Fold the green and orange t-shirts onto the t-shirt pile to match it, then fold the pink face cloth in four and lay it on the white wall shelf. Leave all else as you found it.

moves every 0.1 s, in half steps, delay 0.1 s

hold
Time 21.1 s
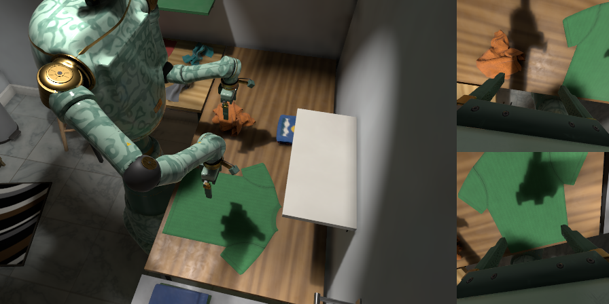C553 R486772418500600499472500404110e445682370 L501768509501600500473500404110e433733528

Le502500508
Le506500520
hold
hold
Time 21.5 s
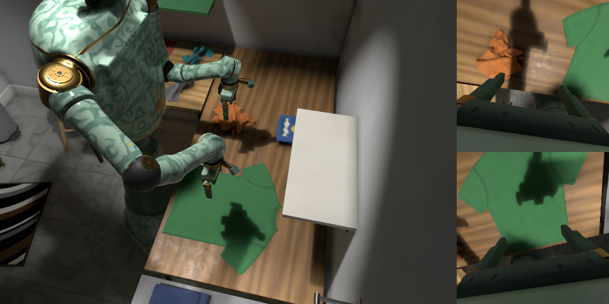C553 R486773418500600499472500404110e445682370 L501768509501600500472500404110e434733530

hold
hold
B500496496
B500488484
B499477470
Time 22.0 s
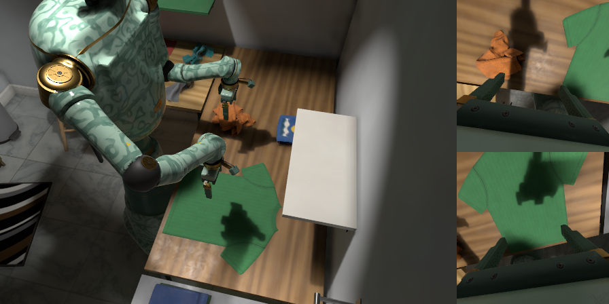C553 R485772417500600499471499404110e443682367 L501768508501600499472500404110e434733528

B499466457
B498460450
B498457447
B498459448
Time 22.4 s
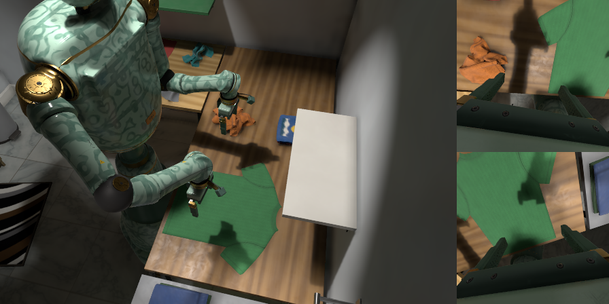C553 R471773391500600499459500409110e421682347 L499768480501600500459500409110e435733507

B499465456
B499474467
B500485481
hold
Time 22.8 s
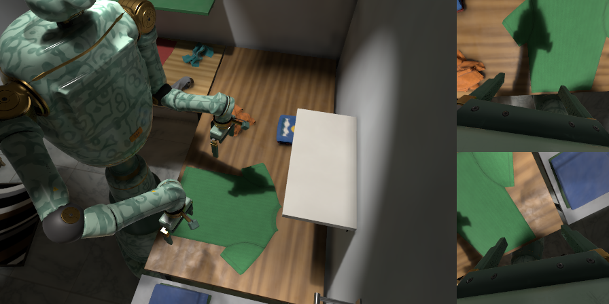C553 R456773371500600500449500414110e404682335 L493768456501600500449500414110e434733493

hold
hold
L498498500
hold
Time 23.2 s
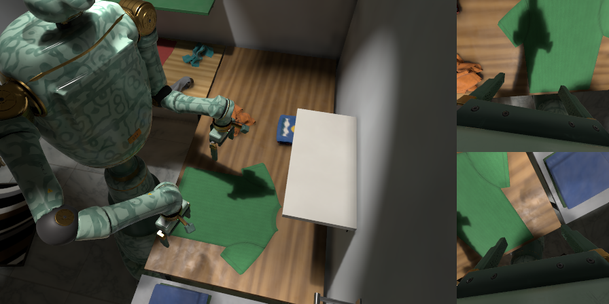C553 R456772372500600499448499414110e404682335 L494768456501600499449500414110e434733493

hold
R500498502
hold
hold
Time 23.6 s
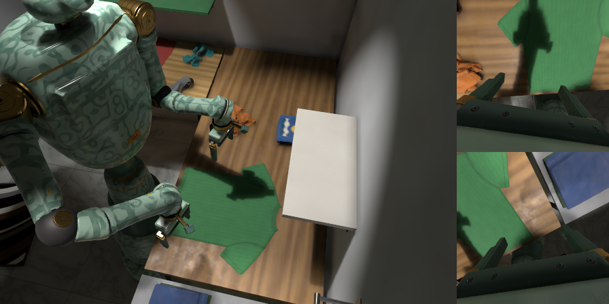C553 R456772371500600499448500414110e404682335 L494768456501600499449500414110e434733493

hold
R502490508500514500497 L506492480498502498497
R504480516500530500490 L515486462498502496493
R504476518500536500495 L519484454496502496500
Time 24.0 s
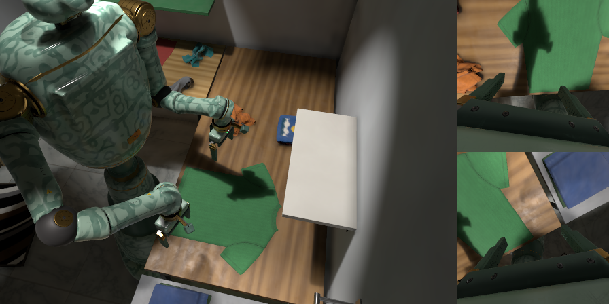C553 R456771372500600499442500418101e404682335 L494767453502600499448500415103e436732491

R504476516500536500500 L517484452496504496497
R504478518500536500497 L515484452496504496500
R504478518500536500493 L515484454496504496496
R504478518500536500500 L515484454496504496500
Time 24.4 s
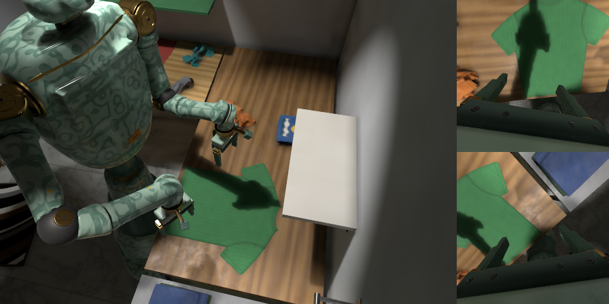C553 R457766376500600499423500437096e405682336 L498764442504600496446499416096e440731485

R504476516500536500497 L515482454496502496497
R504478516500536500500 L515484454496502496500
R504478516500536500497 L513484454496504496497
R502480514500536500500 L511484456496504494500
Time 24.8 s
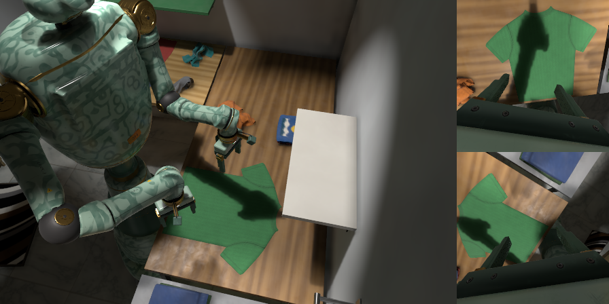C553 R458761379500600499408500460090e406682336 L501760433507600494444498417090e445728479

R502480514500536500496 L511482454496504494496
R502480514502536500500 L511482456496502496500
R502480512502536500497 L511484456496502496497
R504480510500536500500 L509484456496504496500e524486486
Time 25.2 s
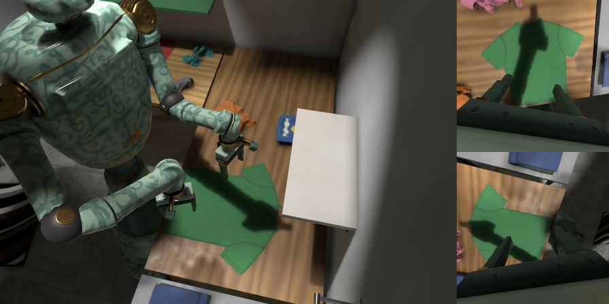C553 R459757382500600500401500486083e407682337 L504757423510599491442498418083e449725475

R502480510500536500496 L507484456496504496497
R502480510500536500500 L507484456496504496500
R502482510500536500497 L507484456496504496496
R502482508500536500500 L505484458496502496500
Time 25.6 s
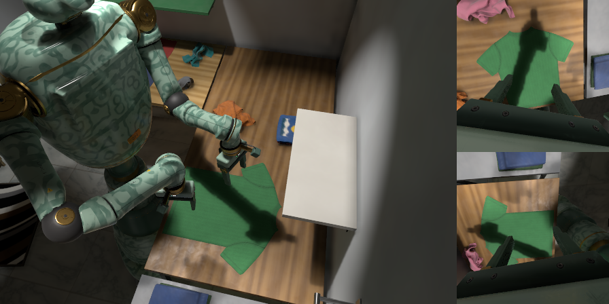C553 R460753384500600500401500513076e407682337 L506754413512599488440498420076e453722470

R500482506500536500497e498508502 L503484458494502496497
R500482506500534500500 L503482458494504494500
R498484506500534500496 L503484460496504494497
R498482506500536500500 L503484458496504494500
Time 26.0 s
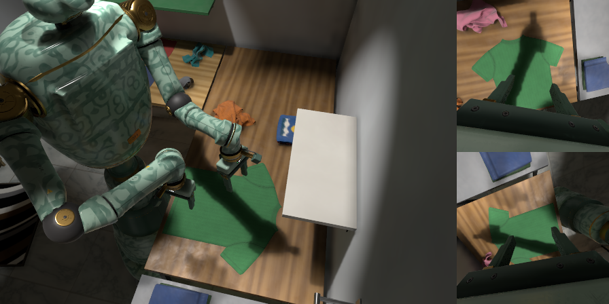C553 R460749386500600500408500539069e407683338 L507750404515598485438498422070e456719466

R496484506500536502497 L501484458496504494496
R494484506500536502500 L501482460496504494500
R490484508500536500497 L501484460494502494497
R488482508500536500500 L501484458494502494500
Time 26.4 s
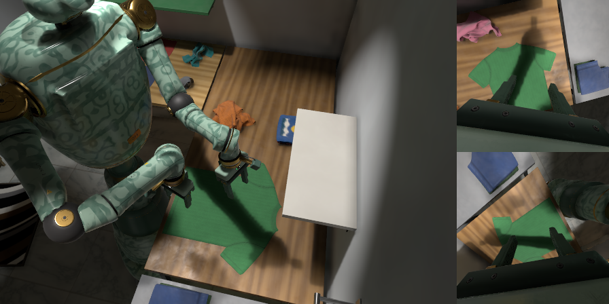C553 R459746387500600500422500562063e406684337 L507747395519597482436498423063e458715462

R486482508500536500497 L499484458496504494497
R484484508500536500500 L499482460496504494500
R482486508500536500496 L501484460494504494496
R480486508500536500500 L499484460494504494500
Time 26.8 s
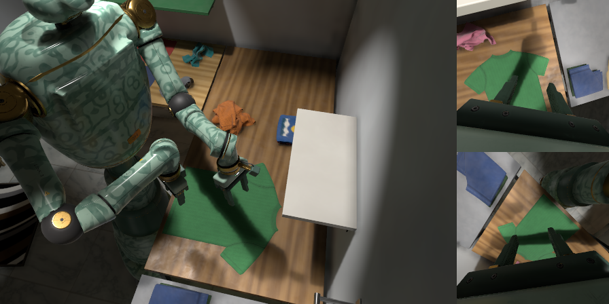C553 R456743389500600500441500581056e405685337 L507744386522595478434498425056e460711458

R480484510500534500497e498494496 L499484460496504494497
R480484510500536500500e500492496 L497484460496504494500
R478484508500536502497e498492496 L499482460494502494497
R474486510500536502500e496498496 L497482460494502494500e516478488
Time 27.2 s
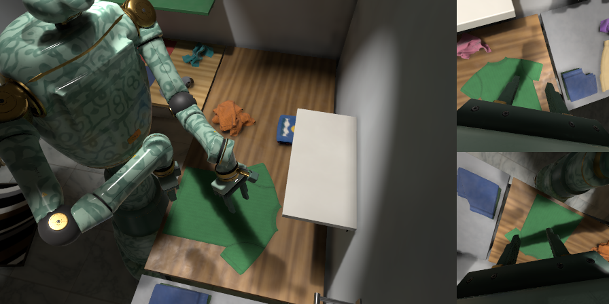C553 R452739391501600500465500594050e404684336 L507741378525593475432499427050e461707454

R474486510500536500496e496494494 L497484460496504494497e522474490
R474488510500536500500e496490494 L497486462496504494500e516476488
R472486509500536502497e498488494 L495482462494504494496
R472486509500536502500e494498496 L493482462494504494500
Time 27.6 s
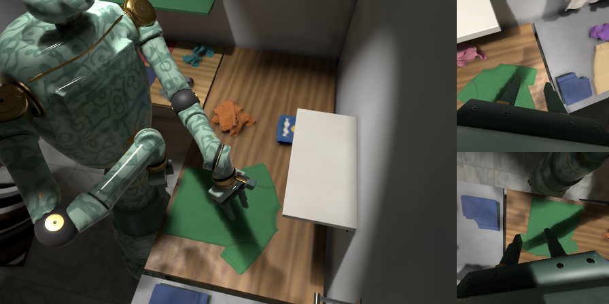C553 R446737393500600500491500600043e403682334 L507738369529591471430499428043e464701450

R470486511500536500497e492502496 L493484462496504494497e506474482
R470488511500536500500e494498496 L493484460496504494500e506470482
R472490509500534500500e496492494 L493486464496504494500e506474484
R484492504500520502500 L496490478496502496500e504484492
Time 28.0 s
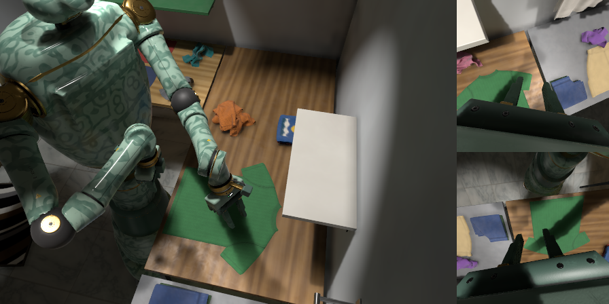C553 R440734395501600500518500598040e401681333 L505734361532589468428500430040e465695446

R494496502
R500498502500500500500
R500500502
hold
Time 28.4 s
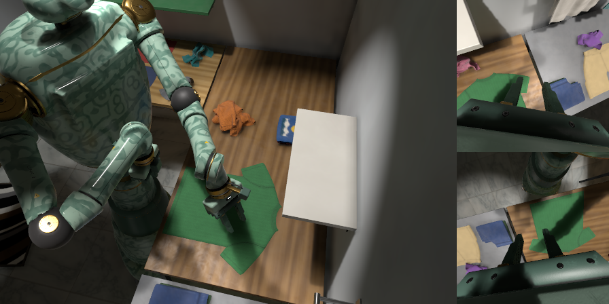C553 R439733395500600500524500597040e401681333 L505734359533588466428500431040e465695446

hold
R500504500 L500502500
R500512500e504508500 L500510500e500512500
R498520502e506514498 L500520500e502524500
R498528500e506522498 L500528502e502534500
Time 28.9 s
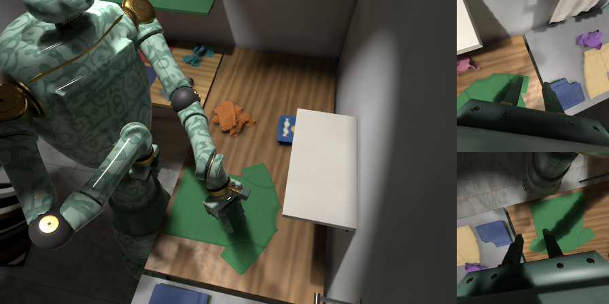C553 R439735395500600500523500597040e402683333 L505735359533588466428500431040e466697446

R500534500e504530498 L500534500e502538500
R500542500e504538498 L498544500e500544500
R500550502e504542498 L498550502e500548500
R500550502e504542500 L500550500e500546500
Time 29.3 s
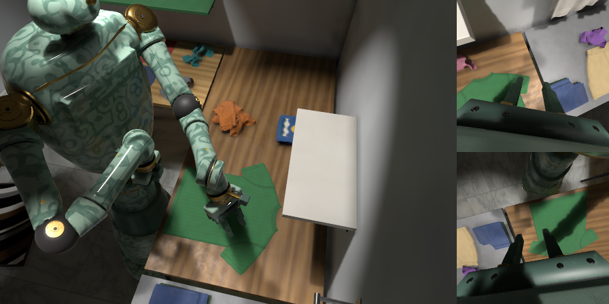C553 R439744395500600500523500597040e403690333 L505744359533588466428500431040e466707446

R498544500e504542498 L500546500e502544500
R498538500e504538498 L498540500e502544500
R500538500e506538498 L500538502e502544500
R500538502e506538498 L500538502e502544500
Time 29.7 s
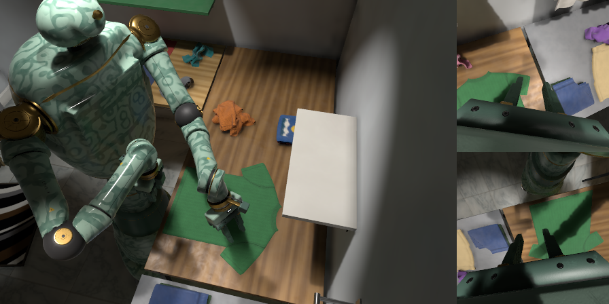C553 R439753395500600500524500597040e403699332 L505754359533588466428500431040e466716446

R500540500e506538498 L500540500e502544500
R500540500e506540498 L498540500e504544500
R498538500e506540498 L498538500e506544500
R498536500e508538498 L500536500e508542500
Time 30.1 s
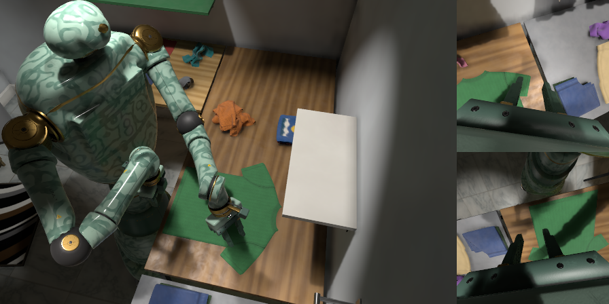C553 R439762395500600500523500597040e404707332 L505763359533588466428500431040e467726446

R500540500500500502500e506540498 L500540500e510544502
R500542500e508542498 L500542502e510544502
R500540502e508542498 L500540502e510544502
R500538502e508540496 L500538500500500502500e510544500
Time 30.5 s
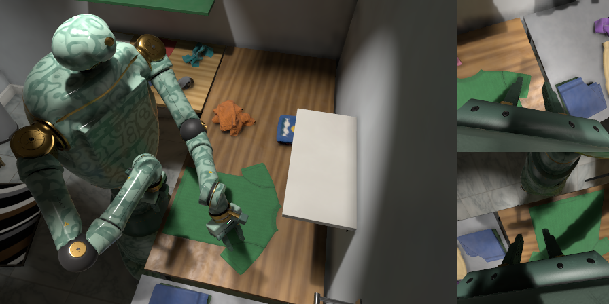C553 R439771395499600500523500597040e406716331 L505771359533588466428500431040e469735447

R498542500e508542496 L500542500e508546500
R498542500e506544496 L500542500e506550500
R500542500e508544496 L498542500e504550500
R500540502e508542496 L498540500e504550500
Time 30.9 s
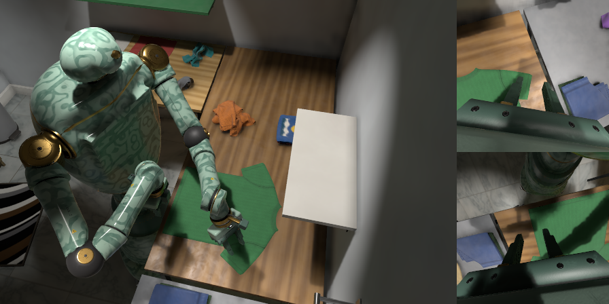C553 R439780395500600500523500597040e407725330 L505780359532589466428500431040e470745447

R500538502e510540496 L500538502e504548498
R500538500e510540496 L500538502e504548498
R500540500e508542494 L500540500e504550498
R500540500e510542494 L500540500e506550498
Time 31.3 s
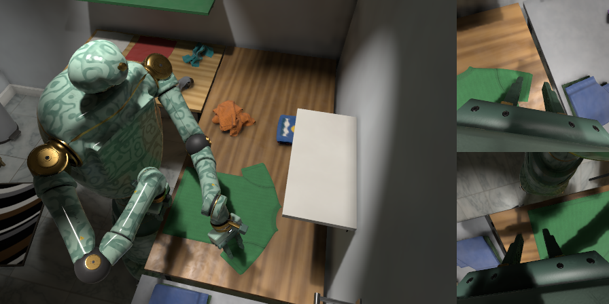C553 R439788395500600500523500597040e409734329 L505789359532589466428500431040e471756447

R498542500e510544494 L500542500e506552498
R498542500e512544494 L500542502e506552498
R500538500e512542496 L500538502e504552498
R500538502e512542496 L498538500e504550498
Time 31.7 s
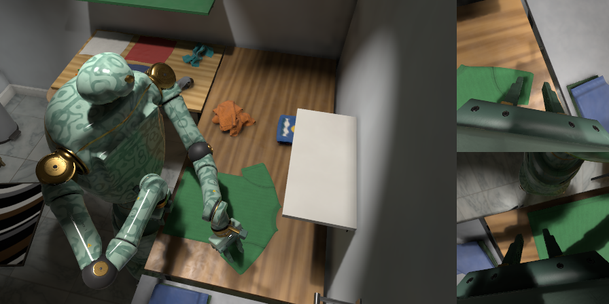C553 R439797395500600500523500597040e412743328 L505798359532589467428500431040e472767446

R500538502e512542496 L498538500e504550498
R498538500e514540494 L500538500e506550498
R498532500e516538494 L500532500e506550496
R500526500e516534494 L500524502500500498500e506546496
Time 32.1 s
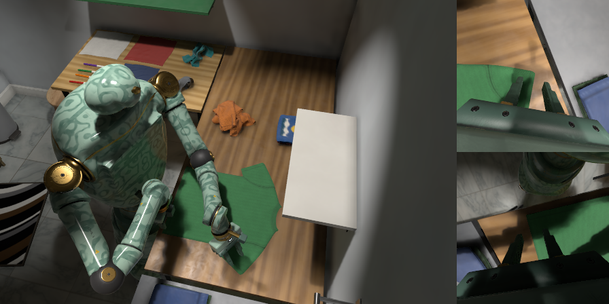C553 R439806395500600500523500597040e415752327 L505806359532589466428500431040e473778446

R500516500e512520496 L500514500e502530496
R498508502 Le500512498
R498502502500500498500 L498500500
hold
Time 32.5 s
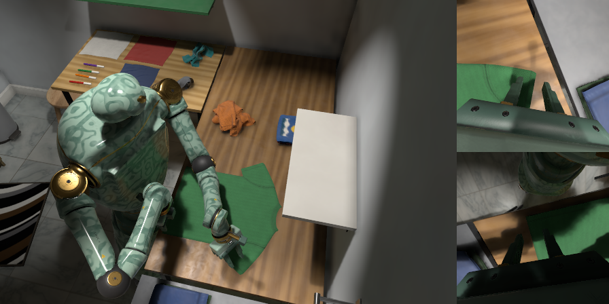C553 R439808395500600500523500597040e416755326 L505808359533588466428500431040e474782445

hold
R500502500 L500504502
R500514506 L506512504
R500528510 L510522508
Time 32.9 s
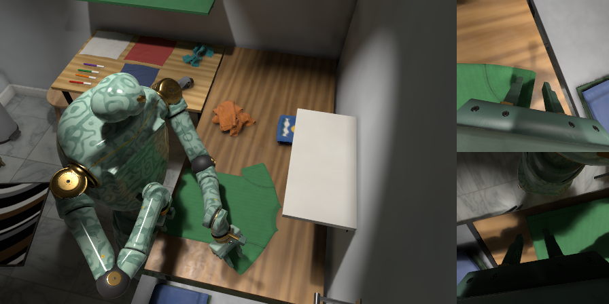C553 R439809395500600500523500597040e416755327 L506809359533588466428500431040e474782446

R500534510500500502500 L512530508500498500500
R500534508 L510532506
R500536506e502510506 L506532504
R498536504e504502504 L502534504
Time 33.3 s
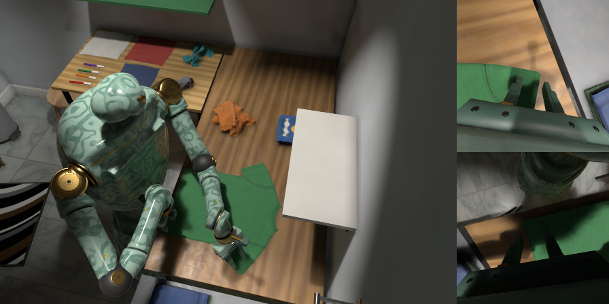C553 R439816397499600500523500597040e417759329 L508815360533588467429500430040e475783448

R498534502e500506502 L500534502
R498532500 L500534502
R498520500 L500520500
hold
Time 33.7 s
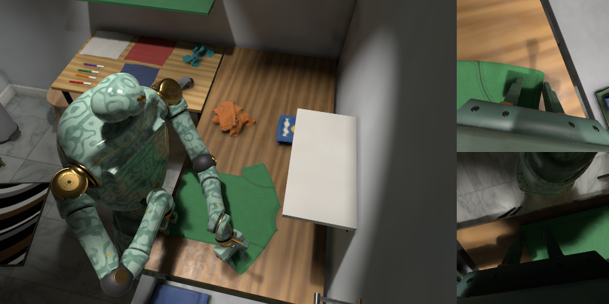C553 R439823397499600500523500597040e416761329 L508823361533588467429500430040e474785449

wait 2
L498500500
R500500500
L496500500
hold
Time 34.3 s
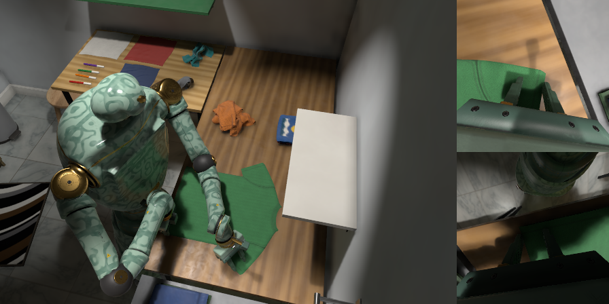C553 R439824397500600500523500597040e416761329 L508823360533588467429500430040e474785449

hold
hold
R500502500 L500502500
R500504500 L500504500
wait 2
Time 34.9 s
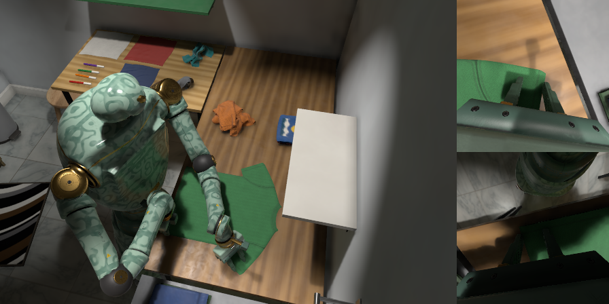C553 R439824397500600500523500597040e416761329 L508823360533588467428500430040e474785449

hold
R500504502 L500506502
R500506502 L500508502
hold
hold
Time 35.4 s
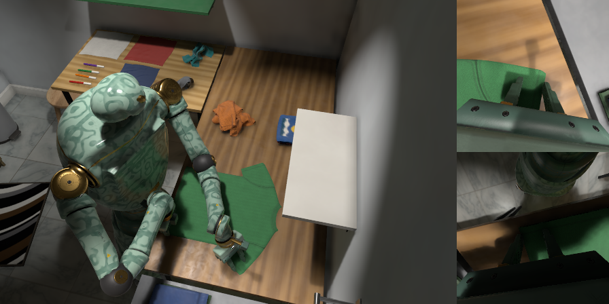C553 R439825397500600500523500597040e416762329 L508823360533588466428500430040e474785449

R500504500
R500506500 L500506500
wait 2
R500506500500502500492 L500506502500500502492
R500504502500502500490 L502506504500500502490
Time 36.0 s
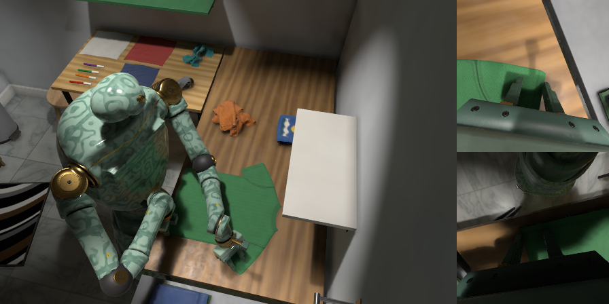C553 R439825397500600501524499597033e416762329 L508823360533588466428500430039e474785449

R500504502
R500504504498500502492 L504504504502500500492
R500504504 L504504506
R500504504500500500497 L504506506502498500496
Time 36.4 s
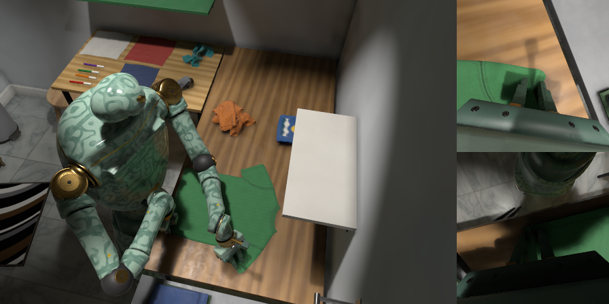C553 R439825398499600500524500597022e417762330 L508823361532588466428500430023e475785449

R500504504 L504504506
R500504504500500500493e510494504 L504504504500500500494
R500504504 L504504506
R500504504498500502497 L504504506502500500496
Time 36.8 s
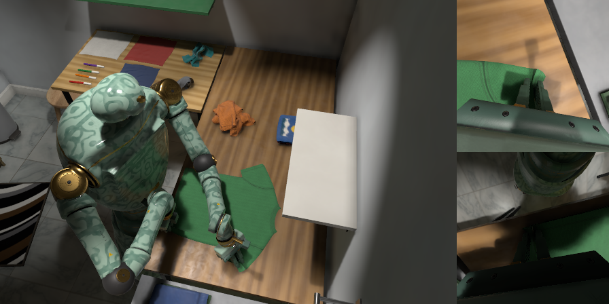C553 R439825399500600500524500597013e418761330 L509823362533588466428499430013e475785450

R500504504 L504504504
R500504504500498500496 L504504504500500500497
R502504504 L506504506
R502504506
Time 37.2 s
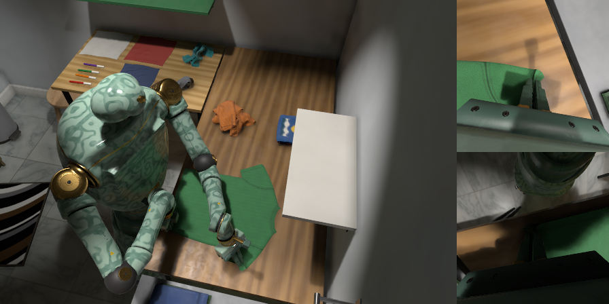C553 R440825400500600500524500597005e419761331 L509823362533588466428500430005e475786451

L504504506
R500504504 L504504506
hold
R500504502
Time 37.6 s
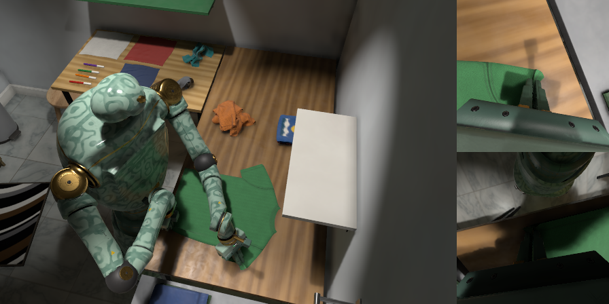C553 R440825400500600500524500597005e420761332 L510823363533588466428500430005e475786451

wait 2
R500498502498500502500 L504488512500494502500
R500492504494500504500 L504474520498490502500
R502488508494500504500 L504464522496490502500
R500486508494500504500 L502464522494490504500e502506514
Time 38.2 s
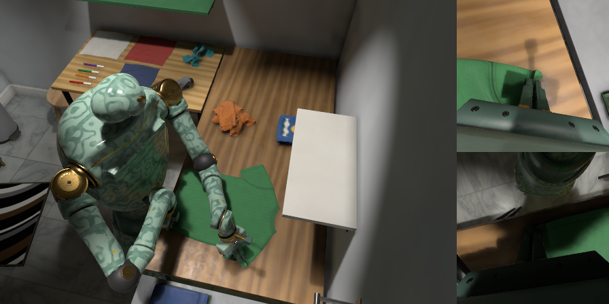C553 R440824401498600498524503597005e423760333 L511820365533588466432498427005e475787453

R500486506494500506500 L502468524494490504500
R502488506492500506500 L506470526494488504500
R502488508492500506500 L507470528494488504500
R500488508492500506500 L507470528494488504500
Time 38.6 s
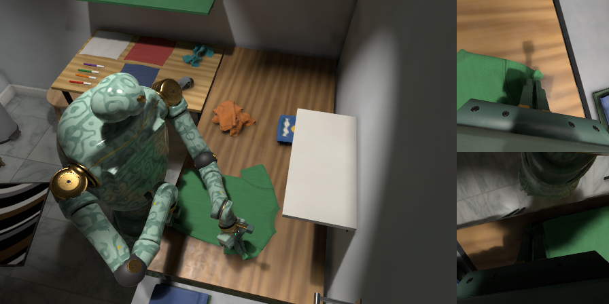C553 R440821402494600493524508597005e428758337 L512813370533588465438492422005e475790456

R502490510494500506500 L507472528494488504500
R502490510492500506500 L507474530496486504500
R500490510492500508500 L509474532494486504500
R500490510492500508500 L507474532494486504500
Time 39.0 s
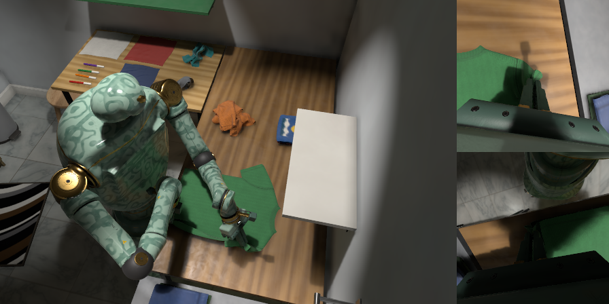C553 R441819404489599487523515596005e433756342 L513807377534587464446487417005e473792458

R502490510492500508500 L507474534494486506500
R502488510490500506500 L509472534492484506500
R502490510490500506500 L509476534492484506500e492508508
R502492510492500508500 L507480534492486504500e494508510
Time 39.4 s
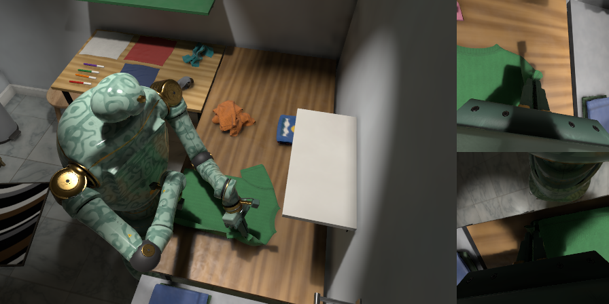C553 R441817406484597481522522595005e438754347 L515801384534586463456480413005e470794460

R502494510492500508500 L507488536494486504500
R502498510490500508500 L507496536494484506500
R500500510490498508500 L509502536492484506500
R502502512490498508500 L509508538492484506500
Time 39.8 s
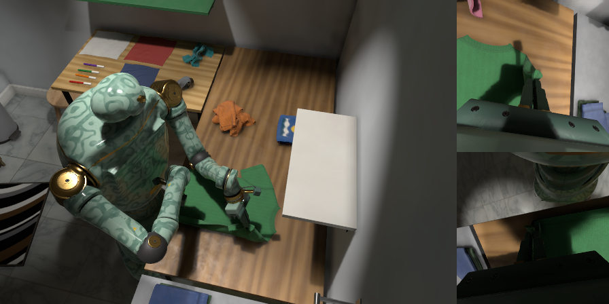C553 R442816408478594475521530593005e442753353 L516799391534586462466473410005e468797463

R502502512490500508500 L509514540492484506500
R502504512492500508500 L509518540492484506500
R500504510492500506500 L509520536492484506500
R500506510492500506500 L507520534492486506500
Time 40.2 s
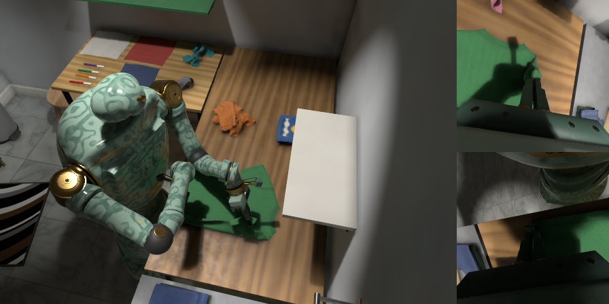C553 R443817411472591469518537591005e445753359 L519802400535585460478466409005e465800468

R502506508494500506500 L507524534492486506500
R502506510494500504500 L507526532494488506500e493514536
R500508508496500502500 L507526530494488506500
R500508508496500504500 L507528528494488504500
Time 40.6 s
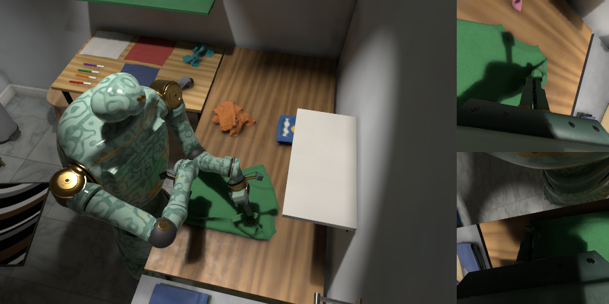C553 R443818413469588465517542589005e447753363 L520807406535584459489461409005e463803475

R502508508496500504500 L505530528494488504500
R500508508 L505530528494488504500
R500510508498500500500 L504532526494490504500
R500510506 L504534524494492504500
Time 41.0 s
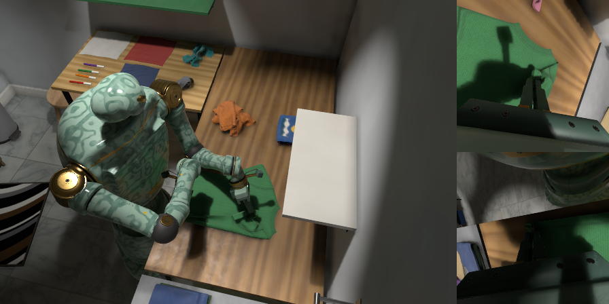C553 R443820414467587463516544588005e448754367 L522814412535584458498456410005e460806482

R502510506 L504534522494490504500
R500508506 L504532520494490504500
R500506504 L502520512
R500502502
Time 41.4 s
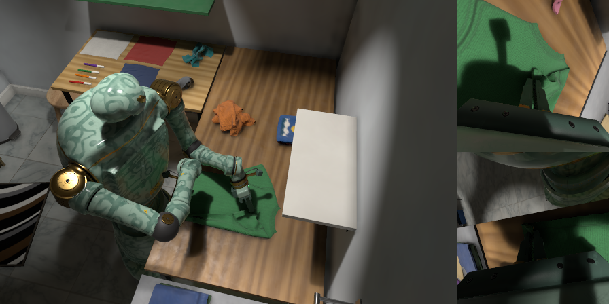C553 R443822415467586462516545588005e448755368 L523821417536583457505452412005e457807487

hold
hold
hold
R500500504 L500498506
R500500510 L500498510
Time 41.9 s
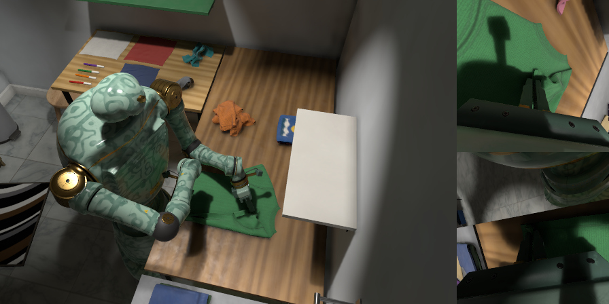C553 R444823416467587462516544588005e448755368 L523821417536583457505452412005e457807488

R502500512 L502500512
R502498512500500500503 L502500512500500500503
R500498508 L500498508
R500498506500500500505 L500498506500500500506
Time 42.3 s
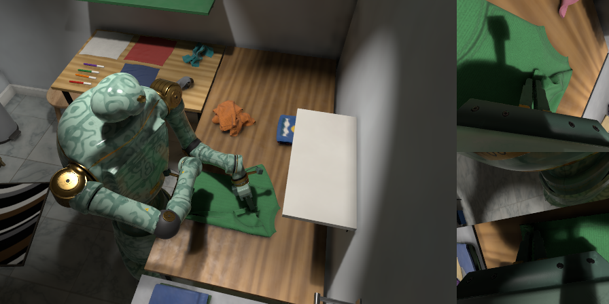C553 R444822418467586462516545588007e449755371 L523821419536583457505452412006e457807489

R500498504 L498498504
R500498504500500500505 L498498504500500500505
R500498504
R500498504500500500506 L498498502500500500506
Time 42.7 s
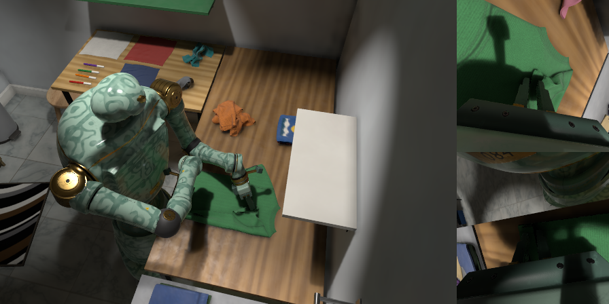C553 R444822419467586462516545588016e449755371 L523821420536583457505452412016e457807490

R500498504 L498498504
R500498506502500500500 L498498508
R502498518506502500500 L494498520
R505498528510502502500 L491498532
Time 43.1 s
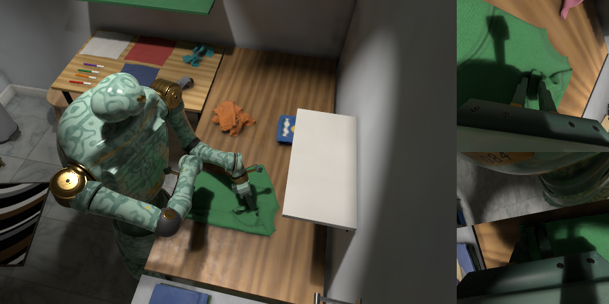C553 R445822421467587464516543589022e449756372 L522821422536583457505452412022e456807491

R507498534512502502500 L489500540
R509498532512502502500 L491498538
R506500526512502502500 L491498532
R504498520512502500503 L493498530500500500503
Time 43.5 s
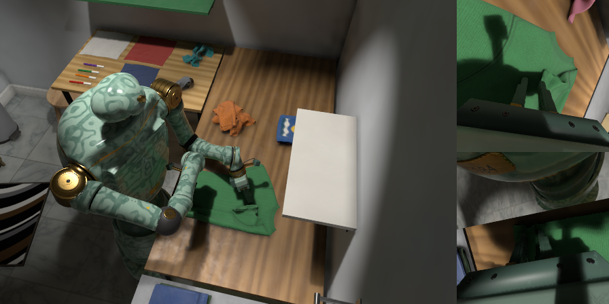C553 R446822427465589472517535592022e449758374 L520821430536583457505452412022e453808497

R504496514510502500500 L494496526
R506492512510502498506 L494494522500500500507
R508488508508502498500 L494486518
R508480504506502498503 L494480518502500500503e506498512
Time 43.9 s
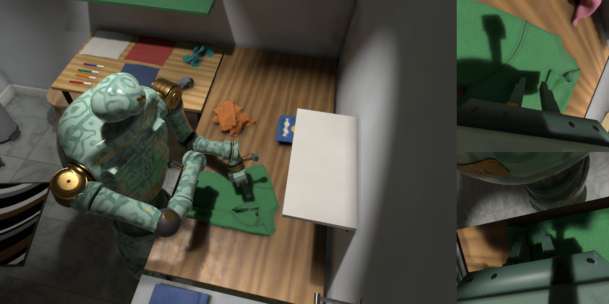C553 R448820430465591479519529594029e448758373 L519819435536583456505452413029e451808501

R512472504506500498500 L496472518
R516468502506500498504 L496466516500500500504
R518462500504500498500e502486490 L496462514
R518458498504502498504e504484490 L496458510500500500504
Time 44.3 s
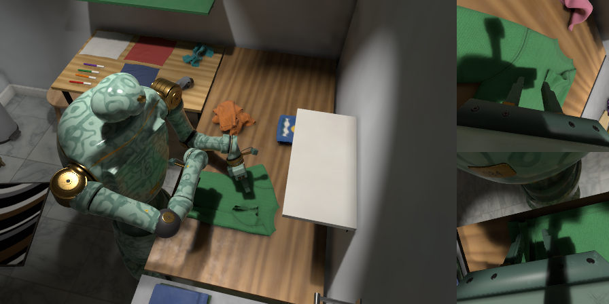C553 R451813430467593483519525595036e449755371 L518812438536583457505452412036e453807502

R520456498506502496500 L498452508
R520456496 L498454506
R512470498502500498500 L500470502
R504490500502500500500 L500490502
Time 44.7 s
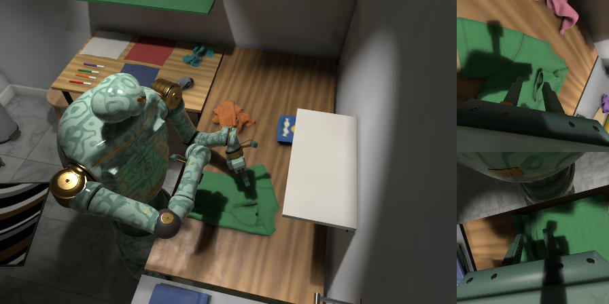C553 R455805430469594486521521596040e450750369 L518804440536583457505452412040e458807499

hold
R498500500
hold
hold
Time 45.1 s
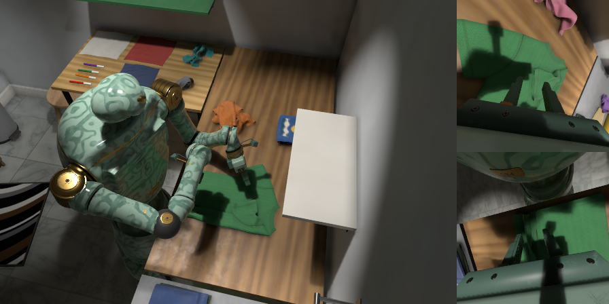C553 R455805430468594487521521596040e450751368 L518804440536583457505452412040e458807499

B500500503
B500498512
B500496526
B500495539
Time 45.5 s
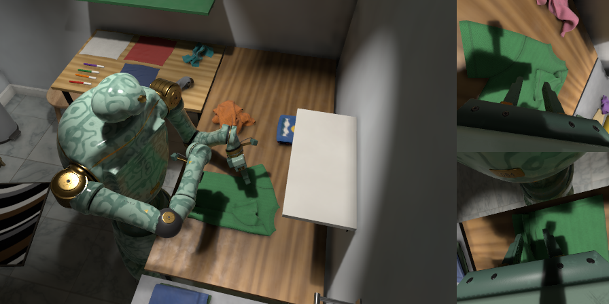C553 R455805431469594485517521596040e452751370 L518804444537583458508452412040e456807501

B501493551
B501492561
B501491569
B501490574
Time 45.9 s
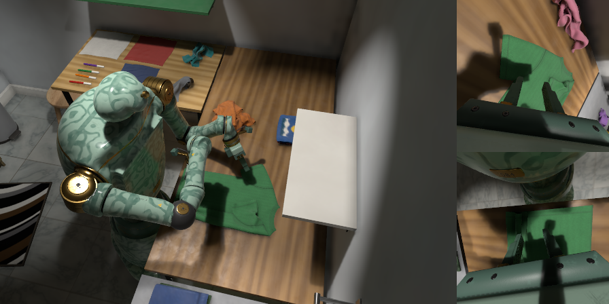C553 R456805440472594480500521598040e464751379 L516804463544583465523452415040e445807509

B501489576
B501489576
B501490572
B501491567
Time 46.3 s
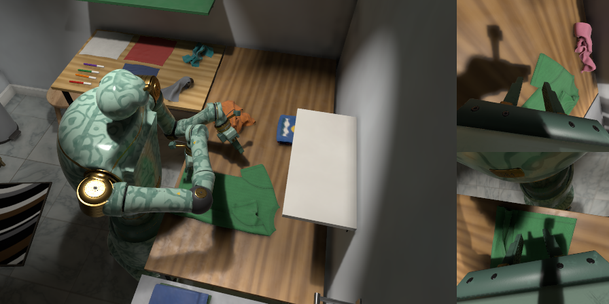C553 R456805450477594474479521595040e477751393 L509804486550583476541452422040e430807515

B501492560
B500494549
B500495537
B500497523
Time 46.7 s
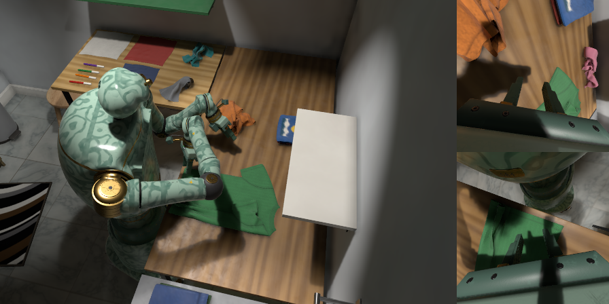C553 R454805458481594471465521591040e483751404 L501804501553583484552452430040e418807518

B500499511
hold
hold
hold
R518496496506500496500 L498494506510518502503
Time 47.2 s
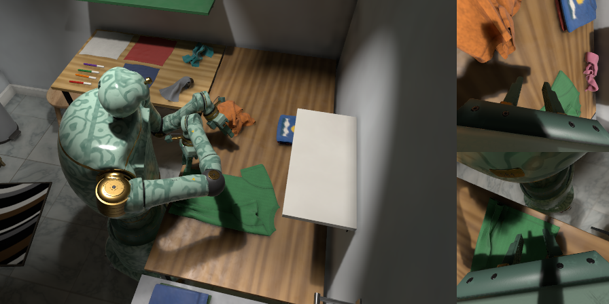C553 R454805459481594471463521590040e484751405 L500804503554583485554452431040e417807518

R536492493512500494500 L496490514518538504500
R546490493514502492500 L494488516522546504496
R544490493514502492500 L494490514522546504494
R542490495514502492500 L494490512522546504500
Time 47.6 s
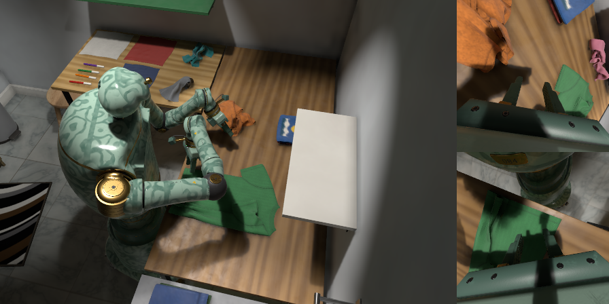C553 R461804458486597479464515592040e487749398 L499802506548586483534463414037e421803528

R542490497514500492500 L492490510522546506500e521464572
R542492497514500492500 L490490510522546506500e519460570
R542494497514502492500 L490492508522544506500e517462562
R542494497514502492500 L490494506522544504500e517460554
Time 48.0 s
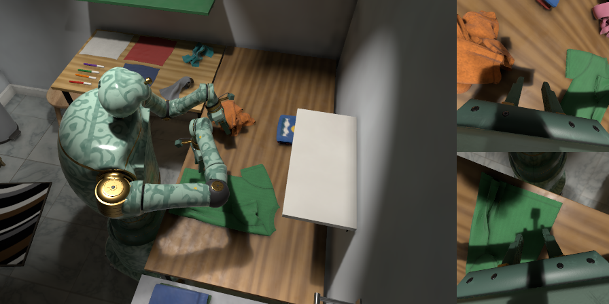C553 R470802457491599489465508594040e488747391 L498800508539591483504480402037e425795542

R542494499514500492500 L488494506522546504503e517456556
R540496499514500492500 L488494506522546506500e517460546
R540496501514502492500 L486494504522546506495e519462538
R540496501514502492500 L486496502522544504500e517462534
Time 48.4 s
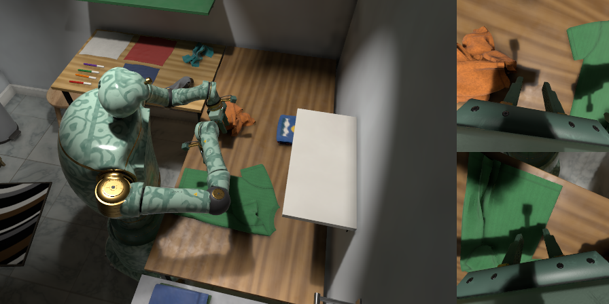C553 R479801457497600499466500594040e488748384 L495799509531594487471496404040e429787552

R540498501514502492500 L486498502522544504500e515460534
R538498501512500492500 L486498502518546504500
R538498503508500492500 L484498500514548504500
R538500505504500490500 L482500496512548504500e502482516
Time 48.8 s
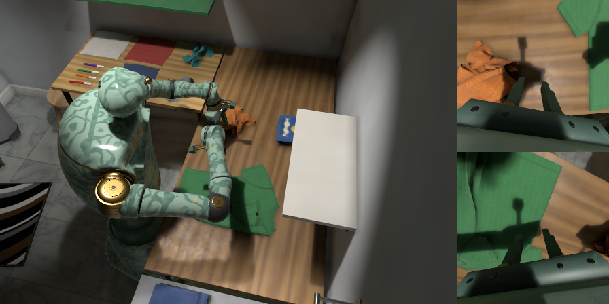C553 R488800457503600508467494594040e488749380 L492799510525597492441509420035e431781557

R538500507502502488500 L480500492510548504500e502482516
R540502509502502488500 L476500486510550502500e502492506
R540502509502500488500 L474502482510550502500e502500500
R540502511502500488500 L472504477510550504500e506496500
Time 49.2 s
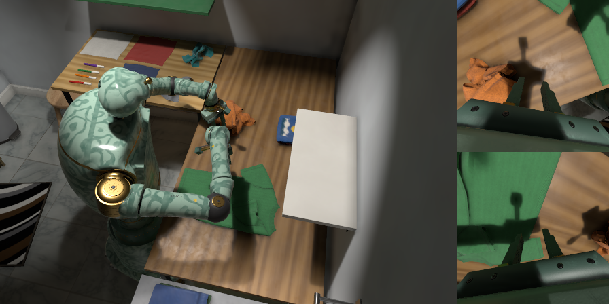C553 R497801459511599509467495594040e489748381 L488800508520598492416513448035e432779558

R538500513502500488500 L472504473508548504500e512486504
R538502513502500488500 L471504471508548504500
R538504513502500488500 L469504469510550504500
R538504513502500488500 L469504467510550502500e520488500
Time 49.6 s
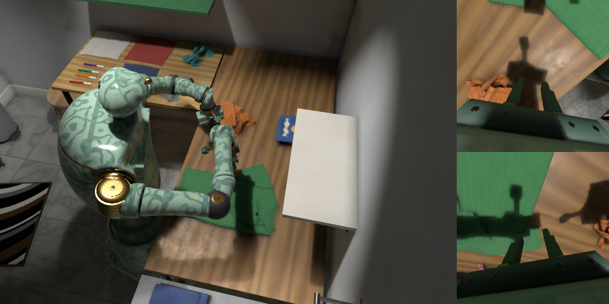C553 R505801461519598510466497594040e489747384 L482801502515599493402513483035e435777558

R536502513502502488500e502486514 L469504467508548502500
R534502513502502488500e502484514 L469504469508550504500e524488496
R532502511502500488500 L469506469508550504500e528486493
R530504511502500490500 L471506469510550502500e530484493
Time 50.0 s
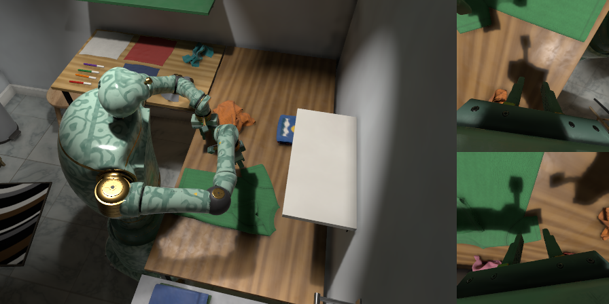C553 R513802464527596511467499594040e489745387 L475802495511599495403511520035e440774558

R528504509502500490500e500494510 L473506468508548502500e528492487
R526504508502500492500e500490510 L475504470506550504500e522498486
R526504508502500494500e500494508 L476506472504550504500e518500488
R524506508502500494500e498500508 L476506472502550502500e514504486
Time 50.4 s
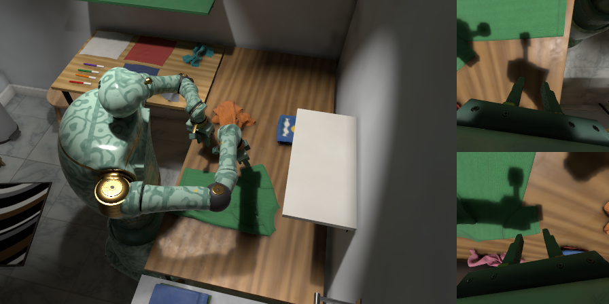C553 R519803466533594512467500594040e489744389 L470803489507600498417507555035e445773555

R524508508502500494500 L476508472502550502500e514506486
R522508508502500494500 L477508470502550502500e518504484
R522510508502500494500 L477510470502550502500
R522510506502500494500 L477510468502550502500
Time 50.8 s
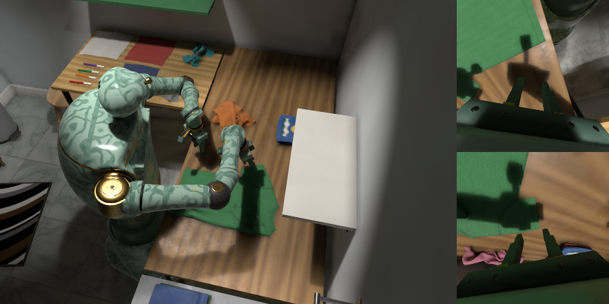C553 R525805468537592513467500594040e488746391 L465805483505600498442505582035e449774551

R520510506502500494500e498500506 L475510470502550502500e520504478
R518510506504500494500e500496508 L477510468502550502500
R518512508e498498508 L477512468502550504500e520504474
R518512506502500496500 L477512468502550504500e521504472
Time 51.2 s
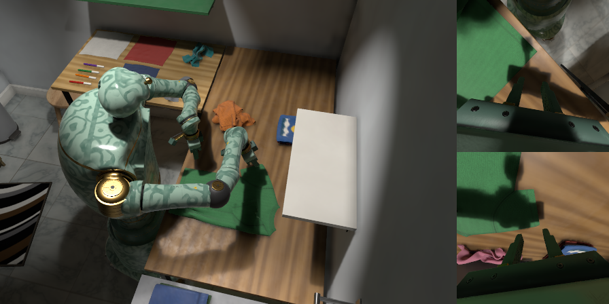C553 R529808469540590514467500594040e488746393 L460808476503600498477503597035e453776545

R516514504502500494500 L479512468502550502500e519508470
R514514504502500494500 L479512468502550502500e521504468
R512512504502500494500 L479512470502546502500e519504470
R506508504 L486508480502530502500
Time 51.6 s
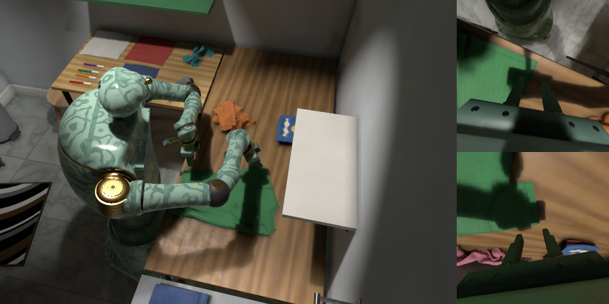C553 R533811470544589515467500594040e488748394 L456811470500600500514500599035e457776538

R502502502 L494502492500510500500
hold
hold
hold
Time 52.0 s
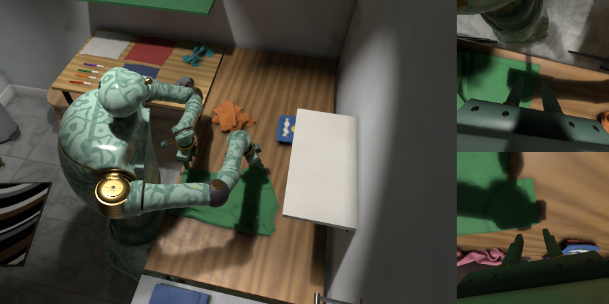C553 R533812470544588515467500594040e487748394 L455812468500600500522500598035e458777537

hold
L500498502
hold
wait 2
R500508500500502500503 L498510498
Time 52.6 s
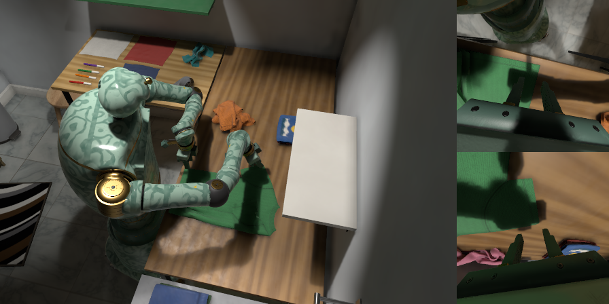C553 R533812470545588515467500594040e487748394 L455812468500600500522500598035e458777538

R500516500e498502506 L496520496
R500520498500502500495e498504506 L496524496
R500520498500504500493 L496522496
R500522498 L496522496
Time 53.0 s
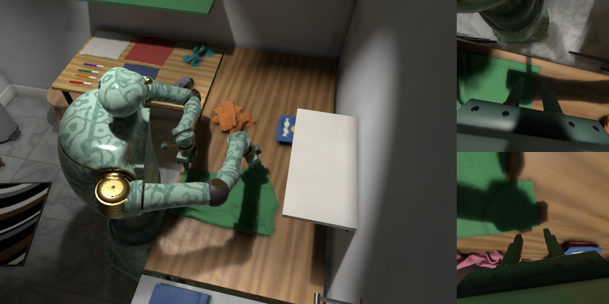C553 R534815470545588515468500595037e487750395 L454816468500600500522500598035e454781537

R500522500500502500500 L496524498
R498522500 L498524500
R498522500500502500500e496506506 L498524500
R498524500e498502508 L500524500
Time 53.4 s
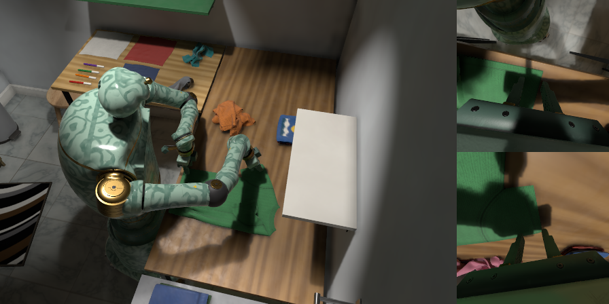C553 R534820470545588514470500595036e486752397 L454821467500600500522500598035e449785537

R498522500e498502506 L500522500
R500512500e498502502 L498514500
hold
hold
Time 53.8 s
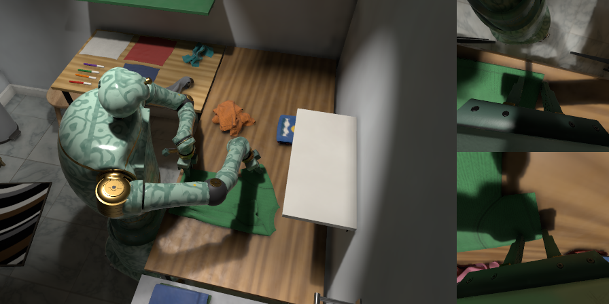C553 R534823470545588514470500596036e486752398 L454825467500600500522500598035e446788537

R500504498
hold
R500504498500500500500
L502502500
hold
L500500500
hold
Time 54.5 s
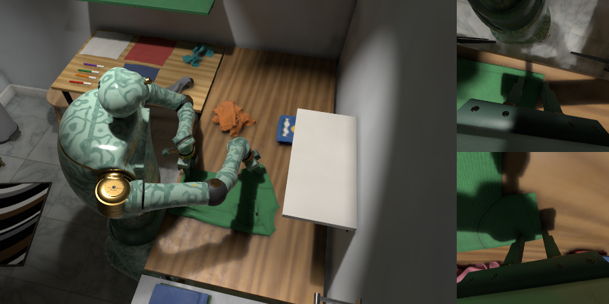C553 R534823470545588514470500595036e486752397 L454825467500600500522500598035e446788537

hold
R500504496500500500493 L500500496500500500492
R502502492500500500490 L498500492
R504502490 L498500492500500500492
R502502492500500502494 L498500494
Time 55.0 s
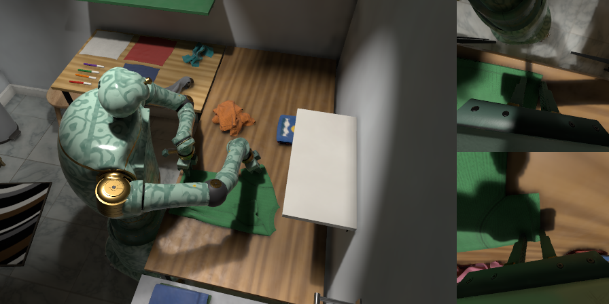C553 R534823469545588514470500595026e486752396 L453825466500600500522500598023e447788536

R502502494 L498502496500500500497
R502502494500500500497 L498502496500500500490
R500502494 L498500496500500500496
R500502494498500500494 L500500496
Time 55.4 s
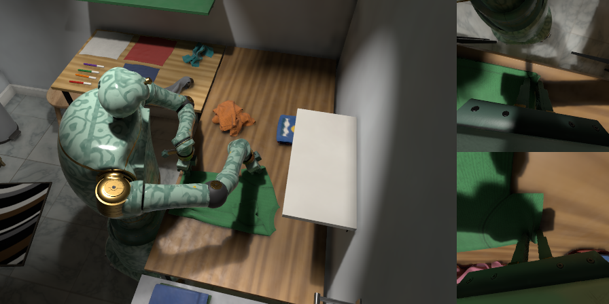C553 R534823468545588515470499595018e486752395 L453825465500600500522500598014e447788535

R502502494 L500500494
R502502494500500500497 L498500494500500500492
R502502492 L498500494500500500492
R502502492500500500497 L498500496500500500497
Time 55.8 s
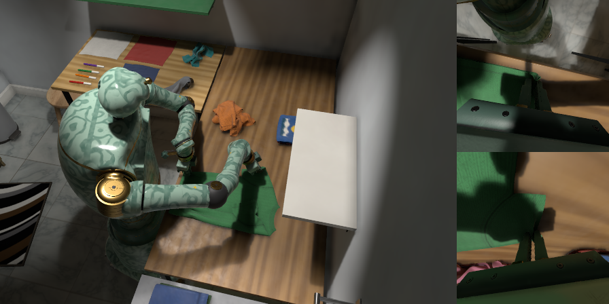C553 R535823467545588515470500595008e486752394 L453825464500600500522500598006e448788534

R502502494 L498500496
R502502494498502502503 L500500496500500500503
hold
R500502498500500500500
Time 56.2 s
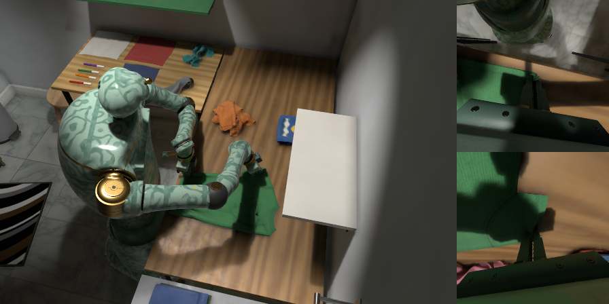C553 R535823466545588514471500596006e487752394 L453825464500600500522500598005e448788533

R500502498500500500497
R500502498500500500500 L500500500500500500495
hold
hold
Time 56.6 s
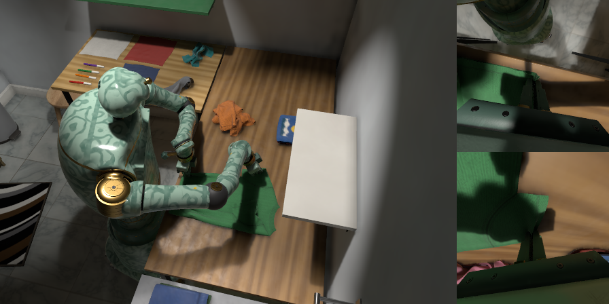C553 R535823466545588514470500595004e487752394 L453825464500600500522500598004e448788533

hold
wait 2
R498488492502504500500 L498496496502500500500
R498472482504506502500 L498490494506500502500
R500464478506508502500 L498486492506500502500
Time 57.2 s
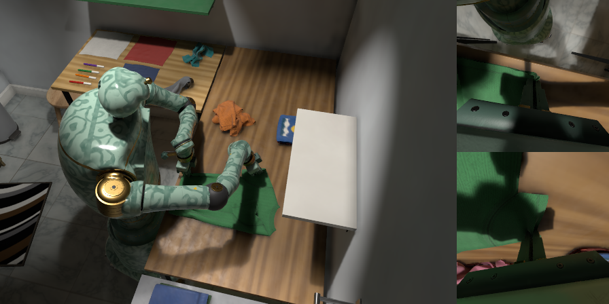C553 R535821464545588515472498596004e487751391 L453824463500600502522498598004e451787532

R498464478506508502500 L498486492506500502500
R496466478506508502500 L498486494506500502500
R496468476506508502500 L498486492506500502500e540468483
R496470474506508504500 L496488490508500504500
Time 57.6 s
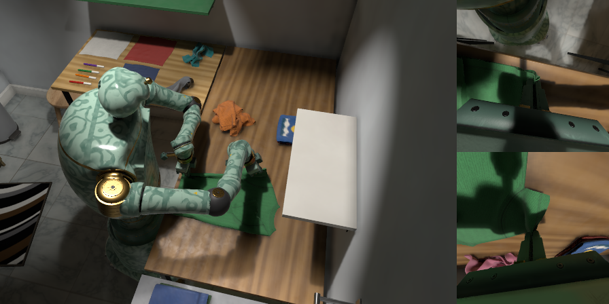C553 R534814460545588516478493597004e489747384 L453821462499600506522494597004e458782529

R496468474506510504500 L498488492508500504500
R493470472508512504500 L498488492508500502500
R493472472508510502500 L498488490508500502500
R493472470508510502500 L496490488508502502500
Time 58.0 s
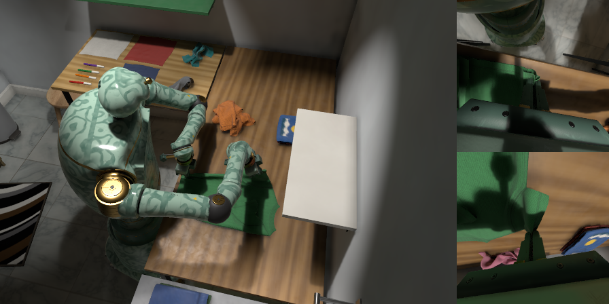C553 R533807454544588518486487598004e489744376 L452819460497599512522489597004e465776523

R493474470508510504500 L496490488508500504500
R491474470508510504500 L496488490508500504500
R491474468508512504500 L498488490508500502500
R491472466508512504500 L496488490510500502500
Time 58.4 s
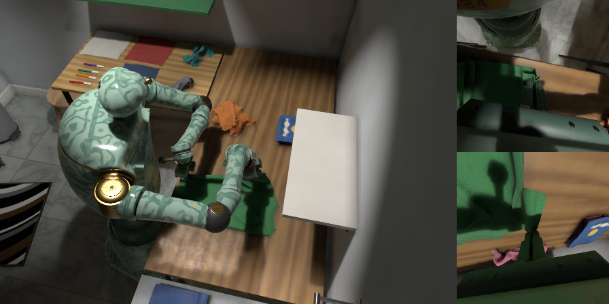C553 R531802447544588520494481598004e488742367 L452817457495598518522483596004e470771517

R493472466508512504500 L496488490510500502500
R493474466508512504500 L496490488510500502500
R491478466508512504500 L496490488510500504500
R491480466508512504500 L496492488508500504500
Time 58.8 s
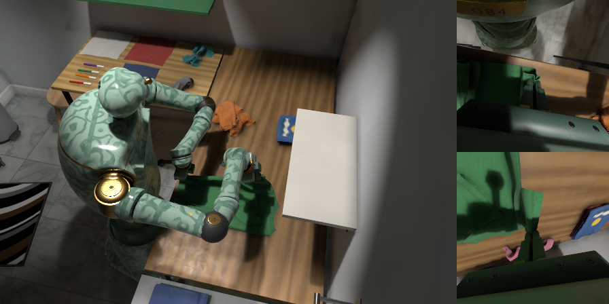C553 R530796440543587522503474597004e486740359 L451814455493596526523476595004e474766510

R493486466510512504500 L498494488508500502500
R491494466510514506500 L498496488510500502500
R491500464508514506500 L496498486510500504500
R491508462508514506500e483504462 L496502488510500504500
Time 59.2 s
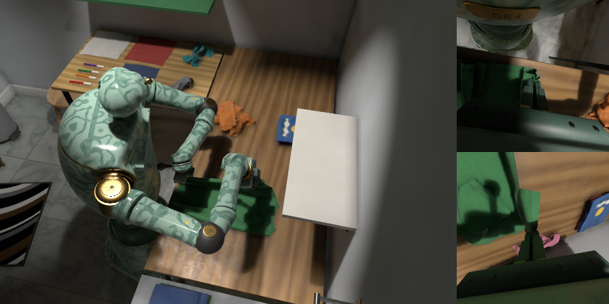C553 R528795433543587524513468594004e483741351 L451814452491594532523470593004e476762504

R491512462510512506500 L496504488510500502500
R491516464510512506500 L496504486510500502500
R491518462510514506500 L496504486510500502500
R491518464510514504500 L496504488510500504500
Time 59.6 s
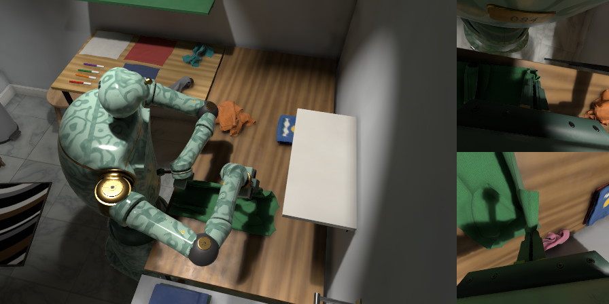C553 R526798425541587526524462589004e479744343 L450815450490591539524464590004e477761497

R491518466508512504500 L496504490508500502500e503484472
R491522468508510506500 L498506490508500502500
R493522470508510506500 L498506490506500502500
R493524470508512504500 L496508490504500502500
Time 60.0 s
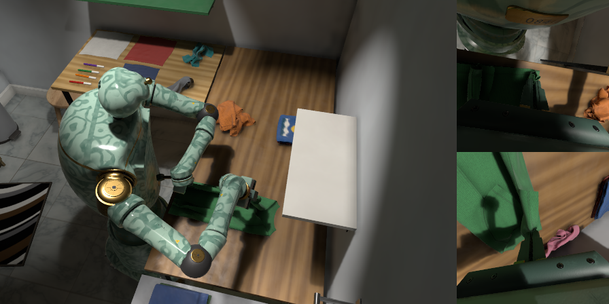C553 R525803418540587528532457585004e474747336 L449816447488589545524459588004e477759491

R491528472506512504500 L496508490504500500500
R492530474506510504500 L498508490504500500500
R494528474506510504500 L498508490504500502500
R496528474506508504500 L498510492504500502500
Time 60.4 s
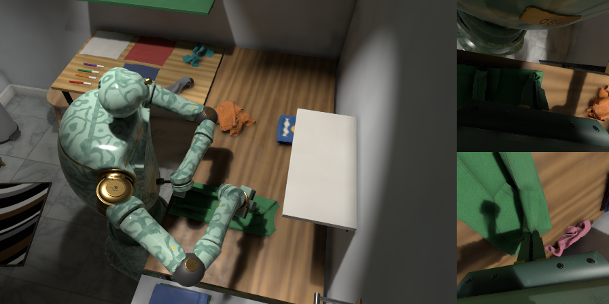C553 R523809412540587529540455579004e469751332 L449818445487587547525456587004e476759488

R494530476506508504500 L496510492
R494532476506508504500 L496510492
R494532478506508504500 L496510494
R496532478506508504500 L498510494
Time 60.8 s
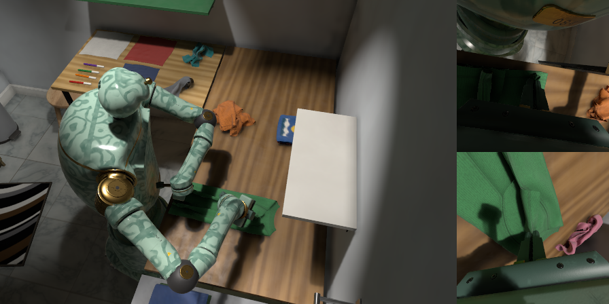C553 R522816407539587531546452575004e464754328 L448820444487587548525456586004e475761486

R496530480506508504500 L498510494
R496520488e492502494 L498506496
hold
hold
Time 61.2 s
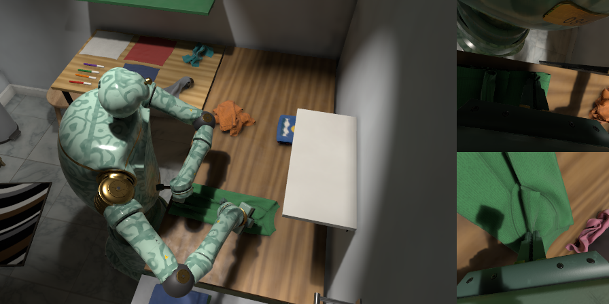C553 R522820404539586532549451572004e462755327 L448822443487587548525456586004e474762485

L500500500
hold
hold
R500498502
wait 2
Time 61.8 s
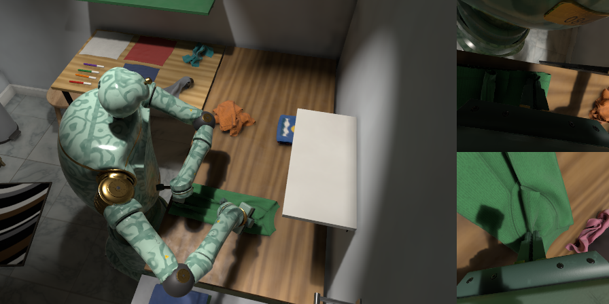C553 R522820404539586532549451572004e463755327 L448822443487587548525456586004e474762485

hold
R498498500500500500514 L498498500500500500515
R498498498500500500507 L498498498500500500508
R498498498 L498498496
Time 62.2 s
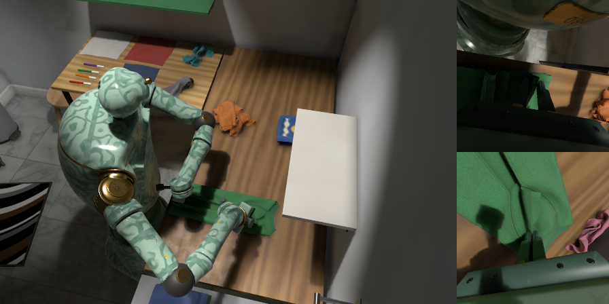C553 R522820404539586532549451572011e462755327 L448822443487587548525456586015e474762485

R496498498500500500506 L500498496
L500498498500500500505
R498498498500500500510 L498498498500500500510
R498498498 L498498496
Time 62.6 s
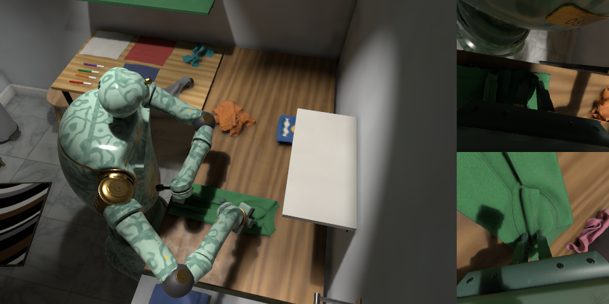C553 R521820403539586532549451572022e462755327 L448821442487587548525456586022e474762484

R496498496 L498498494
R486498486 L494500482498500502500
R478498476 L491500470494498506500
R475498470 L491500464492498506500
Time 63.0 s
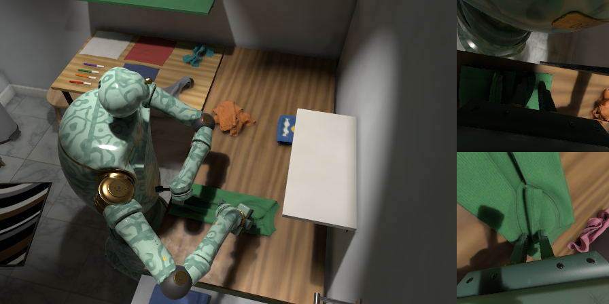C553 R519820401539586532549451572022e459754324 L447821438485587547525458587022e473763482

R476498472 L491500468492498506500
R480498476 L494500478492498506500
R482498480500500500503 L498498486490498506504
R486496484 L502498492490498502500e496518514
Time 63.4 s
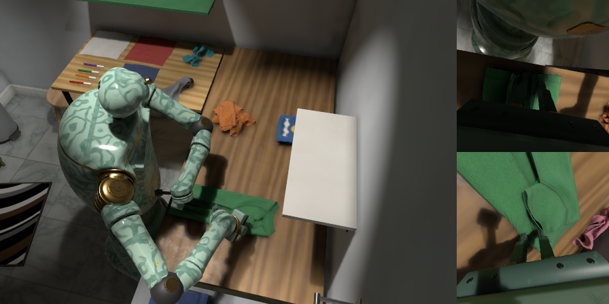C553 R514819395539586532549451572023e454753319 L446821433480589541526464590023e472765481

R488492488500500500505 L502494496490498498505
R490486488 L506488498492500496500
R490480490500500500503 L508482498492500496503
R492476490 L510478498492500498500
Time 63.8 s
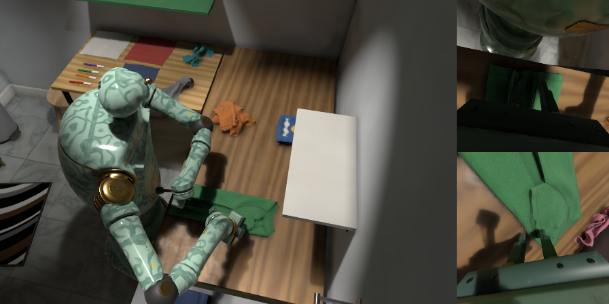C553 R512817393539586532549451572031e451751317 L447819432482592535525470592031e472766483

R492474490500500500503 L514472498490500498503
R492470490 L516466498490500498500
R492466492500500502503 L516464498492500496503
R494460494 L518460498492500496500
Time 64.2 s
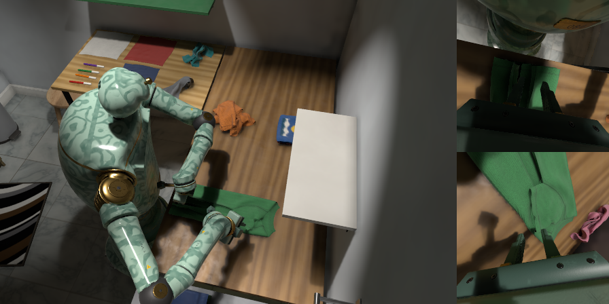C553 R510811391539586532550451572037e449748315 L451812431483594528524476594037e475762486

R496458496500500500503 L520458498492498498503
R498454498 L522454498490498498500e510476514
R496458498 L522454498492500498500e510478514
R498472498 L512470500496500498500
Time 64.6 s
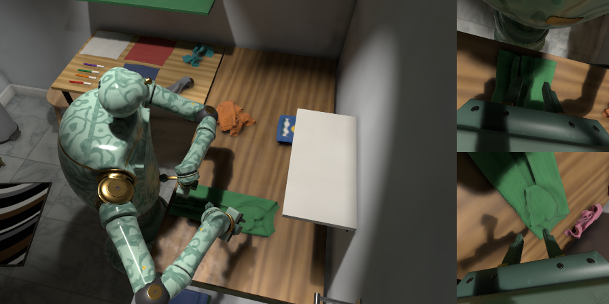C553 R510801390539586532550451572040e448744313 L455803431485596522523482596040e477757489

hold
hold
L500500500
hold
B501502491
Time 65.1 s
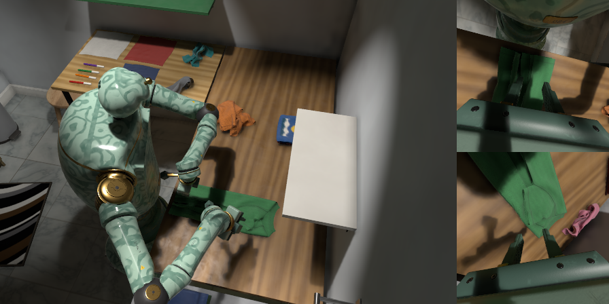C553 R510800390539586532550451572040e447743313 L456802431485596522523482596040e478756490

B502504474
B504507457
B505509445
B505510437
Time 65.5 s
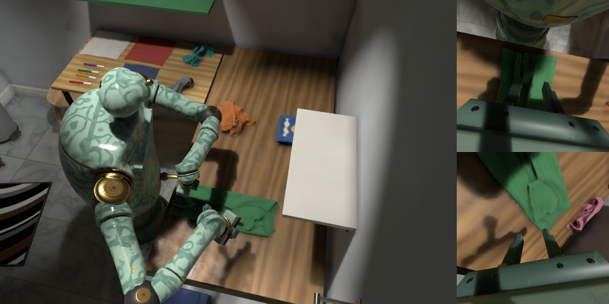C553 R506800381542586529556451567040e434743310 L456802427487596523532482593040e484756482

B506510436
R498498500 B505509442
B504507453
B503505469
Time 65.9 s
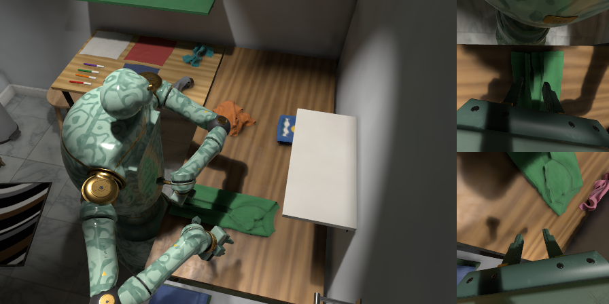C553 R495800365546586521567451556040e413743308 L454802419491596525548482586040e491756469

B501502486
hold
hold
hold
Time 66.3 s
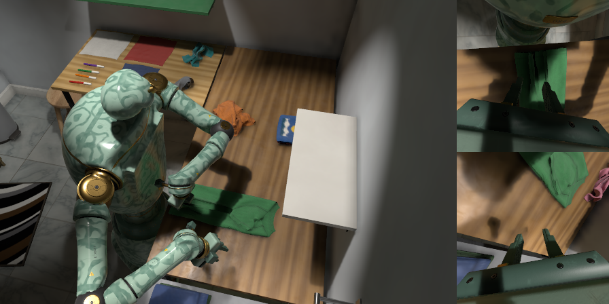C553 R492800362547586519569451553040e410743308 L454802417492596525551482584040e492756467

hold
R500506500e498520502 L500506500e510476496
R500522500e494554502 L498520500e524448490
R500538500e494580504 L500534500e528446483
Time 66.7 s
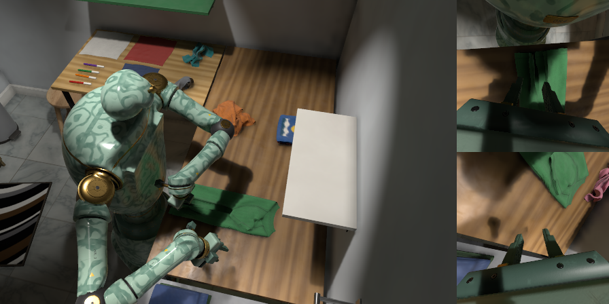C553 R493802362547586519569451554040e410749308 L453804418493596525551482584040e494751466

R500540500e494586504 L502538500500500502500e522460482
R500532500e494576504 L500532500e514468482
Re494556506 L496516500500500500500e506466486
L498502502e500472492
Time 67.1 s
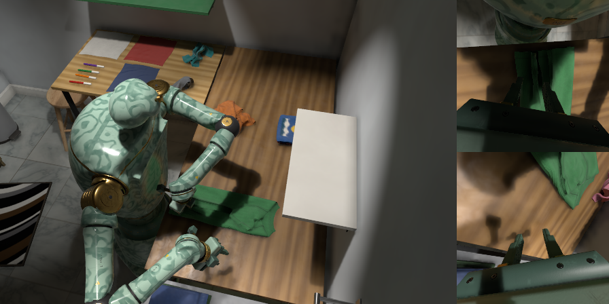C553 R493809362546586519569451553040e408764309 L454811417492596526551482584040e498743462

R498498500
hold
hold
R506498506502506504500 L512492516496486498500
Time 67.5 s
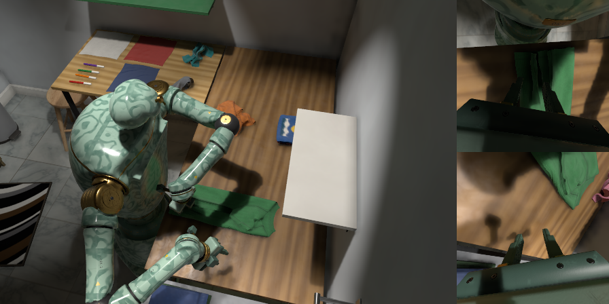C553 R493809362547586519569451553040e408765309 L454811418492596525551482584040e497741462

R512494512504510508504 L525484534492472498504
R518492516504512512500 L535484541490466498500
R518494516504512512497 L537486539490464498500
R518496516504512512500 L539486535492464498497
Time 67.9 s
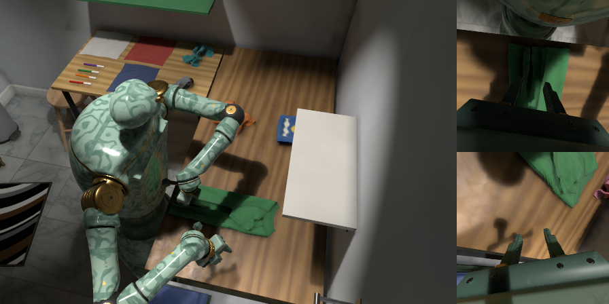C553 R496808365542589518576455546042e415767311 L460807425489598516530488595044e504738476

R518496516504512512500 L541488533492466498500
R520494518504512512500 L545492531492466498500
R520496518504512512500 L546492527492466498500
R522496518504512510500 L548494523492466496500
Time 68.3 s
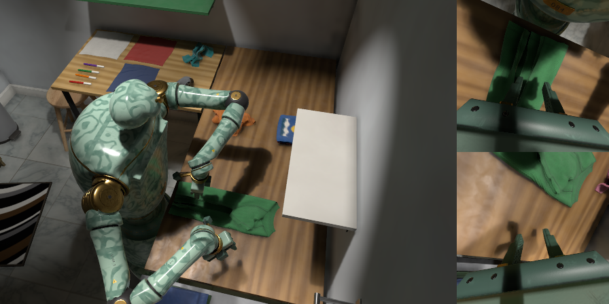C553 R500807368535592518584461537041e424769315 L470805431487599507504494600041e507737492

R522498518504512510500 L548494521490464496500
R522498518504512512505 L552496519490464496500
R522498520504512512500 L554496517492466498506
R524498520504512510500 L552498511492466498500
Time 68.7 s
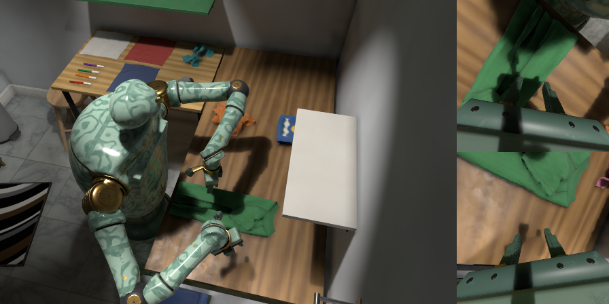C553 R505807372529594518590467528046e433770319 L481805435489599497478501598047e507736505

R524498518504512510500 L552498507490466496497
R524498518504512512500 L554498505490466496500
R524498520504512512500 L556498501492466498500
R526498520504514510503 L554500497492466498500
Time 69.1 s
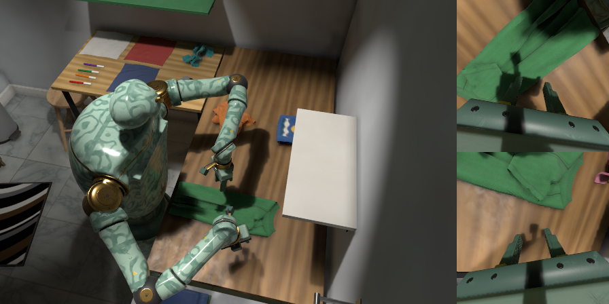C553 R511807376523596519595474519046e441771324 L493804436492599487454508589044e506737514

R526500520504514510500 L554500493492464500500
R526502522504516510495 L558502489496464502500
R528504523504520512500 L562506487498464504500
R530508521504520512500 L566510485498466506500
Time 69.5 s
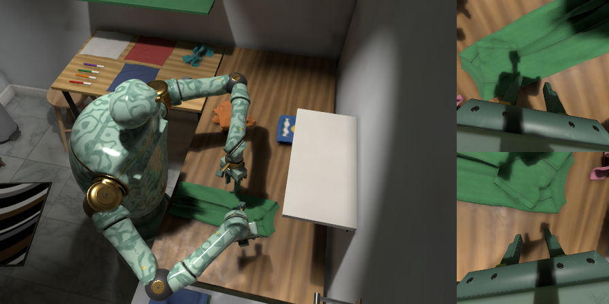C553 R517807380517597520598481506044e449771330 L505805434495598482433510573044e506739515

R530510523502520512500e535494531 L570514485498464508500
R530512523502522510500e535494533 L576518483500464508500
R532514523504522510500e533498535 L580520481500466506500
R534518525504522512500e533496537 L582522479500466506500
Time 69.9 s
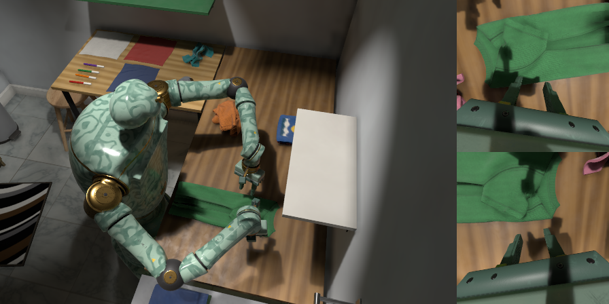C553 R524810385512597520599490490044e456770337 L521809430494598481416505553044e507742510

R534518525504520512500e535490539 L586524478498464506500
R534518525504520510500e531492541 L588526476498464506500
R534518523502520508500 L582524477498468506500
R520510516502512506500 L550516485500480502500
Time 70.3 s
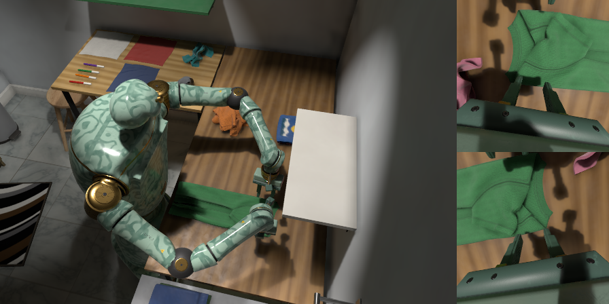C553 R531814391506597521597499475044e463768346 L540814425493597478405500530044e507747498

R506502506 L518506496
L500498498500498498500
R498498500 L498498498
hold
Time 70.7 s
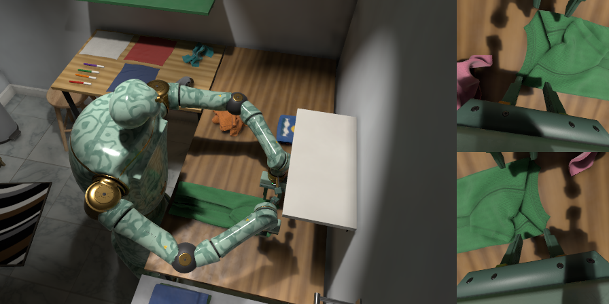C553 R532815391506597522596500474044e464768348 L542815425494597478404500526044e507747496

hold
hold
R498498498 L498498500
R496498498
hold
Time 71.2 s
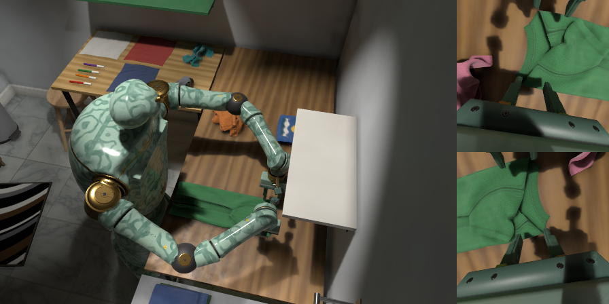C553 R532815391506597522596500474044e464768347 L542815425494597478404500527044e507748496

hold
L498498500
hold
R502502500 L502500500
R506506500500500504500 L508506500500500504500
R508510502502500508500 L512510500502502508500
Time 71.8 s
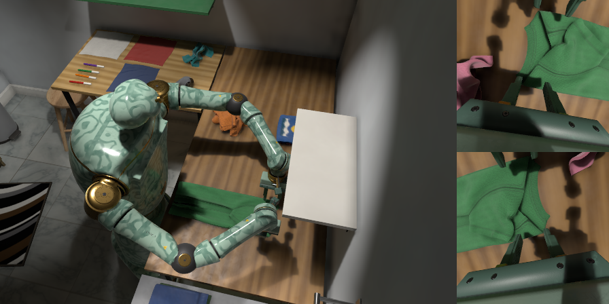C553 R533816391505597522596501474044e464768348 L543815424493597478404499527044e507748495

R508510502502500508500 L512512500502502508500
R506512502502500506500 L510512500502500506500
R504512502502500506500 L506512500502500506500
R504512502502500506500 L504512500502500506500
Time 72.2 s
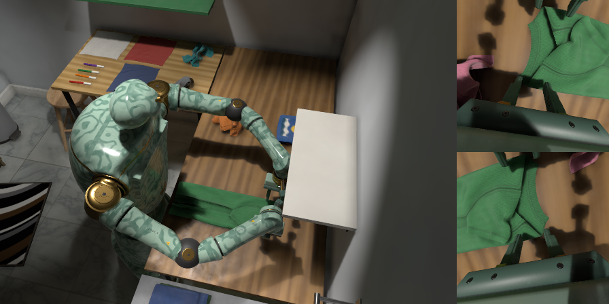C553 R534818391499597524596507474044e467767352 L545818424487597480404493528044e506751489

R502512500500498506500 L502512500502500506500
R500512500500498504500 L500514502
R500514500 L500514500
R500514500 L500512500500500500500
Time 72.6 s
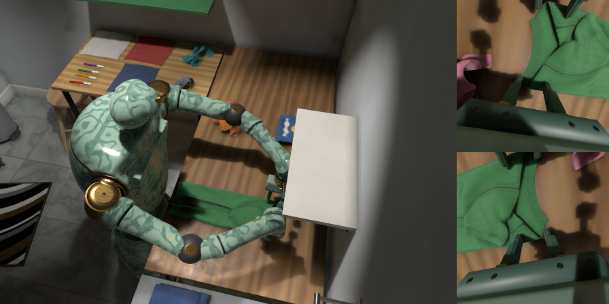C553 R535821391496597524596510475044e468767355 L546821425484597481404490528044e505753486

R498514500 L500512500
R498512500 L498510500
L498506500
hold
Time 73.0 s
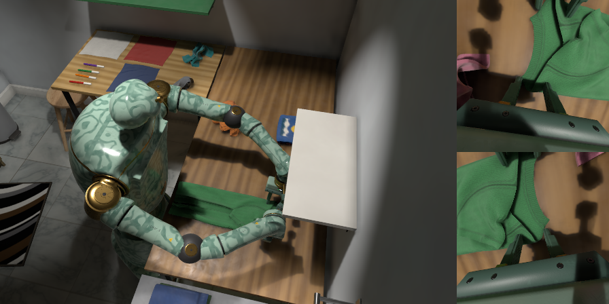C553 R535824391496597524596510475044e468768356 L546824424484597481404490528044e505755485

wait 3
R500502500 L500502500
hold
hold
R496502502500500500493 L496502502500500500493
R492502502500500500490 L492502502500500500490
R490502502 L490502502
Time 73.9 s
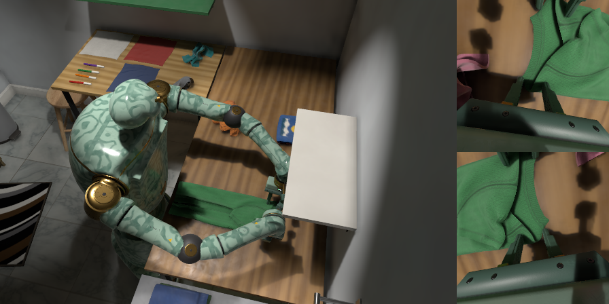C553 R534824391497597524596510475034e467769355 L545824425484597481404490528034e505755486

R492502502500500500493 L492502502500500500493
R494502502 L494502502
R494502502500500500496 L496502502500500500496
R494502502 L494502502
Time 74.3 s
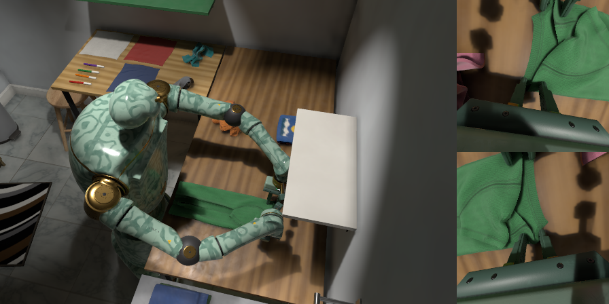C553 R533824392497597524596510475023e467770354 L544824425484597481404490528024e505754488

R494502500500500500494 L494502502500500500494
R494502500 L494502502
R494502502500500500495 L496502502500500500495
L496502502
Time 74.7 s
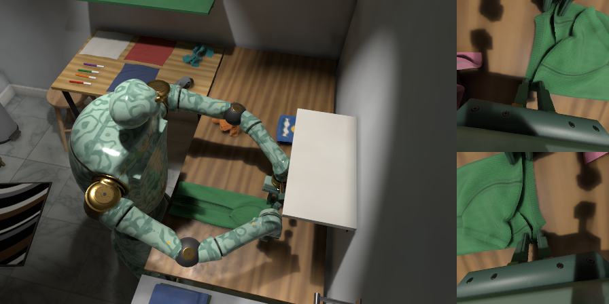C553 R532824392496597524596510475014e466770353 L543823425484597481404490527014e505754489

R496504500500500500495 L494504502500500500495
R494504500 L494504502
R494504500500500500496 L494504502500500500497
R494504500 L494504502
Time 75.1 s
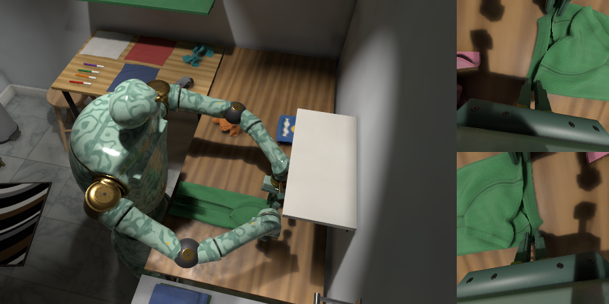C553 R531824392497597525596510475007e465771352 L542823425484597481404490527007e506754491

R494504500 L494504502
hold
hold
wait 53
R486484504498500496500 L486486504500500494500
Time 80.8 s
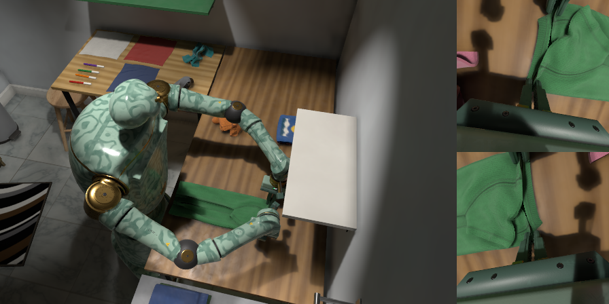C553 R530824392497597525596510475007e465771352 L541823426484597480404490527006e506754491

R472464507496502492500 L474466508498500490500
R464452509496502488500 L466454511498500488490e507456558
R462452511498502488500 L462452511498498488500
R464454509498502488500 L462454511498498490500
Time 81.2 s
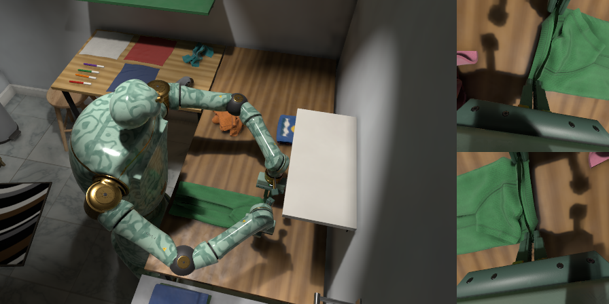C553 R525817394503597522596503473007e460771344 L536817427492597479404498527005e507746502

R464454509496500488500 L462454511496500490500
R462456511496500488500 L462456511496500488500
R460458511498500490500 L460456511498498488500
R458462511498502490500e487482472 L458460511498498490500
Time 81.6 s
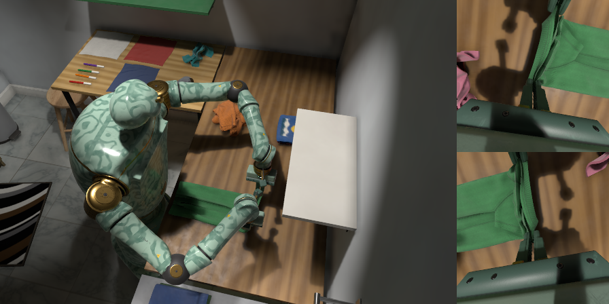C553 R517807396513597520596493473007e457769338 L528807429501597476404507526005e507739511

R456464511498502490500e488480474 L456464513498500490500
R452466513498500490500 L454466513498500490500
R452466513498500490500 L452468513498498490500
R450470511496502490500 L452470513498498490500
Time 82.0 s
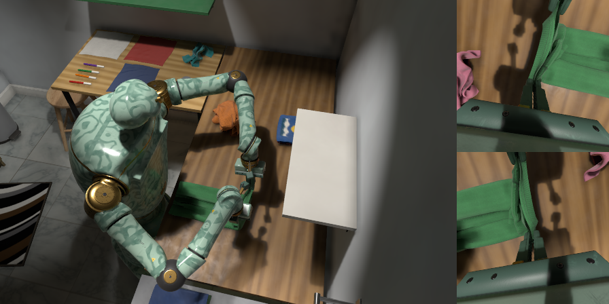C553 R508800399521596518595485472007e454766333 L518800432508596474404515525005e505733517

R452474511496502492500 L454474511498500490500
R470484509498500494500 L470484507498500494500
R490494502 L488494502
hold
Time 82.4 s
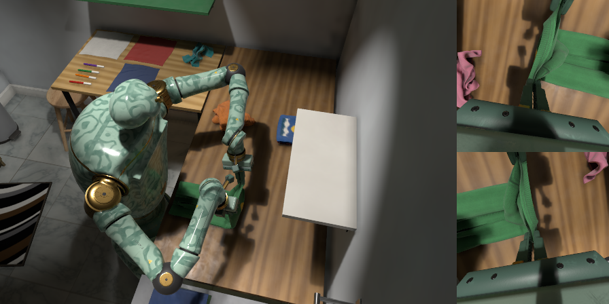C553 R500795401527595516593478471007e453765331 L511795434514595473405521524005e504730520

R500500500
hold
hold
hold
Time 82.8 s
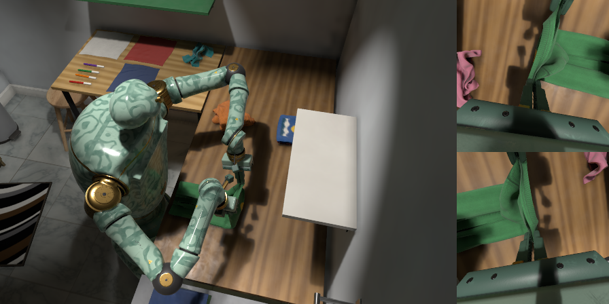C553 R500795401526595516594479472007e453765331 L511795434514595473405521524005e505730520

hold
B499500499
B492500499
B479501500
B464501500
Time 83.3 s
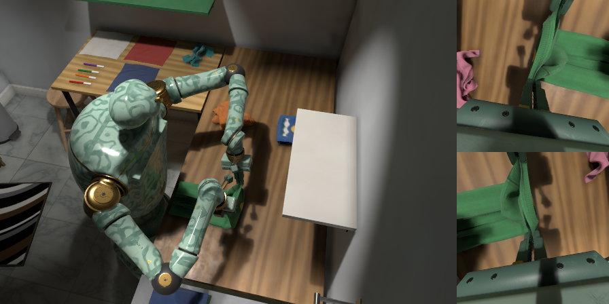C553 R497796401526595516594480471007e449765332 L508796434513595473405520524005e501730521

B452502500
B444502500
B441502500
B444502500
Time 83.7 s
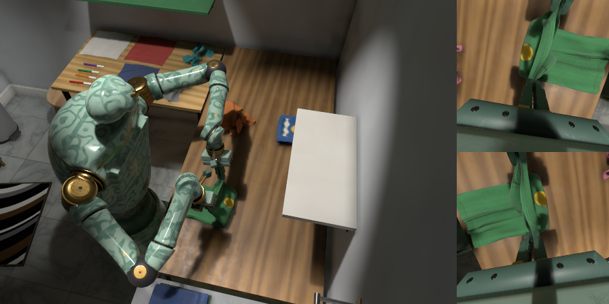C553 R474795408526595516594479471007e427765338 L485795441514595473405521524005e479730527

B451501500
B461501500
B475501500
hold
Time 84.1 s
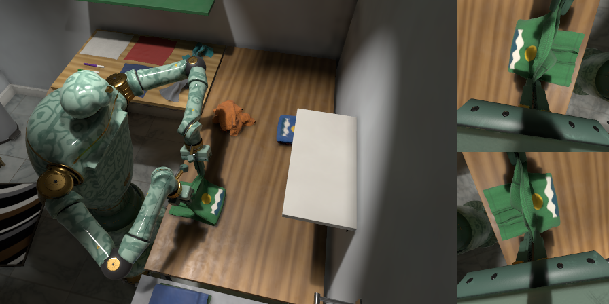C553 R458795412527595516593479471007e411765343 L469795446514595473405521524005e463730531

hold
hold
hold
R496496502500500500500
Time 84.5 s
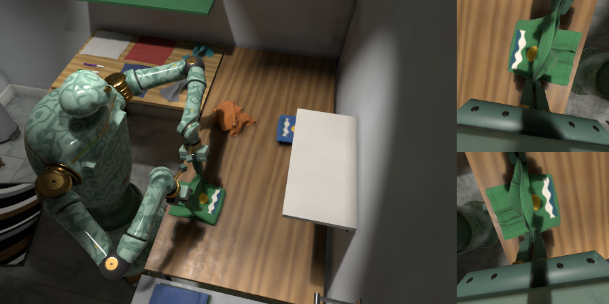C553 R458795412526595516593479471007e411765343 L469795446514595473405521524005e463730532

hold
hold
hold
hold
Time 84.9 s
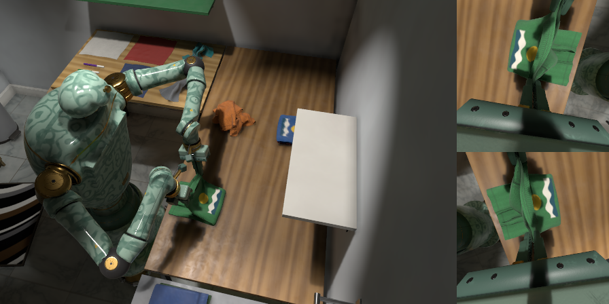C553 R458795412526595516594479471007e411765343 L469795446514595473405521524005e463730532

R490508502500500498500e496498494 L490508502500500498500
R482518504498500494500e492496490 L482516506498500494500
R476520506498500494500e490502490 L478520506498498492500
R476520506498502494500 L476520508498498494500
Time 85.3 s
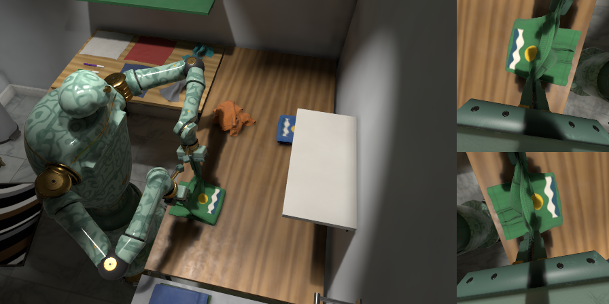C553 R455798413529595515593476472007e410765342 L466798446517594472406524523005e463731532

R478522504498502494500 L478522506498500494500
R480522504498500494500 L480522506498500494500
R480522506500500494500 L480524506500500494500
R480522506500500494500 L480522506500498494500
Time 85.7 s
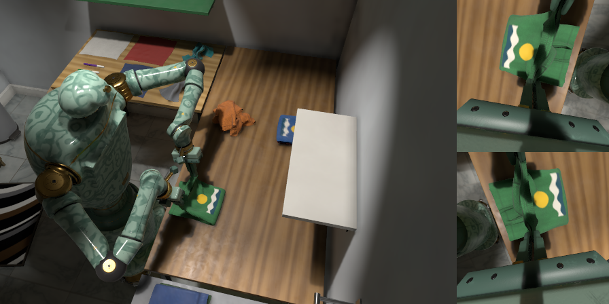C553 R451803414533593514591472471007e408768341 L462803448521593471407528523005e463734533

R480524504498500494500 L480522504498498494500
R482524504498500494500 L482524504498500494500
R482524504498502496500e496496494 L482526506500500494500
R482524504498502496500e506474490 L482524504500500494500
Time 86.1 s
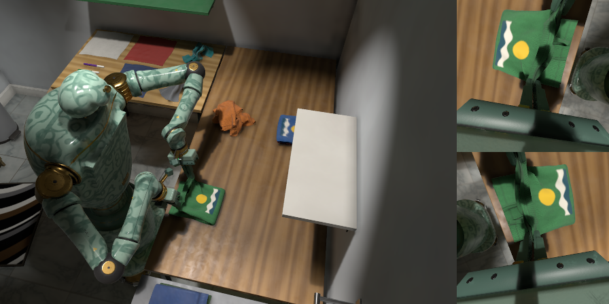C553 R447809415537592512590468471007e406770340 L458809449525592470408532522005e463738532

R484524504498500494500e512460490 L484524504498500494500
R484526506500500494500e516454492 L484526504498498496500
R484526506500500496500e522446498 L486526506498498494500
R484524502500500498500e524442504 L486524504
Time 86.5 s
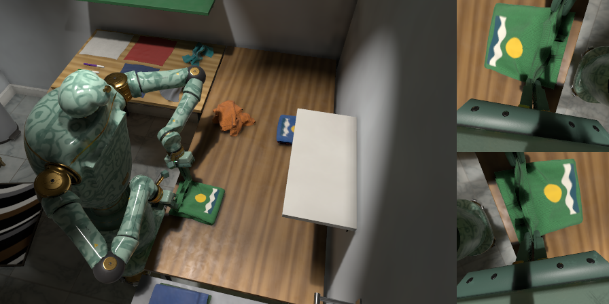C553 R444815417541590511589464471007e409760339 L455814450529591469409536521005e463743531

R490514500500500498500e518458504 L490516502
L496506502500500498500
hold
R498498500 L500498500
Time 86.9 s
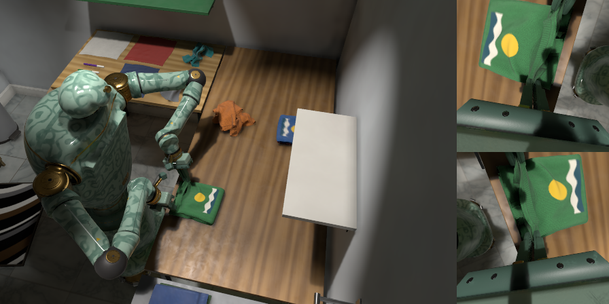C553 R443816417542590511588463471007e411755339 L454816450530590469410537521005e464745531

hold
hold
hold
L500500502
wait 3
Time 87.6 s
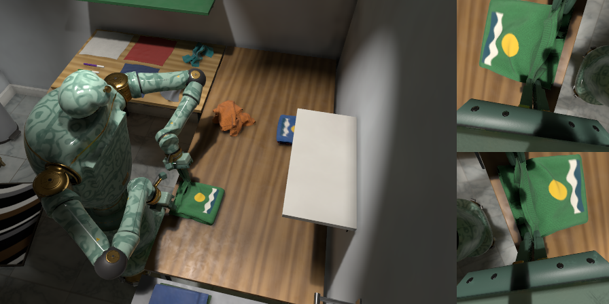C553 R443816417542590511588463471007e411755339 L454816450530590469410537521005e463745531

R498500500498498500500 L498500500502502500515
R496500500498496502505 L496500502502504500507
R496500500498496502500 L496500502502504500500
R496498502498496502505 L496498500502504502505
R496498502498496502500 L496498500502504502505
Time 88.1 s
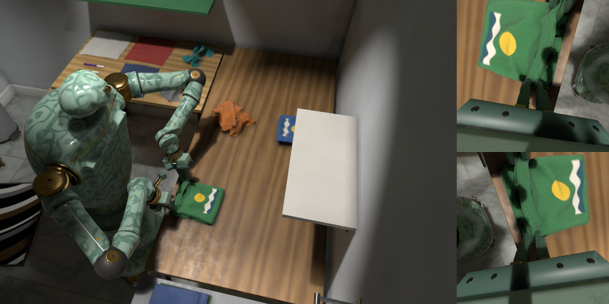C553 R442817417540591511589463474017e412755340 L453817450529591469410537523012e464745531

R496500502500496502505 L496500500502504500504
R496500502500494502500 L496500502502504500500
R494500502498494502500 L492500502502506502500
R480500504498494504500 L480500506502508506500
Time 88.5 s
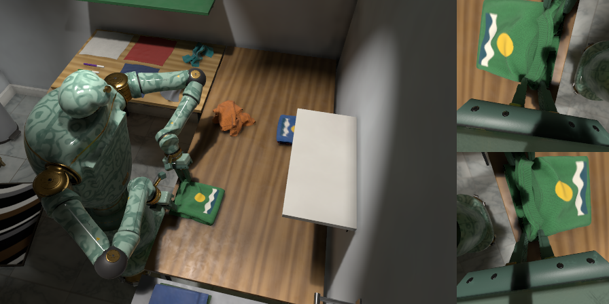C553 R442817417539591512591465477022e412754340 L453817450527591470410536527023e464745531

R466502509500492510500 L466502509504508510500
R462502511502490512500 L462502509506510510500
R466500509502490512500 L466500509506510512500
R470500507500490514500 L472500509506510512500
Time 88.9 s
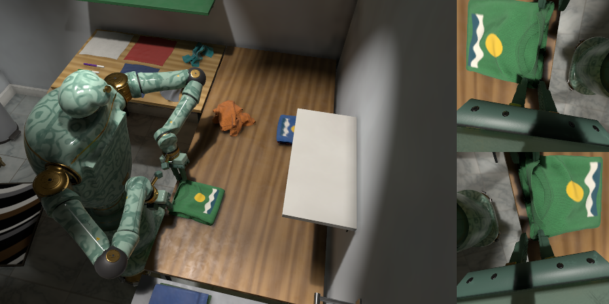C553 R435817419531594515594471483022e411755339 L446817452519594471410529534023e464744531

R478498506500490514504 L478498506504510512503
R486496504502492512500 L484496504504508510500
R492494500502492510508 L492494504504506508506
R494486496500494508500e498482494 L496486504504506508500
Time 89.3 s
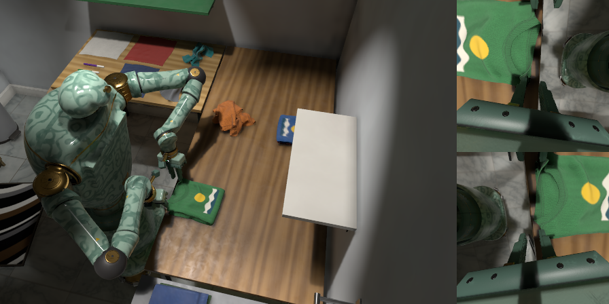C553 R431817420522596517597480489031e411754339 L442817453510596474411520541030e464742531

R494478494500494506504e496476492 L498478508502506508505
R494472492502494508500e492476488 L500470510502506508500
R494466490502494508505 L500466512502506508505
R494462488502494508500 L500462512504506508500
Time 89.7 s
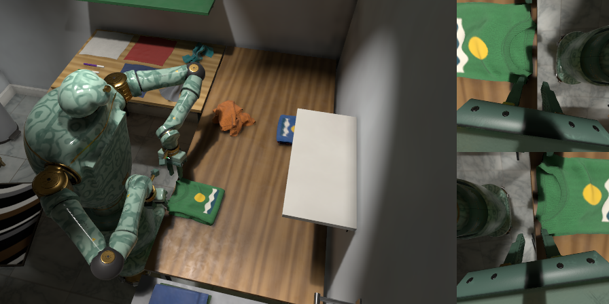C553 R430812418515597519599486493040e410749337 L442812455503597475412514545040e463737535

R494460490500494506500 L502460512502506506500
R496474494500496504500 L500474508
hold
hold
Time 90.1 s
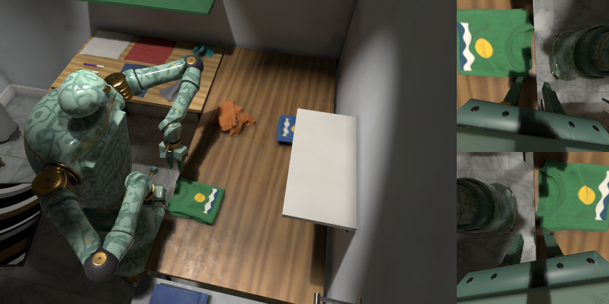C553 R429805417511597520599489497040e408746335 L442805457499597476413511548041e461733537

hold
hold
hold
R500500500 L500498500
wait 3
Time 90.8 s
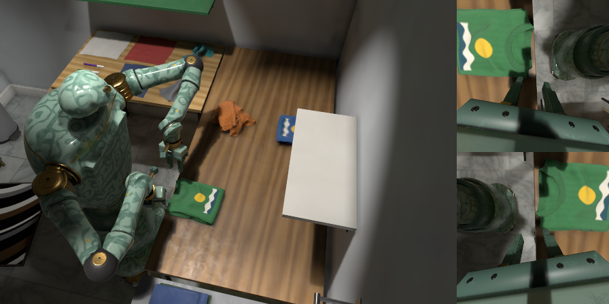C553 R430805417511597520599489496040e408746335 L442805457499597476413511548041e461733537

B496500500
B484500500
B468501501
L492496502500500500500 B455501501
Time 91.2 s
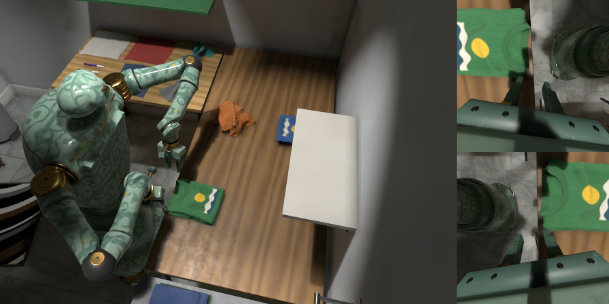C553 R424806418511597520599490497040e402746337 L437806459499597477413510548041e455733539

B449501501
B451501501
B458501501
B471501501
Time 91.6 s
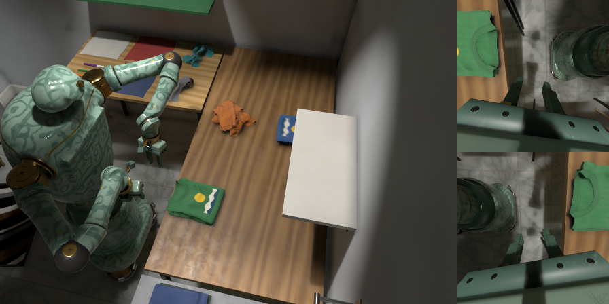C553 R404805424511597520599489497040e383746342 L416805465499597477413511548041e435733545

hold
hold
hold
hold
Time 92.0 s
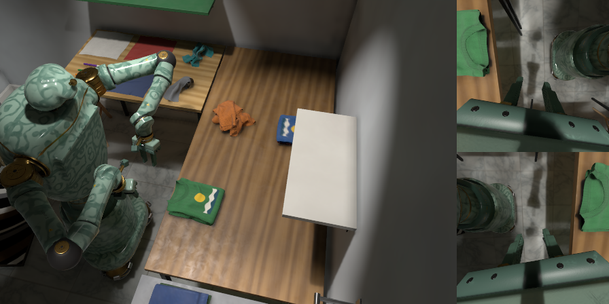C553 R401806425511597520599490497040e380746343 L414806465499597477413510547041e432733546

hold
hold
hold
R500500500
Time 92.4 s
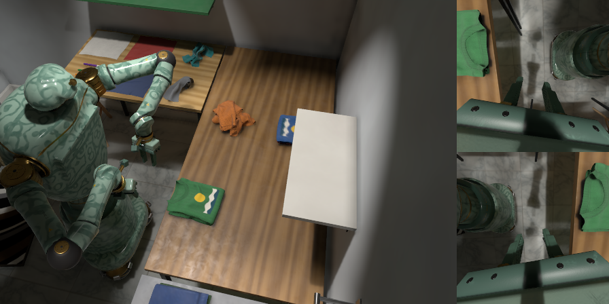C553 R401806425511597520599490497040e380746343 L414805465499597477413510548041e432733546

hold
hold
L502498498500502500508
L518494490502514496500
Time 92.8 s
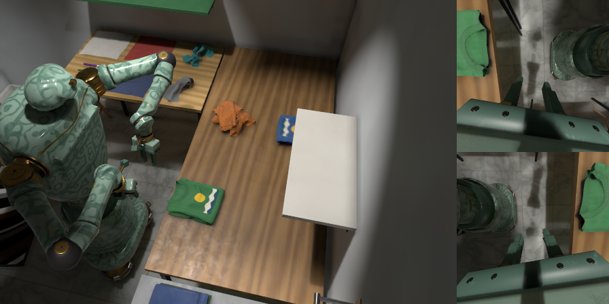C553 R401806425511597520599489497040e380746343 L414805465499597477413510548049e432733546

L536490479504528494509
L546490473504534492500
L546490473504536492508
L546492473506536490500
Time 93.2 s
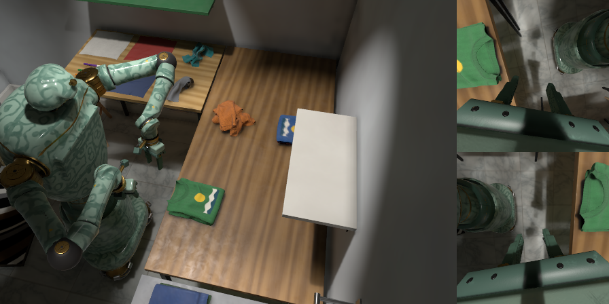C553 R401806425511597520599489497040e380746343 L422803460499598480427513567066e434732541

L545494471506536490508
L547496469504534492500
L547496469504534492508
L547498467504536492500
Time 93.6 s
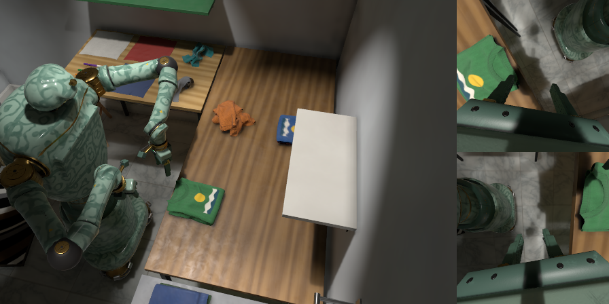C553 R401806425511597520599489497040e380746343 L433803454500599484447514584082e435733533

L547498467504536492504
L547500465506534494500
L545502465506534496505
L545506463506534496500
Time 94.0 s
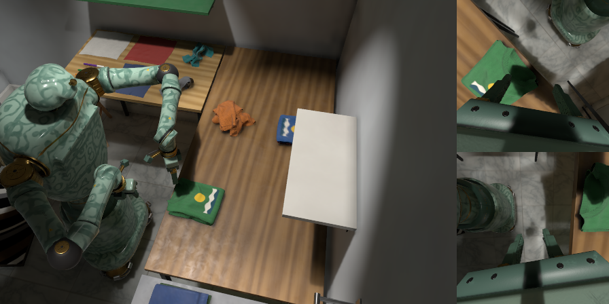C553 R401806425511597520599489497040e380746343 L443803447499599488472511595091e437736524

L547508463506536496505
L547510461506536496500
L549512459506536496504
L549514457508534496500
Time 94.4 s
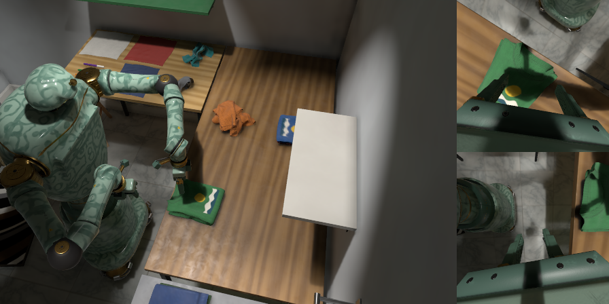C553 R401806425511597520599489497040e380746343 L453805438499600493498507600100e436740511

L549516457508534496505
L549516457506534496500
L545518459506532496500
L528512474504522498500
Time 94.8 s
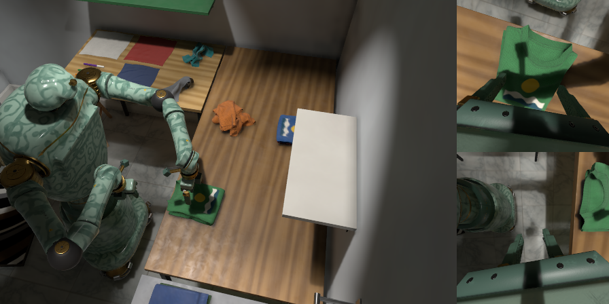C553 R401806425511597520599489497040e380746343 L464809429499600499523501597105e432746494

hold
hold
hold
L500510502
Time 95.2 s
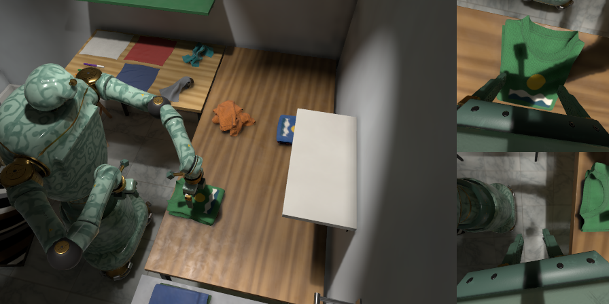C553 R401806425511597520599489497040e380746343 L465809428499600500527500596105e431747491

L500522504
L500526504
L500524504
L500526502
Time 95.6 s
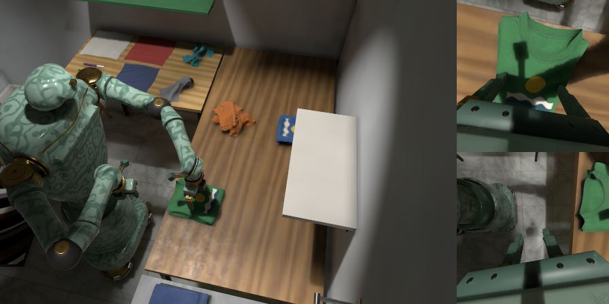C553 R401806425511597520599489497040e380746343 L465814429500600500527500596105e431750491

L500526502
L500526500
L498524500
L498514500
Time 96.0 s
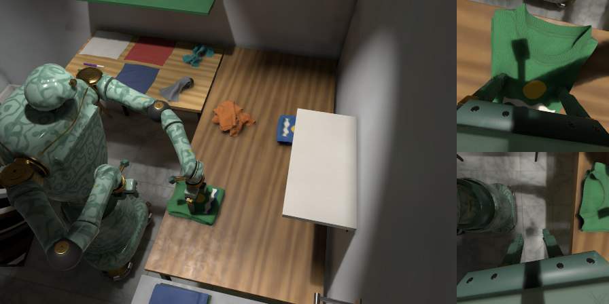C553 R401806425511597520599489497040e380746343 L465820429499600500527500596105e430753491

hold
hold
L500502500500498498500
L500506500500496498500
L498504500500490500500e500494498
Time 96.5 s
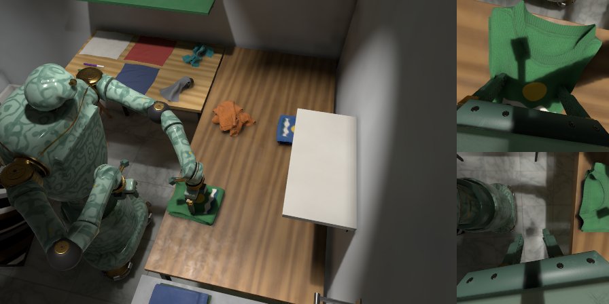C553 R401806425511597520599489497040e380746343 L465821429500600500526500597105e430754491

L498502500500482500500
L500498500500476500500
L500500500500476500500
L500500500500478500500
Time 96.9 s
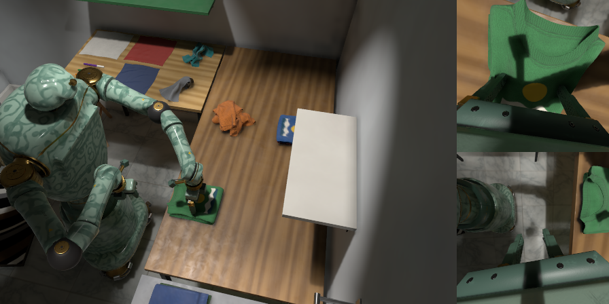C553 R401806425511597520599489497040e380746343 L465821429500600500513500599104e430753490

L498500500500478500500
L498498502500476500500
L500498502500476500500
L500500500500476500500
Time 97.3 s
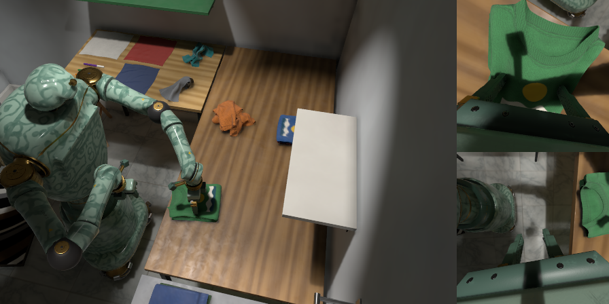C553 R401806425511597520599489497040e380746343 L465821429500600500496500600104e430752491

L498500500500478500500
L498500500500478500500
L500500500500478500500
L500500500500486500500
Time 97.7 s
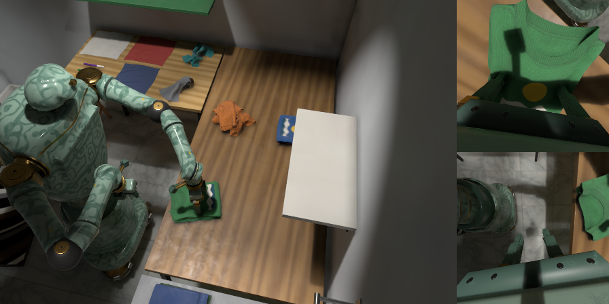C553 R401806425511597520599489497040e380746343 L465821429500600500479500598104e430752490

hold
hold
hold
L500500500500486500500
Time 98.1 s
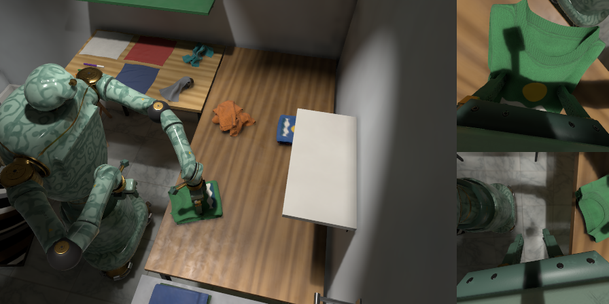C553 R401806425511597520599489497040e380746343 L465821429500600500475500597104e430752490

L502500500500470500500
L504498500500464500500
L504498498500466500500
L504500498500466500500
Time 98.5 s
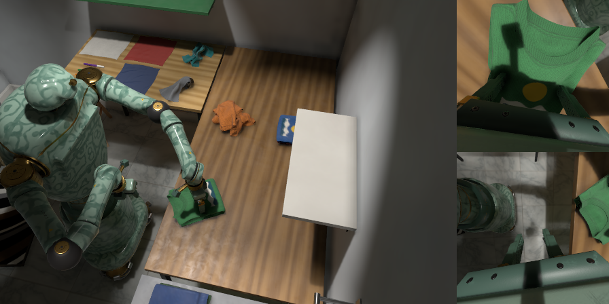C553 R401806425511597520599489497040e380746343 L466821428500600500454500589104e429752489

L504500500500466500500e498492492
L502500500500466500500
L502498500500464500500
L502500500500466500500
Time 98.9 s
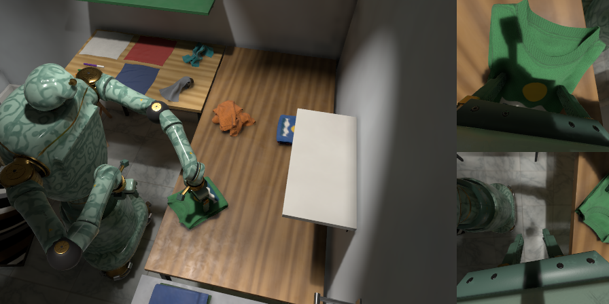C553 R401806425511597520599489497040e380746343 L467821428500600500432500574104e429751488

L502500500500466500500
L500500500502466500500
L498498500502466500500
L498498500500466500500
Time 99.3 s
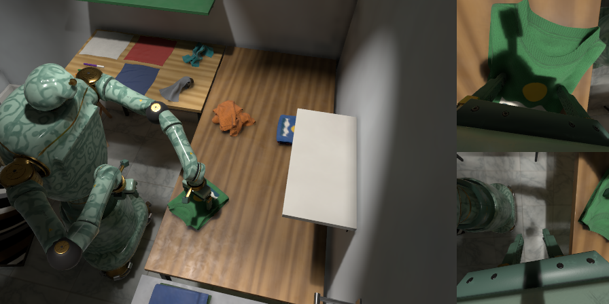C553 R401806425511597520599489497040e380746343 L467821428500600500416500555104e429750487

L500500500500464500500
L500500502500466500500
L498500500500466500500
L500500500500466500500
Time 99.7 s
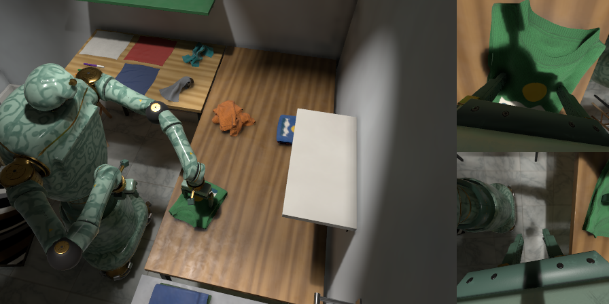C553 R401806425511597520599489497040e380746343 L467821428500600500405500531104e429750487

L500500500500466500500e500490498
L498500500500466500500
L498498500500466500500
L498498500500466500500
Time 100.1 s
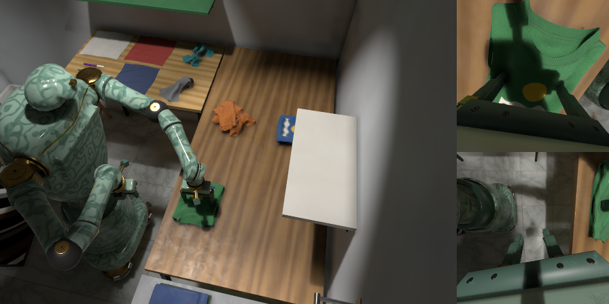C553 R401806425511597520599489497040e380746343 L467821428500600500400500506104e429748487

L500500502500464500500
L500500502500464500500
L500500500500466500500
L498500500500466500500
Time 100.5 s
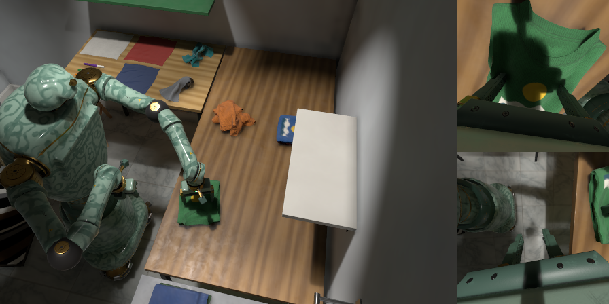C553 R401806425511597520599489497040e380746343 L467822428500600500402500480104e429748487

L498500500500466500500
L498498502500466500500
L498498500500466500500
L496500500500466500500
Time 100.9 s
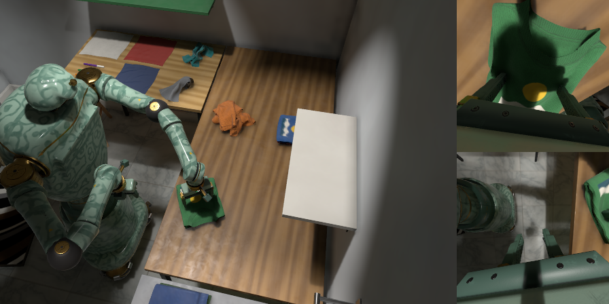C553 R401806425511597520599489497040e380746343 L467821428500600500410500456104e429747487

L494500502500466500500e502488498
L494500502500466500500
L494498502500466500500
L494498502500466500500
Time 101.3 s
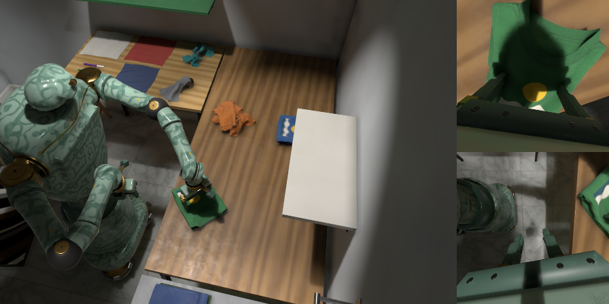C553 R401806425511597520599489497040e380746343 L466822428500600500424500435104e429745487

L492500502500466500500
L490500502500466502500
L492500502500464502500
L492500504500464500500
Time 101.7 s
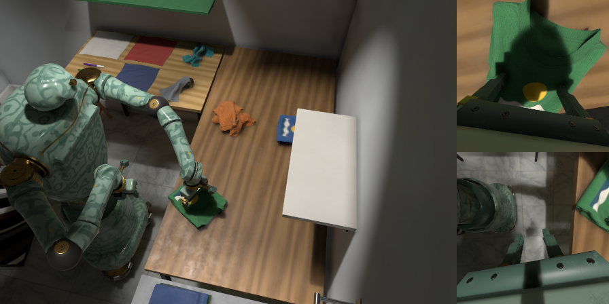C553 R401806425511597520599489497040e380746343 L464822429500600500444500417104e430744488

L490498504500466500500
L486498504500466500500
L482500504500466500500
L482500504500466500500
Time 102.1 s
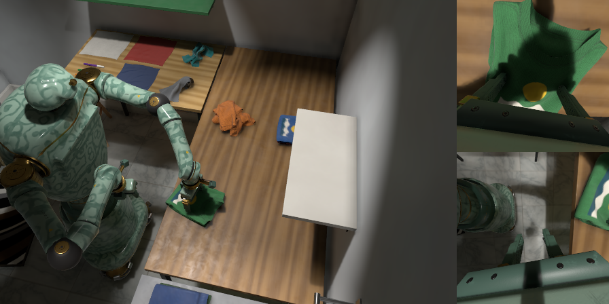C553 R401806425511597520599489497040e380746343 L462822430500600500466500406104e431741490

L482498504500468500500
L480500506500478500500
L480500506500488502500
L480498506500494502500
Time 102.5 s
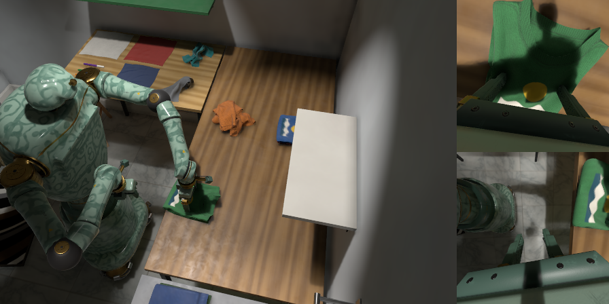C553 R401806425511597520599489497040e380746343 L458822431500600500483500401104e431738492

L478500506
L478500506500498500500
L478498506
hold
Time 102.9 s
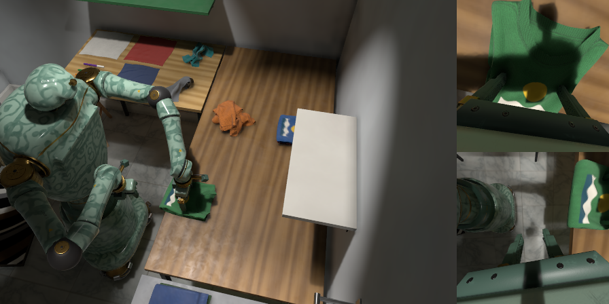C553 R401806425511597520599489497040e380746343 L453821432500600499485500401104e432735494

hold
L498500500
hold
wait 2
L488500502500496500500
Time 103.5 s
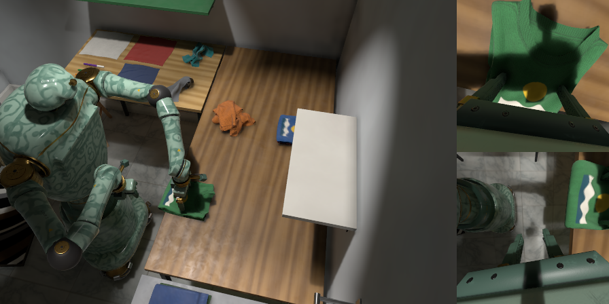C553 R401806425511597520599489497040e380746343 L453821432500600500485500401104e432735494

L480500504500490500500
L484494504
L492488502500496500500
L498480502
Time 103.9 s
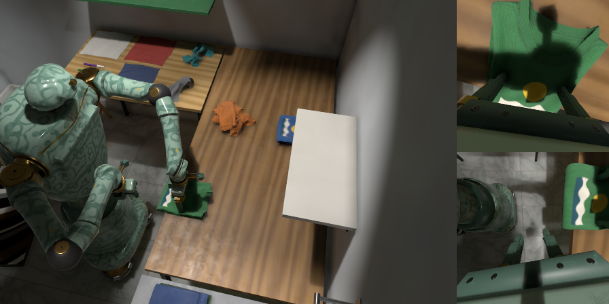C553 R401806425511597520599489497040e380746343 L450821433500600500490500401105e432733495

L500474502500500500497
L500472500500502500500
L498474500500504500500
L498476504500508500500
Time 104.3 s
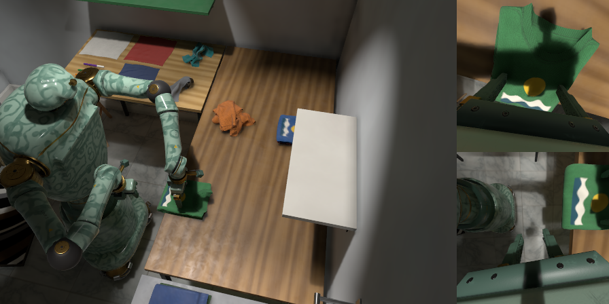C553 R401806425511597520599489497040e380746343 L450816433500600500489500401102e432730496

L498476506500508500500
L498476506500508500500
L498478506500508500496
L500478508502508500500
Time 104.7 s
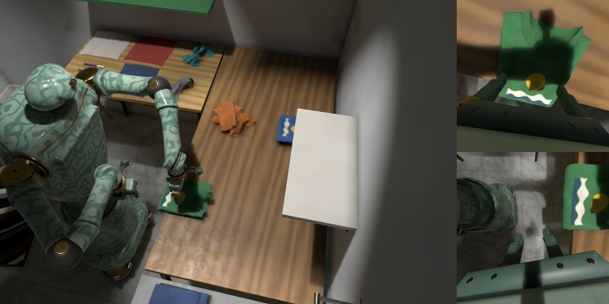C553 R401806425511597520599489497040e380746343 L450811434500600499483500401102e432727498

L498478510502508500495
L498478512500508500500
L498480512500506500500
L498486508500504500500
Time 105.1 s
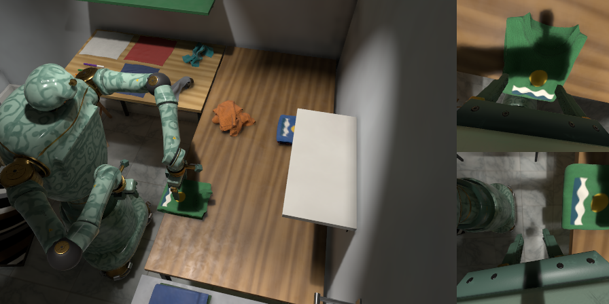C553 R401806425511597520599489497040e380746343 L450806436501600500478500403095e433724501

hold
hold
hold
hold
R496500506502496500500
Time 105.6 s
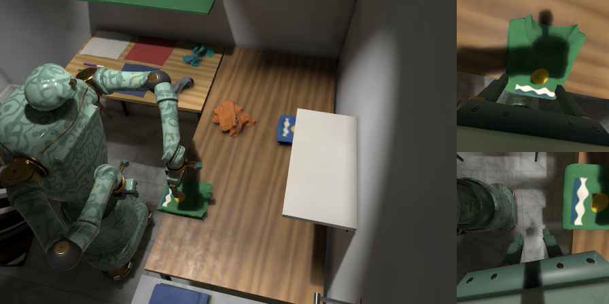C553 R401806425511597520599489497040e380746343 L450805437500600500476500403095e433723502

R494504514506492502500
R490506524512486502500
R487508532516482502500e498512500
R483508542522478502500e498514500
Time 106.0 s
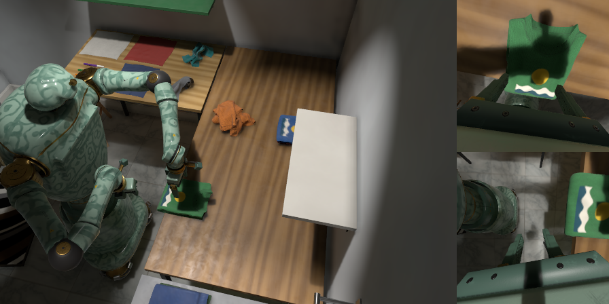C553 R399807429508596528599491506040e380748343 L450805437500600500476500403095e433723502

R479508550526474502500e498520502
R477506558532470501500e496526500
R475502566540470499500e494530500
R473494572546470497500e492534500
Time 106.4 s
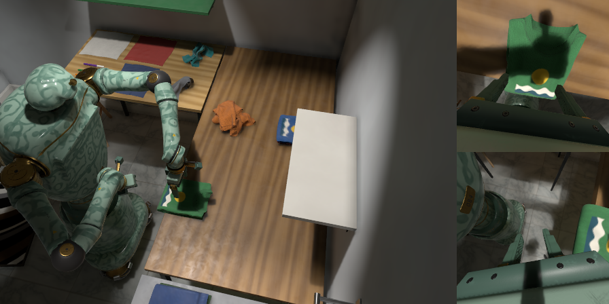C553 R395808442499587550596488524040e380753344 L449805437500600500476500403095e433723502

R473488574550472493500e490538502
R477480576556476489500e486542502
R485472574560484485500e484544502
R495464568562492483500e482546502
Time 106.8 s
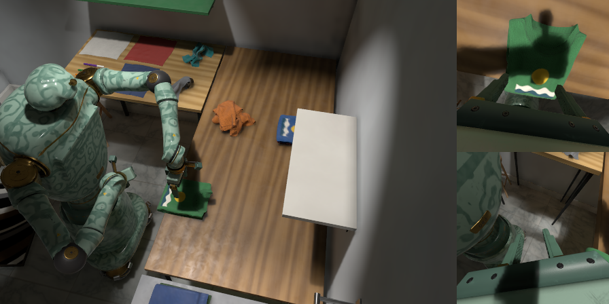C553 R390805458493562578589469532040e378762345 L449805437500600500477500403095e433723502

R505458562562500479500e480546504
R517456552560510475500e478548506
R529458537557520471500e476548506
R542464521551530469500e474550506
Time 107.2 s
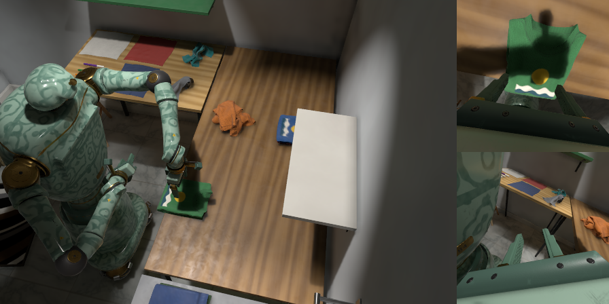C553 R394796469505524597582444510040e374771346 L449805437500600500476500403095e433723502

R556472505543542467500e472550509
R560482489535550467500e470548509
R564498473525558470500e466546511
R563514459513562472500e466544511
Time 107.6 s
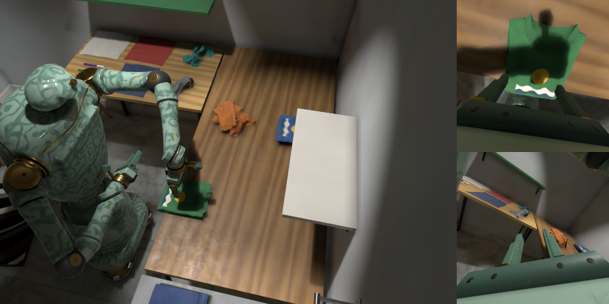C553 R406793467540494592563429468040e368781348 L449805437500600500477500403095e433723502

R559528445502566474500e466542511
R551540435492568478500e466542511
R539550427482568482500e464538513
R527556426474564486500e464534513
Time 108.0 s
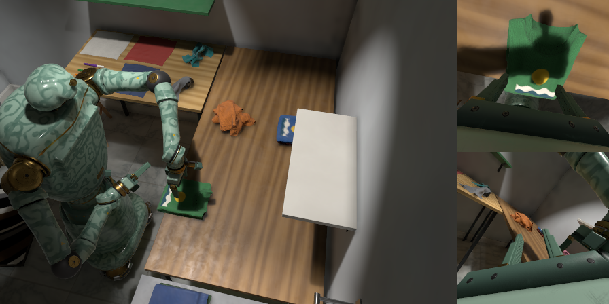C553 R417800454575488565530418450040e361789350 L450805437500600500476500403095e433723502

R515560424468560491500e466532513
R505560426464554495500e468530511
R495556428462550497500e470526511
R487552434460544501500e472524511
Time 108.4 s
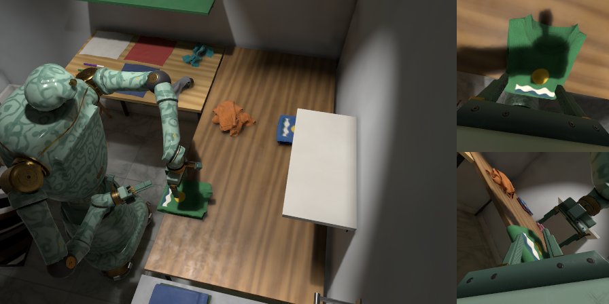C553 R418813439594495533508406466040e355794352 L450805437500600500476500403095e433723502

R481546444462538503500e474520510
R479540450464532503500e476518510
R479530458468526503500e480514508
R481524466474520504500e484512506
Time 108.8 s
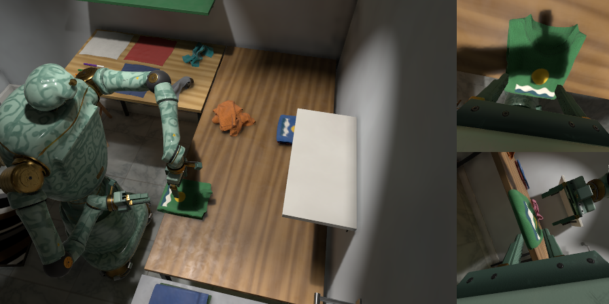C553 R414821428599503511504401490040e350798354 L449805437500600500477500403095e433723502

R486518476480516502500e488508506
R490512484486510502500e492506504
R494506492
R498502496498502500500
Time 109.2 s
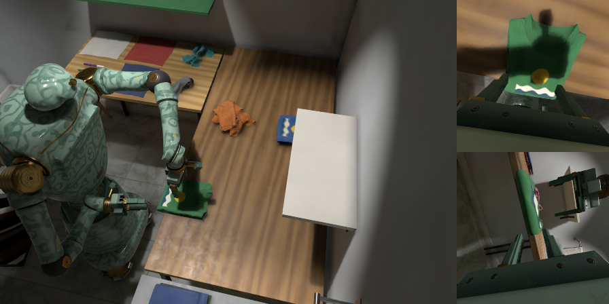C553 R412824424600505503505400500040e348799354 L449806437500600500476500403095e433724502

hold
hold
R498498502500500500505 L494498516498512494503
R498498500500500500503 L489496532498526486496
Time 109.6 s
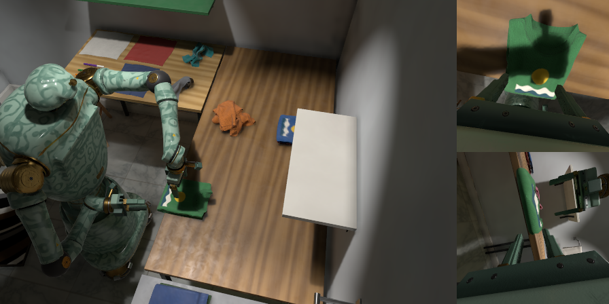C553 R412824424600505503505400500043e348799355 L449805438502600499473500404098e433723503

L485494540498530482500
L483494536498532482497
R500500500 L483496534498532482500
R500500500500500500503 L485496534496530482500
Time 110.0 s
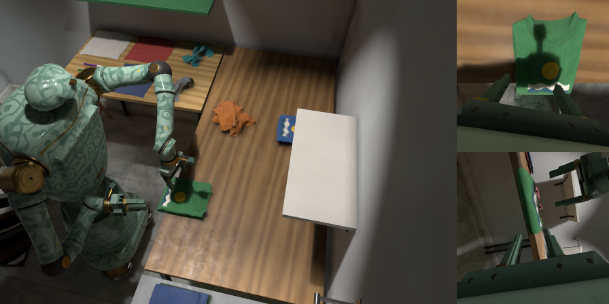C553 R412824424600505503505400500043e348799354 L446805446515599495452503412088e433718513

L485498534496530482500
L485498530498530482496
L484498526498530482500
R500498500500500500503 L482498524498530484500
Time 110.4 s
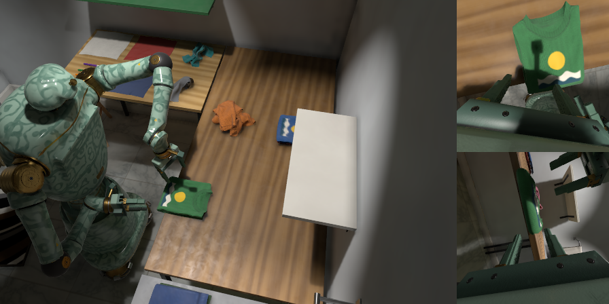C553 R412824424600505503505400500046e348799354 L443804452526596488434509425084e433716522

L482498522498532484500
L484500518498530482496
L482500514498530482500
R498500500500500500503 L482500510498530482500
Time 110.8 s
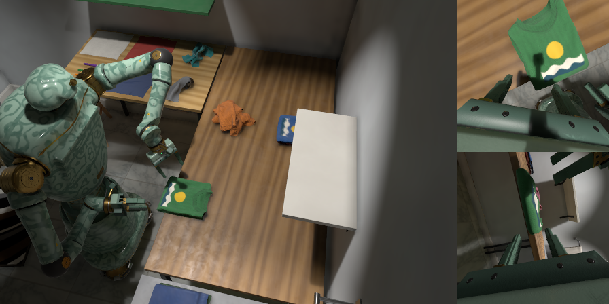C553 R412824424600505503505400500049e348799354 L439804456535592479420517442080e433717528

L482500508502526478500
L480502506505520472500
L480506504507518470500
R500500500500500500503 L480508502507518470496
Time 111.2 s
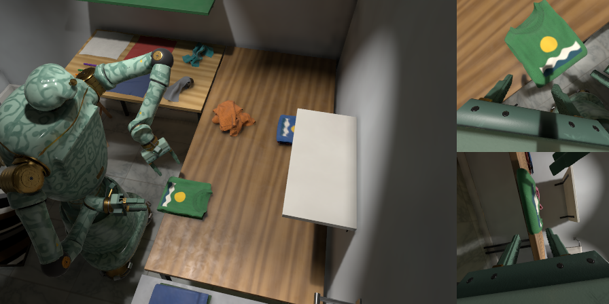C553 R412824424600505503505400500052e348799354 L435805458547585475416534457080e433719526

L482510504507518470500
L482510504507518470496
L482512504507518470500
R500498500500500500504 L482514504505518470500e507544464
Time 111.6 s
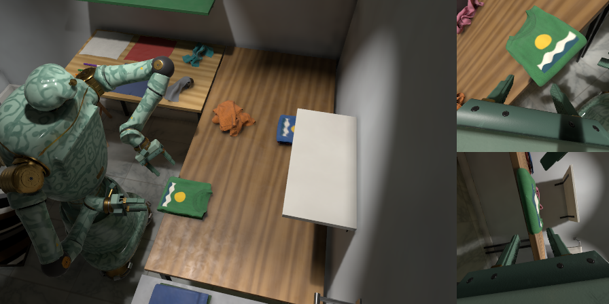C553 R412824424600505503505400500055e348799354 L431807459561574472421554471075e435722517

L482516502505518470500e510564474
L484516502507518470500e510576484
L484516504507518470500e506582492
R498498500500500500503 L484516502507518470497e502584500
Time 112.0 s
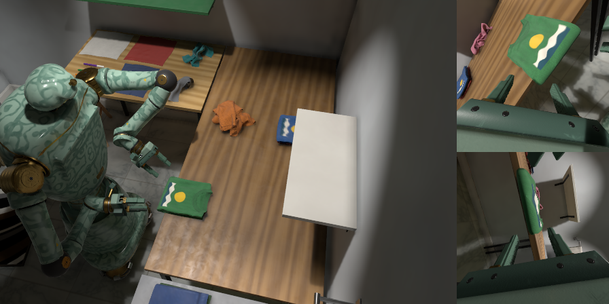C553 R412824424600505503505400500059e348799354 L428811459572561466432571484075e436737514

L486518502507518468500e498584506
L488518502505518468500e492584512
L488518502505514468500e488592518
R500500500500500500505 L488518502505508466500e480600522
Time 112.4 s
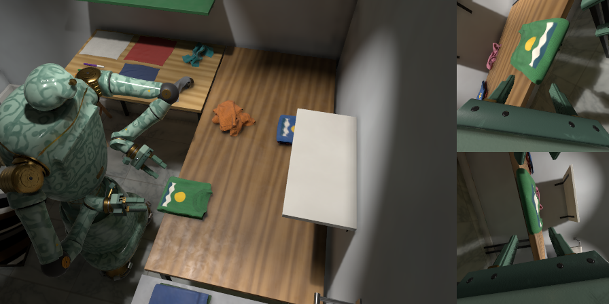C553 R412824424600506503506400500062e348799354 L425815459579545459449586495072e435755516

L488518502503506464500e472600524
L488520502503506464500e468588521
L490522500503504464500e466576517
R500500500500500500505 L490522500503504464500e466566513
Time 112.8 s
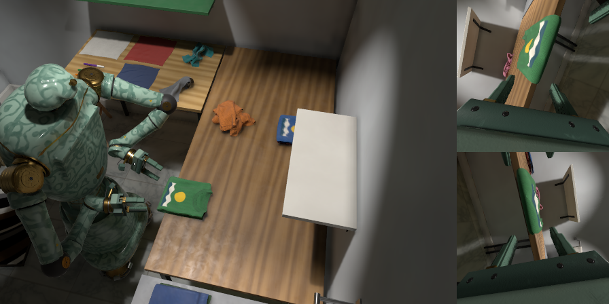C553 R412824424600506503506400500067e348799354 L423819459587524457473596500072e429775520

L490524500503506464500e468556509
L490524500503506468500e472548505
L494514500502504480500
R500498500
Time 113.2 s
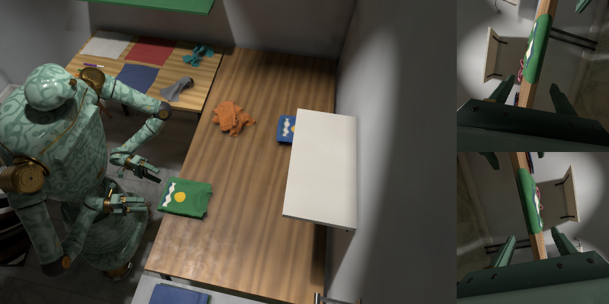C553 R412824424600506503506400500072e348799354 L422824459589506454495600502072e423784521

hold
hold
R514500502 L512500494
R530500501 L526500486e508488496
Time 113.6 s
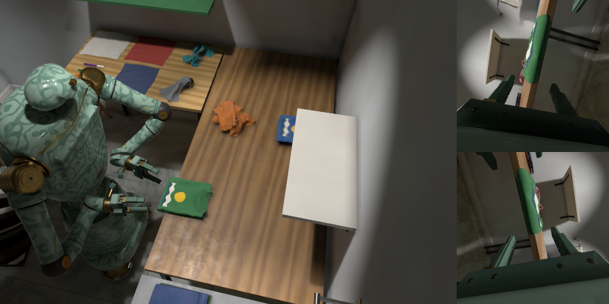C553 R413824424600506503506400500072e349799355 L422824459588505454495600502072e423784521

R538500501 L532500483e508488500
R536500501 L530500485e508488500
R536500503 L530498483e508488500
R536500501 L530498483e506488500
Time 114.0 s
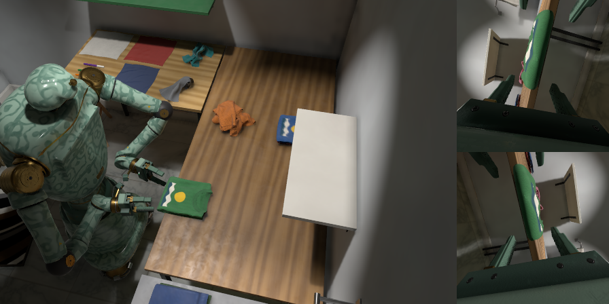C553 R421824424600505503505400500072e353798356 L429824455589505454495600502072e425781521

R536500501500500500500 L530500485e506490502
R536498501 L530500485e504492502
R536500501 L530500483e504494502
R534500501500500500490 L528500485500500500490e504494504
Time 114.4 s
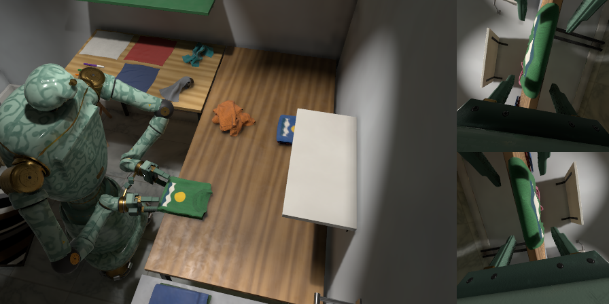C553 R429824425600505502505400500072e358797357 L436824452589505454495600502072e426780521

R522498502 L518498492e500498506
R508496502500500500490 L506494498500500500479e498500510
R498494500 L498494500e498504510
R498496500500500500489 L498496500500500500490e498504510
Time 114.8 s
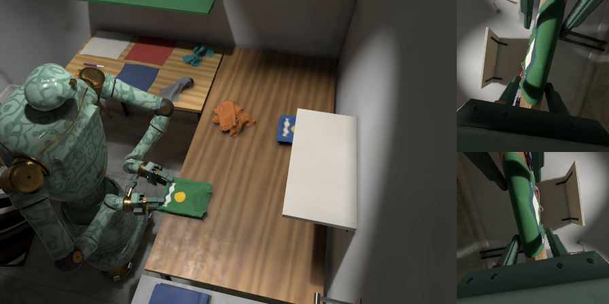C553 R432823425600505502505400500052e359797358 L438823451589505454495600502051e426780523

R500496500 L500496500e498502506
R500496500 Le500500504
R498496500
L498498500
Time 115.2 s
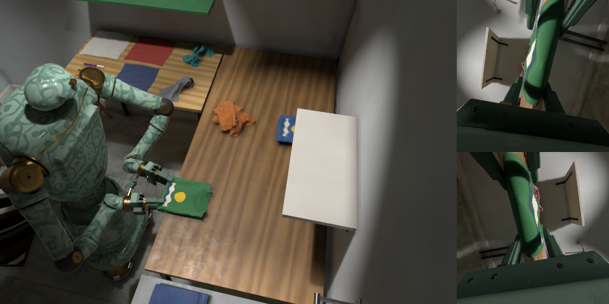C553 R432823425600505502505400500041e359797357 L438823451589505454495600502041e426780524

hold
R498500500500500500490 L498498500500500500490
R498498500
L500498500
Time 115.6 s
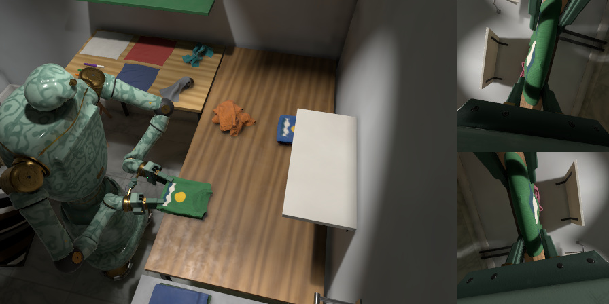C553 R432823425600505502505400500031e359797357 L438823451589505454495600502031e426780524

hold
R500498500500500500490 L500498500500500500490
hold
R500498500500500500497 L498498500500500500497
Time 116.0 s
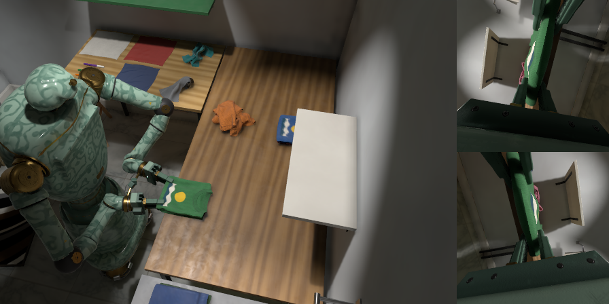C553 R432822425600505502505400500021e359796357 L438822450589505454495600502021e426780524

hold
hold
R500500500500500500491 L500498500500500500491
hold
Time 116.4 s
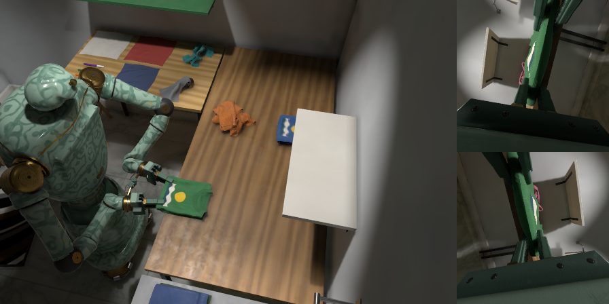C553 R432822425600505502505400500010e359796357 L438822450589506454495600502011e426780524

R500498502500500500495 L500498500500500500495
R498498502500500500495 L500500502500500500495
R498498500
hold
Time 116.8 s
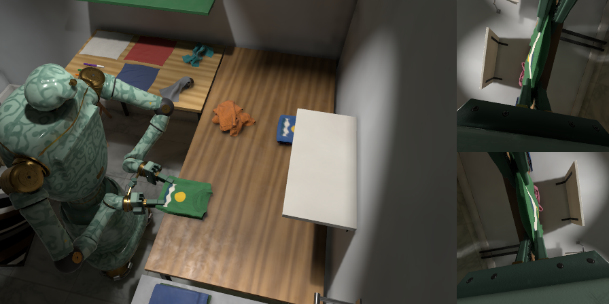C553 R432822425600506502506400500008e359796357 L438822451589506454495600502009e426780524

R500498500 L498498500
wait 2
R500472500500500502500 L502472500502500502500
R502446498500500504500e510480484 L504446498502500504500
R506434498500500506500 L506434498502500504500
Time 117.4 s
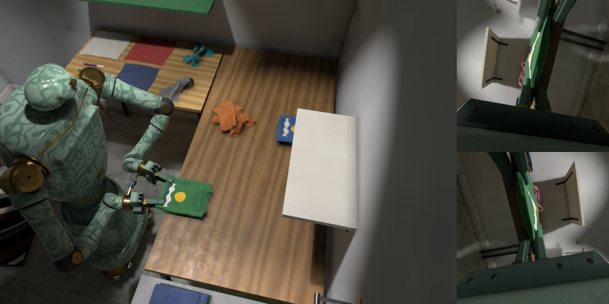C553 R432818425600507502507400500008e360794356 L438818450589507454494600503009e428777525

R508438498 L508438498502500504500e518460510
R514438496500500504500 L514438498502500504500e520456508
R520438494500500504500 L520438496502500504500e518452508
R524440494500500504500 L526440494e516450508
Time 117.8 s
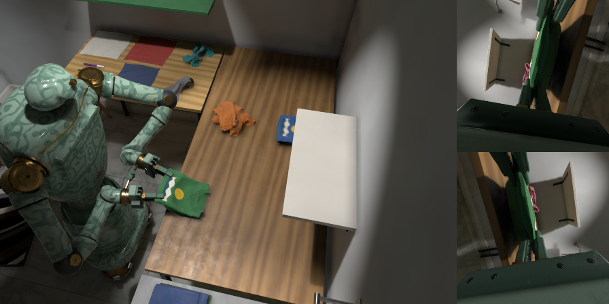C553 R435805424599510502510401500008e363790353 L441805450588511454490599505009e432767528

R528442493500500504500 L530442491502500502500e516446506
R530444491 L532444491502500504500e514444506
R532446491498500504500 L532444491e512444506
R532446491 L532446491500500502500e510444506
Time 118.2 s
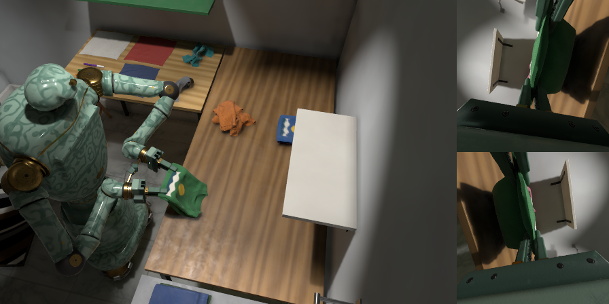C553 R441793422599513502513401500008e368784351 L447793448588514454488599506009e435755529

R536448491500500502500 L534448491502500502500e508442506
R538450489500500502500 L538448489502500502500e506442506
R540450489500498504500 L542450489e504442506
R540452489 L542452489500500504500
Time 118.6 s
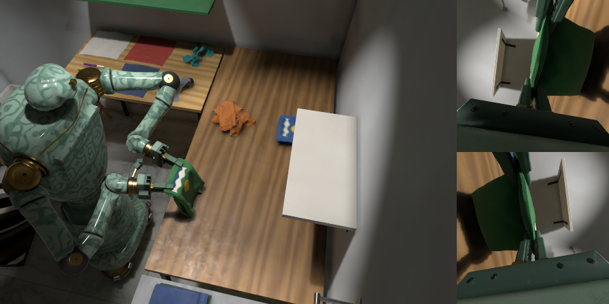C553 R449783420599516503516401501008e374778350 L455782446588516454486599507009e436743530

R542452487500500502500 L542452489
R540454489 L540454489502500502500
R540454489e522460498 L540454489
R542454487 L542454489
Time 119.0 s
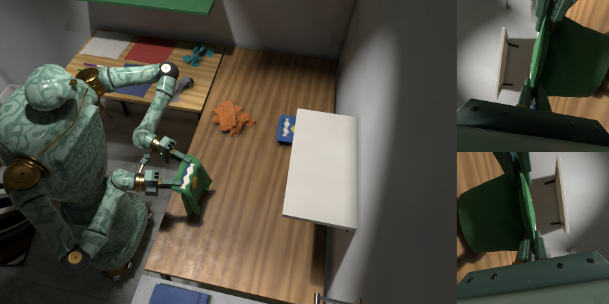C553 R458773418598517503517401500008e378770349 L464773443587518455484598508009e436733531

R540456487 L540456489e494458502
R524472494 L524472494
L508488498
hold
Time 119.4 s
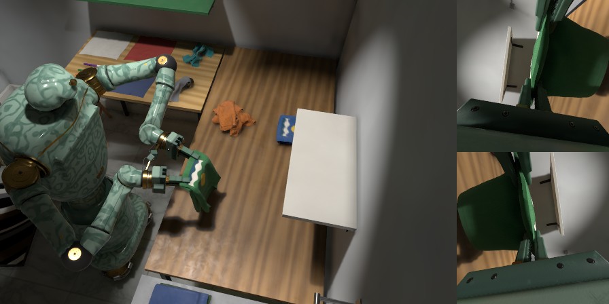C553 R465766416598517503517401500008e381765349 L471766441587518455484598508009e435727532

hold
hold
hold
hold
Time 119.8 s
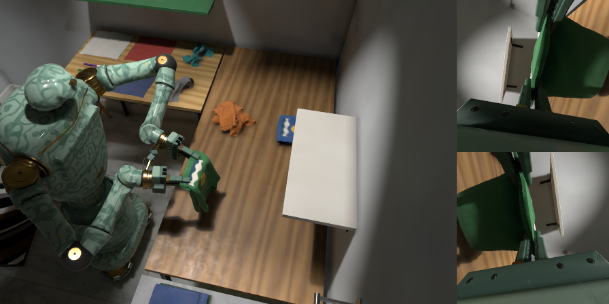C553 R465766416599517503517401500008e381765349 L471765441587518455484598508009e435727532

hold
hold
hold
hold
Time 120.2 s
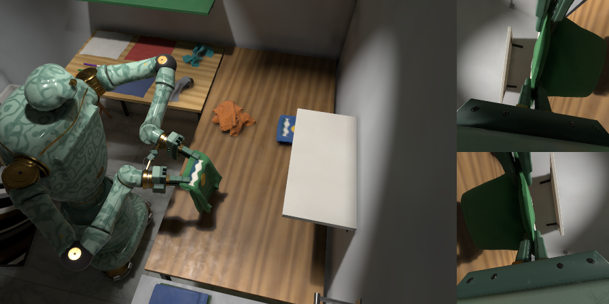C553 R465766416599517503517401500008e381765349 L471765441587518455484598508009e435727532

hold
hold
hold
hold
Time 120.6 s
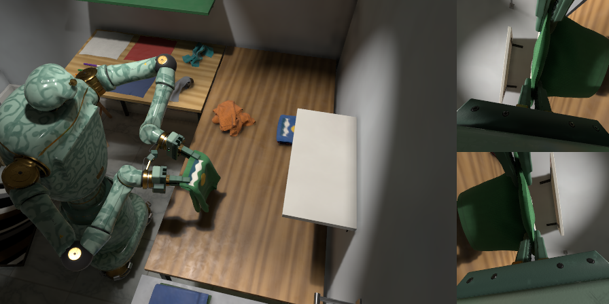C553 R465766416599517503517401500008e380765349 L471765441587518455484598508009e435727532

hold
hold
hold
hold
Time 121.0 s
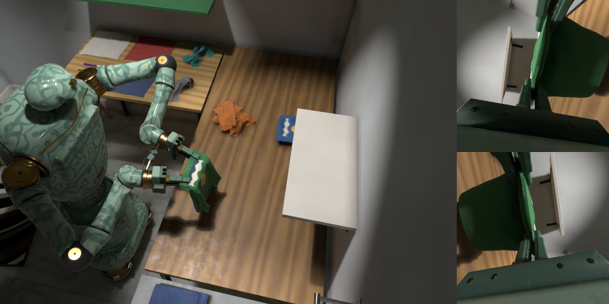C553 R465766416599517503517401500008e380765349 L471765441587518455484598508009e435727532

hold
hold
hold
hold
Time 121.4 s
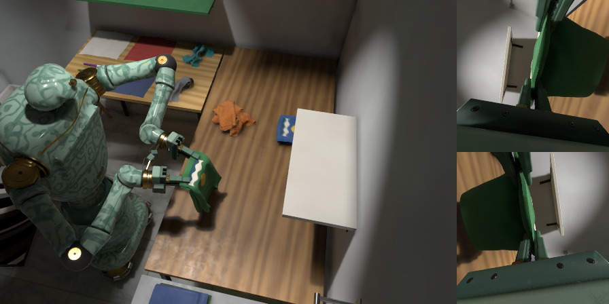C553 R465766416599517503517401500008e381765349 L471765441587518455484598508009e435727532

B501501500
B502503500
B505507500
B508511501
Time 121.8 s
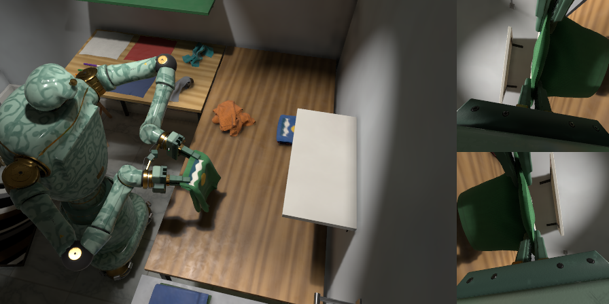C553 R465766416599517503517401500008e382765350 L471765442587518455484598508009e436727533

B510514501
L500500502 B512517501
B515521501
B517524502
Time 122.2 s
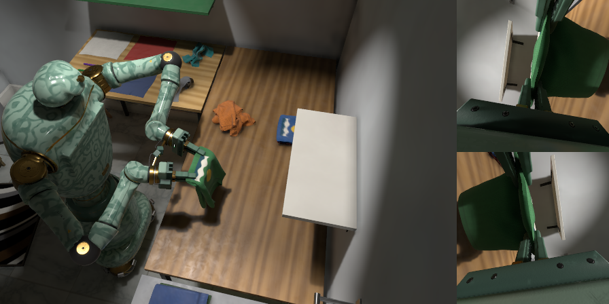C553 R471765422599517503517401500008e389765356 L477765448587518455484598508009e443727539

B519526502
B521528502
B522530502
B523531502
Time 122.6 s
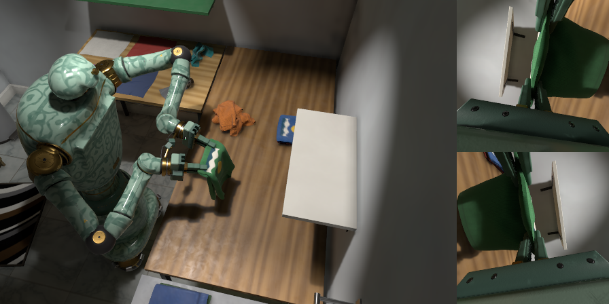C553 R482766432598517504517401500008e401765366 L488765458588518455484598508009e453727549

B523532502
B524533502
B525534502
B524534502
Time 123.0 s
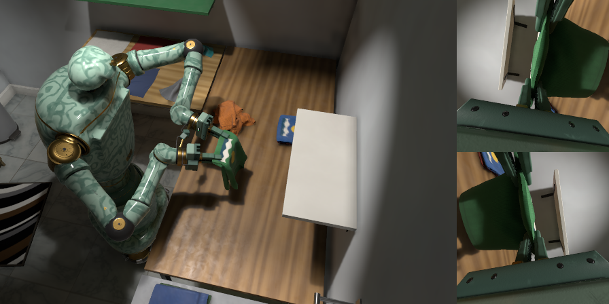C553 R496765444598517504517401501008e415765378 L502765470588518456484598508009e466727561

B524534502
B524533502
B523531502
B521529502
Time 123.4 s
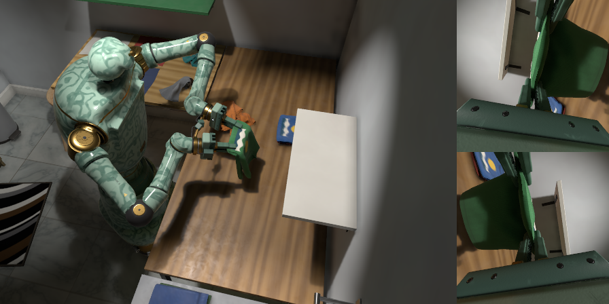C553 R509766457598517505517401501008e428765389 L515766483588518456484598508009e479727573

B520527502
B519526501
B516523501
B514520501
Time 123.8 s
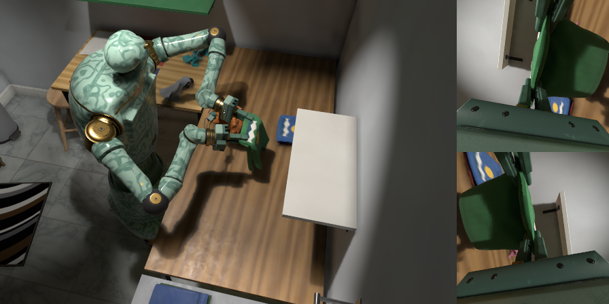C553 R520766467598517505517401501008e439765399 L526766493588518457484598508009e488727583

B512516501
B510513501
B507510501
B505507500
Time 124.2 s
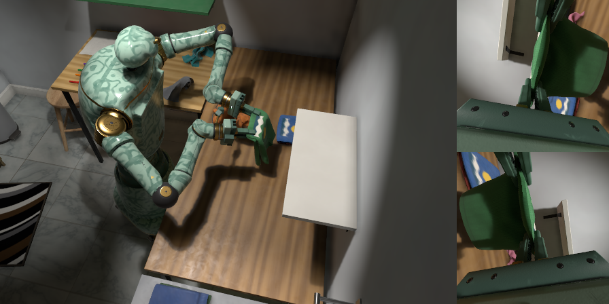C553 R527766472598517505517401501008e445765404 L532766498589518457484598508009e494727588

hold
hold
B500501501
B501502501
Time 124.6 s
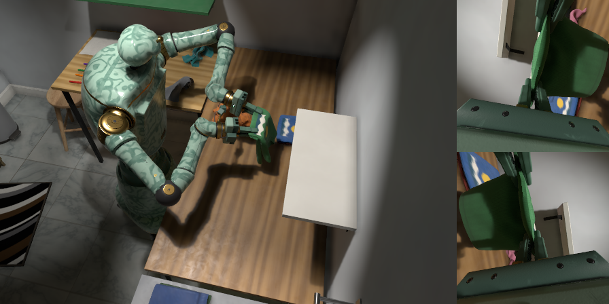C553 R527766473598517505517401501008e446765405 L533765499589518457484598508009e495727589

B502503500
B502503500
B503503500
B504504500
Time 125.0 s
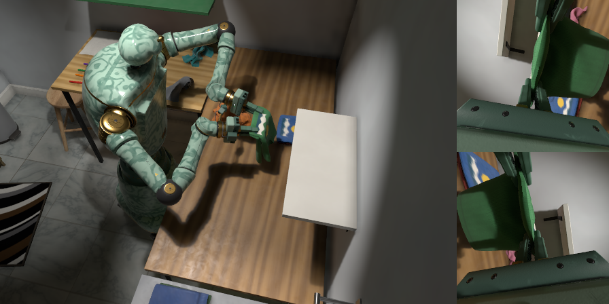C553 R529766475598517506517401501008e447765406 L534766501589518457484598508009e496727590

B504506500
B504506501
B504506501
B505507500
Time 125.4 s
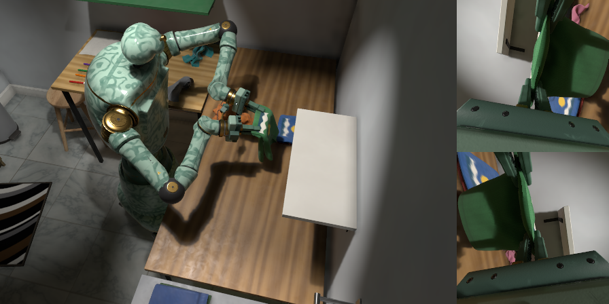C553 R531766477598517506517401501008e449765408 L536766503589518457484598507009e498727592

B506508500
B506508501
B506508501
B506509500
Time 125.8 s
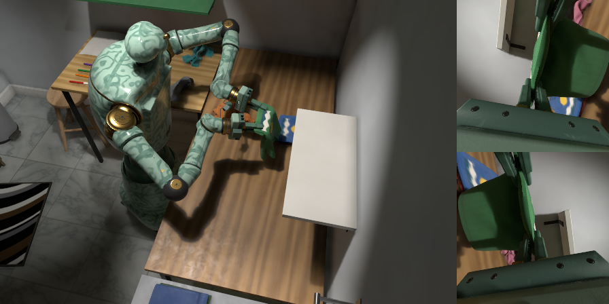C553 R534766480598517506517401501008e453765411 L539766506589518457484598507009e501727595

B506509500
B506509501
B507509501
B507509500
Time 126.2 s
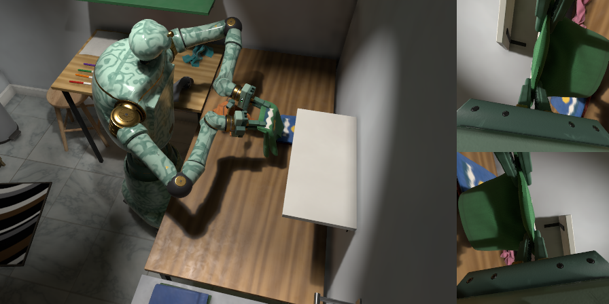C553 R537766483598517506517401501008e456765414 L543766509589518458484598508009e504727598

B506508500
B506508501
B506509501
B506509500
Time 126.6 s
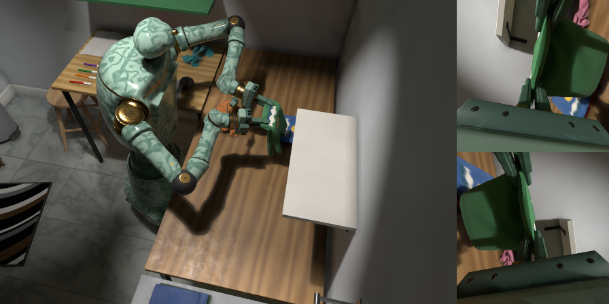C553 R541765486598517506517401501008e460765417 L546765512589518458484598508009e507727602

B506508500
B506507501
B505507501
B505507500
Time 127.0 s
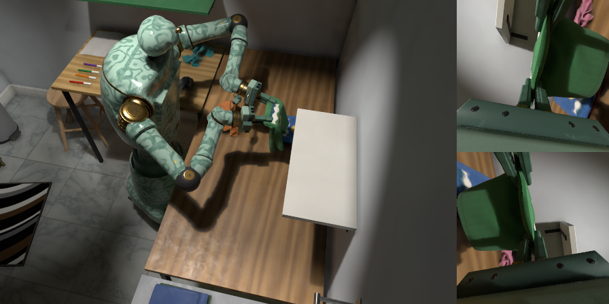C553 R544766489598517506517401501008e463765420 L549766515589518458484598507009e510727604

B504506500
B504505500
B503504500
B503504500
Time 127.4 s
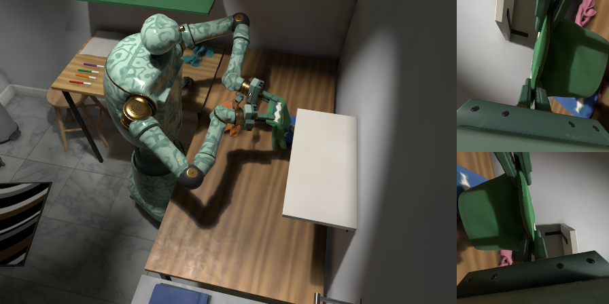C553 R546766491598517506517401501008e465765422 L552765517589518458484598507009e512727606

B503504501
hold
B501502500
hold
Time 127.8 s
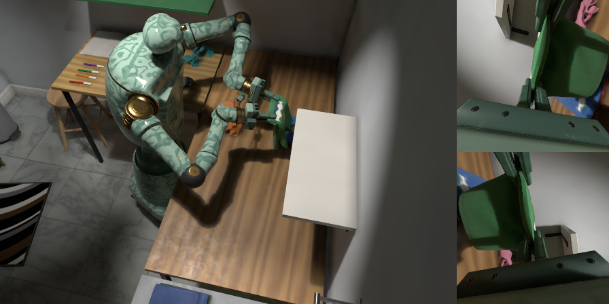C553 R548766493598517507517401501008e466765423 L553766519589518458484598507009e513727607

hold
hold
hold
hold
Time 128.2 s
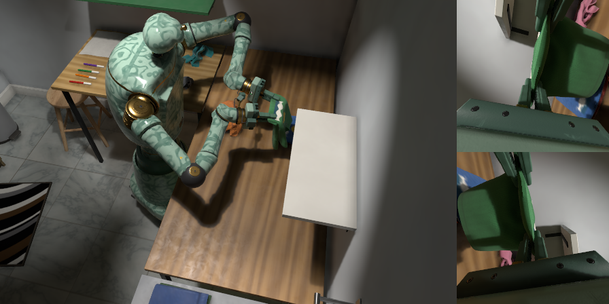C553 R548766493598517506517401501008e466765423 L553766519589518458484598507009e514727608

hold
hold
hold
hold
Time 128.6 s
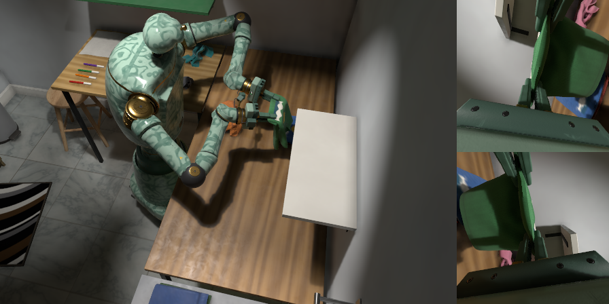C553 R548766493598517506517401501008e466765423 L553766519589518458484598507009e514727608

hold
hold
hold
hold
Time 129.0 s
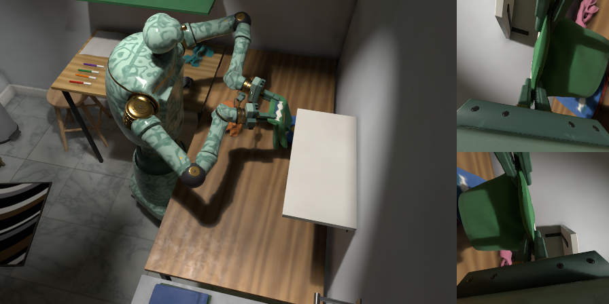C553 R548766493598517506517401501008e466765423 L553766519589518458484598507009e514727608

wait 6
R518498504 L518498504
R536498507 L536498507
R544498509 L546500509
R544500509 L544500509
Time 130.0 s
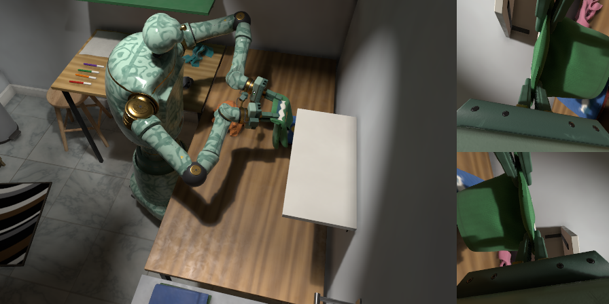C553 R553766494598517506517401501008e469765426 L558765520589517458484598507009e513727609

R544498509 L542498509e498494504
R544498509 L542498511e498492502
R544498509 L544498511e498496502
R542498509 L544498509e498496502
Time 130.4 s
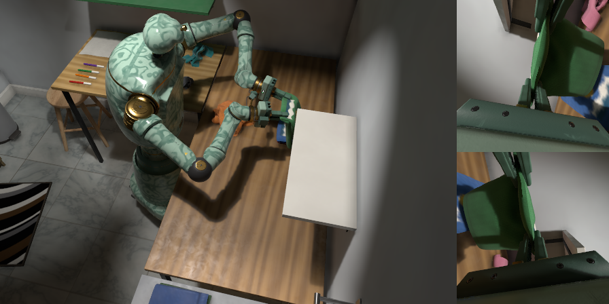C553 R563766496598517506517401501008e474763430 L568766521589517458484598507009e513726610

R542496509 L542498509e500500498
R542498511500498500500 L542500509
R544500511 L544500511
R544498509 L542498511
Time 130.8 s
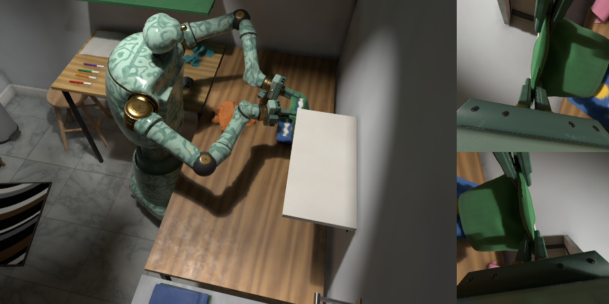C553 R572766498598517507517401501008e478761435 L578766523589518458484598507009e513726610

R542498511 L542498511
R542498511e521482530 L544498511e500496492
R542500511500500502500 L544500513
R544500513 L542498513500498500500
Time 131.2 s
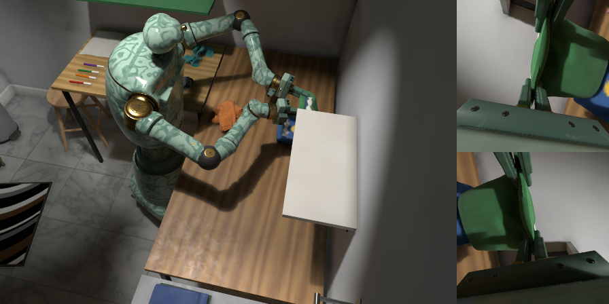C553 R582765500598517507517401501008e482758442 L587766526589518458484598507009e513726609

R544502515 L542504515502498502500
R542502513 L542502513
R542504511498500502500 L542502511
R542504509 L542504509500500502500
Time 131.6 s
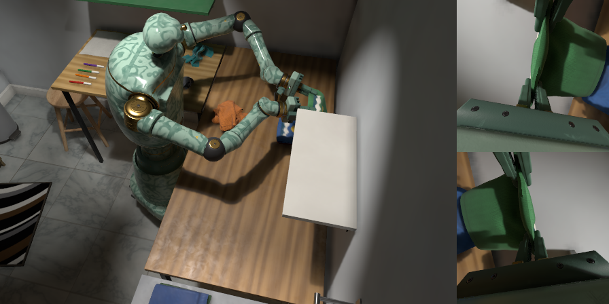C553 R592766502598518507518402501008e486757450 L597766528589519459483598508009e514727607

R544506505500500502500 L544508505
R544510501500500502500 L544510501500500502500
R534520499500500504500 L532520499502500504500
R518528500500500506500 L518528500504500506500e504508478
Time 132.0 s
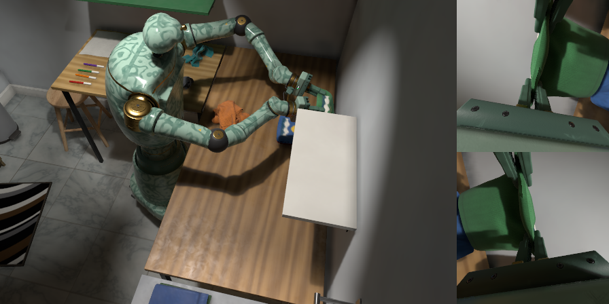C553 R602768503598520507520402502008e489755459 L607768529589520459482598508009e515731603

R500536502500500508500 L500534500504500506500e502504486
R484538502498500510500 L484534502502500508500
R470534505498500510500 L470534507504500510500
R464526507498500510500 L464526507504500508500
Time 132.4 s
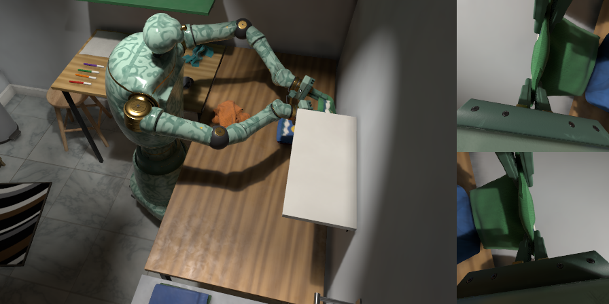C553 R601776504596526507526403502008e488757458 L606776530587526459476597511009e515731602

R474514504500500506500 L474514504
hold
hold
hold
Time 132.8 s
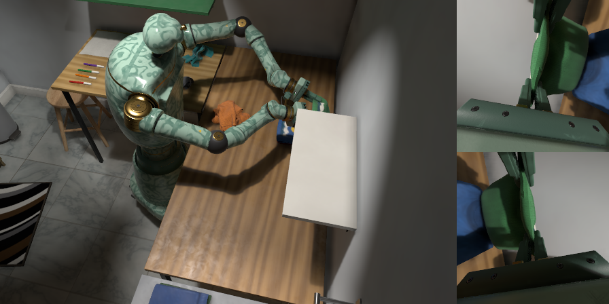C553 R597779504595529507529404502008e487758456 L602779530587529460474596512009e515731604

hold
L498498500
hold
L498498500
hold
R498496500
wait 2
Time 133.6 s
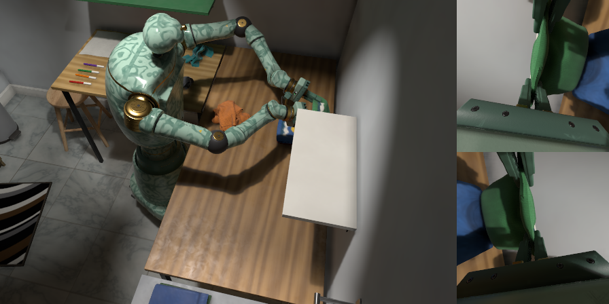C553 R597779504595529507529404502008e487758456 L602779530587529460474596512009e515731604

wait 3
R486504502500500502500 L486502502502500504500
R474508504500500506500 L474508504502500506500
R470510505500500506500e496498482 L468510505502500504500
R470510507498500506500 L470512505502500506500e496506522
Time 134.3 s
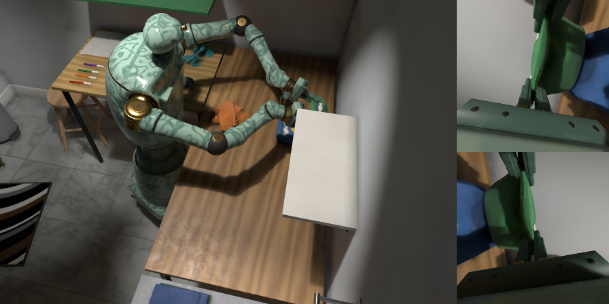C553 R594780505595532507531405502008e487759454 L599780531586532460471595513009e514729606

R472512505498500506500 L472512507502500506500e496512526
R472514507500500506500 L472514507502500506500e498510518
R472514507500500506500 L474514504504500506500
R472514505500500506500 L474514504
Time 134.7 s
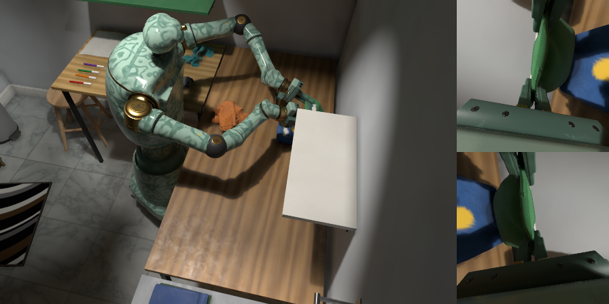C553 R588783506593535506535406502008e485760451 L593783532584536460467593515009e514731610

R474516504500500506500 L474514504502500504500
R476518504498500506500 L474518504502500506500
R476518504498500506500 L476518504502500506500
R476520504500500506500 L476520504502500506500
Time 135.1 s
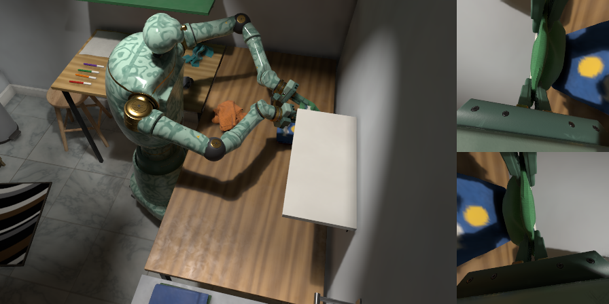C553 R583787507592539506539408503008e484762449 L587787533583540461464592517009e513731612

R476520504500500506500 L476520504502500504500
R476520504500500506500 L476522504502500504500
R476522504500500506500 L478522504502500506500
R478522504500500506500 L478522504504500506500
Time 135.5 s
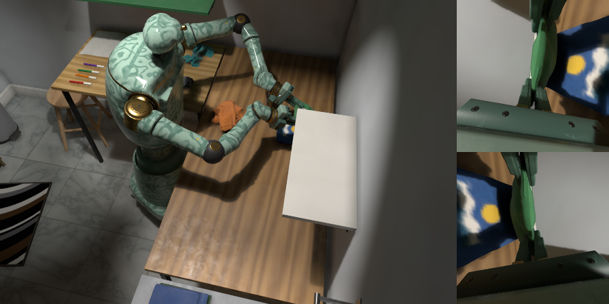C553 R578791508590543506543410503008e483764448 L583792534582543462461590518009e513733613

R478522504498500506500 L478522504
R478522504498500506500 L478522504502500504500e500502500
R478522502500500506500 L478522504502500506500
R480522502500500504500 L478522502502500506500e500514504
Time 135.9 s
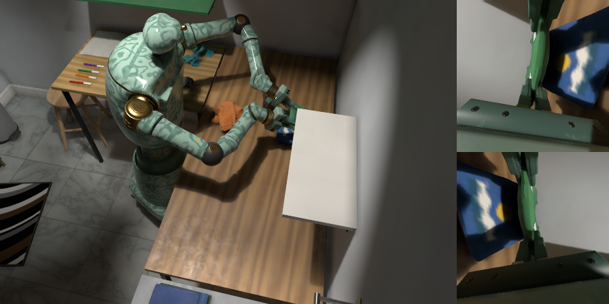C553 R573797509588547506547412504008e482766447 L578797535580547463458588520009e513733613

R480524502500500504500 L480524504502500506500e498526512
R480524504500500506500 L482524504502500504500e498524510
R480522504500500506500 L482522504502500504500
R482524504498500506500 L480524502502500504500
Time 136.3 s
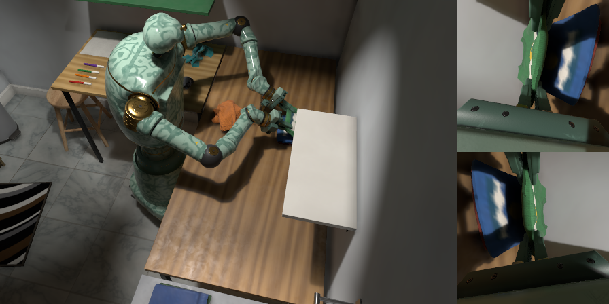C553 R569802510586550506550413503008e480769447 L574802536578550463455586521009e513738615

R484526502498500506500 L482526502502500504500
R484528504 L484528504502500504500
R484526502500500504500 L484526502502500504500
R484524502500500504500 L486524502502500504500
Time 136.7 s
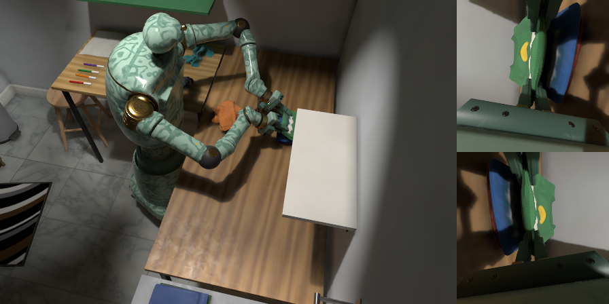C553 R566808510585553506553415504008e479772447 L571808536577553464452585523009e513741615

R490516502500500504500 L490514502
hold
hold
hold
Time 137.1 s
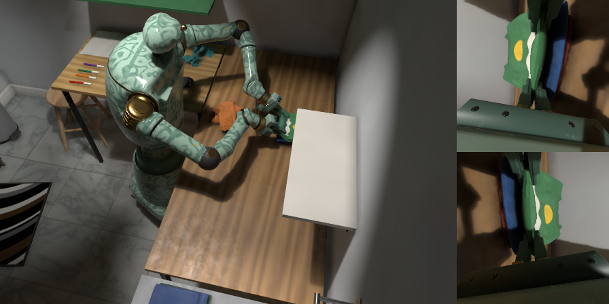C553 R564811511584555506554416504008e479773447 L569811537576554465451584523009e513742615

R496498500 L496500500
R492500502 L492500502
R490502504 L490500504
R490500504 L490502504
R490500504e500498496 L490502502
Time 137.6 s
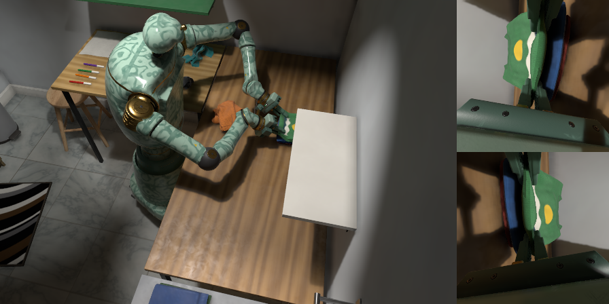C553 R563811511584555506554416504008e479773447 L568811537576554465451584523009e512742616

R490502502e500498496 L490500502
R494500502
R498496502500500500505 L498496502500500500505
R500494500 L500496500
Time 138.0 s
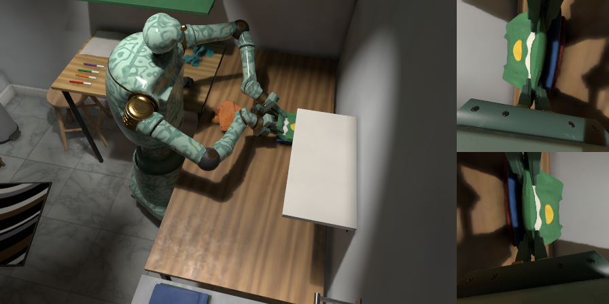C553 R562811512584555506554416504008e479773447 L567811538576554465451584523011e512742617

R500494500500500500512 L502494500500500500506
R502494500
R502494500500500500506 L500496500500500500506
R502494500 L502494500
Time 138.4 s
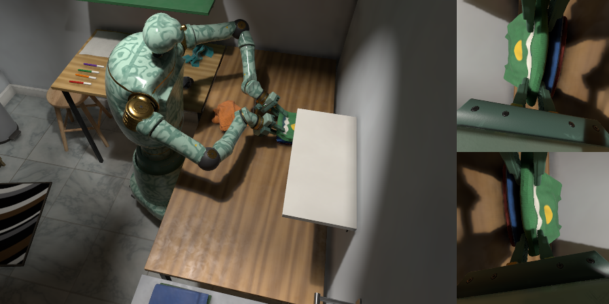C553 R562810512584554506554416504025e479772447 L567810537576554464451584523025e512742617

R498494500 L498494500
R486494502 L488494502e500490502
R474494504 L474494504
R468494505 L468492507
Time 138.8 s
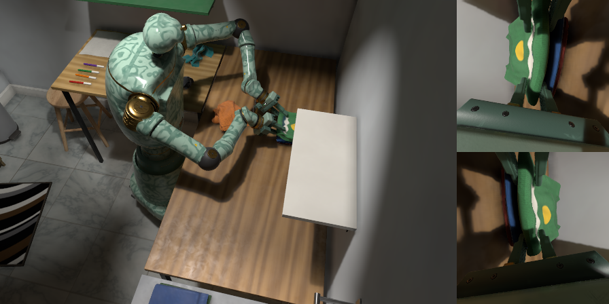C553 R561809512584555506554416504026e478773446 L566809538576554464451584523026e512741618

R468492505 L468492507
R468492505 L468490507
R468490507 L468490507
R468486507 L468486505
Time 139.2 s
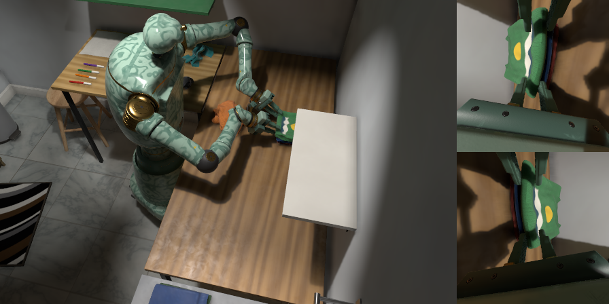C553 R554808513584555506554416504026e477775444 L559808539576554465451584523026e511740621

R470484507500500500505 L470484505500500500505
R474482504e500496494 L474482504
R478482504e502492496 L478482504500500502500
R480480504500500502500 L480480502
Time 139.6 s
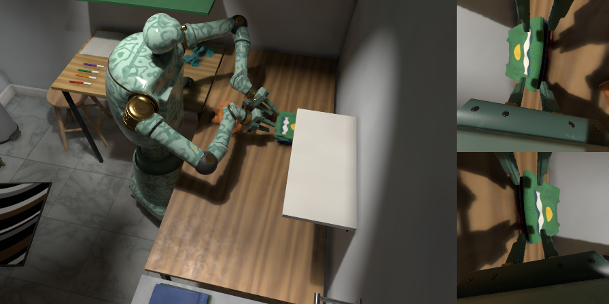C553 R548804514584555506554416504031e476774443 L553804540576555464451584523031e510739623

R480478502 L480478502502500502500
R480474502498500502500 L480476504502500502500e498474500
R482474502498500502504 L482474504502500502504e496476506
R484472504500500502500 L484472502500500502500e496476504
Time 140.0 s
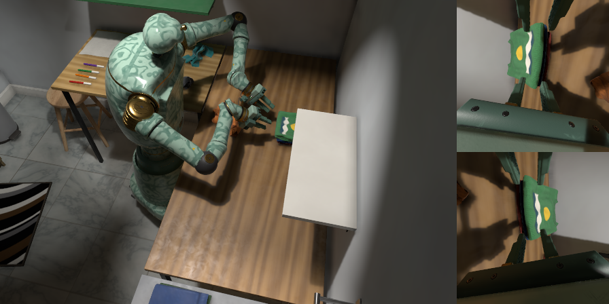C553 R544800515583556506556417504031e477773443 L549800541575556465449583524031e509735624

R484470504500500504504 L484470502500500502506e494478508
R486468502 L484468502502500502500
R488464502500500502503 L488464502502500502500
R490464502500500502500 L490464502502500504500
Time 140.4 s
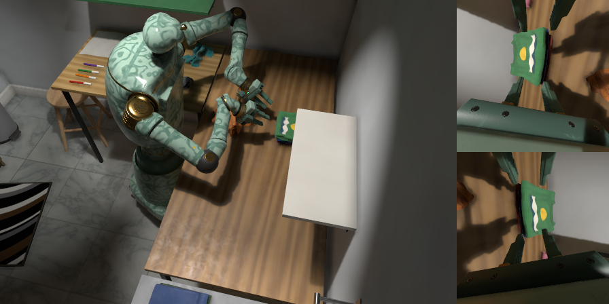C553 R541793516582558506557418504040e478771443 L546793542574557465448582525038e508730626

R492466502 L492466500
R494478500 L494478500
L498490500500500500505
R500498500
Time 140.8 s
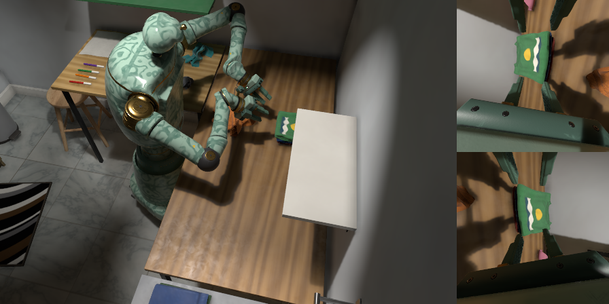C553 R539788516581558506558419504040e479769443 L544788542573559466447581525038e507726627

hold
L500500500500500500497
hold
hold
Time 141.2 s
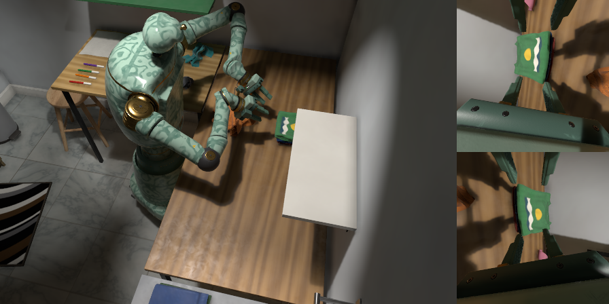C553 R539788516581558506558419504040e479769443 L545788542573559466447581525040e507726627

L498498500
hold
L498498502498498502500
R492500498500490500500 L496500506494496514500
R484500494500482500500 L494500510490496526500
R480498492500478500500 L492498512489496532500
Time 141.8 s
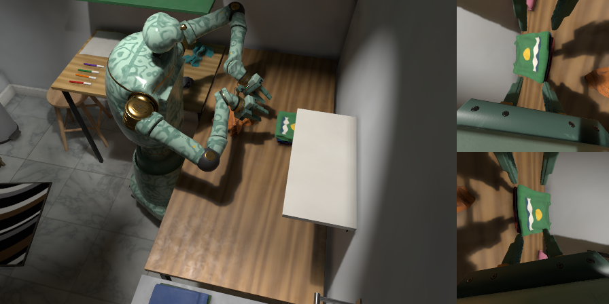C553 R539788516581558510558419507040e477768440 L544788543570563465441578522040e506725629

R480500494500476498503 L490500514489496532503
R480502494500476498500 L492500514489494532500
R480502494500476500496 L492500512489494534496
R480502494502476500500 L490498512489496534500e484482518
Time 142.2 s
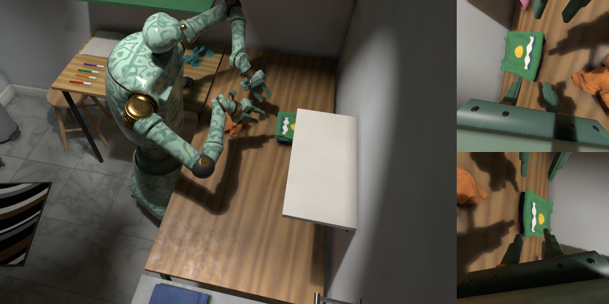C553 R534788514578558523555418517043e472767431 L543788546554575462423563513043e502722634

R480502494502476498497 L488500512489496534495e484484518
R480504494500476498500 L488500512487494534500e486494516
R480502496500476500500 L488500512487494532500e488496512
R480504498500478500500 L488502512489494532500e490500514
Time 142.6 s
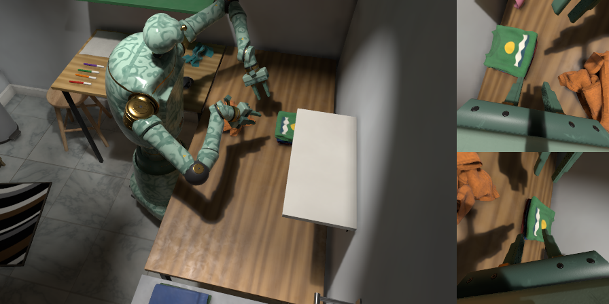C553 R530789513573557537551418526038e467765424 L540788548536582456410542505038e499720638

R480504496502478498500 L488502510489496532500
R478506498502476498500 L486502508489496534503
R478506498500476500503 L486500508489494534500
R478504500500476500500 L486502506489494534496
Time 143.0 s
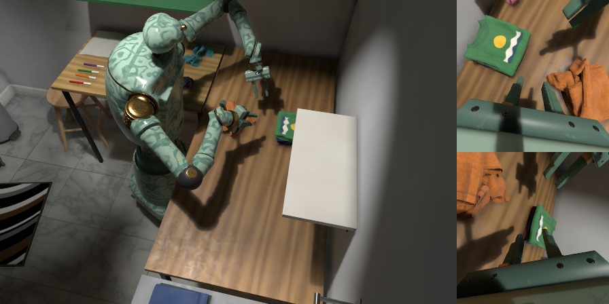C553 R526790513566556549545417534038e462763418 L538789550517585450402519499041e498722640

R480504500500476500497 L486502506489496534500
R480506500502474500500 L484502504491494534500
R478508500502474500500 L484502504497492532500
R478508500502474498500 L484504504503492532500
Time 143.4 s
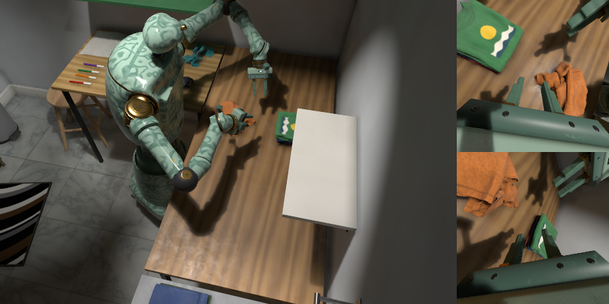C553 R522792513557556561538417541037e458760414 L535789551499583444400494493036e498726641

R478508502502472498500 L484502504507494534500
R478510502502470500500 L482506504509494534503
R478510502502470500503 L482508504511492534500e518508478
R478512502502472500500 L484510504511492534496e518518480
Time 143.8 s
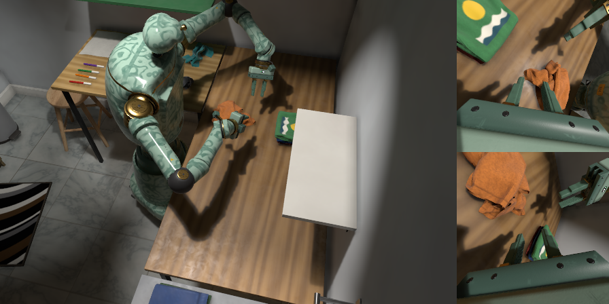C553 R517794513543555572529416547037e457755412 L532790552481583448405471487039e501727637

R478512502502472500494 L484510504511492534495e516526484
R478512502502472498500 L482512504511492534500e516524482
R478514504502472498500 L480512504511492534500e514526484
R476516504502470498500 L480514504509494532500e512528486
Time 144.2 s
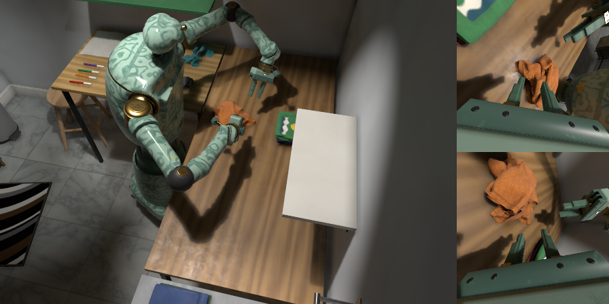C553 R513796514528553580518415550034e457754411 L528793553464580453416450478034e504732633

R476516504504470498500 L480516504509494532500e512534486
R474516504504470500500 L480514502511492534500e510552488
R474516506502472500500 L480514502511492534503e504578492
R476516506502472498503 L480516504509492534500e498598492
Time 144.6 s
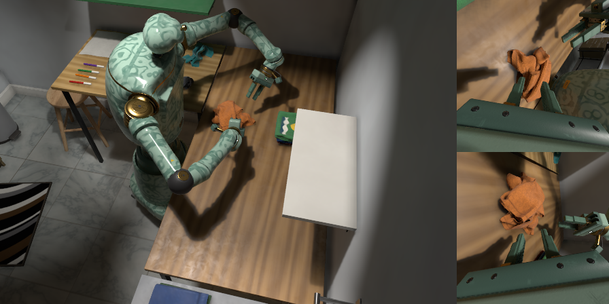C553 R508800515511551585507414551034e457761413 L524796554447573456432433470035e506743631

R478516506504472498500 L480516506509492532495e492606488
R486510504 L488512504506496520500e492572490
R494502500500494500496 Le496528496
R496498500
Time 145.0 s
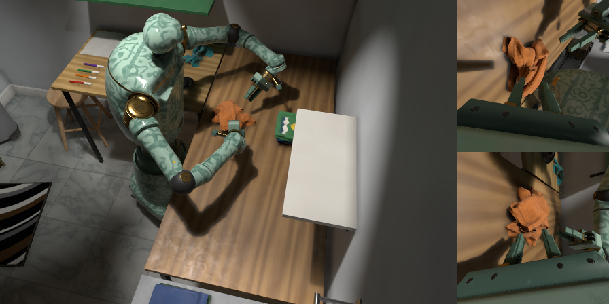C553 R505803516498550587499413550036e458764415 L522799555437564457447423464032e505758629

hold
L498498500
hold
hold
hold
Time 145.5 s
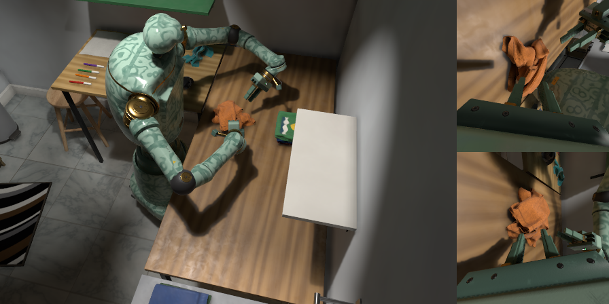C553 R504803516498550587498413550033e458764415 L521799555437564457447424464032e505758630

hold
hold
R500502500
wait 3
R494494492500504500500 L494508498496496506503e494522500
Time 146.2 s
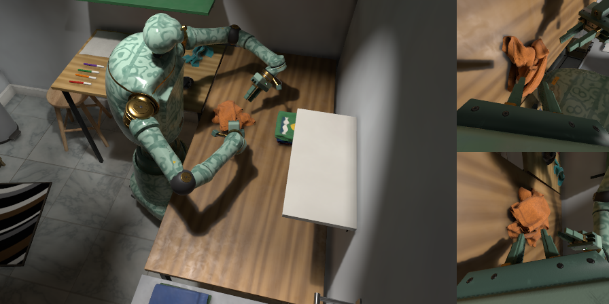C553 R504803516498550587498413550033e458764415 L521799555437564457447424464032e505758630

R488488484500510500500 L490516494492494510496e486542498
R486486480500512500500 L488520492490494512500e484550496
R486486480500512500500 L488518492490494512497e484548496
R486486478500510500500 L488518494490494512500e482548496
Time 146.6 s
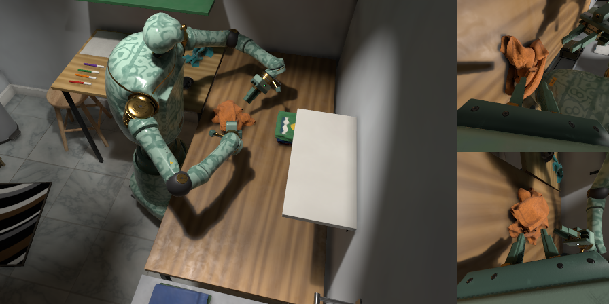C553 R502801513504550586502413550033e453761411 L519802554434557452454418466026e502767629

R486486478500510500500 L488514494492494512500e482544496
R484486480500510500500 L486512492496496508500
R486486480502512500500 L486512490
R486486478502510500500 L488512490
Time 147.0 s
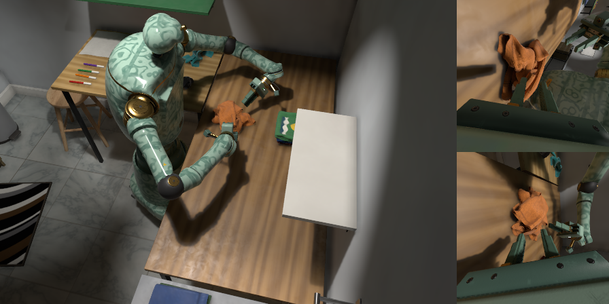C553 R499798508511550586506413550033e446759406 L517805552432550447461414469026e499774628

R486486478502510500500 L486512492
R486486478502510500500 L486510492
R486486478502512500500 L488510490
R486484478502512500500 L488508490
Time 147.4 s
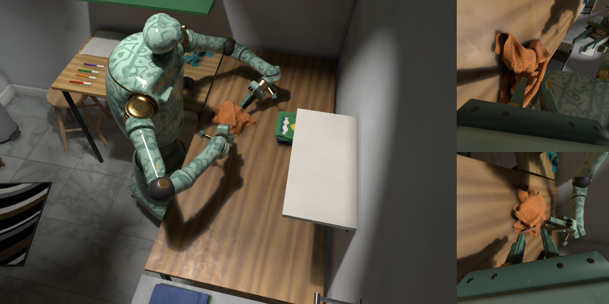C553 R497796504517549586509413548033e440757403 L515807551432550447461414469026e498775628

R486484476502510500500e464480485 L486508490
R486486476502510500500 L486506490
R486486478502510500500 L488506490
L492502492
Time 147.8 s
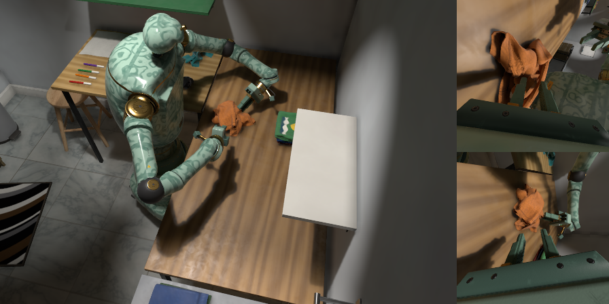C553 R494792498525548584514412546033e430752400 L512809548432550447461414469026e498777628

R498496496
hold
hold
hold
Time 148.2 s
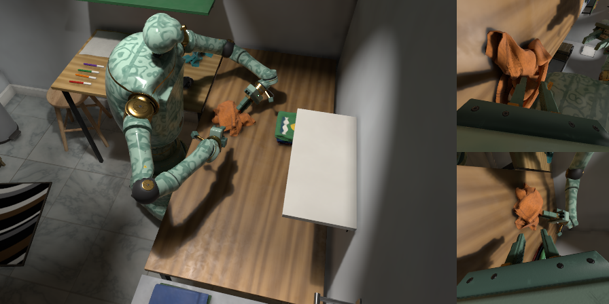C553 R493792497526547584514412545033e430752399 L511810547432550447461414469026e497777628

hold
L500502502
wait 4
L498500498498500500493
L498500498498500500487
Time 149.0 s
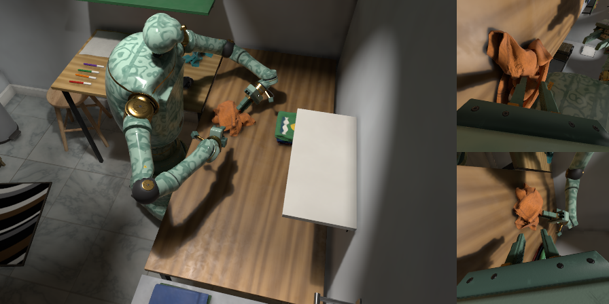C553 R493792497526547584514412545033e430752399 L511810547432550447461414469026e497778628

L498500498500500500500
L500500498500500500493
L500500496500500500493
hold
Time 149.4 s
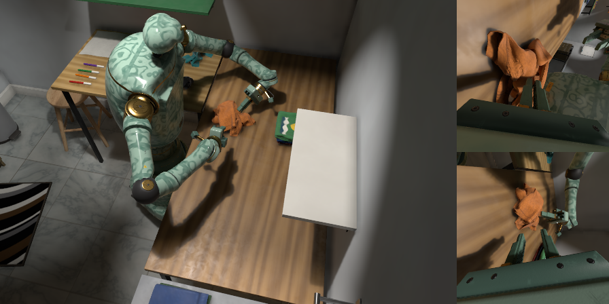C553 R493792497526547584514412545033e430752399 L511810547432550446461413469005e497778627

L498500498
L498500498
hold
hold
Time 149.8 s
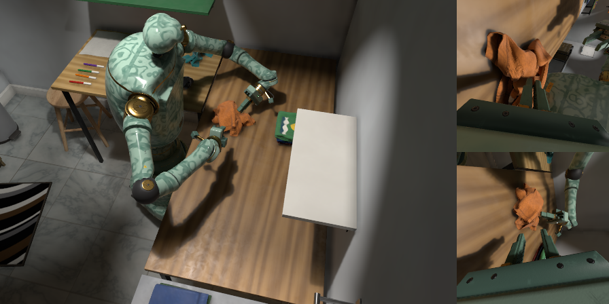C553 R493792497526547584514412545033e430752399 L511810546432550447461413469005e497778627

hold
R496502482502510498500 L500476506492502488500
R495504466506518496505 L502456512484504478500
R493504462508520496500 L502448512480504474500
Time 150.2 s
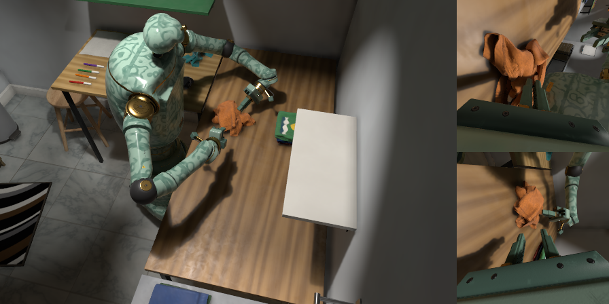C553 R493792494532545583516411542037e424752398 L511806548435552444454415475005e496777630

R495506466506518498500 L502452508480504474500
R499506472506516498497 L502458504480504474500
R500504476504514498500 L500462502482504474500
R498504480504512498500 L498466500484502474500
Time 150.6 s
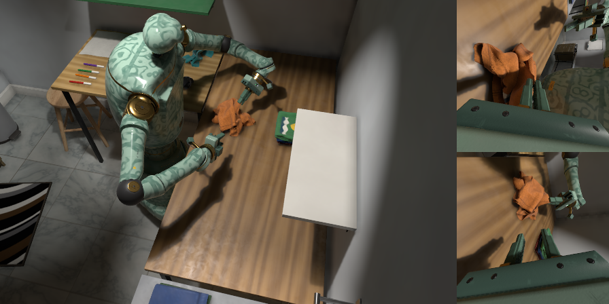C553 R492793487543541580519409536035e416750397 L512797549444555438437423488005e494775635

R498504482504512498500 L498468500483502472500
R500504484504512498500 L498470500482504472500
R500502484504512498500 L498470500482504472500
R500502484504512496505 L498470498483502472500
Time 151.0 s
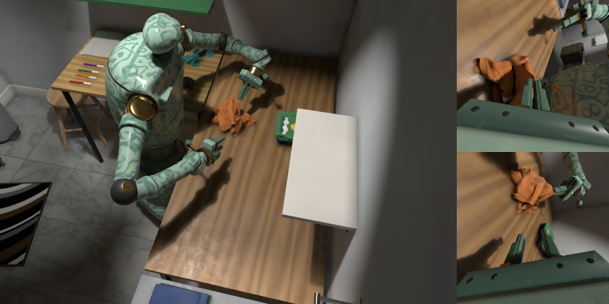C553 R492794483550538578521407532035e412749397 L512790549454557432423437499005e491775640

R500502486504512496500 L496472498484502474500
R500502486504512498500 L496472498482504474500
R498504486504512498500 L498474500484504474500
R498502490 L500482500490502484500
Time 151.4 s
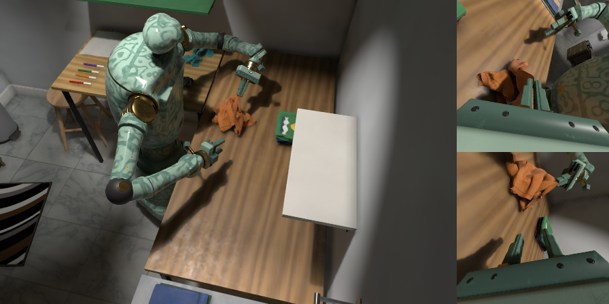C553 R492795480558535574521406527040e408749397 L511785548464557426412454507005e487776643

L498492500496500494500
R502500500500502500503e494512502
R500500500e492512502 L500500500
R498500500500500500494e492512502
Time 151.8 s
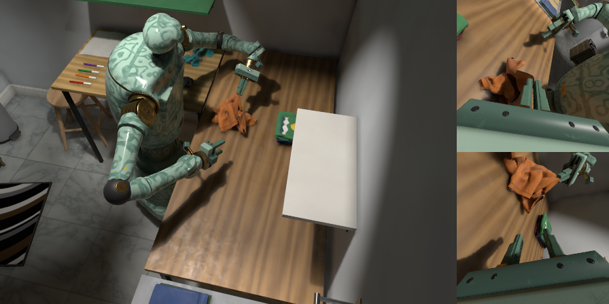C553 R492795480559535573522406527043e406750398 L511784548465556425411456508005e487776643

Re494510502
hold
Re492512502
Re490518504
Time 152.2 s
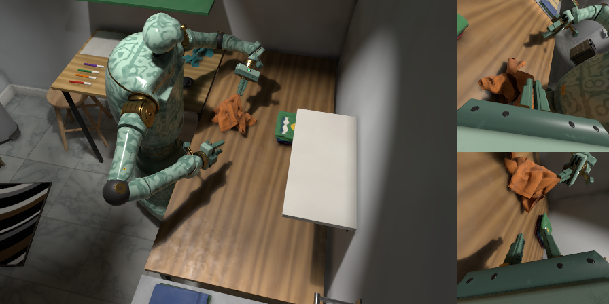C553 R492795480559534573521406527037e405752398 L511784548465556425411456508005e487776643

Re488518504
Re488520506 Le500506496
Re484526506
Re482532510
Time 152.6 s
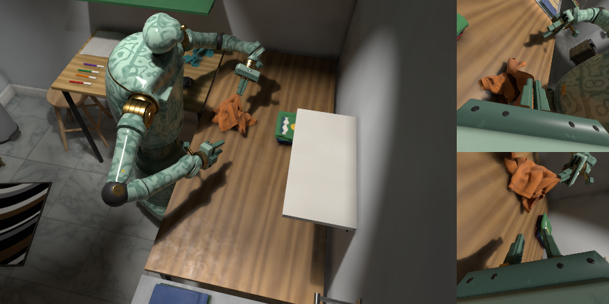C553 R492795480559535573522406527037e402757399 L511784548465556425411456508005e487777643

Re478540514
R498500498500502500504e474544516 L498496500498500496500
R498502490502506498500e474526512 L498486498496502484500
R500502484502510498500e476508508 L500474498492502474500
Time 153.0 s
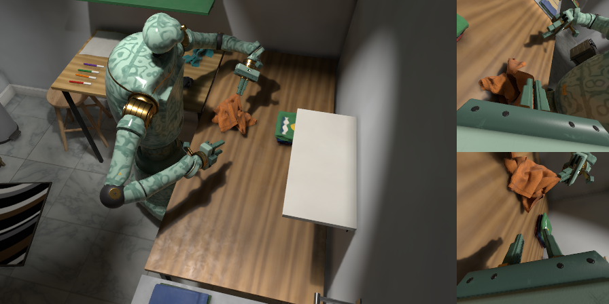C553 R492796479560534572522406526041e397764402 L511783548468557424409460509005e486777643

R498502484502512498497e476502506 L498468496491500470500
R496502484502512496500e478496504 L496470496491500468500
R498504484504512496500 L498470494491502468500
R498504484504512496500 L498470492491502468500
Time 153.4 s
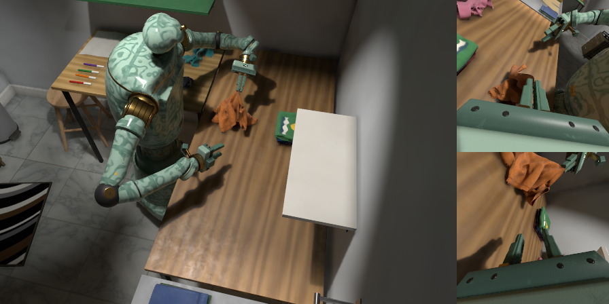C553 R491796475567531567522405523038e392765404 L511776547480558421402483512005e485776644

R498502484504512496500 L496470492493502468500
R498502484502512498500 L496470492493500468500
R498504484502512498505 L498472490491500468500
R498504484502510496503 L498472490491500468500
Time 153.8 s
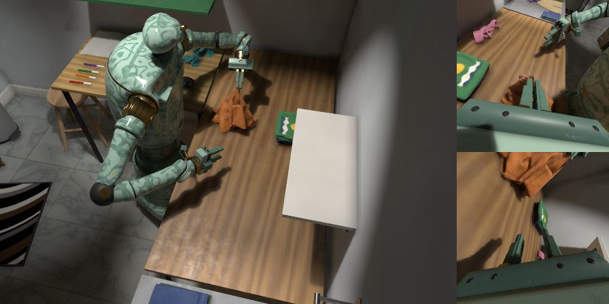C553 R491797472573528562521404519042e388765406 L510770545494557418401507513005e484777645

R496504484504512496500 L496470490491502468500
R496502486504510498500 L496472490493502472500
R498500492502506500500 L498486494496500484500
hold
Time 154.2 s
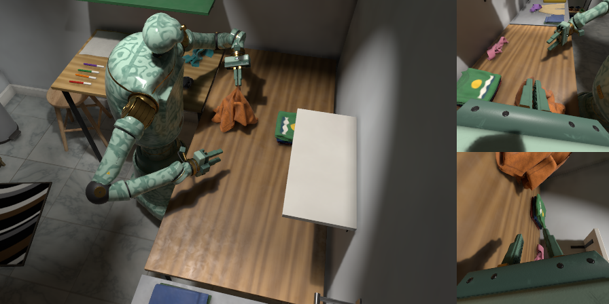C553 R490798469578526558521403515041e383768409 L510765543503553415404526513005e484778644

L498498500
L498498500
hold
hold
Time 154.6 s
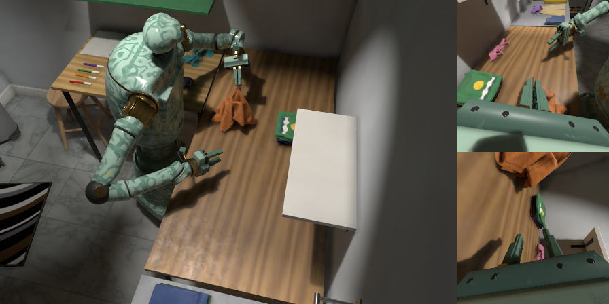C553 R490798469578526557521403515041e383768408 L510765543503553415404526512005e484778644

hold
hold
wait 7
R498494500 L498494500
R498486500500500498500e490504510 L498486500500500498500e498476506
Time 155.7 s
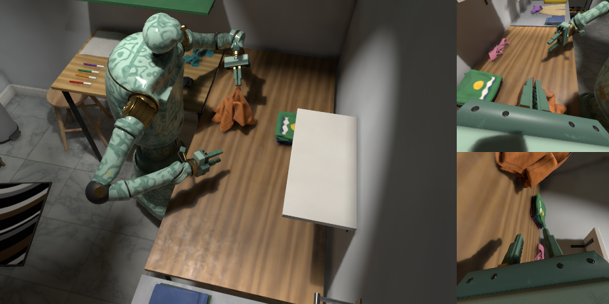C553 R490798469578526557521403515041e383767408 L510765543503553415404526512005e484778644

R498478500e486506516 L498476500e494460510
R498470502e488496514 L498468502e492452510
R498464502e492482508 L498464502e492450508
R500458500e494472504 L498458500e492446506
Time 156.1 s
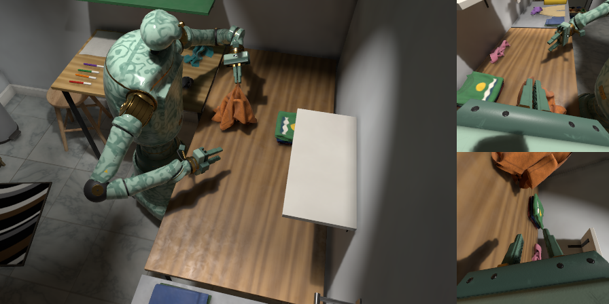C553 R490792469578525557520403515041e381766411 L509760543504553415405527512005e483768646

R498452498e496464502 L498452500e494440504
R498444500e498458498 L498444500e496438504
R500446500e500458498 L500446502e496442502
R500456500e500462500 L500456502e494450502
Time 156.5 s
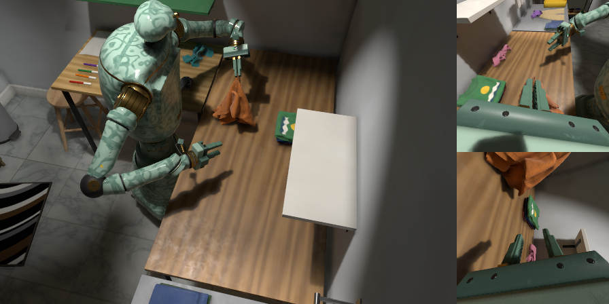C553 R490781469578525557520403515041e380758411 L509749543504553415404527512005e482756647

R500464500e498468502 L500462500e492456500
R500496498 L500498500
R496486500
hold
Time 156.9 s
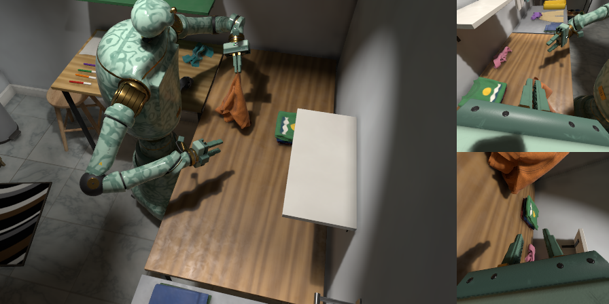C553 R490779469578525557520403515041e380757411 L509747543504553415404526512005e482755647

hold
hold
L500500500500500500500
Le500510494
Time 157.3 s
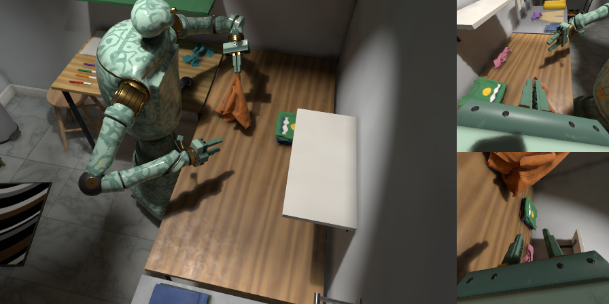C553 R490779469578525557520403515041e380757411 L509747543504553415404526512005e482755647

Le500516490
Le502518488
L498498500
hold
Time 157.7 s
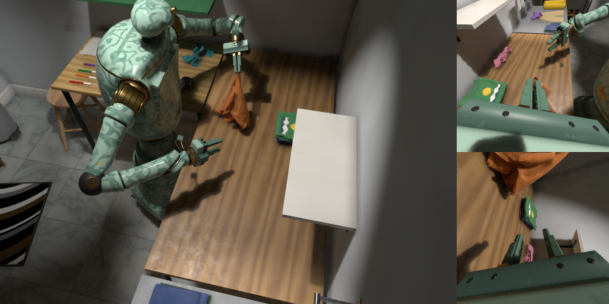C553 R490779469578525557520403515041e380757411 L509747543503553415404526512005e482758645

hold
hold
hold
hold
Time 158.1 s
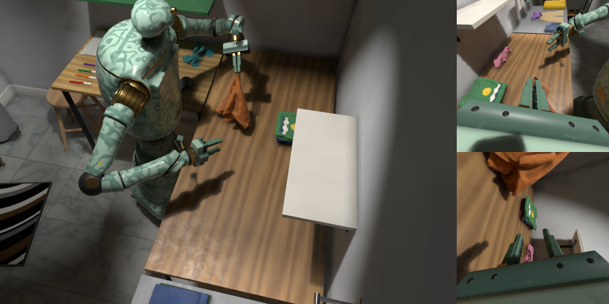C553 R490779469578525557520403515041e380757411 L509747543504553415404526512005e482758645

hold
R500504500 L500504500e500486512
R500514500e498520504 L500514500e501470528
R500522500e496530508 L500520500e503470532
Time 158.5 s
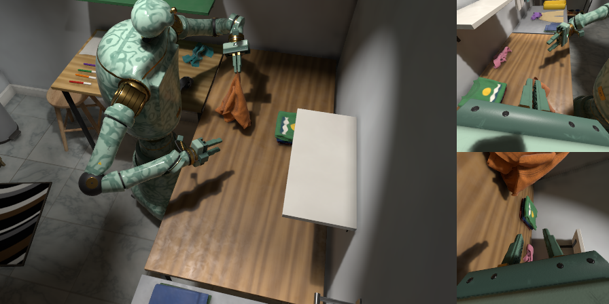C553 R490780469578525557520403515041e380759411 L509748543504553415404526513005e482755647

R500500500 L500500500
hold
hold
hold
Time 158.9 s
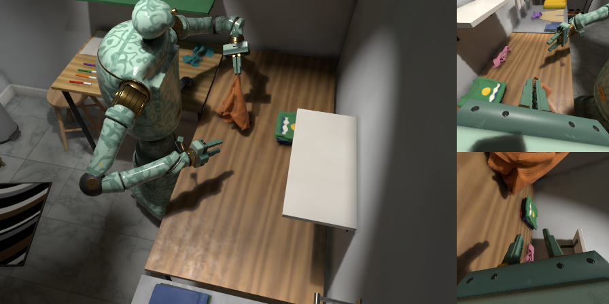C553 R490781469578525557520403515041e380760412 L509749543504553415404526512005e482755647

hold
hold
hold
B500499500
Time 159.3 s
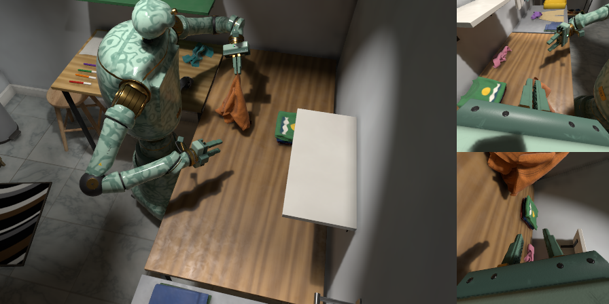C553 R490781469578525557520403515041e380760412 L509749543504553415404526512005e482755647

B499496500
B498490500
B497483499
B495476499
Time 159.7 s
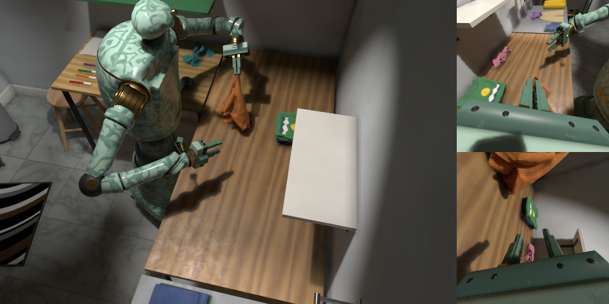C553 R489781467578525557520403515041e378760408 L508749540503553415404526512005e480755643

B494470499
B493465499
B492460498
B491456498
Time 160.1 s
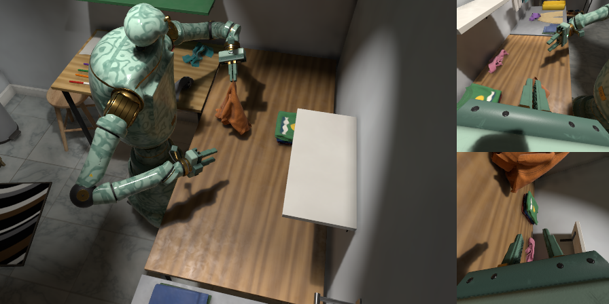C553 R484781454578525557520403515041e372760394 L502749527503553415404526513005e475755629

B490453498
B490450498
B490448498
B490448498
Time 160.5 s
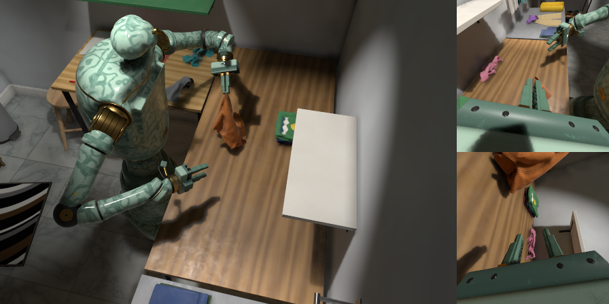C553 R475781434578525557520403515041e363760375 L494749507503553415404526513005e467755609

B489448498
B489448498
B490450498
B491453498
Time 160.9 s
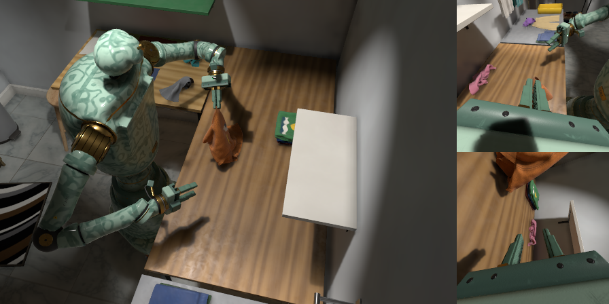C553 R465781413579525556520403515041e353760355 L485749486502553415405526514005e459755588

B491456498
R500498502 B492461498
B493465499
B495471499
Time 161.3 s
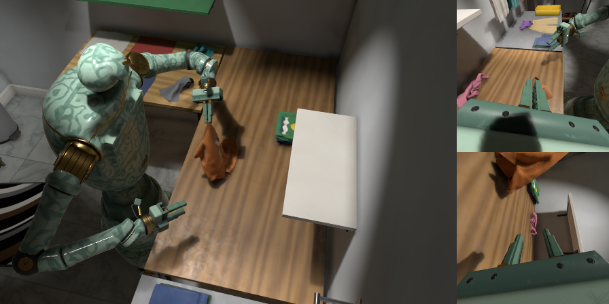C553 R457781395579525556521403515041e345760339 L477749468502553415405526515005e452755572

B496478499
B497484499
B498491500
L500498502
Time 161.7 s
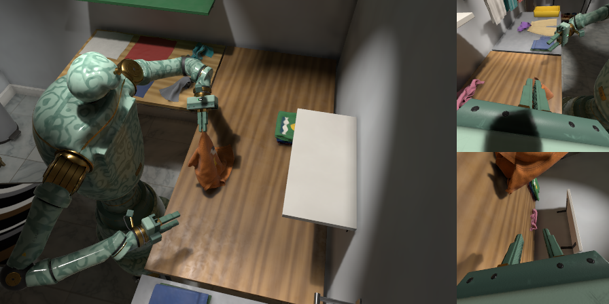C553 R454781387579525556521403515041e342760332 L474749460502553415405526515005e450755565

hold
hold
hold
hold
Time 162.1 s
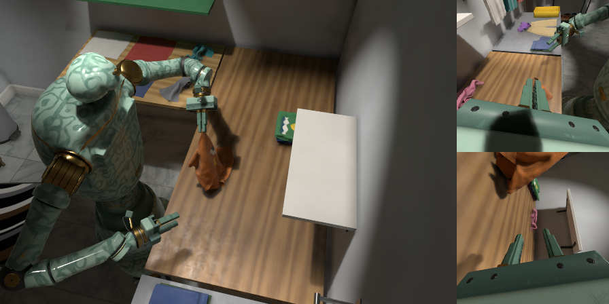C553 R454781387579525556521403515041e342760332 L474749460502553415405526515005e450755565

hold
hold
hold
hold
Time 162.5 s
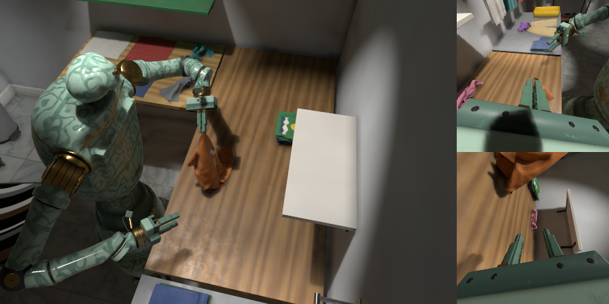C553 R454781387579525556521403515041e342760332 L474749460502553415405526515005e450755565

R500496500 L498496500
R500490500e500494500 L498490500e498486504
R498482500e498486502 L498482500e496472506
R496474500e498478502 L498472502e494462504
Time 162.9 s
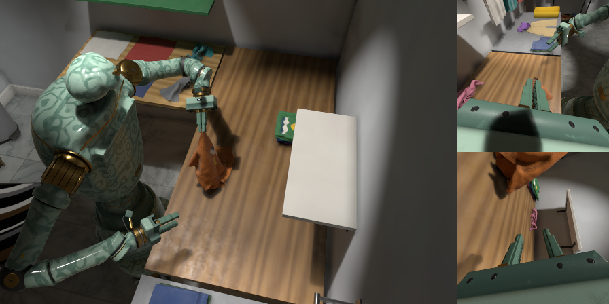C553 R454779387579525556521403515041e342758332 L474747460502553415405526515005e449752566

R498466502e498470500 L498464502e492458504
R500456500e500462500 L500456500e492450502
R500450500e500454498 L500450500e494446500
R498444500e500448494 L498444500500500498500e496442500
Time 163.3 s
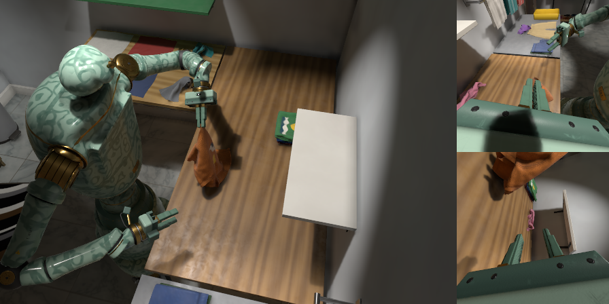C553 R454771387579525556521403515041e342750332 L474739460502553415405527515005e448742566

R498446500e500452496 L498448500e496446500
R500450500e500454496 L500450500e496450500
R500460500e500460500 L498458500e494456500
R500460500500500498500e500460500 L498458500e494456500
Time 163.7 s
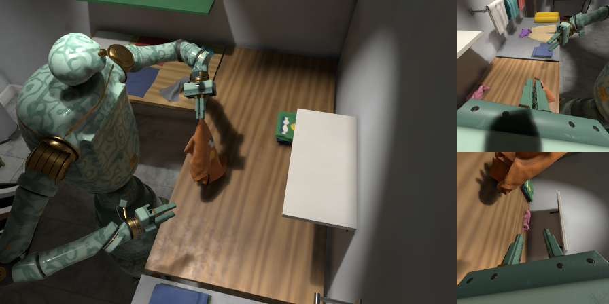C553 R454760387579525556521403515041e342741331 L474728460502553415405527515005e447731566

R498456500e500460500 L500458500e494456500
R498458500e500460500 L500458500e494456500
R500460500e500462502 L500460500e494458500
R500458500e500460500 L500458500e494456500
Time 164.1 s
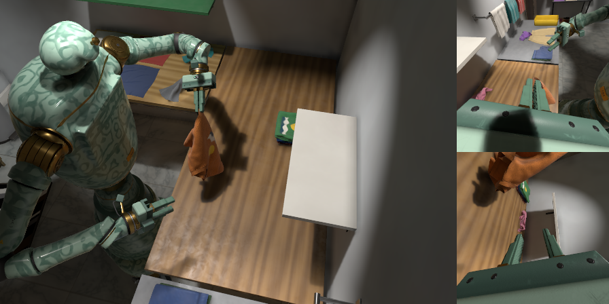C553 R454752387579525556520403515041e342732331 L474719460502553415405527515005e446722566

R498458500e500460500 L500458502e494456500
R500460500e500460500 L500458502e496458500
R500462500e500462500 L498460500e496460500
R500460500e500462500 L500460500e496458500
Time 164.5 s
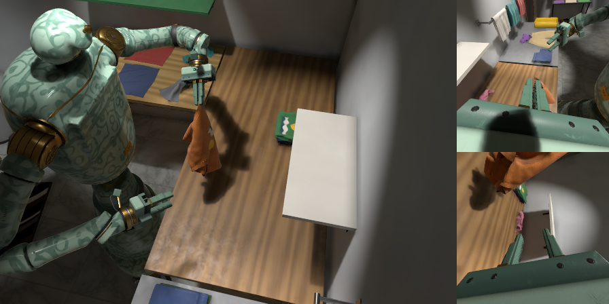C553 R454743387579525556520403515041e342724331 L474711460502553415405527515005e445712566

R498458500e500460500 L500458500e496458500
R500458500e500460500 L500458500e496458498
R500458500e500460500 L500458500e496456498
R500458500e500458500 L500458500e496456500
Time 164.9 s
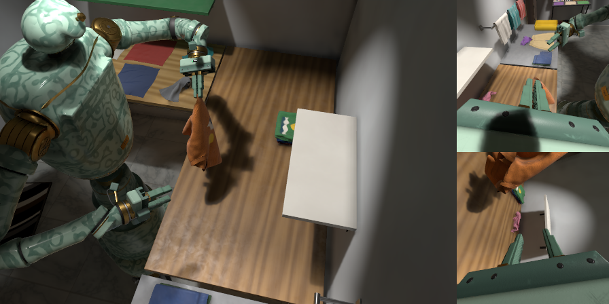C553 R454734387579525556520403515041e342715331 L474702460502553415405527515005e444703565

R498458500e500458500 L498458500e496456500
R498458500e500460500 L498460500e496458500
R500460500500500502500e500462500 L500460500e498458500
R500460500e502460500 L500458500e498458498
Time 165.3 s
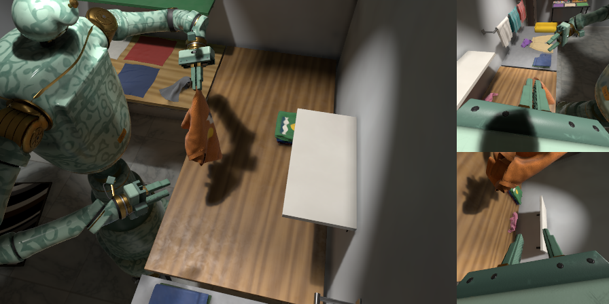C553 R454725387579525556520403515041e342707331 L474693460502553415405527515005e444694565

R500460500e500460500 L500460500500500502500e498458500
R500460500e500460500 L500460502e498458500
R500460500e500460500 L500458502e498458500
R500462500e500460500 L498460500e498458500
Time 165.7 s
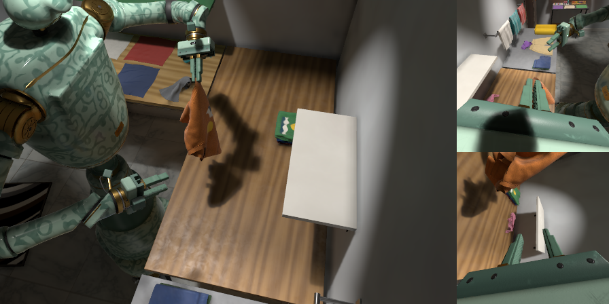C553 R454717387579525556521403515041e342698331 L474685460502553415405526515005e443685565

R498466500e498464502 L498466500e496462500
R498474500e498470506 L500474500e494466502
R498482502e500480504 L500482500e496476500
Re500490500
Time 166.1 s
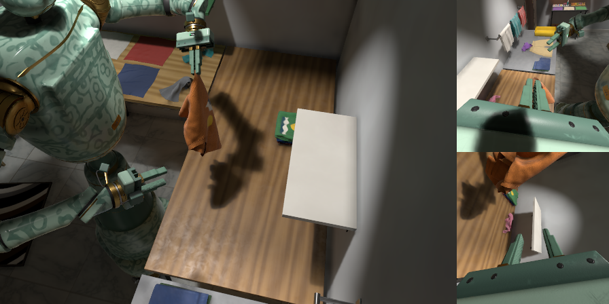C553 R454711387579525556521403515041e342692332 L474678460501553415405526515005e443678565

R500498500
hold
hold
hold
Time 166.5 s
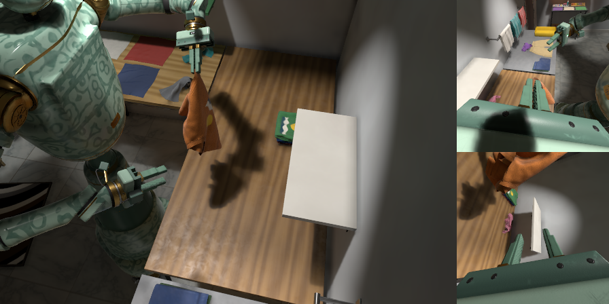C553 R454710387579525556521403515041e342691332 L474678460502553415405526515005e443678565

hold
R502516504506498512500
R504532506512498524500
R506538508517498528500
R504540512517498528500
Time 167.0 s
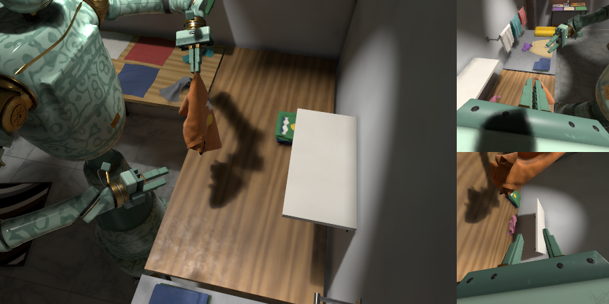C553 R454715388576530558531405509041e345692332 L474678460502553415405526515005e443678565

R504540514517496528500
R506540514515496528500
R506542514515496530500
R506542514515498530500
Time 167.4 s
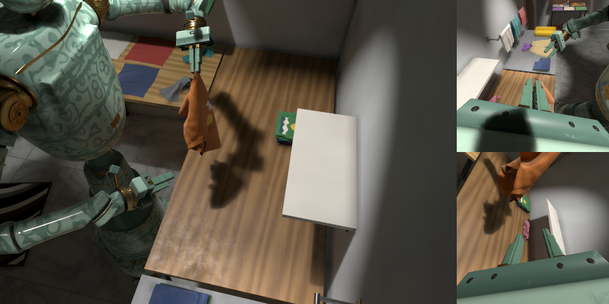C553 R456724391567537564549413499041e351696333 L474678460502553415405526515005e443678565

R508540516517498528500
R508540518517496528500
R508542518515496528500
R508542518515498530500
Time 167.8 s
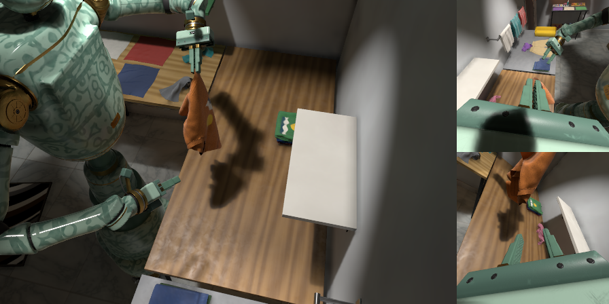C553 R458733394557542570567426490041e358701336 L474678460502553415405526515005e443678565

R508542520511502530500
R508542522509504530500
R508542522507504532500
R510542524507504532500
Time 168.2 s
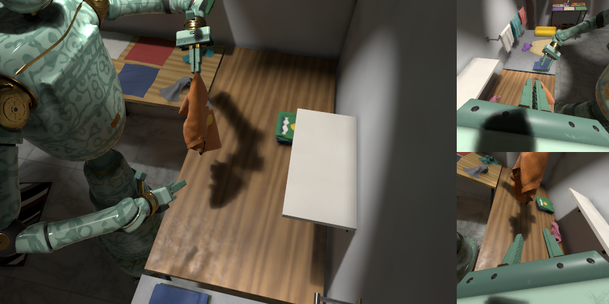C553 R460742399548548574581444484041e366704339 L474678460502553415405526515005e443678565

R512542526507504532500
R513542528507504532500
R513542530507504532500
R513544532507504530500
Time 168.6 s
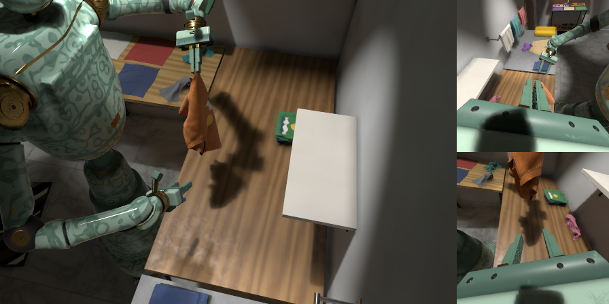C553 R463751405538554575591465479041e375707343 L474678460502553415405526515005e443678565

R515544534507504530500
R515544534509504532500
R515542536509504532500
R515540534507504528500
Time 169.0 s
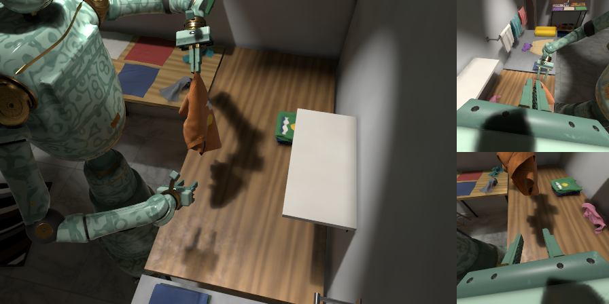C553 R466761412527556578596489474041e385711351 L474678460502553415405526515005e443678565

R508526522502504518500
hold
hold
hold
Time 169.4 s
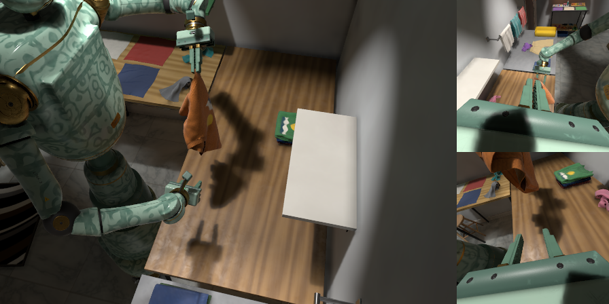C553 R467765416523557579596500472041e388712354 L474678460502553415405526515005e443678565

hold
hold
hold
hold
hold
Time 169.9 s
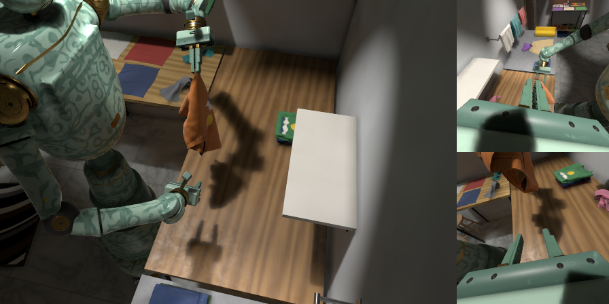C553 R467765415523558578596500472041e388712354 L474678460502553415405526515005e443678565

hold
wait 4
R502492504510502496500 L500488500
R502486506520506494504 L500478500
R502482508524508492500 L498472500
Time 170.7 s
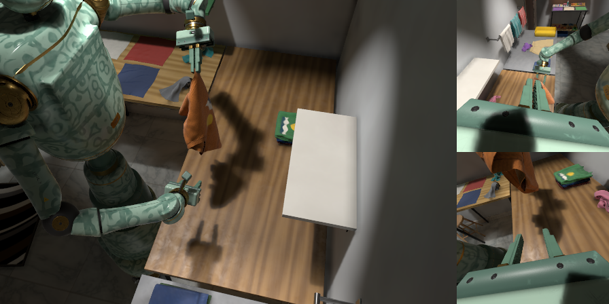C553 R468764416525553581596499471041e386713355 L474676460502553415405526515005e443677565

R502482510524508492500 L498472500
R502482512524506492500 L498472500
R502482514524506492500 L500474500
R504480516524508492500 L500476500
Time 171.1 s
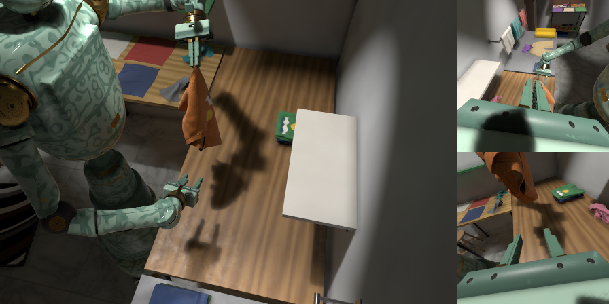C553 R468761418532537587594499466045e383717358 L474671460502553415405526515005e445674564

R502480516524508492500 L498476500
R502480516524508492500 L498474500
R504480514522508492500 L498474500
R504480516520508492500 L500476500
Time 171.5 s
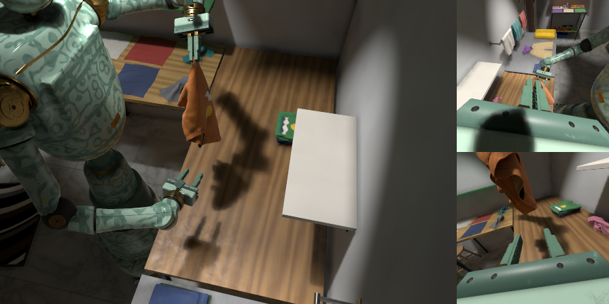C553 R469757422538519590592500461045e380721364 L474665460502553415405526515005e446671564

R504480518518506492500 L500476500
R506478520518506490500 L500476500
R506478522518508490500 L498476500
R506478522516508492500 L498476500
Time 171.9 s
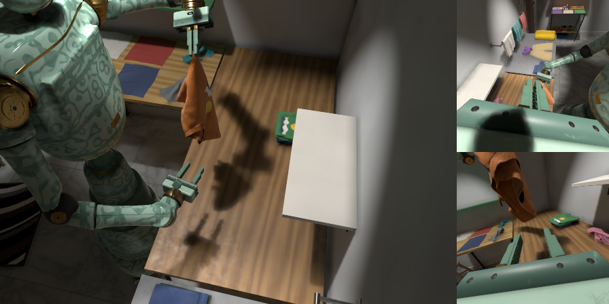C553 R471752425544504590590499456045e379724370 L474661460502553415405526515005e448669563

R508476522516508492500 L498476500
R508476524516508492500e497514544 L500476500
R508478526516508492500e497516552 L500478500
R508478526516506492500e499514548 L498478500
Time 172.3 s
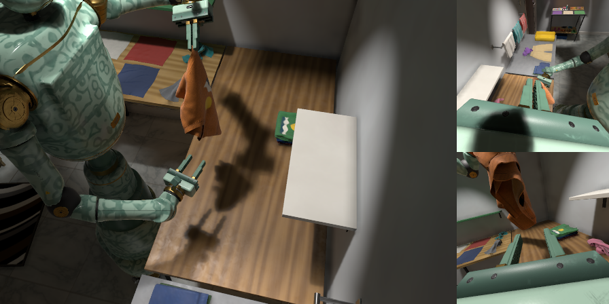C553 R472747431548491587587499451045e378727379 L474656460502553415405526515005e449666562

R510476526518506492505 L498478500
R511474528518508492500 L500478500
R511476528516508492497e503506552 L500480500
R506486516e503504540 L498486500
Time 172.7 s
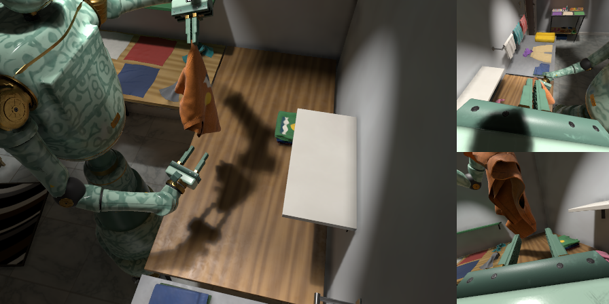C553 R475742436552477582585500447050e378729388 L474651460502553415405526515005e450664561

R500494506504502498500e500502516
hold
R500500498
hold
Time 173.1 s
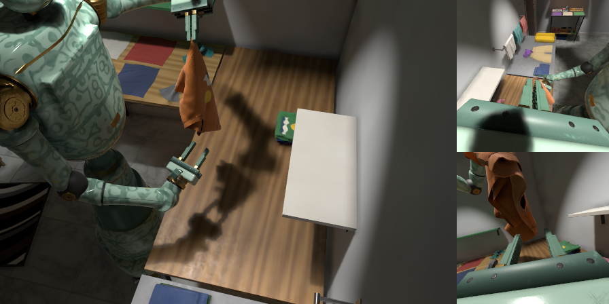C553 R475741438553474581584500446047e378729390 L474650460502553415405526515005e450663561

hold
hold
hold
hold
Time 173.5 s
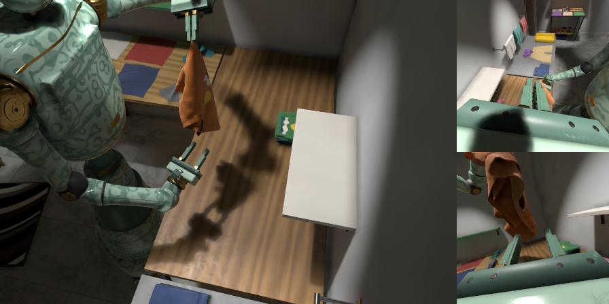C553 R475741438553474581584500446047e378729390 L474650460502553415405526515005e450663561

hold
hold
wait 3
R502496514500500500505
R506492526
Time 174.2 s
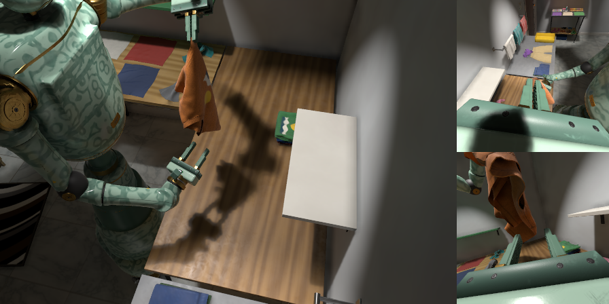C553 R475741439553474581584500446052e379729391 L474650460502553415405526515005e450663561

R511490532
R511490532
R511492530
R511490530
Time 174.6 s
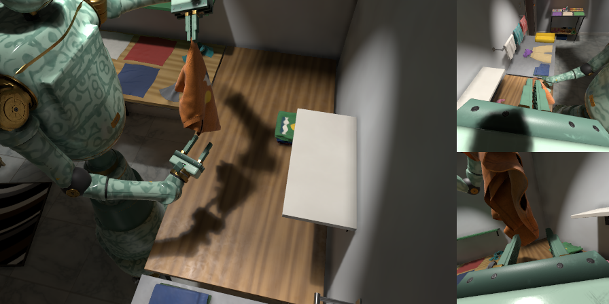C553 R478739445552474581584500446052e381729395 L474650460502553415405526515005e450663561

R515490528
R517490528
R517490528
R518492526
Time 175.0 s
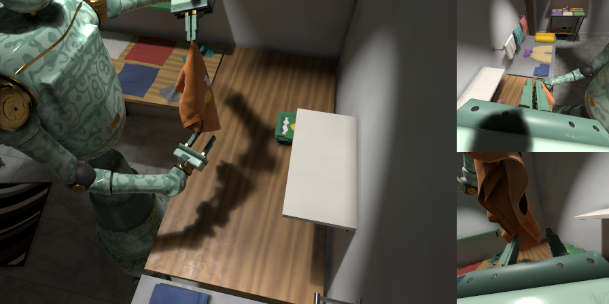C553 R481737451552474581584500446052e384728398 L474650460502553415405526515005e450663561

R520492526
R520490522
R512494514
hold
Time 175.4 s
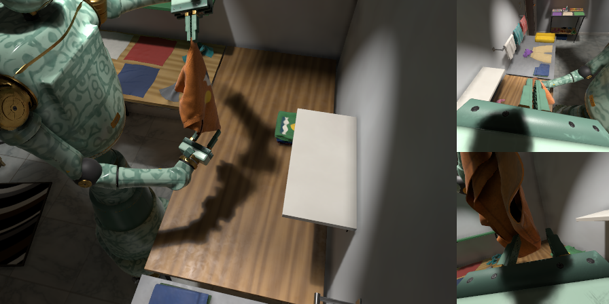C553 R485736456552474581584500446052e388727401 L474650460502553415405526515005e450663561

hold
hold
hold
hold
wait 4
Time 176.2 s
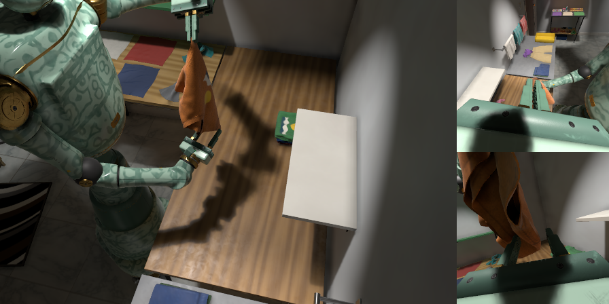C553 R485736456553474581584500446052e388727401 L474650460502553415405526515005e450663561

hold
R500500500500500500490
R500498500
hold
hold
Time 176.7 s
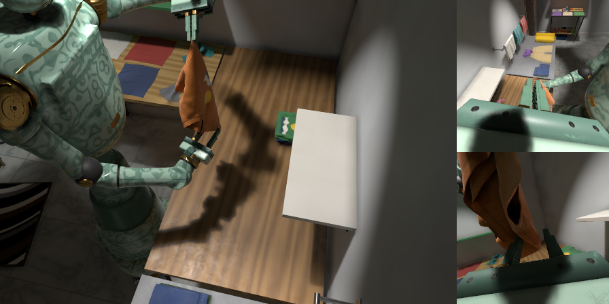C553 R485736456553474581584500446042e388727401 L474650460502553415405526515005e450663561

R498500500500500500490
hold
R500498500500500500489
hold
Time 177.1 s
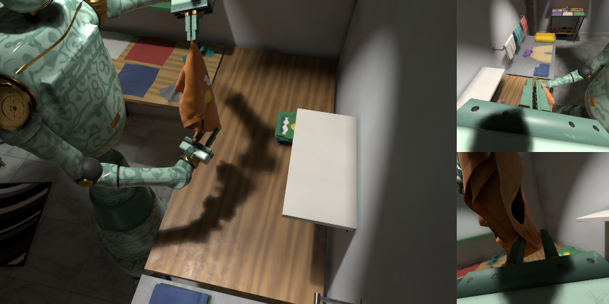C553 R485736456553474581584500446021e388727401 L474650460502553415405526515005e450663561

hold
R500498500500500500490
hold
hold
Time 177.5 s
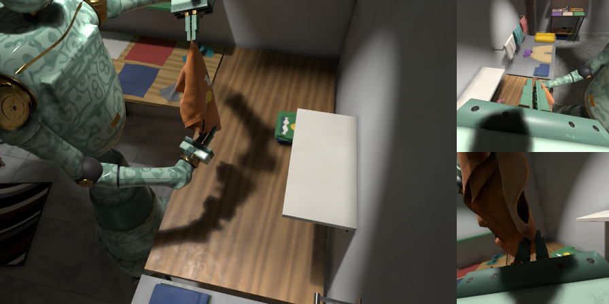C553 R486735456553474581584500446011e388727401 L474650460502553415405526515005e450663561

hold
R498498500500500500495
R498498500500500500495
hold
hold
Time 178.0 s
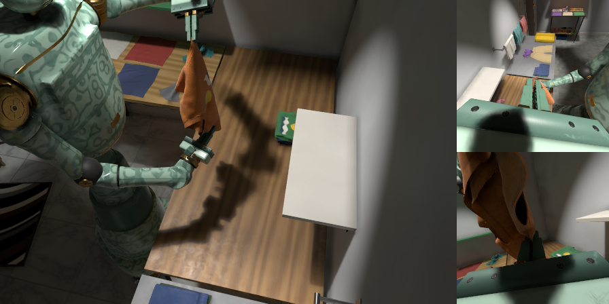C553 R485735456553474581584500446003e388727401 L474650460502553415405526515005e450663561

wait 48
R496498486490496504500 L506508516504510490500
R489496472480494510500 L513516532506520480500
R485494466476494512500 L515520538508524476500
R483492468476494512500 L515520538508524476500
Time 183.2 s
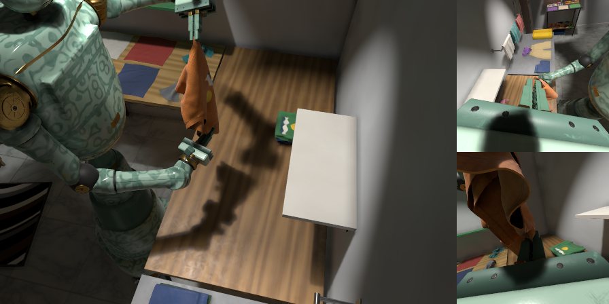C553 R484735451551487585586499448003e385728392 L476653465498556417411536526005e449665562

R485492470476494512500e495490420 L515522538508524476500
R485492470476494512500 L515524536510524478500
R485492470476494514500 L513526534510522478500
R487490472476492514500 L513526532508522476500
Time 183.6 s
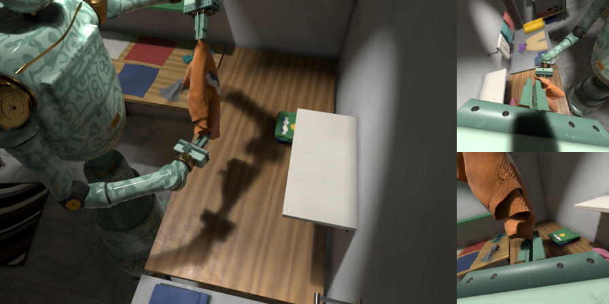C553 R481733445548508587588499452003e385724375 L480658473494561421424548543005e448666564

R488490474478492512500 L511526530508524476500
R488490476478492512500 L511528530510524476500
R490490476476494512500 L511530528506524476500
R490490476476494510500 L511532528504524478500
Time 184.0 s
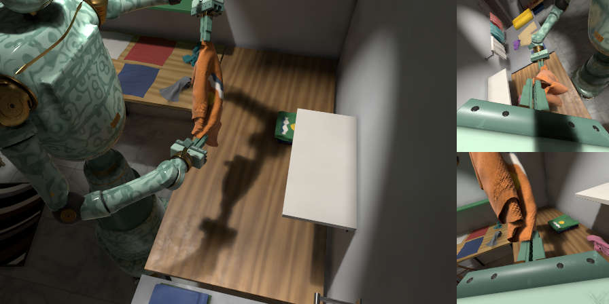C553 R479731439542527586590500456003e389717363 L482664479492566426443558558005e446669565

R488488478478494508500 L509532528502524478500
R488486478478494508500 L509534528502524478500
R490484478478494508500 L509536528502524476500
R490484480478494508500 L508538526502526476500
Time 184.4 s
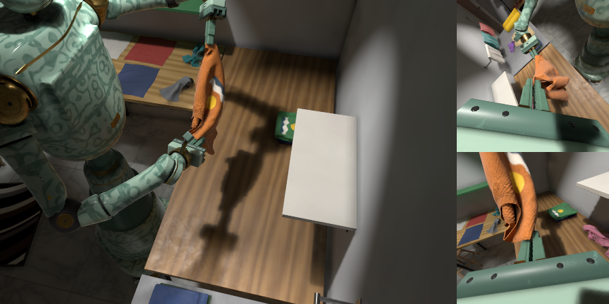C553 R476729434537543582591499459003e392710354 L484672485490568428465565567005e444673566

R490484480478494508500 L508540526500526478500
R490482480478494508500 L508542524500524478500
R490482480478494510500 L506542524502524476500
R490482482478494510500 L506542522502526478500
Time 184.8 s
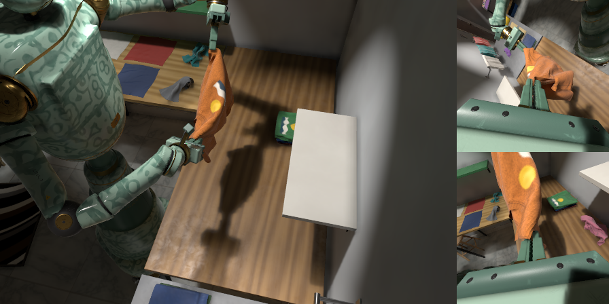C553 R474725430531558575593499463003e397702349 L486681491489570430490569571005e442678567

R490482484478494508500 L506542520502526478500
R492480484478494508500 L506542520502524478500
R494480484478494508500 L506540518502524476500
R492482486478494508500 L504538516500526476500
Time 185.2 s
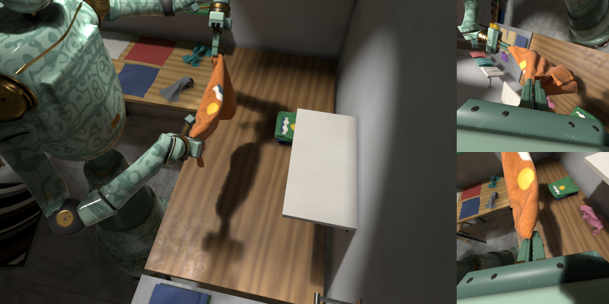C553 R473721427524571566594499467003e403694347 L488690495488573433515569571005e440683566

R492484486478494508500 L504538514500526478500
R494484488480496508500 L504536512500526478500
R494484488480496506500 L504536512498526478500
R494484488480496506500 L504534512498526478500
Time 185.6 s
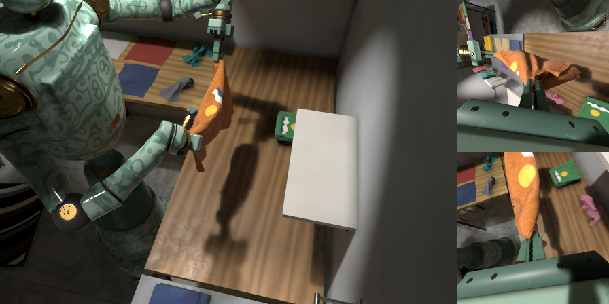C553 R472718424518582555595499470003e408686346 L489698497487574434540565565005e438688565

R494484490482498506500 L502534510498526480500
R494486490482498504500 L502534510498526480500
R494486490480496504500 L502534510498526480500
R494484490480496506500 L502532510496526480500
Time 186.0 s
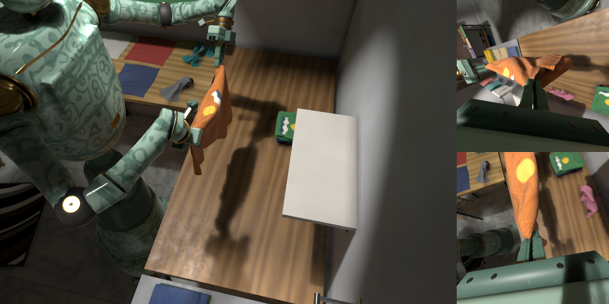C553 R470715421514589543596499472003e413680347 L490705500485575435561559554005e437692562

R496484490482498506500 L502532510496526478500
R496486490482498504500 L502532508498526478500
R494486490480498504500 L502532506498528480500
R496484492480498506500 L502532506498528480500
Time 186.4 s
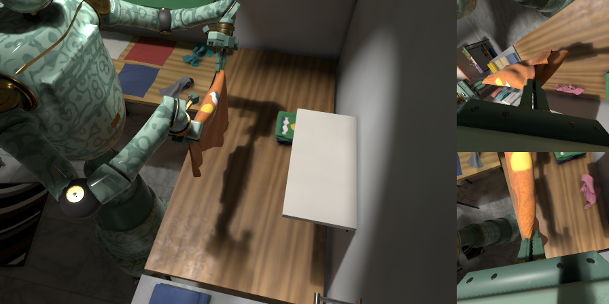C553 R469712419510595531596499473003e417673349 L491712501484575436578549538005e436697559

R498484494482496506500 L502532506498526480500e496526476
R496486494482496504500 L502530504496526480500e496526476
R496486494482498504500 L500530502496526478500
R496486494482498504500 L500528502498524480500
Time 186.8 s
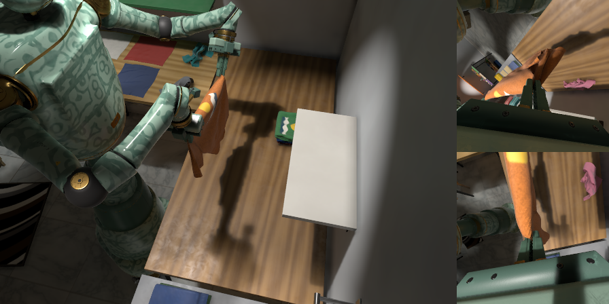C553 R469709418506598518597499475003e422666352 L491719502483576437591537520005e435702555

R498492496488498504500 L500516502500516488500
L500504500
R500498500
hold
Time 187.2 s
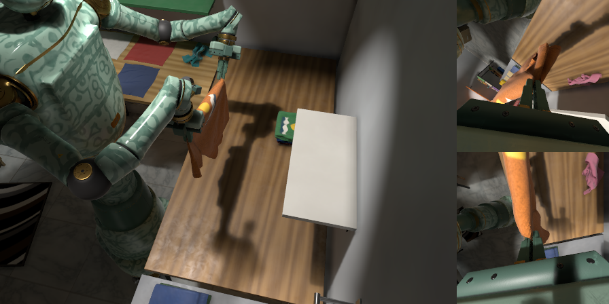C553 R469708418504599513597500476003e423663354 L491722502482577438594532513005e435704553

hold
hold
hold
hold
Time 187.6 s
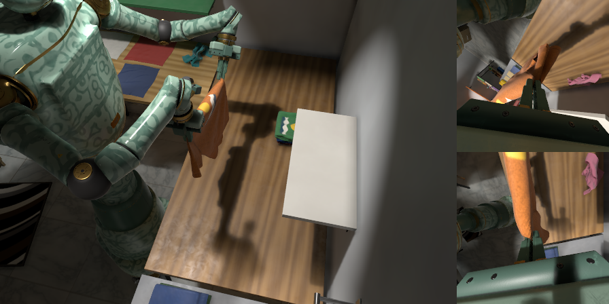C553 R469708418504599513597500476003e423663354 L491722502482577438594532513005e435704553

hold
hold
hold
hold
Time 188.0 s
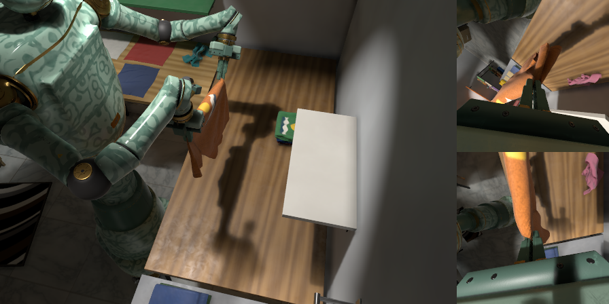C553 R469708418504599513597500476003e423663354 L491721502482577438594532513005e435704553

hold
hold
hold
hold
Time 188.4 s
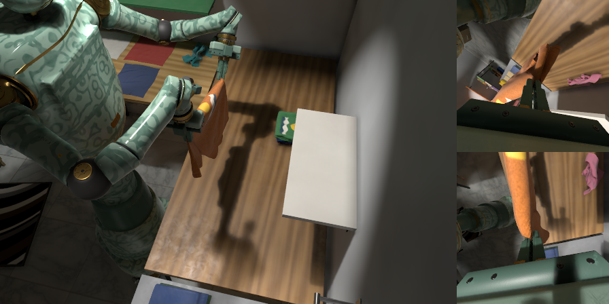C553 R469708418504599513597500476003e423663354 L491721502482577438594532513005e435704553

hold
hold
hold
hold
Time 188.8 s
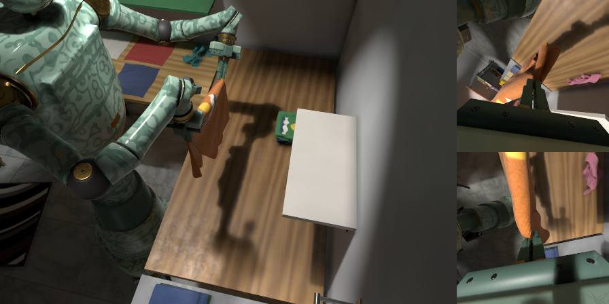C553 R469708418504599513597500476003e423663354 L491721502482577438594532513005e435704553

hold
hold
hold
hold
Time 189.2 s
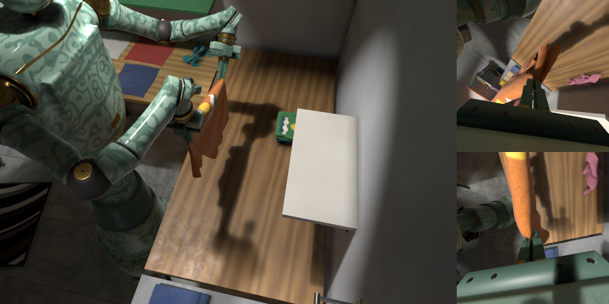C553 R469708418504599513597500476003e423663354 L491721502482577438594532513005e435704553

hold
R498496496 L500500504
R496494492 L500502508
R496494492 L502504508
R496494492 L502504508
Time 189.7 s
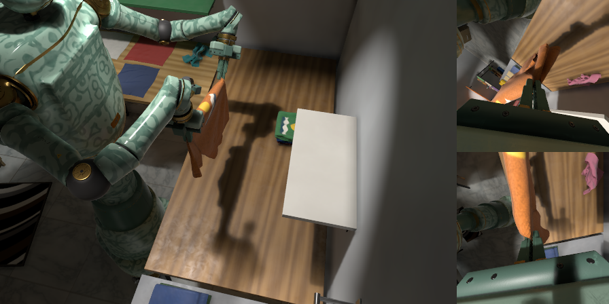C553 R469707417504599513597500476003e423663353 L492722503482577438594532513005e434704553

R496492490 L502502508
R496492490 L502502508e500504494
L500502506
hold
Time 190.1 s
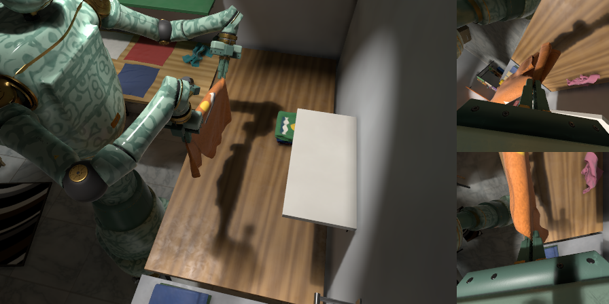C553 R468706415504599513597499476003e422662351 L492723505482577438594532513005e434704553

hold
hold
hold
hold
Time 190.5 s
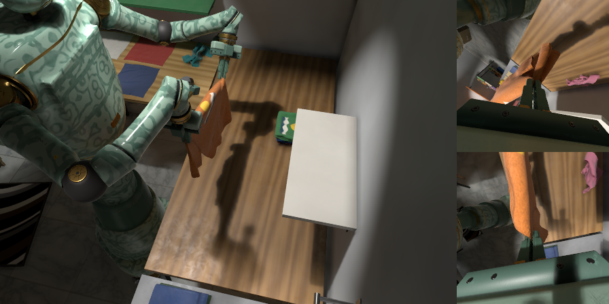C553 R468706415504599513597500476003e422662351 L492723505482577438594532513005e434704553

hold
hold
hold
hold
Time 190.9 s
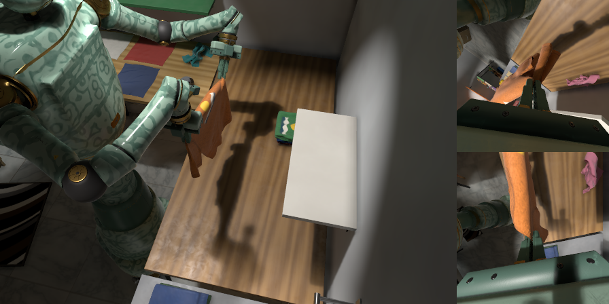C553 R468706415504599513597500476003e422662351 L492723505482577438594532513005e434704553

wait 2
R500482502 L496510484496490510500
R500466506 L489520468494480518500
R500458508 L485526460494474522500
R498460508 L485524458494474524500
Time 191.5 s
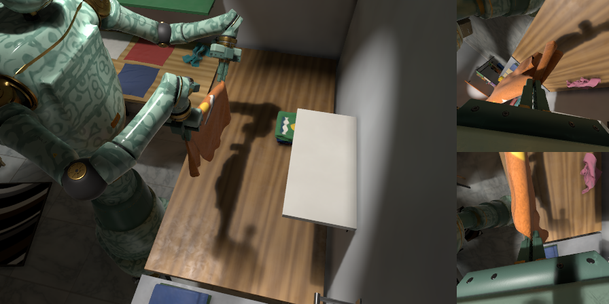C553 R468701416504599513597499476003e423658352 L491726500482573435589541521005e432707550

R498460508 L487524458494474524500
R500462508 L487524456492474522500
R500462508 L485524456492474522500
R500462508 L485522456494474524500
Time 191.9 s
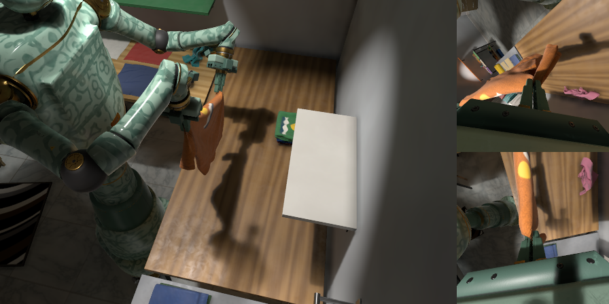C553 R468693418504599513597499476003e424652354 L488731491483567428575556534005e428713546

R498462508 L485520456494476524500
R498464508 L487520454492476524500e477526470
R500464508 L487520454492476524500
R500464506 L485520452492478524500
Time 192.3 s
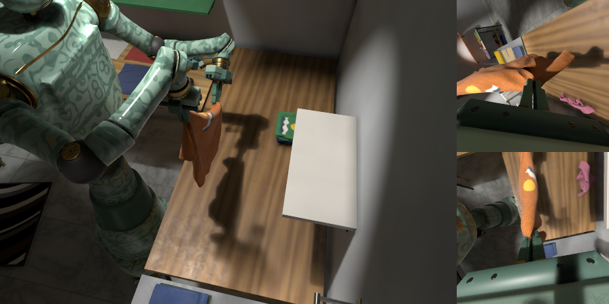C553 R468685419504599513597500476003e425646355 L485736482485560422556571543005e424718541

R500464506 L485518452492478526500
R500466508e504486510 L485518452492478526500
R500466508e502484508 L485518452490478526500
R500466506 L485516452490478526500
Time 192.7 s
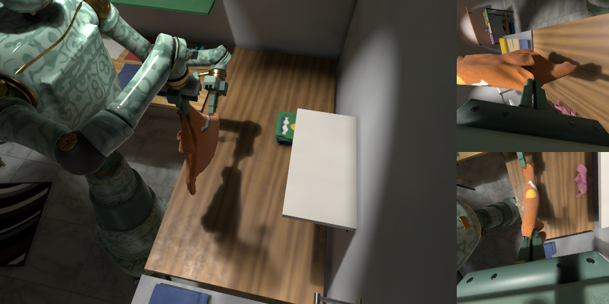C553 R469678421504599513597500476003e425642357 L482740471487553416534582546005e419722535

R500466506 L485516450492478526500
R498468508 L483516450492478526500
R498468508 L485514450492478526500
R498470506 L485514452492480524511e471518463
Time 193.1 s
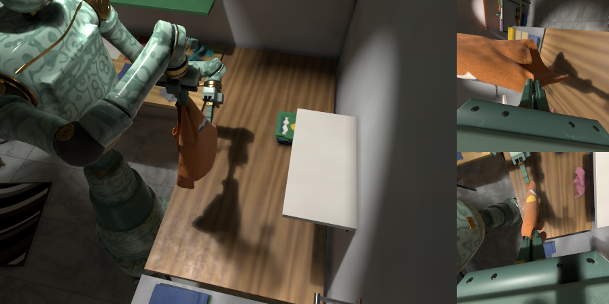C553 R469671422504599513597500476003e426637359 L479744461491545411509589545005e414726529

R500478502 L489510470494486514500
L496504490498494504526
L500500502
L500500508500500502500
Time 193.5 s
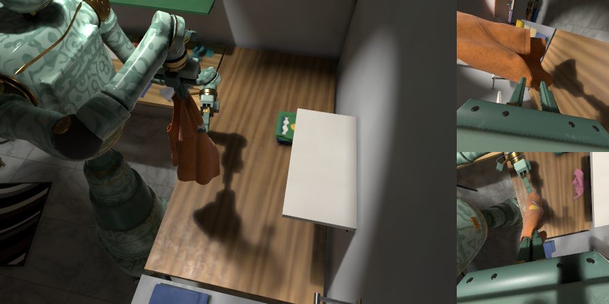C553 R469667423504599513597500476003e425635360 L478745456494542409498591542031e411728525

L501494528496494512500
L503486548492488524503
L501482558491484530500
L501482558491484530500
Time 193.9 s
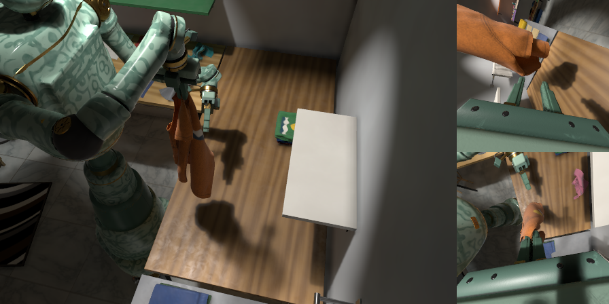C553 R469668423504599513597500476003e425635360 L478744463495538408485591539034e410727532

L501482550491484530500
L501484542491484530504
L499486534493488532500
L499488530493490532500
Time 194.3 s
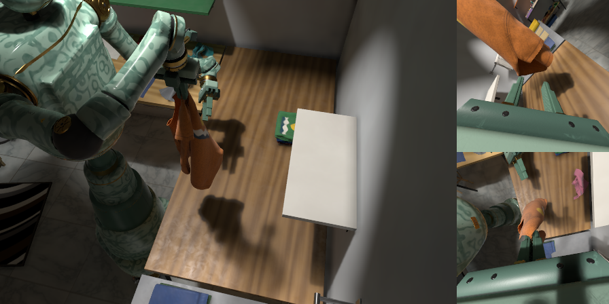C553 R469668423504599513597500476003e425635360 L479740473498531405460587529038e408725539

L499488528493490532500
L498490526493492534500
L498488524493492534500
L498488522493492534503
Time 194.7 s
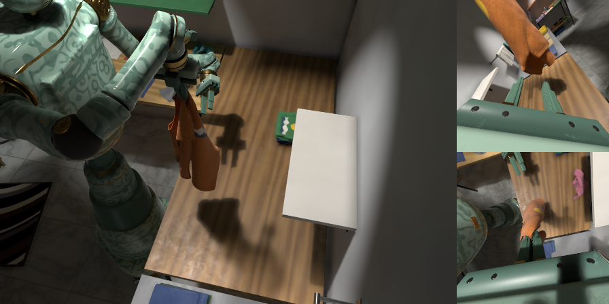C553 R469668423504599513597500476003e425635360 L479738479497526403438575522038e408723545

L498490522493492534500e498494516
L496490522493492534503
L498490520495492532500
L498490518495492532500
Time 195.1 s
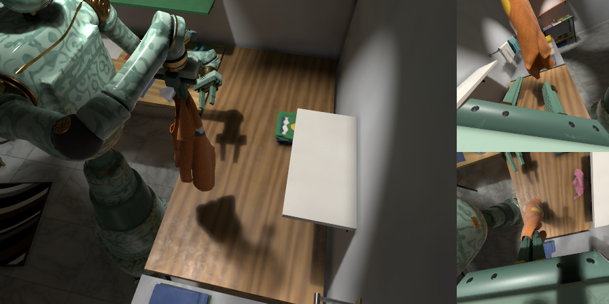C553 R469668423504599513597500476003e425635360 L478736484498520402419558514042e408722549

L498492518493492532500
L498492516493492534500
L498492514493492534505
L498492512493492534504
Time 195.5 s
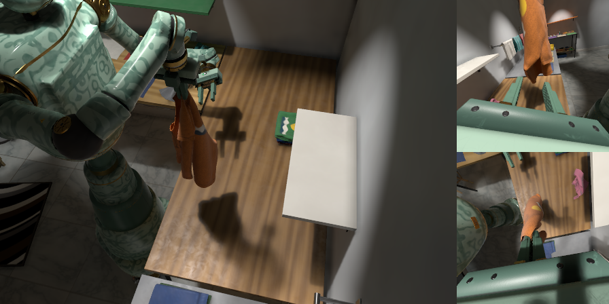C553 R469668423504599513597500476003e425635360 L478734487499516401407536506046e407720553

L498494510493492534500
L498494508493492534500
L498494504493492532500
L498496502495492530500
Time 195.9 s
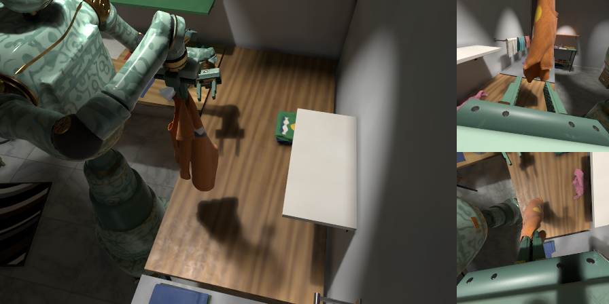C553 R469668423504599513597500476003e425635360 L478733489502510401401512499046e405719556

L498498502496496520500
hold
hold
hold
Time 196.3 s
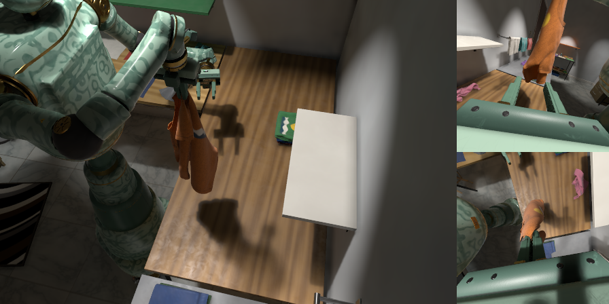C553 R469668423504599513597500476003e425635360 L478733489504509400400500496046e405718556

hold
hold
L498498498
hold
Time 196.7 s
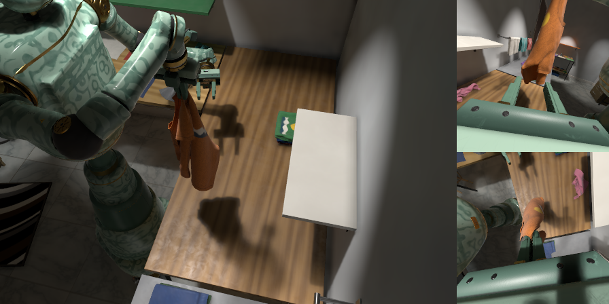C553 R469668423504599513597500476003e425635360 L478733489503509400400500497046e405719556

hold
hold
hold
hold
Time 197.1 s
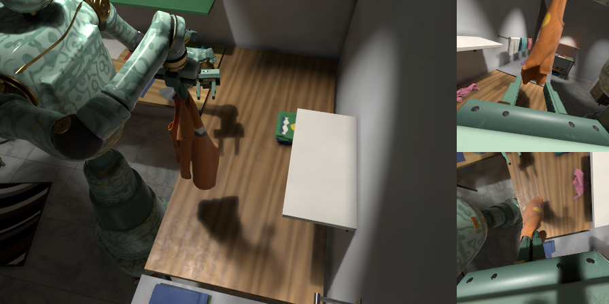C553 R469668423504599513597500476003e425635360 L478733489503508400400500497046e405719556

hold
hold
hold
hold
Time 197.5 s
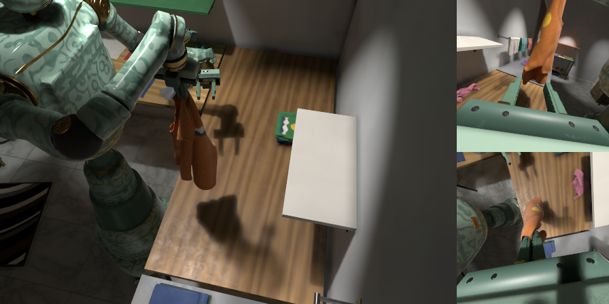C553 R469668423504599513597500476003e425635360 L478733489503508400400500497046e405719556

hold
hold
hold
hold
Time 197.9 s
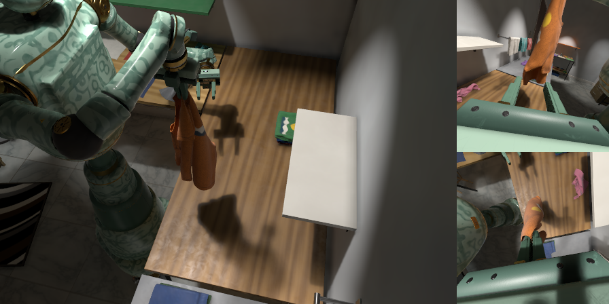C553 R469668423504599513597500476003e425635360 L478733489503508400400500497046e405719556

hold
hold
hold
hold
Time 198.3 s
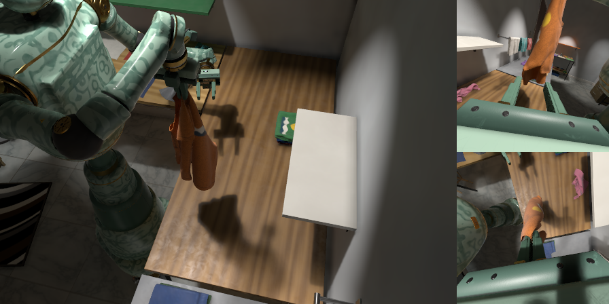C553 R469668423504599513597500476003e425635360 L478733489503508400400500497046e405719556

hold
hold
hold
hold
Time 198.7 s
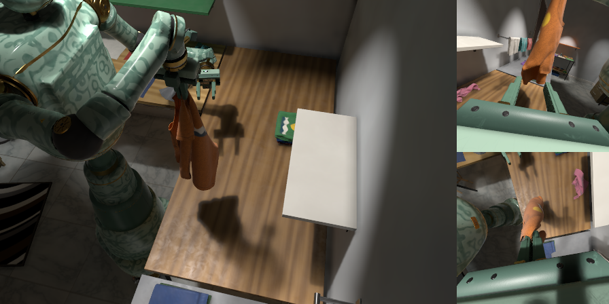C553 R469668423504599513597500476003e425635360 L478733489503508400400500497046e405719556

hold
hold
hold
hold
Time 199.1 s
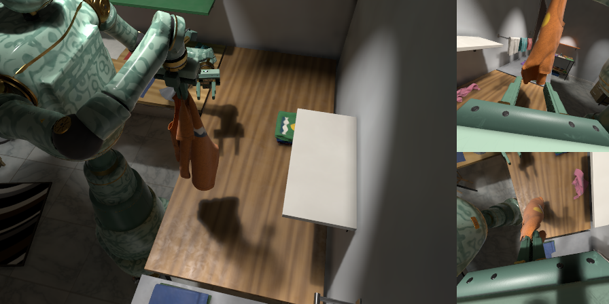C553 R469668423504599513597500476003e425635360 L478733489503508400400500497046e405719556

hold
hold
hold
hold
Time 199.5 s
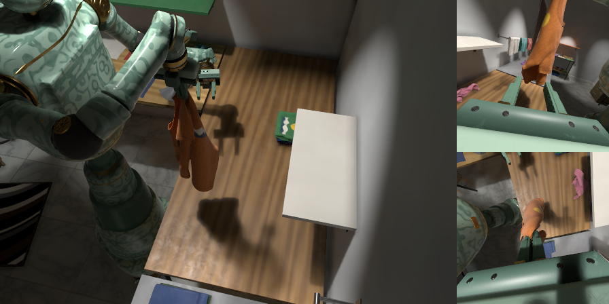C553 R469668423504599513597500476003e425635360 L478733489503508400400500497046e405719556

hold
hold
hold
hold
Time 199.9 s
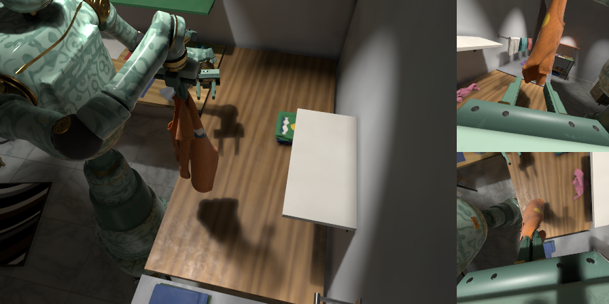C553 R469668423504599513597500476003e425635360 L478733489503508400400500497046e405719556

hold
hold
hold
hold
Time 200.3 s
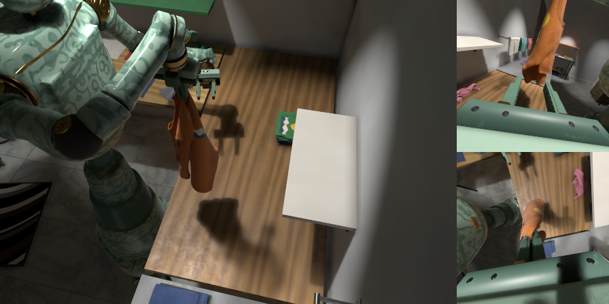C553 R469668423504599513597500476003e425635360 L478733489503508400400500497046e405719556

hold
hold
hold
hold
hold
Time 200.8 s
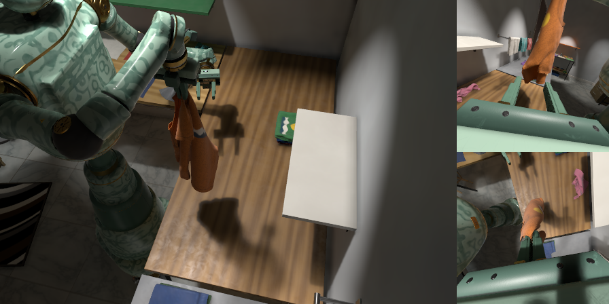C553 R469668423504599513597500476003e425635360 L478733489503508400400500497046e405719556

hold
hold
hold
hold
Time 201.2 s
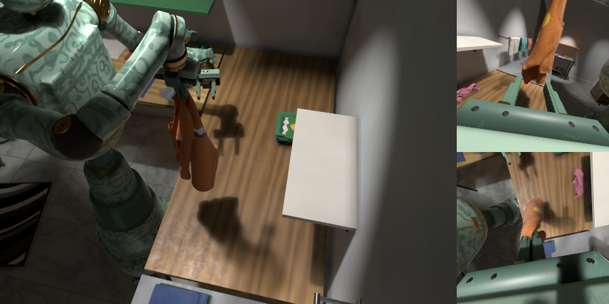C553 R469668423504599513597500476003e425635360 L478733489503508400400500497046e405719556

hold
hold
hold
hold
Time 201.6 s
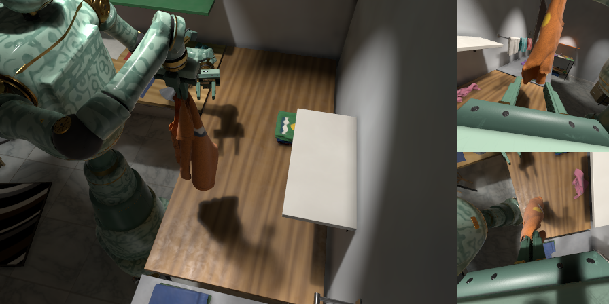C553 R469668423504599513597500476003e425635360 L478733489503508400400500497046e405719556

hold
hold
hold
hold
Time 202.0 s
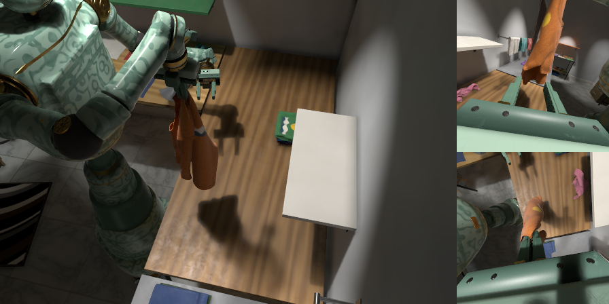C553 R469668423504599513597500476003e425635360 L478733489503508400400500497046e405719556

R500500500500512502500 L498500496500498500500
R502500500500522502500 L496500494
R502498500500526504500 L494500494
R502498498502528504500 L496498494498498500500
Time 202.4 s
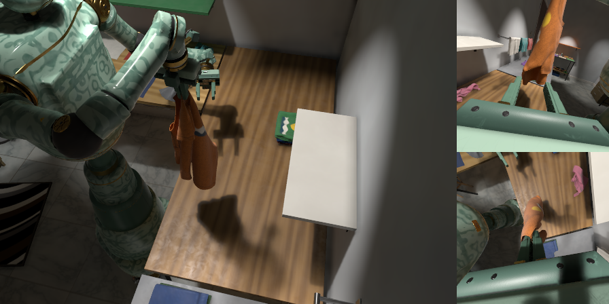C553 R469668423504599513594501466003e425633360 L477733488504508400400500496046e404719556

R502498500502528504500 L496500494
R500500500502528504500 L494500494
R502500500500526504500 L494500492500498500500
R502498498500526502500 L496498492
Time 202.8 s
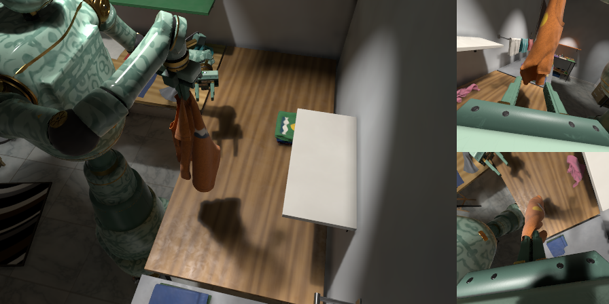C553 R470668423504599514585504447003e424631360 L477733487505508400400500495046e402720555

R502498498500528502500 L496498494498498498500
R502498498502528504500 L494500494
R502500500502526504500 L494500494500498500500
R502498500502526504500 L496498494500498500500
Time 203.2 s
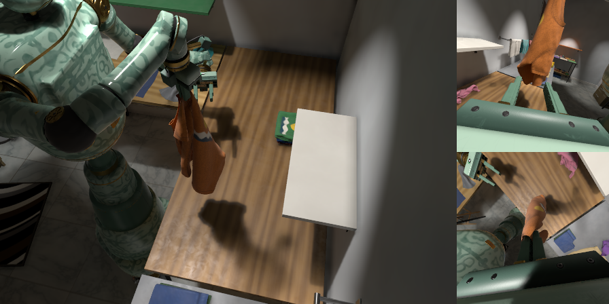C553 R471668422504599513573506431003e424629360 L476733486507507400400500493046e401721555

R502498500500528504500 L496498494498498500500
R502498498500528504500 L496500494
R502500498502526502500 L494500494500498500500
R502500500502526502500 L494500492500498500500
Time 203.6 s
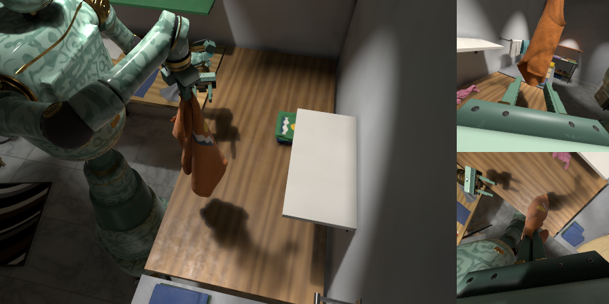C553 R471668422504599513557509418003e423627361 L475733484508506401400500492046e399721554

R502498498500528504500 L496498492
R502498500500528504500 L496498494498498500500
R502498500502526504500 L496500494
R502500500502526504500 L494500494500498500500
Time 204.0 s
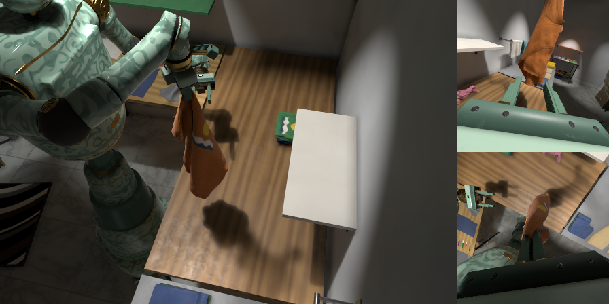C553 R472668422504599513539511409003e422624361 L474733483510505401400500490046e398722553

R502500498500528504500 L494498494500498500500
R502498498500528504500 L496498494
R502498500502526502500 L496500494498498500500
R502500500502526502500 L496500492
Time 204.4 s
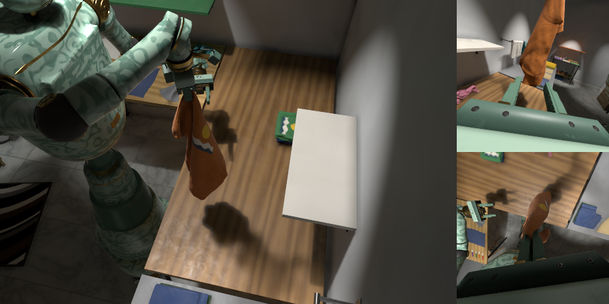C553 R473667422504599513519512403003e422622362 L473733482511505401401500489046e396723552

R502500498500526504500 L494500492498498500500
R502498500500528504500 L494500494
R502498500500528504500 L494500496500498500500
R502498500502528504500 L496498494
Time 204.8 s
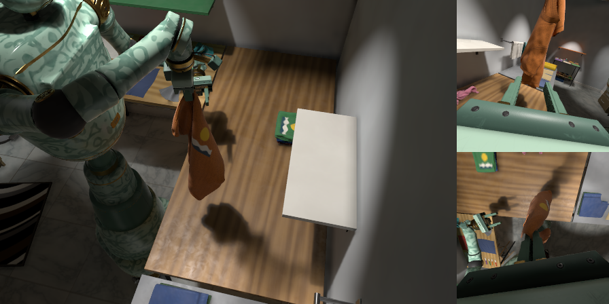C553 R473668422504599513499513401003e421620363 L472733480512504401401500488046e395723552

R502498498502526504500 L496498492500498500500
R502500498500526502500 L496498492498498500500
R502500498500528502500 L494500494
R502500500500526504500 L494500494
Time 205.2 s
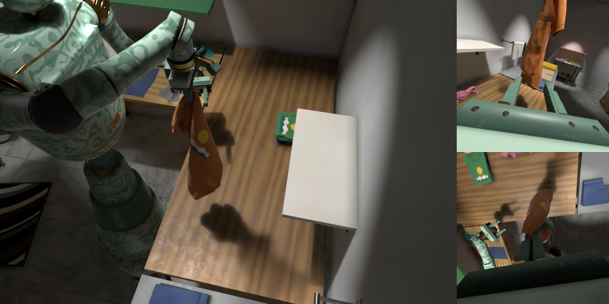C553 R474668421504599513479514403003e420618364 L471733479513504401401500487046e393724551

R502498500502516502500 L496500496500498498500
hold
R500498498500500500500 L500498500500500500500
R498498500
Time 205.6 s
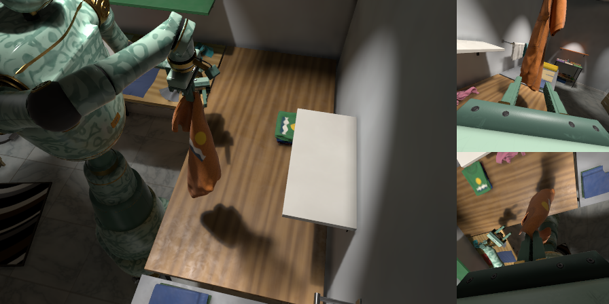C553 R474668421504599514469514406003e420618364 L471733478514503401401500486046e393724550

hold
hold
hold
hold
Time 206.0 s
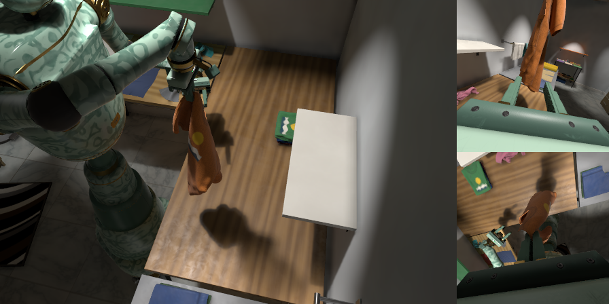C553 R474668421504599513470514406003e420618364 L471733478514503401401500486046e393724550

hold
hold
hold
hold
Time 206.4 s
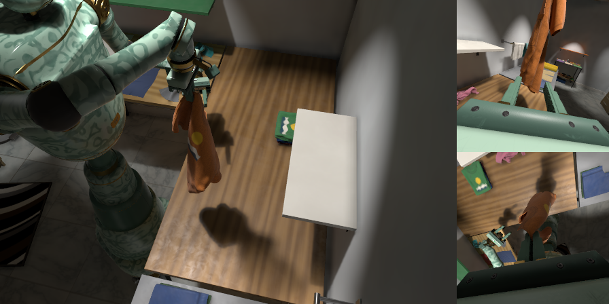C553 R474668421504599513470514406003e420618364 L471733478514503401401500486046e393724550

hold
hold
hold
hold
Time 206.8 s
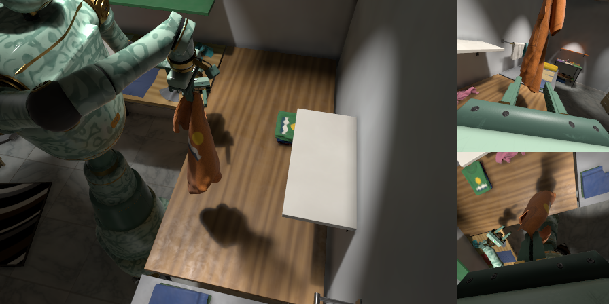C553 R474668421504599513470514406003e420618364 L471733478514503401401500486046e393724550

hold
hold
hold
hold
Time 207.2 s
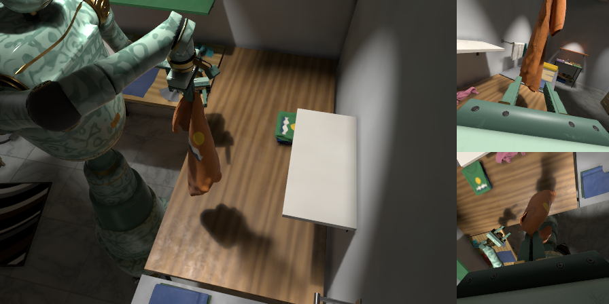C553 R474668421504599513470514406003e420618364 L471733478514503401401500486046e393724550

hold
hold
hold
hold
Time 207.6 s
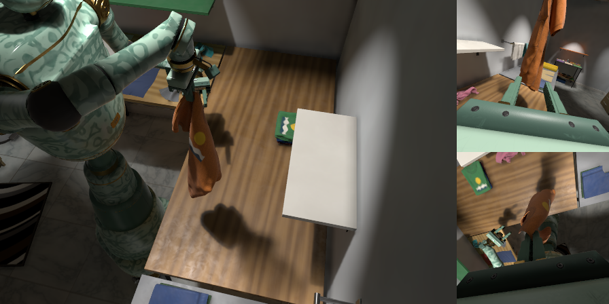C553 R474668421504599513470514406003e420618364 L471733478514503401401500486046e393724550

hold
hold
hold
hold
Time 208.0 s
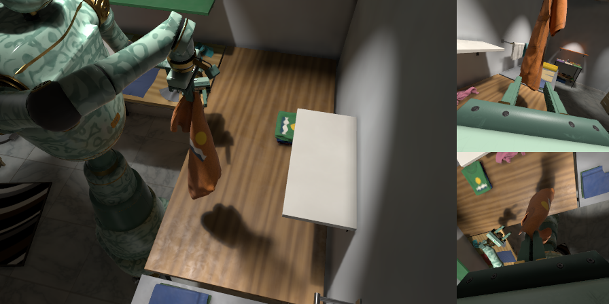C553 R474668421504599513470514406003e420618364 L471733478514503401401500486046e393724550

hold
hold
hold
hold
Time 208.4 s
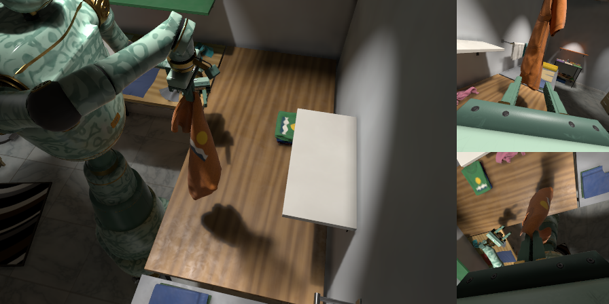C553 R474668421504599513470514406003e420618364 L471733478514503401401500486046e393724550

hold
hold
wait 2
R500500500500508502500 L502496492498498500500
R500500500500518502500 L504492482496498500500
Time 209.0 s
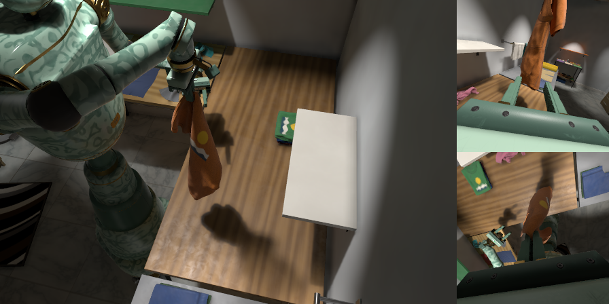C553 R474668421504599513469514406003e420618364 L471733478514503401401500486046e393724550

R498498500500522502500 L506490478496498498500
R498498500500520502500 L506490478496498498500
R498498500502520502500 L506490480496498498500
R500498500502520502500 L506490480494498500503
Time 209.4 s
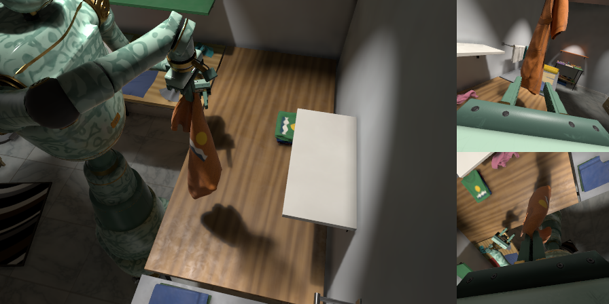C553 R474668421504599513455513412003e419616365 L472731473516500401401500484046e394726546

R500498500500520504500 L506490478494498500500
R498500500500520504500 L506490478496496498495
R498500500500522502500 L506490480496496498500
R498498500502522502500 L506490480496498500500
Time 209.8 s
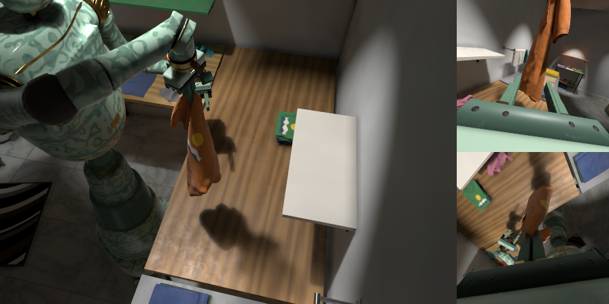C553 R474668421504599513442513420003e419614365 L474729469518496402402501482044e394727542

R500498500502520502500 L506490480496498500500
R500500500500520502500 L506490478494498498500
R500500500500520504500 L506490478494498498500
R498498500500520504500 L506490480496498500500
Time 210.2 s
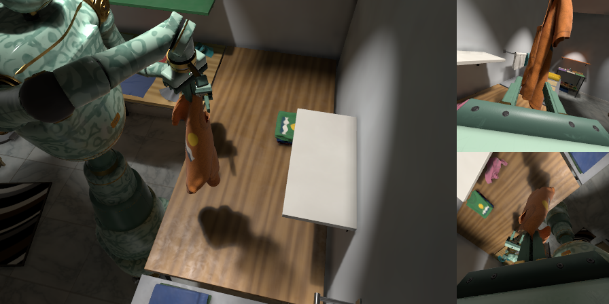C553 R474668421504599513430512430003e418613366 L475727464519492402402501481044e395728539

R498498500500520502500 L504490480496496500500
R498498500500520502500 L504488480496496498503
R498498500502520502500 L506490478496498498500
R500500500502522502500 L506490478496498498495
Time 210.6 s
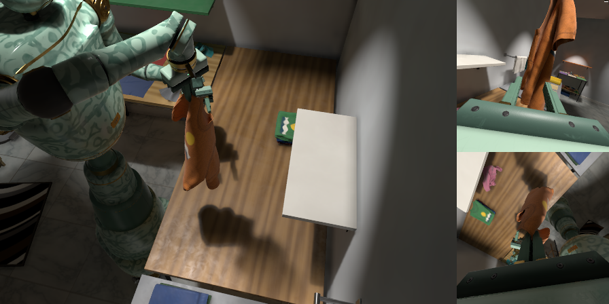C553 R474667421504599513420511441003e417611367 L476724460521489403402501479047e395729535

R500500500500522502500 L506490480496498500500
R500498500500520504500 L506490480494498500500
R498498500500520504500e504506498 L506490480494498500500
R498500500500520502500e506514492 L506490480496496498500
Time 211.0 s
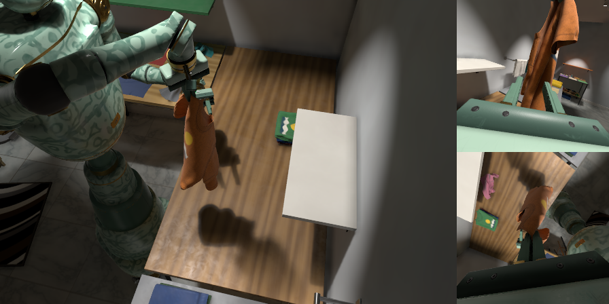C553 R474668421504599513412509454003e417611367 L477723455522485404402500478042e396730530

R500500498500520502500 L506490478496496498500
R500500500502518502500 L506490480
R498498502502512502500 L502494488498500500500
hold
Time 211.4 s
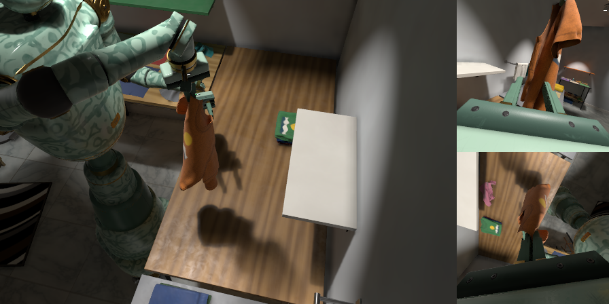C553 R474668421504599514406508467003e417611367 L479721451524483404403500476042e397731527

hold
hold
hold
hold
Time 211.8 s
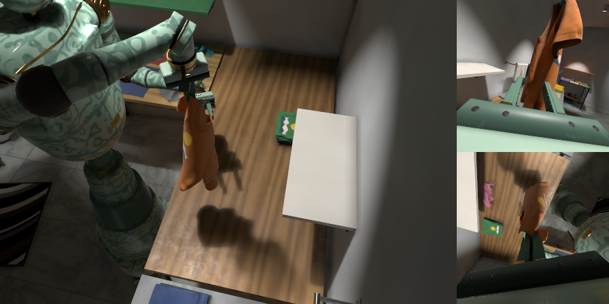C553 R474668421504599514406508468003e417611367 L479721451524483404403500476042e397731527

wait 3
L500498498
L506496488500504500500
L512492476502510500500
L513490468502512500500
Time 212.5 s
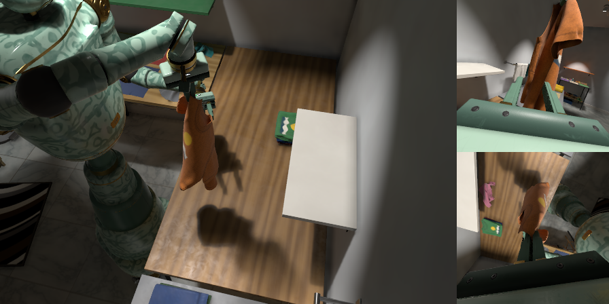C553 R474668422504599514406508468003e417611367 L479720449521483404402500478042e400730526

L513492468502512500500
L511492468502512500500
L509490468502512500500
L507490468502512502500
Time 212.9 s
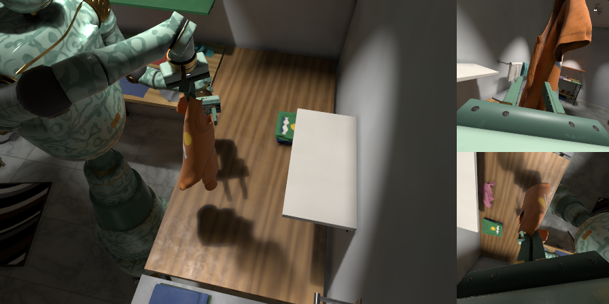C553 R474668421504599514406508468003e417611367 L482719442513484402401500487042e409729523

L505492468504510502500
L505494468502508500500
L503494466
L503494466500502500500
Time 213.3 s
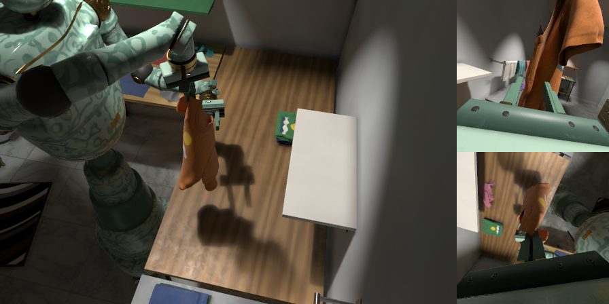C553 R474668421504599514406508468003e417611367 L484717435506485401400500494042e415727519

L503494468
L501492466
L499494466
L499496466
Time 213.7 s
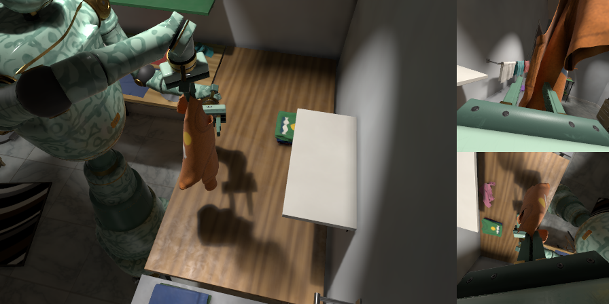C553 R474668421504599514406508468003e417611367 L484716428505485401400500495042e417726514

L499496468
L500496480
hold
hold
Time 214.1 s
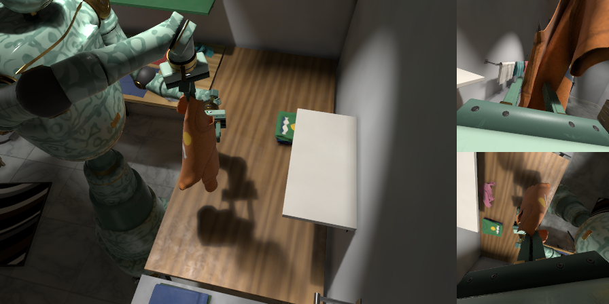C553 R474668421504599514406508468003e417611367 L484715422505485401400500495042e417726511

hold
L498500500
hold
hold
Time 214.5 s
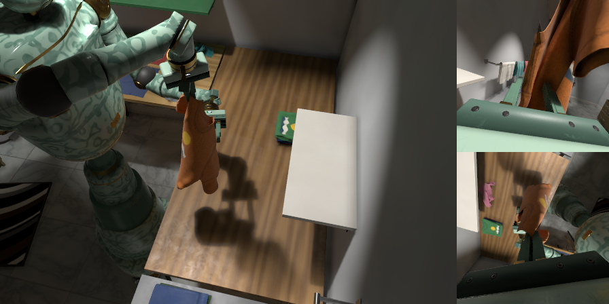C553 R474668421504599514406508468003e417611367 L484715423505485401400500495042e417726511

hold
hold
hold
hold
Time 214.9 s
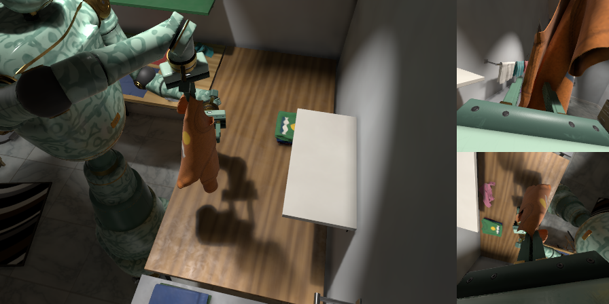C553 R474668421504599514406508468003e417611367 L484715422505485401400500495042e417726511

hold
hold
hold
hold
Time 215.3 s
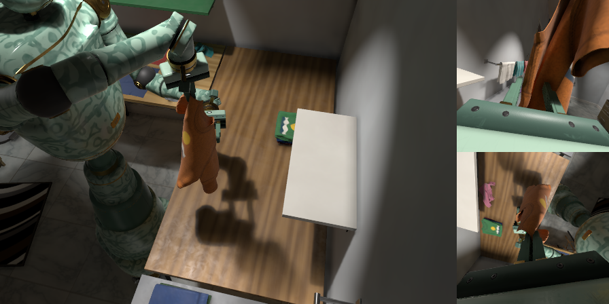C553 R474668421504599514406508468003e417611367 L484715422505485401400500495042e417726511

hold
hold
hold
hold
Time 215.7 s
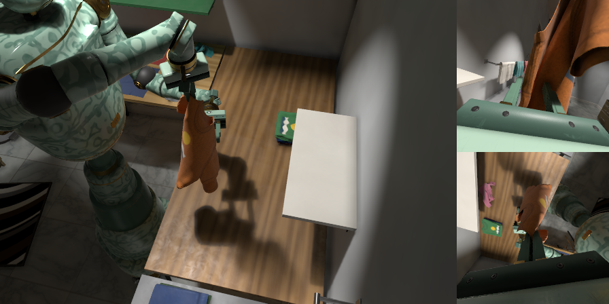C553 R474668421504599514406508468003e417611367 L484715422505485401400500495042e417726511

hold
hold
hold
hold
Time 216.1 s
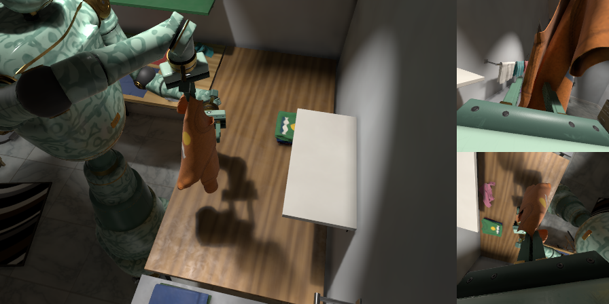C553 R474668421504599514406508468003e417611367 L484715422505485401400500495042e417726511

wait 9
L504500504500500500492
L508500508500500500490
L508500508500500500490
L504498504500500500486
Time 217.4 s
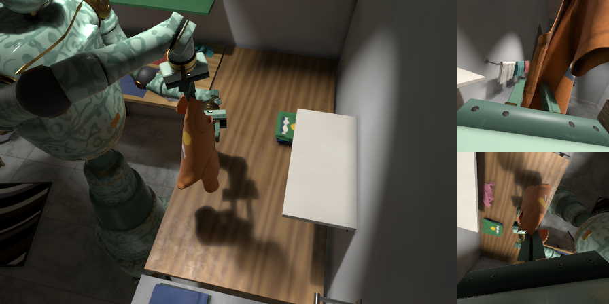C553 R474668421504599514406508468003e417611367 L486716423505486401400500495024e418725512

L502498500
hold
L500498500
L500498500500500500491
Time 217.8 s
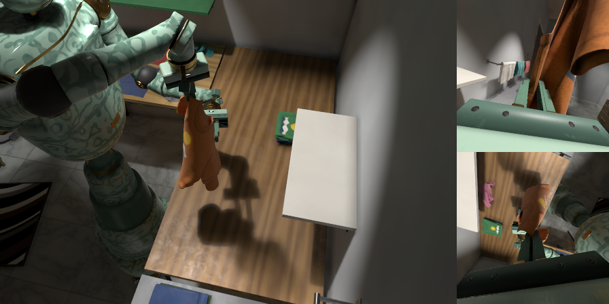C553 R474668421504599514406508468003e417611367 L486715424505486401400500495018e419725512

hold
L500500500500500500503
hold
L500500500500500500497
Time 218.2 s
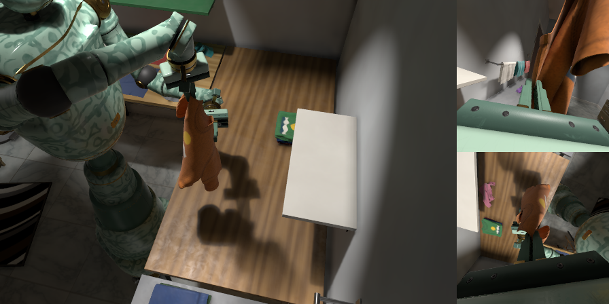C553 R474668421504599514406508468003e417611367 L486715424505486401400500495009e419725512

L500500500500500500495
hold
hold
hold
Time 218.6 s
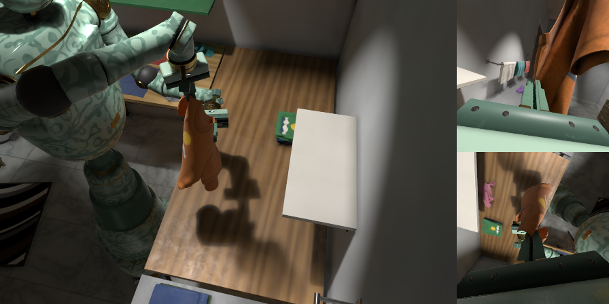C553 R474668421504599514406508468003e417611367 L487715424505486401400500495003e419725511

hold
hold
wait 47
R498504496498486498500 L500496512510502498500
R498508490498472496500 L500496524518502498500
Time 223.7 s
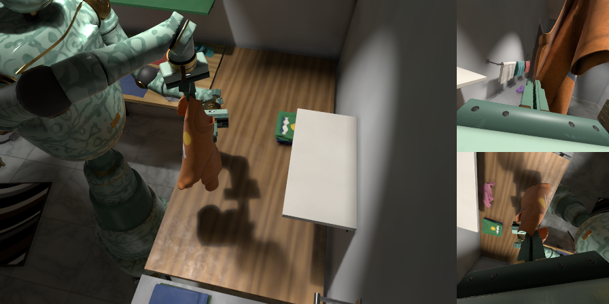C553 R474668421504599514406508467003e418612367 L486716424505486401400500495003e420725513

R498510490500466494500 L501494528522504498500
R498510490500466494500 L501496528522504498500
R496512488498466496500 L500494526522504498500
R496512488498466496500 L500494526522504498500
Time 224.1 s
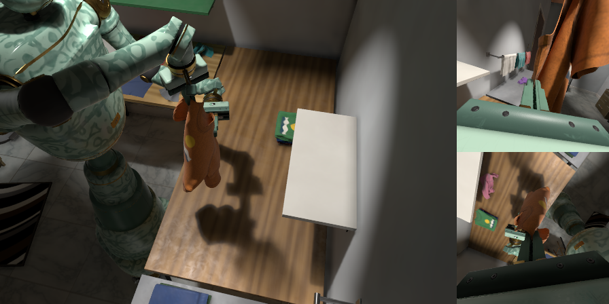C553 R474670419504599513417511445003e418616363 L487715430503502400400502497003e424723522

R496512490498466496500 L500494526522504498500
R496512490500466496500 L500494526522504498500
R498512488500466496500 L500494524520504500500
R498514486498466494500 L500494522520504500500
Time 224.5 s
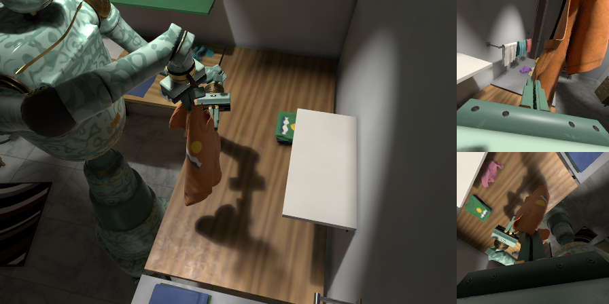C553 R473673417504599514434512426003e419620359 L487714435501518402400504500003e429718530

R496514488498466494500 L498494520522504498500
R496514488500466496500 L498492522522504498500
R496514490500466496500 L498494522522504498500
R496514488498466494500 L498494520520504498500
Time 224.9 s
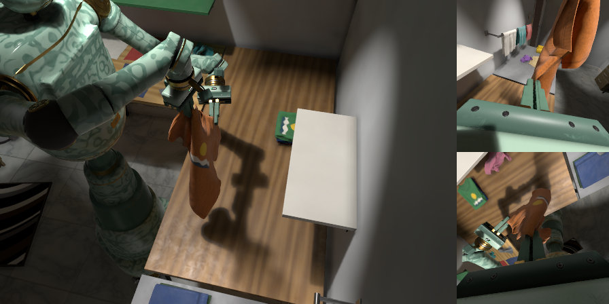C553 R473676414504599514456514411003e419625356 L487712440499533406400505503003e434713536

R496516488498466494500 L498492520520504498500
R496516486500466496500 L496494520520504500500
R496516486500466496500 L498492520520506500500
R496518486500466494500 L498492518520506498500
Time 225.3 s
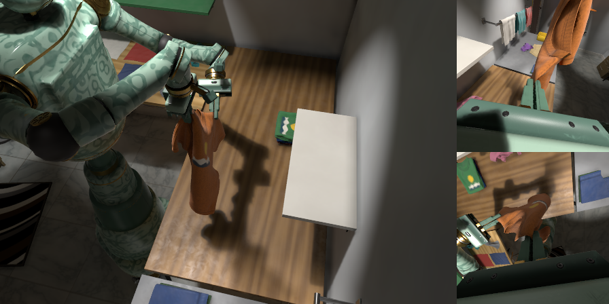C553 R472680411504599514480514403003e418630353 L487711444497547412400505507003e439707540

R496518486500466494500 L498492518520504498500
R496518486498466494500 L496492518520504498500e520474506
R496518488498466496500 L496492518520506500500e522474504
R496520486500466496500 L496492518520506500500e524470504
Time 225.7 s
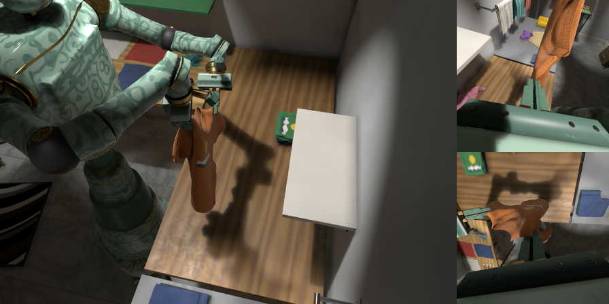C553 R471684408505599514506514401003e418635349 L487710448495560420401505511003e443702541

R496518486500468494500 L498492516520504498500
R496518488500466494500 L498492514522504498500
R496518488498466496500 L496492514522504500500
R496518488498466494500 L496492514520504500500
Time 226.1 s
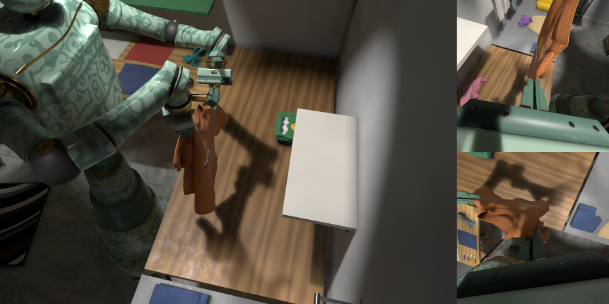C553 R471688405504599515531513406003e417640347 L486709451493571430401505515003e448695542

R496518490500466494500 L496492512520506498500
R496516490500466494500 L496492510520504498500
R498516490500466494500 L494492508520504498500
R498518490498466494500 L494494508520504498500
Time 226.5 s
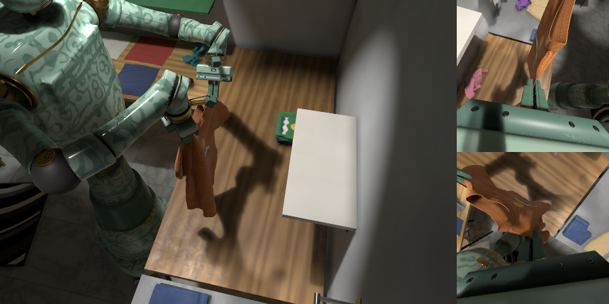C553 R470692403505599515554510417003e416645344 L486707454492581442402503518003e452689541

R496518492498466494500 L496494508522502498500
R496518492500466494500 L496492510522502498500
R498516492500468494500 L494492508520502498500
R498516492498468494500 L494494508520502498500
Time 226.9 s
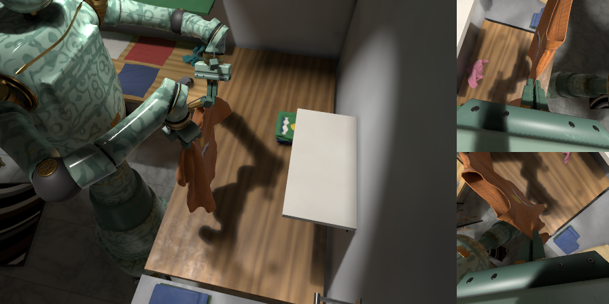C553 R470696401505599516574507433003e415650343 L485706456493589455402502520003e456682539

R496516492498466494500 L496494508520502498500
R498516492500466494500 L496494506520502498500
R498518492500466494500 L494494506520502498500
R498518494500466494500 L494494504522504498500
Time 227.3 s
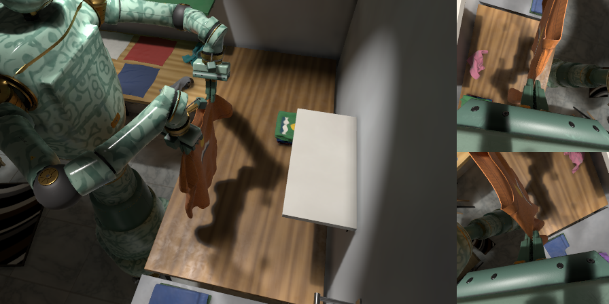C553 R470700400505599516589503454003e414655342 L484705457494595468402501522003e459676536

R496516494498466494500 L494492504522504498500
R498516494498470496500 L494492504520502498500
R498508498500482498500
L498498502504500500500
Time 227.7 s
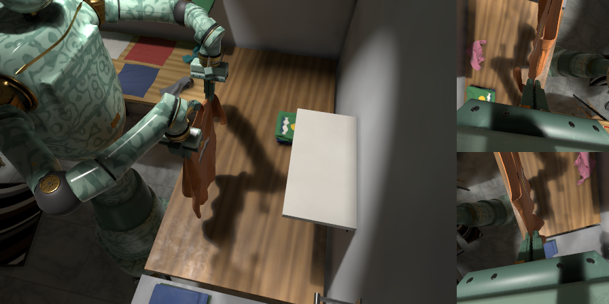C553 R469704398504599516597500475003e413658341 L483704458495598482403500523003e462670533

R498498502500498498500
hold
hold
hold
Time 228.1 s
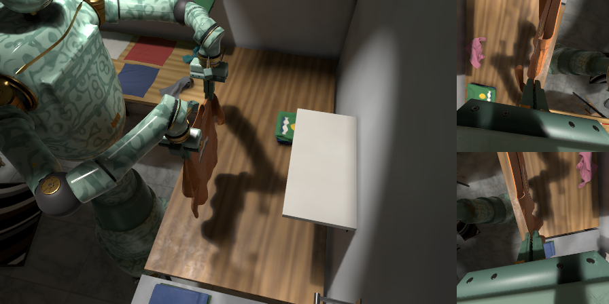C553 R469704398505598517597499477003e413658341 L483704458495598483403499523003e462670532

L500500500
R500500500
hold
hold
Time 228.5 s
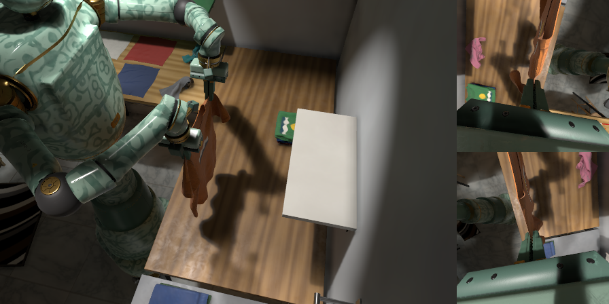C553 R469704398505598517597499477003e413658341 L483704458495598483403499523003e462670532

hold
hold
hold
hold
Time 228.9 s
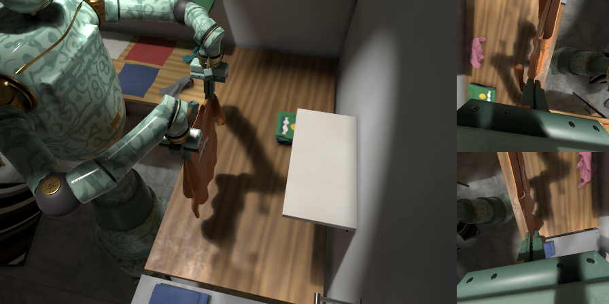C553 R469704398505598517597499477003e413658341 L483704458495598483403499523003e462670532

hold
hold
hold
hold
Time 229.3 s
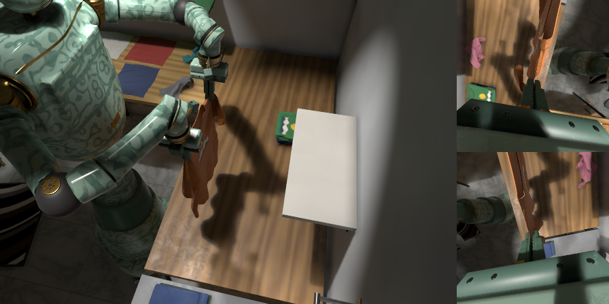C553 R469704398505598517597499477003e413658341 L483704458495598483403499523003e462670532

hold
hold
hold
R498498500 L498498500
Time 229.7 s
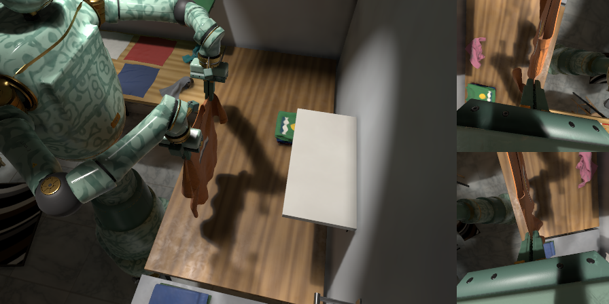C553 R469704398505598517597499477003e413658341 L483704458495598483403499523003e462670532

R496494498500506502500 L496494502500494500500
R494490498500514502500 L494492504500488502500
R492488498500516502500 L494490506502484504500
R490490496502516504500 L494490508502484504500
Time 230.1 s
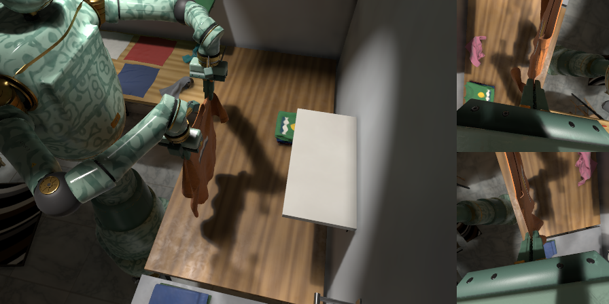C553 R469703398505599516596500471003e412657340 L483703458495598483402498517003e462668533

R492490496502516504500 L494488508500484502500
R494488496500516502500 L494488506500484502500
R492488496500516502500 L494490506502484504500e500494504
R492490496500514504500 L494490506502484504500
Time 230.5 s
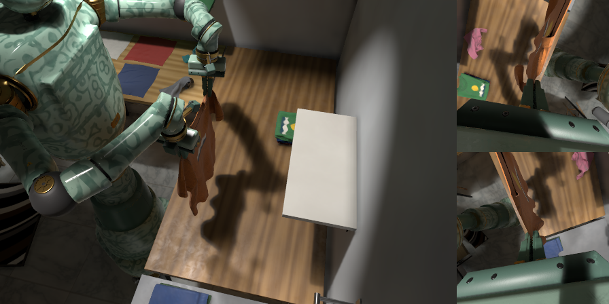C553 R467701397505599516591502460003e411654339 L482701460495598483400496505003e462666535

R494494498500510502500
hold
hold
hold
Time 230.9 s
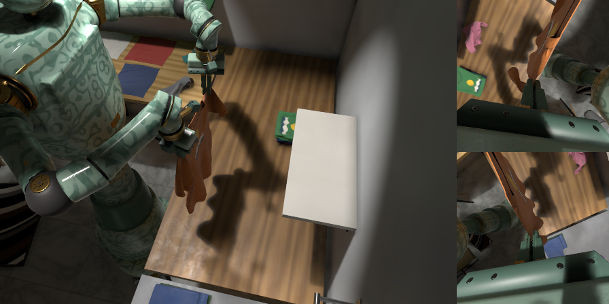C553 R466700397505599516589503454003e411654339 L481700460495598483400495500003e462665535

hold
B499500500
B491500500
L498498502 B478500500
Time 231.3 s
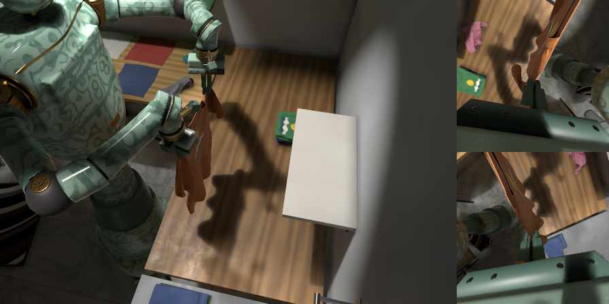C553 R466700397505599516589503454003e409654339 L481700460495598483400495500003e460665536

R492496500500500500500 B464500500
R486492502 B452500501
B444501501
B440501500
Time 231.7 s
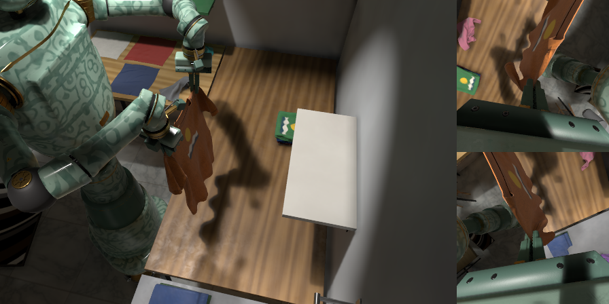C553 R450700401505599517589504454003e391654344 L464700464495598483400495500003e442665540

B441501500
B446500501
B456500501
B467500500
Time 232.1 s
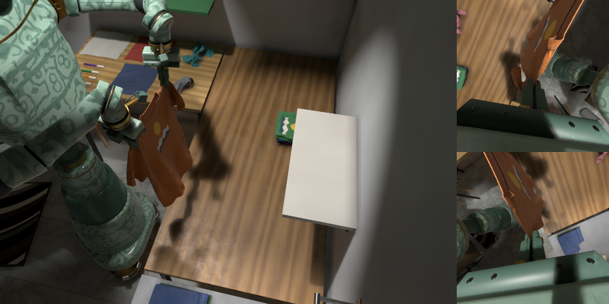C553 R426699407505599516589503454003e370654349 L441699470495598483400495500003e420665546

B482500500
hold
hold
hold
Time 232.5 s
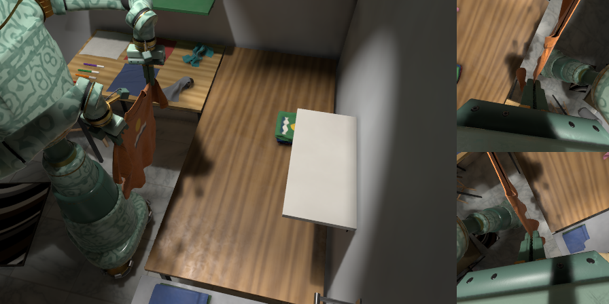C553 R420699408505599516589503454003e365654350 L435699471495598483400495499003e415665547

hold
hold
hold
hold
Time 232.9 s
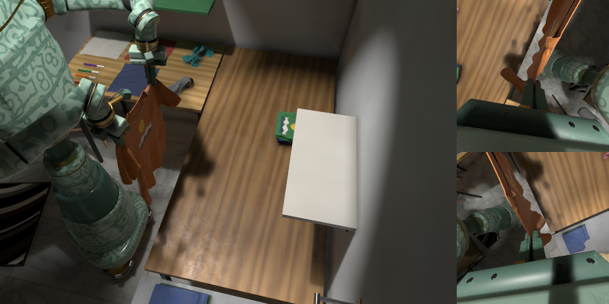C553 R420699408505599516589503455003e365654350 L434699471495598483400495500003e415665547

hold
hold
hold
hold
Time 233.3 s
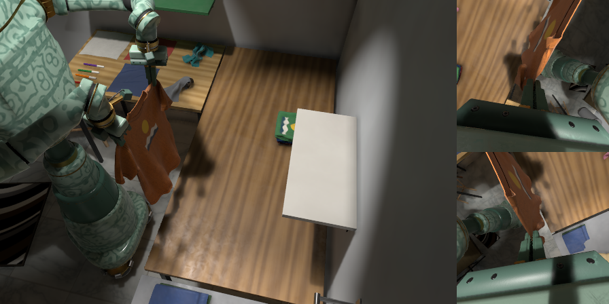C553 R421700408505599517589503454003e365654350 L435700471495598483400495500003e415665547

R498504500 L498504500
R500512500e500510500 L500512500e502500504
R500518500e500518500 L500520500e502502506
R500524500e500526500 L500524502e502512506
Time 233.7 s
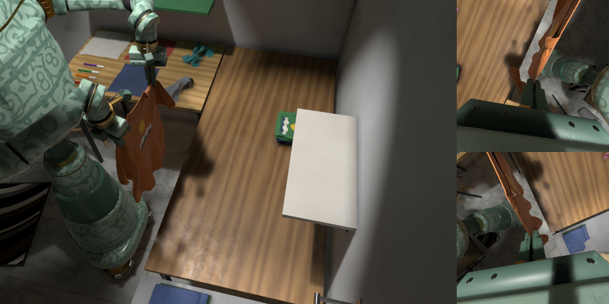C553 R420702408505599516589503455003e365656350 L435702471495598483400495499003e416666547

R500530500e500530498 L500530502e502520504
R498542500e500538498 L498542500e502528504
R498546500e500540498 L500546500e502530504
R500542500e500538498 L500540500e502530504
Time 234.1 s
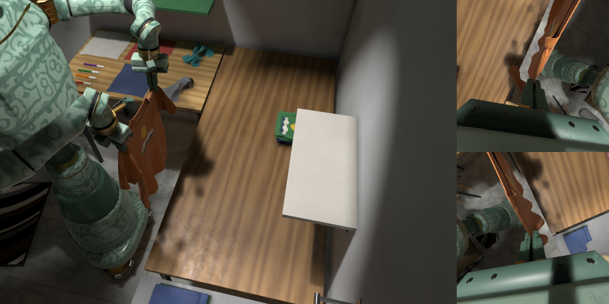C553 R420709408505599516589503455003e365663350 L435709471495598483400495500003e416671548

R498536500e502534498 L498536502e502530504
R498534500e502534498 L498536502e504530504
R498540500e502540498 L500540502e504534502
R500538498e502540498 L500538500e504534502
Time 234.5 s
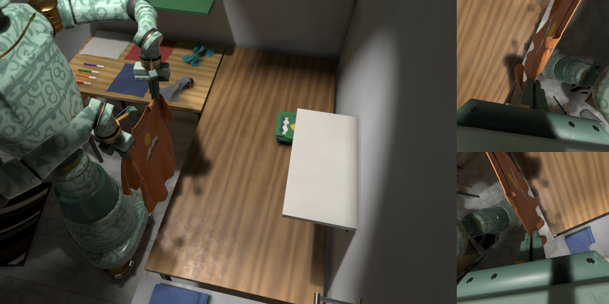C553 R420718408505599516589503454003e366671349 L435718471495598483400495499003e417678549

R500536498e502536498 L500536500e504532502
R498534500e502534498 L498534500e504532502
R498534500e502536498 L498534502e504532502
R500536500e504536498 L500536502e504532502
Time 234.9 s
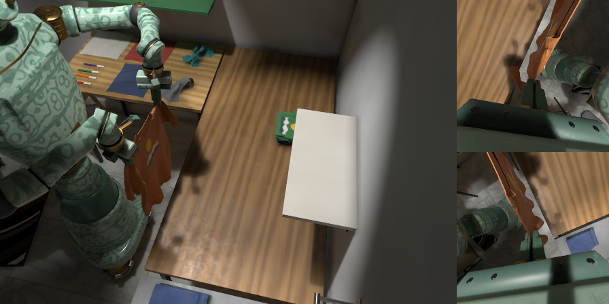C553 R420726408505599516589503454003e366679349 L435726471495598483400495500003e417685549

R500538500e504536498 L500538500e506532502
R500542500e504542496 L500542500e506538502
R498540500e504544496 L500542500e506540502
R498542500e504544496 L498542502e506540502
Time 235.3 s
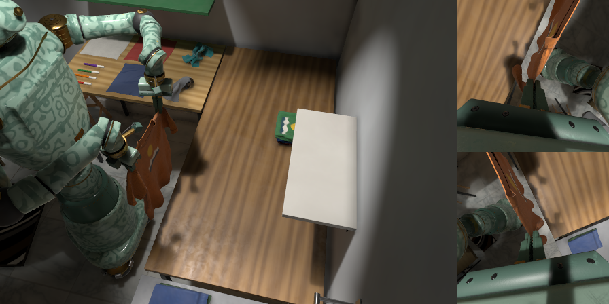C553 R421735408505599516589503454003e367688348 L435735471495598483400495499003e419693549

R498542500e504542496 L498542502e506538502
R500540500500500502500e504540496 L500540502e506536502
R500534498e504536496 L500534500e506532502
R498536500e504536496 L500536500e506532502
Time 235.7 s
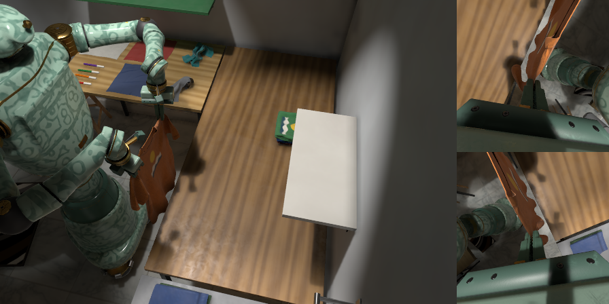C553 R421744408504599517589504454003e368697347 L435744471495598483400495499003e420701550

R498534500e504534494 L498536500e508532502
R500538500e504538494 L498538502e508536502
R500540500e504542494 L500538502500500502500e508538502
R500538500e504540494 L500538500e508536502
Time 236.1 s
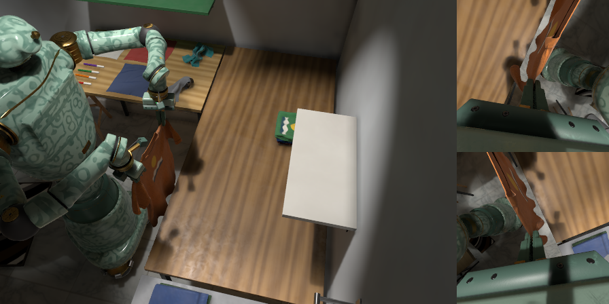C553 R421752408504599517589504455003e369705346 L435752471495598483400495499003e421709550

R498536498e504538494 L498538500e508534502
R498536498e504536494 L498536500e508534502
R498534500e506536494 L500534502e508532502
R498538500e506538494 L500538502e510536502
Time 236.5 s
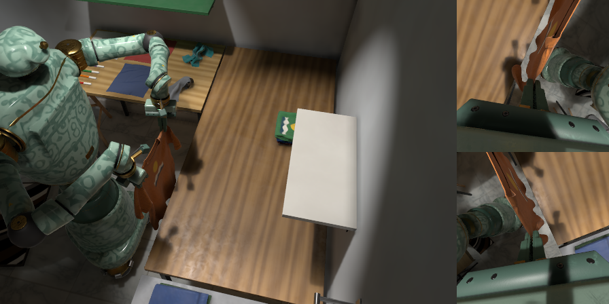C553 R421760408504599517589504454003e370713345 L435760471494598483400494500003e423716551

R500540500e508540494 L500540502e510538502
R500540500e508542494 L500542500e510538502
R498538500e506540494 L498538500e510536502
R498534500e506536494 L498534500e510532502
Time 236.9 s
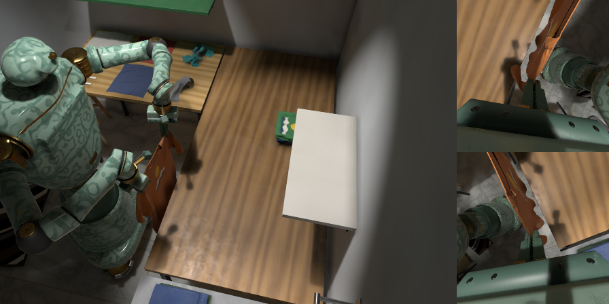C553 R421769408504599517589504455003e372721344 L435769471494598483400494499003e425724551

R498534500e506536494 L498534502e510532502
R498536500e506538494 L500536502e510534502
R500534500e506534494 L500534500e510530502
R500532500e506532494 L498532500e510528502
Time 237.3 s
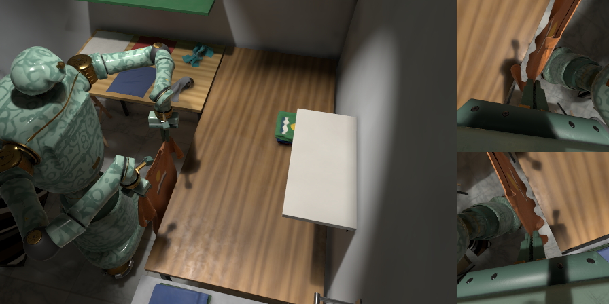C553 R421776408504599517589504455003e373729343 L435776471494598483400494499003e427731552

R498530500e506532494 L498530502e510526502
R498526500e506530492 L498526502e510524502
R498518500e506524492 L498518502500500498500e512520502
R498512500500500498500 L498510500e508510502
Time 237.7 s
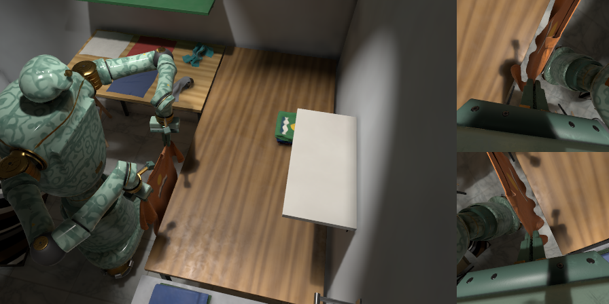C553 R421782408504599517589504455003e375735341 L435782471494598483400494499003e430736552

R498502500
hold
hold
hold
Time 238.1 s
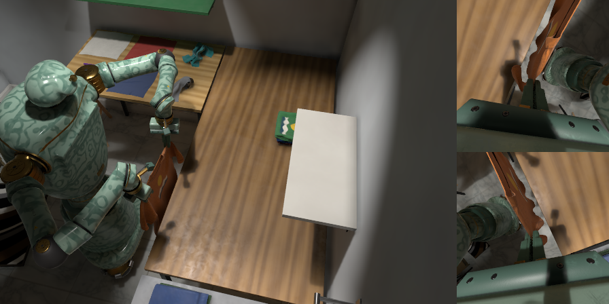C553 R420783408505598517589503455003e375736341 L435783471495598483400495499003e430736552

hold
hold
L498500502
hold
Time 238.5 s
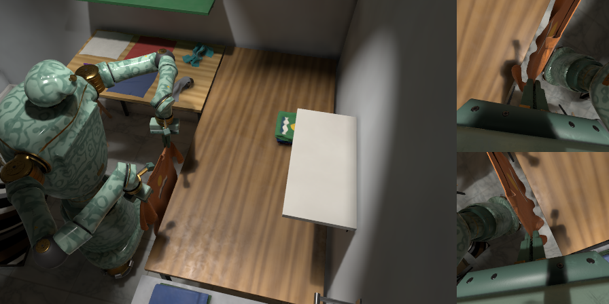C553 R420783408505598517589503455003e375736341 L435783471495598483400495499003e430737552

hold
hold
hold
hold
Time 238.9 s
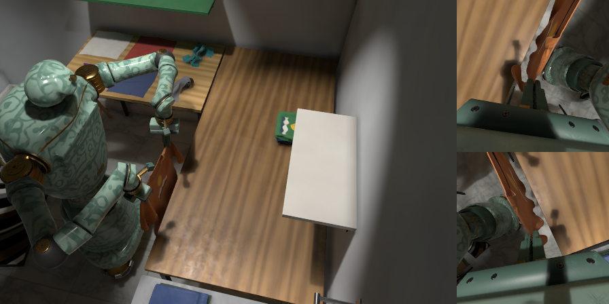C553 R420783408505598517589503455003e375736341 L435783471495598483400495499003e430737552

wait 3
B501500500
B503500500
B505500500
B508500500
B510500500
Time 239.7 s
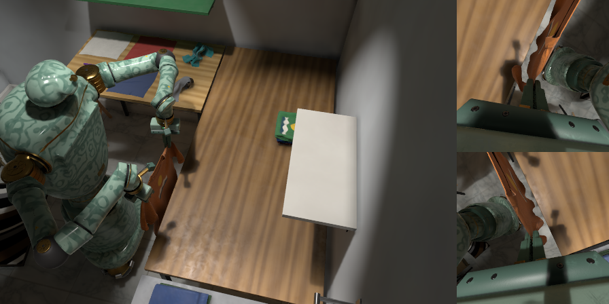C553 R422783408505598517589503455003e377736341 L436783471495598483400495499003e432737552

B512500499
B514500499
B515500500
B517500500
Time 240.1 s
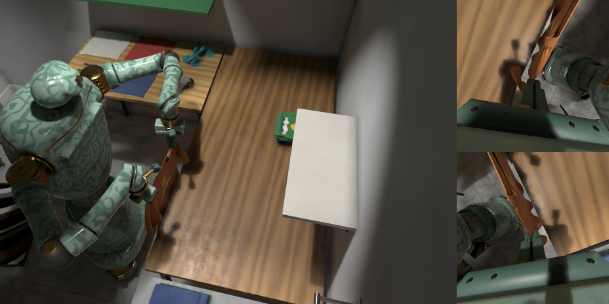C553 R427783407505598517589503454003e383736339 L442783470495598483400495500003e438737550

B519500500
B520500499
B521499499
B523499500
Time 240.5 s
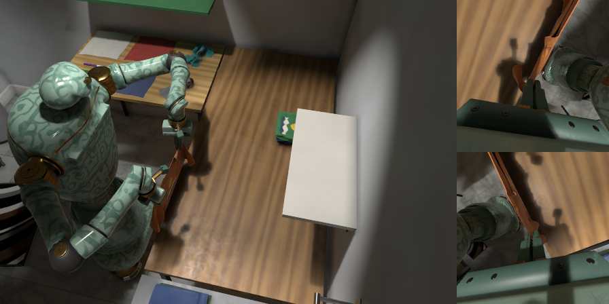C553 R435783405505598517589503454003e390736337 L450783468495598483400495500003e446737548

B524500500
B525500499
B525500499
B526500499
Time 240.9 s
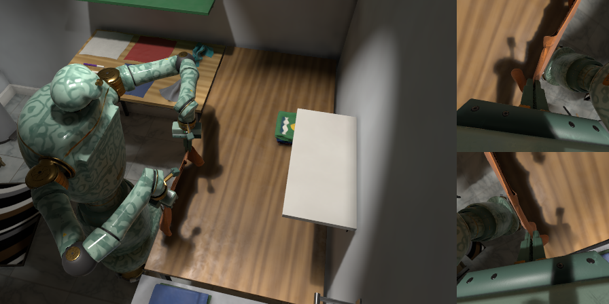C553 R445783402505598517589503454003e401736335 L460783465495598483400495500003e456737546

B525500499
B526500500
B526500500
B525500499
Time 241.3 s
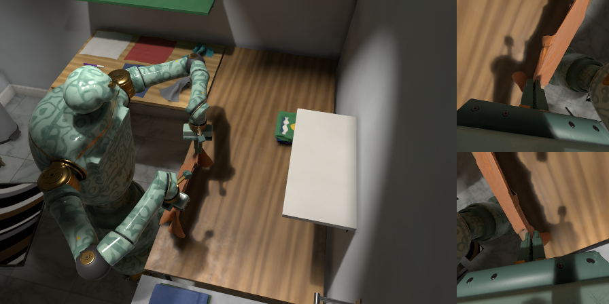C553 R455783400505598517589503454003e411736332 L470783462495598483400495500003e467737543

B525500499
B524500500
B524499500
B523499499
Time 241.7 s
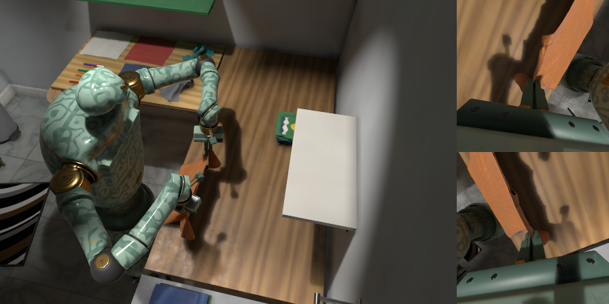C553 R466783397505598517589503454003e421736330 L480783460495598483400495500003e477737540

B521500499
B519500500
B518500500
B517500500
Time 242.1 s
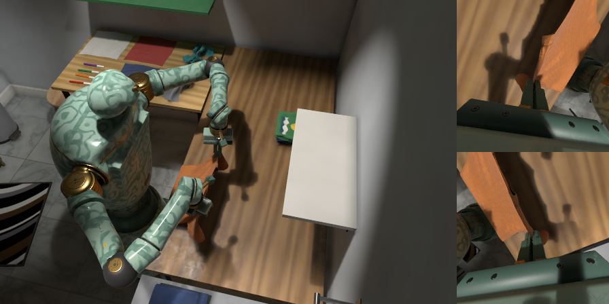C553 R474783395505598517589503454003e429736328 L489783458495598483400495500003e486737538

B515500499
B513500499
B511500500
B509500500
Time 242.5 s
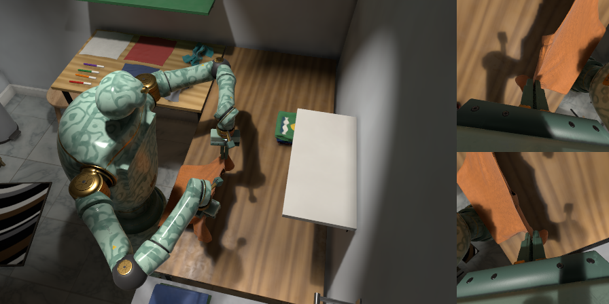C553 R480783393505598517589503454003e434736326 L495783456495598483400495501003e491737537

B507500500
B505500500
B503500500
hold
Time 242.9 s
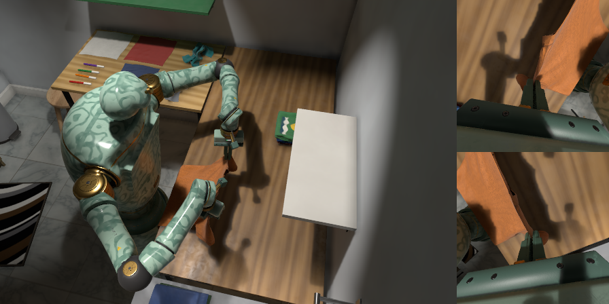C553 R483783392505598517589503454003e437736326 L498783455495598483400495501003e494737536

hold
hold
hold
hold
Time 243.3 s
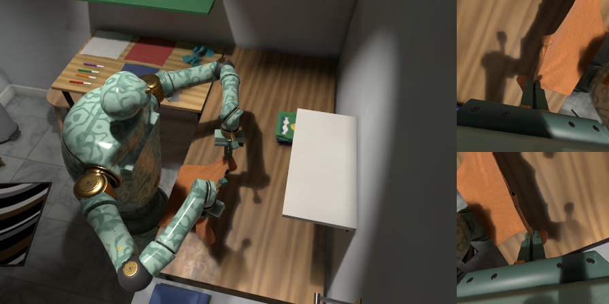C553 R483783392505598517589503454003e437736326 L498783455495598483400495501003e494737536

hold
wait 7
R514498496498498500500 L514500498502502498500
R530500493494494500500 L530500493504504496500
R538500491492494498500 L536500491506506496500
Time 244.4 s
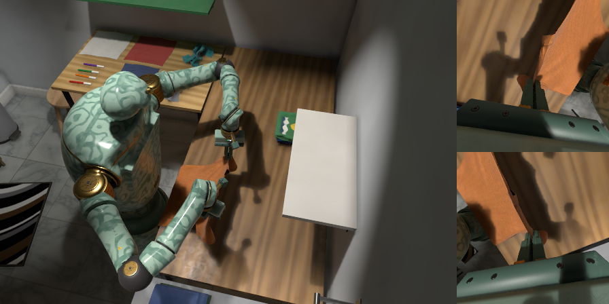C553 R485783392505599516589503455003e439736327 L500783455496599484400496501003e494737535

R536500491492494498500 L536500491506506496500
R534500489494494498500 L536500493506506494500
R536500489494494498500 L536500493506504494500
R536502491494494498500 L536502493506504494500
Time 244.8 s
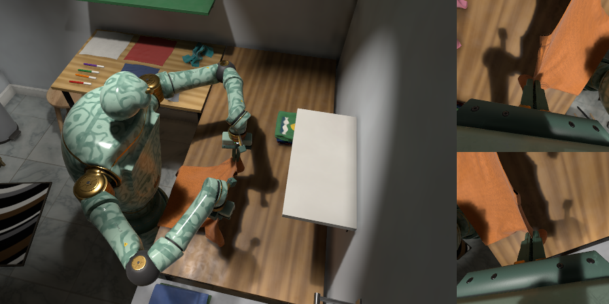C553 R492784390505599511591500459003e443736330 L508784453498599488400499506003e496736530

R536502491492494498500 L534502491506506494500
R534502491492494498500 L534502491506506496500
R534502491492494498500 L534502493506506496500
R534504491492494498500 L534504493506506494500
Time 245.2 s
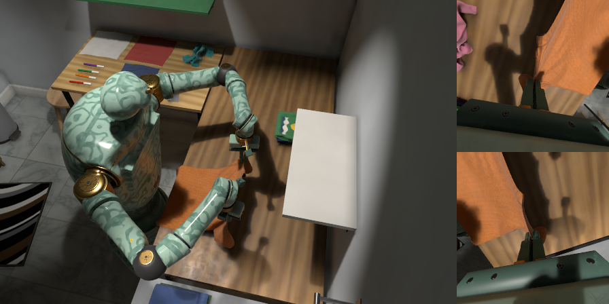C553 R500784388505600506593498463003e447736334 L515784451500600492400501510003e497736524

R536506491492494498500 L536508493508506494500
R536510491492494498500 L536510493508506494500
R534512491490494498500 L534512491506506494500
R532514491490494498500 L532514493506506494500
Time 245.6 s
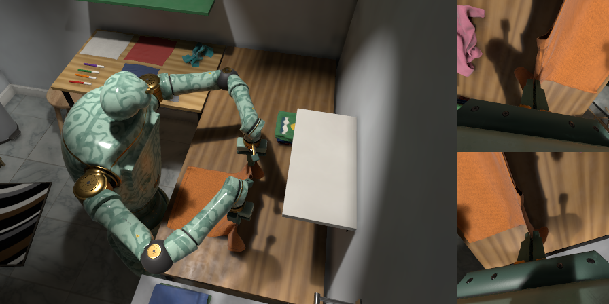C553 R508786386505600500595495468003e452737339 L523786449504600497401504515003e498737518

R530516493492494498500 L530516493508506494500
R526520496494494498500 L526520494506506496500
R524522496496494498500 L522524494502506496500
R520526500498492500500 L518528492502506498500
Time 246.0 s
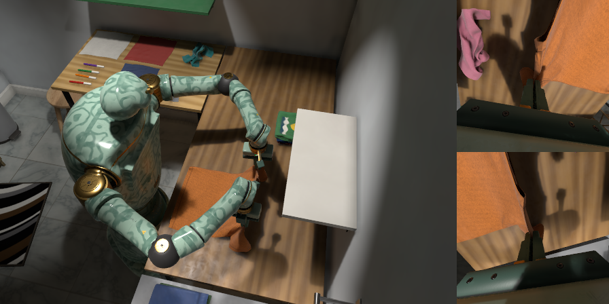C553 R514790385506600495596493472003e455739343 L530790448507600501402506519003e499740514

R518530502500494500500 L516530492500506498500
R516532504500496498500 L514532490
R514530506502498498500 L512530488498504500500
R514526512502498498500 L508526482498502500500
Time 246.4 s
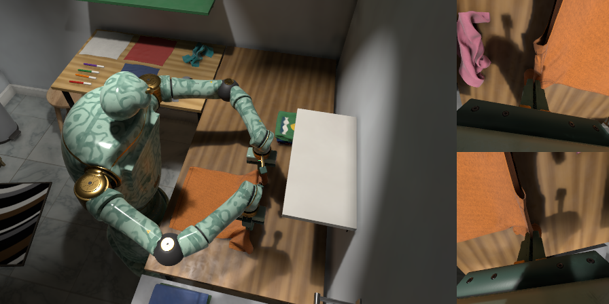C553 R519797385506600495597493476003e457744346 L533797445507600501403507523003e499745510

R514528518504498498500 L504526476496500500500
R514526524 L502526474496500500500
R512524526504500498500 L500524474
R508514518 L498514482498500500500
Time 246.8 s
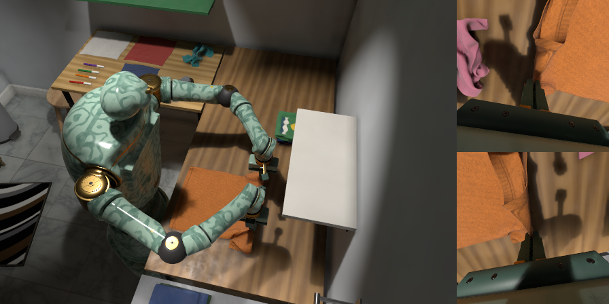C553 R522803389506600498597493477003e459748350 L534803440506600499403506523003e498749505

hold
hold
hold
L500498500
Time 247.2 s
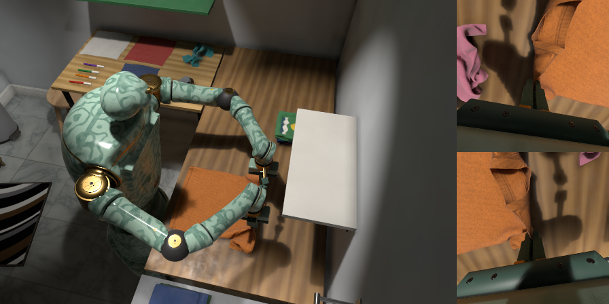C553 R523804390507600498597493477003e459749350 L534804439506600498403506523003e498749505

hold
hold
hold
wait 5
R506514494 L508514502
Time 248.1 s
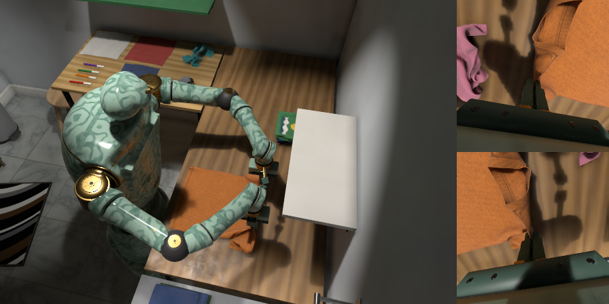C553 R523804390507600498597493477003e459749350 L534804439506600498403507523003e498749505

R514528488 L518530506
R516536486 L522538508
R516534484 L522536508
R516532482 L520532510
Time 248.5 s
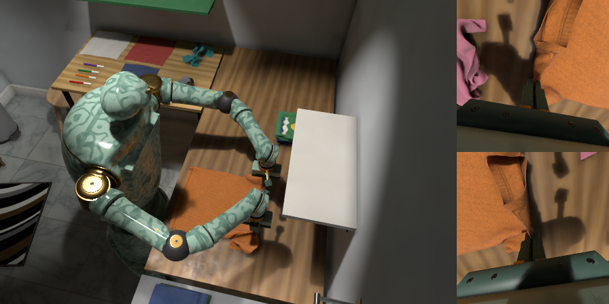C553 R526811387507600498597493477003e459753352 L539811440506600498403506523003e497753503

R516532480 L520532512
R514532480 L522530514
R512530478 L520530514
R506518486 L512518510
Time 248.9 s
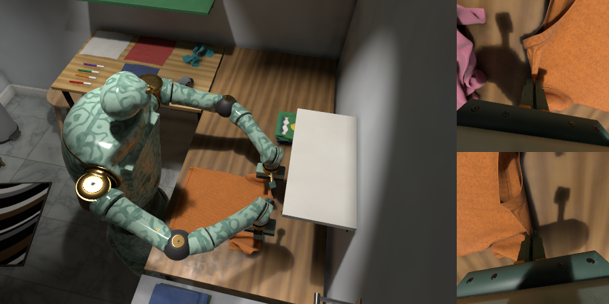C553 R529818383507600499597493477003e460757354 L543818443506600498403506523003e496757501

hold
hold
hold
hold
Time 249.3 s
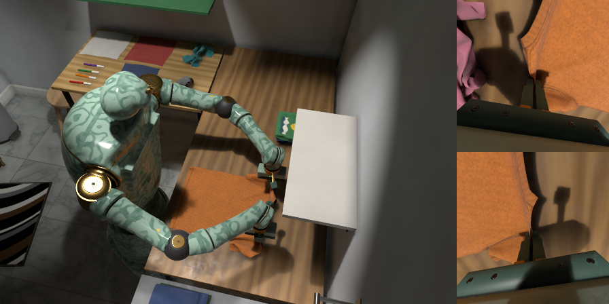C553 R529819382507600498597493477003e459757354 L544819443506600498403507523003e496757501

hold
hold
hold
hold
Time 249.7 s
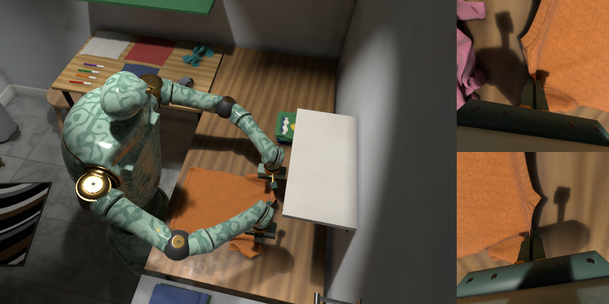C553 R529819382507600498597493477003e459757354 L544819443506600498403507523003e496757501

hold
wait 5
R502508496 L502508502
R504514494500500500509 L506514504500500500509
R504512496 L506512504
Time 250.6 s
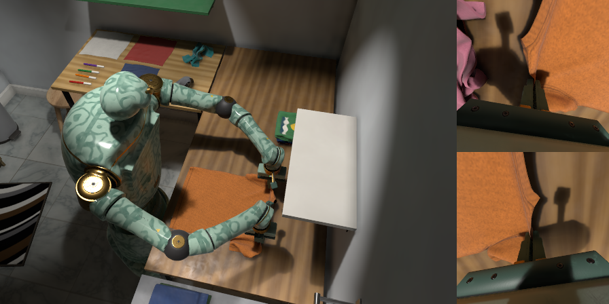C553 R530820381507600498597493477003e460758354 L544820443506600498403506523005e496758501

R502502498500500500516 L504502500500500498512
R502498500
R502496498 L500496500
R504484490 L506484508
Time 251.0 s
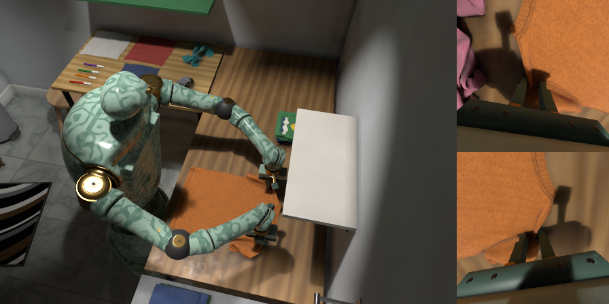C553 R530821381507600499597493477024e460758355 L545821444507600498403507523024e496758500

R504470480 L512470516
R496464478 L508464522
R486468480500500500504 L498468526500500500504
R476472478 L487472530
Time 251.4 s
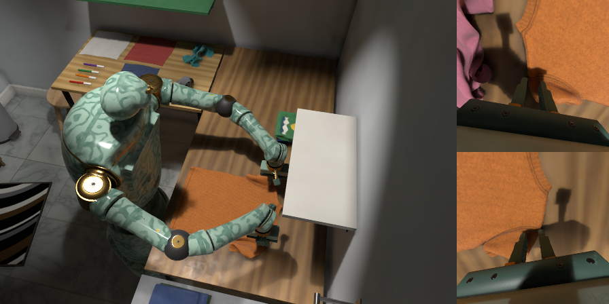C553 R530816377507600498597493477024e458755351 L547816447507600498403507523024e497755505

R468476483 L479476530
R476486490 L482486520
R490494496
hold
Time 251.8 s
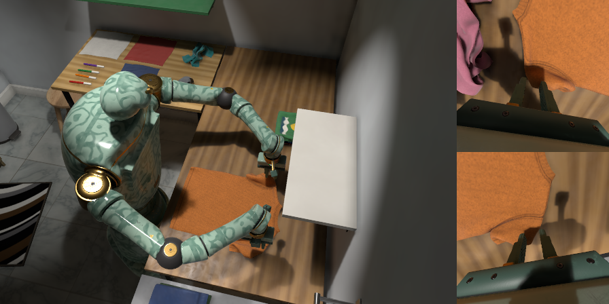C553 R525812374507600498597493477028e455754346 L544812452507600498403508523028e497754512

L500500500
hold
hold
hold
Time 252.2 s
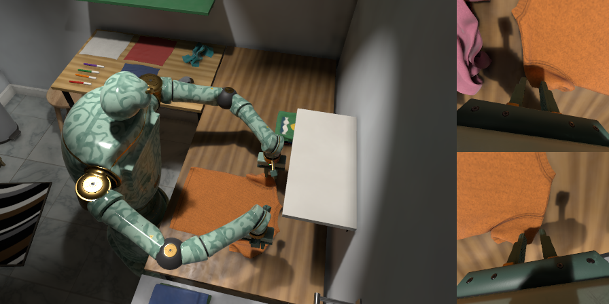C553 R525812374507600498597493477028e455754346 L544812452507600498403507523028e497754511

L500498500
hold
L500498500
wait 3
R476490506498486500504 L496492492496490498505
R454482513498470502500 L492486484494480496503
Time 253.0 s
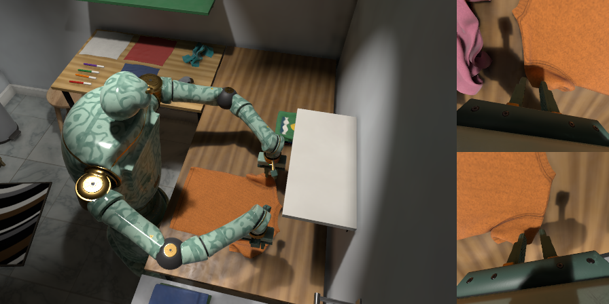C553 R525812374507600498597493478029e455753345 L544812452507600498403507522029e497754511

R442478515500464502500 L490482480494474496500
R442480517500464504500 L490482480492474496500
R444482517500464504500 L490484478492474494500
R444482517500462504500 L488486478492476494500
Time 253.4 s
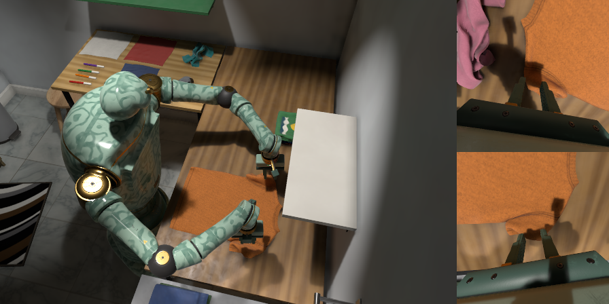C553 R514808378505600499600495503032e449752338 L542808448511599494401511503031e498752512

R442484515500462504500 L488486476492476496500
R442486515500464504500 L488488478492474496503
R444488517498464504500 L488490476494474496500
R444488519498464504505 L486490474494476496500
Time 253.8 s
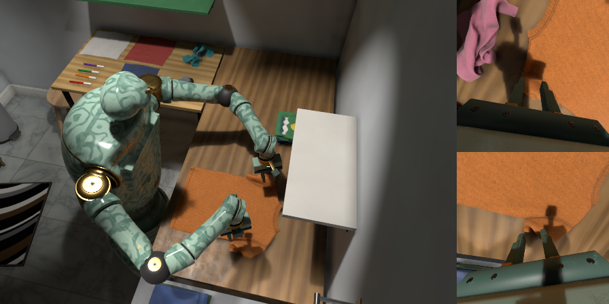C553 R502805381504600500595497530032e445751333 L540806443516598491402514484034e498751512

R442490517500464504500 L488490474492476494500
R442492517500464504500 L486492474492474494500
R442496519500462504500 L486494474492474494500
R444498519500462504500 L485496472492474496503
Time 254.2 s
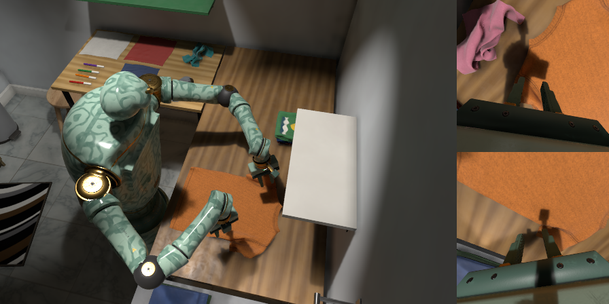C553 R490803385501600500584499554037e442751330 L537804437521597489408516465034e498750510

R444498519500464502500 L485498472490472496500
R446500523500464500503 L483500472488470496500
R446500527500464500500 L483500472488468494500
R447502531500464502496 L483500470488466494500
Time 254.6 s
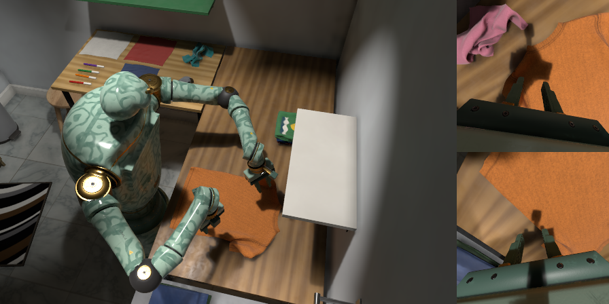C553 R479803390501600500566499575040e439752329 L534804431527595487418516445037e498750507

R449502533500464502500 L483498470488468496500
R449504535500464500500 L483498470488468496503
R451504539500464500500 L481500468488468494500
R451506541500464500500 L481500468488468494500
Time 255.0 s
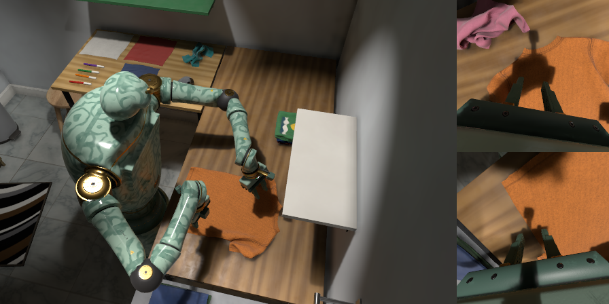C553 R468804397501600500544500590036e441754331 L531804425533593486435512425040e498750502

R451508543500464502500 L481500466488468496500
R451508545500464502505 L481500466488468496500
R451510547500464500500 L479502466488468496500
R453510549502464500500 L479502466488468494500
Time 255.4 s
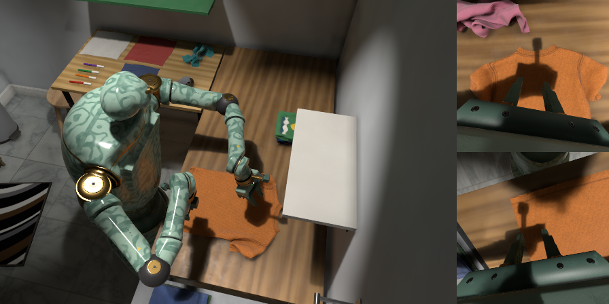C553 R458806406500600500518500598041e447756337 L527805417540591487455507411040e497751496

R453512549502464500497 L479504464488468494505
R455512545500468500500 L481502466490470496500
R471508529500480500500 L488502478492480498500
L496500492496492498497
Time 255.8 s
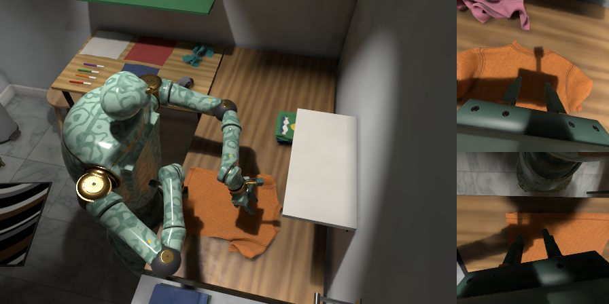C553 R448809416501600500494500600038e453760345 L523805410545589489476501403045e495751488

R498500502
hold
L498498502
hold
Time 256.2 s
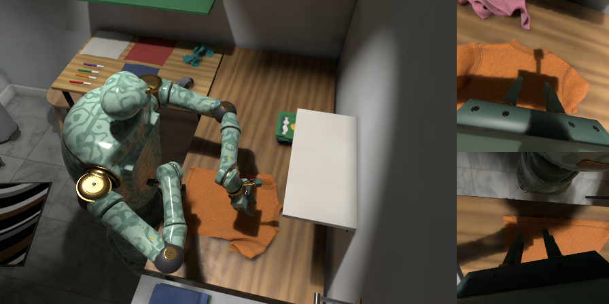C553 R448809417501600500493500600038e453760345 L523806410546588489477500403042e495751488

hold
hold
B501500496
B503501483
B506503466
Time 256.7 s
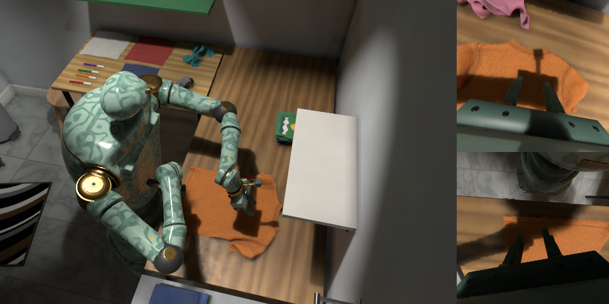C553 R448809416500600500495500600038e451760344 L522805407546588488475499403042e497751486

B508504450
B510504440
B511504436
B511505437
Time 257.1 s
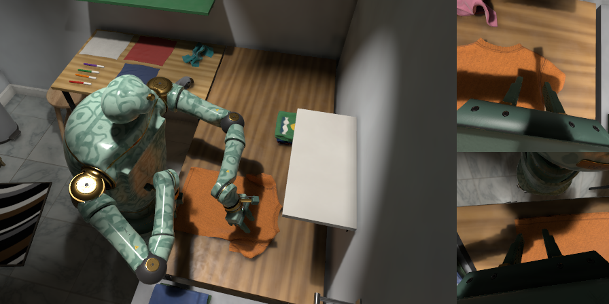C553 R445809406500600500511500599038e436760335 L517806386543588481460500408042e504751468

B509504445
B507503459
B504502477
hold
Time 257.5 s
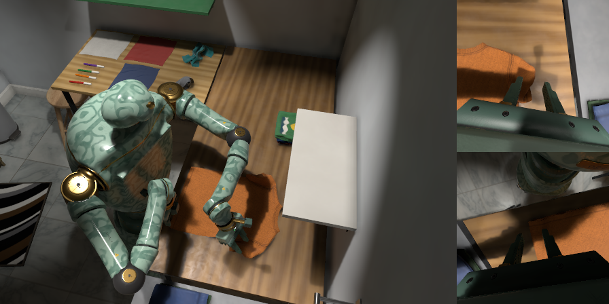C553 R442809399501600500524500597038e424760330 L511806370540588476449500414042e508751453

hold
hold
hold
R502512502 L512514498500498500500
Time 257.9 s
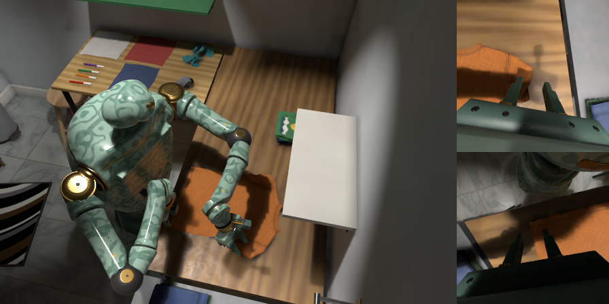C553 R442809400500600500524500597038e424760330 L511806370540588476449500414042e508751453

R504526504 L524528496500496500500
R504534504 L526538494500494500500
R502536504 L522538494500494500500
R500536504 L516540498
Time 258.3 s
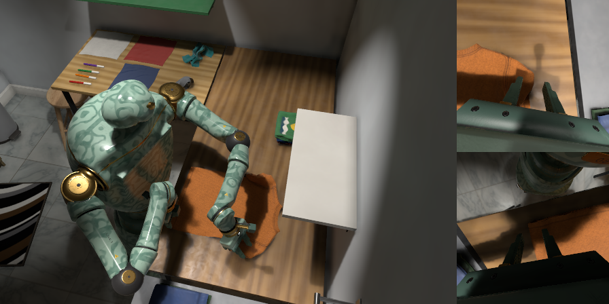C553 R443815400500600500524500597038e423766331 L516813369541588478452500412042e507755452

R500536502500500500500 L512538498500498500500
R500538500 L506542498
R498538500 L502540500
R498524500 L502526502
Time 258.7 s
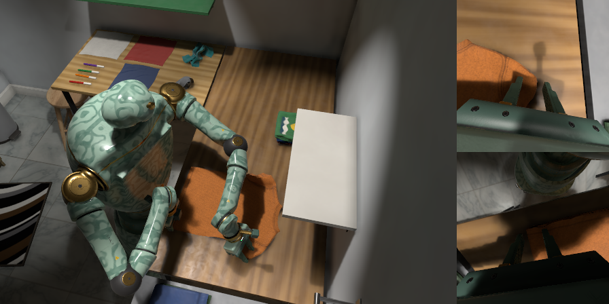C553 R443824400500600500524500597038e419772332 L518822369541589478453500412042e505760451

R498508502
L500500500
hold
hold
R500502502
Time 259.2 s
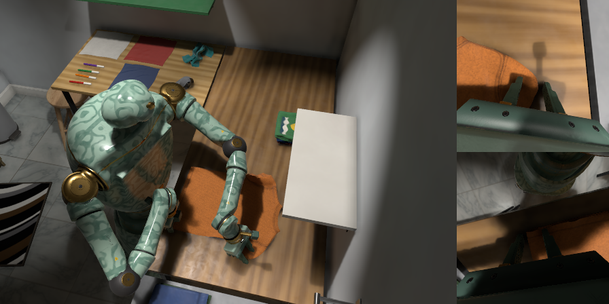C553 R443825400500600500523500597038e419773332 L518823369541588478453500412042e504761451

L500502500
hold
R500502500
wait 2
R500502504500502500496 L500500504500500500496
R502502508500502500492 L502500508500500500491
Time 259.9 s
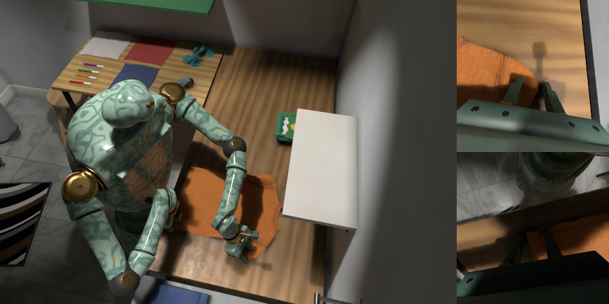C553 R443825401500600500524500597034e419773332 L518823369541588478453500412038e504761451

R502502508 L504502508
R500502506498500500494 L504502506500500500493
R500502506 L502500506
R500502504500500502497 L502500504500500500497
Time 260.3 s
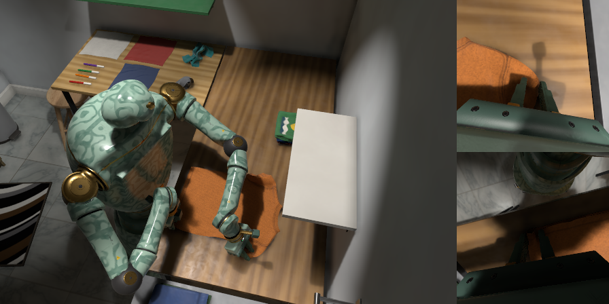C553 R443825402500600500524500597023e421773334 L519823370541588478453500412026e505761453

R500502506 L502500504
R500502506500500500495e500510506 L502500504500500500494
L502500506
R500502504500500500496 L502500506500500500496
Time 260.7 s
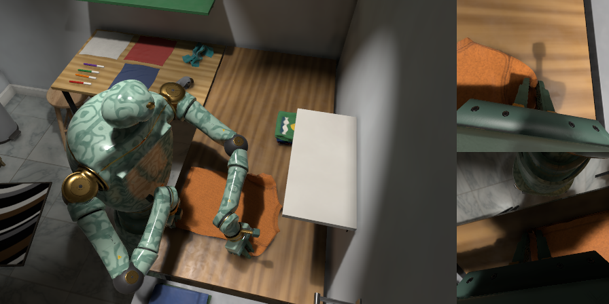C553 R443825403500600500524500597015e421774334 L519823371541588478453500412017e506761454

R500502506 L502500506
R500502506500500500497 L502500504500500500496
R500502504 L502500504
R500502504500500500497 L502500504500500500497
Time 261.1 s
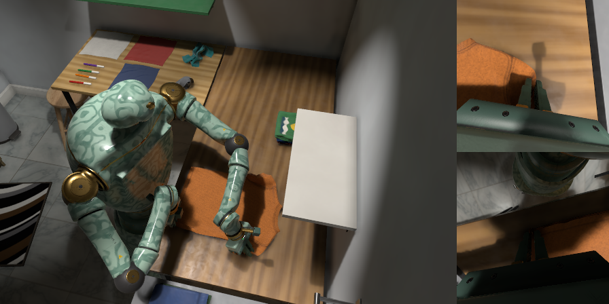C553 R443825404500600500524500597009e422774335 L520823372542588478453500412009e507761454

R502502504 L502500506
R502502504500500500503
R500502504
hold
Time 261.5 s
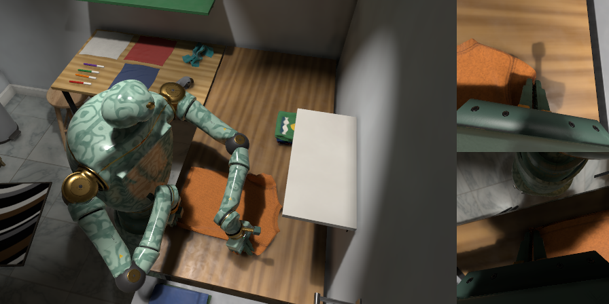C553 R444825405500600500524500597006e422774335 L520823373542588478453500412005e507761455

L500500502500500500490
R500502502500500500495
hold
hold
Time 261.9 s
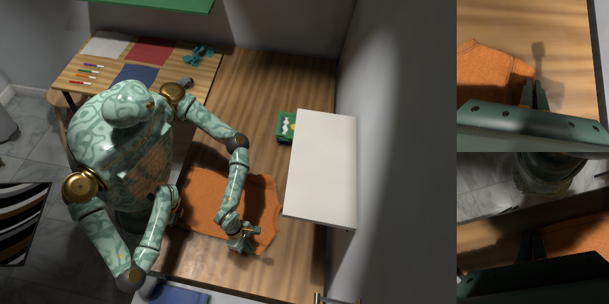C553 R444825405500600500524500597003e423774336 L520823373542588478453500412005e507761455

hold
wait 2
R500492506496500502500 L500478508500496500500
R498484512492500506500 L500458516500490500500
R500480514490500508500 L502450524500488500500e516466512
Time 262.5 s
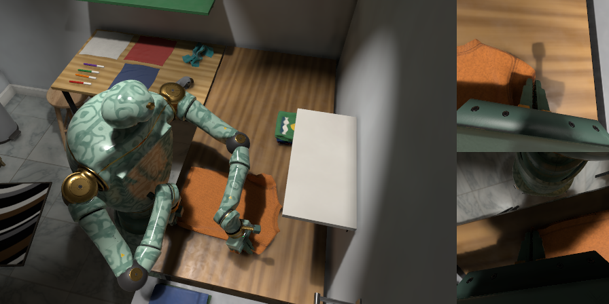C553 R444823406498600498524503597003e427772337 L520819375542588479456500410005e509759457

R502480514490500508500 L505456530500488500500
R502482514490500508500 L509458536500486500500
R502484516490500510500 L509462540502486500500
R502484516488500510500 L511462544502484500500
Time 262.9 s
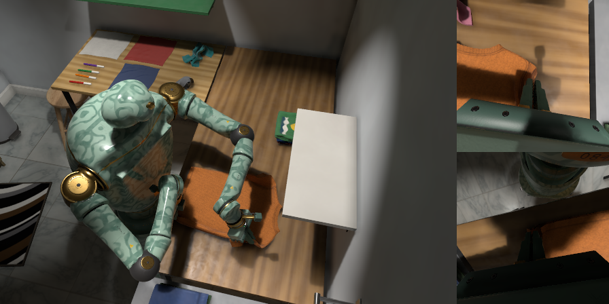C553 R444819409492599491524511596003e436765343 L521810382544588483464500407005e513753461

R502482516488500510500 L511464544500484500500
R502484518488498510500 L511468546500484500500
R504488518488500510500 L513476546502484500500
R504494518486500510500 L513488548502484500500
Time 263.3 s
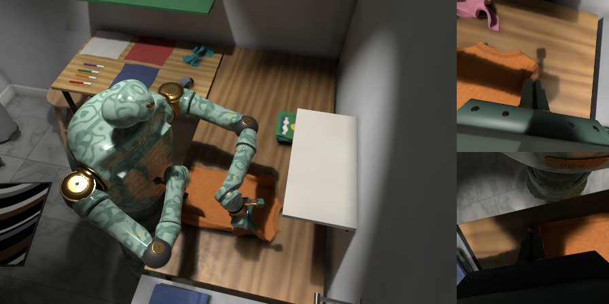C553 R445816412484597482522522595003e445758351 L524804391546588488475500403005e516748468

R504498518486500510500 L511502550500482500500
R502502520488500512500 L511514552500482500500
R504504520490500510500 L511520548502484500500
R502504512492500506500 L507514530502490500500
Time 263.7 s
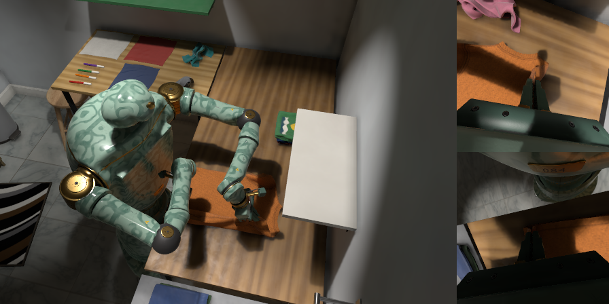C553 R446817416476593473520532593003e451755360 L526806402547588494487500401005e518748475

hold
hold
hold
L500500500
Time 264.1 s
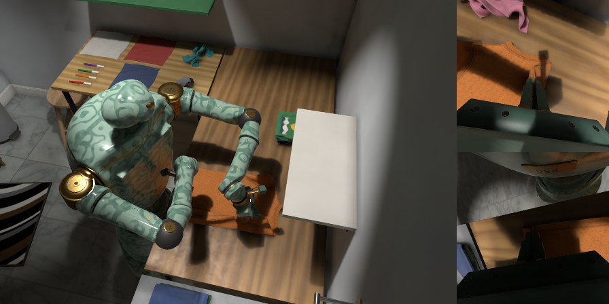C553 R446817417475593472520533592003e452755362 L527807403547588495489500401005e519748475

hold
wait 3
R500504506498500502500 L502510514500494500500
R502506510494500506500e508508524 L507520528500490500500
R502508514492500508500 L507526532500490500500
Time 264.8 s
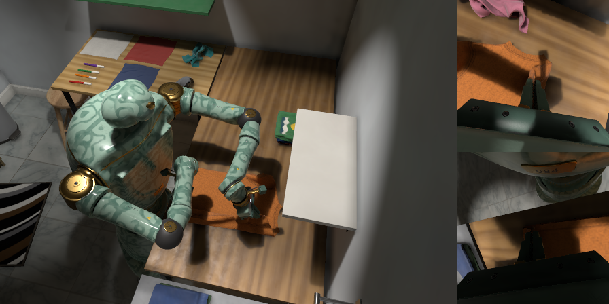C553 R446818417474592471520535592003e452755364 L527808405547588496491500400005e519749477

R502510512492500506500 L507528532500490500500
R500510510492500506500 L507530528500490500500
R500510510492500506500 L506530526500490500500
R502510510494498504500 L504532526500490500500
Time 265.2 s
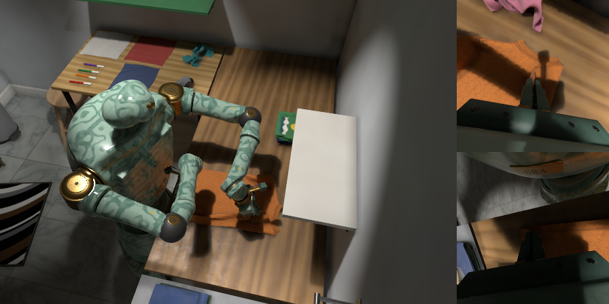C553 R447820420469589465518541589003e454756370 L529815411547588499499500400005e519752481

R502510510494498504500 L502532524500492500500
R500506506 L502520514
hold
hold
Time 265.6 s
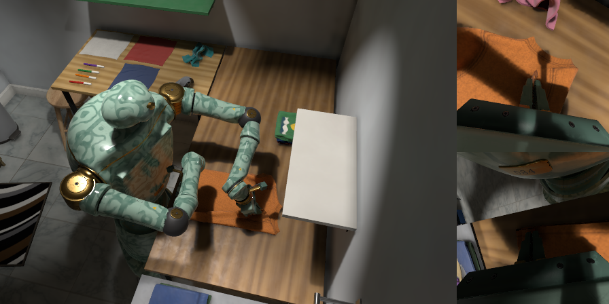C553 R447821422467587462516545588003e455756373 L530820415547588501503500400005e519755483

hold
hold
hold
R500500500500500500515 L500498502500498500514
R500500502500500500512 L500498502500498500512
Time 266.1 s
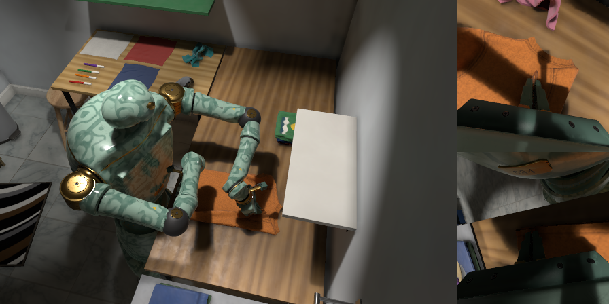C553 R447821421467587462516544588005e455757373 L530820415547588501503500400005e519755483

L500500504
R500498504500500500504 L500500504500500500508
hold
R500500504 L500498506
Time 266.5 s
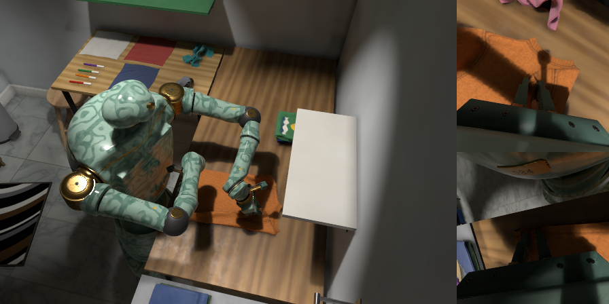C553 R448821422467587462516544588022e455756373 L530820416547588502504500400025e519755483

R502500516 L502498522
R505498532 L505498540
R507496538 L505498550500502500500
R509494534500502502505 L505496550500506500504
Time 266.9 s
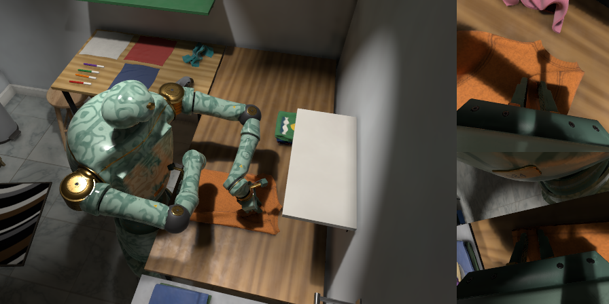C553 R449821426467587462516544588022e456756379 L531820421547588502503500400025e520754490

R511490528502502504500 L505492550500510500500
R510486526506502504500 L503488548500514500500
R508482520 L499482542500514500500
R508478512506500498500 L495476532500512502500
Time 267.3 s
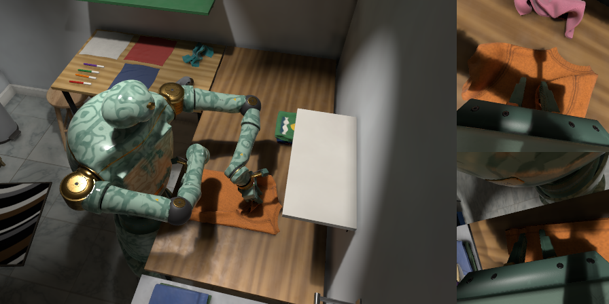C553 R451819432465587465516543589027e457755383 L532818432547588497495500400029e520753503

R508470504508500494500 L492468524502510506500
R508464502508500492505 L488462520502508508500
R510460500508500492500 L484454516502506508505
R508458500508500494497e500480482 L482452514502506506500
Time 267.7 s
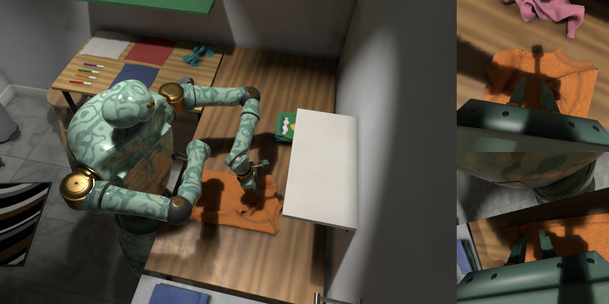C553 R453813433469590469517537591032e458750380 L530811437543590495488500401029e520748510

R506470498 L488466506500504504497
hold
hold
hold
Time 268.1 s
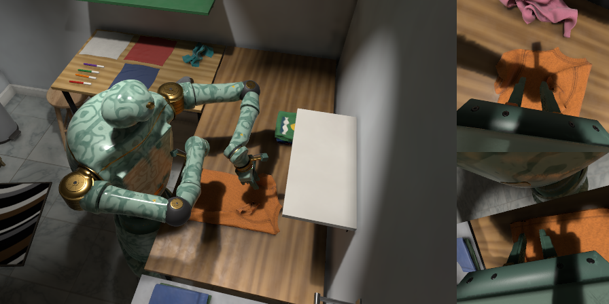C553 R454808433470591472518534592028e457749378 L528805438540591494486500401030e520745512

R498500500
hold
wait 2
R504496486498514494500 L492498510504514502500
R509492470498528488504 L484496518510530506500
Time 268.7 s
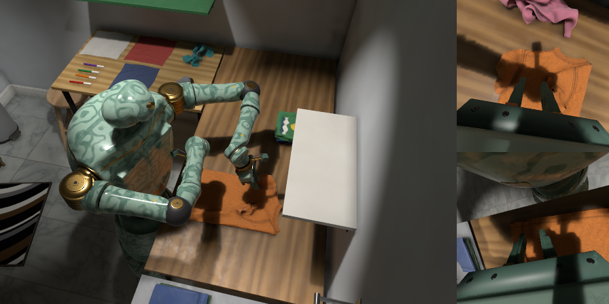C553 R454808433470591472519534592028e457748377 L528805438540591494485500401030e519745513

R513490464498532484500 L480494522512536508500
R513490466496532484497 L480494518510536508504
R513490466496532486500 L480496518510536506500
R513490466496532486500 L480496518510536506497
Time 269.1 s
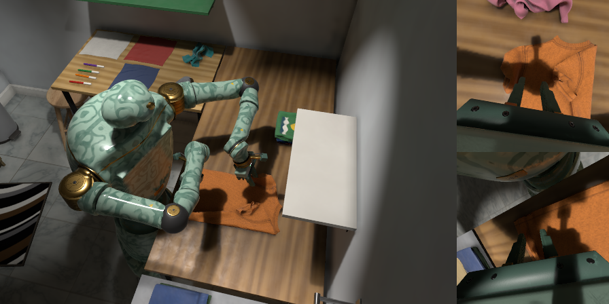C553 R457806425475594476544533583029e455744367 L524804442533594491459506409035e518745518

R513492466496532486500 L480496514512536508500
R515492468496532486500 L478496514512536508500
R515492468496532486500e487490466 L480496512510536508500
R517492470498532486505 L480498512510536508500
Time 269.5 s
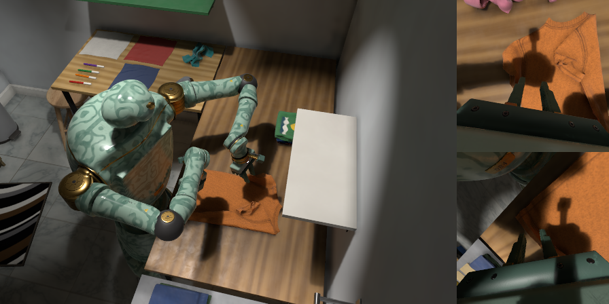C553 R460804418480596479566529569029e453740360 L520804446526596491436511424031e517744522

R517494472498532486500 L478498510512536506500
R517494472496532486500 L478498510512536506505e500490502
R518496474496532486500 L478498508510536508500
R520496474496532486500 L480498508510536508497
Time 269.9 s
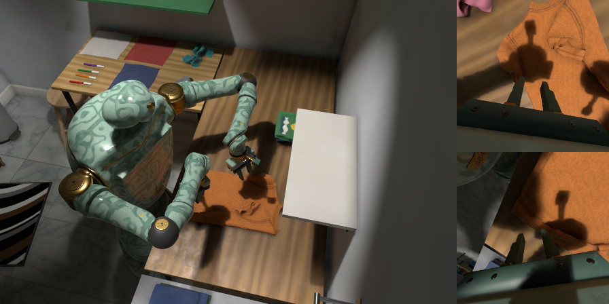C553 R464803412485597481583523551034e450737354 L515804448519598493417512445036e516743523

R520498476496532486500 L480498506510536506500
R520498478498532484503 L478498506510536506500
R522498480500532484500 L478500504508536506500
R522498478500534486497 L478500502504538506500
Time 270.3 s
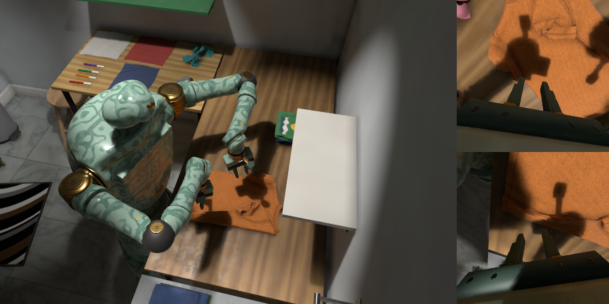C553 R468803407492598482595513529037e447735350 L511803449513599496405511470033e517743523

R524500478500534486500 L476500500502538506500
R524500480502534484500 L476500498502538506500
R524500480502534484500 L476500492502538506504
R524498478502534486500 L476500490502538504500
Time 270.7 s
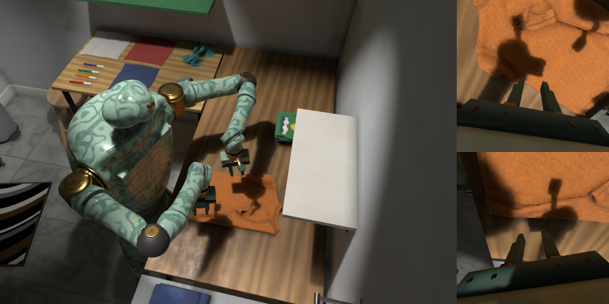C553 R474803402498599484600502504034e445733346 L506804449508600495400508498036e517744522

R526498480502534486500 L476502490502538504500
R526498480500534484505e490502486 L474502490502536506500
R526500482500532484500e492504490 L474500486504536506500
R526500482502532484500 L474500486504538506500
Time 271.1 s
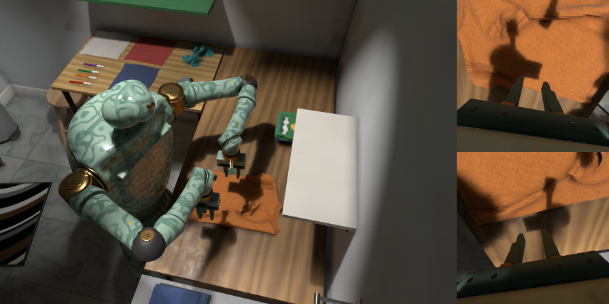C553 R479802398505599484597491478039e443733344 L501804447502600495403504526037e518745519

R526500482502534486497 L474502486502538504503
R526500484502532486500 L476502486500534504500
R516498490500520490507 L486500492500522504495
hold
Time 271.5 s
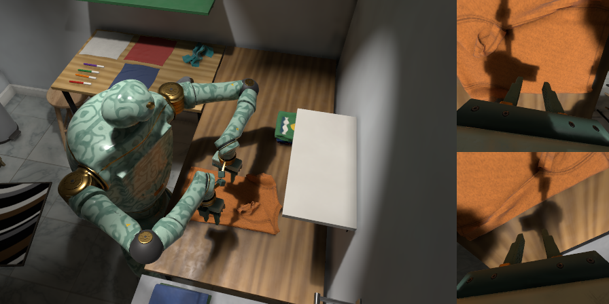C553 R485803394512598483588482456036e442732343 L496804444498600497414500550040e519747515

L498500500
L498500500500500500505
R500500500
hold
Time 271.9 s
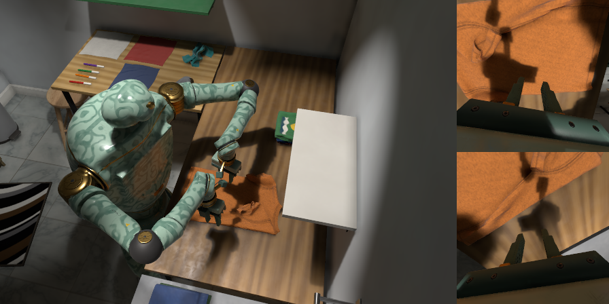C553 R485803393512598483588481456036e442732343 L496805444497600497414499552035e519747514

hold
hold
R510498494500514494504 L490500494502516502500
R522498488502528488500 L480502488502530504500
R528500485502534486500 L474502488502538504500
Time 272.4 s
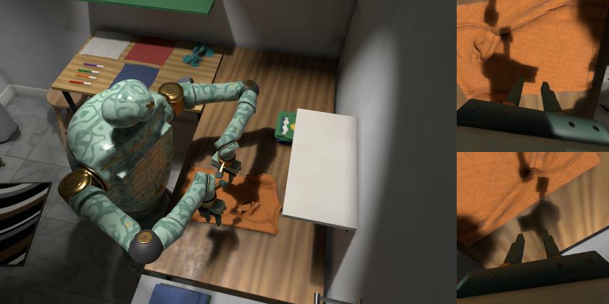C553 R486802393514597482584479450040e442732343 L494805443496600498419498558035e519747512

R528500487502536484500 L474502490502538504500
R528498489502534484500 L476502490502538506500
R526498490502534484500 L476502492502538506504
R526500492504532486500 L478502494500538504500
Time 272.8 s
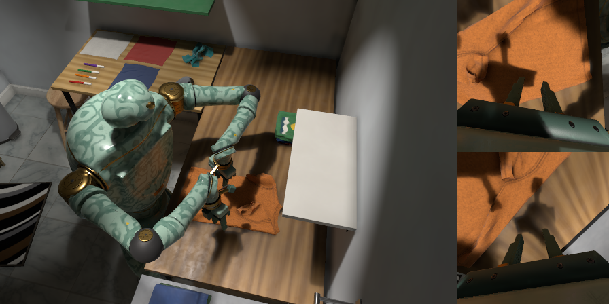C553 R493802390520596479565471430040e443731344 L489805441492600501438494578038e520749507

R526500494508530488500 L478500494498538504497
R526500494510530488500 L478500494498538502500
R526500494510532488500 L478502494496538502500
R526500494510532488500 L478504496496538502500
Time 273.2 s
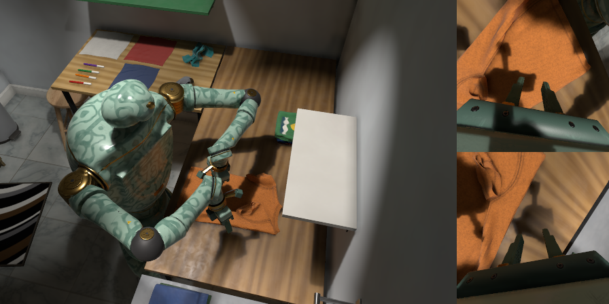C553 R498803388524595479544470415040e443732344 L485806440491600503463494593037e520751503

R526500496508530488500 L478502498496538502500
R526500496508530486500 L478502496498538502500
R526502496510530486504 L480504496498538504500
R526502496510530488500 L480504496496538504500e496524488
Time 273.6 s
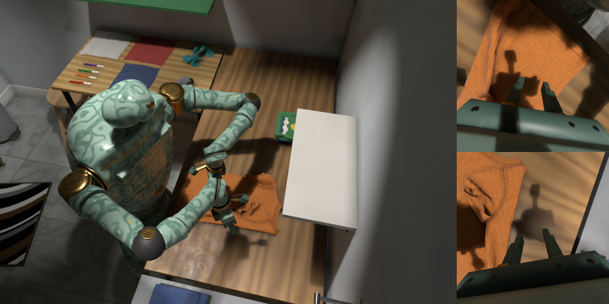C553 R504803387528594479521473406041e444733345 L480807439490599503491496599037e520754500

R526500498510530488500 L480502496496538502500
R526500498510530486500 L478502498496538502500
R526502498510530486500 L480502498498538502504
R526502498510530488500 L480504498498538502500
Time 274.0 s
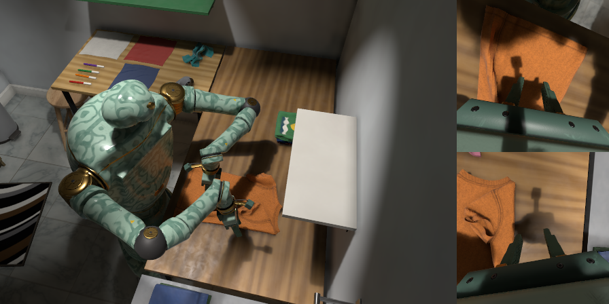C553 R510804386532592479497479402044e445734346 L476807438489599504519498598037e519757497

R526502500510530488503 L480504498496538504497
R526502502510530488500 L480504498496538504500
R526502502510530488497 L480504498496536502500
R526502502510530486500 L480504498496538502500
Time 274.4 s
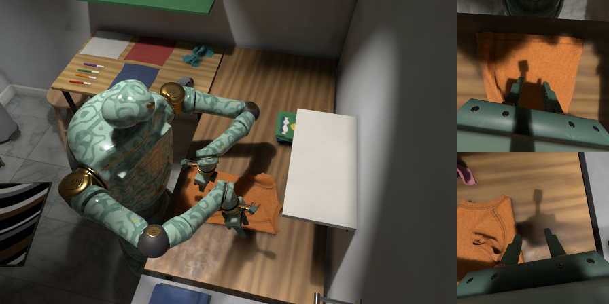C553 R516804386536591478473488404047e447736349 L472808438488599505546501589037e519760494

R526502504508530486500 L480504498498538502500
R526504504508530488500 L482504500498538502500
R524504504510528488500 L482504500496534502500
R514502504506518492500 L488502500498522502500
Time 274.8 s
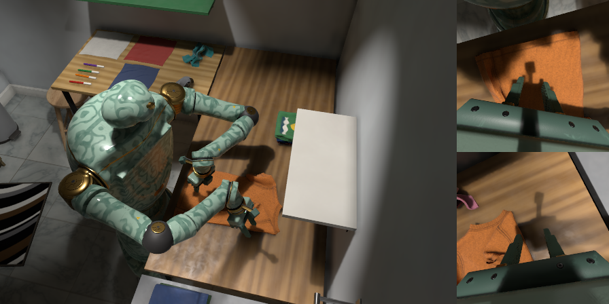C553 R521805386539589476452497412044e449738353 L468810438488599507569503572037e518763491

hold
hold
hold
hold
hold
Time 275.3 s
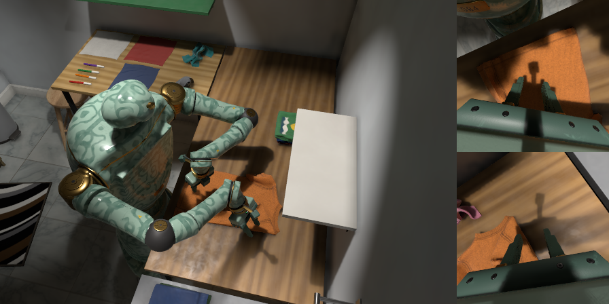C553 R523805387540588475447500415044e449738353 L467810437488599507573504568037e518763491

R498496498
hold
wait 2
B500500503
B500498512
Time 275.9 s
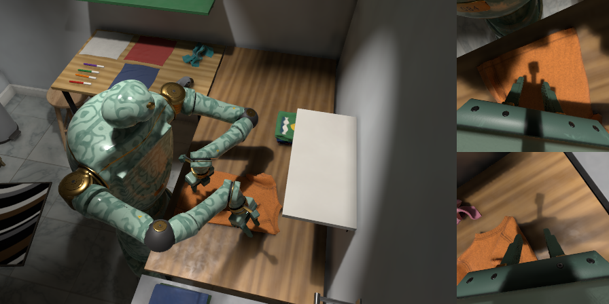C553 R523805386540588475447500415044e450737353 L467810438488599507573504568037e517763491

R500500502 B499496526
B499494540
B499492552
B499490562
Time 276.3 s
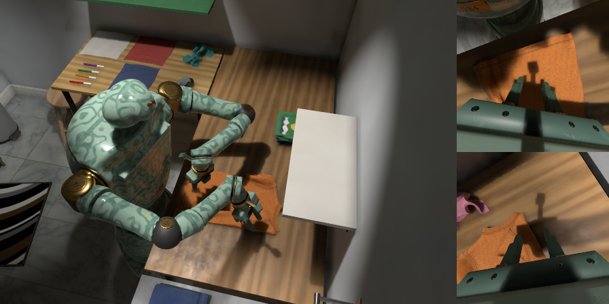C553 R527805397542588479455500411044e459738358 L467810443487599506567504574037e511763503

B499489569
B499488574
B499488575
B499488574
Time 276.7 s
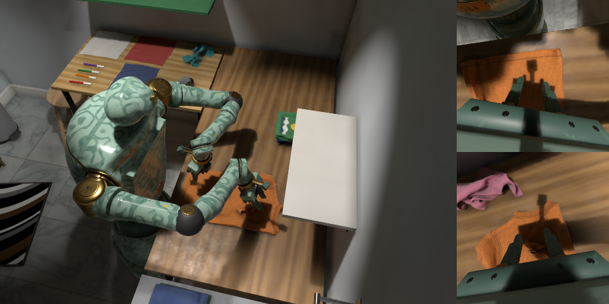C553 R534805422545588488475500403044e475738370 L466810455486599503550504586037e496763523

B499489570
B499490563
B499492554
B499493542
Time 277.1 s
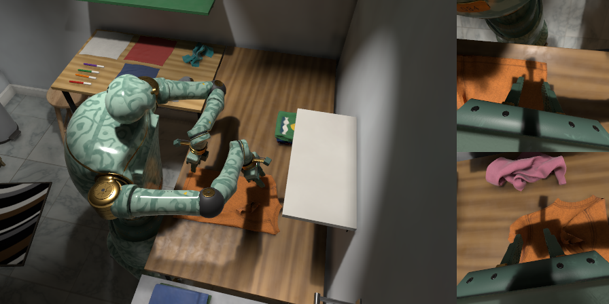C553 R535805447547588497494500400044e487738384 L462810465486599500532504595037e479763537

B499495528
B499498515
hold
hold
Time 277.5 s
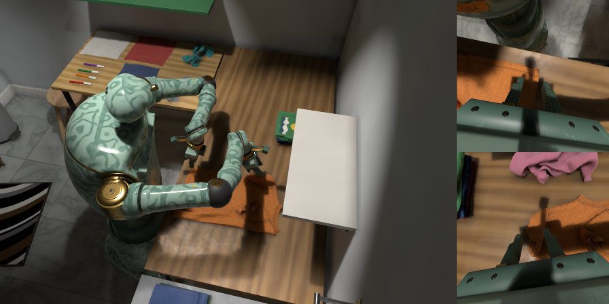C553 R534805456547588500501500400044e490738388 L459810469486599499525504597037e473763541

hold
R508514506500498500503 L500514500500498494500
R514528514500498500496 L500528504500498490500
R516536516500496500500 L498536506502498488500
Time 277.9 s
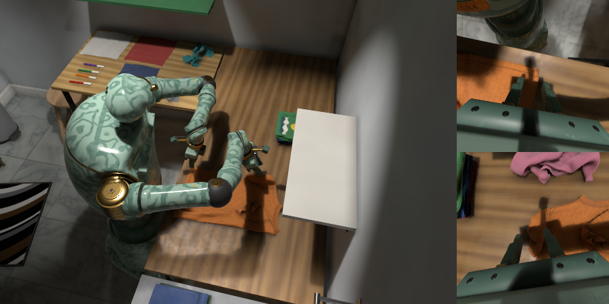C553 R535807457547588501502500400046e490740390 L460812469489599499525504597037e472766541

R514536510 L498534504502496486500
R510538504 L498534500500498488500
R506538502 L500532500500500492500
R504540502 L500532500500500494500
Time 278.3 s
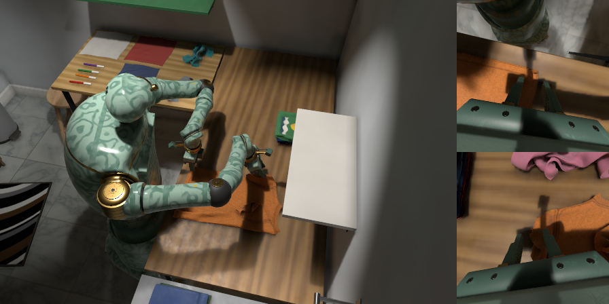C553 R538815458547588501504500400040e489746393 L460819470497600500524501597037e470771541

R502538500502498500500 L498530500500500494500
R500524500 L498520500
hold
R500498500
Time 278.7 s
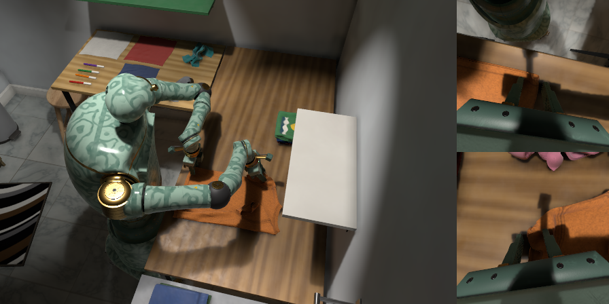C553 R539822459547588502505500400040e489750393 L460825470500600500524500597037e468774542

hold
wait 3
R498498502
hold
R500500502
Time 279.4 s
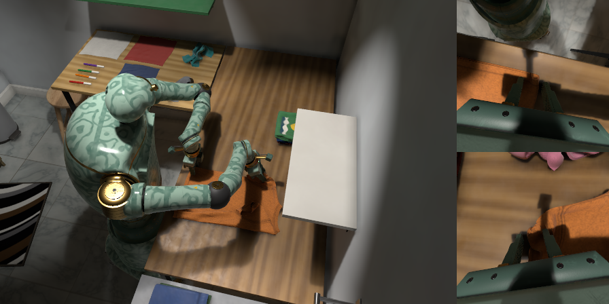C553 R538822459547588502505500400040e489750393 L460825470500600500524500597037e467774542

hold
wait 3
L500502500
hold
hold
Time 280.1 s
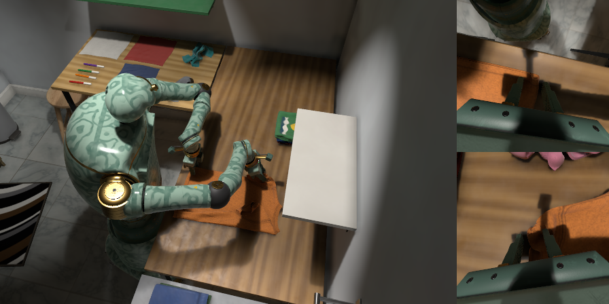C553 R539822459547588502505500400040e489750394 L460825470500600500524500597037e467774542

hold
L500502500
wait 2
R500498496500500500495 L498502496502498500496
R500498492500500500490 L498502492502498500491
R500498490 L498502492
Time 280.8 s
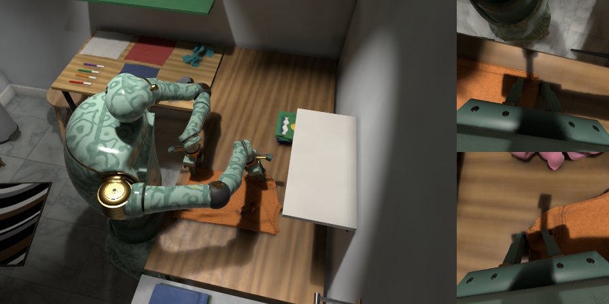C553 R539822458547588502504500400030e489750393 L459825469500600500523500597029e468774540

R500500494500500500493 L498502494500500498494
R500500494 L498502494
R500500494500500500497 L498502494500500500496
R500498494 L498502494
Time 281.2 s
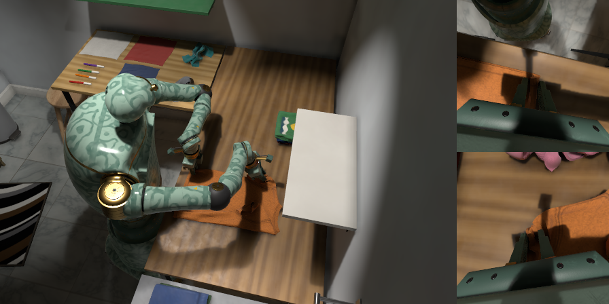C553 R539822457547588502505500400020e489750391 L459825468500600500523500597018e469775539

R500498494500500500495 L498502496500500500495
R500498494 L498502496
R500500496500500500495 L498502496502500500496
R498500496 L498502494
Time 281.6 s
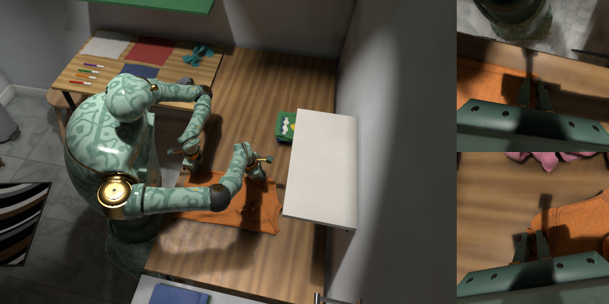C553 R539822456547588502505500400010e489750390 L459825467500600500523500597009e469775538

R498500494500500500497 L498502494500500500497
R500498494 L496502494
R500498494500500500504 L498502496500502500503
hold
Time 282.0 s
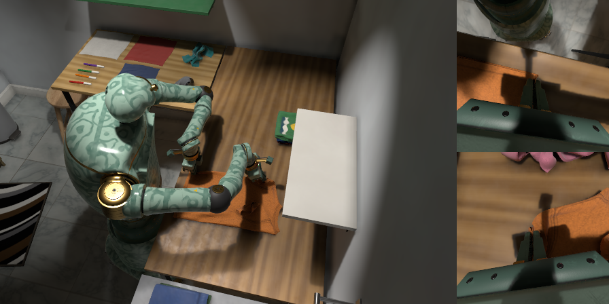C553 R539822455547588503505500400005e489750389 L459825466500600500523500597004e470775537

L498502498500500500500
R500500500498500500495 L498502500500500500495
hold
hold
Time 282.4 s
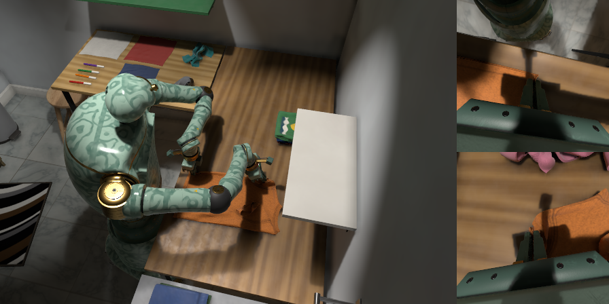C553 R539822454547588502505500400004e489750389 L459825465500600500523500597003e470775537

hold
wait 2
R498476498500506500500 L496490494506500502500
R496454494500514500500 L494478490512500502500
R494448482500518500500e504458492 L494474484516500504500e539468447
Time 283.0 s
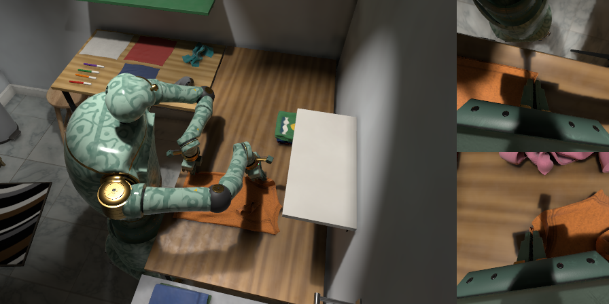C553 R538817454547588500500500400004e489747389 L458823464499600504523496597003e474772533

R491454470500518500500 L494476482516500506500
R489460460500518500500 L494480480516500506500
R489462456500518500500 L494482480518500504500
R489466452498518500500 L494482480518500504500
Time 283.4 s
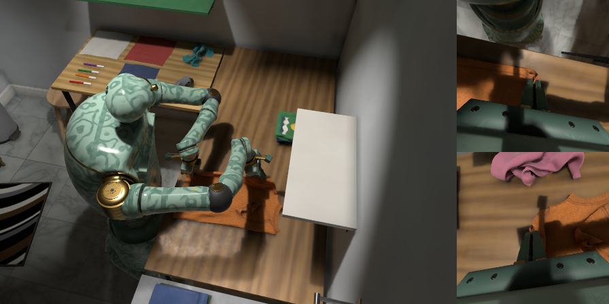C553 R536808446547588494487501401004e490739383 L457818461496599516524485596003e481764520

R487472450498520500500 L494484480516500504500
R487484450500520500500 L496490480516500506500
R487498448500520502500 L496496480518500506500
R487510446498520502500 L494502478518500506500
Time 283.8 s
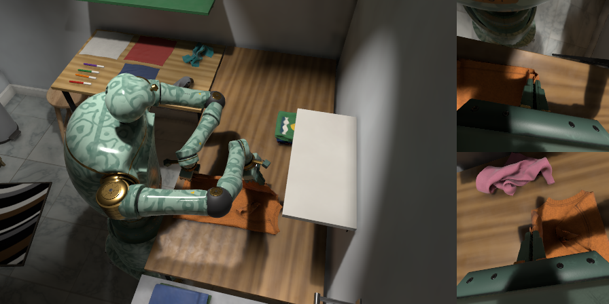C553 R534805436545588488473501404004e490734376 L456816456492595529524474593003e484758508

R489516450498520500500 L494504480516500504500
R491512470500512500500 L496504488510500502500
R496504488
hold
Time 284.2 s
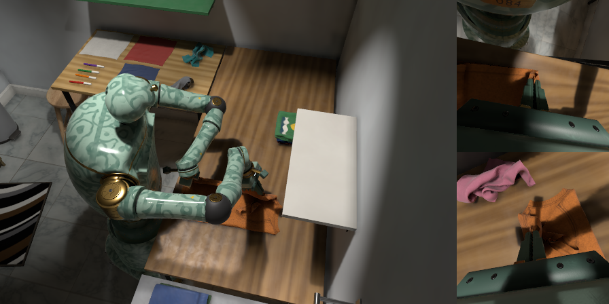C553 R532807429544588484464500407004e489734372 L456817453491593537525467591003e485756501

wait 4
L498500500
hold
hold
hold
R496508486500506500500 L496502494504500502500
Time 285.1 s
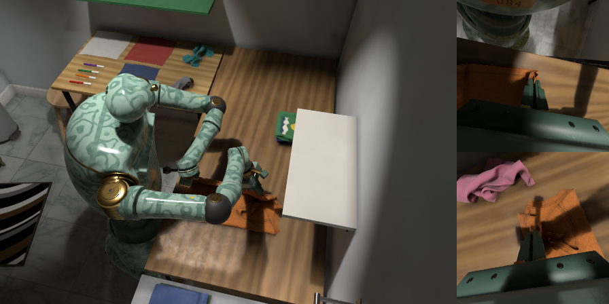C553 R532807429544588484465500407004e489734372 L455817453491593536525467591003e485756501

R493516472500510500500 L496506488508500502500
R491520464500512500500 L496508484510500502500
R491520466500512500500 L496508486510500502500
R491522470498510500500 L496510488510500502500
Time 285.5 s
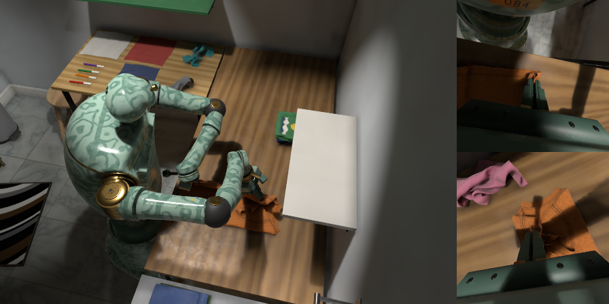C553 R531811423543588481458501409004e489736369 L455819451489590542525462589003e484756494

R491524470498510500500 L496510488508500502500
R491526470500510500500 L496510490508500502500
R492524474500508500500 L496510492508500502500
R494516484 L498506494
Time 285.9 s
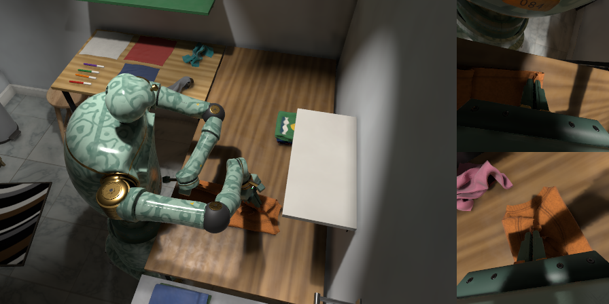C553 R529816417541588477452500412004e488738366 L454821449488587548526456586003e483757489

R498506494500502500500
hold
hold
hold
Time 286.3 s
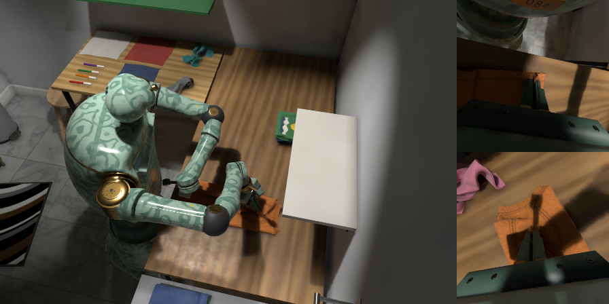C553 R529818416541588477451500413004e488739365 L454821448488587548526456586003e483757488

R500498500500500500515 L498500500500500500514
R498498498500500500514 L498500498500500500512
hold
R498498498500500500507 L498498498500500500507
R500498498 L498500498
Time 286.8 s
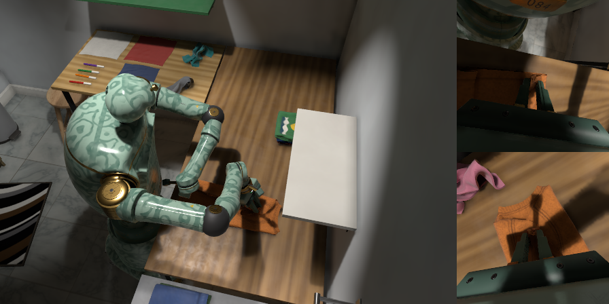C553 R529818415541588477451500413018e488739365 L454822448488587548526456586015e483757488

R498500494 L498500494
R490502480 L494498480
R481504466 L491496466e489506468
R477502458 L491496462
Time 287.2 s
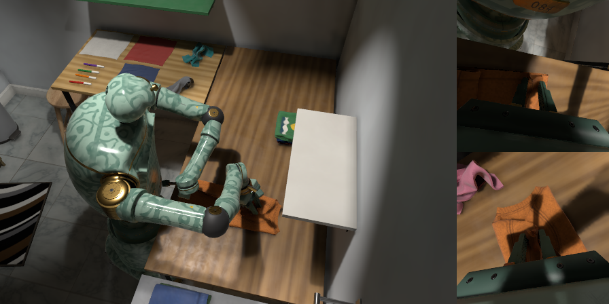C553 R528818412541588477451500413026e487739361 L453821445488587548526456586022e482757484

R475498456500498500500 L491494468
R475494456500496500500 L496490474500500500505
R477492458500496500504e481486454 L500486478500500500503
R477488464500494502500e481484458 L502482482496500500500
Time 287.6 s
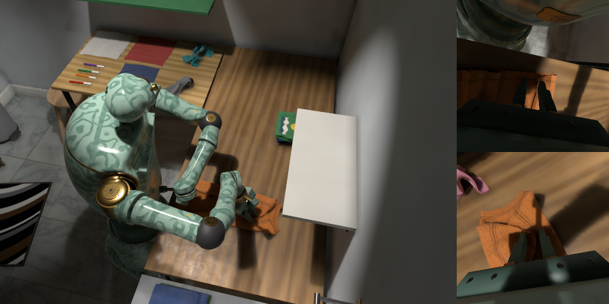C553 R523817403541588478453500412026e483737351 L452820438488586549526455586027e480756478

R478480472500492504500e481484462 L504478488494500498500
R480472478502490506500e479480462 L506472494492500496500
R482462482502490506500 L508464494490500496503
R480454488502490506500 L510458496490500498500
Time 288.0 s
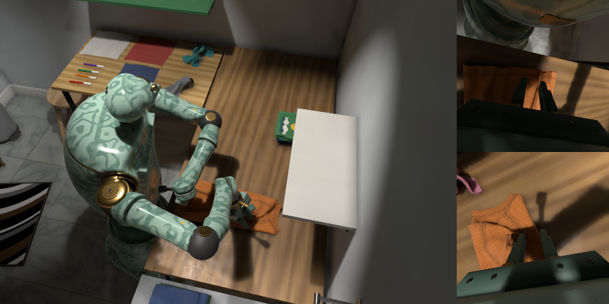C553 R518813397540590482458500409030e479733343 L453815436489589544525459588026e482752480

R482450494502490506500 L510458496492500498500
R488468496 L506472498494500498500
R496488498
hold
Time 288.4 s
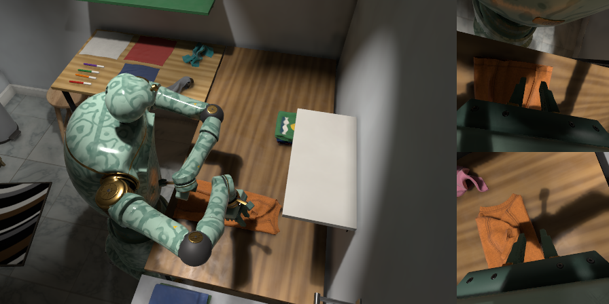C553 R515805396538591485463500407030e476729339 L455808435490591539525464590028e483748482

hold
hold
B501502490
B504506473
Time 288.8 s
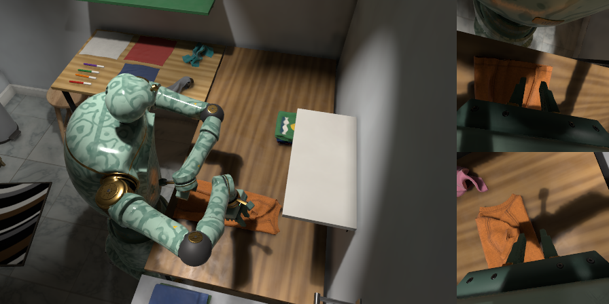C553 R515805396538591485463500407030e475729339 L455808435490591539525464590028e483748481

R498500500 B507509456
B508511444
B509513439
B509513441
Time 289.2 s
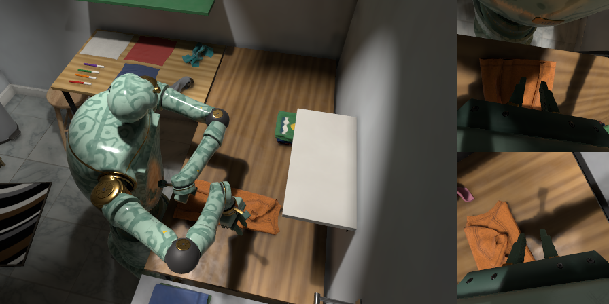C553 R510805383535591480451500413030e461729331 L456808430496591540537464586028e491748470

B507511450
B505507465
B503503484
hold
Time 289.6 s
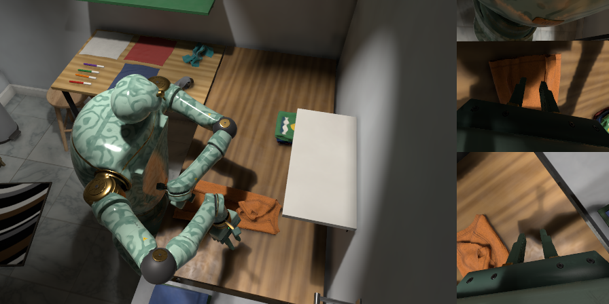C553 R504805372533591476440500420030e451729327 L457808425501591541548464580028e496748462

hold
hold
hold
R500498500500486502504 L516492510494486500500
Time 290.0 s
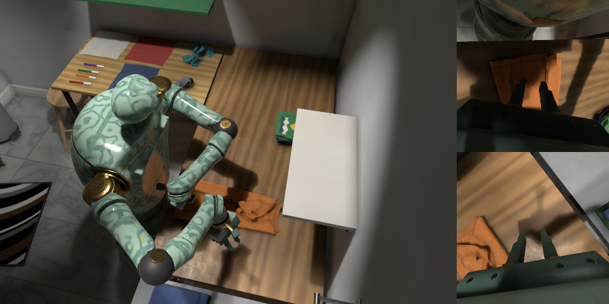C553 R504805372533591476440500420030e451729328 L457808425501591541548464580028e496748462

R502496502498470504500 L532486519490474498505
R504496504498464506500 L540486521488468498500
R504496506498464506500 L540488519486468498500
R504496504500464504500 L542488519486468498500
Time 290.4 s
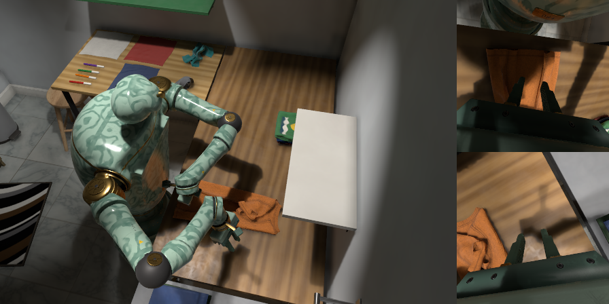C553 R505805372534592481457497410034e449730325 L463805429495594533532470590033e502747475

R506496506500464504500 L542490517488468498500
R508498508498464506500 L544492515488468500500
R508498510498464506500 L544494515488468500500
R510498510500466506500 L546494515488468498500
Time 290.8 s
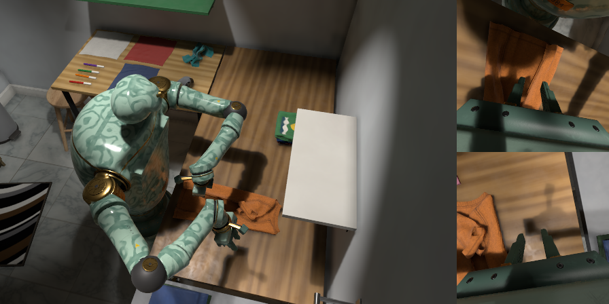C553 R506804373534594490483495402034e447731324 L473804432489597522509479597033e506747489

R510498510500466504500 L546494511488468498500e507514560
R510498510498464504500 L548496509486468498500
R512498512498464506504 L548498509486468498505
R514498512498464506500 L550498509488468498500
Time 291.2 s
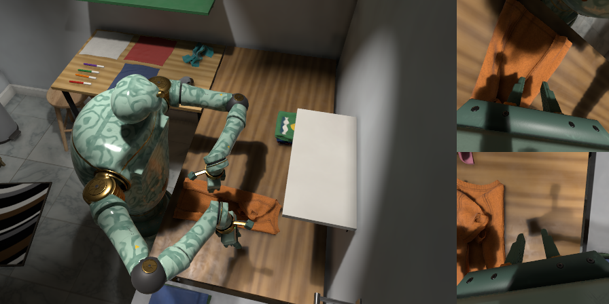C553 R509804375532595497509494401034e447732324 L483803434486599509485489598033e508750501

R512498512500464506500 L550498507488468498500
R512498512500464506500 L548498503486468498497
R514498514498464504500 L548500501486468498500
R514500514498466504500 L550500501490468498500
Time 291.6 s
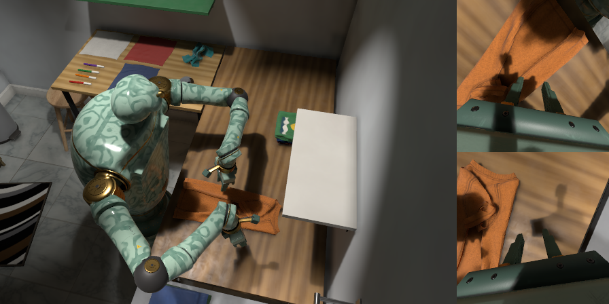C553 R512804378527596505536495407038e449734325 L494802435486599496462499593035e507752511

R514500514500466504500 L550500501492466500500
R514500514500464502500 L552500497494466500500
R516502518500464502504 L552504497496466500504
R518504522500464502500 L552508497498464502500
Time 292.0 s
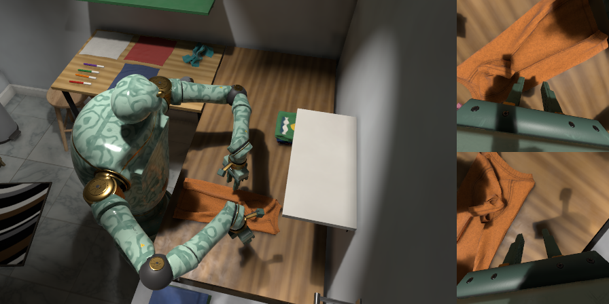C553 R515804381522597511559495419038e452736327 L505803435488598487441503581035e506753514

R520506522502464502500 L554510497498462502500
R520508524502466502500 L556510495496464502500
R522510524500466502500 L558512493496466502500
R526512526500464502500 L562516491498464502500
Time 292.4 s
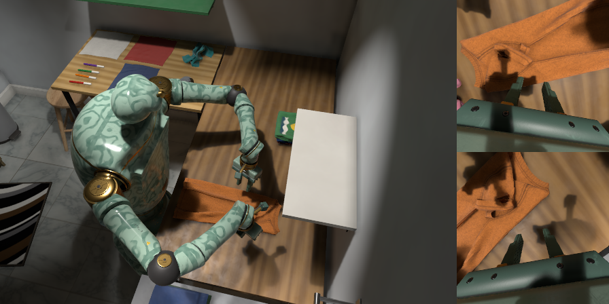C553 R520806386516597517578498437042e457739332 L517805434490598482421503561039e506754514

R530514523502466502500 L564518489498464502503
R536516521502466502500 L568518485500466504500
R542518521502466504505 L572522481500468506504
R554526517502470510500 L574528477502474512500
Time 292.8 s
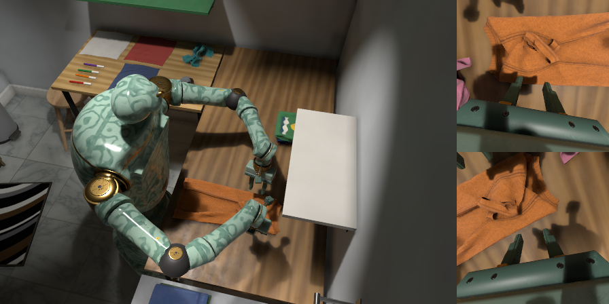C553 R527809391509597521592500460045e464744341 L531809431492598480408500539044e506756507

R564534511504474512500 L576534475504478516500
R548528507504482508500 L554528481504486512500
R520512504
R502498500498498500500 L500498498
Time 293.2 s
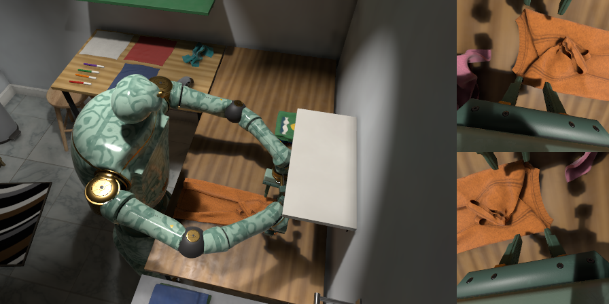C553 R538815393497597525597509476047e472750355 L545815427484597481404490526044e505757492

R498496500498500498503
hold
R500500498500502500495
R500498500500500500500
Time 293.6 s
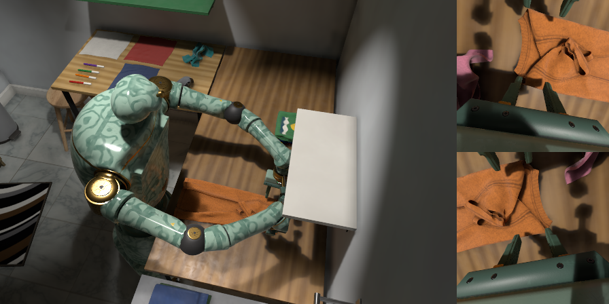C553 R538815393498597524597508476049e472750355 L544815427485597481404491526044e505757493

hold
L500500500
R506506500 L506506502
R518512500 L514512504
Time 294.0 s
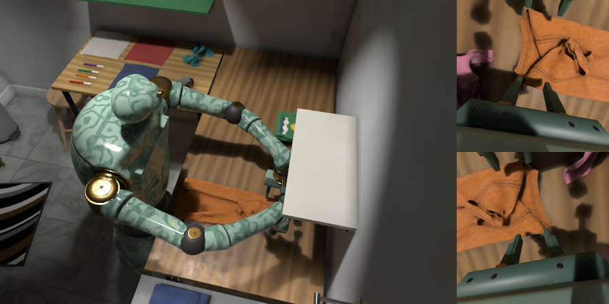C553 R538815393498597524597508476044e472750356 L545815427486597481404491526044e505757492

R520518500 L514518504
R514522500 L508524502
R506528500 L504528500
R502530500 L502528498
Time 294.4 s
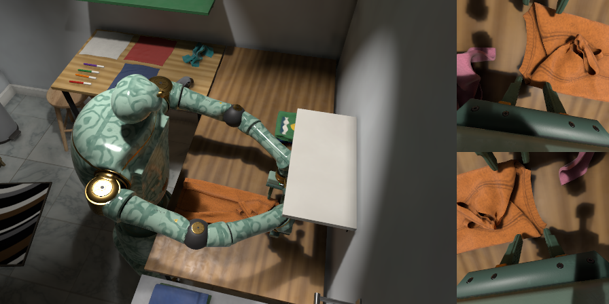C553 R542820393498597524597508476044e474753362 L547820427485597481404491526044e504759489

R500522500 L500522498
hold
R500500500
hold
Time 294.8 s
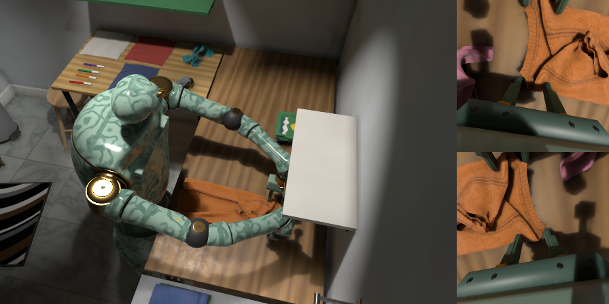C553 R542823393498597524597508476044e474755363 L547823427485597481404491526044e503760488

hold
hold
hold
R498498498
hold
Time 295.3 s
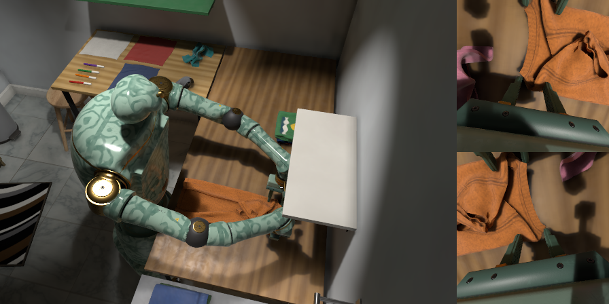C553 R542823393498597524597508476044e474755363 L547824427486597481404491526044e504760488

hold
L498498500
hold
hold
R500500500 L500502500
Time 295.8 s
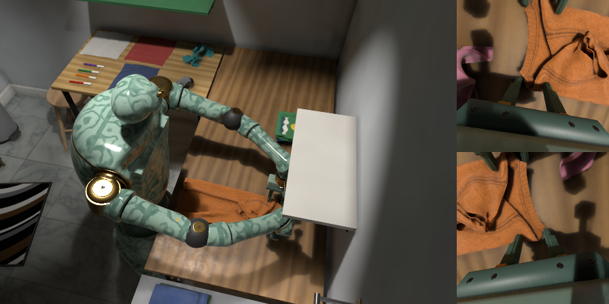C553 R542823392498597524597508476044e474755363 L547823427486597481404491526044e504760488

R500502500 L500504500
hold
hold
hold
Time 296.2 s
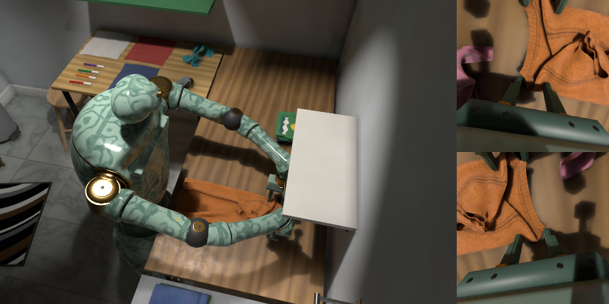C553 R542824392498597524597508476044e474755363 L547824427486597480404491526044e503760487

hold
R498502500
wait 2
R494500500500500500493 L494502500500500500496
R490500502500500500490 L490500502500500500491
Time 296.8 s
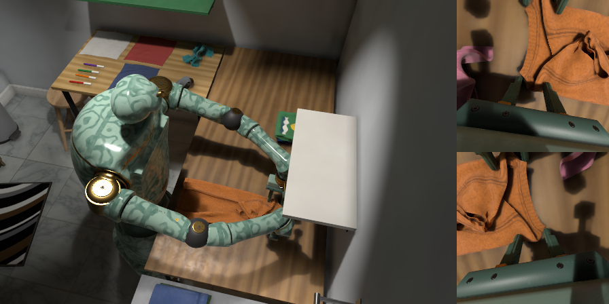C553 R542824392498597524597508476038e474755362 L547824427486597480404491526041e504761488

R490500502e500492488 L490500502
R492500502500500502493 L492500502500500500492
R494500502 L492500502
R494500502500500500496 L494500502500500500497
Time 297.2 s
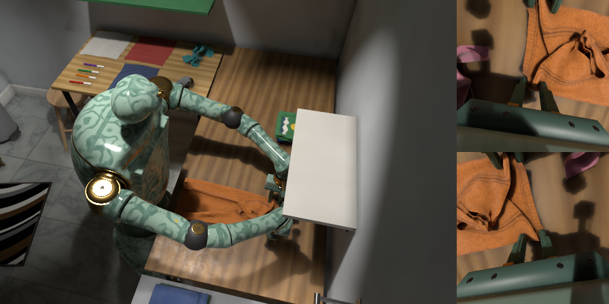C553 R540824393498597524597508476028e473754361 L546824427486597480404491526027e504761491

R494500502 L494500502
R494498500500500500494 L494502502500500500493
R494500502 L494502502
R494500502500500500495 L494500502500500500496
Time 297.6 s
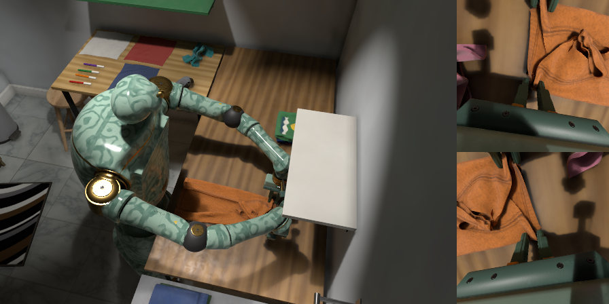C553 R539824393498597523597508476019e473754359 L545824428486597480404491526018e504761492

R494500502 L494500502
R494500502502500500495 L494502502500500500495
R494500502 L494502502
R492500502500500500497 L494500502502500500497
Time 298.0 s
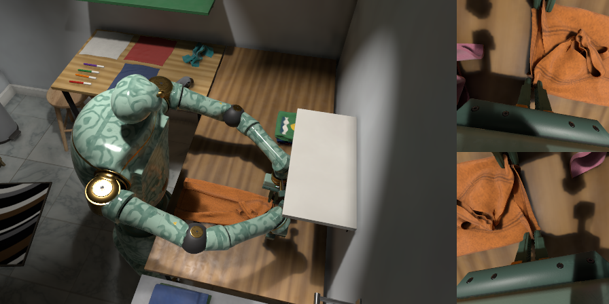C553 R538824393498597524597508476009e472754358 L543824428486597480404491526010e504762494

L492502502
R494500500500500500503 L492502500
hold
R498500500500500500497
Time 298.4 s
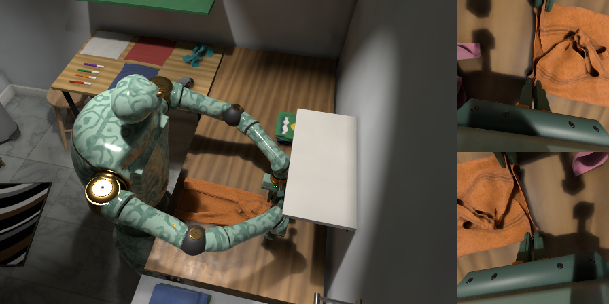C553 R537824394498597524597508476006e472754356 L542824428486597481404491526006e504762494

L498502500500502500496
hold
hold
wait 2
R486474504498500498500 L488474504498500498500
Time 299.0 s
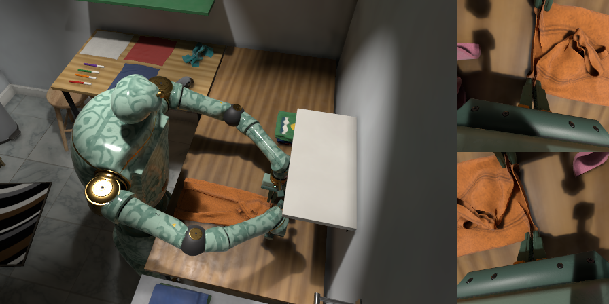C553 R537824394498597524597508476004e472754356 L542824428486597481404491526005e504762494

R474448506498500496500 L476448506498498496500
R464436507498500494500 L466436509498498494500
R458438511500500494500 L462440509498500494500
R454444511500502494500 L460446511498500494500
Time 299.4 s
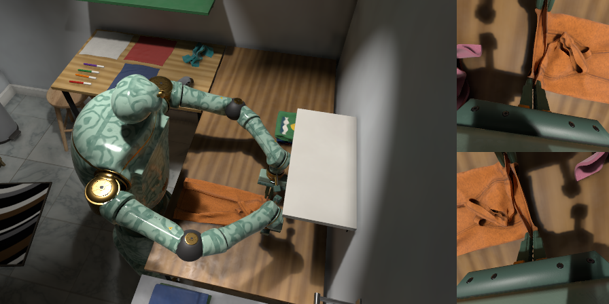C553 R531814395502597522597504475004e468746346 L537814430490597480403495526005e506758505

R450448513498502494500 L458448511498500494500
R446454513498500492500 L454452511498500492500
R444458513498500490500e473462464 L452454511498500490500
R440462513498502488500 L448460513498498488500
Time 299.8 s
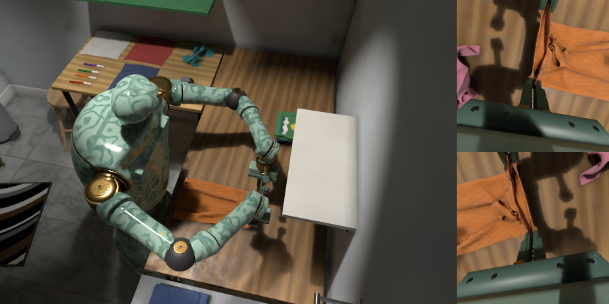C553 R521804398508597521597497474004e462739338 L528804432496597478403502525005e507753514

R438462515496502488500 L446462513496498488500
R434468515496500488500 L442468515496498488500
R438472515498500490500 L446472513496500490500
R460484511500502494500 L464482509498500494500
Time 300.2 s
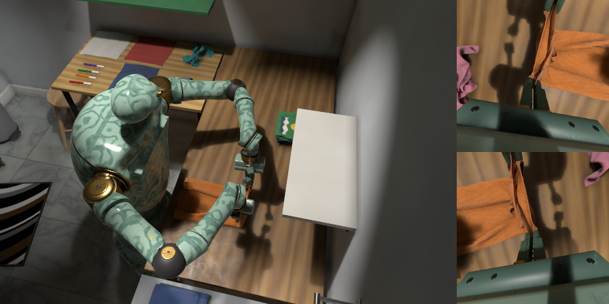C553 R508797401518597518596487474004e457733332 L517797435505597475404512524005e506749521

R486494504
hold
hold
R498498500
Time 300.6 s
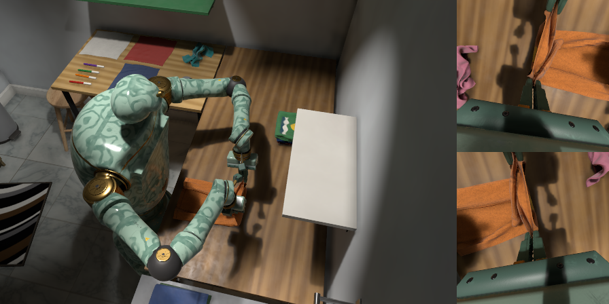C553 R505796402519596518595486473004e456732331 L514795436507596475404513524005e506748522

hold
B496500499
B485500499
B470501500
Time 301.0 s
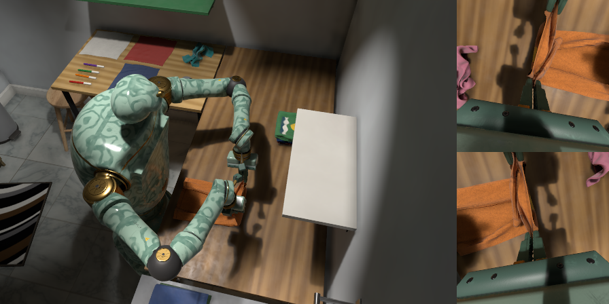C553 R504796402519596518595486473004e453732332 L513796436506596475404513524005e503748522

B457501500
R494496502498500498500 L494496502500500498500 B448501499
B445501499
R498500500 B447501499
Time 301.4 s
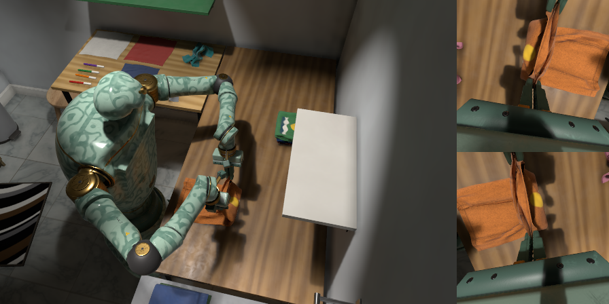C553 R485796407520596518595485473004e433732337 L494795441507596475404513524005e484748527

B456500499
B468500499
B484500500
L504502500
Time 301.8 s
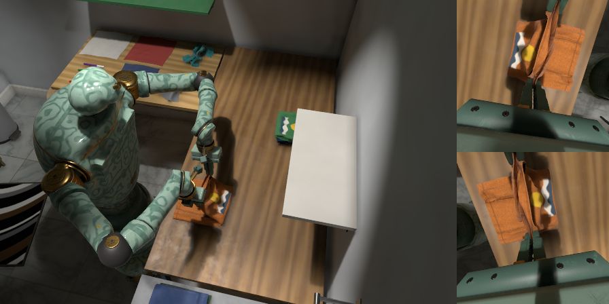C553 R468795411520596517595485473004e420732341 L478795444507596475404514524005e470748530

hold
hold
hold
hold
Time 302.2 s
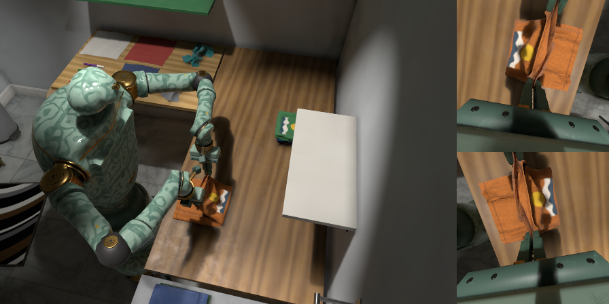C553 R469795411520596518595485473004e420732341 L478795445507596475404513524005e470748531

hold
hold
hold
hold
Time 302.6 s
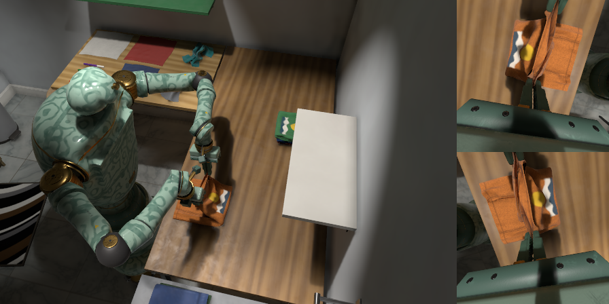C553 R469795411520596518595485473004e420732341 L478795445507596475404513524005e470748531

hold
R510522498502498510500 L510522498502500510500
R522544498506498520500 L518542498506500520500
R526556496508498524500 L520554498506502526500
R522556496506498522500 L516550498506502524500
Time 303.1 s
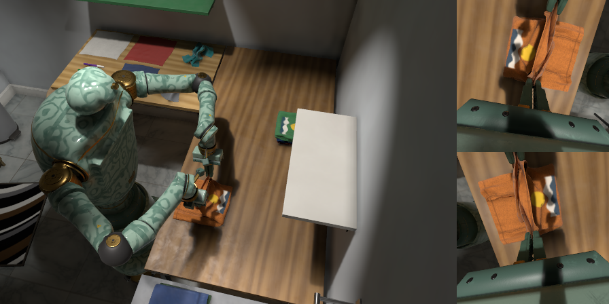C553 R472802410510597521596496474004e423737343 L480801444497597478403503525005e470752527

R516556498504496518500 L512548498506502522500
R512552500504498514500 L508542498506502520500
R506534498502500508500 L504526500
L500508500500500504500
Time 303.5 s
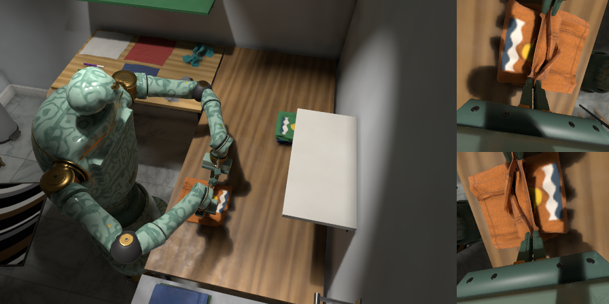C553 R475813410497597524596509475004e426745347 L483811444481597482404486526005e470756522

R498498500500500500500
hold
hold
hold
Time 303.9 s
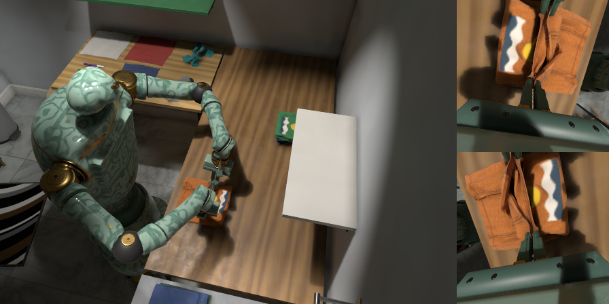C553 R475814410497597525596510476004e426745347 L483811444481596482404486526005e470757522

hold
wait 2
R498498500500500500514
R498498500500500500505
hold
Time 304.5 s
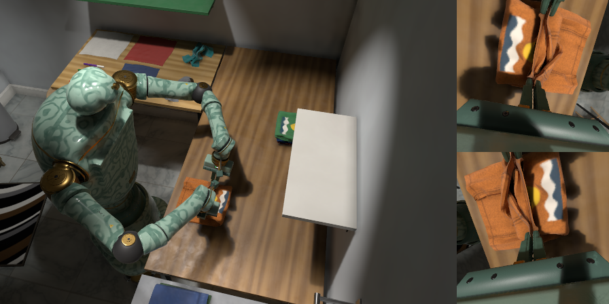C553 R475814410497597525596510475018e426745347 L483811444481596482404486526005e470757522

hold
hold
hold
R498500500500500500509
hold
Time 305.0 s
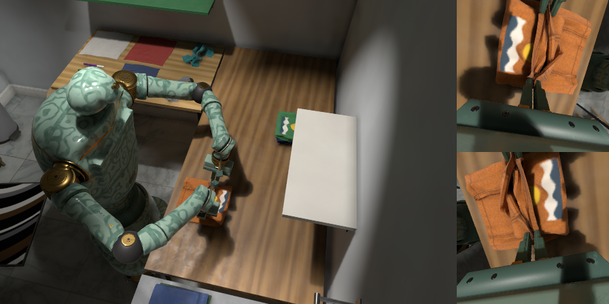C553 R475814410497597525596510475015e426745347 L483811444481596482404486526005e470757522

hold
hold
R500498502500500500509
hold
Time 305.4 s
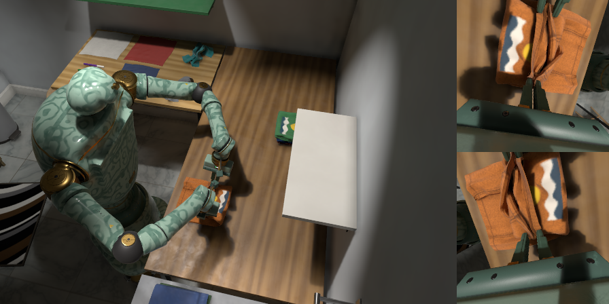C553 R475814410496597525596510475026e426745347 L483811444481596482404486526005e470757522

R498492500498502498504
R494458492492510492500
R488428488486520488500
R484442490486528490500
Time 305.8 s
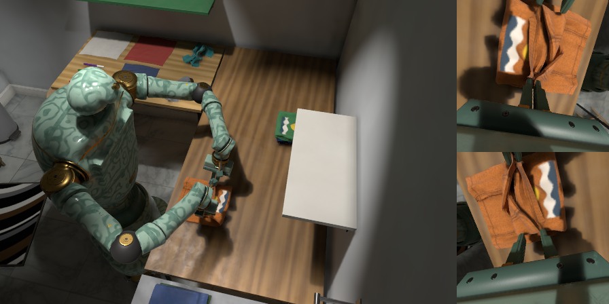C553 R474806408503598519595503468030e425738345 L483811444481596482404486526005e470757522

R480476496492532494500
R478494500496534496500
R476496500498536498500
R470496503498536498500
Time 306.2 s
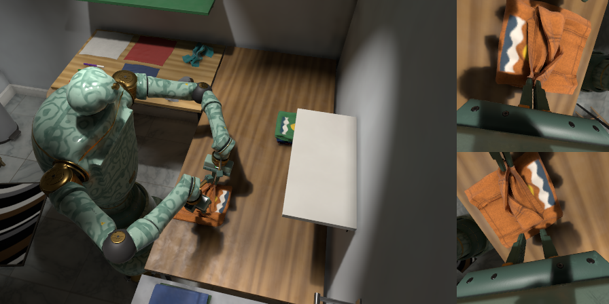C553 R470803408511599513584498445030e423733343 L483812444481596482404486526005e470757522

R468496505496536496500
R468498507496536496500
R468498507498536498500
R468498507498536498500
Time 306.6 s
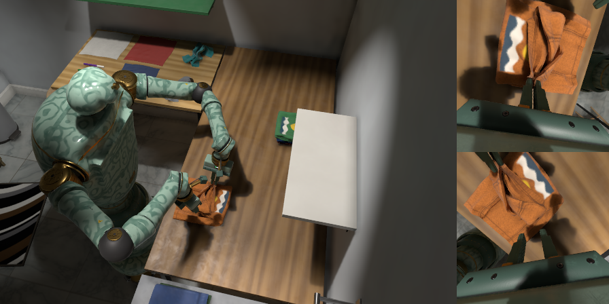C553 R463802409516598508566495425030e422729343 L483811444481596482404486526005e470757522

R470498507498536498500e506472514
R472500507498536498500e508476516
R474500508500536498500
R476502510502536498500
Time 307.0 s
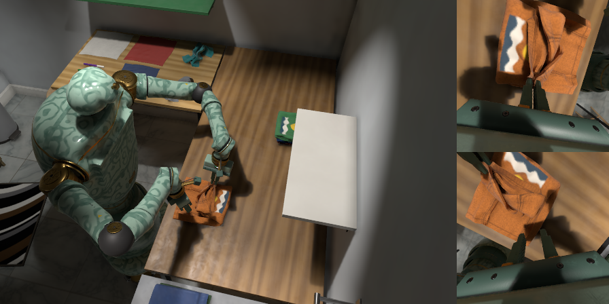C553 R457802411520598502543493410030e423724346 L483811444481596482404486526005e470757522

R478506512504536496500
R478510516504534496500
R480512518504534498504
R480514520504536498500
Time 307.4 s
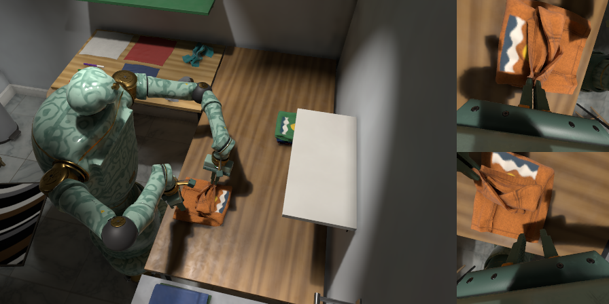C553 R453805414522597499519495402032e426723350 L483811444481596482404486526005e470757522

R480516524504536496500
R482518526504536496497
R482520526504536496500
R485522528504536496500
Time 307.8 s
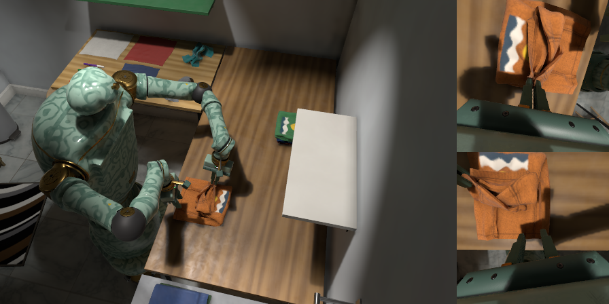C553 R450809419525597496492497400031e431723357 L483811444481596482404486526005e470757522

R485520528506534498500
R490512516504520498500
R496504506
R498500500500500500504
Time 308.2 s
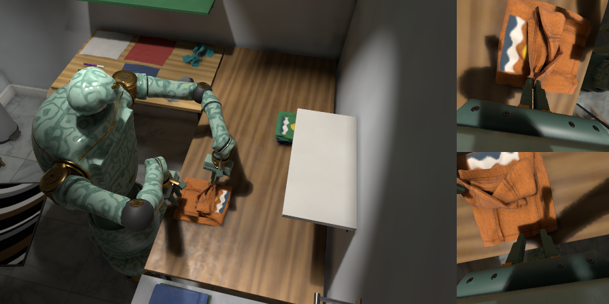C553 R448812423526596494476500403031e434725363 L483811444481596482404486526005e470757522

hold
R500498500500500500497
hold
hold
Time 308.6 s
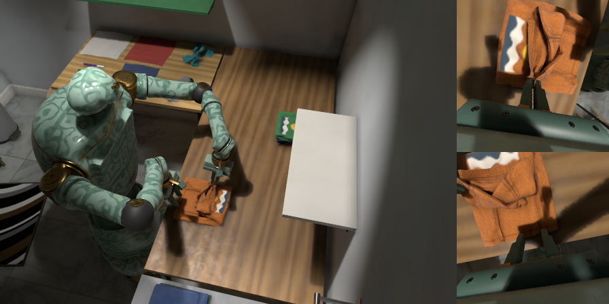C553 R448811423525597494476500403032e434725363 L483811444481596482404486526005e470757522

hold
R502514498
R504528494
R504536494
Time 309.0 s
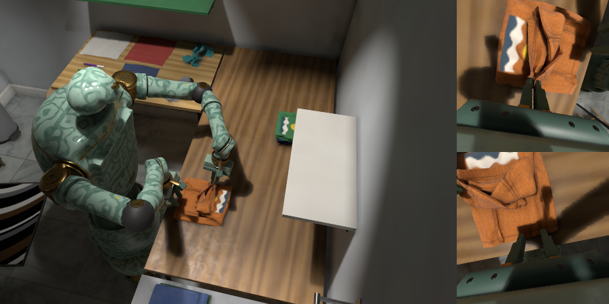C553 R448815422525597494476500403032e435727362 L483811444481596482404486526005e470757522

R502534498
R500534500
R500532500
R498520500
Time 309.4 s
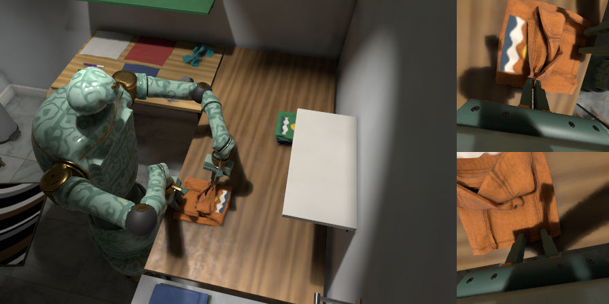C553 R449822422525597494476500403032e436733363 L483811444481596482404486526005e470757522

hold
R498500500
hold
R500500500500500500495
R498500496
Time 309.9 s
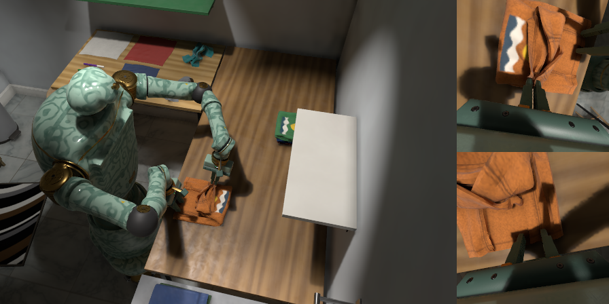C553 R449823422525597494476500403032e436734363 L483811444481596482404486526005e470757522

R498500494500500500492
R498498492
R498498494500500500492
R498500496
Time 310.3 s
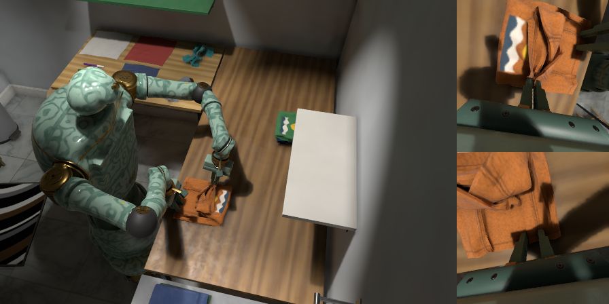C553 R449823420525597494476500403015e435734361 L483811444481596482404486526005e470757522

R498500496500500500497
R498500496
R498498494500500500497
hold
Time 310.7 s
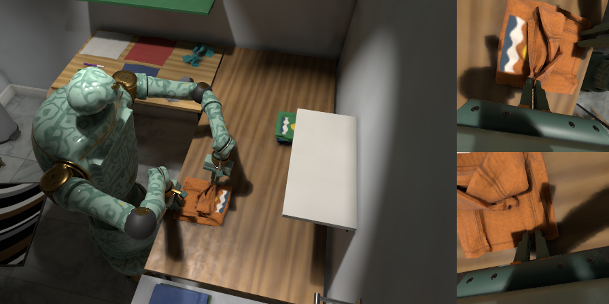C553 R448823420525597494476500403009e434734360 L483811444481596482404486526005e470757522

R498500496500500500497
R498500496
R498500496500500500504
hold
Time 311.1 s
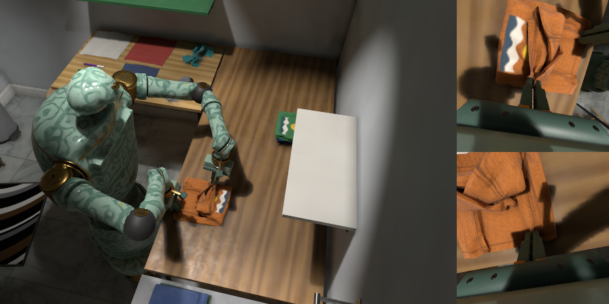C553 R448823419525597494476500403004e434734359 L483811444481596482404486526005e470757522

hold
R500500500500500500495
hold
hold
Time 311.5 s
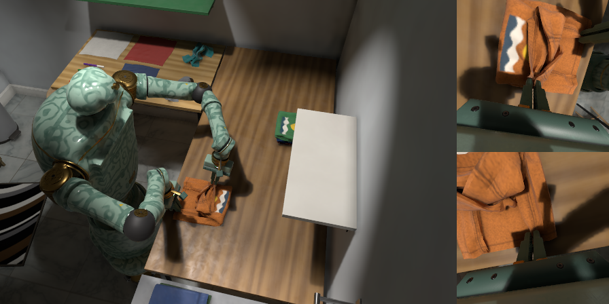C553 R448823418525597494476500403003e434734359 L483811444481596482404486526005e470757522

R498498500
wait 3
R500490504
R502480510
R504478516
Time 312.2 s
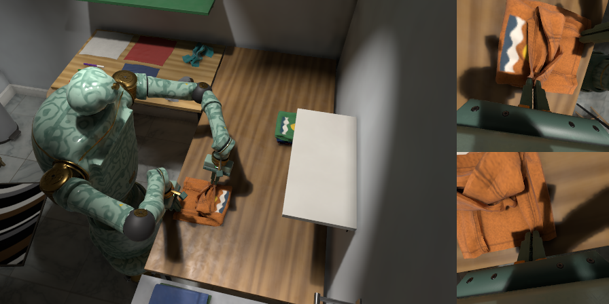C553 R448822419525597494476500403003e434732360 L483811444481596482404486526005e470757522

R504484520
R506488524
R508492526
R508498526
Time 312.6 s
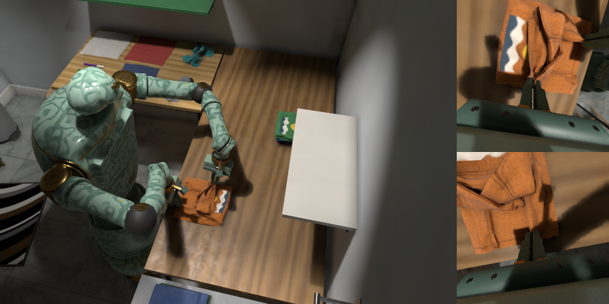C553 R450818423525597494476500403003e436730365 L483811444481596482404486526005e470757522

R508504524
R508508524
R506512522
R504508514
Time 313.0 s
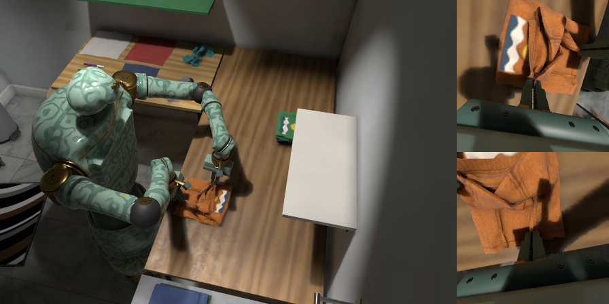C553 R452820429525597494476500403003e438732369 L483811444481596482404486526005e470757522

hold
hold
hold
hold
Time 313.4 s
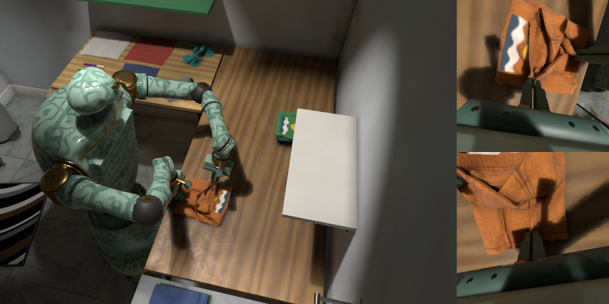C553 R452821430525597494476500403003e439732370 L483811444481596482404486526005e470757522

R502504506
R504510512500500500514
R502508512500500500506
R500502508
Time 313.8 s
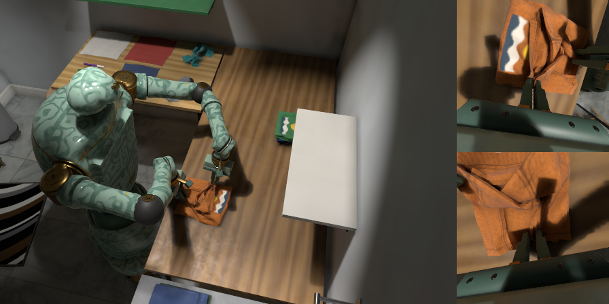C553 R453822431525597494476500403009e439734372 L483812444481596482404486526005e470757522

R500498504500500500507
R502498508500500500509
R507494528
R511486546500500500503
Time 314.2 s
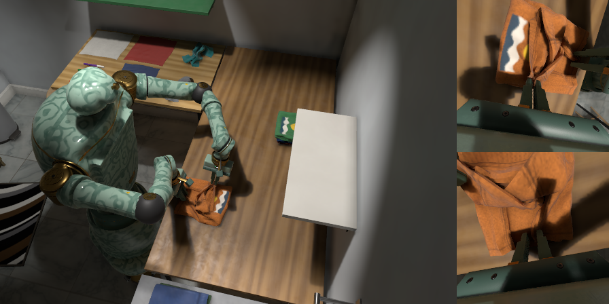C553 R453822434525597494476500403017e440734375 L483811444481596482404486526005e470757522

R507466538500492500500
R500446514500484500503
R500442486500474502500
R501446468500468504504
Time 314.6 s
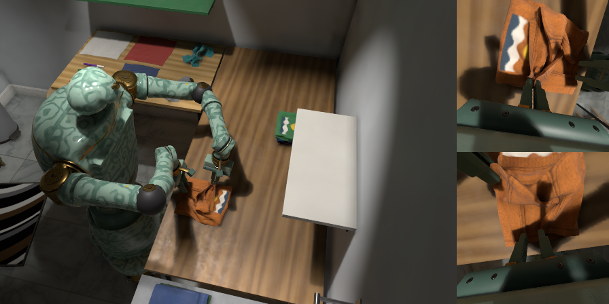C553 R454812438525597496487500401023e440728375 L483811444481596482404486526005e470757522

R503456462500464506500
R503466462500464504500
R503476464500464502500
R505480464498464502503
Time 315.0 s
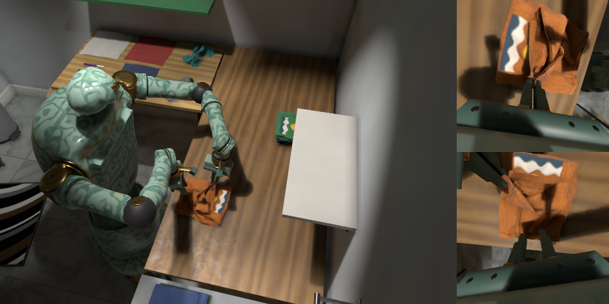C553 R455804430522597503514500401027e434725362 L483811444481596482404486526005e470757522

R505482464498464500500
R507484466500464500500
R507486466500464500500
R507488466498464500504
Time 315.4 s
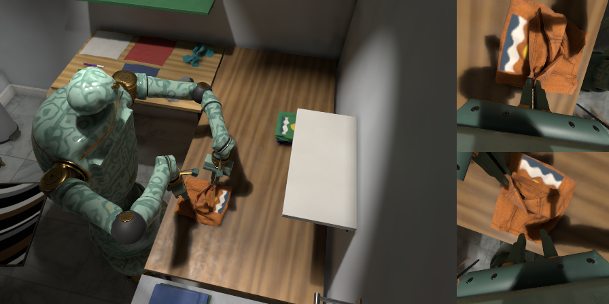C553 R457801422520598508540499408030e428726351 L483811444481596482404486526005e470757522

R509488468498464500500
R509490472498464500500
R512494476498464500500
R516496480500464500503
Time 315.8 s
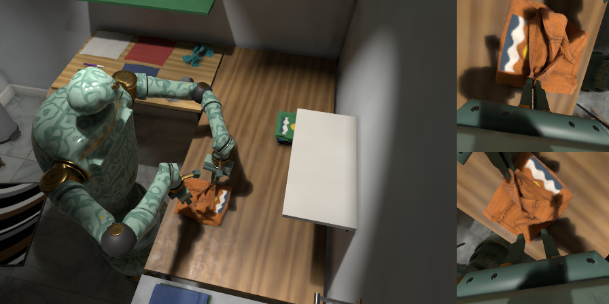C553 R459799416517598512563499422034e423728345 L483811444481596482404486526005e470757522

R518498486500464500500
R520498488500464500500
R522498490500464500500
R524500490502464500500
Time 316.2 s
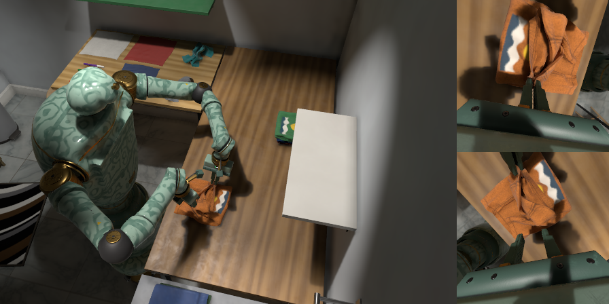C553 R463799413513598516581499442037e421731342 L483811444481596482404486526005e470757522

R528502489502464498500
R528504489502464498503
R530504491502464498500
R528504491502466500500
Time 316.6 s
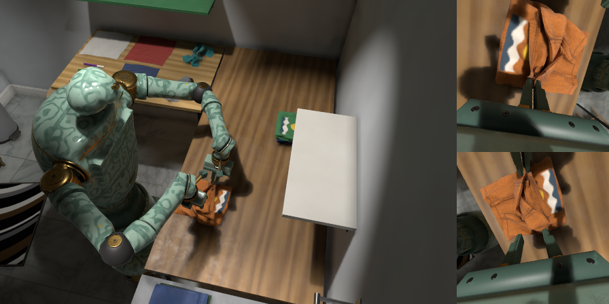C553 R469800411508597521594499466040e422736342 L483811444481596482404486526005e470757522

R518502496500480500500
hold
R500498500500500498500
hold
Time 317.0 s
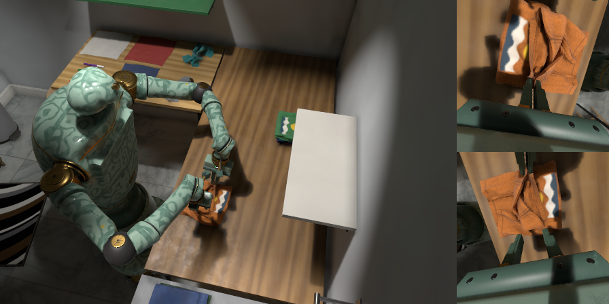C553 R472800410506597522597500474040e423737343 L483811444481596482404486526005e470757522

hold
hold
hold
R502496500500500500506 L496482502500500496500
R506494498500500500511 L494466504498500492500
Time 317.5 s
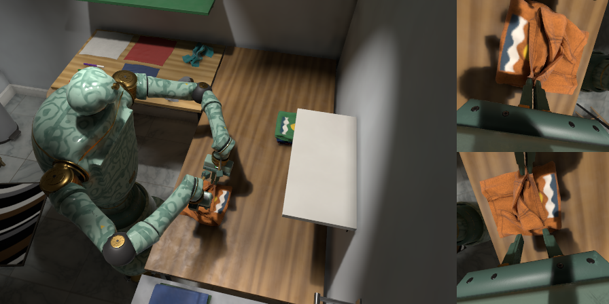C553 R472800410506597522597500474046e422737343 L483810444482597482404487526005e470756523

R506492500 L490460506498498490500
R504492500500500500503 L488462506498498488500
R502492500 L486462506498500488500
R500494500 L486462506496500486500
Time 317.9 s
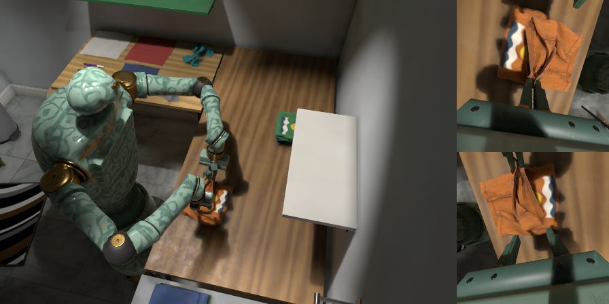C553 R473799410506597522597500474054e423736343 L481802445490597480403496525005e471751527

R500494500 L484464508496498484500
R498494500 L484466508496498484500
L488478504
R498498500500500500505
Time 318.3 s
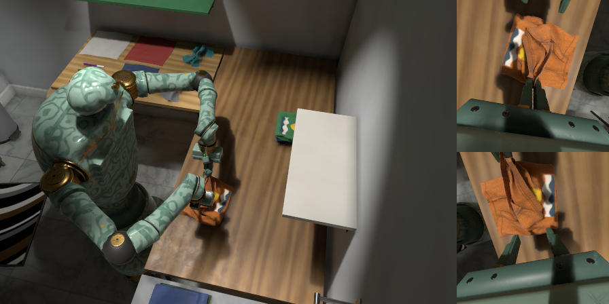C553 R473798410506597522597500474054e423736343 L478796446501597477403506524005e470747531

R500500500 L498500500500500500500
hold
R500500500500500500497
hold
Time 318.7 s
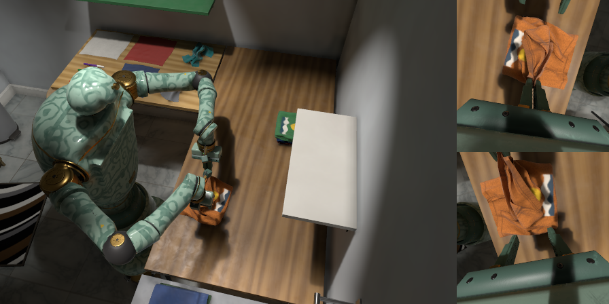C553 R473798410506597522597500474057e423736343 L478796446501597477403506524005e470747531

R498498500
hold
hold
hold
hold
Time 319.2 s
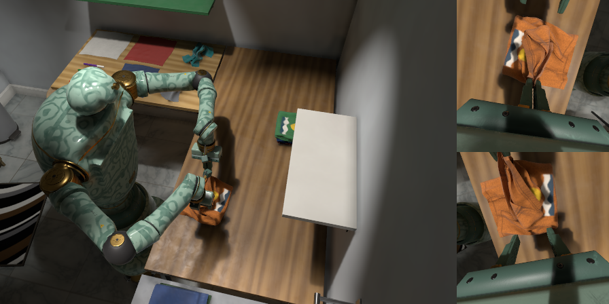C553 R473798410506597522597500474056e423736343 L478796446500597477403506524005e470748531

R516502504502498506481
R532504505504498512463
R540508509504498516500
R540512511504498516488
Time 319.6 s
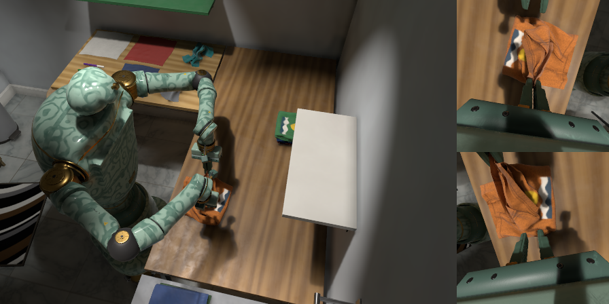C553 R479799411498597524597508475019e427737348 L478796446500597477403506524005e470747531

R540518513504498516500
R540526515504498514492
R536534517502498514500
R526540518502498514500
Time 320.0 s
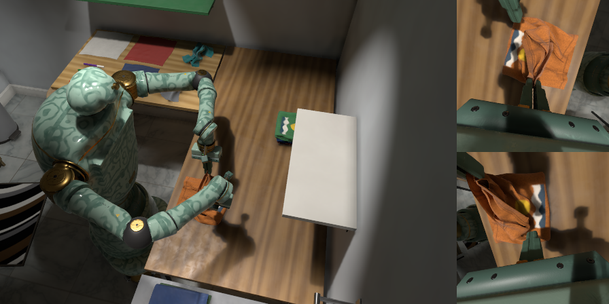C553 R487804414486595527595520477000e434742360 L478796446501597477403506524005e470747531

R510546514
R498548510
R496532504
hold
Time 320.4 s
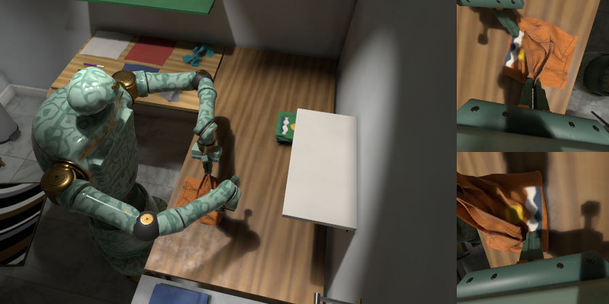C553 R488813416483595528595524478000e436748365 L478796446500597477403506524005e470748531

hold
R498498500
R496498500
R480496504 L494502500498500498500
R464496507 L490504500498500494500
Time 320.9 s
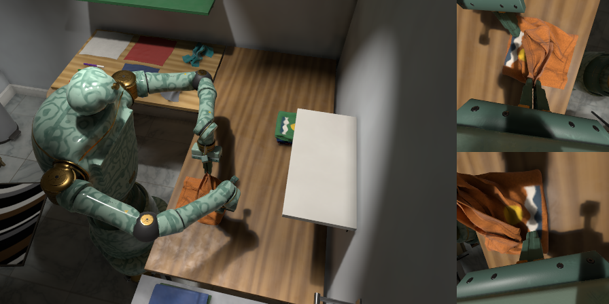C553 R488813416483595527595523478000e436748364 L478796446501597477403506524005e470748531

R456496509 L486506502498498494500
R456494507 L484510504498498494500
R456492505 L484514506498500492500
R456492505 L482516506498500492500
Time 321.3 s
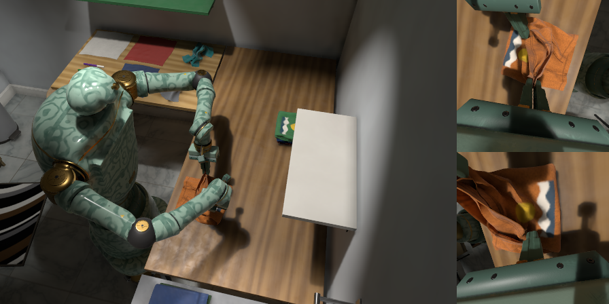C553 R479812418484595527595523478000e432747357 L475798447505597475403511523005e470749533

R454494503 L478516504498498492500
R454494503500500500500e483488472 L478520504498498492500
R454496503500502494500e481486470 L478524504498500492500
R456496501498502490500 L478526506498500492500
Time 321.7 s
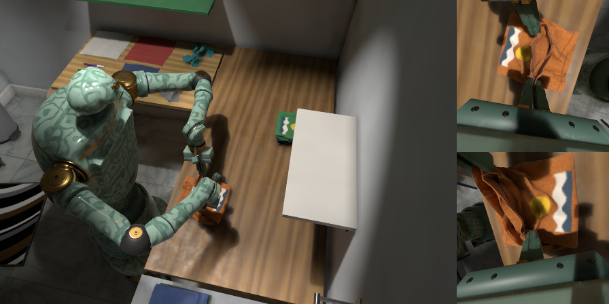C553 R470811418485595527595522477000e429745351 L471802448511596473404517522005e469753535

R456498501498500488500 L478528504498500490500
R458498501498500490500 L480530504498498492500
R472498501498500494500 L488520502
L496506502500500498500
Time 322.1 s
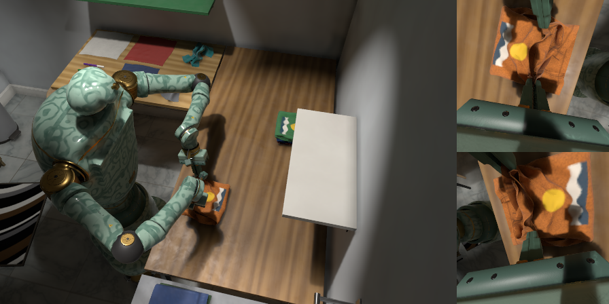C553 R461811419493596526596514476000e425743346 L466808449516595472405523521005e467757536

hold
hold
hold
hold
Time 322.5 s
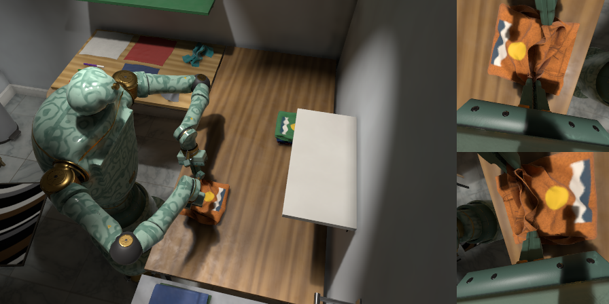C553 R461811419493596525596513477000e425743346 L466809449517595472405523521005e467757536

hold
L498500500
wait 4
R494506498498502492500 L494510504498500496500
R490512498496502486500 L488522508498500494500
R486514498496502484500 L486526510498500494500
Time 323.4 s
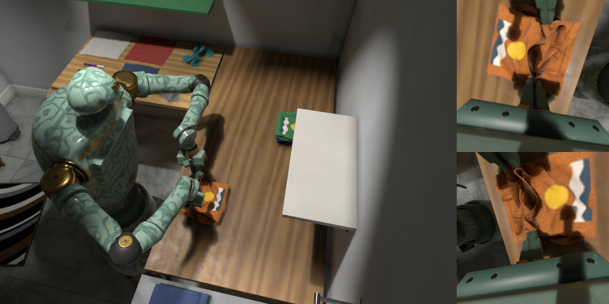C553 R460813418498597524597508475000e424744345 L465811450519594471406525521005e466759537

R484514498496502482500 L488524508498498494500
R478518496496502480500 L490524508498498494500
R476518496496502482500 L490522508500500494515
R480510498498502488500 L492514506500500496504
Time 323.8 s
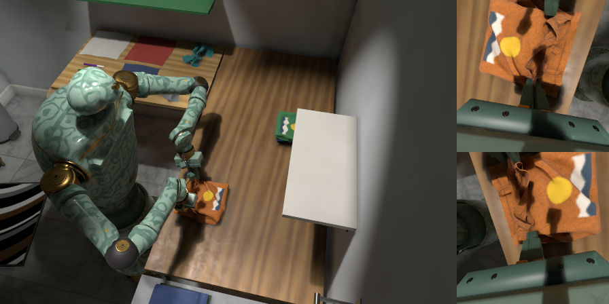C553 R456816418511597520596494474000e421745342 L463816451523593471407529520005e465763539

R486504500498502494500 L496504502500500498510
R490502500498500496500 L498500500
R490500502 L498500500500500500507
R490500502500500498500 L496500500
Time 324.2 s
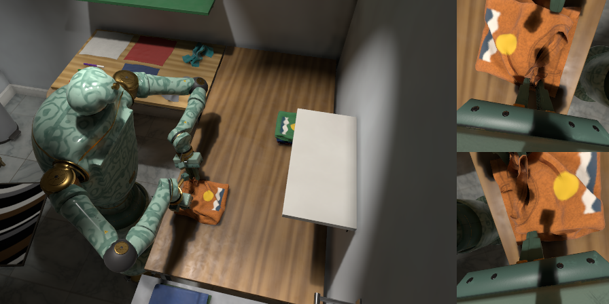C553 R453817418515597519596491474000e421746342 L463817452523593471407530520022e464764539

R490500500500502496500
R494500500
L498498500
hold
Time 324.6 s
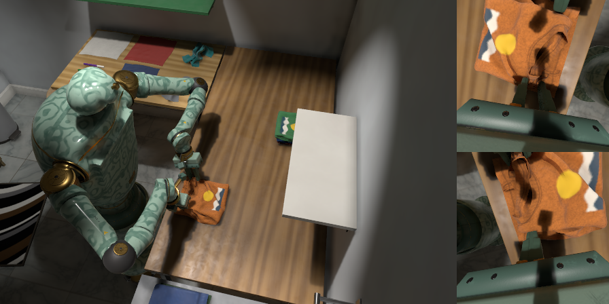C553 R452817418517597519596489473000e420746341 L462817452523593470407530520022e464764539

hold
R484500504 L480500506502500504500
R468500507 L462500511502502510500
R458498509500498502500 L454498515504502516500
R458494509500498506514 L454494515506502520505
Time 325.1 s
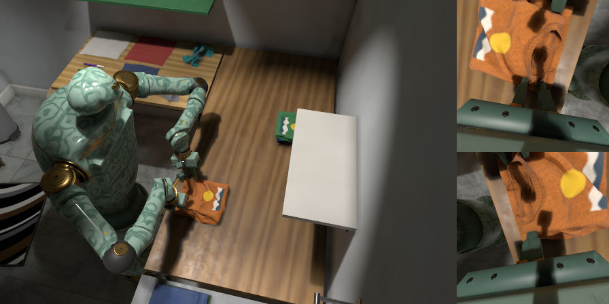C553 R448817419517597519596489473000e420747341 L457817453519594471406525521022e464763539

R468486505500500508506 L466486513506504520500
R480478500500500508497 L480480510506506518500
R488468496500498508500 L490470510508506516500
R492460490498498508505 L496460508508506514503
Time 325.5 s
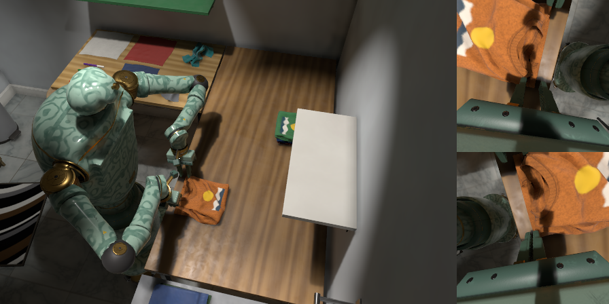C553 R442814420511597519596494474007e420743340 L451814456505597476404511525027e466759539

R494452486498500508500 L500452508508508512500
R494450484498500508500 L500450508508508512500
R496468490 L500466506
R498488496 L500486502
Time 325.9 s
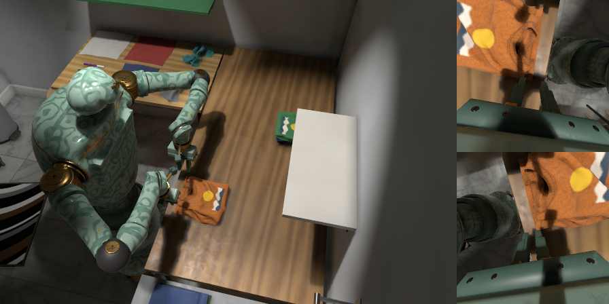C553 R441804417506598519597499474012e418736338 L451804458495598481405501530030e468751539

hold
hold
B499500500
B491501500
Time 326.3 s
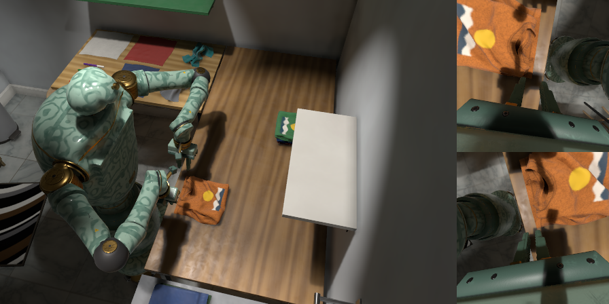C553 R441804417506598519597499474012e418736338 L451804458495598482405501530030e467750539

B477502500
B463503501
B452504501
B445504501
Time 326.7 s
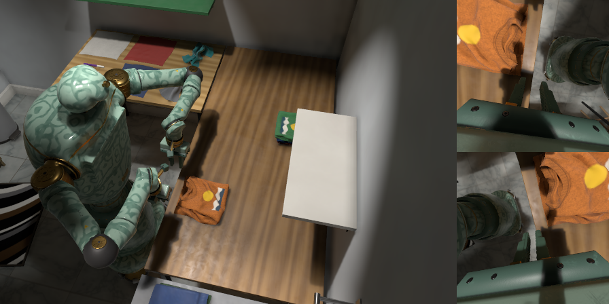C553 R427804421506598519597499474012e404736343 L437804463495598482405501530030e454750544

B444504501
B448504501
B459504501
B473503501
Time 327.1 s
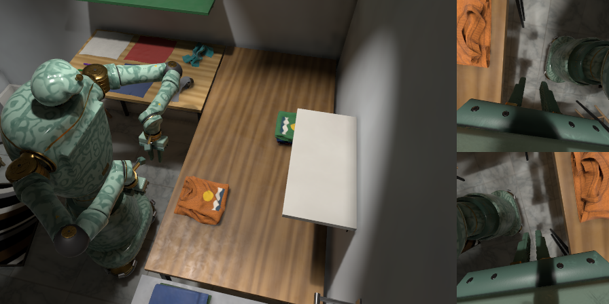C553 R406803429506598518597499475012e384736350 L417803470496598481405501530030e433750551

hold
hold
hold
hold
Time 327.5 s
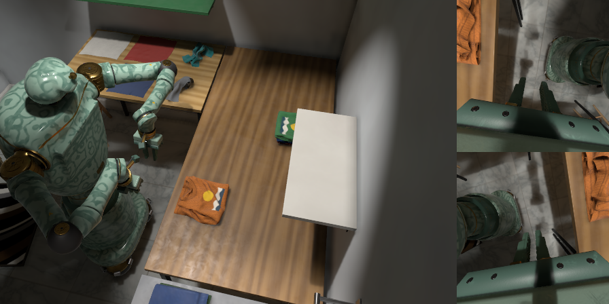C553 R405804429505598519597499475012e382736351 L415804471495598482404501530030e431750552

hold
hold
hold
hold
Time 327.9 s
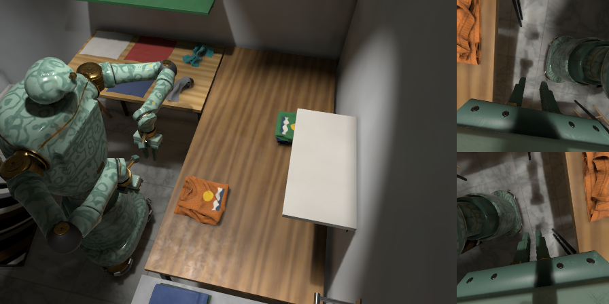C553 R404804430506598519597499475012e382736351 L415804471495598482404501530030e431750552

hold
L520494488504514496507
L540488473506528492514
L547488467508534492500
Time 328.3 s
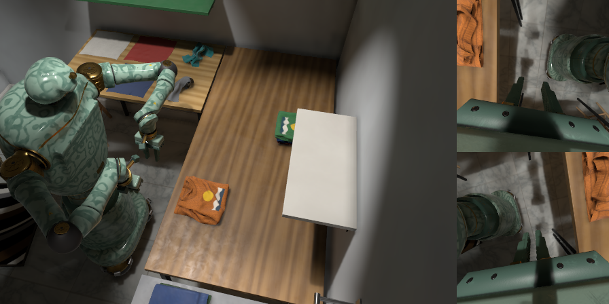C553 R404804430506598519597499475012e382736351 L419803468496599484408503539044e432749548

L547490467508536492507
L545490469508536492500
L545490469506534490507
L545492467506534490500
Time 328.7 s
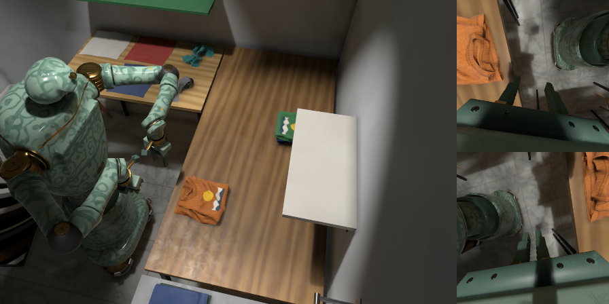C553 R404804430506598518597499475012e382736351 L429801461499600491422505562058e434747539

L545494467508534490507
L545496467508534490500
L543496469506534490506
L543498469506534492500
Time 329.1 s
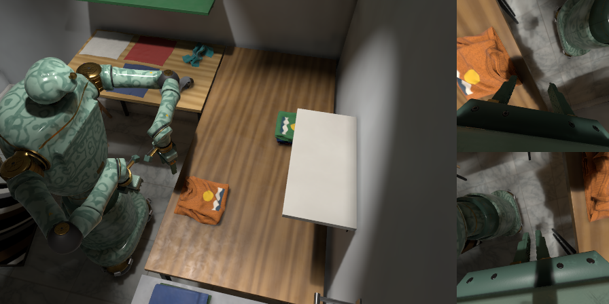C553 R404804430506598519597499475012e382736351 L439800454503600496440505580071e435747529

L543498467506534492506
L543500465504536496500
L541500463502536500507
L541502463502536500500
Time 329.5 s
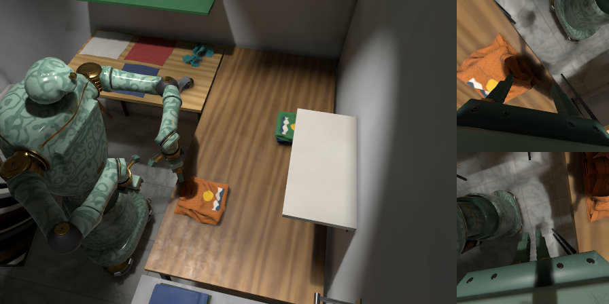C553 R404804430506598518597499475012e382736351 L448800447505600499463503593084e435749519

L541504461500536500506
L541506461500536502500
L541508461500536502506
L541510463500534500500
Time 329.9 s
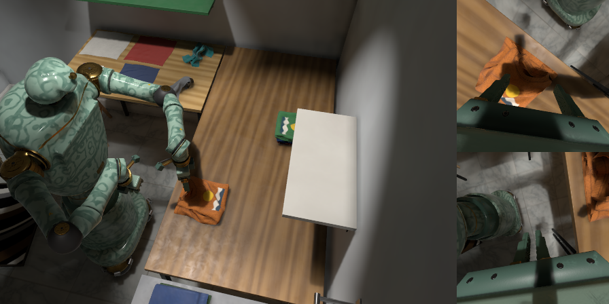C553 R404804430506598518597499475012e382736351 L457801439502600499490501599096e433751508

L539510467502534500506
L538514473502536502500
L536520477500534502500
L534538483500528500500
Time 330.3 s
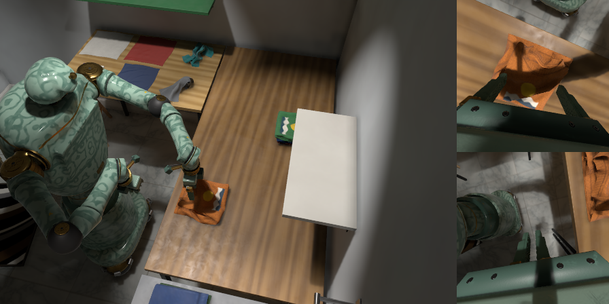C553 R404804430506598518597499475012e382736351 L466804432499600500516500599102e428752494

L530552487500518498500
L518540494
L506514498498502498505
hold
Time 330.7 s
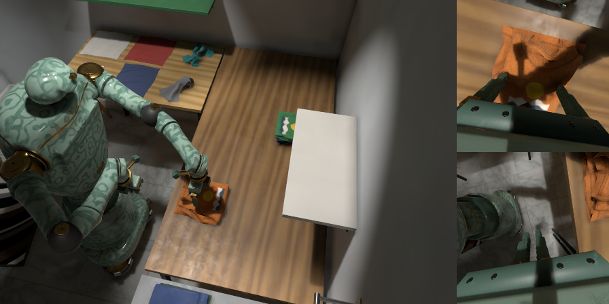C553 R404804429506598519597499475012e382736351 L469812431500600500524500597107e424753487

L502500502500498498497
L500500500
L500498498500500500500
L500498500
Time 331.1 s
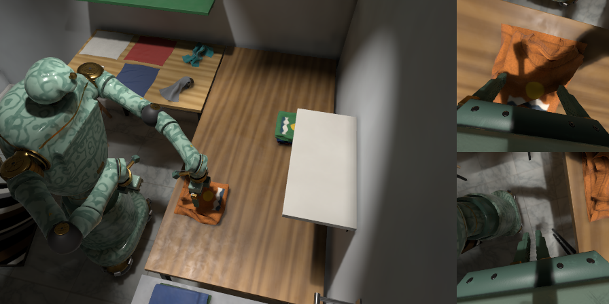C553 R404804430506598519597499475012e382736351 L470812431500600500524500597104e424753487

hold
hold
L498516500
L498534502
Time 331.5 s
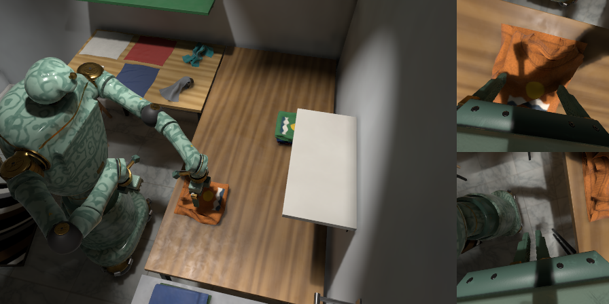C553 R404804430506598519597499475012e382736351 L470813431500600500524500597104e423754486

L498542500
L500538500
L500524500
hold
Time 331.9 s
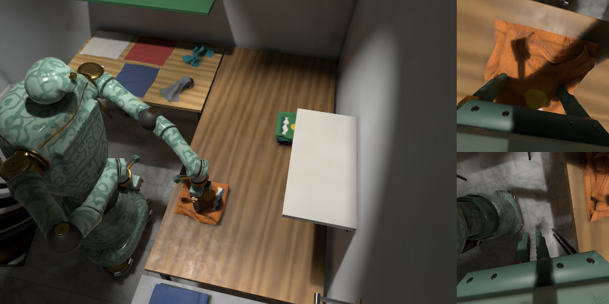C553 R404804430506598519597499475012e382736351 L470821431500600500524500597104e421756483

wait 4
L498500500
hold
hold
hold
L500502502500498500500
L500504502500494500500
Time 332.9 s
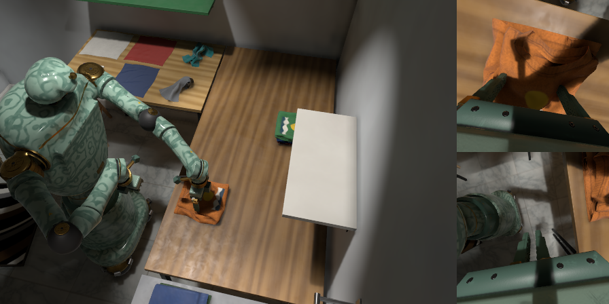C553 R404804430506598519597499475012e382736351 L470821431500600500524500597104e421756483

L498502500500482500500
L498500500500470500500
L498500500500466500500
L498500500500464500500
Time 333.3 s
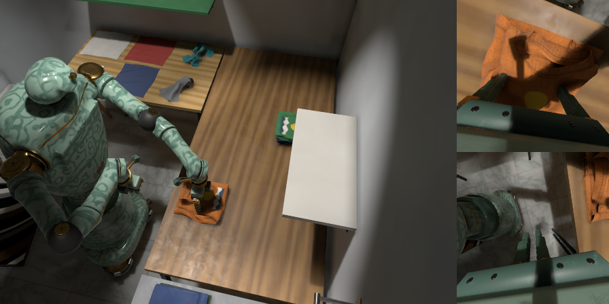C553 R404804430506598519597499475012e382736351 L470821431500600500508500600104e421757484

L496500500500464500500
L496500502502464500500
L496498502502464500500
L496498500500464500500
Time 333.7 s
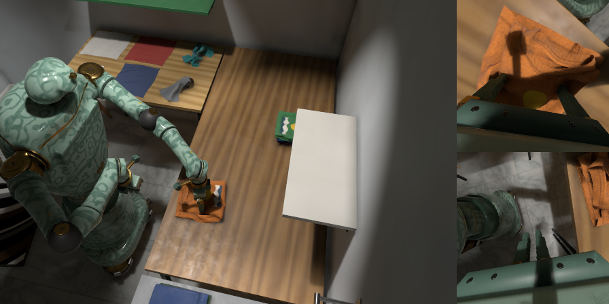C553 R404804430506598519597499475012e382736351 L469822431500600500482500598104e421757484

L496500500500464500500
L496500502500464500500
L496500502500464500500
L496500502500464500500
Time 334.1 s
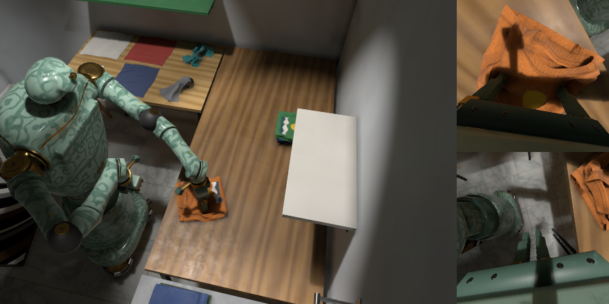C553 R404804430506598519597499475012e382736351 L469821431500600500456500590104e422758486

L494498502500464500500
L494498502500466500500
L496498502500464500500
L496500502500464500500e506496508
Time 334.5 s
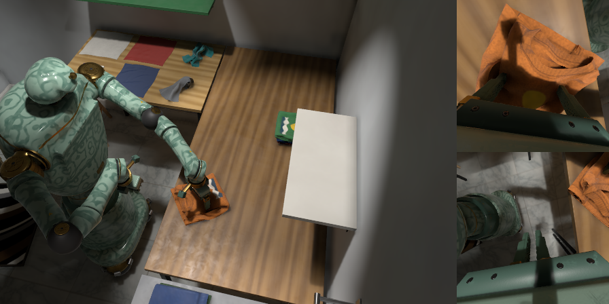C553 R404804430506598519597499475012e382736351 L468821431500600500434500575104e423759488

L494500502500464500500
L494498502500466500500
L492498502500464500500
L492500502500464500500
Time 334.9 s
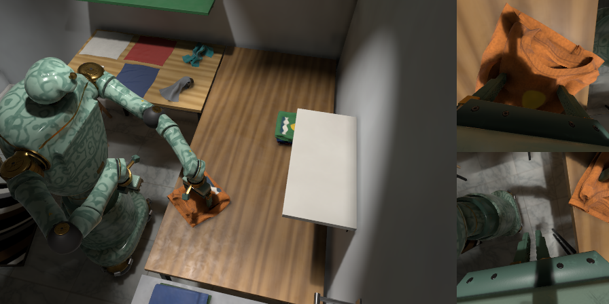C553 R404804430506598519597499475012e382736351 L467821432500600500417500555104e424759490

L492500502500464500500
L492498502500464500500
L492498502500464500500
L492500502500468500500
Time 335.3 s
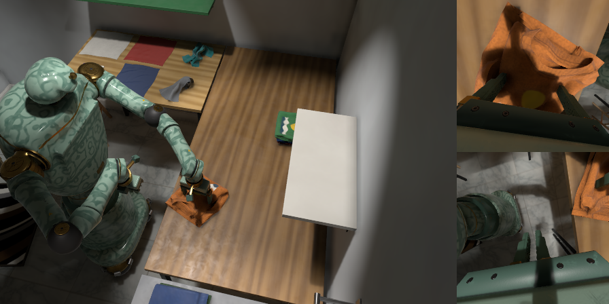C553 R404804430506598519597499475012e382736351 L465821432501600500405501531104e425760492

L494500502500480500500
hold
hold
hold
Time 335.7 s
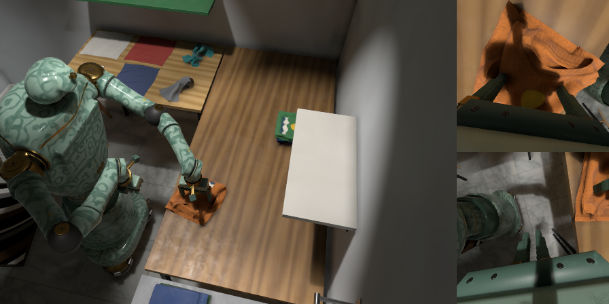C553 R404804430506598519597499475012e382736351 L464822432501600500402501519104e425760493

hold
L498500500500498500500
L498502500500494500500
L498504500500480500500
L500502500500468500500
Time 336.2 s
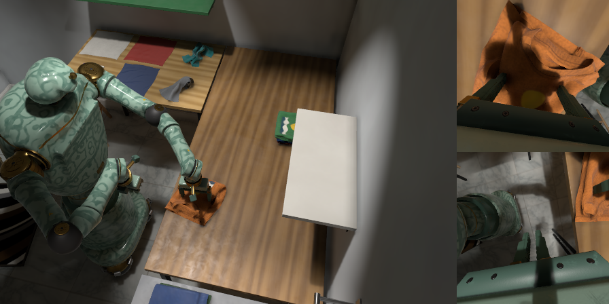C553 R404804430506598519597499475012e382736351 L464822432500600500401500512104e425760493

L498500500500462500500
L498498500500462500500
L498500502500462500500
L496500502500462500500
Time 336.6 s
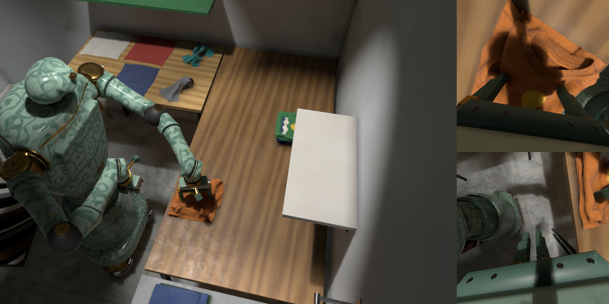C553 R404804430506598519597499475012e382736351 L464822432500600500401500485104e425760493

L496500502500462500500
L496500502500462500500
L496500500500460500500e504492504
L494500500500462500500
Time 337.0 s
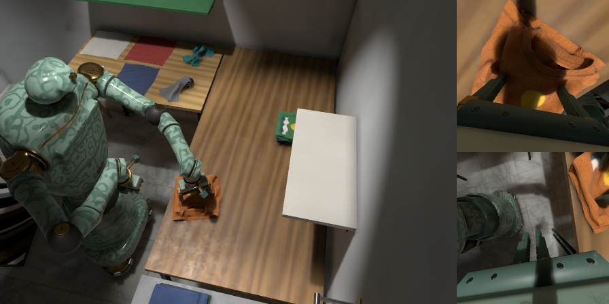C553 R404804430506598519597499475012e382736351 L463822433500600500410500457104e426760494

L494498502500462500500
L494500502500462500500
L494500502500462500500
L494500502500462502500
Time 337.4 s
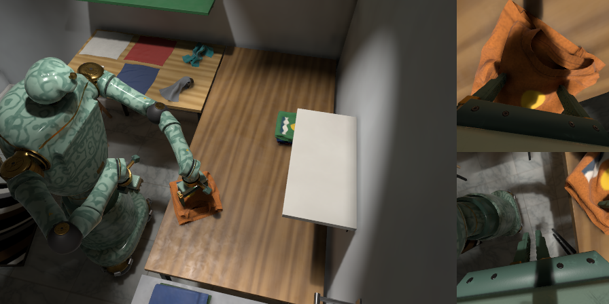C553 R404804430506598519597499475012e382736351 L462822433501600500425500433104e427759496

L492500502500462502500
L490500502500462500500
L490498504500462500500
L488498504500462500500
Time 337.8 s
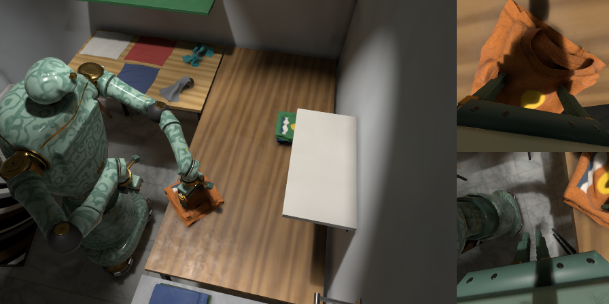C553 R404804430506598519597499475012e382736351 L461822433500600500447500415104e427759497

L488500502500462500500
L486500502500462500500
L486500504500462500500
L486500504500462500500
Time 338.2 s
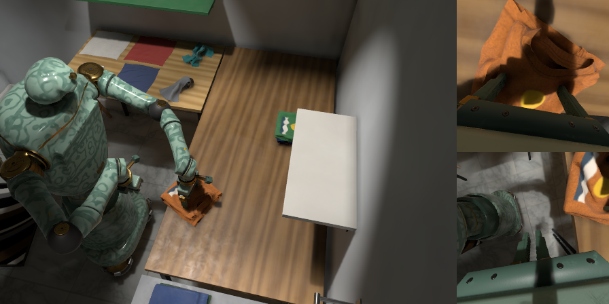C553 R404804430506598519597499475012e382736351 L458822434500600500473500404104e428759500

L484498504500462500500
L484498502500464500500
L490500502500478502500
L496500502500492502500
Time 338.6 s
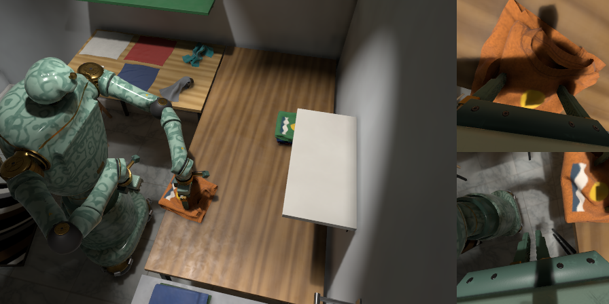C553 R404804430506598519597499475012e382736351 L455822435500600500496500400104e429759502

hold
hold
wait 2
L486500502500490500500
L476500506500482500500
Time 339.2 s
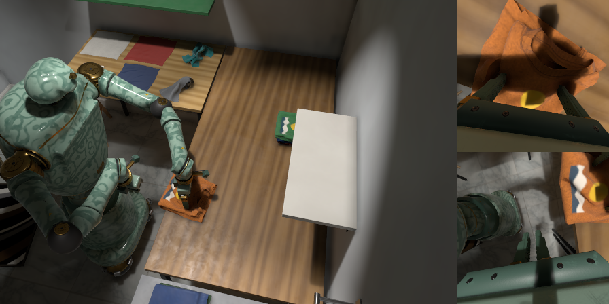C553 R404804430506598519597499475012e382736351 L454822435500600500500500400104e429759503

L480498506500486500500
hold
hold
hold
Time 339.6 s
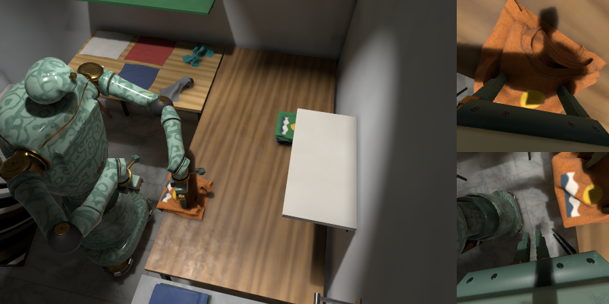C553 R404804430506598519597499475012e382736351 L452822436500600500506500400104e430759504

hold
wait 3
R500516496498500496503 L498454502500502500495
R502530490498498494506 L496414502500506498492
R502532488498498492500 L496422506502514496500
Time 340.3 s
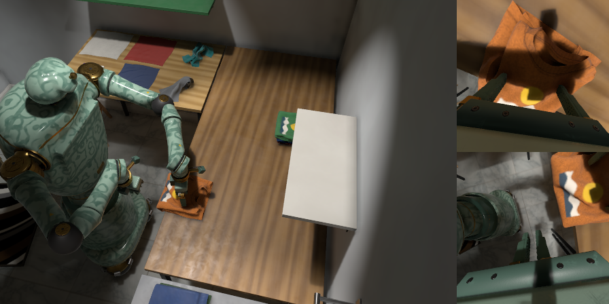C553 R405807429508598518597497475018e381738351 L452813436501600499504499400096e432754506

R504526490498498490500 L494456508502524494500
R504522492496500490500 L494474510502532492500
R502518492496500490504 L492480514502534490500
R502516492496498490500 L490482518502534490500
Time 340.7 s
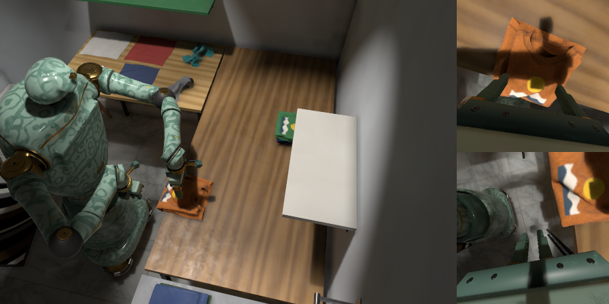C553 R406812426514598515597490476022e380742350 L450806438506600500483501401096e433751509

R502516490496498490500 L490484520502534490497
R502514492496500490500 L490486522502534490500
R502514492496500490504 L490490524502534490505
R502512494496500490500 L488490524502536490500
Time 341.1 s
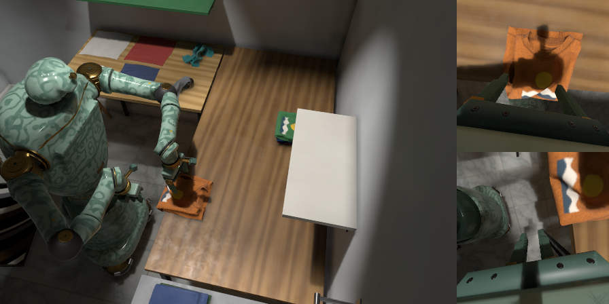C553 R406816424521597512596482478026e379744349 L448803443514599498459504409096e434750516

R502510494496498490500 L488492526502534490500
R502510494496498490500 L486494526502534490500
R502512494498500490505 L486496524502534490497
R502512496498500488500 L486498522504532488500
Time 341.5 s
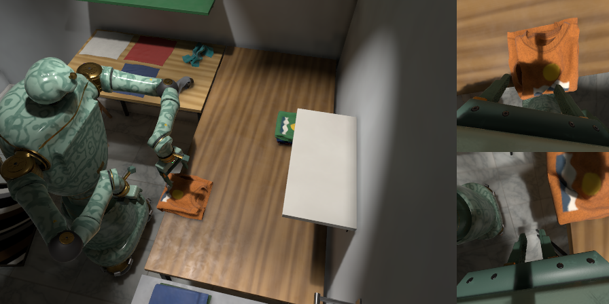C553 R407818423528596510594475479031e378747349 L446802448521598495437509423088e435751523

R502510496496498488503 L486500520504532488500
R502510496494498488500 L484500522506532486500
R502510498494498486503 L482500522506532484496
R502512498496498486500 L480502524508530482500
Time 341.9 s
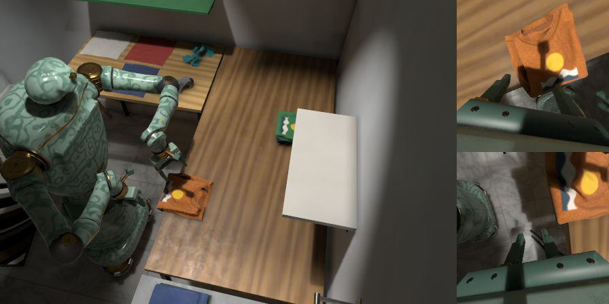C553 R407821422537593507592465481037e378750349 L443802453530595492422520440084e435752529

R502512498496498486500 L480504524508530484500
R504510496496498486500 L478506524508530484500
R502510498496498486505 L478506524508530484497
R502510498496498486500 L476506524506530482500
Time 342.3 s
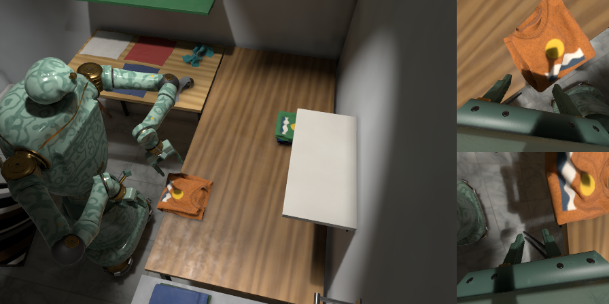C553 R408823422545589505588456484042e377755350 L438804458540591489414533460081e434754534

R502510500496500486503 L476508524506530482500
R502508498494500486500 L476508522508530482500
R502506498494498486503 L478510520508530484496
R500506498496498486500 L478510516508532484500
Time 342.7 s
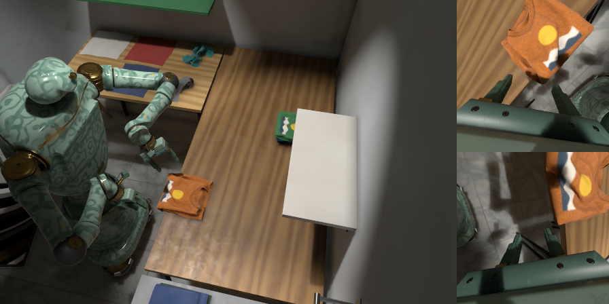C553 R409825421554584502583447487048e377759351 L434805462548586483413545482077e433757539

R502504500496498486504 L478510514508530482500
R502502500496498486500 L478512512506528480500
R502500500496498482505e498516506 L478514508506526478500
R500500504496498478500 L478520506504520474500
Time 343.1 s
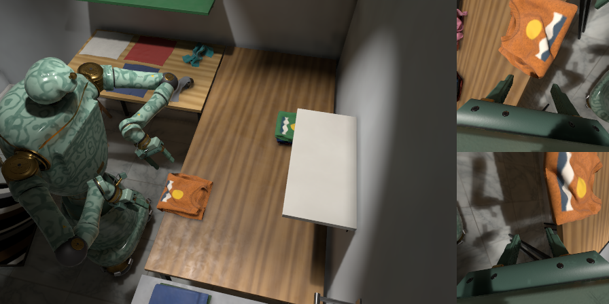C553 R409826421563578500577437490057e376763352 L429808465556579476419558503077e431761543

R502500508498496474504 L476524502501516468497
R504498512497496472500 L476530502499514466500
R504498514497496472505 L478532500499514468500
R504498516497496470500 L478534498501514468500
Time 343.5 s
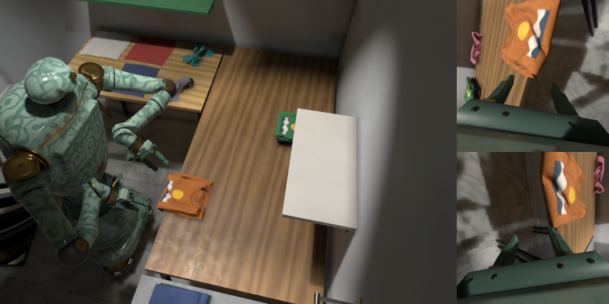C553 R410826423577564501564423494066e375770354 L425814465570564469435575511074e428770541

R504498516497496470504e500534520 L482532496499514466500
R506496516497498470500e502532522 L486526494497514466500
R506496516497498470500 L492520494497512468503
R504498514497498468500 L494516494493508466500
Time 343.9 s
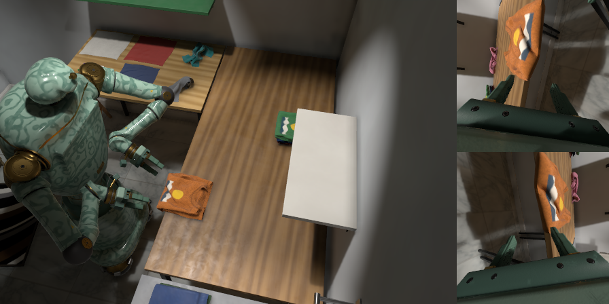C553 R412825427589545501545411497070e375778359 L422820464580546461457589516077e425777537

R504498514497498466500 L496514492489504466495
R506496514497500464500 L496512490485504466500
R506496514497500464505 L498510488485504468500e474538490
R506494514497500464500 L498508488487504468500e472538495
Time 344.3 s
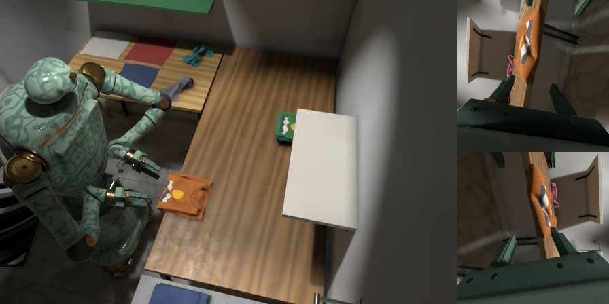C553 R413825430598521501521402499075e372785364 L421823462587521455481598508072e420785535

R506494514497500466497 L498506490487502470500e472534497
R502496510500498480500 L498502494492502480500e482522498
R500498504
R500498500500500498500
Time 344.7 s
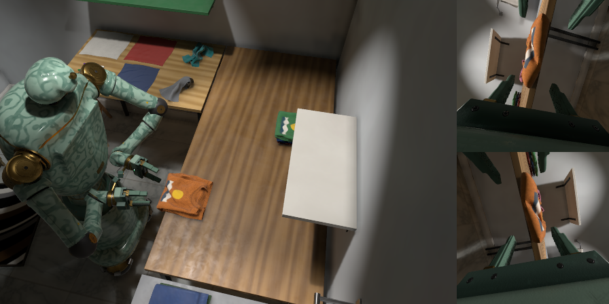C553 R414824432600505502505400500072e372789367 L421824461588505454496600502072e416790534

hold
R500500500
hold
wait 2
R522498496e516484500 L520496492500500500505
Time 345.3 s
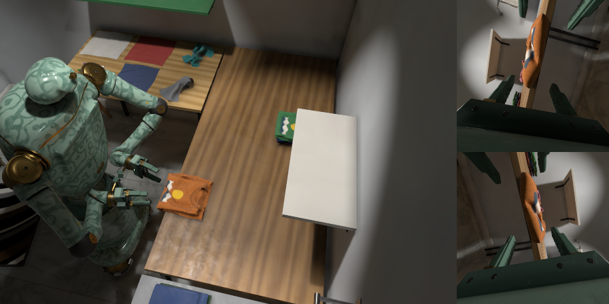C553 R414824432600505502505400500072e372789367 L421824461588505453495600502072e416790534

R544496489e526472498 L542494483
R554498487e528470495 L552496481
R552498487e526472498 L550498481500500500497
R552498491 L550498479
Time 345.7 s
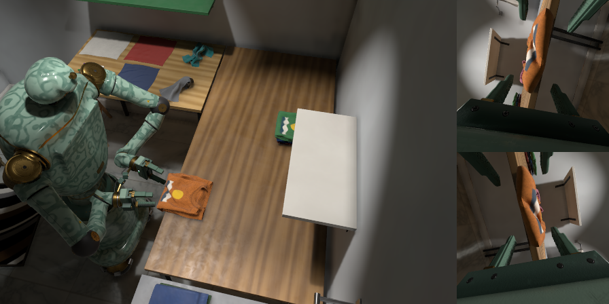C553 R423824429600505502505400500072e377783367 L430823457588505454496600502077e421784532

R550500493500500502488 L546498479500500500486
R532498497 L528498487
R510494500500500500488 L510496496500500500488
hold
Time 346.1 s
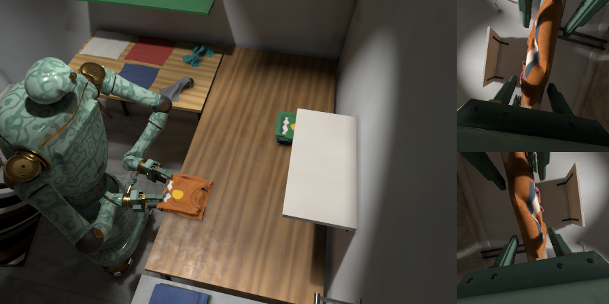C553 R431823428600505502505400500050e380780367 L437823454589504454496600502051e423781530

R498496500500500500488 L498496500500500502487
R500496500
hold
L498498500
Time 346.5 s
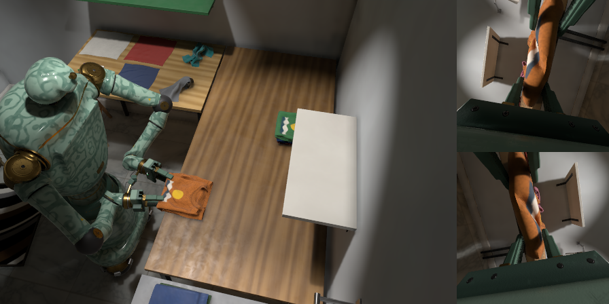C553 R431822428600505502505400500037e380780367 L437822454588505454495600502037e423781530

R498498500500500500490 L498498500500500498490
R500498500500500500490 L500498500500500500490
R500498500500500500497 L500498500500500500497
hold
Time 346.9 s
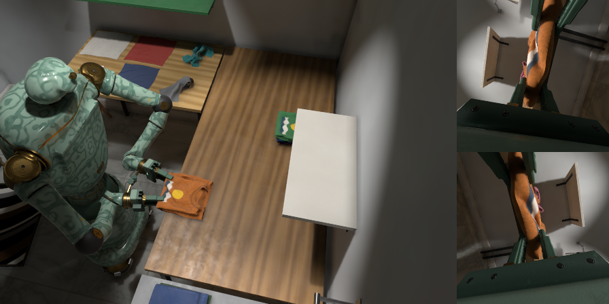C553 R431822428600505502505400500027e380780367 L437822454588505454495600502024e423781530

hold
hold
R498498500500500500490 L498500500500500500490
L498500500500500500490
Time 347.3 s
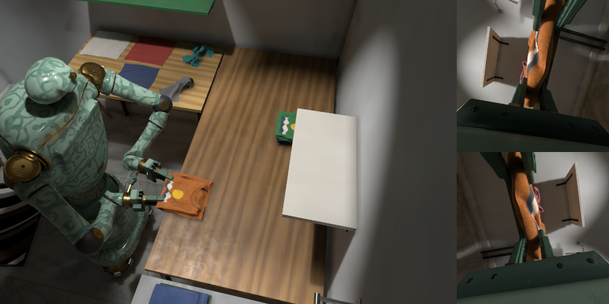C553 R431822428600505502505400500014e380780367 L437822454588505454496600502015e423781530

R500498500500500500497 L500498500500500500497
R500500500
hold
hold
R500498500500500500494 L498500500500500500494
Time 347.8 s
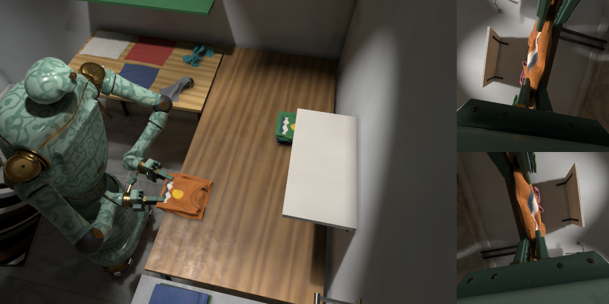C553 R431822428600506502506400500012e380780367 L437822454588505454495600502012e423781530

R500498500500500500494 L498500500500500500494
hold
hold
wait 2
R504470500 L506470500502500502500e514478502
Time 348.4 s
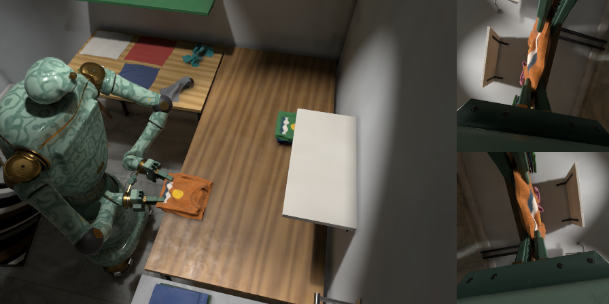C553 R431822428600506502506400500008e380780367 L437822454588505454495600502009e423781530

R510440498500498504500 L512440498502498504500e524462508
R518430496498498506500e520444476 L518428496502498504500e526452512
R522430496498498506500e520442480 L522430494502500506500e524450512
R528432493500500506500e516442480 L528432493502500506500e524444512
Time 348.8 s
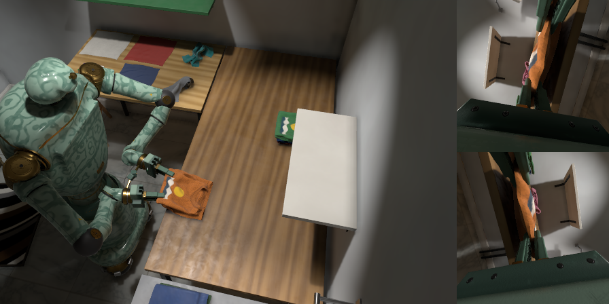C553 R435809427600509503509400501008e384770362 L441809453588509454492600504009e428772532

R532434491500500506500e514442482 L532434493504500506500e522442510
R534436491500500506500e512440484 L534434491504500504500e520440508
R536436491500500504500e510440486 L536436489502500504500e518440508
R540440491500500502500e508442488 L540440491e516440508
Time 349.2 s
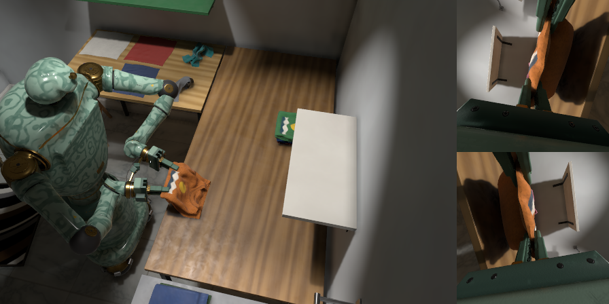C553 R442795425599514503514401500008e386757359 L448795451588514454488599506009e433759533

R544442491500500502500e508442490 L544442491e512440508
R544442491e506442492 L546442489500500502500e510438506
R544442489e504442494 L544442489e508438506
R542442489 L542440491
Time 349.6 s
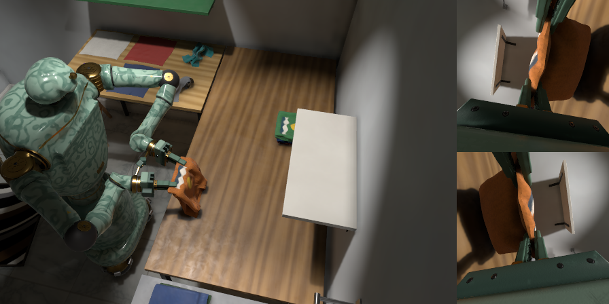C553 R452783423599515503515401500008e387745357 L458783449588515455487599507009e435746535

R538440491 L538440493
R534438493500500498500 L534438493500500498500
R530436493500500496500e496452498 L530434491498500494500e498452506
R530432491500500494500e494452498 L530432493498500494500e496450504
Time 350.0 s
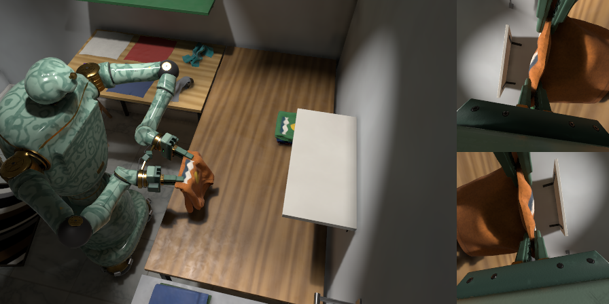C553 R459770422599513503513401500008e387735356 L465770447588513455488599506009e435736536

R526436494500500494500e494460498 L526436496498500494500e496456506
R514460498500500496500e496478498 L514460498
hold
L498496500
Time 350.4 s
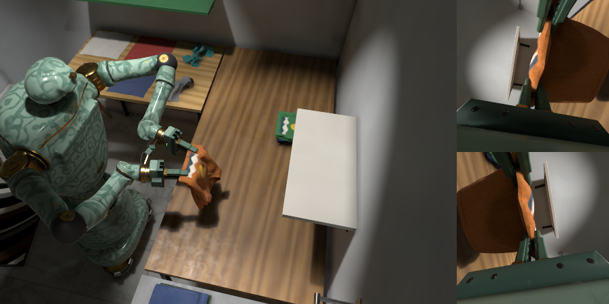C553 R463761421599511503511401500008e386729356 L469761446588510454491599505009e435730537

hold
hold
hold
hold
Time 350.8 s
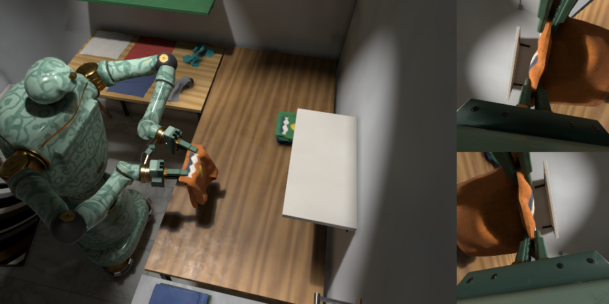C553 R463761421599511503511401500008e386729356 L469761446588510454491599505009e435730537

hold
R498500500
hold
hold
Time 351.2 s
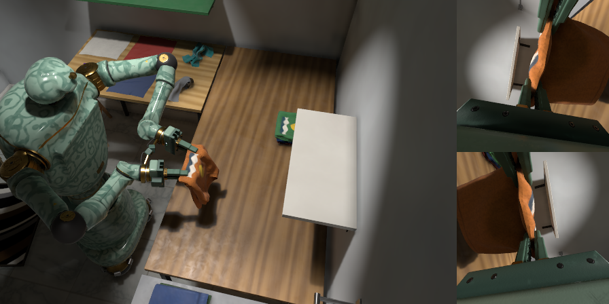C553 R463762421599511503511401500008e386729356 L469761446588510454491599505009e435730537

hold
hold
hold
hold
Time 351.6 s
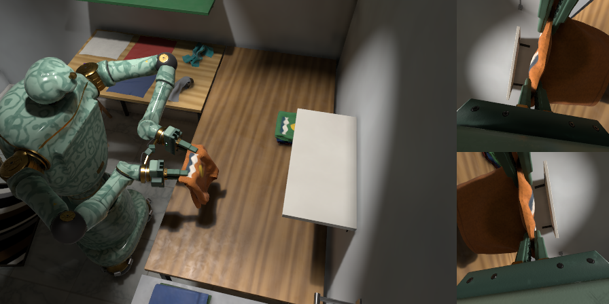C553 R463762421599511503511401500008e386729356 L469761446588510454491599505009e435730537

hold
hold
hold
hold
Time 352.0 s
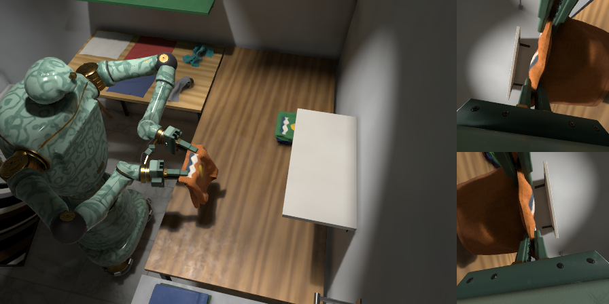C553 R463762421599511503511401500008e386729356 L469761446588510454491599505009e435730537

hold
hold
hold
hold
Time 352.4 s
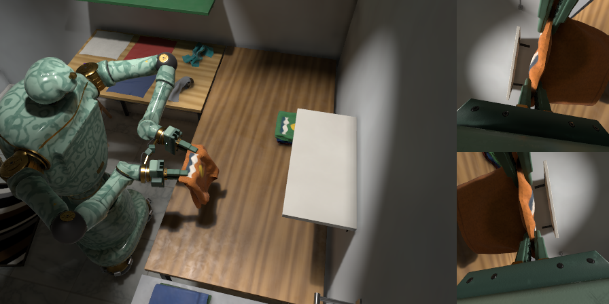C553 R463762421599511503511401500008e386729356 L469761446588510454491599505009e435730537

hold
hold
hold
hold
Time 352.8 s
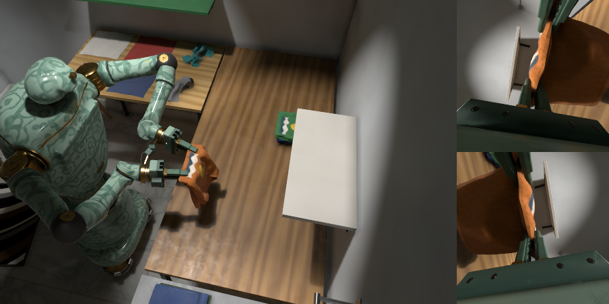C553 R463762421599511503511401500008e386729356 L469761446588510454491599505009e435730537

hold
hold
hold
hold
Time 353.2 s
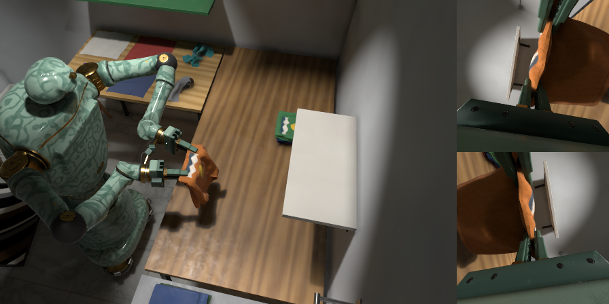C553 R463762421599511503511401500008e386729356 L469761446588510454491599505009e435730537

hold
hold
hold
hold
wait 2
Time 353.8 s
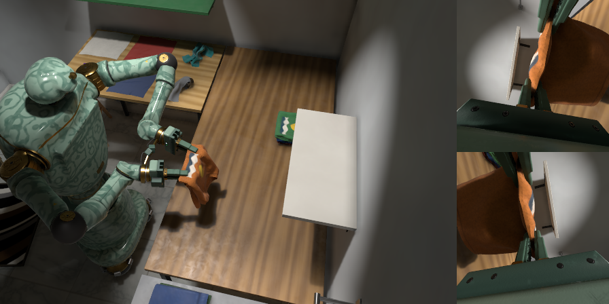C553 R463762421599511503511401500008e386729356 L469761446588510454491599505009e435730537

hold
B501502500
B503504500
B506507501
B508510501
B510512501
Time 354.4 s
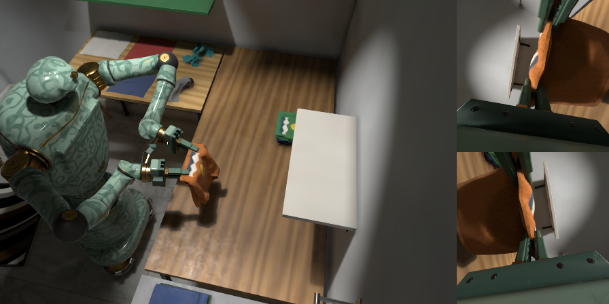C553 R465762423599511503511401500008e389729358 L471761448589510455491599505009e437730540

B511514501
B513517501
B515519502
B517521502
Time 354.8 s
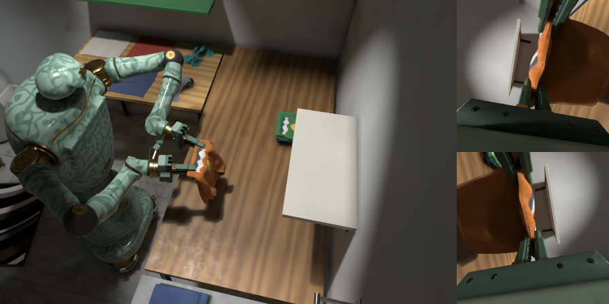C553 R472761428599511503511401500008e396729364 L478761454589510455491599505009e444730546

L500500500 B518523502
B520524502
B521526502
B522528502
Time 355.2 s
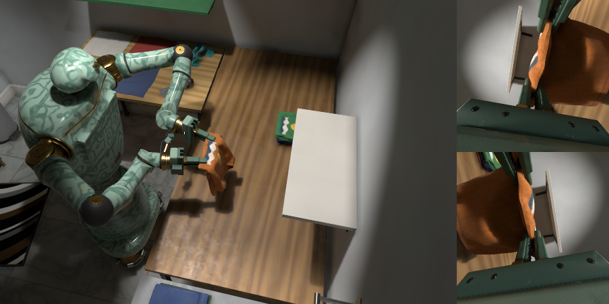C553 R482761437599511504511401500008e407729372 L488761462589510455491599505009e454730554

B523529503
B524530503
B524531503
B525531503
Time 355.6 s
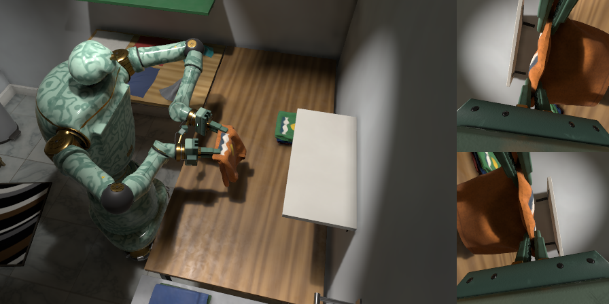C553 R495762448599511504511401500008e421729383 L501761473589510456491599505009e466730565

B525531502
B525532502
B525532503
B525531503
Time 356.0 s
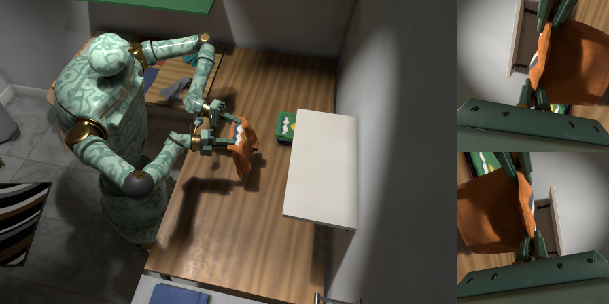C553 R509762460599511505511401500008e435729394 L514761485590510457491599505009e479730577

B525530503
B524530502
B523529502
B522528503
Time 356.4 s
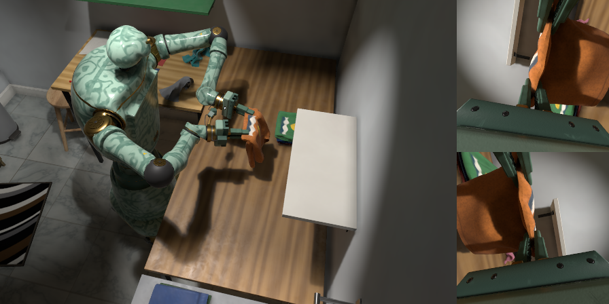C553 R522762471599511506511401500008e449729405 L527761497590510457491599505009e491730588

B521526503
B520524502
B518522502
B516521502
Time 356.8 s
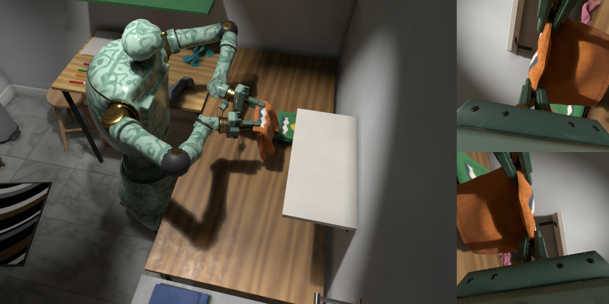C553 R533762481599511507511401500008e460729414 L538761507590510458491599505009e501730597

B515519501
B513517501
B512515501
B510512501
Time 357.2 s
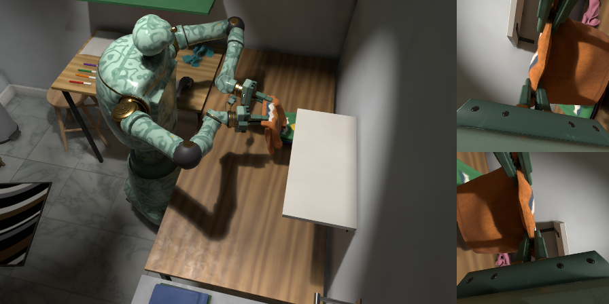C553 R541762488599511507511401500008e468729421 L546761514590510459491599505009e508730604

B508509501
B505507501
B503504501
hold
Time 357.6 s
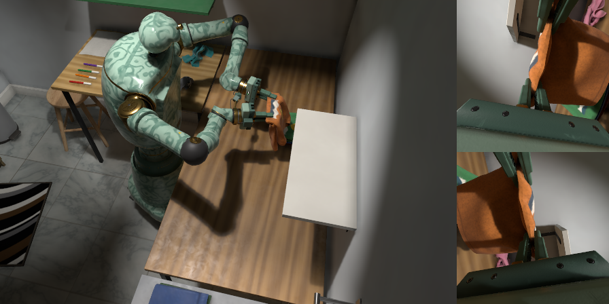C553 R545762492599511507511401501008e471729423 L550761518590510459491599505009e511730607

hold
hold
hold
hold
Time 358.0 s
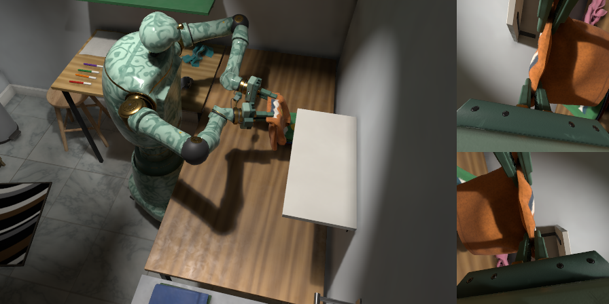C553 R545762492599511508511401501008e471729423 L550761518591510459491599505009e511730607

hold
hold
hold
hold
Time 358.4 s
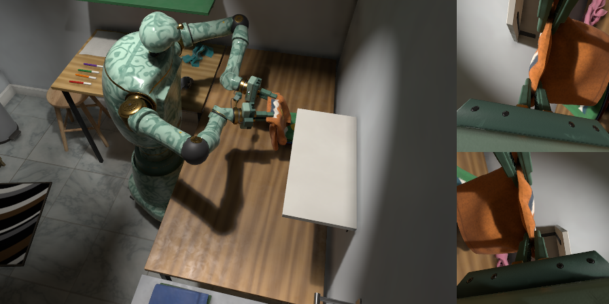C553 R545762492599511508511401501008e471729423 L550761518591510459491599505009e511730607

hold
hold
R526498518 L526498518
R553496533500500498500 L553496535
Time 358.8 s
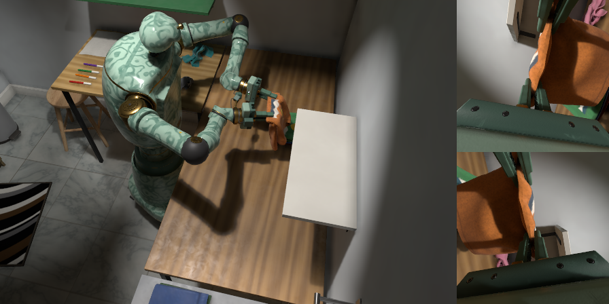C553 R545762492599511507511401501008e472729425 L550761518590510459491599505009e511729608

R567496541 L569498543498502498500
R565496537500502498500e533496551 L567498537e491486528
R565496529e529494549 L567498529
R566498523e525498546 L566496523
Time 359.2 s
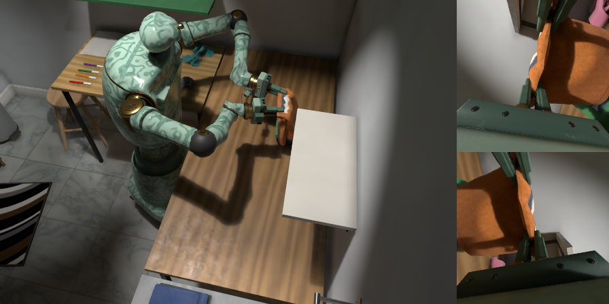C553 R559761500599510507510400500008e479729435 L564761526590509458492600504009e509726615

R566498519500500498500e521500542 L566498519
R566500515e519502540 L566500515500502500500
R568498511e517502540 L568498509
R570500507e517504542 L568500507
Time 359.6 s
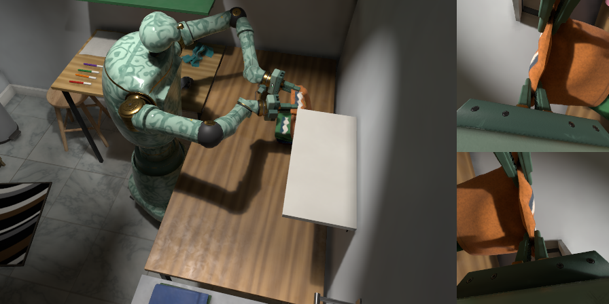C553 R574761503599509506509400500008e484730445 L579761529590509457492600504009e509726614

R572500503 L570502503
R572502501 L572502499
R572504497 L574502495
R572504493 L570502493e513516454
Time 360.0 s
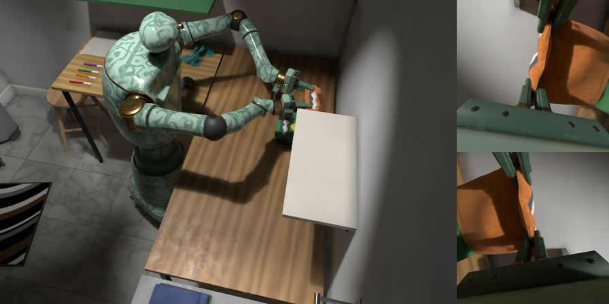C553 R590762504599509506509400500008e487732454 L595761530590509457492600504009e511729608

R558504491498500502500 L556506491e509512458
R542504491 L540508491500500502500
R528508493500500504500 L526510494500500504500
R520512496500500504500 L518510496502498504500
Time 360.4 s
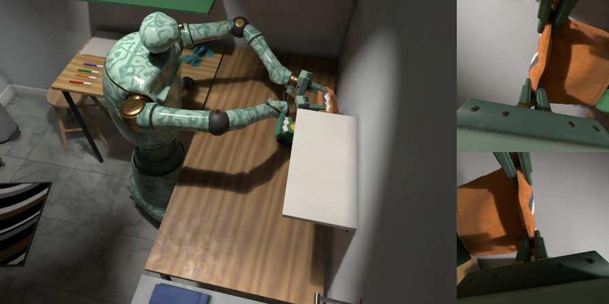C553 R602763502599510506510400501008e489736462 L607763528590510457491600504009e512731601

R512516496500500504500 L512516496502498504500
R504518500498500506500 L504518498502500506500
R496522500498500508500e500496508 L498522500504500508500
R492522502500500508500 L494522502504500508500
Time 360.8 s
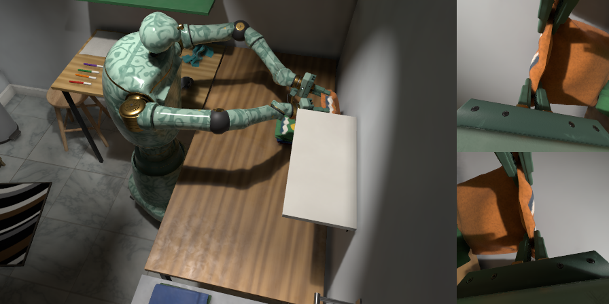C553 R604767502599514506514401501008e489737464 L609767527590514458487599506009e512732598

R494514500 L494516500
R498506500500500502500 L496506500
hold
hold
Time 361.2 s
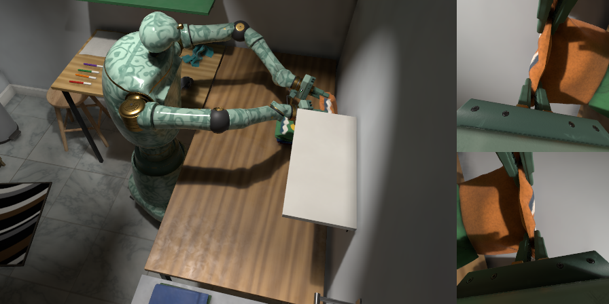C553 R603770502598517506517401501008e489737465 L608770528589517458484598507009e512732598

hold
R498498500
hold
hold
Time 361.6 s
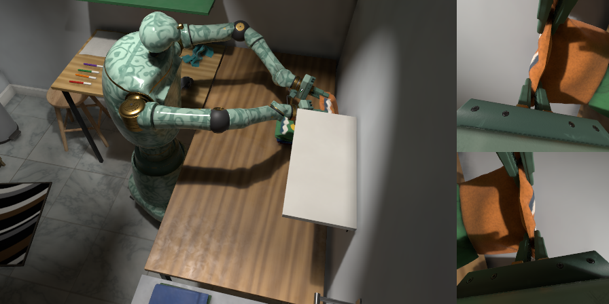C553 R603770502598517506517402501008e489737465 L608770528589517458484598507009e512732598

hold
hold
hold
hold
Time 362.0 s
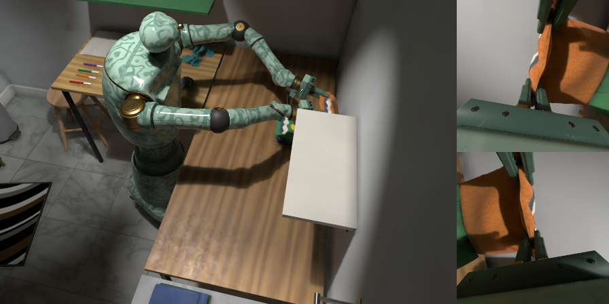C553 R603770502598517506517401501008e489737465 L608770528589517458484599507009e512732598

hold
hold
hold
hold
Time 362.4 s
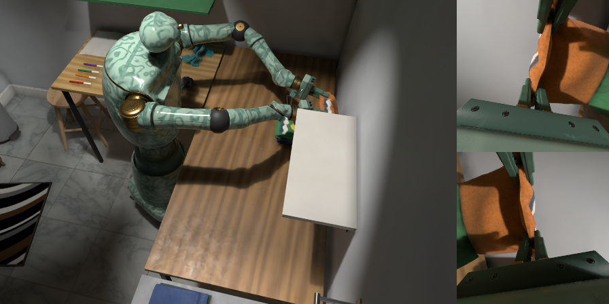C553 R603770502598517506517401501008e489737465 L608770528589517458484599507009e512732598

hold
hold
hold
hold
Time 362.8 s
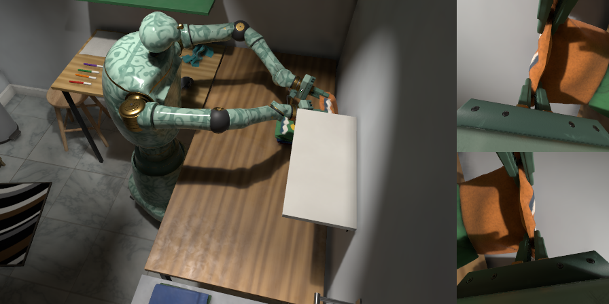C553 R603770502598517506517401501008e489737465 L608770528589517458484599507009e512732598

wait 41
R484490502 L484490502
R468486505500500502500 L470486505502500502500
R462494505498500504500 L462494507502500504500
R462510507498500508500 L462512507504500508500
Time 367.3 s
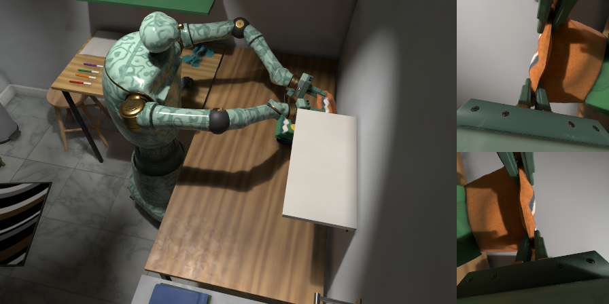C553 R598769502598519506519402501008e489734460 L603768528589519458483598508009e512729602

R466522507500500512500 L466524507504500510500e496494520
R468526505500500512500 L470524507504500512500e498498516
R468526505498500512500 L468526505506500512500e496494514
R468524507498500512500 L468524505506500510500e496490510
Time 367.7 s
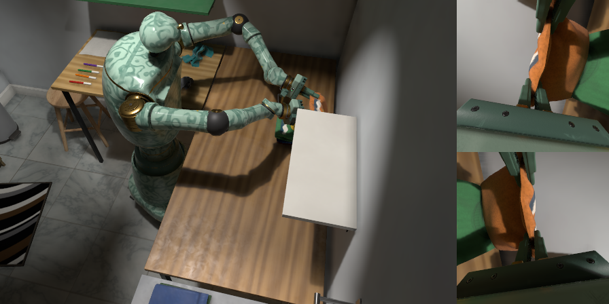C553 R591774504596527506527404502008e488731457 L597774530587527459475596512009e511727605

R468522507498500512500 L466524507504500510500e496496514
R466524507500500512500 L466524507504500510500e496502518
R466524507500500510500 L466524507504500510500e498504514
R466526507500500510500 L468526505504500510500
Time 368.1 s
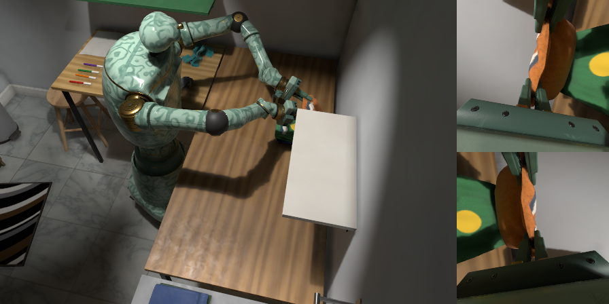C553 R585779505594535506535406502008e487730455 L590779531585535460469594515009e510727609

R468526505498500510500e498492496 L470526505504500510500
R470526505498500510500e500492502 L470526507504500510500
R472526507498500510500 L470528507504500508500
R472530507500500510500 L472530507504500508500e498510512
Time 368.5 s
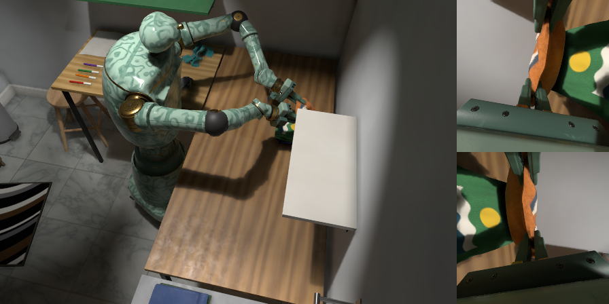C553 R578785506591541506541409503008e487729454 L583785532583541461463591517009e510727610

R472532505500500510500 L472532505504500510500e498520516
R472530505498500510500 L474530504504500508500e500518508
R474530504498500508500 L474530504504500508500
R474532506500500508500 L474532504504500508500
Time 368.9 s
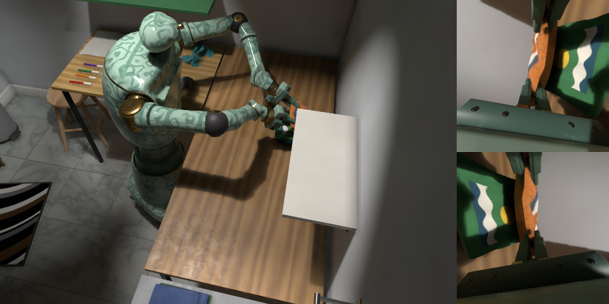C553 R573792508588547506547412503008e487730454 L578792533580547463457588520008e510731612

R476532504500500508500 L476532504504500506500
R476530504500500508500 L478532504502500506500
R484518502 L486520504
hold
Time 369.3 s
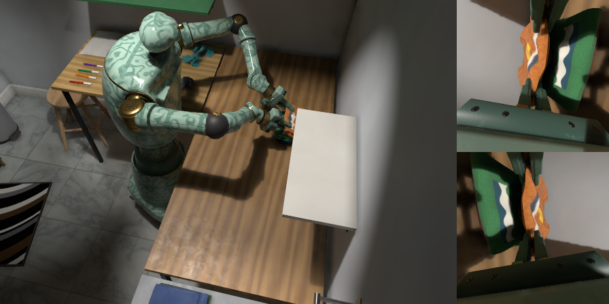C553 R568798508585552506551414503008e487733454 L574798534578551463454586521008e510733613

hold
L498498498
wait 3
R500498500
hold
hold
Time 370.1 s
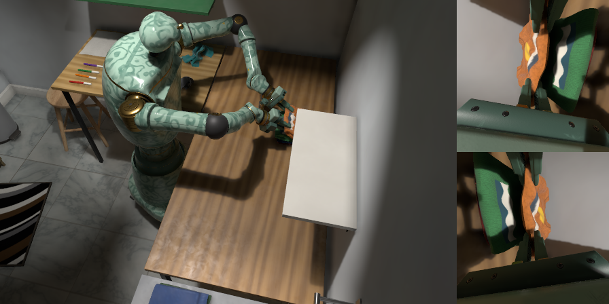C553 R569798508585552506552414503008e487733454 L574798534578551463454586521008e510733613

hold
R492510502 L492510502502500502500
R484520502500500502500 L484520504
R482524502498500504500 L480526504502500504500
R482524502 L482524502
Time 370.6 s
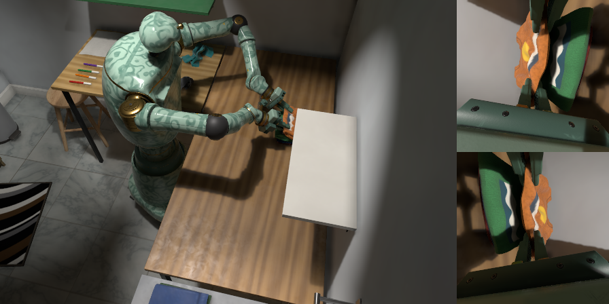C553 R567801509585552506552415503008e487735454 L572801535577552464453585522008e510735613

R482524504500500504500e502508504 L482524502502500504500
R482524504e502508504 L482522502
R488514502 L488514502
hold
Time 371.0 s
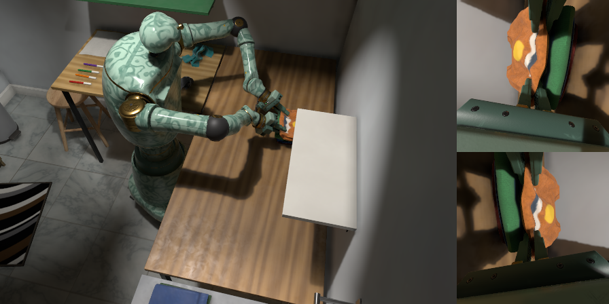C553 R563806509584554506554416503008e488737454 L568806535576554464451584523009e510737613

hold
hold
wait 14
R498496500500500500504 L498498500500500500504
R498494500500500500509 L498496500500500500509
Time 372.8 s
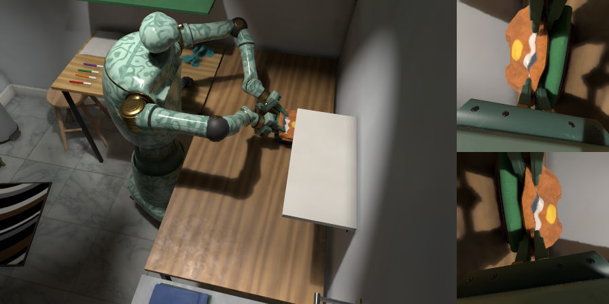C553 R563807509584554506554416503008e487737454 L568807535576554464451584523010e510737613

R500494500 L500494500
R500494500500500500509 L500492500500500500509
R498494500
R494494500 L496494502
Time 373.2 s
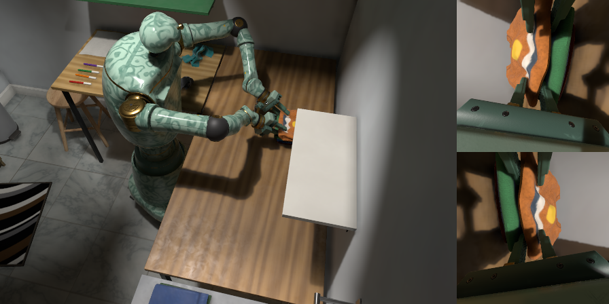C553 R563805509584554506554416503026e487736454 L568806535576554464451584523027e510737613

R480492504 L480492504e496490510
R464490507500500500503 L462490507e494488516
R454488509 L454488509e494492518
R454486509 L454486509500500500504e494492518
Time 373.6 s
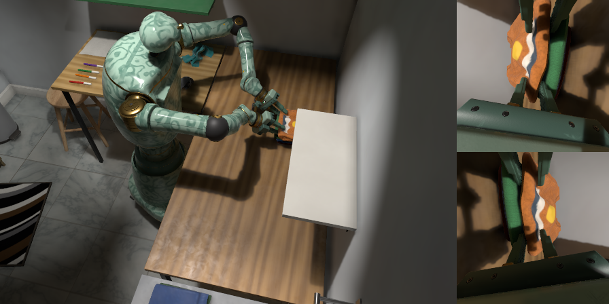C553 R558804510584554506554416503029e487734452 L563804536576554464451584523027e509735616

R458482509 L456484509
R460480507 L458480507
R462476505500500502500 L462476505500500502500
R464472503498500504504 L466472503502500504500
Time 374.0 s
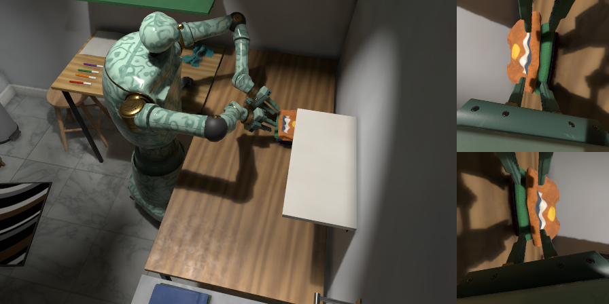C553 R549800512584554506554416503029e486731450 L554800538576554464451584523031e508733620

R466468501498500506500e494464496 L468468501502500504500
R468464499500500506497e492462494 L468466499502500504500
R472460497500500504500e490462490 L470460495502500504500
R476460494500500504500 L474458494502500504500
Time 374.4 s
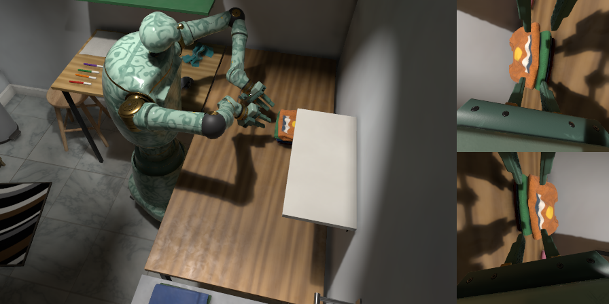C553 R542793512582558506557418504030e484724448 L547794538574557465448582524031e507727621

R486474496 L484474496
hold
hold
R500498500
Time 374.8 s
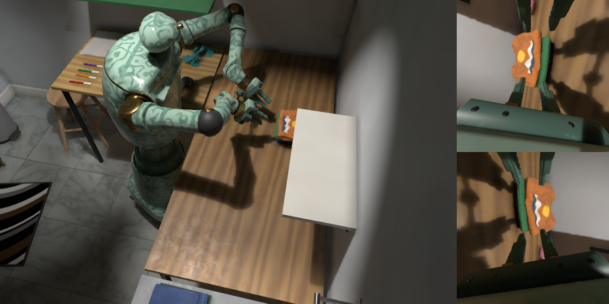C553 R540789512581559506559419504030e483721447 L544789538573558465447581525031e506725621

R498498500
hold
L500498500
hold
hold
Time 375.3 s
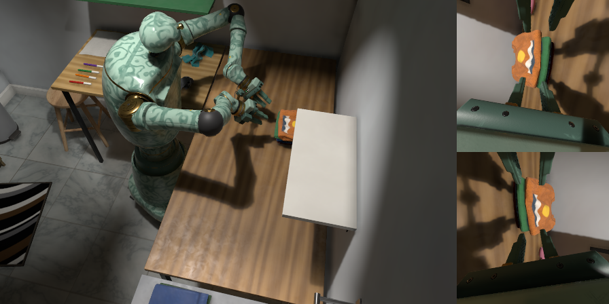C553 R540789512581559506559419504030e483721447 L545789537573558465447581525031e506724621

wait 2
B501497500
B502489499
B503477499
B505464498
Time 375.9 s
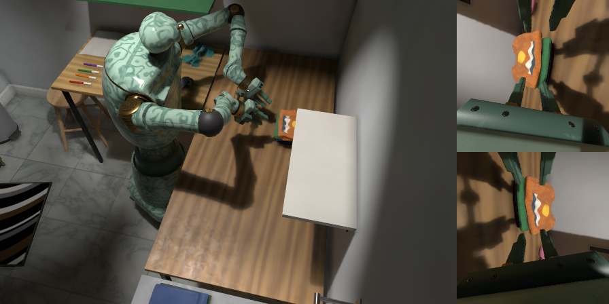C553 R540789509581559505559419504030e483721442 L545789535573558465447581525031e506724616

B506453497
R498500496500500500500 B507446497
R498498500 B509439497
B509436496
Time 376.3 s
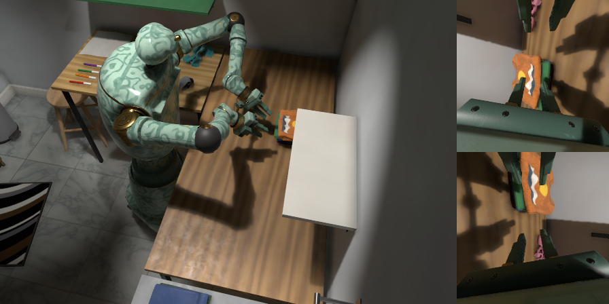C553 R538789487581559505559419504030e481721419 L543789512573558465447581525031e506724592

B509435496
B509437496
B508443496
B507450497
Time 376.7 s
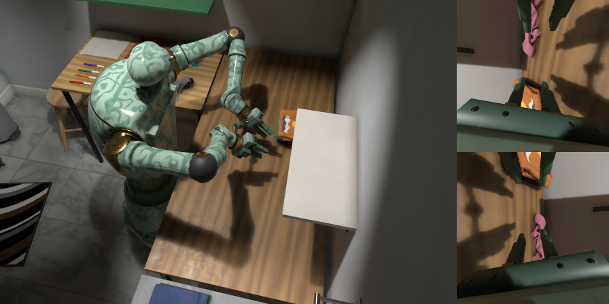C553 R536789457581559504559419503030e478721392 L542789483573558464448581526031e505724565

B506460498
B504471498
B502484499
hold
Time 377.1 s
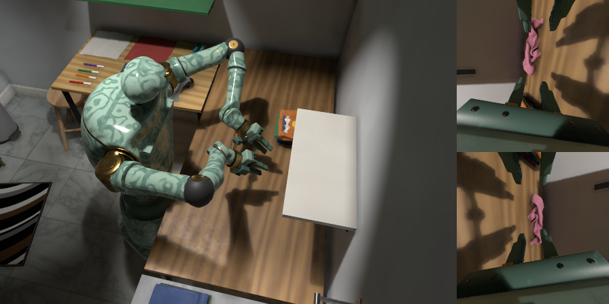C553 R535789441581559503559419502030e476721378 L540789467572559464448581526031e504724551

hold
hold
hold
hold
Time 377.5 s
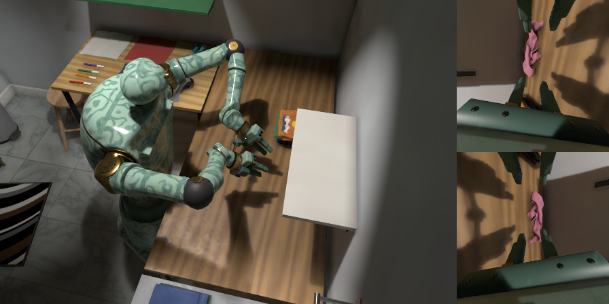C553 R535789441581559503559419502030e476721378 L540789467572558463448581526031e504724551

hold
hold
R500504486490494500504 L504506498510510494500
R502510474478488500500 L512512496520520488504
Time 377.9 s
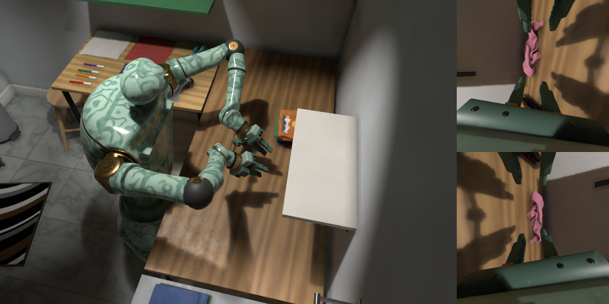C553 R535789441581559503559419503030e476720378 L540789467572558463448581527031e504724551

R503514468474484500500 L514516494524524488500
R503514470472484501500 L514514494524526488500e502504496
R503514470474486500500 L514514494524526486500e502516504
R505514472474486498500e498502492 L516516496524524486500e502520506
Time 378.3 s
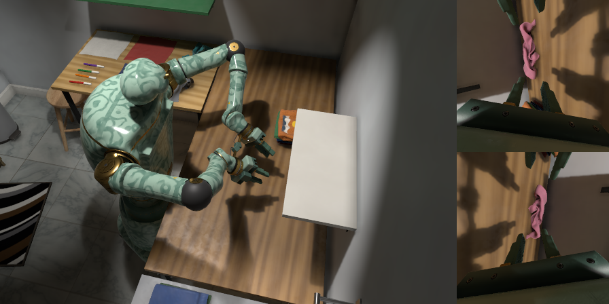C553 R535792434580560500558422525034e475719376 L544793465571558460463579549035e505726550

R507514472474484498500e498506490 L516516494522524486500e502510500
R507514472474484500500e496510484 L514514492522524488503e502508498
R508514474474486500500e496520482 L514514492524524488500e504512496
R508514476474486500505e498526482 L514516494524524488496e502514498
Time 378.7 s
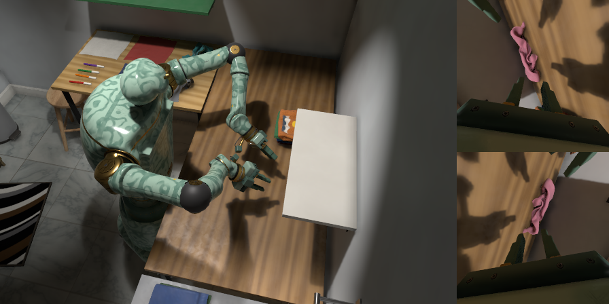C553 R537795428580559498554429546034e474721373 L547796464570558458481572567038e505728549

R512514478472486501500e498528482 L516516494524524486500e504508494
R512514480474484498500e498528486 L516514492522524486500e504508492
R512516482474484500500e498526488 L516516490522526486500e504512494
R514514482474486500500e498522490 L516516490522526486500e504516496
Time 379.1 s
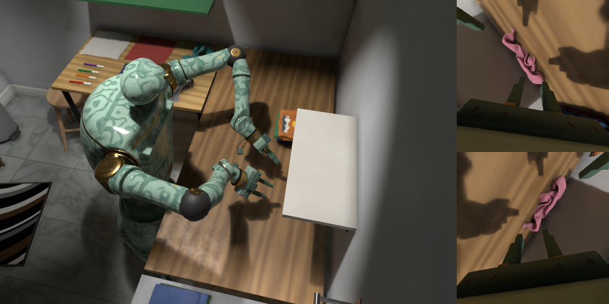C553 R540799423581559495548441565039e474727370 L551800462568558455502560580034e506730548

R514516484476488502500e502514500 L516516490520524486500
R516516484476486502503e502510502 L518516488520524484500
R516514484474486502500e502510502 L518514488520526484500e504508486
R516516484474486502500e502516500 L516516486520526484500e504516490
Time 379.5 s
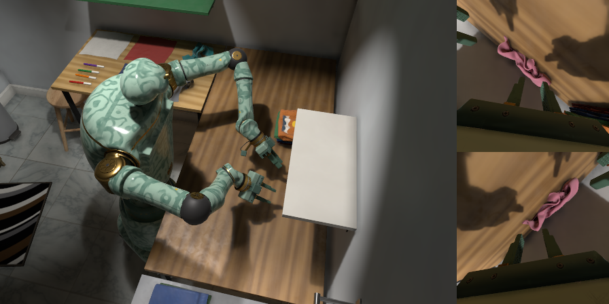C553 R543802420580559492541455579042e474730370 L555804459566558452524545586034e507732545

R518516486476488502496e502520498 L516516486520526484500e504512488
R520516484476488502497e502522498 L518516484520526484500e506510482
R520516484474486502500e504516504 L518516482520526484500
R520516486474486502500e504516506 L516516482520526484500
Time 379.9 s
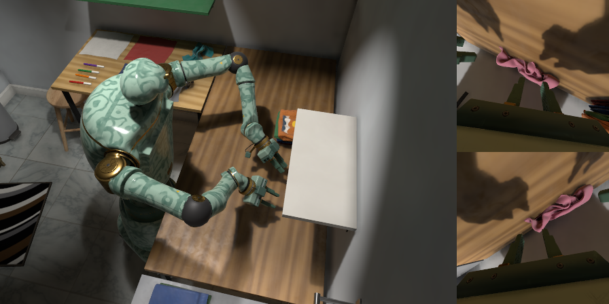C553 R547806416579560488534472590039e475734370 L559807456563558448545528585034e508734541

R520514488474486502500e502522504 L518514482520524484500e506506476
R522516488476488504500e502526504 L518516484520524484500e504512478
R524516490476488504504e506520510 L518518482520526484500e505510472
R522516492476488502500e506516512 L518516482518524484500e503500470
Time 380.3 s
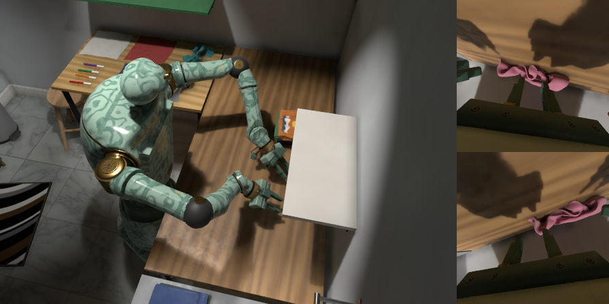C553 R552810413579560485526491596043e476738372 L563811452560558445563509577034e509736535

R514510496484492500497e502512506 L510508488512514490500e504500478
hold
R498498500 L498498500
hold
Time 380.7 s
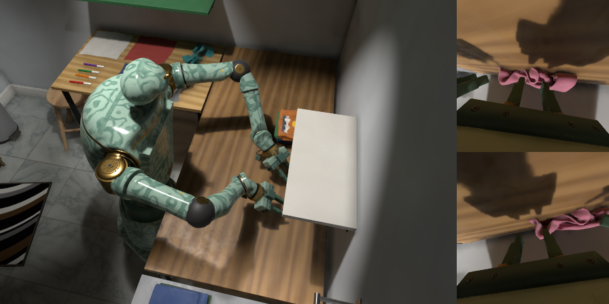C553 R555812412579559483521500598040e476740373 L565813450558559444570500572034e510736532

hold
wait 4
R498498498
hold
hold
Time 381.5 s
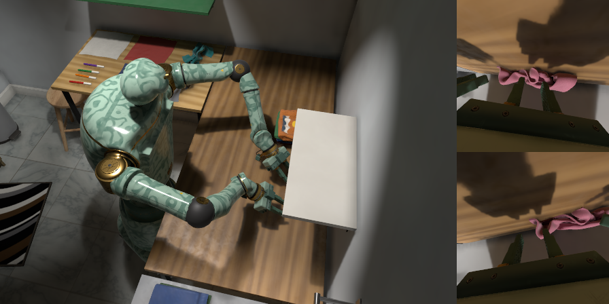C553 R555812412579559483521500598040e476740372 L565813450558559444569500572034e510736532

hold
R512508502500500500496 L510506502500504500503
R522516506500500500492 L520512502500506500494
R528518505 L524514500500506500500
R528516503500498500496 L522512498500506500495
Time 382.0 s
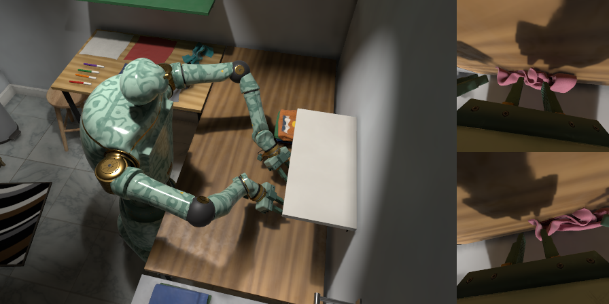C553 R558814413579559483521500598032e477742375 L568815450557559442571500570028e510738532

R526516500 L522512496500506500500
R526516500 L522514494500506500500
R528516497 L522514488
R528514495500500500497 L522512484
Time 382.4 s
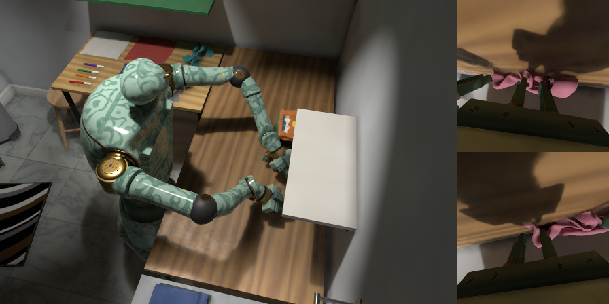C553 R564818412579559483521500598028e479746379 L573818449554559440574500567025e510743528

R526514494 L520510476
R526512494e498530510 L518510476
R516508498 L510508484
R504502498
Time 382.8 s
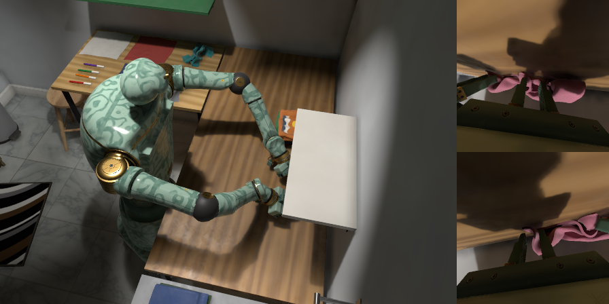C553 R570821411579559483521500598025e479750382 L577820444554559440574500567025e510746522

hold
R498496500500500498492 L498496500500500500492
R500498500500500500495
hold
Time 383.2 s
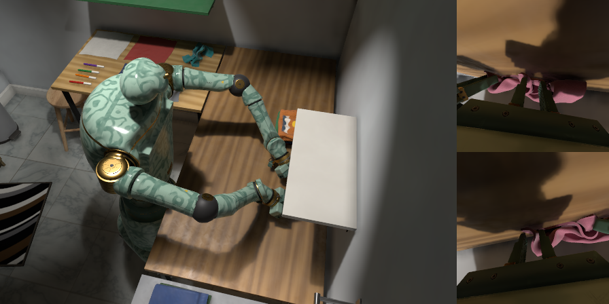C553 R570821411579559483520500598018e479750382 L577820444554559440574500567017e510746522

L498500500500500500503
hold
R498500500500500498497 L500500500500500500492
R498500500500500498495 L500498500
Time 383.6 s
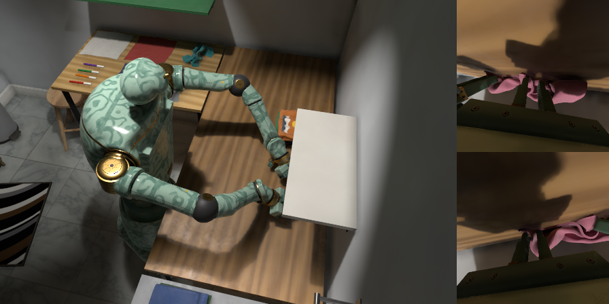C553 R570821411579559483520500598020e479751382 L577821443554559440574500567020e510746521

hold
L498498500500500500503
R500498500500500500494 L498498502500500500497
hold
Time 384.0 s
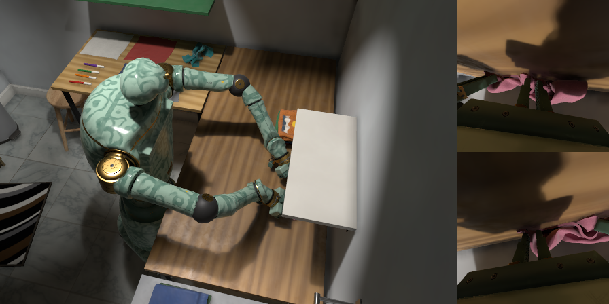C553 R570821411579558483520500598015e479751382 L577821443554559440574500567015e510746522

L500498500
R498498500 L500500498500500500503
L498500500
hold
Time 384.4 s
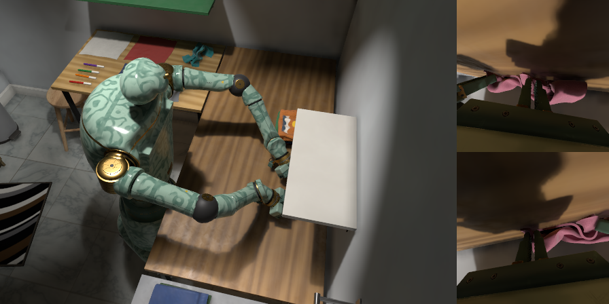C553 R570821411579558483520500598008e479751382 L577821443554559440574500567010e510746521

hold
R498498500500500500505
R498498500500500500497 L500498500500500500496
R500498500500500500494
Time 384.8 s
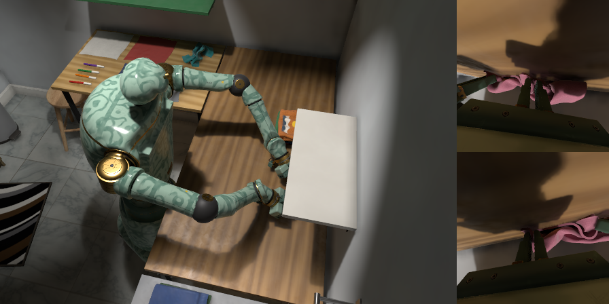C553 R570821411579558483520500598012e479751381 L577821444554559440574500567010e510746522

hold
R498500500500500500503 L498498500500500500504
R498500500500500500495 L498498500500500500495
hold
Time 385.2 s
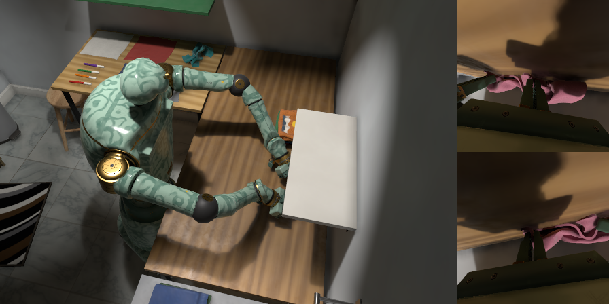C553 R570821411579558483520500598005e479751382 L577820444554559440574500567005e510746522

hold
hold
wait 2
R478482504514502498500 L480482508510504490500
R456466507528504497500 L462466515522510482500
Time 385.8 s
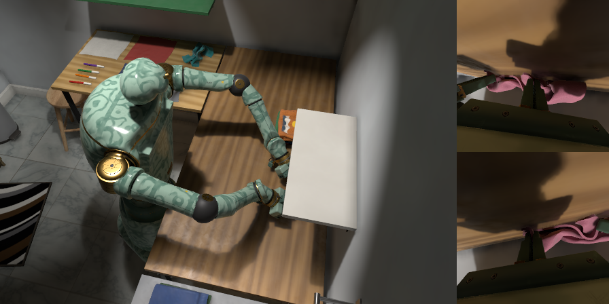C553 R569820412580559485521497598003e478750379 L576820444555559441575496566003e510743522

R446460505534502497500 L454458517528512480500e500422508
R448464505536498497500 L454464519530512483500e498428498
R450470505536496499500 L456470521530512485500e494430494
R450474505536494501500 L458470519530512485500e492436488
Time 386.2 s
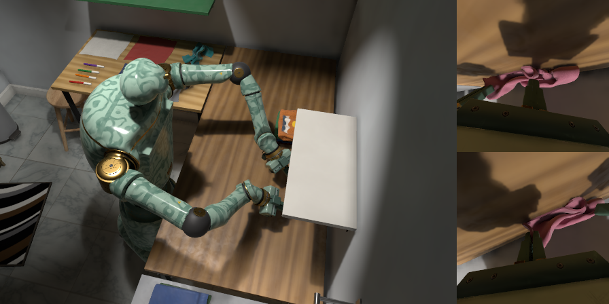C553 R558813413580560500521472594003e471747364 L566812448558563448579474556000e510728523

R450476505536492501500 L456472517530512487500e488436484
R452476503536492499500 L456474515532512487500e486440480
R454478503538492499500 L458476515532512487500e486448478
R454478505538492501500 L458476515532512487500e484448482
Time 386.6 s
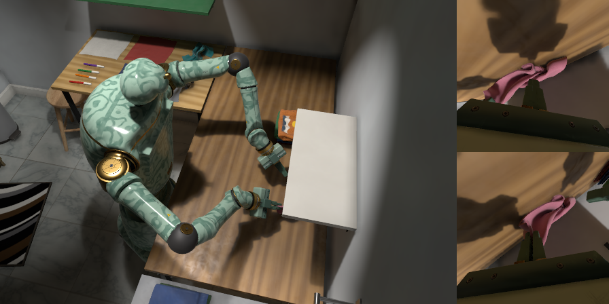C553 R548808413580557520516449584003e461747352 L557807452560567457579455541000e507716520

R456476505536494503500 L460476515530512489500e482452482
R456474505534496505500 L460472515528512491500e482454488
R456476507532496511500 L460474513524512496500e482458490
R460476507532496515500 L462474511522512500500e480456492
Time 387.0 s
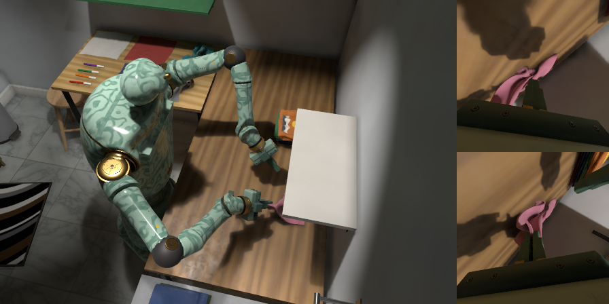C553 R538804415576554536517430569003e452748344 L549801455561571465579444524000e503707518

R460476507532498517500 L462474513522512502500e478456492
R460476507532498517500 L462472511520512502500e476456490
R462474505530498517500 L462472511520510500500e474456488
R462474505530498517500 L462472511520510500500e472458487
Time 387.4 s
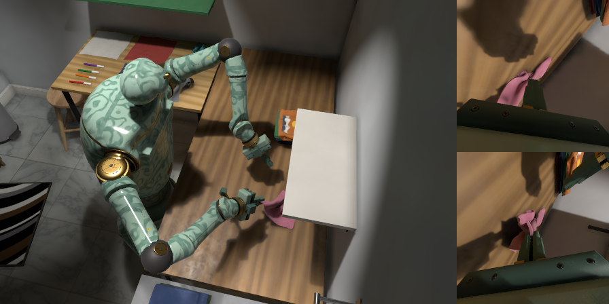C553 R530799416569553550525418552003e446743339 L541796457558576471580441509000e498698517

R464476507530498517500 L464474511520512502500e470458487
R464476509532498517500 L466474511520512502500e468458485
R464476507532498517500 L466474511520510502500e472464491
R464476509532496517500 L466472511520510502500e474470496
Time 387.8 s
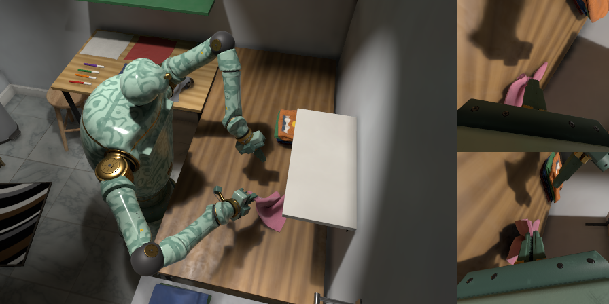C553 R523794417562548562535412532003e441739336 L534790459556580478581442494000e492689515

R466474509530496517500 L466472509520512502500e476472500
R470476507528498515500 L470476509518512502500e482480502
R482484504518500510500 L482484506512506500500e490488502
L492494502
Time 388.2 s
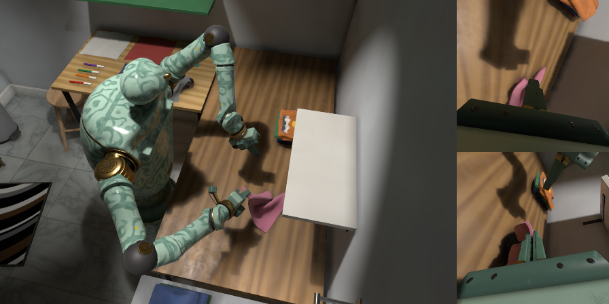C553 R517789418557541572544412515003e439733335 L528786461554583484580444481000e488685515

hold
hold
R498498500500500500500
hold
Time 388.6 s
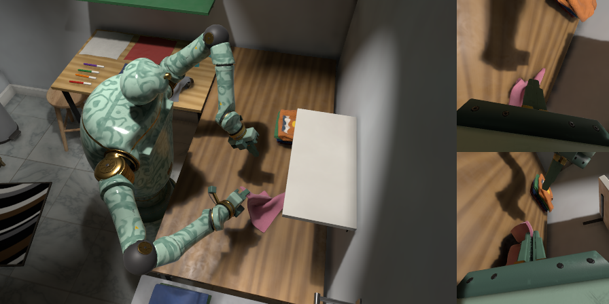C553 R517789419556541572544412515003e439733336 L528785461554583484580444481000e488685515

L500498498
hold
hold
hold
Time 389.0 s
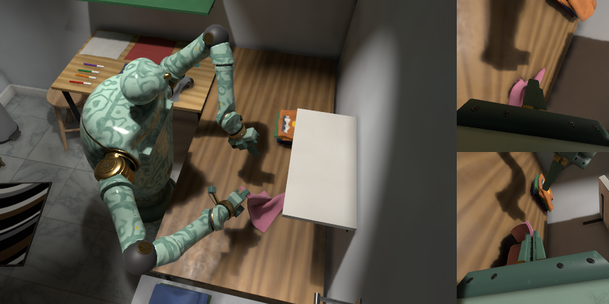C553 R517789418556541572544412515003e439733336 L528785461554583484580444481000e488685515

hold
R502480502506506510500 L496496520488494502514e515510550
R504458502512510520500 L493492540474486504509e526524600
R506448506512512526500 L491492550466482505500e528538622
R504450506512512526500 L489492546466482505500e522550620
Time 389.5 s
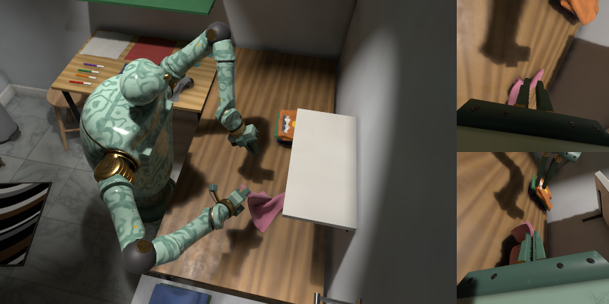C553 R517783419556541572553415508003e440724337 L527784466554581478582444493014e492689532

R502452504512514526500 L489492538468482503500e516560616
R502454504512514524500 L489494534468482503503e508566608
R502452504512514524500 L489496530468482505500e502570600
R502452504512514524500e494440524 L486496526468482505513e496572590
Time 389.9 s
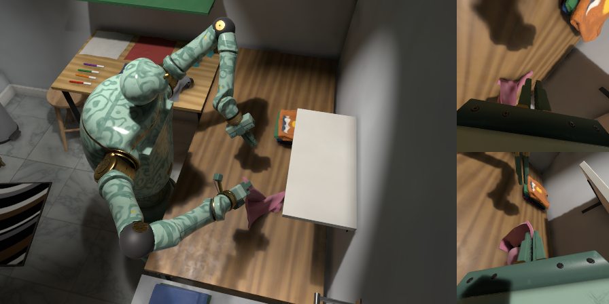C553 R518773419556545570567426494003e440709342 L525783474555576466583447517017e494702555

R500454502512512524500e488458514 L484496518468484507500e489572578
R498456502512512524500e486470510 L484498512468486509504e487572570
R498456502512514522500e484472508 L484500508468490511500e481572564
R498456504512514522500e484472508 L482500506468492515504e473568562
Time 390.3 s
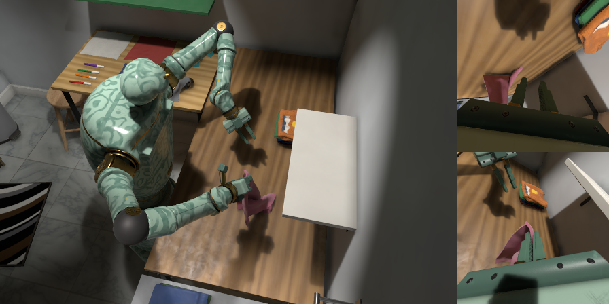C553 R518763420554548569577440480003e437701345 L521783478555570455583459538025e492718570

R496456504512514522500e484472510 L482500506468494517500
R494456504512514522500e482472510 L482500506468494519504
R492458504512514522500e482474510 L482500504468496519500
R490458506510512520500e482478508 L484498504468496517503
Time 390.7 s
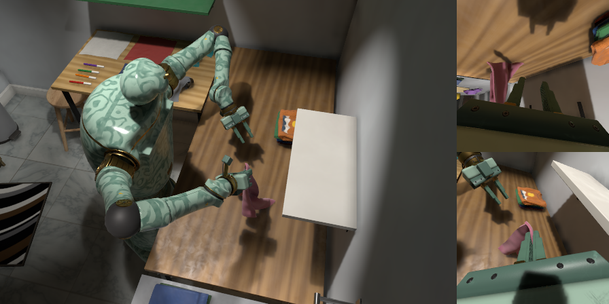C553 R518754421554550568583454468003e433695347 L518783479549565442585480549033e485727581

R488458506510512520500e480476508 L486500504466494517500
R488460504512514522500e480476510 L486500504466494517504
R488462504512514522500e480476510 L484500504468496519500
R488464506510512520500e480480508 L484500504470496517500
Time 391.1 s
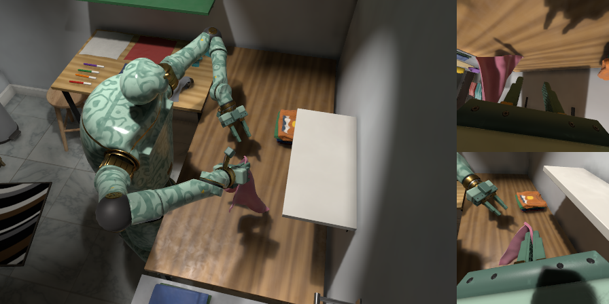C553 R515746422553552567585470456003e429690349 L515783480544555429584503555040e477734588

R492476504506508512500 L490500504480496510500
hold
hold
hold
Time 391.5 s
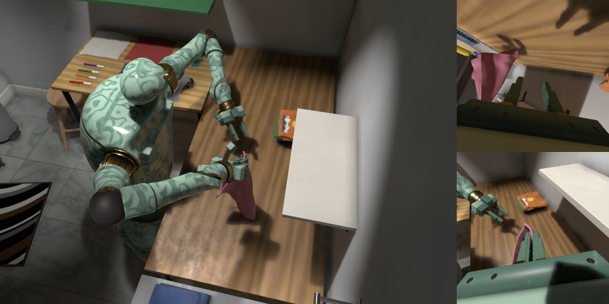C553 R514742423552553567585478451003e427688350 L513783480542550424582515555040e474737590

hold
hold
hold
hold
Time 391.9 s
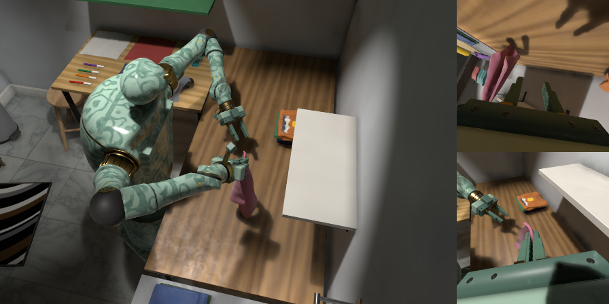C553 R514742423552553567585478451003e427688350 L513783480542550424582515555040e474737590

hold
hold
hold
hold
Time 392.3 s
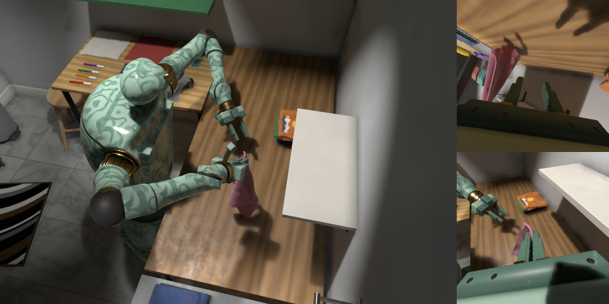C553 R514742422552553567585478451003e427688350 L513783480542550424582515555040e474737590

hold
hold
hold
hold
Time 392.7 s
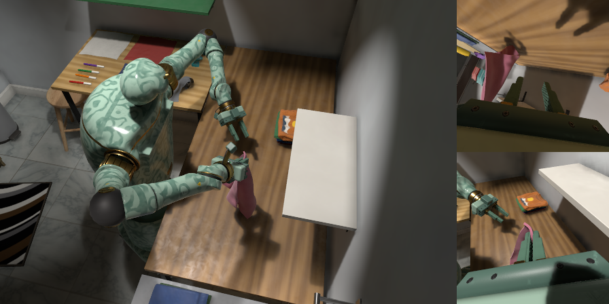C553 R514742422552553567585478451003e427688350 L513783480542550424582515555040e474737590

hold
hold
hold
hold
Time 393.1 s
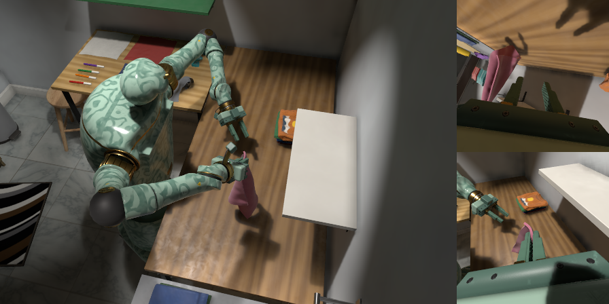C553 R514742422552553567585478451003e427688350 L513783480542550424582515555040e474737590

hold
hold
hold
hold
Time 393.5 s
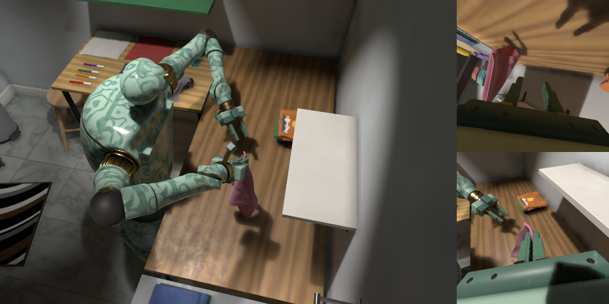C553 R514742422552553567585478451003e427688350 L513783480542550424582515555040e474737590

hold
hold
hold
hold
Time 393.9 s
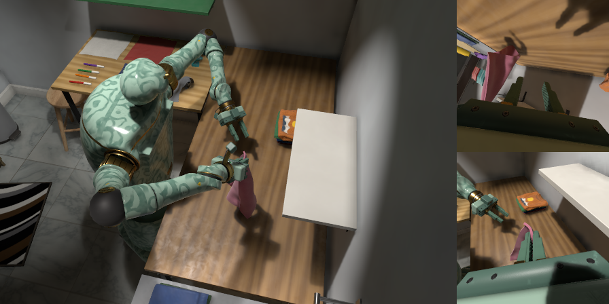C553 R514742422552553567585478451003e427688350 L513783480542550424582515555040e474737590

hold
hold
hold
hold
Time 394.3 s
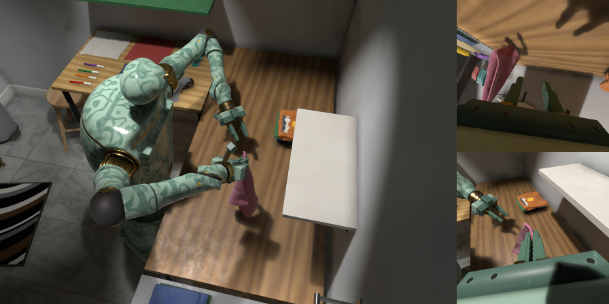C553 R514742422552553567585478451003e427688350 L513783480542550424582515555040e474737590

hold
hold
hold
hold
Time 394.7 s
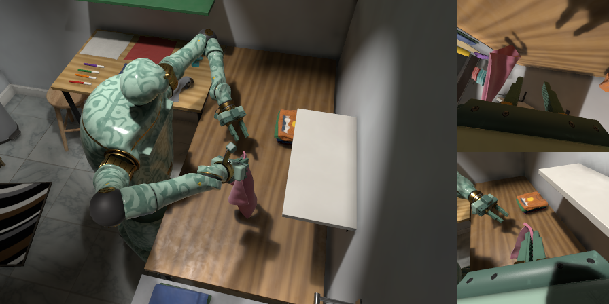C553 R514742422552553567585478451003e427688350 L513783480542550424582515555040e474737590

hold
hold
hold
hold
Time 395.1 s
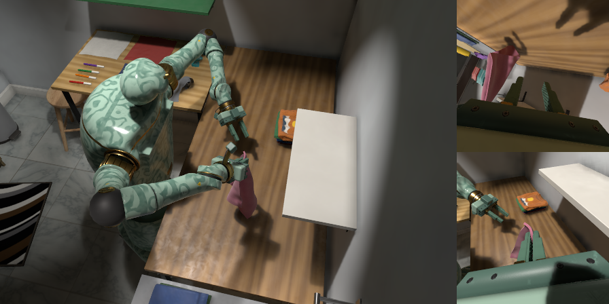C553 R514742422552553567585478451003e427688350 L513783480542550424582515555040e474737590

hold
hold
hold
hold
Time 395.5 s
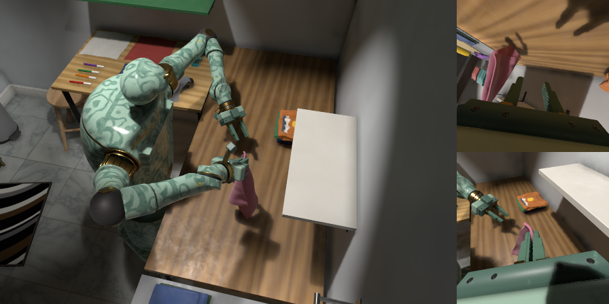C553 R514742422552553567585478451003e427688350 L513783480542550424582515555040e474737590

hold
hold
hold
hold
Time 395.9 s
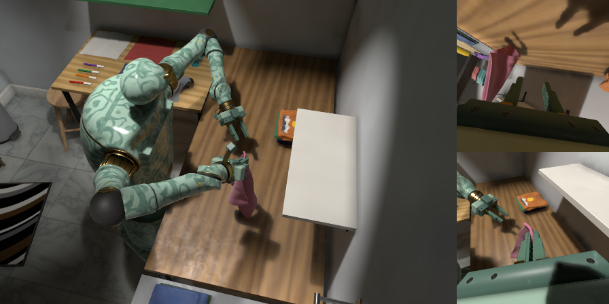C553 R514742422552553567585478451003e427688350 L513783480542550424582515555040e474737590

hold
hold
hold
hold
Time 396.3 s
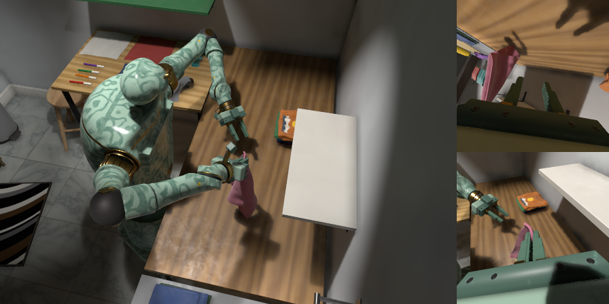C553 R514742422552553567585478451003e427688350 L513783480542550424582515555040e474737590

hold
hold
hold
hold
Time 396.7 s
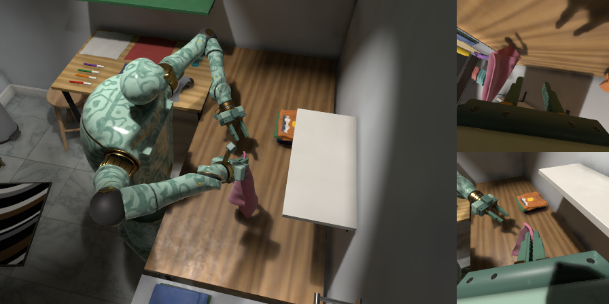C553 R514742422552553567585478451003e427688350 L513783480542550424582515555040e474737590

hold
hold
hold
hold
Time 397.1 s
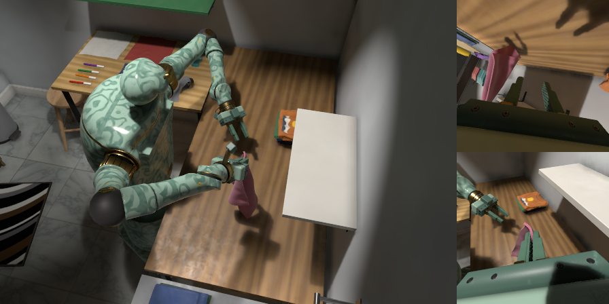C553 R514742422552553567585478451003e427688350 L513783480542550424582515555040e474737590

hold
hold
hold
hold
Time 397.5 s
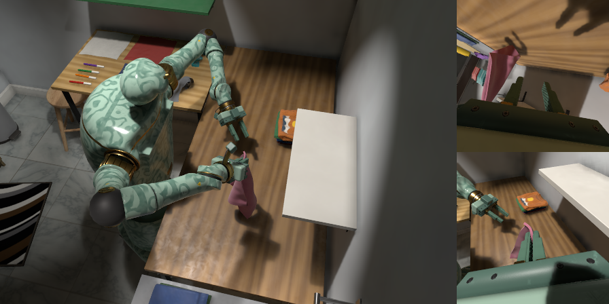C553 R514742422552553567585478451003e427688350 L513783480542550424582515555040e474737590

hold
hold
hold
hold
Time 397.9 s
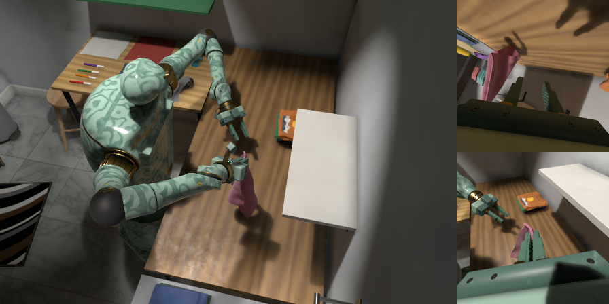C553 R514742422552553567585478451003e427688350 L513783480542550424582515555040e474737590

hold
hold
hold
hold
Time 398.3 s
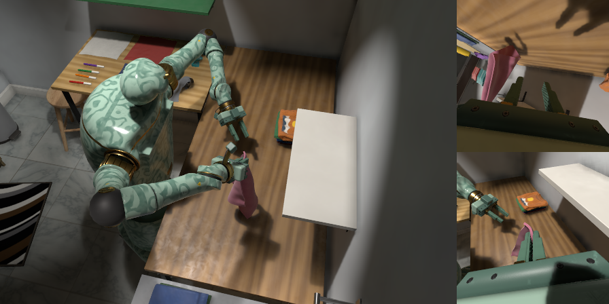C553 R514742422552553567585478451003e427688350 L513783480542550424582515555040e474737590

hold
hold
hold
hold
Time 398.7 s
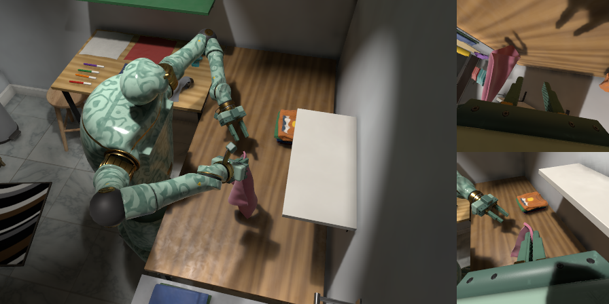C553 R514742422552553567585478451003e427688350 L513783480542550424582515555040e474737590

hold
hold
hold
hold
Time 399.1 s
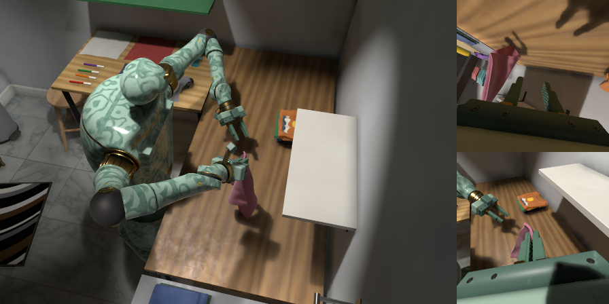C553 R514742422552553567585478451003e427688350 L513783480542550424582515555040e474737590

hold
hold
hold
hold
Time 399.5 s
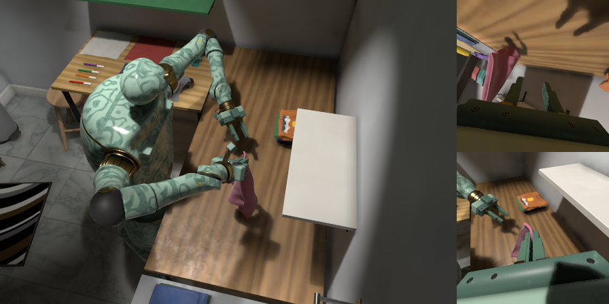C553 R514742422552553567585478451003e427688350 L513783480542550424582515555040e474737590

hold
hold
hold
hold
hold
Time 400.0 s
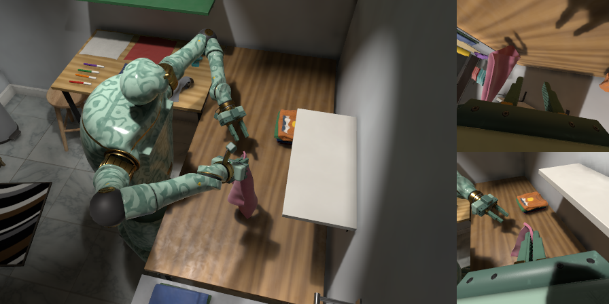C553 R514742422552553567585478451003e427688350 L513783480542550424582515555040e474737590

hold
hold
hold
hold
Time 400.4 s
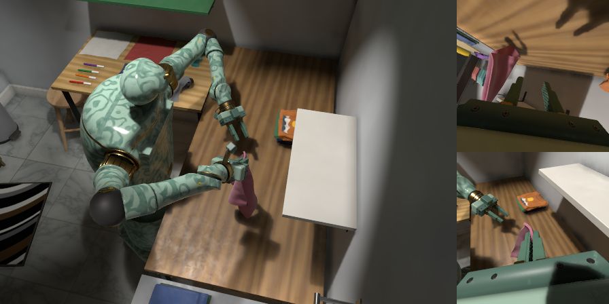C553 R514742422552553567585478451003e427688350 L513783480542550424582515555040e474737590

hold
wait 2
L500498500
L498494500
Re504496498 L498490500e496496502
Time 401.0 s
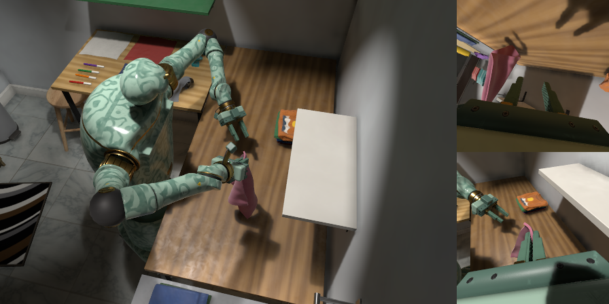C553 R514742422552553567585478451003e427688350 L513783480542550424582515555040e474737590

R498500500 L498484500
Re508492496 L498478500e494486500
Re510490496 L498472500e492480500
Re510484496 L500466500e492472500
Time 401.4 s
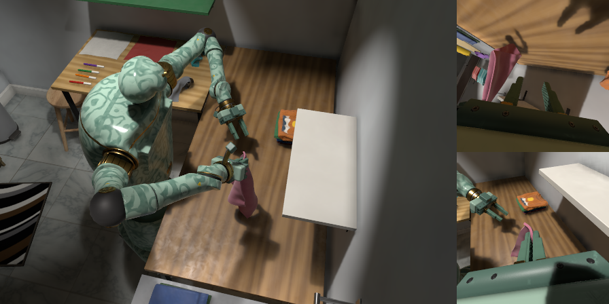C553 R514742423552553567585478452003e429687349 L513779480542550424582515555040e473734590

Re512486496 L498466500e492470500
Re512486496 L500462500500502498500e492466500
Re512486496 L500460500e492462500
Re512486496 L498458500500500500500e494460498
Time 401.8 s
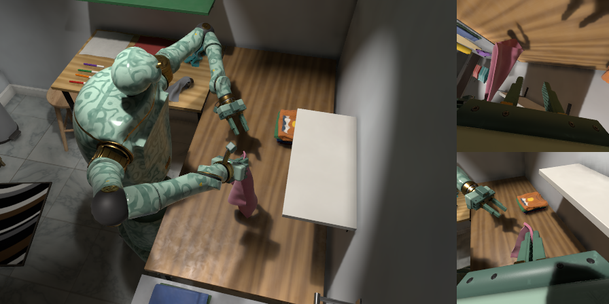C553 R514742422552553567585478452003e431684348 L513771480542549424582515555040e471727590

Re510486496 L498456500e494460498
Re510488496 L500456500e494460500
Re510488496 L500458500e494460498
R498498502e510488496 L498458500e494462498
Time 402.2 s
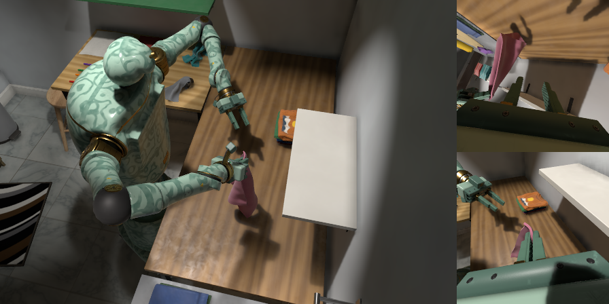C553 R514742422552553567585478452003e433681347 L513762480542550424582515555040e470718590

Re508490496 L498462500e494464500
R498498500e506492498 L500466502e496468500
Re504494498 L500470500e496474500
R500498500e504494498 L500474500e496478500
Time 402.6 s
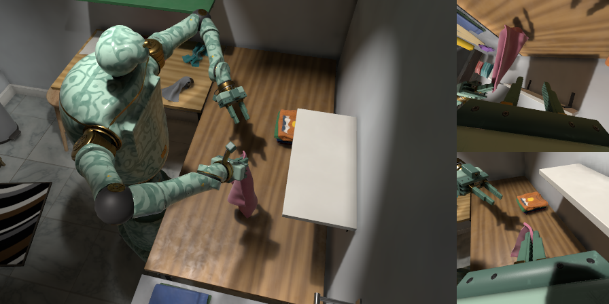C553 R514742423552553567585478451003e435679347 L513754480542549424582515555040e469711590

Re504494498 L500478500e496482500
R498496500 L500486500
L500492500
hold
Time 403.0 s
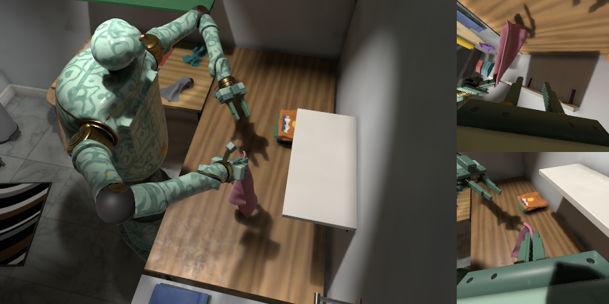C553 R514742423552553567585478451003e435678346 L513751480542550424582515555040e468709589

R500498500
hold
hold
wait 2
R502496500502502500500 L498506498492492510504
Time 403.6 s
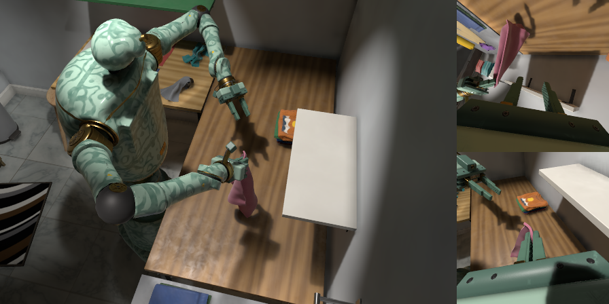C553 R514742423552553567585478451003e435678346 L513750480542550424582515555040e468709590

R504496500502504498500 L498514494482484520500
R506496498502504498500 L498518492478482524500
R506496500502504500500 L498518492478482524500
R508494500502506500500 L498516490478482522500
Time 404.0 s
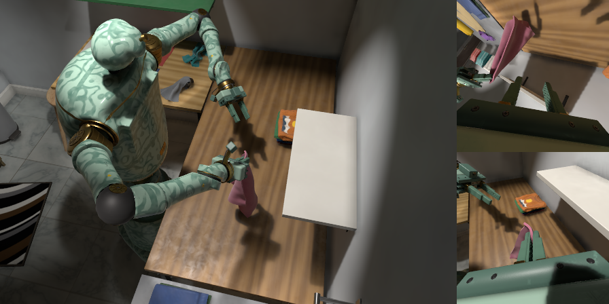C553 R515741422554552566583478449003e435679346 L513754479543546422571536561044e468714589

R506494500502506498500 L496516490478482522500
R506496498502506498500 L496516490478482522500
R506496498 L498516490478482522505
R506496498500504498500 L498518490478482522500
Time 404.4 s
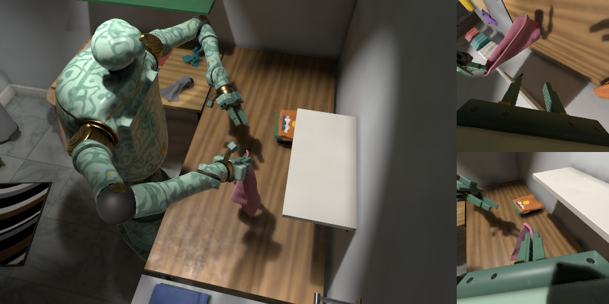C553 R517740422557551564581478446003e436679347 L512758476546541421555556562047e468721588

R506496500502506498500 L496518490478482524500
R506496500 L496516490478482524500
R506496500502504498500 L496516490478480522500
R506496500502506498500 L496518488478480522500
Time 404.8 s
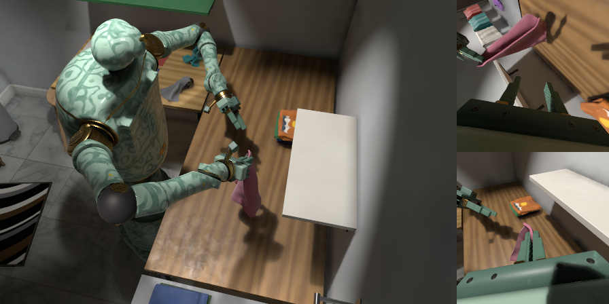C553 R518740422560549563579477443003e436679347 L512762474550537422535574557049e467730586

R506496500 L496518488478482522500
R506494500500504498500 L496516488478482522500
R506494498502506498500 L496518488478482522504
R504496498 L494518488478482522500
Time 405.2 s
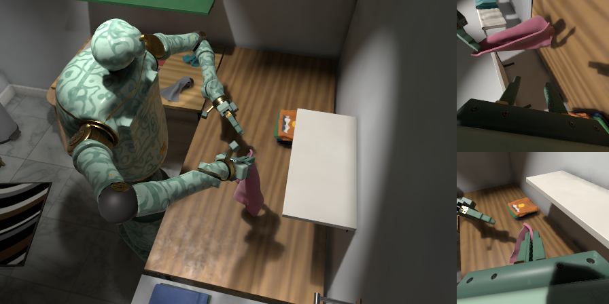C553 R520739422563548561576477440003e436679347 L511766472554534423514587548053e464739584

R504496500502504500500 L494518488478482524500
R506496500502506498500 L496516488478482524500
R506496500502506498500 L496516488478482522500
R506496498502506498500 L494518486476482520500
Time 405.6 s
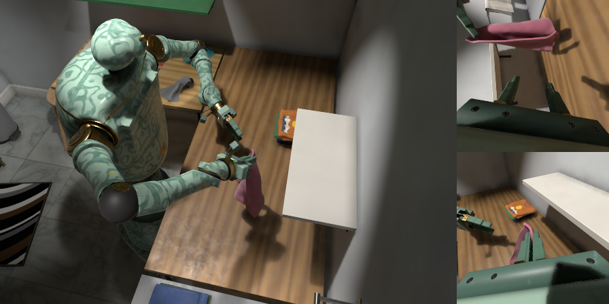C553 R521738422565547560574477437003e437679347 L510769469558532425492594533053e460748580

R506496498 L494518486474484520500
R504496500500504498500 L494518484472484518500
R504496500500506498500 L494516484472486518504
R504496500502506498500 L494516486472486518500
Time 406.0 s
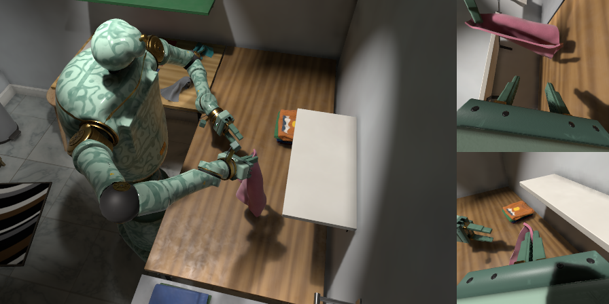C553 R522738421568546558572477434003e437679348 L509773466562526426475596513057e453759575

R504496500502506498500 L494518486472486518500
R506496500 L492518484472484518500
R506496500502504498500 L492518482472484518500e437550457
R504496500502506498500 L492518482472486518500
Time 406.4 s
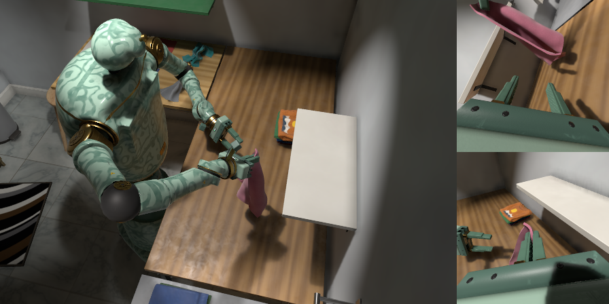C553 R524737421570544556569477432003e438679348 L508777462567520428462592490057e442769568

R504498500 L492518482472486518500
R504498500500506498500 L490518484472484517500
R504496500502506498500 L492518484472484518500
R504496500502506498500 L490518482472484518500
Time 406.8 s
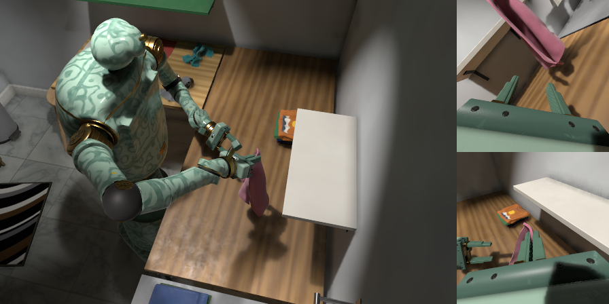C553 R525737421573543553566476429003e438679348 L506781458572515432452581467057e429777558

R504498498 L490516482472486518504
R504498500500504498500 L490518482472486518500
R506496500500506498500 L490518480472486518500
R504496500502506498500 L490518480472484518500
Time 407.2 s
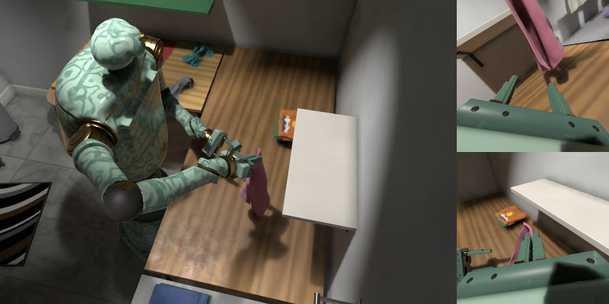C553 R526736421575542551563476426003e439679349 L504785454577512437446565447061e415781545

R504496498502506498500 L490518480472484518500
R504496498502506498500 L488518480472484518500
R504496500 L488516480474486516503
R502498502500502500500 L492510488484492510500
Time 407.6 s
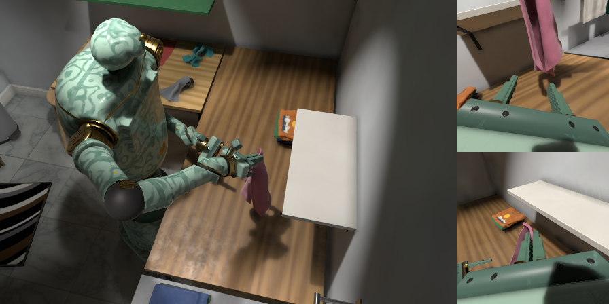C553 R527736421577540549561476424003e440679349 L502789450582511444445545429064e402781529

R502498500500502500500 L498502496494498504496
hold
hold
hold
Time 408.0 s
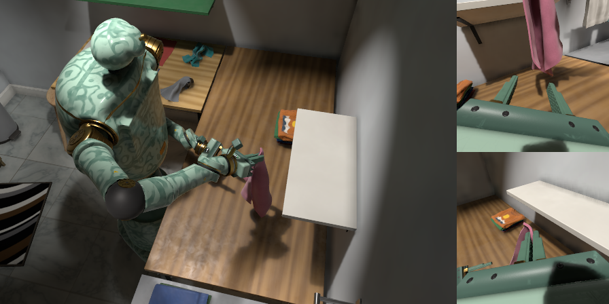C553 R527736421578540549560476424003e440679349 L502789450582511444445542428060e401781527

L498500500
hold
hold
hold
hold
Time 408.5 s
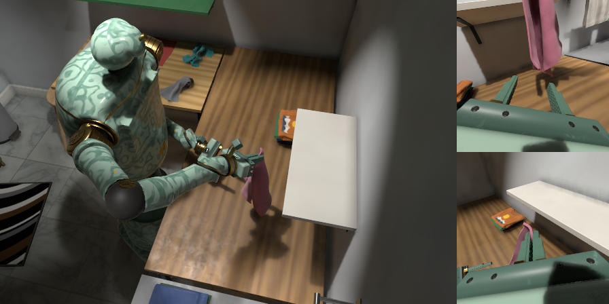C553 R527736421578540549560476424003e440679349 L502789450582511444445542428060e401781527

hold
hold
hold
hold
hold
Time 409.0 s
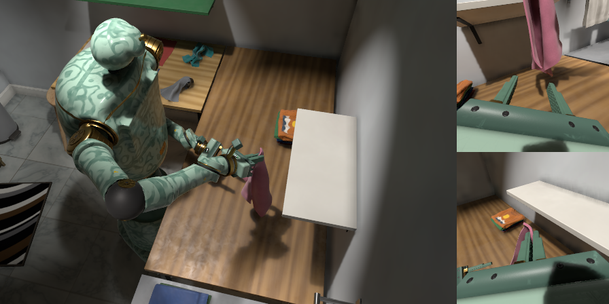C553 R527736421578540549560476424003e440679349 L502789449582511444445542428060e401781527

hold
hold
hold
hold
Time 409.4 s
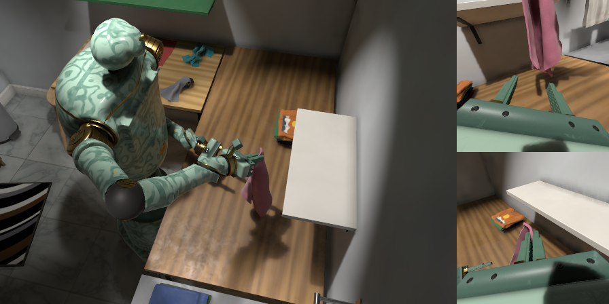C553 R527736421578540549560476424003e440679349 L502789449582511444445542428060e401781527

hold
hold
hold
L500498500e504502504
Le510502510
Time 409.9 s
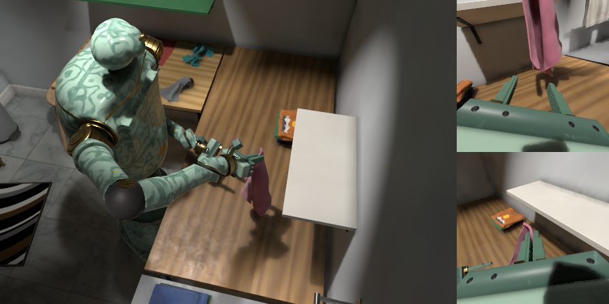C553 R527736421578540549560476424003e440679349 L502789449582511444445542428060e401781527

L504496494496498502497
L512492482486494508507e510502476
R498500500 L514490478482494510500e514504474
L508494488490496506500e518504496
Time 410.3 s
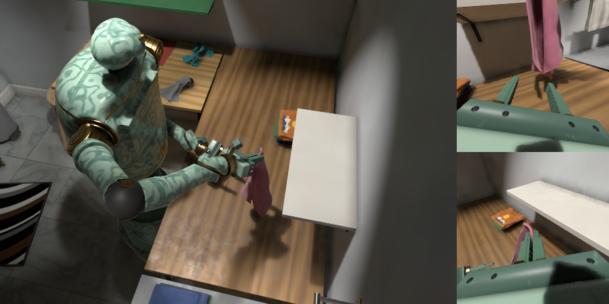C553 R527736421578540549560476424003e440679349 L504788446583510446446534423057e404781525

L502498498e522506516
L500498500500500500496e526506526
L506496494494498504500e522504508
L516496482484494510500
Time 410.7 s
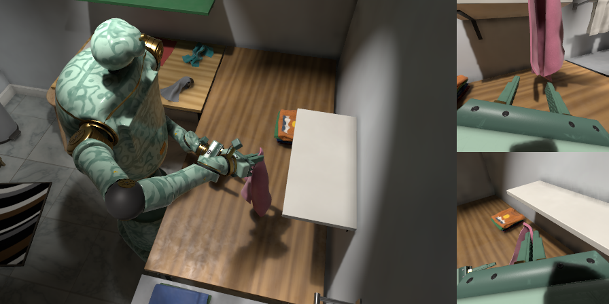C553 R527736421578540549560476424003e440679349 L505787446584510446446530422053e408782527

L516496480484494510500e509502472
L508496490e518504498
L502498500498500502500e522504518
L508498496496498502503
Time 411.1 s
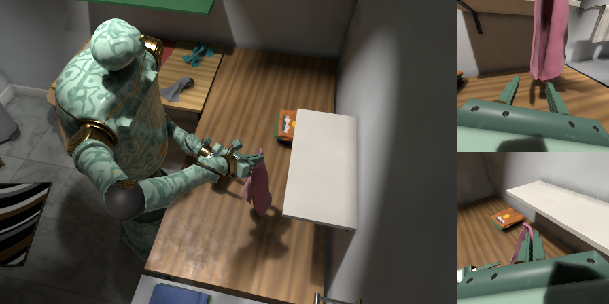C553 R527736421578540549560476424003e440679349 L507787443585511448447522418053e411783525

L520498484492498504495
L528500478492498504500
L532502479e534502481
L532504481e542502489
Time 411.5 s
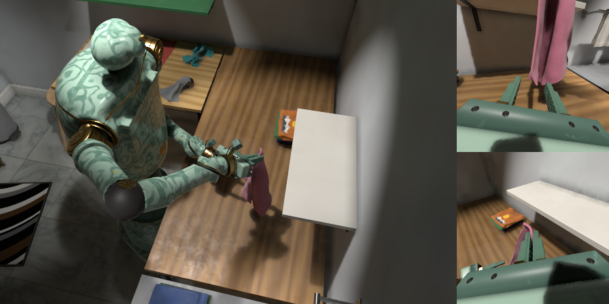C553 R527736421578540549560476424003e440679349 L512787439585510449448517417048e416783520

L532504483e540500489
L524504488e526500490
L510502496500500500503
L500500500
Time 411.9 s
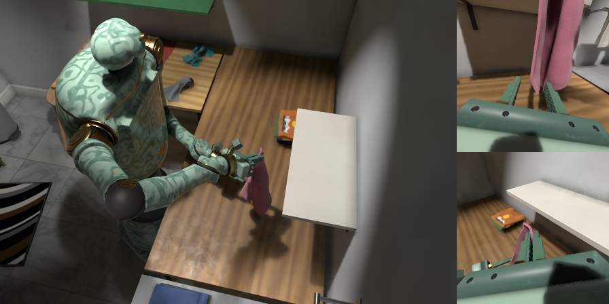C553 R527736421578540549560476424003e440679349 L517788436585510449448517417051e421783518

L498498502500500500486
hold
hold
L500498500500500500491
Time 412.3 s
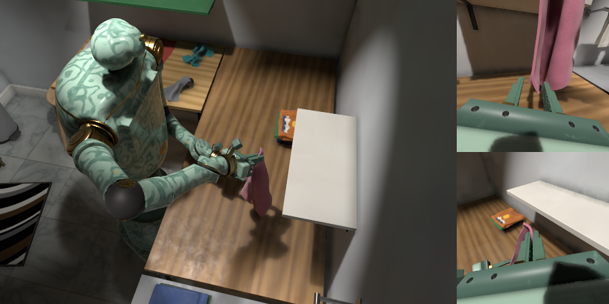C553 R527736421578540549560476424003e440679349 L517788437585510449448517417037e421783518

hold
hold
L498500500500500500490
hold
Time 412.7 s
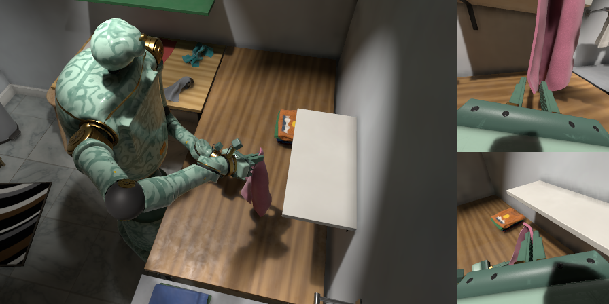C553 R527736421578540549560476424003e440679349 L517788437585510449448517417018e421783518

hold
L500500500500500500491
hold
hold
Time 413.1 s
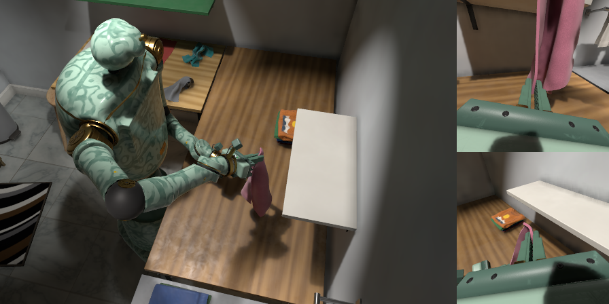C553 R527736421578540549560476424003e440679349 L517788436585511449448517417008e421783518

L500498500500500500495
hold
hold
hold
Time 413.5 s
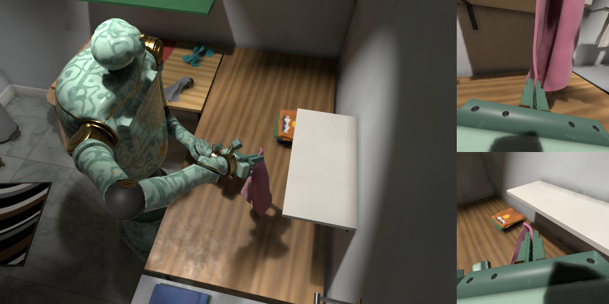C553 R527736421578540549560476424003e440679349 L517788436585511449448517417004e421783518

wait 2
R492502498502496500500 L502492520514502496500
R484508496504492498500 L505484540528506493500
R480510496506490498500 L503480546534508491500
R480510496506490498500 L503480544536506491500
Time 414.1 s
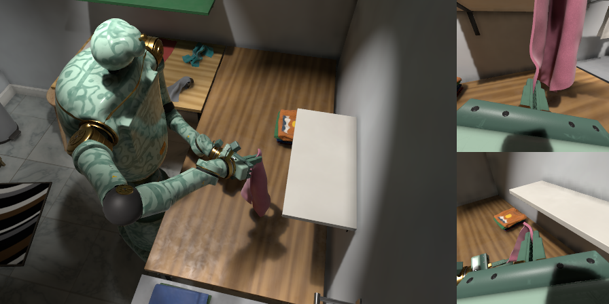C553 R525737420576538553563478426003e437684346 L518785443584515448446532422003e428783529

R478510496506490498500 L501478540536506491500
R478510494506490498500 L499478538534506491500
R478510496506490498500 L499478536534508491500
R478510496506488498500 L497478534534508491500e541482547
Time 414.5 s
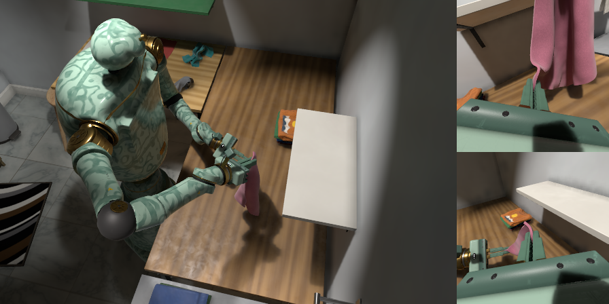C553 R520740419572535560568480430003e433692341 L518781451583523449446554436003e436781541

R478510496508488498500 L497476530534510493500
R478510494508488498500 L496476526532512497500
R476510496508488498500 L494476526532514499500
R476508496508486498500 L492476524532516499500
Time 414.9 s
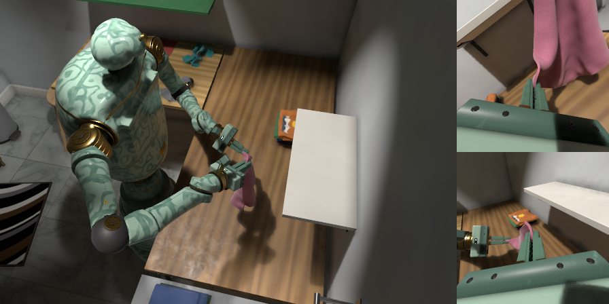C553 R515742418567531568574482435003e427702337 L517776458580533449443569456003e445776550

R476508496510486500500 L490476524532516499500
R476510494508488500500 L490474522532516499500
R474510494508488498500 L488474522532516501500
R474510496508486498500 L486472520532516501500
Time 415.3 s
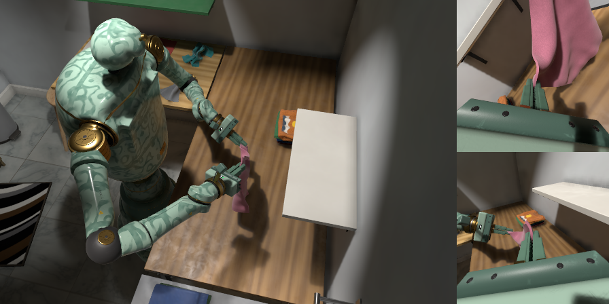C553 R510745417560526575580485441003e421712334 L515771463574545449440577481003e454771556

R472510497510486498500 L486470520532516499500
R470512497510486498500 L486470520532514499500
R468514497510484500500 L484468518528510507500
R466516497510482502500 L482464516522506516500e544480479
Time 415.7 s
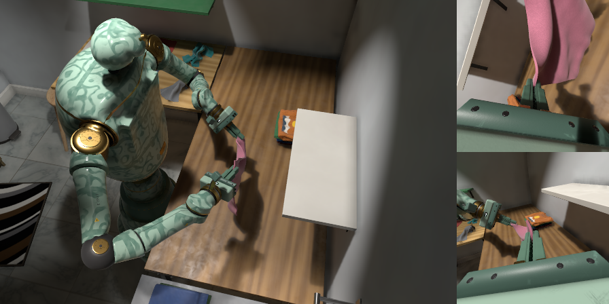C553 R504747417552521583585488449003e415719334 L511765467568557454438578505003e461766556

R460522499512478502500 L480460516514502526500e547482469
R458524501514476502500 L478458516511496532500e549482459
R454526501514476504500 L474456514509494534500e559470461
R454526501514476504500 L474456512507494534500
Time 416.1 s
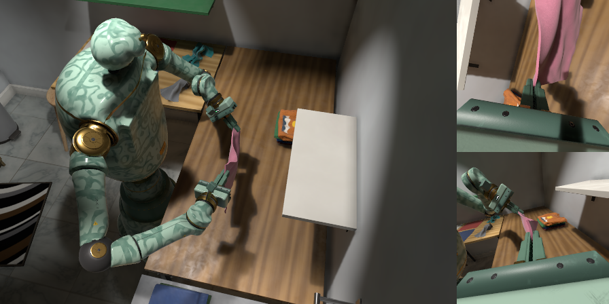C553 R495753416538513592593494463003e413724334 L506756471555573460423563511003e472761549

R470518501508484502500 L482470508504496522500
hold
R498500502500498502500
R498498500
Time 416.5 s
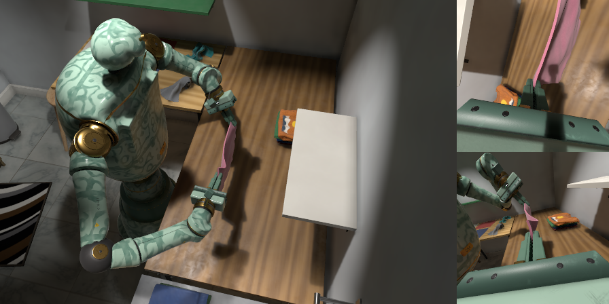C553 R491755417531510595595496469003e413726335 L504753472548579462418556512003e478755549

hold
hold
hold
hold
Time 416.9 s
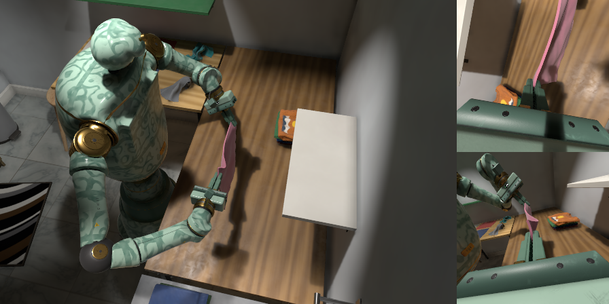C553 R491755416531510595595497469003e413726335 L504753472548579462418556511003e478756548

hold
hold
hold
hold
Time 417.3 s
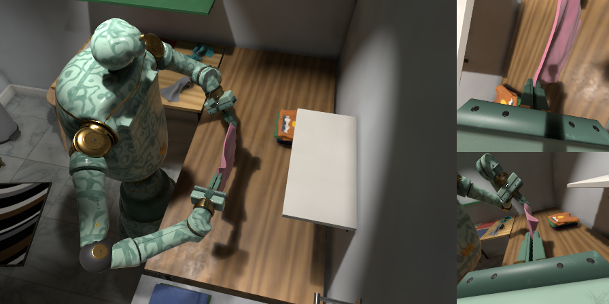C553 R491755416531510595595497469003e413726335 L504753472548579462418556511003e478756548

hold
hold
hold
hold
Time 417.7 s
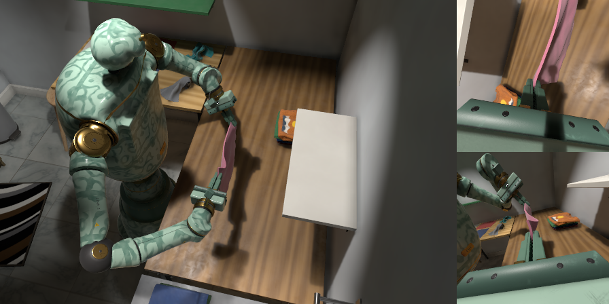C553 R491755416531510595595497469003e413726335 L504753472548579462418556511003e478756548

hold
hold
hold
hold
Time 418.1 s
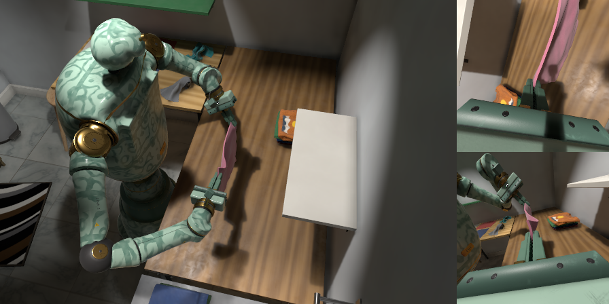C553 R491755416531510595595497469003e413726335 L504753472548579462418556511003e478756548

hold
hold
hold
hold
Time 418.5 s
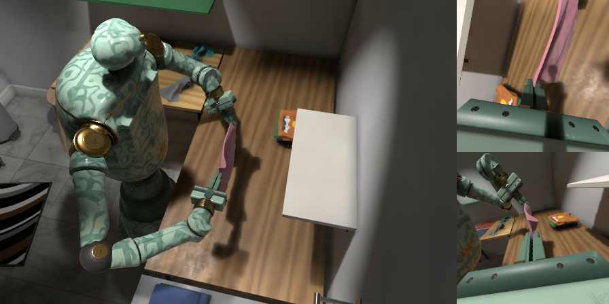C553 R491755416531510595595497469003e413726335 L504753472548579462418556511003e478756548

hold
hold
hold
hold
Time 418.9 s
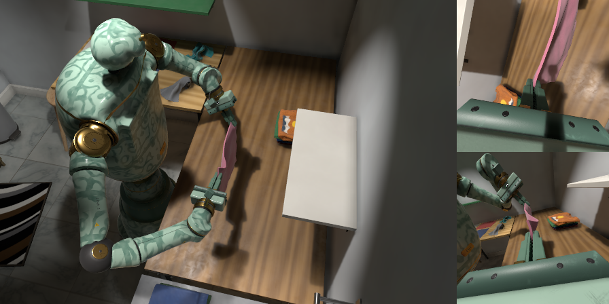C553 R491755416531510595595497469003e413726335 L504753472548579462418556511003e478756548

hold
hold
hold
hold
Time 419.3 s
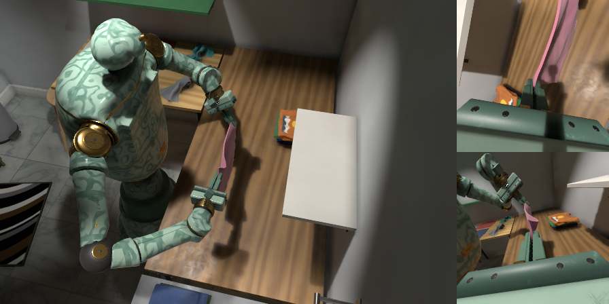C553 R491755416531510595595497469003e413726335 L504753472548579462418556511003e478756548

hold
hold
hold
R492514502500498500500 L490514502502502514500
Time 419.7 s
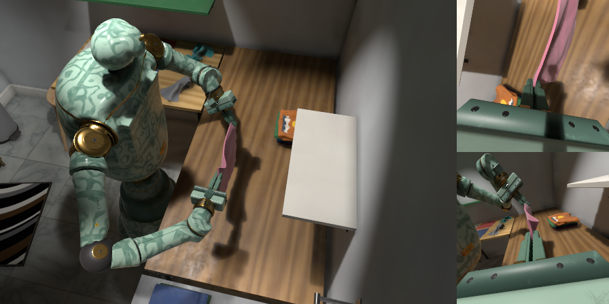C553 R491755416531510595595497469003e413726335 L504753472548579462418556511003e478756548

R484528504500496502500 L482530504504504526500
R480536506502496504500 L480536506507504530500e500496508
R480536504500496504500 L480536506507504532500
R480536504500494502500 L480536506507504532500
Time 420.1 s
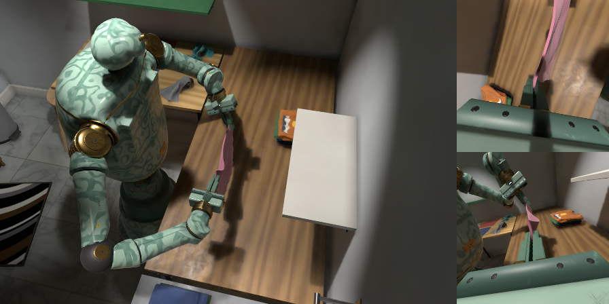C553 R488762417528510595596498472003e412728335 L500760473530589465408537515003e478754550

R482534504500494504500 L482536506507506530500
R492536502502496508500 L492538502507506532500
R506538498502498512500 L504538498509506534500
R516538498502498512500 L516536496509504530500e508500482
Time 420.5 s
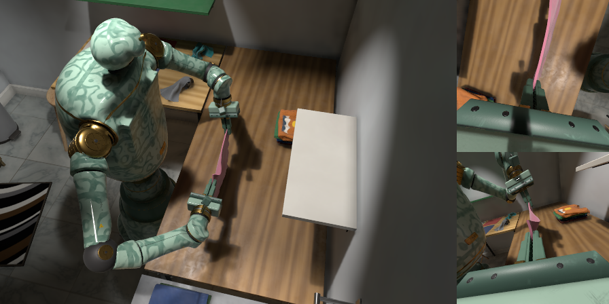C553 R486770418525510596597504475003e414732337 L499768473507595469403514521003e479753550

R520534498502500510500 L520534496506502524500e504506478
R524532496500500510500 L524532496504502518500
R528530493498502510500 L526528496504502514500
R530528493 L530528493504502512500
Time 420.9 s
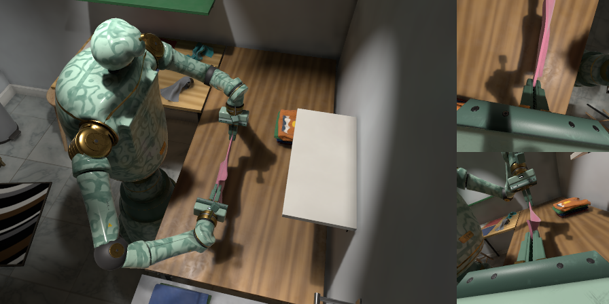C553 R491777417524511596596511475003e420735340 L504775472491596473403498523003e480754546

R530528493498500504500 L530528493502502510500
R530528493 L530526493
R530526493496500500500 L530526493
R530526493 L530526493
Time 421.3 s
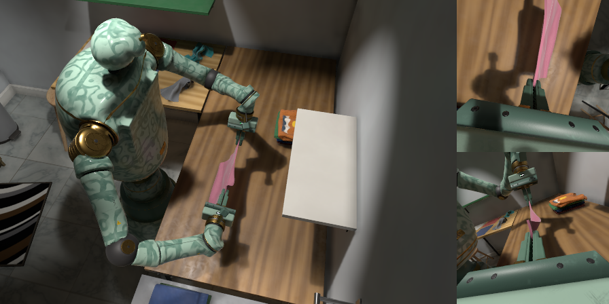C553 R498783415523513596596512475003e426739344 L511781470486596475403493524003e480756540

R532526493496500498500 L530526493e493514470
R532526493496500498500 L530526493e493514470
R530524493496500496500 L530526493e493512472
R530524493494500490500 L530526493500498492500
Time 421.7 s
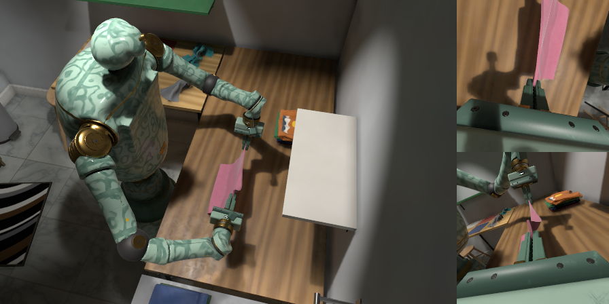C553 R505789414523515596596510475003e432742349 L517787469486596474403493524003e479758534

R532524493492498484500 L530526493498498484500
R530524493490496480500 L530526493496498482500
R530524493490496480500 L530526493496496482500
R530526493490498480500 L530526493496496482500
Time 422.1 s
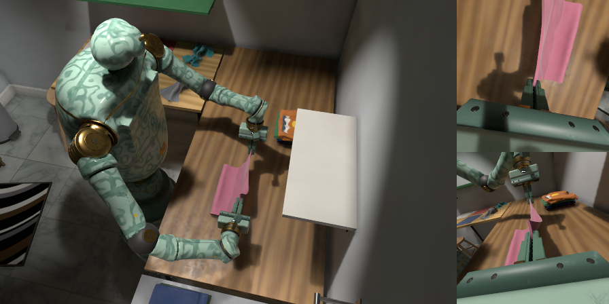C553 R511794412523518596597496477003e438744355 L524793467497596472403504522003e476762531

R528524493490498482500 L528524493496498484500
R518514498494498490500 L518514498496498488500
R506504500498500496500
hold
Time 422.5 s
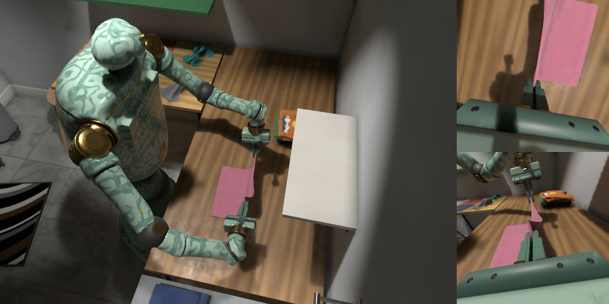C553 R516797411523520595597487479003e442746360 L528797466505595470403512521003e474764530

L498498500
hold
hold
hold
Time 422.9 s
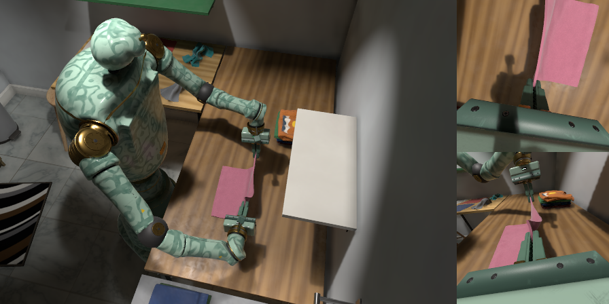C553 R515797411524520595597487479003e442746360 L528796466505595470403512521003e473764530

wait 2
R500498500
hold
R498500500498498494500 L496500500500500496500
R490500502492494482500 L488500500498498490500
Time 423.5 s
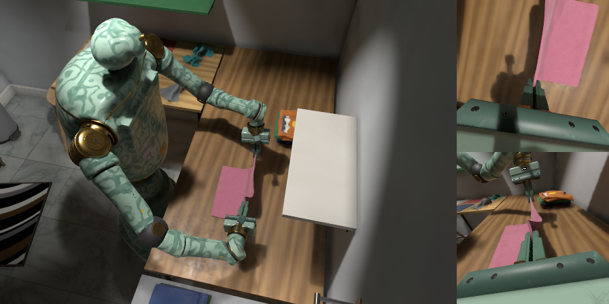C553 R515797411524521595597485479003e442746360 L528796466506595470403513521003e473764531

R484502504485490472500 L482502502498494484500
R482502504483488468500 L478502502496494480500
R482504502483488466500 L478506502496494480500
R482504502483488468500 L478508504496494480500e456528517
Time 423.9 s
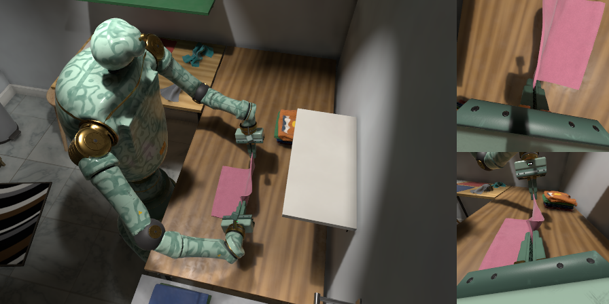C553 R512798412521526594592462490003e439745357 L524797467520593468405526516003e466769535

R480506502483488468500 L478508502498496480500
R478508504483486470500 L476506502504504478500
R478510504481484470500 L474510502508512478500
R478510504481484470500 L474512504510514478500
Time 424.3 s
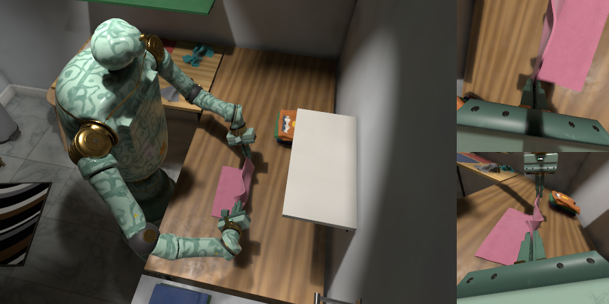C553 R508800413518534592582442505003e436744353 L519799467533589468410540519003e458774539

R476512502482486472500 L474514504510516478500
R474516502482486472500 L472516503510516478500
R476516504479484470500 L472518503510516478500
R476518504479484470500 L472520505510516478500
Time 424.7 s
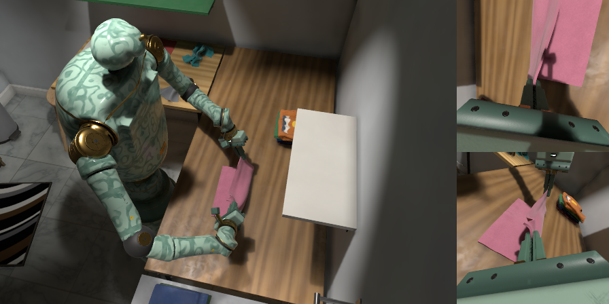C553 R503803413516543589566429523003e433743350 L513803468544585470421552532003e453775545

R476518504480486472500 L472522505508514480500
R474522502480484474500 L472522505504510482500
R472524503480482476500 L470524505500506486500
R472528505480482476500 L470530505498502490500
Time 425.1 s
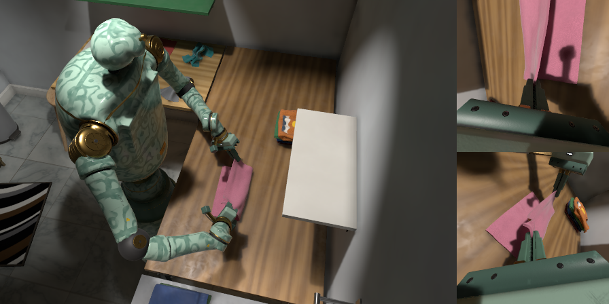C553 R497808414516554583548422541003e430742348 L507808469552579469431561540003e447776550

R472530505478482476500 L470532505496500490500
R474532504478482478500 L474532504494500490500
R478534502480482480500 L476534504494500490500
R482536502482484482500 L478536504496500492500
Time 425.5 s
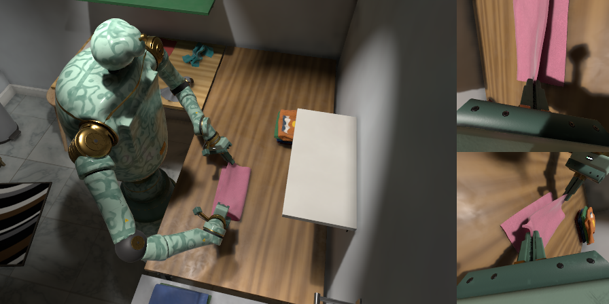C553 R492815415515564576529424558003e429741347 L502815470558574466436567537003e441776555

R484532502486488488500 L482532502496500494500
R490518502492494494500 L492516502498500496500
hold
hold
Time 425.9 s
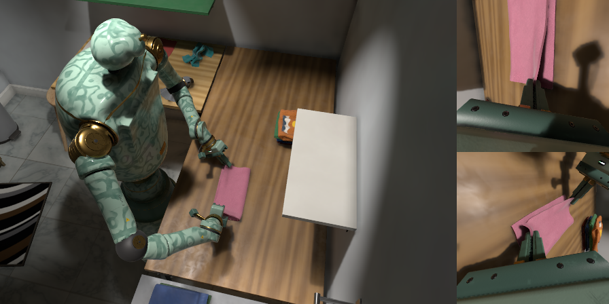C553 R490819415514568572521427565003e429742348 L499819470560572465437569536003e438776556

hold
R498496500 L494494500
R496496502 L488490502
R494498502 L484492504
L484498504
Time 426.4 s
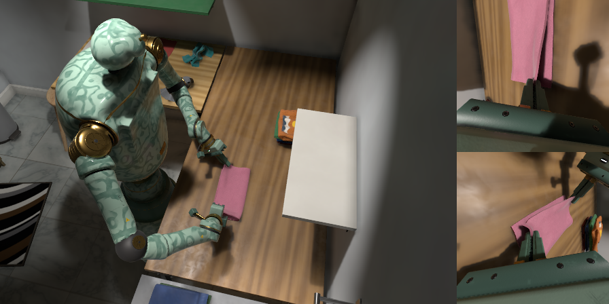C553 R490819416514568572521427565003e429742347 L497818471560572465437569536003e436776557

R496502500 L486506502
R496504500 L486510502
R496504500
L496502502
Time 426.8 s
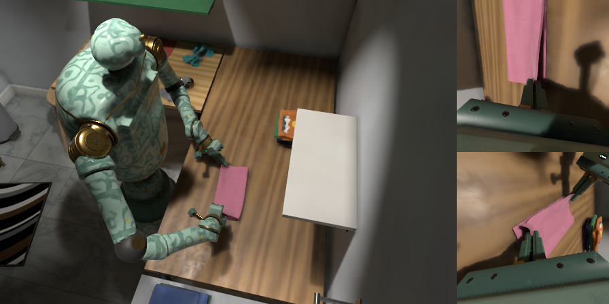C553 R489820416514568572521427565003e428742347 L495819471560572465437569536003e435776557

hold
hold
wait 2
R500498502500500500514 L500498500500500500514
R500496504500500500507 L502496500500500500507
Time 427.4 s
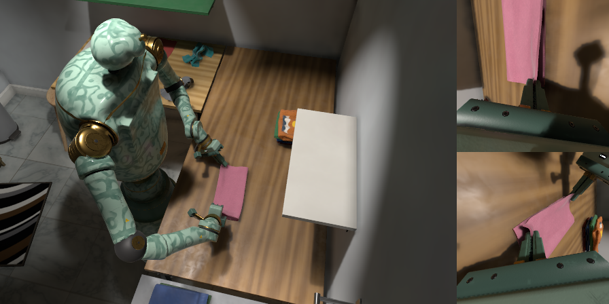C553 R489820416514568572521427565014e428742347 L495819471560572465437569536016e435776557

L502496498
R500496502 L502496498500500500503
R500496502500500500504 L502498498
R500496498 L500496500
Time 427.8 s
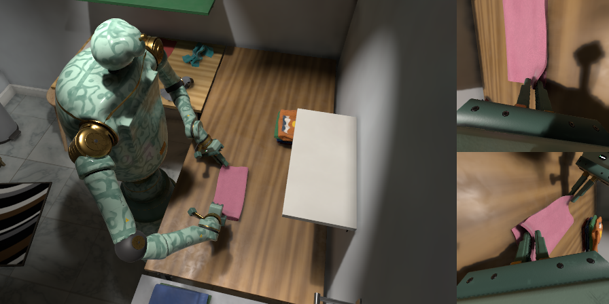C553 R489819416514568572521427565014e429742347 L495819471560572465437569536014e435776557

R494490478 L482490512
R489480458498500500509 L464482527
R491466468486498500500 L465474537500506500500
R500458492476496500509e524440484 L477468542500510500500
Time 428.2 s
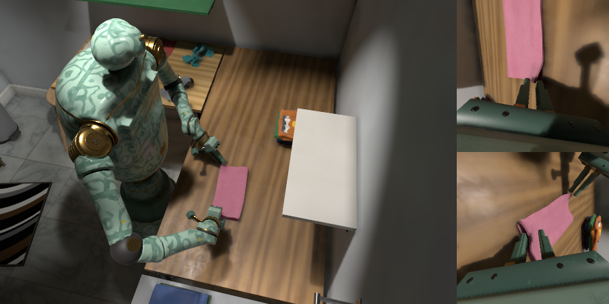C553 R487815410514571569521429568023e426737344 L490815476559572464438569537014e432774563

R510456506470494503500 L491462550500512500505
R514458510466494503508 L499460552500514500503
R512470514466496505500 L505464548498516498500
R514482520466496505508 L509468544496516496500
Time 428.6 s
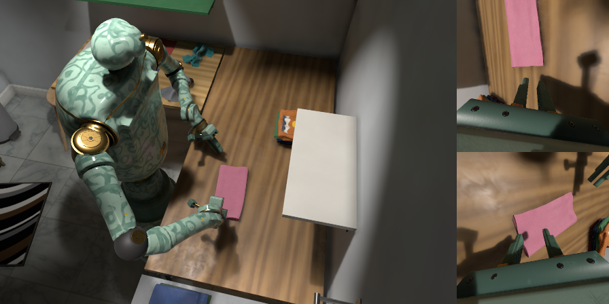C553 R490807412510585552520447583040e436724344 L489808486556572458442569543017e435763578

R519490532466496505500 L513470540496518496500
R525494542466498505508 L515472540496518496500
R527494556466498505500 L517472538496518496500
R529494563466498507508 L517474536496520498503
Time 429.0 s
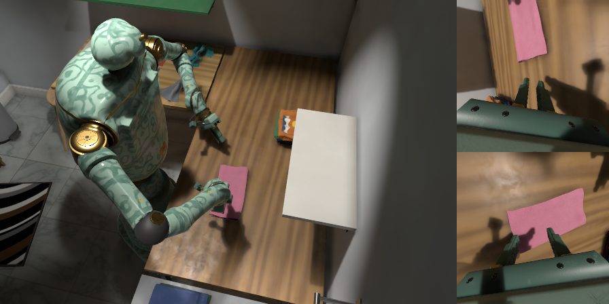C553 R495805421506595530520470593056e452719355 L492801495552569449450572548017e440749589

R531496571466498507500 L521478534498520498500
R531498573468498505500 L523482532498518496500
R519498550480498502500 L514488520
hold
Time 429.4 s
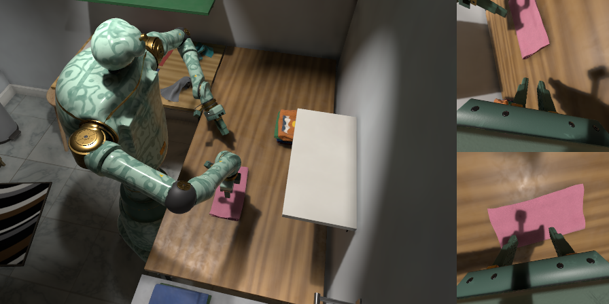C553 R501805435502600509519491598064e466716375 L496798501547567443457574552020e444736595

R498498500 L498498498
hold
hold
hold
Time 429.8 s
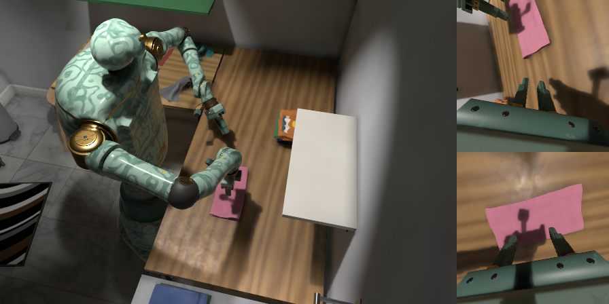C553 R501805435502600509519491598064e466716376 L496798501547567443457574552020e444736595

hold
hold
hold
R506520508494500500500
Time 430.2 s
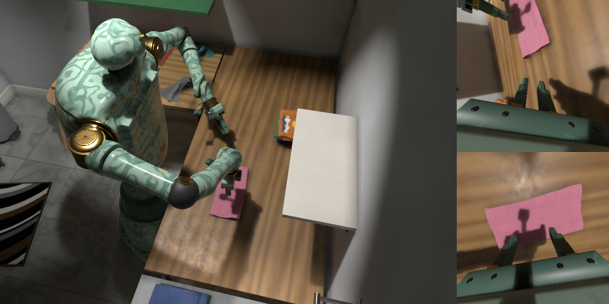C553 R501805435502600509519491598064e466716376 L496798501547567443457574552020e444736595

R512540516490500502500
R514548520488500502500
R514546518490500502500
R508528510494500500500
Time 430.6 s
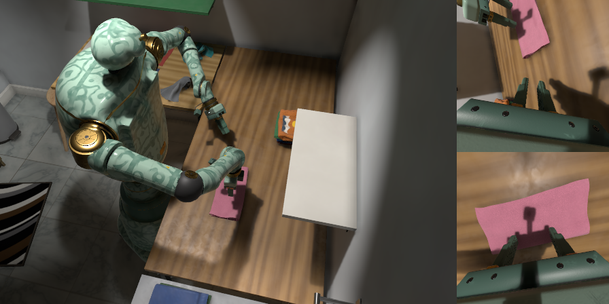C553 R504814438500600502519498598064e469722386 L496798501547567443457574552020e444736595

hold
hold
hold
R500510500
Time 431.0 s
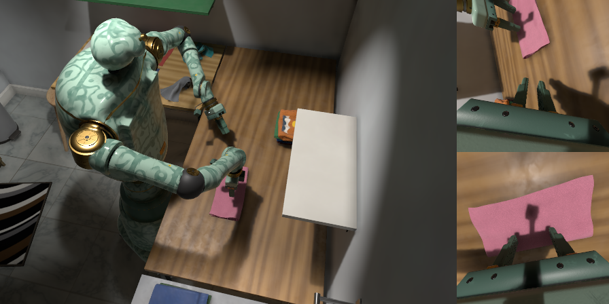C553 R504815438500600501519499598064e469722387 L496798501547567443457574552020e444736595

R502520500
R500526502
R502524502
R500524502
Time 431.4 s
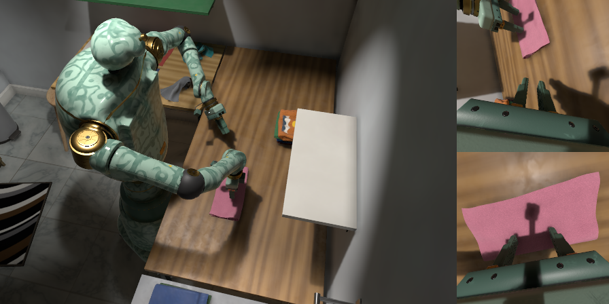C553 R505820439500600501519499598064e469726389 L496798501547567443457574552020e444736595

R500522502
R500514500
hold
hold
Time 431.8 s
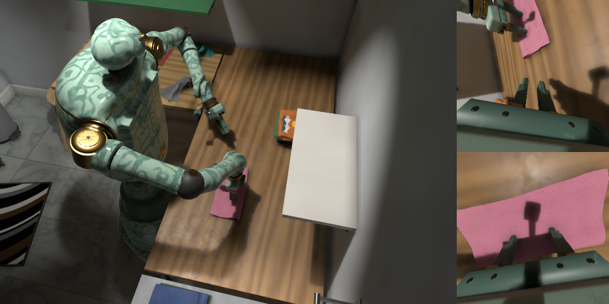C553 R505823439500600501519499598064e469728390 L496798501547567443457574552020e444736595

R500500500500500500493
hold
hold
hold
R500502500500500500497
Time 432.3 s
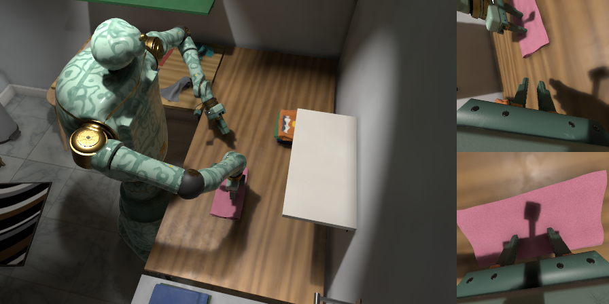C553 R505823439500600501519499598058e469728390 L496798501547567443457574552020e444736595

hold
hold
hold
R500500500500500500494
hold
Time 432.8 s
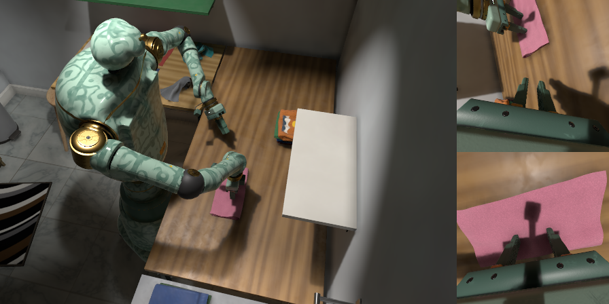C553 R505823439500600500519500598050e469728391 L496798501547567443457574552020e444736595

hold
hold
R498500498500500500497
hold
hold
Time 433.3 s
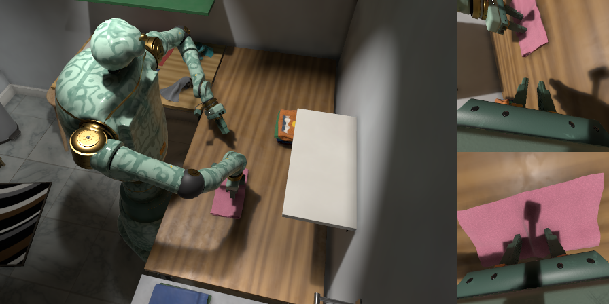C553 R505823439500600500519500598047e469728390 L496798501547567443457574552020e444736595

R500502500
R500502500500500500494
hold
hold
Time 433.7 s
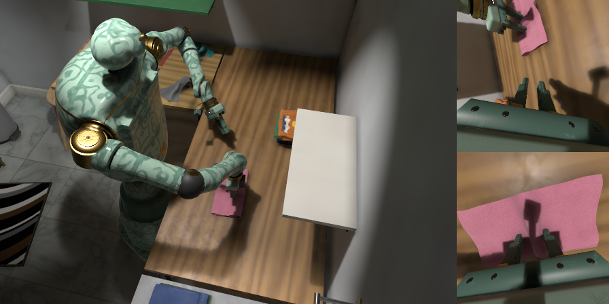C553 R505823439500600500519500598041e469728391 L496798501547567443457574552020e444736595

hold
R498500500500500500496
hold
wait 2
R500502500500500500495
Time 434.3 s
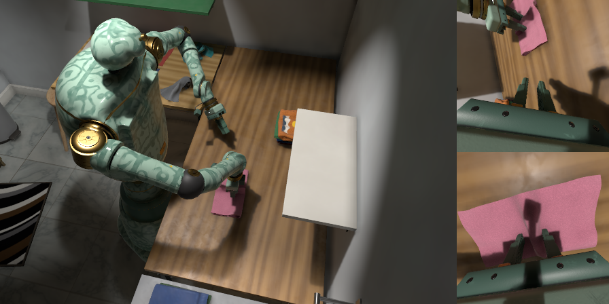C553 R505823439500600500519500598037e469728390 L496798501547567443457574552020e444736595

hold
hold
hold
R500500500500500500496
hold
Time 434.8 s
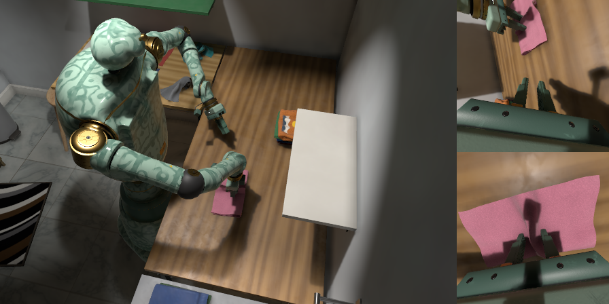C553 R505823439500600500519500598029e469728391 L496798501547567443457574552020e444736595

hold
hold
R498502500500500500494
hold
hold
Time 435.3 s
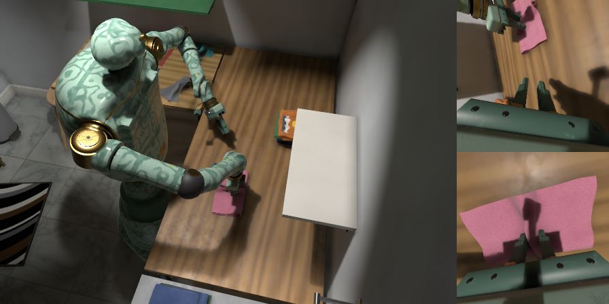C553 R505823439500600500519500598024e469728391 L496798501547567443457574552020e444736595

R500500500
R500500500500500500496
hold
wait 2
R498502498500500500493
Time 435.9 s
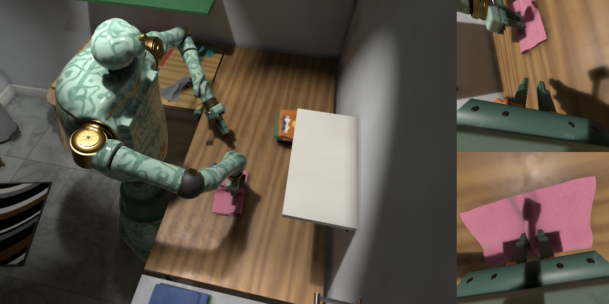C553 R505823439500600500519500598022e469728391 L496798501547567443457574552020e444736595

hold
hold
hold
R500500500500500500494
hold
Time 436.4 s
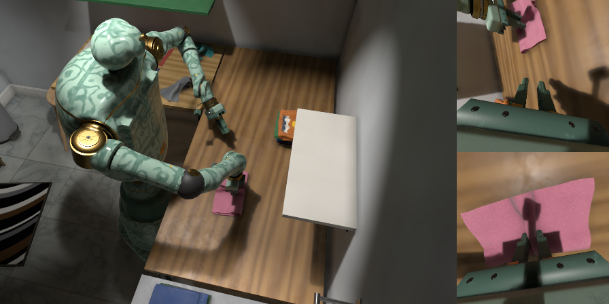C553 R505823439500600500519500598015e469728390 L496798501547567443457574552020e444736595

hold
hold
hold
R500502498500500500490
hold
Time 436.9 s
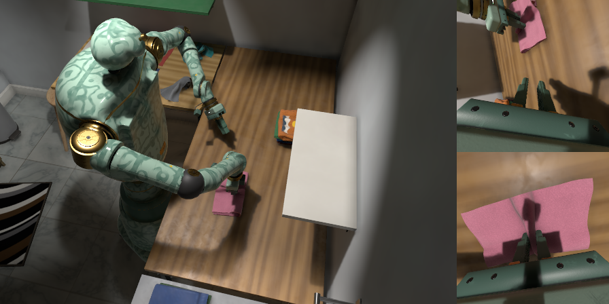C553 R505823439500600501519499598010e469728390 L496798501547567443457574552020e444736595

R500502498500500500497
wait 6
R500478498
R500456498
R498446500
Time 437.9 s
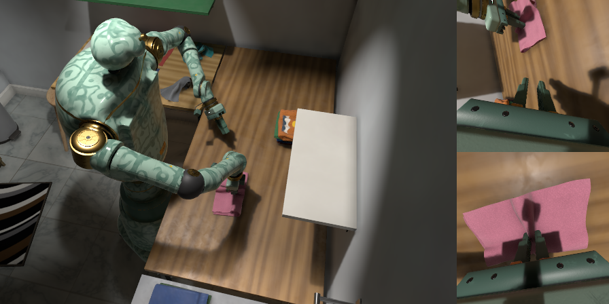C553 R505820439501600501519499598011e469725389 L496798501547567443457574552020e444736595

R498444500500500500490
R500442500
R500444500500502500500
R500446500500508500500
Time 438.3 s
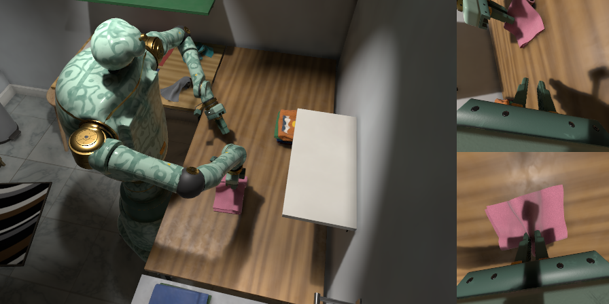C553 R505808439501600501519499598009e470717385 L496798501547567443457574552020e444736595

R500444500500514498500e502458490
R500444498500518496500
R502444498498518496500
R504444498498518496500
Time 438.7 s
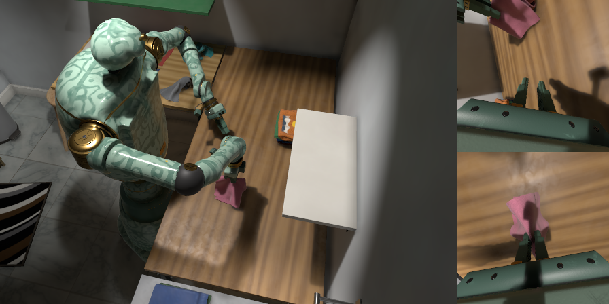C553 R505796439503600500529499596010e470708383 L496798501547567443457574552020e444736595

R504444498500518496500
R504446498500518496500
R504450498500516496500
R502466500500510498500
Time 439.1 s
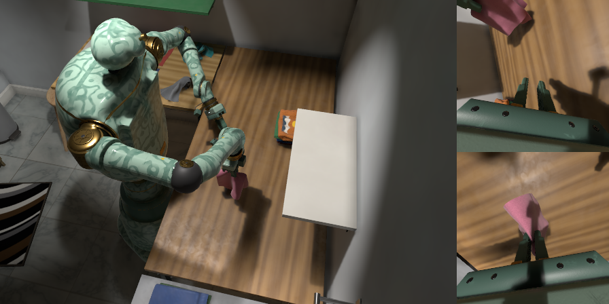C553 R506785438507600499541498591010e469701381 L496798501547567443457574552020e444736595

hold
hold
hold
hold
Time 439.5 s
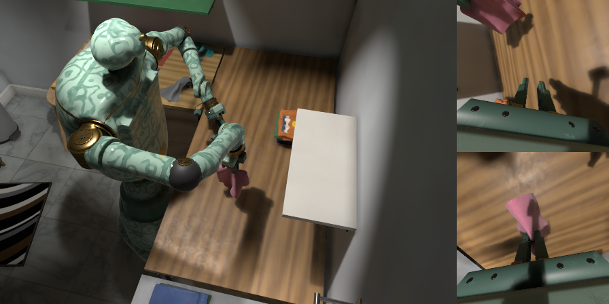C553 R506782438507600499544498590010e469700380 L496798501547567443457574552020e444736595

hold
hold
hold
hold
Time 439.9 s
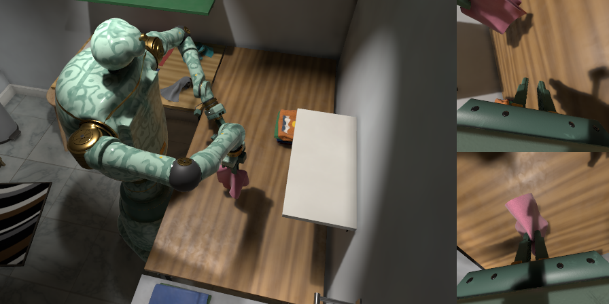C553 R506782438507600499543498590010e469700381 L496798501547567443457574552020e444736595

hold
hold
hold
hold
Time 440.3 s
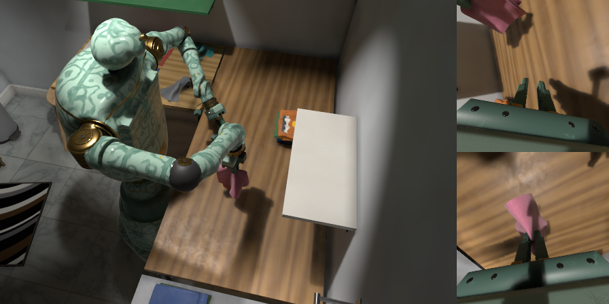C553 R506782438507600499543498590010e469700381 L496798501547567443457574552020e444736595

hold
hold
R504476498502514492500
R510452494502528486500
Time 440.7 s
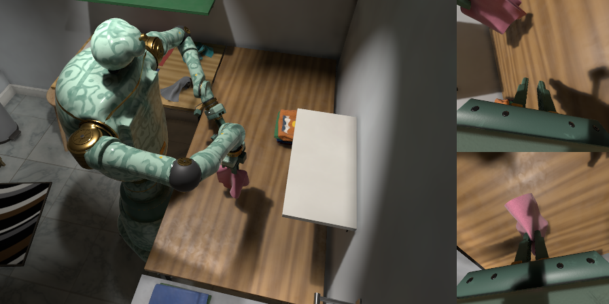C553 R506782438507600499544497590010e468699380 L496798501547567443457574552020e444736595

R512440492504532484500
R510440494504532486500
R512442494504534486500
R514442494502534484500
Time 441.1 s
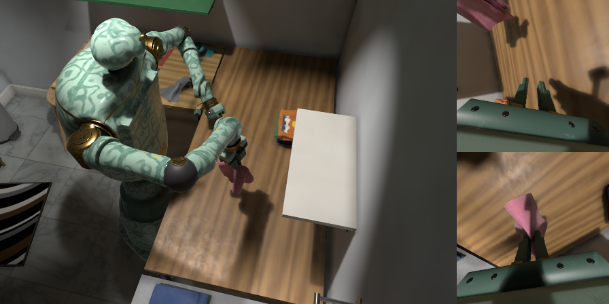C553 R509769437519598499563489577010e466693376 L496798501547567443457574552020e444736595

R514440492502532484500
R512440492504532484500
R512440492506530482500
R512442494508528480500
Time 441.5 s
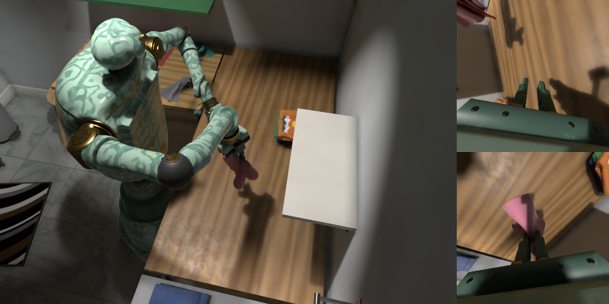C553 R511757435530595495578478559010e464686374 L496798501547567443457574552020e444736595

R514440494508528478500
R514440492510526478500
R514438492510524478500e484468492
R514438492510526476500
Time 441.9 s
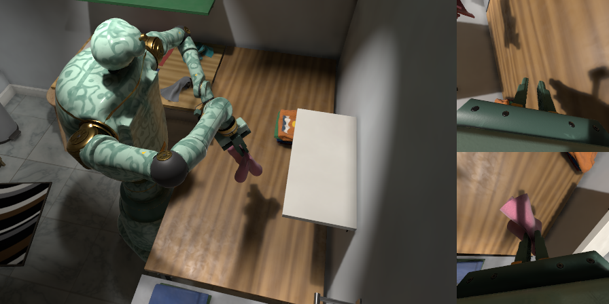C553 R514744434544590494583462541010e460680372 L496798501547567443457574552020e444736595

R514438492510526476500
R516438492510526476500
R518438492510526476500
R520438492510526476500
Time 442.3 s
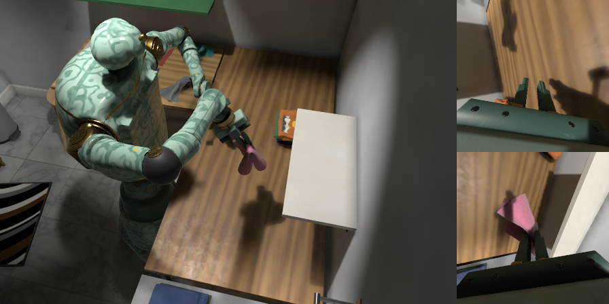C553 R518731432558581491581445522009e458675371 L496798501547567443457574552020e444736595

R522436490510524476500
R526434490510520474500
R532428487511518472500
R536424485511518472500
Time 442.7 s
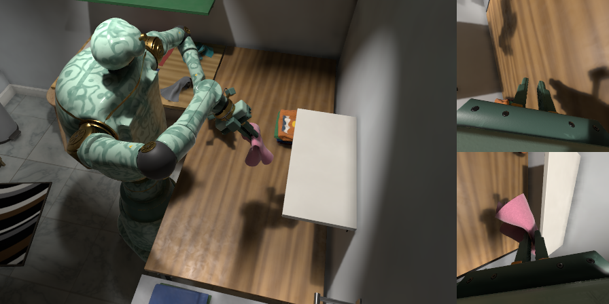C553 R523717430570570486571430505009e455670372 L496798501547567443457574552020e444736595

R542430483511516472500e490482502
R546440483511514472500
R550458483508512476500
R556476483506510482500
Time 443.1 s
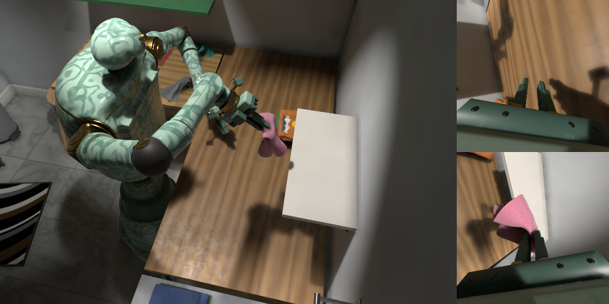C553 R532703426581557483556418491009e454668372 L496798501547567443457574552020e444736595

R564488485502504486500
R570494485500500490500
R574496485498500492500
R578496483498500492500
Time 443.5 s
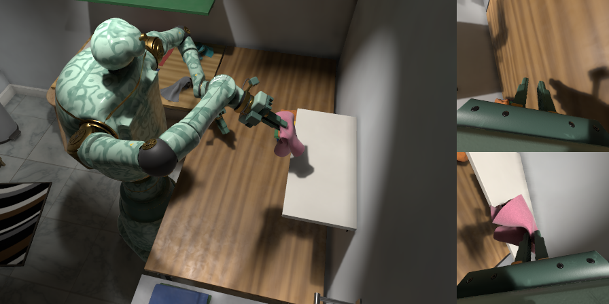C553 R546701422584550481549413488009e459673375 L496798501547567443457574552020e444736595

R578496485498500492500e522524524
R578498485500498492500e522524526
R574504485500498494500
R572512485
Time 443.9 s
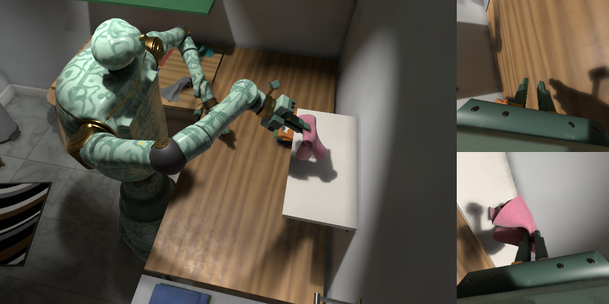C553 R563700419587546480545411489009e464678380 L496798501547567443457574552020e444736595

R570524487498500496500
R564530487
R538522491500500496500
hold
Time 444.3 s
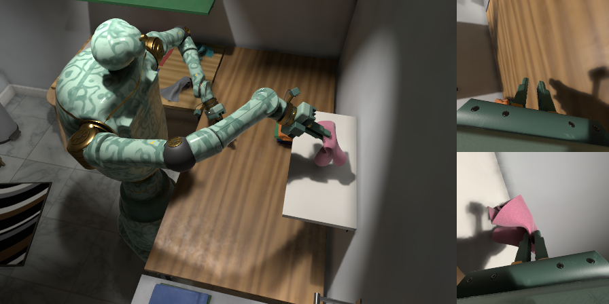C553 R577705415587545479543410489009e469686387 L496798501547567443457574552020e444736595

R498498502
hold
hold
hold
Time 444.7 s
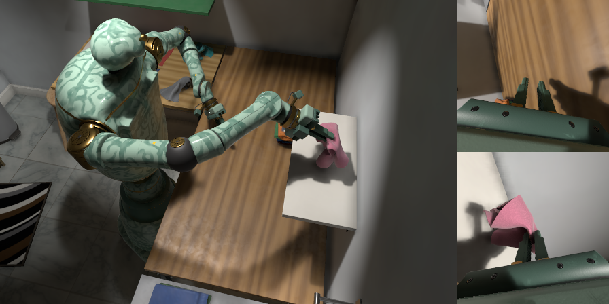C553 R577705415588544480542410489009e469686387 L496798501547567443457574552020e444736595

hold
hold
hold
hold
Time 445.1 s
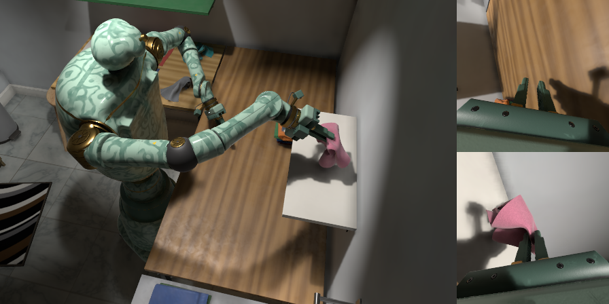C553 R577705416588544480542410489009e469686387 L496798501547567443457574552020e444736595

hold
hold
hold
hold
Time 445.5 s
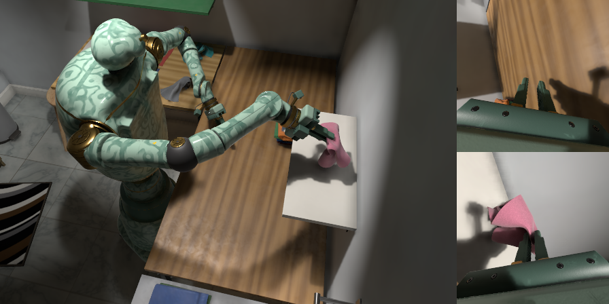C553 R577705416588544480542410489009e469686387 L496798501547567443457574552020e444736595

hold
hold
hold
hold
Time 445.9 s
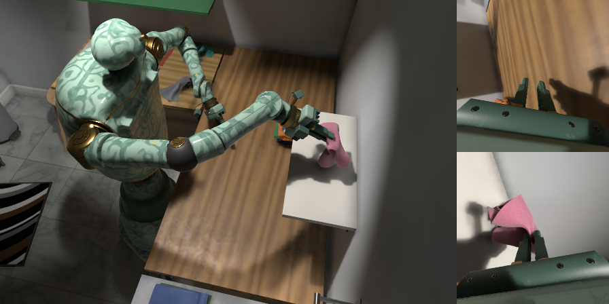C553 R577705416588544480542410489009e469686387 L496798501547567443457574552020e444736595

hold
hold
hold
hold
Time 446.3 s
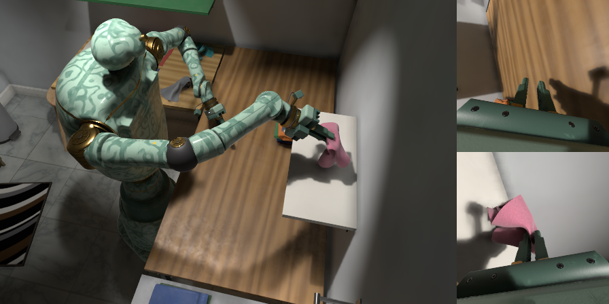C553 R577705416588544480542410489009e469686387 L496798501547567443457574552020e444736595

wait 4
R498500500
R496510500506502502500
R494520502512504506500
R492522502512506508500
R488520502510506510500
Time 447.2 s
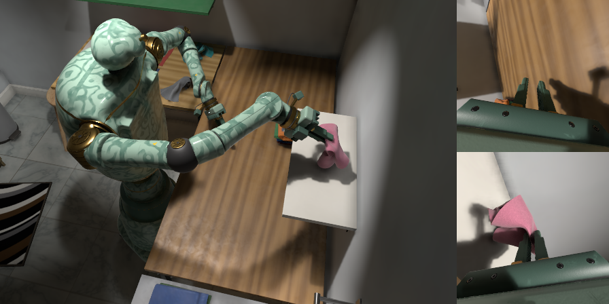C553 R577708416586547481545412484009e469687387 L496798501547567443457574552020e444736595

R484520502510504512500
R482520502510504512500
R480518502510504512500
R480518502508504512500
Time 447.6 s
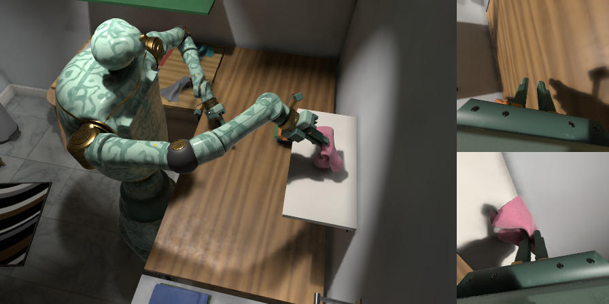C553 R574713417581555481551417476009e469688386 L496798501547567443457574552020e444736595

R482518502508504510500
R482518502508504508500
R482518500506504508500
R480518500506504508500
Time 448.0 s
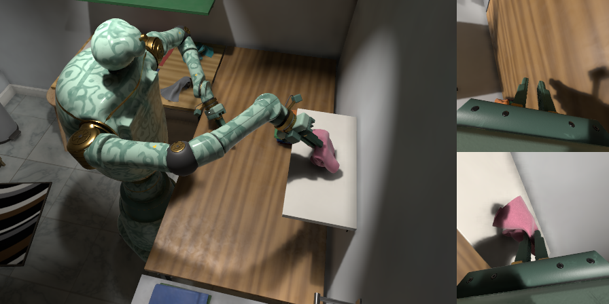C553 R570717417577561483555422470009e468688385 L496798501547567443457574552020e444736595

R480520500506504508500
R482518500506504508500
R488510500504502506500
hold
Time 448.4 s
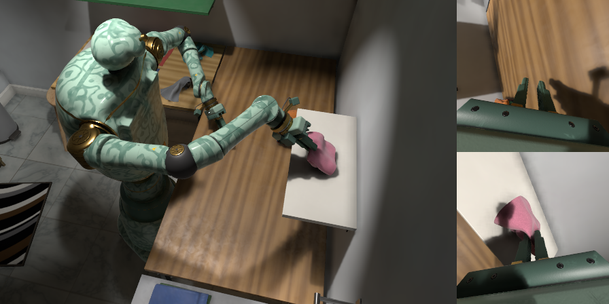C553 R566721417573566483558427465009e468689383 L496798501547567443457574552020e444736595

hold
hold
hold
R502480498498498498500
R506460494496496496500
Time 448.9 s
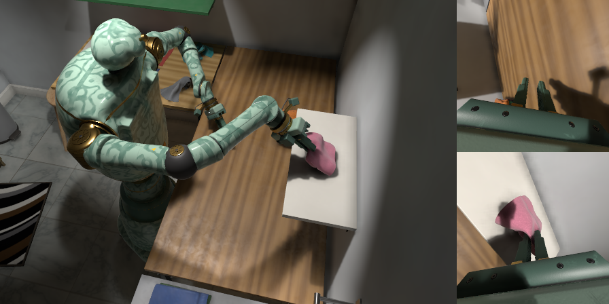C553 R566721417573566483559427465009e468688383 L496798501547567443457574552020e444736595

R510452490494496494500
R510454488494496494500
R512460488494496494500
R514464484494496494500
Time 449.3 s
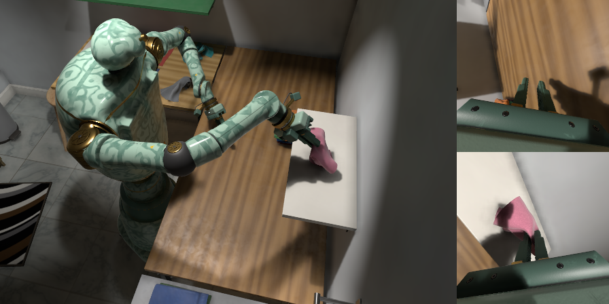C553 R568711415576563483557423470009e467685384 L496798501547567443457574552020e444736595

R516466478494498494500
R515468470494498492500
R517472464496498492500
R519478460496498492500
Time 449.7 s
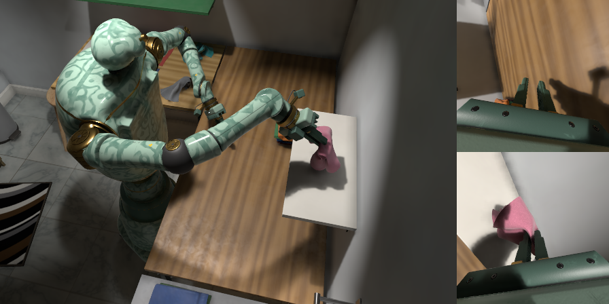C553 R572704410579559482554420475009e467684383 L496798501547567443457574552020e444736595

R521486462496498494500
R523494466498500494500
R525498468498500496500
R527500468498500496500
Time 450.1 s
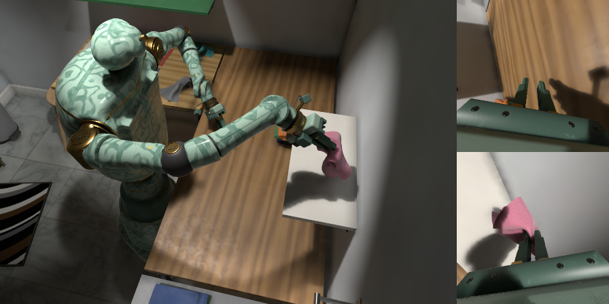C553 R577702402581555481551417477009e467685383 L496798501547567443457574552020e444736595

R531504467500500494500
R531508469
R520504482
R506500494498500498500
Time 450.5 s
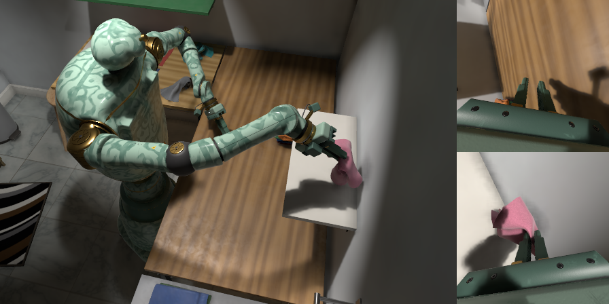C553 R583703395582553481549416477009e469689387 L496798501547567443457574552020e444736595

hold
R498498500
hold
hold
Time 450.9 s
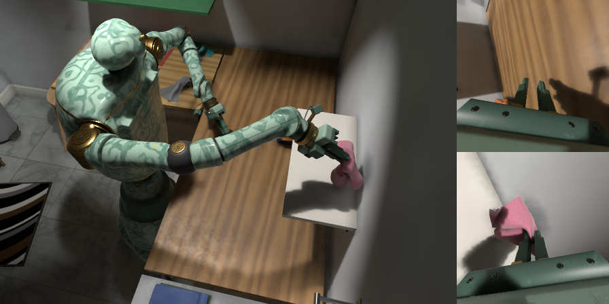C553 R583703395583553481549416478009e469689386 L496798501547567443457574552020e444736595

hold
hold
hold
hold
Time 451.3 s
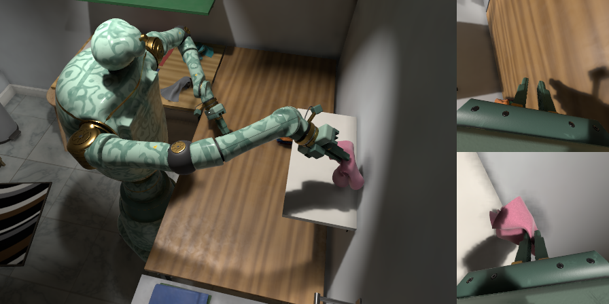C553 R583703395583553481549416478009e469689386 L496798501547567443457574552020e444736595

hold
hold
hold
hold
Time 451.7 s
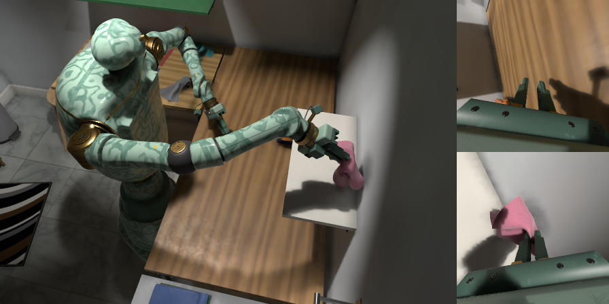C553 R583703395583553481549416478009e469689387 L496798501547567443457574552020e444736595

hold
hold
hold
R498500500
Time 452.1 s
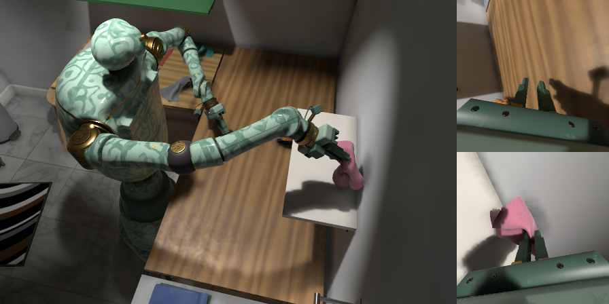C553 R583703395583553481549416478009e469689387 L496798501547567443457574552020e444736595

R498510500502500500500
R496522500504502500500
R494524500506504502500
R490522500506504504500
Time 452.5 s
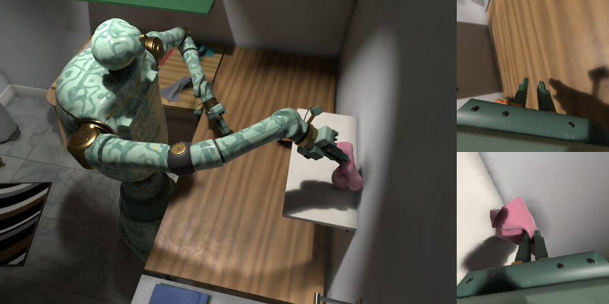C553 R583707395582553481549416476009e469690385 L496798501547567443457574552020e444736595

R486518502504502504500
R482516502504502506500
R478514504504502506500e492494482
R474514506504502506500e488488478
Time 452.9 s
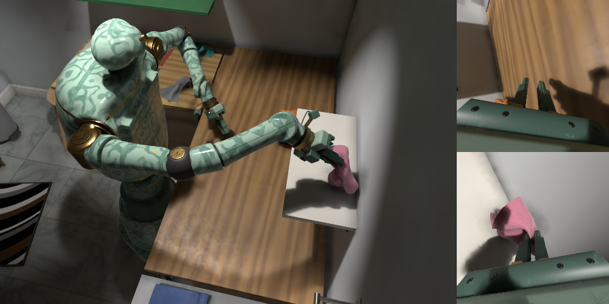C553 R580711395580557481551419472009e468690382 L496798501547567443457574552020e444736595

R474514504504500506500e492496478
R476514502504500506500e494502480
R478516502502500506500e492500482
R478516502502500506500
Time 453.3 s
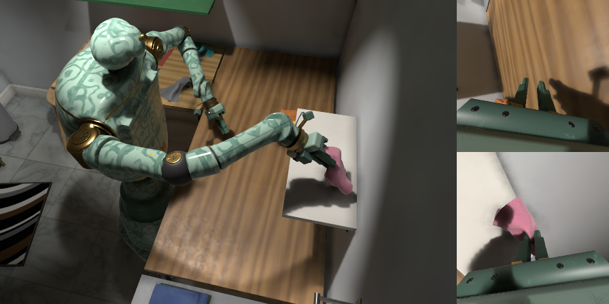C553 R575714396578560483554422469009e466690377 L496798501547567443457574552020e444736595

R478514504502500506500
R478514502502500506500
R478514502502500506500
R478516502500500506500
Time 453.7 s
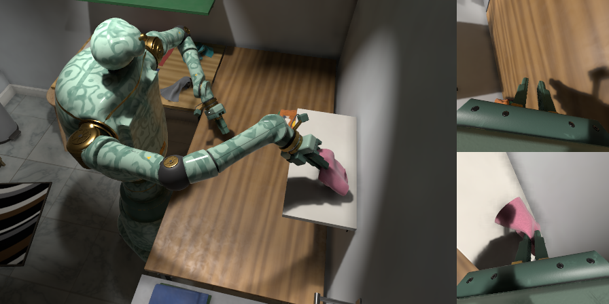C553 R570717397575563483557424469009e464690374 L496798501547567443457574552020e444736595

R478516504
R480516504498498504500
R480516502
R478516502
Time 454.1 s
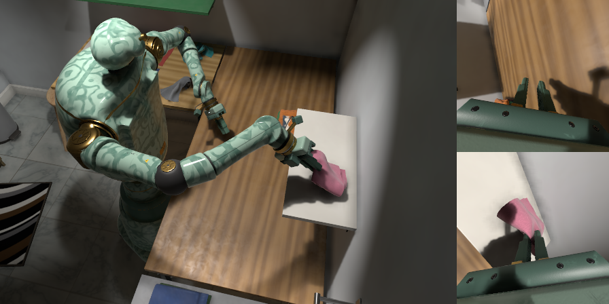C553 R566721398574565483559425470009e463690371 L496798501547567443457574552020e444736595

R478516504498498502500
R480514502498498504500
R488510502
hold
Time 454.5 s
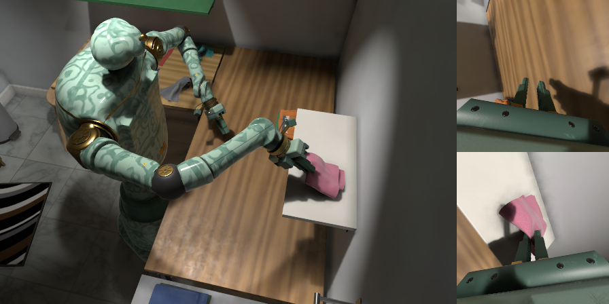C553 R562724398573566483561426471009e461691368 L496798501547567443457574552020e444736595

hold
hold
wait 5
R496500500
R490506502498496500500
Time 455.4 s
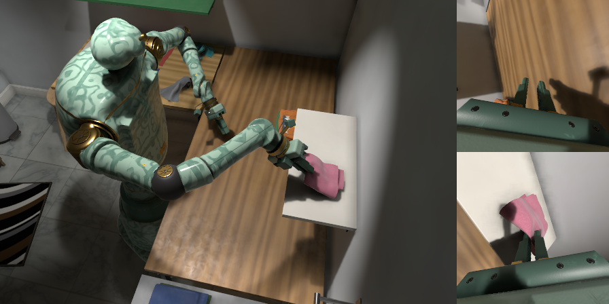C553 R562725399573567483561426471009e461691368 L496798501547567443457574552020e444736595

R486510502494494500500
R484514500494494500500
R484516502494496500500
R482518502494494500500
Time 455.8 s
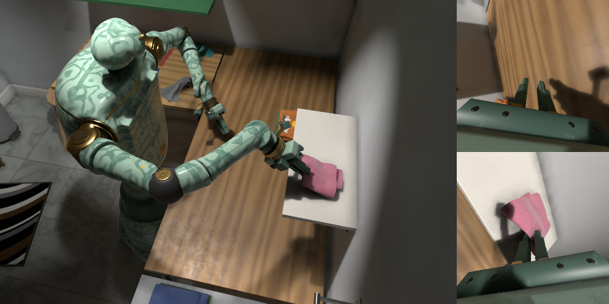C553 R559728399574566484562425476009e460691366 L496798501547567443457574552020e444736595

R484516502492494500500
R484516502490492500500
R486516502490492500500
R490510502
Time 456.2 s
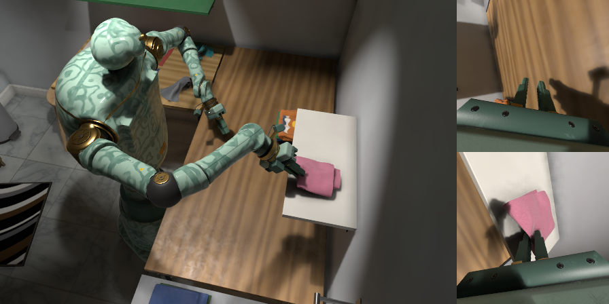C553 R556731399575564483563424484009e459692363 L496798501547567443457574552020e444736595

hold
hold
R500500500
hold
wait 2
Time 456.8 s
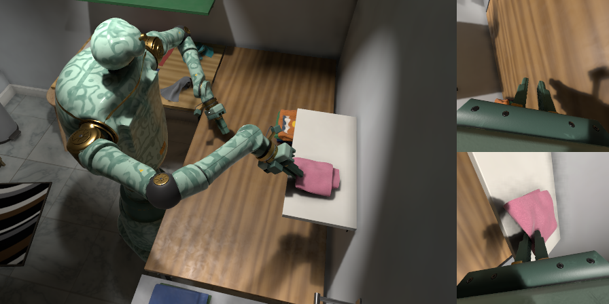C553 R556732400575564483563424485009e459692363 L496798501547567443457574552020e444736595

R500498500500500498506
R500496500500500498515
R500496500500500500503
R500496500500500500496
hold
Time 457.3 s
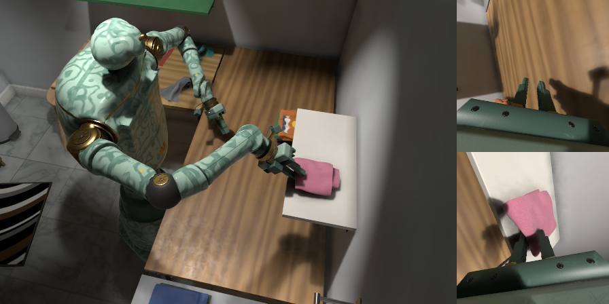C553 R556732400575564483562423485017e459692363 L496798501547567443457574552020e444736595

R500498500500500500506
R502498498
R498496500
R482498504
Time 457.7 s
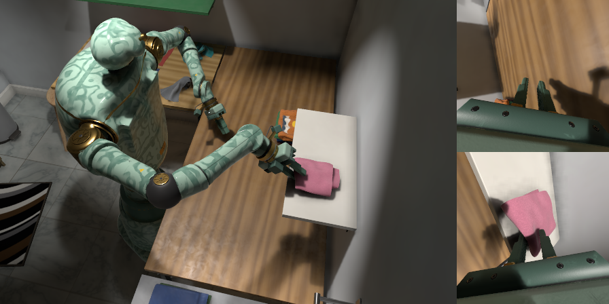C553 R556731399575564483562423485026e459692363 L496798501547567443457574552020e444736595

R466496507500500500503
R458496509e484486482
R458494509e484480484
R458492509
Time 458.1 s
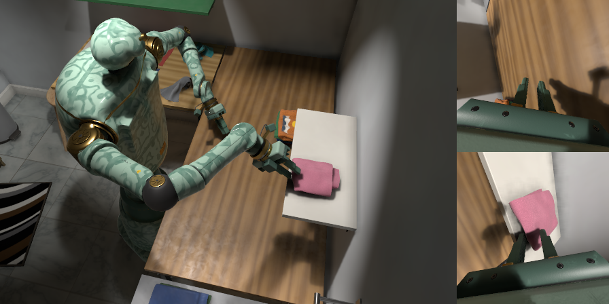C553 R549731401575564483562423485029e455690360 L496798501547567443457574552020e444736595

R458490509
R458490509
R458490507500500500504
R460488507
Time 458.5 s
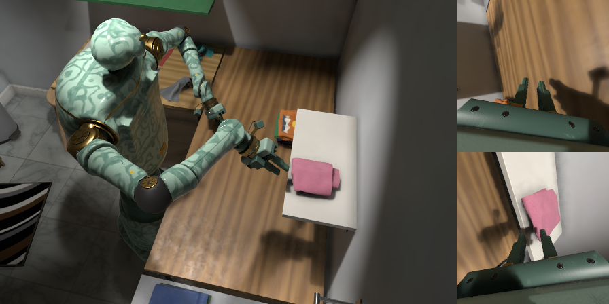C553 R542729403575564483562423485029e453688358 L496798501547567443457574552020e444736595

R458490507500500502505
R458488507
R460488507
R460488505
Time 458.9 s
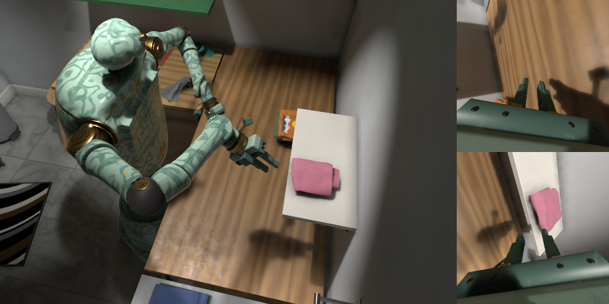C553 R532726405575564483562423485035e449685354 L496798501547567443457574552020e444736595

R458486505498500500503
R458486505e484478494
R460486505500500500500
R460486503
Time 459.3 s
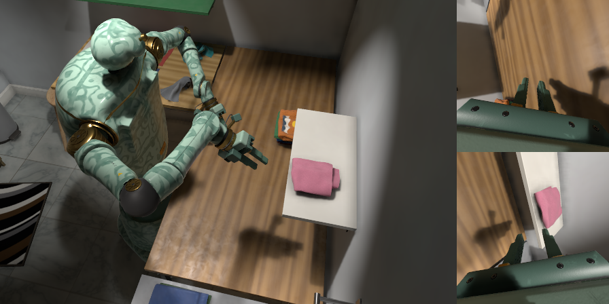C553 R523724406575564483562423486038e445681353 L496798501547567443457574552020e444736595

R462486503
R476492502
R492496500500500500505
hold
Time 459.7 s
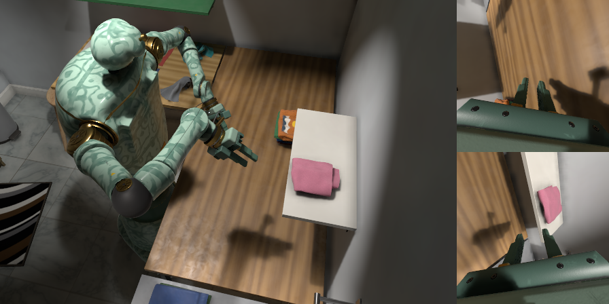C553 R517722406575564483562423485039e443680351 L496798501547567443457574552020e444736595

R500500500500500500497
hold
hold
hold
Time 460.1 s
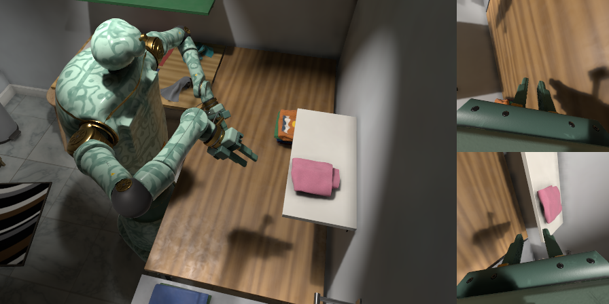C553 R517722406575564483562423485040e443680351 L496798501547567443457574552020e444736595

R488522494500500500515 L496496500498502500520
R476544488500500500530 L494492498498502500540
R470554487 L492490498500500500500
R470556487500500500515 L492490498500500500528
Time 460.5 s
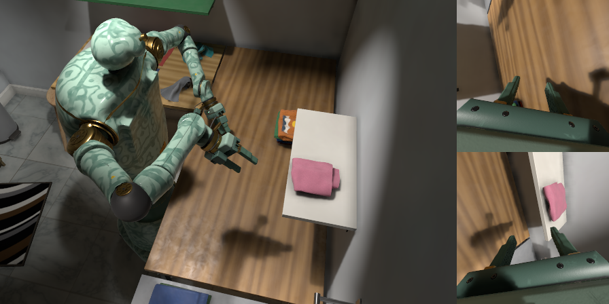C553 R513729404575564483562423485070e442684349 L495796501546567442458574552060e444735596

R472556489e492522486 L494490498500500500500
R472554489500500500515e492510492 L494490498500500500520
R472554491e494472504 L492490498
R474548488500500504500e496452514 L492492500
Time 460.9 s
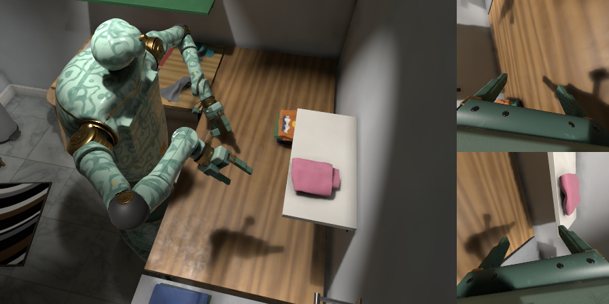C553 R507741402575563483562423485100e440685347 L494795500546567442458574552101e444734596

R482528490e496466510
L500498500
hold
hold
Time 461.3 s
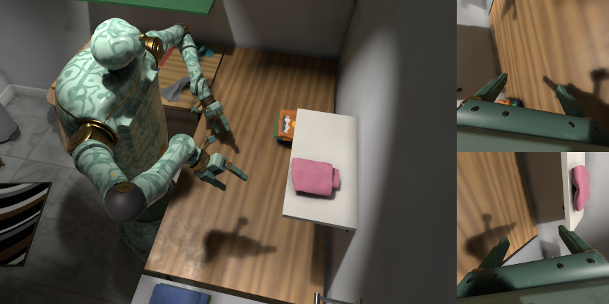C553 R505745401574565483563424485100e439680348 L493794500546567442458574552101e444734596

hold
hold
hold
hold
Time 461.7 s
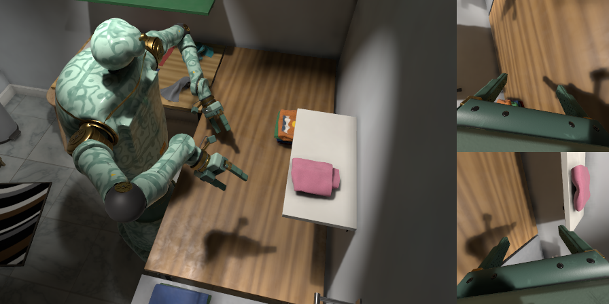C553 R505745401574565483563424485100e439680348 L493794500546567442458574552101e444734596

hold
hold
hold
hold
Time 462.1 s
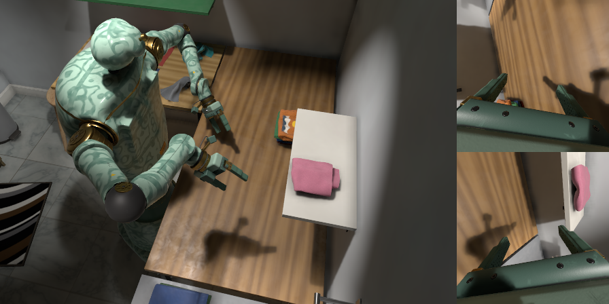C553 R505745401574565483563424485100e439680348 L493794500546567442458574552101e444734596

done
